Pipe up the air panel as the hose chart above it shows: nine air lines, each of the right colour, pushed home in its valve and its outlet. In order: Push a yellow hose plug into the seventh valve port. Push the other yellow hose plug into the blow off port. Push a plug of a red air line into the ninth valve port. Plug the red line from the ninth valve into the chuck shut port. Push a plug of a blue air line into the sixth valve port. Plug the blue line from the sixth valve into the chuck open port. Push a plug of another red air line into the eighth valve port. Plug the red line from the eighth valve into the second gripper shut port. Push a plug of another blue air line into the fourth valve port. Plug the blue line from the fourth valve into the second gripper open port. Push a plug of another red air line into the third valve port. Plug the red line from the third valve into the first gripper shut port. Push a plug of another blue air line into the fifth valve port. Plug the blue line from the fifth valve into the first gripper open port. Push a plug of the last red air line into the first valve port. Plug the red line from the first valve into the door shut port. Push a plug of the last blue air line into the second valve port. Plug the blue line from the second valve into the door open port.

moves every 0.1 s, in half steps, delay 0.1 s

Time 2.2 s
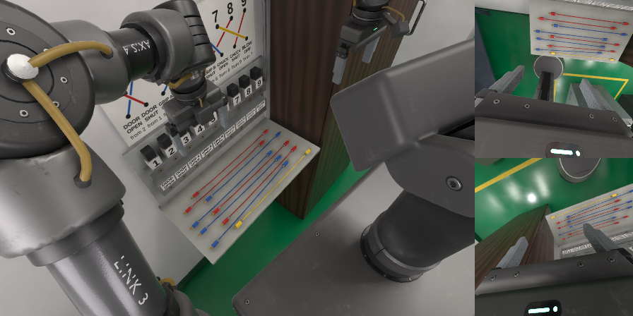C552 R563603397500600500422500438110e622527372 L469609353500600500578500562110e454522289

hold
B501500495
B503500483
B507500465
L503500503 B510500449
R506502504 B512499438
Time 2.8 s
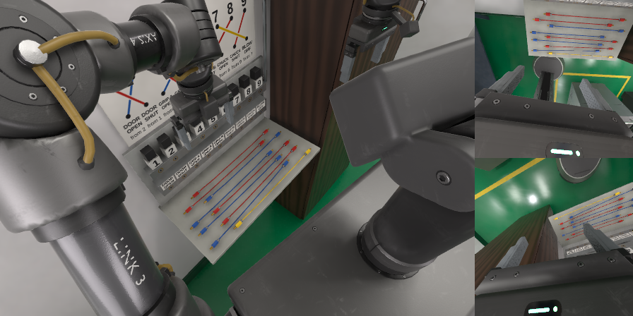C552 R570603396500600500418500443110e626527369 L473609359500600500582500557110e454522295

B513499432
B513499431
B512499436
B510499446
B508500458
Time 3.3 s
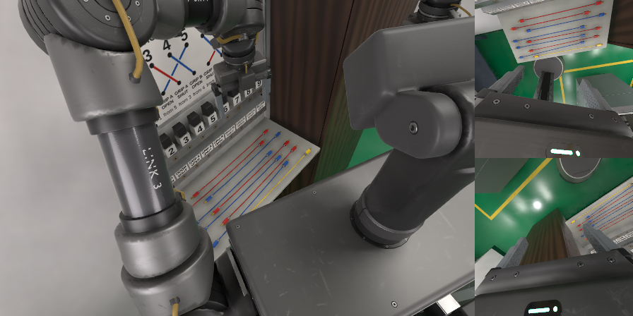C552 R598603392500600500407500464110e645528352 L495609379500600500593500536110e460522321

B505500474
hold
R496498500
L495500498
hold
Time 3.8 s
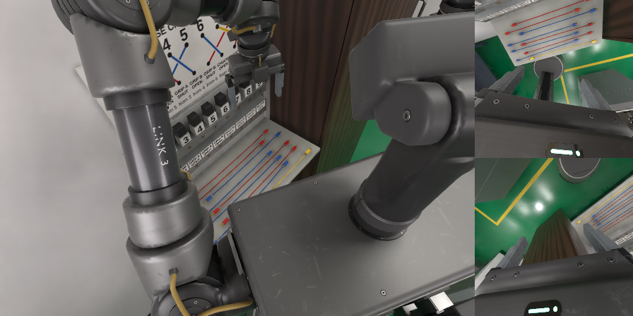C552 R605603390500600500405500470110e650527345 L501609383500600500595500530110e463522329

hold
hold
L498504501500496500500
L495508498502490499500
L487514494503480497500
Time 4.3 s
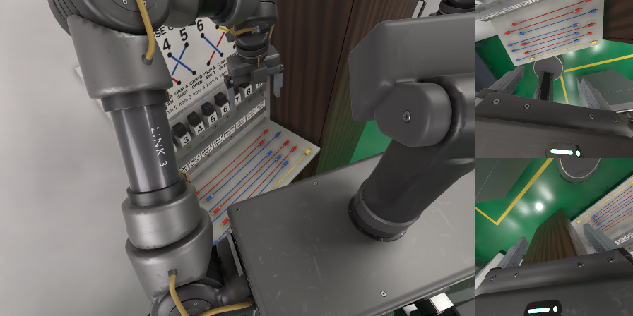C552 R605603390500600500405500470110e650527345 L500610383500600500595500532110e463522329

L482520492504474494496
L477528490504468494500
L477532490504464494494
L478532489504462494500
L479530491503462492500
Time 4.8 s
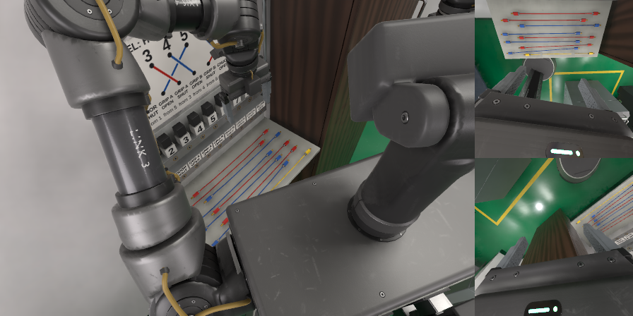C552 R604603390500600500405500470110e650527345 L495616381504600504583494556104e453525331

L479530491503462492500
L478530489503462492496
L478530489503464492500
L478530489503464490500
L478530489503462490500
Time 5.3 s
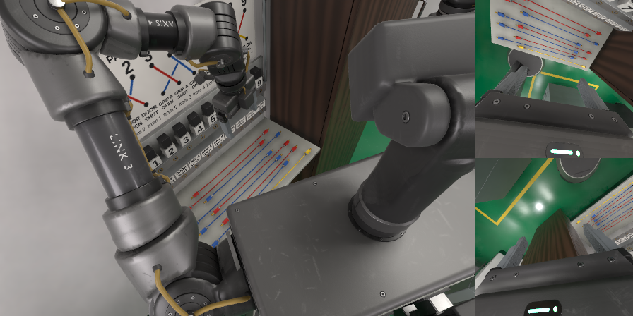C552 R604603390500600500405500470110e650527345 L490624379509599509559487580100e441530332

L478530489503462490496
L478530489500464489500
L478528489500464489500e464518495
L477528490500464489500
L477526490500464489496
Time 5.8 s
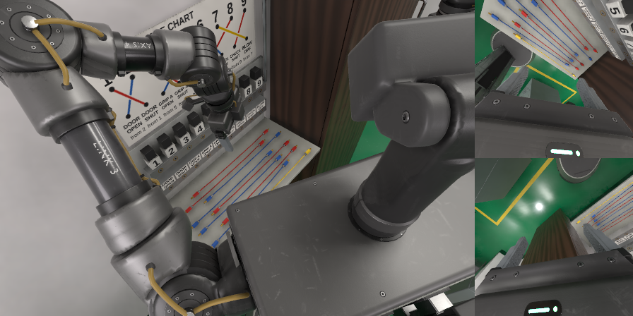C552 R604603390500600500405500470110e650527345 L484632376514598514528482594096e430535332

L478526487500464489500
L478528487500464489500
L478528489499462487500
L480526488499464487496
L480526487497464486500e466522490
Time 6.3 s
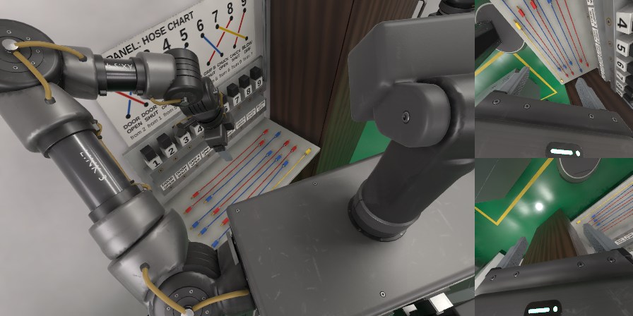C552 R604603390500600500405500470110e650527345 L479639373519596519493482598088e420542330

L480524488497464486500
L478524489497464486500
L478524489499464487496
L478524489499466486500
L480524488496466484500
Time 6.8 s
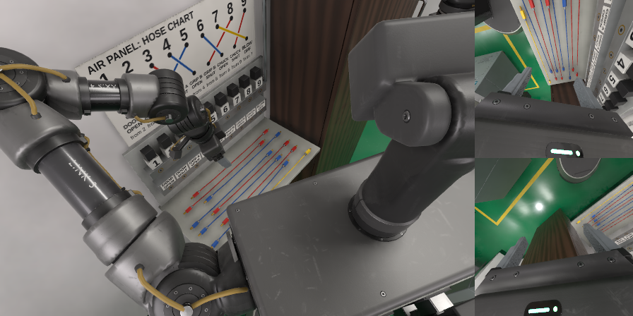C552 R604603390500600500405500470110e650527345 L473645370523594524461486591084e411548327

L478522489496466484500
L478522489496464484496
L480520488496464484500
L480520488494466485500
L480520488494466485500
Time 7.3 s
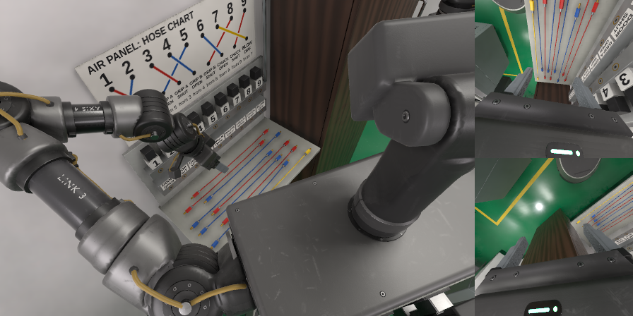C552 R604603390500600500405500470110e650527345 L468651368528591529433497574080e402556322

L480518488495466483496e461542472
L482518488495466483500
L480518488495466483500
L480518488493468483500
L481518486493468481495e467544461
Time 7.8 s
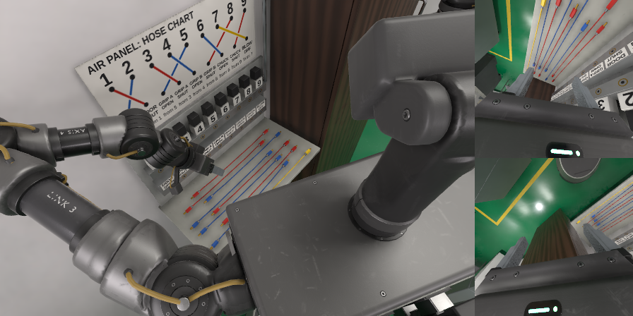C552 R604603390500600500405500470110e650527345 L463656365533588534414512550076e393566316

L481516486493468481500
L481514486493470481500
L488508492496480489500
hold
hold
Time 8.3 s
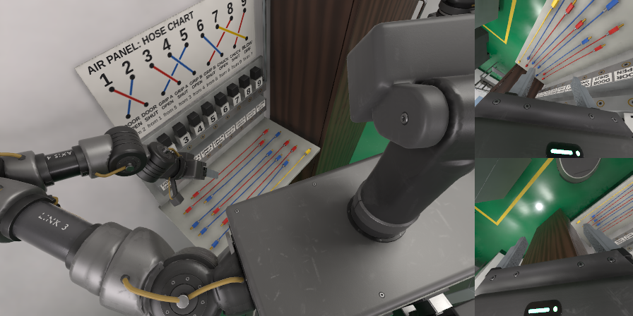C552 R604603390500600500405500470110e650527345 L459659362536586537408527528071e386575307

hold
hold
L491506495497488493503
L483512490493474483496
L479514485492468480500
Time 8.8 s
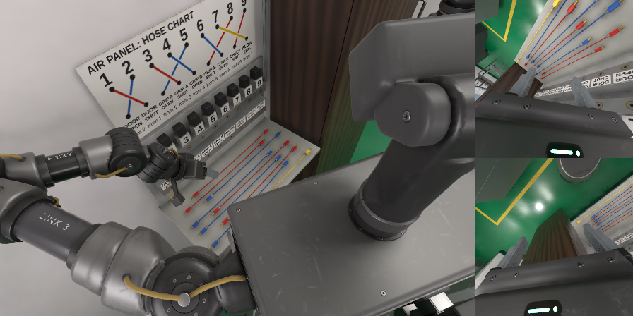C552 R605603390500600500405500470110e650527345 L458660362537585537407530523074e385575306

L479512485492468480491
L481512486492468480500
L483510490491468478500e481540452
Re500500500 L482510488489470478500
L482510488489470478496
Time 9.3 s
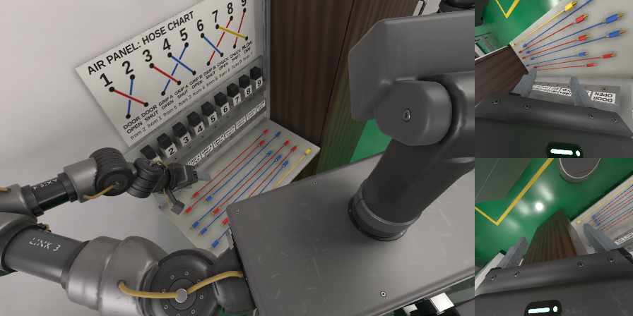C552 R604603390500600500405500470110e650527345 L453663358541581542413548493065e380584294

L481512486489470478500
L481508486491470478500
L481510486489472478500
L483508485489472478496
L481506486489472477500
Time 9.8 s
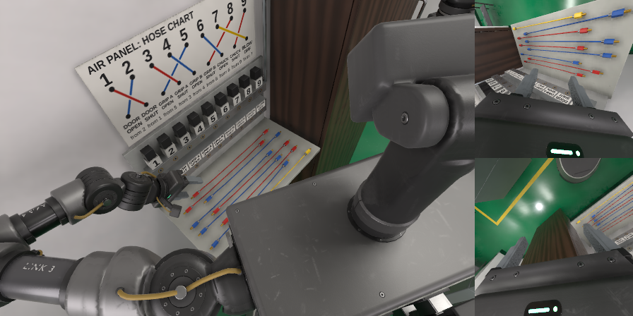C552 R604603390500600500405500470110e650527345 L448666355545577546428562467057e377591281

L481506486489470477500
L481506486489472477500
L483506485489472477496
L483504485488472475500
L483504485486474475500
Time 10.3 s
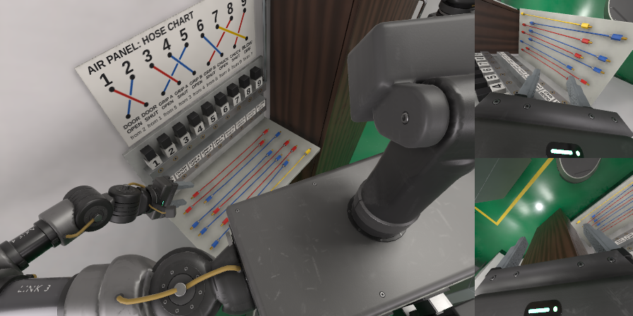C552 R604603390500600500405500470110e650527345 L444667351548572550454570445053e376596269

L483504485486474475500
L483504485486474475496
L483502485488474475500
L483502485488476475500
L485502484486476475500
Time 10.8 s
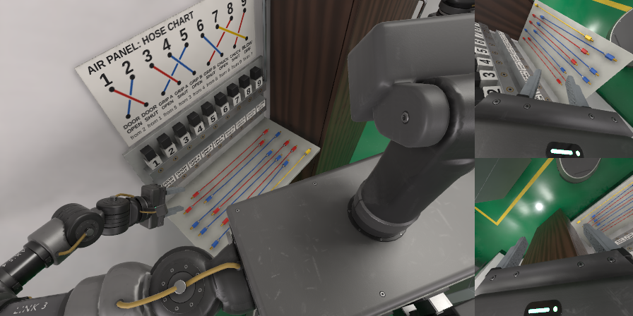C552 R604603390500600500405500470110e650527345 L439668347552567553485569429049e377599258

L485502484485476474496
L483502485485476474500
L483500485485476474500
L483500485485476474500
L483500485485478474496
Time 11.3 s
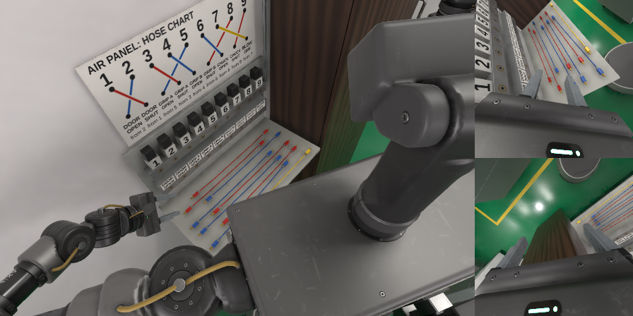C552 R604603390500600500405500470110e650527345 L435669343555561557517558420045e379601249

L483498483484478472500
L483498483484478472500
L483498485484478472500
L485498484483480472496
L483498485483480472500
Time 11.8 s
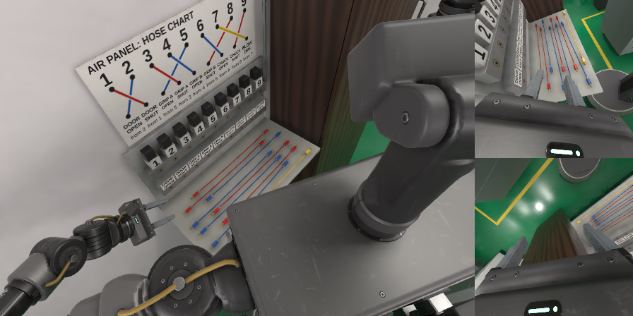C552 R604603390500600500405500470110e650527345 L431668339558556560545539420037e382602241

L483498483484480472500
L483500483484480472500
L481500486483482472497
L484500487483484474507
L487498488486484475500
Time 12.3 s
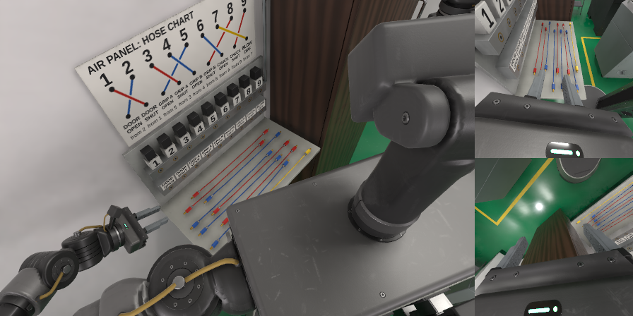C552 R604603390500600500405500470110e650527345 L426668335561550562565513425034e384603235

L492498490491488482500
L495498493494494490500
L497498497496498495500
L497500499499498498503
hold
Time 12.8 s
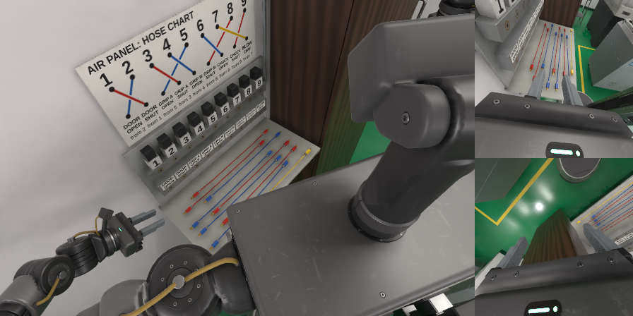C552 R604603390500600500405500470110e650527345 L424668333562547563571500430037e385603233

L500500500500500500496
hold
hold
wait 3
R504502500501496504500
R512504504501490508500
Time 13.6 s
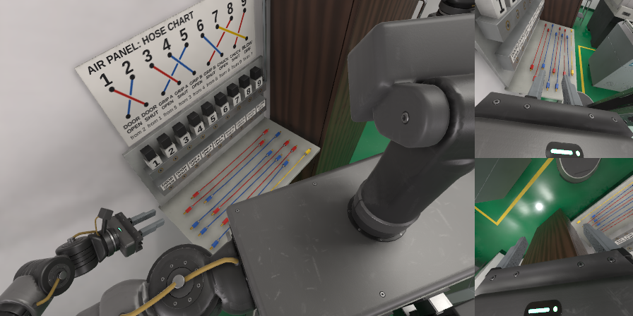C552 R604603390500600500405500470110e650527345 L424668333562547563571500430033e385603232

R522508506503484514500e539524485
R529514508505478517500
R533522508509470522500e565552474
R532530509513464527500
R526538511516458530500e578586475
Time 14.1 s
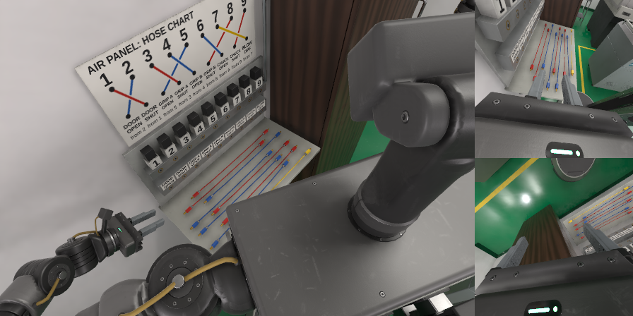C552 R610607392484599504414487451110e661536341 L424668333562547563571500430033e385603233

R516546513520450533500e574598481
R502554516525444535500e569612490
R485560517529440536500
R467562520536436535500e548634513
R450560520539436534500
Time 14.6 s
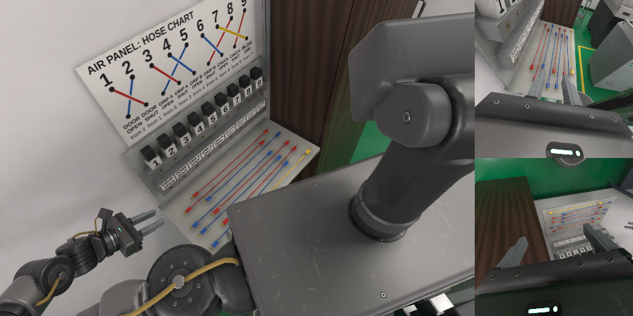C552 R611620395451587507452481414110e680563337 L424668333562547563571500430033e385603233

R432556518543436532500
R416548516545438532500e501622547
R406538513546440529500e490614556
R405528510545444527500e478598558 Le500502500
R408520506544450524500e471578557
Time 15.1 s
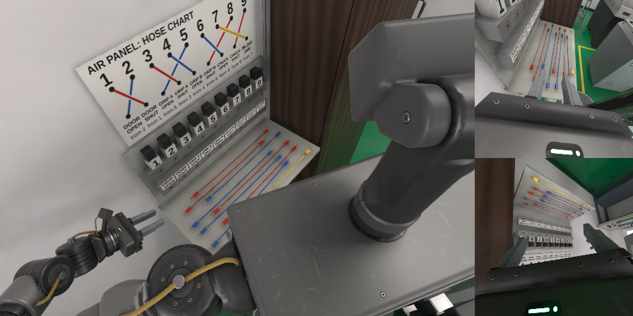C552 R592632400426567503508513401110e683596348 L424668333562547563571500430033e385603232

R415514502538458519500e469562551
R426506497533464517500
R443504497527472513500e475534536
R462502498518482508500
R480500497509492505500
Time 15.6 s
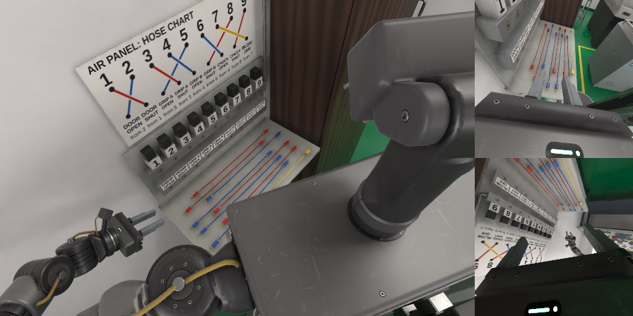C552 R572635400417556494535544417110e675611361 L424668333562547563571500430033e386604232

R493500498503498503500
hold
hold
hold
R495500498504496499500
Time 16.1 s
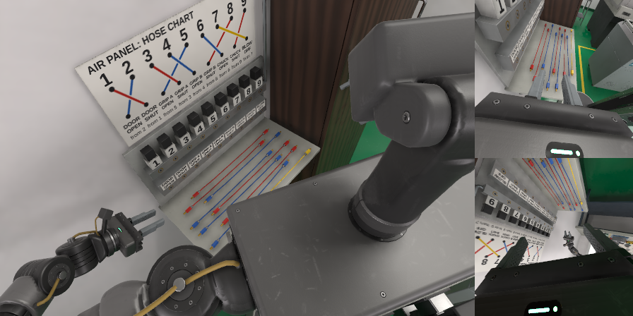C552 R571635400416554494536546419110e674613362 L424668333562547563571500430033e386604232

R489500494508492499496
R480502488514488499500
R474504484519482499492
R467504481523478499500
R462504481527474498496
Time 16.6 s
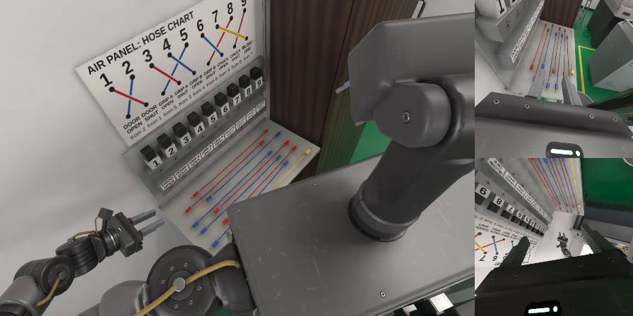C552 R566636397418556491545555429102e672615365 L424668333562547563571500430033e386604232

R461504479529474497500
R462504481528474500497
R463504478528472500500
R463504478528472500496
R463502476528472500500
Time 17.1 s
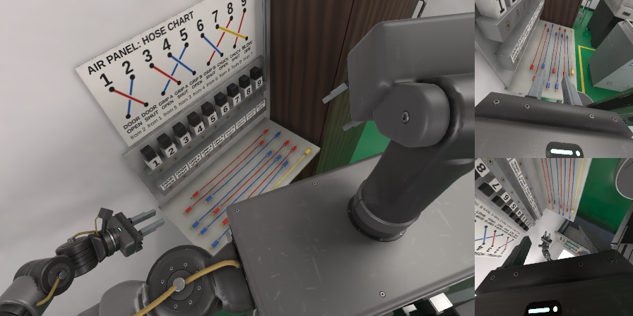C552 R557637392421560487559569458091e664619374 L424668333562547563571500430033e386604232

R463504476526472500496
R463504478526472500500
R464504480526472500497
R461504479527472502500
R461504479525472503496e462496530
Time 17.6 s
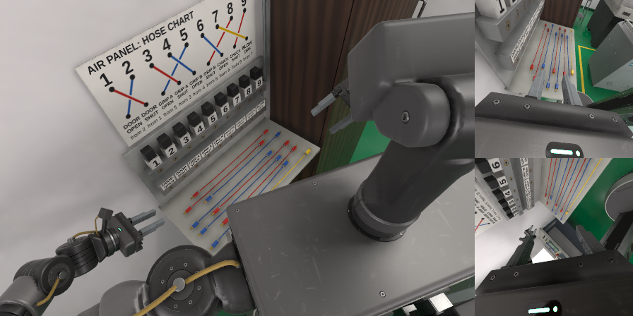C552 R547638386425563482565575491084e653621383 L424668333562547563571500430033e386604232

R463506476525470503500
R464506475525470503496e464488527
R464506475525472503500
R463502478525472503496e459486527
R461502479525470503500
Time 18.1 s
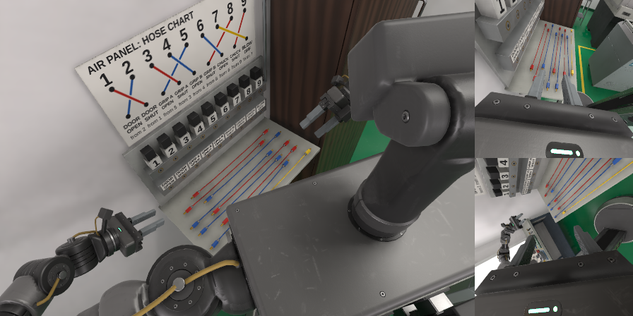C552 R537640380428566477561575525072e643620390 L424668333562547563571500430033e386604232

R463502482523470504497e457484528
R464504480524470506500
R466502479524470506496
R463502478524468506500e455480522
R463506478524468506496
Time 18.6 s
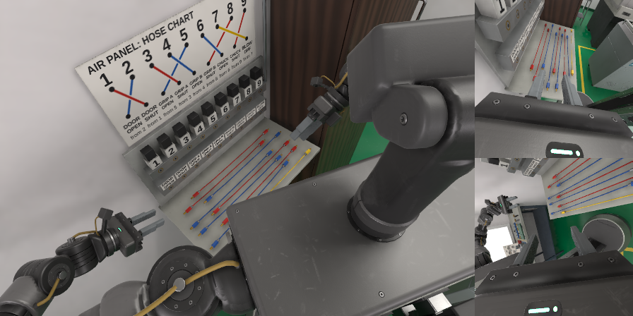C552 R527640375433569473547568556065e631618397 L424668333562547563571500430033e386605232

R461504479522470506500e454484518
R463506478522470506497
R463504478522468506500
R463506478520468507496
R461502479520468507500
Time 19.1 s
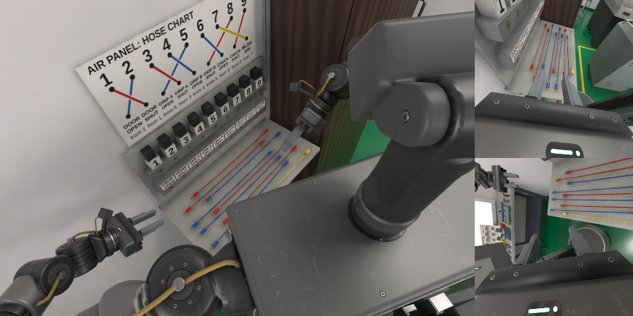C552 R518642369437571468524557579054e619614402 L424668333562547563571500430033e386604232

R461502479520468507496e447484512
R463502476520468507500
R463502478521470509496
R465504477519468510500
R464504480519468510497
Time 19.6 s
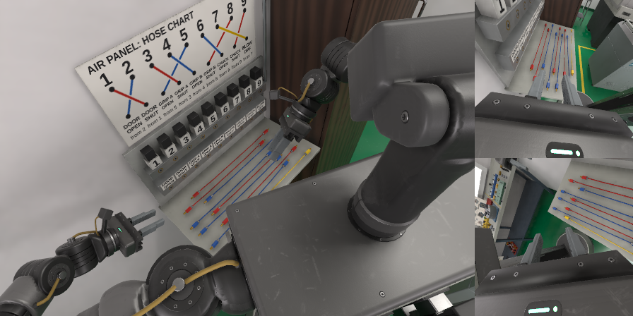C552 R508643364442573464496542591046e604612405 L424668333562547563571500430033e386604232

R463504478519468510500
R463504478519468510496
R463506478519466510500
R461504479517466510496
R463504478517468510500
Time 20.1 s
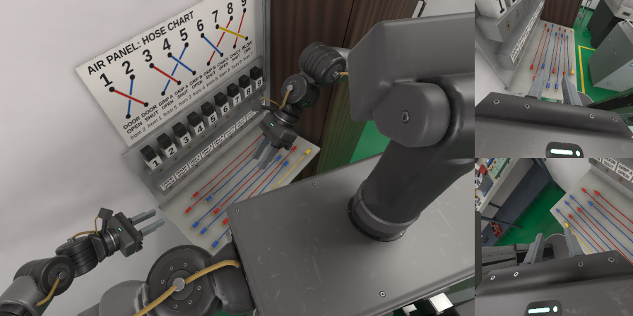C552 R498644358447575460466525591035e591611406 L424668333562547563571500430033e386604232

R463504478517468510497
R464502480515468511500
R463502478515466511497
R466504479515470511500
R471502481513474510500
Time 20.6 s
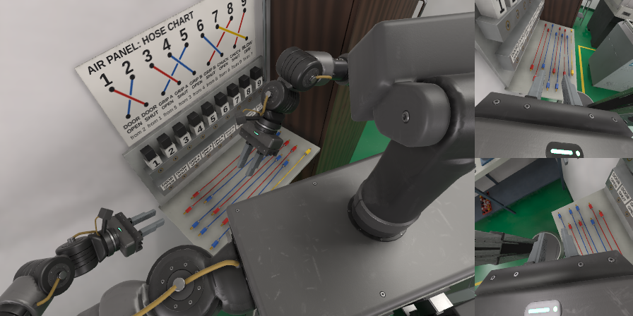C552 R488645352453576456439508579029e577608404 L424668333562547563571500430033e386604232

R480502488509480507500
R486500493506486504500
hold
R497500499501498502503
hold
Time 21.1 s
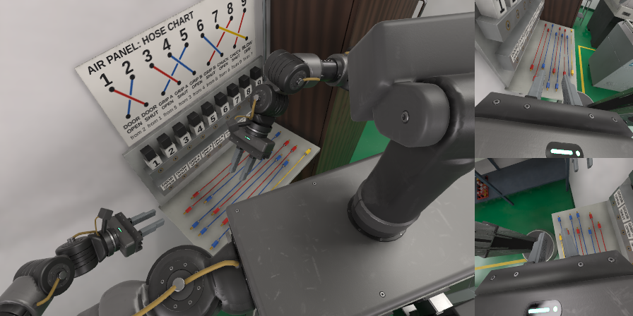C552 R484645350455577454429500570029e570607403 L424668333562547563571500430033e386604232

hold
hold
R502500499500500500496
hold
hold
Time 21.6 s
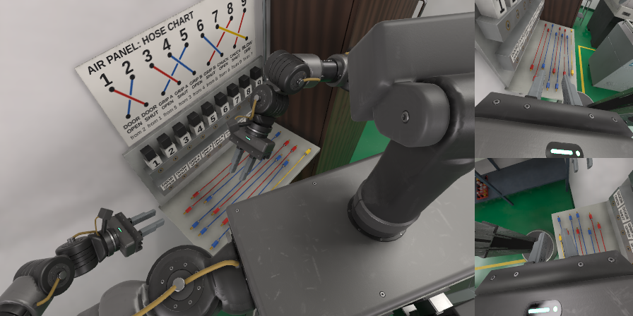C552 R484646350455577454428500570028e571607403 L424668333562547563571500430033e386604232

hold
R500502500 L502504499
R500512500e503508501 L502512499e499510503
R500526500e503522501 L500526500e500526500
R501538502e503538501 L500538500e500540500
R501548502e500550500 L501548502e499546503
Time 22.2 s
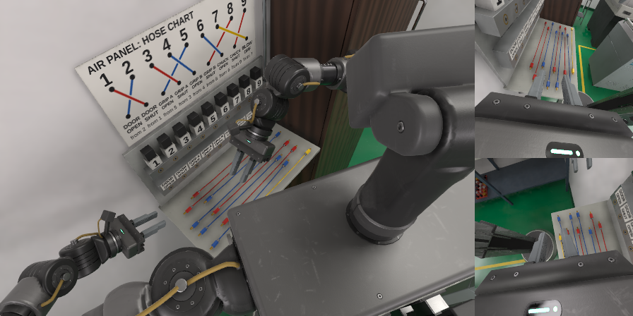C552 R484649350455577454428500570028e571609403 L424672333562547563571500430033e385606232

R500560500e502558499 L501560502e497548508
R500554500e500552500 L500554500e498546505
R500550500e500548500 L500548500e500546500
R502546499e500546500 L502546499e500548500
R502546499e500548500 L500546500e500546500
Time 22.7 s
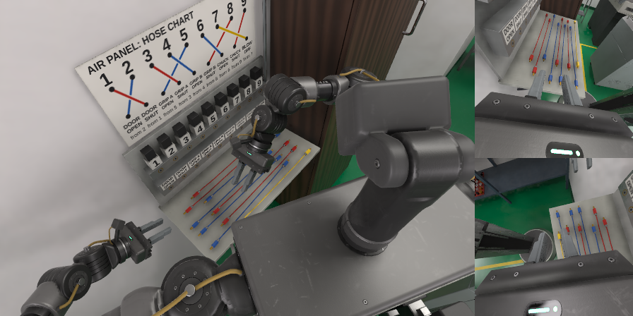C552 R484663350455577454428500570028e571622403 L424685333562547563571500430033e385618233

R500546500e500546500 L500546500e500546500
R500546500e500546500 L500546500e500546500
R500544500e500544500 L500544500e501546497
R502544499e500546500 L502544499e501546497
R502542499e500544500 L502542499e501546497
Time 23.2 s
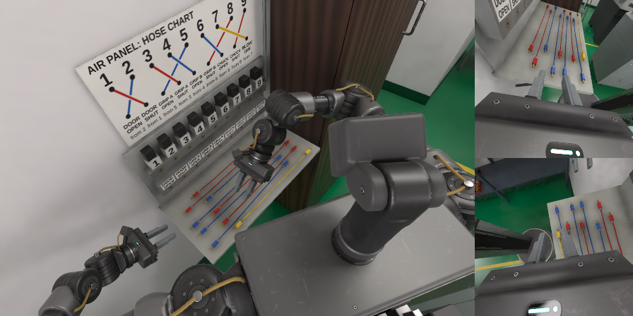C552 R484675350455577454428500570028e571634403 L424697333562547563571500430033e385630233

R502536499e500540500 L502536499e502546495
R500522500e500526500 L500522500e503536492
R500510500 L500510500
hold
hold
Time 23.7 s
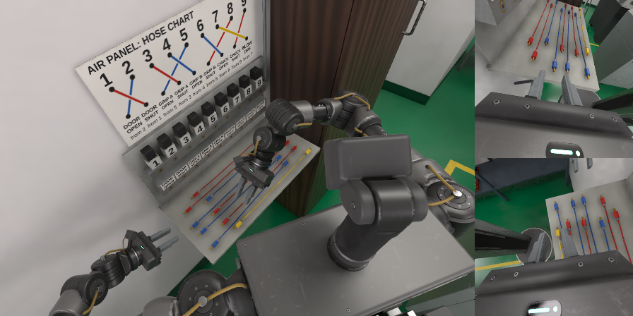C552 R484681350455577454428500570028e571642403 L424704333562547563571500430033e386640232

hold
hold
R499506498500500500505
R499512496
R498520494
R495528493500500500497
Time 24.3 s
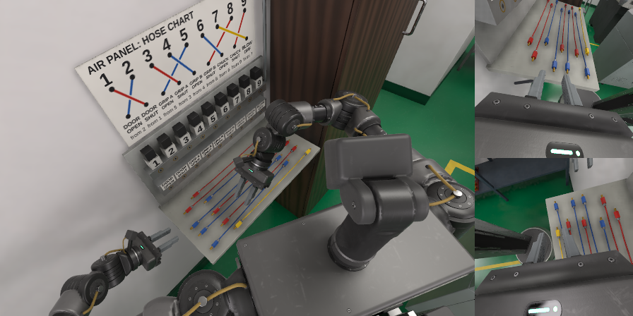C552 R484683350455577454428500570033e571643403 L424704333562547563571500430033e385639232

R493538492
R492546490
R491552488
R490556487
R490558487
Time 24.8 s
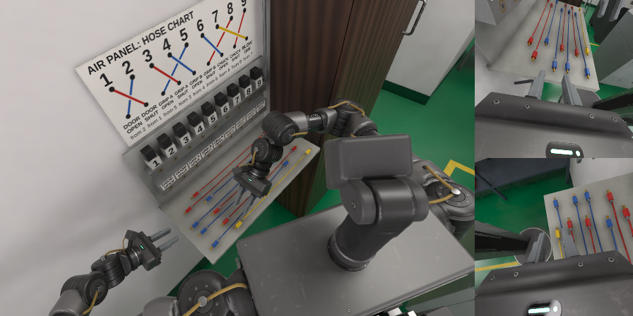C552 R482693348455577454428500570030e569650401 L424704333562547563571500430033e385639232

R490560487
R492556486
R495548487
R496542489
R495532493
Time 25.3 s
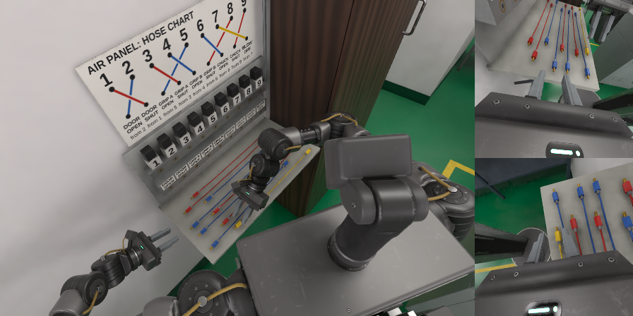C552 R480707344455577454428500570030e567661398 L424704333562547563571500430033e385639232

R496522495
R497514499
hold
R500502500
hold
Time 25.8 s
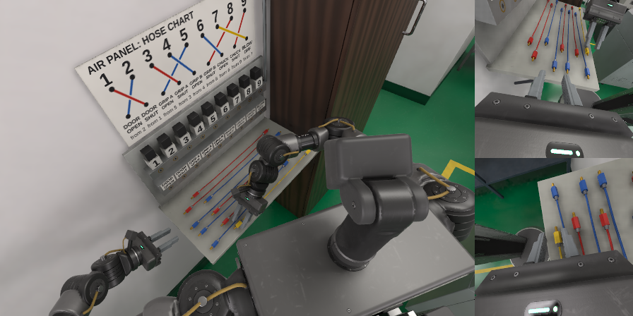C552 R479713343455577454428500570030e567664397 L424704333562547563571500430033e385639232

hold
R502504499
R504508500500502500500
R504512500
R502512499500500500496
R502510499
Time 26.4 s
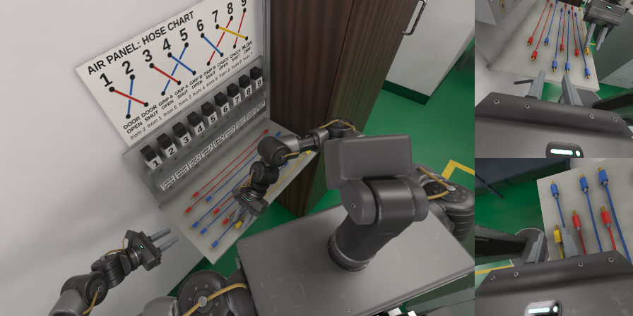C552 R479714343455577455429500570030e567665396 L424704333562547563571500430033e385639232

hold
hold
hold
R500502500500500500494
hold
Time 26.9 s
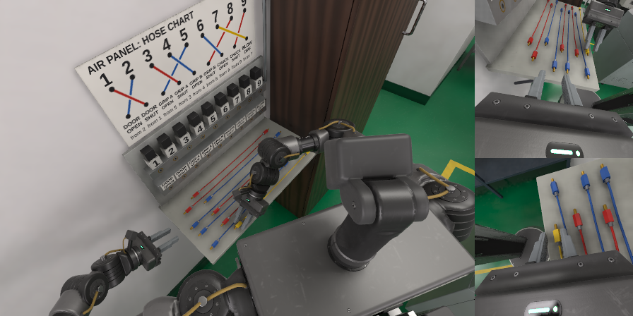C552 R479715343455577455429500570021e567666396 L424704333562547563571500430033e385639232

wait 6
R500502500
R502504499
R502504499
R503504501
hold
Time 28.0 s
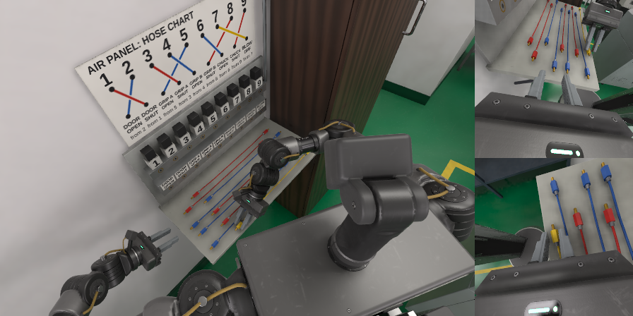C552 R479716343455577454429500570020e568667396 L424704333562547563571500430033e385639232

hold
R500500500
hold
hold
R500500500500500500496
R498502501498500501480
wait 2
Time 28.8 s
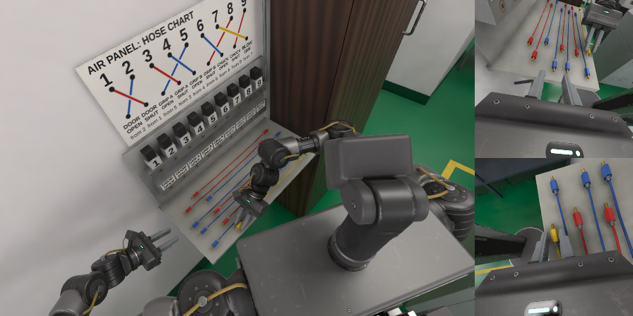C552 R479717343455577454429500570016e568667396 L424704333562547563571500430033e385639232

hold
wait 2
R501496502
R501492502
R500484500
R500476500
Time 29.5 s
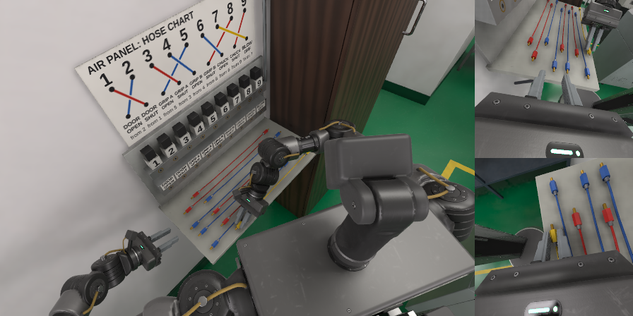C552 R479716343455576454429500570014e568667396 L424704333562547563571500430033e385639232

R500466500
R499458503
R499450503
R501444502
R503440501
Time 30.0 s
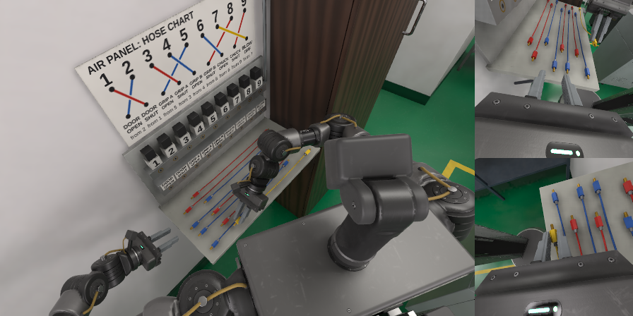C552 R479706344455576454429500570014e567661398 L424704333562547563571500430033e385639232

R503438503
R504438505
R504436505
R504432505
R506434504
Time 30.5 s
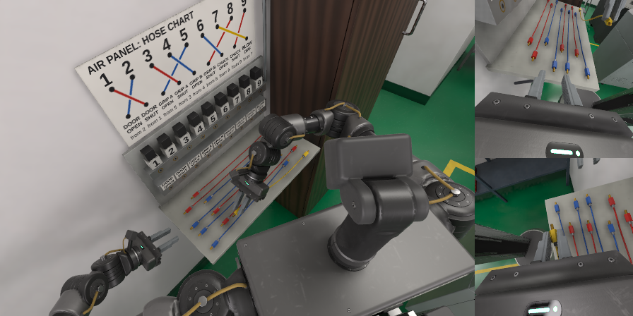C552 R480689345455576454429500570014e566650400 L424704333562547563571500430033e385639232

R507434506
R505436507
R507436508e509434507
R510438509 Le500502500
R510440509e514440503
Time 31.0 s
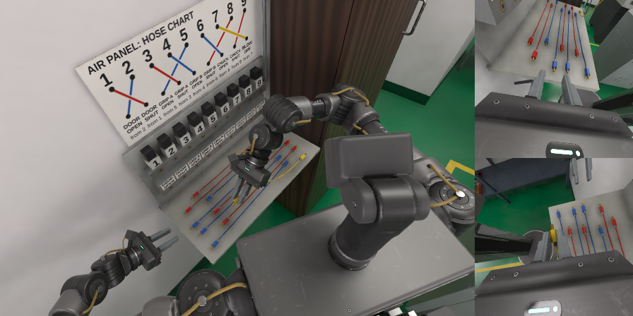C552 R482672347455577454429500570014e567636402 L424704333562547563571500430033e385639233

R509440507
R508432510
R511436511 L500500500
R511436511
R511436511
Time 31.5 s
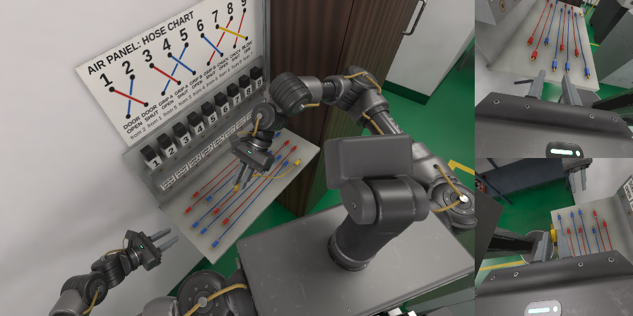C552 R484656349455576454429500570014e570622403 L424704333562547563571500430033e385639232

R511438513
R512440515e524438490
R515438516
R515438516
R515438516
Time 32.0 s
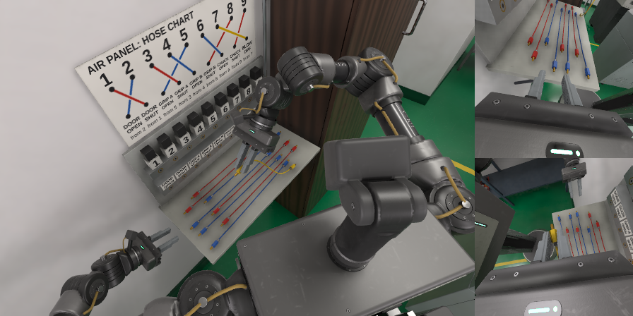C552 R487640353455576454429500570014e575609401 L424704333562547563571500430033e386641232

R515440516
R514440514
R515440511e521444483
R517442510
R518444512e524448480
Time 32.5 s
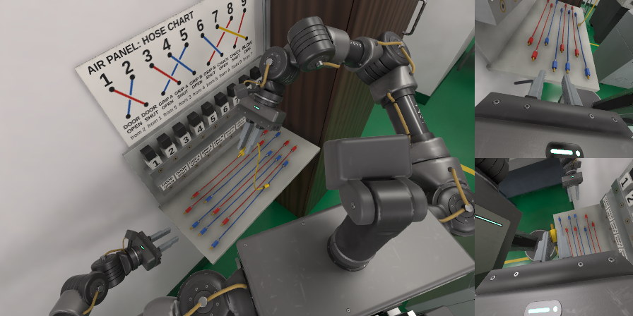C552 R491624356455576454429500570014e580597398 L424704333562547563571500430033e386640232

R513452512
R511460511
R508468510
R506476509
R505482507
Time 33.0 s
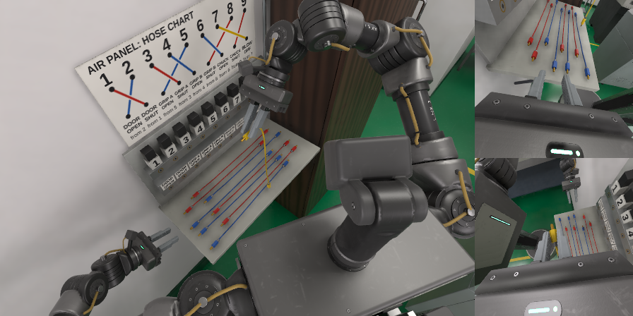C552 R494613359455576454429500570014e584587394 L424704333562547563571500430033e386640232

R504488505
hold
hold
hold
hold
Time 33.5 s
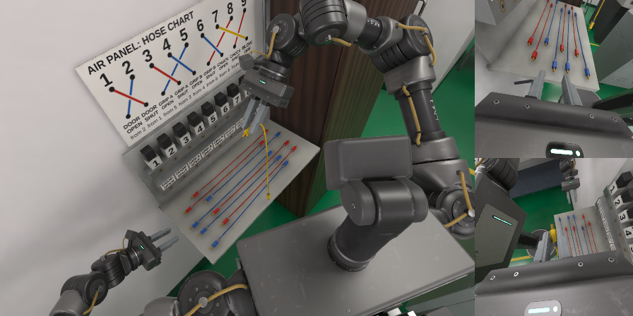C552 R495611360455576454429500570014e585585393 L424704333562547563571500430033e386640232

hold
hold
hold
hold
hold
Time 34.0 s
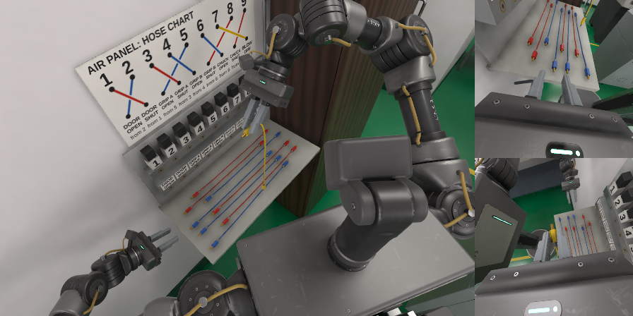C552 R495611360455576454429500570014e585585393 L424704333562547563571500430033e386640232

hold
hold
hold
hold
hold
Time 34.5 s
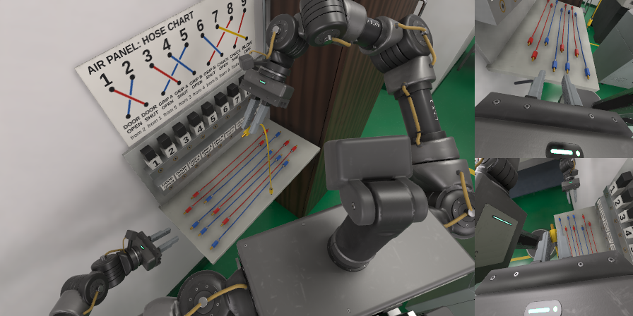C552 R495611360455576454429500570014e585585393 L424704333562547563571500430033e386640232

hold
hold
hold
hold
hold
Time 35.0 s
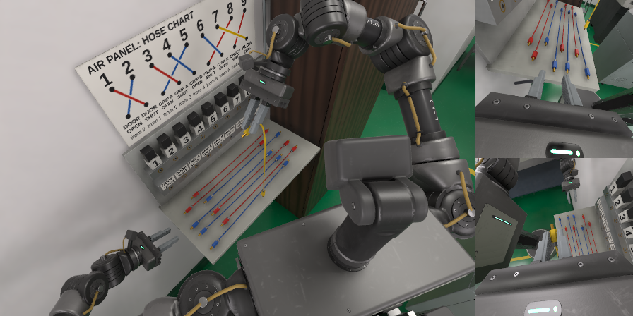C552 R495611360455576454429500570014e585585393 L424704333562547563571500430033e386640232

hold
hold
hold
hold
hold
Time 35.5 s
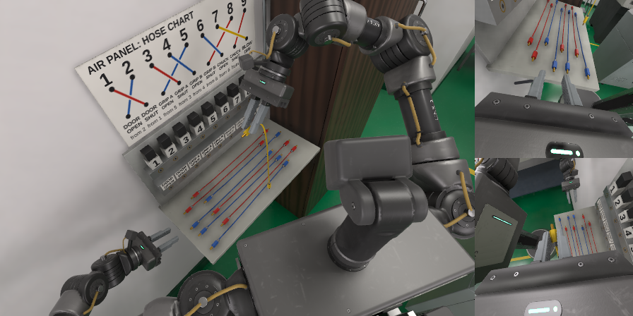C552 R495611360455576454429500570014e585585393 L424704333562547563571500430033e386640232

hold
hold
hold
hold
hold
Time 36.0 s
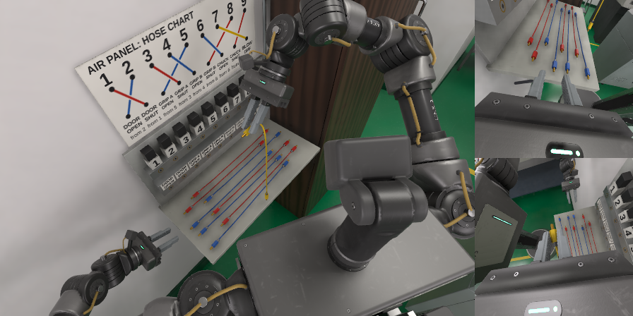C552 R495611360455576454429500570014e585585393 L424704333562547563571500430033e386640232

hold
hold
hold
hold
hold
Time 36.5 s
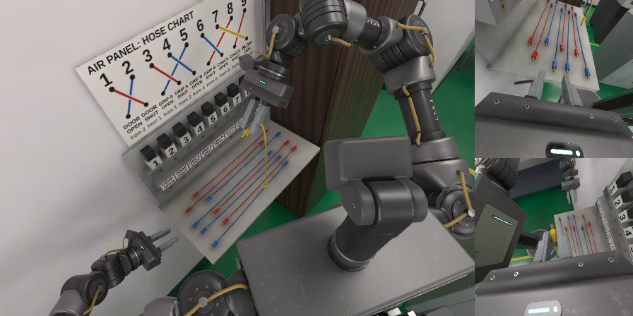C552 R495611360455576454429500570014e585585393 L424704333562547563571500430033e386640232

hold
hold
hold
hold
hold
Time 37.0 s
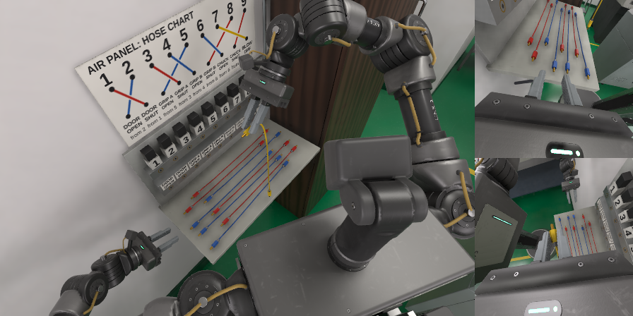C552 R495611360455576454429500570014e585585393 L424704333562547563571500430033e386640232

hold
hold
hold
hold
hold
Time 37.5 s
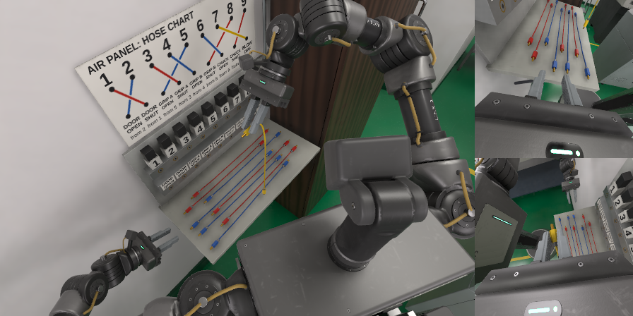C552 R495611360455576454429500570014e585585393 L424704333562547563571500430033e386640232

hold
hold
hold
hold
hold
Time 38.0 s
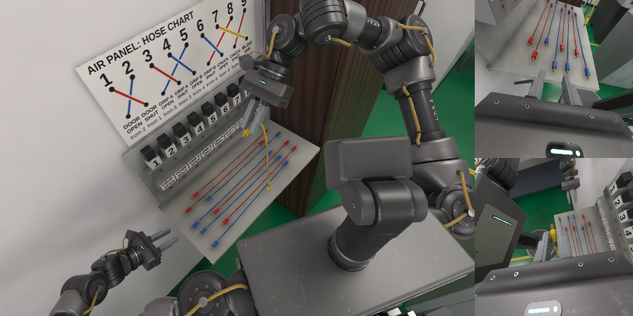C552 R495611360455576454429500570014e585585393 L424704333562547563571500430033e386640232

hold
hold
hold
hold
hold
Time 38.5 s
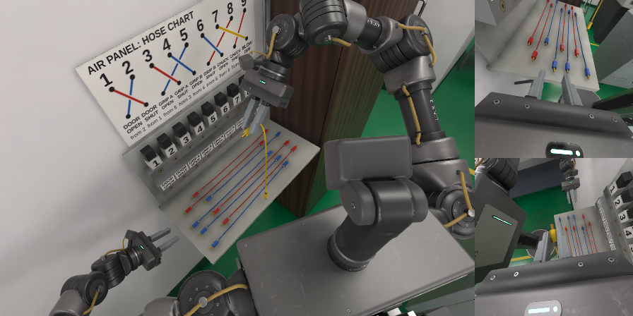C552 R495611360455576454429500570014e585585393 L424704333562547563571500430033e386640232

hold
hold
hold
hold
hold
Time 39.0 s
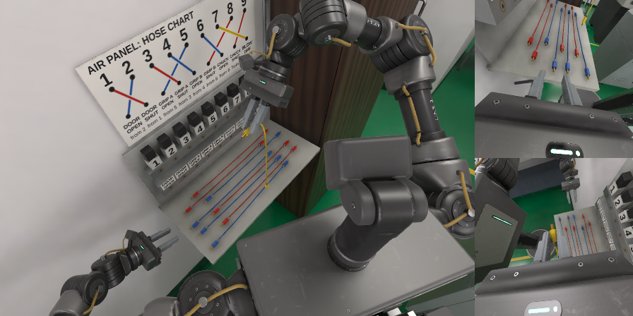C552 R495611360455576454429500570014e585585393 L424704333562547563571500430033e386640232

hold
hold
hold
hold
hold
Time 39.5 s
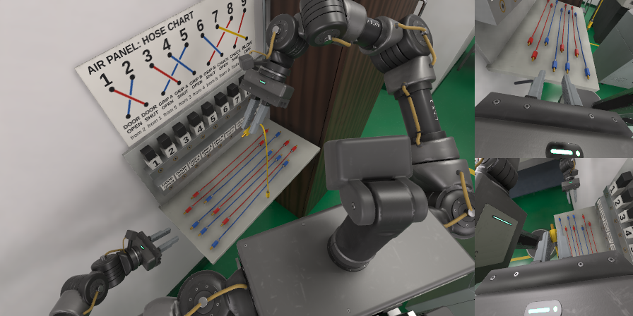C552 R495611360455576454429500570014e585585393 L424704333562547563571500430033e386640232

hold
hold
hold
hold
hold
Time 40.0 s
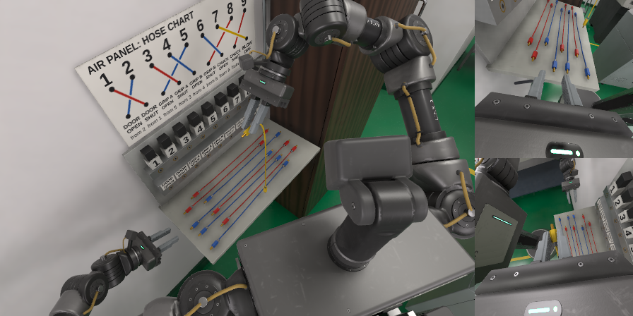C552 R495611360455576454429500570014e585585393 L424704333562547563571500430033e386640232

hold
hold
hold
hold
hold
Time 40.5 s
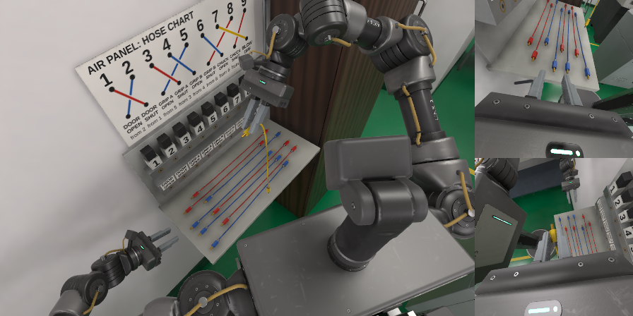C552 R495611360455576454429500570014e585585393 L424704333562547563571500430033e386640232

hold
hold
hold
hold
hold
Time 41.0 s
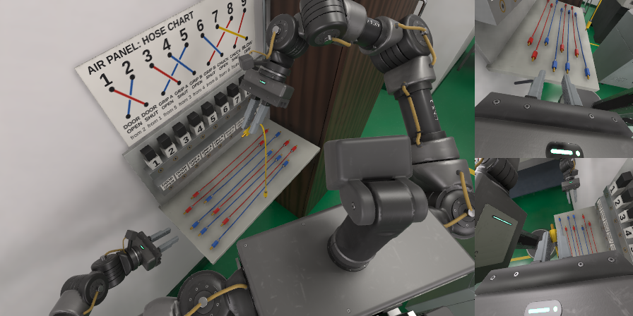C552 R495611360455576454429500570014e585585393 L424704333562547563571500430033e386640232

hold
hold
hold
hold
hold
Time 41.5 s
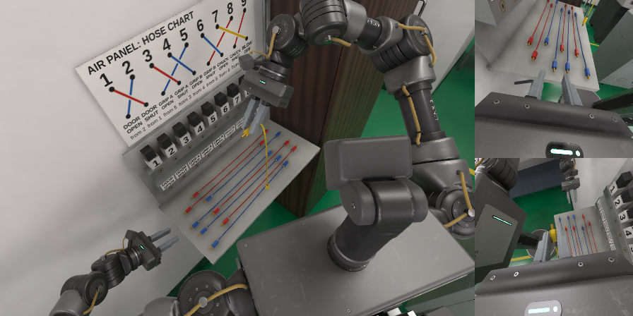C552 R495611360455576454429500570014e585585393 L424704333562547563571500430033e386640232

hold
hold
hold
hold
hold
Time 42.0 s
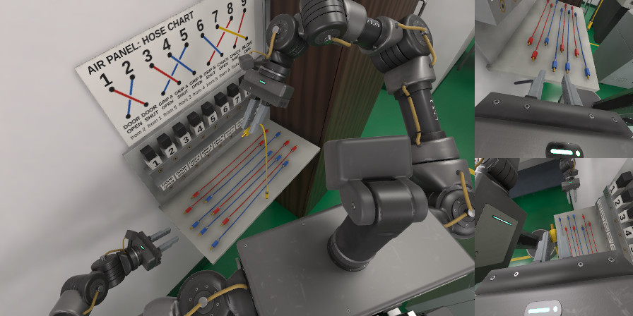C552 R495611360455576454429500570014e585585393 L424704333562547563571500430033e386640232

hold
hold
hold
hold
hold
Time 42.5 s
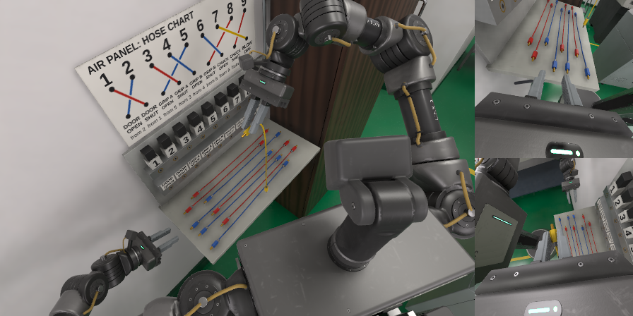C552 R495611360455576454429500570014e585585393 L424704333562547563571500430033e386640232

hold
hold
hold
hold
hold
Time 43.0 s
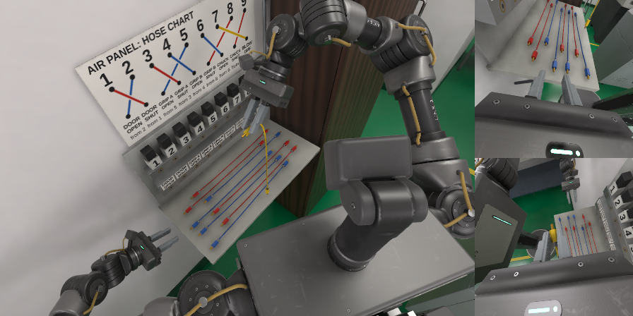C552 R495611360455576454429500570014e585585393 L424704333562547563571500430033e386640232

hold
hold
hold
hold
hold
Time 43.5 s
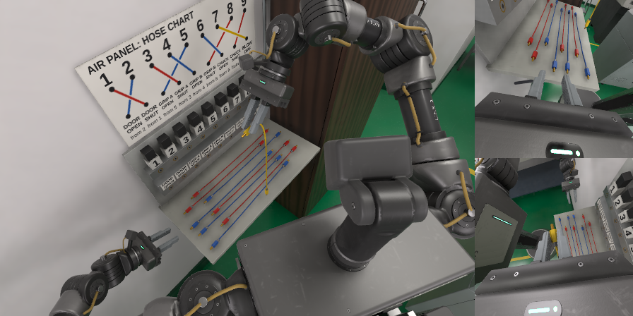C552 R495611360455576454429500570014e585585393 L424704333562547563571500430033e386640232

hold
hold
L505498502500502500517
L509496507
L519496514500506500500e487488527
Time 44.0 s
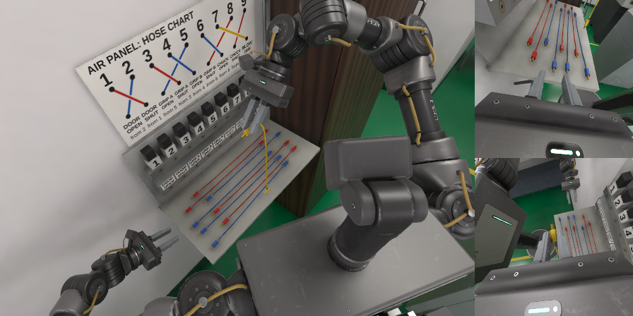C552 R495611360455576454429500570014e585585393 L425704334562547563571500429033e386640232

L528496521501508502500
L539494528499512503500
L547494533498514501500
L553492535498516501500
L557492535498516501500
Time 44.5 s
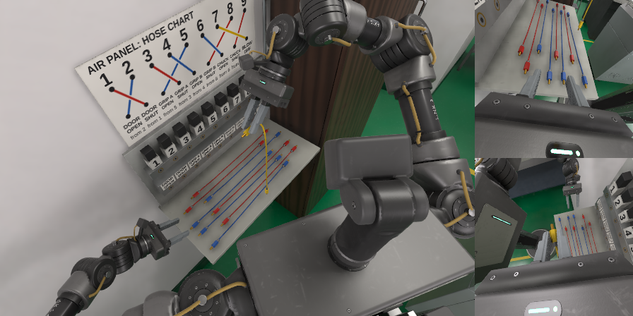C552 R495611360455576454429500570014e585585393 L434702340567548556564500423050e381638243

L558494537499516503500
L558496537501516502500
L558496537501516502500
L559496535498516501500
L561498534497516503500
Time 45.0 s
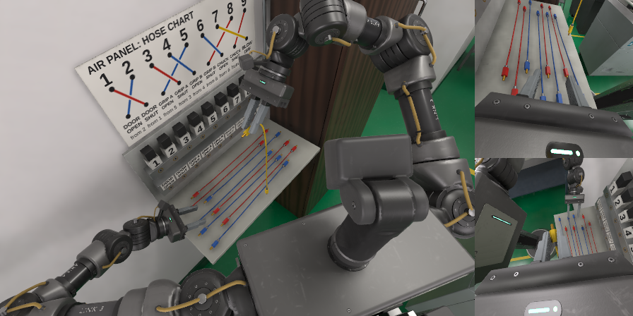C552 R495611360455576454429500570014e585585393 L449701350574549546552501415050e377636263

L561500534498514505500
L560502532497512510500
L559504528494510513500
L561504530495510515500
L564506531494510513500
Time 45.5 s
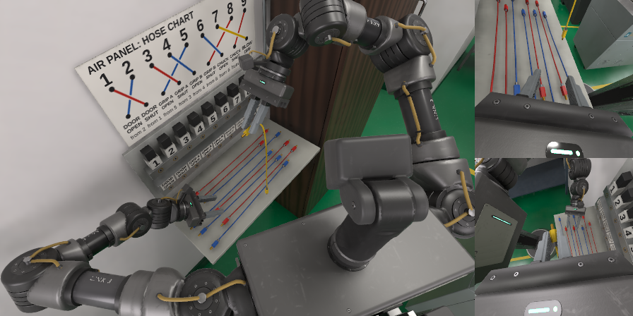C552 R495611360455576454429500570014e585585393 L464702358575557535542501409050e377635286

L566508530494510513500e527486601
L566512525494508513500
L565514522495508515500
L566512519495510515500
L561514519494510513500
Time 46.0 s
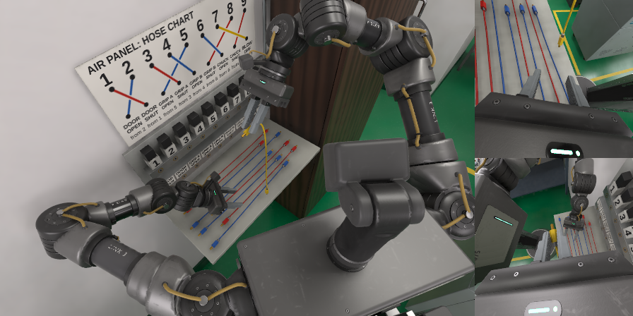C552 R495611360455576454429500570014e585586392 L481705365570567526534501406050e385632311

L559512518496508510500
L549510515497506510500e547486570
L539508511497506508500
L528506506498504505500
L518506502500502504500
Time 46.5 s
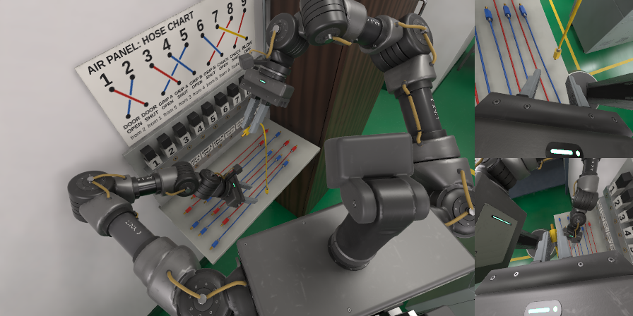C552 R495611360455576454429500570014e585585393 L494707369565573518527500404050e397629331

hold
L503498501
hold
hold
hold
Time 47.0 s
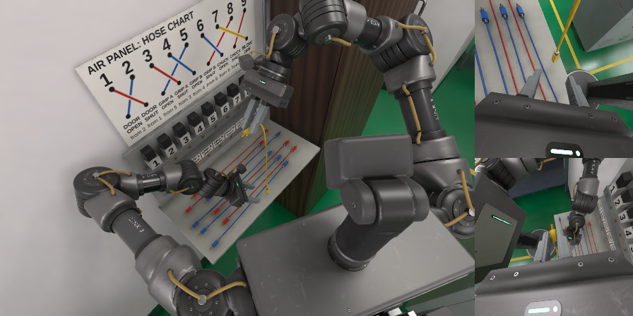C552 R495611360455576454429500570014e585585393 L496708369564574518527501404050e399629334

hold
hold
L504500500500500500503
L514502503498500501495
L526504507
L534506510500500500488
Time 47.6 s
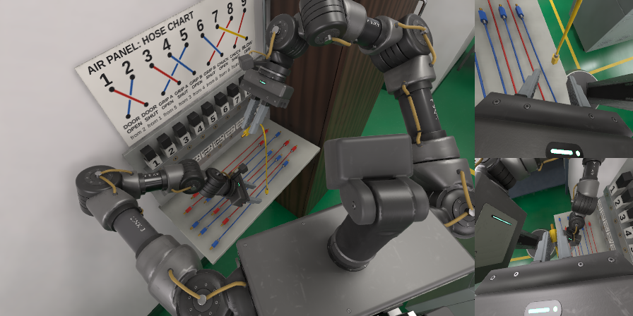C552 R495611360455576454429500570014e585585393 L498708369564575518527500404053e400629335

L539506512
L539504511
L531502507
L521502505
L510500503
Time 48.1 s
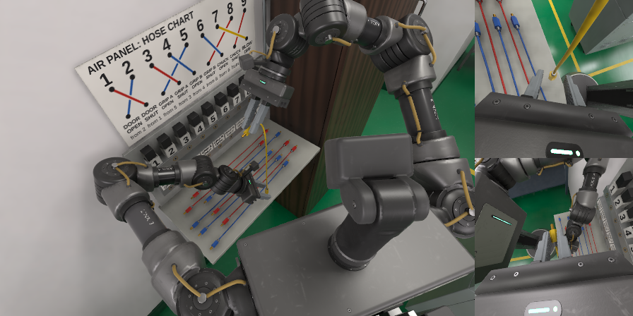C552 R495611360455576454429500570014e585585393 L507709372564575518527500404041e407631342

L503500501500500500503
hold
L499500498500500500460
hold
hold
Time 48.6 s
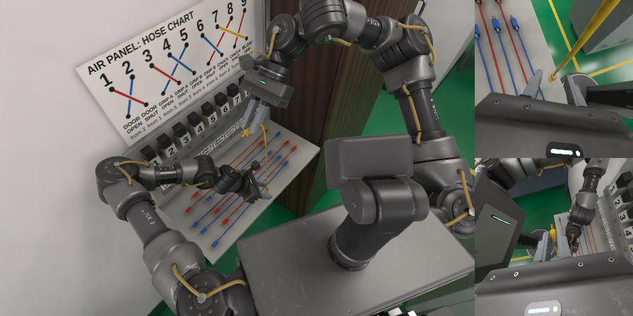C552 R495611360455576454429500570014e585585393 L507709372564575518527500404044e408631343

hold
hold
hold
hold
hold
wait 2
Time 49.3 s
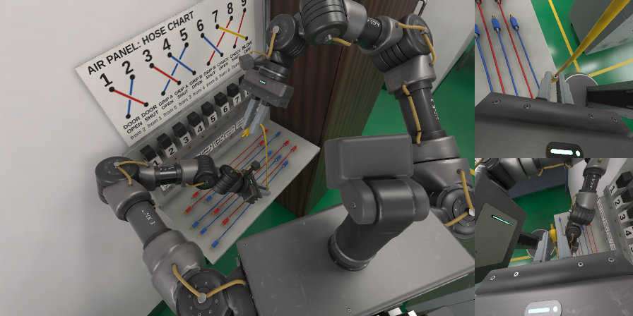C552 R495611360455576454429500570014e585585393 L507709372564575518527500404012e408631343

R501500502502502499500 L501498502
R504500505502504499500 L502496506503500501500
R509500512500508500500 L504492509506500504500e510484509
R513500516500510500500e526500500 L505490513509498507500
R518502523500514500500e536496494 L508486516512498508500
R521504526502518499500 L510484520513498510500
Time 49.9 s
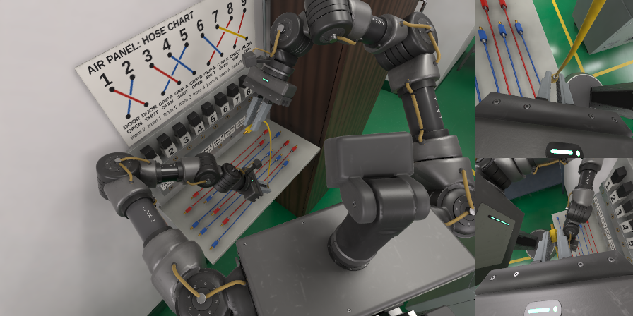C552 R496612362452577457433500574014e588585394 L508708374562576522528505404012e410629345

R523500530502522499500 L511478528516496513500
R527504535502524499500 L512480530519496516500
R529508540502526499500 L511478534522496517500
R530508542503526501500 L513478538522496517500e546460525
R527508541503528501500 L512478541523494515500
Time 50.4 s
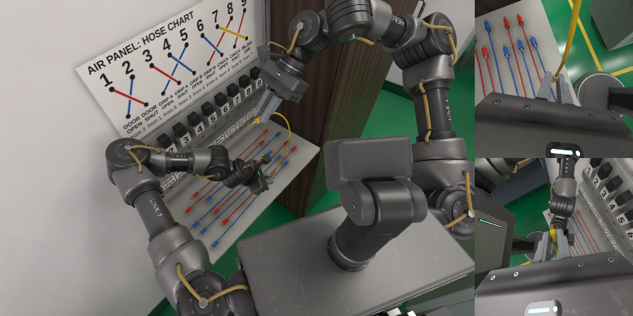C552 R503613371445577469450499587014e598586394 L511702382551578536528524407012e417622350

R526510539502528499500 L512478541524494516500
R526510539502528499500 L510478541524496516500
R526512539502530499500 L510480541522496517500
R526512539503530501500 L508482542522496517500e558466522
R524514540502528499500 L507484545522494517500
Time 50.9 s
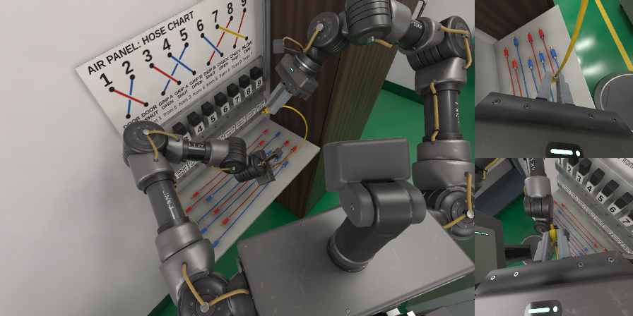C552 R510616382439578485474498596014e608589394 L514697392538575553527546415012e430614355

R522516539502528499500e535496495 L507486545524494516500
R519518538502528499500e533492487 L509490544524496516500
R519512538503528501500 L508490546524496518500
R520512539503528501500 L508492546523496519500
R518512540502528499500 L508492546522494517500
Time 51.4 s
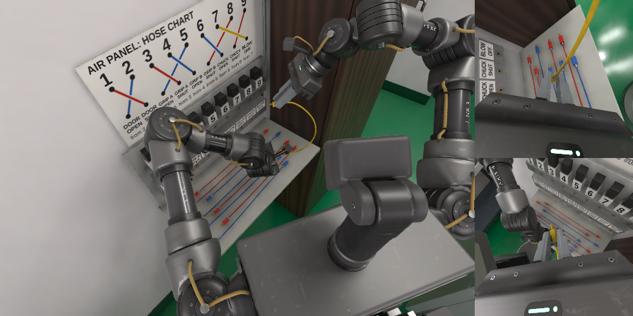C552 R515619392437578502498496600014e616588393 L516694404525567569521566428012e445609360

R516514541502526499500 L507492549522494517500
R514516540502524499500 L508494553524496516500e563502512
R513518538502524499500e514494492 L508494559524496518500
R513518538502524499500e515486488 L511494560524496518500e555524513
R513518538503524501500 L510496558524494516500e532548515
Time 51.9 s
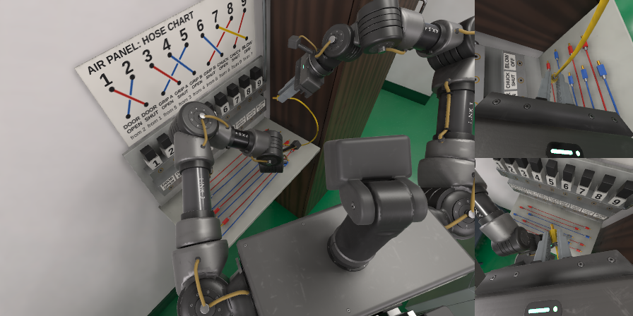C552 R519624402440578517521495598014e619589392 L518693418512555583512582444012e461609363

R512520541503524501500 L509496561524494516500e517562515
R508522542502524499500 L505498562524496516500e511564511
R506526543502522499500 L503498561524496516500e512556508
R505526541502522499500 L502498559524496518500e520548507
R509524539502524499500 L502494555524496518500e524536506
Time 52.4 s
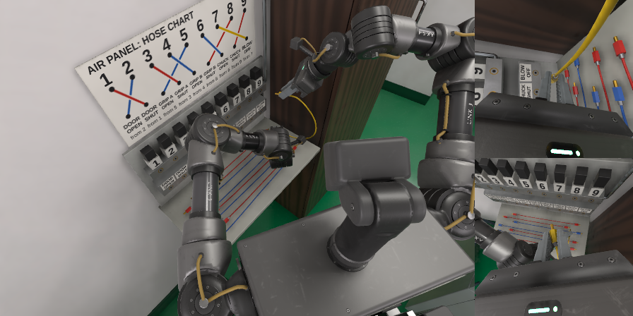C552 R522629413444577530540493591014e620590392 L520692434502537593501593463012e467622367

R511528539502524499500e494494500 L498500550524496516500e525532503
R507526540503524501500e494484496 L494498545520496513500e520524503
R503528540503524501500 L488500541518496512500e513520501
R502528538502522499500 L487500537513498510500e506516500
R502528538502520499500 L486500536509500507500
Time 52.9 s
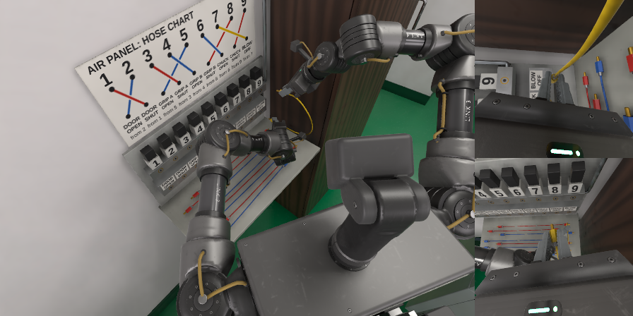C552 R524637423452577543559492580014e618588392 L519691447494519598489597480012e473630367

R502526533502518499500 L488502529504500505500e498510501
R500518528502516499500 L489498522503498503500
R499516520502514499500 L491502514503500501500e494510500
R500512515500510500500 L492500512503500501500
R500508511500508500500 L493500509503500501500e492506501
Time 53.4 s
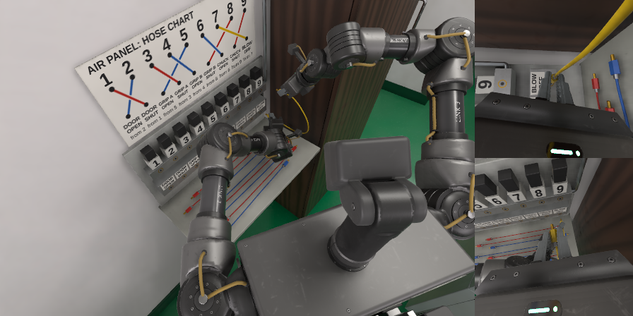C552 R524643431459576550570491571014e613591394 L516692453493515599486598484012e473632367

R498504507 L496498506
R499504503
hold
hold
hold
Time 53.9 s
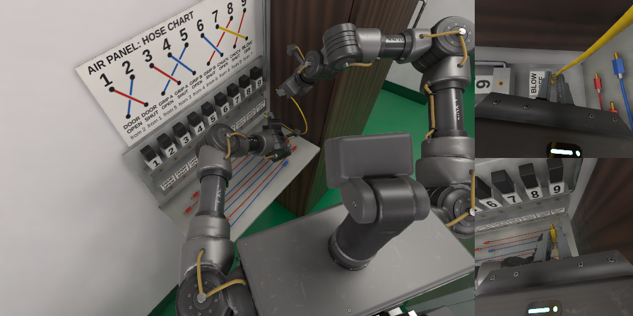C552 R524644432460577551572491569014e612591395 L516692454493514599485598485012e472633367

hold
hold
Le489510500
L500500500e472524500
Le461536498
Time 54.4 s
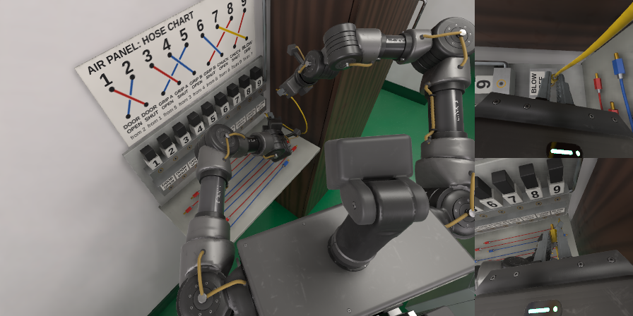C552 R524644432460577551572491569014e612591395 L516692454493514599485598485012e472633367

Re501492502 Le460536497
Le464542495
Le469540493
Le473546491
Le479542491
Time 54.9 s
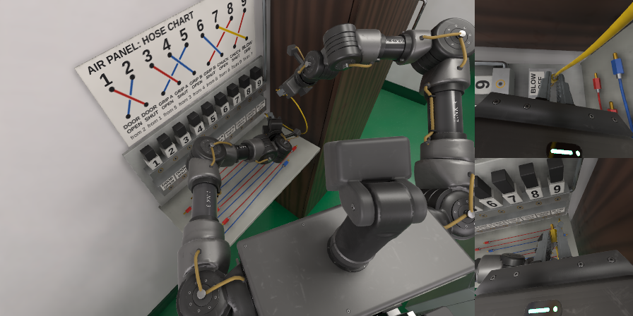C552 R524643432460576551572491569014e612591395 L516691454493515599486598484012e462644366

Le483548490
Le487550488
Le492542490
hold
hold
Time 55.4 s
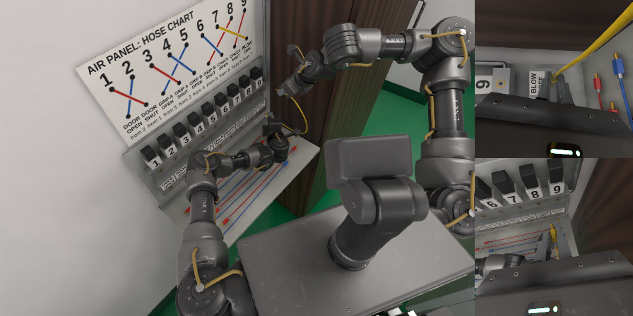C552 R524644432460577551572491569014e612591395 L516692454493515599486598485012e457656364

hold
hold
L496500501
L494498502
L491498506
L492498507
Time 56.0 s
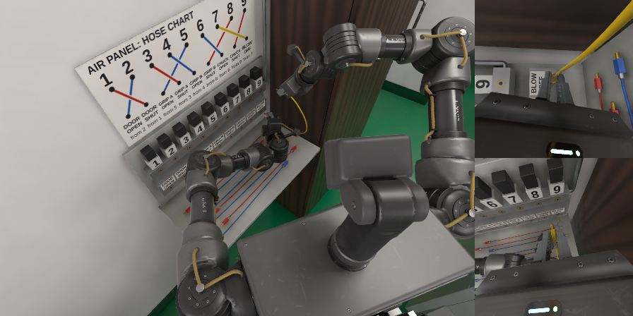C552 R524643432460577551572491569014e612591395 L515691454493514599486598485012e457656363

L490500508499502498500
L492500507
L491498506
hold
L498498501
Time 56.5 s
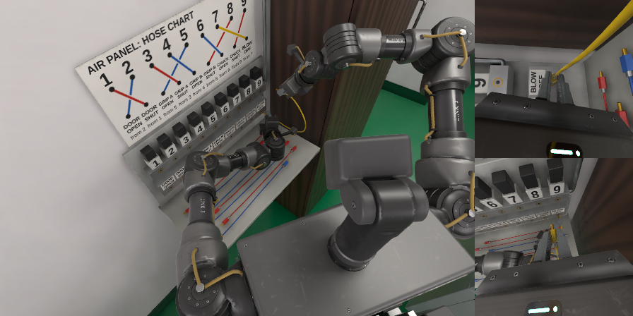C552 R524643432460577551572491569014e612591395 L513691456494515599486598485012e455656363

hold
hold
L498500501
L496500501
L497500503
L495500504
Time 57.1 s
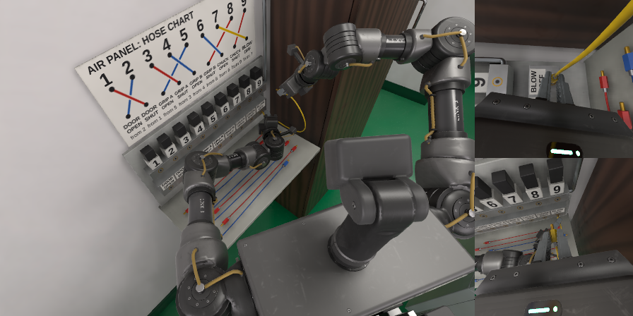C552 R524643432460577551572491569014e612591395 L512691457494515599486598485012e455656363

L495500504
L493500503
L493500503
L493498505
L491498506
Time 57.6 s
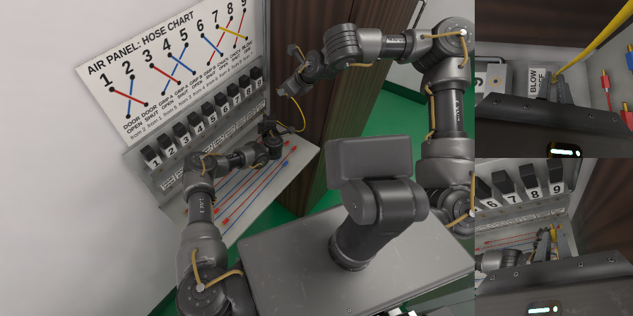C552 R524643432460576551572491569014e612591395 L511691458494515599486598485012e454656363

L490498508
L490498508500498500500
L490500508
hold
L490500508
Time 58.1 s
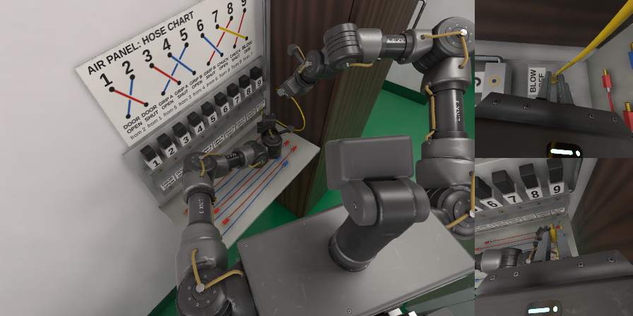C552 R524643432460576551572491569014e612591395 L511691458494515599486598484012e454657363

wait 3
L491500510
hold
L494500511
hold
L494500511500500500500
hold
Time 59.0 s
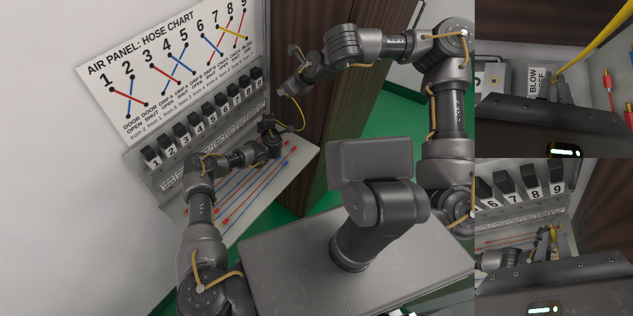C552 R524643432460576551572491569014e612591395 L511691459494515599486598484012e455657363

hold
L492500512
hold
L490500513
L489500515
L489500515
L489500515
hold
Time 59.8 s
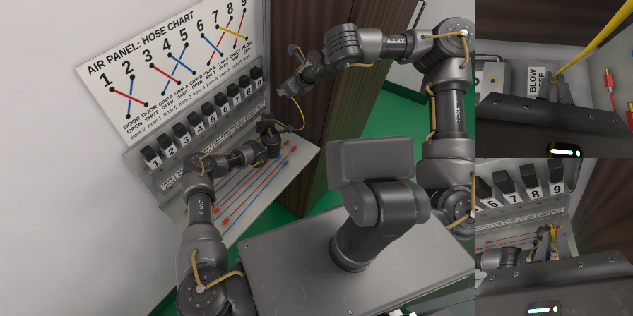C552 R524643432460576551572491569014e612591395 L510691459494515599486598484012e454657363

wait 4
L493500514
hold
hold
L491500514
hold
hold
L494500511
L495500509
L497500503
L498500501
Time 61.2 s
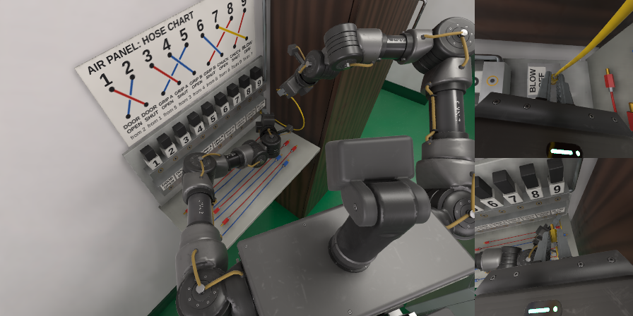C552 R524643432460576551572491569014e612591395 L510691459494515599486598484012e454657363

L499500498
L500500496
hold
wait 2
L500500496500498500515
L500500496500498500508
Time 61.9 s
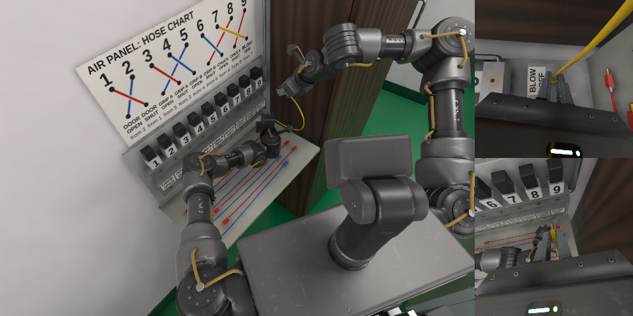C552 R524643433460577551572491569014e612591395 L510691459494515599486598484012e454657363

hold
hold
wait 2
L500500500500500500510
L500498500
hold
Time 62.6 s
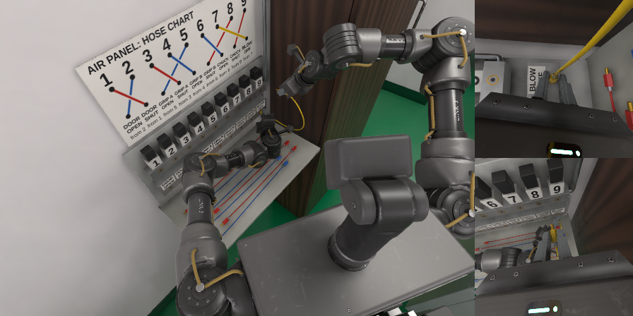C552 R524643432460577551572491569014e612591395 L510691459493515599486598484020e454657363

hold
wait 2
L499500498
L499500496
L498498490
L495496483
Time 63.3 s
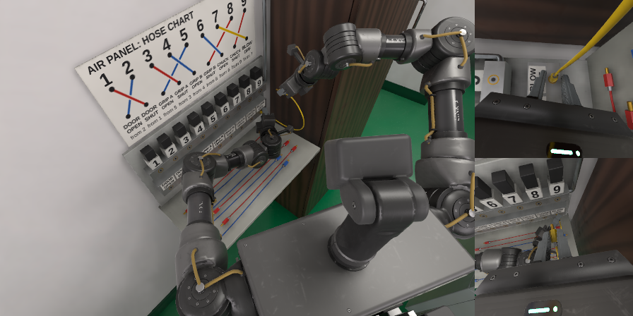C552 R524643432460577551572491569014e612591395 L510691459493515599486598484030e454657363

L492496480
L491496478
L492496480
L494496485
L497498493
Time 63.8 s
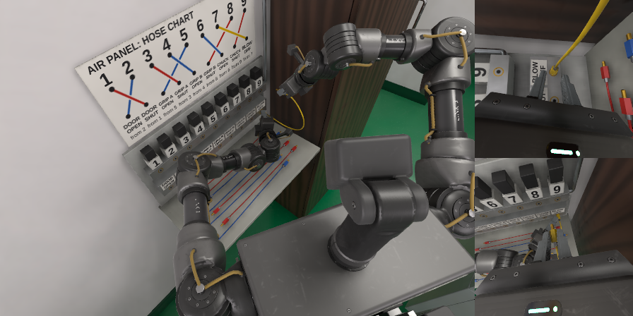C552 R524643432460577551572491569014e612591395 L508690454493515599486598484030e450655362

hold
hold
hold
L502500499e495522493
Le495546487
Le497558482
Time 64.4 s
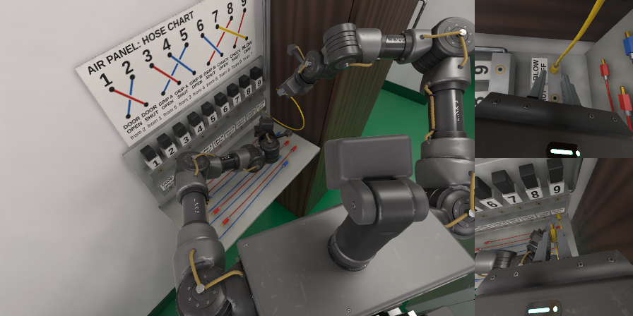C552 R524643432460576551572491569014e612591395 L508690453493515599486598484030e449656362

Le501556480
Le506560478
Le509562475
Le511554478
hold
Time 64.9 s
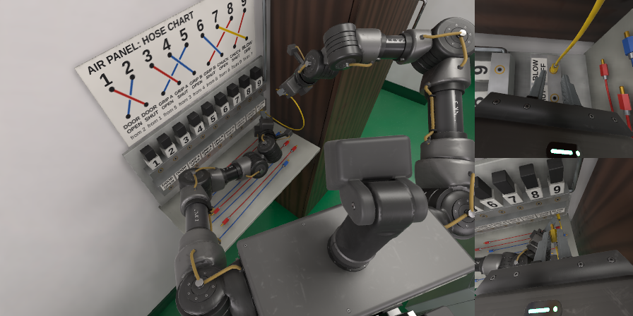C552 R524643432460577551572491569014e612591395 L508690453494516599486598484030e449671357

L500498500
hold
hold
L499500496499502498500
L496500491
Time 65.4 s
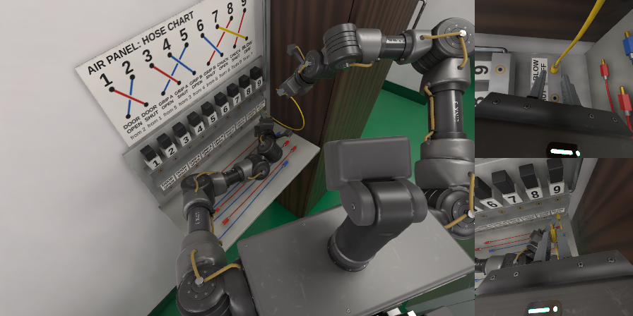C552 R524643432460577551572491569014e612591395 L508690453494515599486598484030e450675356

L493498481499504496500
L492498475498504494500
L487498468498506494500
R499500496 L487498462497508493500
R490504491 L483498457496508491500
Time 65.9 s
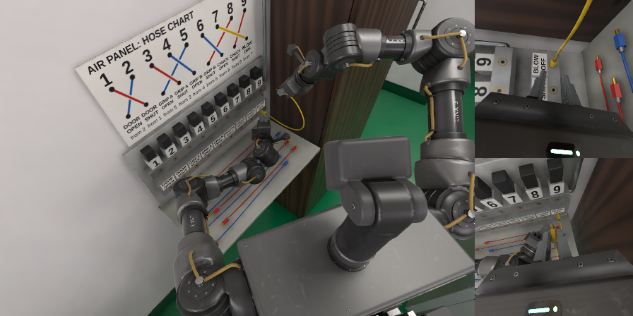C552 R524643432460577551572491569014e612591395 L505690447498517599490598483030e444676353

R479510485501500502500 L484498455496508491500
R466518479499502503500 L484498455496508491500
R458522476497500503500 L484498455496510491500
R454524477497500503500 L483498453496510489500
R456524481497500503500 L482498454496510491500
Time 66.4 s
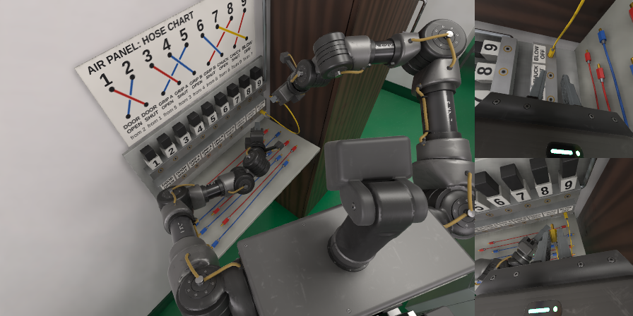C552 R517647428459576550572493569014e606592396 L501689435508521598497598480030e432678347

R457522485 L484500455496508491500
R459520488499500503500 L485500456496508491500
R460522492497500503500 L485500456496510489500
R462524496 L484498455496510489500
R464522501497500503500 L486500454496510491500
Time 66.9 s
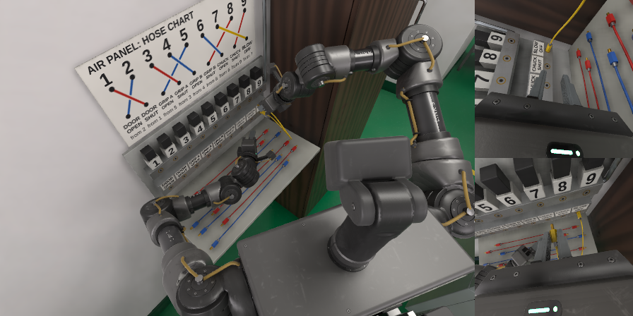C552 R506653425457577548572497569014e596595398 L497689423518523596504597476030e420679338

R467522504 L486500454496508491500
R473522508497500503500e479512506 L484502455496508491500
R475522512 L484500455496510491500
R476522516499500503500 L483500457494510491500
R477520518 L485498461494508491500
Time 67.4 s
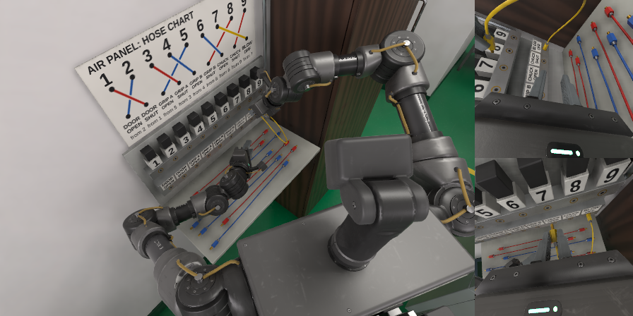C552 R498659427456577546572500569014e589598400 L493689411527525593510596472030e410679329

R480516519 L487498467497506493500
R483512517 L493500471498506494500
R487508511 L496500478499504496500
R492506507 L497498486499504498500
R497504503 L498500494499502498500
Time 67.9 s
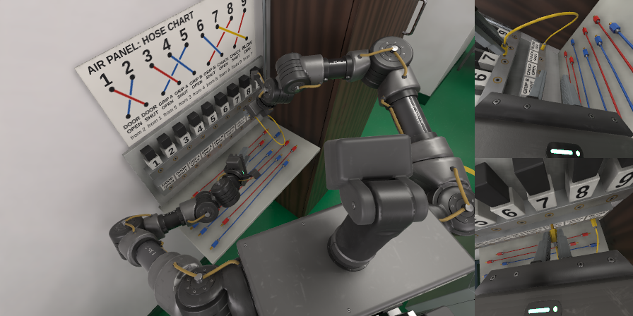C552 R493663431456577547572500569014e585602401 L490689404533525591513594469030e403676322

R501502502
hold
hold
hold
R496500501
R493502503500498500500
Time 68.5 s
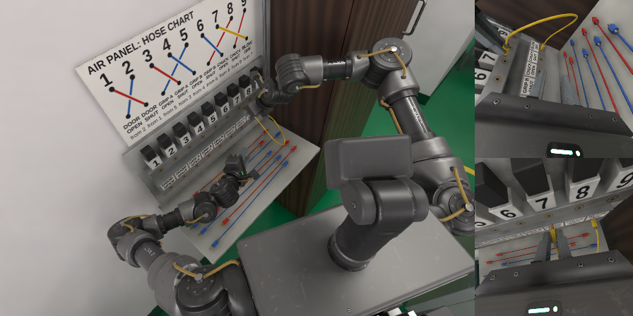C552 R493663432455576547572500569014e585603401 L490689403533525591514594469030e402676321

R491502506
R491500510
R491498510
R490500508
R492500507
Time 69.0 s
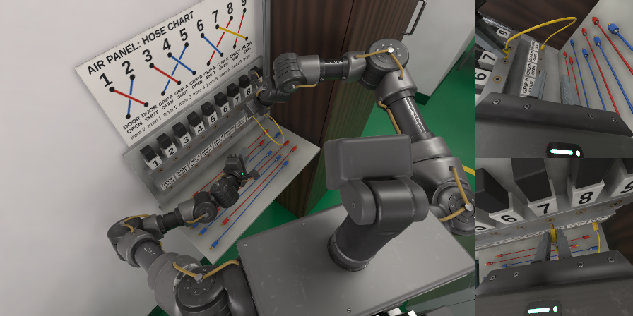C552 R491664433455577546572500570014e583603401 L490689403533525591514594469030e402676321

R496500506
R497498503
R497498503
R495498504
R495500504
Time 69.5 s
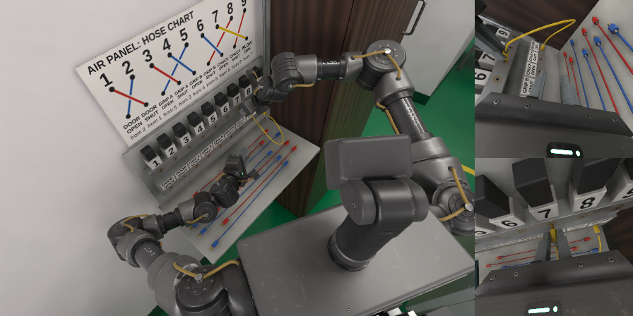C552 R490663435455576546572500570014e581604401 L490689403533525591514594469030e402676321

R495500504
hold
hold
hold
R497502503
R495502504
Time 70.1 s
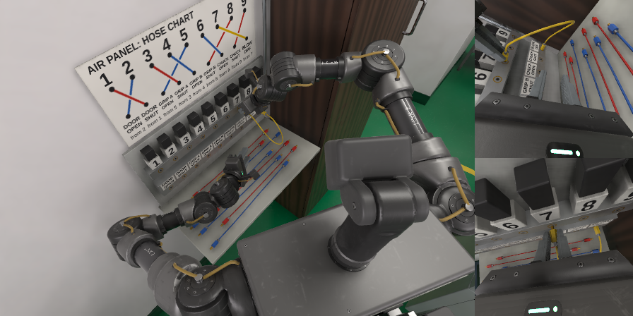C552 R489663435455577546572500570014e581604401 L490689403533525591514594469030e402676321

R493502505
R492504507
R492504507
R493504509
R491504510
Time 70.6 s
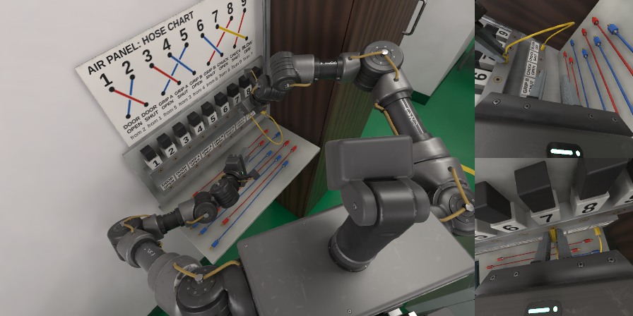C552 R488663436455577546572500570014e580604401 L490689403533525591514594469030e402676321

R489504511
R488504513
R488504513
R490504513
R492504512
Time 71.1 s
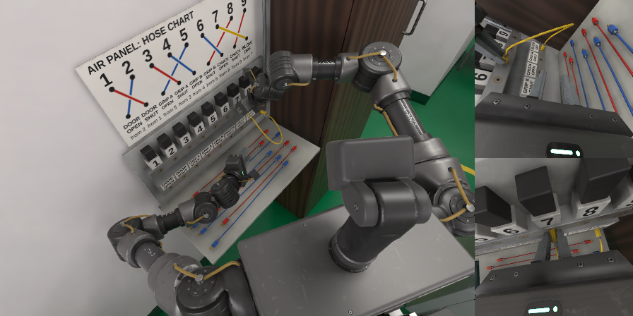C552 R487663437455577546572500570014e578604400 L490689403533525591514594469030e402676321

hold
hold
R489504511
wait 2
R493502509
R496502506
R500500504
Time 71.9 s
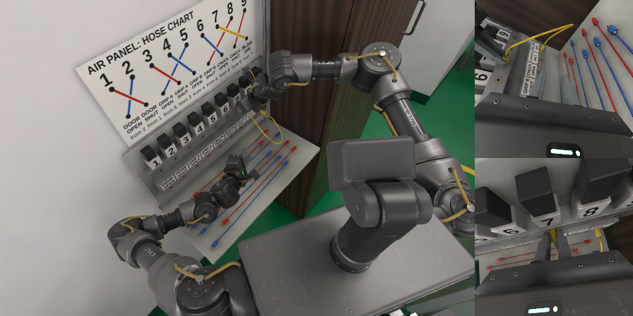C552 R487663437456577546572500570014e578604400 L490689403533525591514594469030e402676321

R501500502
R503500501
R502500499
hold
hold
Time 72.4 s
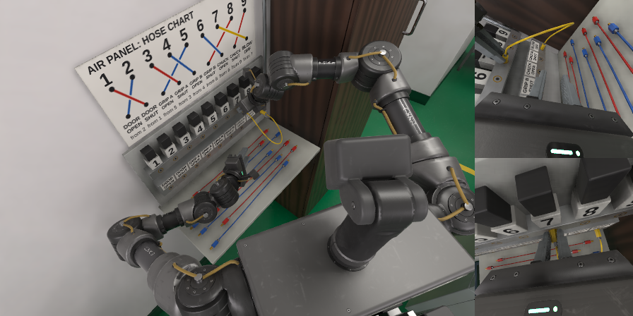C552 R487663437455576546572500570014e579604401 L490689403533525591514594469030e402676321

hold
R502500499500500500515
R502500499500500500506
hold
R502498499
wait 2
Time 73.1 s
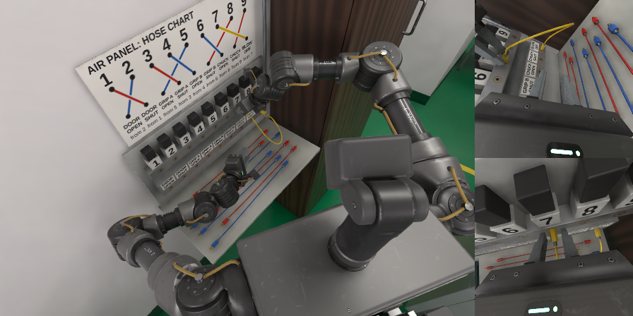C552 R488663437455576546572500570029e579604401 L490689403533525591514594469030e402676321

R500500500
hold
R500500500500500500508
hold
hold
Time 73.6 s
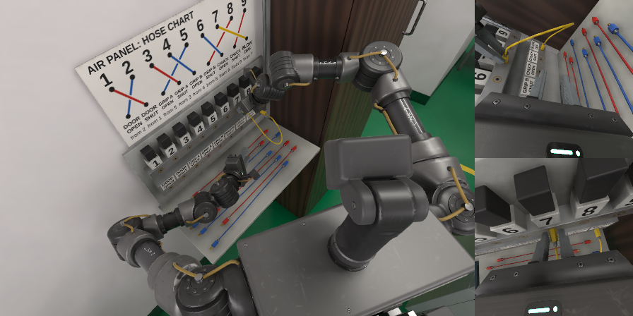C552 R487663437455576546572500570026e579604401 L490689403533525591514594469030e402676321

hold
R502498499
R503494497
R504486494
R506478493
R508474493
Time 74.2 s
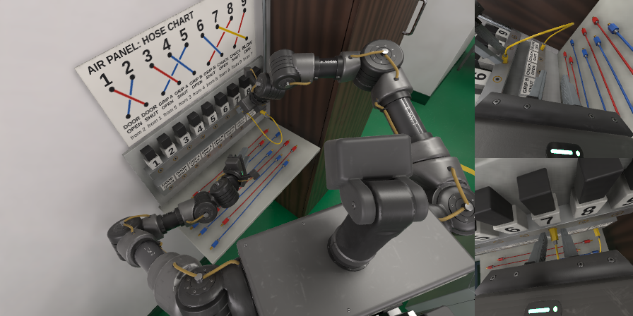C552 R488662436455576546572500570028e580603401 L490689403533525591514594469030e402676321

R509474490
R507476491
R504482494
R503490497
hold
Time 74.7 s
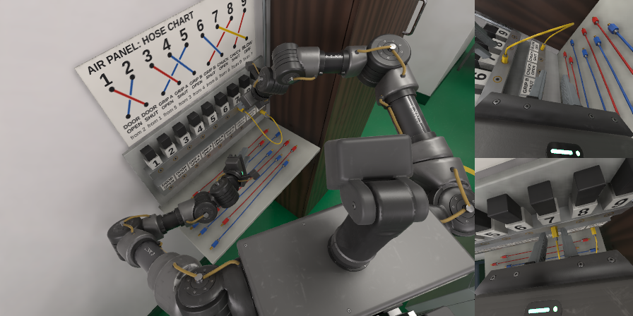C552 R490656434455576546572500570028e582600399 L490689403533525591514594469030e402676321

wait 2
R500498496500498500500 L499500496499500498500
R497498488500496500500 L492502490497500497500
R496496478500490500500 L484504482493500494500e478478489
R494494468500486500500 L477504475490500491500
R495492459500482500500 L467506466486500486500
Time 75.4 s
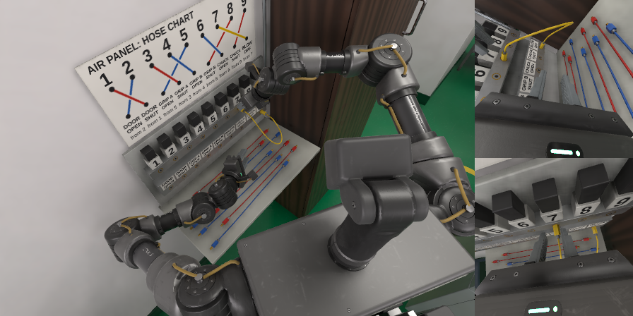C552 R489655432453576544569500572028e582599399 L488689402534527590516593466030e400674320

R495494450500478500500 L462508459485500484500
R492496443500474500500e515492500 L458508454482500481500
R489496440500472500505 L460508453482500481500
R487496441500472500500 L457510452480500482500
R488498442500472500500 L459512452480500482500
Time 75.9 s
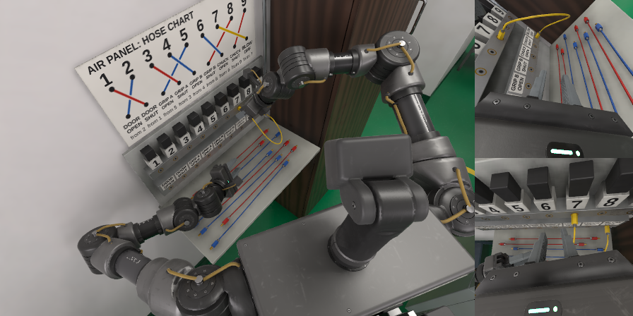C552 R487654419446576535553500585028e586598399 L479691392538534586529584454030e389664309

R487498445500472500497 L457508452482500481500
R486498448498472501500 L457508452482500481500
R484498448497472499500 L456510453482500481500
R481496452500472500500 L456508455482500481504
R477498453500472500500 L458508454482502481500
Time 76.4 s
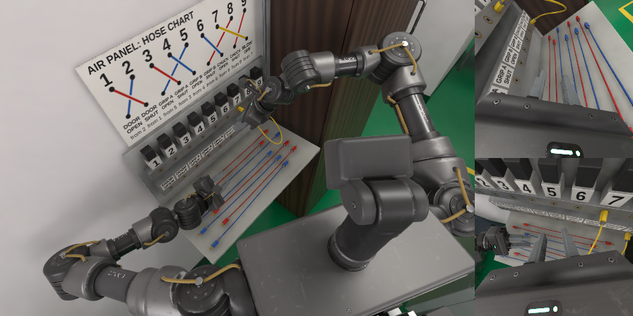C552 R484654405439577520531500595029e587599400 L468694379544541580542569441030e381654292

R477500458500472500500 L461506455482502481500
R474502461500474500500 L462506457483500483500
R472506462500474500504 L462506457483500483497
R471514460498474501500 L462508457483500483500
R471520460498474501500 L462506459483500483500
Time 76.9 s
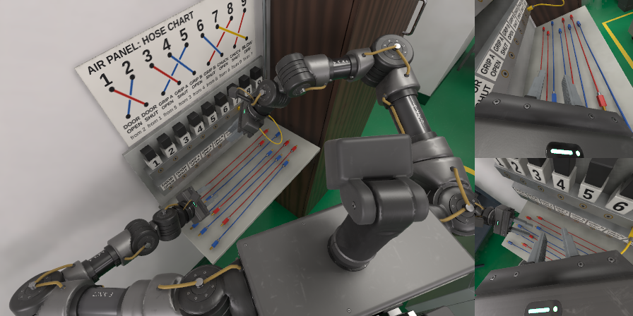C552 R477654394436577505507499600030e583600400 L457696367551546573551552432034e377646275

R472528462500474500500 L462508459483500483503
R471532464500474500500 L463506461485500484500
R471542464500474500500 L465508460485500484500
R468548463500474500500 L464510463485500484496
R471554464500474500503 L467508466485502484500
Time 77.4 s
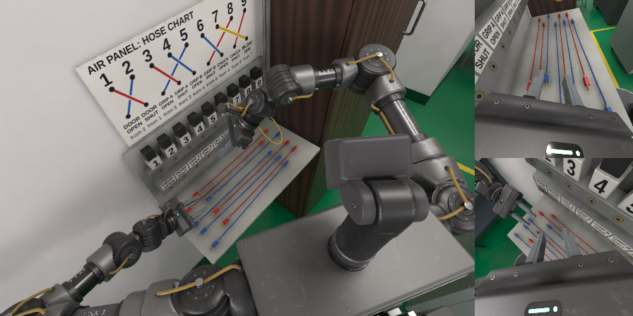C552 R469661384437577489483500599033e575607401 L447697357558548566558533426036e377641260

R472556466500474500500 L469506465486502486500
R472564466500474500500 L469506465486500486500
R470566467500474500497 L470506467486500486500
R470568467500474500500 L470508469486500486500
R470568467498476501500 L470508469487500488500
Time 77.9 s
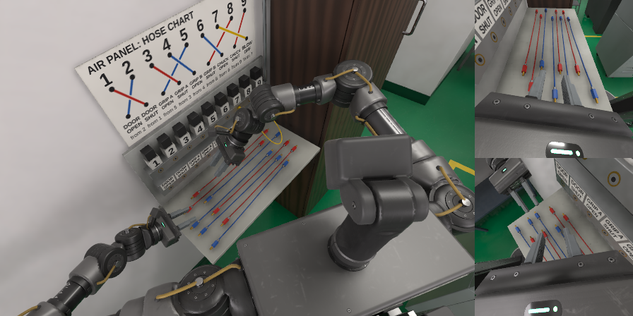C552 R461677375441577475461500592036e564617400 L439699348564548560561515422032e379637251

R470568469498476501500 L474506472489500489500
R470564473500478500500 L480504476490500491500
R475558480500482500500 L484504482493500494500
R482548481500486500500 L489502487496500495500
R489532487501490502500 L494502491497500497500
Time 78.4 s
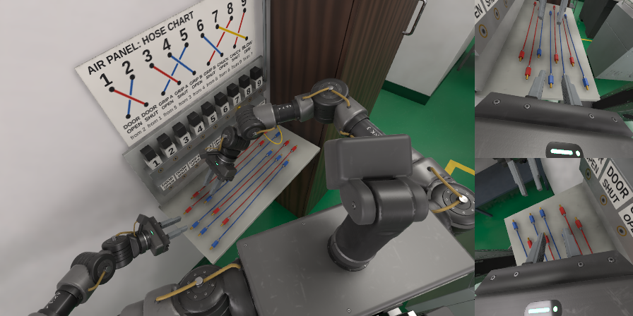C552 R454694368448577463443501582033e552628396 L432701341568547555562502422032e380635246

R493520492501494502500
R497510497
hold
hold
hold
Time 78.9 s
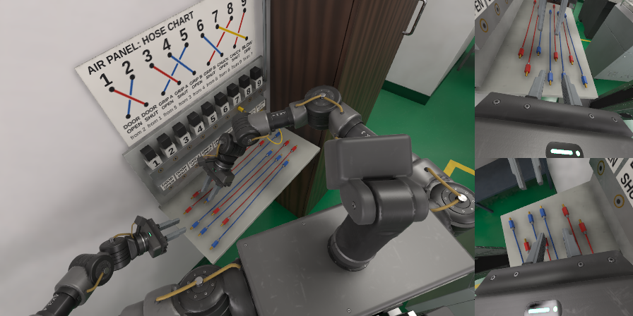C552 R452699366449576460439500579033e549631395 L431701340569547555562500422032e380635246

B501500505
B505500519
L497500499 B510500536
R496500500 B512500545
R496502500499498498500 B511500540
B507500526
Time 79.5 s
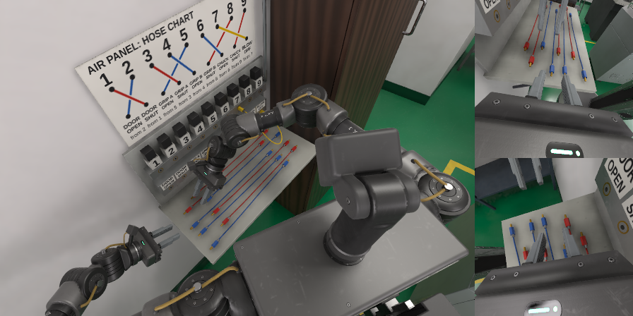C552 R443699361453576456432500573033e537631398 L425701334564547561569501427032e382635235

hold
L507496502
hold
hold
L498502501
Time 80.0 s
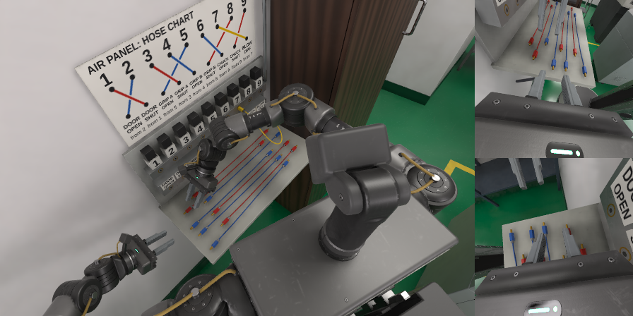C552 R439699358455576454428500570033e531631399 L422701330561547563572501430032e384635230

R498500501
hold
hold
hold
hold
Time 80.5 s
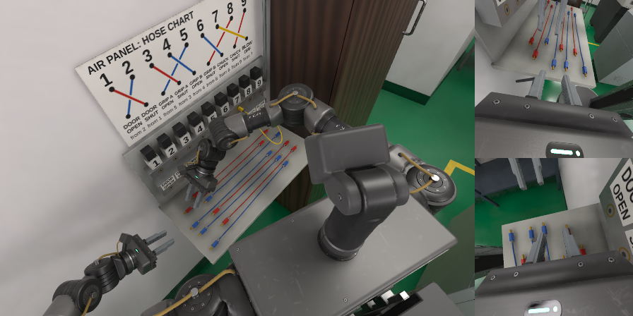C552 R439699358455577453428501570033e531631399 L422701330561547563572501430032e384635230

R498502501
R496506501
R493510503
R491516504
R485522506
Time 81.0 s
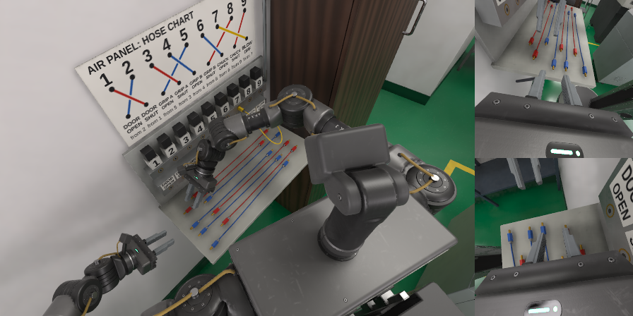C552 R438700359456577453428501570033e530631399 L422701330561547563572500430032e384635230

R483526505
R481526506
R483526505
R486526503
R488526503503502501500
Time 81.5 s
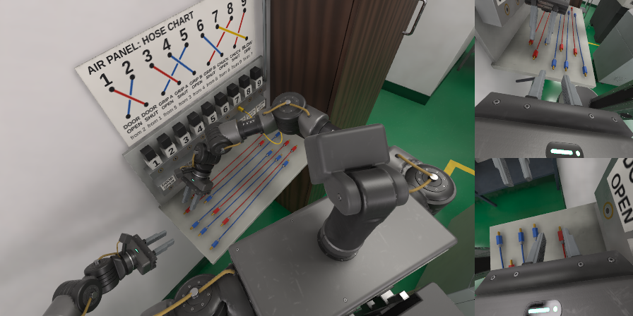C552 R433706360456577453428501570033e526635395 L422701330561547563572500430032e384635230

R493524503
R498522501
R500520500
R501518502
R501516502
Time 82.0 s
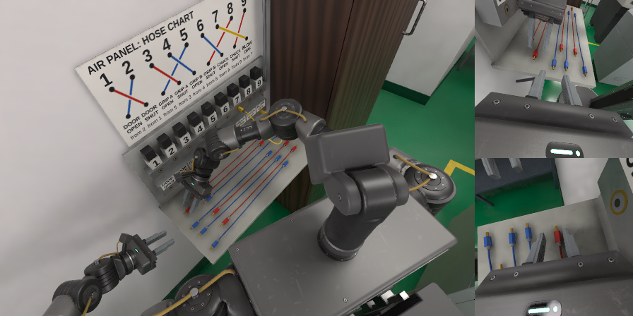C552 R432713360455577454429500570033e524639393 L422701330561547563572500430032e384635230

R501514502
R500510500
R500508500
R502506499
R502504499
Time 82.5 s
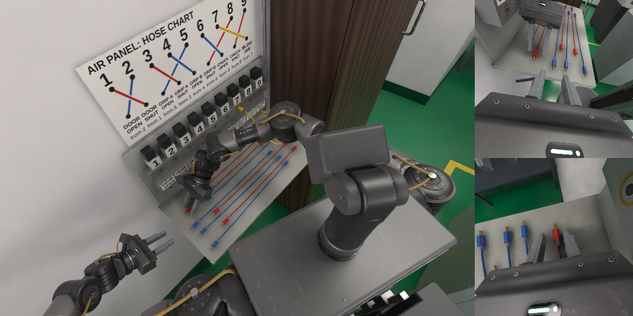C552 R431716361455577455429500570033e524641393 L422701330561547563572500430032e384635230

hold
hold
hold
R500500500500500500484
hold
hold
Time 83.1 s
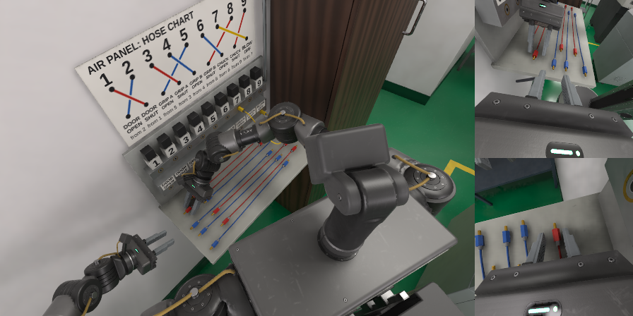C552 R432717361455577455429500570027e524642393 L422701330561547563572500430032e384635230

hold
R500500500500500500482
hold
hold
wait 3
R502494499
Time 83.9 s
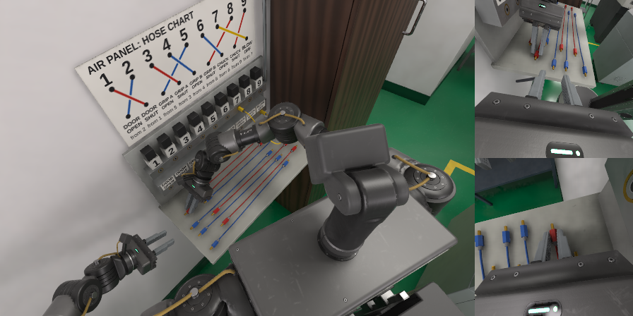C552 R431717361455577455429500570014e524642393 L422701330561547563572500430032e384635230

R502488499
R503476501
R504464500
R503452501
R502442499
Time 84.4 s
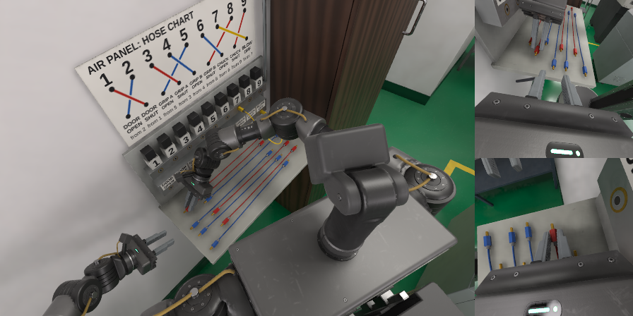C552 R432711361455577455429500570014e525639394 L422701330561547563572500430032e384635230

R504432499
R503422497
R506420498
R505418496
R506416498
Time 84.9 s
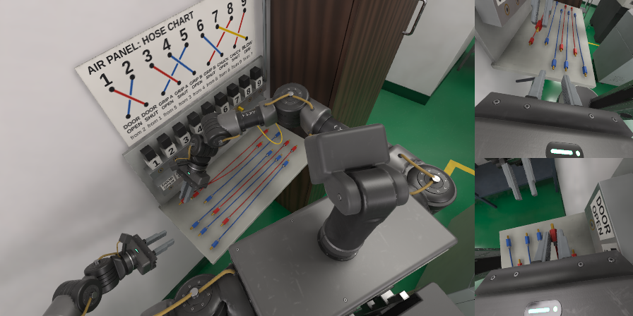C552 R433692360455577455429500570014e527627396 L422701330561547563572500430032e384635230

R506418498
R507416497
R507416497
R506414498
R502412499
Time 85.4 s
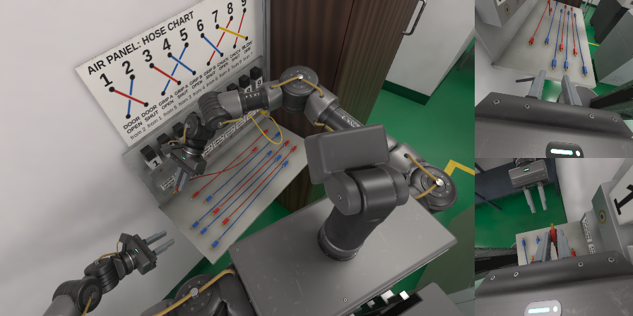C552 R434671360455577455429500570014e530614396 L422701330561547563572500430032e384635230

R501416502
R501420504
R501420504
R503420503
R504424499
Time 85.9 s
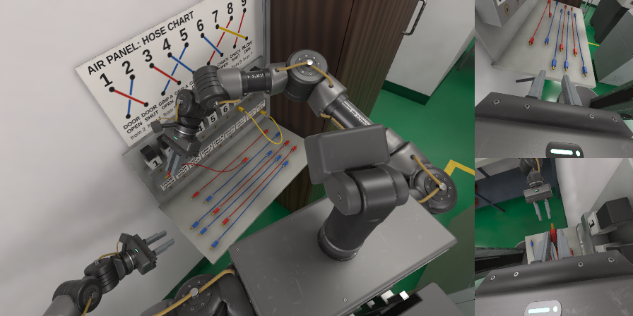C552 R435649360455577455429500570014e531600392 L422701330561547563572500430032e384635230

R506426498
R504430500
R506434504
R508438510
R513442512
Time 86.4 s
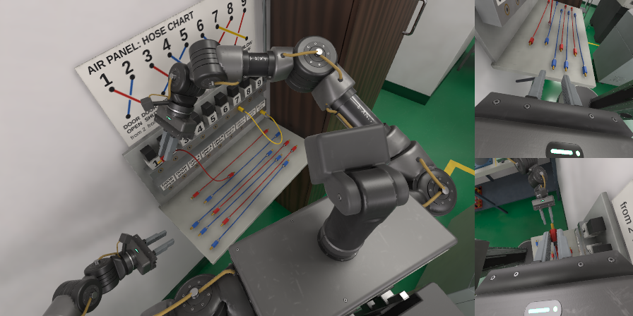C552 R436631361455577455429500570014e533588386 L422701330561547563572500430032e384635230

R517450515
R520458518
R523470521
R525476525
R528482528
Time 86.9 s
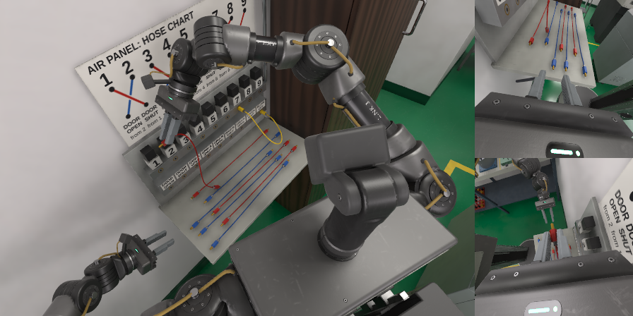C552 R441620365455577455429500570014e537581384 L422701330561547563572500430032e384635230

R530484531
R532488532
R534490532
R534492532
R532494532
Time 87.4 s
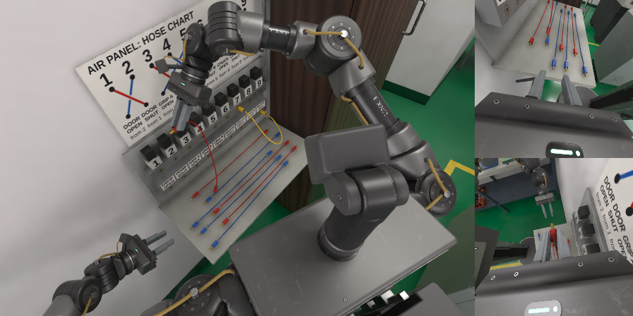C552 R448617373455577455429500570014e544579387 L422701330561547563572500430032e384635230

R530494531
R526492526
R521492522
R518492519
R513490512
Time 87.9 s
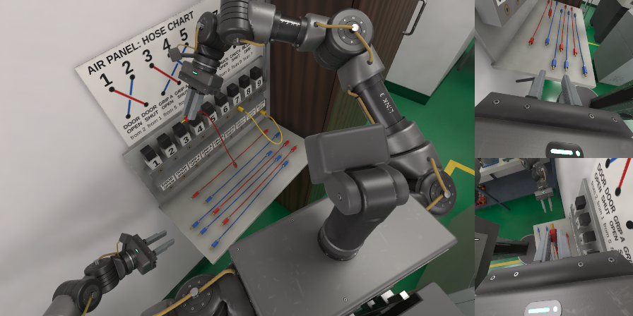C552 R455615380455577455429500570014e550577390 L422701330561547563572500430032e384635230

R507484508
R503482503
R501480502
R501484502
R501488502
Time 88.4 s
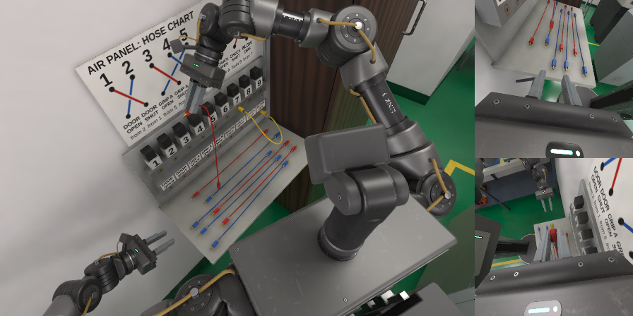C552 R457611382455577455429500570014e551575389 L422701330561547563572500430032e384635230

hold
hold
hold
hold
hold
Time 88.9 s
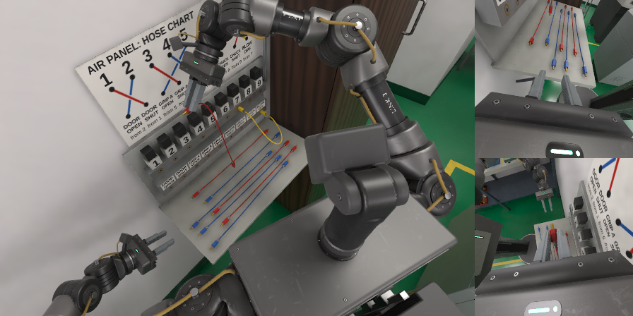C552 R457610382455577455429500570014e550574388 L422701330561547563572500430032e384635230

hold
hold
hold
hold
hold
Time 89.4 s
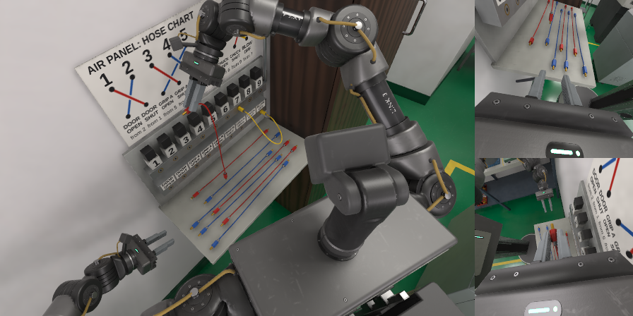C552 R457610382455577455429500570014e550574388 L422701330561547563572500430032e384635230

hold
hold
hold
hold
hold
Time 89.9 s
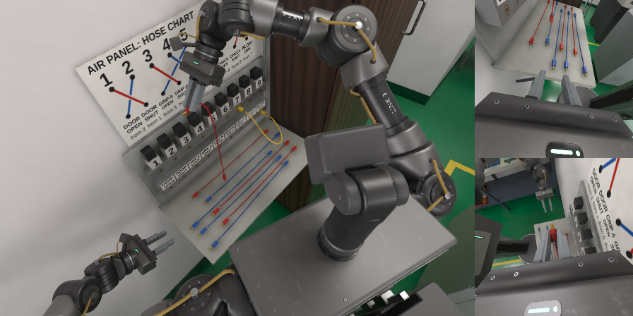C552 R457610382455577455429500570014e550574388 L422701330561547563572500430032e384635230

hold
hold
hold
hold
hold
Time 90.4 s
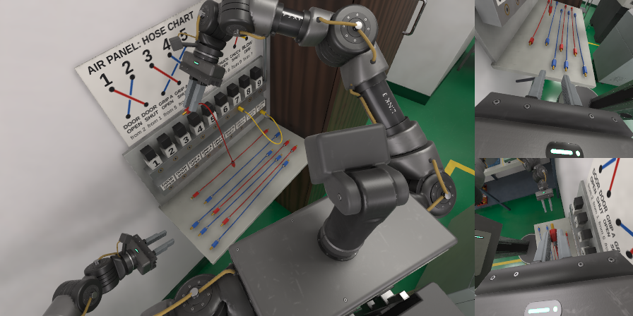C552 R457610382455577455429500570014e550574388 L422701330561547563572500430032e384635230

hold
hold
hold
hold
hold
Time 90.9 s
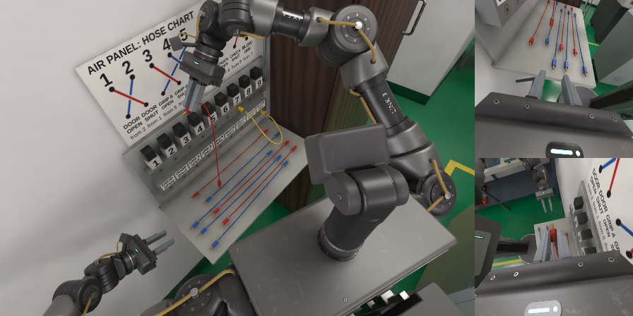C552 R457610382455577455429500570014e550574388 L422701330561547563572500430032e384635230

hold
hold
hold
hold
hold
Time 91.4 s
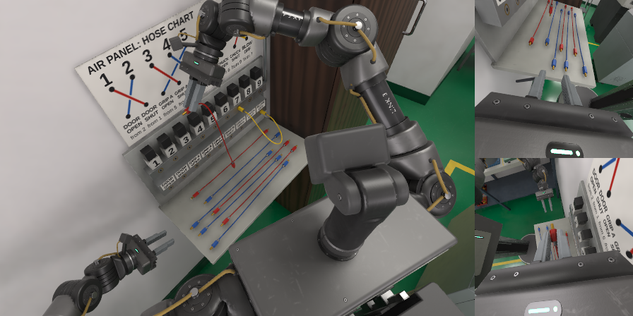C552 R457610382455577455429500570014e550574388 L422701330561547563572500430032e384635230

hold
hold
hold
hold
hold
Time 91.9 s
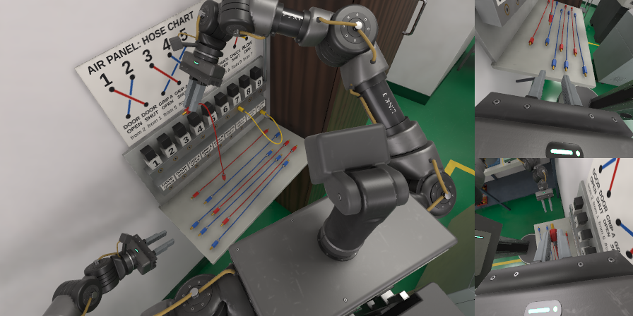C552 R457610382455577455429500570014e550574388 L422701330561547563572500430032e384635230

hold
hold
hold
hold
hold
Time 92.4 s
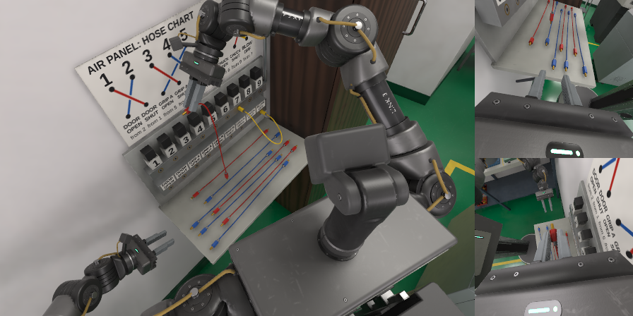C552 R457610382455577455429500570014e550574388 L422701330561547563572500430032e384635230

hold
hold
hold
hold
hold
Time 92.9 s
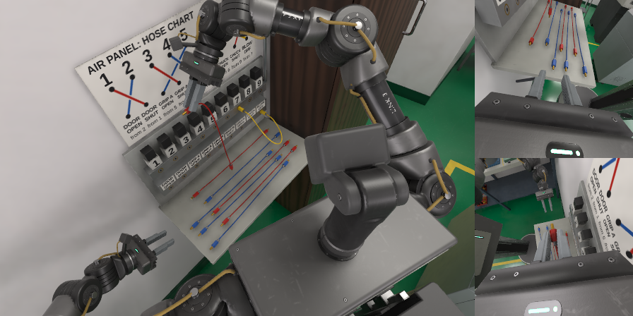C552 R457610382455577455429500570014e550574388 L422701330561547563572500430032e384635230

hold
hold
hold
hold
hold
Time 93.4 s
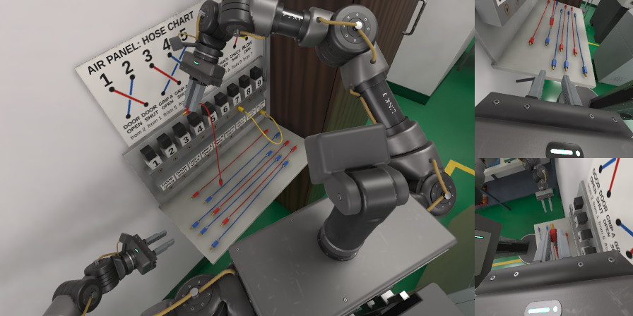C552 R457610382455577455429500570014e550574388 L422701330561547563572500430032e384635230

hold
hold
hold
hold
hold
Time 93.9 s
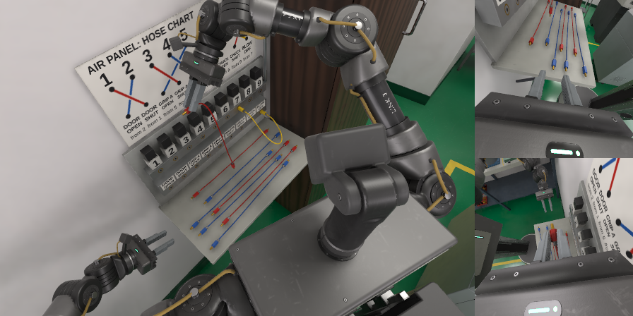C552 R457610382455577455429500570014e550574388 L422701330561547563572500430032e384635230

hold
hold
hold
hold
hold
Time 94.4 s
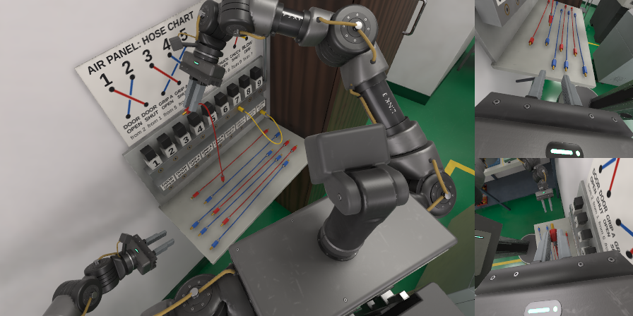C552 R457610382455577455429500570014e550574388 L422701330561547563572500430032e384635230

hold
hold
hold
hold
hold
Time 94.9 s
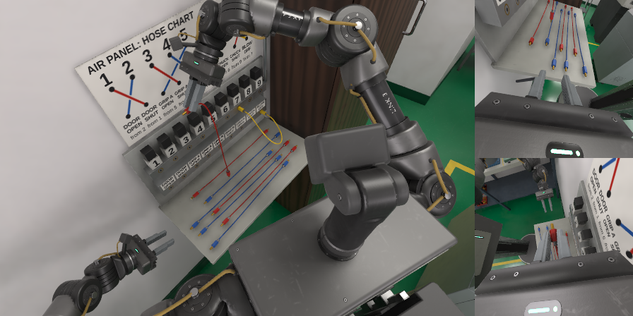C552 R457610382455577455429500570014e550574388 L422701330561547563572500430032e384635230

hold
hold
hold
L503500503
L507500508498500501503
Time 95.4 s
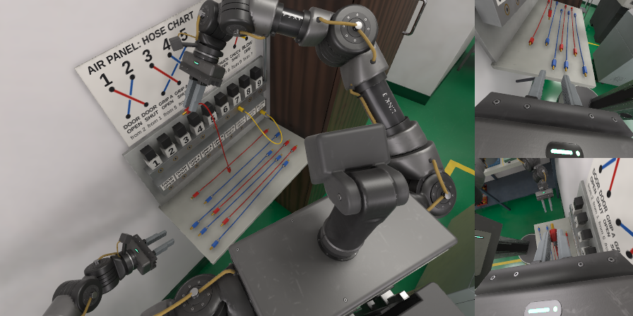C552 R457610382455577455429500570014e550574388 L422701330561547563572500430032e384635230

L512500515
L514500520499498503496
L521500526497496503500
L528498532495496504491
L534498538495496504500
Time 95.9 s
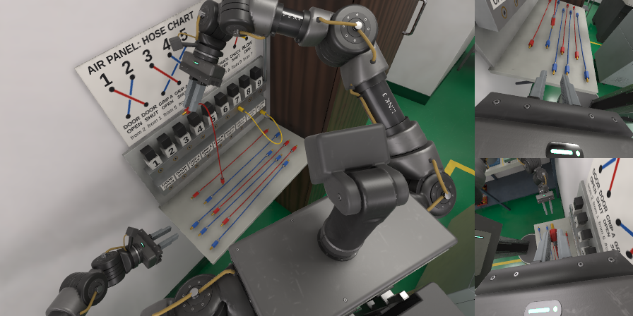C552 R457610382455577455429500570014e550574388 L426701335559550563573500432026e382636233

L538500543495496504496
L541502548493496505500
L541504550491496506496
L542504552494496507500
L543502550494496507496
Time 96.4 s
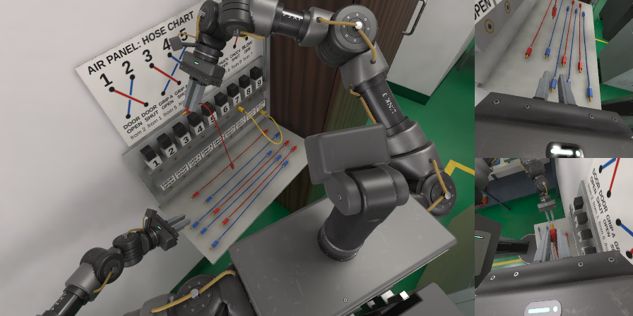C552 R457610382455577455429500570014e550574388 L436702347555556562575500434017e379641246

L541502548494494507500
L537500550493494505497
L537502550493496505500e495508584
L535504551491496506500
L533506551492496507500
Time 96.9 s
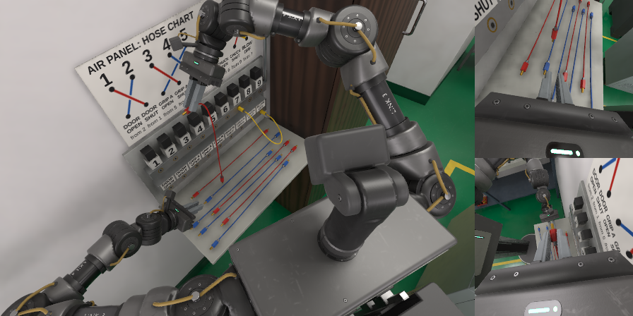C552 R457610382455577455429500570014e550574387 L446703360550562561578500437010e376646265

L533508550492496507496
L534510549494496507500
L534512549493494505500
L534512547491494506500
L534512547491496506500
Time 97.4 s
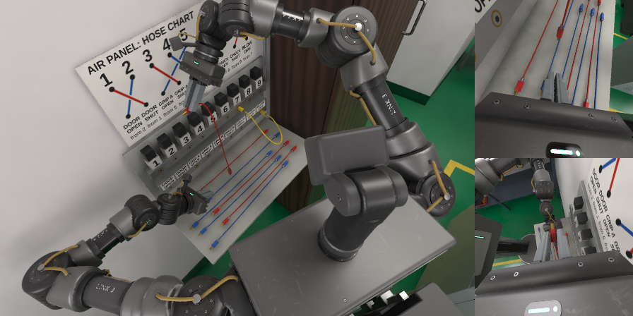C552 R457610382455577455429500570014e550575387 L455705373544568559581500441003e379648288

L531512546492496507500
L528510543494496507500
L523504536495496504500
L520502529494498502500
L518500523
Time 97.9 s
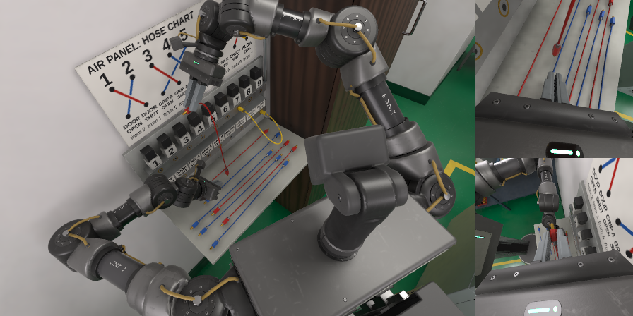C552 R457610382455577455429500570014e550575387 L462707384539574556582500443003e385647307

L517500521
L514498518
L511498513
L507500508
L505500507
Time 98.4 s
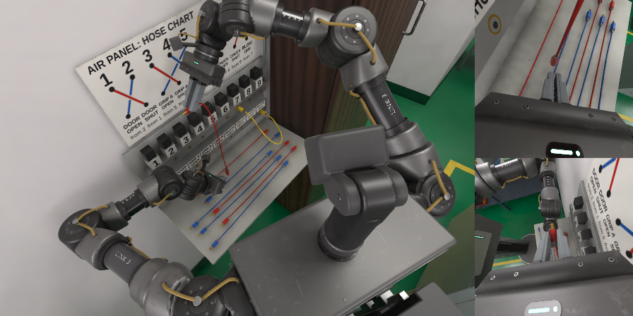C552 R457610382455577455429500570014e550575387 L466707388538574555582500443003e388647314

L504500505
hold
L501500502
hold
hold
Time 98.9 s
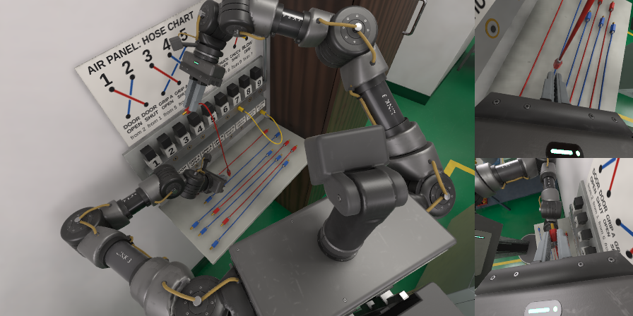C552 R457610382455577455429500570014e550575387 L466708389538574555582500443003e389647316

hold
hold
hold
hold
hold
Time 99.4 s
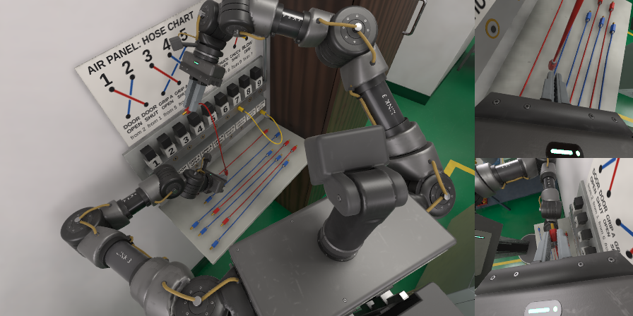C552 R457610382455577455429500570014e550575387 L466708389538574555582500443003e389647316

hold
hold
hold
hold
hold
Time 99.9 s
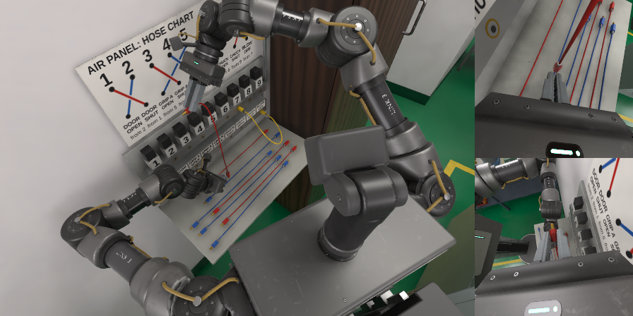C552 R457610382455577455429500570014e550575387 L466708389538574555582500443003e389647316

hold
hold
hold
hold
hold
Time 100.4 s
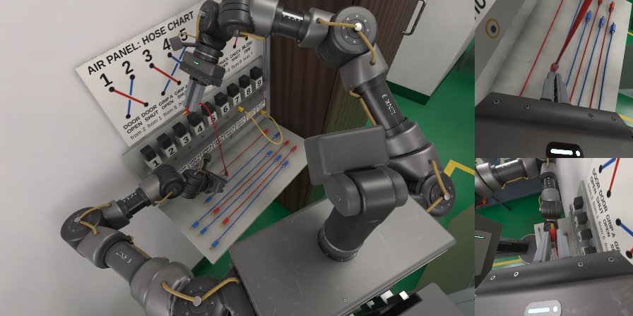C552 R457610382455577455429500570014e550575387 L466708389538574555582500443003e389647316

hold
hold
hold
hold
hold
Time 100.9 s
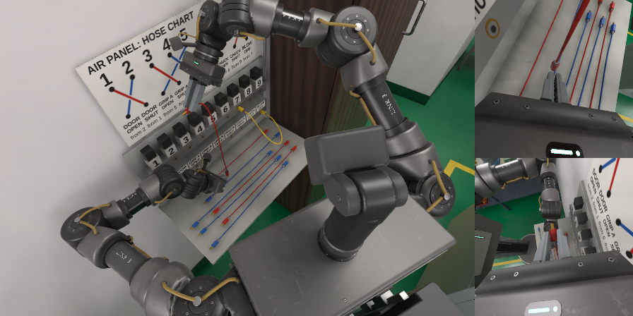C552 R457610382455577455429500570014e550575387 L466708389538574555582500443003e389647316

hold
hold
hold
L500500500500500500519
hold
hold
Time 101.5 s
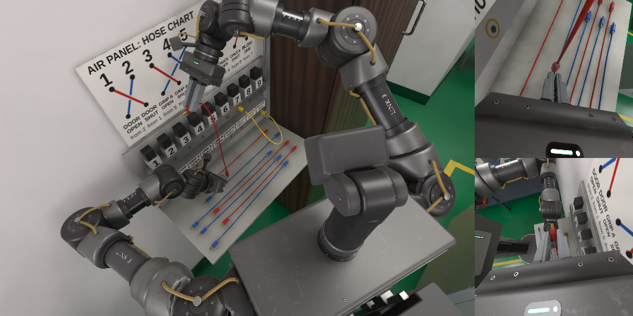C552 R457610382455577455429500570014e550575387 L466708389538574555582500443004e389647316

hold
hold
hold
L502500499500500500516
hold
hold
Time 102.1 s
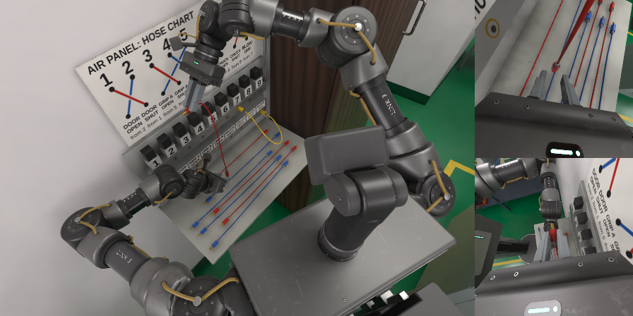C552 R457610382455577455429500570014e550575387 L466708389538574555582500443036e389647316

L500498500
hold
L503500503
L507500508
L511500513
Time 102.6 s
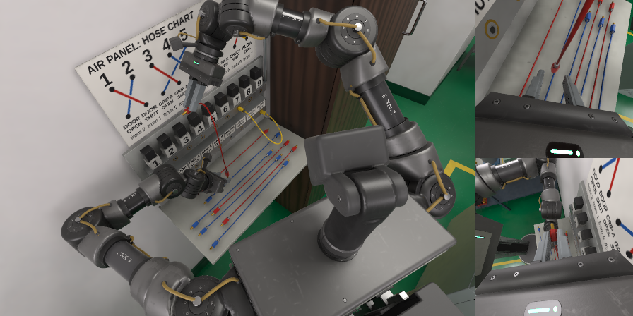C552 R457610382455577455429500570014e550575387 L467708390538574555582500443038e389647316

L514500518501500502500
L514500518e513494523
L510500515
L509498512
L505500507
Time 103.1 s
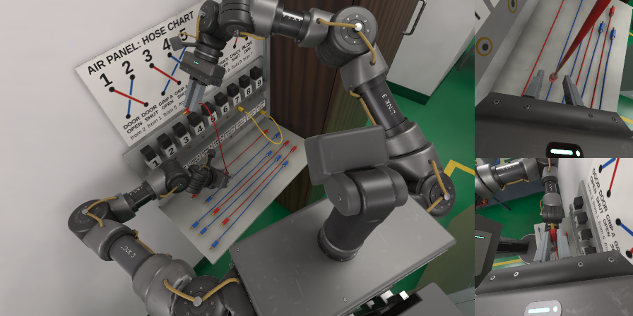C552 R457610382455577455429500570014e550575387 L470708394538574555582500443038e392647320

hold
hold
L500500500500500500462
hold
hold
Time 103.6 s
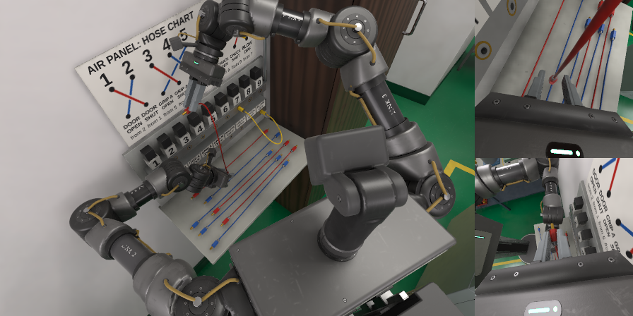C552 R457610382455577455429500570014e550575387 L470708395538574555582500443027e393647321

hold
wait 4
R503500503500502500500 L502498499
R509500505500504500500 L504496500503502503500
R514502509500506500500 L508494503506504504500
R520502513502510499500 L509492507507506508500
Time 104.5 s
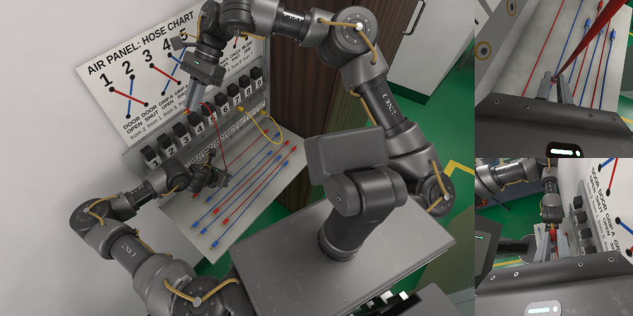C552 R457610382454577455430500571014e551575388 L470707394537574556582501443013e393647322

R527502519502514499500 L513488510510510509500
R535504523502516499500 L515486511513512512500
R541508527503520501500e556512538 L518484512516514513500
R547508533504524500500 L521480515517516517500
R553508535504526500500 L522480517520518518500
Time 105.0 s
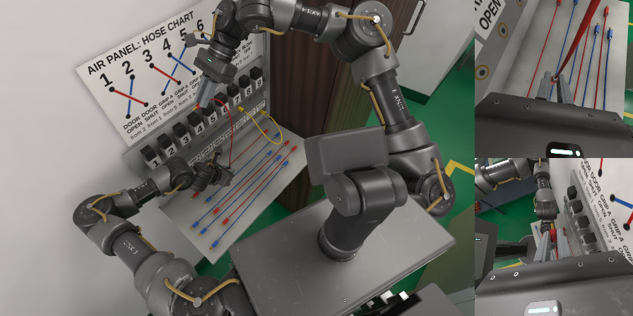C552 R464611387449578463440498580014e562576394 L473704397536572560576514437013e395646324

R554508534504526499500 L523482519520518518500
R551508531504526499500 L522482517520518518500
R549510530504528499500 L522480517521518520500
R547510531504528500500 L524482516521520520500
R546510534504528500500 L524484518523520519500
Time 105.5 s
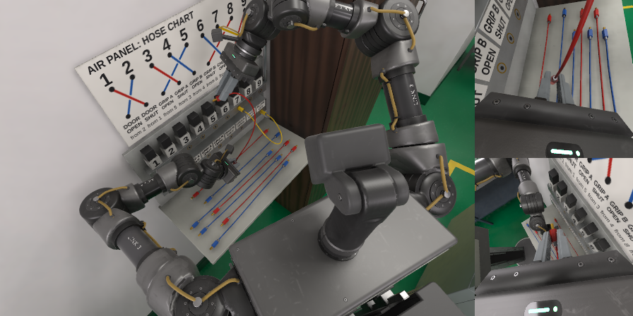C552 R477614396442579479460495592014e578579401 L479700401535566566561538430013e398645329

R543510532504526499500 L524486518522518517500e511500513
R542514531504528499500 L523488519520518518500
R539512528504528500500 L523486519521518520500
R537512528504528500500 L524488518521520520500
R537512528504526499500 L525488520520520518500
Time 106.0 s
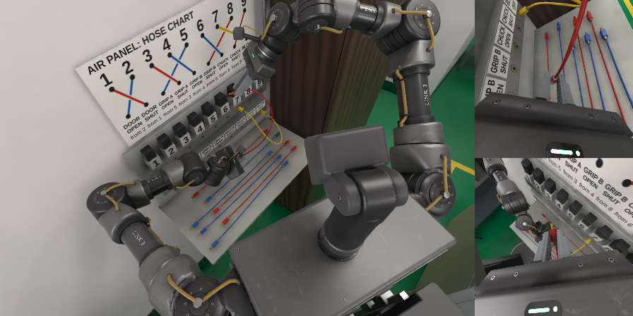C552 R489617404439579497484492598014e591581402 L485696406536560572540560430013e401645332

R536514526504526499500 L523490521520518518500
R531514524504526499500 L525492520522514517500
R531514524504524500500 L525492520522510517500
R530514522504522500500 L527494524523504515500
R530514522504520499500 L527494526522500513500
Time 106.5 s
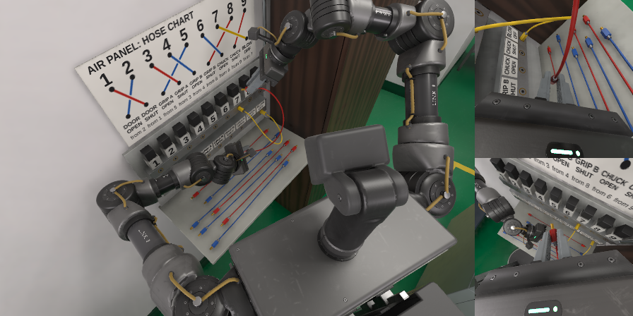C552 R497620411440579513507489599014e598582402 L492694412538552577519577439013e405648336

R529516523502518499500 L528494528522498513500
R527516524502518499500 L529492529524498512500
R527516524502518499500 L527494530524498512500e530526516
R524516523504518499500 L527494530524498512500
R524516523504520500500 L525492531524498512500
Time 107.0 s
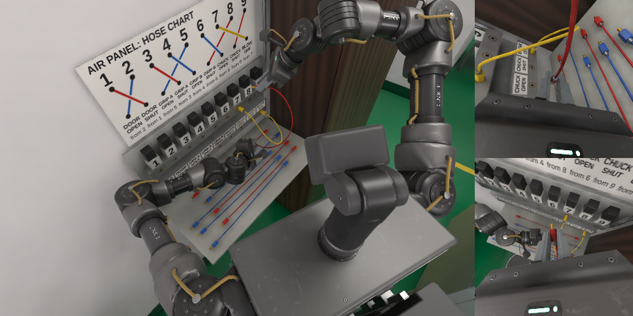C552 R505624417444579525524486596014e603583403 L499692419532540586510589455013e412656340

R524520523504520500500e514496492 L523496532522498513500
R521518522503518501500e515488488 L521496531522496513500
R521518522502518499500 L520498529524498512500
R523518519502518499500 L516498528524498512500
R523522519504518499500 L513498527522496513500
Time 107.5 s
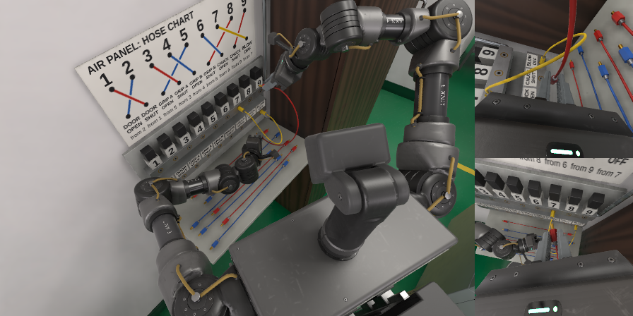C552 R511629423449578536540484590014e606582401 L505691427527525593500597474013e422661345

R520522522504518500500 L510498526517492510500
R518520523504518500500e500492494 L508498525514486507500
R517520521502518499500e497482488 L503498525509482505500
R514520518502518499500 L500498526505480502500
R511520517503518501500 L496498527503480503500
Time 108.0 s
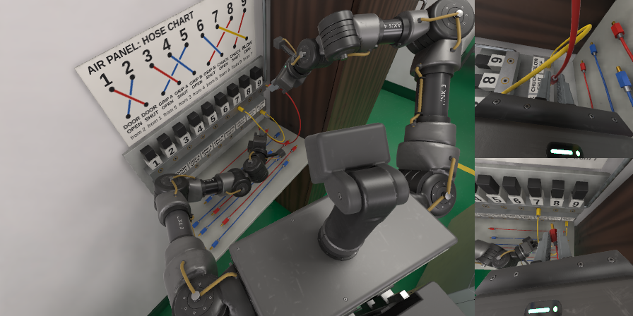C552 R516635429456577546554481582014e607581401 L507691434517513598493599488013e433664350

R511522517504518499500 L494500528503480503500
R510518515502516499500e486492497 L493500526503482503500
R506514510502512499500 L493498520503486503500
R505512507502510499500e491486493 L493496514503488501500
R504510505502508499500 L493498509503490501500
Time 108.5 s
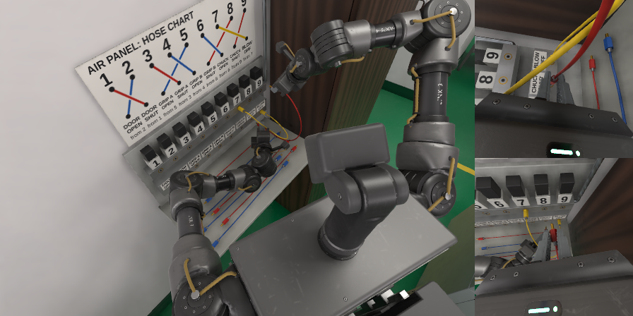C552 R518639433463576553565480573014e604580401 L506691441501510599493599490013e443666353

R501506504502506499500 L497500508
R501504502500504500500 L498500507501496502500
R501502502
hold
hold
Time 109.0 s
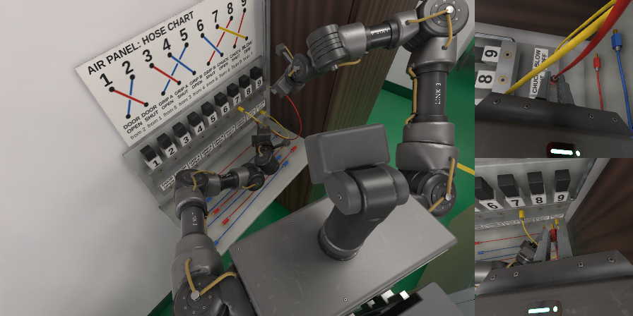C552 R519641434466576556568479570014e602579400 L505691443495509599492599491013e446666354

hold
L497502503501500502500
L494504507
L491504510503500501500
L489502511
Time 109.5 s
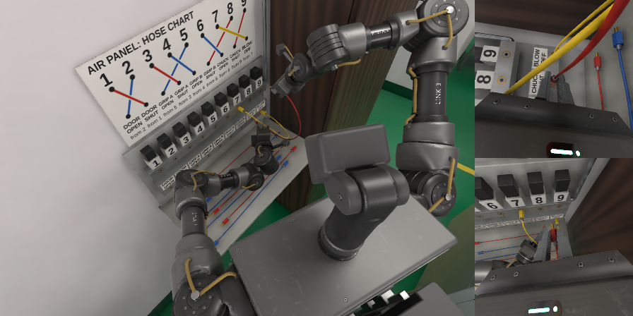C552 R519641434466576556568479570014e602579400 L504691444495508600491599491013e446666354

L490502508
L492500507
hold
L499498503
L500500500
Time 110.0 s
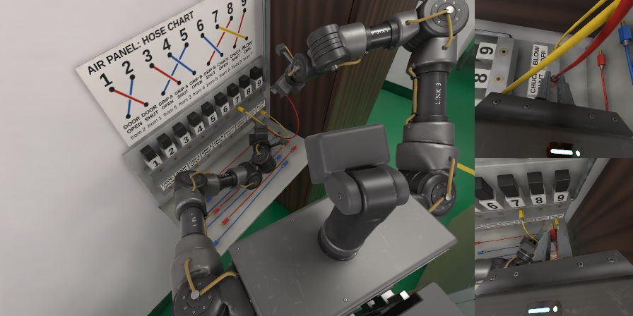C552 R519641434466576556568479570014e602579400 L503691446495508600491599492013e446667353

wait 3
L498500501
L496500501
L494500502
L494500502
L495500504
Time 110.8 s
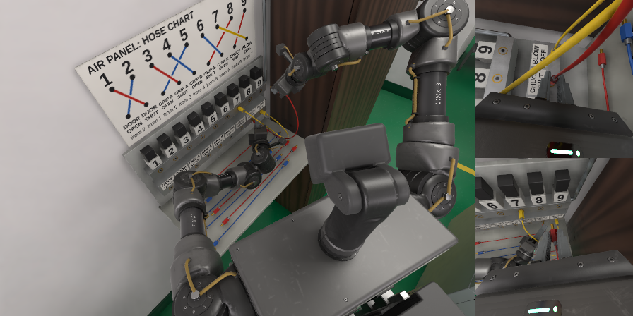C552 R519641434466576556568479570014e602579400 L502692446495508600491599492013e445667353

L496498506
L494498507
L494500507
L493500509
L491500510
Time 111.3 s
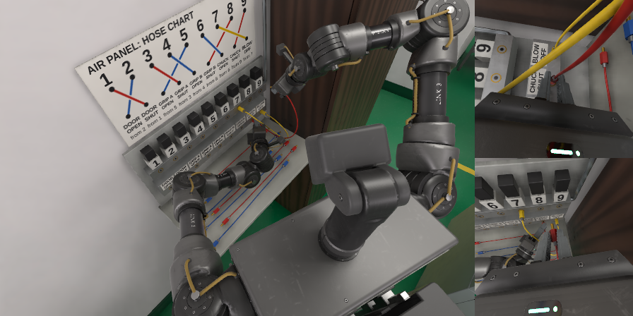C552 R519641434466576556568479570014e602579400 L501691447495508600491599492013e445667353

L491500510
L490500513
L486500514
L485500517
L485502517e496494501
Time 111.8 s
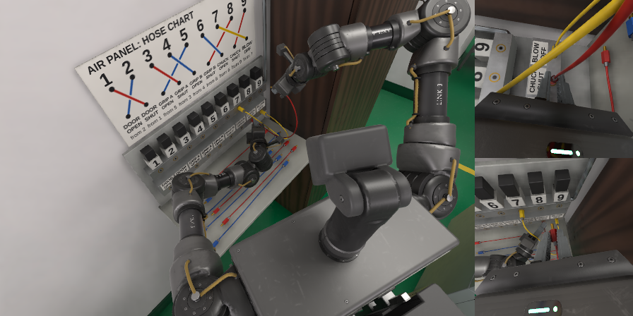C552 R519641433466576556568479570014e602579400 L500691448496508600491599492013e444668353

L487502516
hold
hold
hold
L491502510
L494502507
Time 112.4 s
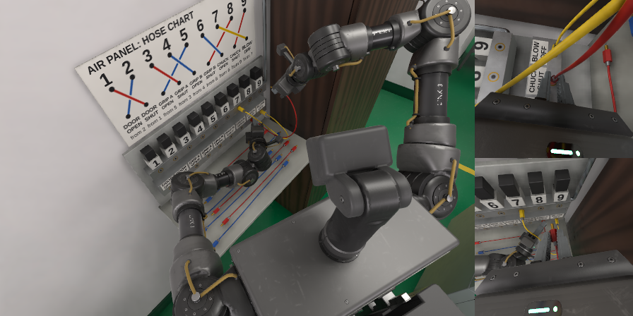C552 R519641433466576556568479570014e602579400 L499691449496508600491599492013e443667353

L495500504
L498500501
hold
L500500500
hold
hold
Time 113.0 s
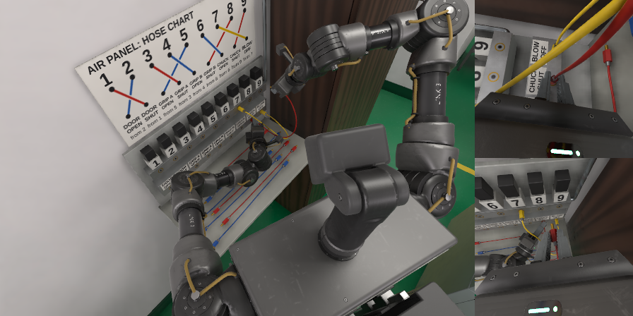C552 R519641434466576556568479570014e602579400 L499691449495508600491599492013e444667353

hold
L499500498500500500514
L499500498500500500507
hold
hold
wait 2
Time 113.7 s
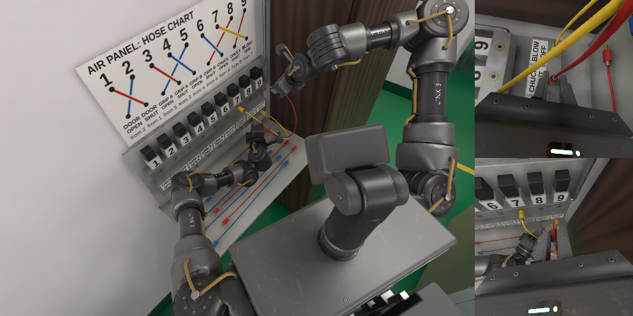C552 R519641434466576556568479570014e602579400 L499691449495508600491599492020e444667353

L500500500500500500510
hold
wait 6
L499500498
L497498497
L494498491
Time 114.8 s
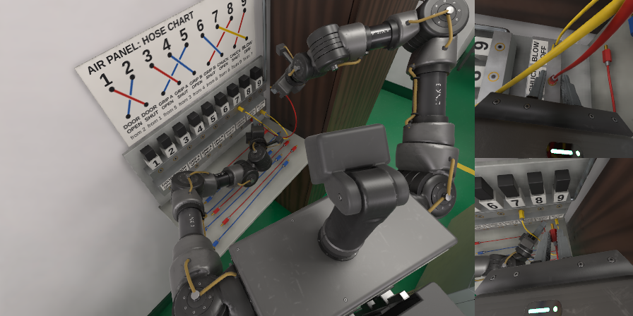C552 R519641434466576556568479570014e602579400 L499692448495508600491599492030e444667353

L493498488
L493498483
L492498480
L492496475499502498500
R501502502 L491496471497504497500
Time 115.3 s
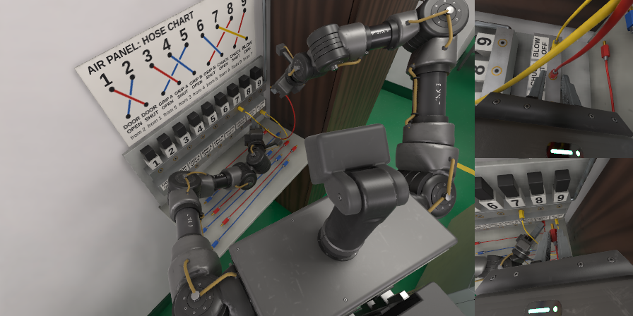C552 R519641434466576556568479570014e602579400 L498691445495508600491599492030e441666353

R504512511502500499500e503504503 L489496468493508494500
R509526522504500499500 L492496464492514490500
R510536530503500497500 L492496462491516488500
R509540533503500497500 L493498460491516488500
R504536533505500496500 L494500457491516488500e443492471
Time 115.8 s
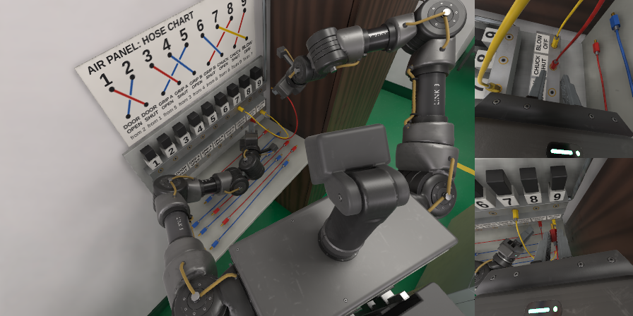C552 R520646438467575557568477570014e603582402 L495690436504513599497599487030e430664348

R501536530505500496500 L494498453491516488500
R497532529505500496500 L495496450490516487500
R492530529505500496500 L495496450490516487500
R490532528505500496500 L496498448491518488500
R487532527506500498500 L496498448491516488500e453480467
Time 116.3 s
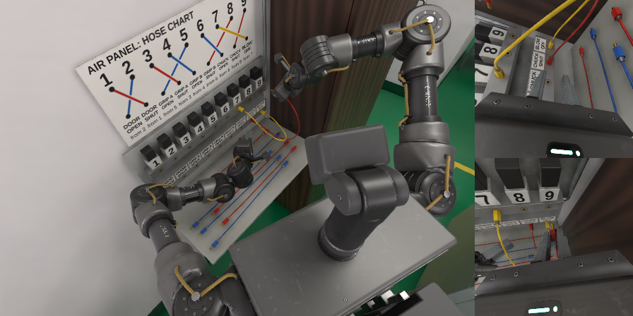C552 R520655446470574560567472569014e600588406 L494690424520520596505598478030e416663340

R484528526504500499500 L498496447491516488500
R483524522 L500496451492514490500
R483522517 L500500457493512492500
R484514513 L500500463495510493500
R487510511 L500500472496508495500
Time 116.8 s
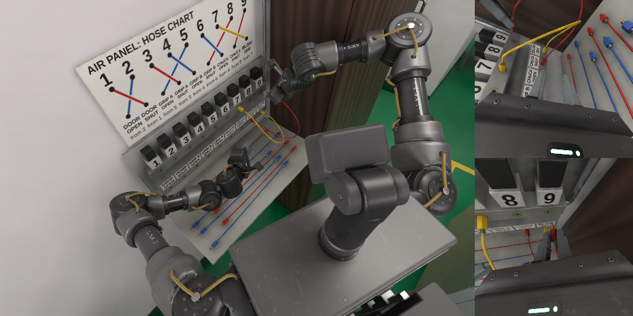C552 R516662452471573561567470568014e595593409 L493689411534525591510595470030e406659333

R492504507 L500500483497506497500
R497502503
L501500497
hold
hold
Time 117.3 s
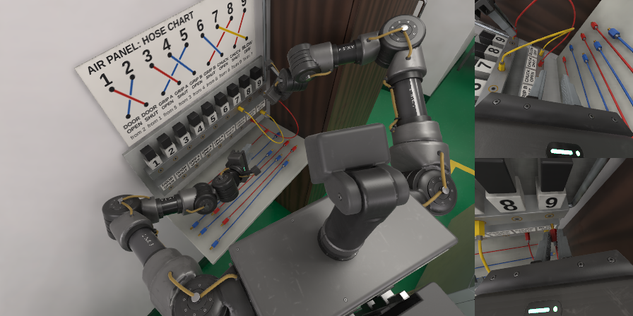C552 R515663454471573561567470568014e593594410 L493689407538526589512594468030e403658330

R497498499502498499500
R496498500
R493498503
R490500508
R488500509e493498498
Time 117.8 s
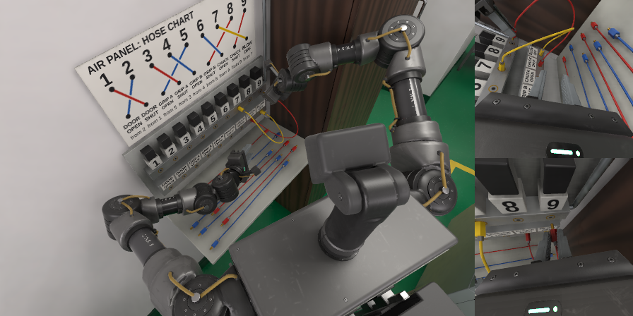C552 R513663454470573562566469569014e593594410 L493689407538526589512594468030e403658330

R490500508
hold
R499498503
hold
R500500500
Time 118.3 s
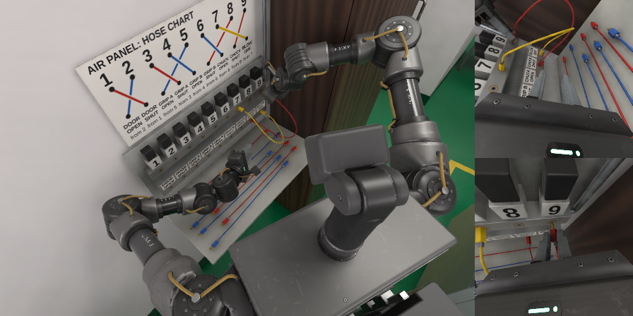C552 R512663456470573562566469568014e591594410 L493689407538526589512594468030e403658330

hold
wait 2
R498500501
R499500503
R497500503
R497500503
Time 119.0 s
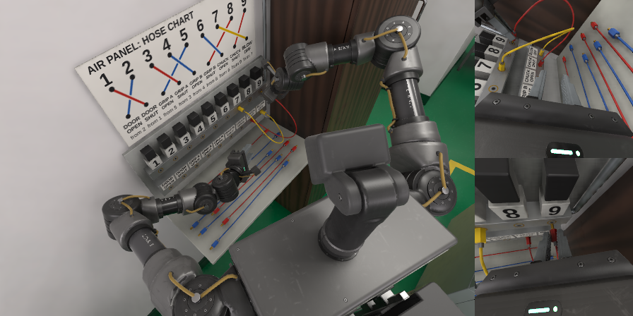C552 R512663456470573562566469568014e591594410 L493689407538526589512594468030e403658330

R494498502
R494498502
R495500504
R493502505
R492502507
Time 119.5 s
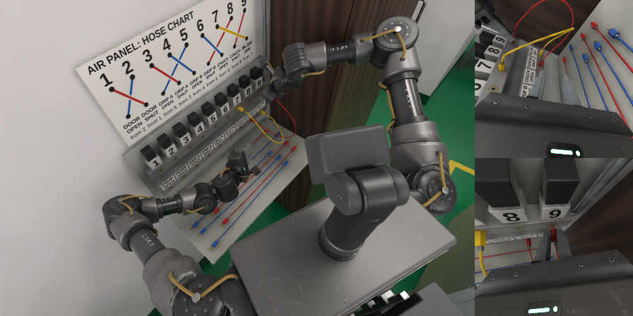C552 R511663457470573562566469568014e589595410 L493689407538526589512594468030e403658330

R491502510
R489502511
R489502511
R489502511
R488502513
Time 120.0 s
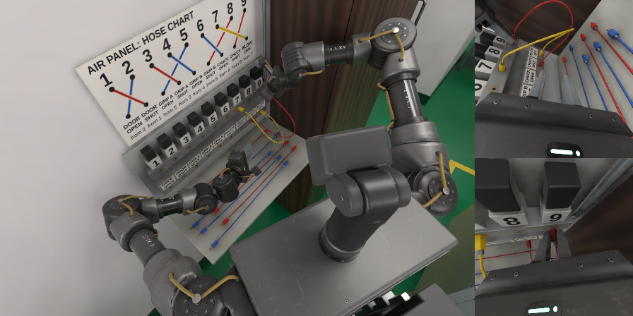C552 R510663458471573561566469568014e588595410 L494689407538526589511594468030e403658330

R486502514
R488502513
hold
hold
hold
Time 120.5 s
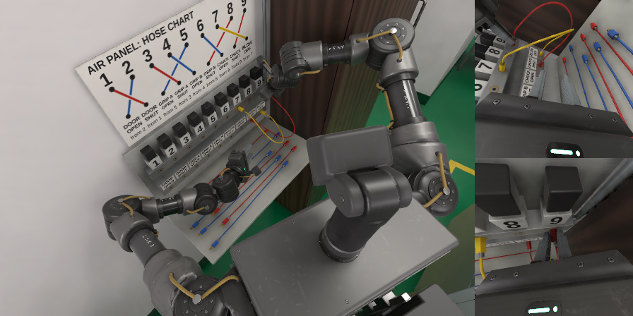C552 R509663459471574561566469569014e587595411 L494689407538526589511594468030e403658330

R493502509
R494500507
R497500503
R500500500
hold
R499500498501498502500
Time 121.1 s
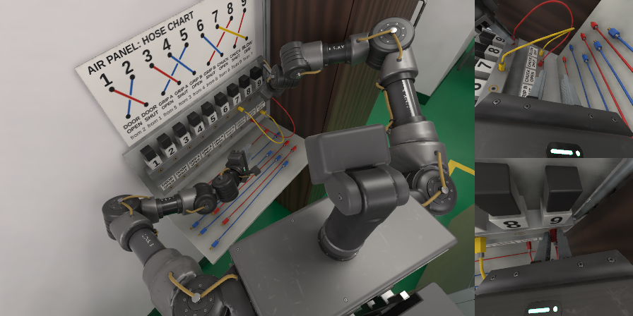C552 R509663459471573562566469568014e588595411 L493689407538526589512594468030e403658330

hold
hold
hold
R499500498500500500514
R499500498500500500506
hold
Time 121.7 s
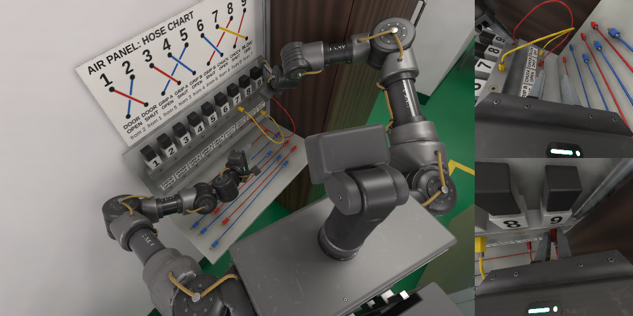C552 R509663459470573562566469568014e588595411 L493689407538526589512594468030e403658330

hold
hold
hold
R500500500500500500508
hold
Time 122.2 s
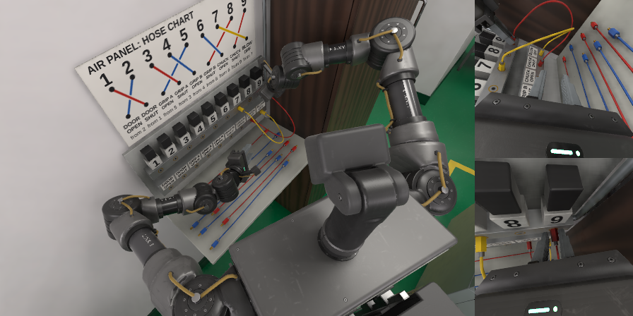C552 R509663458470573562566469569020e588595411 L493689407538526589512594468030e403658330

hold
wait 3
R501492497 L499500496499500498500
R504484494 L494500491497498497500
R504474488 L487502484493498494500
R503468481 L480502478492498490500
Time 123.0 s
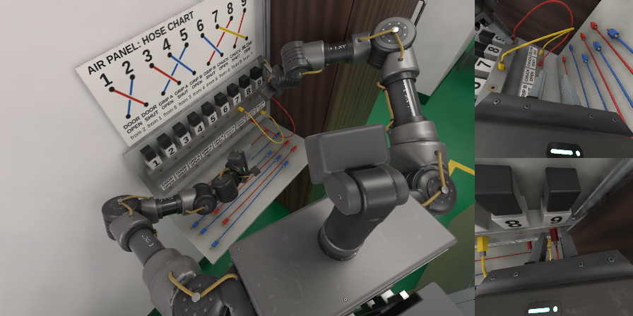C552 R509662458470573562566469569028e589595410 L493689407538526589513594467030e402658330

R505468474498496501500 L473502470490498487500
R504474466498490501500e522478489 L466504462488498485500e466480464
R500486457496482500500 L465504460485498484500
R495492448496476500500 L464506458483498483500
R489494440494474500500 L466508458483498483500
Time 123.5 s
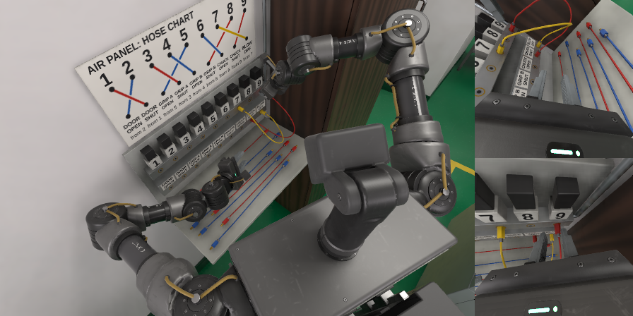C552 R510655451466574558561470573028e593590408 L485690399540530587524588458030e395655322

R482494434494474500500 L463506456485496484500
R474496429493472498500 L461506455484496482500
R471498426493472498500 L459508456484498482500
R465496423494472500500 L460506460484498482500e470472447
R463496424494474500500 L463506461485498484500
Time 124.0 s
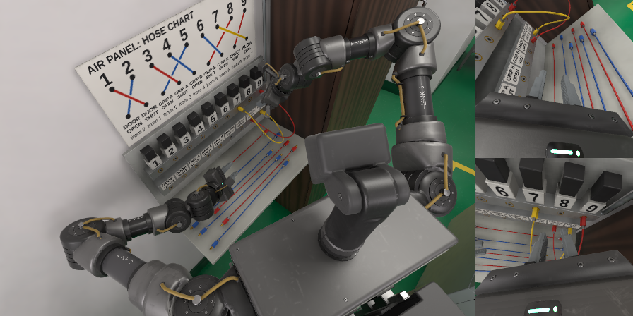C552 R505654434454576545542474587028e597589407 L476692388542536583538576447030e386650308

R464496426494474500500 L466506462485498484500
R463498429493474498500e483494496 L465510460485496484500
R460498432493472498500 L465508460485496484500
R458500437494472500500 L465508460485498484500
R457500446494474500500 L466504464485498484500
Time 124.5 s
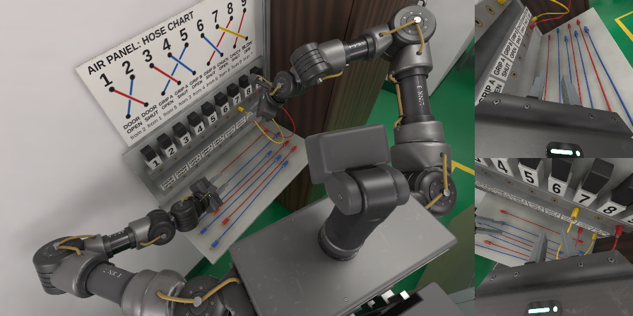C552 R495654415445579529520479596028e592587407 L466694377545541579549562439030e380645294

R459502452494474500500 L466506464485498484500
R460506458494474500500e474506504 L467506466485498484500e489478446
R460510460494474500500 L467506466486498486504
R463514461494476500500 L469504465486498486500
R464518463494476500500 L469506465488498485500
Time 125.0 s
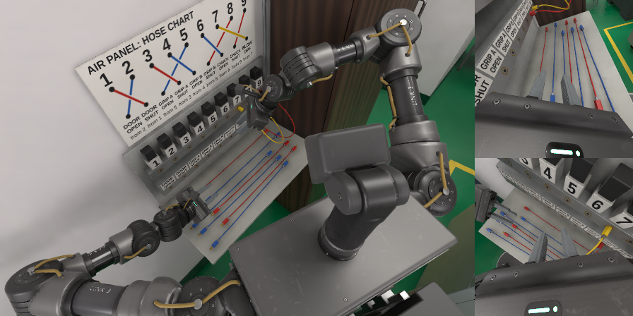C552 R484655402441580511497484599028e585589408 L457695368550544575558547434030e376640280

R462524463494476500500 L470506467488498485497
R462530463494476500500 L468506468486498486500
R461536466494476500500 L470504467486498486500
R463540467494476500500 L470504467489498487500
R464546469494476500500 L472506468489498487500
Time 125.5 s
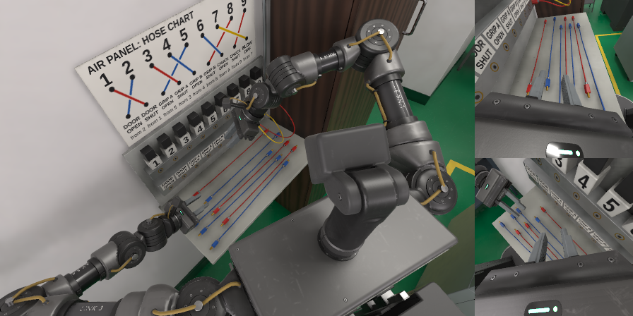C552 R474662393440580494476489596028e576596410 L449696359554546570565531430031e376638266

R463552467496476500500 L473504470489498487500
R463556467496476501500 L476506471489498489500
R465558466494476500500e455540501 L474506472489498489504
R467560466494476500500 L474506474489498489500e506494465
R467562466494476500500 L474502474491498488500
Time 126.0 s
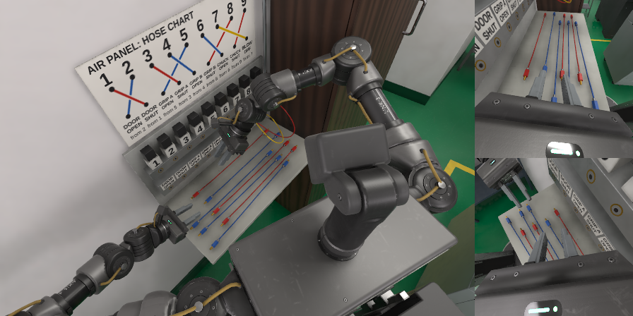C552 R465675384444579477455494589028e564607412 L442698351558547567569517429031e377637254

R466566468496476501500 L477502475492498490500
R467574470496476500500 L479504478490498491497
R467570472496478500500 L483502483493498492500
R470568473494480500500 L485502484493500492500
R474558478496484501500 L489502487495500493500
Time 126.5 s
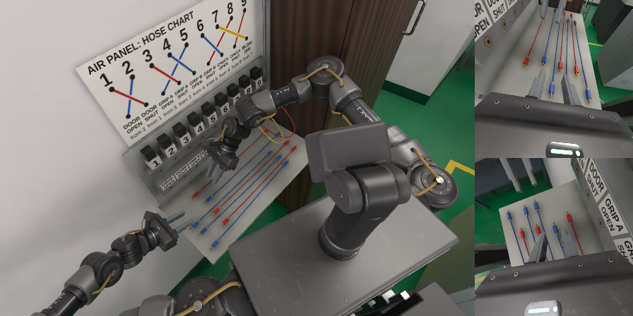C552 R456693376451578462437498578028e551619410 L436699345560547564571505430032e378636246

R481548484498486501500 L492500490497500497500
R489530489498490501500 L497502493497500499500
R495520493498494501500
hold
hold
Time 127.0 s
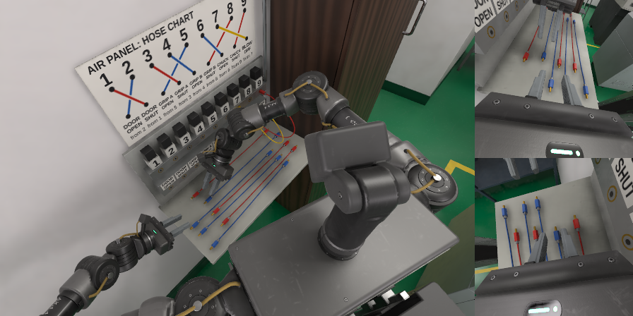C552 R451704372455577454429500570028e543627407 L434699343562547563571500430032e379636244

hold
hold
R500502500
R499506498
R497512497
R497518497
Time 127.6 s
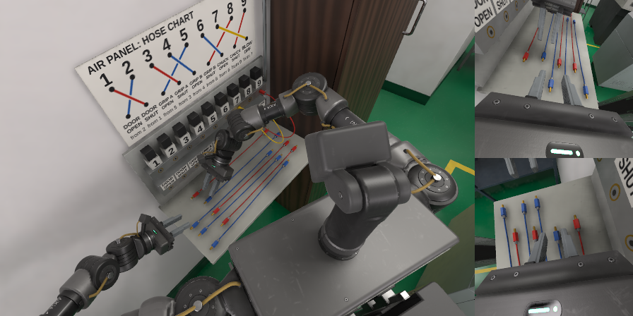C552 R451705372455577454429500570028e543628407 L434699343562547563571500430032e379636244

R495524498
R494528496500498500500
R495528498
R497530499
R500526500
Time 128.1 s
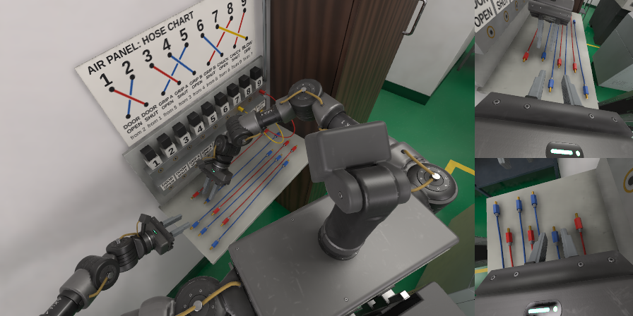C552 R450711371455577454428500569028e540632406 L434699343562547563571500430032e379636244

R500522500
R502516499
R502514499
hold
R500504500
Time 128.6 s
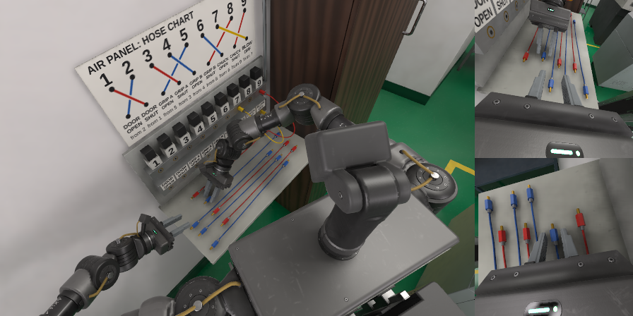C552 R450716371455577454428500569028e540636405 L434699343562547563571500430032e379636244

R500502500
R500502500500500500489
hold
hold
hold
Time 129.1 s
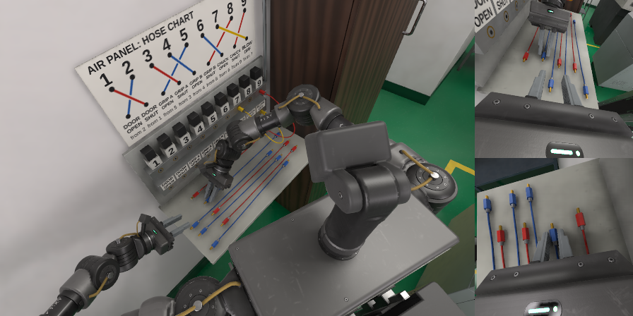C552 R450717371455577454428500569017e539636405 L434699343562547563571500430032e379636244

R500500500500500500483
hold
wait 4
R502494499
R502486499
R500472500
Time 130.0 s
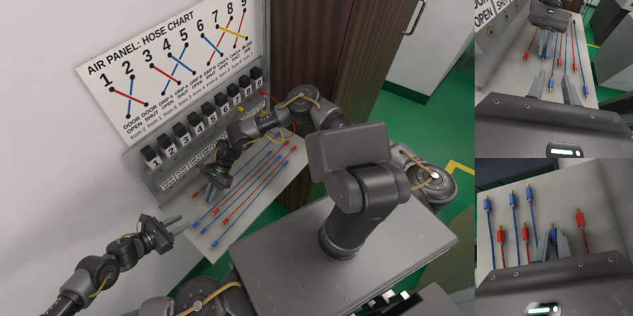C552 R450716371455577454428500569014e539636405 L434699343562547563571500430032e379636244

R500460500
R499448498
R497438499
R499430496
R497424493
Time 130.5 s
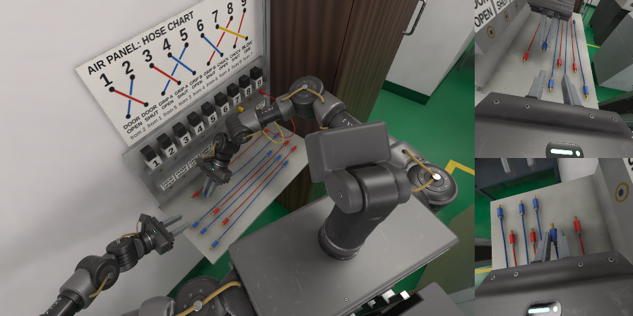C552 R449705371455577454428500569014e541629406 L434699343562547563571500430032e379636244

R494420491
R493420494
R494420496
R493420494
R493418494
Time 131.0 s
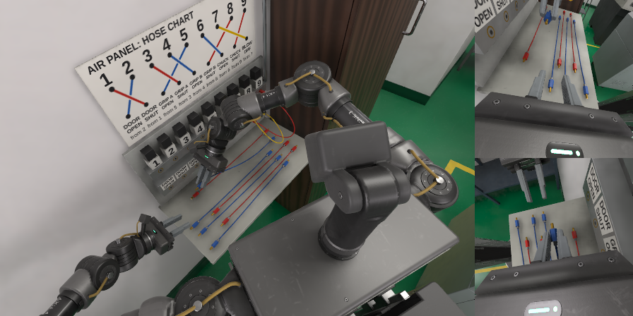C552 R448685370455577454428500569014e542616405 L434699343562547563571500430032e379636244

R491418495
R493416492
R492416490
R491414488
R491416488
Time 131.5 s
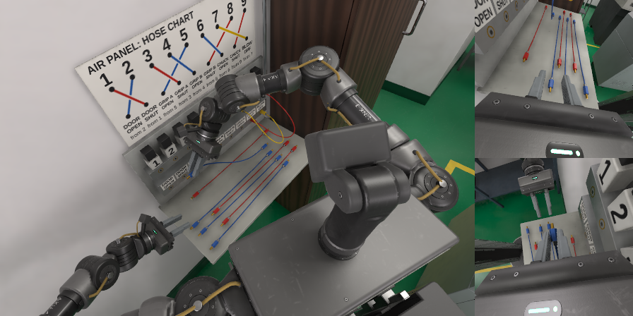C552 R446664368455577454428500569014e542603402 L434699343562547563571500430032e379636244

R490418487
R490422487
R490426487
R492430490
R497432497
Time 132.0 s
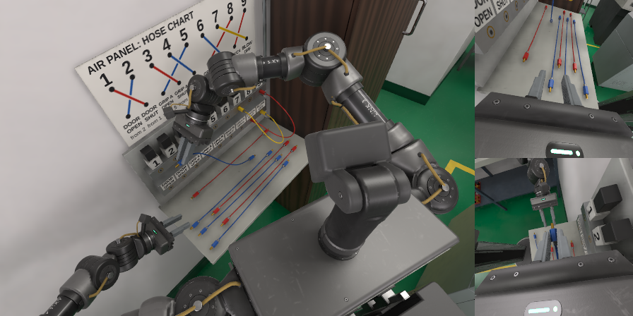C552 R444643365455577454428500569014e541591395 L434699343562547563571500430032e379636244

R501432502
R504434505
R507440508
R511452511
R515464516
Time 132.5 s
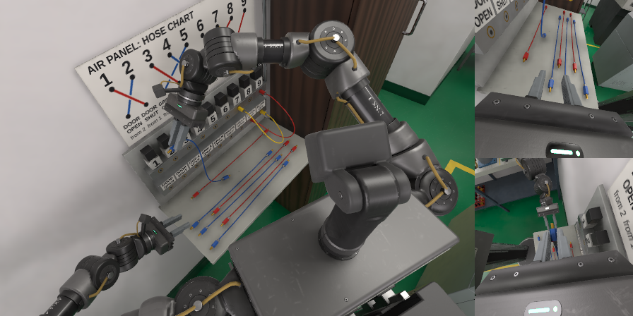C552 R444626365455577454428500569014e542582390 L434699343562547563571500430032e379636244

R522476523
R527482530
R533488534
R536492535
R536496535
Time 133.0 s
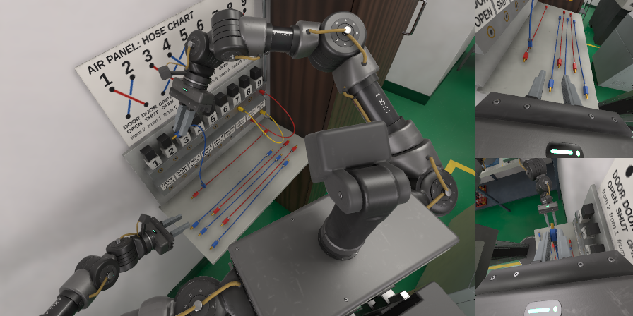C552 R449620371455577454428500569014e547578390 L434699343562547563571500430032e379636244

R534496536
R537496539
R541496540
R540498536
R535500534
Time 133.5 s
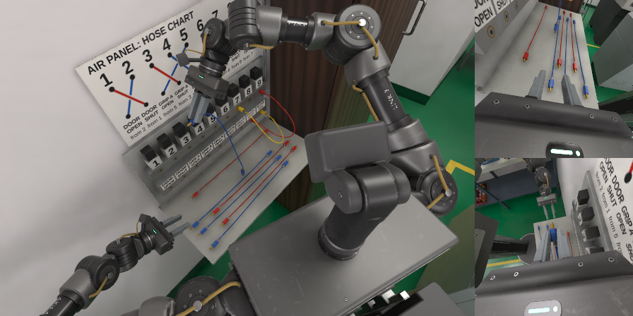C552 R459619381455576454428500569014e556577394 L434699343562547563571500430032e379636244

R526500526
R516500518
R507500508
hold
R502498499
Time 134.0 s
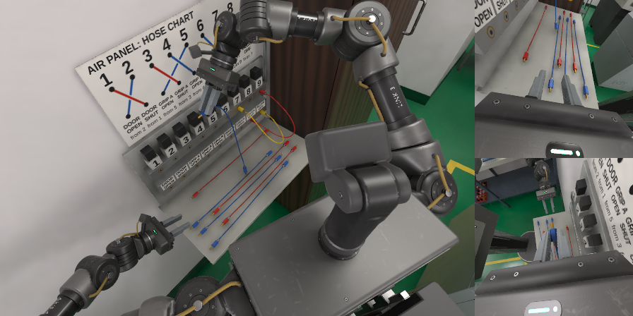C552 R465619387455577454428500569014e561577396 L434699343562547563571500430032e379636244

hold
hold
hold
hold
hold
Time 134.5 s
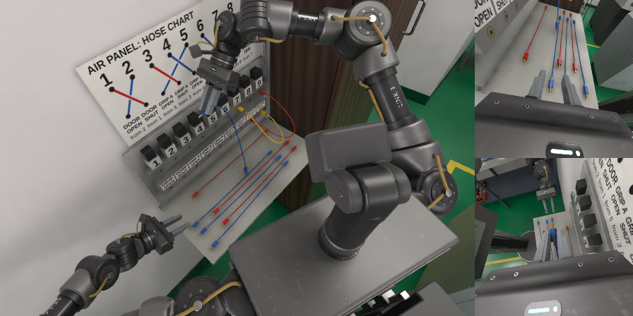C552 R465619387455577454428500569014e561577396 L434699343562547563571500430032e379636244

hold
hold
hold
hold
L504500505
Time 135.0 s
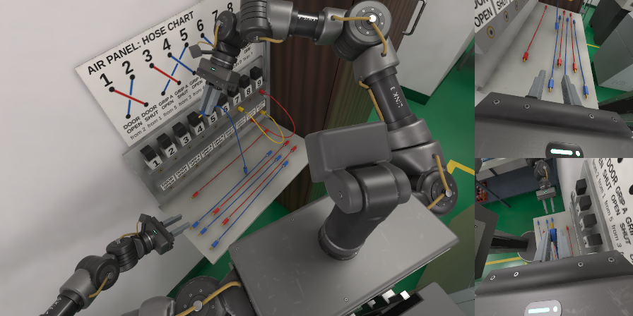C552 R465619387455577454428500569014e561577396 L434699343562547563571500430032e379636244

L508498510498500501500
L516498518494500502500
L523500525493500503500
L530504533491500504500
L538506541489502504500
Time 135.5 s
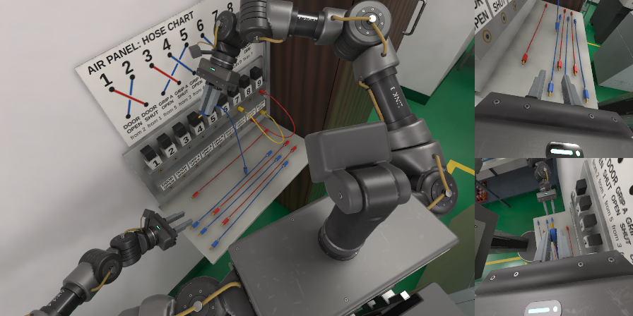C552 R465619387455577454428500569014e561577396 L437699346561550561571499430032e378636249

L544508547489502504500
L548510550487500505500
L548512550486500508500
L548510552488502507500e503488604
L548510550487502505500
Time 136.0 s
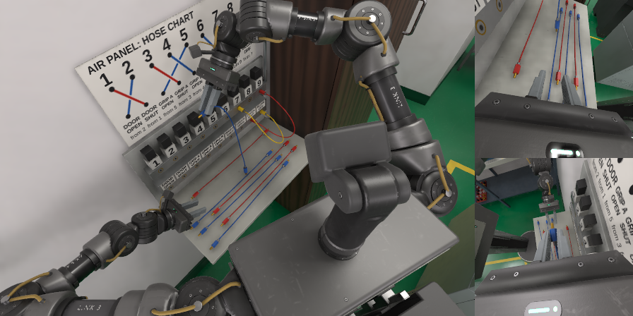C552 R465619387455577454428500569014e561577396 L448701358559559555571494430032e376636271

L545508549487500505504
L544506547487500505500
L545508549488500507500
L545510549486502508497
L546512551486502508500e539482599
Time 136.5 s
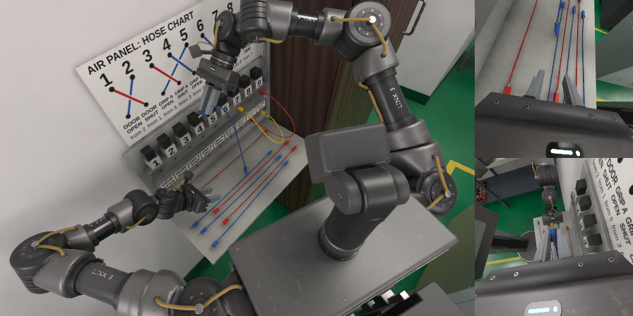C552 R465619387455577454428500569014e561577396 L460704371557567547570490430036e380633297

Re501496502 L548512550487502505500
L545514549487500505500
L543512548487500505500
L544518545487502505500
L543514548490502506500
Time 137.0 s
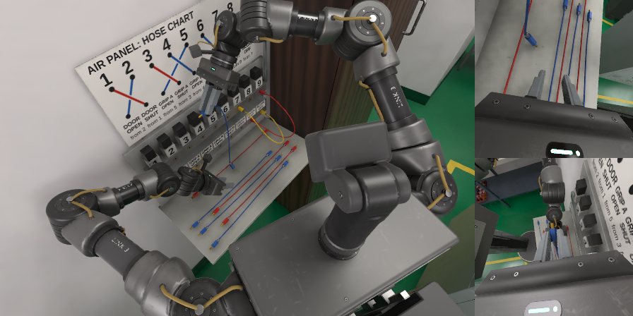C552 R465619387455577454428500569014e561577396 L472707384554576538570485430033e391629320

L537514544490500506500
L531514535491500504500
L526512526493500503500
L518508519
L511504513498500501500
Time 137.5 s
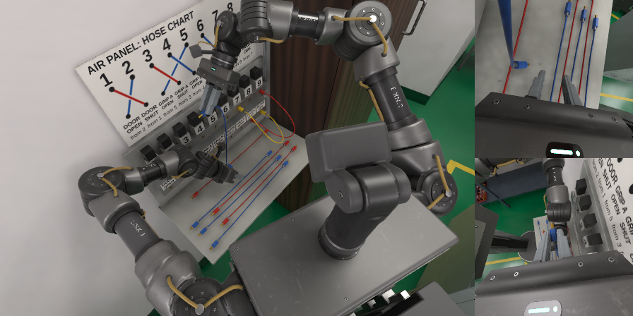C552 R465619387455577454428500569014e561577396 L481711394551581530570481431033e403629335

L505502507498500501500
hold
hold
hold
hold
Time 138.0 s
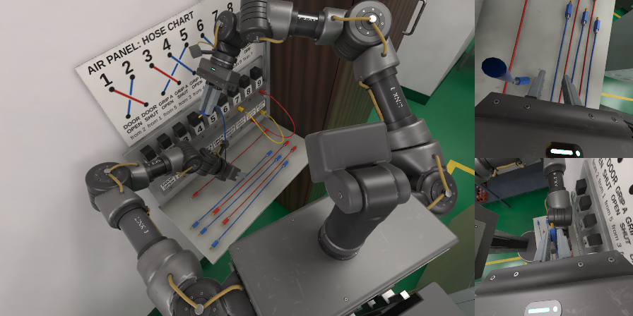C552 R465619387455577454428500569014e561577396 L482712396550582529570481432033e405630337

hold
hold
hold
hold
hold
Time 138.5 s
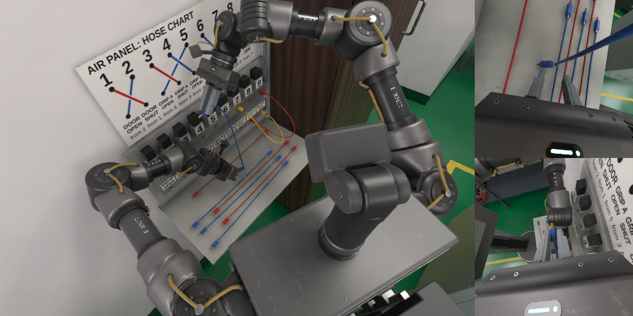C552 R465619387455577454428500569014e561577396 L482712396550582529570481432033e405629337

hold
hold
hold
hold
hold
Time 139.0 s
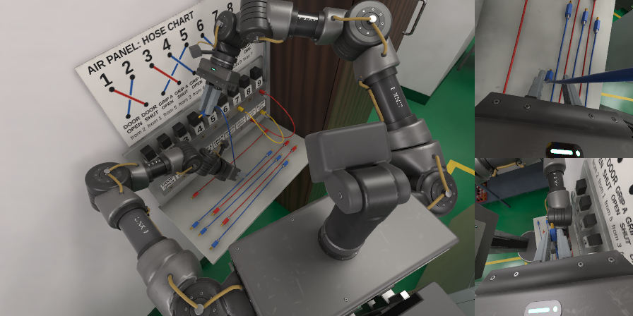C552 R465619387455577454428500569014e561577396 L482712396550582529570481432033e405629337

hold
R503500501 L500500500500500500505
R507498502 L500500500503500501500
R513496501 L499498498
R518494502 L499498498504500500500
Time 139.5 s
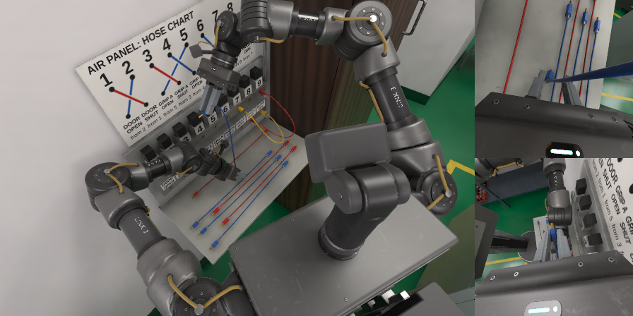C552 R465619387455577454428500569014e562577396 L482712396550581529570481431038e405630337

R524494501 L497498499504500500500
R526494500 L499500498504500500500
R524494501 L499498498507500502500
R520494501 L499498498507500502500
R515496500 L497498499507500502500
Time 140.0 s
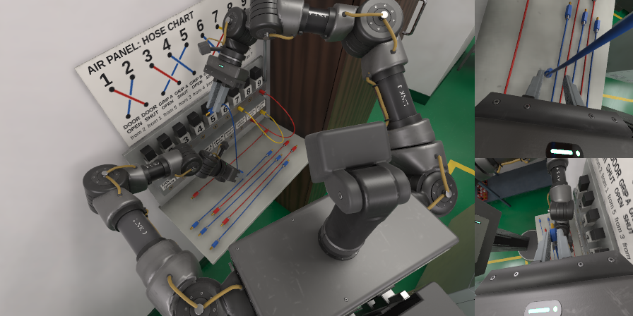C552 R471617387455577454428500569014e567576397 L482711395549581533571485431038e404630336

R509498501 L497498497507500502500
R504496500 L497498497507500502500
R503496501 L496498500507498502500e493498494
R500496500e499496498 L497498497507500502500
R501496502 L499498496509500501500
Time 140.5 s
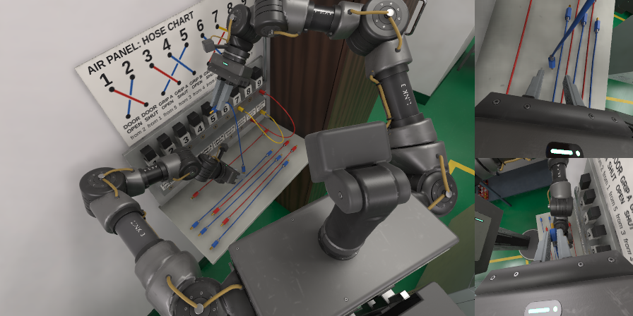C552 R473616388455577454428500569014e569575397 L481711395548579538571490430038e402630334

R502498499 L498502494506500500500
R500492500 L497496499506498500500
R499494498 L497498499507500502500
R500494500 L499498498507500502500
R500494500 L499498498507500502500
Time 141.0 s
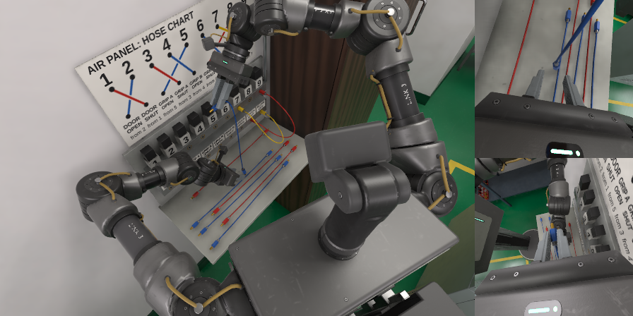C552 R473615388455577454428500569014e569574397 L480711394548577543571495430038e400632332

R500494500 L499498498507500502500e496498495
R499492498e497496497 L497498499
R499492498 L497498499504500500500
R502496499
R500490500
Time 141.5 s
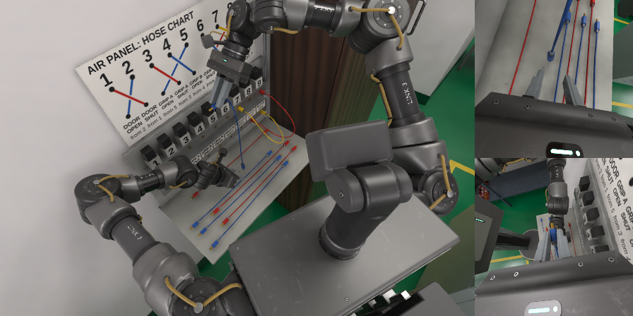C552 R473614388455577454428500569014e569574396 L480711394547575547571499430038e399633331

L499500498
hold
hold
hold
hold
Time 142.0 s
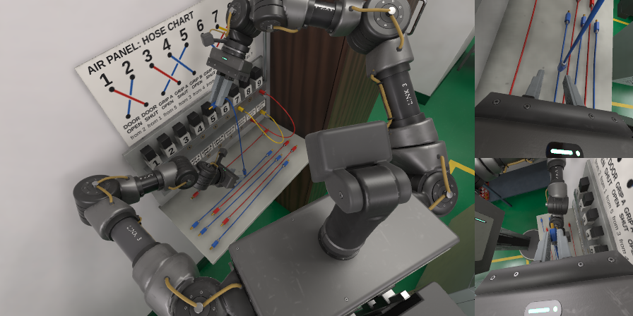C552 R473613388455577454428500569014e569573396 L480710394547575547571500430038e399633330

hold
hold
hold
hold
hold
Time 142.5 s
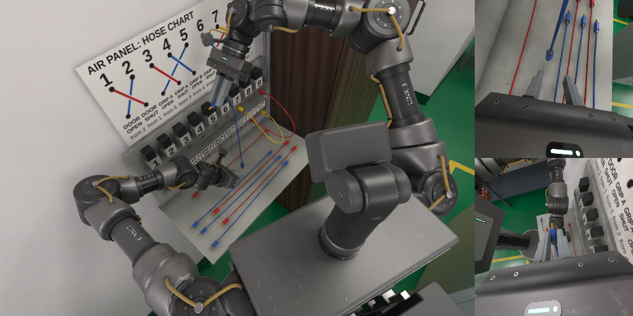C552 R473613388455577454428500569014e569573396 L480710394547575547571500430038e399633330

hold
hold
hold
hold
hold
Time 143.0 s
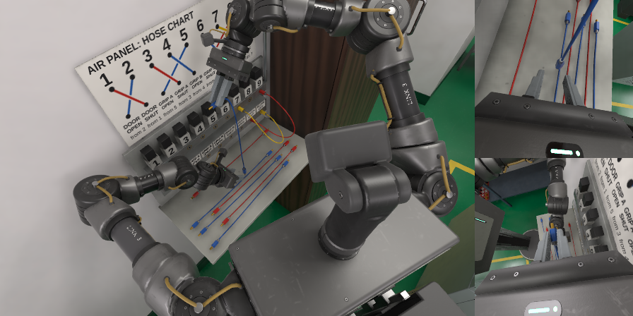C552 R473613388455577454428500569014e569573396 L480710394547575547571500430038e399633330

hold
Re497504493 L502500499502500499514
L503500503
L507500508
L513498516
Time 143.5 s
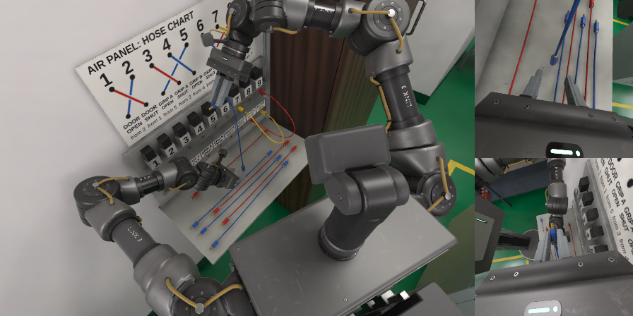C552 R473613388455577454428500569014e569574395 L480710394547574548571500430051e398634330

R502500499 L519500520
L523500525
L523500525
L518500519
L511498511501498502500
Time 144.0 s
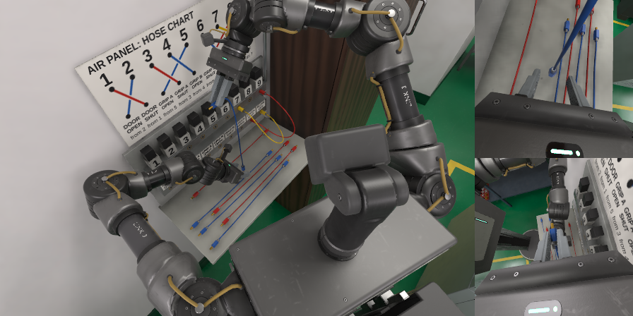C552 R473613388455577454428500569014e569574395 L485710399547574548571500430052e403634335

L504498505
L503500501500500500500
L500500500
L500500500500500500478
hold
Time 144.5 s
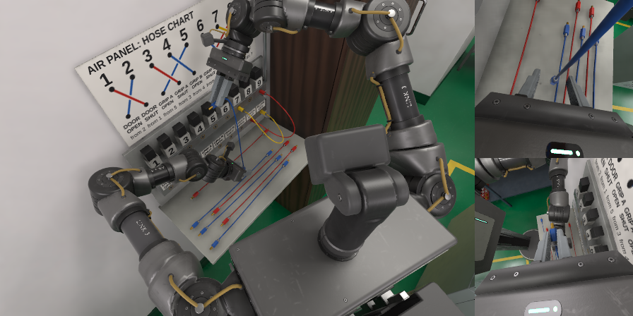C552 R473613388455577454428500569014e569574395 L486710401547574548572500430052e405634337

hold
hold
hold
hold
L500500500500500500487
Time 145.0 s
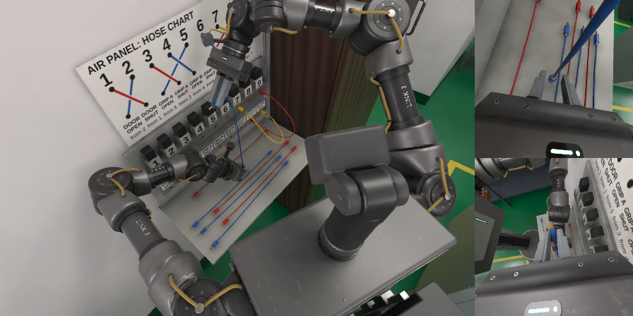C552 R473613388455577454428500569014e569574395 L486710401547574548572500430030e405634337

hold
hold
hold
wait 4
L500500500500500500483
hold
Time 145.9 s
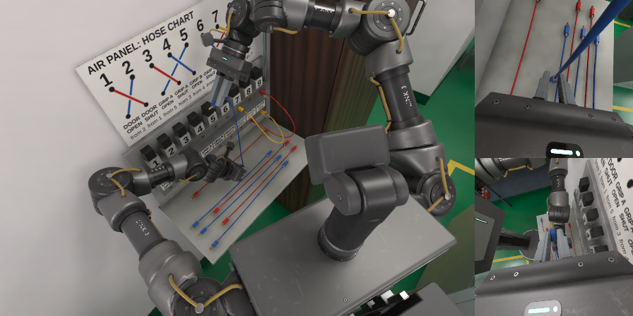C552 R473613388455577454428500569014e569574395 L486710401547574548572500430017e405634337

hold
hold
hold
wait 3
R503500501500502500500 L500498500503502501500
R505500502500504500500 L500496500
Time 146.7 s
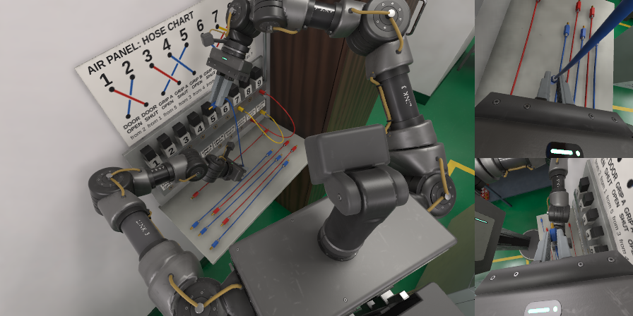C552 R473613388455577454428500569014e569574395 L486710401547574548572500430013e405634337

R510502503500506500500 L503492501504504505500
R511504506502510499500 L503490503507506506500
R516504509502514499500 L506488504512510508500
R519504510502516499500 L504486505513512510500
R522506511500518500500 L507482506516514513500e507478506
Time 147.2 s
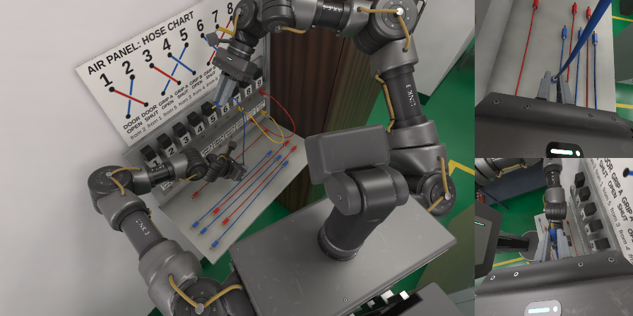C552 R476614389452577458434500575014e573574396 L487708402546573550567509426013e405633337

R525506514500522500500e543510515 L507480508519516514500
R527508519503524501500 L508478510521516515500
R529510519503526501500 L510480509519518516500
R527506519502526499500 L509476512521518515500
R526510518502526499500 L510480509521518515500
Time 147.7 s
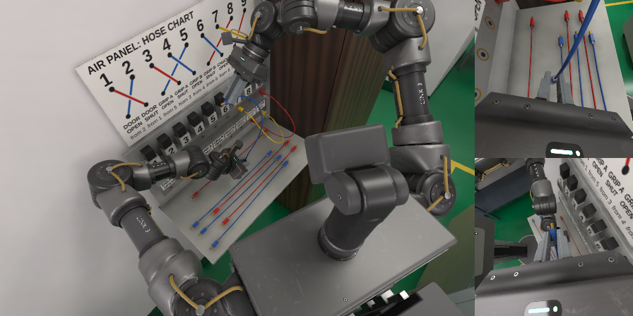C552 R483616393444577470451498587014e584577400 L489703404544570556553530421013e406629338

R524510518502526499500 L508480510522518517500
R524510518502526499500 L507482512520518518500e509484505
R524508516502526499500 L507484512520518518500
R522510517502528499500 L508484510521518515500
R521510515503526501500 L508482510521518515500
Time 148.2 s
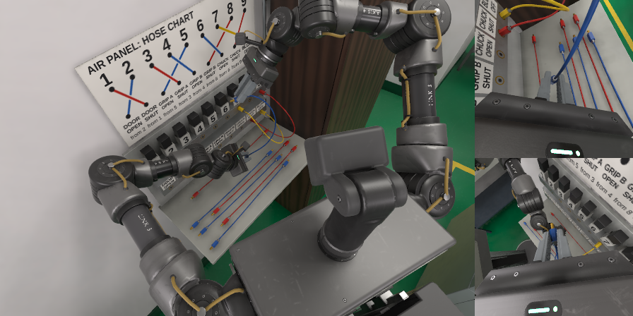C552 R489618398439578485473497596014e593579400 L491698407543566561534551421013e408626340

R521512515503526501500 L506486510521518515500
R521512515502526499500 L507486512522518517500
R521512515502526499500 L509490512522520517500e504496505
R519512514502526499500 L509490512521518515500
R519512514502526499500 L507492512521516515500
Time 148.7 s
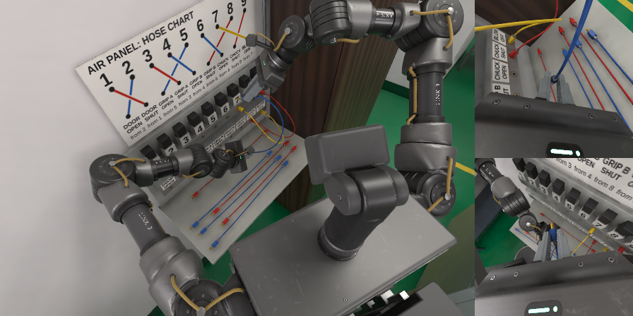C552 R494621402437578502497495600014e600579400 L493694410545560566512569429013e409625340

R516514513502524499500 L507494512521510515500
R514512514502520499500 L508490514522504513500
R516512513500518500500 L508492514522498511500
R516512513500518500500 L510494515522498511500
R514512514503518501500 L511496517522498511500
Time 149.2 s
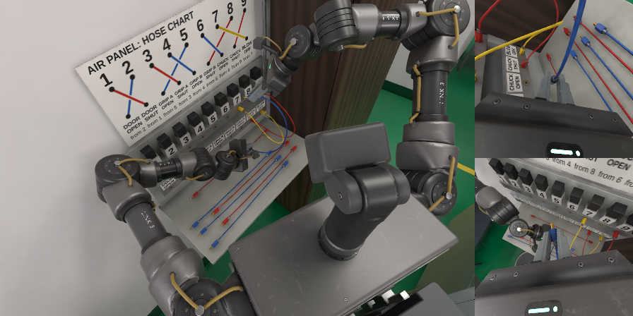C552 R498625406439578514516495599014e602578400 L495693413542552574499582443013e410627342

R514514514502518499500 L509496518523498510500e513522512
R512516515502516499500 L507496517523498510500
R510516515502516499500 L507494517523498510500
R510516513502518499500 L508496516522498511500
R510514513500518500500 L507498517522498511500
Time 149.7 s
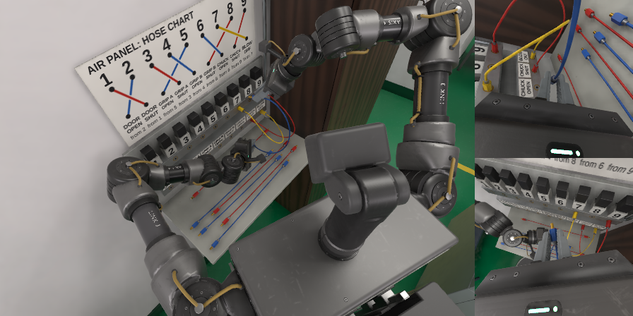C552 R502628410442577525531493595014e603578400 L497692418536540584491591460013e413633344

R510514513500518500500 L507496517523498510500
R510516515502518499500 L507496517523498510500
R508516516502518499500 L505498517524498512500
R508514514503518501500 L500498517522496511500e522528513
R507514512503518501500 L496498517516488509500
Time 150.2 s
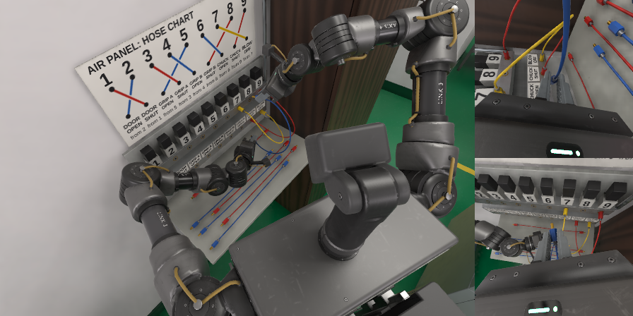C552 R504632414447577534546492588014e602578400 L499691422531526591482596479013e417643346

R505516513502518499500e487492494 L496498517509480505500
R505516513500518500500 L494498517506474504500
R503516514500518500500 L493500520503472503500
R503516512502516499500 L491500521503474503500
R503518512502516499500 L489500522503476503500
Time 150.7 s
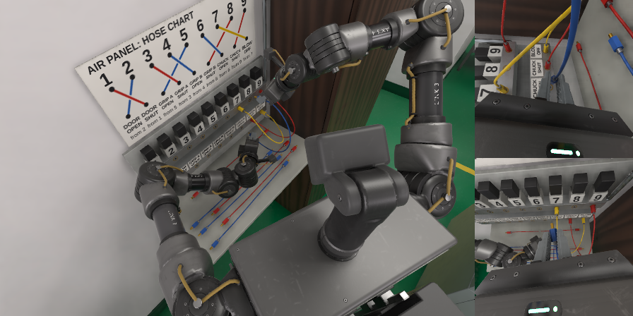C552 R505637417453577543560492580014e598577399 L497691427512521597481597482013e425648350

R502516510502514499500 L488500520503478503500
R501514508500512500500 L490498517503480503500
R500510506500510500500 L490498513503484503500
R500508506500508500500 L493500509503488501500
R500504504502506499500 L496500506503492501500
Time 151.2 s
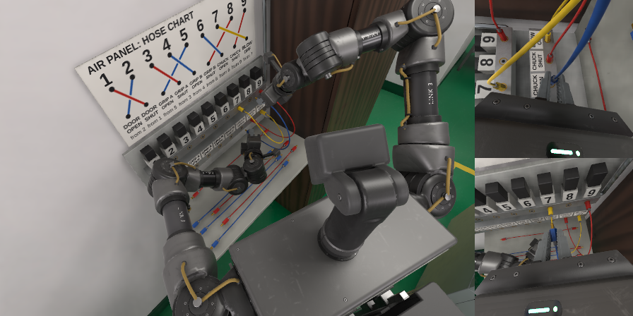C552 R506640420458577549568491573014e593577400 L494691432495518598482597481013e433650354

R498502501 L497500503501494502500
R499500498500502500500
hold
R500500500
hold
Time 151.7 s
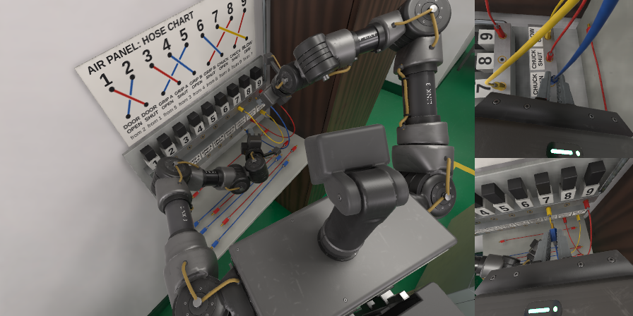C552 R506641420459576550570491571014e592577399 L494691432491517598482597481013e435650355

hold
L501500502
L499502503
L494504507
L490502508
L490500508
L491500506
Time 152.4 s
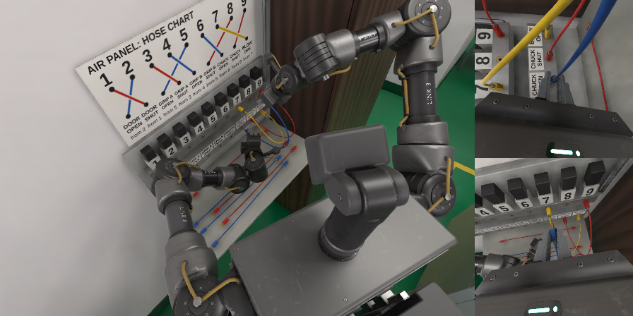C552 R506641420459576550570491571014e592577400 L493692434491517598482597481013e435652354

L495500504
hold
hold
hold
L498498501503502501500
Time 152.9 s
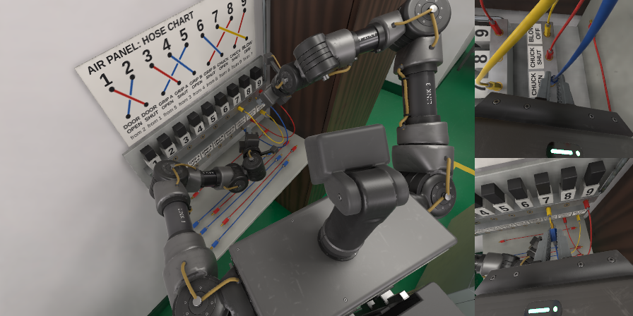C552 R506641420459576550570491571014e592577400 L492692435492517598482597481013e433652354

L497498503
L496498506
L495500504
L495500504
L495500504
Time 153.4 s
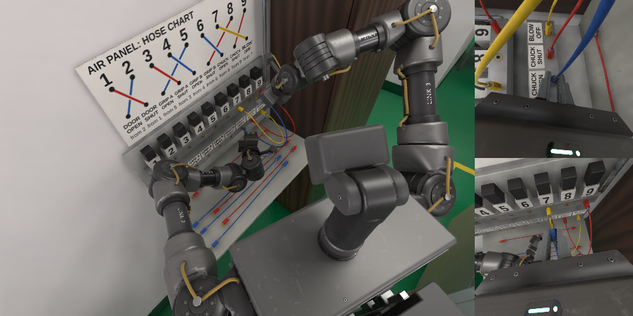C552 R506641420459576550570491571014e592577400 L491691436492516598481597483013e433652354

L494500507
L491500510
L488498513
L487498516
L489498515
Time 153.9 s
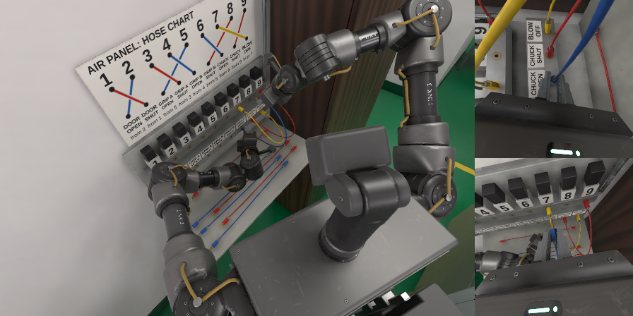C552 R506641420459576550570491571014e592577400 L490692437492517598481597482013e432653353

L490498513
L488498513
L487498516
L485498517
L487498516
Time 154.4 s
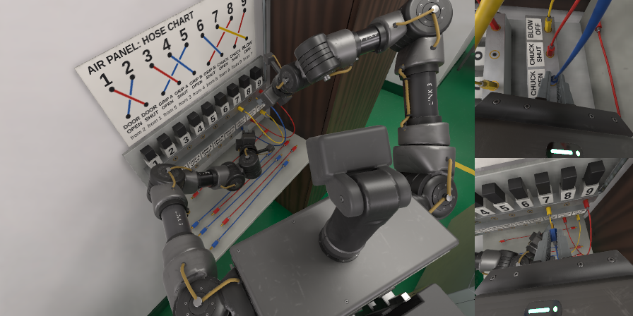C552 R506641420459576550570491571014e592577400 L489692438493517598481597482013e431654352

hold
hold
hold
L492498512
L495498509
L497498503
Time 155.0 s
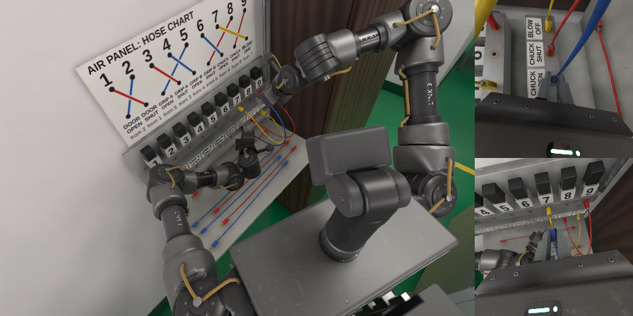C552 R506641420459576550570491571014e592577400 L489692438493517598481597482013e430654352

L498498501
hold
L500496500
hold
hold
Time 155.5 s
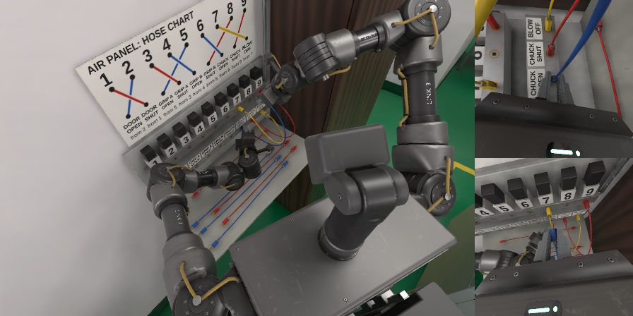C552 R506641420459576550570491571014e592577400 L489692438493517598481597482013e431654352

hold
L500496500500498500514
L500496500500498500507
hold
hold
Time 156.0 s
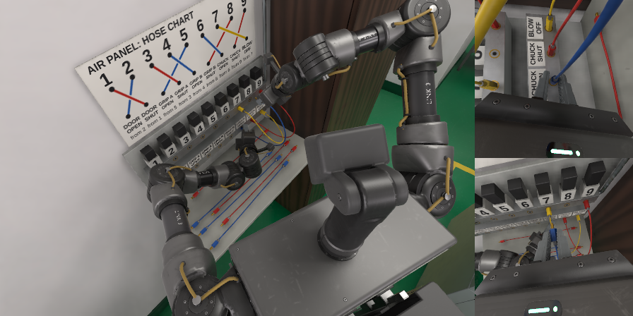C552 R506641420459576550570491571014e592577400 L489691438492517598482597482024e431654352

L500502500501500502510
hold
hold
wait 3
L501500497
L499498496
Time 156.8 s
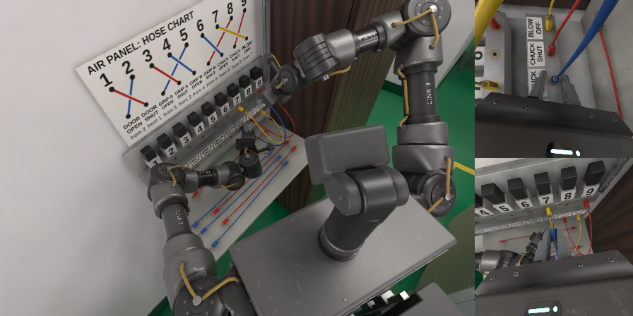C552 R506641420459576550570491571014e592577400 L489691438492517598481597482030e431654352

L497496493
L494496491
L495496487
L493494483
L492494480
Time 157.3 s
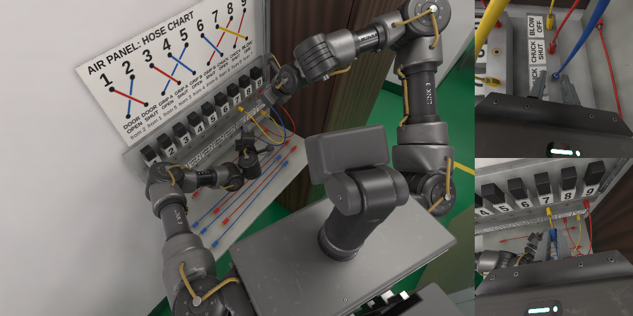C552 R506641420459576550570491571014e592577400 L488691436492517598481597482030e430652352

L491496478500502500500
R497502497 L492496475499506496500
R493508492 L491498471496510491500
R481518486499500503500 L490498470495514487500
R469526482 L489498468495516487500e450492472
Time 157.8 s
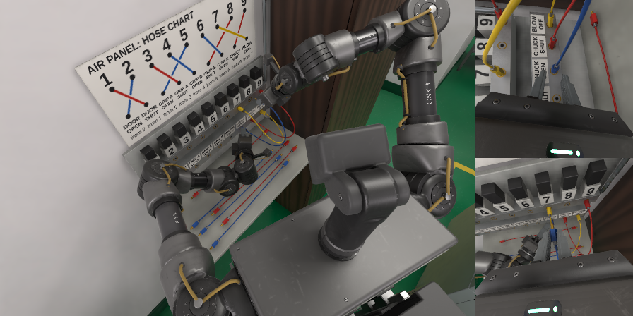C552 R505642420459576550570491571014e591577400 L486690430496518598483597481030e426648351

R465530482497500503500 L490500465495516487500
R466530485497500503500 L490500465495518487500
R468528489497498503500 L491500461494518485500e444508456
R468528491497500503500 L492498458494518485500e441516450
R469528493497500503500 L493500455495516487500
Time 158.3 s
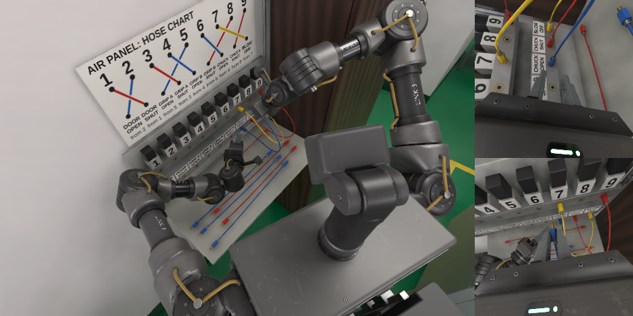C552 R497649416457576548570494571014e582580402 L483689421513522597492597478030e413647342

R471528497 L492498454495518487500
R474526500497500503500 L492496452495518487500
R477528503497500503500 L491498450493518488500
R477526507497500503500e483516507 L492500447493518488500
R478524509 L494498446494516485500e458502448
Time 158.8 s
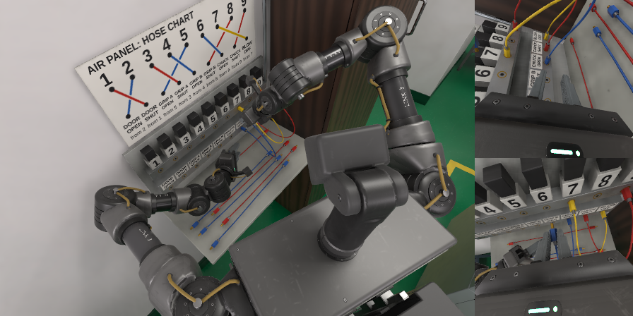C552 R490656415455576546570498571014e575585404 L481689408530525592500597474030e400647331

R479522513 L494500446495516487500e459514441
R481522516498500501500 L492498447495516487500
R482516516 L491498456496514491500
R488514513 L494502464497510493500
R492508512 L496500474498508494500
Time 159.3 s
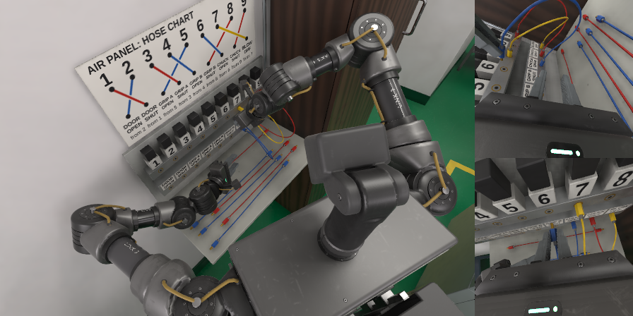C552 R484662419455577545570500571014e571589406 L479689395545525586507595469030e391647317

R494506507 L497500482
R497502503 L499500492499502498500
hold
hold
hold
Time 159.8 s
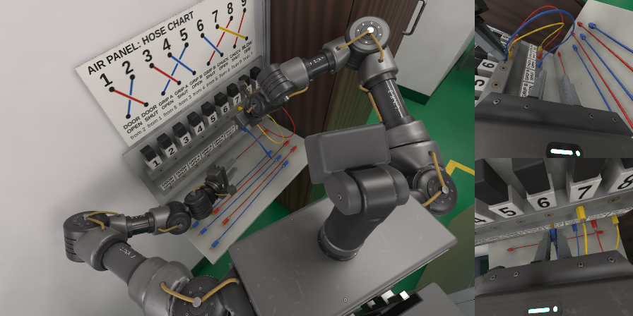C552 R483663420454577545570500571014e570591407 L478689391549525584508594467030e388647314

R496500500501500502500
R491500499
R488500503
R488500507
R490500508
R492500507
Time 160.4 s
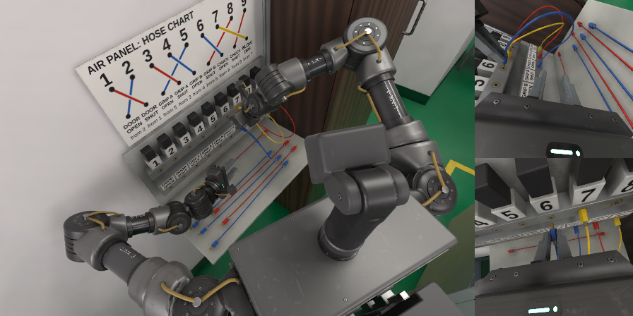C552 R481663421454576545570500571014e568591407 L478689391549525584508594467030e388647314

R496500506
R497500503
hold
hold
hold
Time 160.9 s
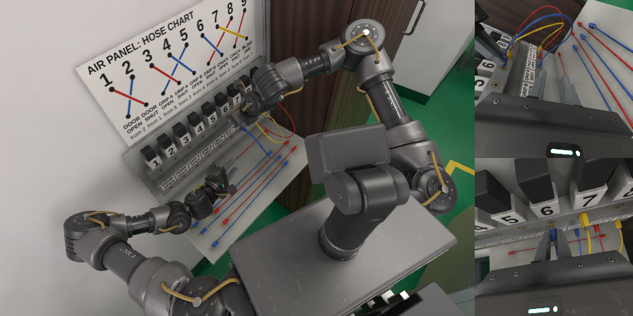C552 R479663423454576545570500571014e568592407 L478689391549525584508594467030e388647314

hold
R499498503
R497498503
R495500504
R495500504
R496500506
R495500504
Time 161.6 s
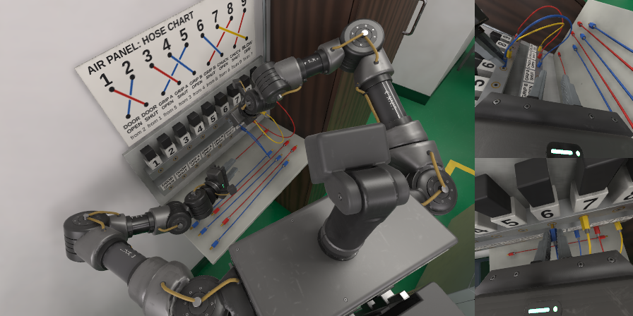C552 R478663424454576545570500571014e567592407 L478689391549525584508594467030e388647314

R493500505
R492502507
R491502510
R491502510503500501500 L498500501
R489502511
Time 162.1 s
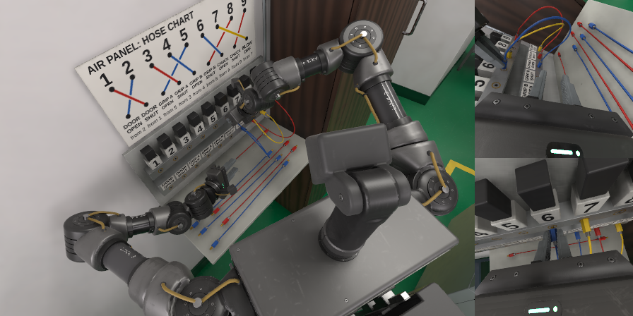C552 R477663425454576545570500571014e566593407 L479689391549525584508594467030e388647314

R487500511
R488502513
R486502514
R490502513
R490502513
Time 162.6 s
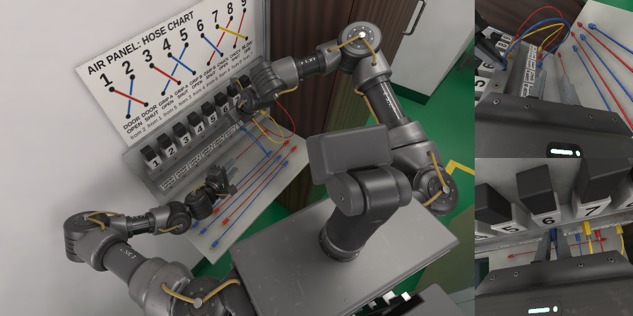C552 R476663425454577545570500571014e565593407 L479688391549525584508594467030e388647314

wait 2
R493502509
R496500506
R497500503
R501500502
R500498500
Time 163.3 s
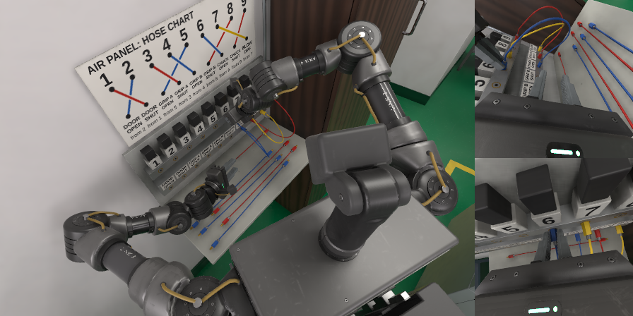C552 R476663425454576545570500571014e565593407 L478689391549525584508594467030e388647314

hold
R500498500
hold
hold
R500498500500500500514
R500498500500500500506
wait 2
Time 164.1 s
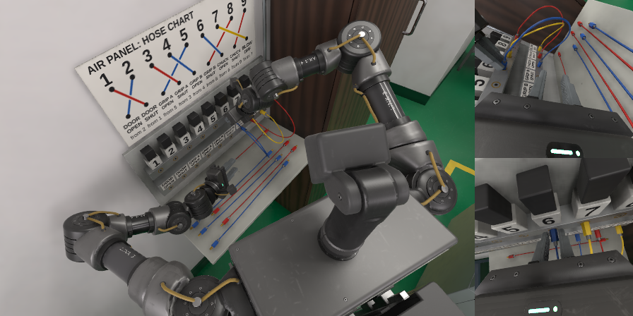C552 R476663426454576546570500571026e566593407 L478689391549525584508594467030e388647314

hold
hold
R502500499500500500508
hold
hold
hold
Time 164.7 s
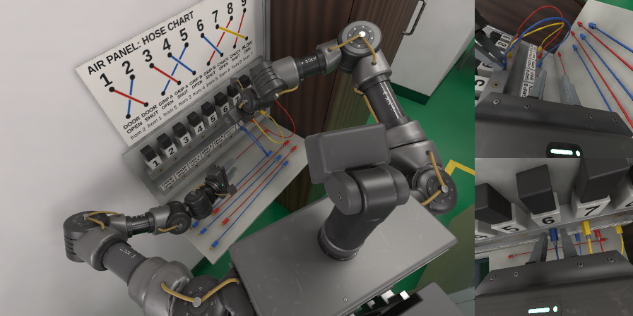C552 R477663425454576546570500571028e566593407 L478689391549525584508594467030e388647314

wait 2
R501494497
R505484496
R508472493
R512464487
R516470481500494500500
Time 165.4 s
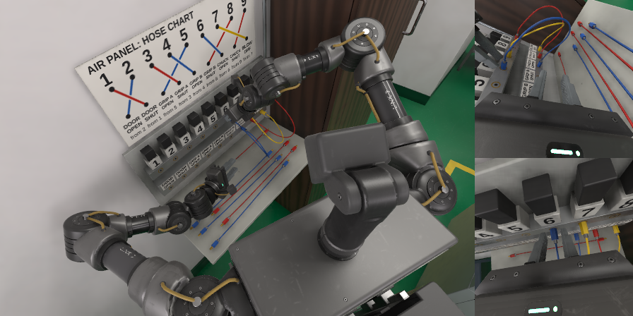C552 R478659424454576546570500571028e567591406 L478689391549525584508594467030e388647314

R519482473500486500500
R516494466500478500500
R514498460500472500500
R511502451500468500500
R505502442500468500500e529502503
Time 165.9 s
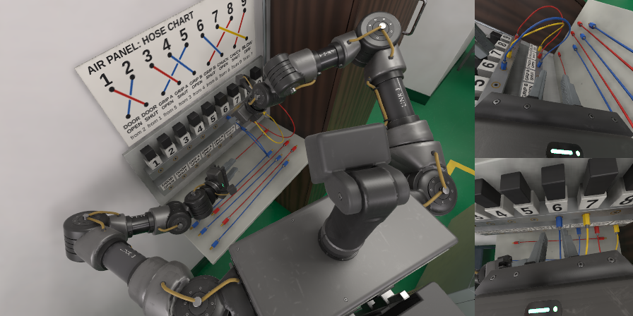C552 R482656416447576537557500582028e575589407 L478689391549525584508594467030e388647314

R498500436499470498500
R497498437499472498500
R492498443500476500500
R492500454498480501500
R495500465498486501500
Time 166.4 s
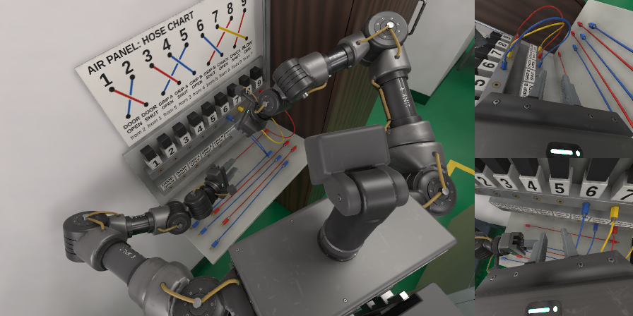C552 R481656401439576524536499593028e579589407 L478689391549525584508594467030e388647314

R497500477500492500500
R499500487500496500500
hold
hold
hold
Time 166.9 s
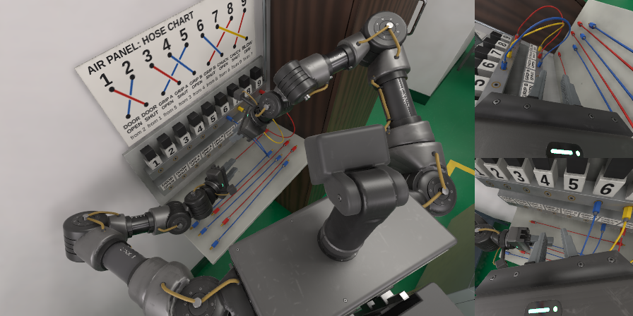C552 R480656397438576520530499595028e578590407 L478689391549525584508594467030e388647314

B498500505
B494500518
R497498497 B487500536
L498498494 B482499551
L496498491 B479499559
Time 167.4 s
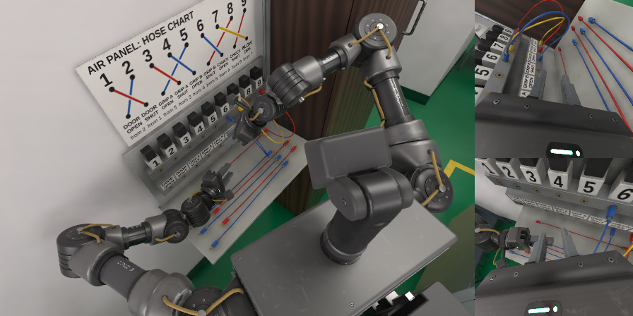C552 R474656390437576515523500597028e573590407 L472689384543525587511594468030e388647304

B479499558
B482499549
B488500535
L503500507 B494500516
R501502508
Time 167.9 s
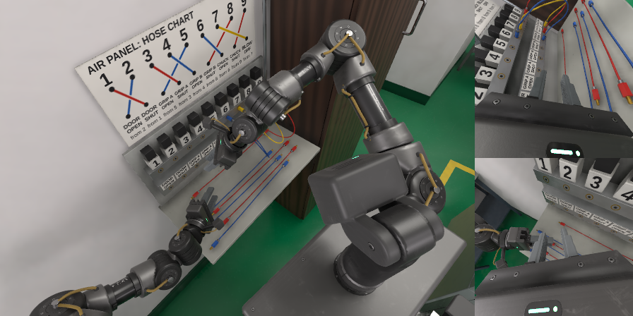C552 R460655368435576505506499600028e553589403 L459689362527525593516594471030e391647267

R502502506
L501500502
hold
hold
hold
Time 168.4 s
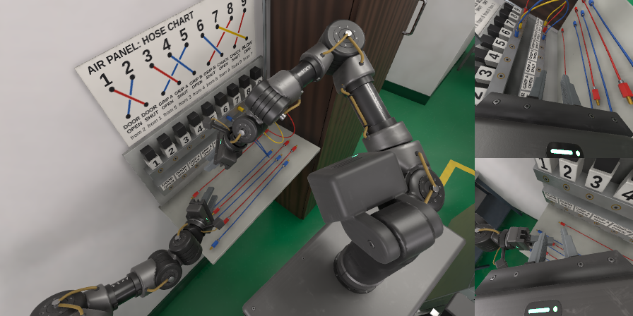C552 R460656369435576504506500600028e553590403 L460689363527525593516594470030e391647266

hold
hold
hold
hold
R500502500500498500505 L497500497499500498500
R500504500500496500500 L494502496496500495500
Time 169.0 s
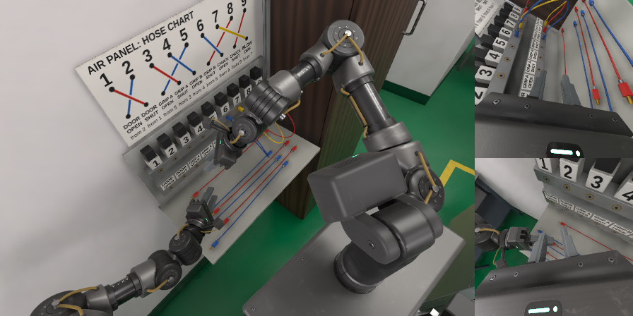C552 R460656369435576504506500600028e553590403 L460689363527525593516594470030e391647266

R500508500500492500500 L491504493491500488500
R497510499500488500510 L487506490488500485500
R497516499500484500500 L481506486484498481500e492476475
R496520500500482500507 L476508482480498476504e490478465
R494526500500480500500 L475510480476498473500
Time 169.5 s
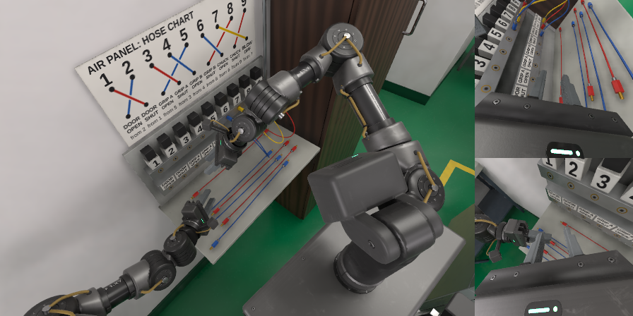C552 R460658369435576499497499600038e554593405 L457690361529530591526589463030e390643262

R494528500500478500507 L475512480476498471500
R492528501500476500500 L475508480476500471497
R492532501500476500507 L477510479476500473500
R492534501500476500500 L477510479476498473500
R491536499500476500507 L477510479478498472500
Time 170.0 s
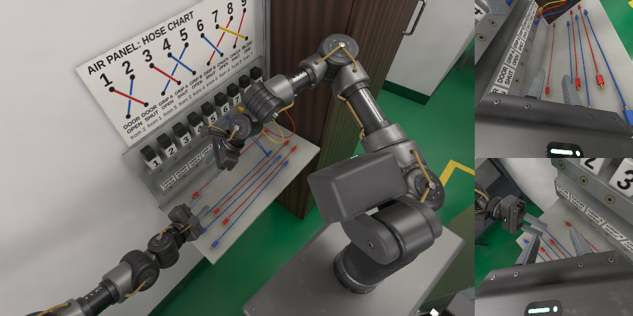C552 R458666369437576486478499597059e555602409 L450692356537540584547570446032e388636254

R489538500500476500500 L475510480479500474500
R488542498500476500506 L477510481479500474500
R489542500498476501500 L478510483480498476500
R490540502498478501507 L480510482480498476500
R488540503500480500500e482522498 L478508483480500478504
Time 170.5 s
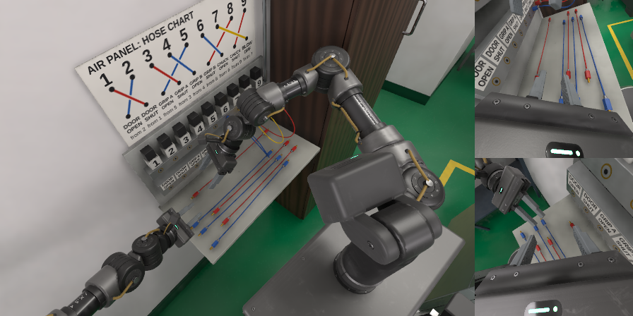C552 R455676369442576473457500590072e553612412 L444695351546545576562546436031e387633248

R485542500499482498507 L479508485480500478500
R482544498500484500500 L479508485482500477500
R480546499500486500500 L481508484483498479500
R478550504500486500500 L483508483484498481500
R477552503500486500500 L483506485484500482500
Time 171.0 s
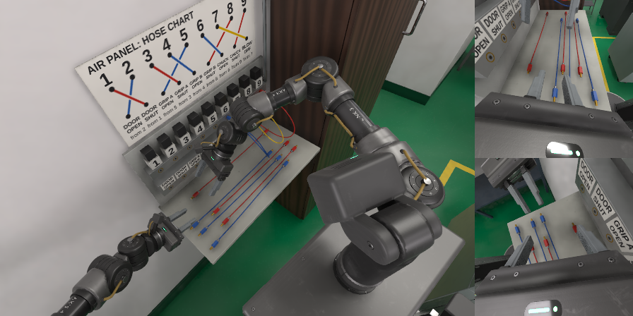C552 R451687369447576463443500582086e547619411 L438697346555547569569521431035e387633245

R475552503500488500500 L484506487487500484500
R475550501500490500505 L487504490488500485503
R480544504500492500500 L491502493491500488500
R486532503500492500500 L494500496494500491500
R491522504 L497502497497500497495
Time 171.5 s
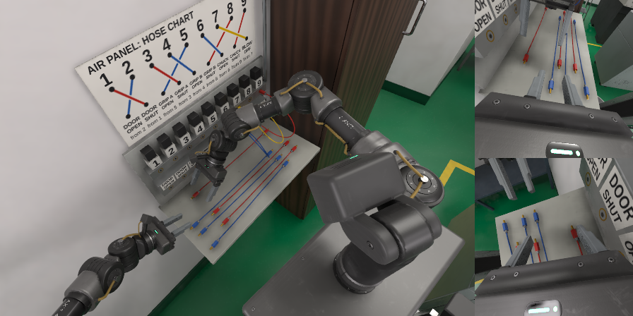C552 R445700370452577458435501576086e539627408 L435699343561547564571503430038e387633243

R494514502501498502505 L499502498497500499500
R496508501501498502505
hold
hold
hold
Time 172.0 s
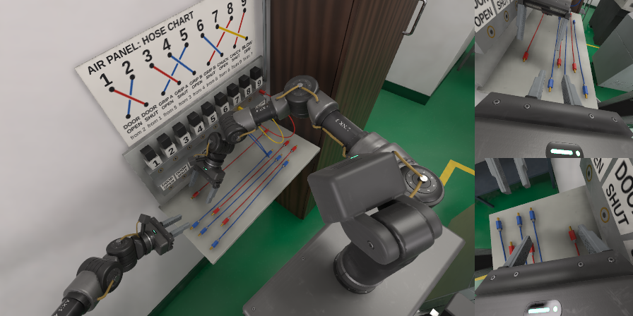C552 R443704370453576456432500573091e537630407 L434699343562547563571500430033e387633243

hold
R500500500500502500503
hold
R502500499500500500495
hold
R500500500500500500494
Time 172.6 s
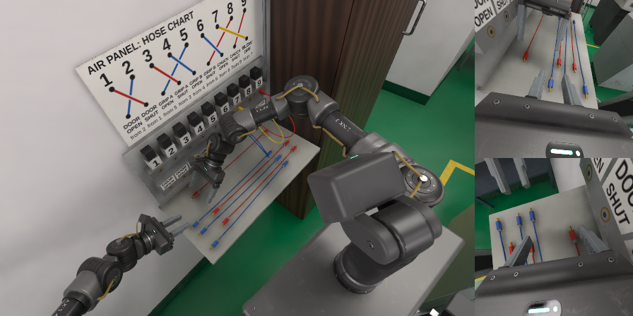C552 R443704370452576456433500574089e537630407 L434699343562547563571500430033e387633243

R499502503
R499506503
R499512503
R496518501
R494524502
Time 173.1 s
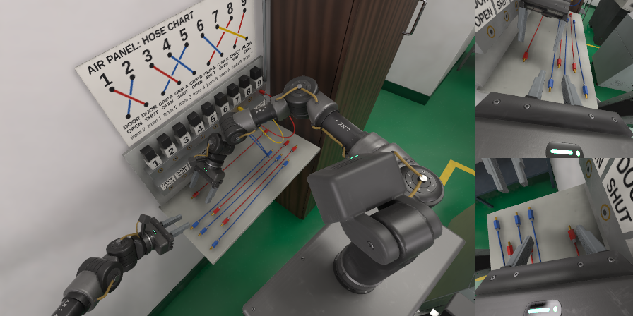C552 R443706371452576456433500574085e537631407 L434699343562547563571500430033e387633243

R493528505502500499500
R495530504
R496530501
R498526501500500500500
R500520500
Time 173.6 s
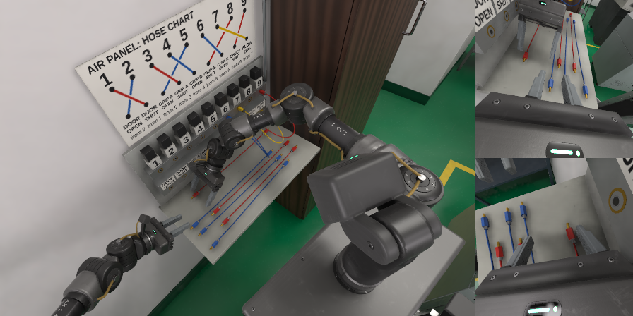C552 R442713371453577457432500574085e534635406 L434699343562547563571500430033e387633243

R501516502
R501512502
R500508500
R500506500
hold
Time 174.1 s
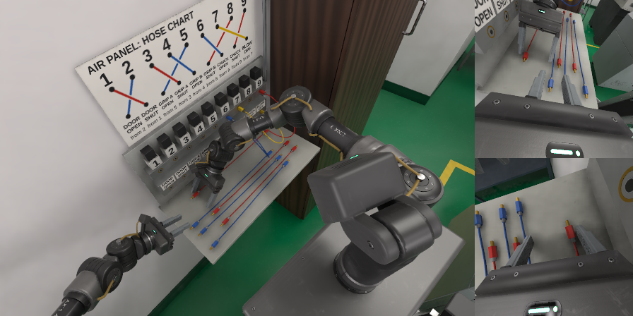C552 R442716372453577457432500574085e534638405 L434699343562547563571500430033e387633243

hold
R500500500500500500460
R500500500500500500460
R500500500500500500460
R502500499500500500460
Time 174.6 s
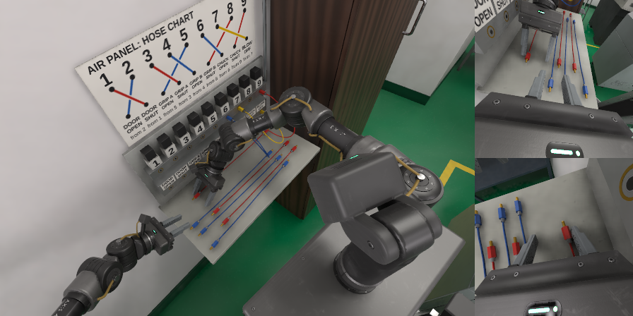C552 R442717372453577457432500574059e533638405 L434699343562547563571500430033e387633243

R502498499500500500465
hold
hold
R500500500
R500500500500500500483
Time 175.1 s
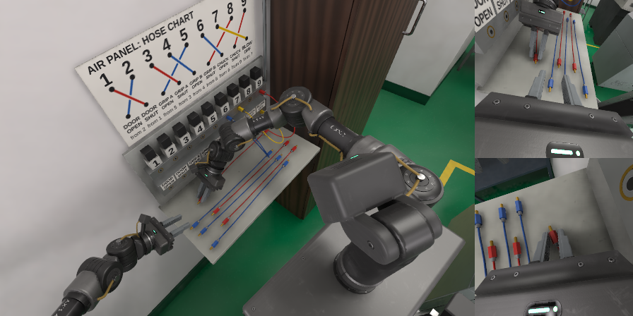C552 R442717372453577457432500574017e534638405 L434699343562547563571500430033e387633243

hold
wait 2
R500496500
R500488500
R499476498
R500464496
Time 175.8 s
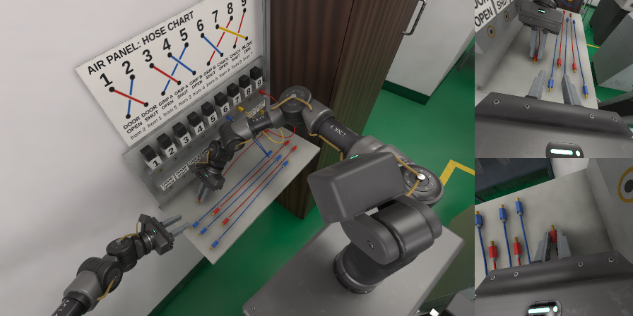C552 R442716372453577457432500574014e534638406 L434699343562547563571500430033e387633243

R499452492
R499444492
R499436492
R498430490
R496424489
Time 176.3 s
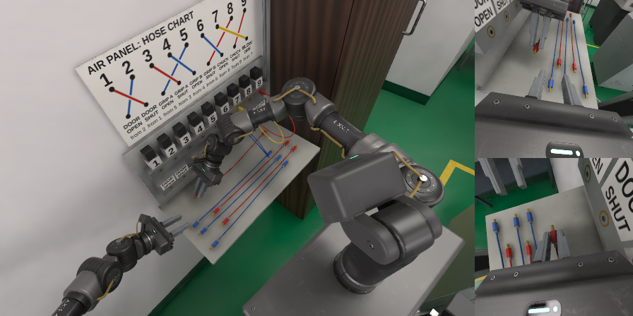C552 R441703370453577457433500574014e535630406 L434699343562547563571500430033e387633243

R495422487
R495422483
R494424481e498446490
R492424480
R491420478
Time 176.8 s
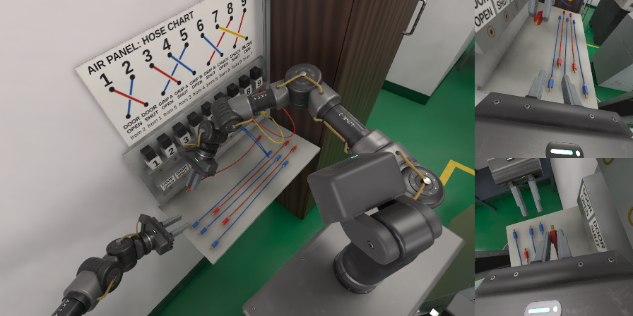C552 R440683366453577457433500574014e535617405 L434699343562547563571500430033e387633243

R490420476
R490420476
R489422478
R488420481
R486422482
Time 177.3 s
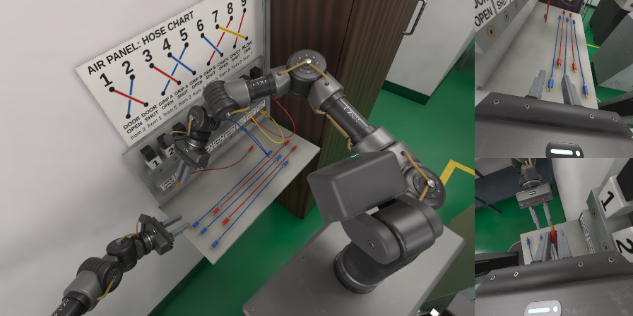C552 R438663360453577457432500574014e534604400 L434699343562547563571500430033e387633243

R484422481
R481426480
R479428480
R484432487
R490436491
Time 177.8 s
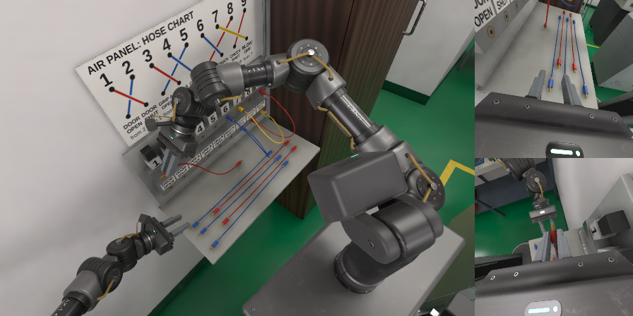C552 R433643356453577457432500574014e531593393 L434699343562547563571500430033e387633243

R497438499
R503438501
R506444504
R509450505
R513462510
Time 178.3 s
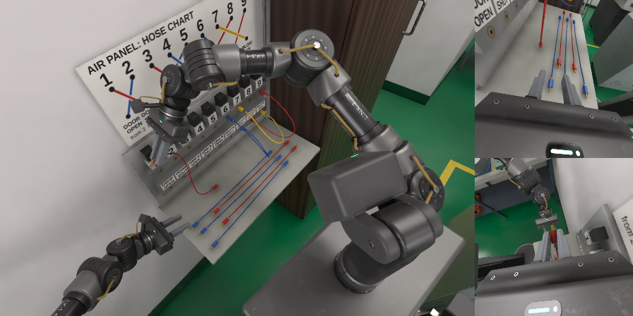C552 R432628355453577457432500574014e531584387 L434699343562547563571500430033e387633243

R517472517
R523480525
R530484531
R534490532
R535494534
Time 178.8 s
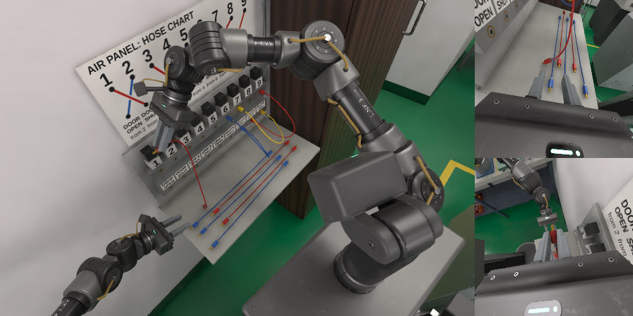C552 R437620360453577457432500574014e536580387 L434699343562547563571500430033e387633243

R534496536
R534496538
R536496537
R539496538
R536496537
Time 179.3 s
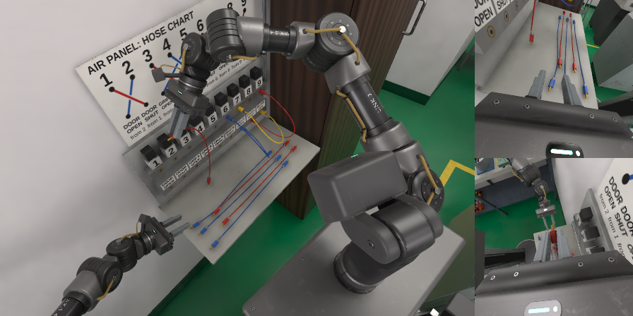C552 R446619369453577457432500574014e545580393 L434699343562547563571500430033e387633243

R532498532
R525498525
R516500518
hold
hold
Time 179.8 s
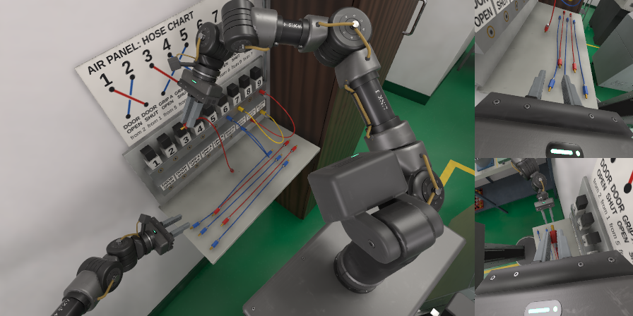C552 R454619377453577457432500574014e551579396 L434699343562547563571500430033e387633243

R500498500
hold
hold
hold
hold
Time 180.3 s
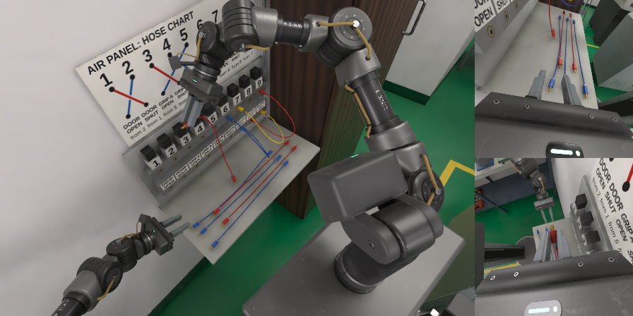C552 R454618377453577457432500574014e552579396 L434699343562547563571500430033e387633243

hold
hold
hold
hold
hold
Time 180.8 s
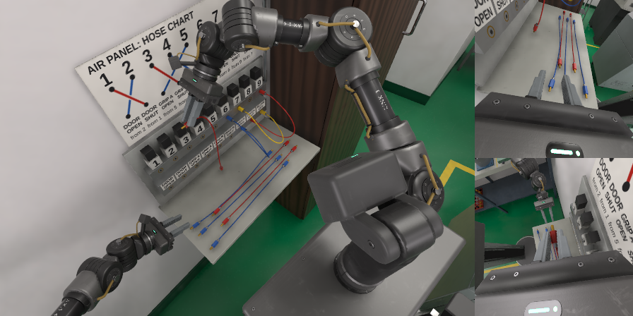C552 R454618377453577457432500574014e552579396 L434699343562547563571500430033e387633243

hold
hold
hold
hold
hold
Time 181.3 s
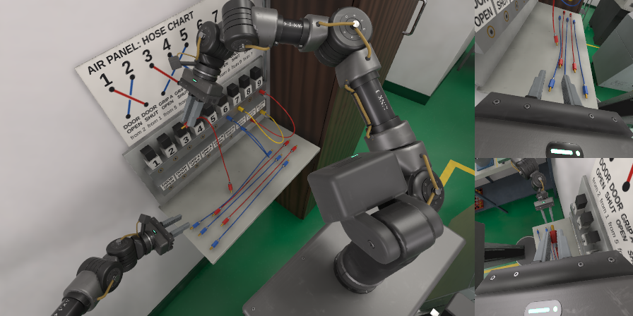C552 R454618377453577457432500574014e551579396 L434699343562547563571500430033e387633243

hold
hold
hold
hold
hold
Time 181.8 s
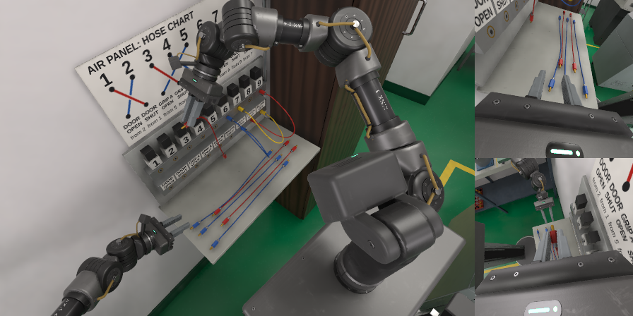C552 R454618377453577457432500574014e551579396 L434699343562547563571500430033e387633243

hold
hold
hold
hold
hold
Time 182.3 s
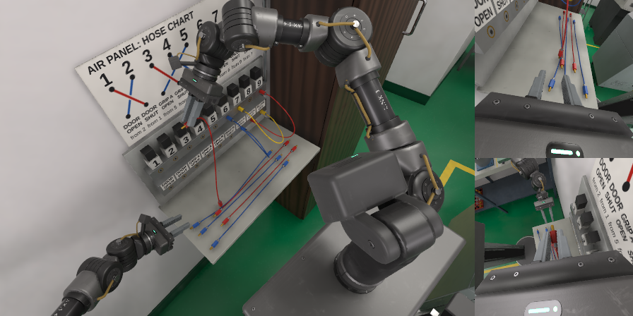C552 R454618377453577457432500574014e552579396 L434699343562547563571500430033e387633243

hold
hold
hold
hold
hold
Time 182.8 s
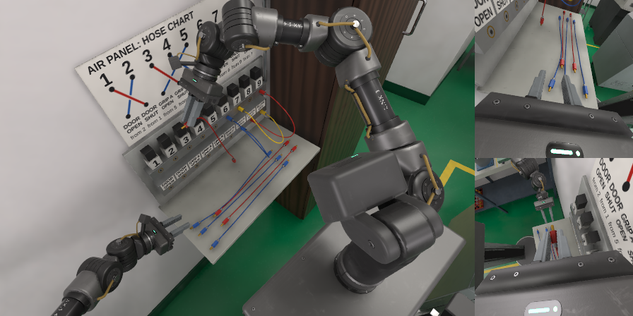C552 R454618377453577457432500574014e552579396 L434699343562547563571500430033e387633243

hold
hold
hold
hold
hold
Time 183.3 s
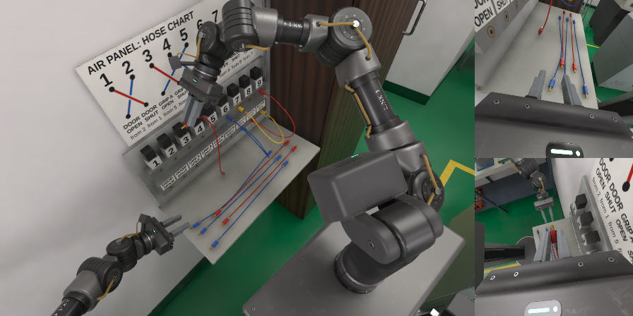C552 R454618377453577457432500574014e552579396 L434699343562547563571500430033e387633243

hold
hold
hold
hold
hold
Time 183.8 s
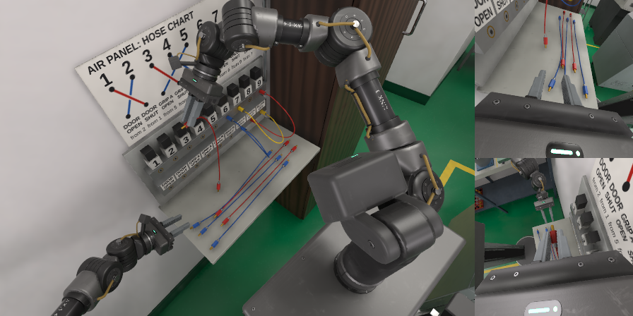C552 R454618377453577457432500574014e551579396 L434699343562547563571500430033e387633243

hold
hold
hold
hold
hold
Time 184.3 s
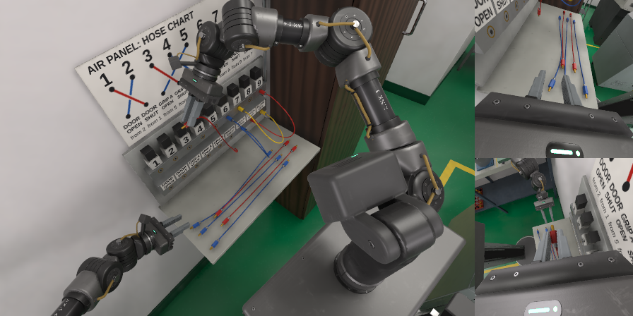C552 R454618377453577457432500574014e552579396 L434699343562547563571500430033e387633243

hold
hold
hold
hold
hold
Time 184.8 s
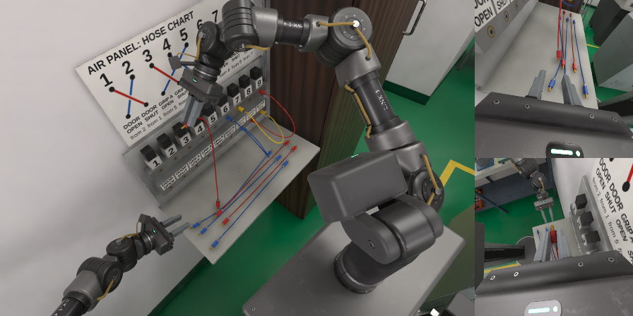C552 R454618377453577457432500574014e552579396 L434699343562547563571500430033e387633243

hold
hold
hold
hold
hold
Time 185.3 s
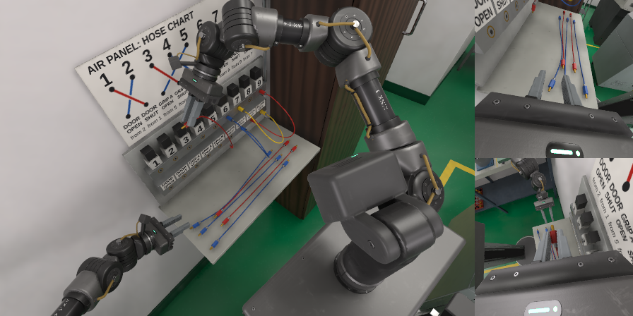C552 R454618377453577457432500574014e552579396 L434699343562547563571500430033e387633243

hold
hold
hold
hold
hold
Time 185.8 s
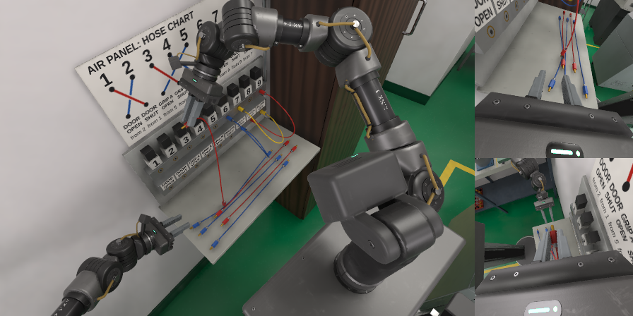C552 R454618377453577457432500574014e552579396 L434699343562547563571500430033e387633243

hold
hold
hold
hold
hold
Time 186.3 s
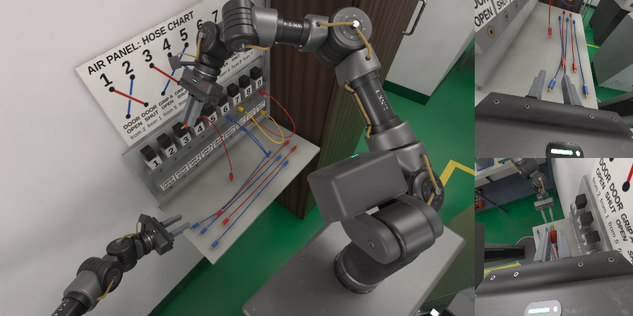C552 R454618377453577457432500574014e551579396 L434699343562547563571500430033e387633243

hold
hold
hold
hold
hold
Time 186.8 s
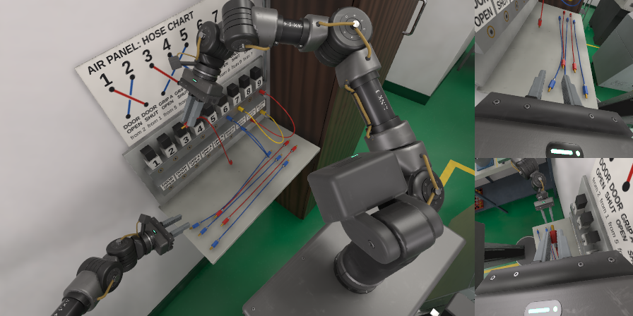C552 R454618377453577457432500574014e552579396 L434699343562547563571500430033e387633243

hold
hold
hold
hold
hold
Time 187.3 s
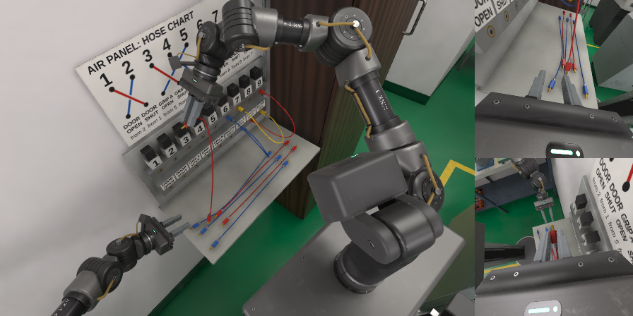C552 R454618377453577457432500574014e551579396 L434699343562547563571500430033e387633243

hold
hold
hold
hold
hold
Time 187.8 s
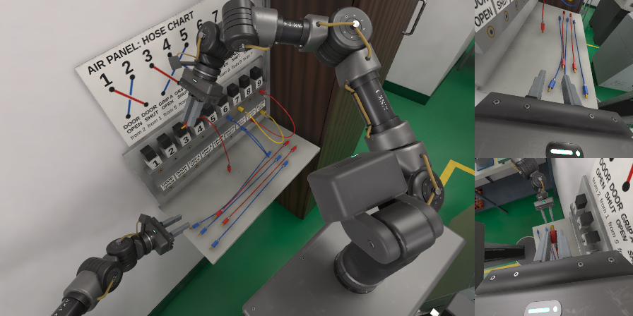C552 R454618377453577457432500574014e551579396 L434699343562547563571500430033e387633243

hold
hold
hold
hold
hold
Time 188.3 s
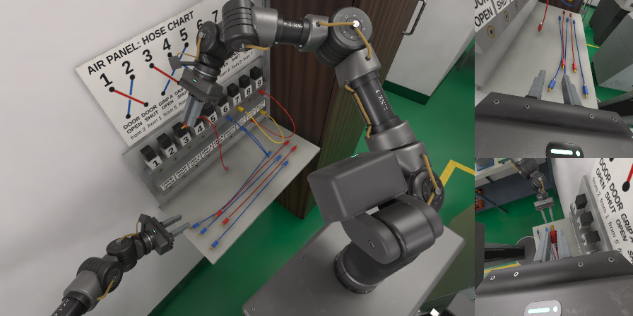C552 R454618377453577457432500574014e552579396 L434699343562547563571500430033e387633243

hold
hold
hold
hold
hold
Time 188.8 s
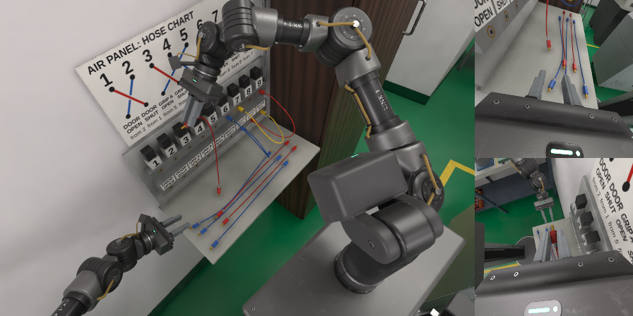C552 R454618377453577457432500574014e552579396 L434699343562547563571500430033e387633243

hold
hold
hold
hold
hold
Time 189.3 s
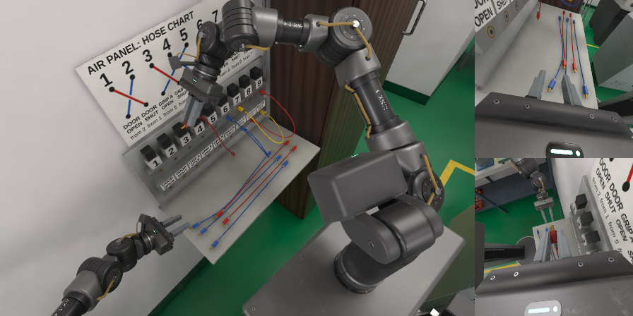C552 R454618377453577457432500574014e552579396 L434699343562547563571500430033e387633243

hold
hold
R500506500
R499512503
R499514503
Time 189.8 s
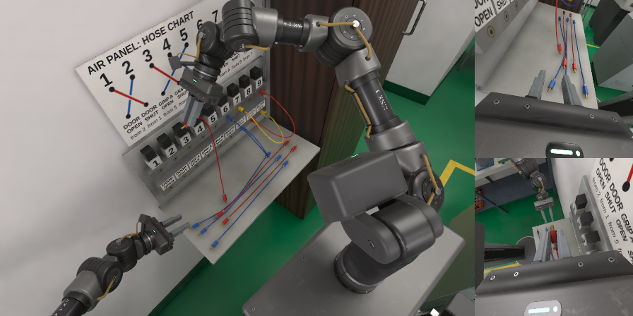C552 R454619377453577457432500574014e551579396 L434699343562547563571500430033e387633243

R499514503
R499514503
R499512503
R498512501
R498514501
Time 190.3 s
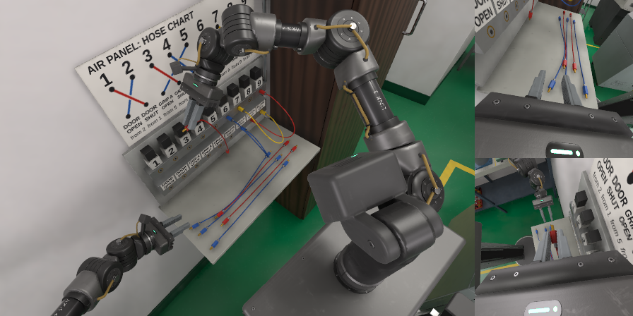C552 R453622378453577457432500574014e551581397 L434699343562547563571500430033e387633243

R498514501
R499514503
R499514503
R499514503
hold
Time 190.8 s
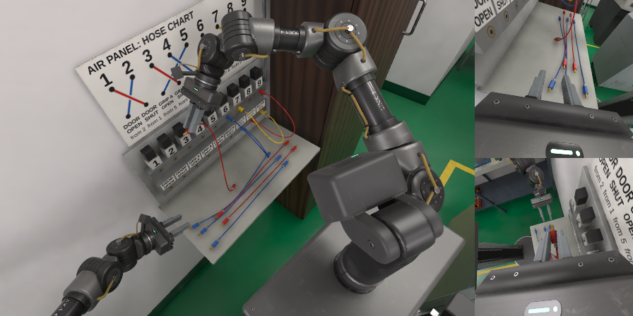C552 R453626378453577457432500574014e551584399 L434699343562547563571500430033e387633243

hold
hold
hold
hold
hold
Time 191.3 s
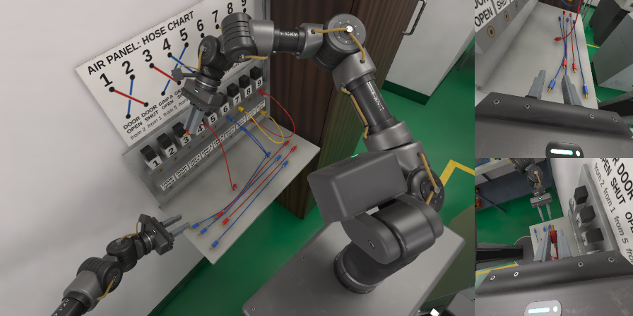C552 R452627378453577457432500574014e551584399 L434699343562547563571500430033e387633243

hold
hold
hold
hold
hold
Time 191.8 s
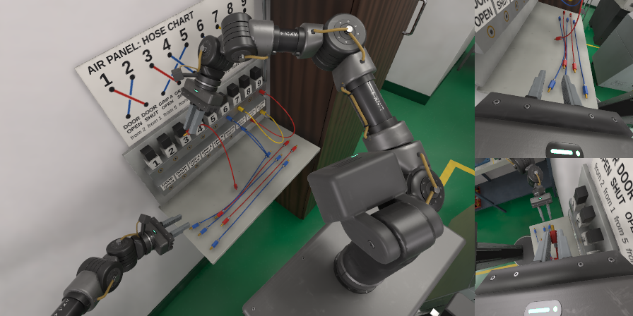C552 R452627378453577457432500574014e551584399 L434699343562547563571500430033e387633243

hold
hold
hold
hold
hold
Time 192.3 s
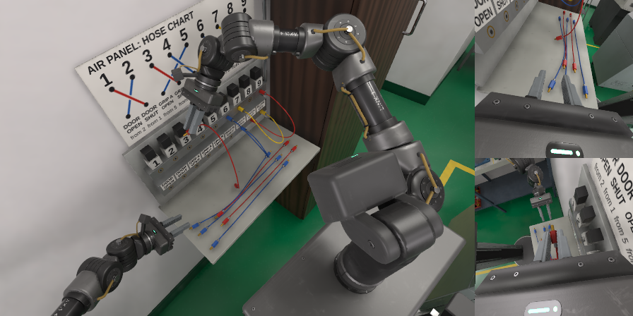C552 R452627378453577457432500574014e551584399 L434699343562547563571500430033e387633243

hold
hold
hold
hold
hold
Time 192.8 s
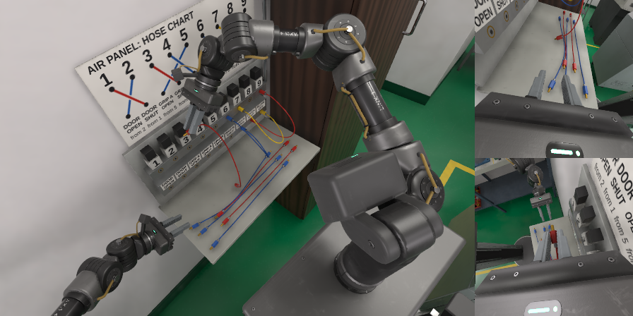C552 R452627378453577457432500574014e551584399 L434699343562547563571500430033e387633243

hold
hold
hold
hold
hold
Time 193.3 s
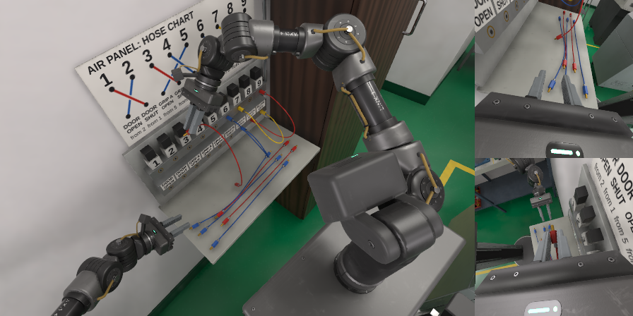C552 R452627378453577457432500574014e551584399 L434699343562547563571500430033e387633243

hold
hold
hold
hold
hold
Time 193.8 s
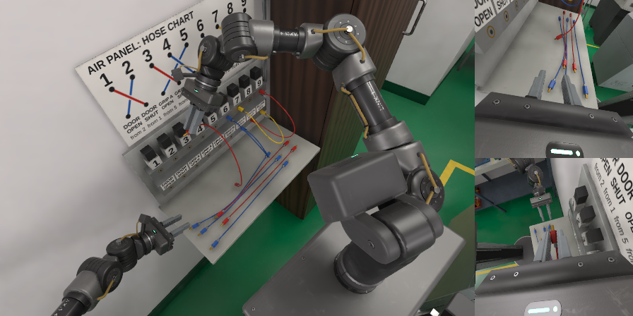C552 R452627378453577457432500574014e551584399 L434699343562547563571500430033e387633243

hold
hold
hold
R504498499 L503500503
R508496499 L505502507500500500506
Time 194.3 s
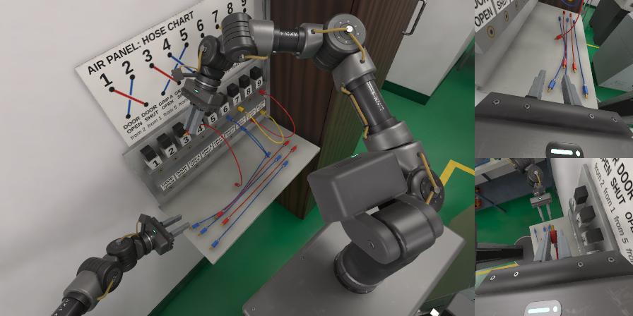C552 R453627378453577457432500574014e551584399 L434699343562547563571500430033e387633243

R512492497 L511502511499500503500
R516490498 L512504515497500503512
R521488498 L518504519497500503500
R523488497 L522506523495500504506
R525488497 L526508526495500504500
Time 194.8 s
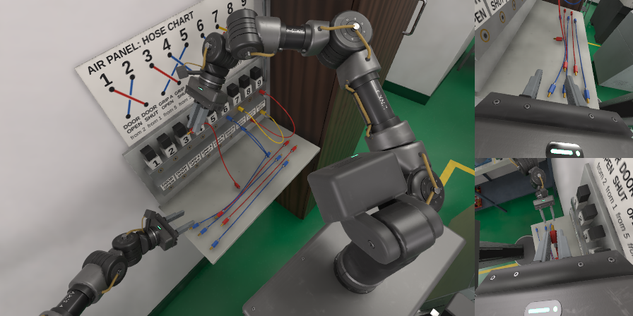C552 R456625378453577457432500574014e554583400 L437700347561549562571500430050e387633247

R525486499 L526508528496500506500
R525486497 L526508528494498507500e505492545
R523486497e522490500 L527506530494498507500
R518486497 L527508530495500504500e508492546
R514488499 L528510528495500504505
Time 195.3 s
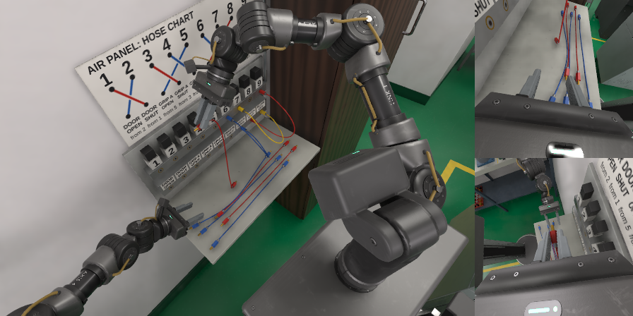C552 R462622377453577457432500574014e560581401 L444702354558555560572500430051e388632258

R506482500 L525502531496500506500
R504488500 L526508528494500507500
R502488499 L527508530493500505497
R500490500 L525508531495500504500
R500492500 L524510529496500506500
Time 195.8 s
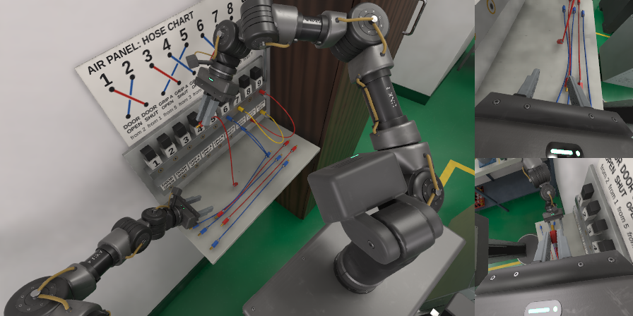C552 R464618377453577457432500574014e562580400 L451704362556561557571500430052e391631270

R499494498 L524510527496500506500
R499494498 L526508526494500507500e518490546
R499494498 L528508528493500505500
R500494500 L529508529495500504500
R502494499 L529510529495500504500
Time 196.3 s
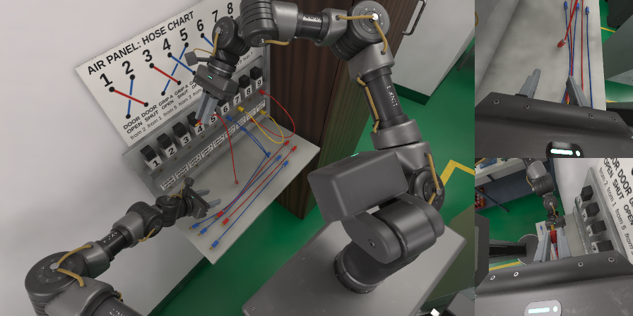C552 R464617377453577457432500574014e561578399 L458707369553566554571500430052e396630281

R500492500 L528506528496500506500
R500492500 L526508526494498507500
R500492500 L526508526494498507500e526490544
R500492500 L524508529495500504500
R500494500 L524506527495500504500
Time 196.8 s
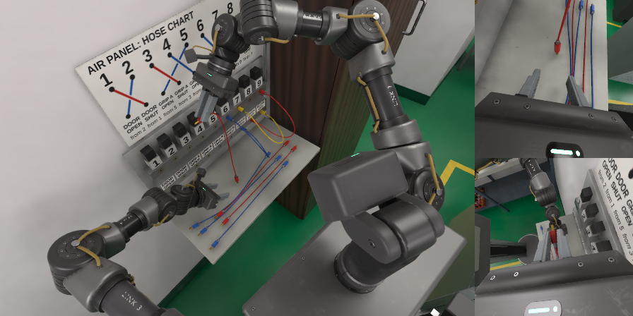C552 R464615377453577457432500574014e561577398 L465709376549571551572500430052e402629292

R499494498 L523506525495500504500
R499492498 L519504520498500505500
R501492497 L515504516497500503500
R502492499 L511502511
R500492500 L507502506498500501500
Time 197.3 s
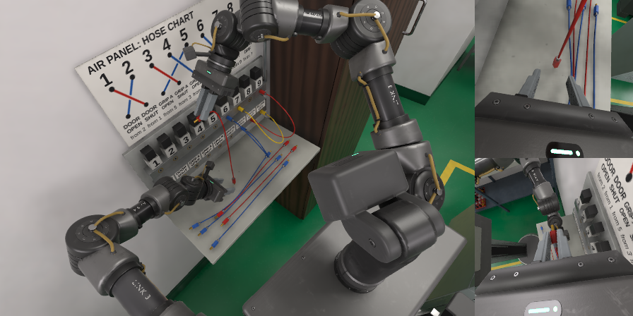C552 R464613377453577457432500574014e561576398 L470710382547574548572500430052e408629301

hold
hold
hold
hold
R502500499
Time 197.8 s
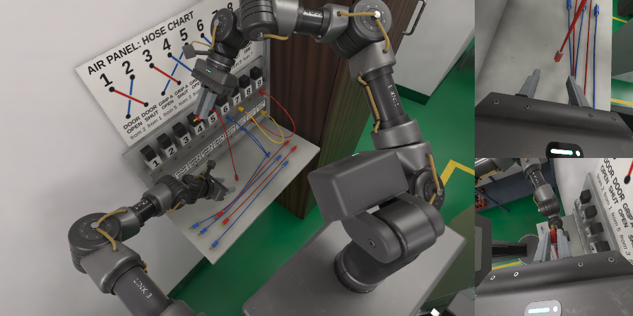C552 R463612377453577457432500574014e561576397 L470710382547574548572500430052e409629302

hold
hold
hold
hold
hold
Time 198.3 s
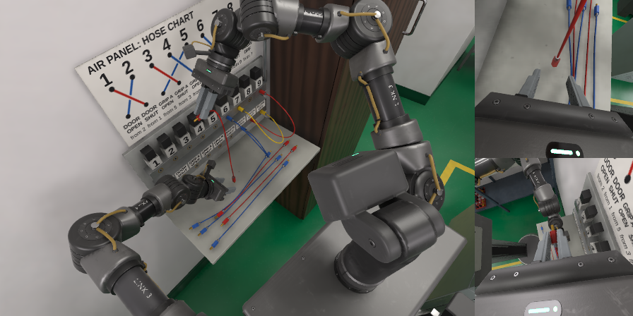C552 R464613377453577457432500574014e561576397 L470710382547574548572500430052e409629302

hold
hold
hold
hold
hold
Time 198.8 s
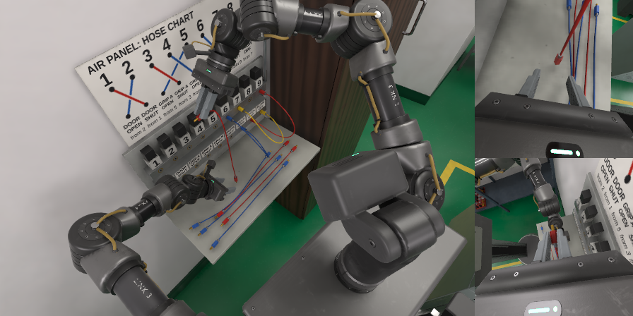C552 R464613377453577457432500574014e561576397 L470710382547574548572500430052e409629302

hold
hold
hold
hold
hold
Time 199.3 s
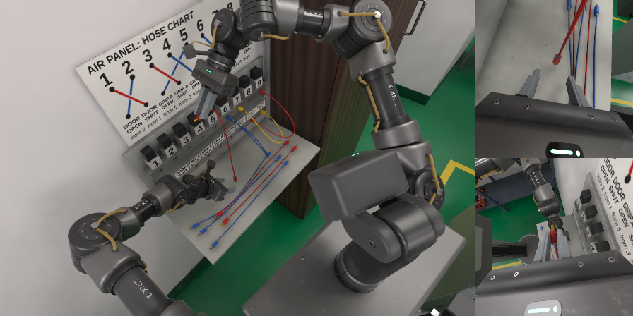C552 R464613377453577457432500574014e561576397 L470710382547574548572500430052e409629302

hold
hold
L503500503
L504500505
L507500508e511494511
L513500510
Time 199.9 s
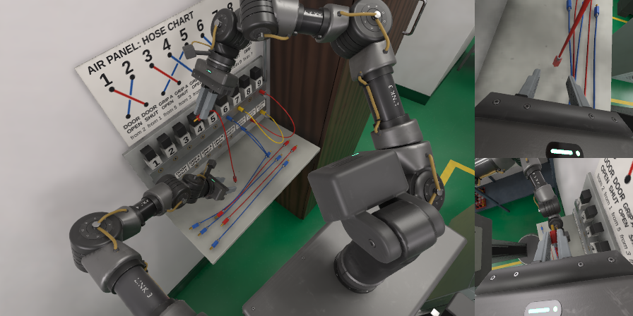C552 R464612377453577457432500574014e561576397 L471710383547574548572500430052e409629302

L517498515
L518494519
L520498518
L522500517
L517500517501500502500
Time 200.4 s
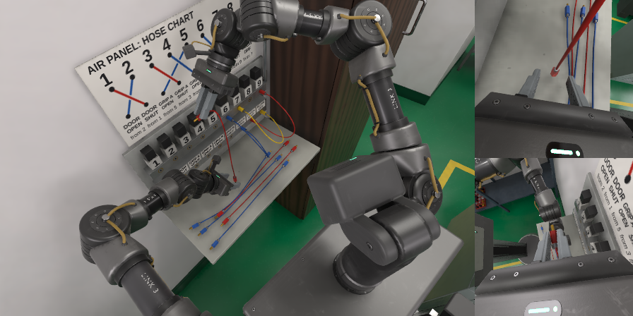C552 R464612377453577457432500574014e561577396 L475710387547574548571500430052e413629306

L514500514
L510498509
L507500506
hold
hold
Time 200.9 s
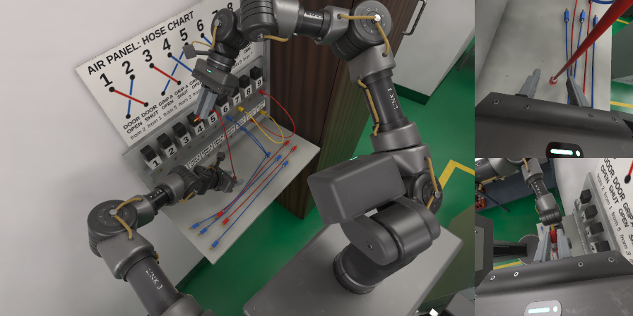C552 R464612377453577457432500574014e561577396 L478710390546574548571501430052e416629309

hold
L500498500500500500478
hold
hold
hold
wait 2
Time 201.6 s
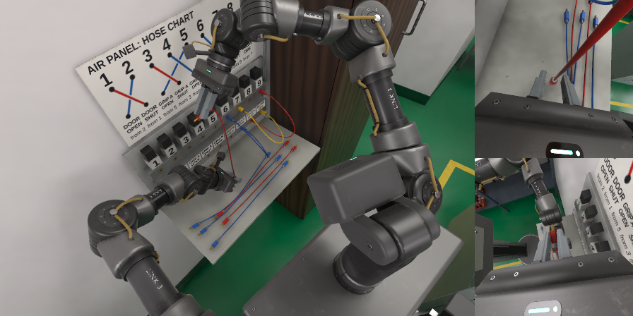C552 R464613377453577457432500574014e561577396 L478710390546574548571501430030e416629310

L502500499500500500488
hold
hold
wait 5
L499500498500500500482
hold
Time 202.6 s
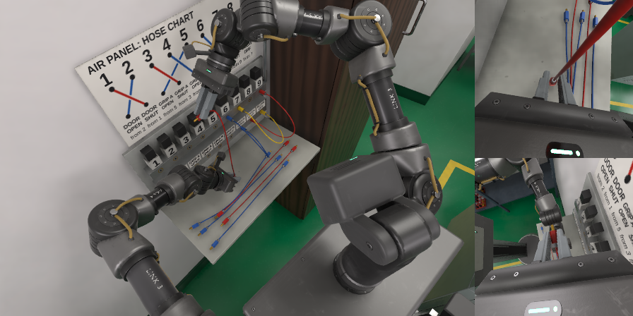C552 R464613377453577457432500574014e561577396 L478710390546574548571500430018e416629310

L500500500
hold
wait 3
R503500501 L500498500
R505502502500504500500 L501496502503502501500
R509502507500508500500 L503492503506504504500
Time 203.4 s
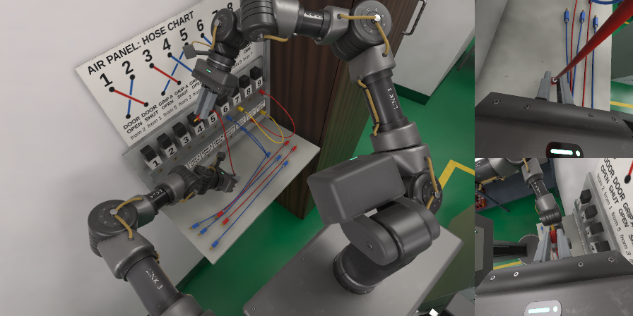C552 R464613377453577457432500574014e561577396 L478710390547574548571500430013e416629310

R515502511500510500500 L505490502509506507500
R519504516500512500500 L504488505512508508500
R524506518500516500500 L502486506514512509500
R528506521500520500500 L505480507517514510500
R532508526500522500500 L507478508520514512500
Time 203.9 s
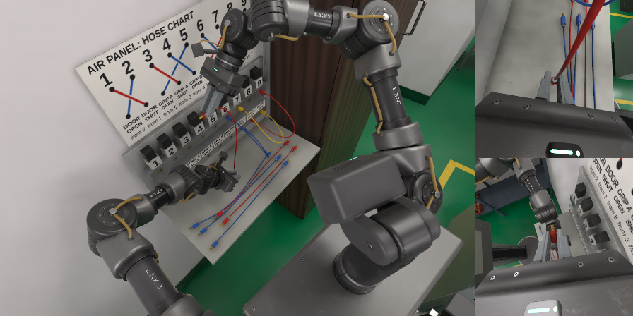C552 R468614380449577462440500580014e567578399 L479707391545573551566511426013e416628310

R535508529500526500500 L508476510523516515500
R535510529500526500500 L506476510523516515500
R535510529499526498500 L506478510523518515500e503484501
R534510527499526498500 L507480512523516515500
R533510528502528499500 L507480512526518516500
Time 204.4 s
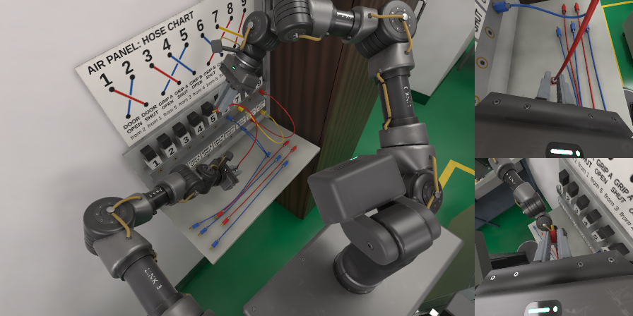C552 R476616387442577474459500591014e579581403 L481702394545568558553533422013e416624309

R532512526502528499500 L508480510524516516500
R532510526500526500500 L506480510523516515500
R529512525500526500500 L507482512523518515500
R529514525500528500500 L507488512523518515500
R528512521499528498500 L507488512523516515500
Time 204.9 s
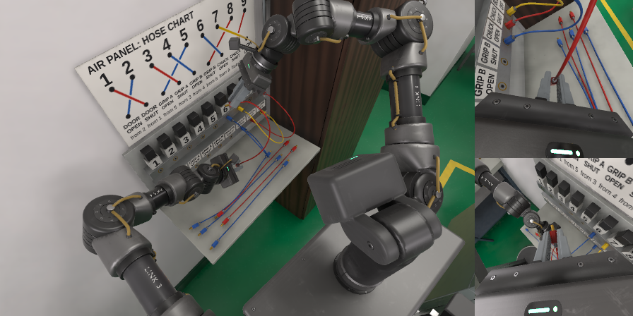C552 R485619394437577489483500598014e589584404 L482697397546561565534556424013e416623309

R527512519499526498500 L507490512525516514500e503502503
R525512520500526500500 L507488512525516514500
R523514521502526499500 L507490512523514515500
R523512519502524499500 L508492514523508515500
R521512520500520500500 L506494515524502512500
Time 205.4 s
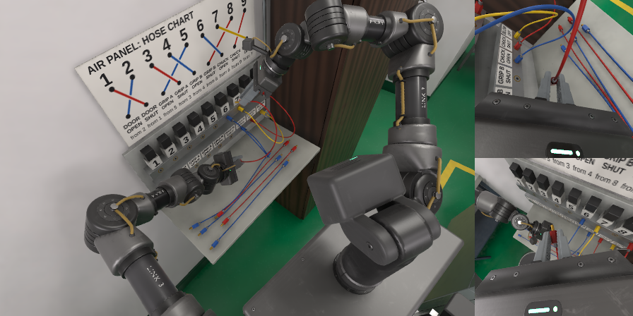C552 R491622400436577504507500600014e595585404 L484694400548552570516574434013e417624310

R518514519500518500500 L506494515525498509500
R516514519500518500500 L507494517525496509500
R517514521500518500500 L507496517523496510500
R519514520500518500500e511498496 L507494519523496510500
R519516520500518500500 L509494518524496508500
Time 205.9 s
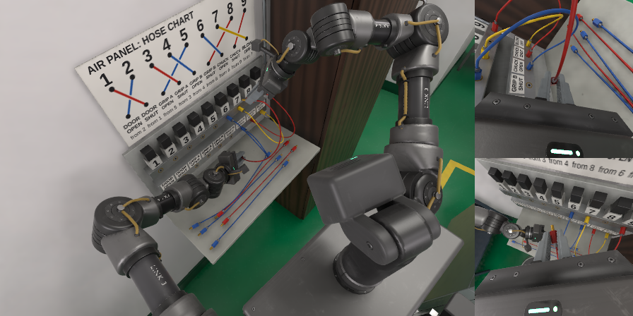C552 R496626405438577515524500597014e598586404 L486693404543541581508587452013e418629312

R516514519500518500500 L509492518524496508500
R514516520499518498500 L507494517525496509500e503552501
R513518521501520497500 L506494519525496509500
R513518521502518499500 L503498518525494509500
R512516519500518500500 L502496516525496509500
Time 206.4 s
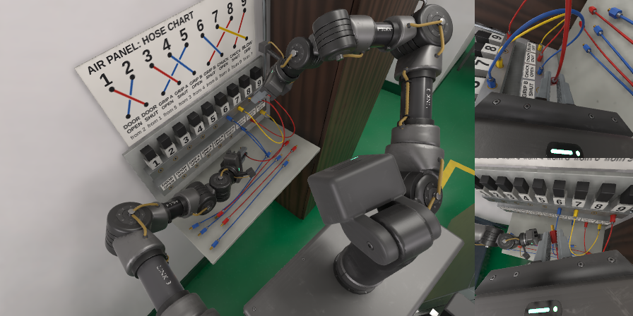C552 R501630411442578525540500592014e600586404 L488691409537526589501596472013e419640313

R513518521500518500500 L501498514523494510500
R511518522500518500500 L498498516518488508500
R508518520500518500500 L494500517513482506500
R507518519500518500500e492492497 L494500517508476503500
R507518519502518499500 L492500518506472504500
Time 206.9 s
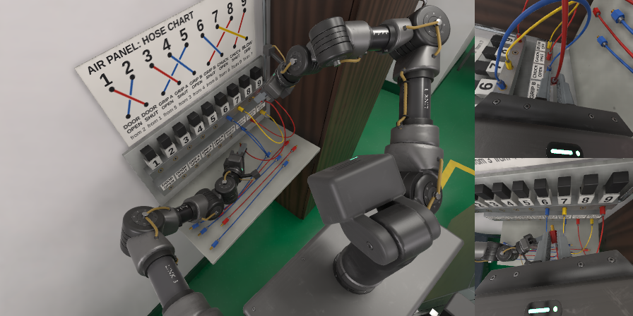C552 R503635416447577534554500584014e599587405 L488691414528512595495599489013e424650315

R507518517502518499500e489488494 L492500518505472502500
R504518516500518500500 L490500519505474502500
R501516514500514500500e490490496 L490500519503476503500
R501516513500512500500 L488500518503480503500
R501512508500510500500 L490500513503484501500
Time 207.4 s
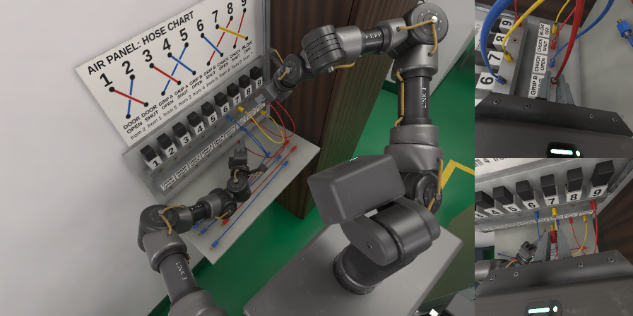C552 R504640421452577542566500575014e597585404 L486691419505508600495600492013e431656319

R502510506500508500500 L490500508503486501500
R501506504500506500500 L496498506503490501500
R501504502 L498500505
R500502500500502500500 L499502503500498500500
L500500500
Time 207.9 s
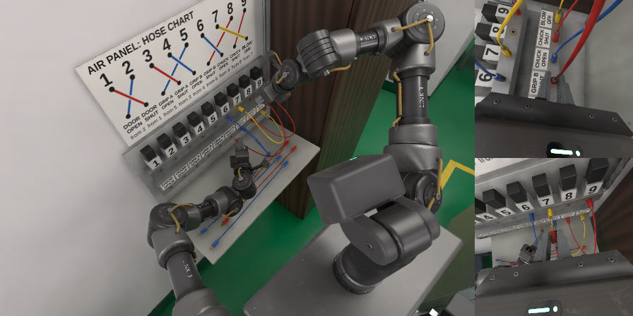C552 R505642422455577545571500571014e595585404 L484691421494506600495600494013e436658321

hold
hold
hold
L498500501501500502500
L497502503
L494502507
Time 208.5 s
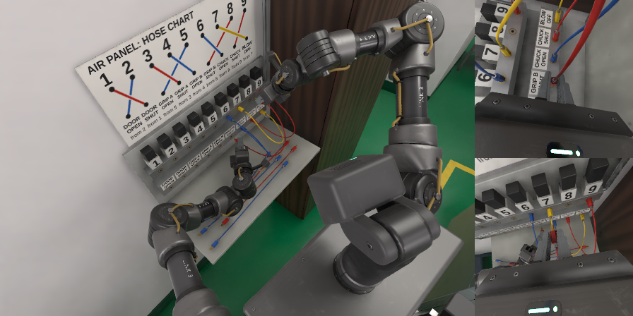C552 R505642422455577545571500570014e594585404 L484691422494506600494600494013e436658321

L490500508
L490500508
L492500507
R500500500 L493500505
Le501492504
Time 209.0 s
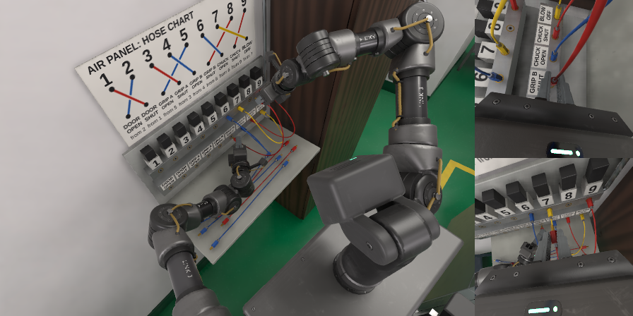C552 R505642422455577545571500570014e594585404 L482691424494506600494600494013e436659321

L498498501
hold
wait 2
L498500501
L496498501501498502500
L496498501
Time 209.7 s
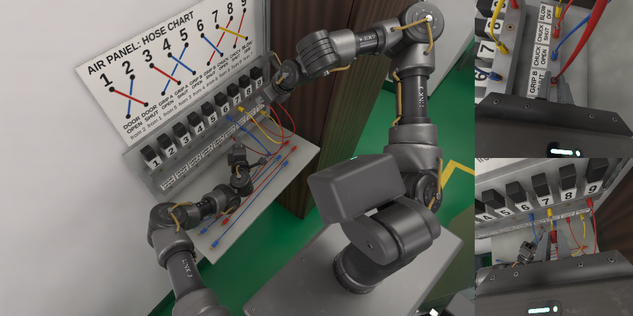C552 R505642422455577545571500570014e594585404 L481691424494506600494600494013e436658321

L497498503
L495500504
L495500504
L493500505
L492498507
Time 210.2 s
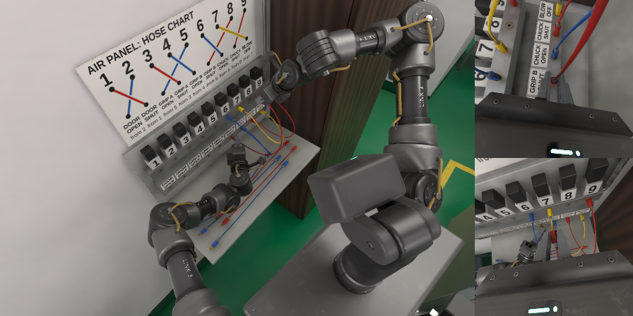C552 R505642422455577545571500570014e595585404 L480691425493506600493600494013e436658321

L492498507
L491498510
L491498510
L492498512
L488498513
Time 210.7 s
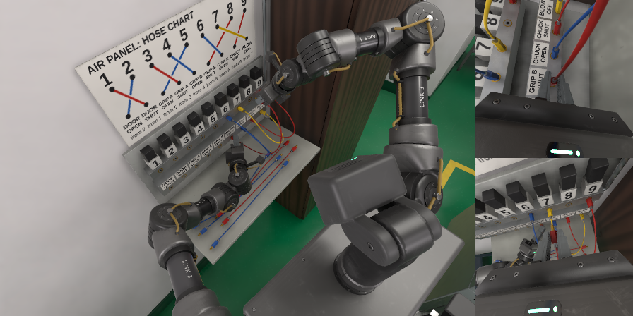C552 R505642422455577545571500570014e595585404 L479691426493506600493600494013e436658321

L486500514
L484500515
L484498515
hold
L487498511
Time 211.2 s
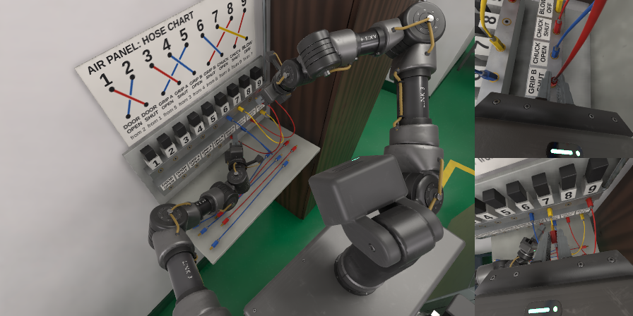C552 R505642422455577545571500570014e595585404 L479691427494506600493600494012e436659321

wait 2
L490498508
L493500505
L496498500
L497498497
L499498496
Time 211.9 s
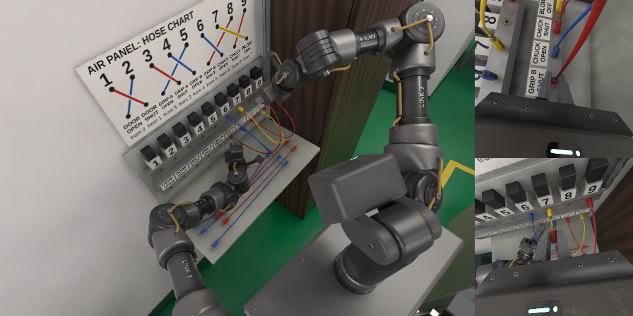C552 R505642422455577545571500570014e594585404 L479691427494506600493600494012e436659321

R499498498
hold
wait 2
L499498496502498499514
L499498496502498499508
hold
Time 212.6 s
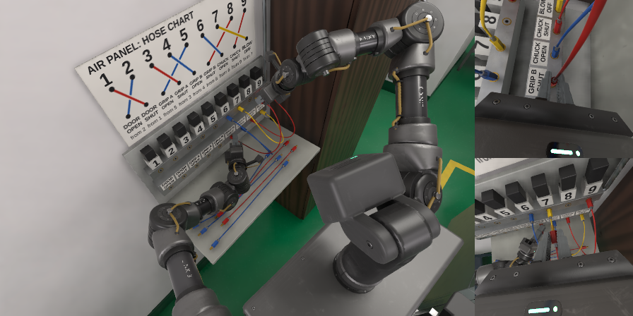C552 R505642423455577545571500570014e594585404 L479691427493505600494600494012e436659321

L499498496500500500500
hold
hold
L502502499500500500510
hold
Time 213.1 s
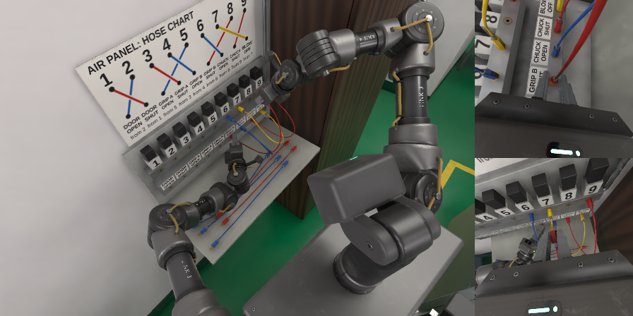C552 R505642422455577545571500570014e594585404 L478691427493505600494600494020e435659321

hold
hold
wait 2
L497498499
L497498497
L494498491
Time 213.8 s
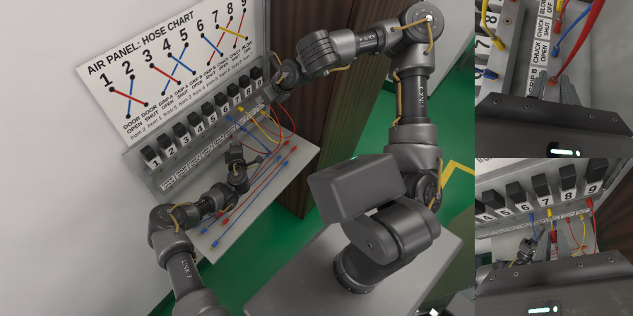C552 R505642423455577545571500570014e594585404 L478691426493505600494600494030e435659321

L495498487
L493498481
L494498479
L492498475499502498500
R501502502 L492498473497506497500e473484487
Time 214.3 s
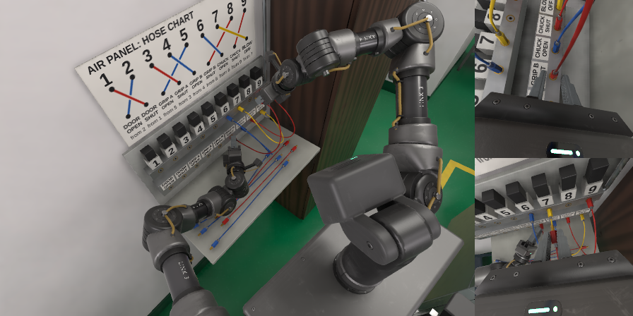C552 R505642422455577545571500570014e594585404 L477691422494506600494600494030e433658319

R509512512 L493496471493512494500
R515524522 L495496470491518493500
R519532531 L497496465490522491500
R514534535 L500496461489522489500
R510532535 L502496456489522489500
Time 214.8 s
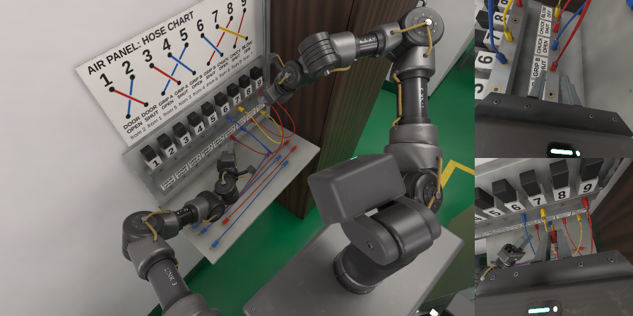C552 R508647427455577545571500570014e597589406 L475690414507512599499599488030e422653313

R504532533 L501498454489522489500e457468468
R502530532 L501496454489524489500
R499530530 L503498454489524489500
R494528528 L502494452490522491500
R491530527e492514512 L504496449490522491500
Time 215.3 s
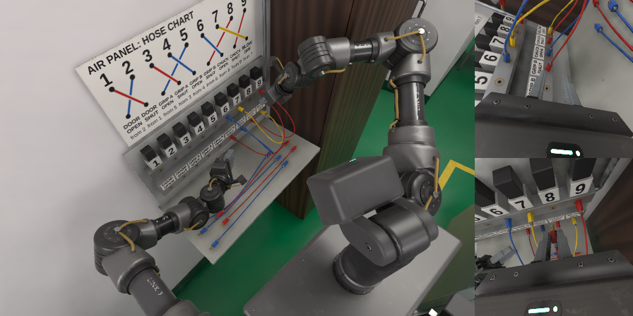C552 R508655436456577545571500570014e599596409 L476689402528520594505597478030e411646304

R486528525 L505496448490522491500
R483526522 L509498451490520491500
R483522517 L509502458491516493500
R485514517 L508498467493514494500
R489510511 L506498476496510495500
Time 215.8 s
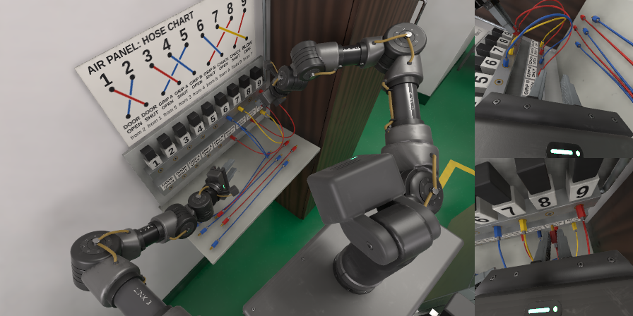C552 R504662442456577545571500570014e596600412 L477689390544525586507595469030e404640296

R492506507 L505498485497506497500
L502500493
L501500497500502500500
hold
hold
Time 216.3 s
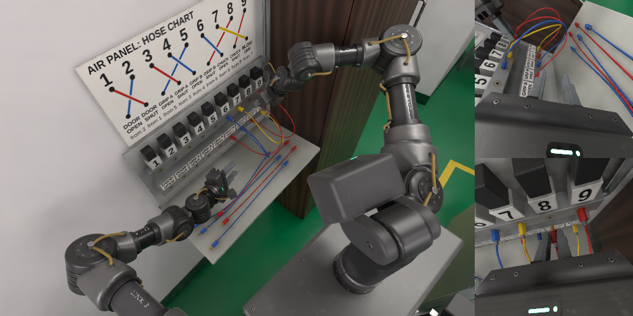C552 R503663443455577545571500570014e595601412 L478689387548525584508594467030e403639294

L500498500
hold
hold
L500498500
Le501492504
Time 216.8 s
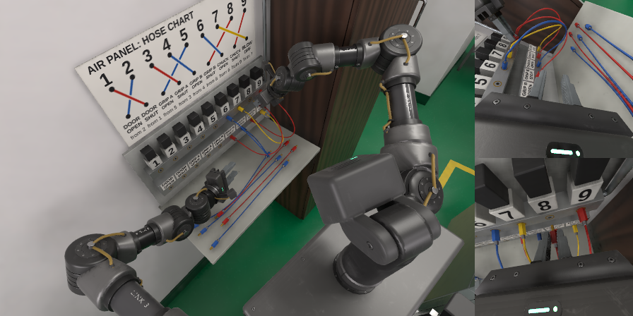C552 R503663443455577545571500570014e595601412 L478689387549525584508594467030e403639294

Re499498498
hold
hold
hold
hold
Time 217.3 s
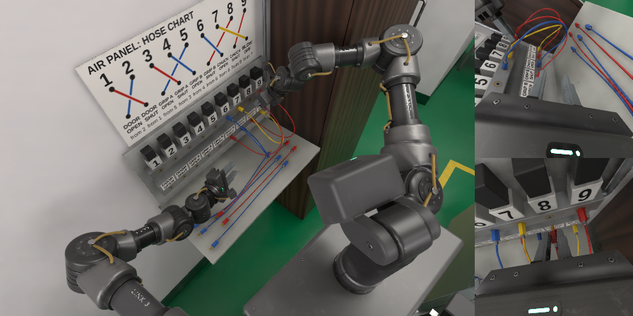C552 R503663443455577545571500570014e595601412 L478688387549525584508594467030e403638294

hold
R499500498
R497498497
R492498501
R490498506
R490500508
R492500507
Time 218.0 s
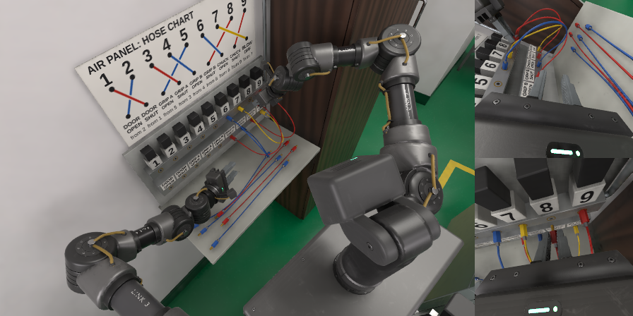C552 R502663444455577545571500570014e593601412 L478688387548525584508594467030e403638294

R495500504
hold
R498500501
hold
R500500500
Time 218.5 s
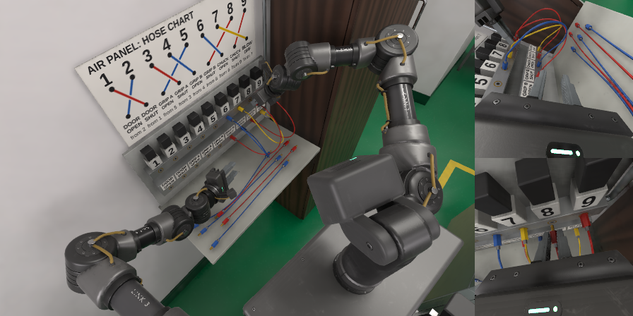C552 R501663445455577545571500570014e592601412 L478688388548525584508594467030e403638294

hold
hold
R501500502
hold
R499500503
R497500503
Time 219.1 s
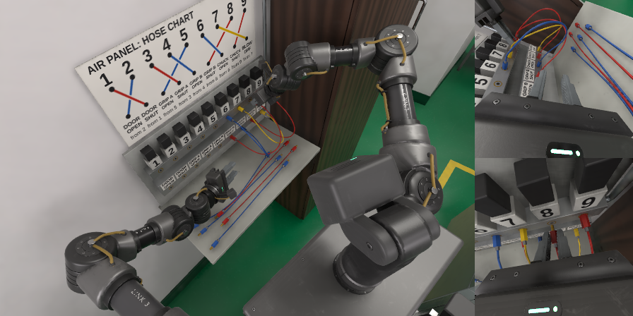C552 R501663445455577545571500570014e592601413 L478688388548525584508594467030e403638294

R495500504
R495500504
R495500504
R495500504
R493500505
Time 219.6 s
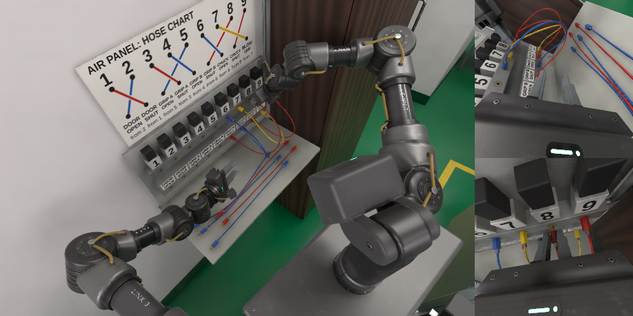C552 R500663446455577545571500570014e591601413 L478688387548525584508594467030e403638294

R491500506
R492502507
R492502507
R491502510
R489502511
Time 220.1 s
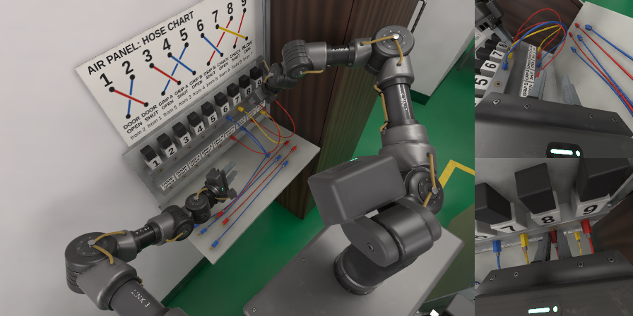C552 R499663447456577545571500570014e590602413 L478688387549525584508594467030e403638294

R487502511
R488504513
R486504514
R488504513
hold
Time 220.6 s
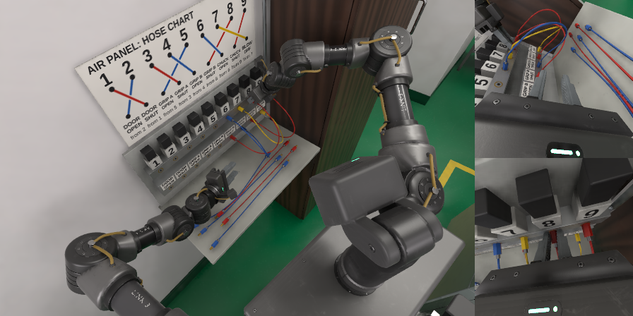C552 R498663448456578545571500571014e589602413 L478688387548525584507594467030e403638295

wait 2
R492502507
R496502506
R499500503
R500500500
R502500499
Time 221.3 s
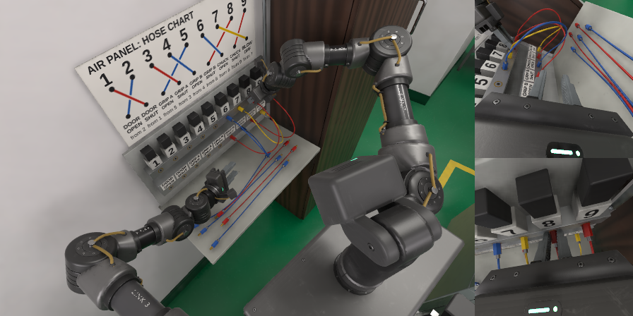C552 R498663448456578545571500571014e589602413 L478688387548525584508594467030e403638294

hold
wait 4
R502500499500500500514
R502500499500500500506
hold
hold
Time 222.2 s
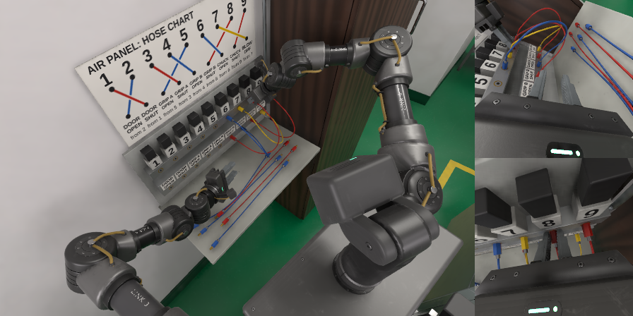C552 R498663448455577545571500571017e589602413 L478688388548525584508594467030e403638294

R499498498
hold
R499498498500500500505
R500500500
hold
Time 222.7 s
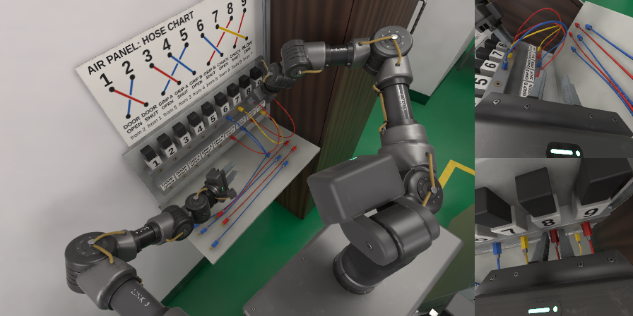C552 R498663448455577545571500570020e590602413 L478688388549525584508594467030e403638294

R500500500
hold
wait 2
R501492497 L499500496499500498500
R505486496 L495500493497498497500
R508474493 L489502487494498496500
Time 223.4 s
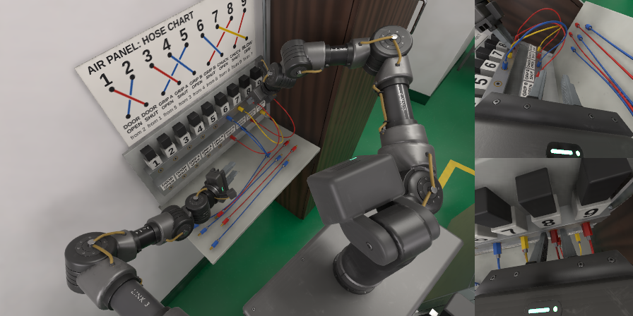C552 R498663448455577545571500570025e589602413 L478688387549525584508594467030e403638294

R513466489 L484502481493498492500
R515468483500498500500 L477502475489498489500e480506465
R513476480500494500500 L472502468487496488500e475512454
R508484471500488500500 L469504465486496486500
R503490460500482500500 L468506463486496486500
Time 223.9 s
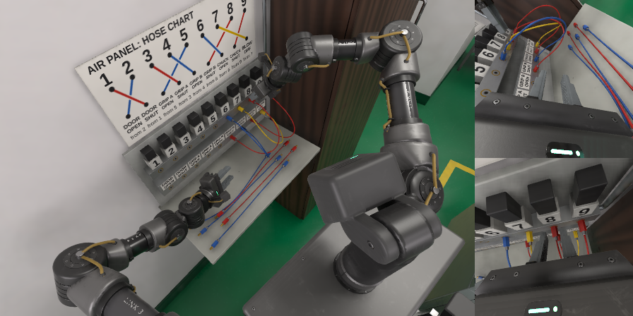C552 R501656445454577544570500572025e593598412 L473689382548529583516590460030e399639287

R496494452500480500500 L466506464485496484500
R491494445500480500500 L466506464485496484500
R482496438500480500500e496490491 L466508464483496485500
R473496433500482500500 L467506466484496487500e485484463
R469496428497482499500 L466504464486494486500
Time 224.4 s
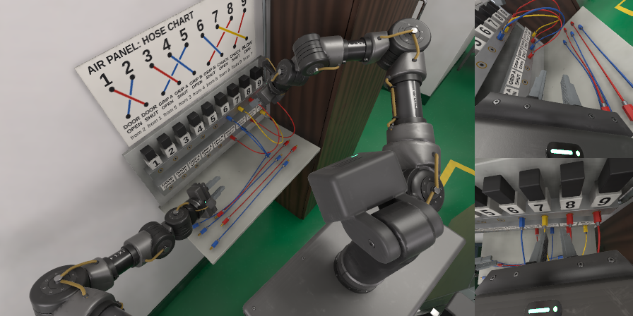C552 R499654432448577536557500582025e597597410 L465691373549533580529581449030e393638275

R466492425498480501500 L466502464486496486500
R463498422500480500500 L469508465486496486500
R458498422500480500500 L470506467486496486500
R455500423500480500500 L470508467486496486500e490506452
R455498423498480501500e456486492 L470508467486496486500
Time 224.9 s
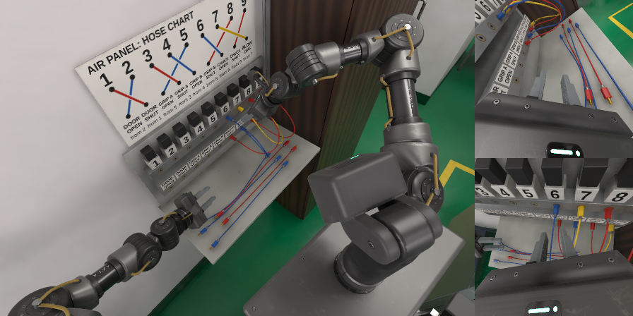C552 R490653413442577527542500591025e589593410 L456692364550537578541569441030e390635264

R455500425500480500500 L470506467486496486500
R458500431500480500500 L473506465484496487500
R458494437500480500500 L473498470486496486500
R463500446498482501500 L473506470486496486500
R465502449498482501500 L471506471487496488500e498488467
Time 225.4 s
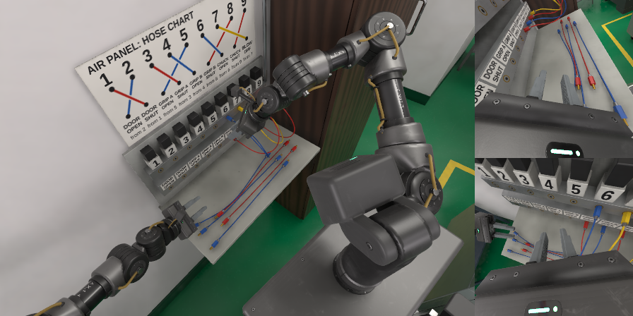C552 R479653395439577516526500597025e577590408 L449693355552541575551556434030e388636253

R466506451500480500500e467500494 L470506469487496488500
R468508452501480502500 L471506471487496488500e498490468
R470516452500482500500 L472508468487498488500
R467514455500482500500 L473498474489498489500
R467528455500482500500 L476508471487496488500
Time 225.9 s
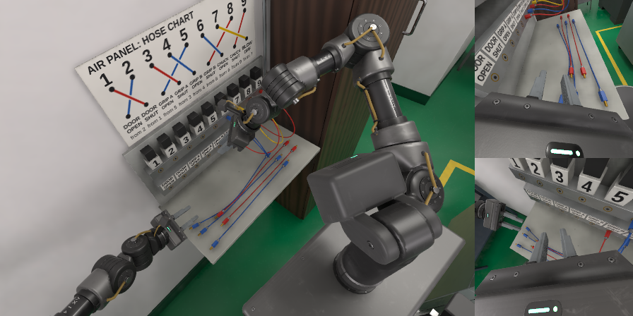C552 R470654382437577506509500600025e567589407 L441695348554543572559542431030e387634244

R468532457498482501500 L476506473489496487500
R470536456498482501500 L476506473489496489500e501512465
R470540456500480500500 L476506473489498489500
R469544459501480502500 L476502473487498490500
R469546459501482502500e457532500 L476500473489496489500
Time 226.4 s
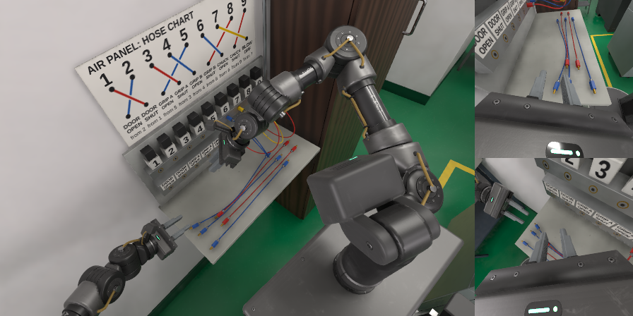C552 R461663371437577495493500600025e556596407 L435697340557545569565528429030e387635236

R469552461500482500500 L476504473489496489500
R467552461498482501500 L477504475489498489500
R467558461498482501500 L478504477490498491500
R468562463500482500500 L480504478490498491500
R471560464501482502500 L480504478490498491500
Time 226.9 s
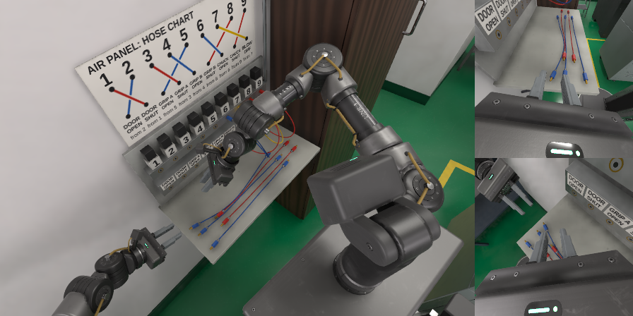C552 R453677360438577484476501597025e544607407 L428697333559546566568515429030e388635230

R471564464501480502500e460548490 L481502480490496491500
R470566467500482500500 L484502482493498492500
R469564469500482500500 L485502484493498494500
R470558473498484501500 L486502486493498494500
R476550477498486501500 L490502491
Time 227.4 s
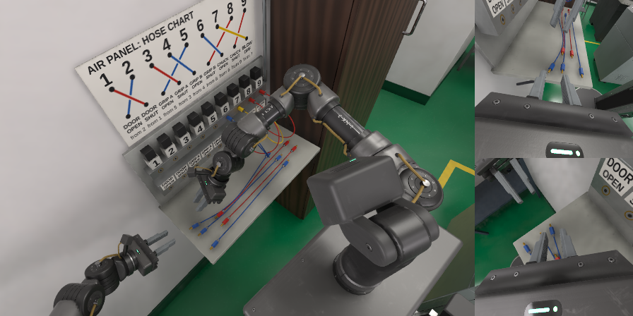C552 R445693351441577475461500592025e533620404 L424698328561547564571504429030e388635226

R483542483500490500500 L493502494497500497500
R487528488501494502500
R493518492501496502500 L499502496
R497508497
hold
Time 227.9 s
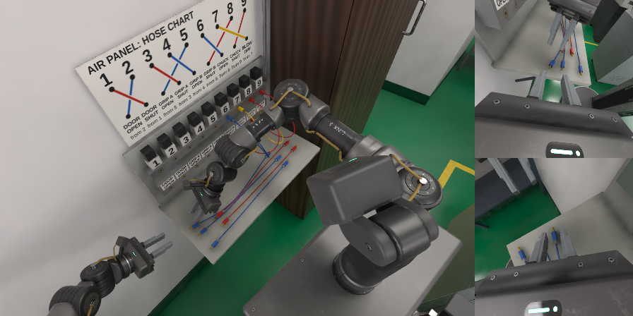C552 R440703347443577470453500588025e528628402 L422698327562547563571501430030e389635225

hold
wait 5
R499504498
R499508496
R498516494
R496520495
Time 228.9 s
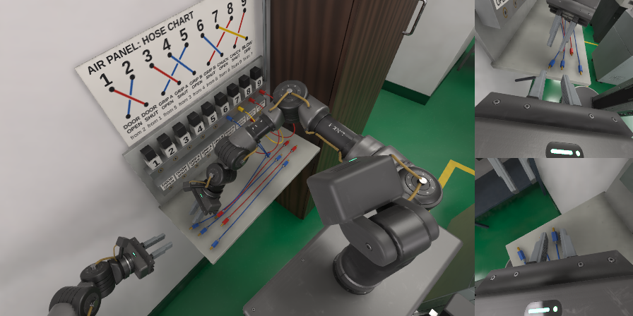C552 R440704347443577469453500588025e528629401 L422699327562547563571501430030e389635225

R495526493
R497530493500498500500
R499532492
R498528494
R499524498
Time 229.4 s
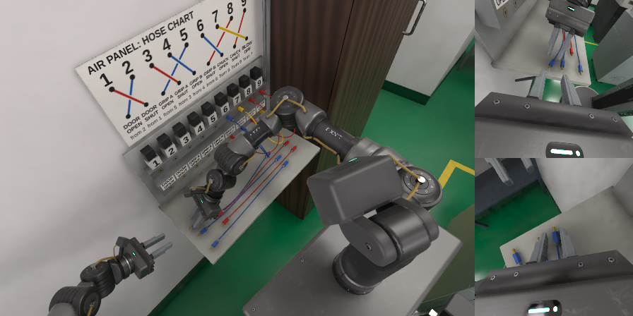C552 R439711345444577469452500588025e526634400 L422699327562547563571501430030e389635225

R501522502
R501516502
R501514502
R500510500
R500506500
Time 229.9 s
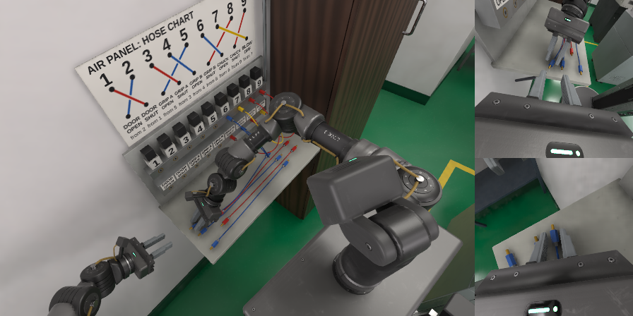C552 R439716345444577469452500588025e525638400 L422699327562547563571501430030e389635225

R500502500
hold
R500500500500500500492
hold
hold
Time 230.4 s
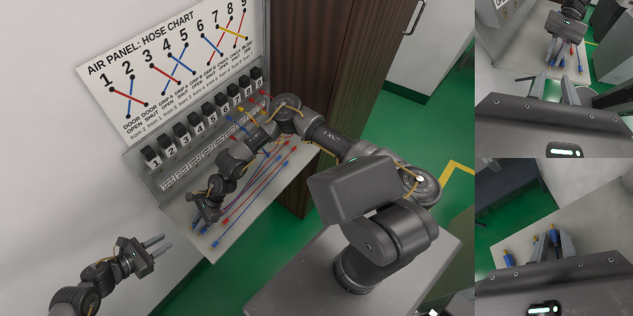C552 R439717345444577469452500588025e525639400 L422699327562547563571501430030e389635225

hold
R500498500500500500483
hold
hold
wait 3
R501494502 Le500492504
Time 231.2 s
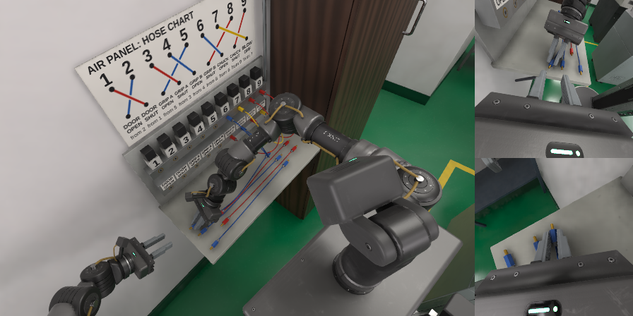C552 R438717345444577469452500588014e525639400 L422699327562547563571501430030e389635225

R501486502
R498474501
R498464501
R496446501500498500500
R498436501499494498500
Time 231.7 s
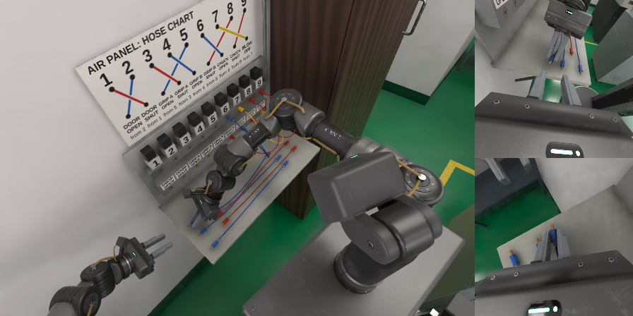C552 R438711345444577469452500588014e525635400 L422699327562547563571501430030e389634225

R496426500499490498500
R493424498500488500500
R490418497500486500500
R490418497500486500500
R490418497500488500500
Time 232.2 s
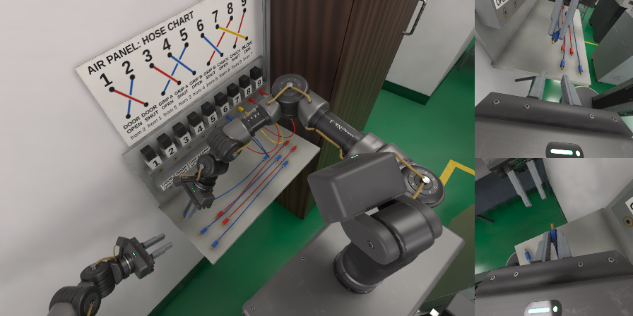C552 R436691345447577463443500582014e526622400 L422699327562547563571501430030e389634225

R491420499500488500500e502442488
R492418501500488500500
R493418505500488500500
R494422502500488500500
R492420501500488500500
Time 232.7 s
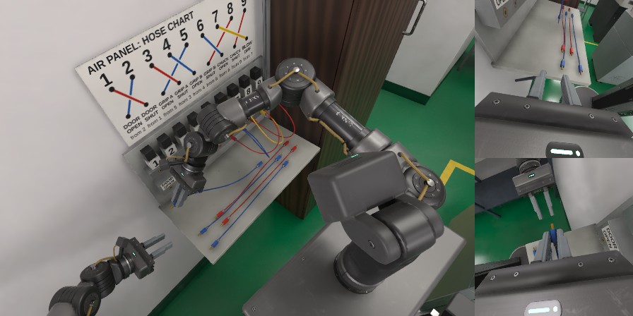C552 R434670346451577458435500576014e527608397 L422699327562547563571501430030e389633225

R490418497500490500500
R492420497500494500500
R493422494500494500500
R495426493
R496428495500496500500
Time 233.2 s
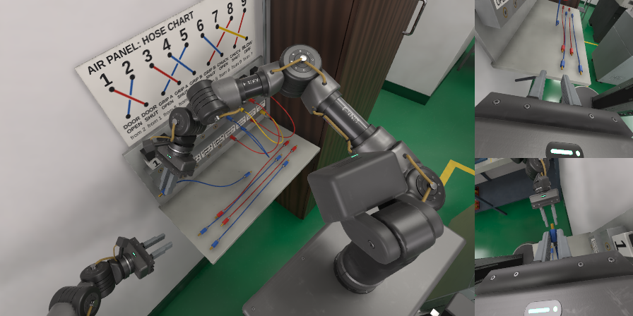C552 R432650345455577455430500571014e527596392 L422699327562547563571501430030e389633225

R499428498
R503430501
R503432503
R504438505
R507452508
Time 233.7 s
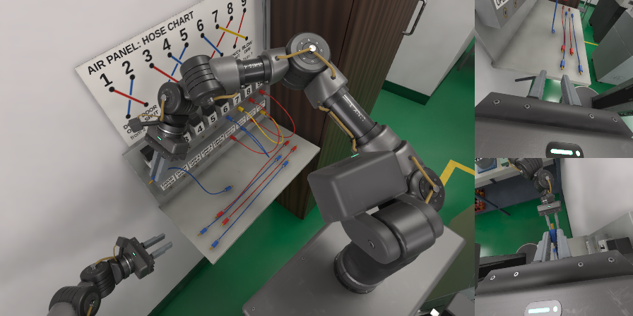C552 R432632345455577454429500570014e528586386 L422699327562547563571501430030e389633225

R512466515
R518478523
R527488530
R534492536
R537494539
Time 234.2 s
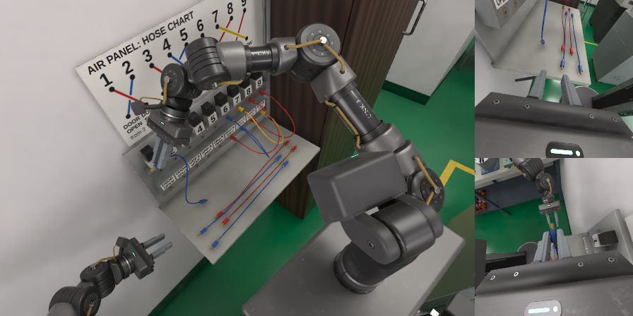C552 R437625350455577454429500570014e533581387 L422699327562547563571501430030e389633225

R540496540
R543498543
R543500543
R542500541
R539502538
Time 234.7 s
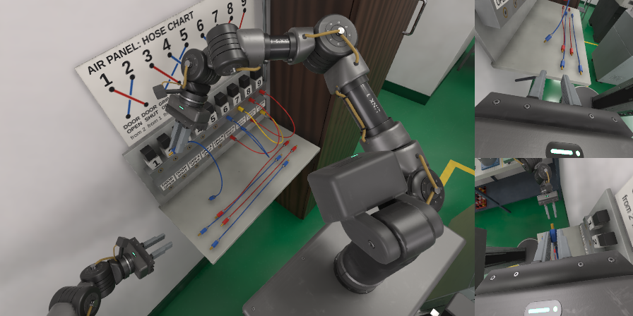C552 R447624361455577454429500570014e544581394 L422699327562547563571501430030e389633225

R531502529
R521502520
R510500509
hold
R500500500
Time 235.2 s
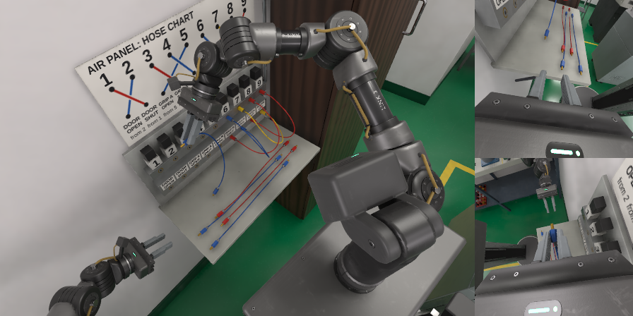C552 R453625366455577454429500570014e550582397 L422699327562547563571501430030e389633225

hold
hold
hold
hold
hold
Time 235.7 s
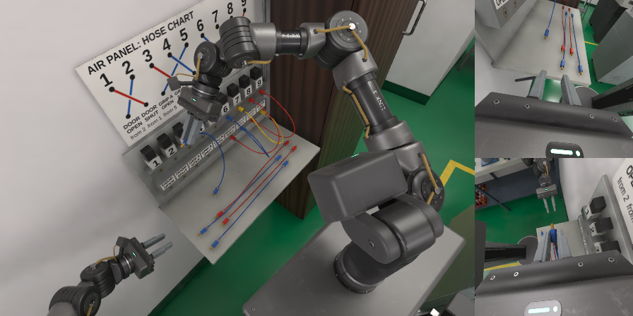C552 R453625366455577454429500570014e550582397 L422699327562547563571501430030e389633225

hold
hold
hold
hold
hold
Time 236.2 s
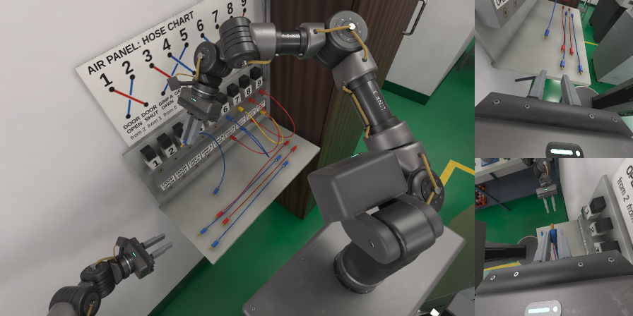C552 R453625366455577454429500570014e550582397 L422699327562547563571501430030e389633225

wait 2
R497498499 L503502503500500500511
R493496498 L505502507498500501522
R488494498 L506502510
R484494498 L508502514496500501500
R481492497 L513506521497500503500
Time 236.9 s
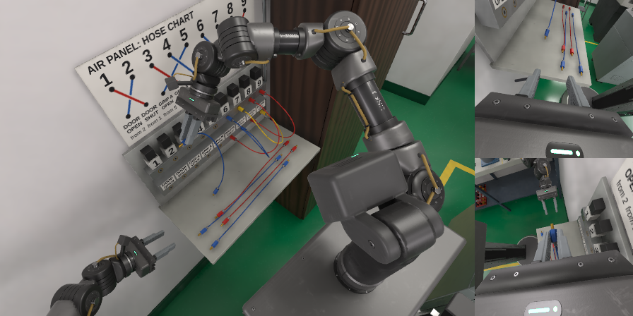C552 R452624366455577454429500570014e549581396 L423699328561548563571501430052e388633227

R476492494 L517506526495500504500
R476492494 L518508529495500504500
R474492495 L519508531495500504500
R477490496 L520510533494498507500
R478490494 L521508532494500507500
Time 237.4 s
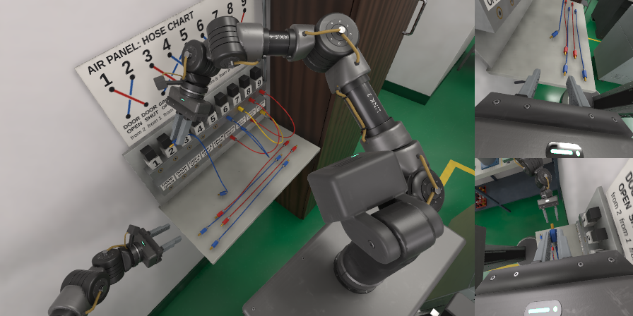C552 R446622365455577454429500570014e543580393 L427701335560552561571500430052e387633235

R483488496 L519506531496500506500
R488488496 L518508529495500504500
R493490498 L519510531495500504500
R497490499 L520510533494500507500
R500492500 L520508533494500507500e504490548
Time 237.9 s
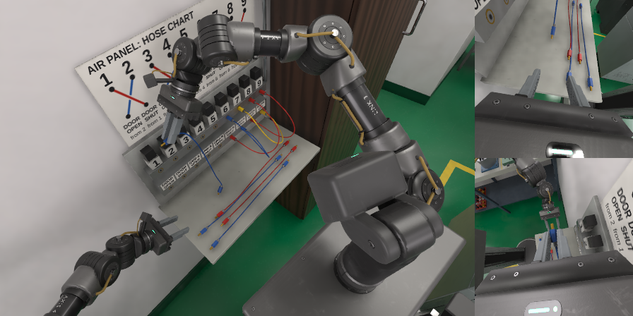C552 R442620364455577454429500570014e539579389 L432703343557558558571500430052e387633245

R501492502 L520508533496500506500
R501494502 L521508532495500504500
R500496500 L521510532493498505500
R500496500 L519506531494498507500
R500494500 L519506531496500506500
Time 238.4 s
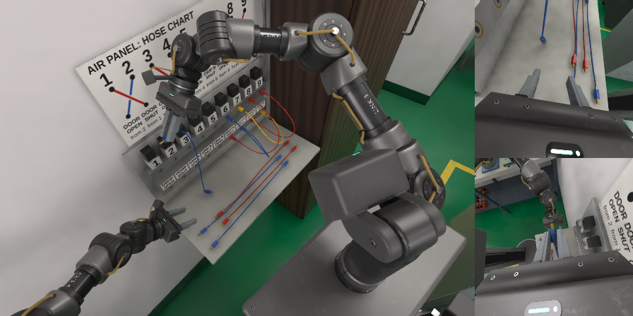C552 R441618364455577454429500570014e539577388 L437706351554563555571500430052e388632257

R502494499 L521508531495500504500
R502494499 L521510531495500504500e512492547
R502494499 L521510531496500506500
R502492499 L519506531494500507500
R502490499 L519506531493500505500
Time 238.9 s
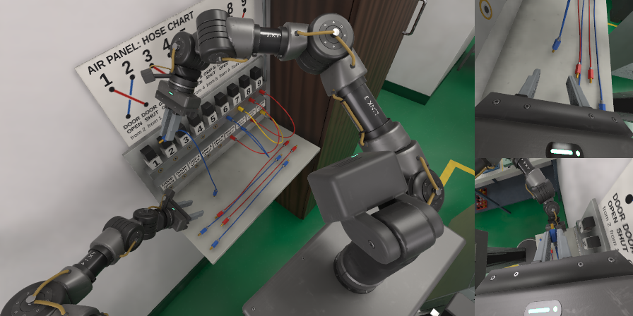C552 R442617364455577454429500570014e539577387 L442708359551568552571500430052e391631269

R502492499 L520506533495500504500
R501494502 L519508531496500506500
R501494502 L516508530496500506500
R500494500 L514506525495500504500
R500492500 L512504519
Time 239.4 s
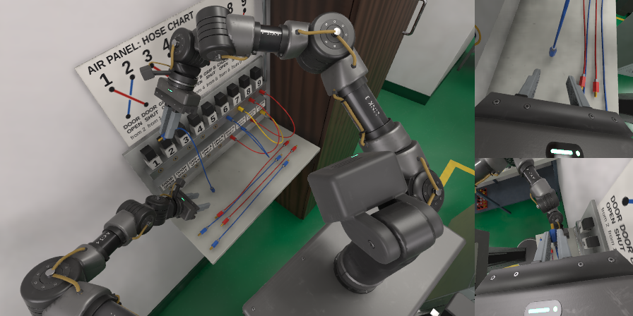C552 R442615364455577454429500570014e539576386 L447710368548573549571500430052e395630280

R499492498 L509502512499500503500
R499492498 L505502507
R499494498
hold
hold
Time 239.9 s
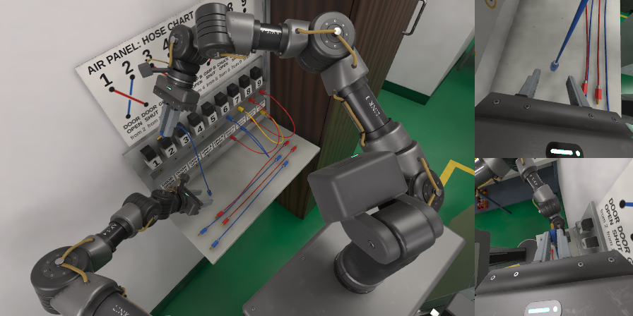C552 R442613364455577454429500570014e539575385 L449710371547574548571500430052e397630284

hold
hold
hold
hold
hold
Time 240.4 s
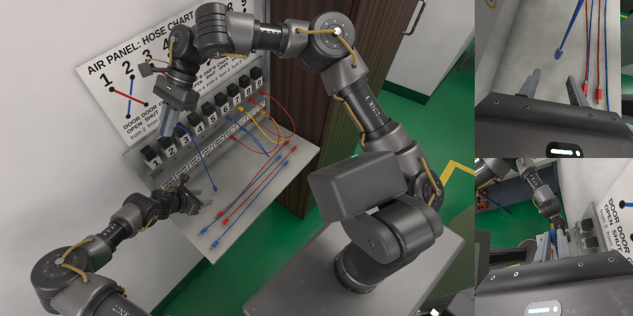C552 R441613364455577454429500570014e539575385 L449710371547574548571500430052e397630284

hold
hold
hold
hold
hold
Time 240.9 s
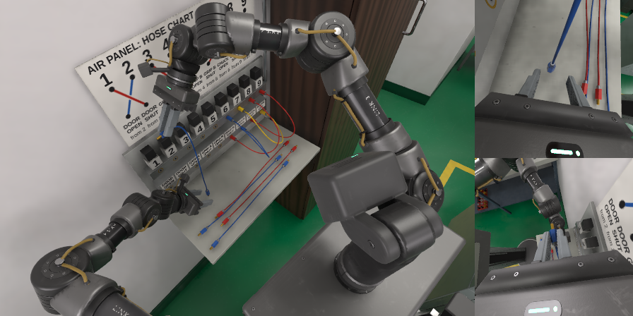C552 R441613364455577454429500570014e539575385 L449710371547574548571500430052e397630284

hold
hold
hold
hold
hold
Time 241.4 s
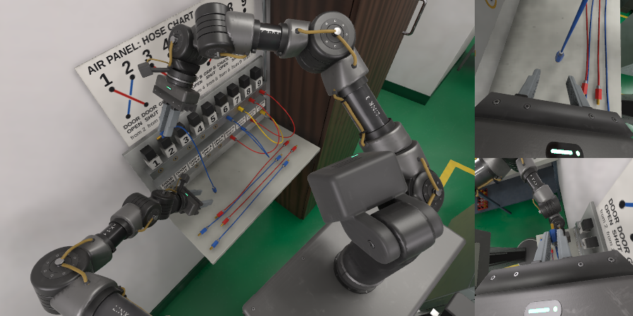C552 R441613364455577454429500570014e539575385 L448710371547574548571500430052e397630284

hold
hold
hold
hold
hold
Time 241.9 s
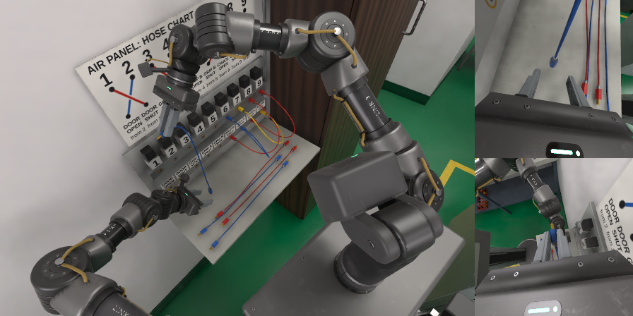C552 R441613364455577454429500570014e539575385 L448710371547574548571500430052e397630284

hold
hold
hold
hold
hold
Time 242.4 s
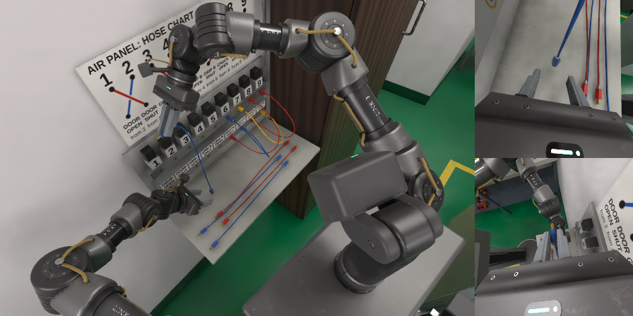C552 R441613364455577454429500570014e539575385 L448710371547574548571500430052e397630284

hold
hold
hold
hold
hold
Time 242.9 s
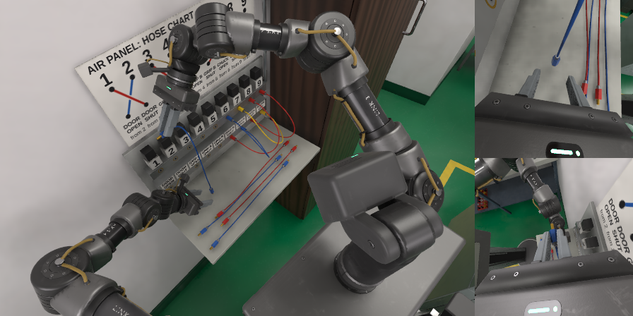C552 R441613364455577454429500570014e539575385 L449710371547574548571500430052e397630284

hold
hold
hold
hold
hold
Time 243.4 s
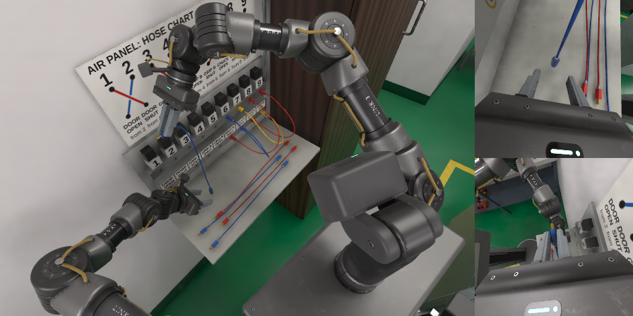C552 R441613364455577454429500570014e539575385 L448710371547574548571500430052e397630284

hold
hold
hold
hold
hold
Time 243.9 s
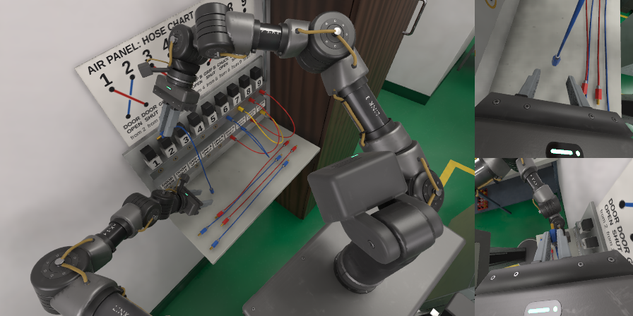C552 R441613364455577454429500570014e539575385 L448710371547574548571500430052e397630284

hold
hold
hold
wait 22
L503498503
L507498508
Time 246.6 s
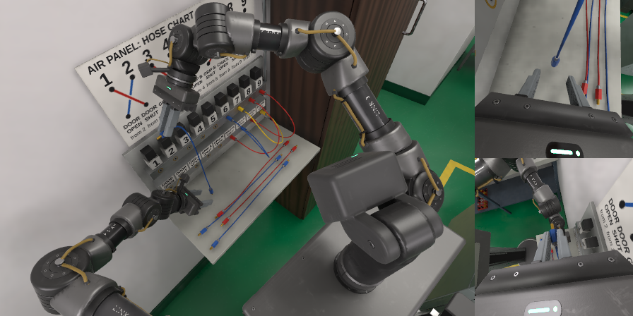C552 R441613364455577454429500570014e539575385 L449710371547574548571500430052e397630284

L512498515
L517500517498500501500
L521500520
L521500522
L516500518
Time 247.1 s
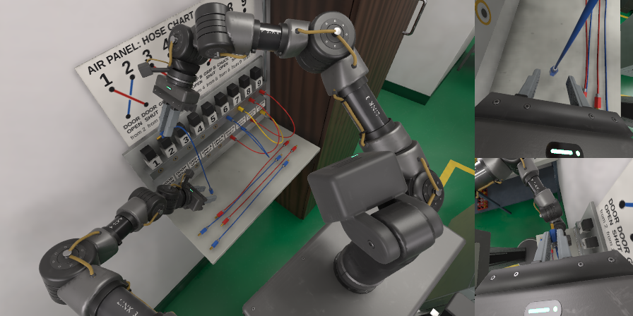C552 R442613364455577454429500570014e539575385 L452710375547575547571500430052e399630288

L511500511e508496514
L506500504
hold
hold
L500498500500500500478
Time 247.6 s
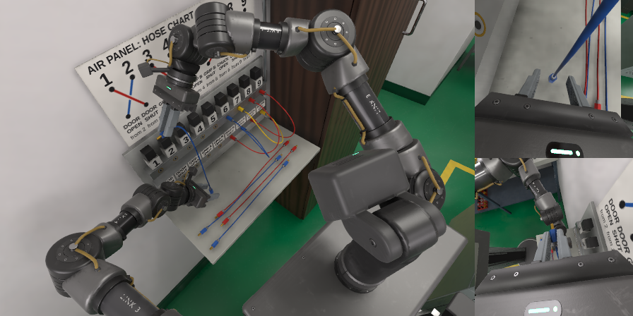C552 R442613364455577454429500570014e539575386 L454710377547575547571500430052e401630291

hold
hold
hold
hold
hold
L500500500500500500487
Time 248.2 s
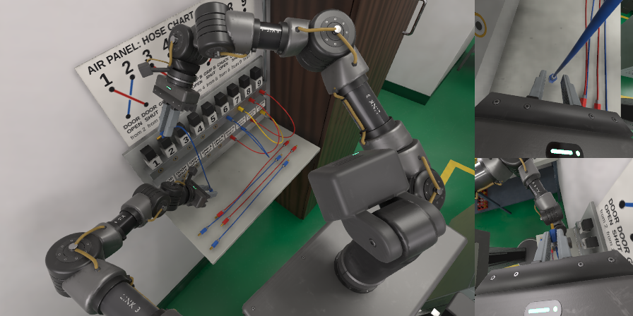C552 R442613364455577454429500570014e539575386 L454710377547575547571500430030e401630291

hold
hold
hold
L502500499500500500483
hold
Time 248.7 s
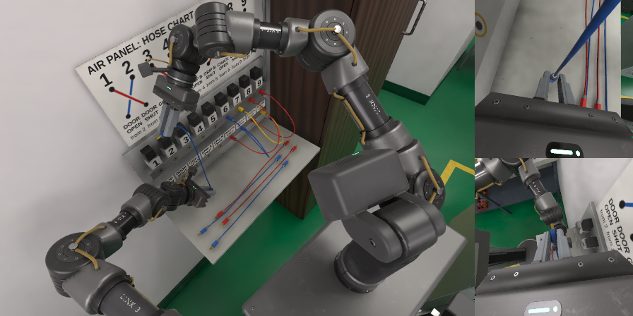C552 R441613364455577454429500570014e539575386 L454710377547575547571500430017e401630291

L500500500
hold
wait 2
R503500501500502500500 L502498499503500501500
R505500502500504500500 L503496501504502500500
R508502503500506500500 L503492503506504504500
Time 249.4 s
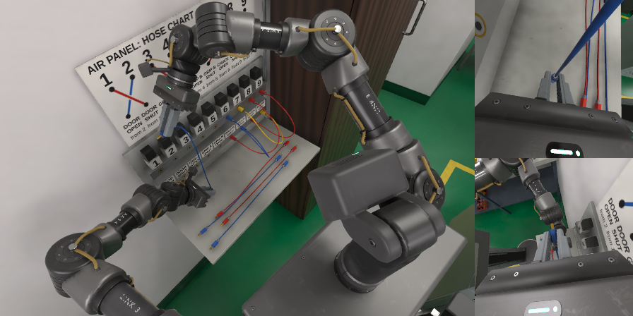C552 R442613364455577455429500571014e539575386 L455710377546574548571501430013e401630291

R510502504500510500500 L504490505509506505500
R516502507500514500500 L509486505512508508500
R520502507500516500500 L509484505514510509500
R523504510500520500500 L511480506517512510500
R524508512500524500500 L512478508520516513500
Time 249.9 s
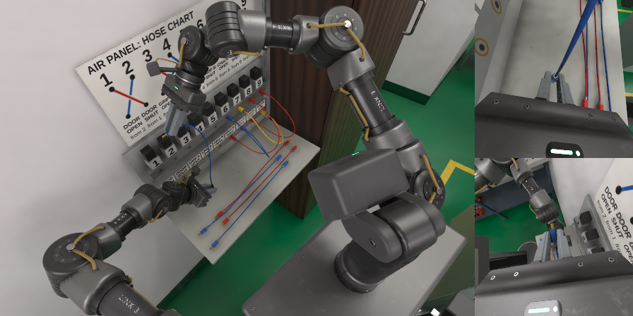C552 R445614366450577460438500578014e544575390 L456707378545572552566512426013e401629291

R524510512500526500500 L513476510523516515500
R524510512500526500500 L513476510523518515500
R525508514500528500500 L513476510523518515500
R524508512500528500500 L514478509523516515500e501490502
R524510512500528500500e530500512 L515480511525516514500
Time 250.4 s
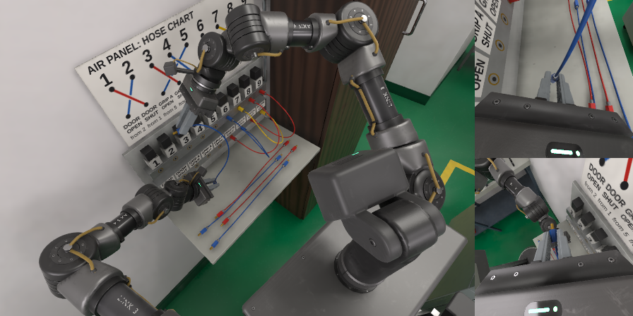C552 R451616369442577473458500591014e554577396 L459701381545567559551535421013e400627290

R526510511500526500500 L515482511525518514500
R525512514502526499500 L514486509524518516500
R520508513502528499500 L513480512526516516500e503492503
R520514512500528500500e516496502 L515486511523516515500
R520514512500528500500 L516486513523518515500
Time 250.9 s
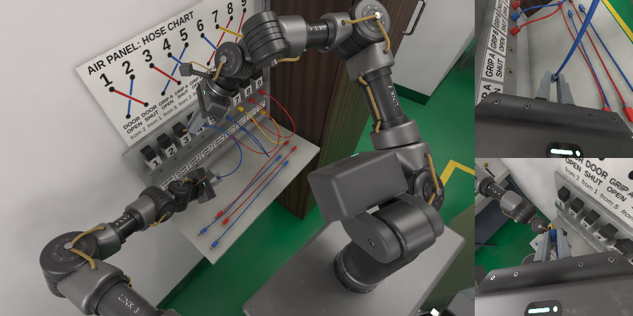C552 R457620373437577488482500598014e560577398 L463697383546560566533558425013e401627291

R520512512500528500500 L517486515523518515500
R520518512500528500500 L517494510523516515500
R515512511500526500500 L515490511525512514500
R515514511502524499500 L515492511525510514500
R513514510502520499500 L516492513524504512500
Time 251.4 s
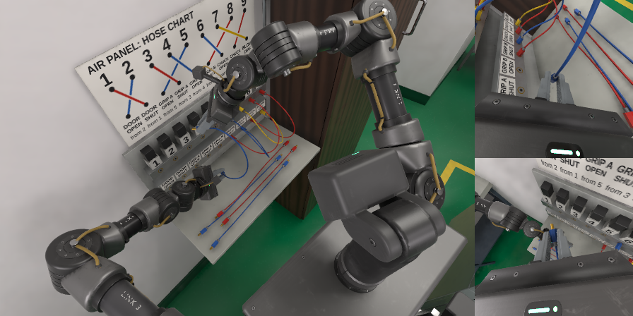C552 R462623376436576504506500600014e563575398 L467694387548551571514576436013e402628292

R511516513500518500500 L516492518525498509500
R511516513500518500500 L516494519525496509500
R513516512500520500500 L514496520523496508500
R513516510500520500500 L516496519523496510500
R512516508500518500500 L516494518525494509500
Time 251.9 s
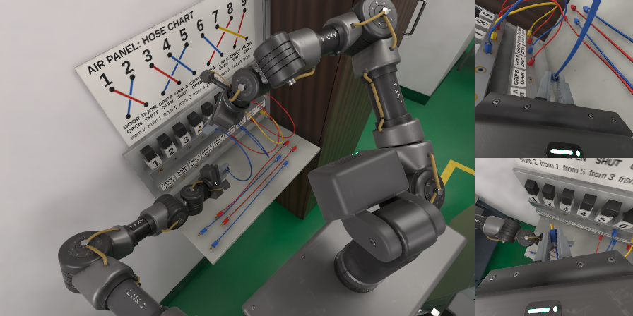C552 R465627379437576515523500597014e563574397 L471693392543539581507588454013e403635294

R512518508500518500500 L514492518525494509500
R510518509500518500500 L512494519524496508500
R509518512500520500500 L511494522525496509500
R509518512500518500500 L510496520525496509500
R507518512500518500500 L509498518525496509500e518542512
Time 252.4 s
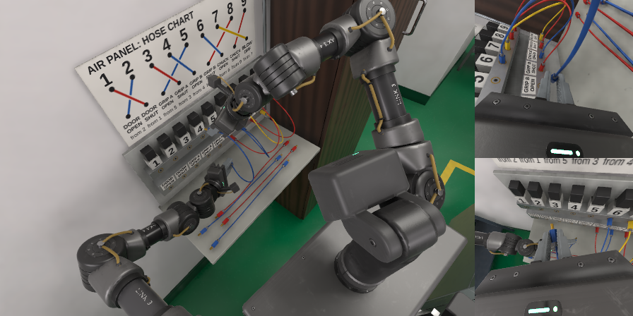C552 R468632381440576525539500592014e561573396 L475691397537524590500597474013e405646296

R506520510501518497500 L507500517523494508500
R506522510502520499500 L504500516518488508500
R507520512500520500500 L498500518513482506500
R504520511500518500500e486492486 L497498519510476504500
R504520511500518500500e484486481 L496498523508472503500
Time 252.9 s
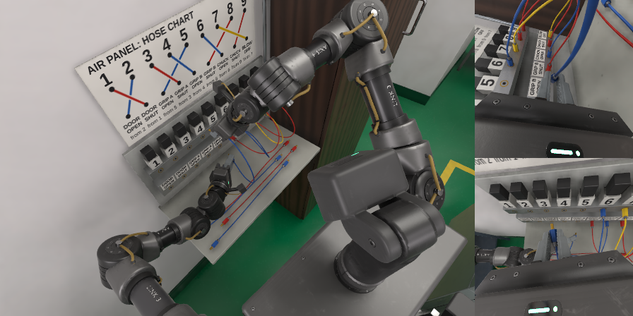C552 R469637384446576535554500584014e557573394 L475691401526511596496599490013e410656299

R504520511500518500500e483484479 L492498524505472502500
R504520509500518500500 L491500525503474503500
R503520507500514500500e482488481 L489500522503476503500
R503518507500512500500 L488500520503480503500
R503512507500510500500e490486480 L491500514503484501500
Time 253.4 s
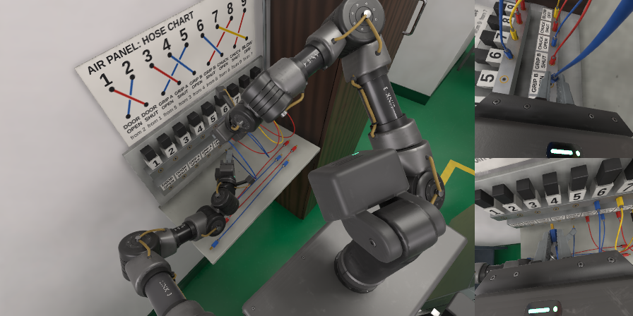C552 R470642387451576542565500576014e552570389 L473691407504507600495600493013e418664305

R502510506500508500500 L494500511503486501500
R501506502500506500500 L496500506501490502500
R501504502 L497500503501494502500
L499500503
hold
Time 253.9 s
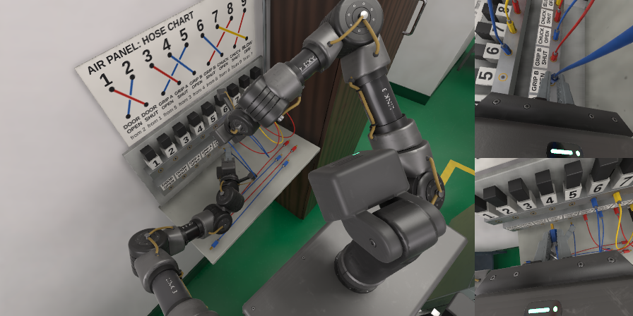C552 R470644388454576545570500572014e550568387 L472691409495506600494600494013e423667307

L500500500
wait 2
L498500501
L495500504
L492500507
L491500510
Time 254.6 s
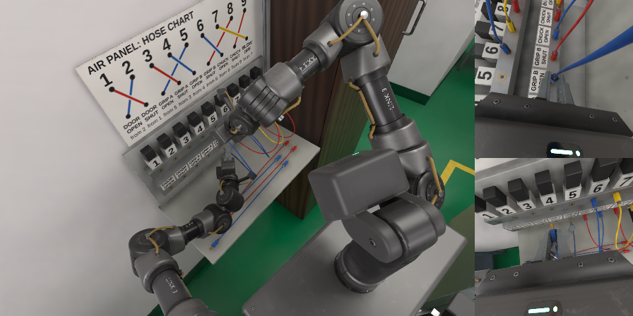C552 R470644388454576545570500572014e550568387 L471691410495506600494600494013e423667307

L491500510
L492500507
L495500504
L496500501
hold
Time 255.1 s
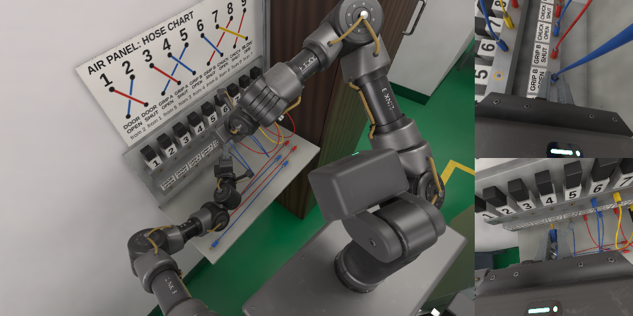C552 R470644388454576545570500572014e550568387 L469691412495506600494600494013e422667307

hold
hold
L499500503
L497500503
L497500503500502500500
L495498504e497490503
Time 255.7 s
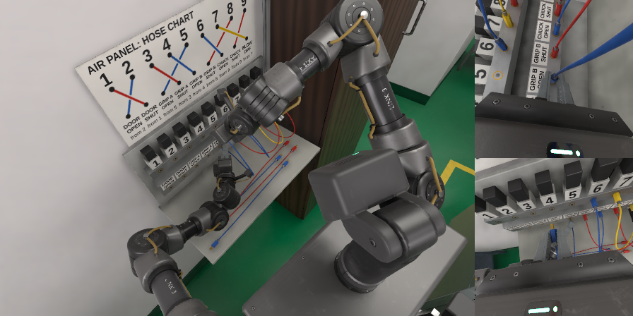C552 R471644388454576545570500572014e550568387 L469691413495506600494600494013e422667307

L495498504
L495500504
L494500507
L495500509
R498500501 L493500509
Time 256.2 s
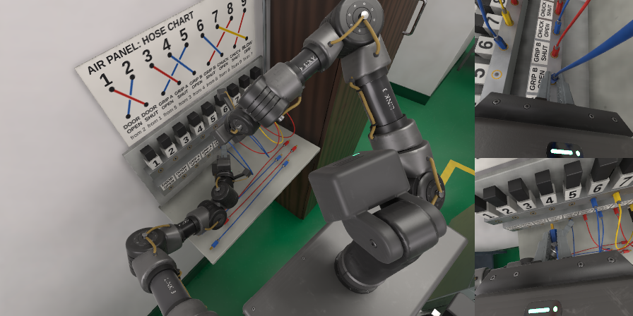C552 R471644388453576545570500572014e550568387 L468691414496506600494600494013e422665307

L492500512
L492500512
L490498513
L488500513
L484500515
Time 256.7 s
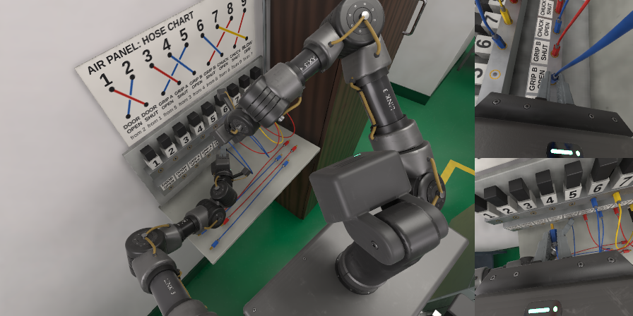C552 R471644388453576545570500572014e550568387 L467691415496506600494600494013e422665307

L484500515
L484500515
hold
hold
hold
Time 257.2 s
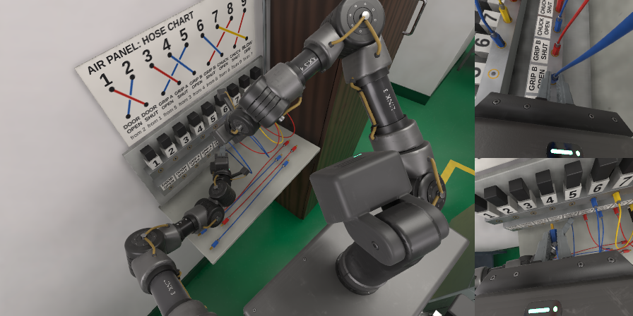C552 R471644388453576545570500572014e550568387 L466691415497506600494600494012e421665307

L491500510
L492500507
L494500502
L497500499
hold
L499500498
hold
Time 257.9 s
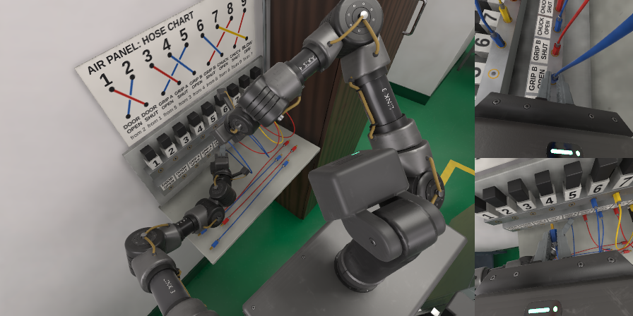C552 R470644389454576545570500572014e550568387 L466691415496506600494600494012e421665307

hold
hold
L499500498500498500514
L499500498500498500508
hold
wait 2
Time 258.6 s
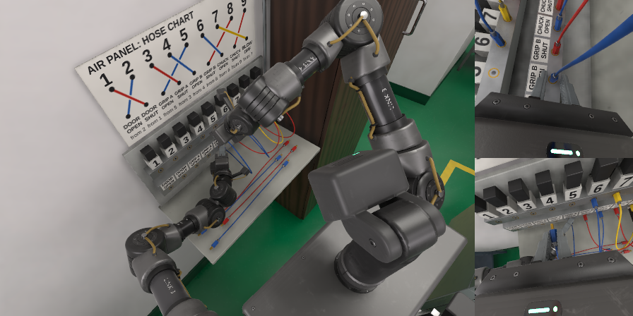C552 R470644388454576545570500572014e550568387 L466691415495506600494600494026e422665307

hold
L500498500500500500510
hold
hold
hold
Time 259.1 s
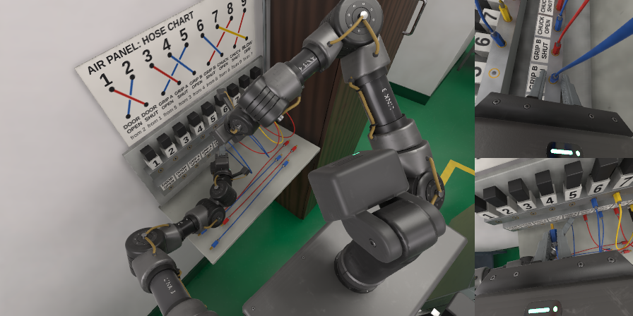C552 R470644388454576545570500572014e550568387 L466691415495506600494600494030e422665307

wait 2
L499500498
L499500496
L498500494
L497500493
L496500489
L494498485
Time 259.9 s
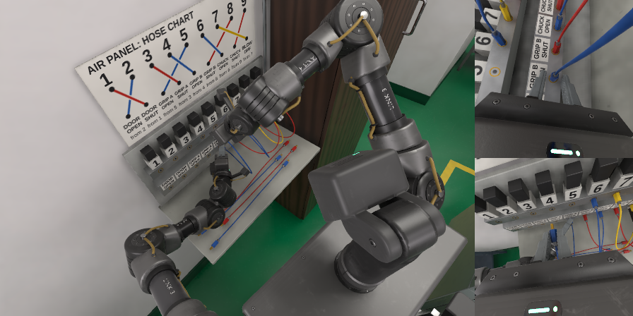C552 R470644388454576545570500572014e550568387 L466691414495506600494600494030e421665307

L493498481
L491496478e485492489
L492498475499504498500
R500500500 L490498476497508497500
R498508501 L492500473493512494500
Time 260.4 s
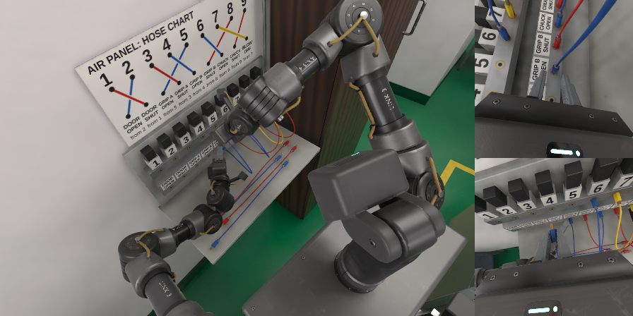C552 R470644388454576545570500572014e550568387 L464691409496506600494600494030e417664304

R495518504e489504500 L491498471493514492500
R494526507 L491498467493516492500
R492528507 L490498465493516492500
R492530507 L492500462491516493500
R491528510 L493498460491518493500
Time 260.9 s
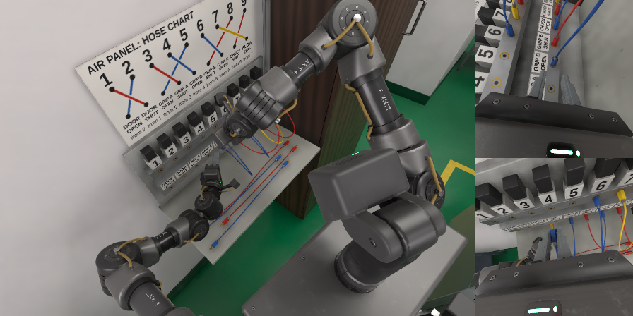C552 R469649390454576545570500572014e548570388 L461690401509512599499599488030e408659295

R491526510500502500500 L494498457491518493500
R491524510 L493498455493516492500e468466463
R489522511 L491498454493516492500
R489522511 L490498452493516492500
R489520511 L489496451491516493500
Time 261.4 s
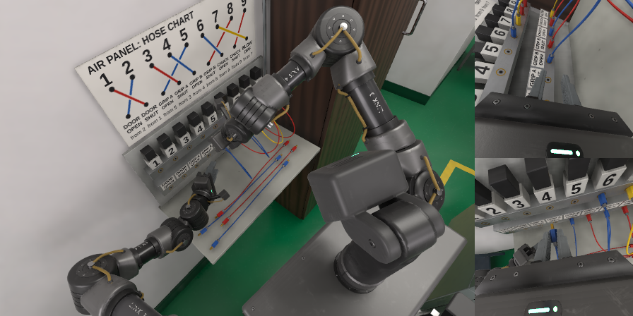C552 R467656392454577545570500571014e544576390 L459690390524518595504598481030e400651285

R487520511 L490496448491516493500
R487520511 L489498446493516492500
R488518513 L491498444493518492500
R486516514 L489498444493516494500
R485514512 L491496450493514494500e485472456
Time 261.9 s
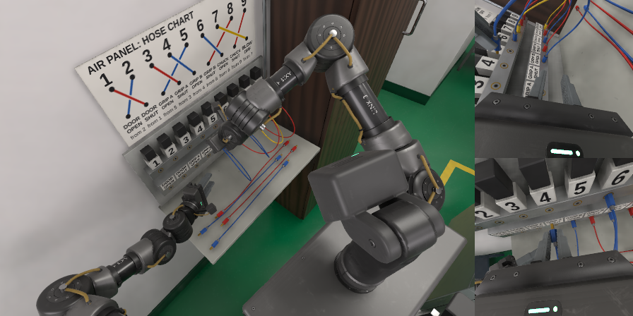C552 R463661395454577545570500571014e542580392 L456690377538523589507596473030e393645272

R489510511 L491498456493512494500
R492508507 L494498464496510495500
R494508507 L496502474497508497500
R495502504 L498498484
R496502501
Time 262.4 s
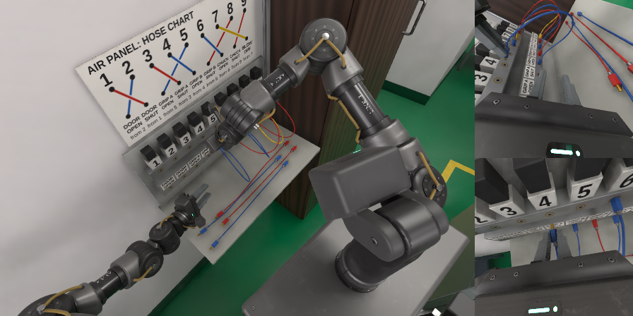C552 R461664398454576545570500571014e539583394 L454689366548525584508594468030e390640263

R500500500 L501500497500502500500
hold
hold
hold
R497498499
R496498501
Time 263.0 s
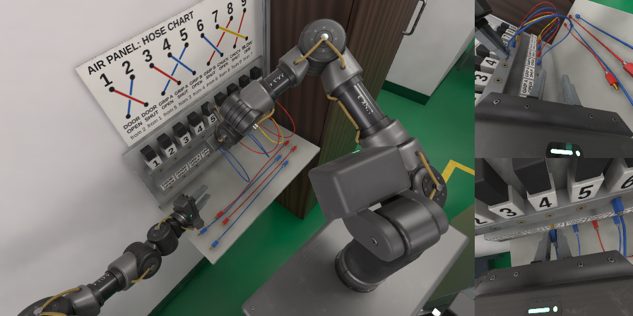C552 R460664398454576545570500571014e539583394 L454689365549525583508594467030e390640262

R491498506502502499500
R490500508
R490500508
R492500507
R496500506
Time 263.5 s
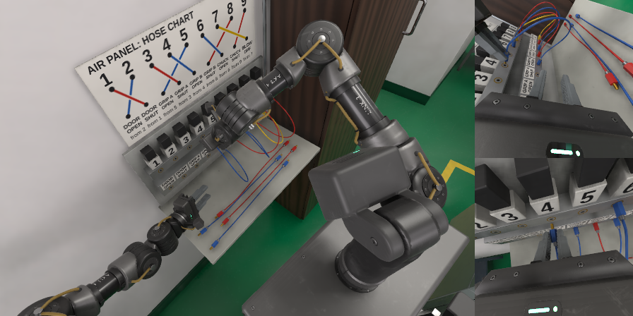C552 R458664400455576546571499571014e538583393 L454689365549525583508594467030e390640262

hold
hold
R500498500 L500500500
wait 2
R500500500
hold
R498500501
R497498503
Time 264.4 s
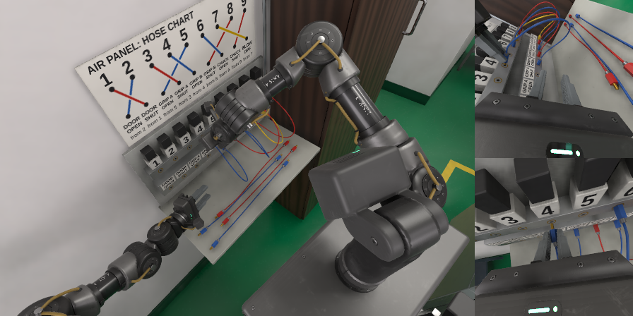C552 R458664400455576546571499571014e538584393 L454689365549525583508594467030e390640262

R495498504
R495500504
R495500504
R496500506
R496500506501498502500
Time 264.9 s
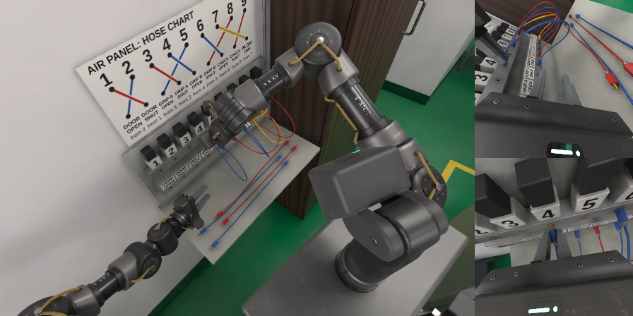C552 R456664402455576546571499570014e537584393 L454689365549525583508594467030e390640262

R494500507
R492500507
R490500508
R492502507
R491502510
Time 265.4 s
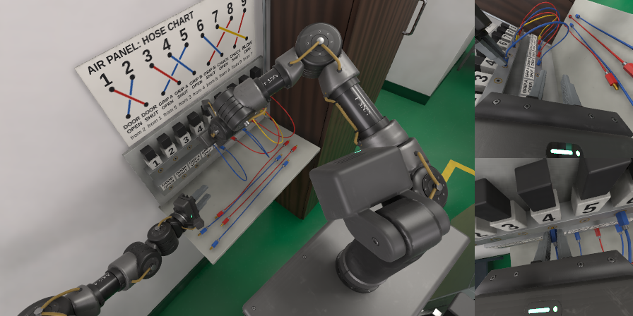C552 R455664403454576546570499571014e537585394 L454689365549525583508594467030e390640262

R489502511
R488502513
R486502514
R488502513
hold
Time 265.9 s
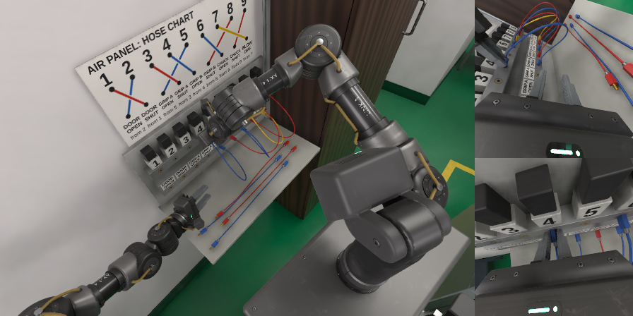C552 R454664404454577545570499571014e537586394 L454689365549525584508594467030e390640262

hold
hold
R492502507
R495502504 L497502503
R499500503
R500500500
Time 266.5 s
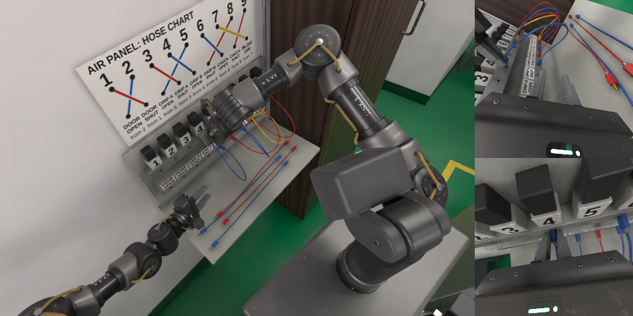C552 R454664404454576546570499571014e537586394 L454689365549525583508594467030e390640262

R502500499
R502498499
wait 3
R501498497500500500514
R503498497500500500506
hold
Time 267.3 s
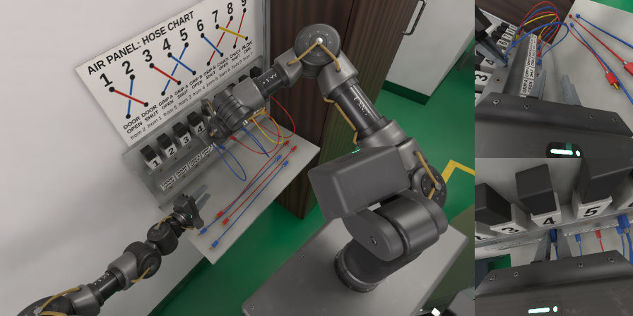C552 R454664403454576546570500571017e537585394 L454689365549525583508594467030e390640262

R502500499
R501500502500500500508
hold
R500500500
hold
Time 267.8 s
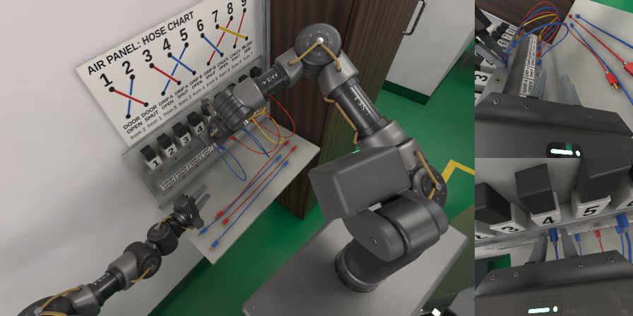C552 R455664403454576546570500571028e538585394 L454689365549525583508594467030e390640262

hold
hold
R502494499e507502495 L499500496497500499500
R504484499 L496502491494500496500
R509470494 L491502482488498492500
R513460489 L488500475485498489500
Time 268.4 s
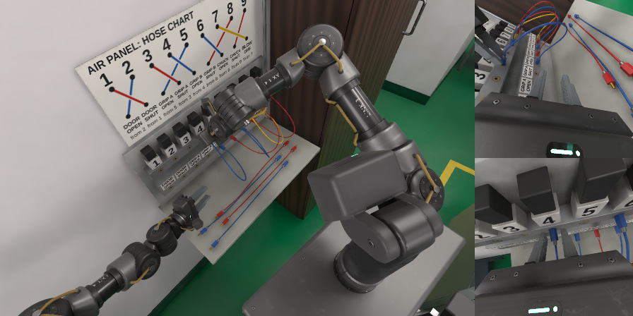C552 R455662403454576546570500571028e539585394 L453689364549527583510593464030e389640261

R519468477500494500500 L486506465481500486500
R520476468500486500500 L482510460476500484500
R520484453500478500500 L479510459473500481500
R519488439501474497500 L479510459472498479500
R515490425501470497500 L480510456472498479500e496494457
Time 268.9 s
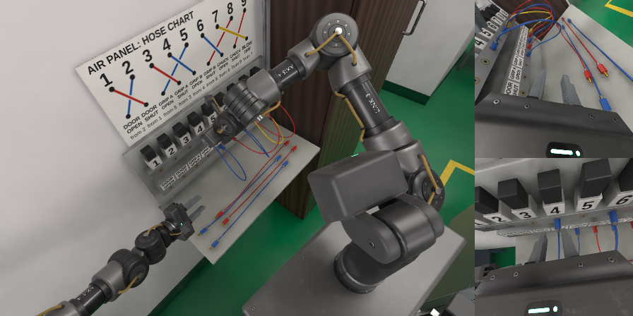C552 R460655395449576541562500579028e545580393 L449691355553535577523582447030e388636253

R512490416499468498500e512482493 L480508454473500481500
R508492411500468500500 L477508453473500481500e499490460
R505494414500470500500 L477506458474500482500
R504504423499470498500 L479514459474500482500
R502502435499468498500 L479510463476500482500
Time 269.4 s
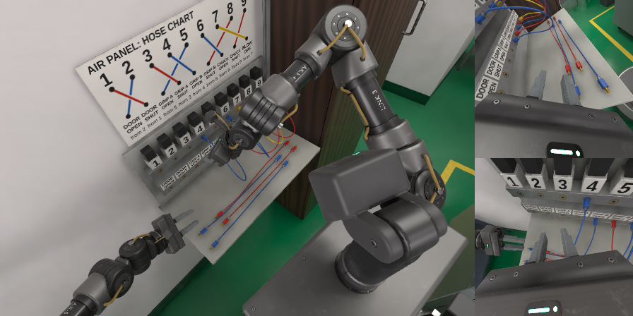C552 R462653373441576526538498592028e546576392 L443694343559543568536561430030e387633242

R502508441499468498500 L482508464478498483500
R504516445500470500500 L484506465478498483500
R503526443500470500500 L484506465479500485500
R501534444500468500500 L484508465479500485500
R500542446499468498500 L485508467479500485500
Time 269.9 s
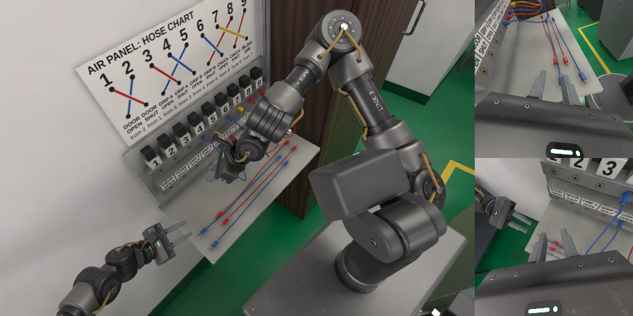C552 R463657358436577509511498599028e545579393 L438695334565547560545540420030e387632236

R499546449499468498500e481538512 L484506470480500487500e502506482
R501552454502470499500 L487504473482500488500
R501558459502470499500 L489504472482500488500
R499562466500468500500 L488504475484500487500
R499560475499468498500 L487506477485500489500
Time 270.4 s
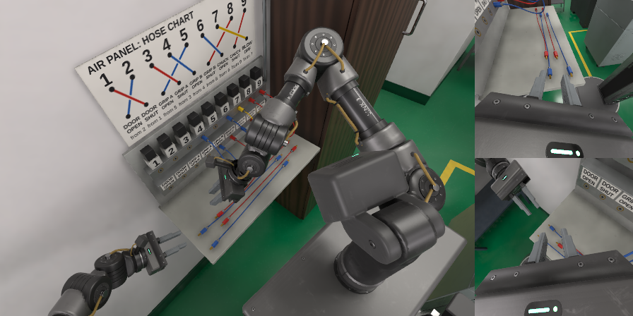C552 R463670345437577492483496599028e539590397 L435697326571548552549520415030e388632231

R500560485499470498500 L489506478486500491500
R501558491500474500500 L492504480486500491500
R503560497500478500500 L493504481488500492500
R505564502500480500500 L493504483491500493500
R509570505500482500500e511566522 L494504485491498495500
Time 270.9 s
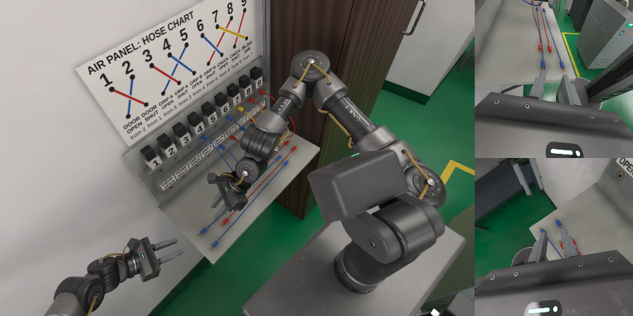C552 R463686342442578478460497592028e538608404 L432698321574548547550506414030e388632229

R509570507500484500500 L496502489493500494500
R511560506500486500500 L497500493
R509550507500488500500 L498500494497500499500
R509536505500492500500
R508522503500496500500
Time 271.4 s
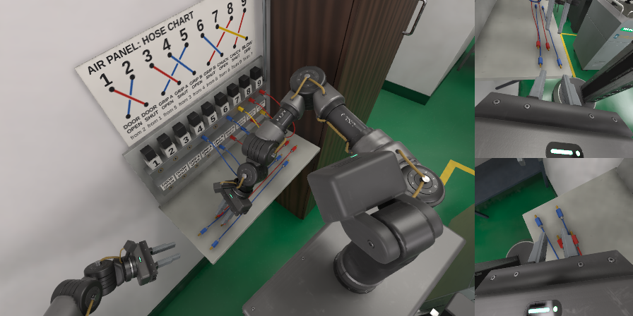C552 R465702344445578470449496586028e541624409 L431699318576547545551501414030e388633228

R504510500500498500500 L500500500
hold
R500500500 L500500500499500498500
hold
hold
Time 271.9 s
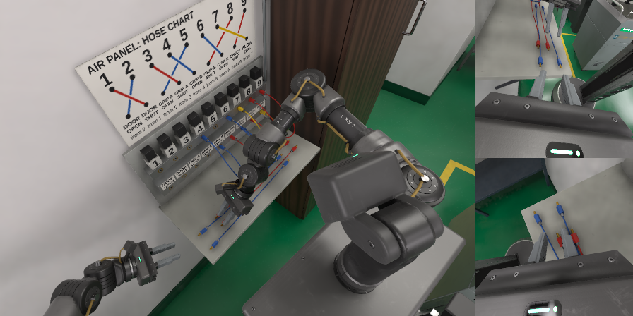C552 R466704344446578470448497585028e542627410 L431699318576547545551500414030e388633228

R501502502
R501506502
R500514506
R499520509
R501526513
R501528513
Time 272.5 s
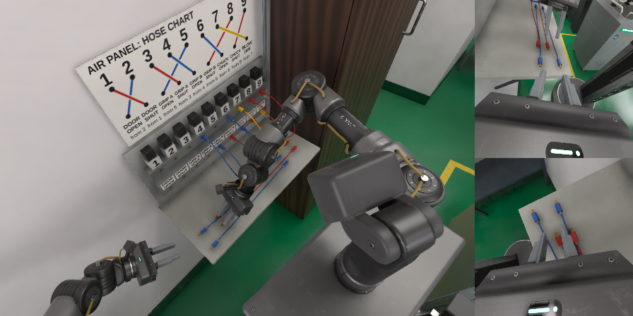C552 R465706345446578470448497585028e543629410 L431699318576547545551500414030e388633228

R503530512
R501528508
R502526506
R503524503
R503518501e499508498
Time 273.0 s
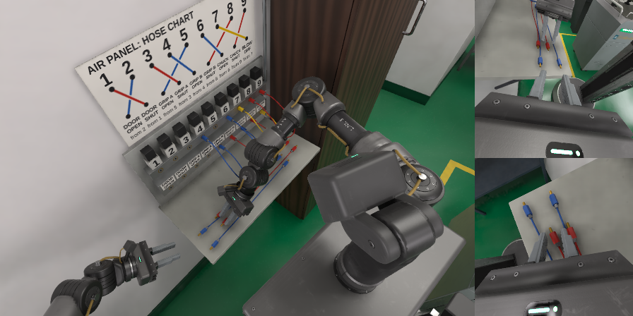C552 R466714348446578470448497585028e544635411 L431699318576547545551500414030e388633228

R503512501
R500506500
hold
R500500500
R502500499500500500489
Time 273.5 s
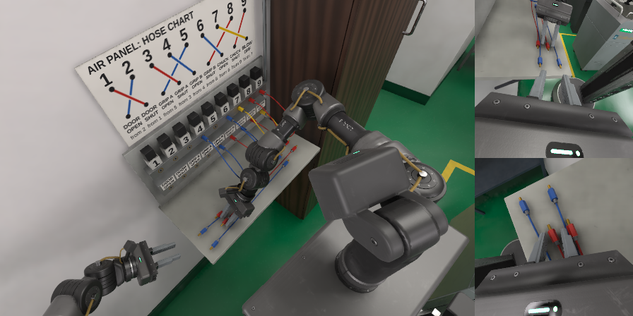C552 R466717348445578470448497585028e544637411 L431699318576547545551500414030e388632229

hold
hold
hold
R501500502500500500491
R500500500500500500491
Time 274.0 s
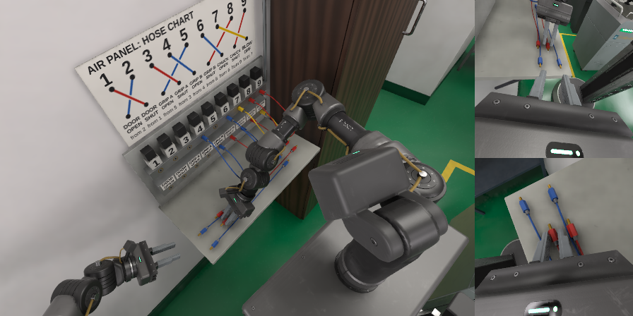C552 R466717348445578470448497585014e545637411 L431699318576547545551500414030e388632229

R500500500500500500493
R500500500500500500493
R500500500500500500493
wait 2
R500494500
R497488499
R497476497
R498466494
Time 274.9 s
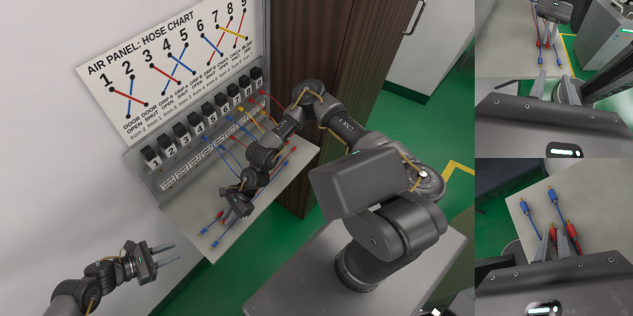C552 R466716348445578470448497585014e544636411 L431699318576547545551500414030e388632229

R495456493500498500500
R494450491
R490444491500494500500
R486438486497492499500
R485434484497492499500
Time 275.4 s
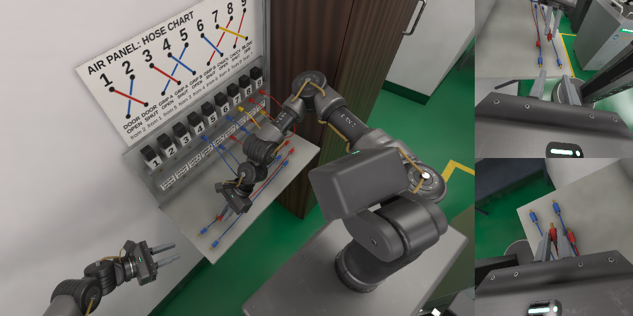C552 R465704346446578468446497584014e543628410 L431699318576547545551500414030e388632229

R482428481498492501500e486440486
R483430479500490500500
R483428479498490501500
R483430479497490499500
R479428480498492501500
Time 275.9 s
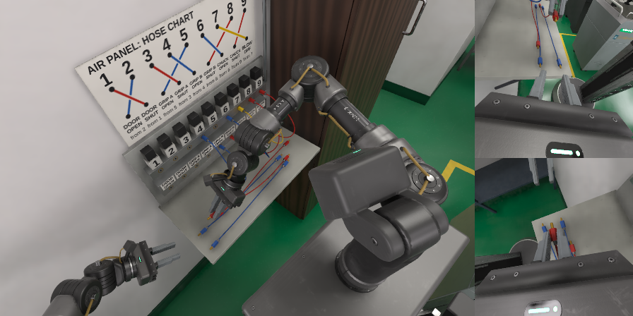C552 R460687342449578463439498580014e540614407 L431699318576547545551500414030e388631229

R478430477498492501500
R475430475498492501500
R474428474498490501500
R475430475498490501500e486452471
R474434474
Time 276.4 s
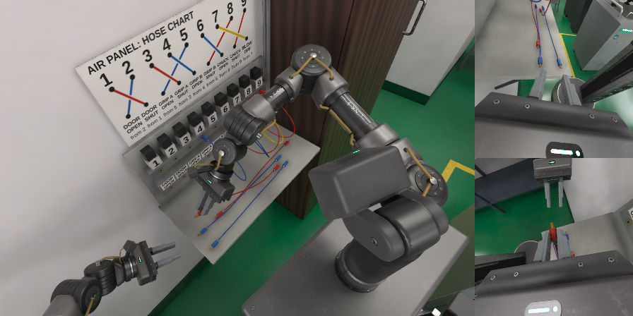C552 R454668336452577458433499575014e537602402 L431699318576547545551500414030e388631229

R473434470500496500500
R470432467500496500500
R468432468500496500500
R469436471498496501500
R474438478
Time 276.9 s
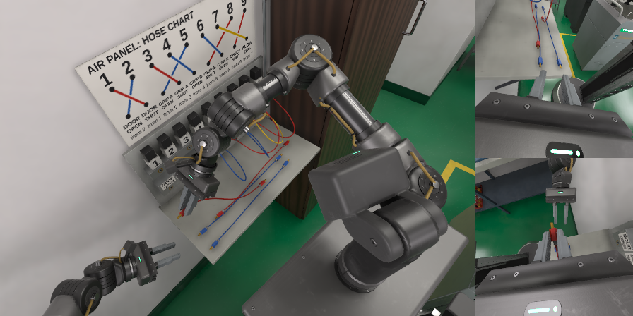C552 R447651328454577455430500571014e532591394 L431699318576547545551500414030e388632229

R484438487500498500500
R494438496
R499438498
R503442501
R503450501
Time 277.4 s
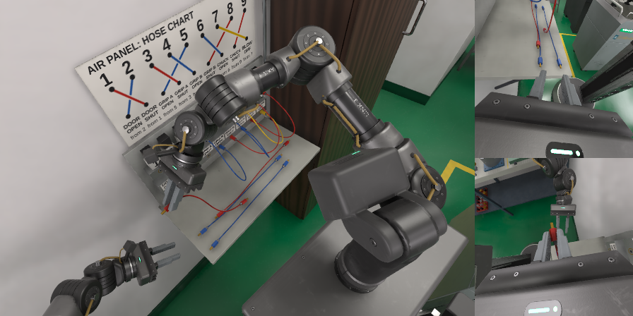C552 R443635325455577454429500570014e531582387 L431699318576547545551500414030e388632229

R501460504
R504472505
R508480510
R515486516
R521490522
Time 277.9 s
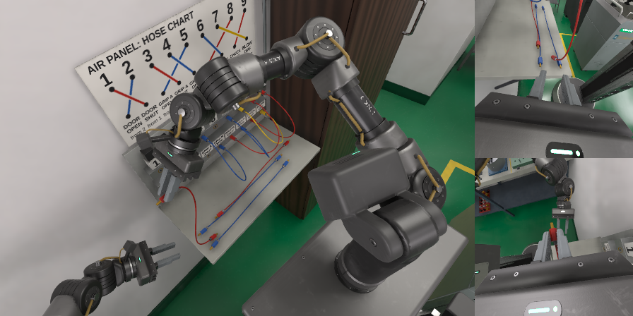C552 R444625326455577455429500570014e534578386 L431699318576547545551500414030e388632229

R526494526
R527498526
R527500526
R527500524
R527502526
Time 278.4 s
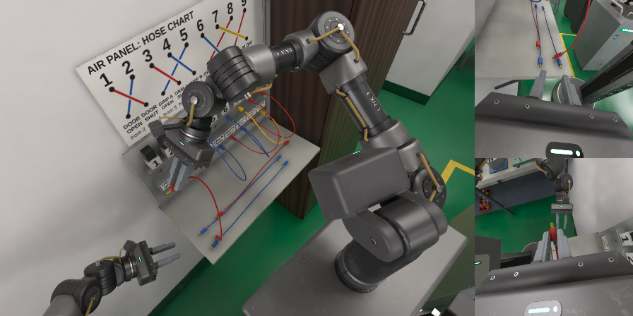C552 R450624332455577454429500570014e541578390 L431699318576547545551500414030e388632229

R530504527
R528504528
R526504526e530500516
R519504520
R511500513
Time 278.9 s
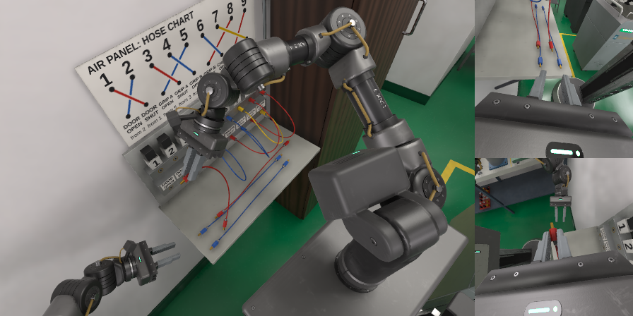C552 R457625339455577454429500570014e548579396 L431699318576547545551500414030e388632229

R507500506
hold
hold
R500500500
hold
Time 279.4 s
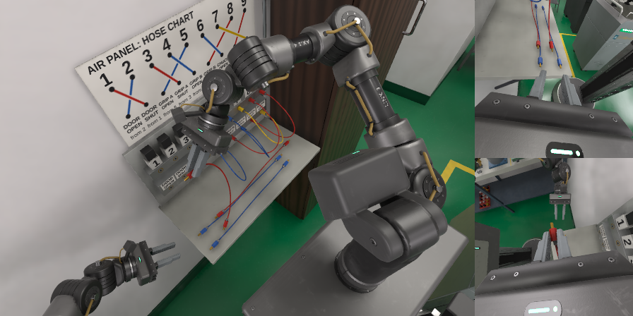C552 R459625341455577454429500570014e551579397 L431699318576547545551500414030e388632229

hold
R499498496 L503500501501500502511
R499496492 L503502503499500503522
R495492487 L506502504
R493492483 L511504506499500503500
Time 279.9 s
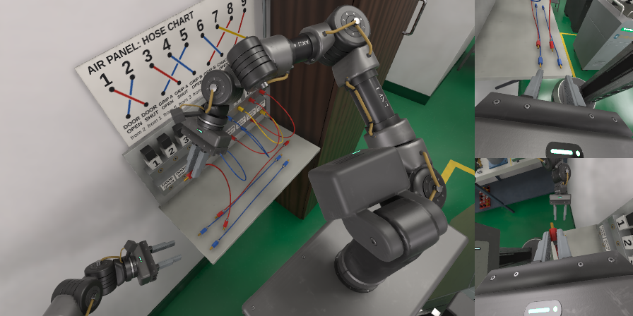C552 R459625340455577454429500570014e550578396 L431699319576548545551500414048e388631229

R490490480 L514506509497500503500
R489490477 L517508510496500506500
R486488475 L520508512496500506500
R485488474 L520508513496500506500
R488488475 L520508513496500506500
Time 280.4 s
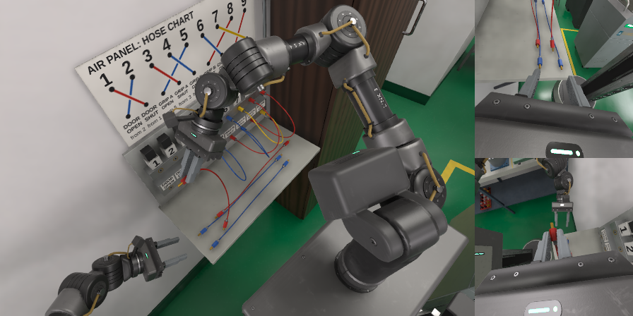C552 R456622335455577455429500570014e546577393 L435701321574551544551500414052e388631232

R491490478 L520508513497500508500
R493490481 L520508513497500508500
R494490485 L520506513496500506500
R498490490 L520508513496500506500
R500490496 L520508513496500506500
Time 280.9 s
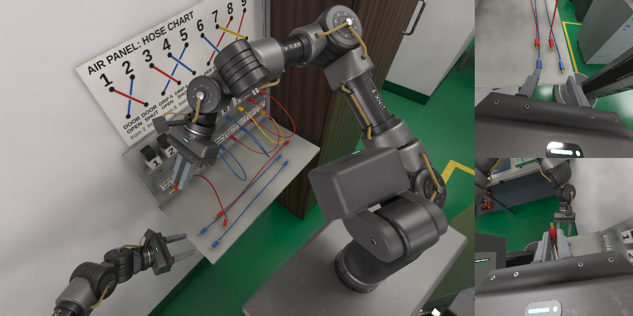C552 R453620329455577455429500570014e543575389 L440703324571557542551500414052e387631238

R501490497 L522508513498500507500
R502492499 L522508513498500507500
R500494500 L520510513496500506500
R500494500 L520508513496500506500e500492532
R500494500e503496497 L521506515496500506500
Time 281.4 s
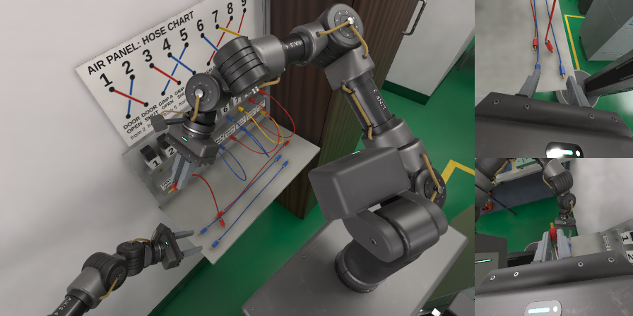C552 R453618329455577454429500570014e543574388 L445705328567562540551500414052e387631244

R501494502 L520506513497500508500e502492532
R503496501e504506494 L520510512496500506500
R500490500 L519504514497500508500e502490533
R502498499e504506494 L520512512496500506500
R500490500 L519504516497500508500e504490533
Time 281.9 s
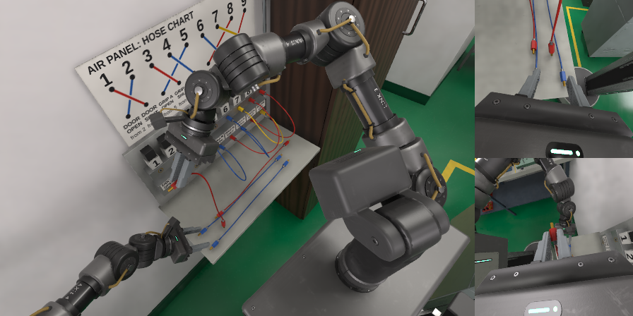C552 R453617329455577454429500570014e543573388 L450708331564567537551500414052e388631252

R500496500e502504495 L520512512496500506500
R499488498 L519504516496500506500
R500490500 L519508514496500506500
R501498502 L520514512496500506500
R501492502 L515506511498500505500
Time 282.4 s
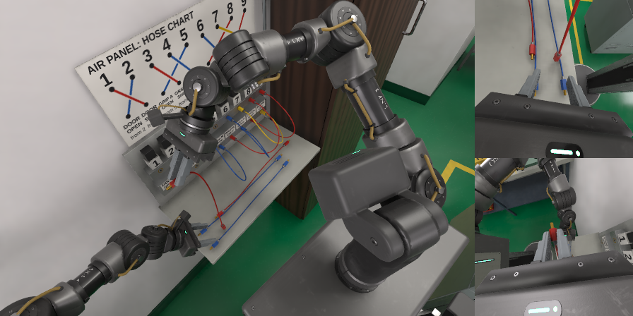C552 R453615329455577454429500570014e543572387 L455709335560572535551500414052e389629261

R500492500 L512504508
R501492497 L509502505499500503500
R501492497
L503500501
L502500499
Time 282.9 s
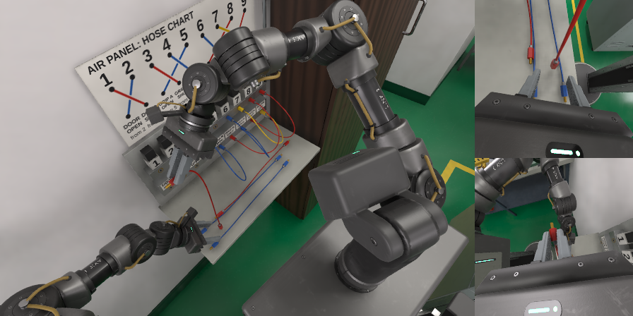C552 R453613329455577454429500570014e544571386 L458711337558574534551500414052e390629265

hold
hold
R500500500
hold
hold
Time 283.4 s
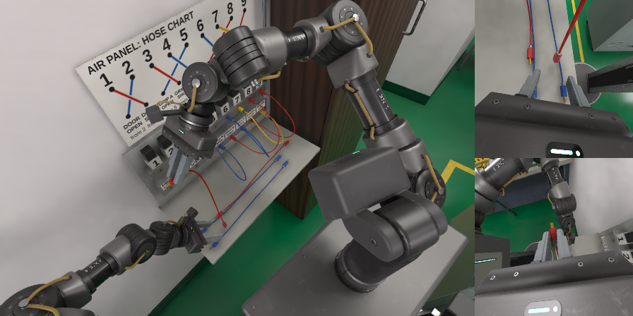C552 R453613329455577454429500570014e544571386 L458711337558574534551500414052e390629265

hold
hold
hold
hold
hold
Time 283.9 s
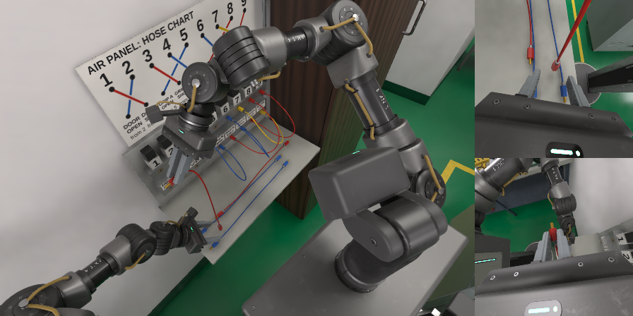C552 R453613329455577454429500570014e544571386 L458711337558574534551500414052e390629265

hold
hold
hold
hold
hold
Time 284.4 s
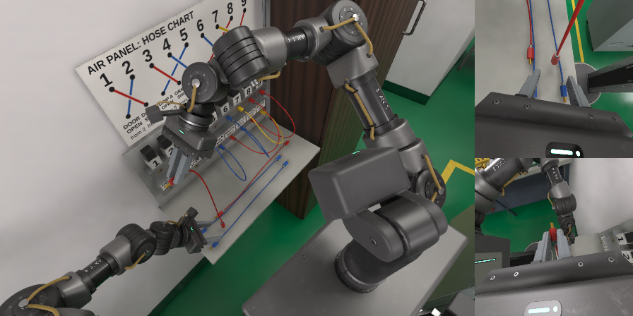C552 R453613329455577454429500570014e544571386 L458711337558574534551500414052e390629265

hold
hold
hold
hold
hold
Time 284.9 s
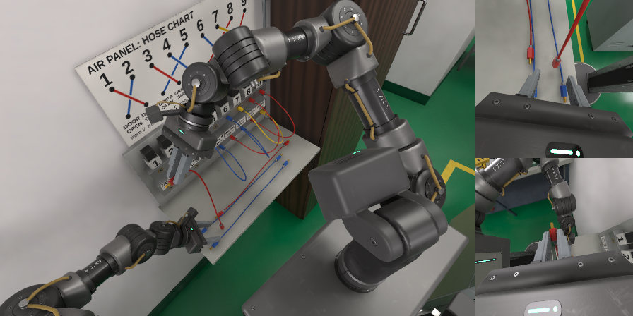C552 R453613329455577454429500570014e544571386 L458711337558574534551500414052e390629265

hold
hold
hold
hold
hold
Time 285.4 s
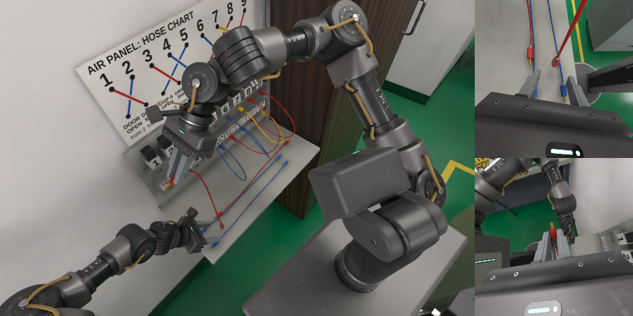C552 R453613329455577454429500570014e544571386 L458711337558574534551500414052e390629265

L505498502
L509498507
L517498510
L523500515
L526500516
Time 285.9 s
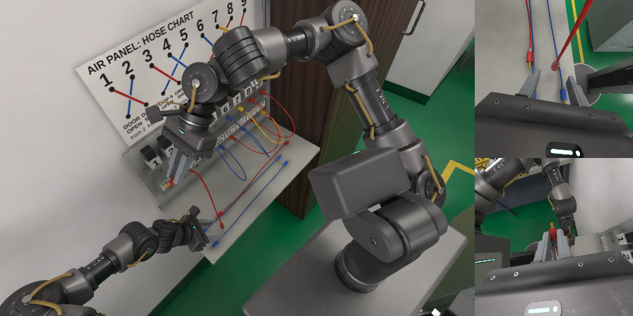C552 R453613329455577454429500570014e544571386 L461710338558574534551500414052e391629267

L526500516
L520500512
L512500508
hold
hold
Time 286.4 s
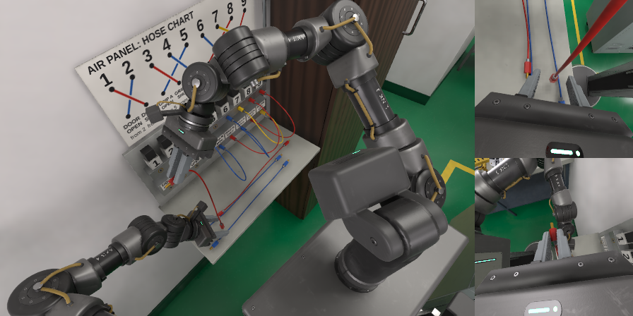C552 R453613329455577454429500570014e544571386 L466710342558574534551500414052e392630273

hold
L502500499500500500478
hold
hold
hold
hold
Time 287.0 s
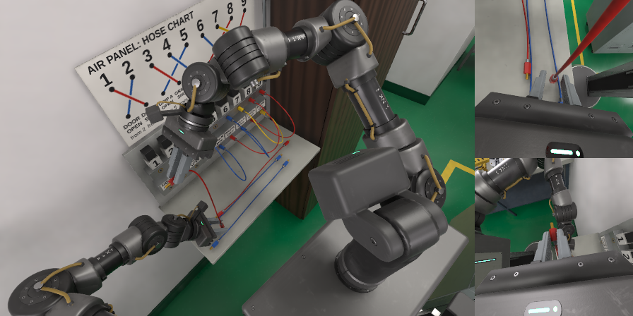C552 R453613329455577454429500570014e544571386 L466710341558574534551500414030e392630273

hold
L500500500500500500487
hold
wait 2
L500498500501500502483
hold
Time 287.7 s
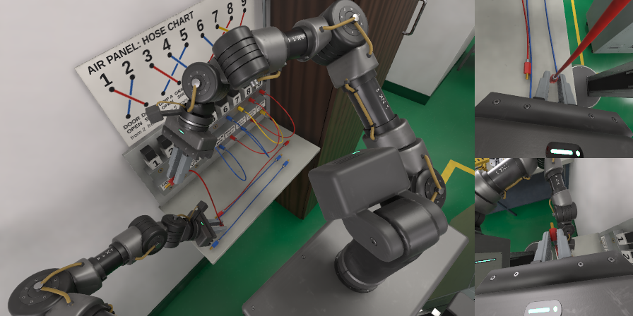C552 R453613329455577454429500570014e544571386 L466711342558574534551500414017e392630273

L500500500500500500500
hold
hold
hold
R503500501500502500500 L501496502501500502500
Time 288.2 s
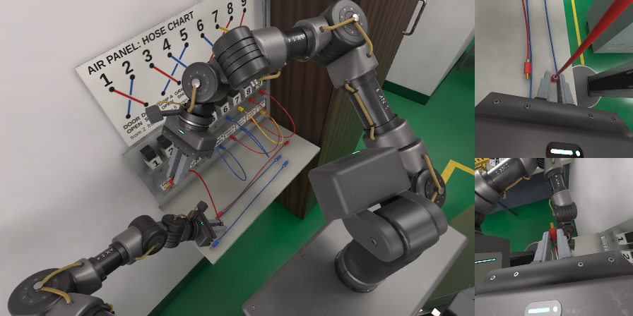C552 R453613329455577454429500570014e544571386 L466711342558574534551500414014e392630273

R504500505500504500500 L501494502503500503500
R507502508500508500500 L502492506506502504500
R509502512500512500500 L503490507511502506500
R508504516500516500500 L503484512514502509500
R511506522500520500500 L502482516517504510500
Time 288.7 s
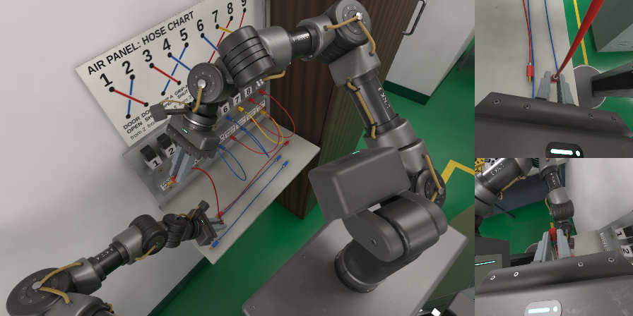C552 R454613331452577458434500575014e546571387 L466709343555575538550507414014e392629273

R514508525500524500500 L502478521520504513500
R515510526500528500500 L503474525523504515500
R516510530499532498500 L502472527526504516500
R516512530499532498500 L500472528528506517500e501490504
R515512533502534499500 L501474530529506519500
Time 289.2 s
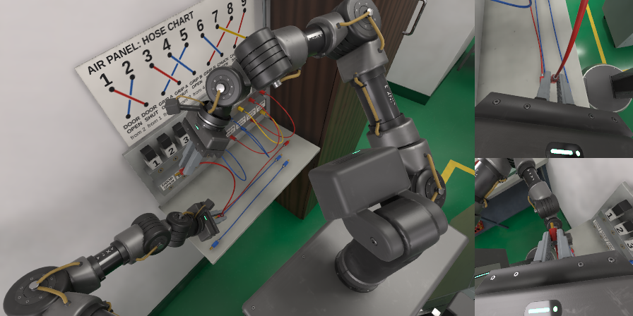C552 R458615338443577470454501589014e551571390 L466703349548572550544530415014e393627273

R513514533502534499500e522490496 L501476530529506519500
R513514532500534500500 L503482529528506517500
R512514530500532500500 L500480532528504517500
R509514529500534500500 L500480532528504517500
R507516529501534497500 L500482532528506517500
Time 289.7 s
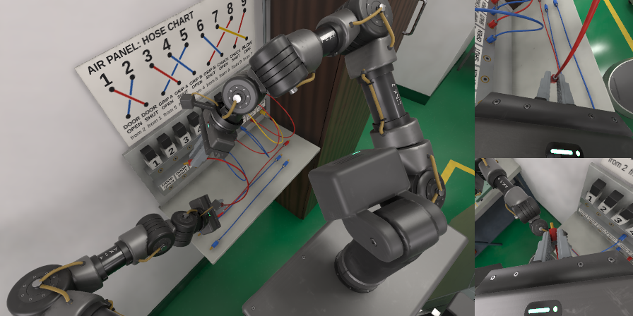C552 R461619346437577488482501598014e556568390 L467697357539564565533557424014e393628274

R507516529501532497500 L500486532528506517500e501522502
R507516529500532500500e499486486 L498488533528504517500
R506518526500530500500 L498490533528502517500
R506520526500526500500 L499494535528502517500
R503514525502524499500 L498488539528500517500
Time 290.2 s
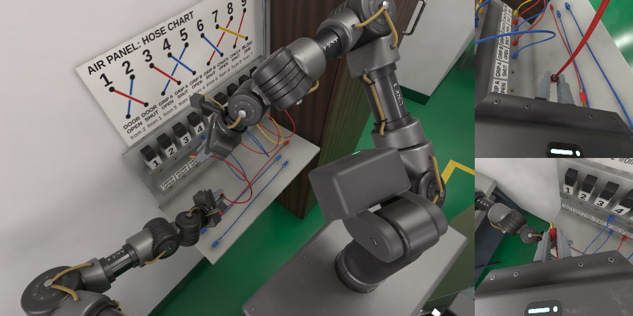C552 R463624353437577506510501599014e556566387 L466694365534552579520578440014e393635275

R502518527502524499500 L501494540526498516500
R501518525500522500500 L500494543526498516500
R501518525500522500500 L498494544527498515500
R502520527500522500500 L499494546528498517500e516552513
R500520528500522500500 L496496545526496518500
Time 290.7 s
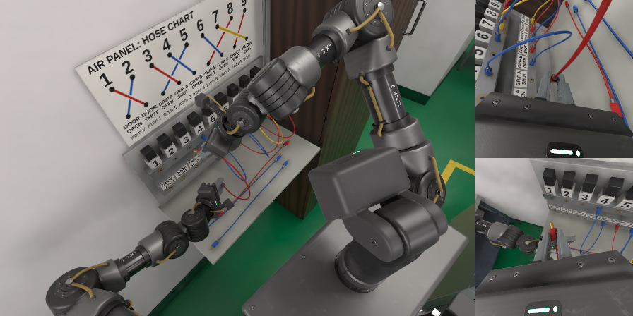C552 R463628360440577519530500595014e553565385 L466692376526537589508591460014e396648278

R498522529500522500500 L496496545526498518500
R498524529502522499500 L495496543527498515500
R498522527500522500500 L494496539527496515500
R497522525500524500500 L494498535523494515500
R495524526500524500500 L494498533515488511500
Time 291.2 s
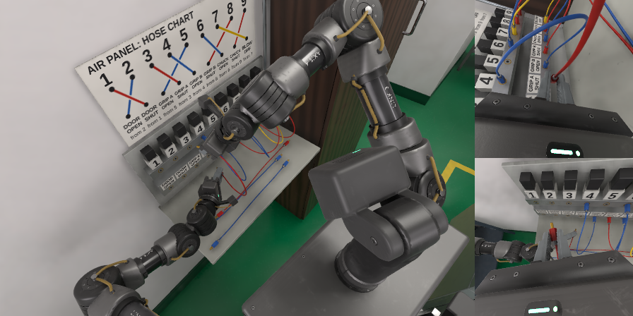C552 R463634367444577530548501588014e548565383 L465691387520518596495598482014e401660282

R495526526501522497500 L492498533509482507500
R495526526499520498500e480496478 L490500530506478504500
R494524522500520500500e484488470 L490500528505480502500
R495518519501518502500 L490498523505482502500
R495514515500516500500 L490498519503484503500e522514523
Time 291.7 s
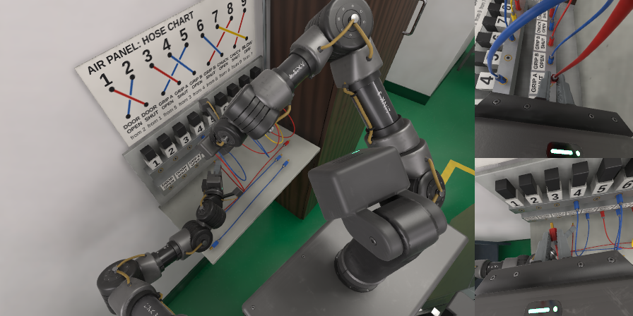C552 R461641374452578540564500577014e542565379 L462691395504512599492599489014e408669288

R494514513500512500500 L493500516503486503500
R496514512500510500500 L496500512501490504500
R497510508 L497500508501494502500
R499504503500504500500 L498500505501496502500
R500502500
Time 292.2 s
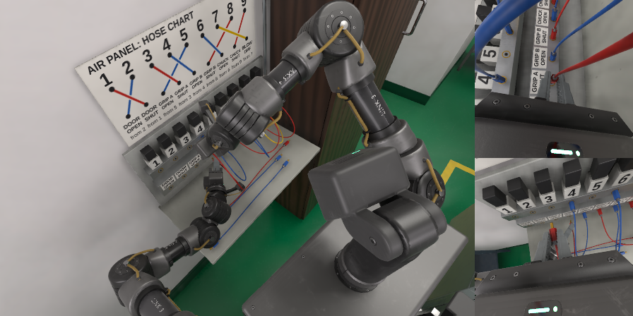C552 R460644377455578544571501571014e538566377 L461691399495510599490599489014e413672292

hold
hold
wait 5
L498500501502498499500
L497500503
L494500507
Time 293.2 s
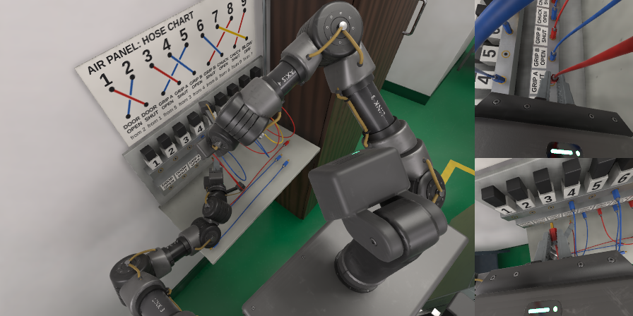C552 R460644377456578544571500570014e537567377 L461691399494509599490599490014e413673292

L490500508
L490500508
L492500507
L496500506
L497500503
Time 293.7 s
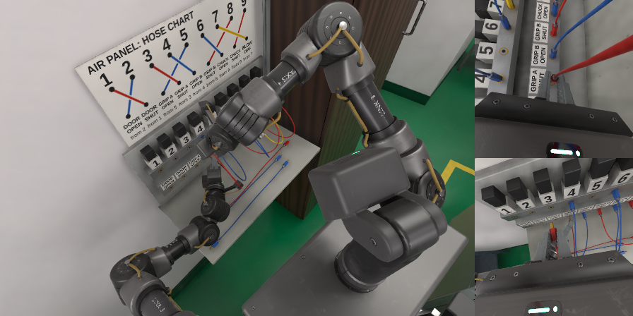C552 R460644377456578544571500570014e537567377 L459691401493509599490599490014e413673292

hold
hold
hold
L498498501
L497500503
L497500503
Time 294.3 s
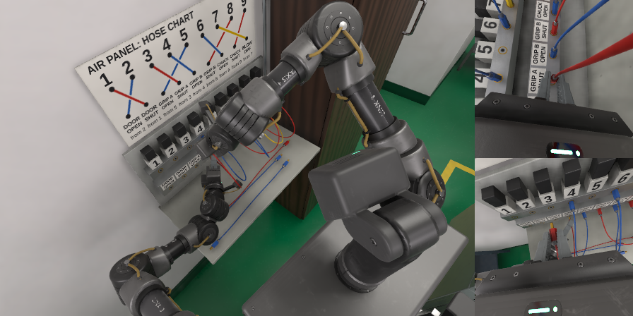C552 R460644377456578544571500570014e537567377 L458691402493509599490599490014e413673292

L498500505
L496498506
L496498506
L494500507
L492500507
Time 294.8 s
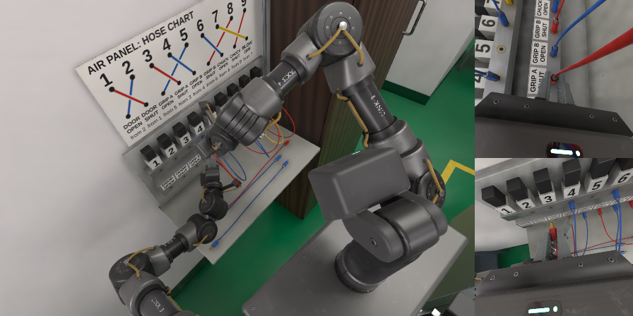C552 R460644377456578544571500570014e537567377 L457691403493509599490599490014e413672293

L493500509
L491500510
L491500510
L489500511
L488500513
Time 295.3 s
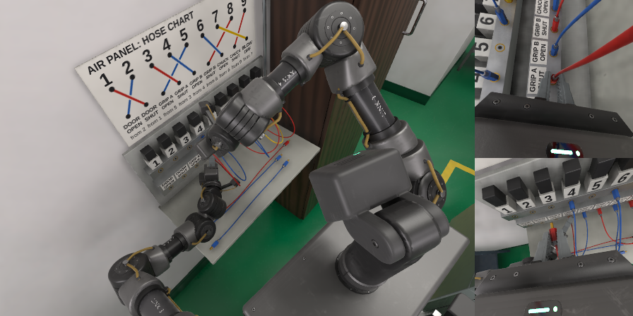C552 R460644376456578545571500570014e537567377 L456691404494509599490599490014e413672293

L486500514
L487500516
L489500515
hold
hold
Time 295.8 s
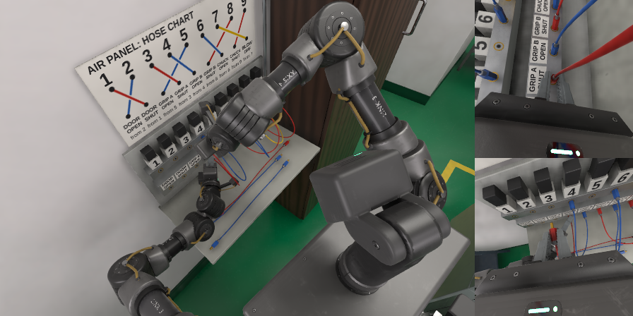C552 R460644376456578545571500570014e537567377 L455691404494509599490599490014e413671293

hold
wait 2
L491500510
L494500507
L497500503
L498500501e501496504
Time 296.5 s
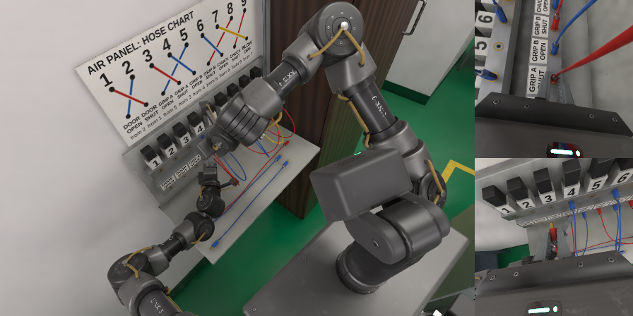C552 R460644376456578545571500570014e537567377 L455691404494509599490599490014e412671293

L500500500
L499500498
hold
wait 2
L499500498500500500514
L499500498500500500506
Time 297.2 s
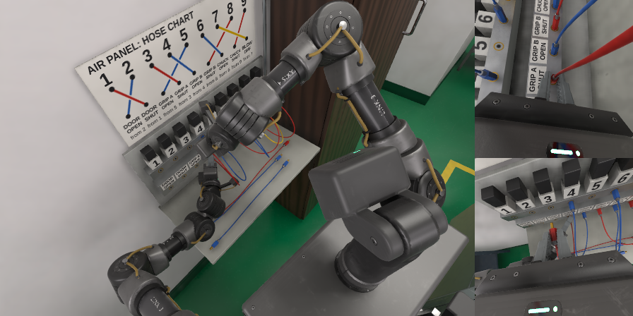C552 R460644377456578544571500570014e537566377 L455691404494509599490599490014e413671293

hold
hold
L502500499500498500510
hold
hold
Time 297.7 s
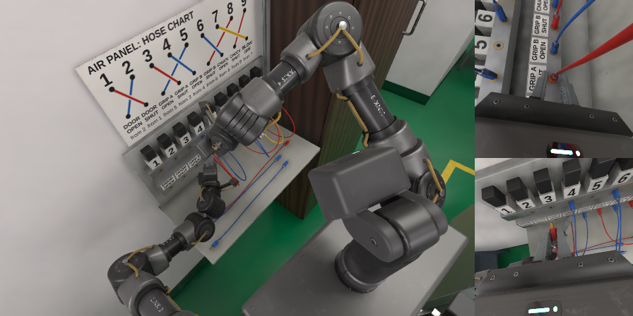C552 R460644377456578544571500570014e537566377 L455691404493509599490599490029e413671293

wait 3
L499498498
hold
L499496496
L497498493
L496498489
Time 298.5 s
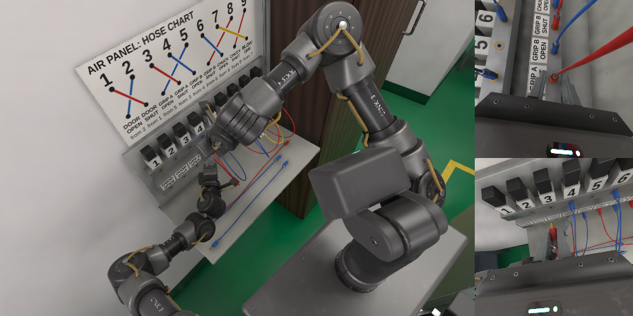C552 R460644377456578544571500570014e537566377 L455691404493509599490599490030e413671293

L495498487
L496496484
L494496481
L494498479500502500500
L491498478497506499500
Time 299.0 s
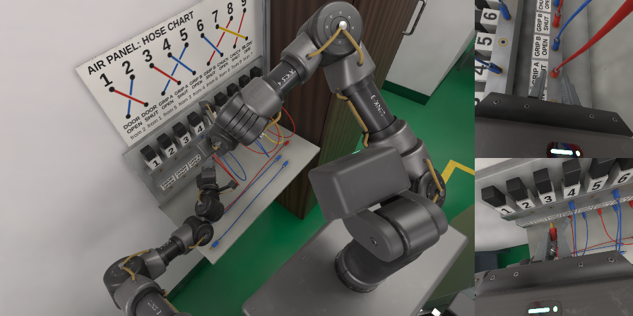C552 R460644377456578544571500570014e537566377 L454690400493509599490599490030e410671290

R498506501 L490498476496510495500
R496512501 L492498473494512491500
R495520504 L491498471494514491500
R496524506 L492496469493516492500e465462466
R494524507 L493496466493516492500
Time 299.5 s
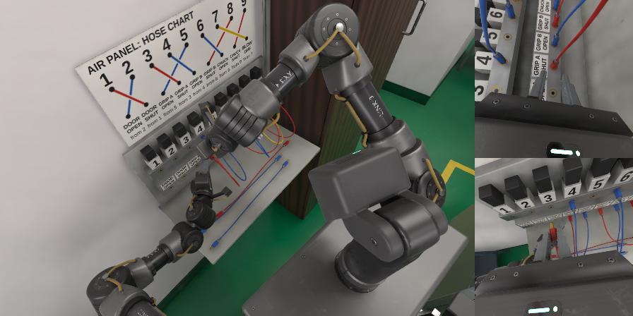C552 R459646377456578544571500570014e536568377 L452690394502513599494599488030e404667282

R493524509 L492496464493516492500
R491524510 L492498462493516492500
R491524510 L491498461493514492500
R491524510 L490500459493514492500
R491522510 L491502456494516491500
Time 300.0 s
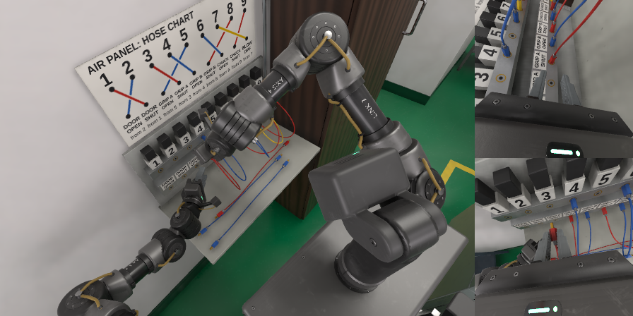C552 R457653379456578544571500570014e533573380 L449689384516518597499598482030e396658272

R489520511e487510501 L489500457494516491500e480468456
R488518509 L489498455492516490500
R488518509 L487496451492516490500
R489520511 L488498449493514492500
R490518513 L488498447494514491500
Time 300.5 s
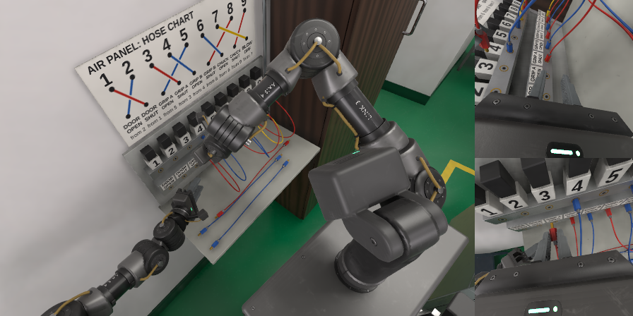C552 R455658382456578544571500570014e530576381 L446689372531522593504597475030e391651260

R490516513 L489500446494516491500
R487514511 L488500447493516492500
R487514511 L488498449493514494500
R489510511 L491498456496512495500
R490508508 L494498464496508495500
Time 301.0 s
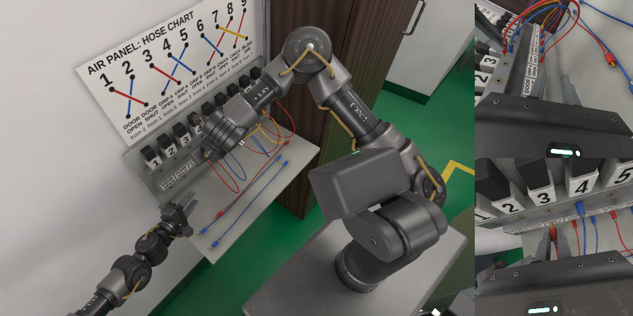C552 R451662385456578544571500570014e528580382 L443689359543525587507595469030e388646246

R493506505 L497500475496506495500
R497504503 L498500484
hold
L499500498500502500500
hold
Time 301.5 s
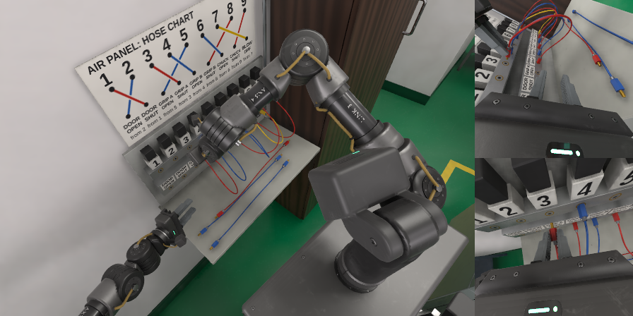C552 R450664386456578544571500570014e527582383 L442689353548525584508594467030e388645241

hold
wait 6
R499498503
R496496506
R493496509
R491498510
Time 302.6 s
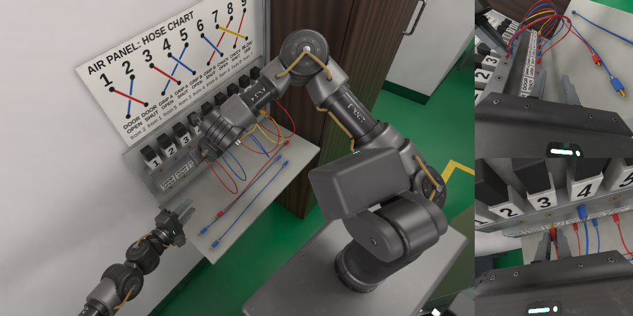C552 R449663387456578544571500570014e527582383 L442689353549525584508594467030e388644241

R491500510
R492500507
R495500504
hold
hold
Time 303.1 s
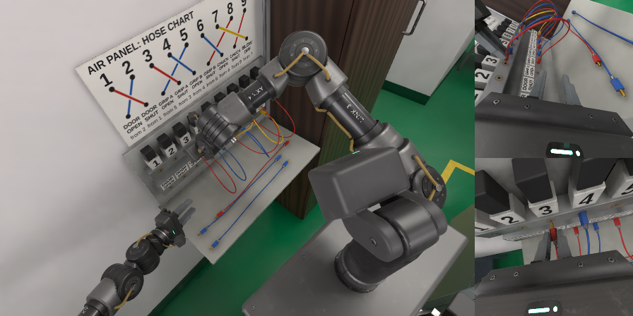C552 R447663389456578544571500570014e527582383 L442689353549525584508594467030e388644241

R501500502
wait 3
R500500500
R498500501502500499500
R495502504
R495500504
R495500504
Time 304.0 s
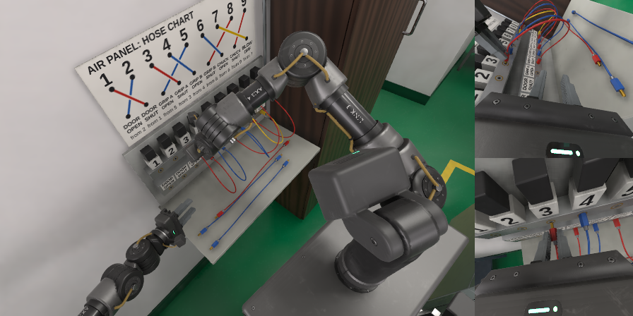C552 R447663390456578545571500570014e526583383 L442689353549525584508594467030e388644241

R495500504
R496502506
R494502507
R493502509
R491502510
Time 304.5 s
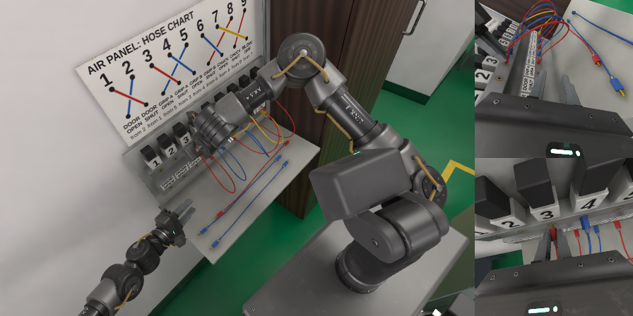C552 R446663391456578545571500570014e526583383 L442689352549525584508594467030e388644241

R489502511
R490502513
R488502513501500502500
R487504516
R487504516
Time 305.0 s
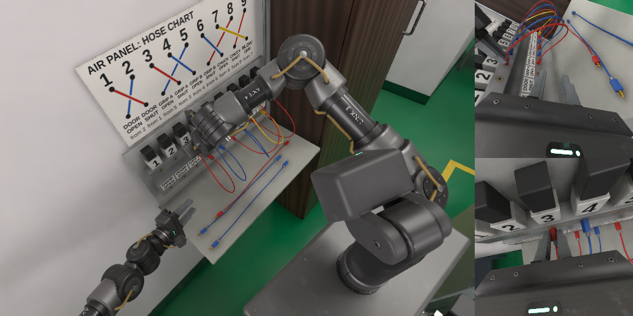C552 R445663392456578545571500570014e525584384 L442688352549525584508594467030e388644241

R488504513
hold
hold
hold
R491502510
R495502509
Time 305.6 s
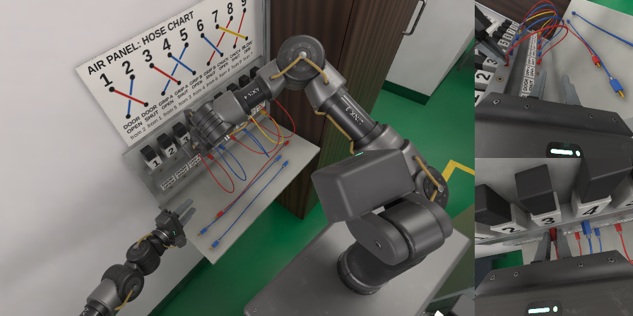C552 R444663392456578544571500571014e525585384 L442688352549525584508594467030e388644241

R500500504 L497502503
R501500502
R500500500
hold
hold
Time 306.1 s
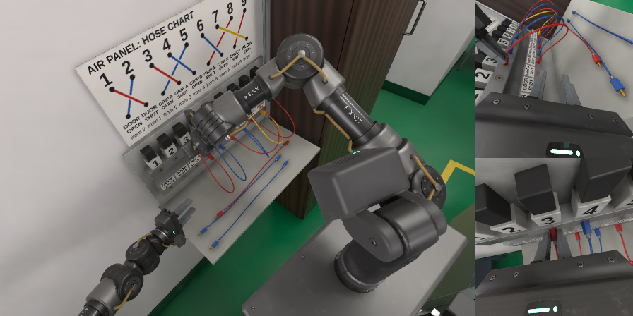C552 R444663392456578545571500570014e525584384 L442689353549525584508594467030e388644241

hold
hold
R502500499500500500515
R502500499500500500506
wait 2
R500498500500500500508
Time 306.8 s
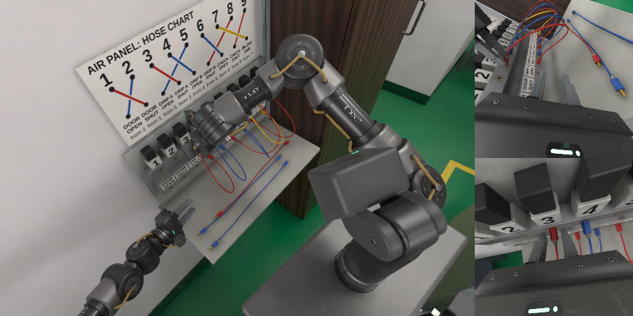C552 R444664392456578545571500570023e525584384 L442689353549525584508594467030e388644241

hold
hold
hold
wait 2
R502494499e507504497 L500502496497500499500
R506488498 L499502492494500496500
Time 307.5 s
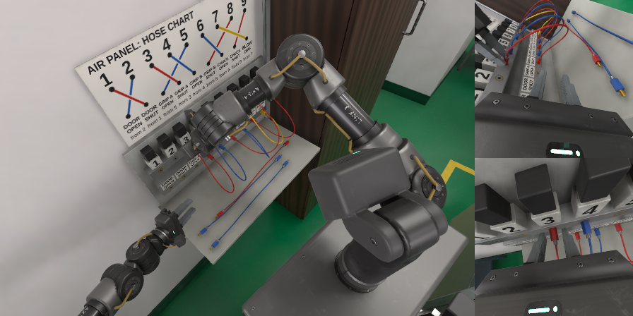C552 R444663392456578545571500570031e525584384 L442689353549525584508594467030e388644241

R509476494 L497504486488500492500
R512466491 L494502481485500489500
R516468485500498500500 L493508471479498485500
R517474478500494500500 L489508468475498480500
R516480466500486500500 L488510464472498479500
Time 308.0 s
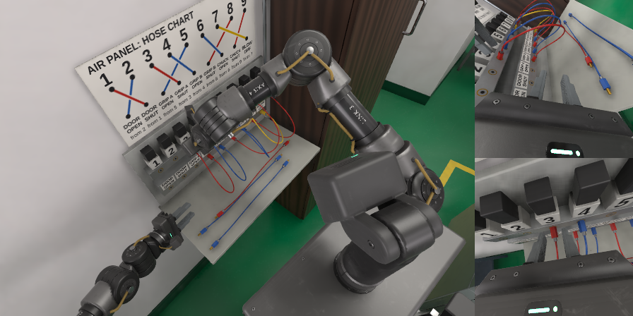C552 R446657390455578545571500571031e529581383 L441690348550531581516589457030e388643237

R514486454500480500500 L488510464470500479500
R511492442502476499500 L488508464470500479500
R508496432501476497500 L487510467472500479500
R505496427501476497500e500484483 L487510467473498481500
R502496424499476498500 L489510468473500481500e500482489
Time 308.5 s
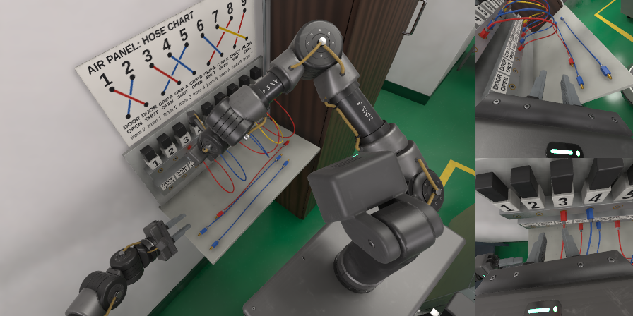C552 R450654378449577537558499582031e532577382 L437692339556540572532570436030e388639231

R500498425500476500500 L490508470476500482500
R499498432500476500500 L491508471476500484500
R496498441502476499500 L491506471476500484500
R494502446501476497500e490494496 L491508471478500483500
R493508451499476498500 L492506473479498485500
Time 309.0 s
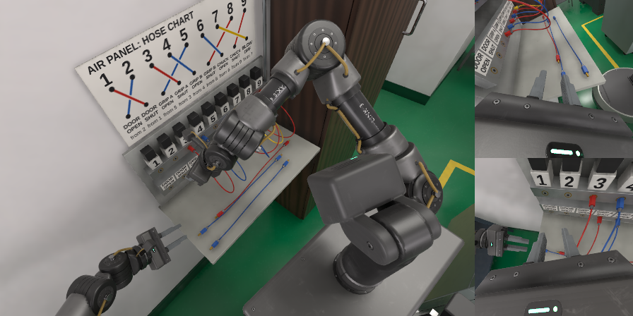C552 R449653359443577526539497592031e531575378 L434695331563546563542549423030e388636228

R494516453500476500500 L492508475480498487500
R494526453500474500500 L493508477482500488500
R492530454502474499500 L492506480484500487500
R491538454501474497500 L492504480484500487500
R489544457500474500500 L492506480485500489500
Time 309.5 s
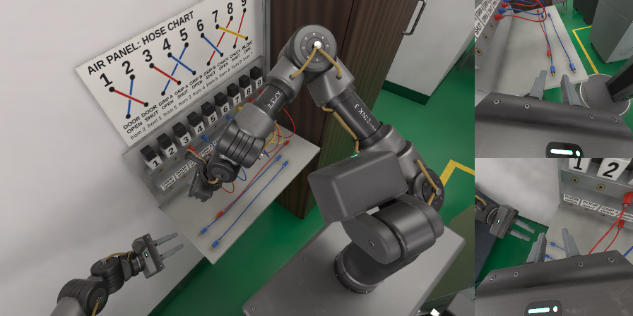C552 R448658347439578514517496598031e527578378 L432696325568547556548529417030e388635226

R491550461500474500500 L493506481486500491500
R495552465500474500500 L496506484486500491500
R495552470500476500500e480540510 L497504486487500490500
R495554472501476497500 L497504486488500492500
R496552478502474499500 L497504486491500493500
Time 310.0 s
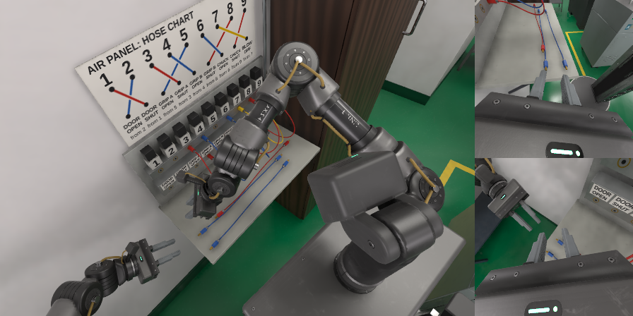C552 R445671337438578500495496600031e521588381 L430698320572548550550514415030e389635225

R499554486500474500500 L496502489491500495500
R500554496500480500500 L498502490491500495500
R501556504500484500500 L500502494491500495500
R501558504500486500500 L500502494494500496500
R501562504499486498500 L498502494496500495500
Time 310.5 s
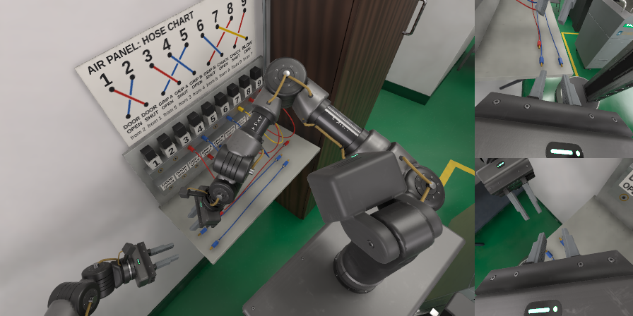C552 R445685334440579489475495597031e519601387 L430699317575547546551504414030e389635225

R503560507500488500500 L499502496497500497500
R504558509500488500500e504548520 L499502496
R506550510500490500500
R506540510500492500500
R505526507500494500500
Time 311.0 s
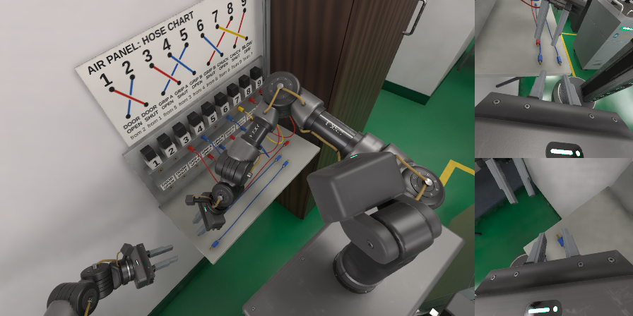C552 R445700336442579483465495593031e519614392 L429699316576547545551501414030e389636225

R503518503 L500498500
R501508502
hold
hold
hold
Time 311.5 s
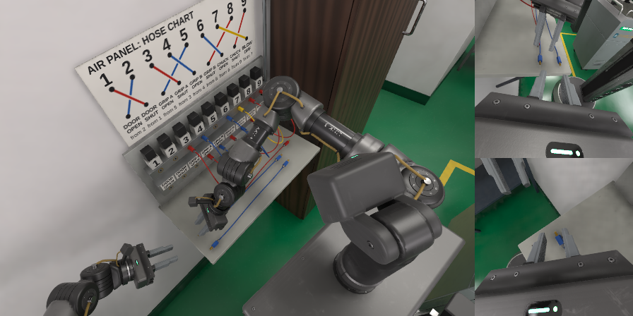C552 R446704337442579481462495593031e520618394 L429699316576547545551501414030e389635225

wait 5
R501502502
R501506504
R502512506
R503516507500498500500
R501520508
R499524509
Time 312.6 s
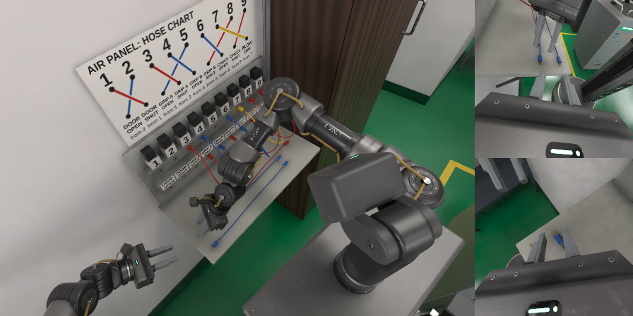C552 R446706338442579481462495592031e520620395 L429699316576547545551501414030e389635225

R499528509
R501528508
R502524506
R503520503
R503516503
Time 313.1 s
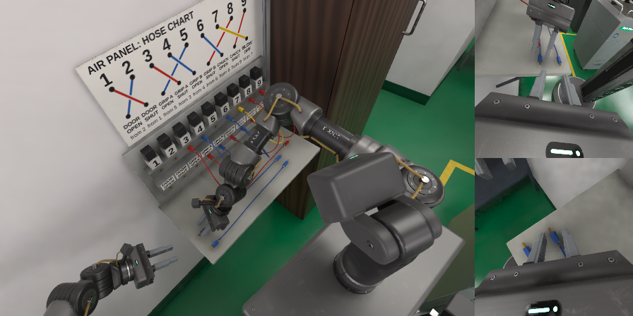C552 R446713340443579480462495592031e521626396 L429699316576547545551501414030e389635225

R501512502
R500510500
R500506500
hold
hold
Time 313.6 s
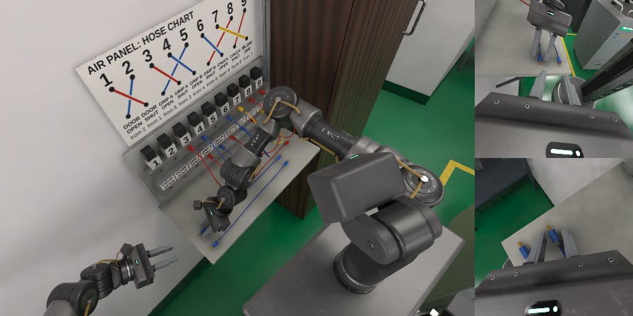C552 R446716340442579481462495592031e521629396 L429699316576547545551501414030e389635225

R502500499500500500486
hold
R500500500
hold
hold
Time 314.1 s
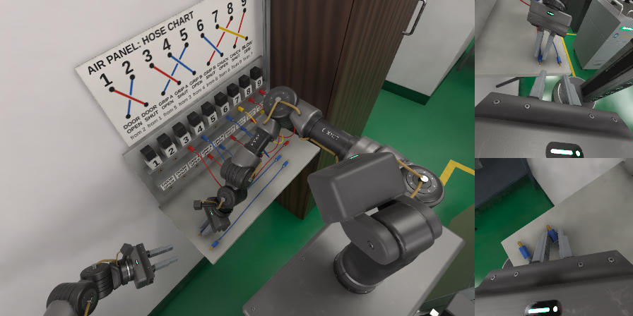C552 R446716340442579481462495592017e521629396 L429699316576547545551501414030e389635225

hold
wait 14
R500500500500500500491
R500500500500500500491
R502500499500500500492
R502500499500500500493
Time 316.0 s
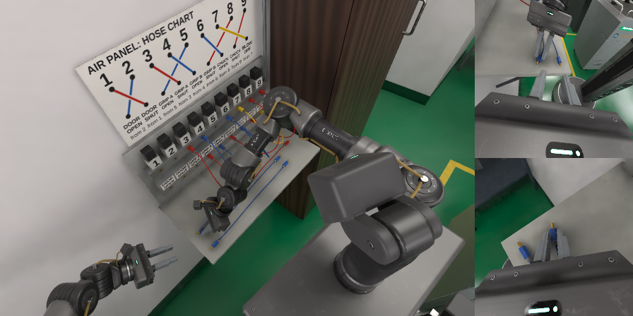C552 R446716340442579481462495592014e521629396 L429699316576547545551501414030e389635225

R500500500500500500493
R500500500500500500493
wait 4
R500496500
R502488499
R501476497e499474498
R502468495
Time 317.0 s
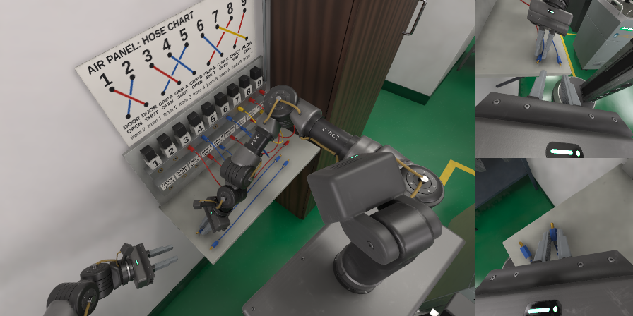C552 R446715340442579481462495592013e521628396 L429699316576547545551501414030e389635225

R503456490500496500500
R504448488500492500500
R502436488498490501500
R500432485498486501500
R500426483497484499500
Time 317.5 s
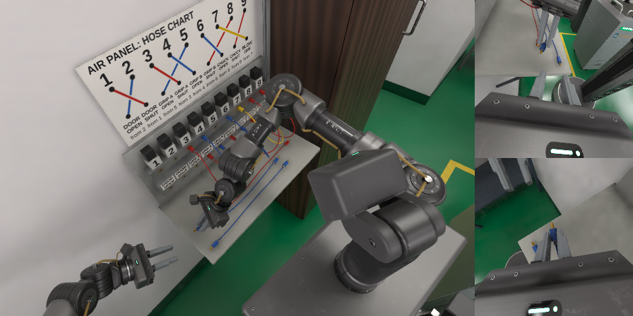C552 R447701337443579477457495590013e522618396 L429699316576547545551501414030e388634226

R499426481497484499500e514444492
R499424481496486500500
R501426480496486501500
R500426483498484501500
R500428483497484499500
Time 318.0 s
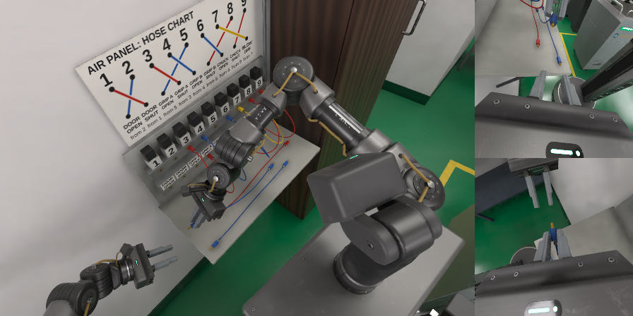C552 R447682332447578468445497583013e526605395 L429699316576547545551501414030e389635225

R497428482496484500500e513454489
R494428481496486501500
R494428479498486501500
R496428480498486501500
R494430479498488501500
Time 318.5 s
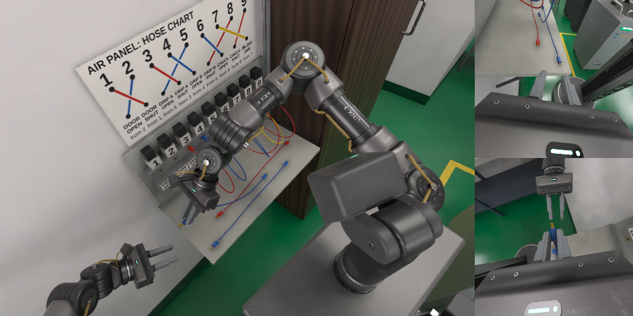C552 R446664328452578459434499575013e529594392 L429699316576547545551501414030e389635225

R490428480498492501500
R488428481499494498500
R489430483499496498500
R492432486498496501500
R496436491
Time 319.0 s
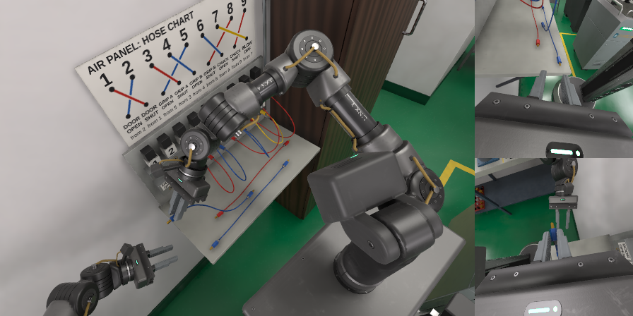C552 R443645323455577455430500571013e530584386 L429699316576547545551501414030e389635225

R501438497500498500500
R503438501
R503442501
R503448501
R506462504
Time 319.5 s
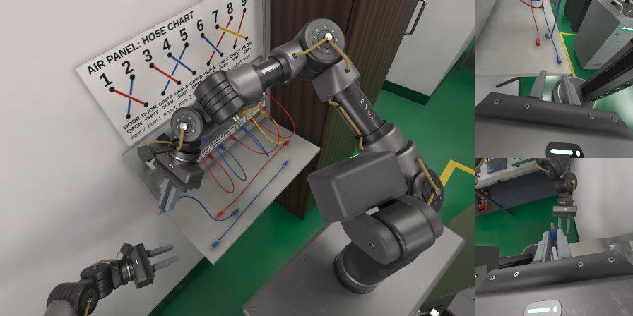C552 R443630322455577454429500570013e533577382 L429699316576547545551501414030e389635225

R507474508
R512484515
R517488521
R523494525e527494515
R526496526
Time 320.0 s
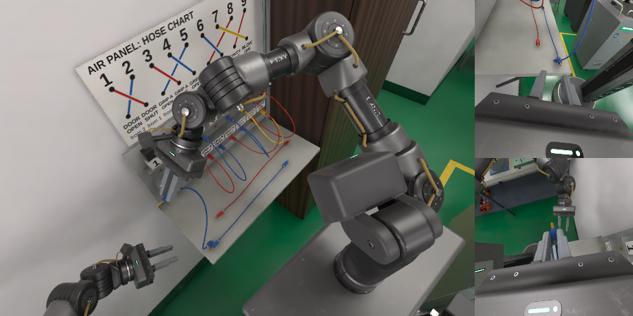C552 R446624326455577454429500570013e537574383 L429699316576547545551501414030e389635225

R526498526
R525500525
R526502526
R527502530
R526502528
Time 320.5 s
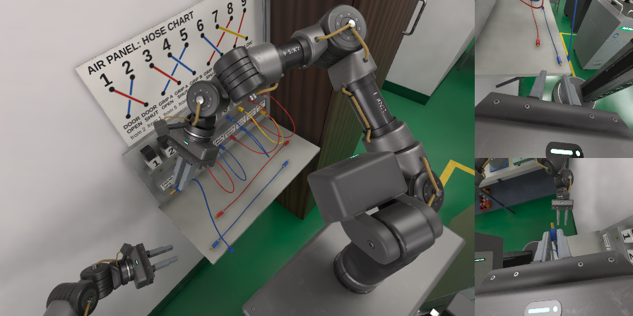C552 R453624332455577455429500570013e544574388 L429699316576547545551501414030e389635225

R524502527
R519500520
R514500514
R507500506
hold
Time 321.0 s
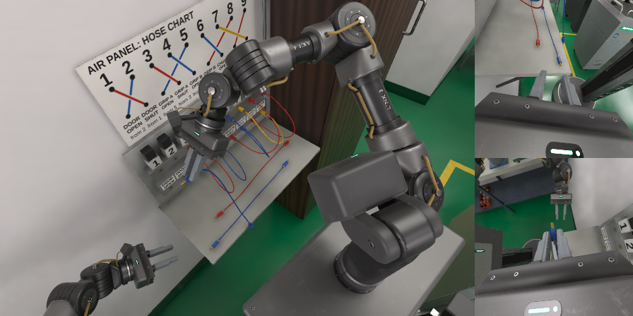C552 R458624338455577454429500570013e551575392 L429699316576547545551501414030e389635225

hold
hold
hold
hold
hold
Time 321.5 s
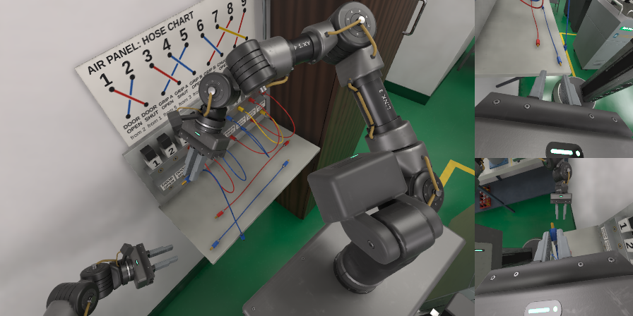C552 R458625338455577454429500570013e551575392 L429699316576547545551501414030e389635225

hold
hold
hold
hold
hold
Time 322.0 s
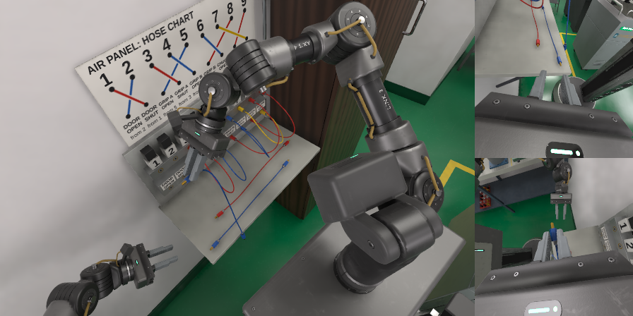C552 R458625338455577455429500570013e551575392 L429699316576547545551501414030e389635225

hold
hold
R503500497 L504500500498500501511
R506500493 L507502502498500501522
R509500490 L512504504
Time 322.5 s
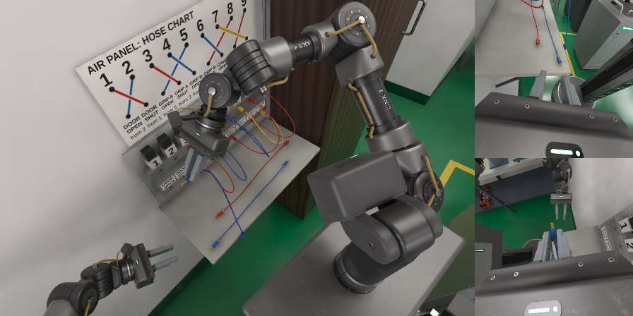C552 R458625337455577455429500570013e551575392 L429699316576548545551500414036e389635225

R514500486 L517504506499502503500
R519498482 L523506508498504505500
R522496479 L527506509496504506500
R523496478 L530506512496502506500
R525498475 L533506513498502505500
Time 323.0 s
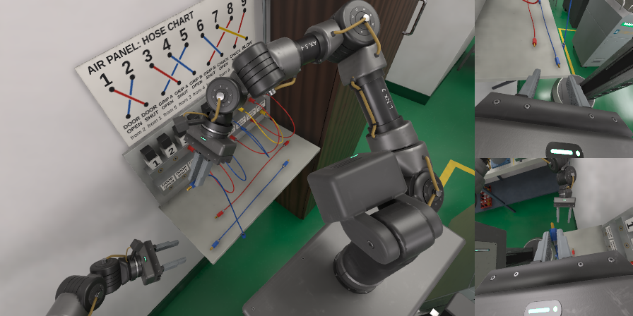C552 R462624333455577455429500570013e552574392 L435700318575551542549500413052e388635228

R525496475e514490497 L535506512498504507500
R523496476 L534506510497504508500
R523496476 L534506510497504508500
R522498479 L534506510496504506500e497492529
R520496481e508494499 L535508512496504506500
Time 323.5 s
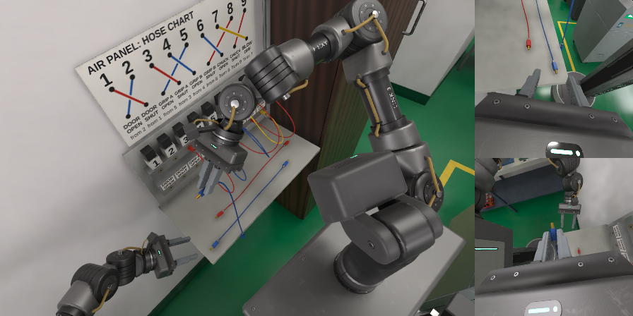C552 R468623327455577455429500570013e555572391 L443702321573556538546501411052e387635234

R516494485 L533510513497502508500
R512492487 L533510513498504507500
R507498491 L534514510496504506500
R502492495 L532510511496504506500
R502492499 L535508512497504508500
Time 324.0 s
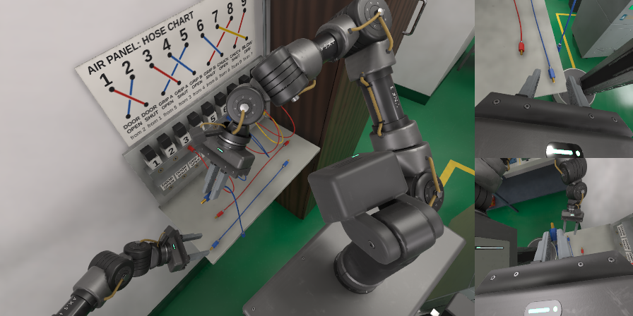C552 R471622323455577455429500570013e557571391 L452705324571562534543500410052e387634244

R503490501 L535506512498504507500
R503490501 L535506512498502505500
R500488500 L537508511496502506500
R499486498 L534510510497504508500
R500484500 L533510513497504508500
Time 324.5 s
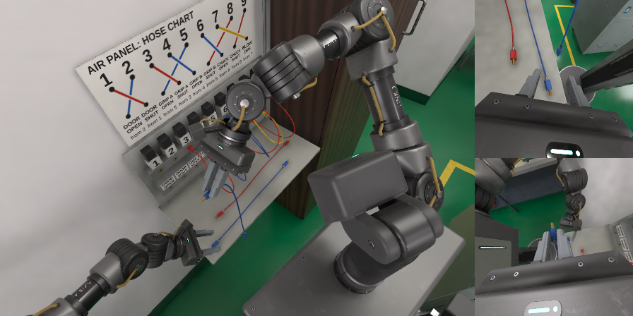C552 R471620323455577455429500570013e557570390 L461707327568567530540500409052e388634253

R500484500 L533510513496504506500
R500486500 L535508512496504506500
R502486499 L534508510497504508500
R502486499 L532508511498504507500
R502486499 L529506512498502505500
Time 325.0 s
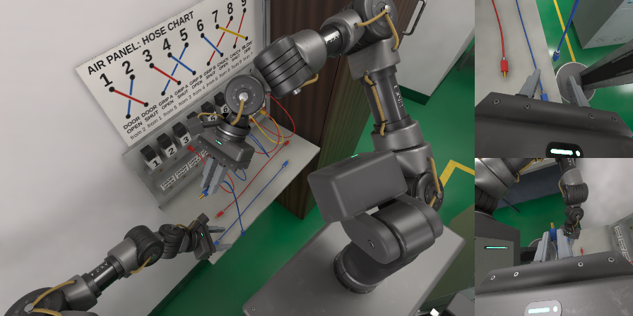C552 R471616323455577454429500570013e558569389 L470709330565572526537500407052e390634265

R500486500 L525504509497502503500
R500488500 L520502507498502505500
R500490500 L514502503
R500492500 L508500503
hold
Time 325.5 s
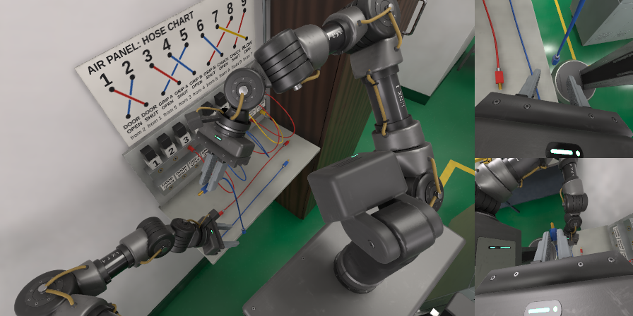C552 R471613324455577454429500570013e559567388 L475710332563574524535500406052e392634273

R499498498
hold
hold
L502500499
hold
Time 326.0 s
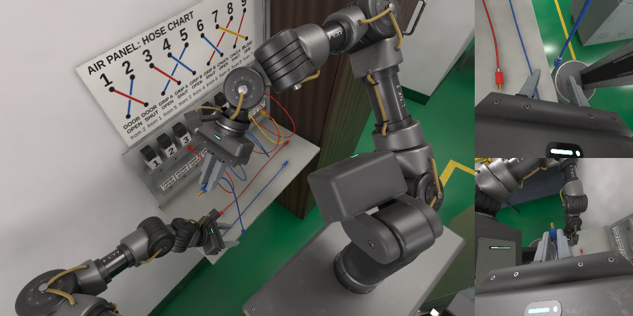C552 R471613323455577454429500570013e559567388 L475710332563574524535500406052e393634274

hold
hold
hold
hold
hold
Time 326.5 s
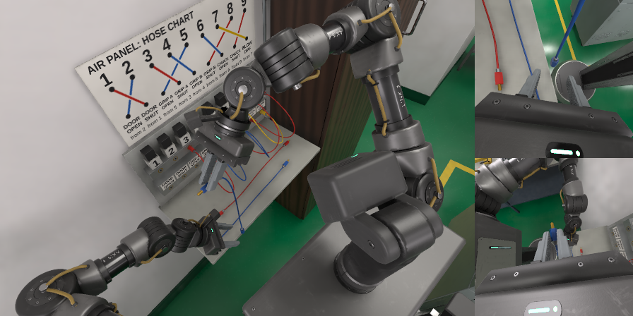C552 R471613323455577455429500570013e559567388 L475710332563574524535500406052e393634274

hold
hold
hold
hold
hold
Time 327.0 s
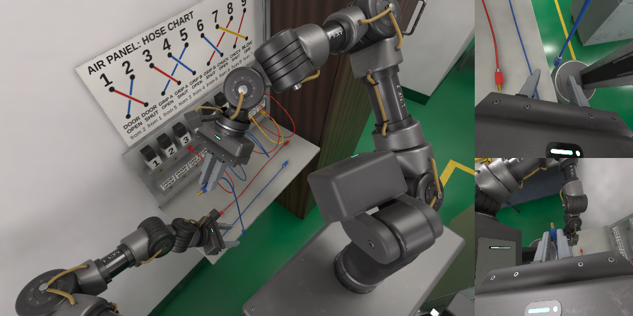C552 R471613323455577454429500570013e559567388 L475710332563574524535500406052e393634274

hold
hold
hold
hold
hold
L504500500
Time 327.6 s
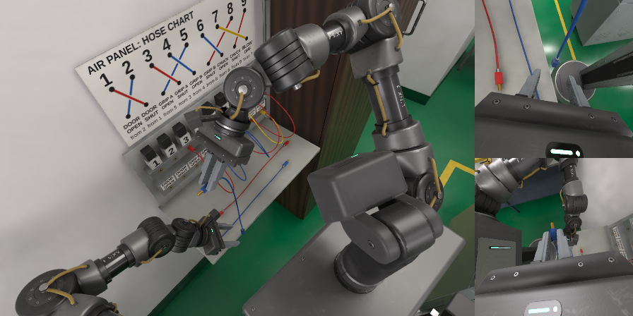C552 R471613323455577454429500570013e559567388 L475710332563574524535500406052e393634274

L510502504
L521502509
L529504512
L533502513
L530502512
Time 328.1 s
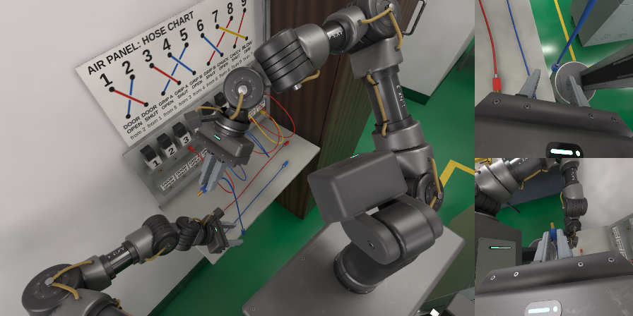C552 R471613323455577455429500570013e559567388 L479711334563574524535500406052e394635277

L523500508
L515500505
hold
hold
L500500500
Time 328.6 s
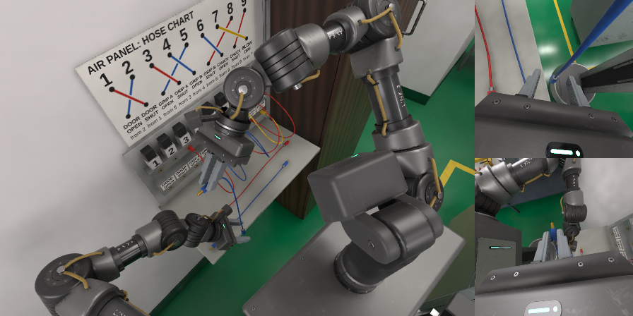C552 R471613323455577455429500570013e559567388 L484711336563574524535500406052e396636282

L500500500500500500478
hold
hold
hold
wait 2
L500500500500500500488
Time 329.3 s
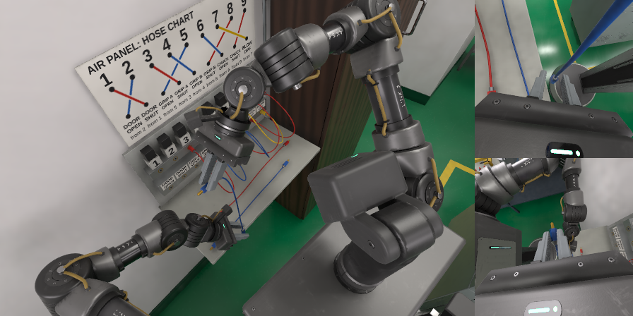C552 R471613323455577454429500570013e559567388 L484711336563574524535500406030e396636282

hold
hold
hold
L502500499500500500482
hold
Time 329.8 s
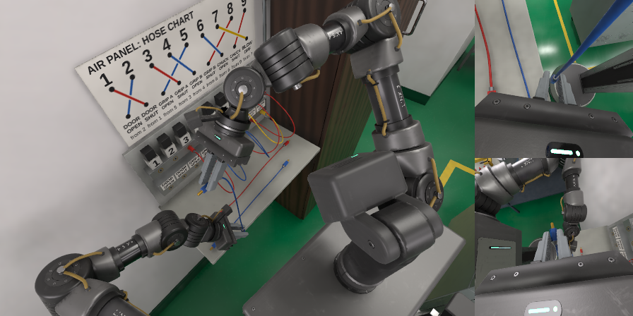C552 R471613323455577454429500570013e559567388 L484711336563574524535500406014e396636282

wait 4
R501500502500502500500 L498498501503500501500
R500500504500504500500 L494494502505502502500e499488498
R499500509500508500500e508496499 L491490504508502503500
R499504513500512500500 L488488507510502504500
R500508517500516500500 L483486507514502507500
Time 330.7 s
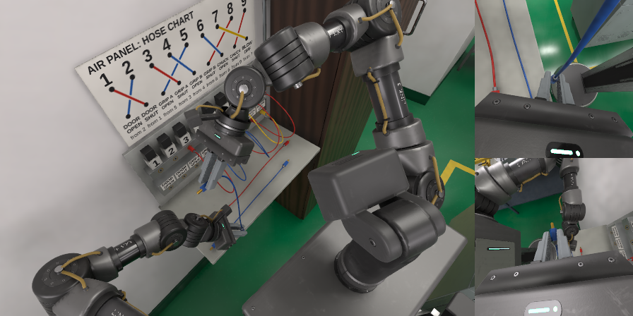C552 R471612324454577456431500572013e559566388 L483710336562574525534503406014e396635282

R499504520500520500500 L478478511518504508500
R499508524500524500500 L475476514523504510500
R500508528499528498500 L472476517526504511500
R502512533501532497500 L469474519527504513500
R501512536501532497500 L469474521529504512500e491488471
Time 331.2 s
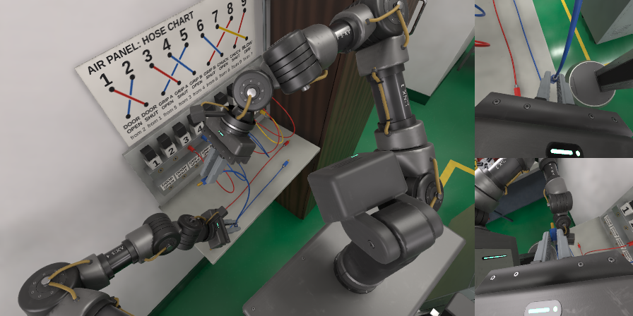C552 R471615330447577465446501584013e563566389 L478705339557574537531522407014e393632276

R500512539502534499500e516488492 L471474524531504513500
R500512539500534500500 L474476526531504513500
R501512536500532500500 L474476527531506513500
R501516536499532498500 L474482526529506514500
R500514537501532497500 L472482528529504514500
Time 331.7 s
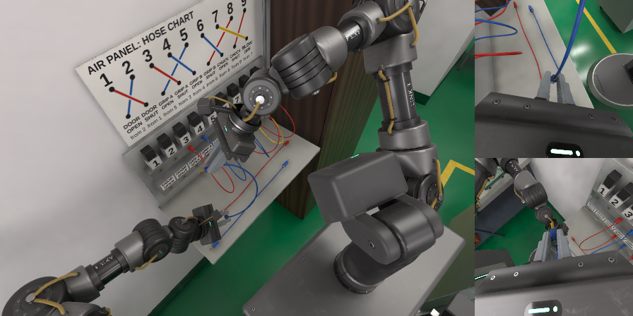C552 R471618340440578482472501596013e566564387 L470699345551568553523549416014e391631269

R500514537501534497500 L473484530531504513500
R501514536502534499500 L475486529531504513500
R502514538500532500500 L477488529530504512500
R503516540499530498500e499490487 L478488530529502512500
R503518540501526497500 L476492531527498515500
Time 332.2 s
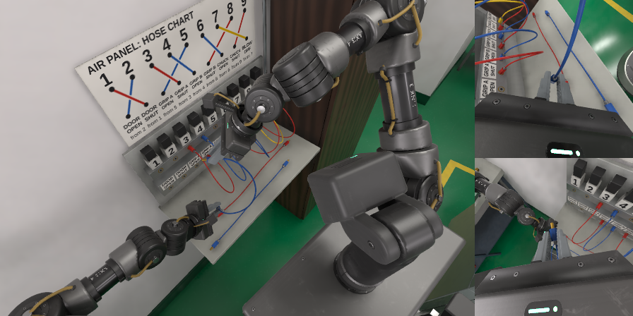C552 R471622349438578500501501600013e566562385 L464695353546557568512572431014e390637263

R502518538502522499500 L477494535527494515500
R502518538500522500500 L481492538529494514500
R503518540499522498500 L484490541529494512500e505536502
R503520540499522498500 L485492543527494513500
R505520539502522499500 L485494543527492515500
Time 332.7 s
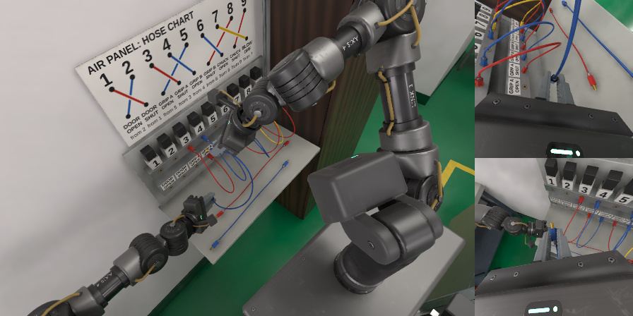C552 R472626359440579513523501597013e565561384 L458693362537544582504587452014e390645261

R504520537502522499500 L486494540527492515500
R504518537500522500500 L488494541529494514500
R504518537500522500500 L490496540529494512500
R505520541500522500500 L490498540527492513500
R506522543501522497500 L487496537524490512500
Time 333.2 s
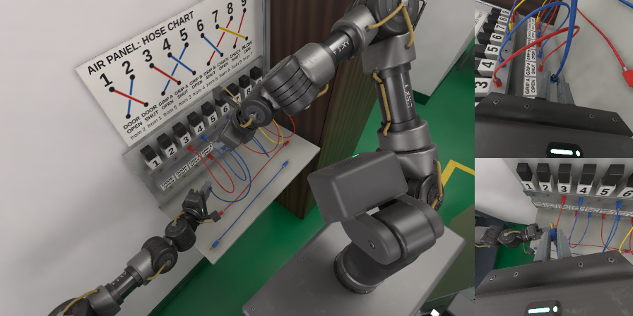C552 R473631369444579524541501591013e562562384 L455691373527526592494596474014e393658264

R505524541501522497500 L485498534517482510500
R505524539500522500500 L487500531509476507500e523536530
R503524540500522500500 L488500530506474504500
R503520540500520500500 L492500529506476504500
R503518535499518498500e488504496 L493500526506478504500
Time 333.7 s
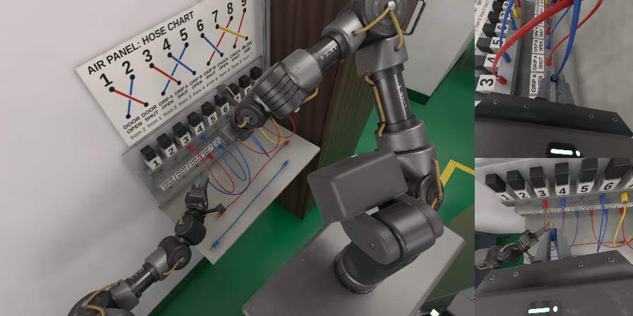C552 R474637380451580535558501581013e559564385 L452691382511516598489598486014e399668270

R503514529502516499500 L495500519503482503500
R503512523502512499500 L497500514503486501500
R502510516500510500500 L497498510503488501500
R503508514 L497500508501490502500
R501504508500504500500 L498500507501494502500
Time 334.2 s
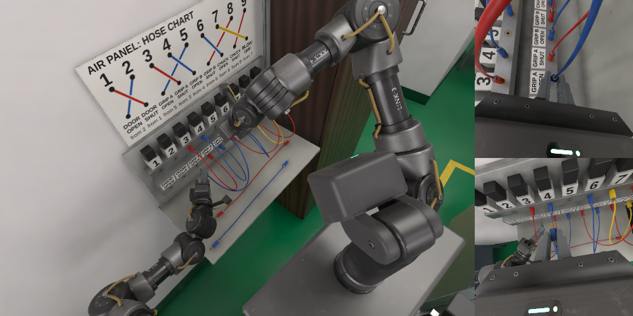C552 R474641387456580541568500573013e556565385 L450691387495512599489599487014e404676276

R501502504
hold
hold
hold
hold
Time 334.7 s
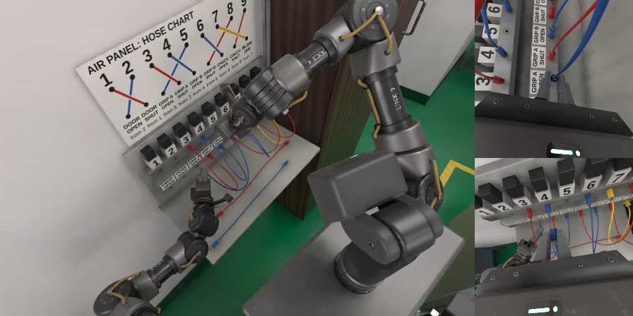C552 R475642388457580541570500572013e556566385 L450691388492512599488598487014e406677277

hold
hold
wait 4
L501500502501500502500
L496498506
L490498508
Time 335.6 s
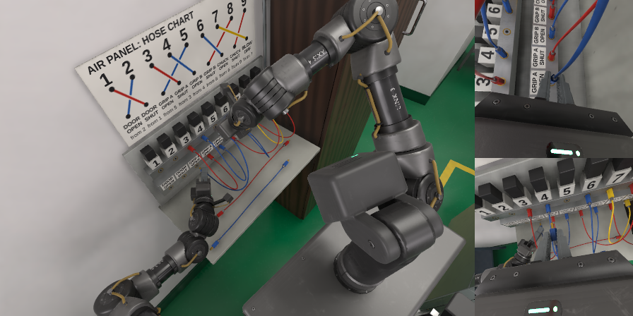C552 R475642388457580541570500572013e556566385 L450691388492512599487598487014e406677277

L488498509
L492500507
L495500504
L497500503
hold
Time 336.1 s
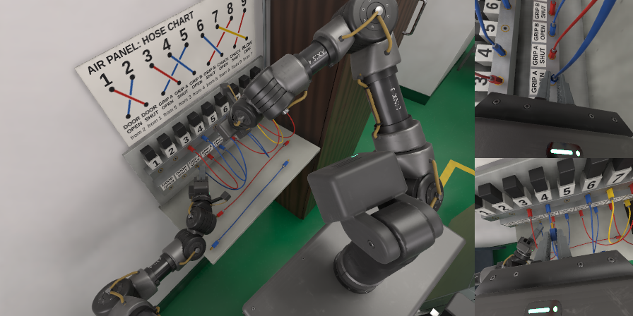C552 R475642388457580541570500572013e556566385 L448691390492512599488598487014e405676277

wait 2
L498500501
L497502503
L495500504
L497500503
L495498504
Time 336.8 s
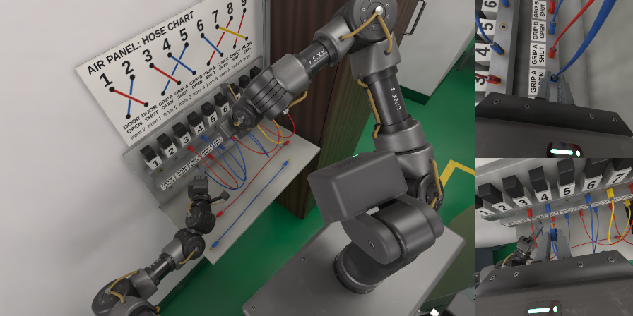C552 R475642388457580541570500572013e556566385 L447691391492512599487598487014e405676278

L496500506
L496500506
L496500506
L495500509
L493500509e496488506
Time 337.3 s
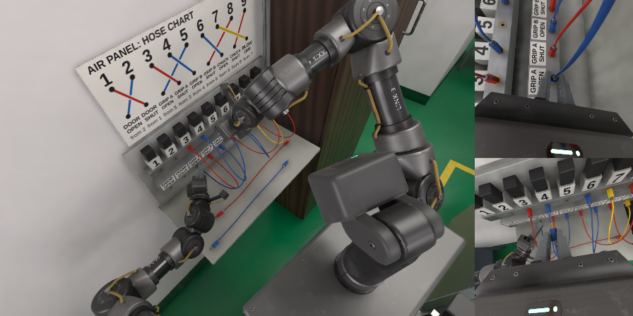C552 R475642388457580541570500572013e556566385 L446691392492512599488598487014e405676278

L491500510
L492500512
L491500514500500500500
R499500503 L489500515
L487500516
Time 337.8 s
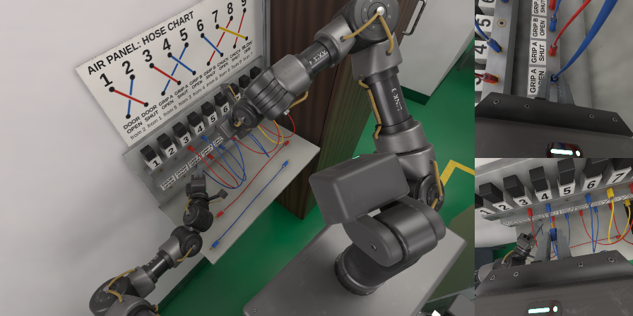C552 R475642388457580542570500572013e556566385 L445691393493512599488598487014e404674279

L489498515
hold
hold
hold
L493500509
L496500506
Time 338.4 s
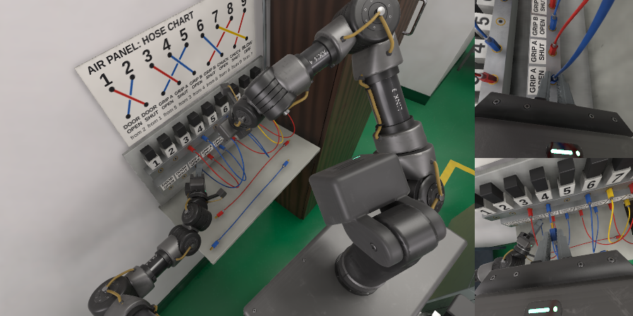C552 R475642388457580542570500572013e556566385 L445691393493512599488598487014e404673279

L499498503
L500498500
L502498499
hold
hold
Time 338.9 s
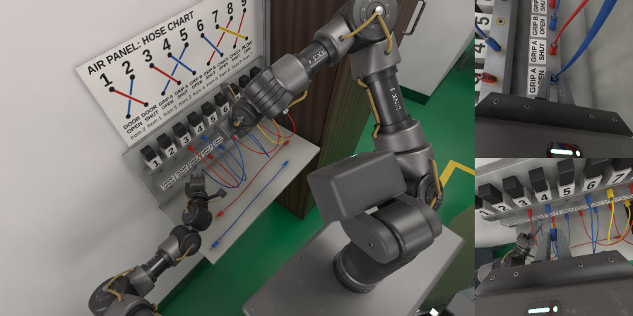C552 R475642388457580541570500572013e556566385 L445691393493512599488598487014e404674279

hold
hold
L501498497500500500514
L501498497500500500506
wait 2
L500502500500500500510
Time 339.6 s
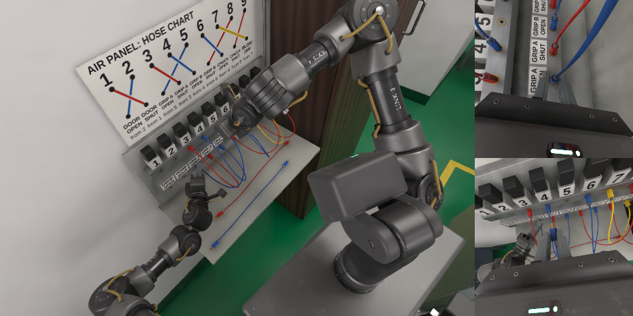C552 R475642388457580541570500572013e556566385 L445691393493512599488598487020e404674278

hold
hold
hold
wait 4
L499498498
L496498495
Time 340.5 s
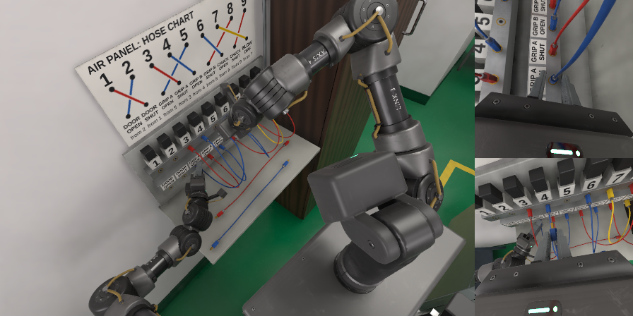C552 R475642388457580541570500572013e556566385 L445691393493512599488598487030e404674278

L494496491
L493496488
L492496484
L492496480
L492496475499502498500
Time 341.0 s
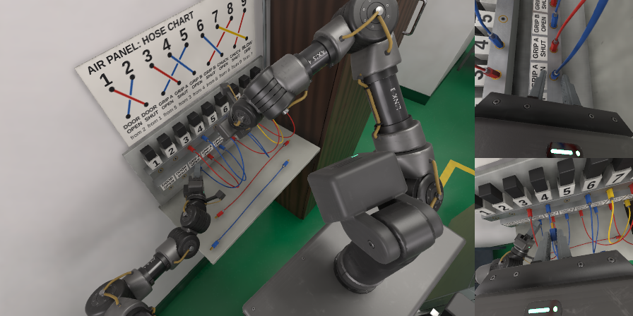C552 R475642388457580541570500572013e556566385 L443691391493512599488598487030e403673276

R501502502 L493498471499506496500
R504512511 L495498470494512491500
R511524523 L496500467493516488500
R513532533 L497500465490520487500
R512536536 L500502463490520487500
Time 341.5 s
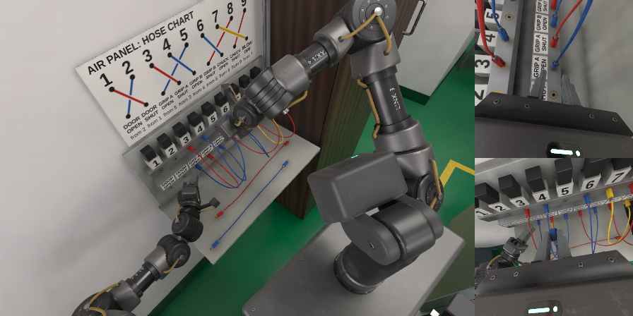C552 R476644390457580541570500572013e557567387 L442690383500515599492599485030e398669268

R508534536 L502500462490520485500e474452461
R504534533 L505500459490520485500
R499532530 L506498457490522487500
R495530530 L510500455489522487500
R490528528 L511500457489520487500
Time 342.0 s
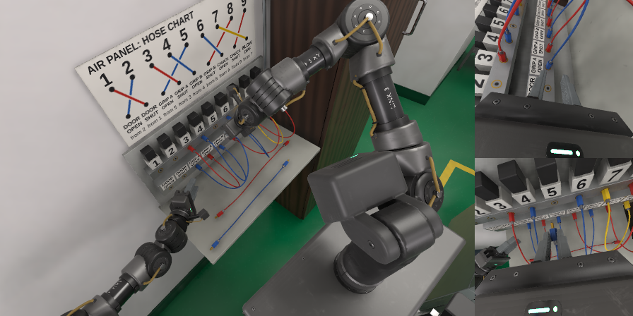C552 R477653399457580541570500572013e558575395 L442690373520522595501597477030e392659257

R488528529 L513498456490520485500
R486526525 L512500454490520487500
R485524521e485514506 L513500456491518488500
R485520517 L513500463494514490500
R486514514 L513500467494512491500
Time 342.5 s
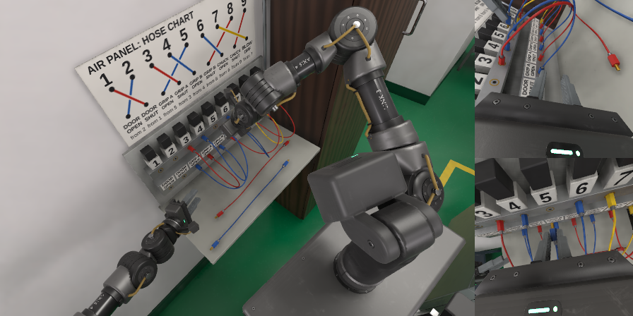C552 R474660406457580541570500572013e556580398 L445690362539527588508594468030e389653247

R488510509 L510500477495510493500
R492508507 L506498487
R497504503 L502500495499502498500
hold
L501500497
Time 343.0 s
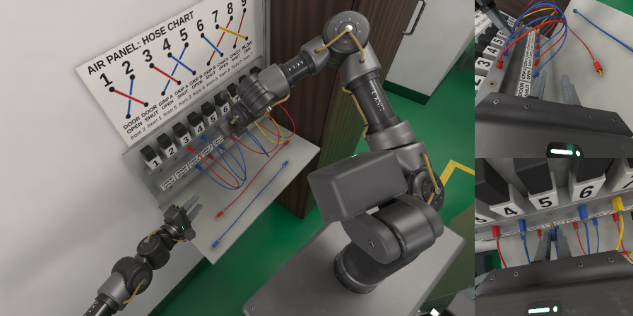C552 R471663409457580541570500572013e554583399 L447690356546528585510593464030e389651244

hold
L500500500
R500500500
hold
hold
hold
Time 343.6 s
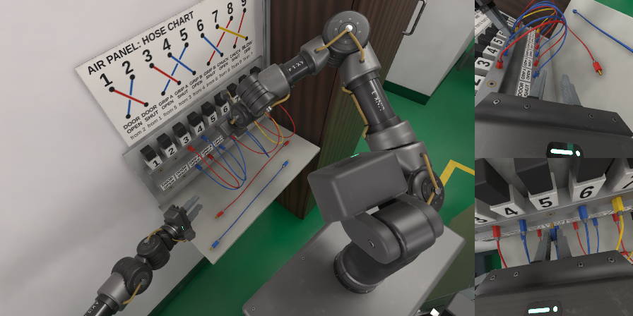C552 R471663409457580541570500572013e554583399 L447690356546528584510593464030e389651244

hold
R499500503500502500500
R498498505
R495498509499502498500
R493498509
R492500507
R492500507
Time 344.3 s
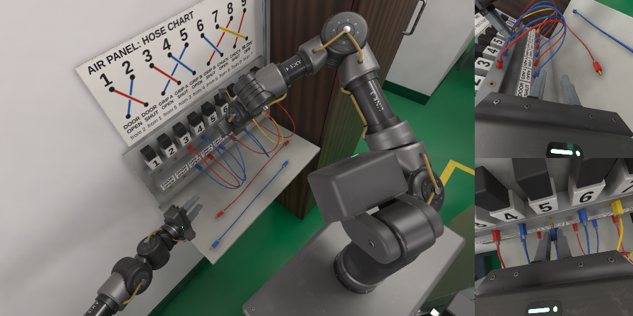C552 R470663410458581542571500571013e553583399 L447690356546528584510593464030e389651244

hold
R497500503
hold
hold
R500500500
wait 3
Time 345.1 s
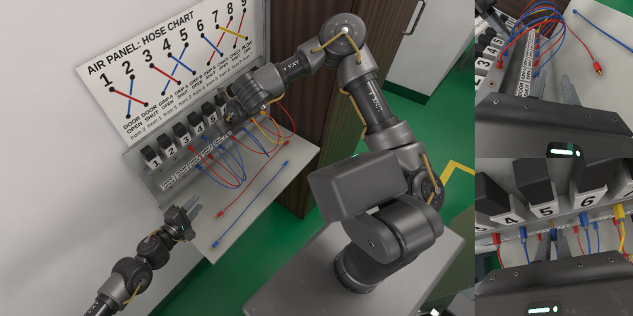C552 R469663411458581542571500571013e552583399 L447690356546528584510593464030e389651244

R498498501
R497498503
R495500504
R495500504
R495500504
R496500506
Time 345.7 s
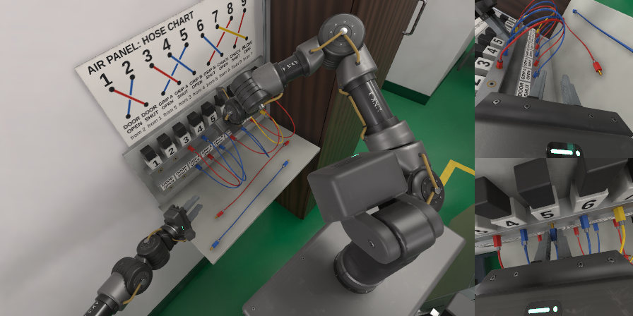C552 R468663412458581542571500571013e551584399 L447690356546528584510593464030e389651244

R494502507501500502500
R494502507
R493502509
R491502510
R491502510
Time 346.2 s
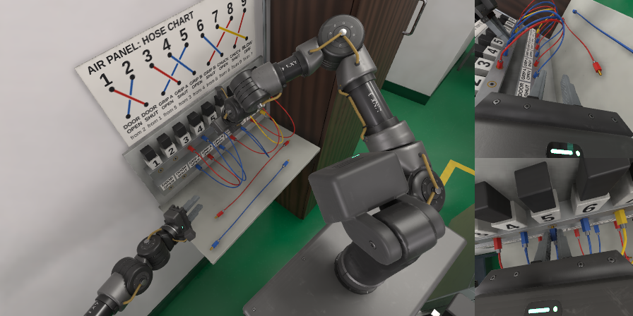C552 R467663413458581541570500571013e551585399 L447690356546528584510593464030e389651244

R489502511
R488502513
R486502514
R486502514
hold
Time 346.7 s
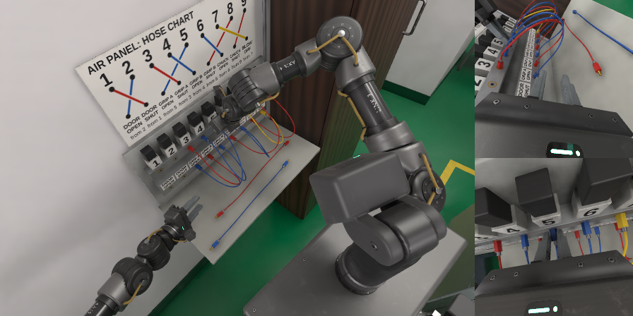C552 R466663414458581541570500571013e550585399 L447690356546528584510593464030e389651244

hold
hold
R493500509
R496500506
R499500503
R502498499
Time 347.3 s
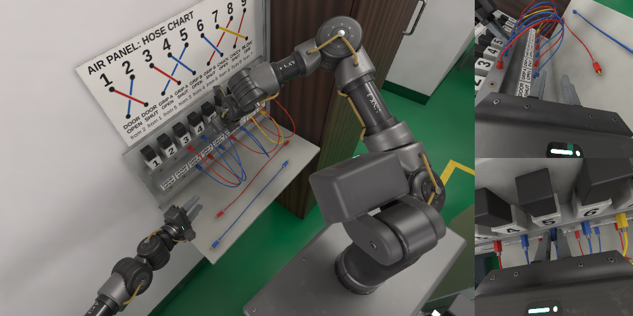C552 R466663414458581541570500571013e550585399 L447690356546528584510593464030e389651244

hold
R504498499
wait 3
R504500499500500500515
R504500499500500500506
hold
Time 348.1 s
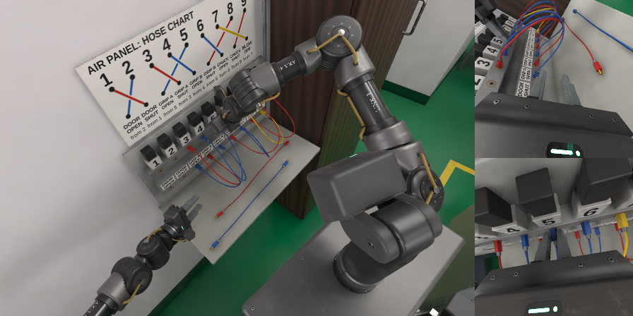C552 R466663414457580542570500571013e551585400 L447690356546528584510593464030e389651244

hold
R500498500499500498510
hold
R499500498500500500500
hold
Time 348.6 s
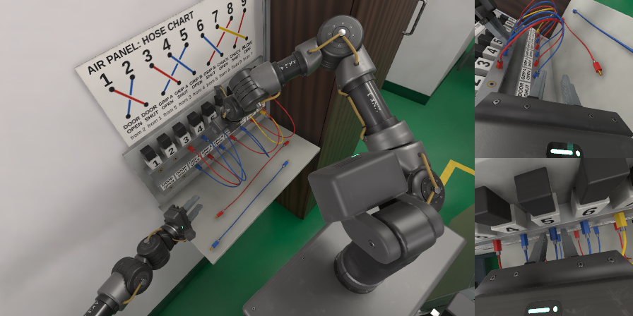C552 R466663414458581541570500571029e551585400 L447690356546528584510593464030e389651244

hold
hold
R500496500 L502500499497500499505
R502492499 L501502497495498498500
R503484497 L503502497490496496500
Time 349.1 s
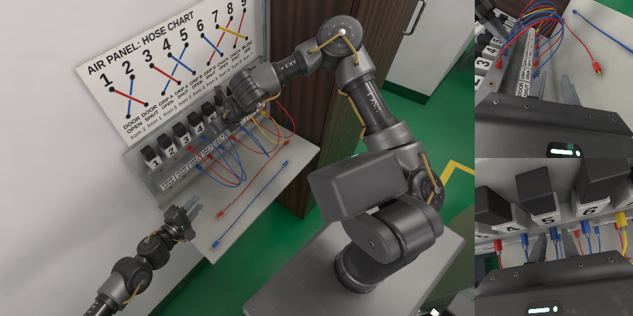C552 R466662414458581542570500571029e551585400 L447690356546528584511592463030e389651244

R506478493 L507504495486494491500
R509472490 L509506494480492488500
R511470489 L508508493475492486500
R512474487500496500500 L508510493471490486500e497470519
R512482487500492500500 L510510492470488484500
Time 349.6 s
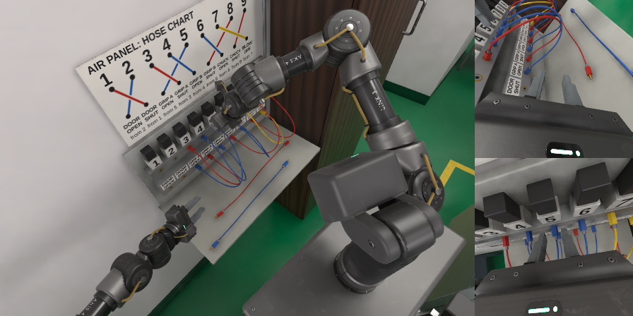C552 R468656412458580542570500571029e553581398 L449692355544538582522583449035e388649245

R513488484500488500500 L510514494468488485500
R512492480500486500500 L509514496468488485500
R508494477500484500500 L511514496467490483500
R506494476500484500500e519494499 L511518496469490482500
R502494473500484500500 L511520496469488482500
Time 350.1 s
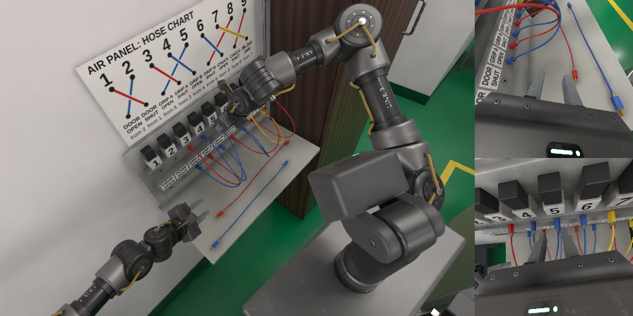C552 R471654407453580537561500579029e559579399 L451695353543553573539562432035e388642251

R500494472500484500500 L512518497468488485500
R499494470500484500500 L512518497468488485500e505474539
R498496468501484502500 L513520499470490484500
R498496467501484502500 L513522499473490485500
R494498464500484500500 L513524501476490488500
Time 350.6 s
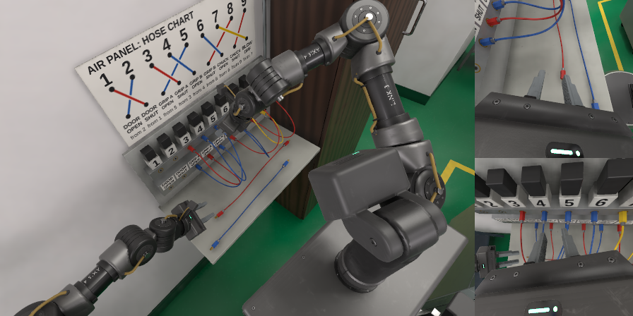C552 R471652399448580530549500587029e561577399 L454701353545565561554535423035e389637260

R492494462500484500500 L517522504478492487500
R491496461500484500500 L517526504478492487500
R490496459500484500500 L517526506478492489500
R489496455500484500500 L518526508478492489500
R488496453500484500500e490496487 L516526509478492489500
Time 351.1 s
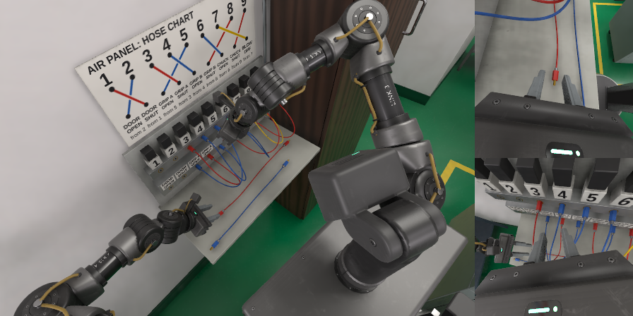C552 R468651389444580522537500593029e561577399 L459707354547572551562513423035e391638269

R485496452500484500500 L513524506478492489500e511502534
R485498450500484500500 L510522504486496493500
R484498448501484502500 L509518505
R482502449501484502500 L505522502
R481500452500484500500 L503516503
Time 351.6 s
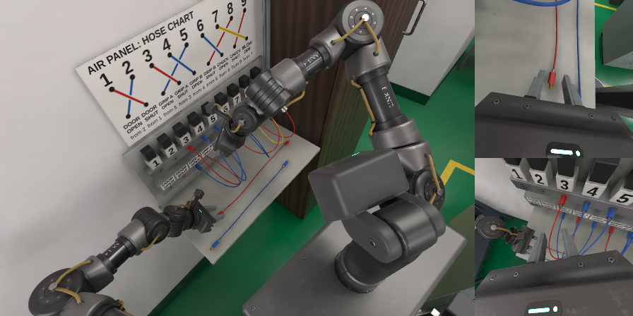C552 R464651377441579515523499597029e557576396 L462713355550574544566500425035e394640276

R484498459500488500500 L503514501
R487498467500490500500 L503512501
R490500476 L501508502
R494500485500496500500 L500504500
R497500493
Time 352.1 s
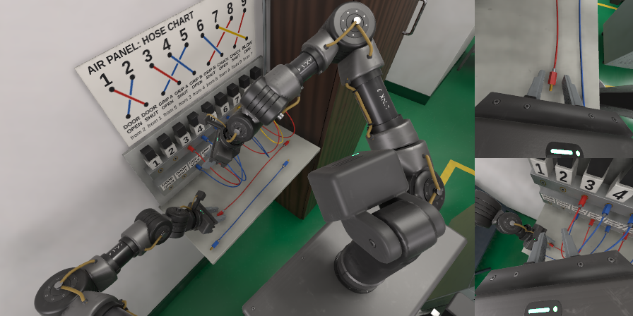C552 R461651368440579510515499599029e551576394 L462716356550574544566500425035e394643277

L500500500
hold
L500500500500500500482
L500500500
hold
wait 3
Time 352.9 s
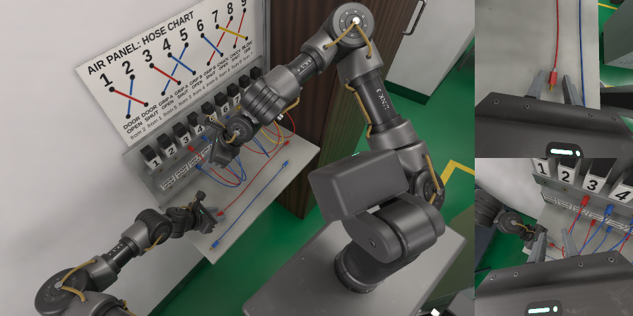C552 R460651367440579509514499599029e551576393 L462716356550574544566500425035e394643276

hold
hold
L500500500500500500483
hold
hold
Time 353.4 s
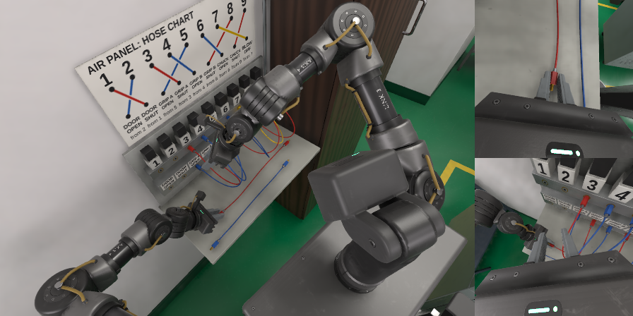C552 R460651367440579509514499599029e551576393 L462716356550574544566500425014e394643276

hold
L499498498
L496498495
L491498488500502500500
L487498484500504500500
L482498481500506500500
L479498478500506500500
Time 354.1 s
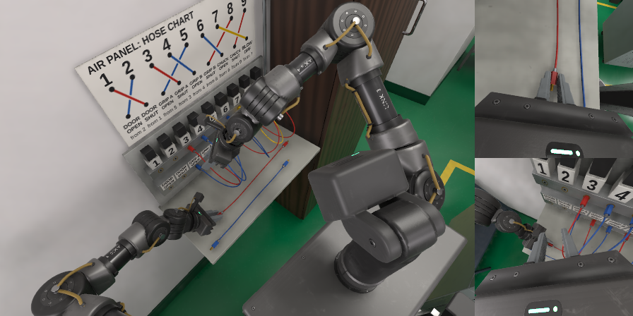C552 R460651367440579509514499599029e551576393 L460716354551574543565500424014e393643274

L475498475500508500500
L474498474500508500500
L471498471500508500500e490486474
L470500469500510500500
L471500471500510500500
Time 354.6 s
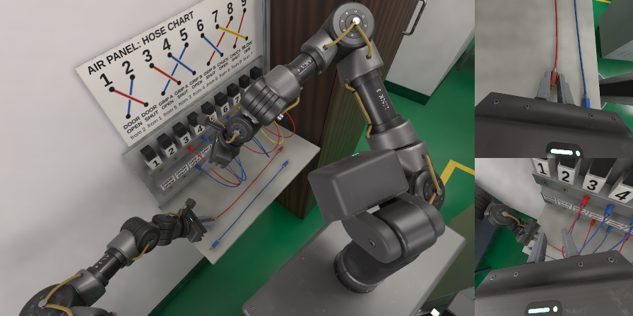C552 R460651367440579509514499599029e551576393 L454716348554574540560500420014e391641267

L474500472500510500500
L474502474498510501500
L477502475498510501500
L481502480500508500500
L485502484500508500500
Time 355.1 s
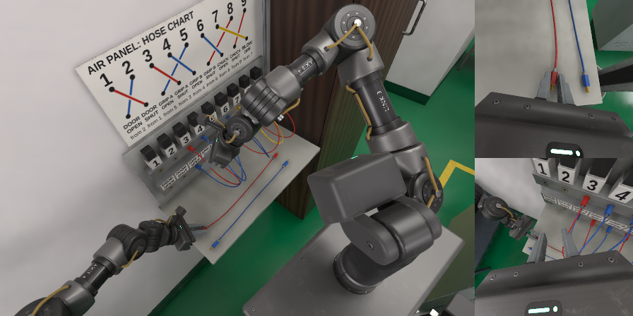C552 R460651367440579509514499599029e551576393 L447716340557575535552500415014e389638261

L489502489
L493500492500502500514
L496500495500502500506
L499500498
L503500501500500500500
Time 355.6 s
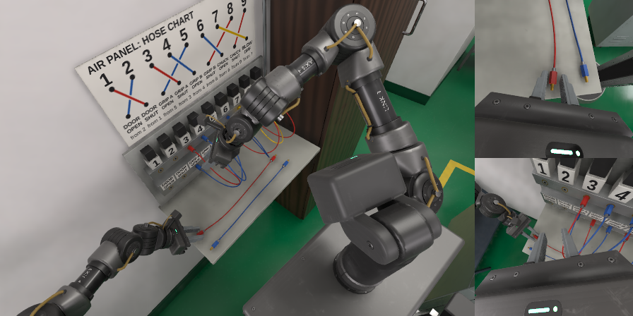C552 R460651367440579509514499599029e551576393 L444716338558574533549500413027e389638259

L503500501500500500510
hold
hold
hold
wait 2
R498502494500498500500 L497496499
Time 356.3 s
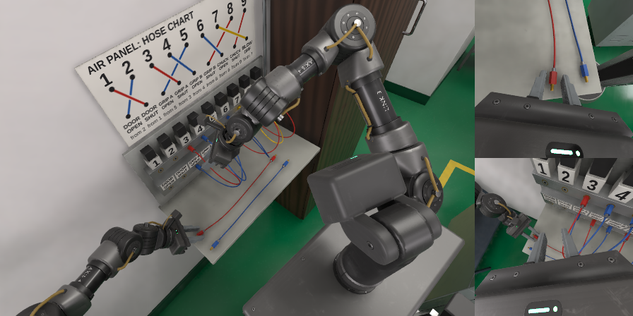C552 R460651367440579509514499599029e551576393 L444716338558574533549500413030e389638259

R492504486500496500500e487494494 L494490496
R486508475500494500500 L490482496
R480512465500492500500 L484476493
R473520455500488500500 L478472487501498497500
R470524445501486502500 L474468482502498495500
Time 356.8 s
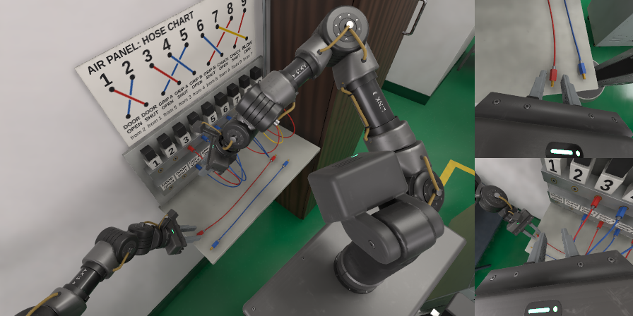C552 R457653361440579506509499600029e547576392 L442712337558574533549500413030e388636257

R468530442501484502500 L467470476507496491500
R468534442502482499500 L464470475509496486500
R470538445502482499500 L464472469510494483500
R471542449501482502500e454528486 L464472469510494483500
R476544456499482503500 L463476467510494483500
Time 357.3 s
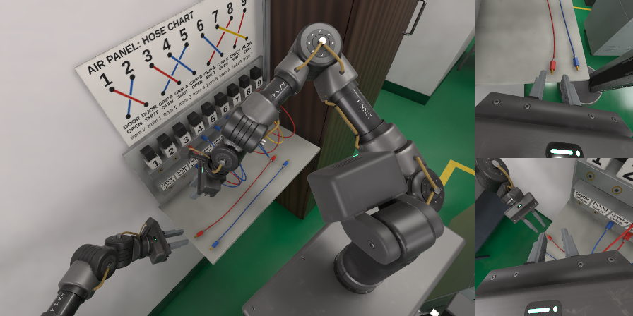C552 R449662347439579498494498600029e534582388 L433705330564565540553500415030e387635244

R480546461500480500500 L461476466512494482500e504502440
R482546466500482500500e468538500 L457482463512494482500
R484548470501482502500 L456486459510494483500e506506444
R491552478500482500500 L464494463507496486500
R493546483500484500500 L474490474506496489500
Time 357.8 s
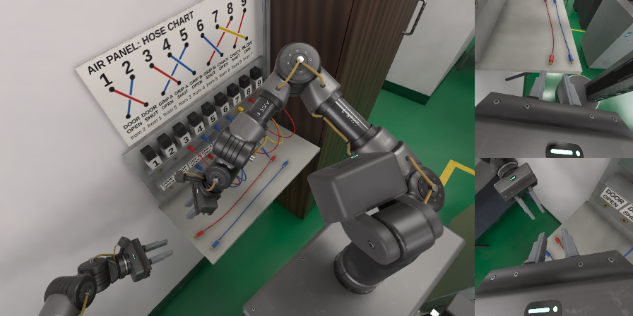C552 R444674338440579488477497597029e525591387 L422700321571551549557500418030e388637228

R498554490500488500500 L489498487
R500558494501490502500 L497500497501500497500
R498560494501492502500 L500500500
R496562495500492500500
R498562494500492500500
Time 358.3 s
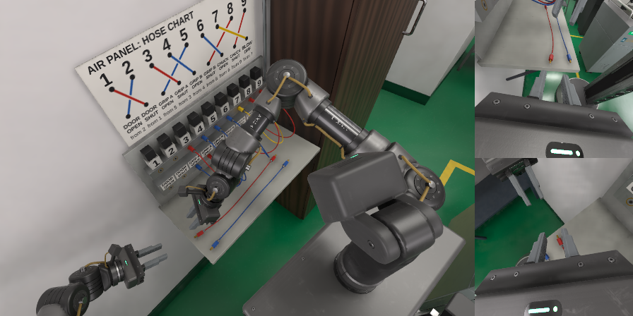C552 R443688335441579483468496595029e520603389 L420699318572547551558500418030e389637224

R499560496500492500500e488548507
R501556497500494500500
R502544499500496500500
R502530499
R500516500
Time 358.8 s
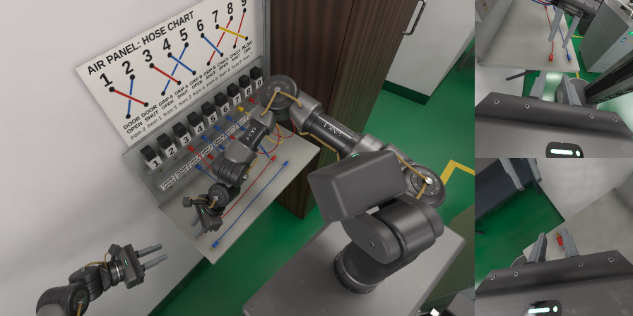C552 R442702335442579480463497593029e517615391 L420699318572547551558500418030e389637224

R500508500500498500500
hold
hold
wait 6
R501502502
R501506504
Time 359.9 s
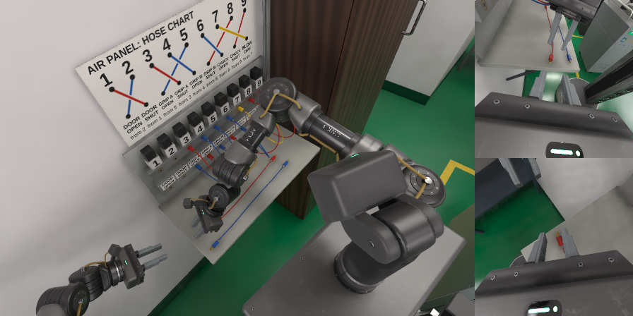C552 R442704335442579479462497592029e517617391 L420699318572547551558500418030e389637224

R502514506
R503518507
R504524509
R504526509
R503528507
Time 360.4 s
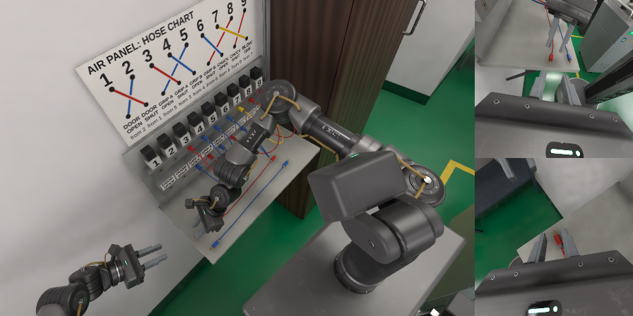C552 R443707336443579479462497592029e518620393 L420699318572547551558500418030e389637224

R504528505499500503500
R504526505e501518504
R503522503
R501516502
R500512500
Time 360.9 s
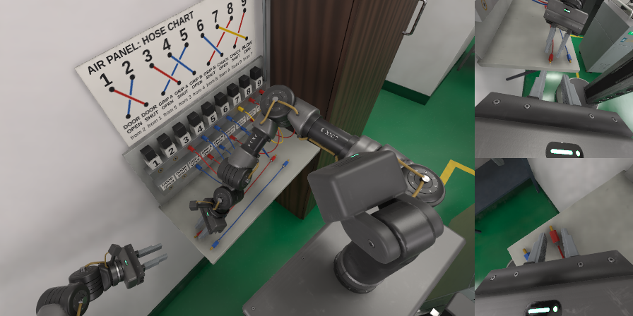C552 R443714338442578479462497592029e518626394 L420699318572547551558500418030e389637224

R500508500
R500504500
hold
hold
R502500499500500500488
hold
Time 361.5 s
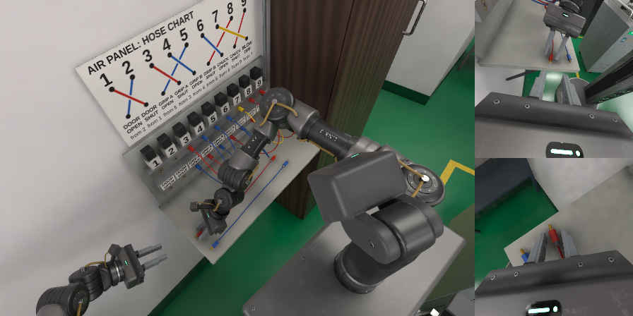C552 R443716338442578479462497592029e518628394 L420699318572547551558500418030e389637224

hold
hold
R500500500500500500482
hold
hold
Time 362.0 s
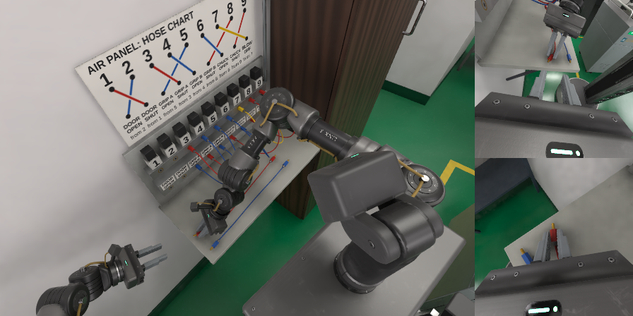C552 R444716338442578479462497592014e518628394 L420699318572547551558500418030e389637224

hold
R501496502
R501490502
R500480500
R497472499
R497464499
R497458499500498500500
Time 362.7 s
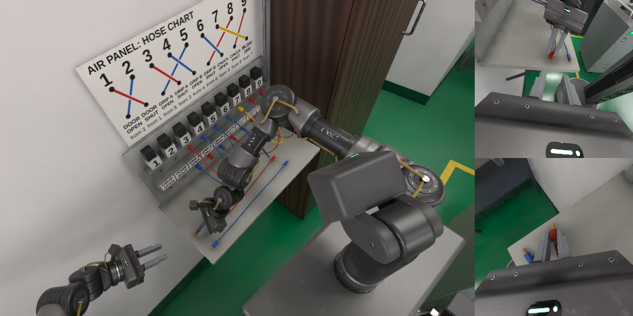C552 R443713338442578479462497592014e519625394 L420699318572547551558500418030e389637224

R497450497500494500500
R494446496499490498500
R494442496497488499500
R492438497498486501500
R492438497498486501500
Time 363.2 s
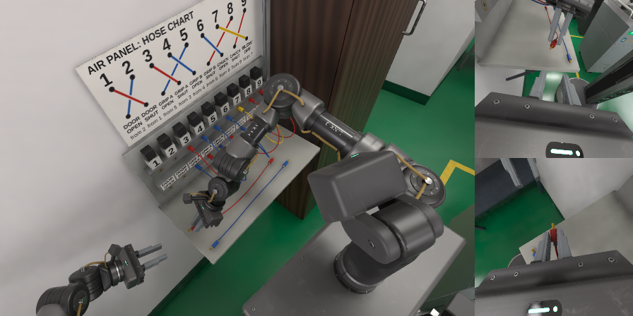C552 R442700337443578475456497590014e520615394 L420699318572547551558500418030e389637224

R491440495498488501500
R493440492498488501500e510458492
R493440492498488501500
R493438494498488501500
R493438494498488501500
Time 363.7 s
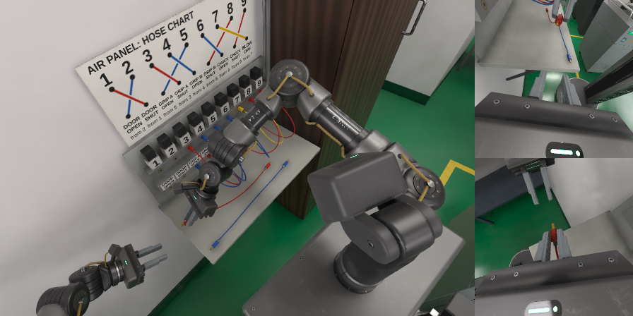C552 R440684336446578467446498584014e524605393 L420699318572547551558500418030e389637224

R491440493500486500500
R488442492500486500500
R488442492498486501500
R490440491498488501500
R491440493498490501500
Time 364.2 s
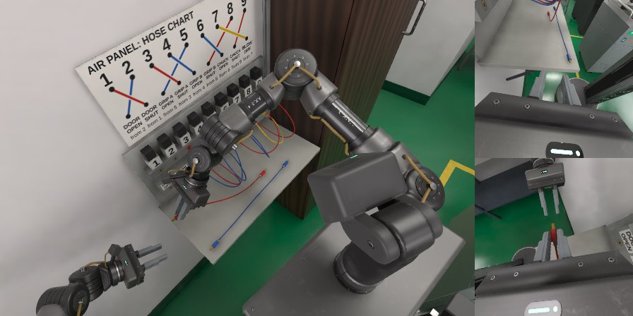C552 R438669334450577460437499577014e525597391 L420699318572547551558500418030e389637224

R490440491498492501500
R487440490498494501500e501466480
R489444489500494500500
R493464494
hold
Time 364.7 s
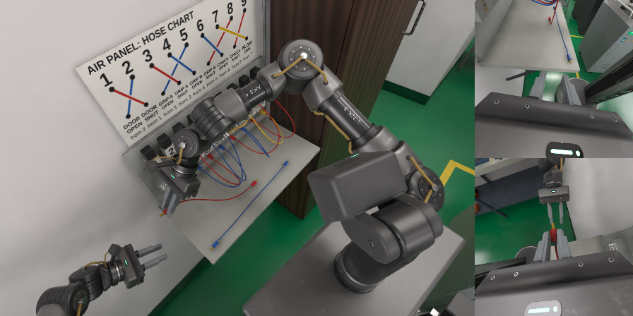C552 R435654331453577456431499573014e526589386 L420699318572547551558500418030e389637224

hold
hold
hold
hold
R495476493500498500500
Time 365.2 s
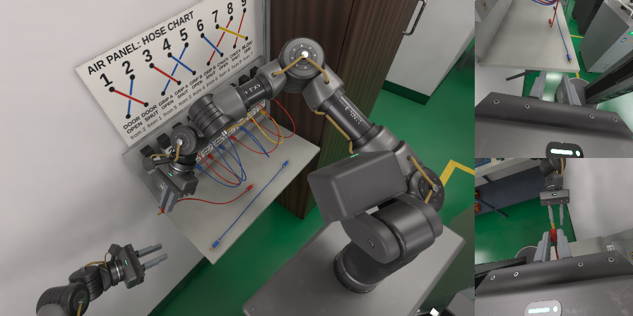C552 R434652331453577456431499572014e526588386 L420699318572547551558500418030e389637224

R490454491500496500500
R490444491500496500500
R495448493
R499450498498498501500
R500450500
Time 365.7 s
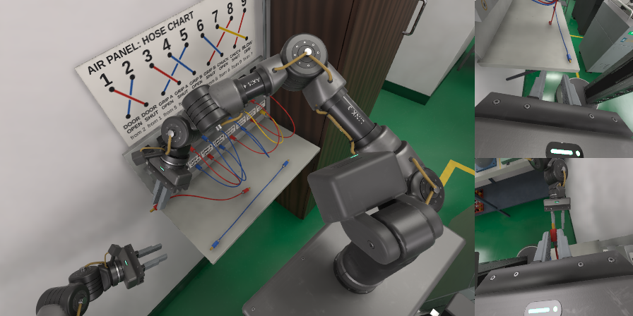C552 R433642330454577455429500571014e526583382 L420699318572547551558500418030e389637224

R501450502
R501454502
R505460502
R505468502
R507476506
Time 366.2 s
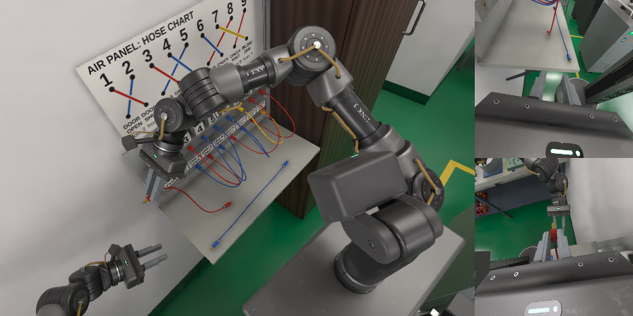C552 R433630330454576454429500570014e529578380 L420699318572547551558500418030e389637224

R507484508
R510486513
R513490516
R517492517
R520496518
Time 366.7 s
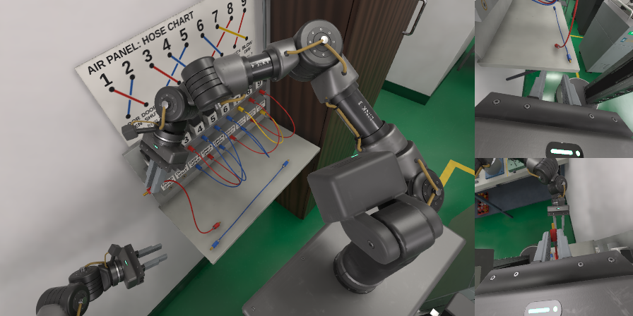C552 R435626332454576454429500570014e532576380 L420699318572547551558500418030e389637224

R521498520
R521500520
R519500520
R519500520
R521500522
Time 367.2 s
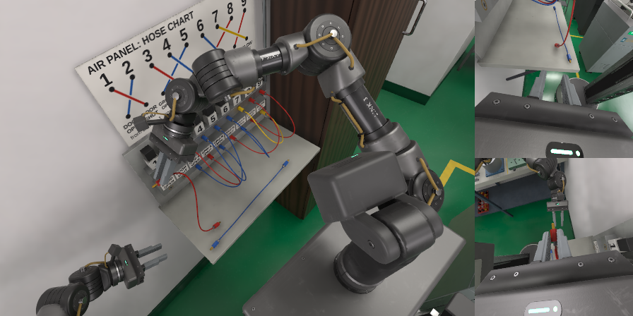C552 R440625337454576454429500570014e537576384 L420699318572547551558500418030e389637224

R522500523
R522500523
R521500522
R517502515
R511500511
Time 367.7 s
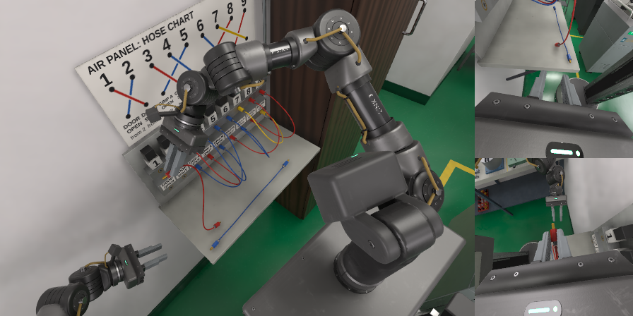C552 R445625343454576454429500570014e543576389 L420699318572547551558500418030e389637224

hold
hold
hold
hold
hold
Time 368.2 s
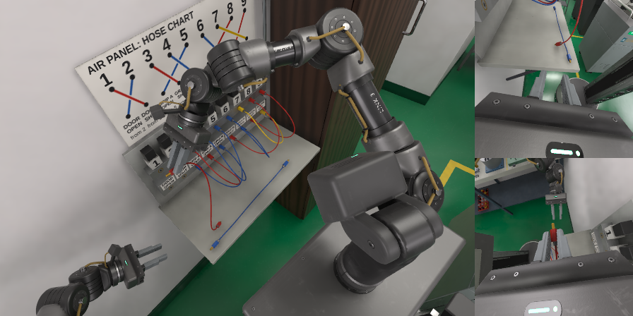C552 R447625344454576454429500570014e544576390 L420699318572547551558500418030e389637224

hold
hold
hold
hold
hold
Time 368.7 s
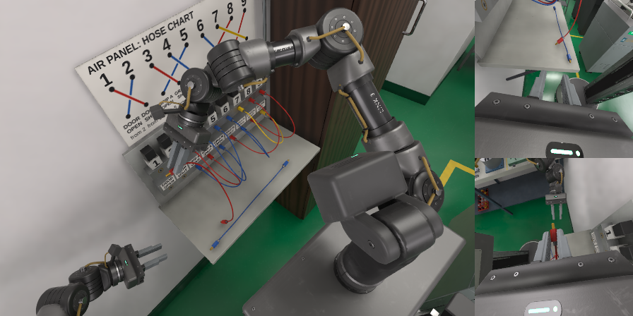C552 R447625344454576454429500570014e544576390 L420699318572547551558500418030e389637224

hold
hold
hold
hold
hold
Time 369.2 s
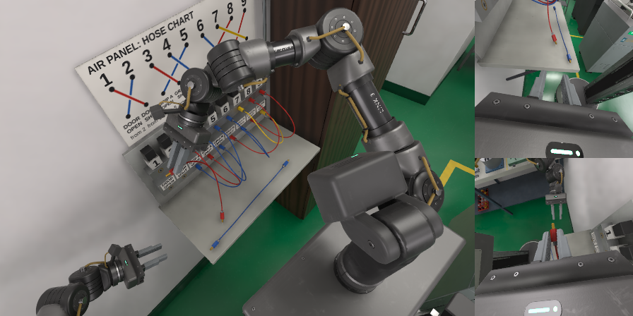C552 R447625344454576454429500570014e544576390 L420699318572547551558500418030e389637224

hold
hold
hold
hold
hold
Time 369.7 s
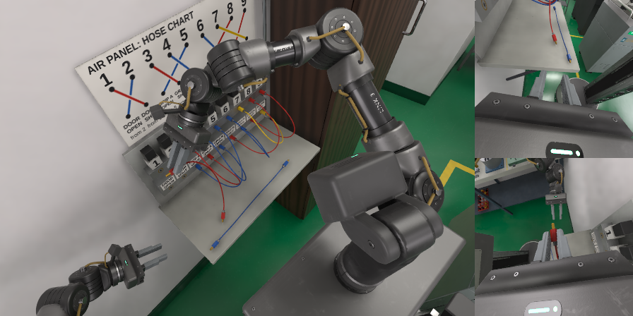C552 R447625344454576454429500570014e544576390 L420699318572547551558500418030e389637224

hold
R504498499 L503500501500500500511
R505496496 L506500504501500502522
R507494491 L511502506499500503500
R510492487 L516504509497500503500
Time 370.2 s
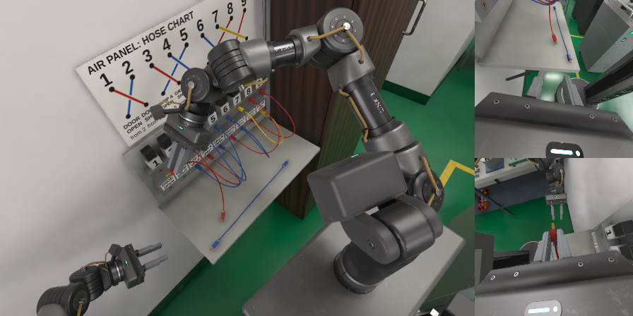C552 R447625344454576454429500570014e544576390 L420699318572547551558500418042e389637224

R512490487 L520504512497502503500
R514490486 L522506513498502505500
R513490484 L526506516496502506500
R512490482 L529506519496502506500
R512488482 L530506521496502506500
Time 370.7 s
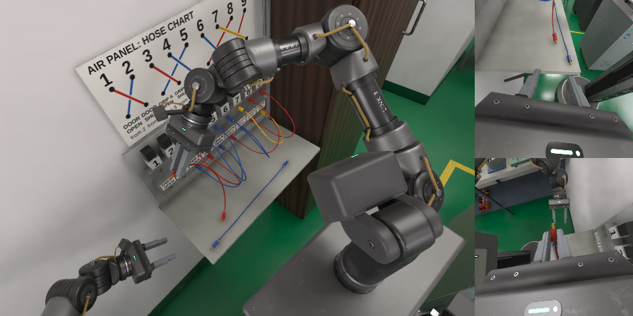C552 R450623340454576454429500570014e546574389 L425701321571551549557500418052e388637227

R511488485e507486491 L529508519496502506500
R508488488 L529508519497502508500
R507490491 L530506521497502508500
R506490493 L530506521496500506500
R504490499 L528508521496500506500
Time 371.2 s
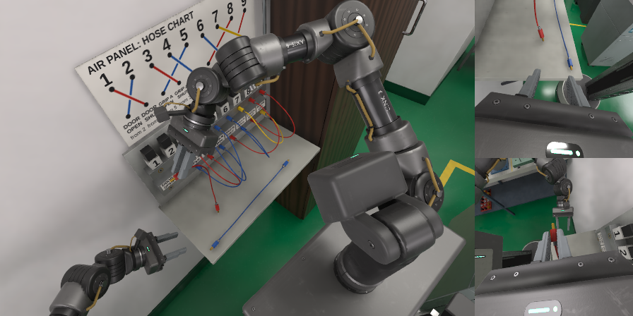C552 R452620337454576454429500570014e548572388 L433703326568557546555501417052e387637234

R500490500 L528510521496502506500
R500492500 L527508519496502506500
R500492500 L526506518496502506500e499492535
R500494500 L526506518496502506500
R499494498 L527506519496502506500
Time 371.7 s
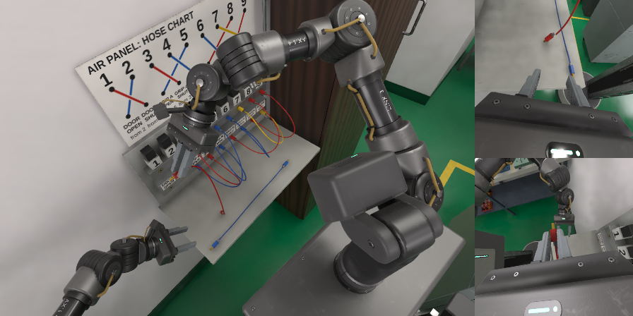C552 R452618336454576454429500570014e548571387 L440705332566562543554500416052e387637242

R499496498 L529508519496502506500
R500492500 L527508519497502508500
R500492500 L529510519497502508500
R502492499 L529510519496502506500
R502494499 L529508519496500506500
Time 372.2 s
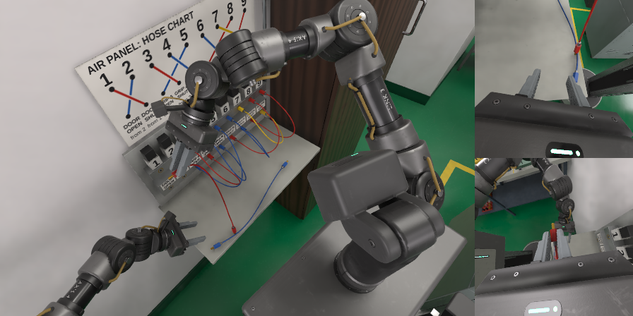C552 R452616336454576454429500570014e548570387 L447707337563567539552501415052e388637252

R500494500 L529508519496500506500
R500492500 L529508519496502506500
R500492500 L526508518496502506500e508492542
R500492500e502500493 L523506519496502506500
R500494500 L521506515498502505500
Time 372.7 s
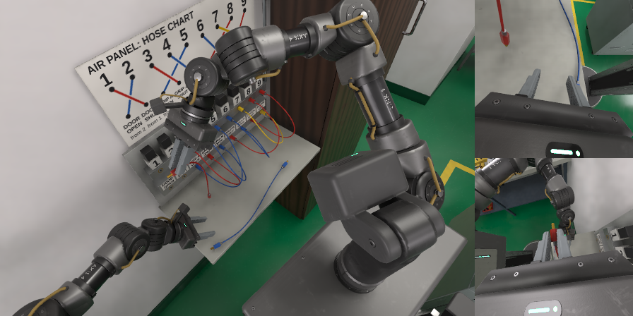C552 R452614336454576454429500570014e548569386 L454709341560572536552500414052e389637262

R502494499 L517506510
R500490500 L509500507499500503500
R500494500 L506502504
R500496500
L503500501
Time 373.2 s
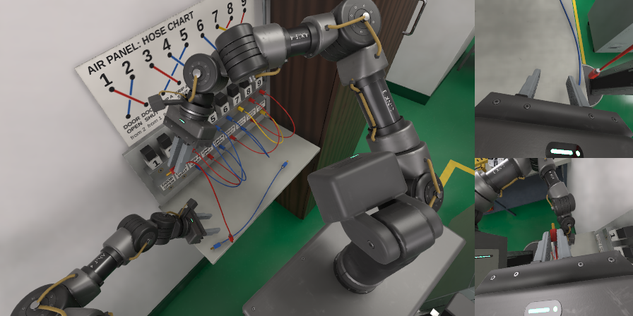C552 R452613336454576454429500570014e549569385 L458710344558574534551500414052e391637268

hold
hold
hold
hold
hold
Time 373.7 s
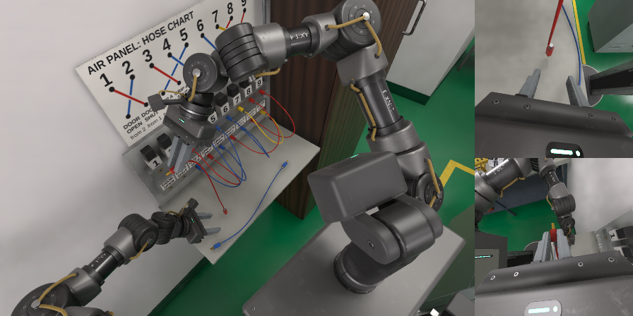C552 R452613336454576454429500570014e549569385 L458710344558574534551500414052e391637268

hold
hold
hold
hold
hold
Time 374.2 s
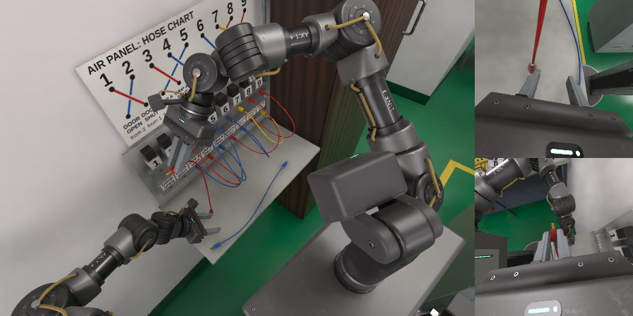C552 R452613336454576454429500570014e549569385 L458710344558574534551500414052e391637268

hold
hold
hold
hold
hold
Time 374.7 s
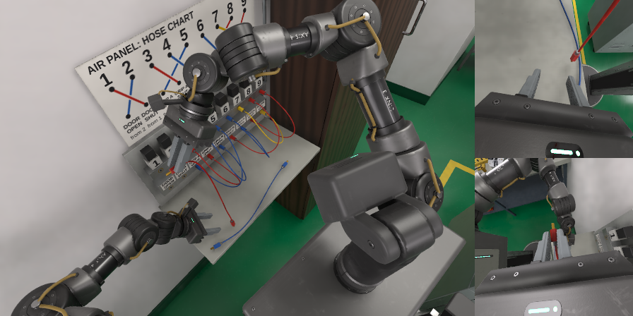C552 R452613336454576454429500570014e549569385 L458710344558574534551500414052e391637268

hold
hold
hold
hold
hold
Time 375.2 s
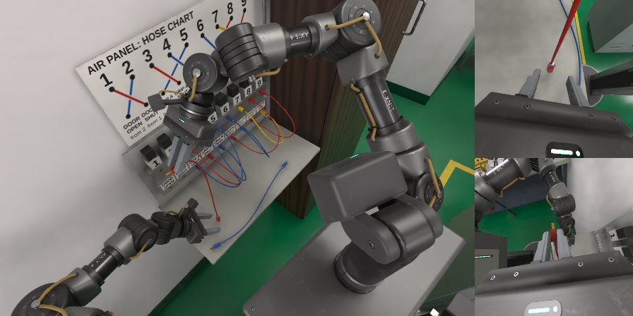C552 R452613336454576454429500570014e549569385 L458710344558574534551500414052e391637268

hold
hold
hold
hold
hold
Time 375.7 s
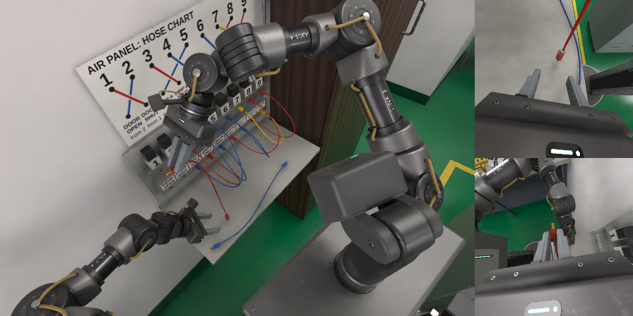C552 R452613336454576454429500570014e549569385 L458710344558574534551500414052e391637268

hold
hold
hold
hold
hold
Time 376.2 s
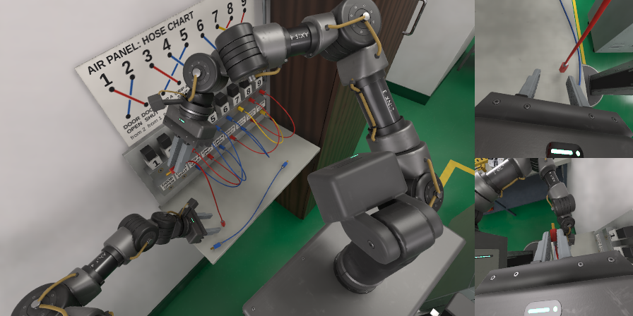C552 R452613336454576454429500570014e549569385 L458710344558574534551500414052e391637268

hold
hold
hold
hold
hold
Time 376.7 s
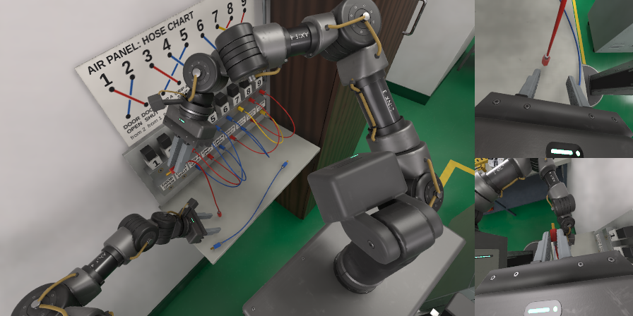C552 R452613336454576454429500570014e549569385 L458710344558574534551500414052e391637268

hold
hold
hold
hold
hold
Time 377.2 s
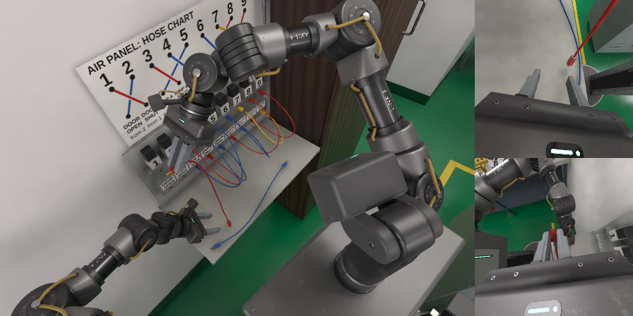C552 R452613336454576454429500570014e549569385 L458710344558574534551500414052e391637268

hold
hold
hold
hold
hold
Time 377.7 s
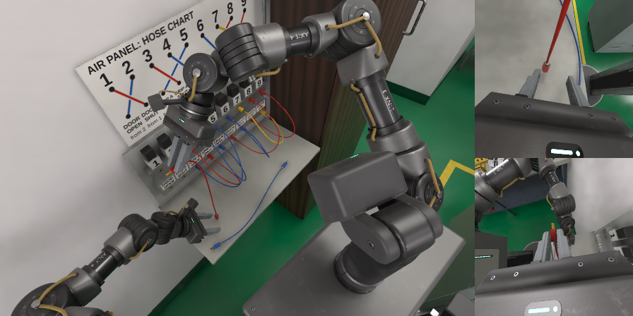C552 R452613336454576454429500570014e549569385 L458710344558574534551500414052e391637268

hold
hold
hold
hold
hold
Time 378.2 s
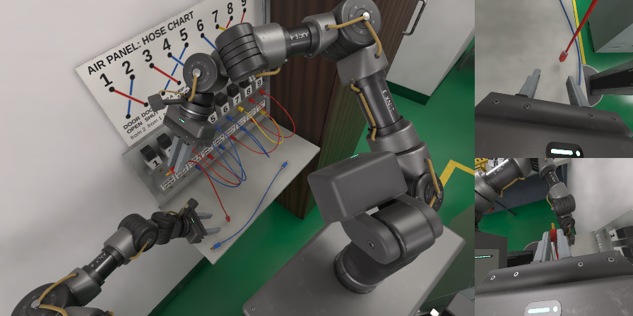C552 R452613336454576454429500570014e549569385 L458710344558574534551500414052e391637268

hold
hold
hold
hold
hold
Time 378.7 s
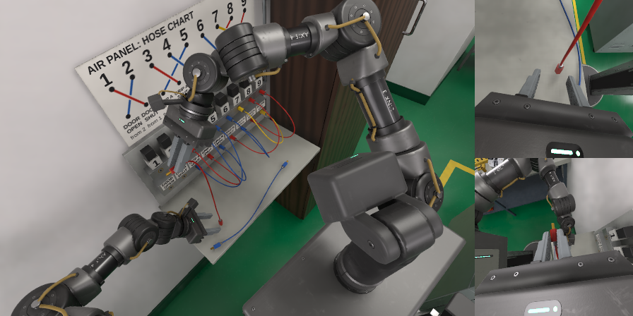C552 R452613336454576454429500570014e549569385 L458710344558574534551500414052e391637268

hold
hold
hold
hold
hold
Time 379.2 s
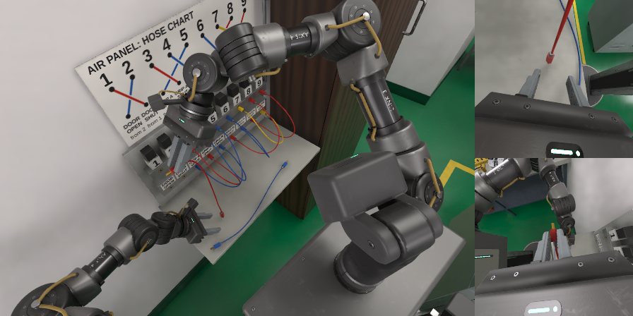C552 R452613336454576454429500570014e549569385 L458710344558574534551500414052e391637268

hold
hold
hold
hold
hold
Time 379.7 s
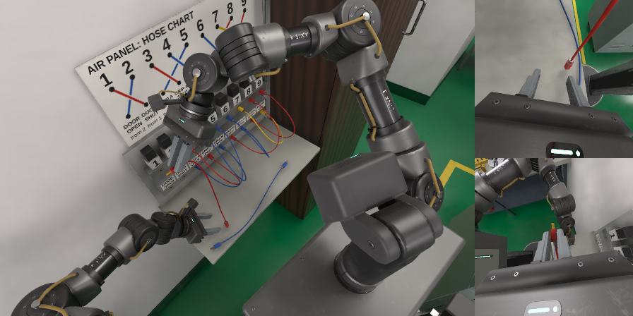C552 R452613336454576454429500570014e549569385 L458710344558574534551500414052e391637268

hold
hold
hold
hold
hold
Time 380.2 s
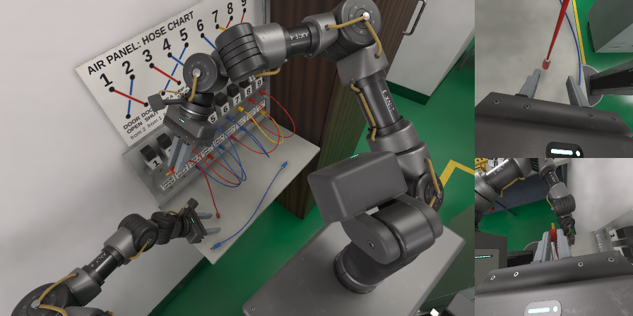C552 R452613336454576454429500570014e549569385 L458710344558574534551500414052e391637268

hold
hold
hold
hold
hold
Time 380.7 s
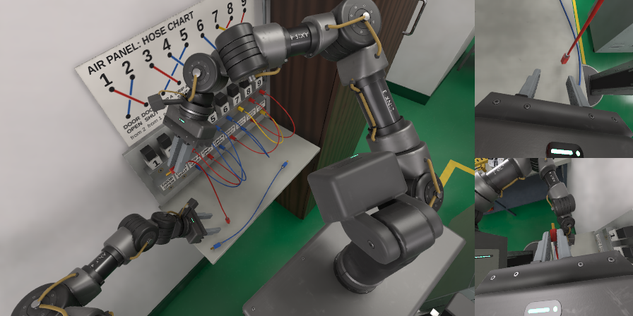C552 R452613336454576454429500570014e549569385 L458710344558574534551500414052e391637268

hold
hold
hold
hold
hold
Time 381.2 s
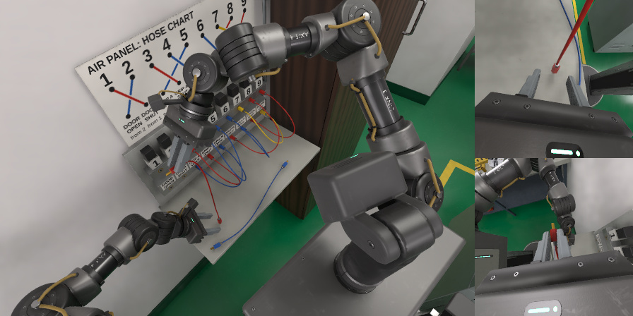C552 R452613336454576454429500570014e549569385 L458710344558574534551500414052e391637268

hold
hold
hold
hold
hold
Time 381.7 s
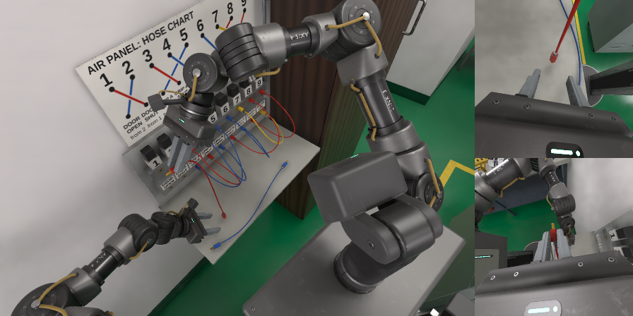C552 R452613336454576454429500570014e549569385 L458710344558574534551500414052e391637268

hold
hold
hold
hold
hold
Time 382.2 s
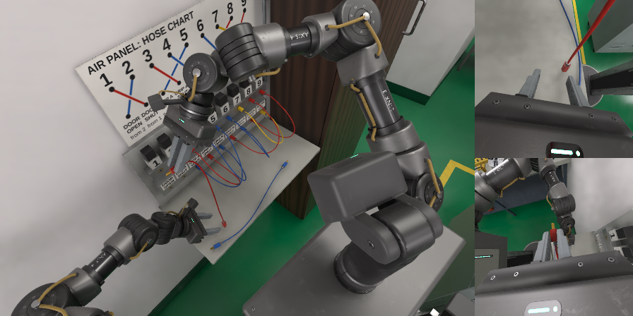C552 R452613336454576454429500570014e549569385 L458710344558574534551500414052e391637268

hold
hold
hold
hold
hold
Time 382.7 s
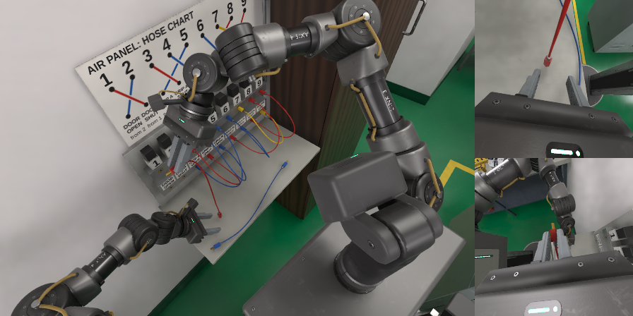C552 R452613336454576454429500570014e549569385 L458710344558574534551500414052e391637268

hold
hold
hold
hold
hold
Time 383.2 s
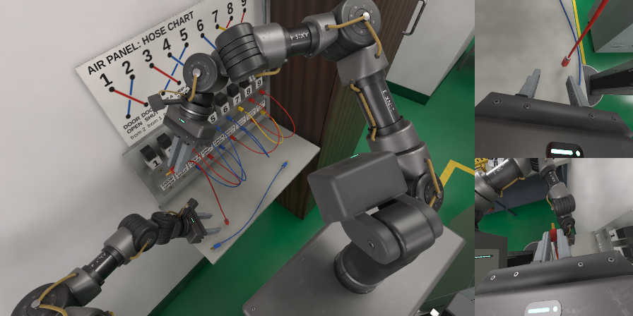C552 R452613336454576454429500570014e549569385 L458710344558574534551500414052e391637268

hold
hold
hold
hold
hold
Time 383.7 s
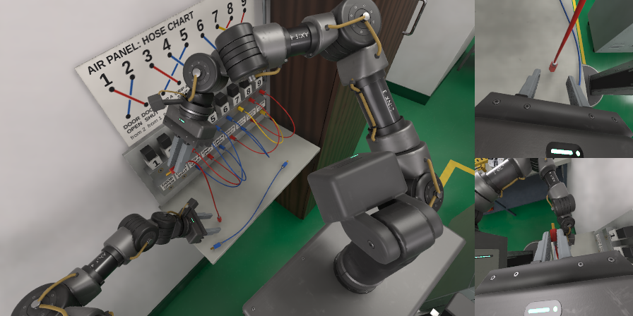C552 R452613336454576454429500570014e549569385 L458710344558574534551500414052e391637268

hold
hold
hold
hold
hold
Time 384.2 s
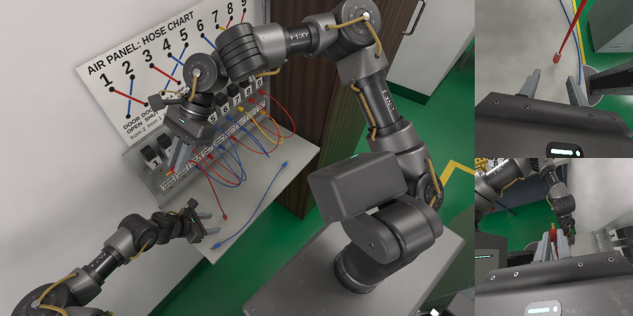C552 R452613336454576454429500570014e549569385 L458710344558574534551500414052e391637268

hold
hold
hold
hold
hold
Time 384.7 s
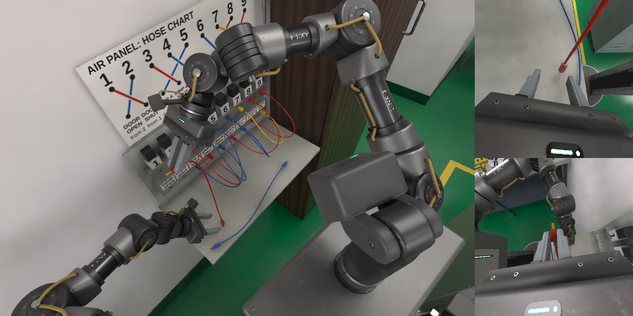C552 R452613336454576454429500570014e549569385 L458710344558574534551500414052e391637268

hold
hold
hold
hold
hold
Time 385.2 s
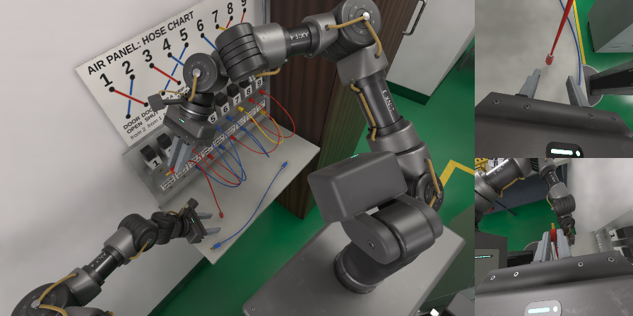C552 R452613336454576454429500570014e549569385 L458710344558574534551500414052e391637268

hold
hold
hold
hold
hold
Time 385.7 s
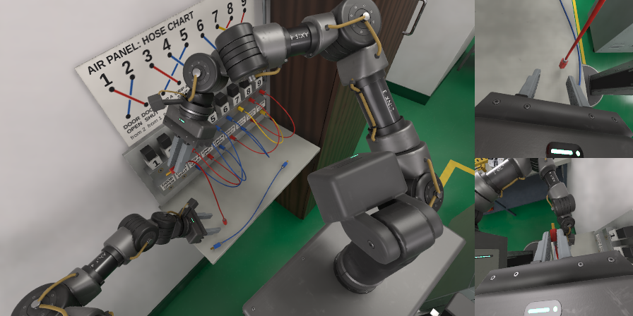C552 R452613336454576454429500570014e549569385 L458710344558574534551500414052e391637268

hold
hold
hold
hold
hold
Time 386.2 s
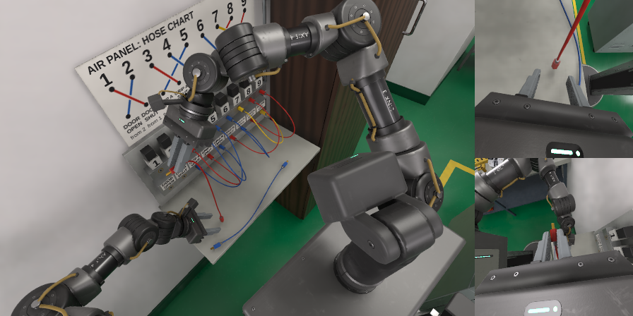C552 R452613336454576454429500570014e549569385 L458710344558574534551500414052e391637268

hold
hold
hold
hold
hold
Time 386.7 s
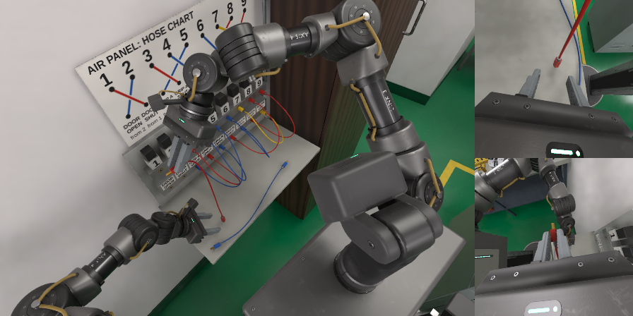C552 R452613336454576454429500570014e549569385 L458710344558574534551500414052e391637268

hold
hold
L503500501
L505500502e501492508
L513502506
L518502508
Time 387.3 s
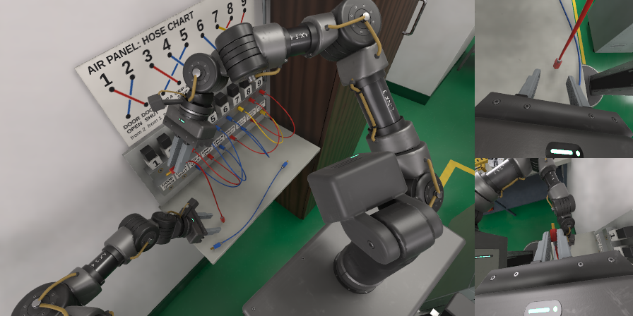C552 R452613336454576454429500570014e549569385 L459710344558574534551500414052e391637269

L524502512
L527502515
L527500513
L522500511
L514500507
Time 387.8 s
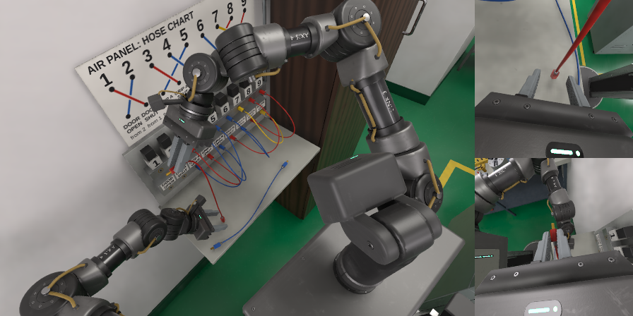C552 R452613336454576454429500570014e549569385 L465711347558574534551500414052e393637274

L509502505
hold
hold
L500500500499500503478
hold
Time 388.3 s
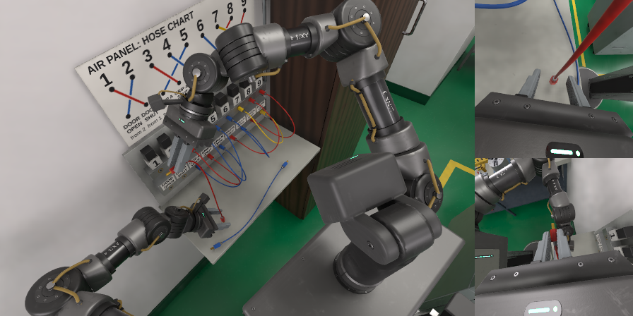C552 R452613336454576454429500570014e549569385 L467711349558574534551500414052e393638276

L502500499500500500500
hold
hold
hold
L500500500500500500488
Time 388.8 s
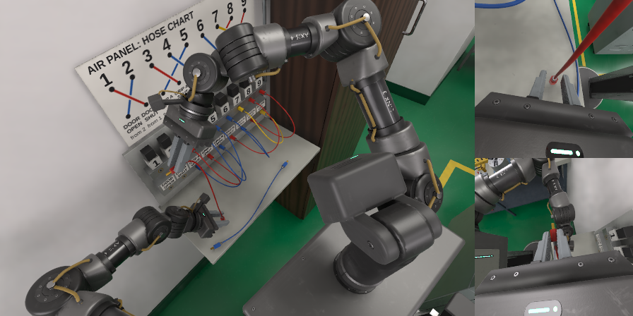C552 R452613336454576454429500570014e549569385 L467711348557574534551500414030e394638276

hold
hold
hold
L500498500500500500482
hold
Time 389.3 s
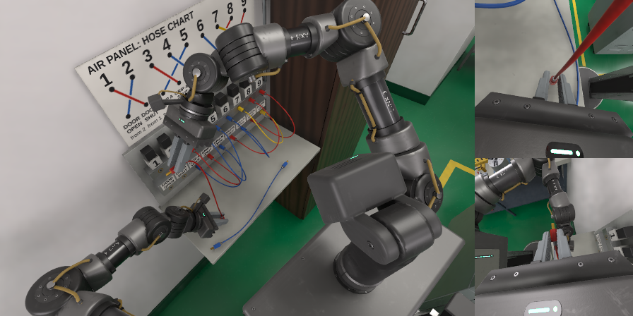C552 R452613336454576454429500570014e549569385 L467711348557574534551500414014e394638276

hold
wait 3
R500500500500502500500 L500498500503500501500
R501500502500504500500 L498496501503502503500
R503500501499508498500 L499492503506502504500
R503502501497510499500 L497488503510504504500
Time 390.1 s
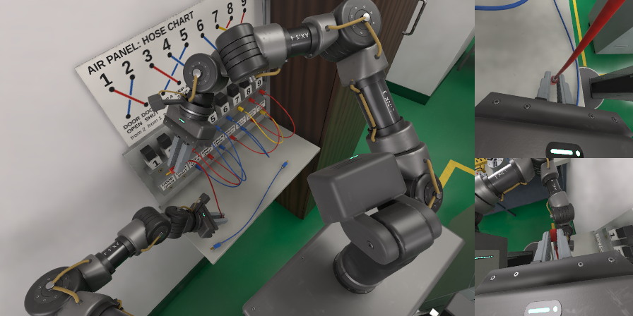C552 R452613337454576454430500571014e549569385 L466711349557575535550502414013e393637276

R501504504497514499500 L495484504514506507500
R500506504497518499500 L495482504516508509500
R500506504496522500500 L494480507522510511500
R500508506496526500500 L493476509524510512500
R499510509496528500500 L491474510527510513500
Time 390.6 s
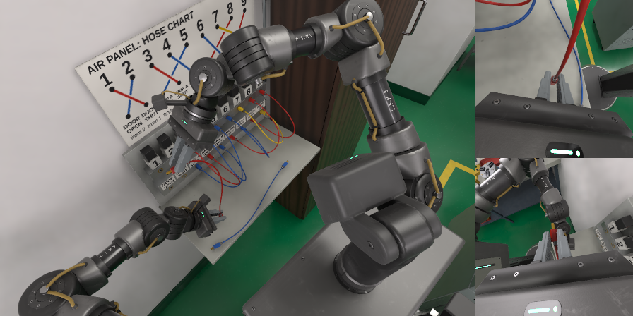C552 R452614337449575459441503580014e551569386 L465707350554573541545516412013e392636273

R499512509496528500500 L490474513527512513500
R498512507495528498500 L489476511527512513500e495492483
R497512508495530498500 L488478513527512515500
R497512508496530500500 L490478513527512515500
R497514510496530500500 L489478511529512514500
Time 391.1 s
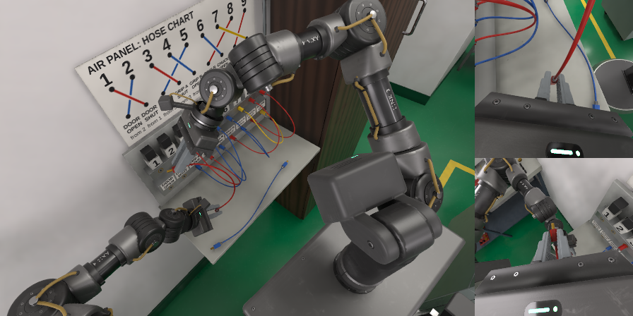C552 R452617340440574470463507593014e552569387 L463701353550569553532542415013e391634269

R497512510494530500500 L487480511529512514500
R496514510493530498500 L488482513529512514500
R495514509495530498500 L486484514527512513500
R495516509495530498500 L486486514527512513500
R495514509496528500500 L484488515527510515500
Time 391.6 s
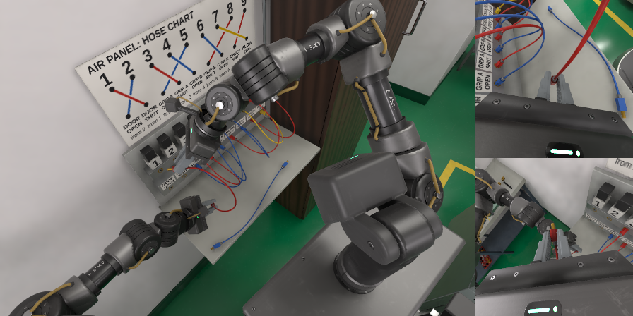C552 R451620342435574483489513599014e551568385 L460696356549560563516565426013e390637264

R495514509496526500500e490488485 L484492515527506513500e498516484
R495516509496524500500 L485492517529502512500
R493516509497522499500 L485492517529498512500
R492518512497520499500 L485494517526498511500
R492518512497520499500 L484494519526496511500
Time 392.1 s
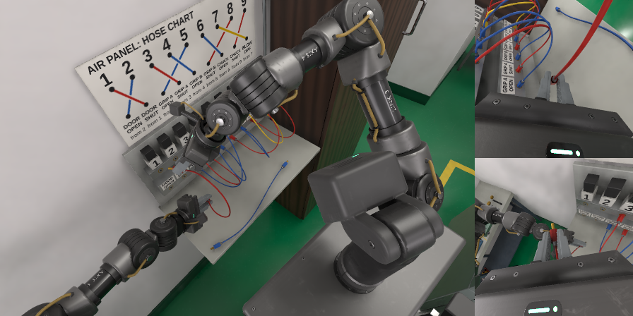C552 R449625345433574496512517598014e548566382 L456693360545549575504583444013e389642259

R492518512496520500500 L484494519528496510500
R492518512496520500500 L484494519528496510500
R492518512496520500500 L482494520528496510500
R492518512497520499500 L480496521527496513500
R492522512497520499500 L480496519527498513500
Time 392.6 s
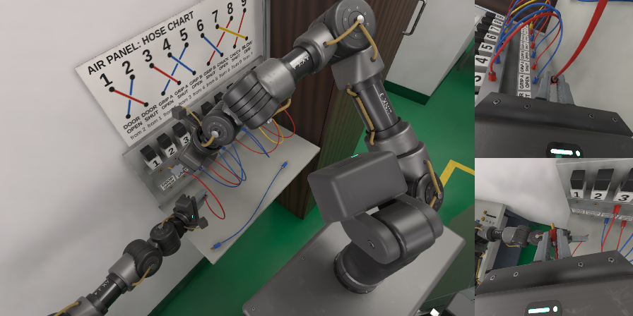C552 R447629348433574505529520594014e543567379 L451692365539534586497594465013e390651256

R490522513497520499500 L481496518526498511500e507530497
R491524514496520500500 L481498518525492509500
R491524514496520500500 L484500519521488509500
R490524517496520500500 L483502522514480507500
R489520515497520499500 L483498522509472505500
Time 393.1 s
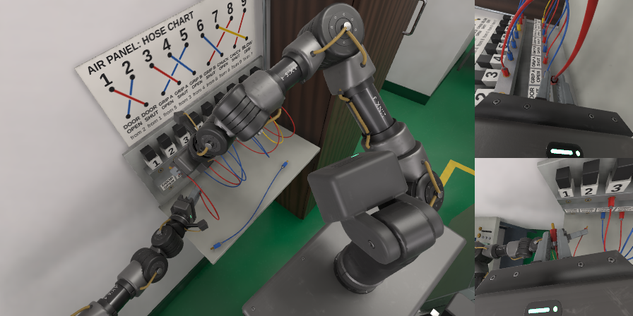C552 R444635351435575514545523586014e537568377 L446691370531518593488598485013e392660255

R489520515497518499500 L484498519506470504500
R490520513497518499500 L483500517506470504500
R491520510497516499500 L482502516503474503500
R491518510498514501500 L484502513503478503500
R493514509498510501500 L488500509503482503500
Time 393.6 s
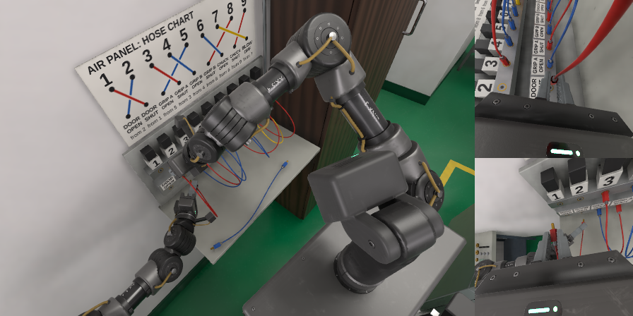C552 R441641355439576522559525577014e531570374 L442691375507513599487598488013e396669259

R497510508498508501500 L492498507503486501500e511518517
R498506505498506501500e496498491 L496498506503490501500
R500504504500504500500 L495500504501494502500
L498500501500496500500
R500500500
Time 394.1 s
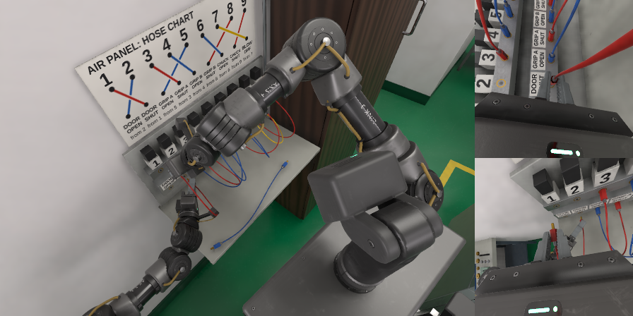C552 R440643357440576525564526572014e529571372 L440691377496511599487598488013e398673262

hold
L501500502
hold
L500500500
hold
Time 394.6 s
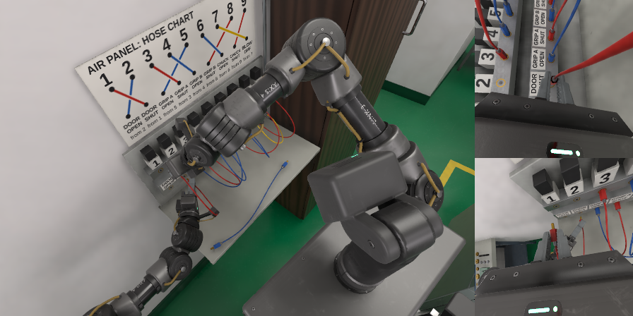C552 R440643357441576526564526572014e529571372 L439691377495511599487598488013e399674262

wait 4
L501500502501498502500
L496500506
L492500507
L490500508
L492500507
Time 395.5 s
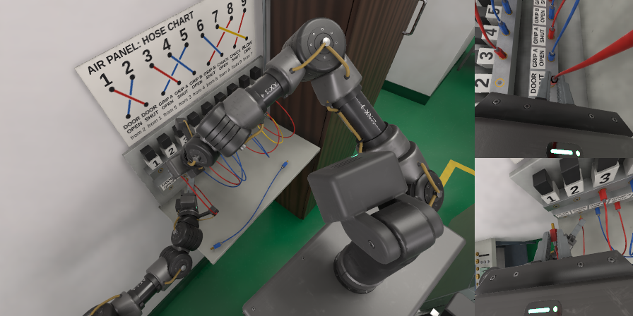C552 R440643357441576526564526572014e529571372 L438692378494511599487598488013e399674263

hold
L497498503
hold
hold
hold
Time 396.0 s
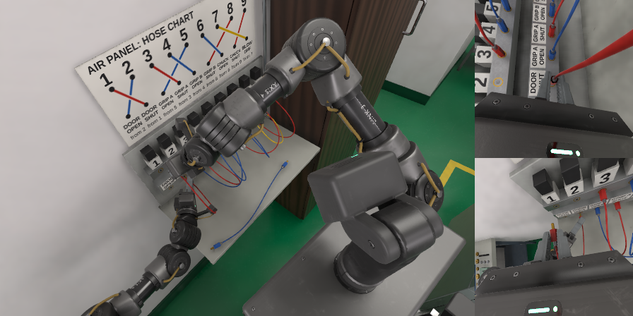C552 R440643357441576526564526572014e529571372 L437691380494511599487598488013e399673263

L498500501
L497500503
L496500506
L498500505
L495498504
L495498504
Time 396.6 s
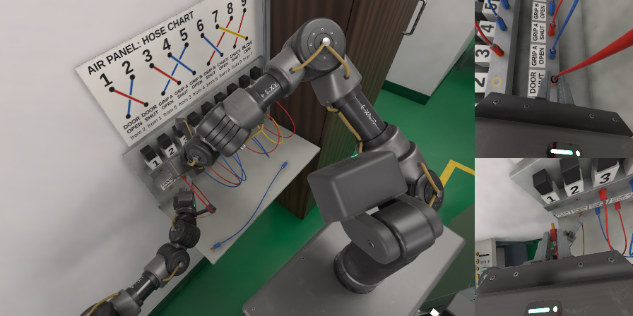C552 R440643357441576526564526572014e529571372 L437692380494511599487598488013e399673264

L496500506
L494500507
L495500509
L493500509
L493500509
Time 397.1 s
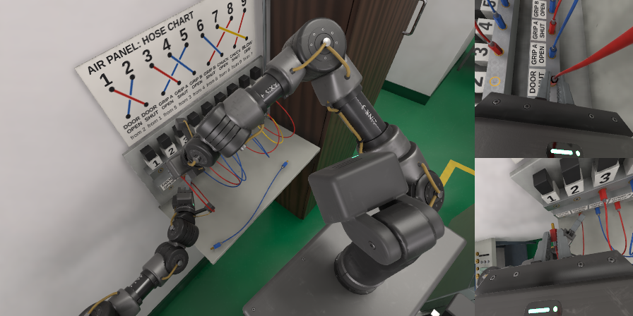C552 R440643357441576526564526572014e529571372 L435691381494511599487598488013e398672264

L492500512
L490500513
L489500515
L487500516
L489500515
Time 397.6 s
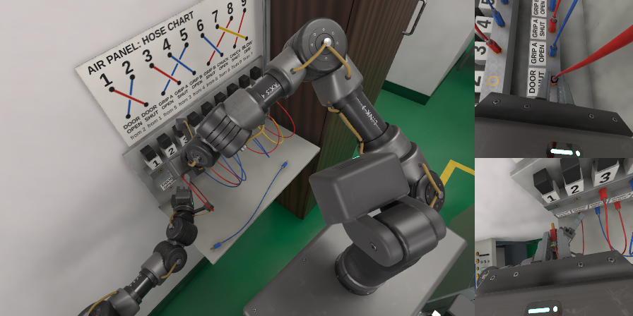C552 R440643356441576526564526572014e529571372 L434691383495511599487598488013e398672264

hold
hold
hold
L493500509
L496500506
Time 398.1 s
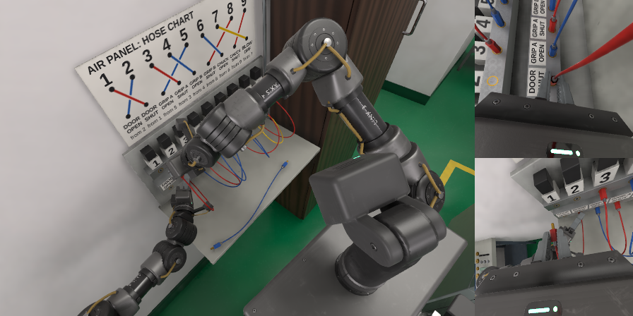C552 R440643356441576526564526572014e529571372 L434691383495511599487598488013e398672264

L497500503
L500500500
L502500499
hold
hold
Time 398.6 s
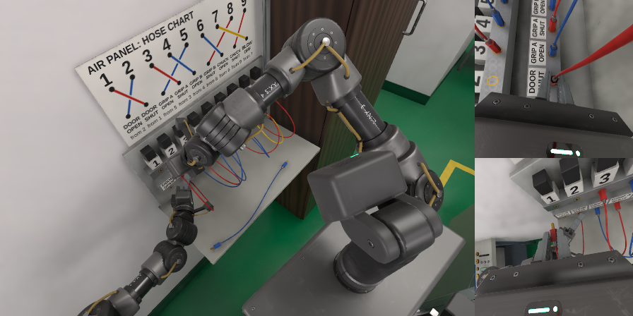C552 R440643357441576526564526572014e529571372 L434692383494511599487598488013e398672264

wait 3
L504500499
hold
L503500497
hold
hold
L503500497500500500514
L503500497500500500507
hold
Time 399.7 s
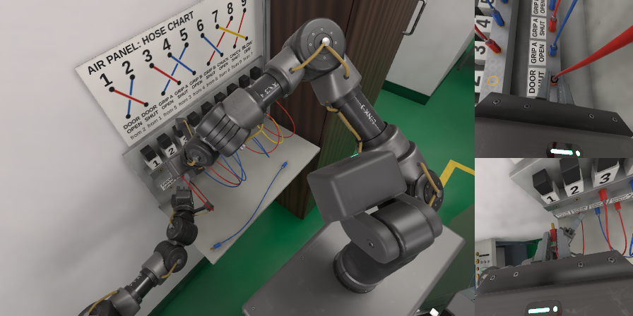C552 R440643357441576526564526572014e529571372 L434692383494511599487598488013e398672264

hold
L502500499500500500510
L500500500
hold
hold
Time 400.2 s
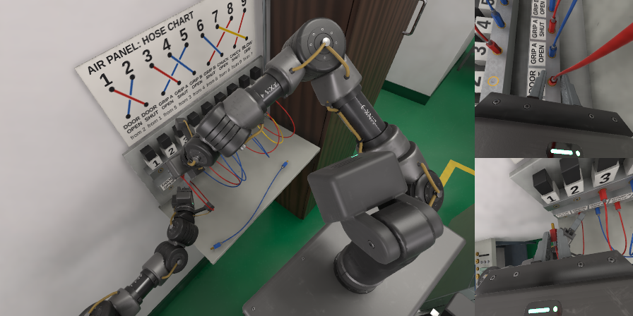C552 R440643357441576526564526572014e529571372 L435692382494511599487598488030e399673264

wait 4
L499498503
hold
hold
hold
L501500497
L500500496
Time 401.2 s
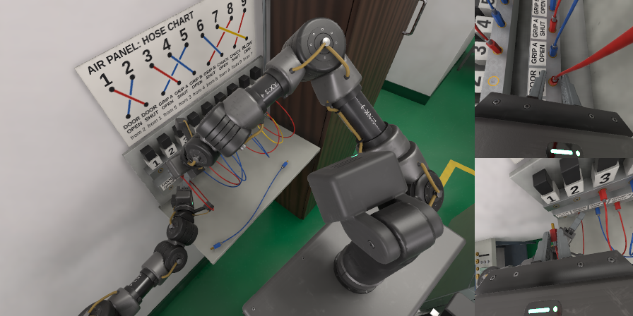C552 R440643357441576526564526572014e529571372 L434691383494511599487598488030e398672264

L498500494e495492498
L494498491
L493496488
L494494485
L494494481
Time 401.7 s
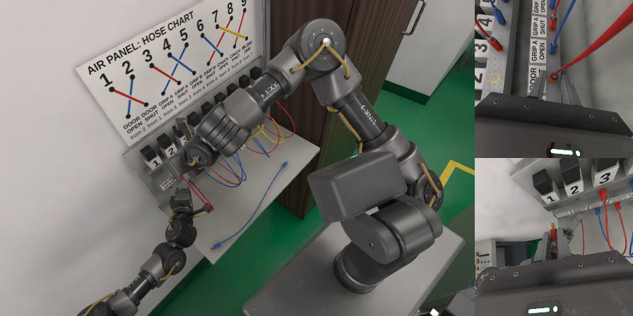C552 R440643357441576526564526572014e529571372 L434691381494511599487598488030e397671263

L494496479
L493498477499502496500
R500502500 L492498475498506494500
R496510501 L489498472495508493500
R492520501 L490498470494512491500
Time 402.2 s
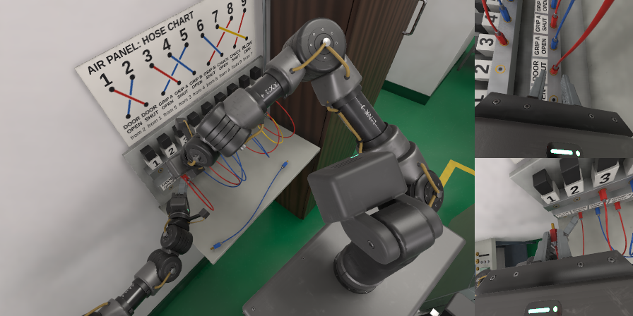C552 R440643357441576526564526572014e529571372 L432690375496512599488599488030e395669257

R490526502 L489498468494512490500
R489528504 L490498465494512490500
R489528504 L492498464494512490500
R489524504 L492500462494512490500
R487524505 L493498460494512490500
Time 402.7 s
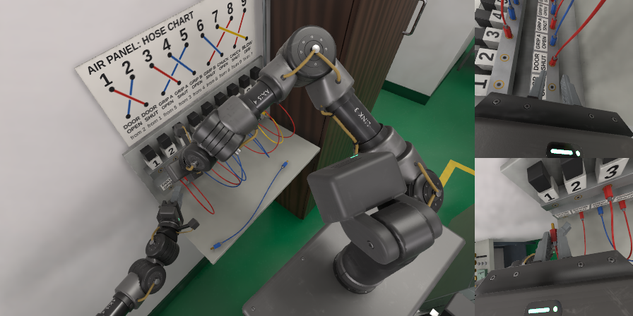C552 R437650358441576526564526572014e526575373 L429690367507517598496599483030e391661246

R488524507 L494498457494512490500
R486524508 L493498455494514490500
R488522509498502501500 L490498452494514490500e496466452
R488520509 L489498451494512490500
R487522511 L491498450494512490500
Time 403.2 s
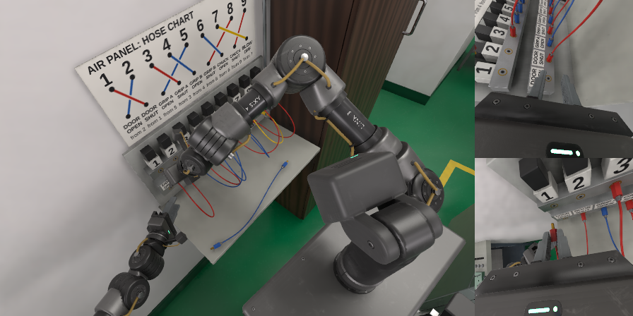C552 R434656359441576526564526572014e522580374 L427689355520521596503598478030e390654234

R487520511 L492498447494512490500
R487518510 L491498445494512490500
R487518511 L492498447494512491500
R487516511 L493498451494512491500
R490512513 L494500457494510491500
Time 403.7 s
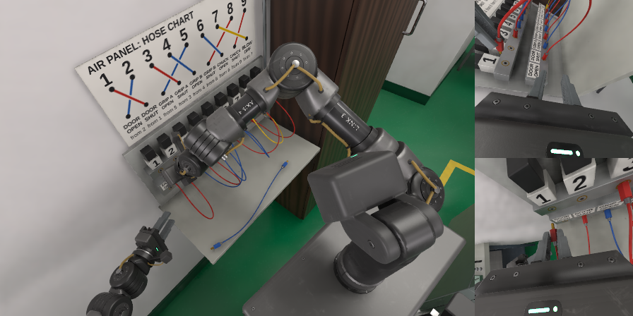C552 R430661362441576526565526572014e519584375 L424689341531524592509596472030e391648220

R492508512 L493500466495506493500
R495506509 L495500476497504497500
L496498484499504498500
R499500503 L499500492
hold
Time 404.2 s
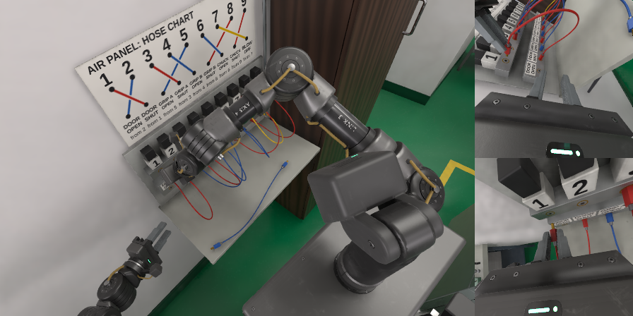C552 R428663365441576526565526572014e518587376 L423689333538525589512594468030e392646213

hold
hold
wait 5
R496498501499500498500
R494498502
R491498506
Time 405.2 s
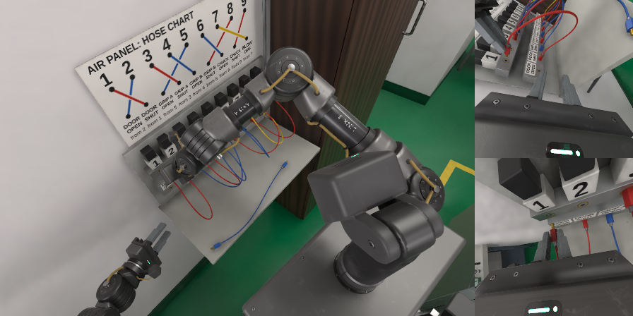C552 R428663365441577525565526571014e518587376 L423689333538525589512594468030e392646213

R490500508500502500500
R491500510
R492500507
hold
R497500503
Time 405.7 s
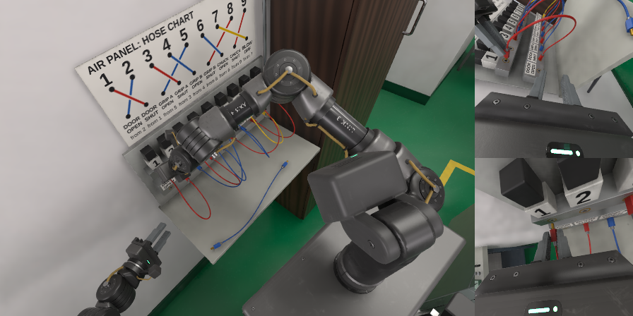C552 R425663367442577526566526571014e517588376 L423689333538525589512594468030e392646213

hold
hold
hold
R498498501
R497498503
R497500503
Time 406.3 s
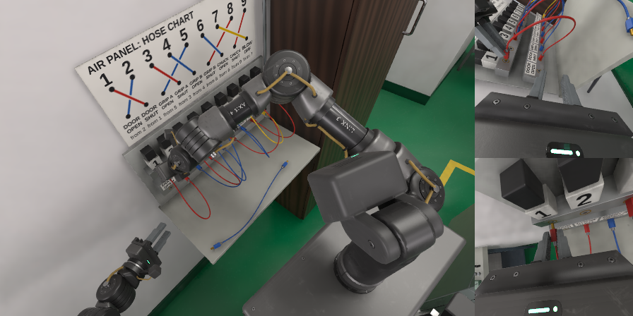C552 R425663367442577526566526571014e517588376 L423689333538525589512594469030e392646213

R496500506501500502500
R496500506
R496500506
R493500505
R491502506
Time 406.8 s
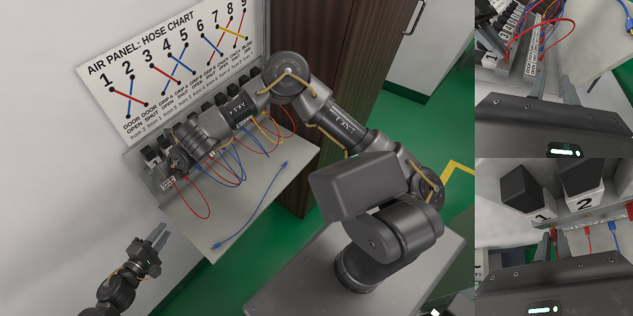C552 R424663368441577526565526571014e517588376 L423689333538525589512594469030e392646213

R491502506
R490502508
R488502509 L498500501
R487502510
R487500511
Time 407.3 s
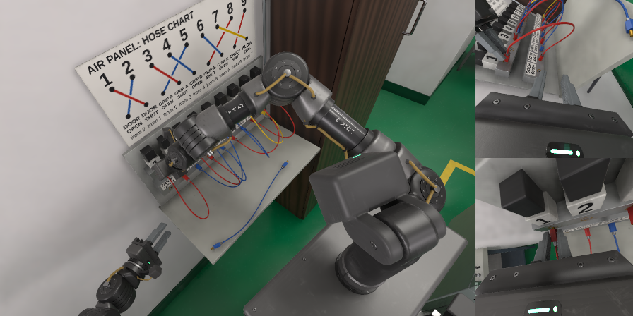C552 R423663369442577526566526571014e516589376 L423689333538525589512594469030e392646213

R485500512
R484502513
R485502512
hold
hold
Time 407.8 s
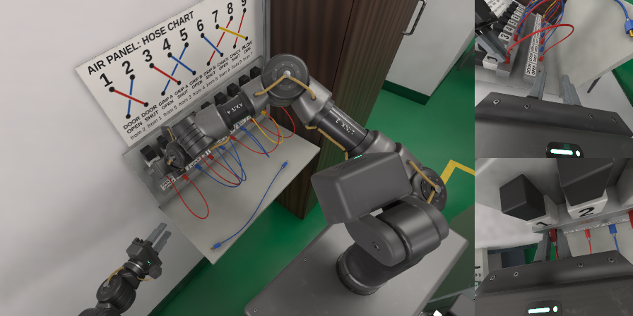C552 R422663370442578525565526571014e516590376 L423688333538525589512594469030e392646213

hold
R488500509
R491500506
R494498502
R498498501
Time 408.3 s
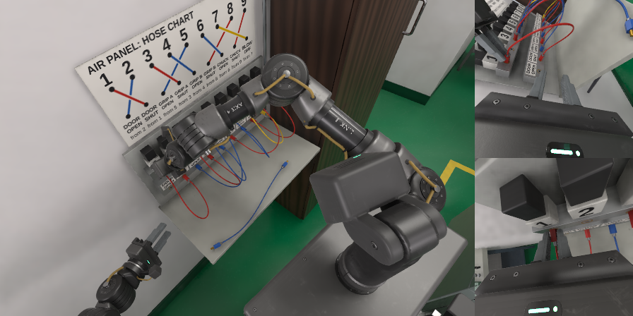C552 R422663370442577525566526571014e516590376 L423689333538525589512594469030e392646213

R500498500
hold
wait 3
R500498500500500500515
R500498500500500500506
hold
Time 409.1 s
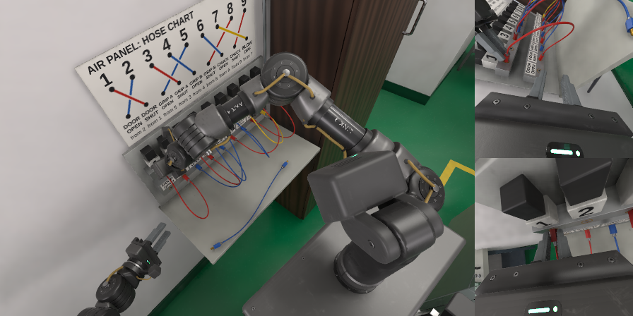C552 R422663370442577526566526571014e516590376 L423689333538525589512594469030e392646213

hold
hold
R502500499500500500510
Re500494496
R500500500
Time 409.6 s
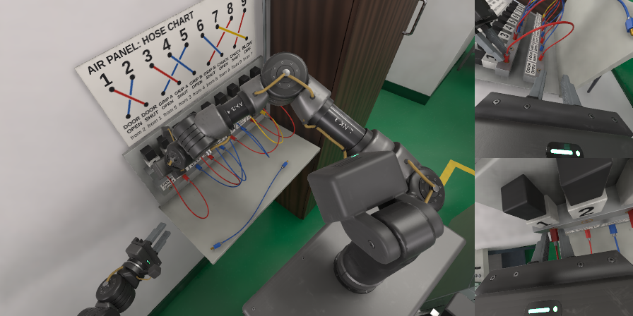C552 R422663370442577526566526571020e516589376 L423689333538525589512594469030e392646213

hold
hold
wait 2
R504492499 L501500497497500497500
R508482499 L502502493493500494500
R516470498 L502504488490500491500
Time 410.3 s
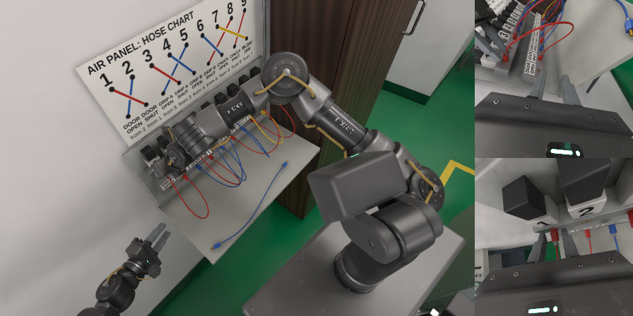C552 R422662370442577526566526571030e516589375 L423689333538526589513593467030e392645213

R521464494500498500500 L502506484487500488500
R529466486503492501500 L502508478481500484500
R534474478504484500500 L502508473477500479500
R542482464506476500500 L503508471473502476500
R548488453508470499500 L503510471471502475500
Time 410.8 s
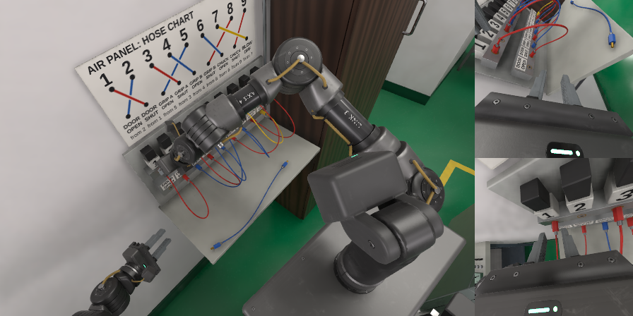C552 R429654366439576523560525576030e522582377 L423691327543534584526584453030e393643210

R553492444508468499500e537474513 L502510471471502477500
R556492439506466500500 L501510470471500477500
R556494435506466500500 L501508470473500476500
R554494436506468500500 L502508471474500478500
R550496441508468499500e525482503 L503508475477502479500
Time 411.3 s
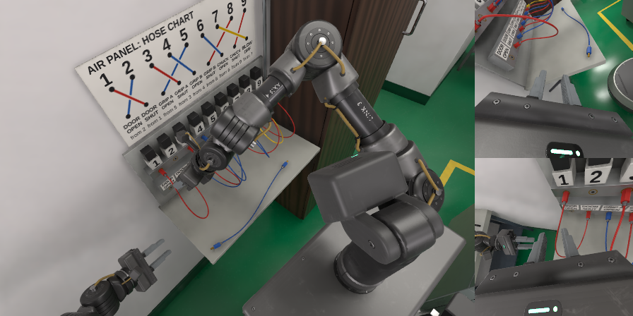C552 R443652351434575510535519592030e531577381 L423693320551543574542563434030e394641208

R546498447508468499500 L501508476477502479500e497488503
R539506452506468500500 L501508476477502479500
R534518454506466500500 L502506478477500481500
R532532455506466500500 L503506480478500483500
R531544453508468499500e483518511 L501508480480502482500
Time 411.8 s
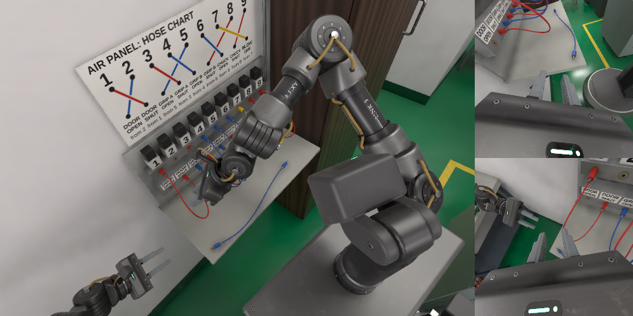C552 R453654338434575496507512599030e537575383 L424695313560548564551540423030e393639208

R527554455508468499500 L501508480483502483500
R522564459508468499500 L501508480483500483500
R519572467506468500500 L500508483483500485500
R516572476506468500500 L500506485484502487500
R510570483506470500500e476564527 L501506487485502489500
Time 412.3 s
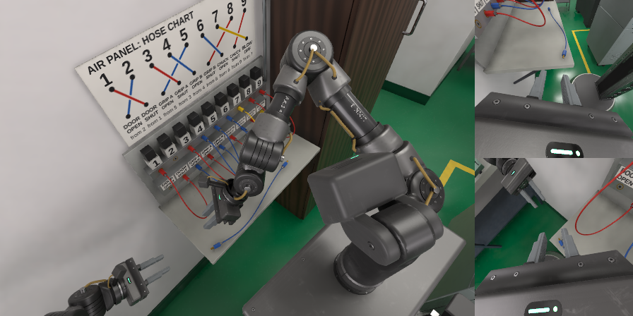C552 R460670327437576483478505598030e530585387 L424697308567548556555519418030e393638209

R504570490506474500500 L501504487485500489500
R500574494504482500500 L501504487487500490500
R499578498502486499500 L501504487489500489500
R498578501502490499500e486574519 L503504490493500492500
R498574501503490501500 L502502493493500494500
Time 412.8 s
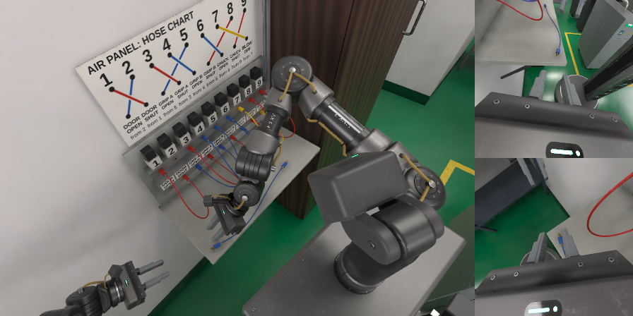C552 R460689325442577474461501592030e524604393 L424699305572547551556504417030e392638211

R502564499503492501500 L502500495494500496500
R500548500500494500500
R501534502500496500500 L502500499
R501522502
R503512501
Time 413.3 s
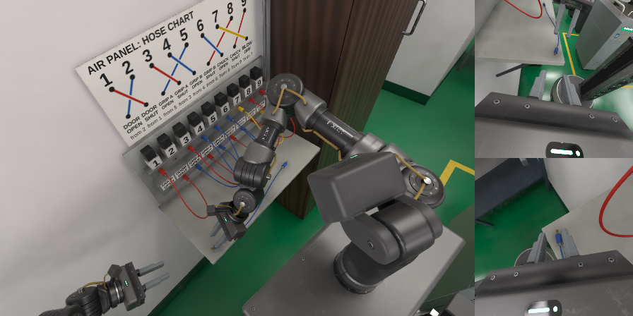C552 R460703325443577472455500589030e523619396 L424699304573547549556501417030e392638211

hold
hold
hold
L500500500
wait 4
R500502500
R498508501
R498514501
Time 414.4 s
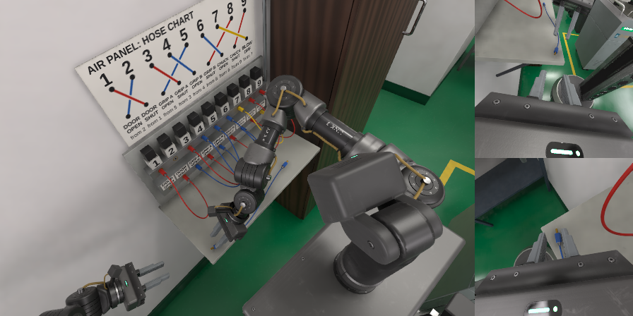C552 R460704326443577472455499590030e523620397 L424699304573547549556501417030e392638211

R497518503
R497524503
R497526503502500499500
R499530503e495520498
R500528500
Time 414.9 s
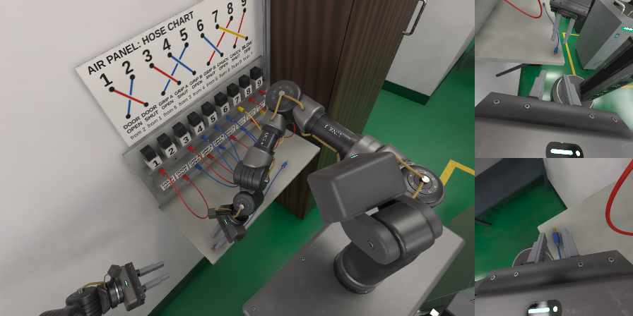C552 R459709326443577472455499589030e522625397 L424699304573547549556501417030e392638211

R502526499
R502522499
R500516500
R500512500
R500508500
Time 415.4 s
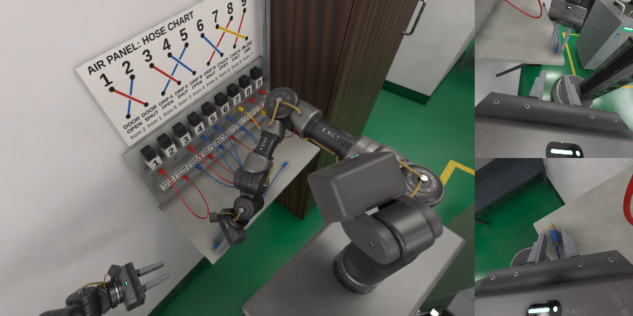C552 R459715326443578473455499589030e522631397 L424699304573547549556501417030e392638211

hold
R500502500
R500500500500500500487
hold
hold
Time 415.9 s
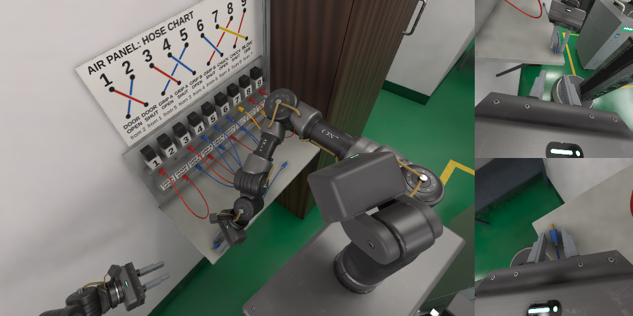C552 R459716326443578473455499589030e522632397 L424699304573547549556501417030e392638211

hold
R502500499500500500483
hold
hold
hold
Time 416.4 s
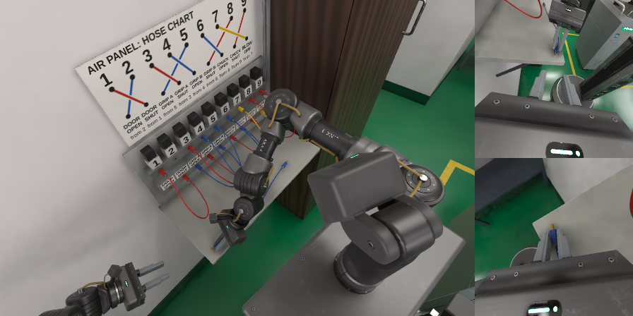C552 R459716326443578473455499589014e522632397 L424699304573547549556501417030e392638211

R500496500
R498490501
R496480501
R496472500
R493464498500498500500
R490458497500496500500
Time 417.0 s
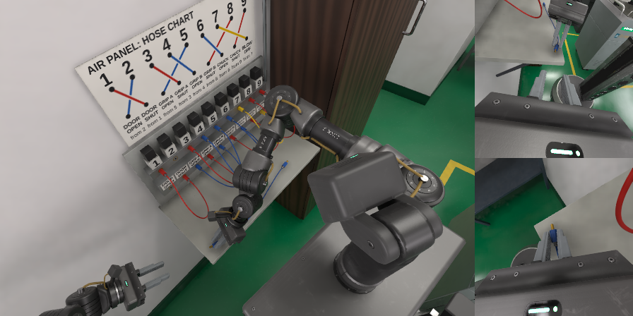C552 R458712326443578472455499589014e522629397 L424699304573547549556501417030e392638211

R488452496500494500500e500452494
R485446495498492501500
R484440493498490501500
R484440493500490500500
R481438490500490500500
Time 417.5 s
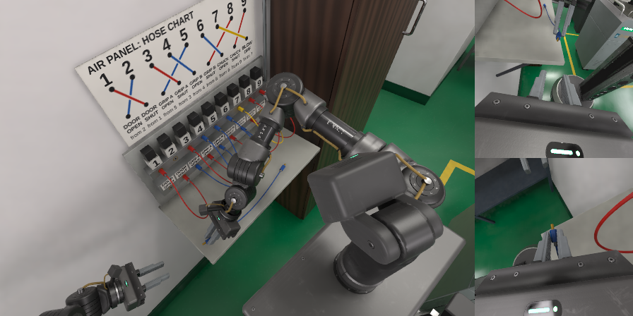C552 R455699325445577468449499586014e522617396 L424699304573547549556501417030e392638211

R480438488500490500500
R478440489500490500500e503452486
R478440489500490500500
R477440490498490501500
R476438488498490501500
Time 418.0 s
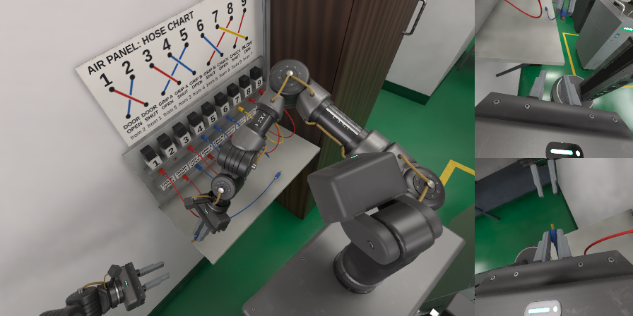C552 R450683322448577464442499581014e523605392 L424699304573547549556501417030e392638211

R475438486500490500500
R476438482500488500500
R476442482500488500500
R474440482498490501500
R474442482498492501500e494464474
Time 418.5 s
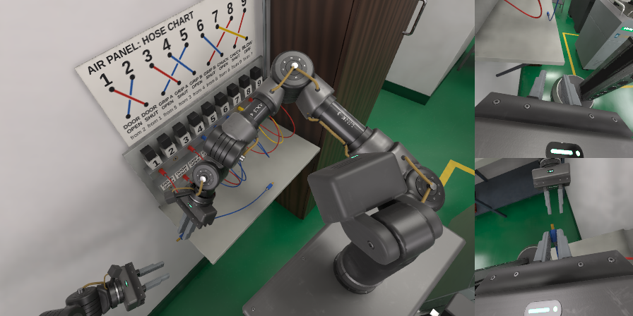C552 R443667318452577458434500575014e522597388 L424699304573547549556501417030e392638211

R476442482500492500500
R473440476500494500500
R471442475500496500500
R480462482
hold
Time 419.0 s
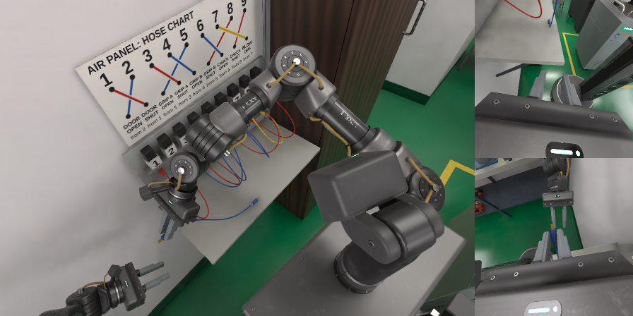C552 R436652313454577455430500572014e520588380 L424699304573547549556501417030e392638211

hold
hold
hold
hold
R489478489500498500500
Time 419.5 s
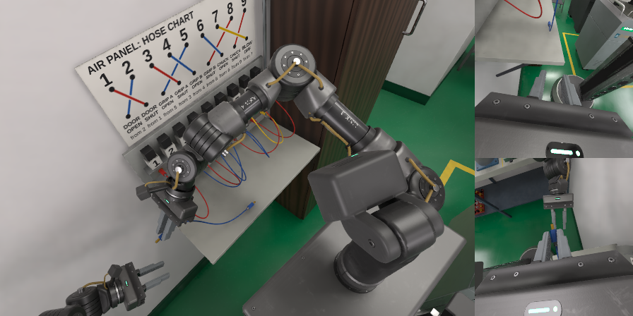C552 R436652313454577455430500572014e520587379 L424699304573547549556501417030e392638211

R479456480
R479446480500496500500
R489450487
R496450495
R502452499
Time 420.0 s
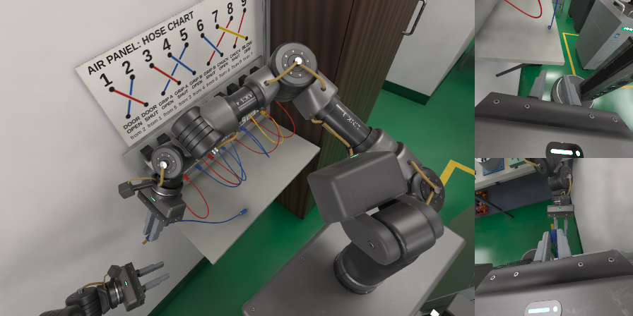C552 R432641309455577454429500570014e519583374 L424699304573547549556501417030e392638211

R503454503
R501456504
R501462502
R501468502
R503476503
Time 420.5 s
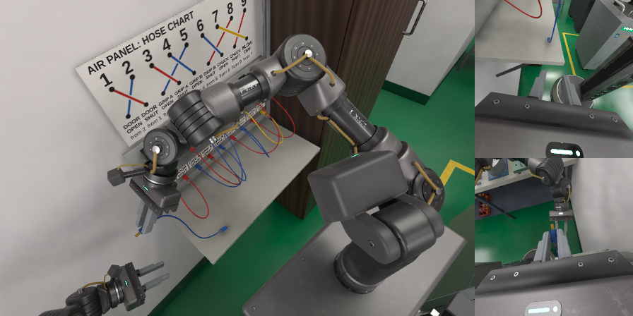C552 R432630309455577454429500570014e521578371 L424699304573547549556501417030e392638211

R507484506
R510488509
R513490512
R515492516
R516494518
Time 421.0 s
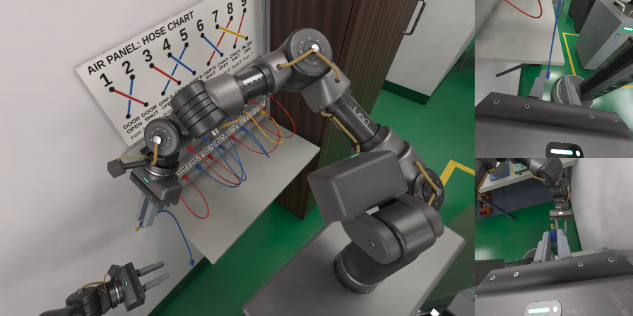C552 R434626312455577454429500570014e524576372 L424699304573547549556501417030e392638211

R516496518
R517498515
R517498517
R518500519
R521500520
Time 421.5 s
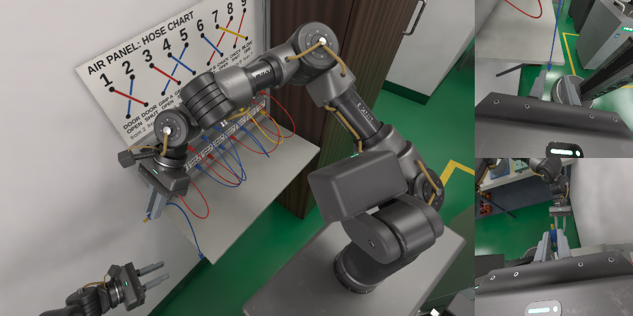C552 R438626316455577454429500570014e528575376 L424699304573547549556501417030e392638211

R521500520
R520500518
R518500519
R512502515
R508502510
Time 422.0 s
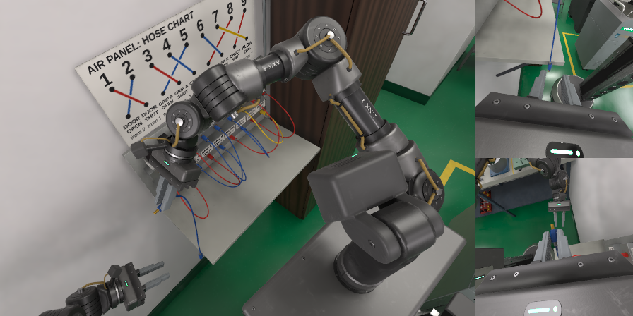C552 R443626321455577454429500570014e533575381 L424699304573547549556501417030e392638211

hold
R503500501
hold
hold
R497498497 L503500501500500500511
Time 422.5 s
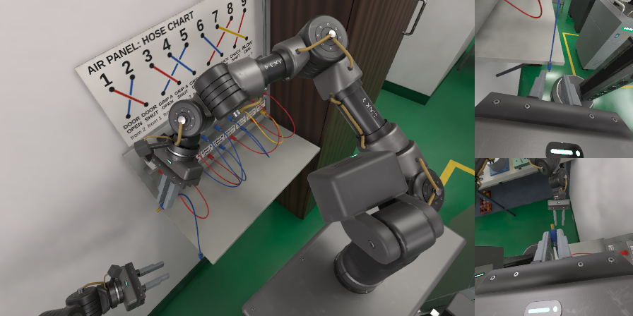C552 R444626321455577454429500570014e534575382 L424699304573547549556501417030e392638211

R493498494 L503502503498502501522
R491498488 L503504503
R487498484 L504504505497500503500
R483498479 L507506506498500505500
R479498474 L509506507498500505500
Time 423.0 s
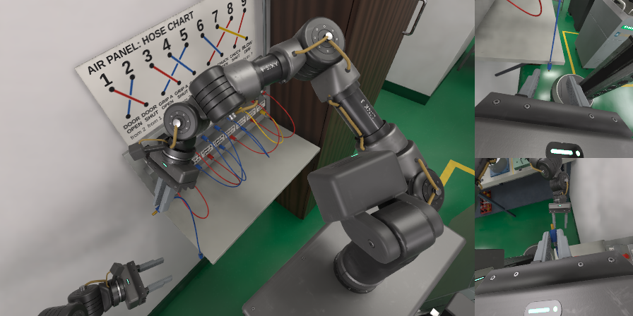C552 R442626319456577454429500570014e532575380 L425700305573549548555500417052e392638212

R478498472 L512506508496502506500
R476496471 L512508508494502507500
R476496473 L511508511496502506500
R479496474 L511510511496500506500
R482496477 L510510509497500508500
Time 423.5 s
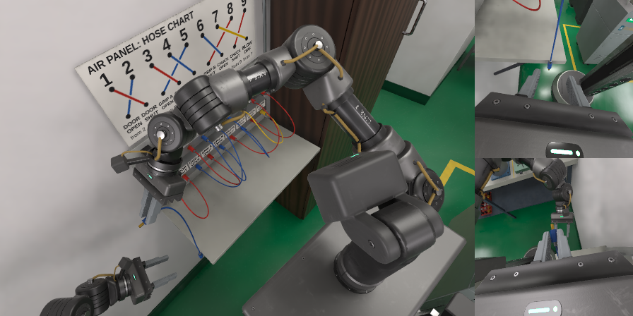C552 R435625312456577454429500570014e526575373 L427702307571554545554500416052e391638215

R486494480 L512510508497502508500
R489494487 L511508511497502508500
R493492492 L511510511494502507500
R497492499 L510508509494500507500
R500490500 L511510511496500506500
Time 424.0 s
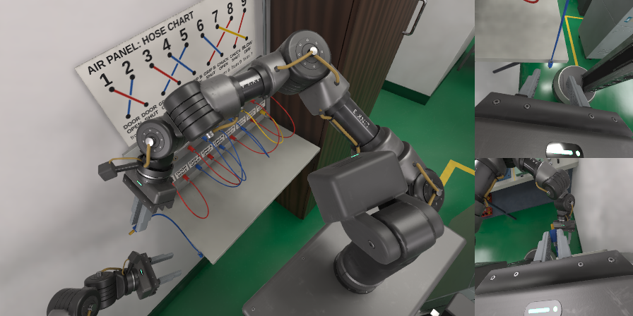C552 R432624308455577454429500570014e522575369 L430705309568560542553500415052e390638219

R502488499 L513508510497502508500
R502486499 L512508508497502508500
R500486500 L510508509496500506500
R501486502 L510510509496500506500
R502486499 L510510509494502507500
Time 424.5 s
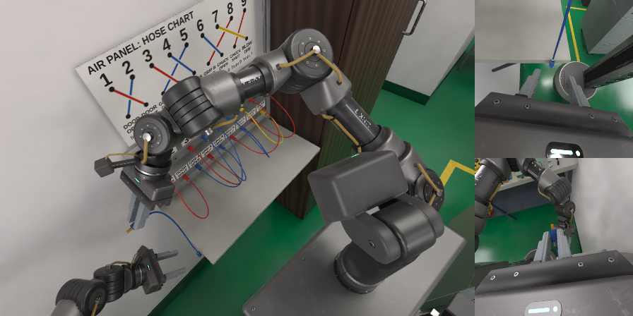C552 R432621308455577454429500570014e523573367 L433707312564566540553500415052e389638224

R502484499 L510508509494502507500
R502482499 L511508511497502508500
R502482499 L513510510497500508500
R502484499 L512508508496500506500
R500486500 L511508506496502506500
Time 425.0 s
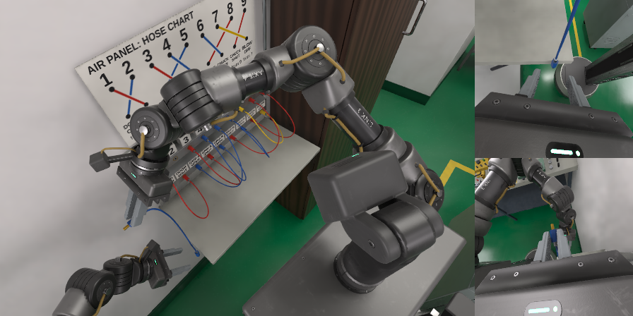C552 R432617308455577454429500570014e524571366 L435709314560571536552500414052e388638229

R500486500 L509506507498502505500
R500486500 L507506506497500503500
R500488500 L504504505497500503500
R502490499
hold
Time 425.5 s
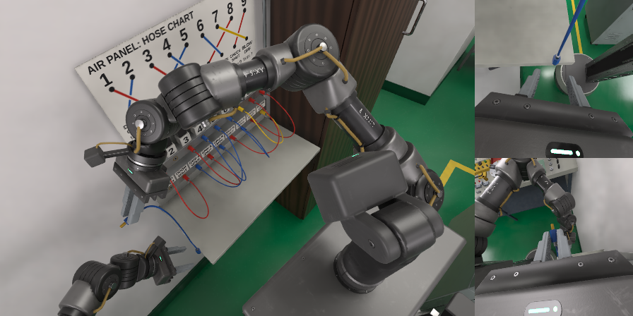C552 R432613308455577454429500570014e524570365 L437711316558574534551500414052e388638233

hold
hold
hold
hold
hold
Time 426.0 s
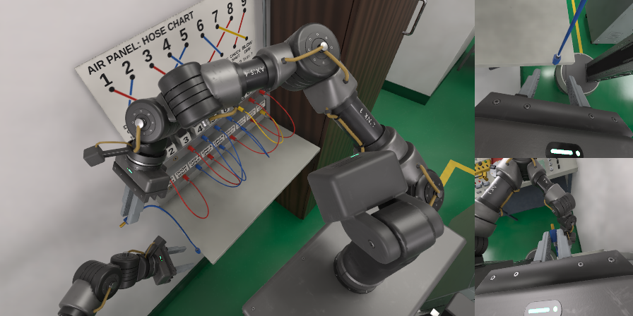C552 R432613308455577454429500570014e524570364 L437711316558574534551500414052e388638234

hold
hold
hold
hold
hold
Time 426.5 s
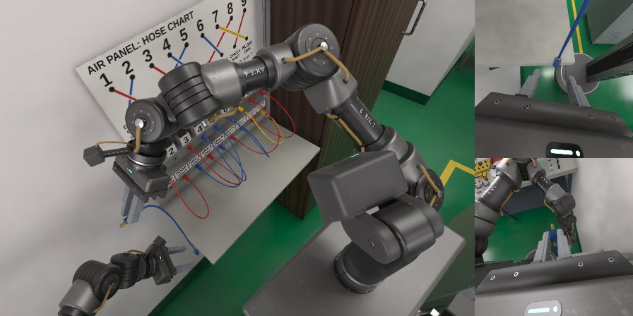C552 R432613308455577454429500570014e524570365 L437711316558574534551500414052e388638234

hold
hold
hold
L503500501
L506500504
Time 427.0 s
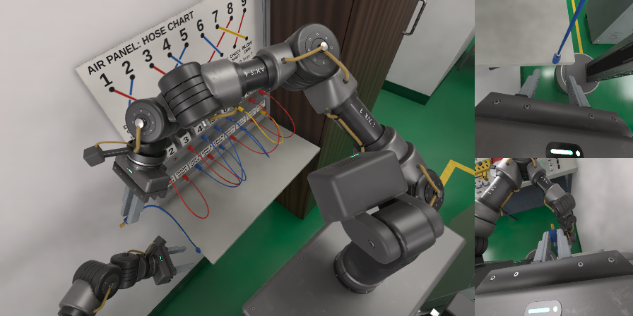C552 R432613308455577454429500570014e524570365 L437711316558574534551500414052e388638233

L511500506
L514498509
L518498512
L523498515
L526500516
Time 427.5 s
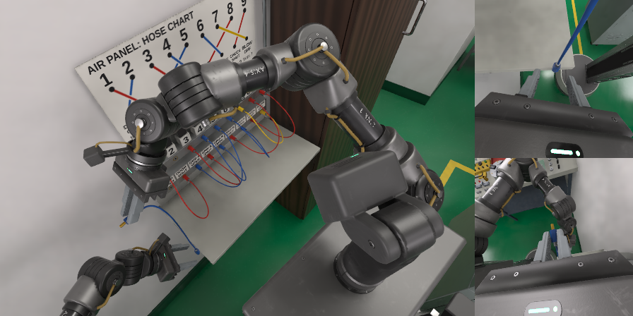C552 R432613308455577454429500570014e524570365 L440711318558574534551500414052e387638236

L526500516
L520500513
L517500510
L511500506
L508500503
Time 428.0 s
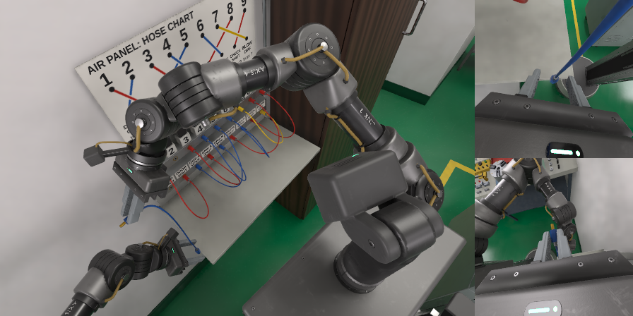C552 R432613308455577454429500570014e524570364 L446711322558574534551500414052e387639241

hold
hold
L500500500
L500500500500500500478
hold
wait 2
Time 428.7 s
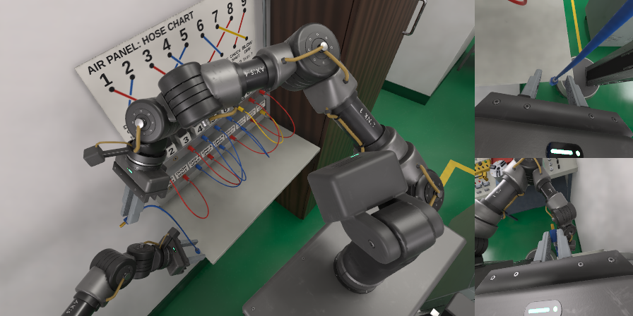C552 R432613308455577454429500570014e524570365 L446711322558574534551500414040e387640242

hold
hold
L500500500500500500487
hold
hold
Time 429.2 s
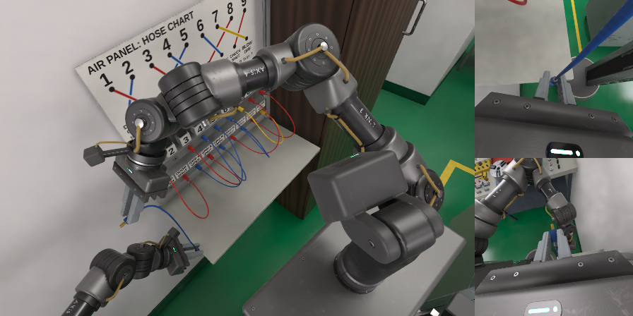C552 R432613308455577454429500570014e524570365 L446711322558574534551500414017e387640242

hold
L500500500500500500483
hold
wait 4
R501500502 L500498500503500501500
R501500504500504500500 L501496502505502502500
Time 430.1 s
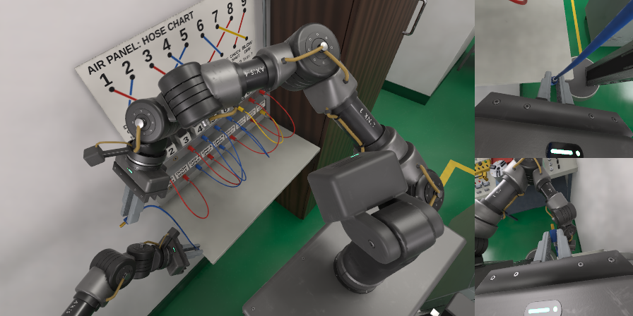C552 R432613308455577454429500570014e524570365 L446711322558574534551500414012e387640242

R501502508500508500500 L499492503508502503500
R502502510498512501500 L498488505510504504500
R503504514498514501500 L496484506513506506500
R505504517498518501500 L495482509516508509500
R508506520497522499500e518494512 L491478510521508509500
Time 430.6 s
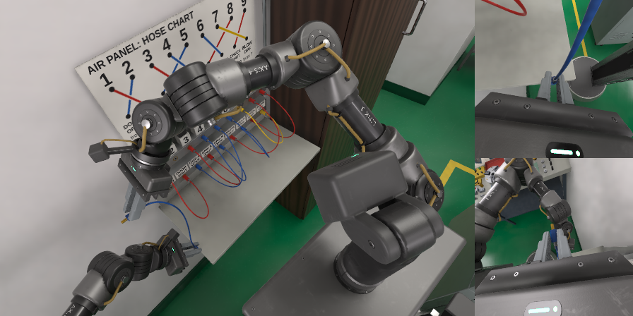C552 R433614310451576458435501576014e526570366 L445708323556573538547510412012e387639239

R509508522497526499500 L492476512525510509500
R507508523496530500500 L490474513528510510500e500492478
R506510526496530501500 L488474513529512512500
R508512527496530501500 L487476516529512512500
R509512529497532499500 L490476517529512512500
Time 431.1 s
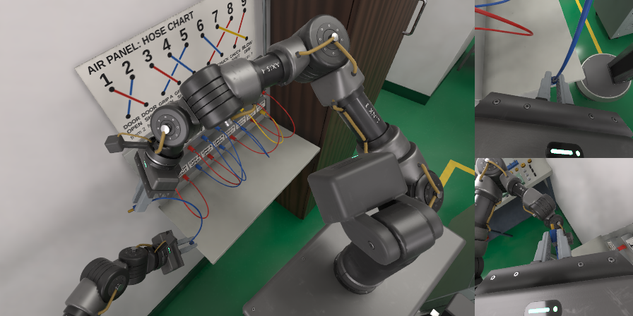C552 R434616316442575469456503590014e530569370 L443702326553568550537534413012e387638234

R508512527497532499500 L489478515529510512500
R507512528497532499500 L489478515529510512500
R507512528496530500500 L489478515529512512500
R507514529496530500500 L486480519529512512500
R510514530496532500500 L486484519529512512500
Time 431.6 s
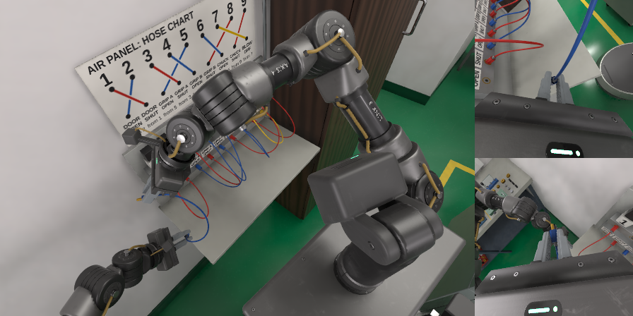C552 R436619324435574483483507598014e532568371 L440696330552560561523559422012e388639229

R510514530497532499500 L488488518529510512500
R510516530497530499500 L486490519529508512500
R509516529497528499500 L484490519529504512500
R510516530498524501500 L485492521528500510500
R509516533498522501500 L486492525528494510500
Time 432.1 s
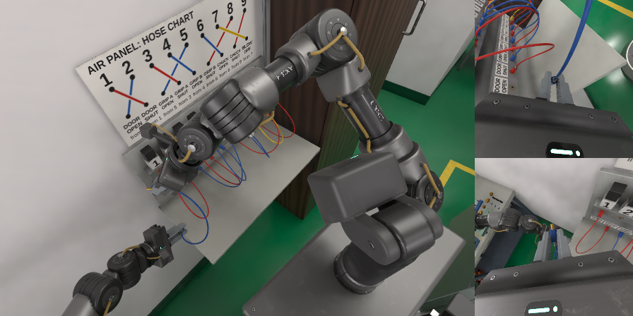C552 R439623331433575498509510599014e533567371 L436693335551549571510578439012e389642227

R511516532497520499500e505494502 L488492530528490510500
R511516532497520499500 L490492534528490510500
R511516532498522501500 L491494536528490510500
R511518532498522501500 L493496537527490509500
R510518535497522499500 L496496538527490509500
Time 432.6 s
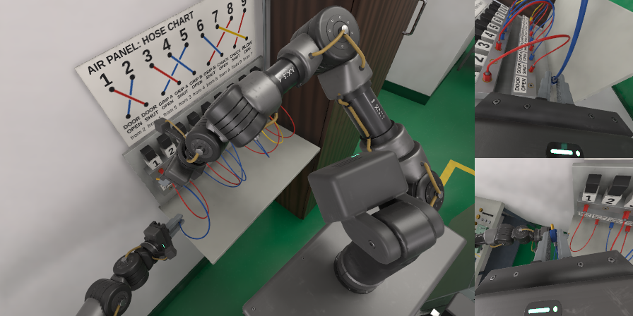C552 R441628340434574510528513595014e534567372 L433692343541534585506592460012e389647226

R509518533497520499500 L496496538528490510500e503530523
R509518533497520499500 L495498536528490510500
R509520533498520501500 L494498535528490510500
R509520533498522501500 L494500533525488509500
R511522534497522499500 L494498533521484509500
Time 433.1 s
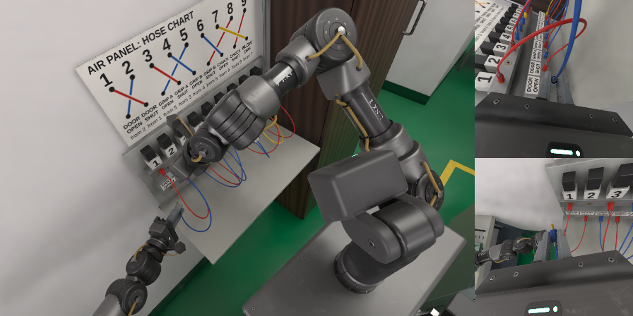C552 R443633349437575520545515588014e534568373 L432691353531516594500599484012e391656232

R511522534497520499500 L494496533514478507500
R512522536497520499500 L495498532509474505500
R511520534498520501500 L497500531506472504500
R511520532498520501500 L496500527505472502500
R509516529500516500500 L494500524503476503500
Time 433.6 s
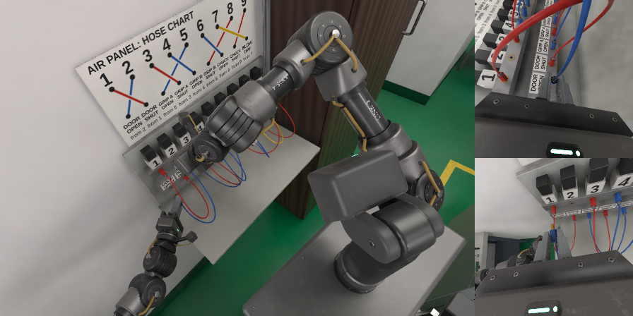C552 R446638358441576529560517578014e533569374 L430691361511507599496600493012e393667239

R508514525499514498500 L495502519503480501500
R506512519499512498500 L496500517503484501500
R504510516498510501500 L499500513503486501500
R503508512 L499498509503490501500
R503504507500504500500 L500500504501494502500
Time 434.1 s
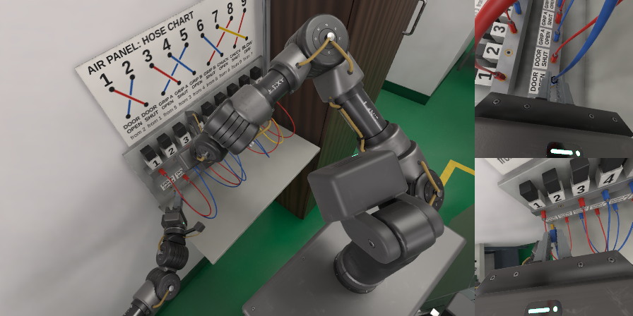C552 R448642363445576535569517571014e531571375 L429691366495505600496600495012e397675245

R503502503
hold
hold
hold
hold
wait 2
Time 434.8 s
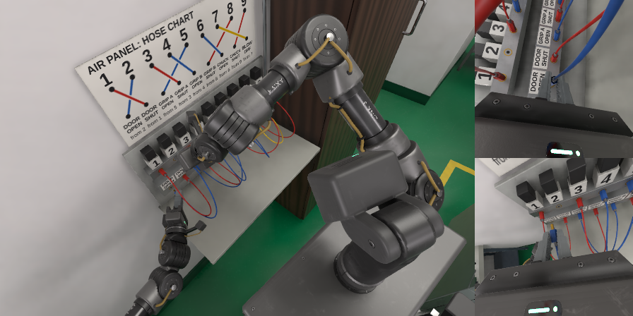C552 R448642364446576535569517570014e531571375 L429691366493505600495600495012e398676246

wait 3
L501500502
L499502503503500501500
L496502506
L492500507
L493498509
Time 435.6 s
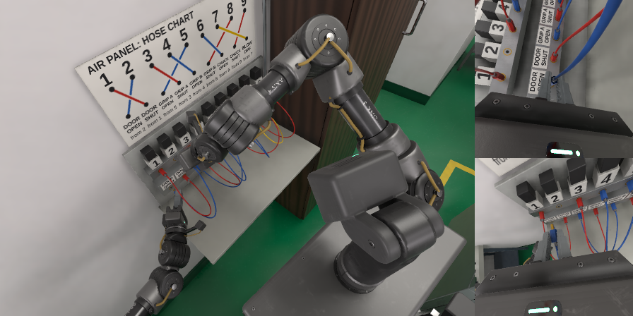C552 R448642364446576535569517570014e531571375 L428691367493504600495600496012e398677247

L492498507
Le495492509
L497500503
L499500503
hold
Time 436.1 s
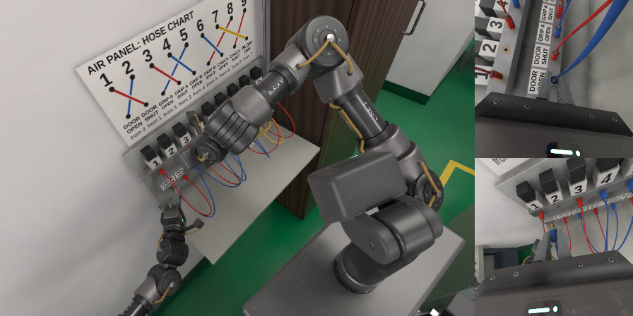C552 R448642364446576535569517570014e531572375 L427691369493504600495600496012e397675248

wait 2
L500498500
L498498501500498500500
L495498504
L496500506
L496500506
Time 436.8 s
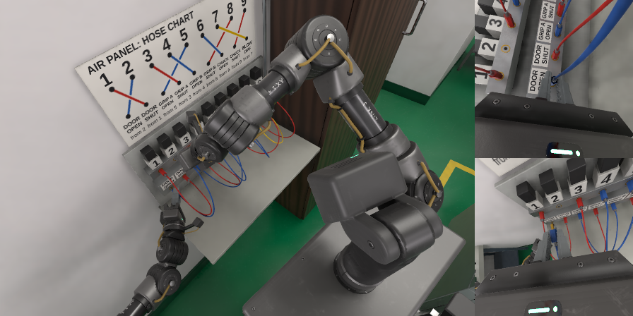C552 R448642364446576535569517570014e531572375 L426691369492504600495600496012e397675248

L496500506
L496500506
L495498509
L495498509
L494498511
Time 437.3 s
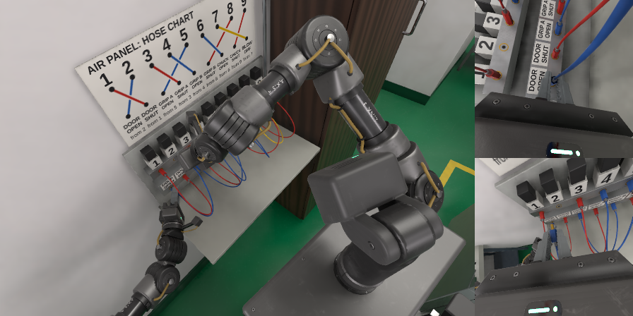C552 R448642364446576535569517570014e531572375 L425691370492504600495600496012e397675249

L494498511
L492498512
L490498513500500500500
L489498515
L487498516
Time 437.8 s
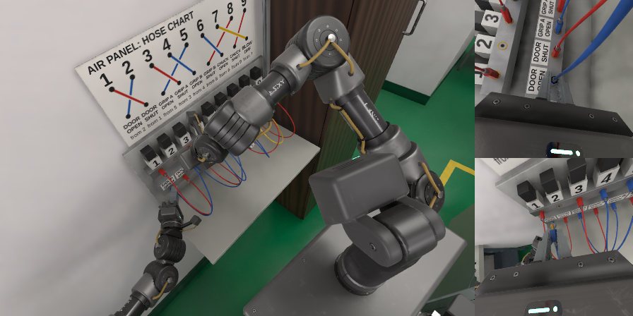C552 R448642363446576535569517570014e531572375 L424691371493504600495600495012e397674250

L491498514
L490498513
hold
hold
hold
hold
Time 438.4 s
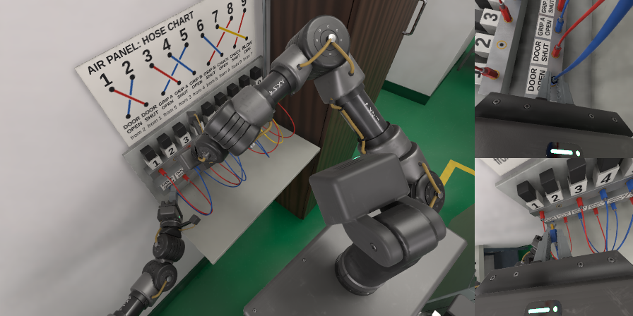C552 R448642363446576536569517570014e531572375 L424691372493504600495600495012e397674250

L494498511
L495500509
L497500503
L500500500
hold
L502498499
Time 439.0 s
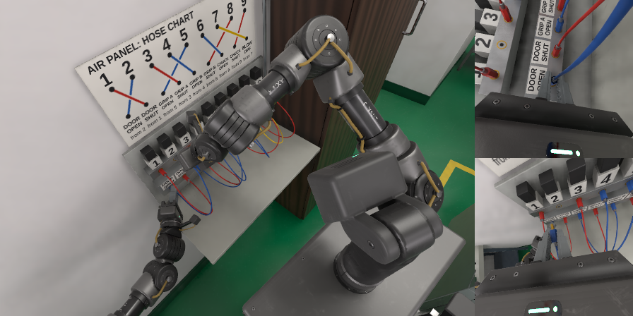C552 R448642364446576535569517570014e531572375 L424691372493504600495600496012e397674250

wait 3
L502498499500500500515
L502498499500500500508
hold
hold
L500502500500500500505
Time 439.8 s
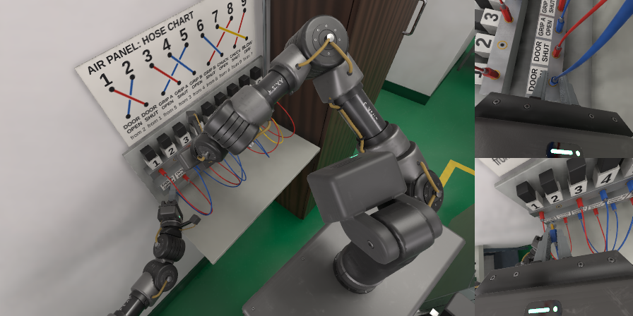C552 R448642364446576535569517570014e531572375 L424691371492504600495600495025e397674250

hold
hold
hold
hold
hold
L499500498
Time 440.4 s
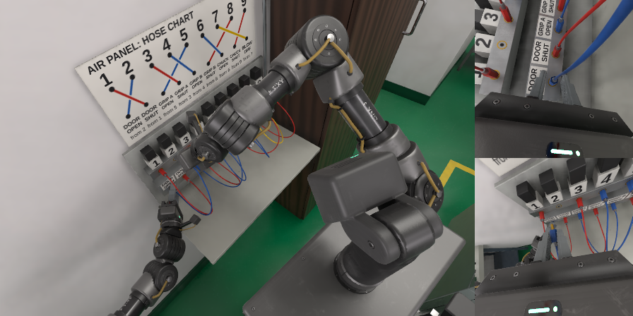C552 R448642364446576535569517570014e531572375 L424691371492504600495600495030e397674250

L499500496
L497498493
L496498489
L494498485
L493500481
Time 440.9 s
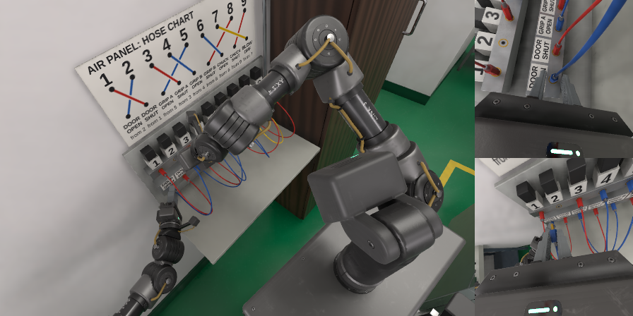C552 R448642364446576535569517570014e531572375 L423691370492504600495600495030e396674248

L491498478
R500500500 L492498475500502500500
R501508502 L493498471497506497500
R500516504e496504501 L494498468493512492500
R495526509 L495496465490516491500
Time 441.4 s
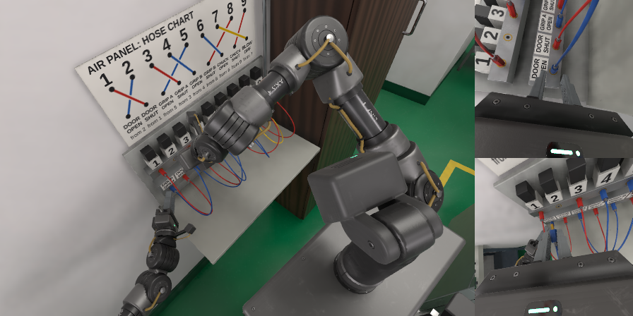C552 R448643364446576535569517570014e531572375 L421691363495506600497600494030e395671242

R492530512 L497498465490516491500
R490532513501500497500 L498498462490516491500
R491532514 L498496458490516491500
R491530514 L499496453490516491500
R491528514502500499500 L501498454492516490500
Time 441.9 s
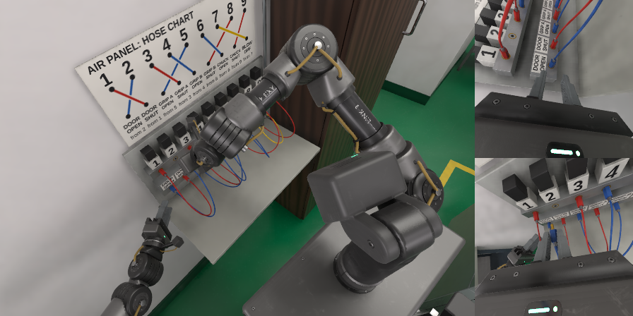C552 R446651367447577536570516570014e528576377 L420690353510515598503599485030e392661230

R491528516 L501498452492516490500
R488526520 L502498450490516491500e500460457
R487526520502500499500 L505496447490516491500
R486526519 L506496446490516491500
R484524515 L506496444490516491500
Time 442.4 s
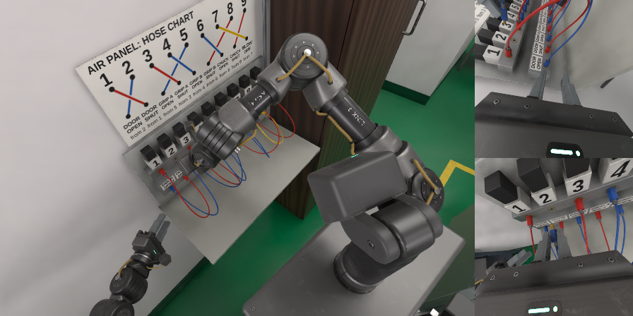C552 R443658372448577537570514570014e525581379 L421690340525521595509597476030e392652218

R484520513 L505496447493516492500
R486514514 L506498455493514494500
R488512513 L507500463494510496500
R491506510 L506498476496506495500
R496504506 L504498483499504496500
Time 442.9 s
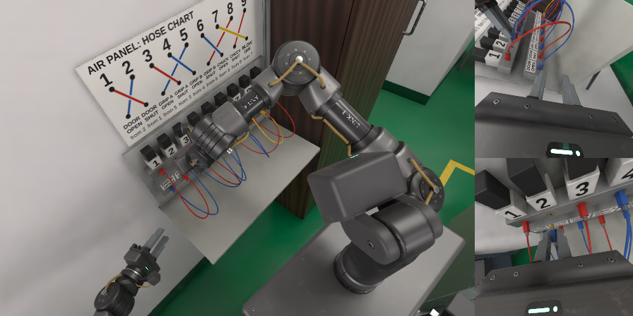C552 R439663375448577537570514570014e523586381 L422689328536525590512594469030e394646208

R499502503
hold
R500500500
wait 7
R499498503
R497498503499502498500
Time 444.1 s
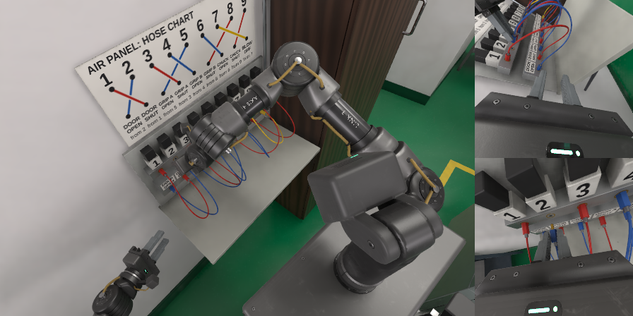C552 R438663376447577537570514570014e522587381 L422689327538525589512594468030e395645206

R494498507
R492500507
R493500509
R495500509
hold
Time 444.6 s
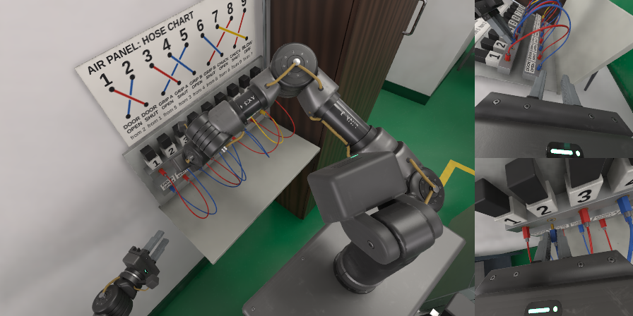C552 R437663378448577537571514569014e522587381 L422689327538525589512594468030e395645206

R499500503
hold
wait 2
R497500503
R495500504497502499500
R495500504
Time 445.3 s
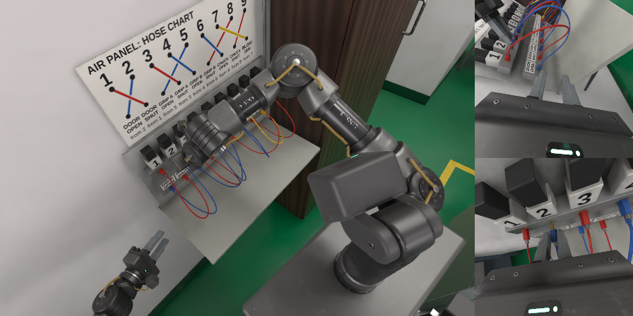C552 R436663378448577537571514570014e521588381 L422689327538525589512594468030e395645206

R495498504
R495500504
R496500506
R494500507
R492500507
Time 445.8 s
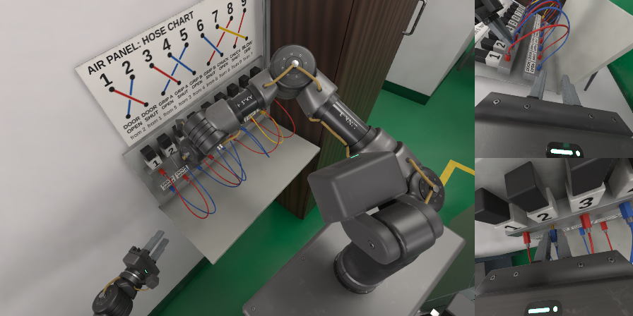C552 R435663379449578537571514569014e521588381 L422689327538525589512594468030e395645206

R492500507
R490500508
R490502508e499498496
R489502511
R488502513 L498502501
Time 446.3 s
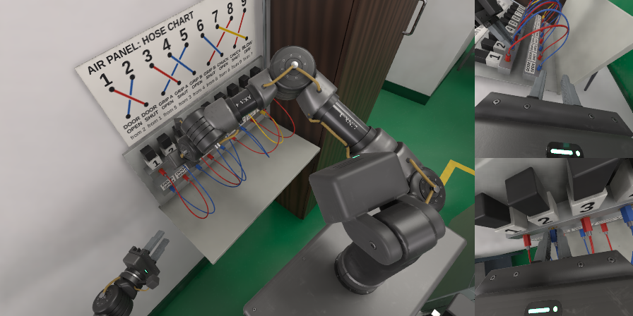C552 R434663380450578536571514569014e520589380 L422689327538525589512594469030e395645206

R486502514
R486502514
R487502511
hold
hold
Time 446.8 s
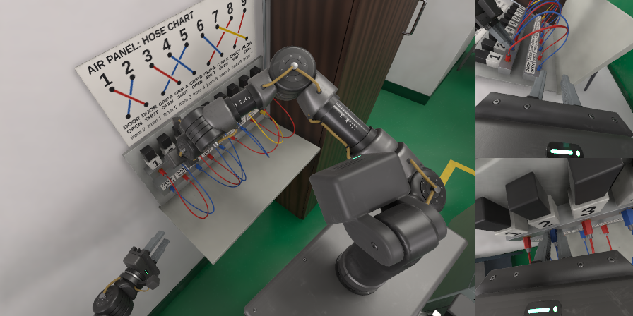C552 R433663381450579536571514569014e520589380 L423689326538525589512594469030e395645206

hold
R490500508
R494500507
R497500503
R498500501
R500500500
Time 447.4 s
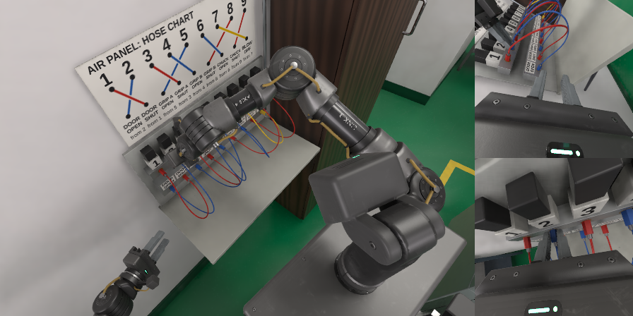C552 R433663381450578536571514569014e520589380 L422689327538525589512594469030e395645206

hold
hold
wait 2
R500500500500500500514
R500500500500500500506
hold
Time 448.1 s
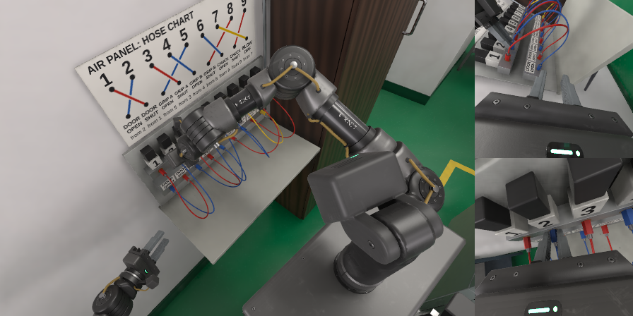C552 R433663381449578537571514569016e520589380 L422689327538525589512594468030e395645206

hold
hold
hold
R500500500500500500508
hold
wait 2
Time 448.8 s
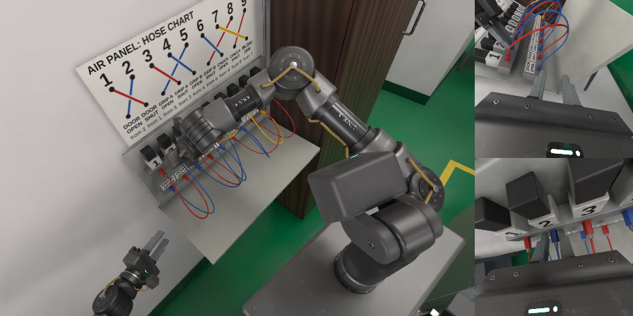C552 R433663381449578537571514569026e520589380 L422689327538525589512594468030e395645206

R502498499
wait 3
R502494499 L500500500498500501540
R506486498 L500500500498500501540
R509476496 L500498500500500500540
R515468494 L502500499500500500540
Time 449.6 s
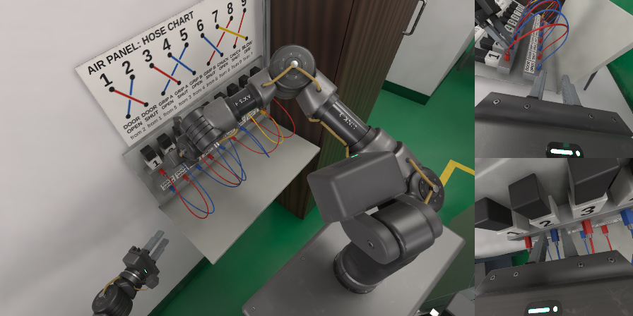C552 R433662381449578537571514569028e521588380 L422689327538526589512594468036e395645206

R522464491500496500500 L502500499500500500529
R529462486500492500540
R534460482498486501540
R539458480496482500540
R542460477496480500534
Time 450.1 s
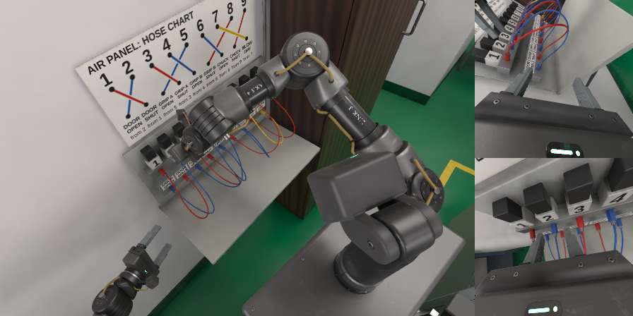C552 R439653378447578534567514573046e528581382 L422689327538525589512594468080e395645206

R544462476496480500500
R547466473496480500500e555474519
R550466469497480499500
R553468466497480499500
R557470465496478500500
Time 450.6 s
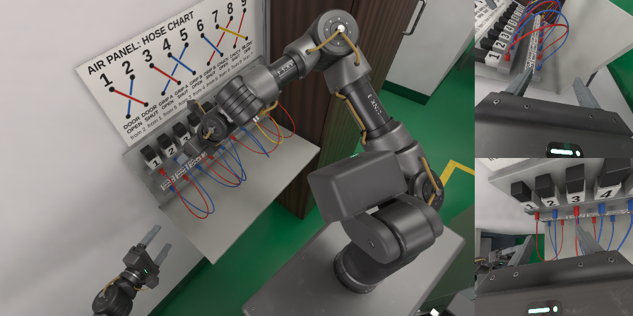C552 R451643371442579521553517583080e542575387 L422689327538526589512594468080e395645206

R561474463496478500500
R563478464496480500500
R563484464496482500500
R561488463496482500500
R554494468497484499500e547496509
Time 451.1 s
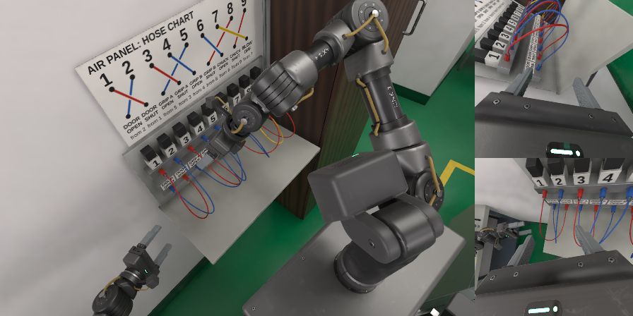C552 R466636362439579508537520591080e557572392 L422689327538526589512594468080e395645206

R542498477497488499500
R529500482497492499500
R519500488497494499500
hold
hold
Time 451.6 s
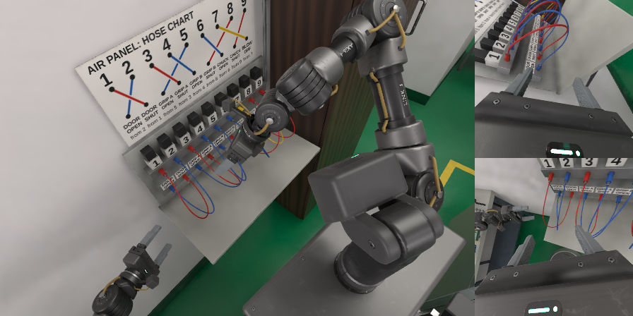C552 R477636356439579500528521594080e566572394 L422689327538526589512594468080e395645206

R500500500500500500500
L500500500
hold
hold
hold
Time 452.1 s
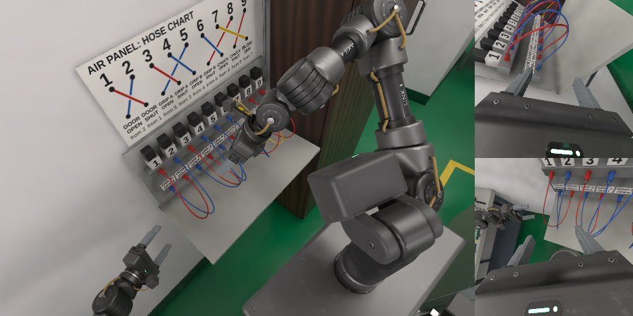C552 R477636355439579500528521594080e566572395 L422689327538526589512594468080e395645206

hold
hold
hold
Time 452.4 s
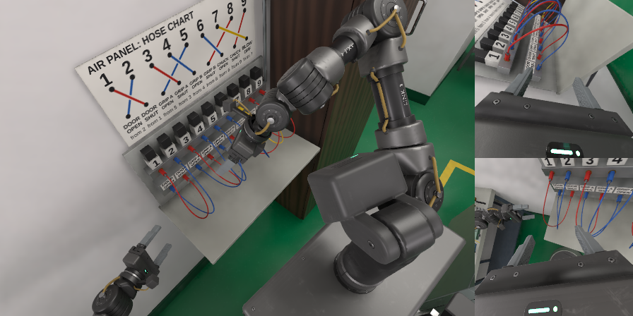C552 R477636356439579500528521594080e566572395 L422689327538526589512594468080e395645206

hold
hold
hold
hold
hold
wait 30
done
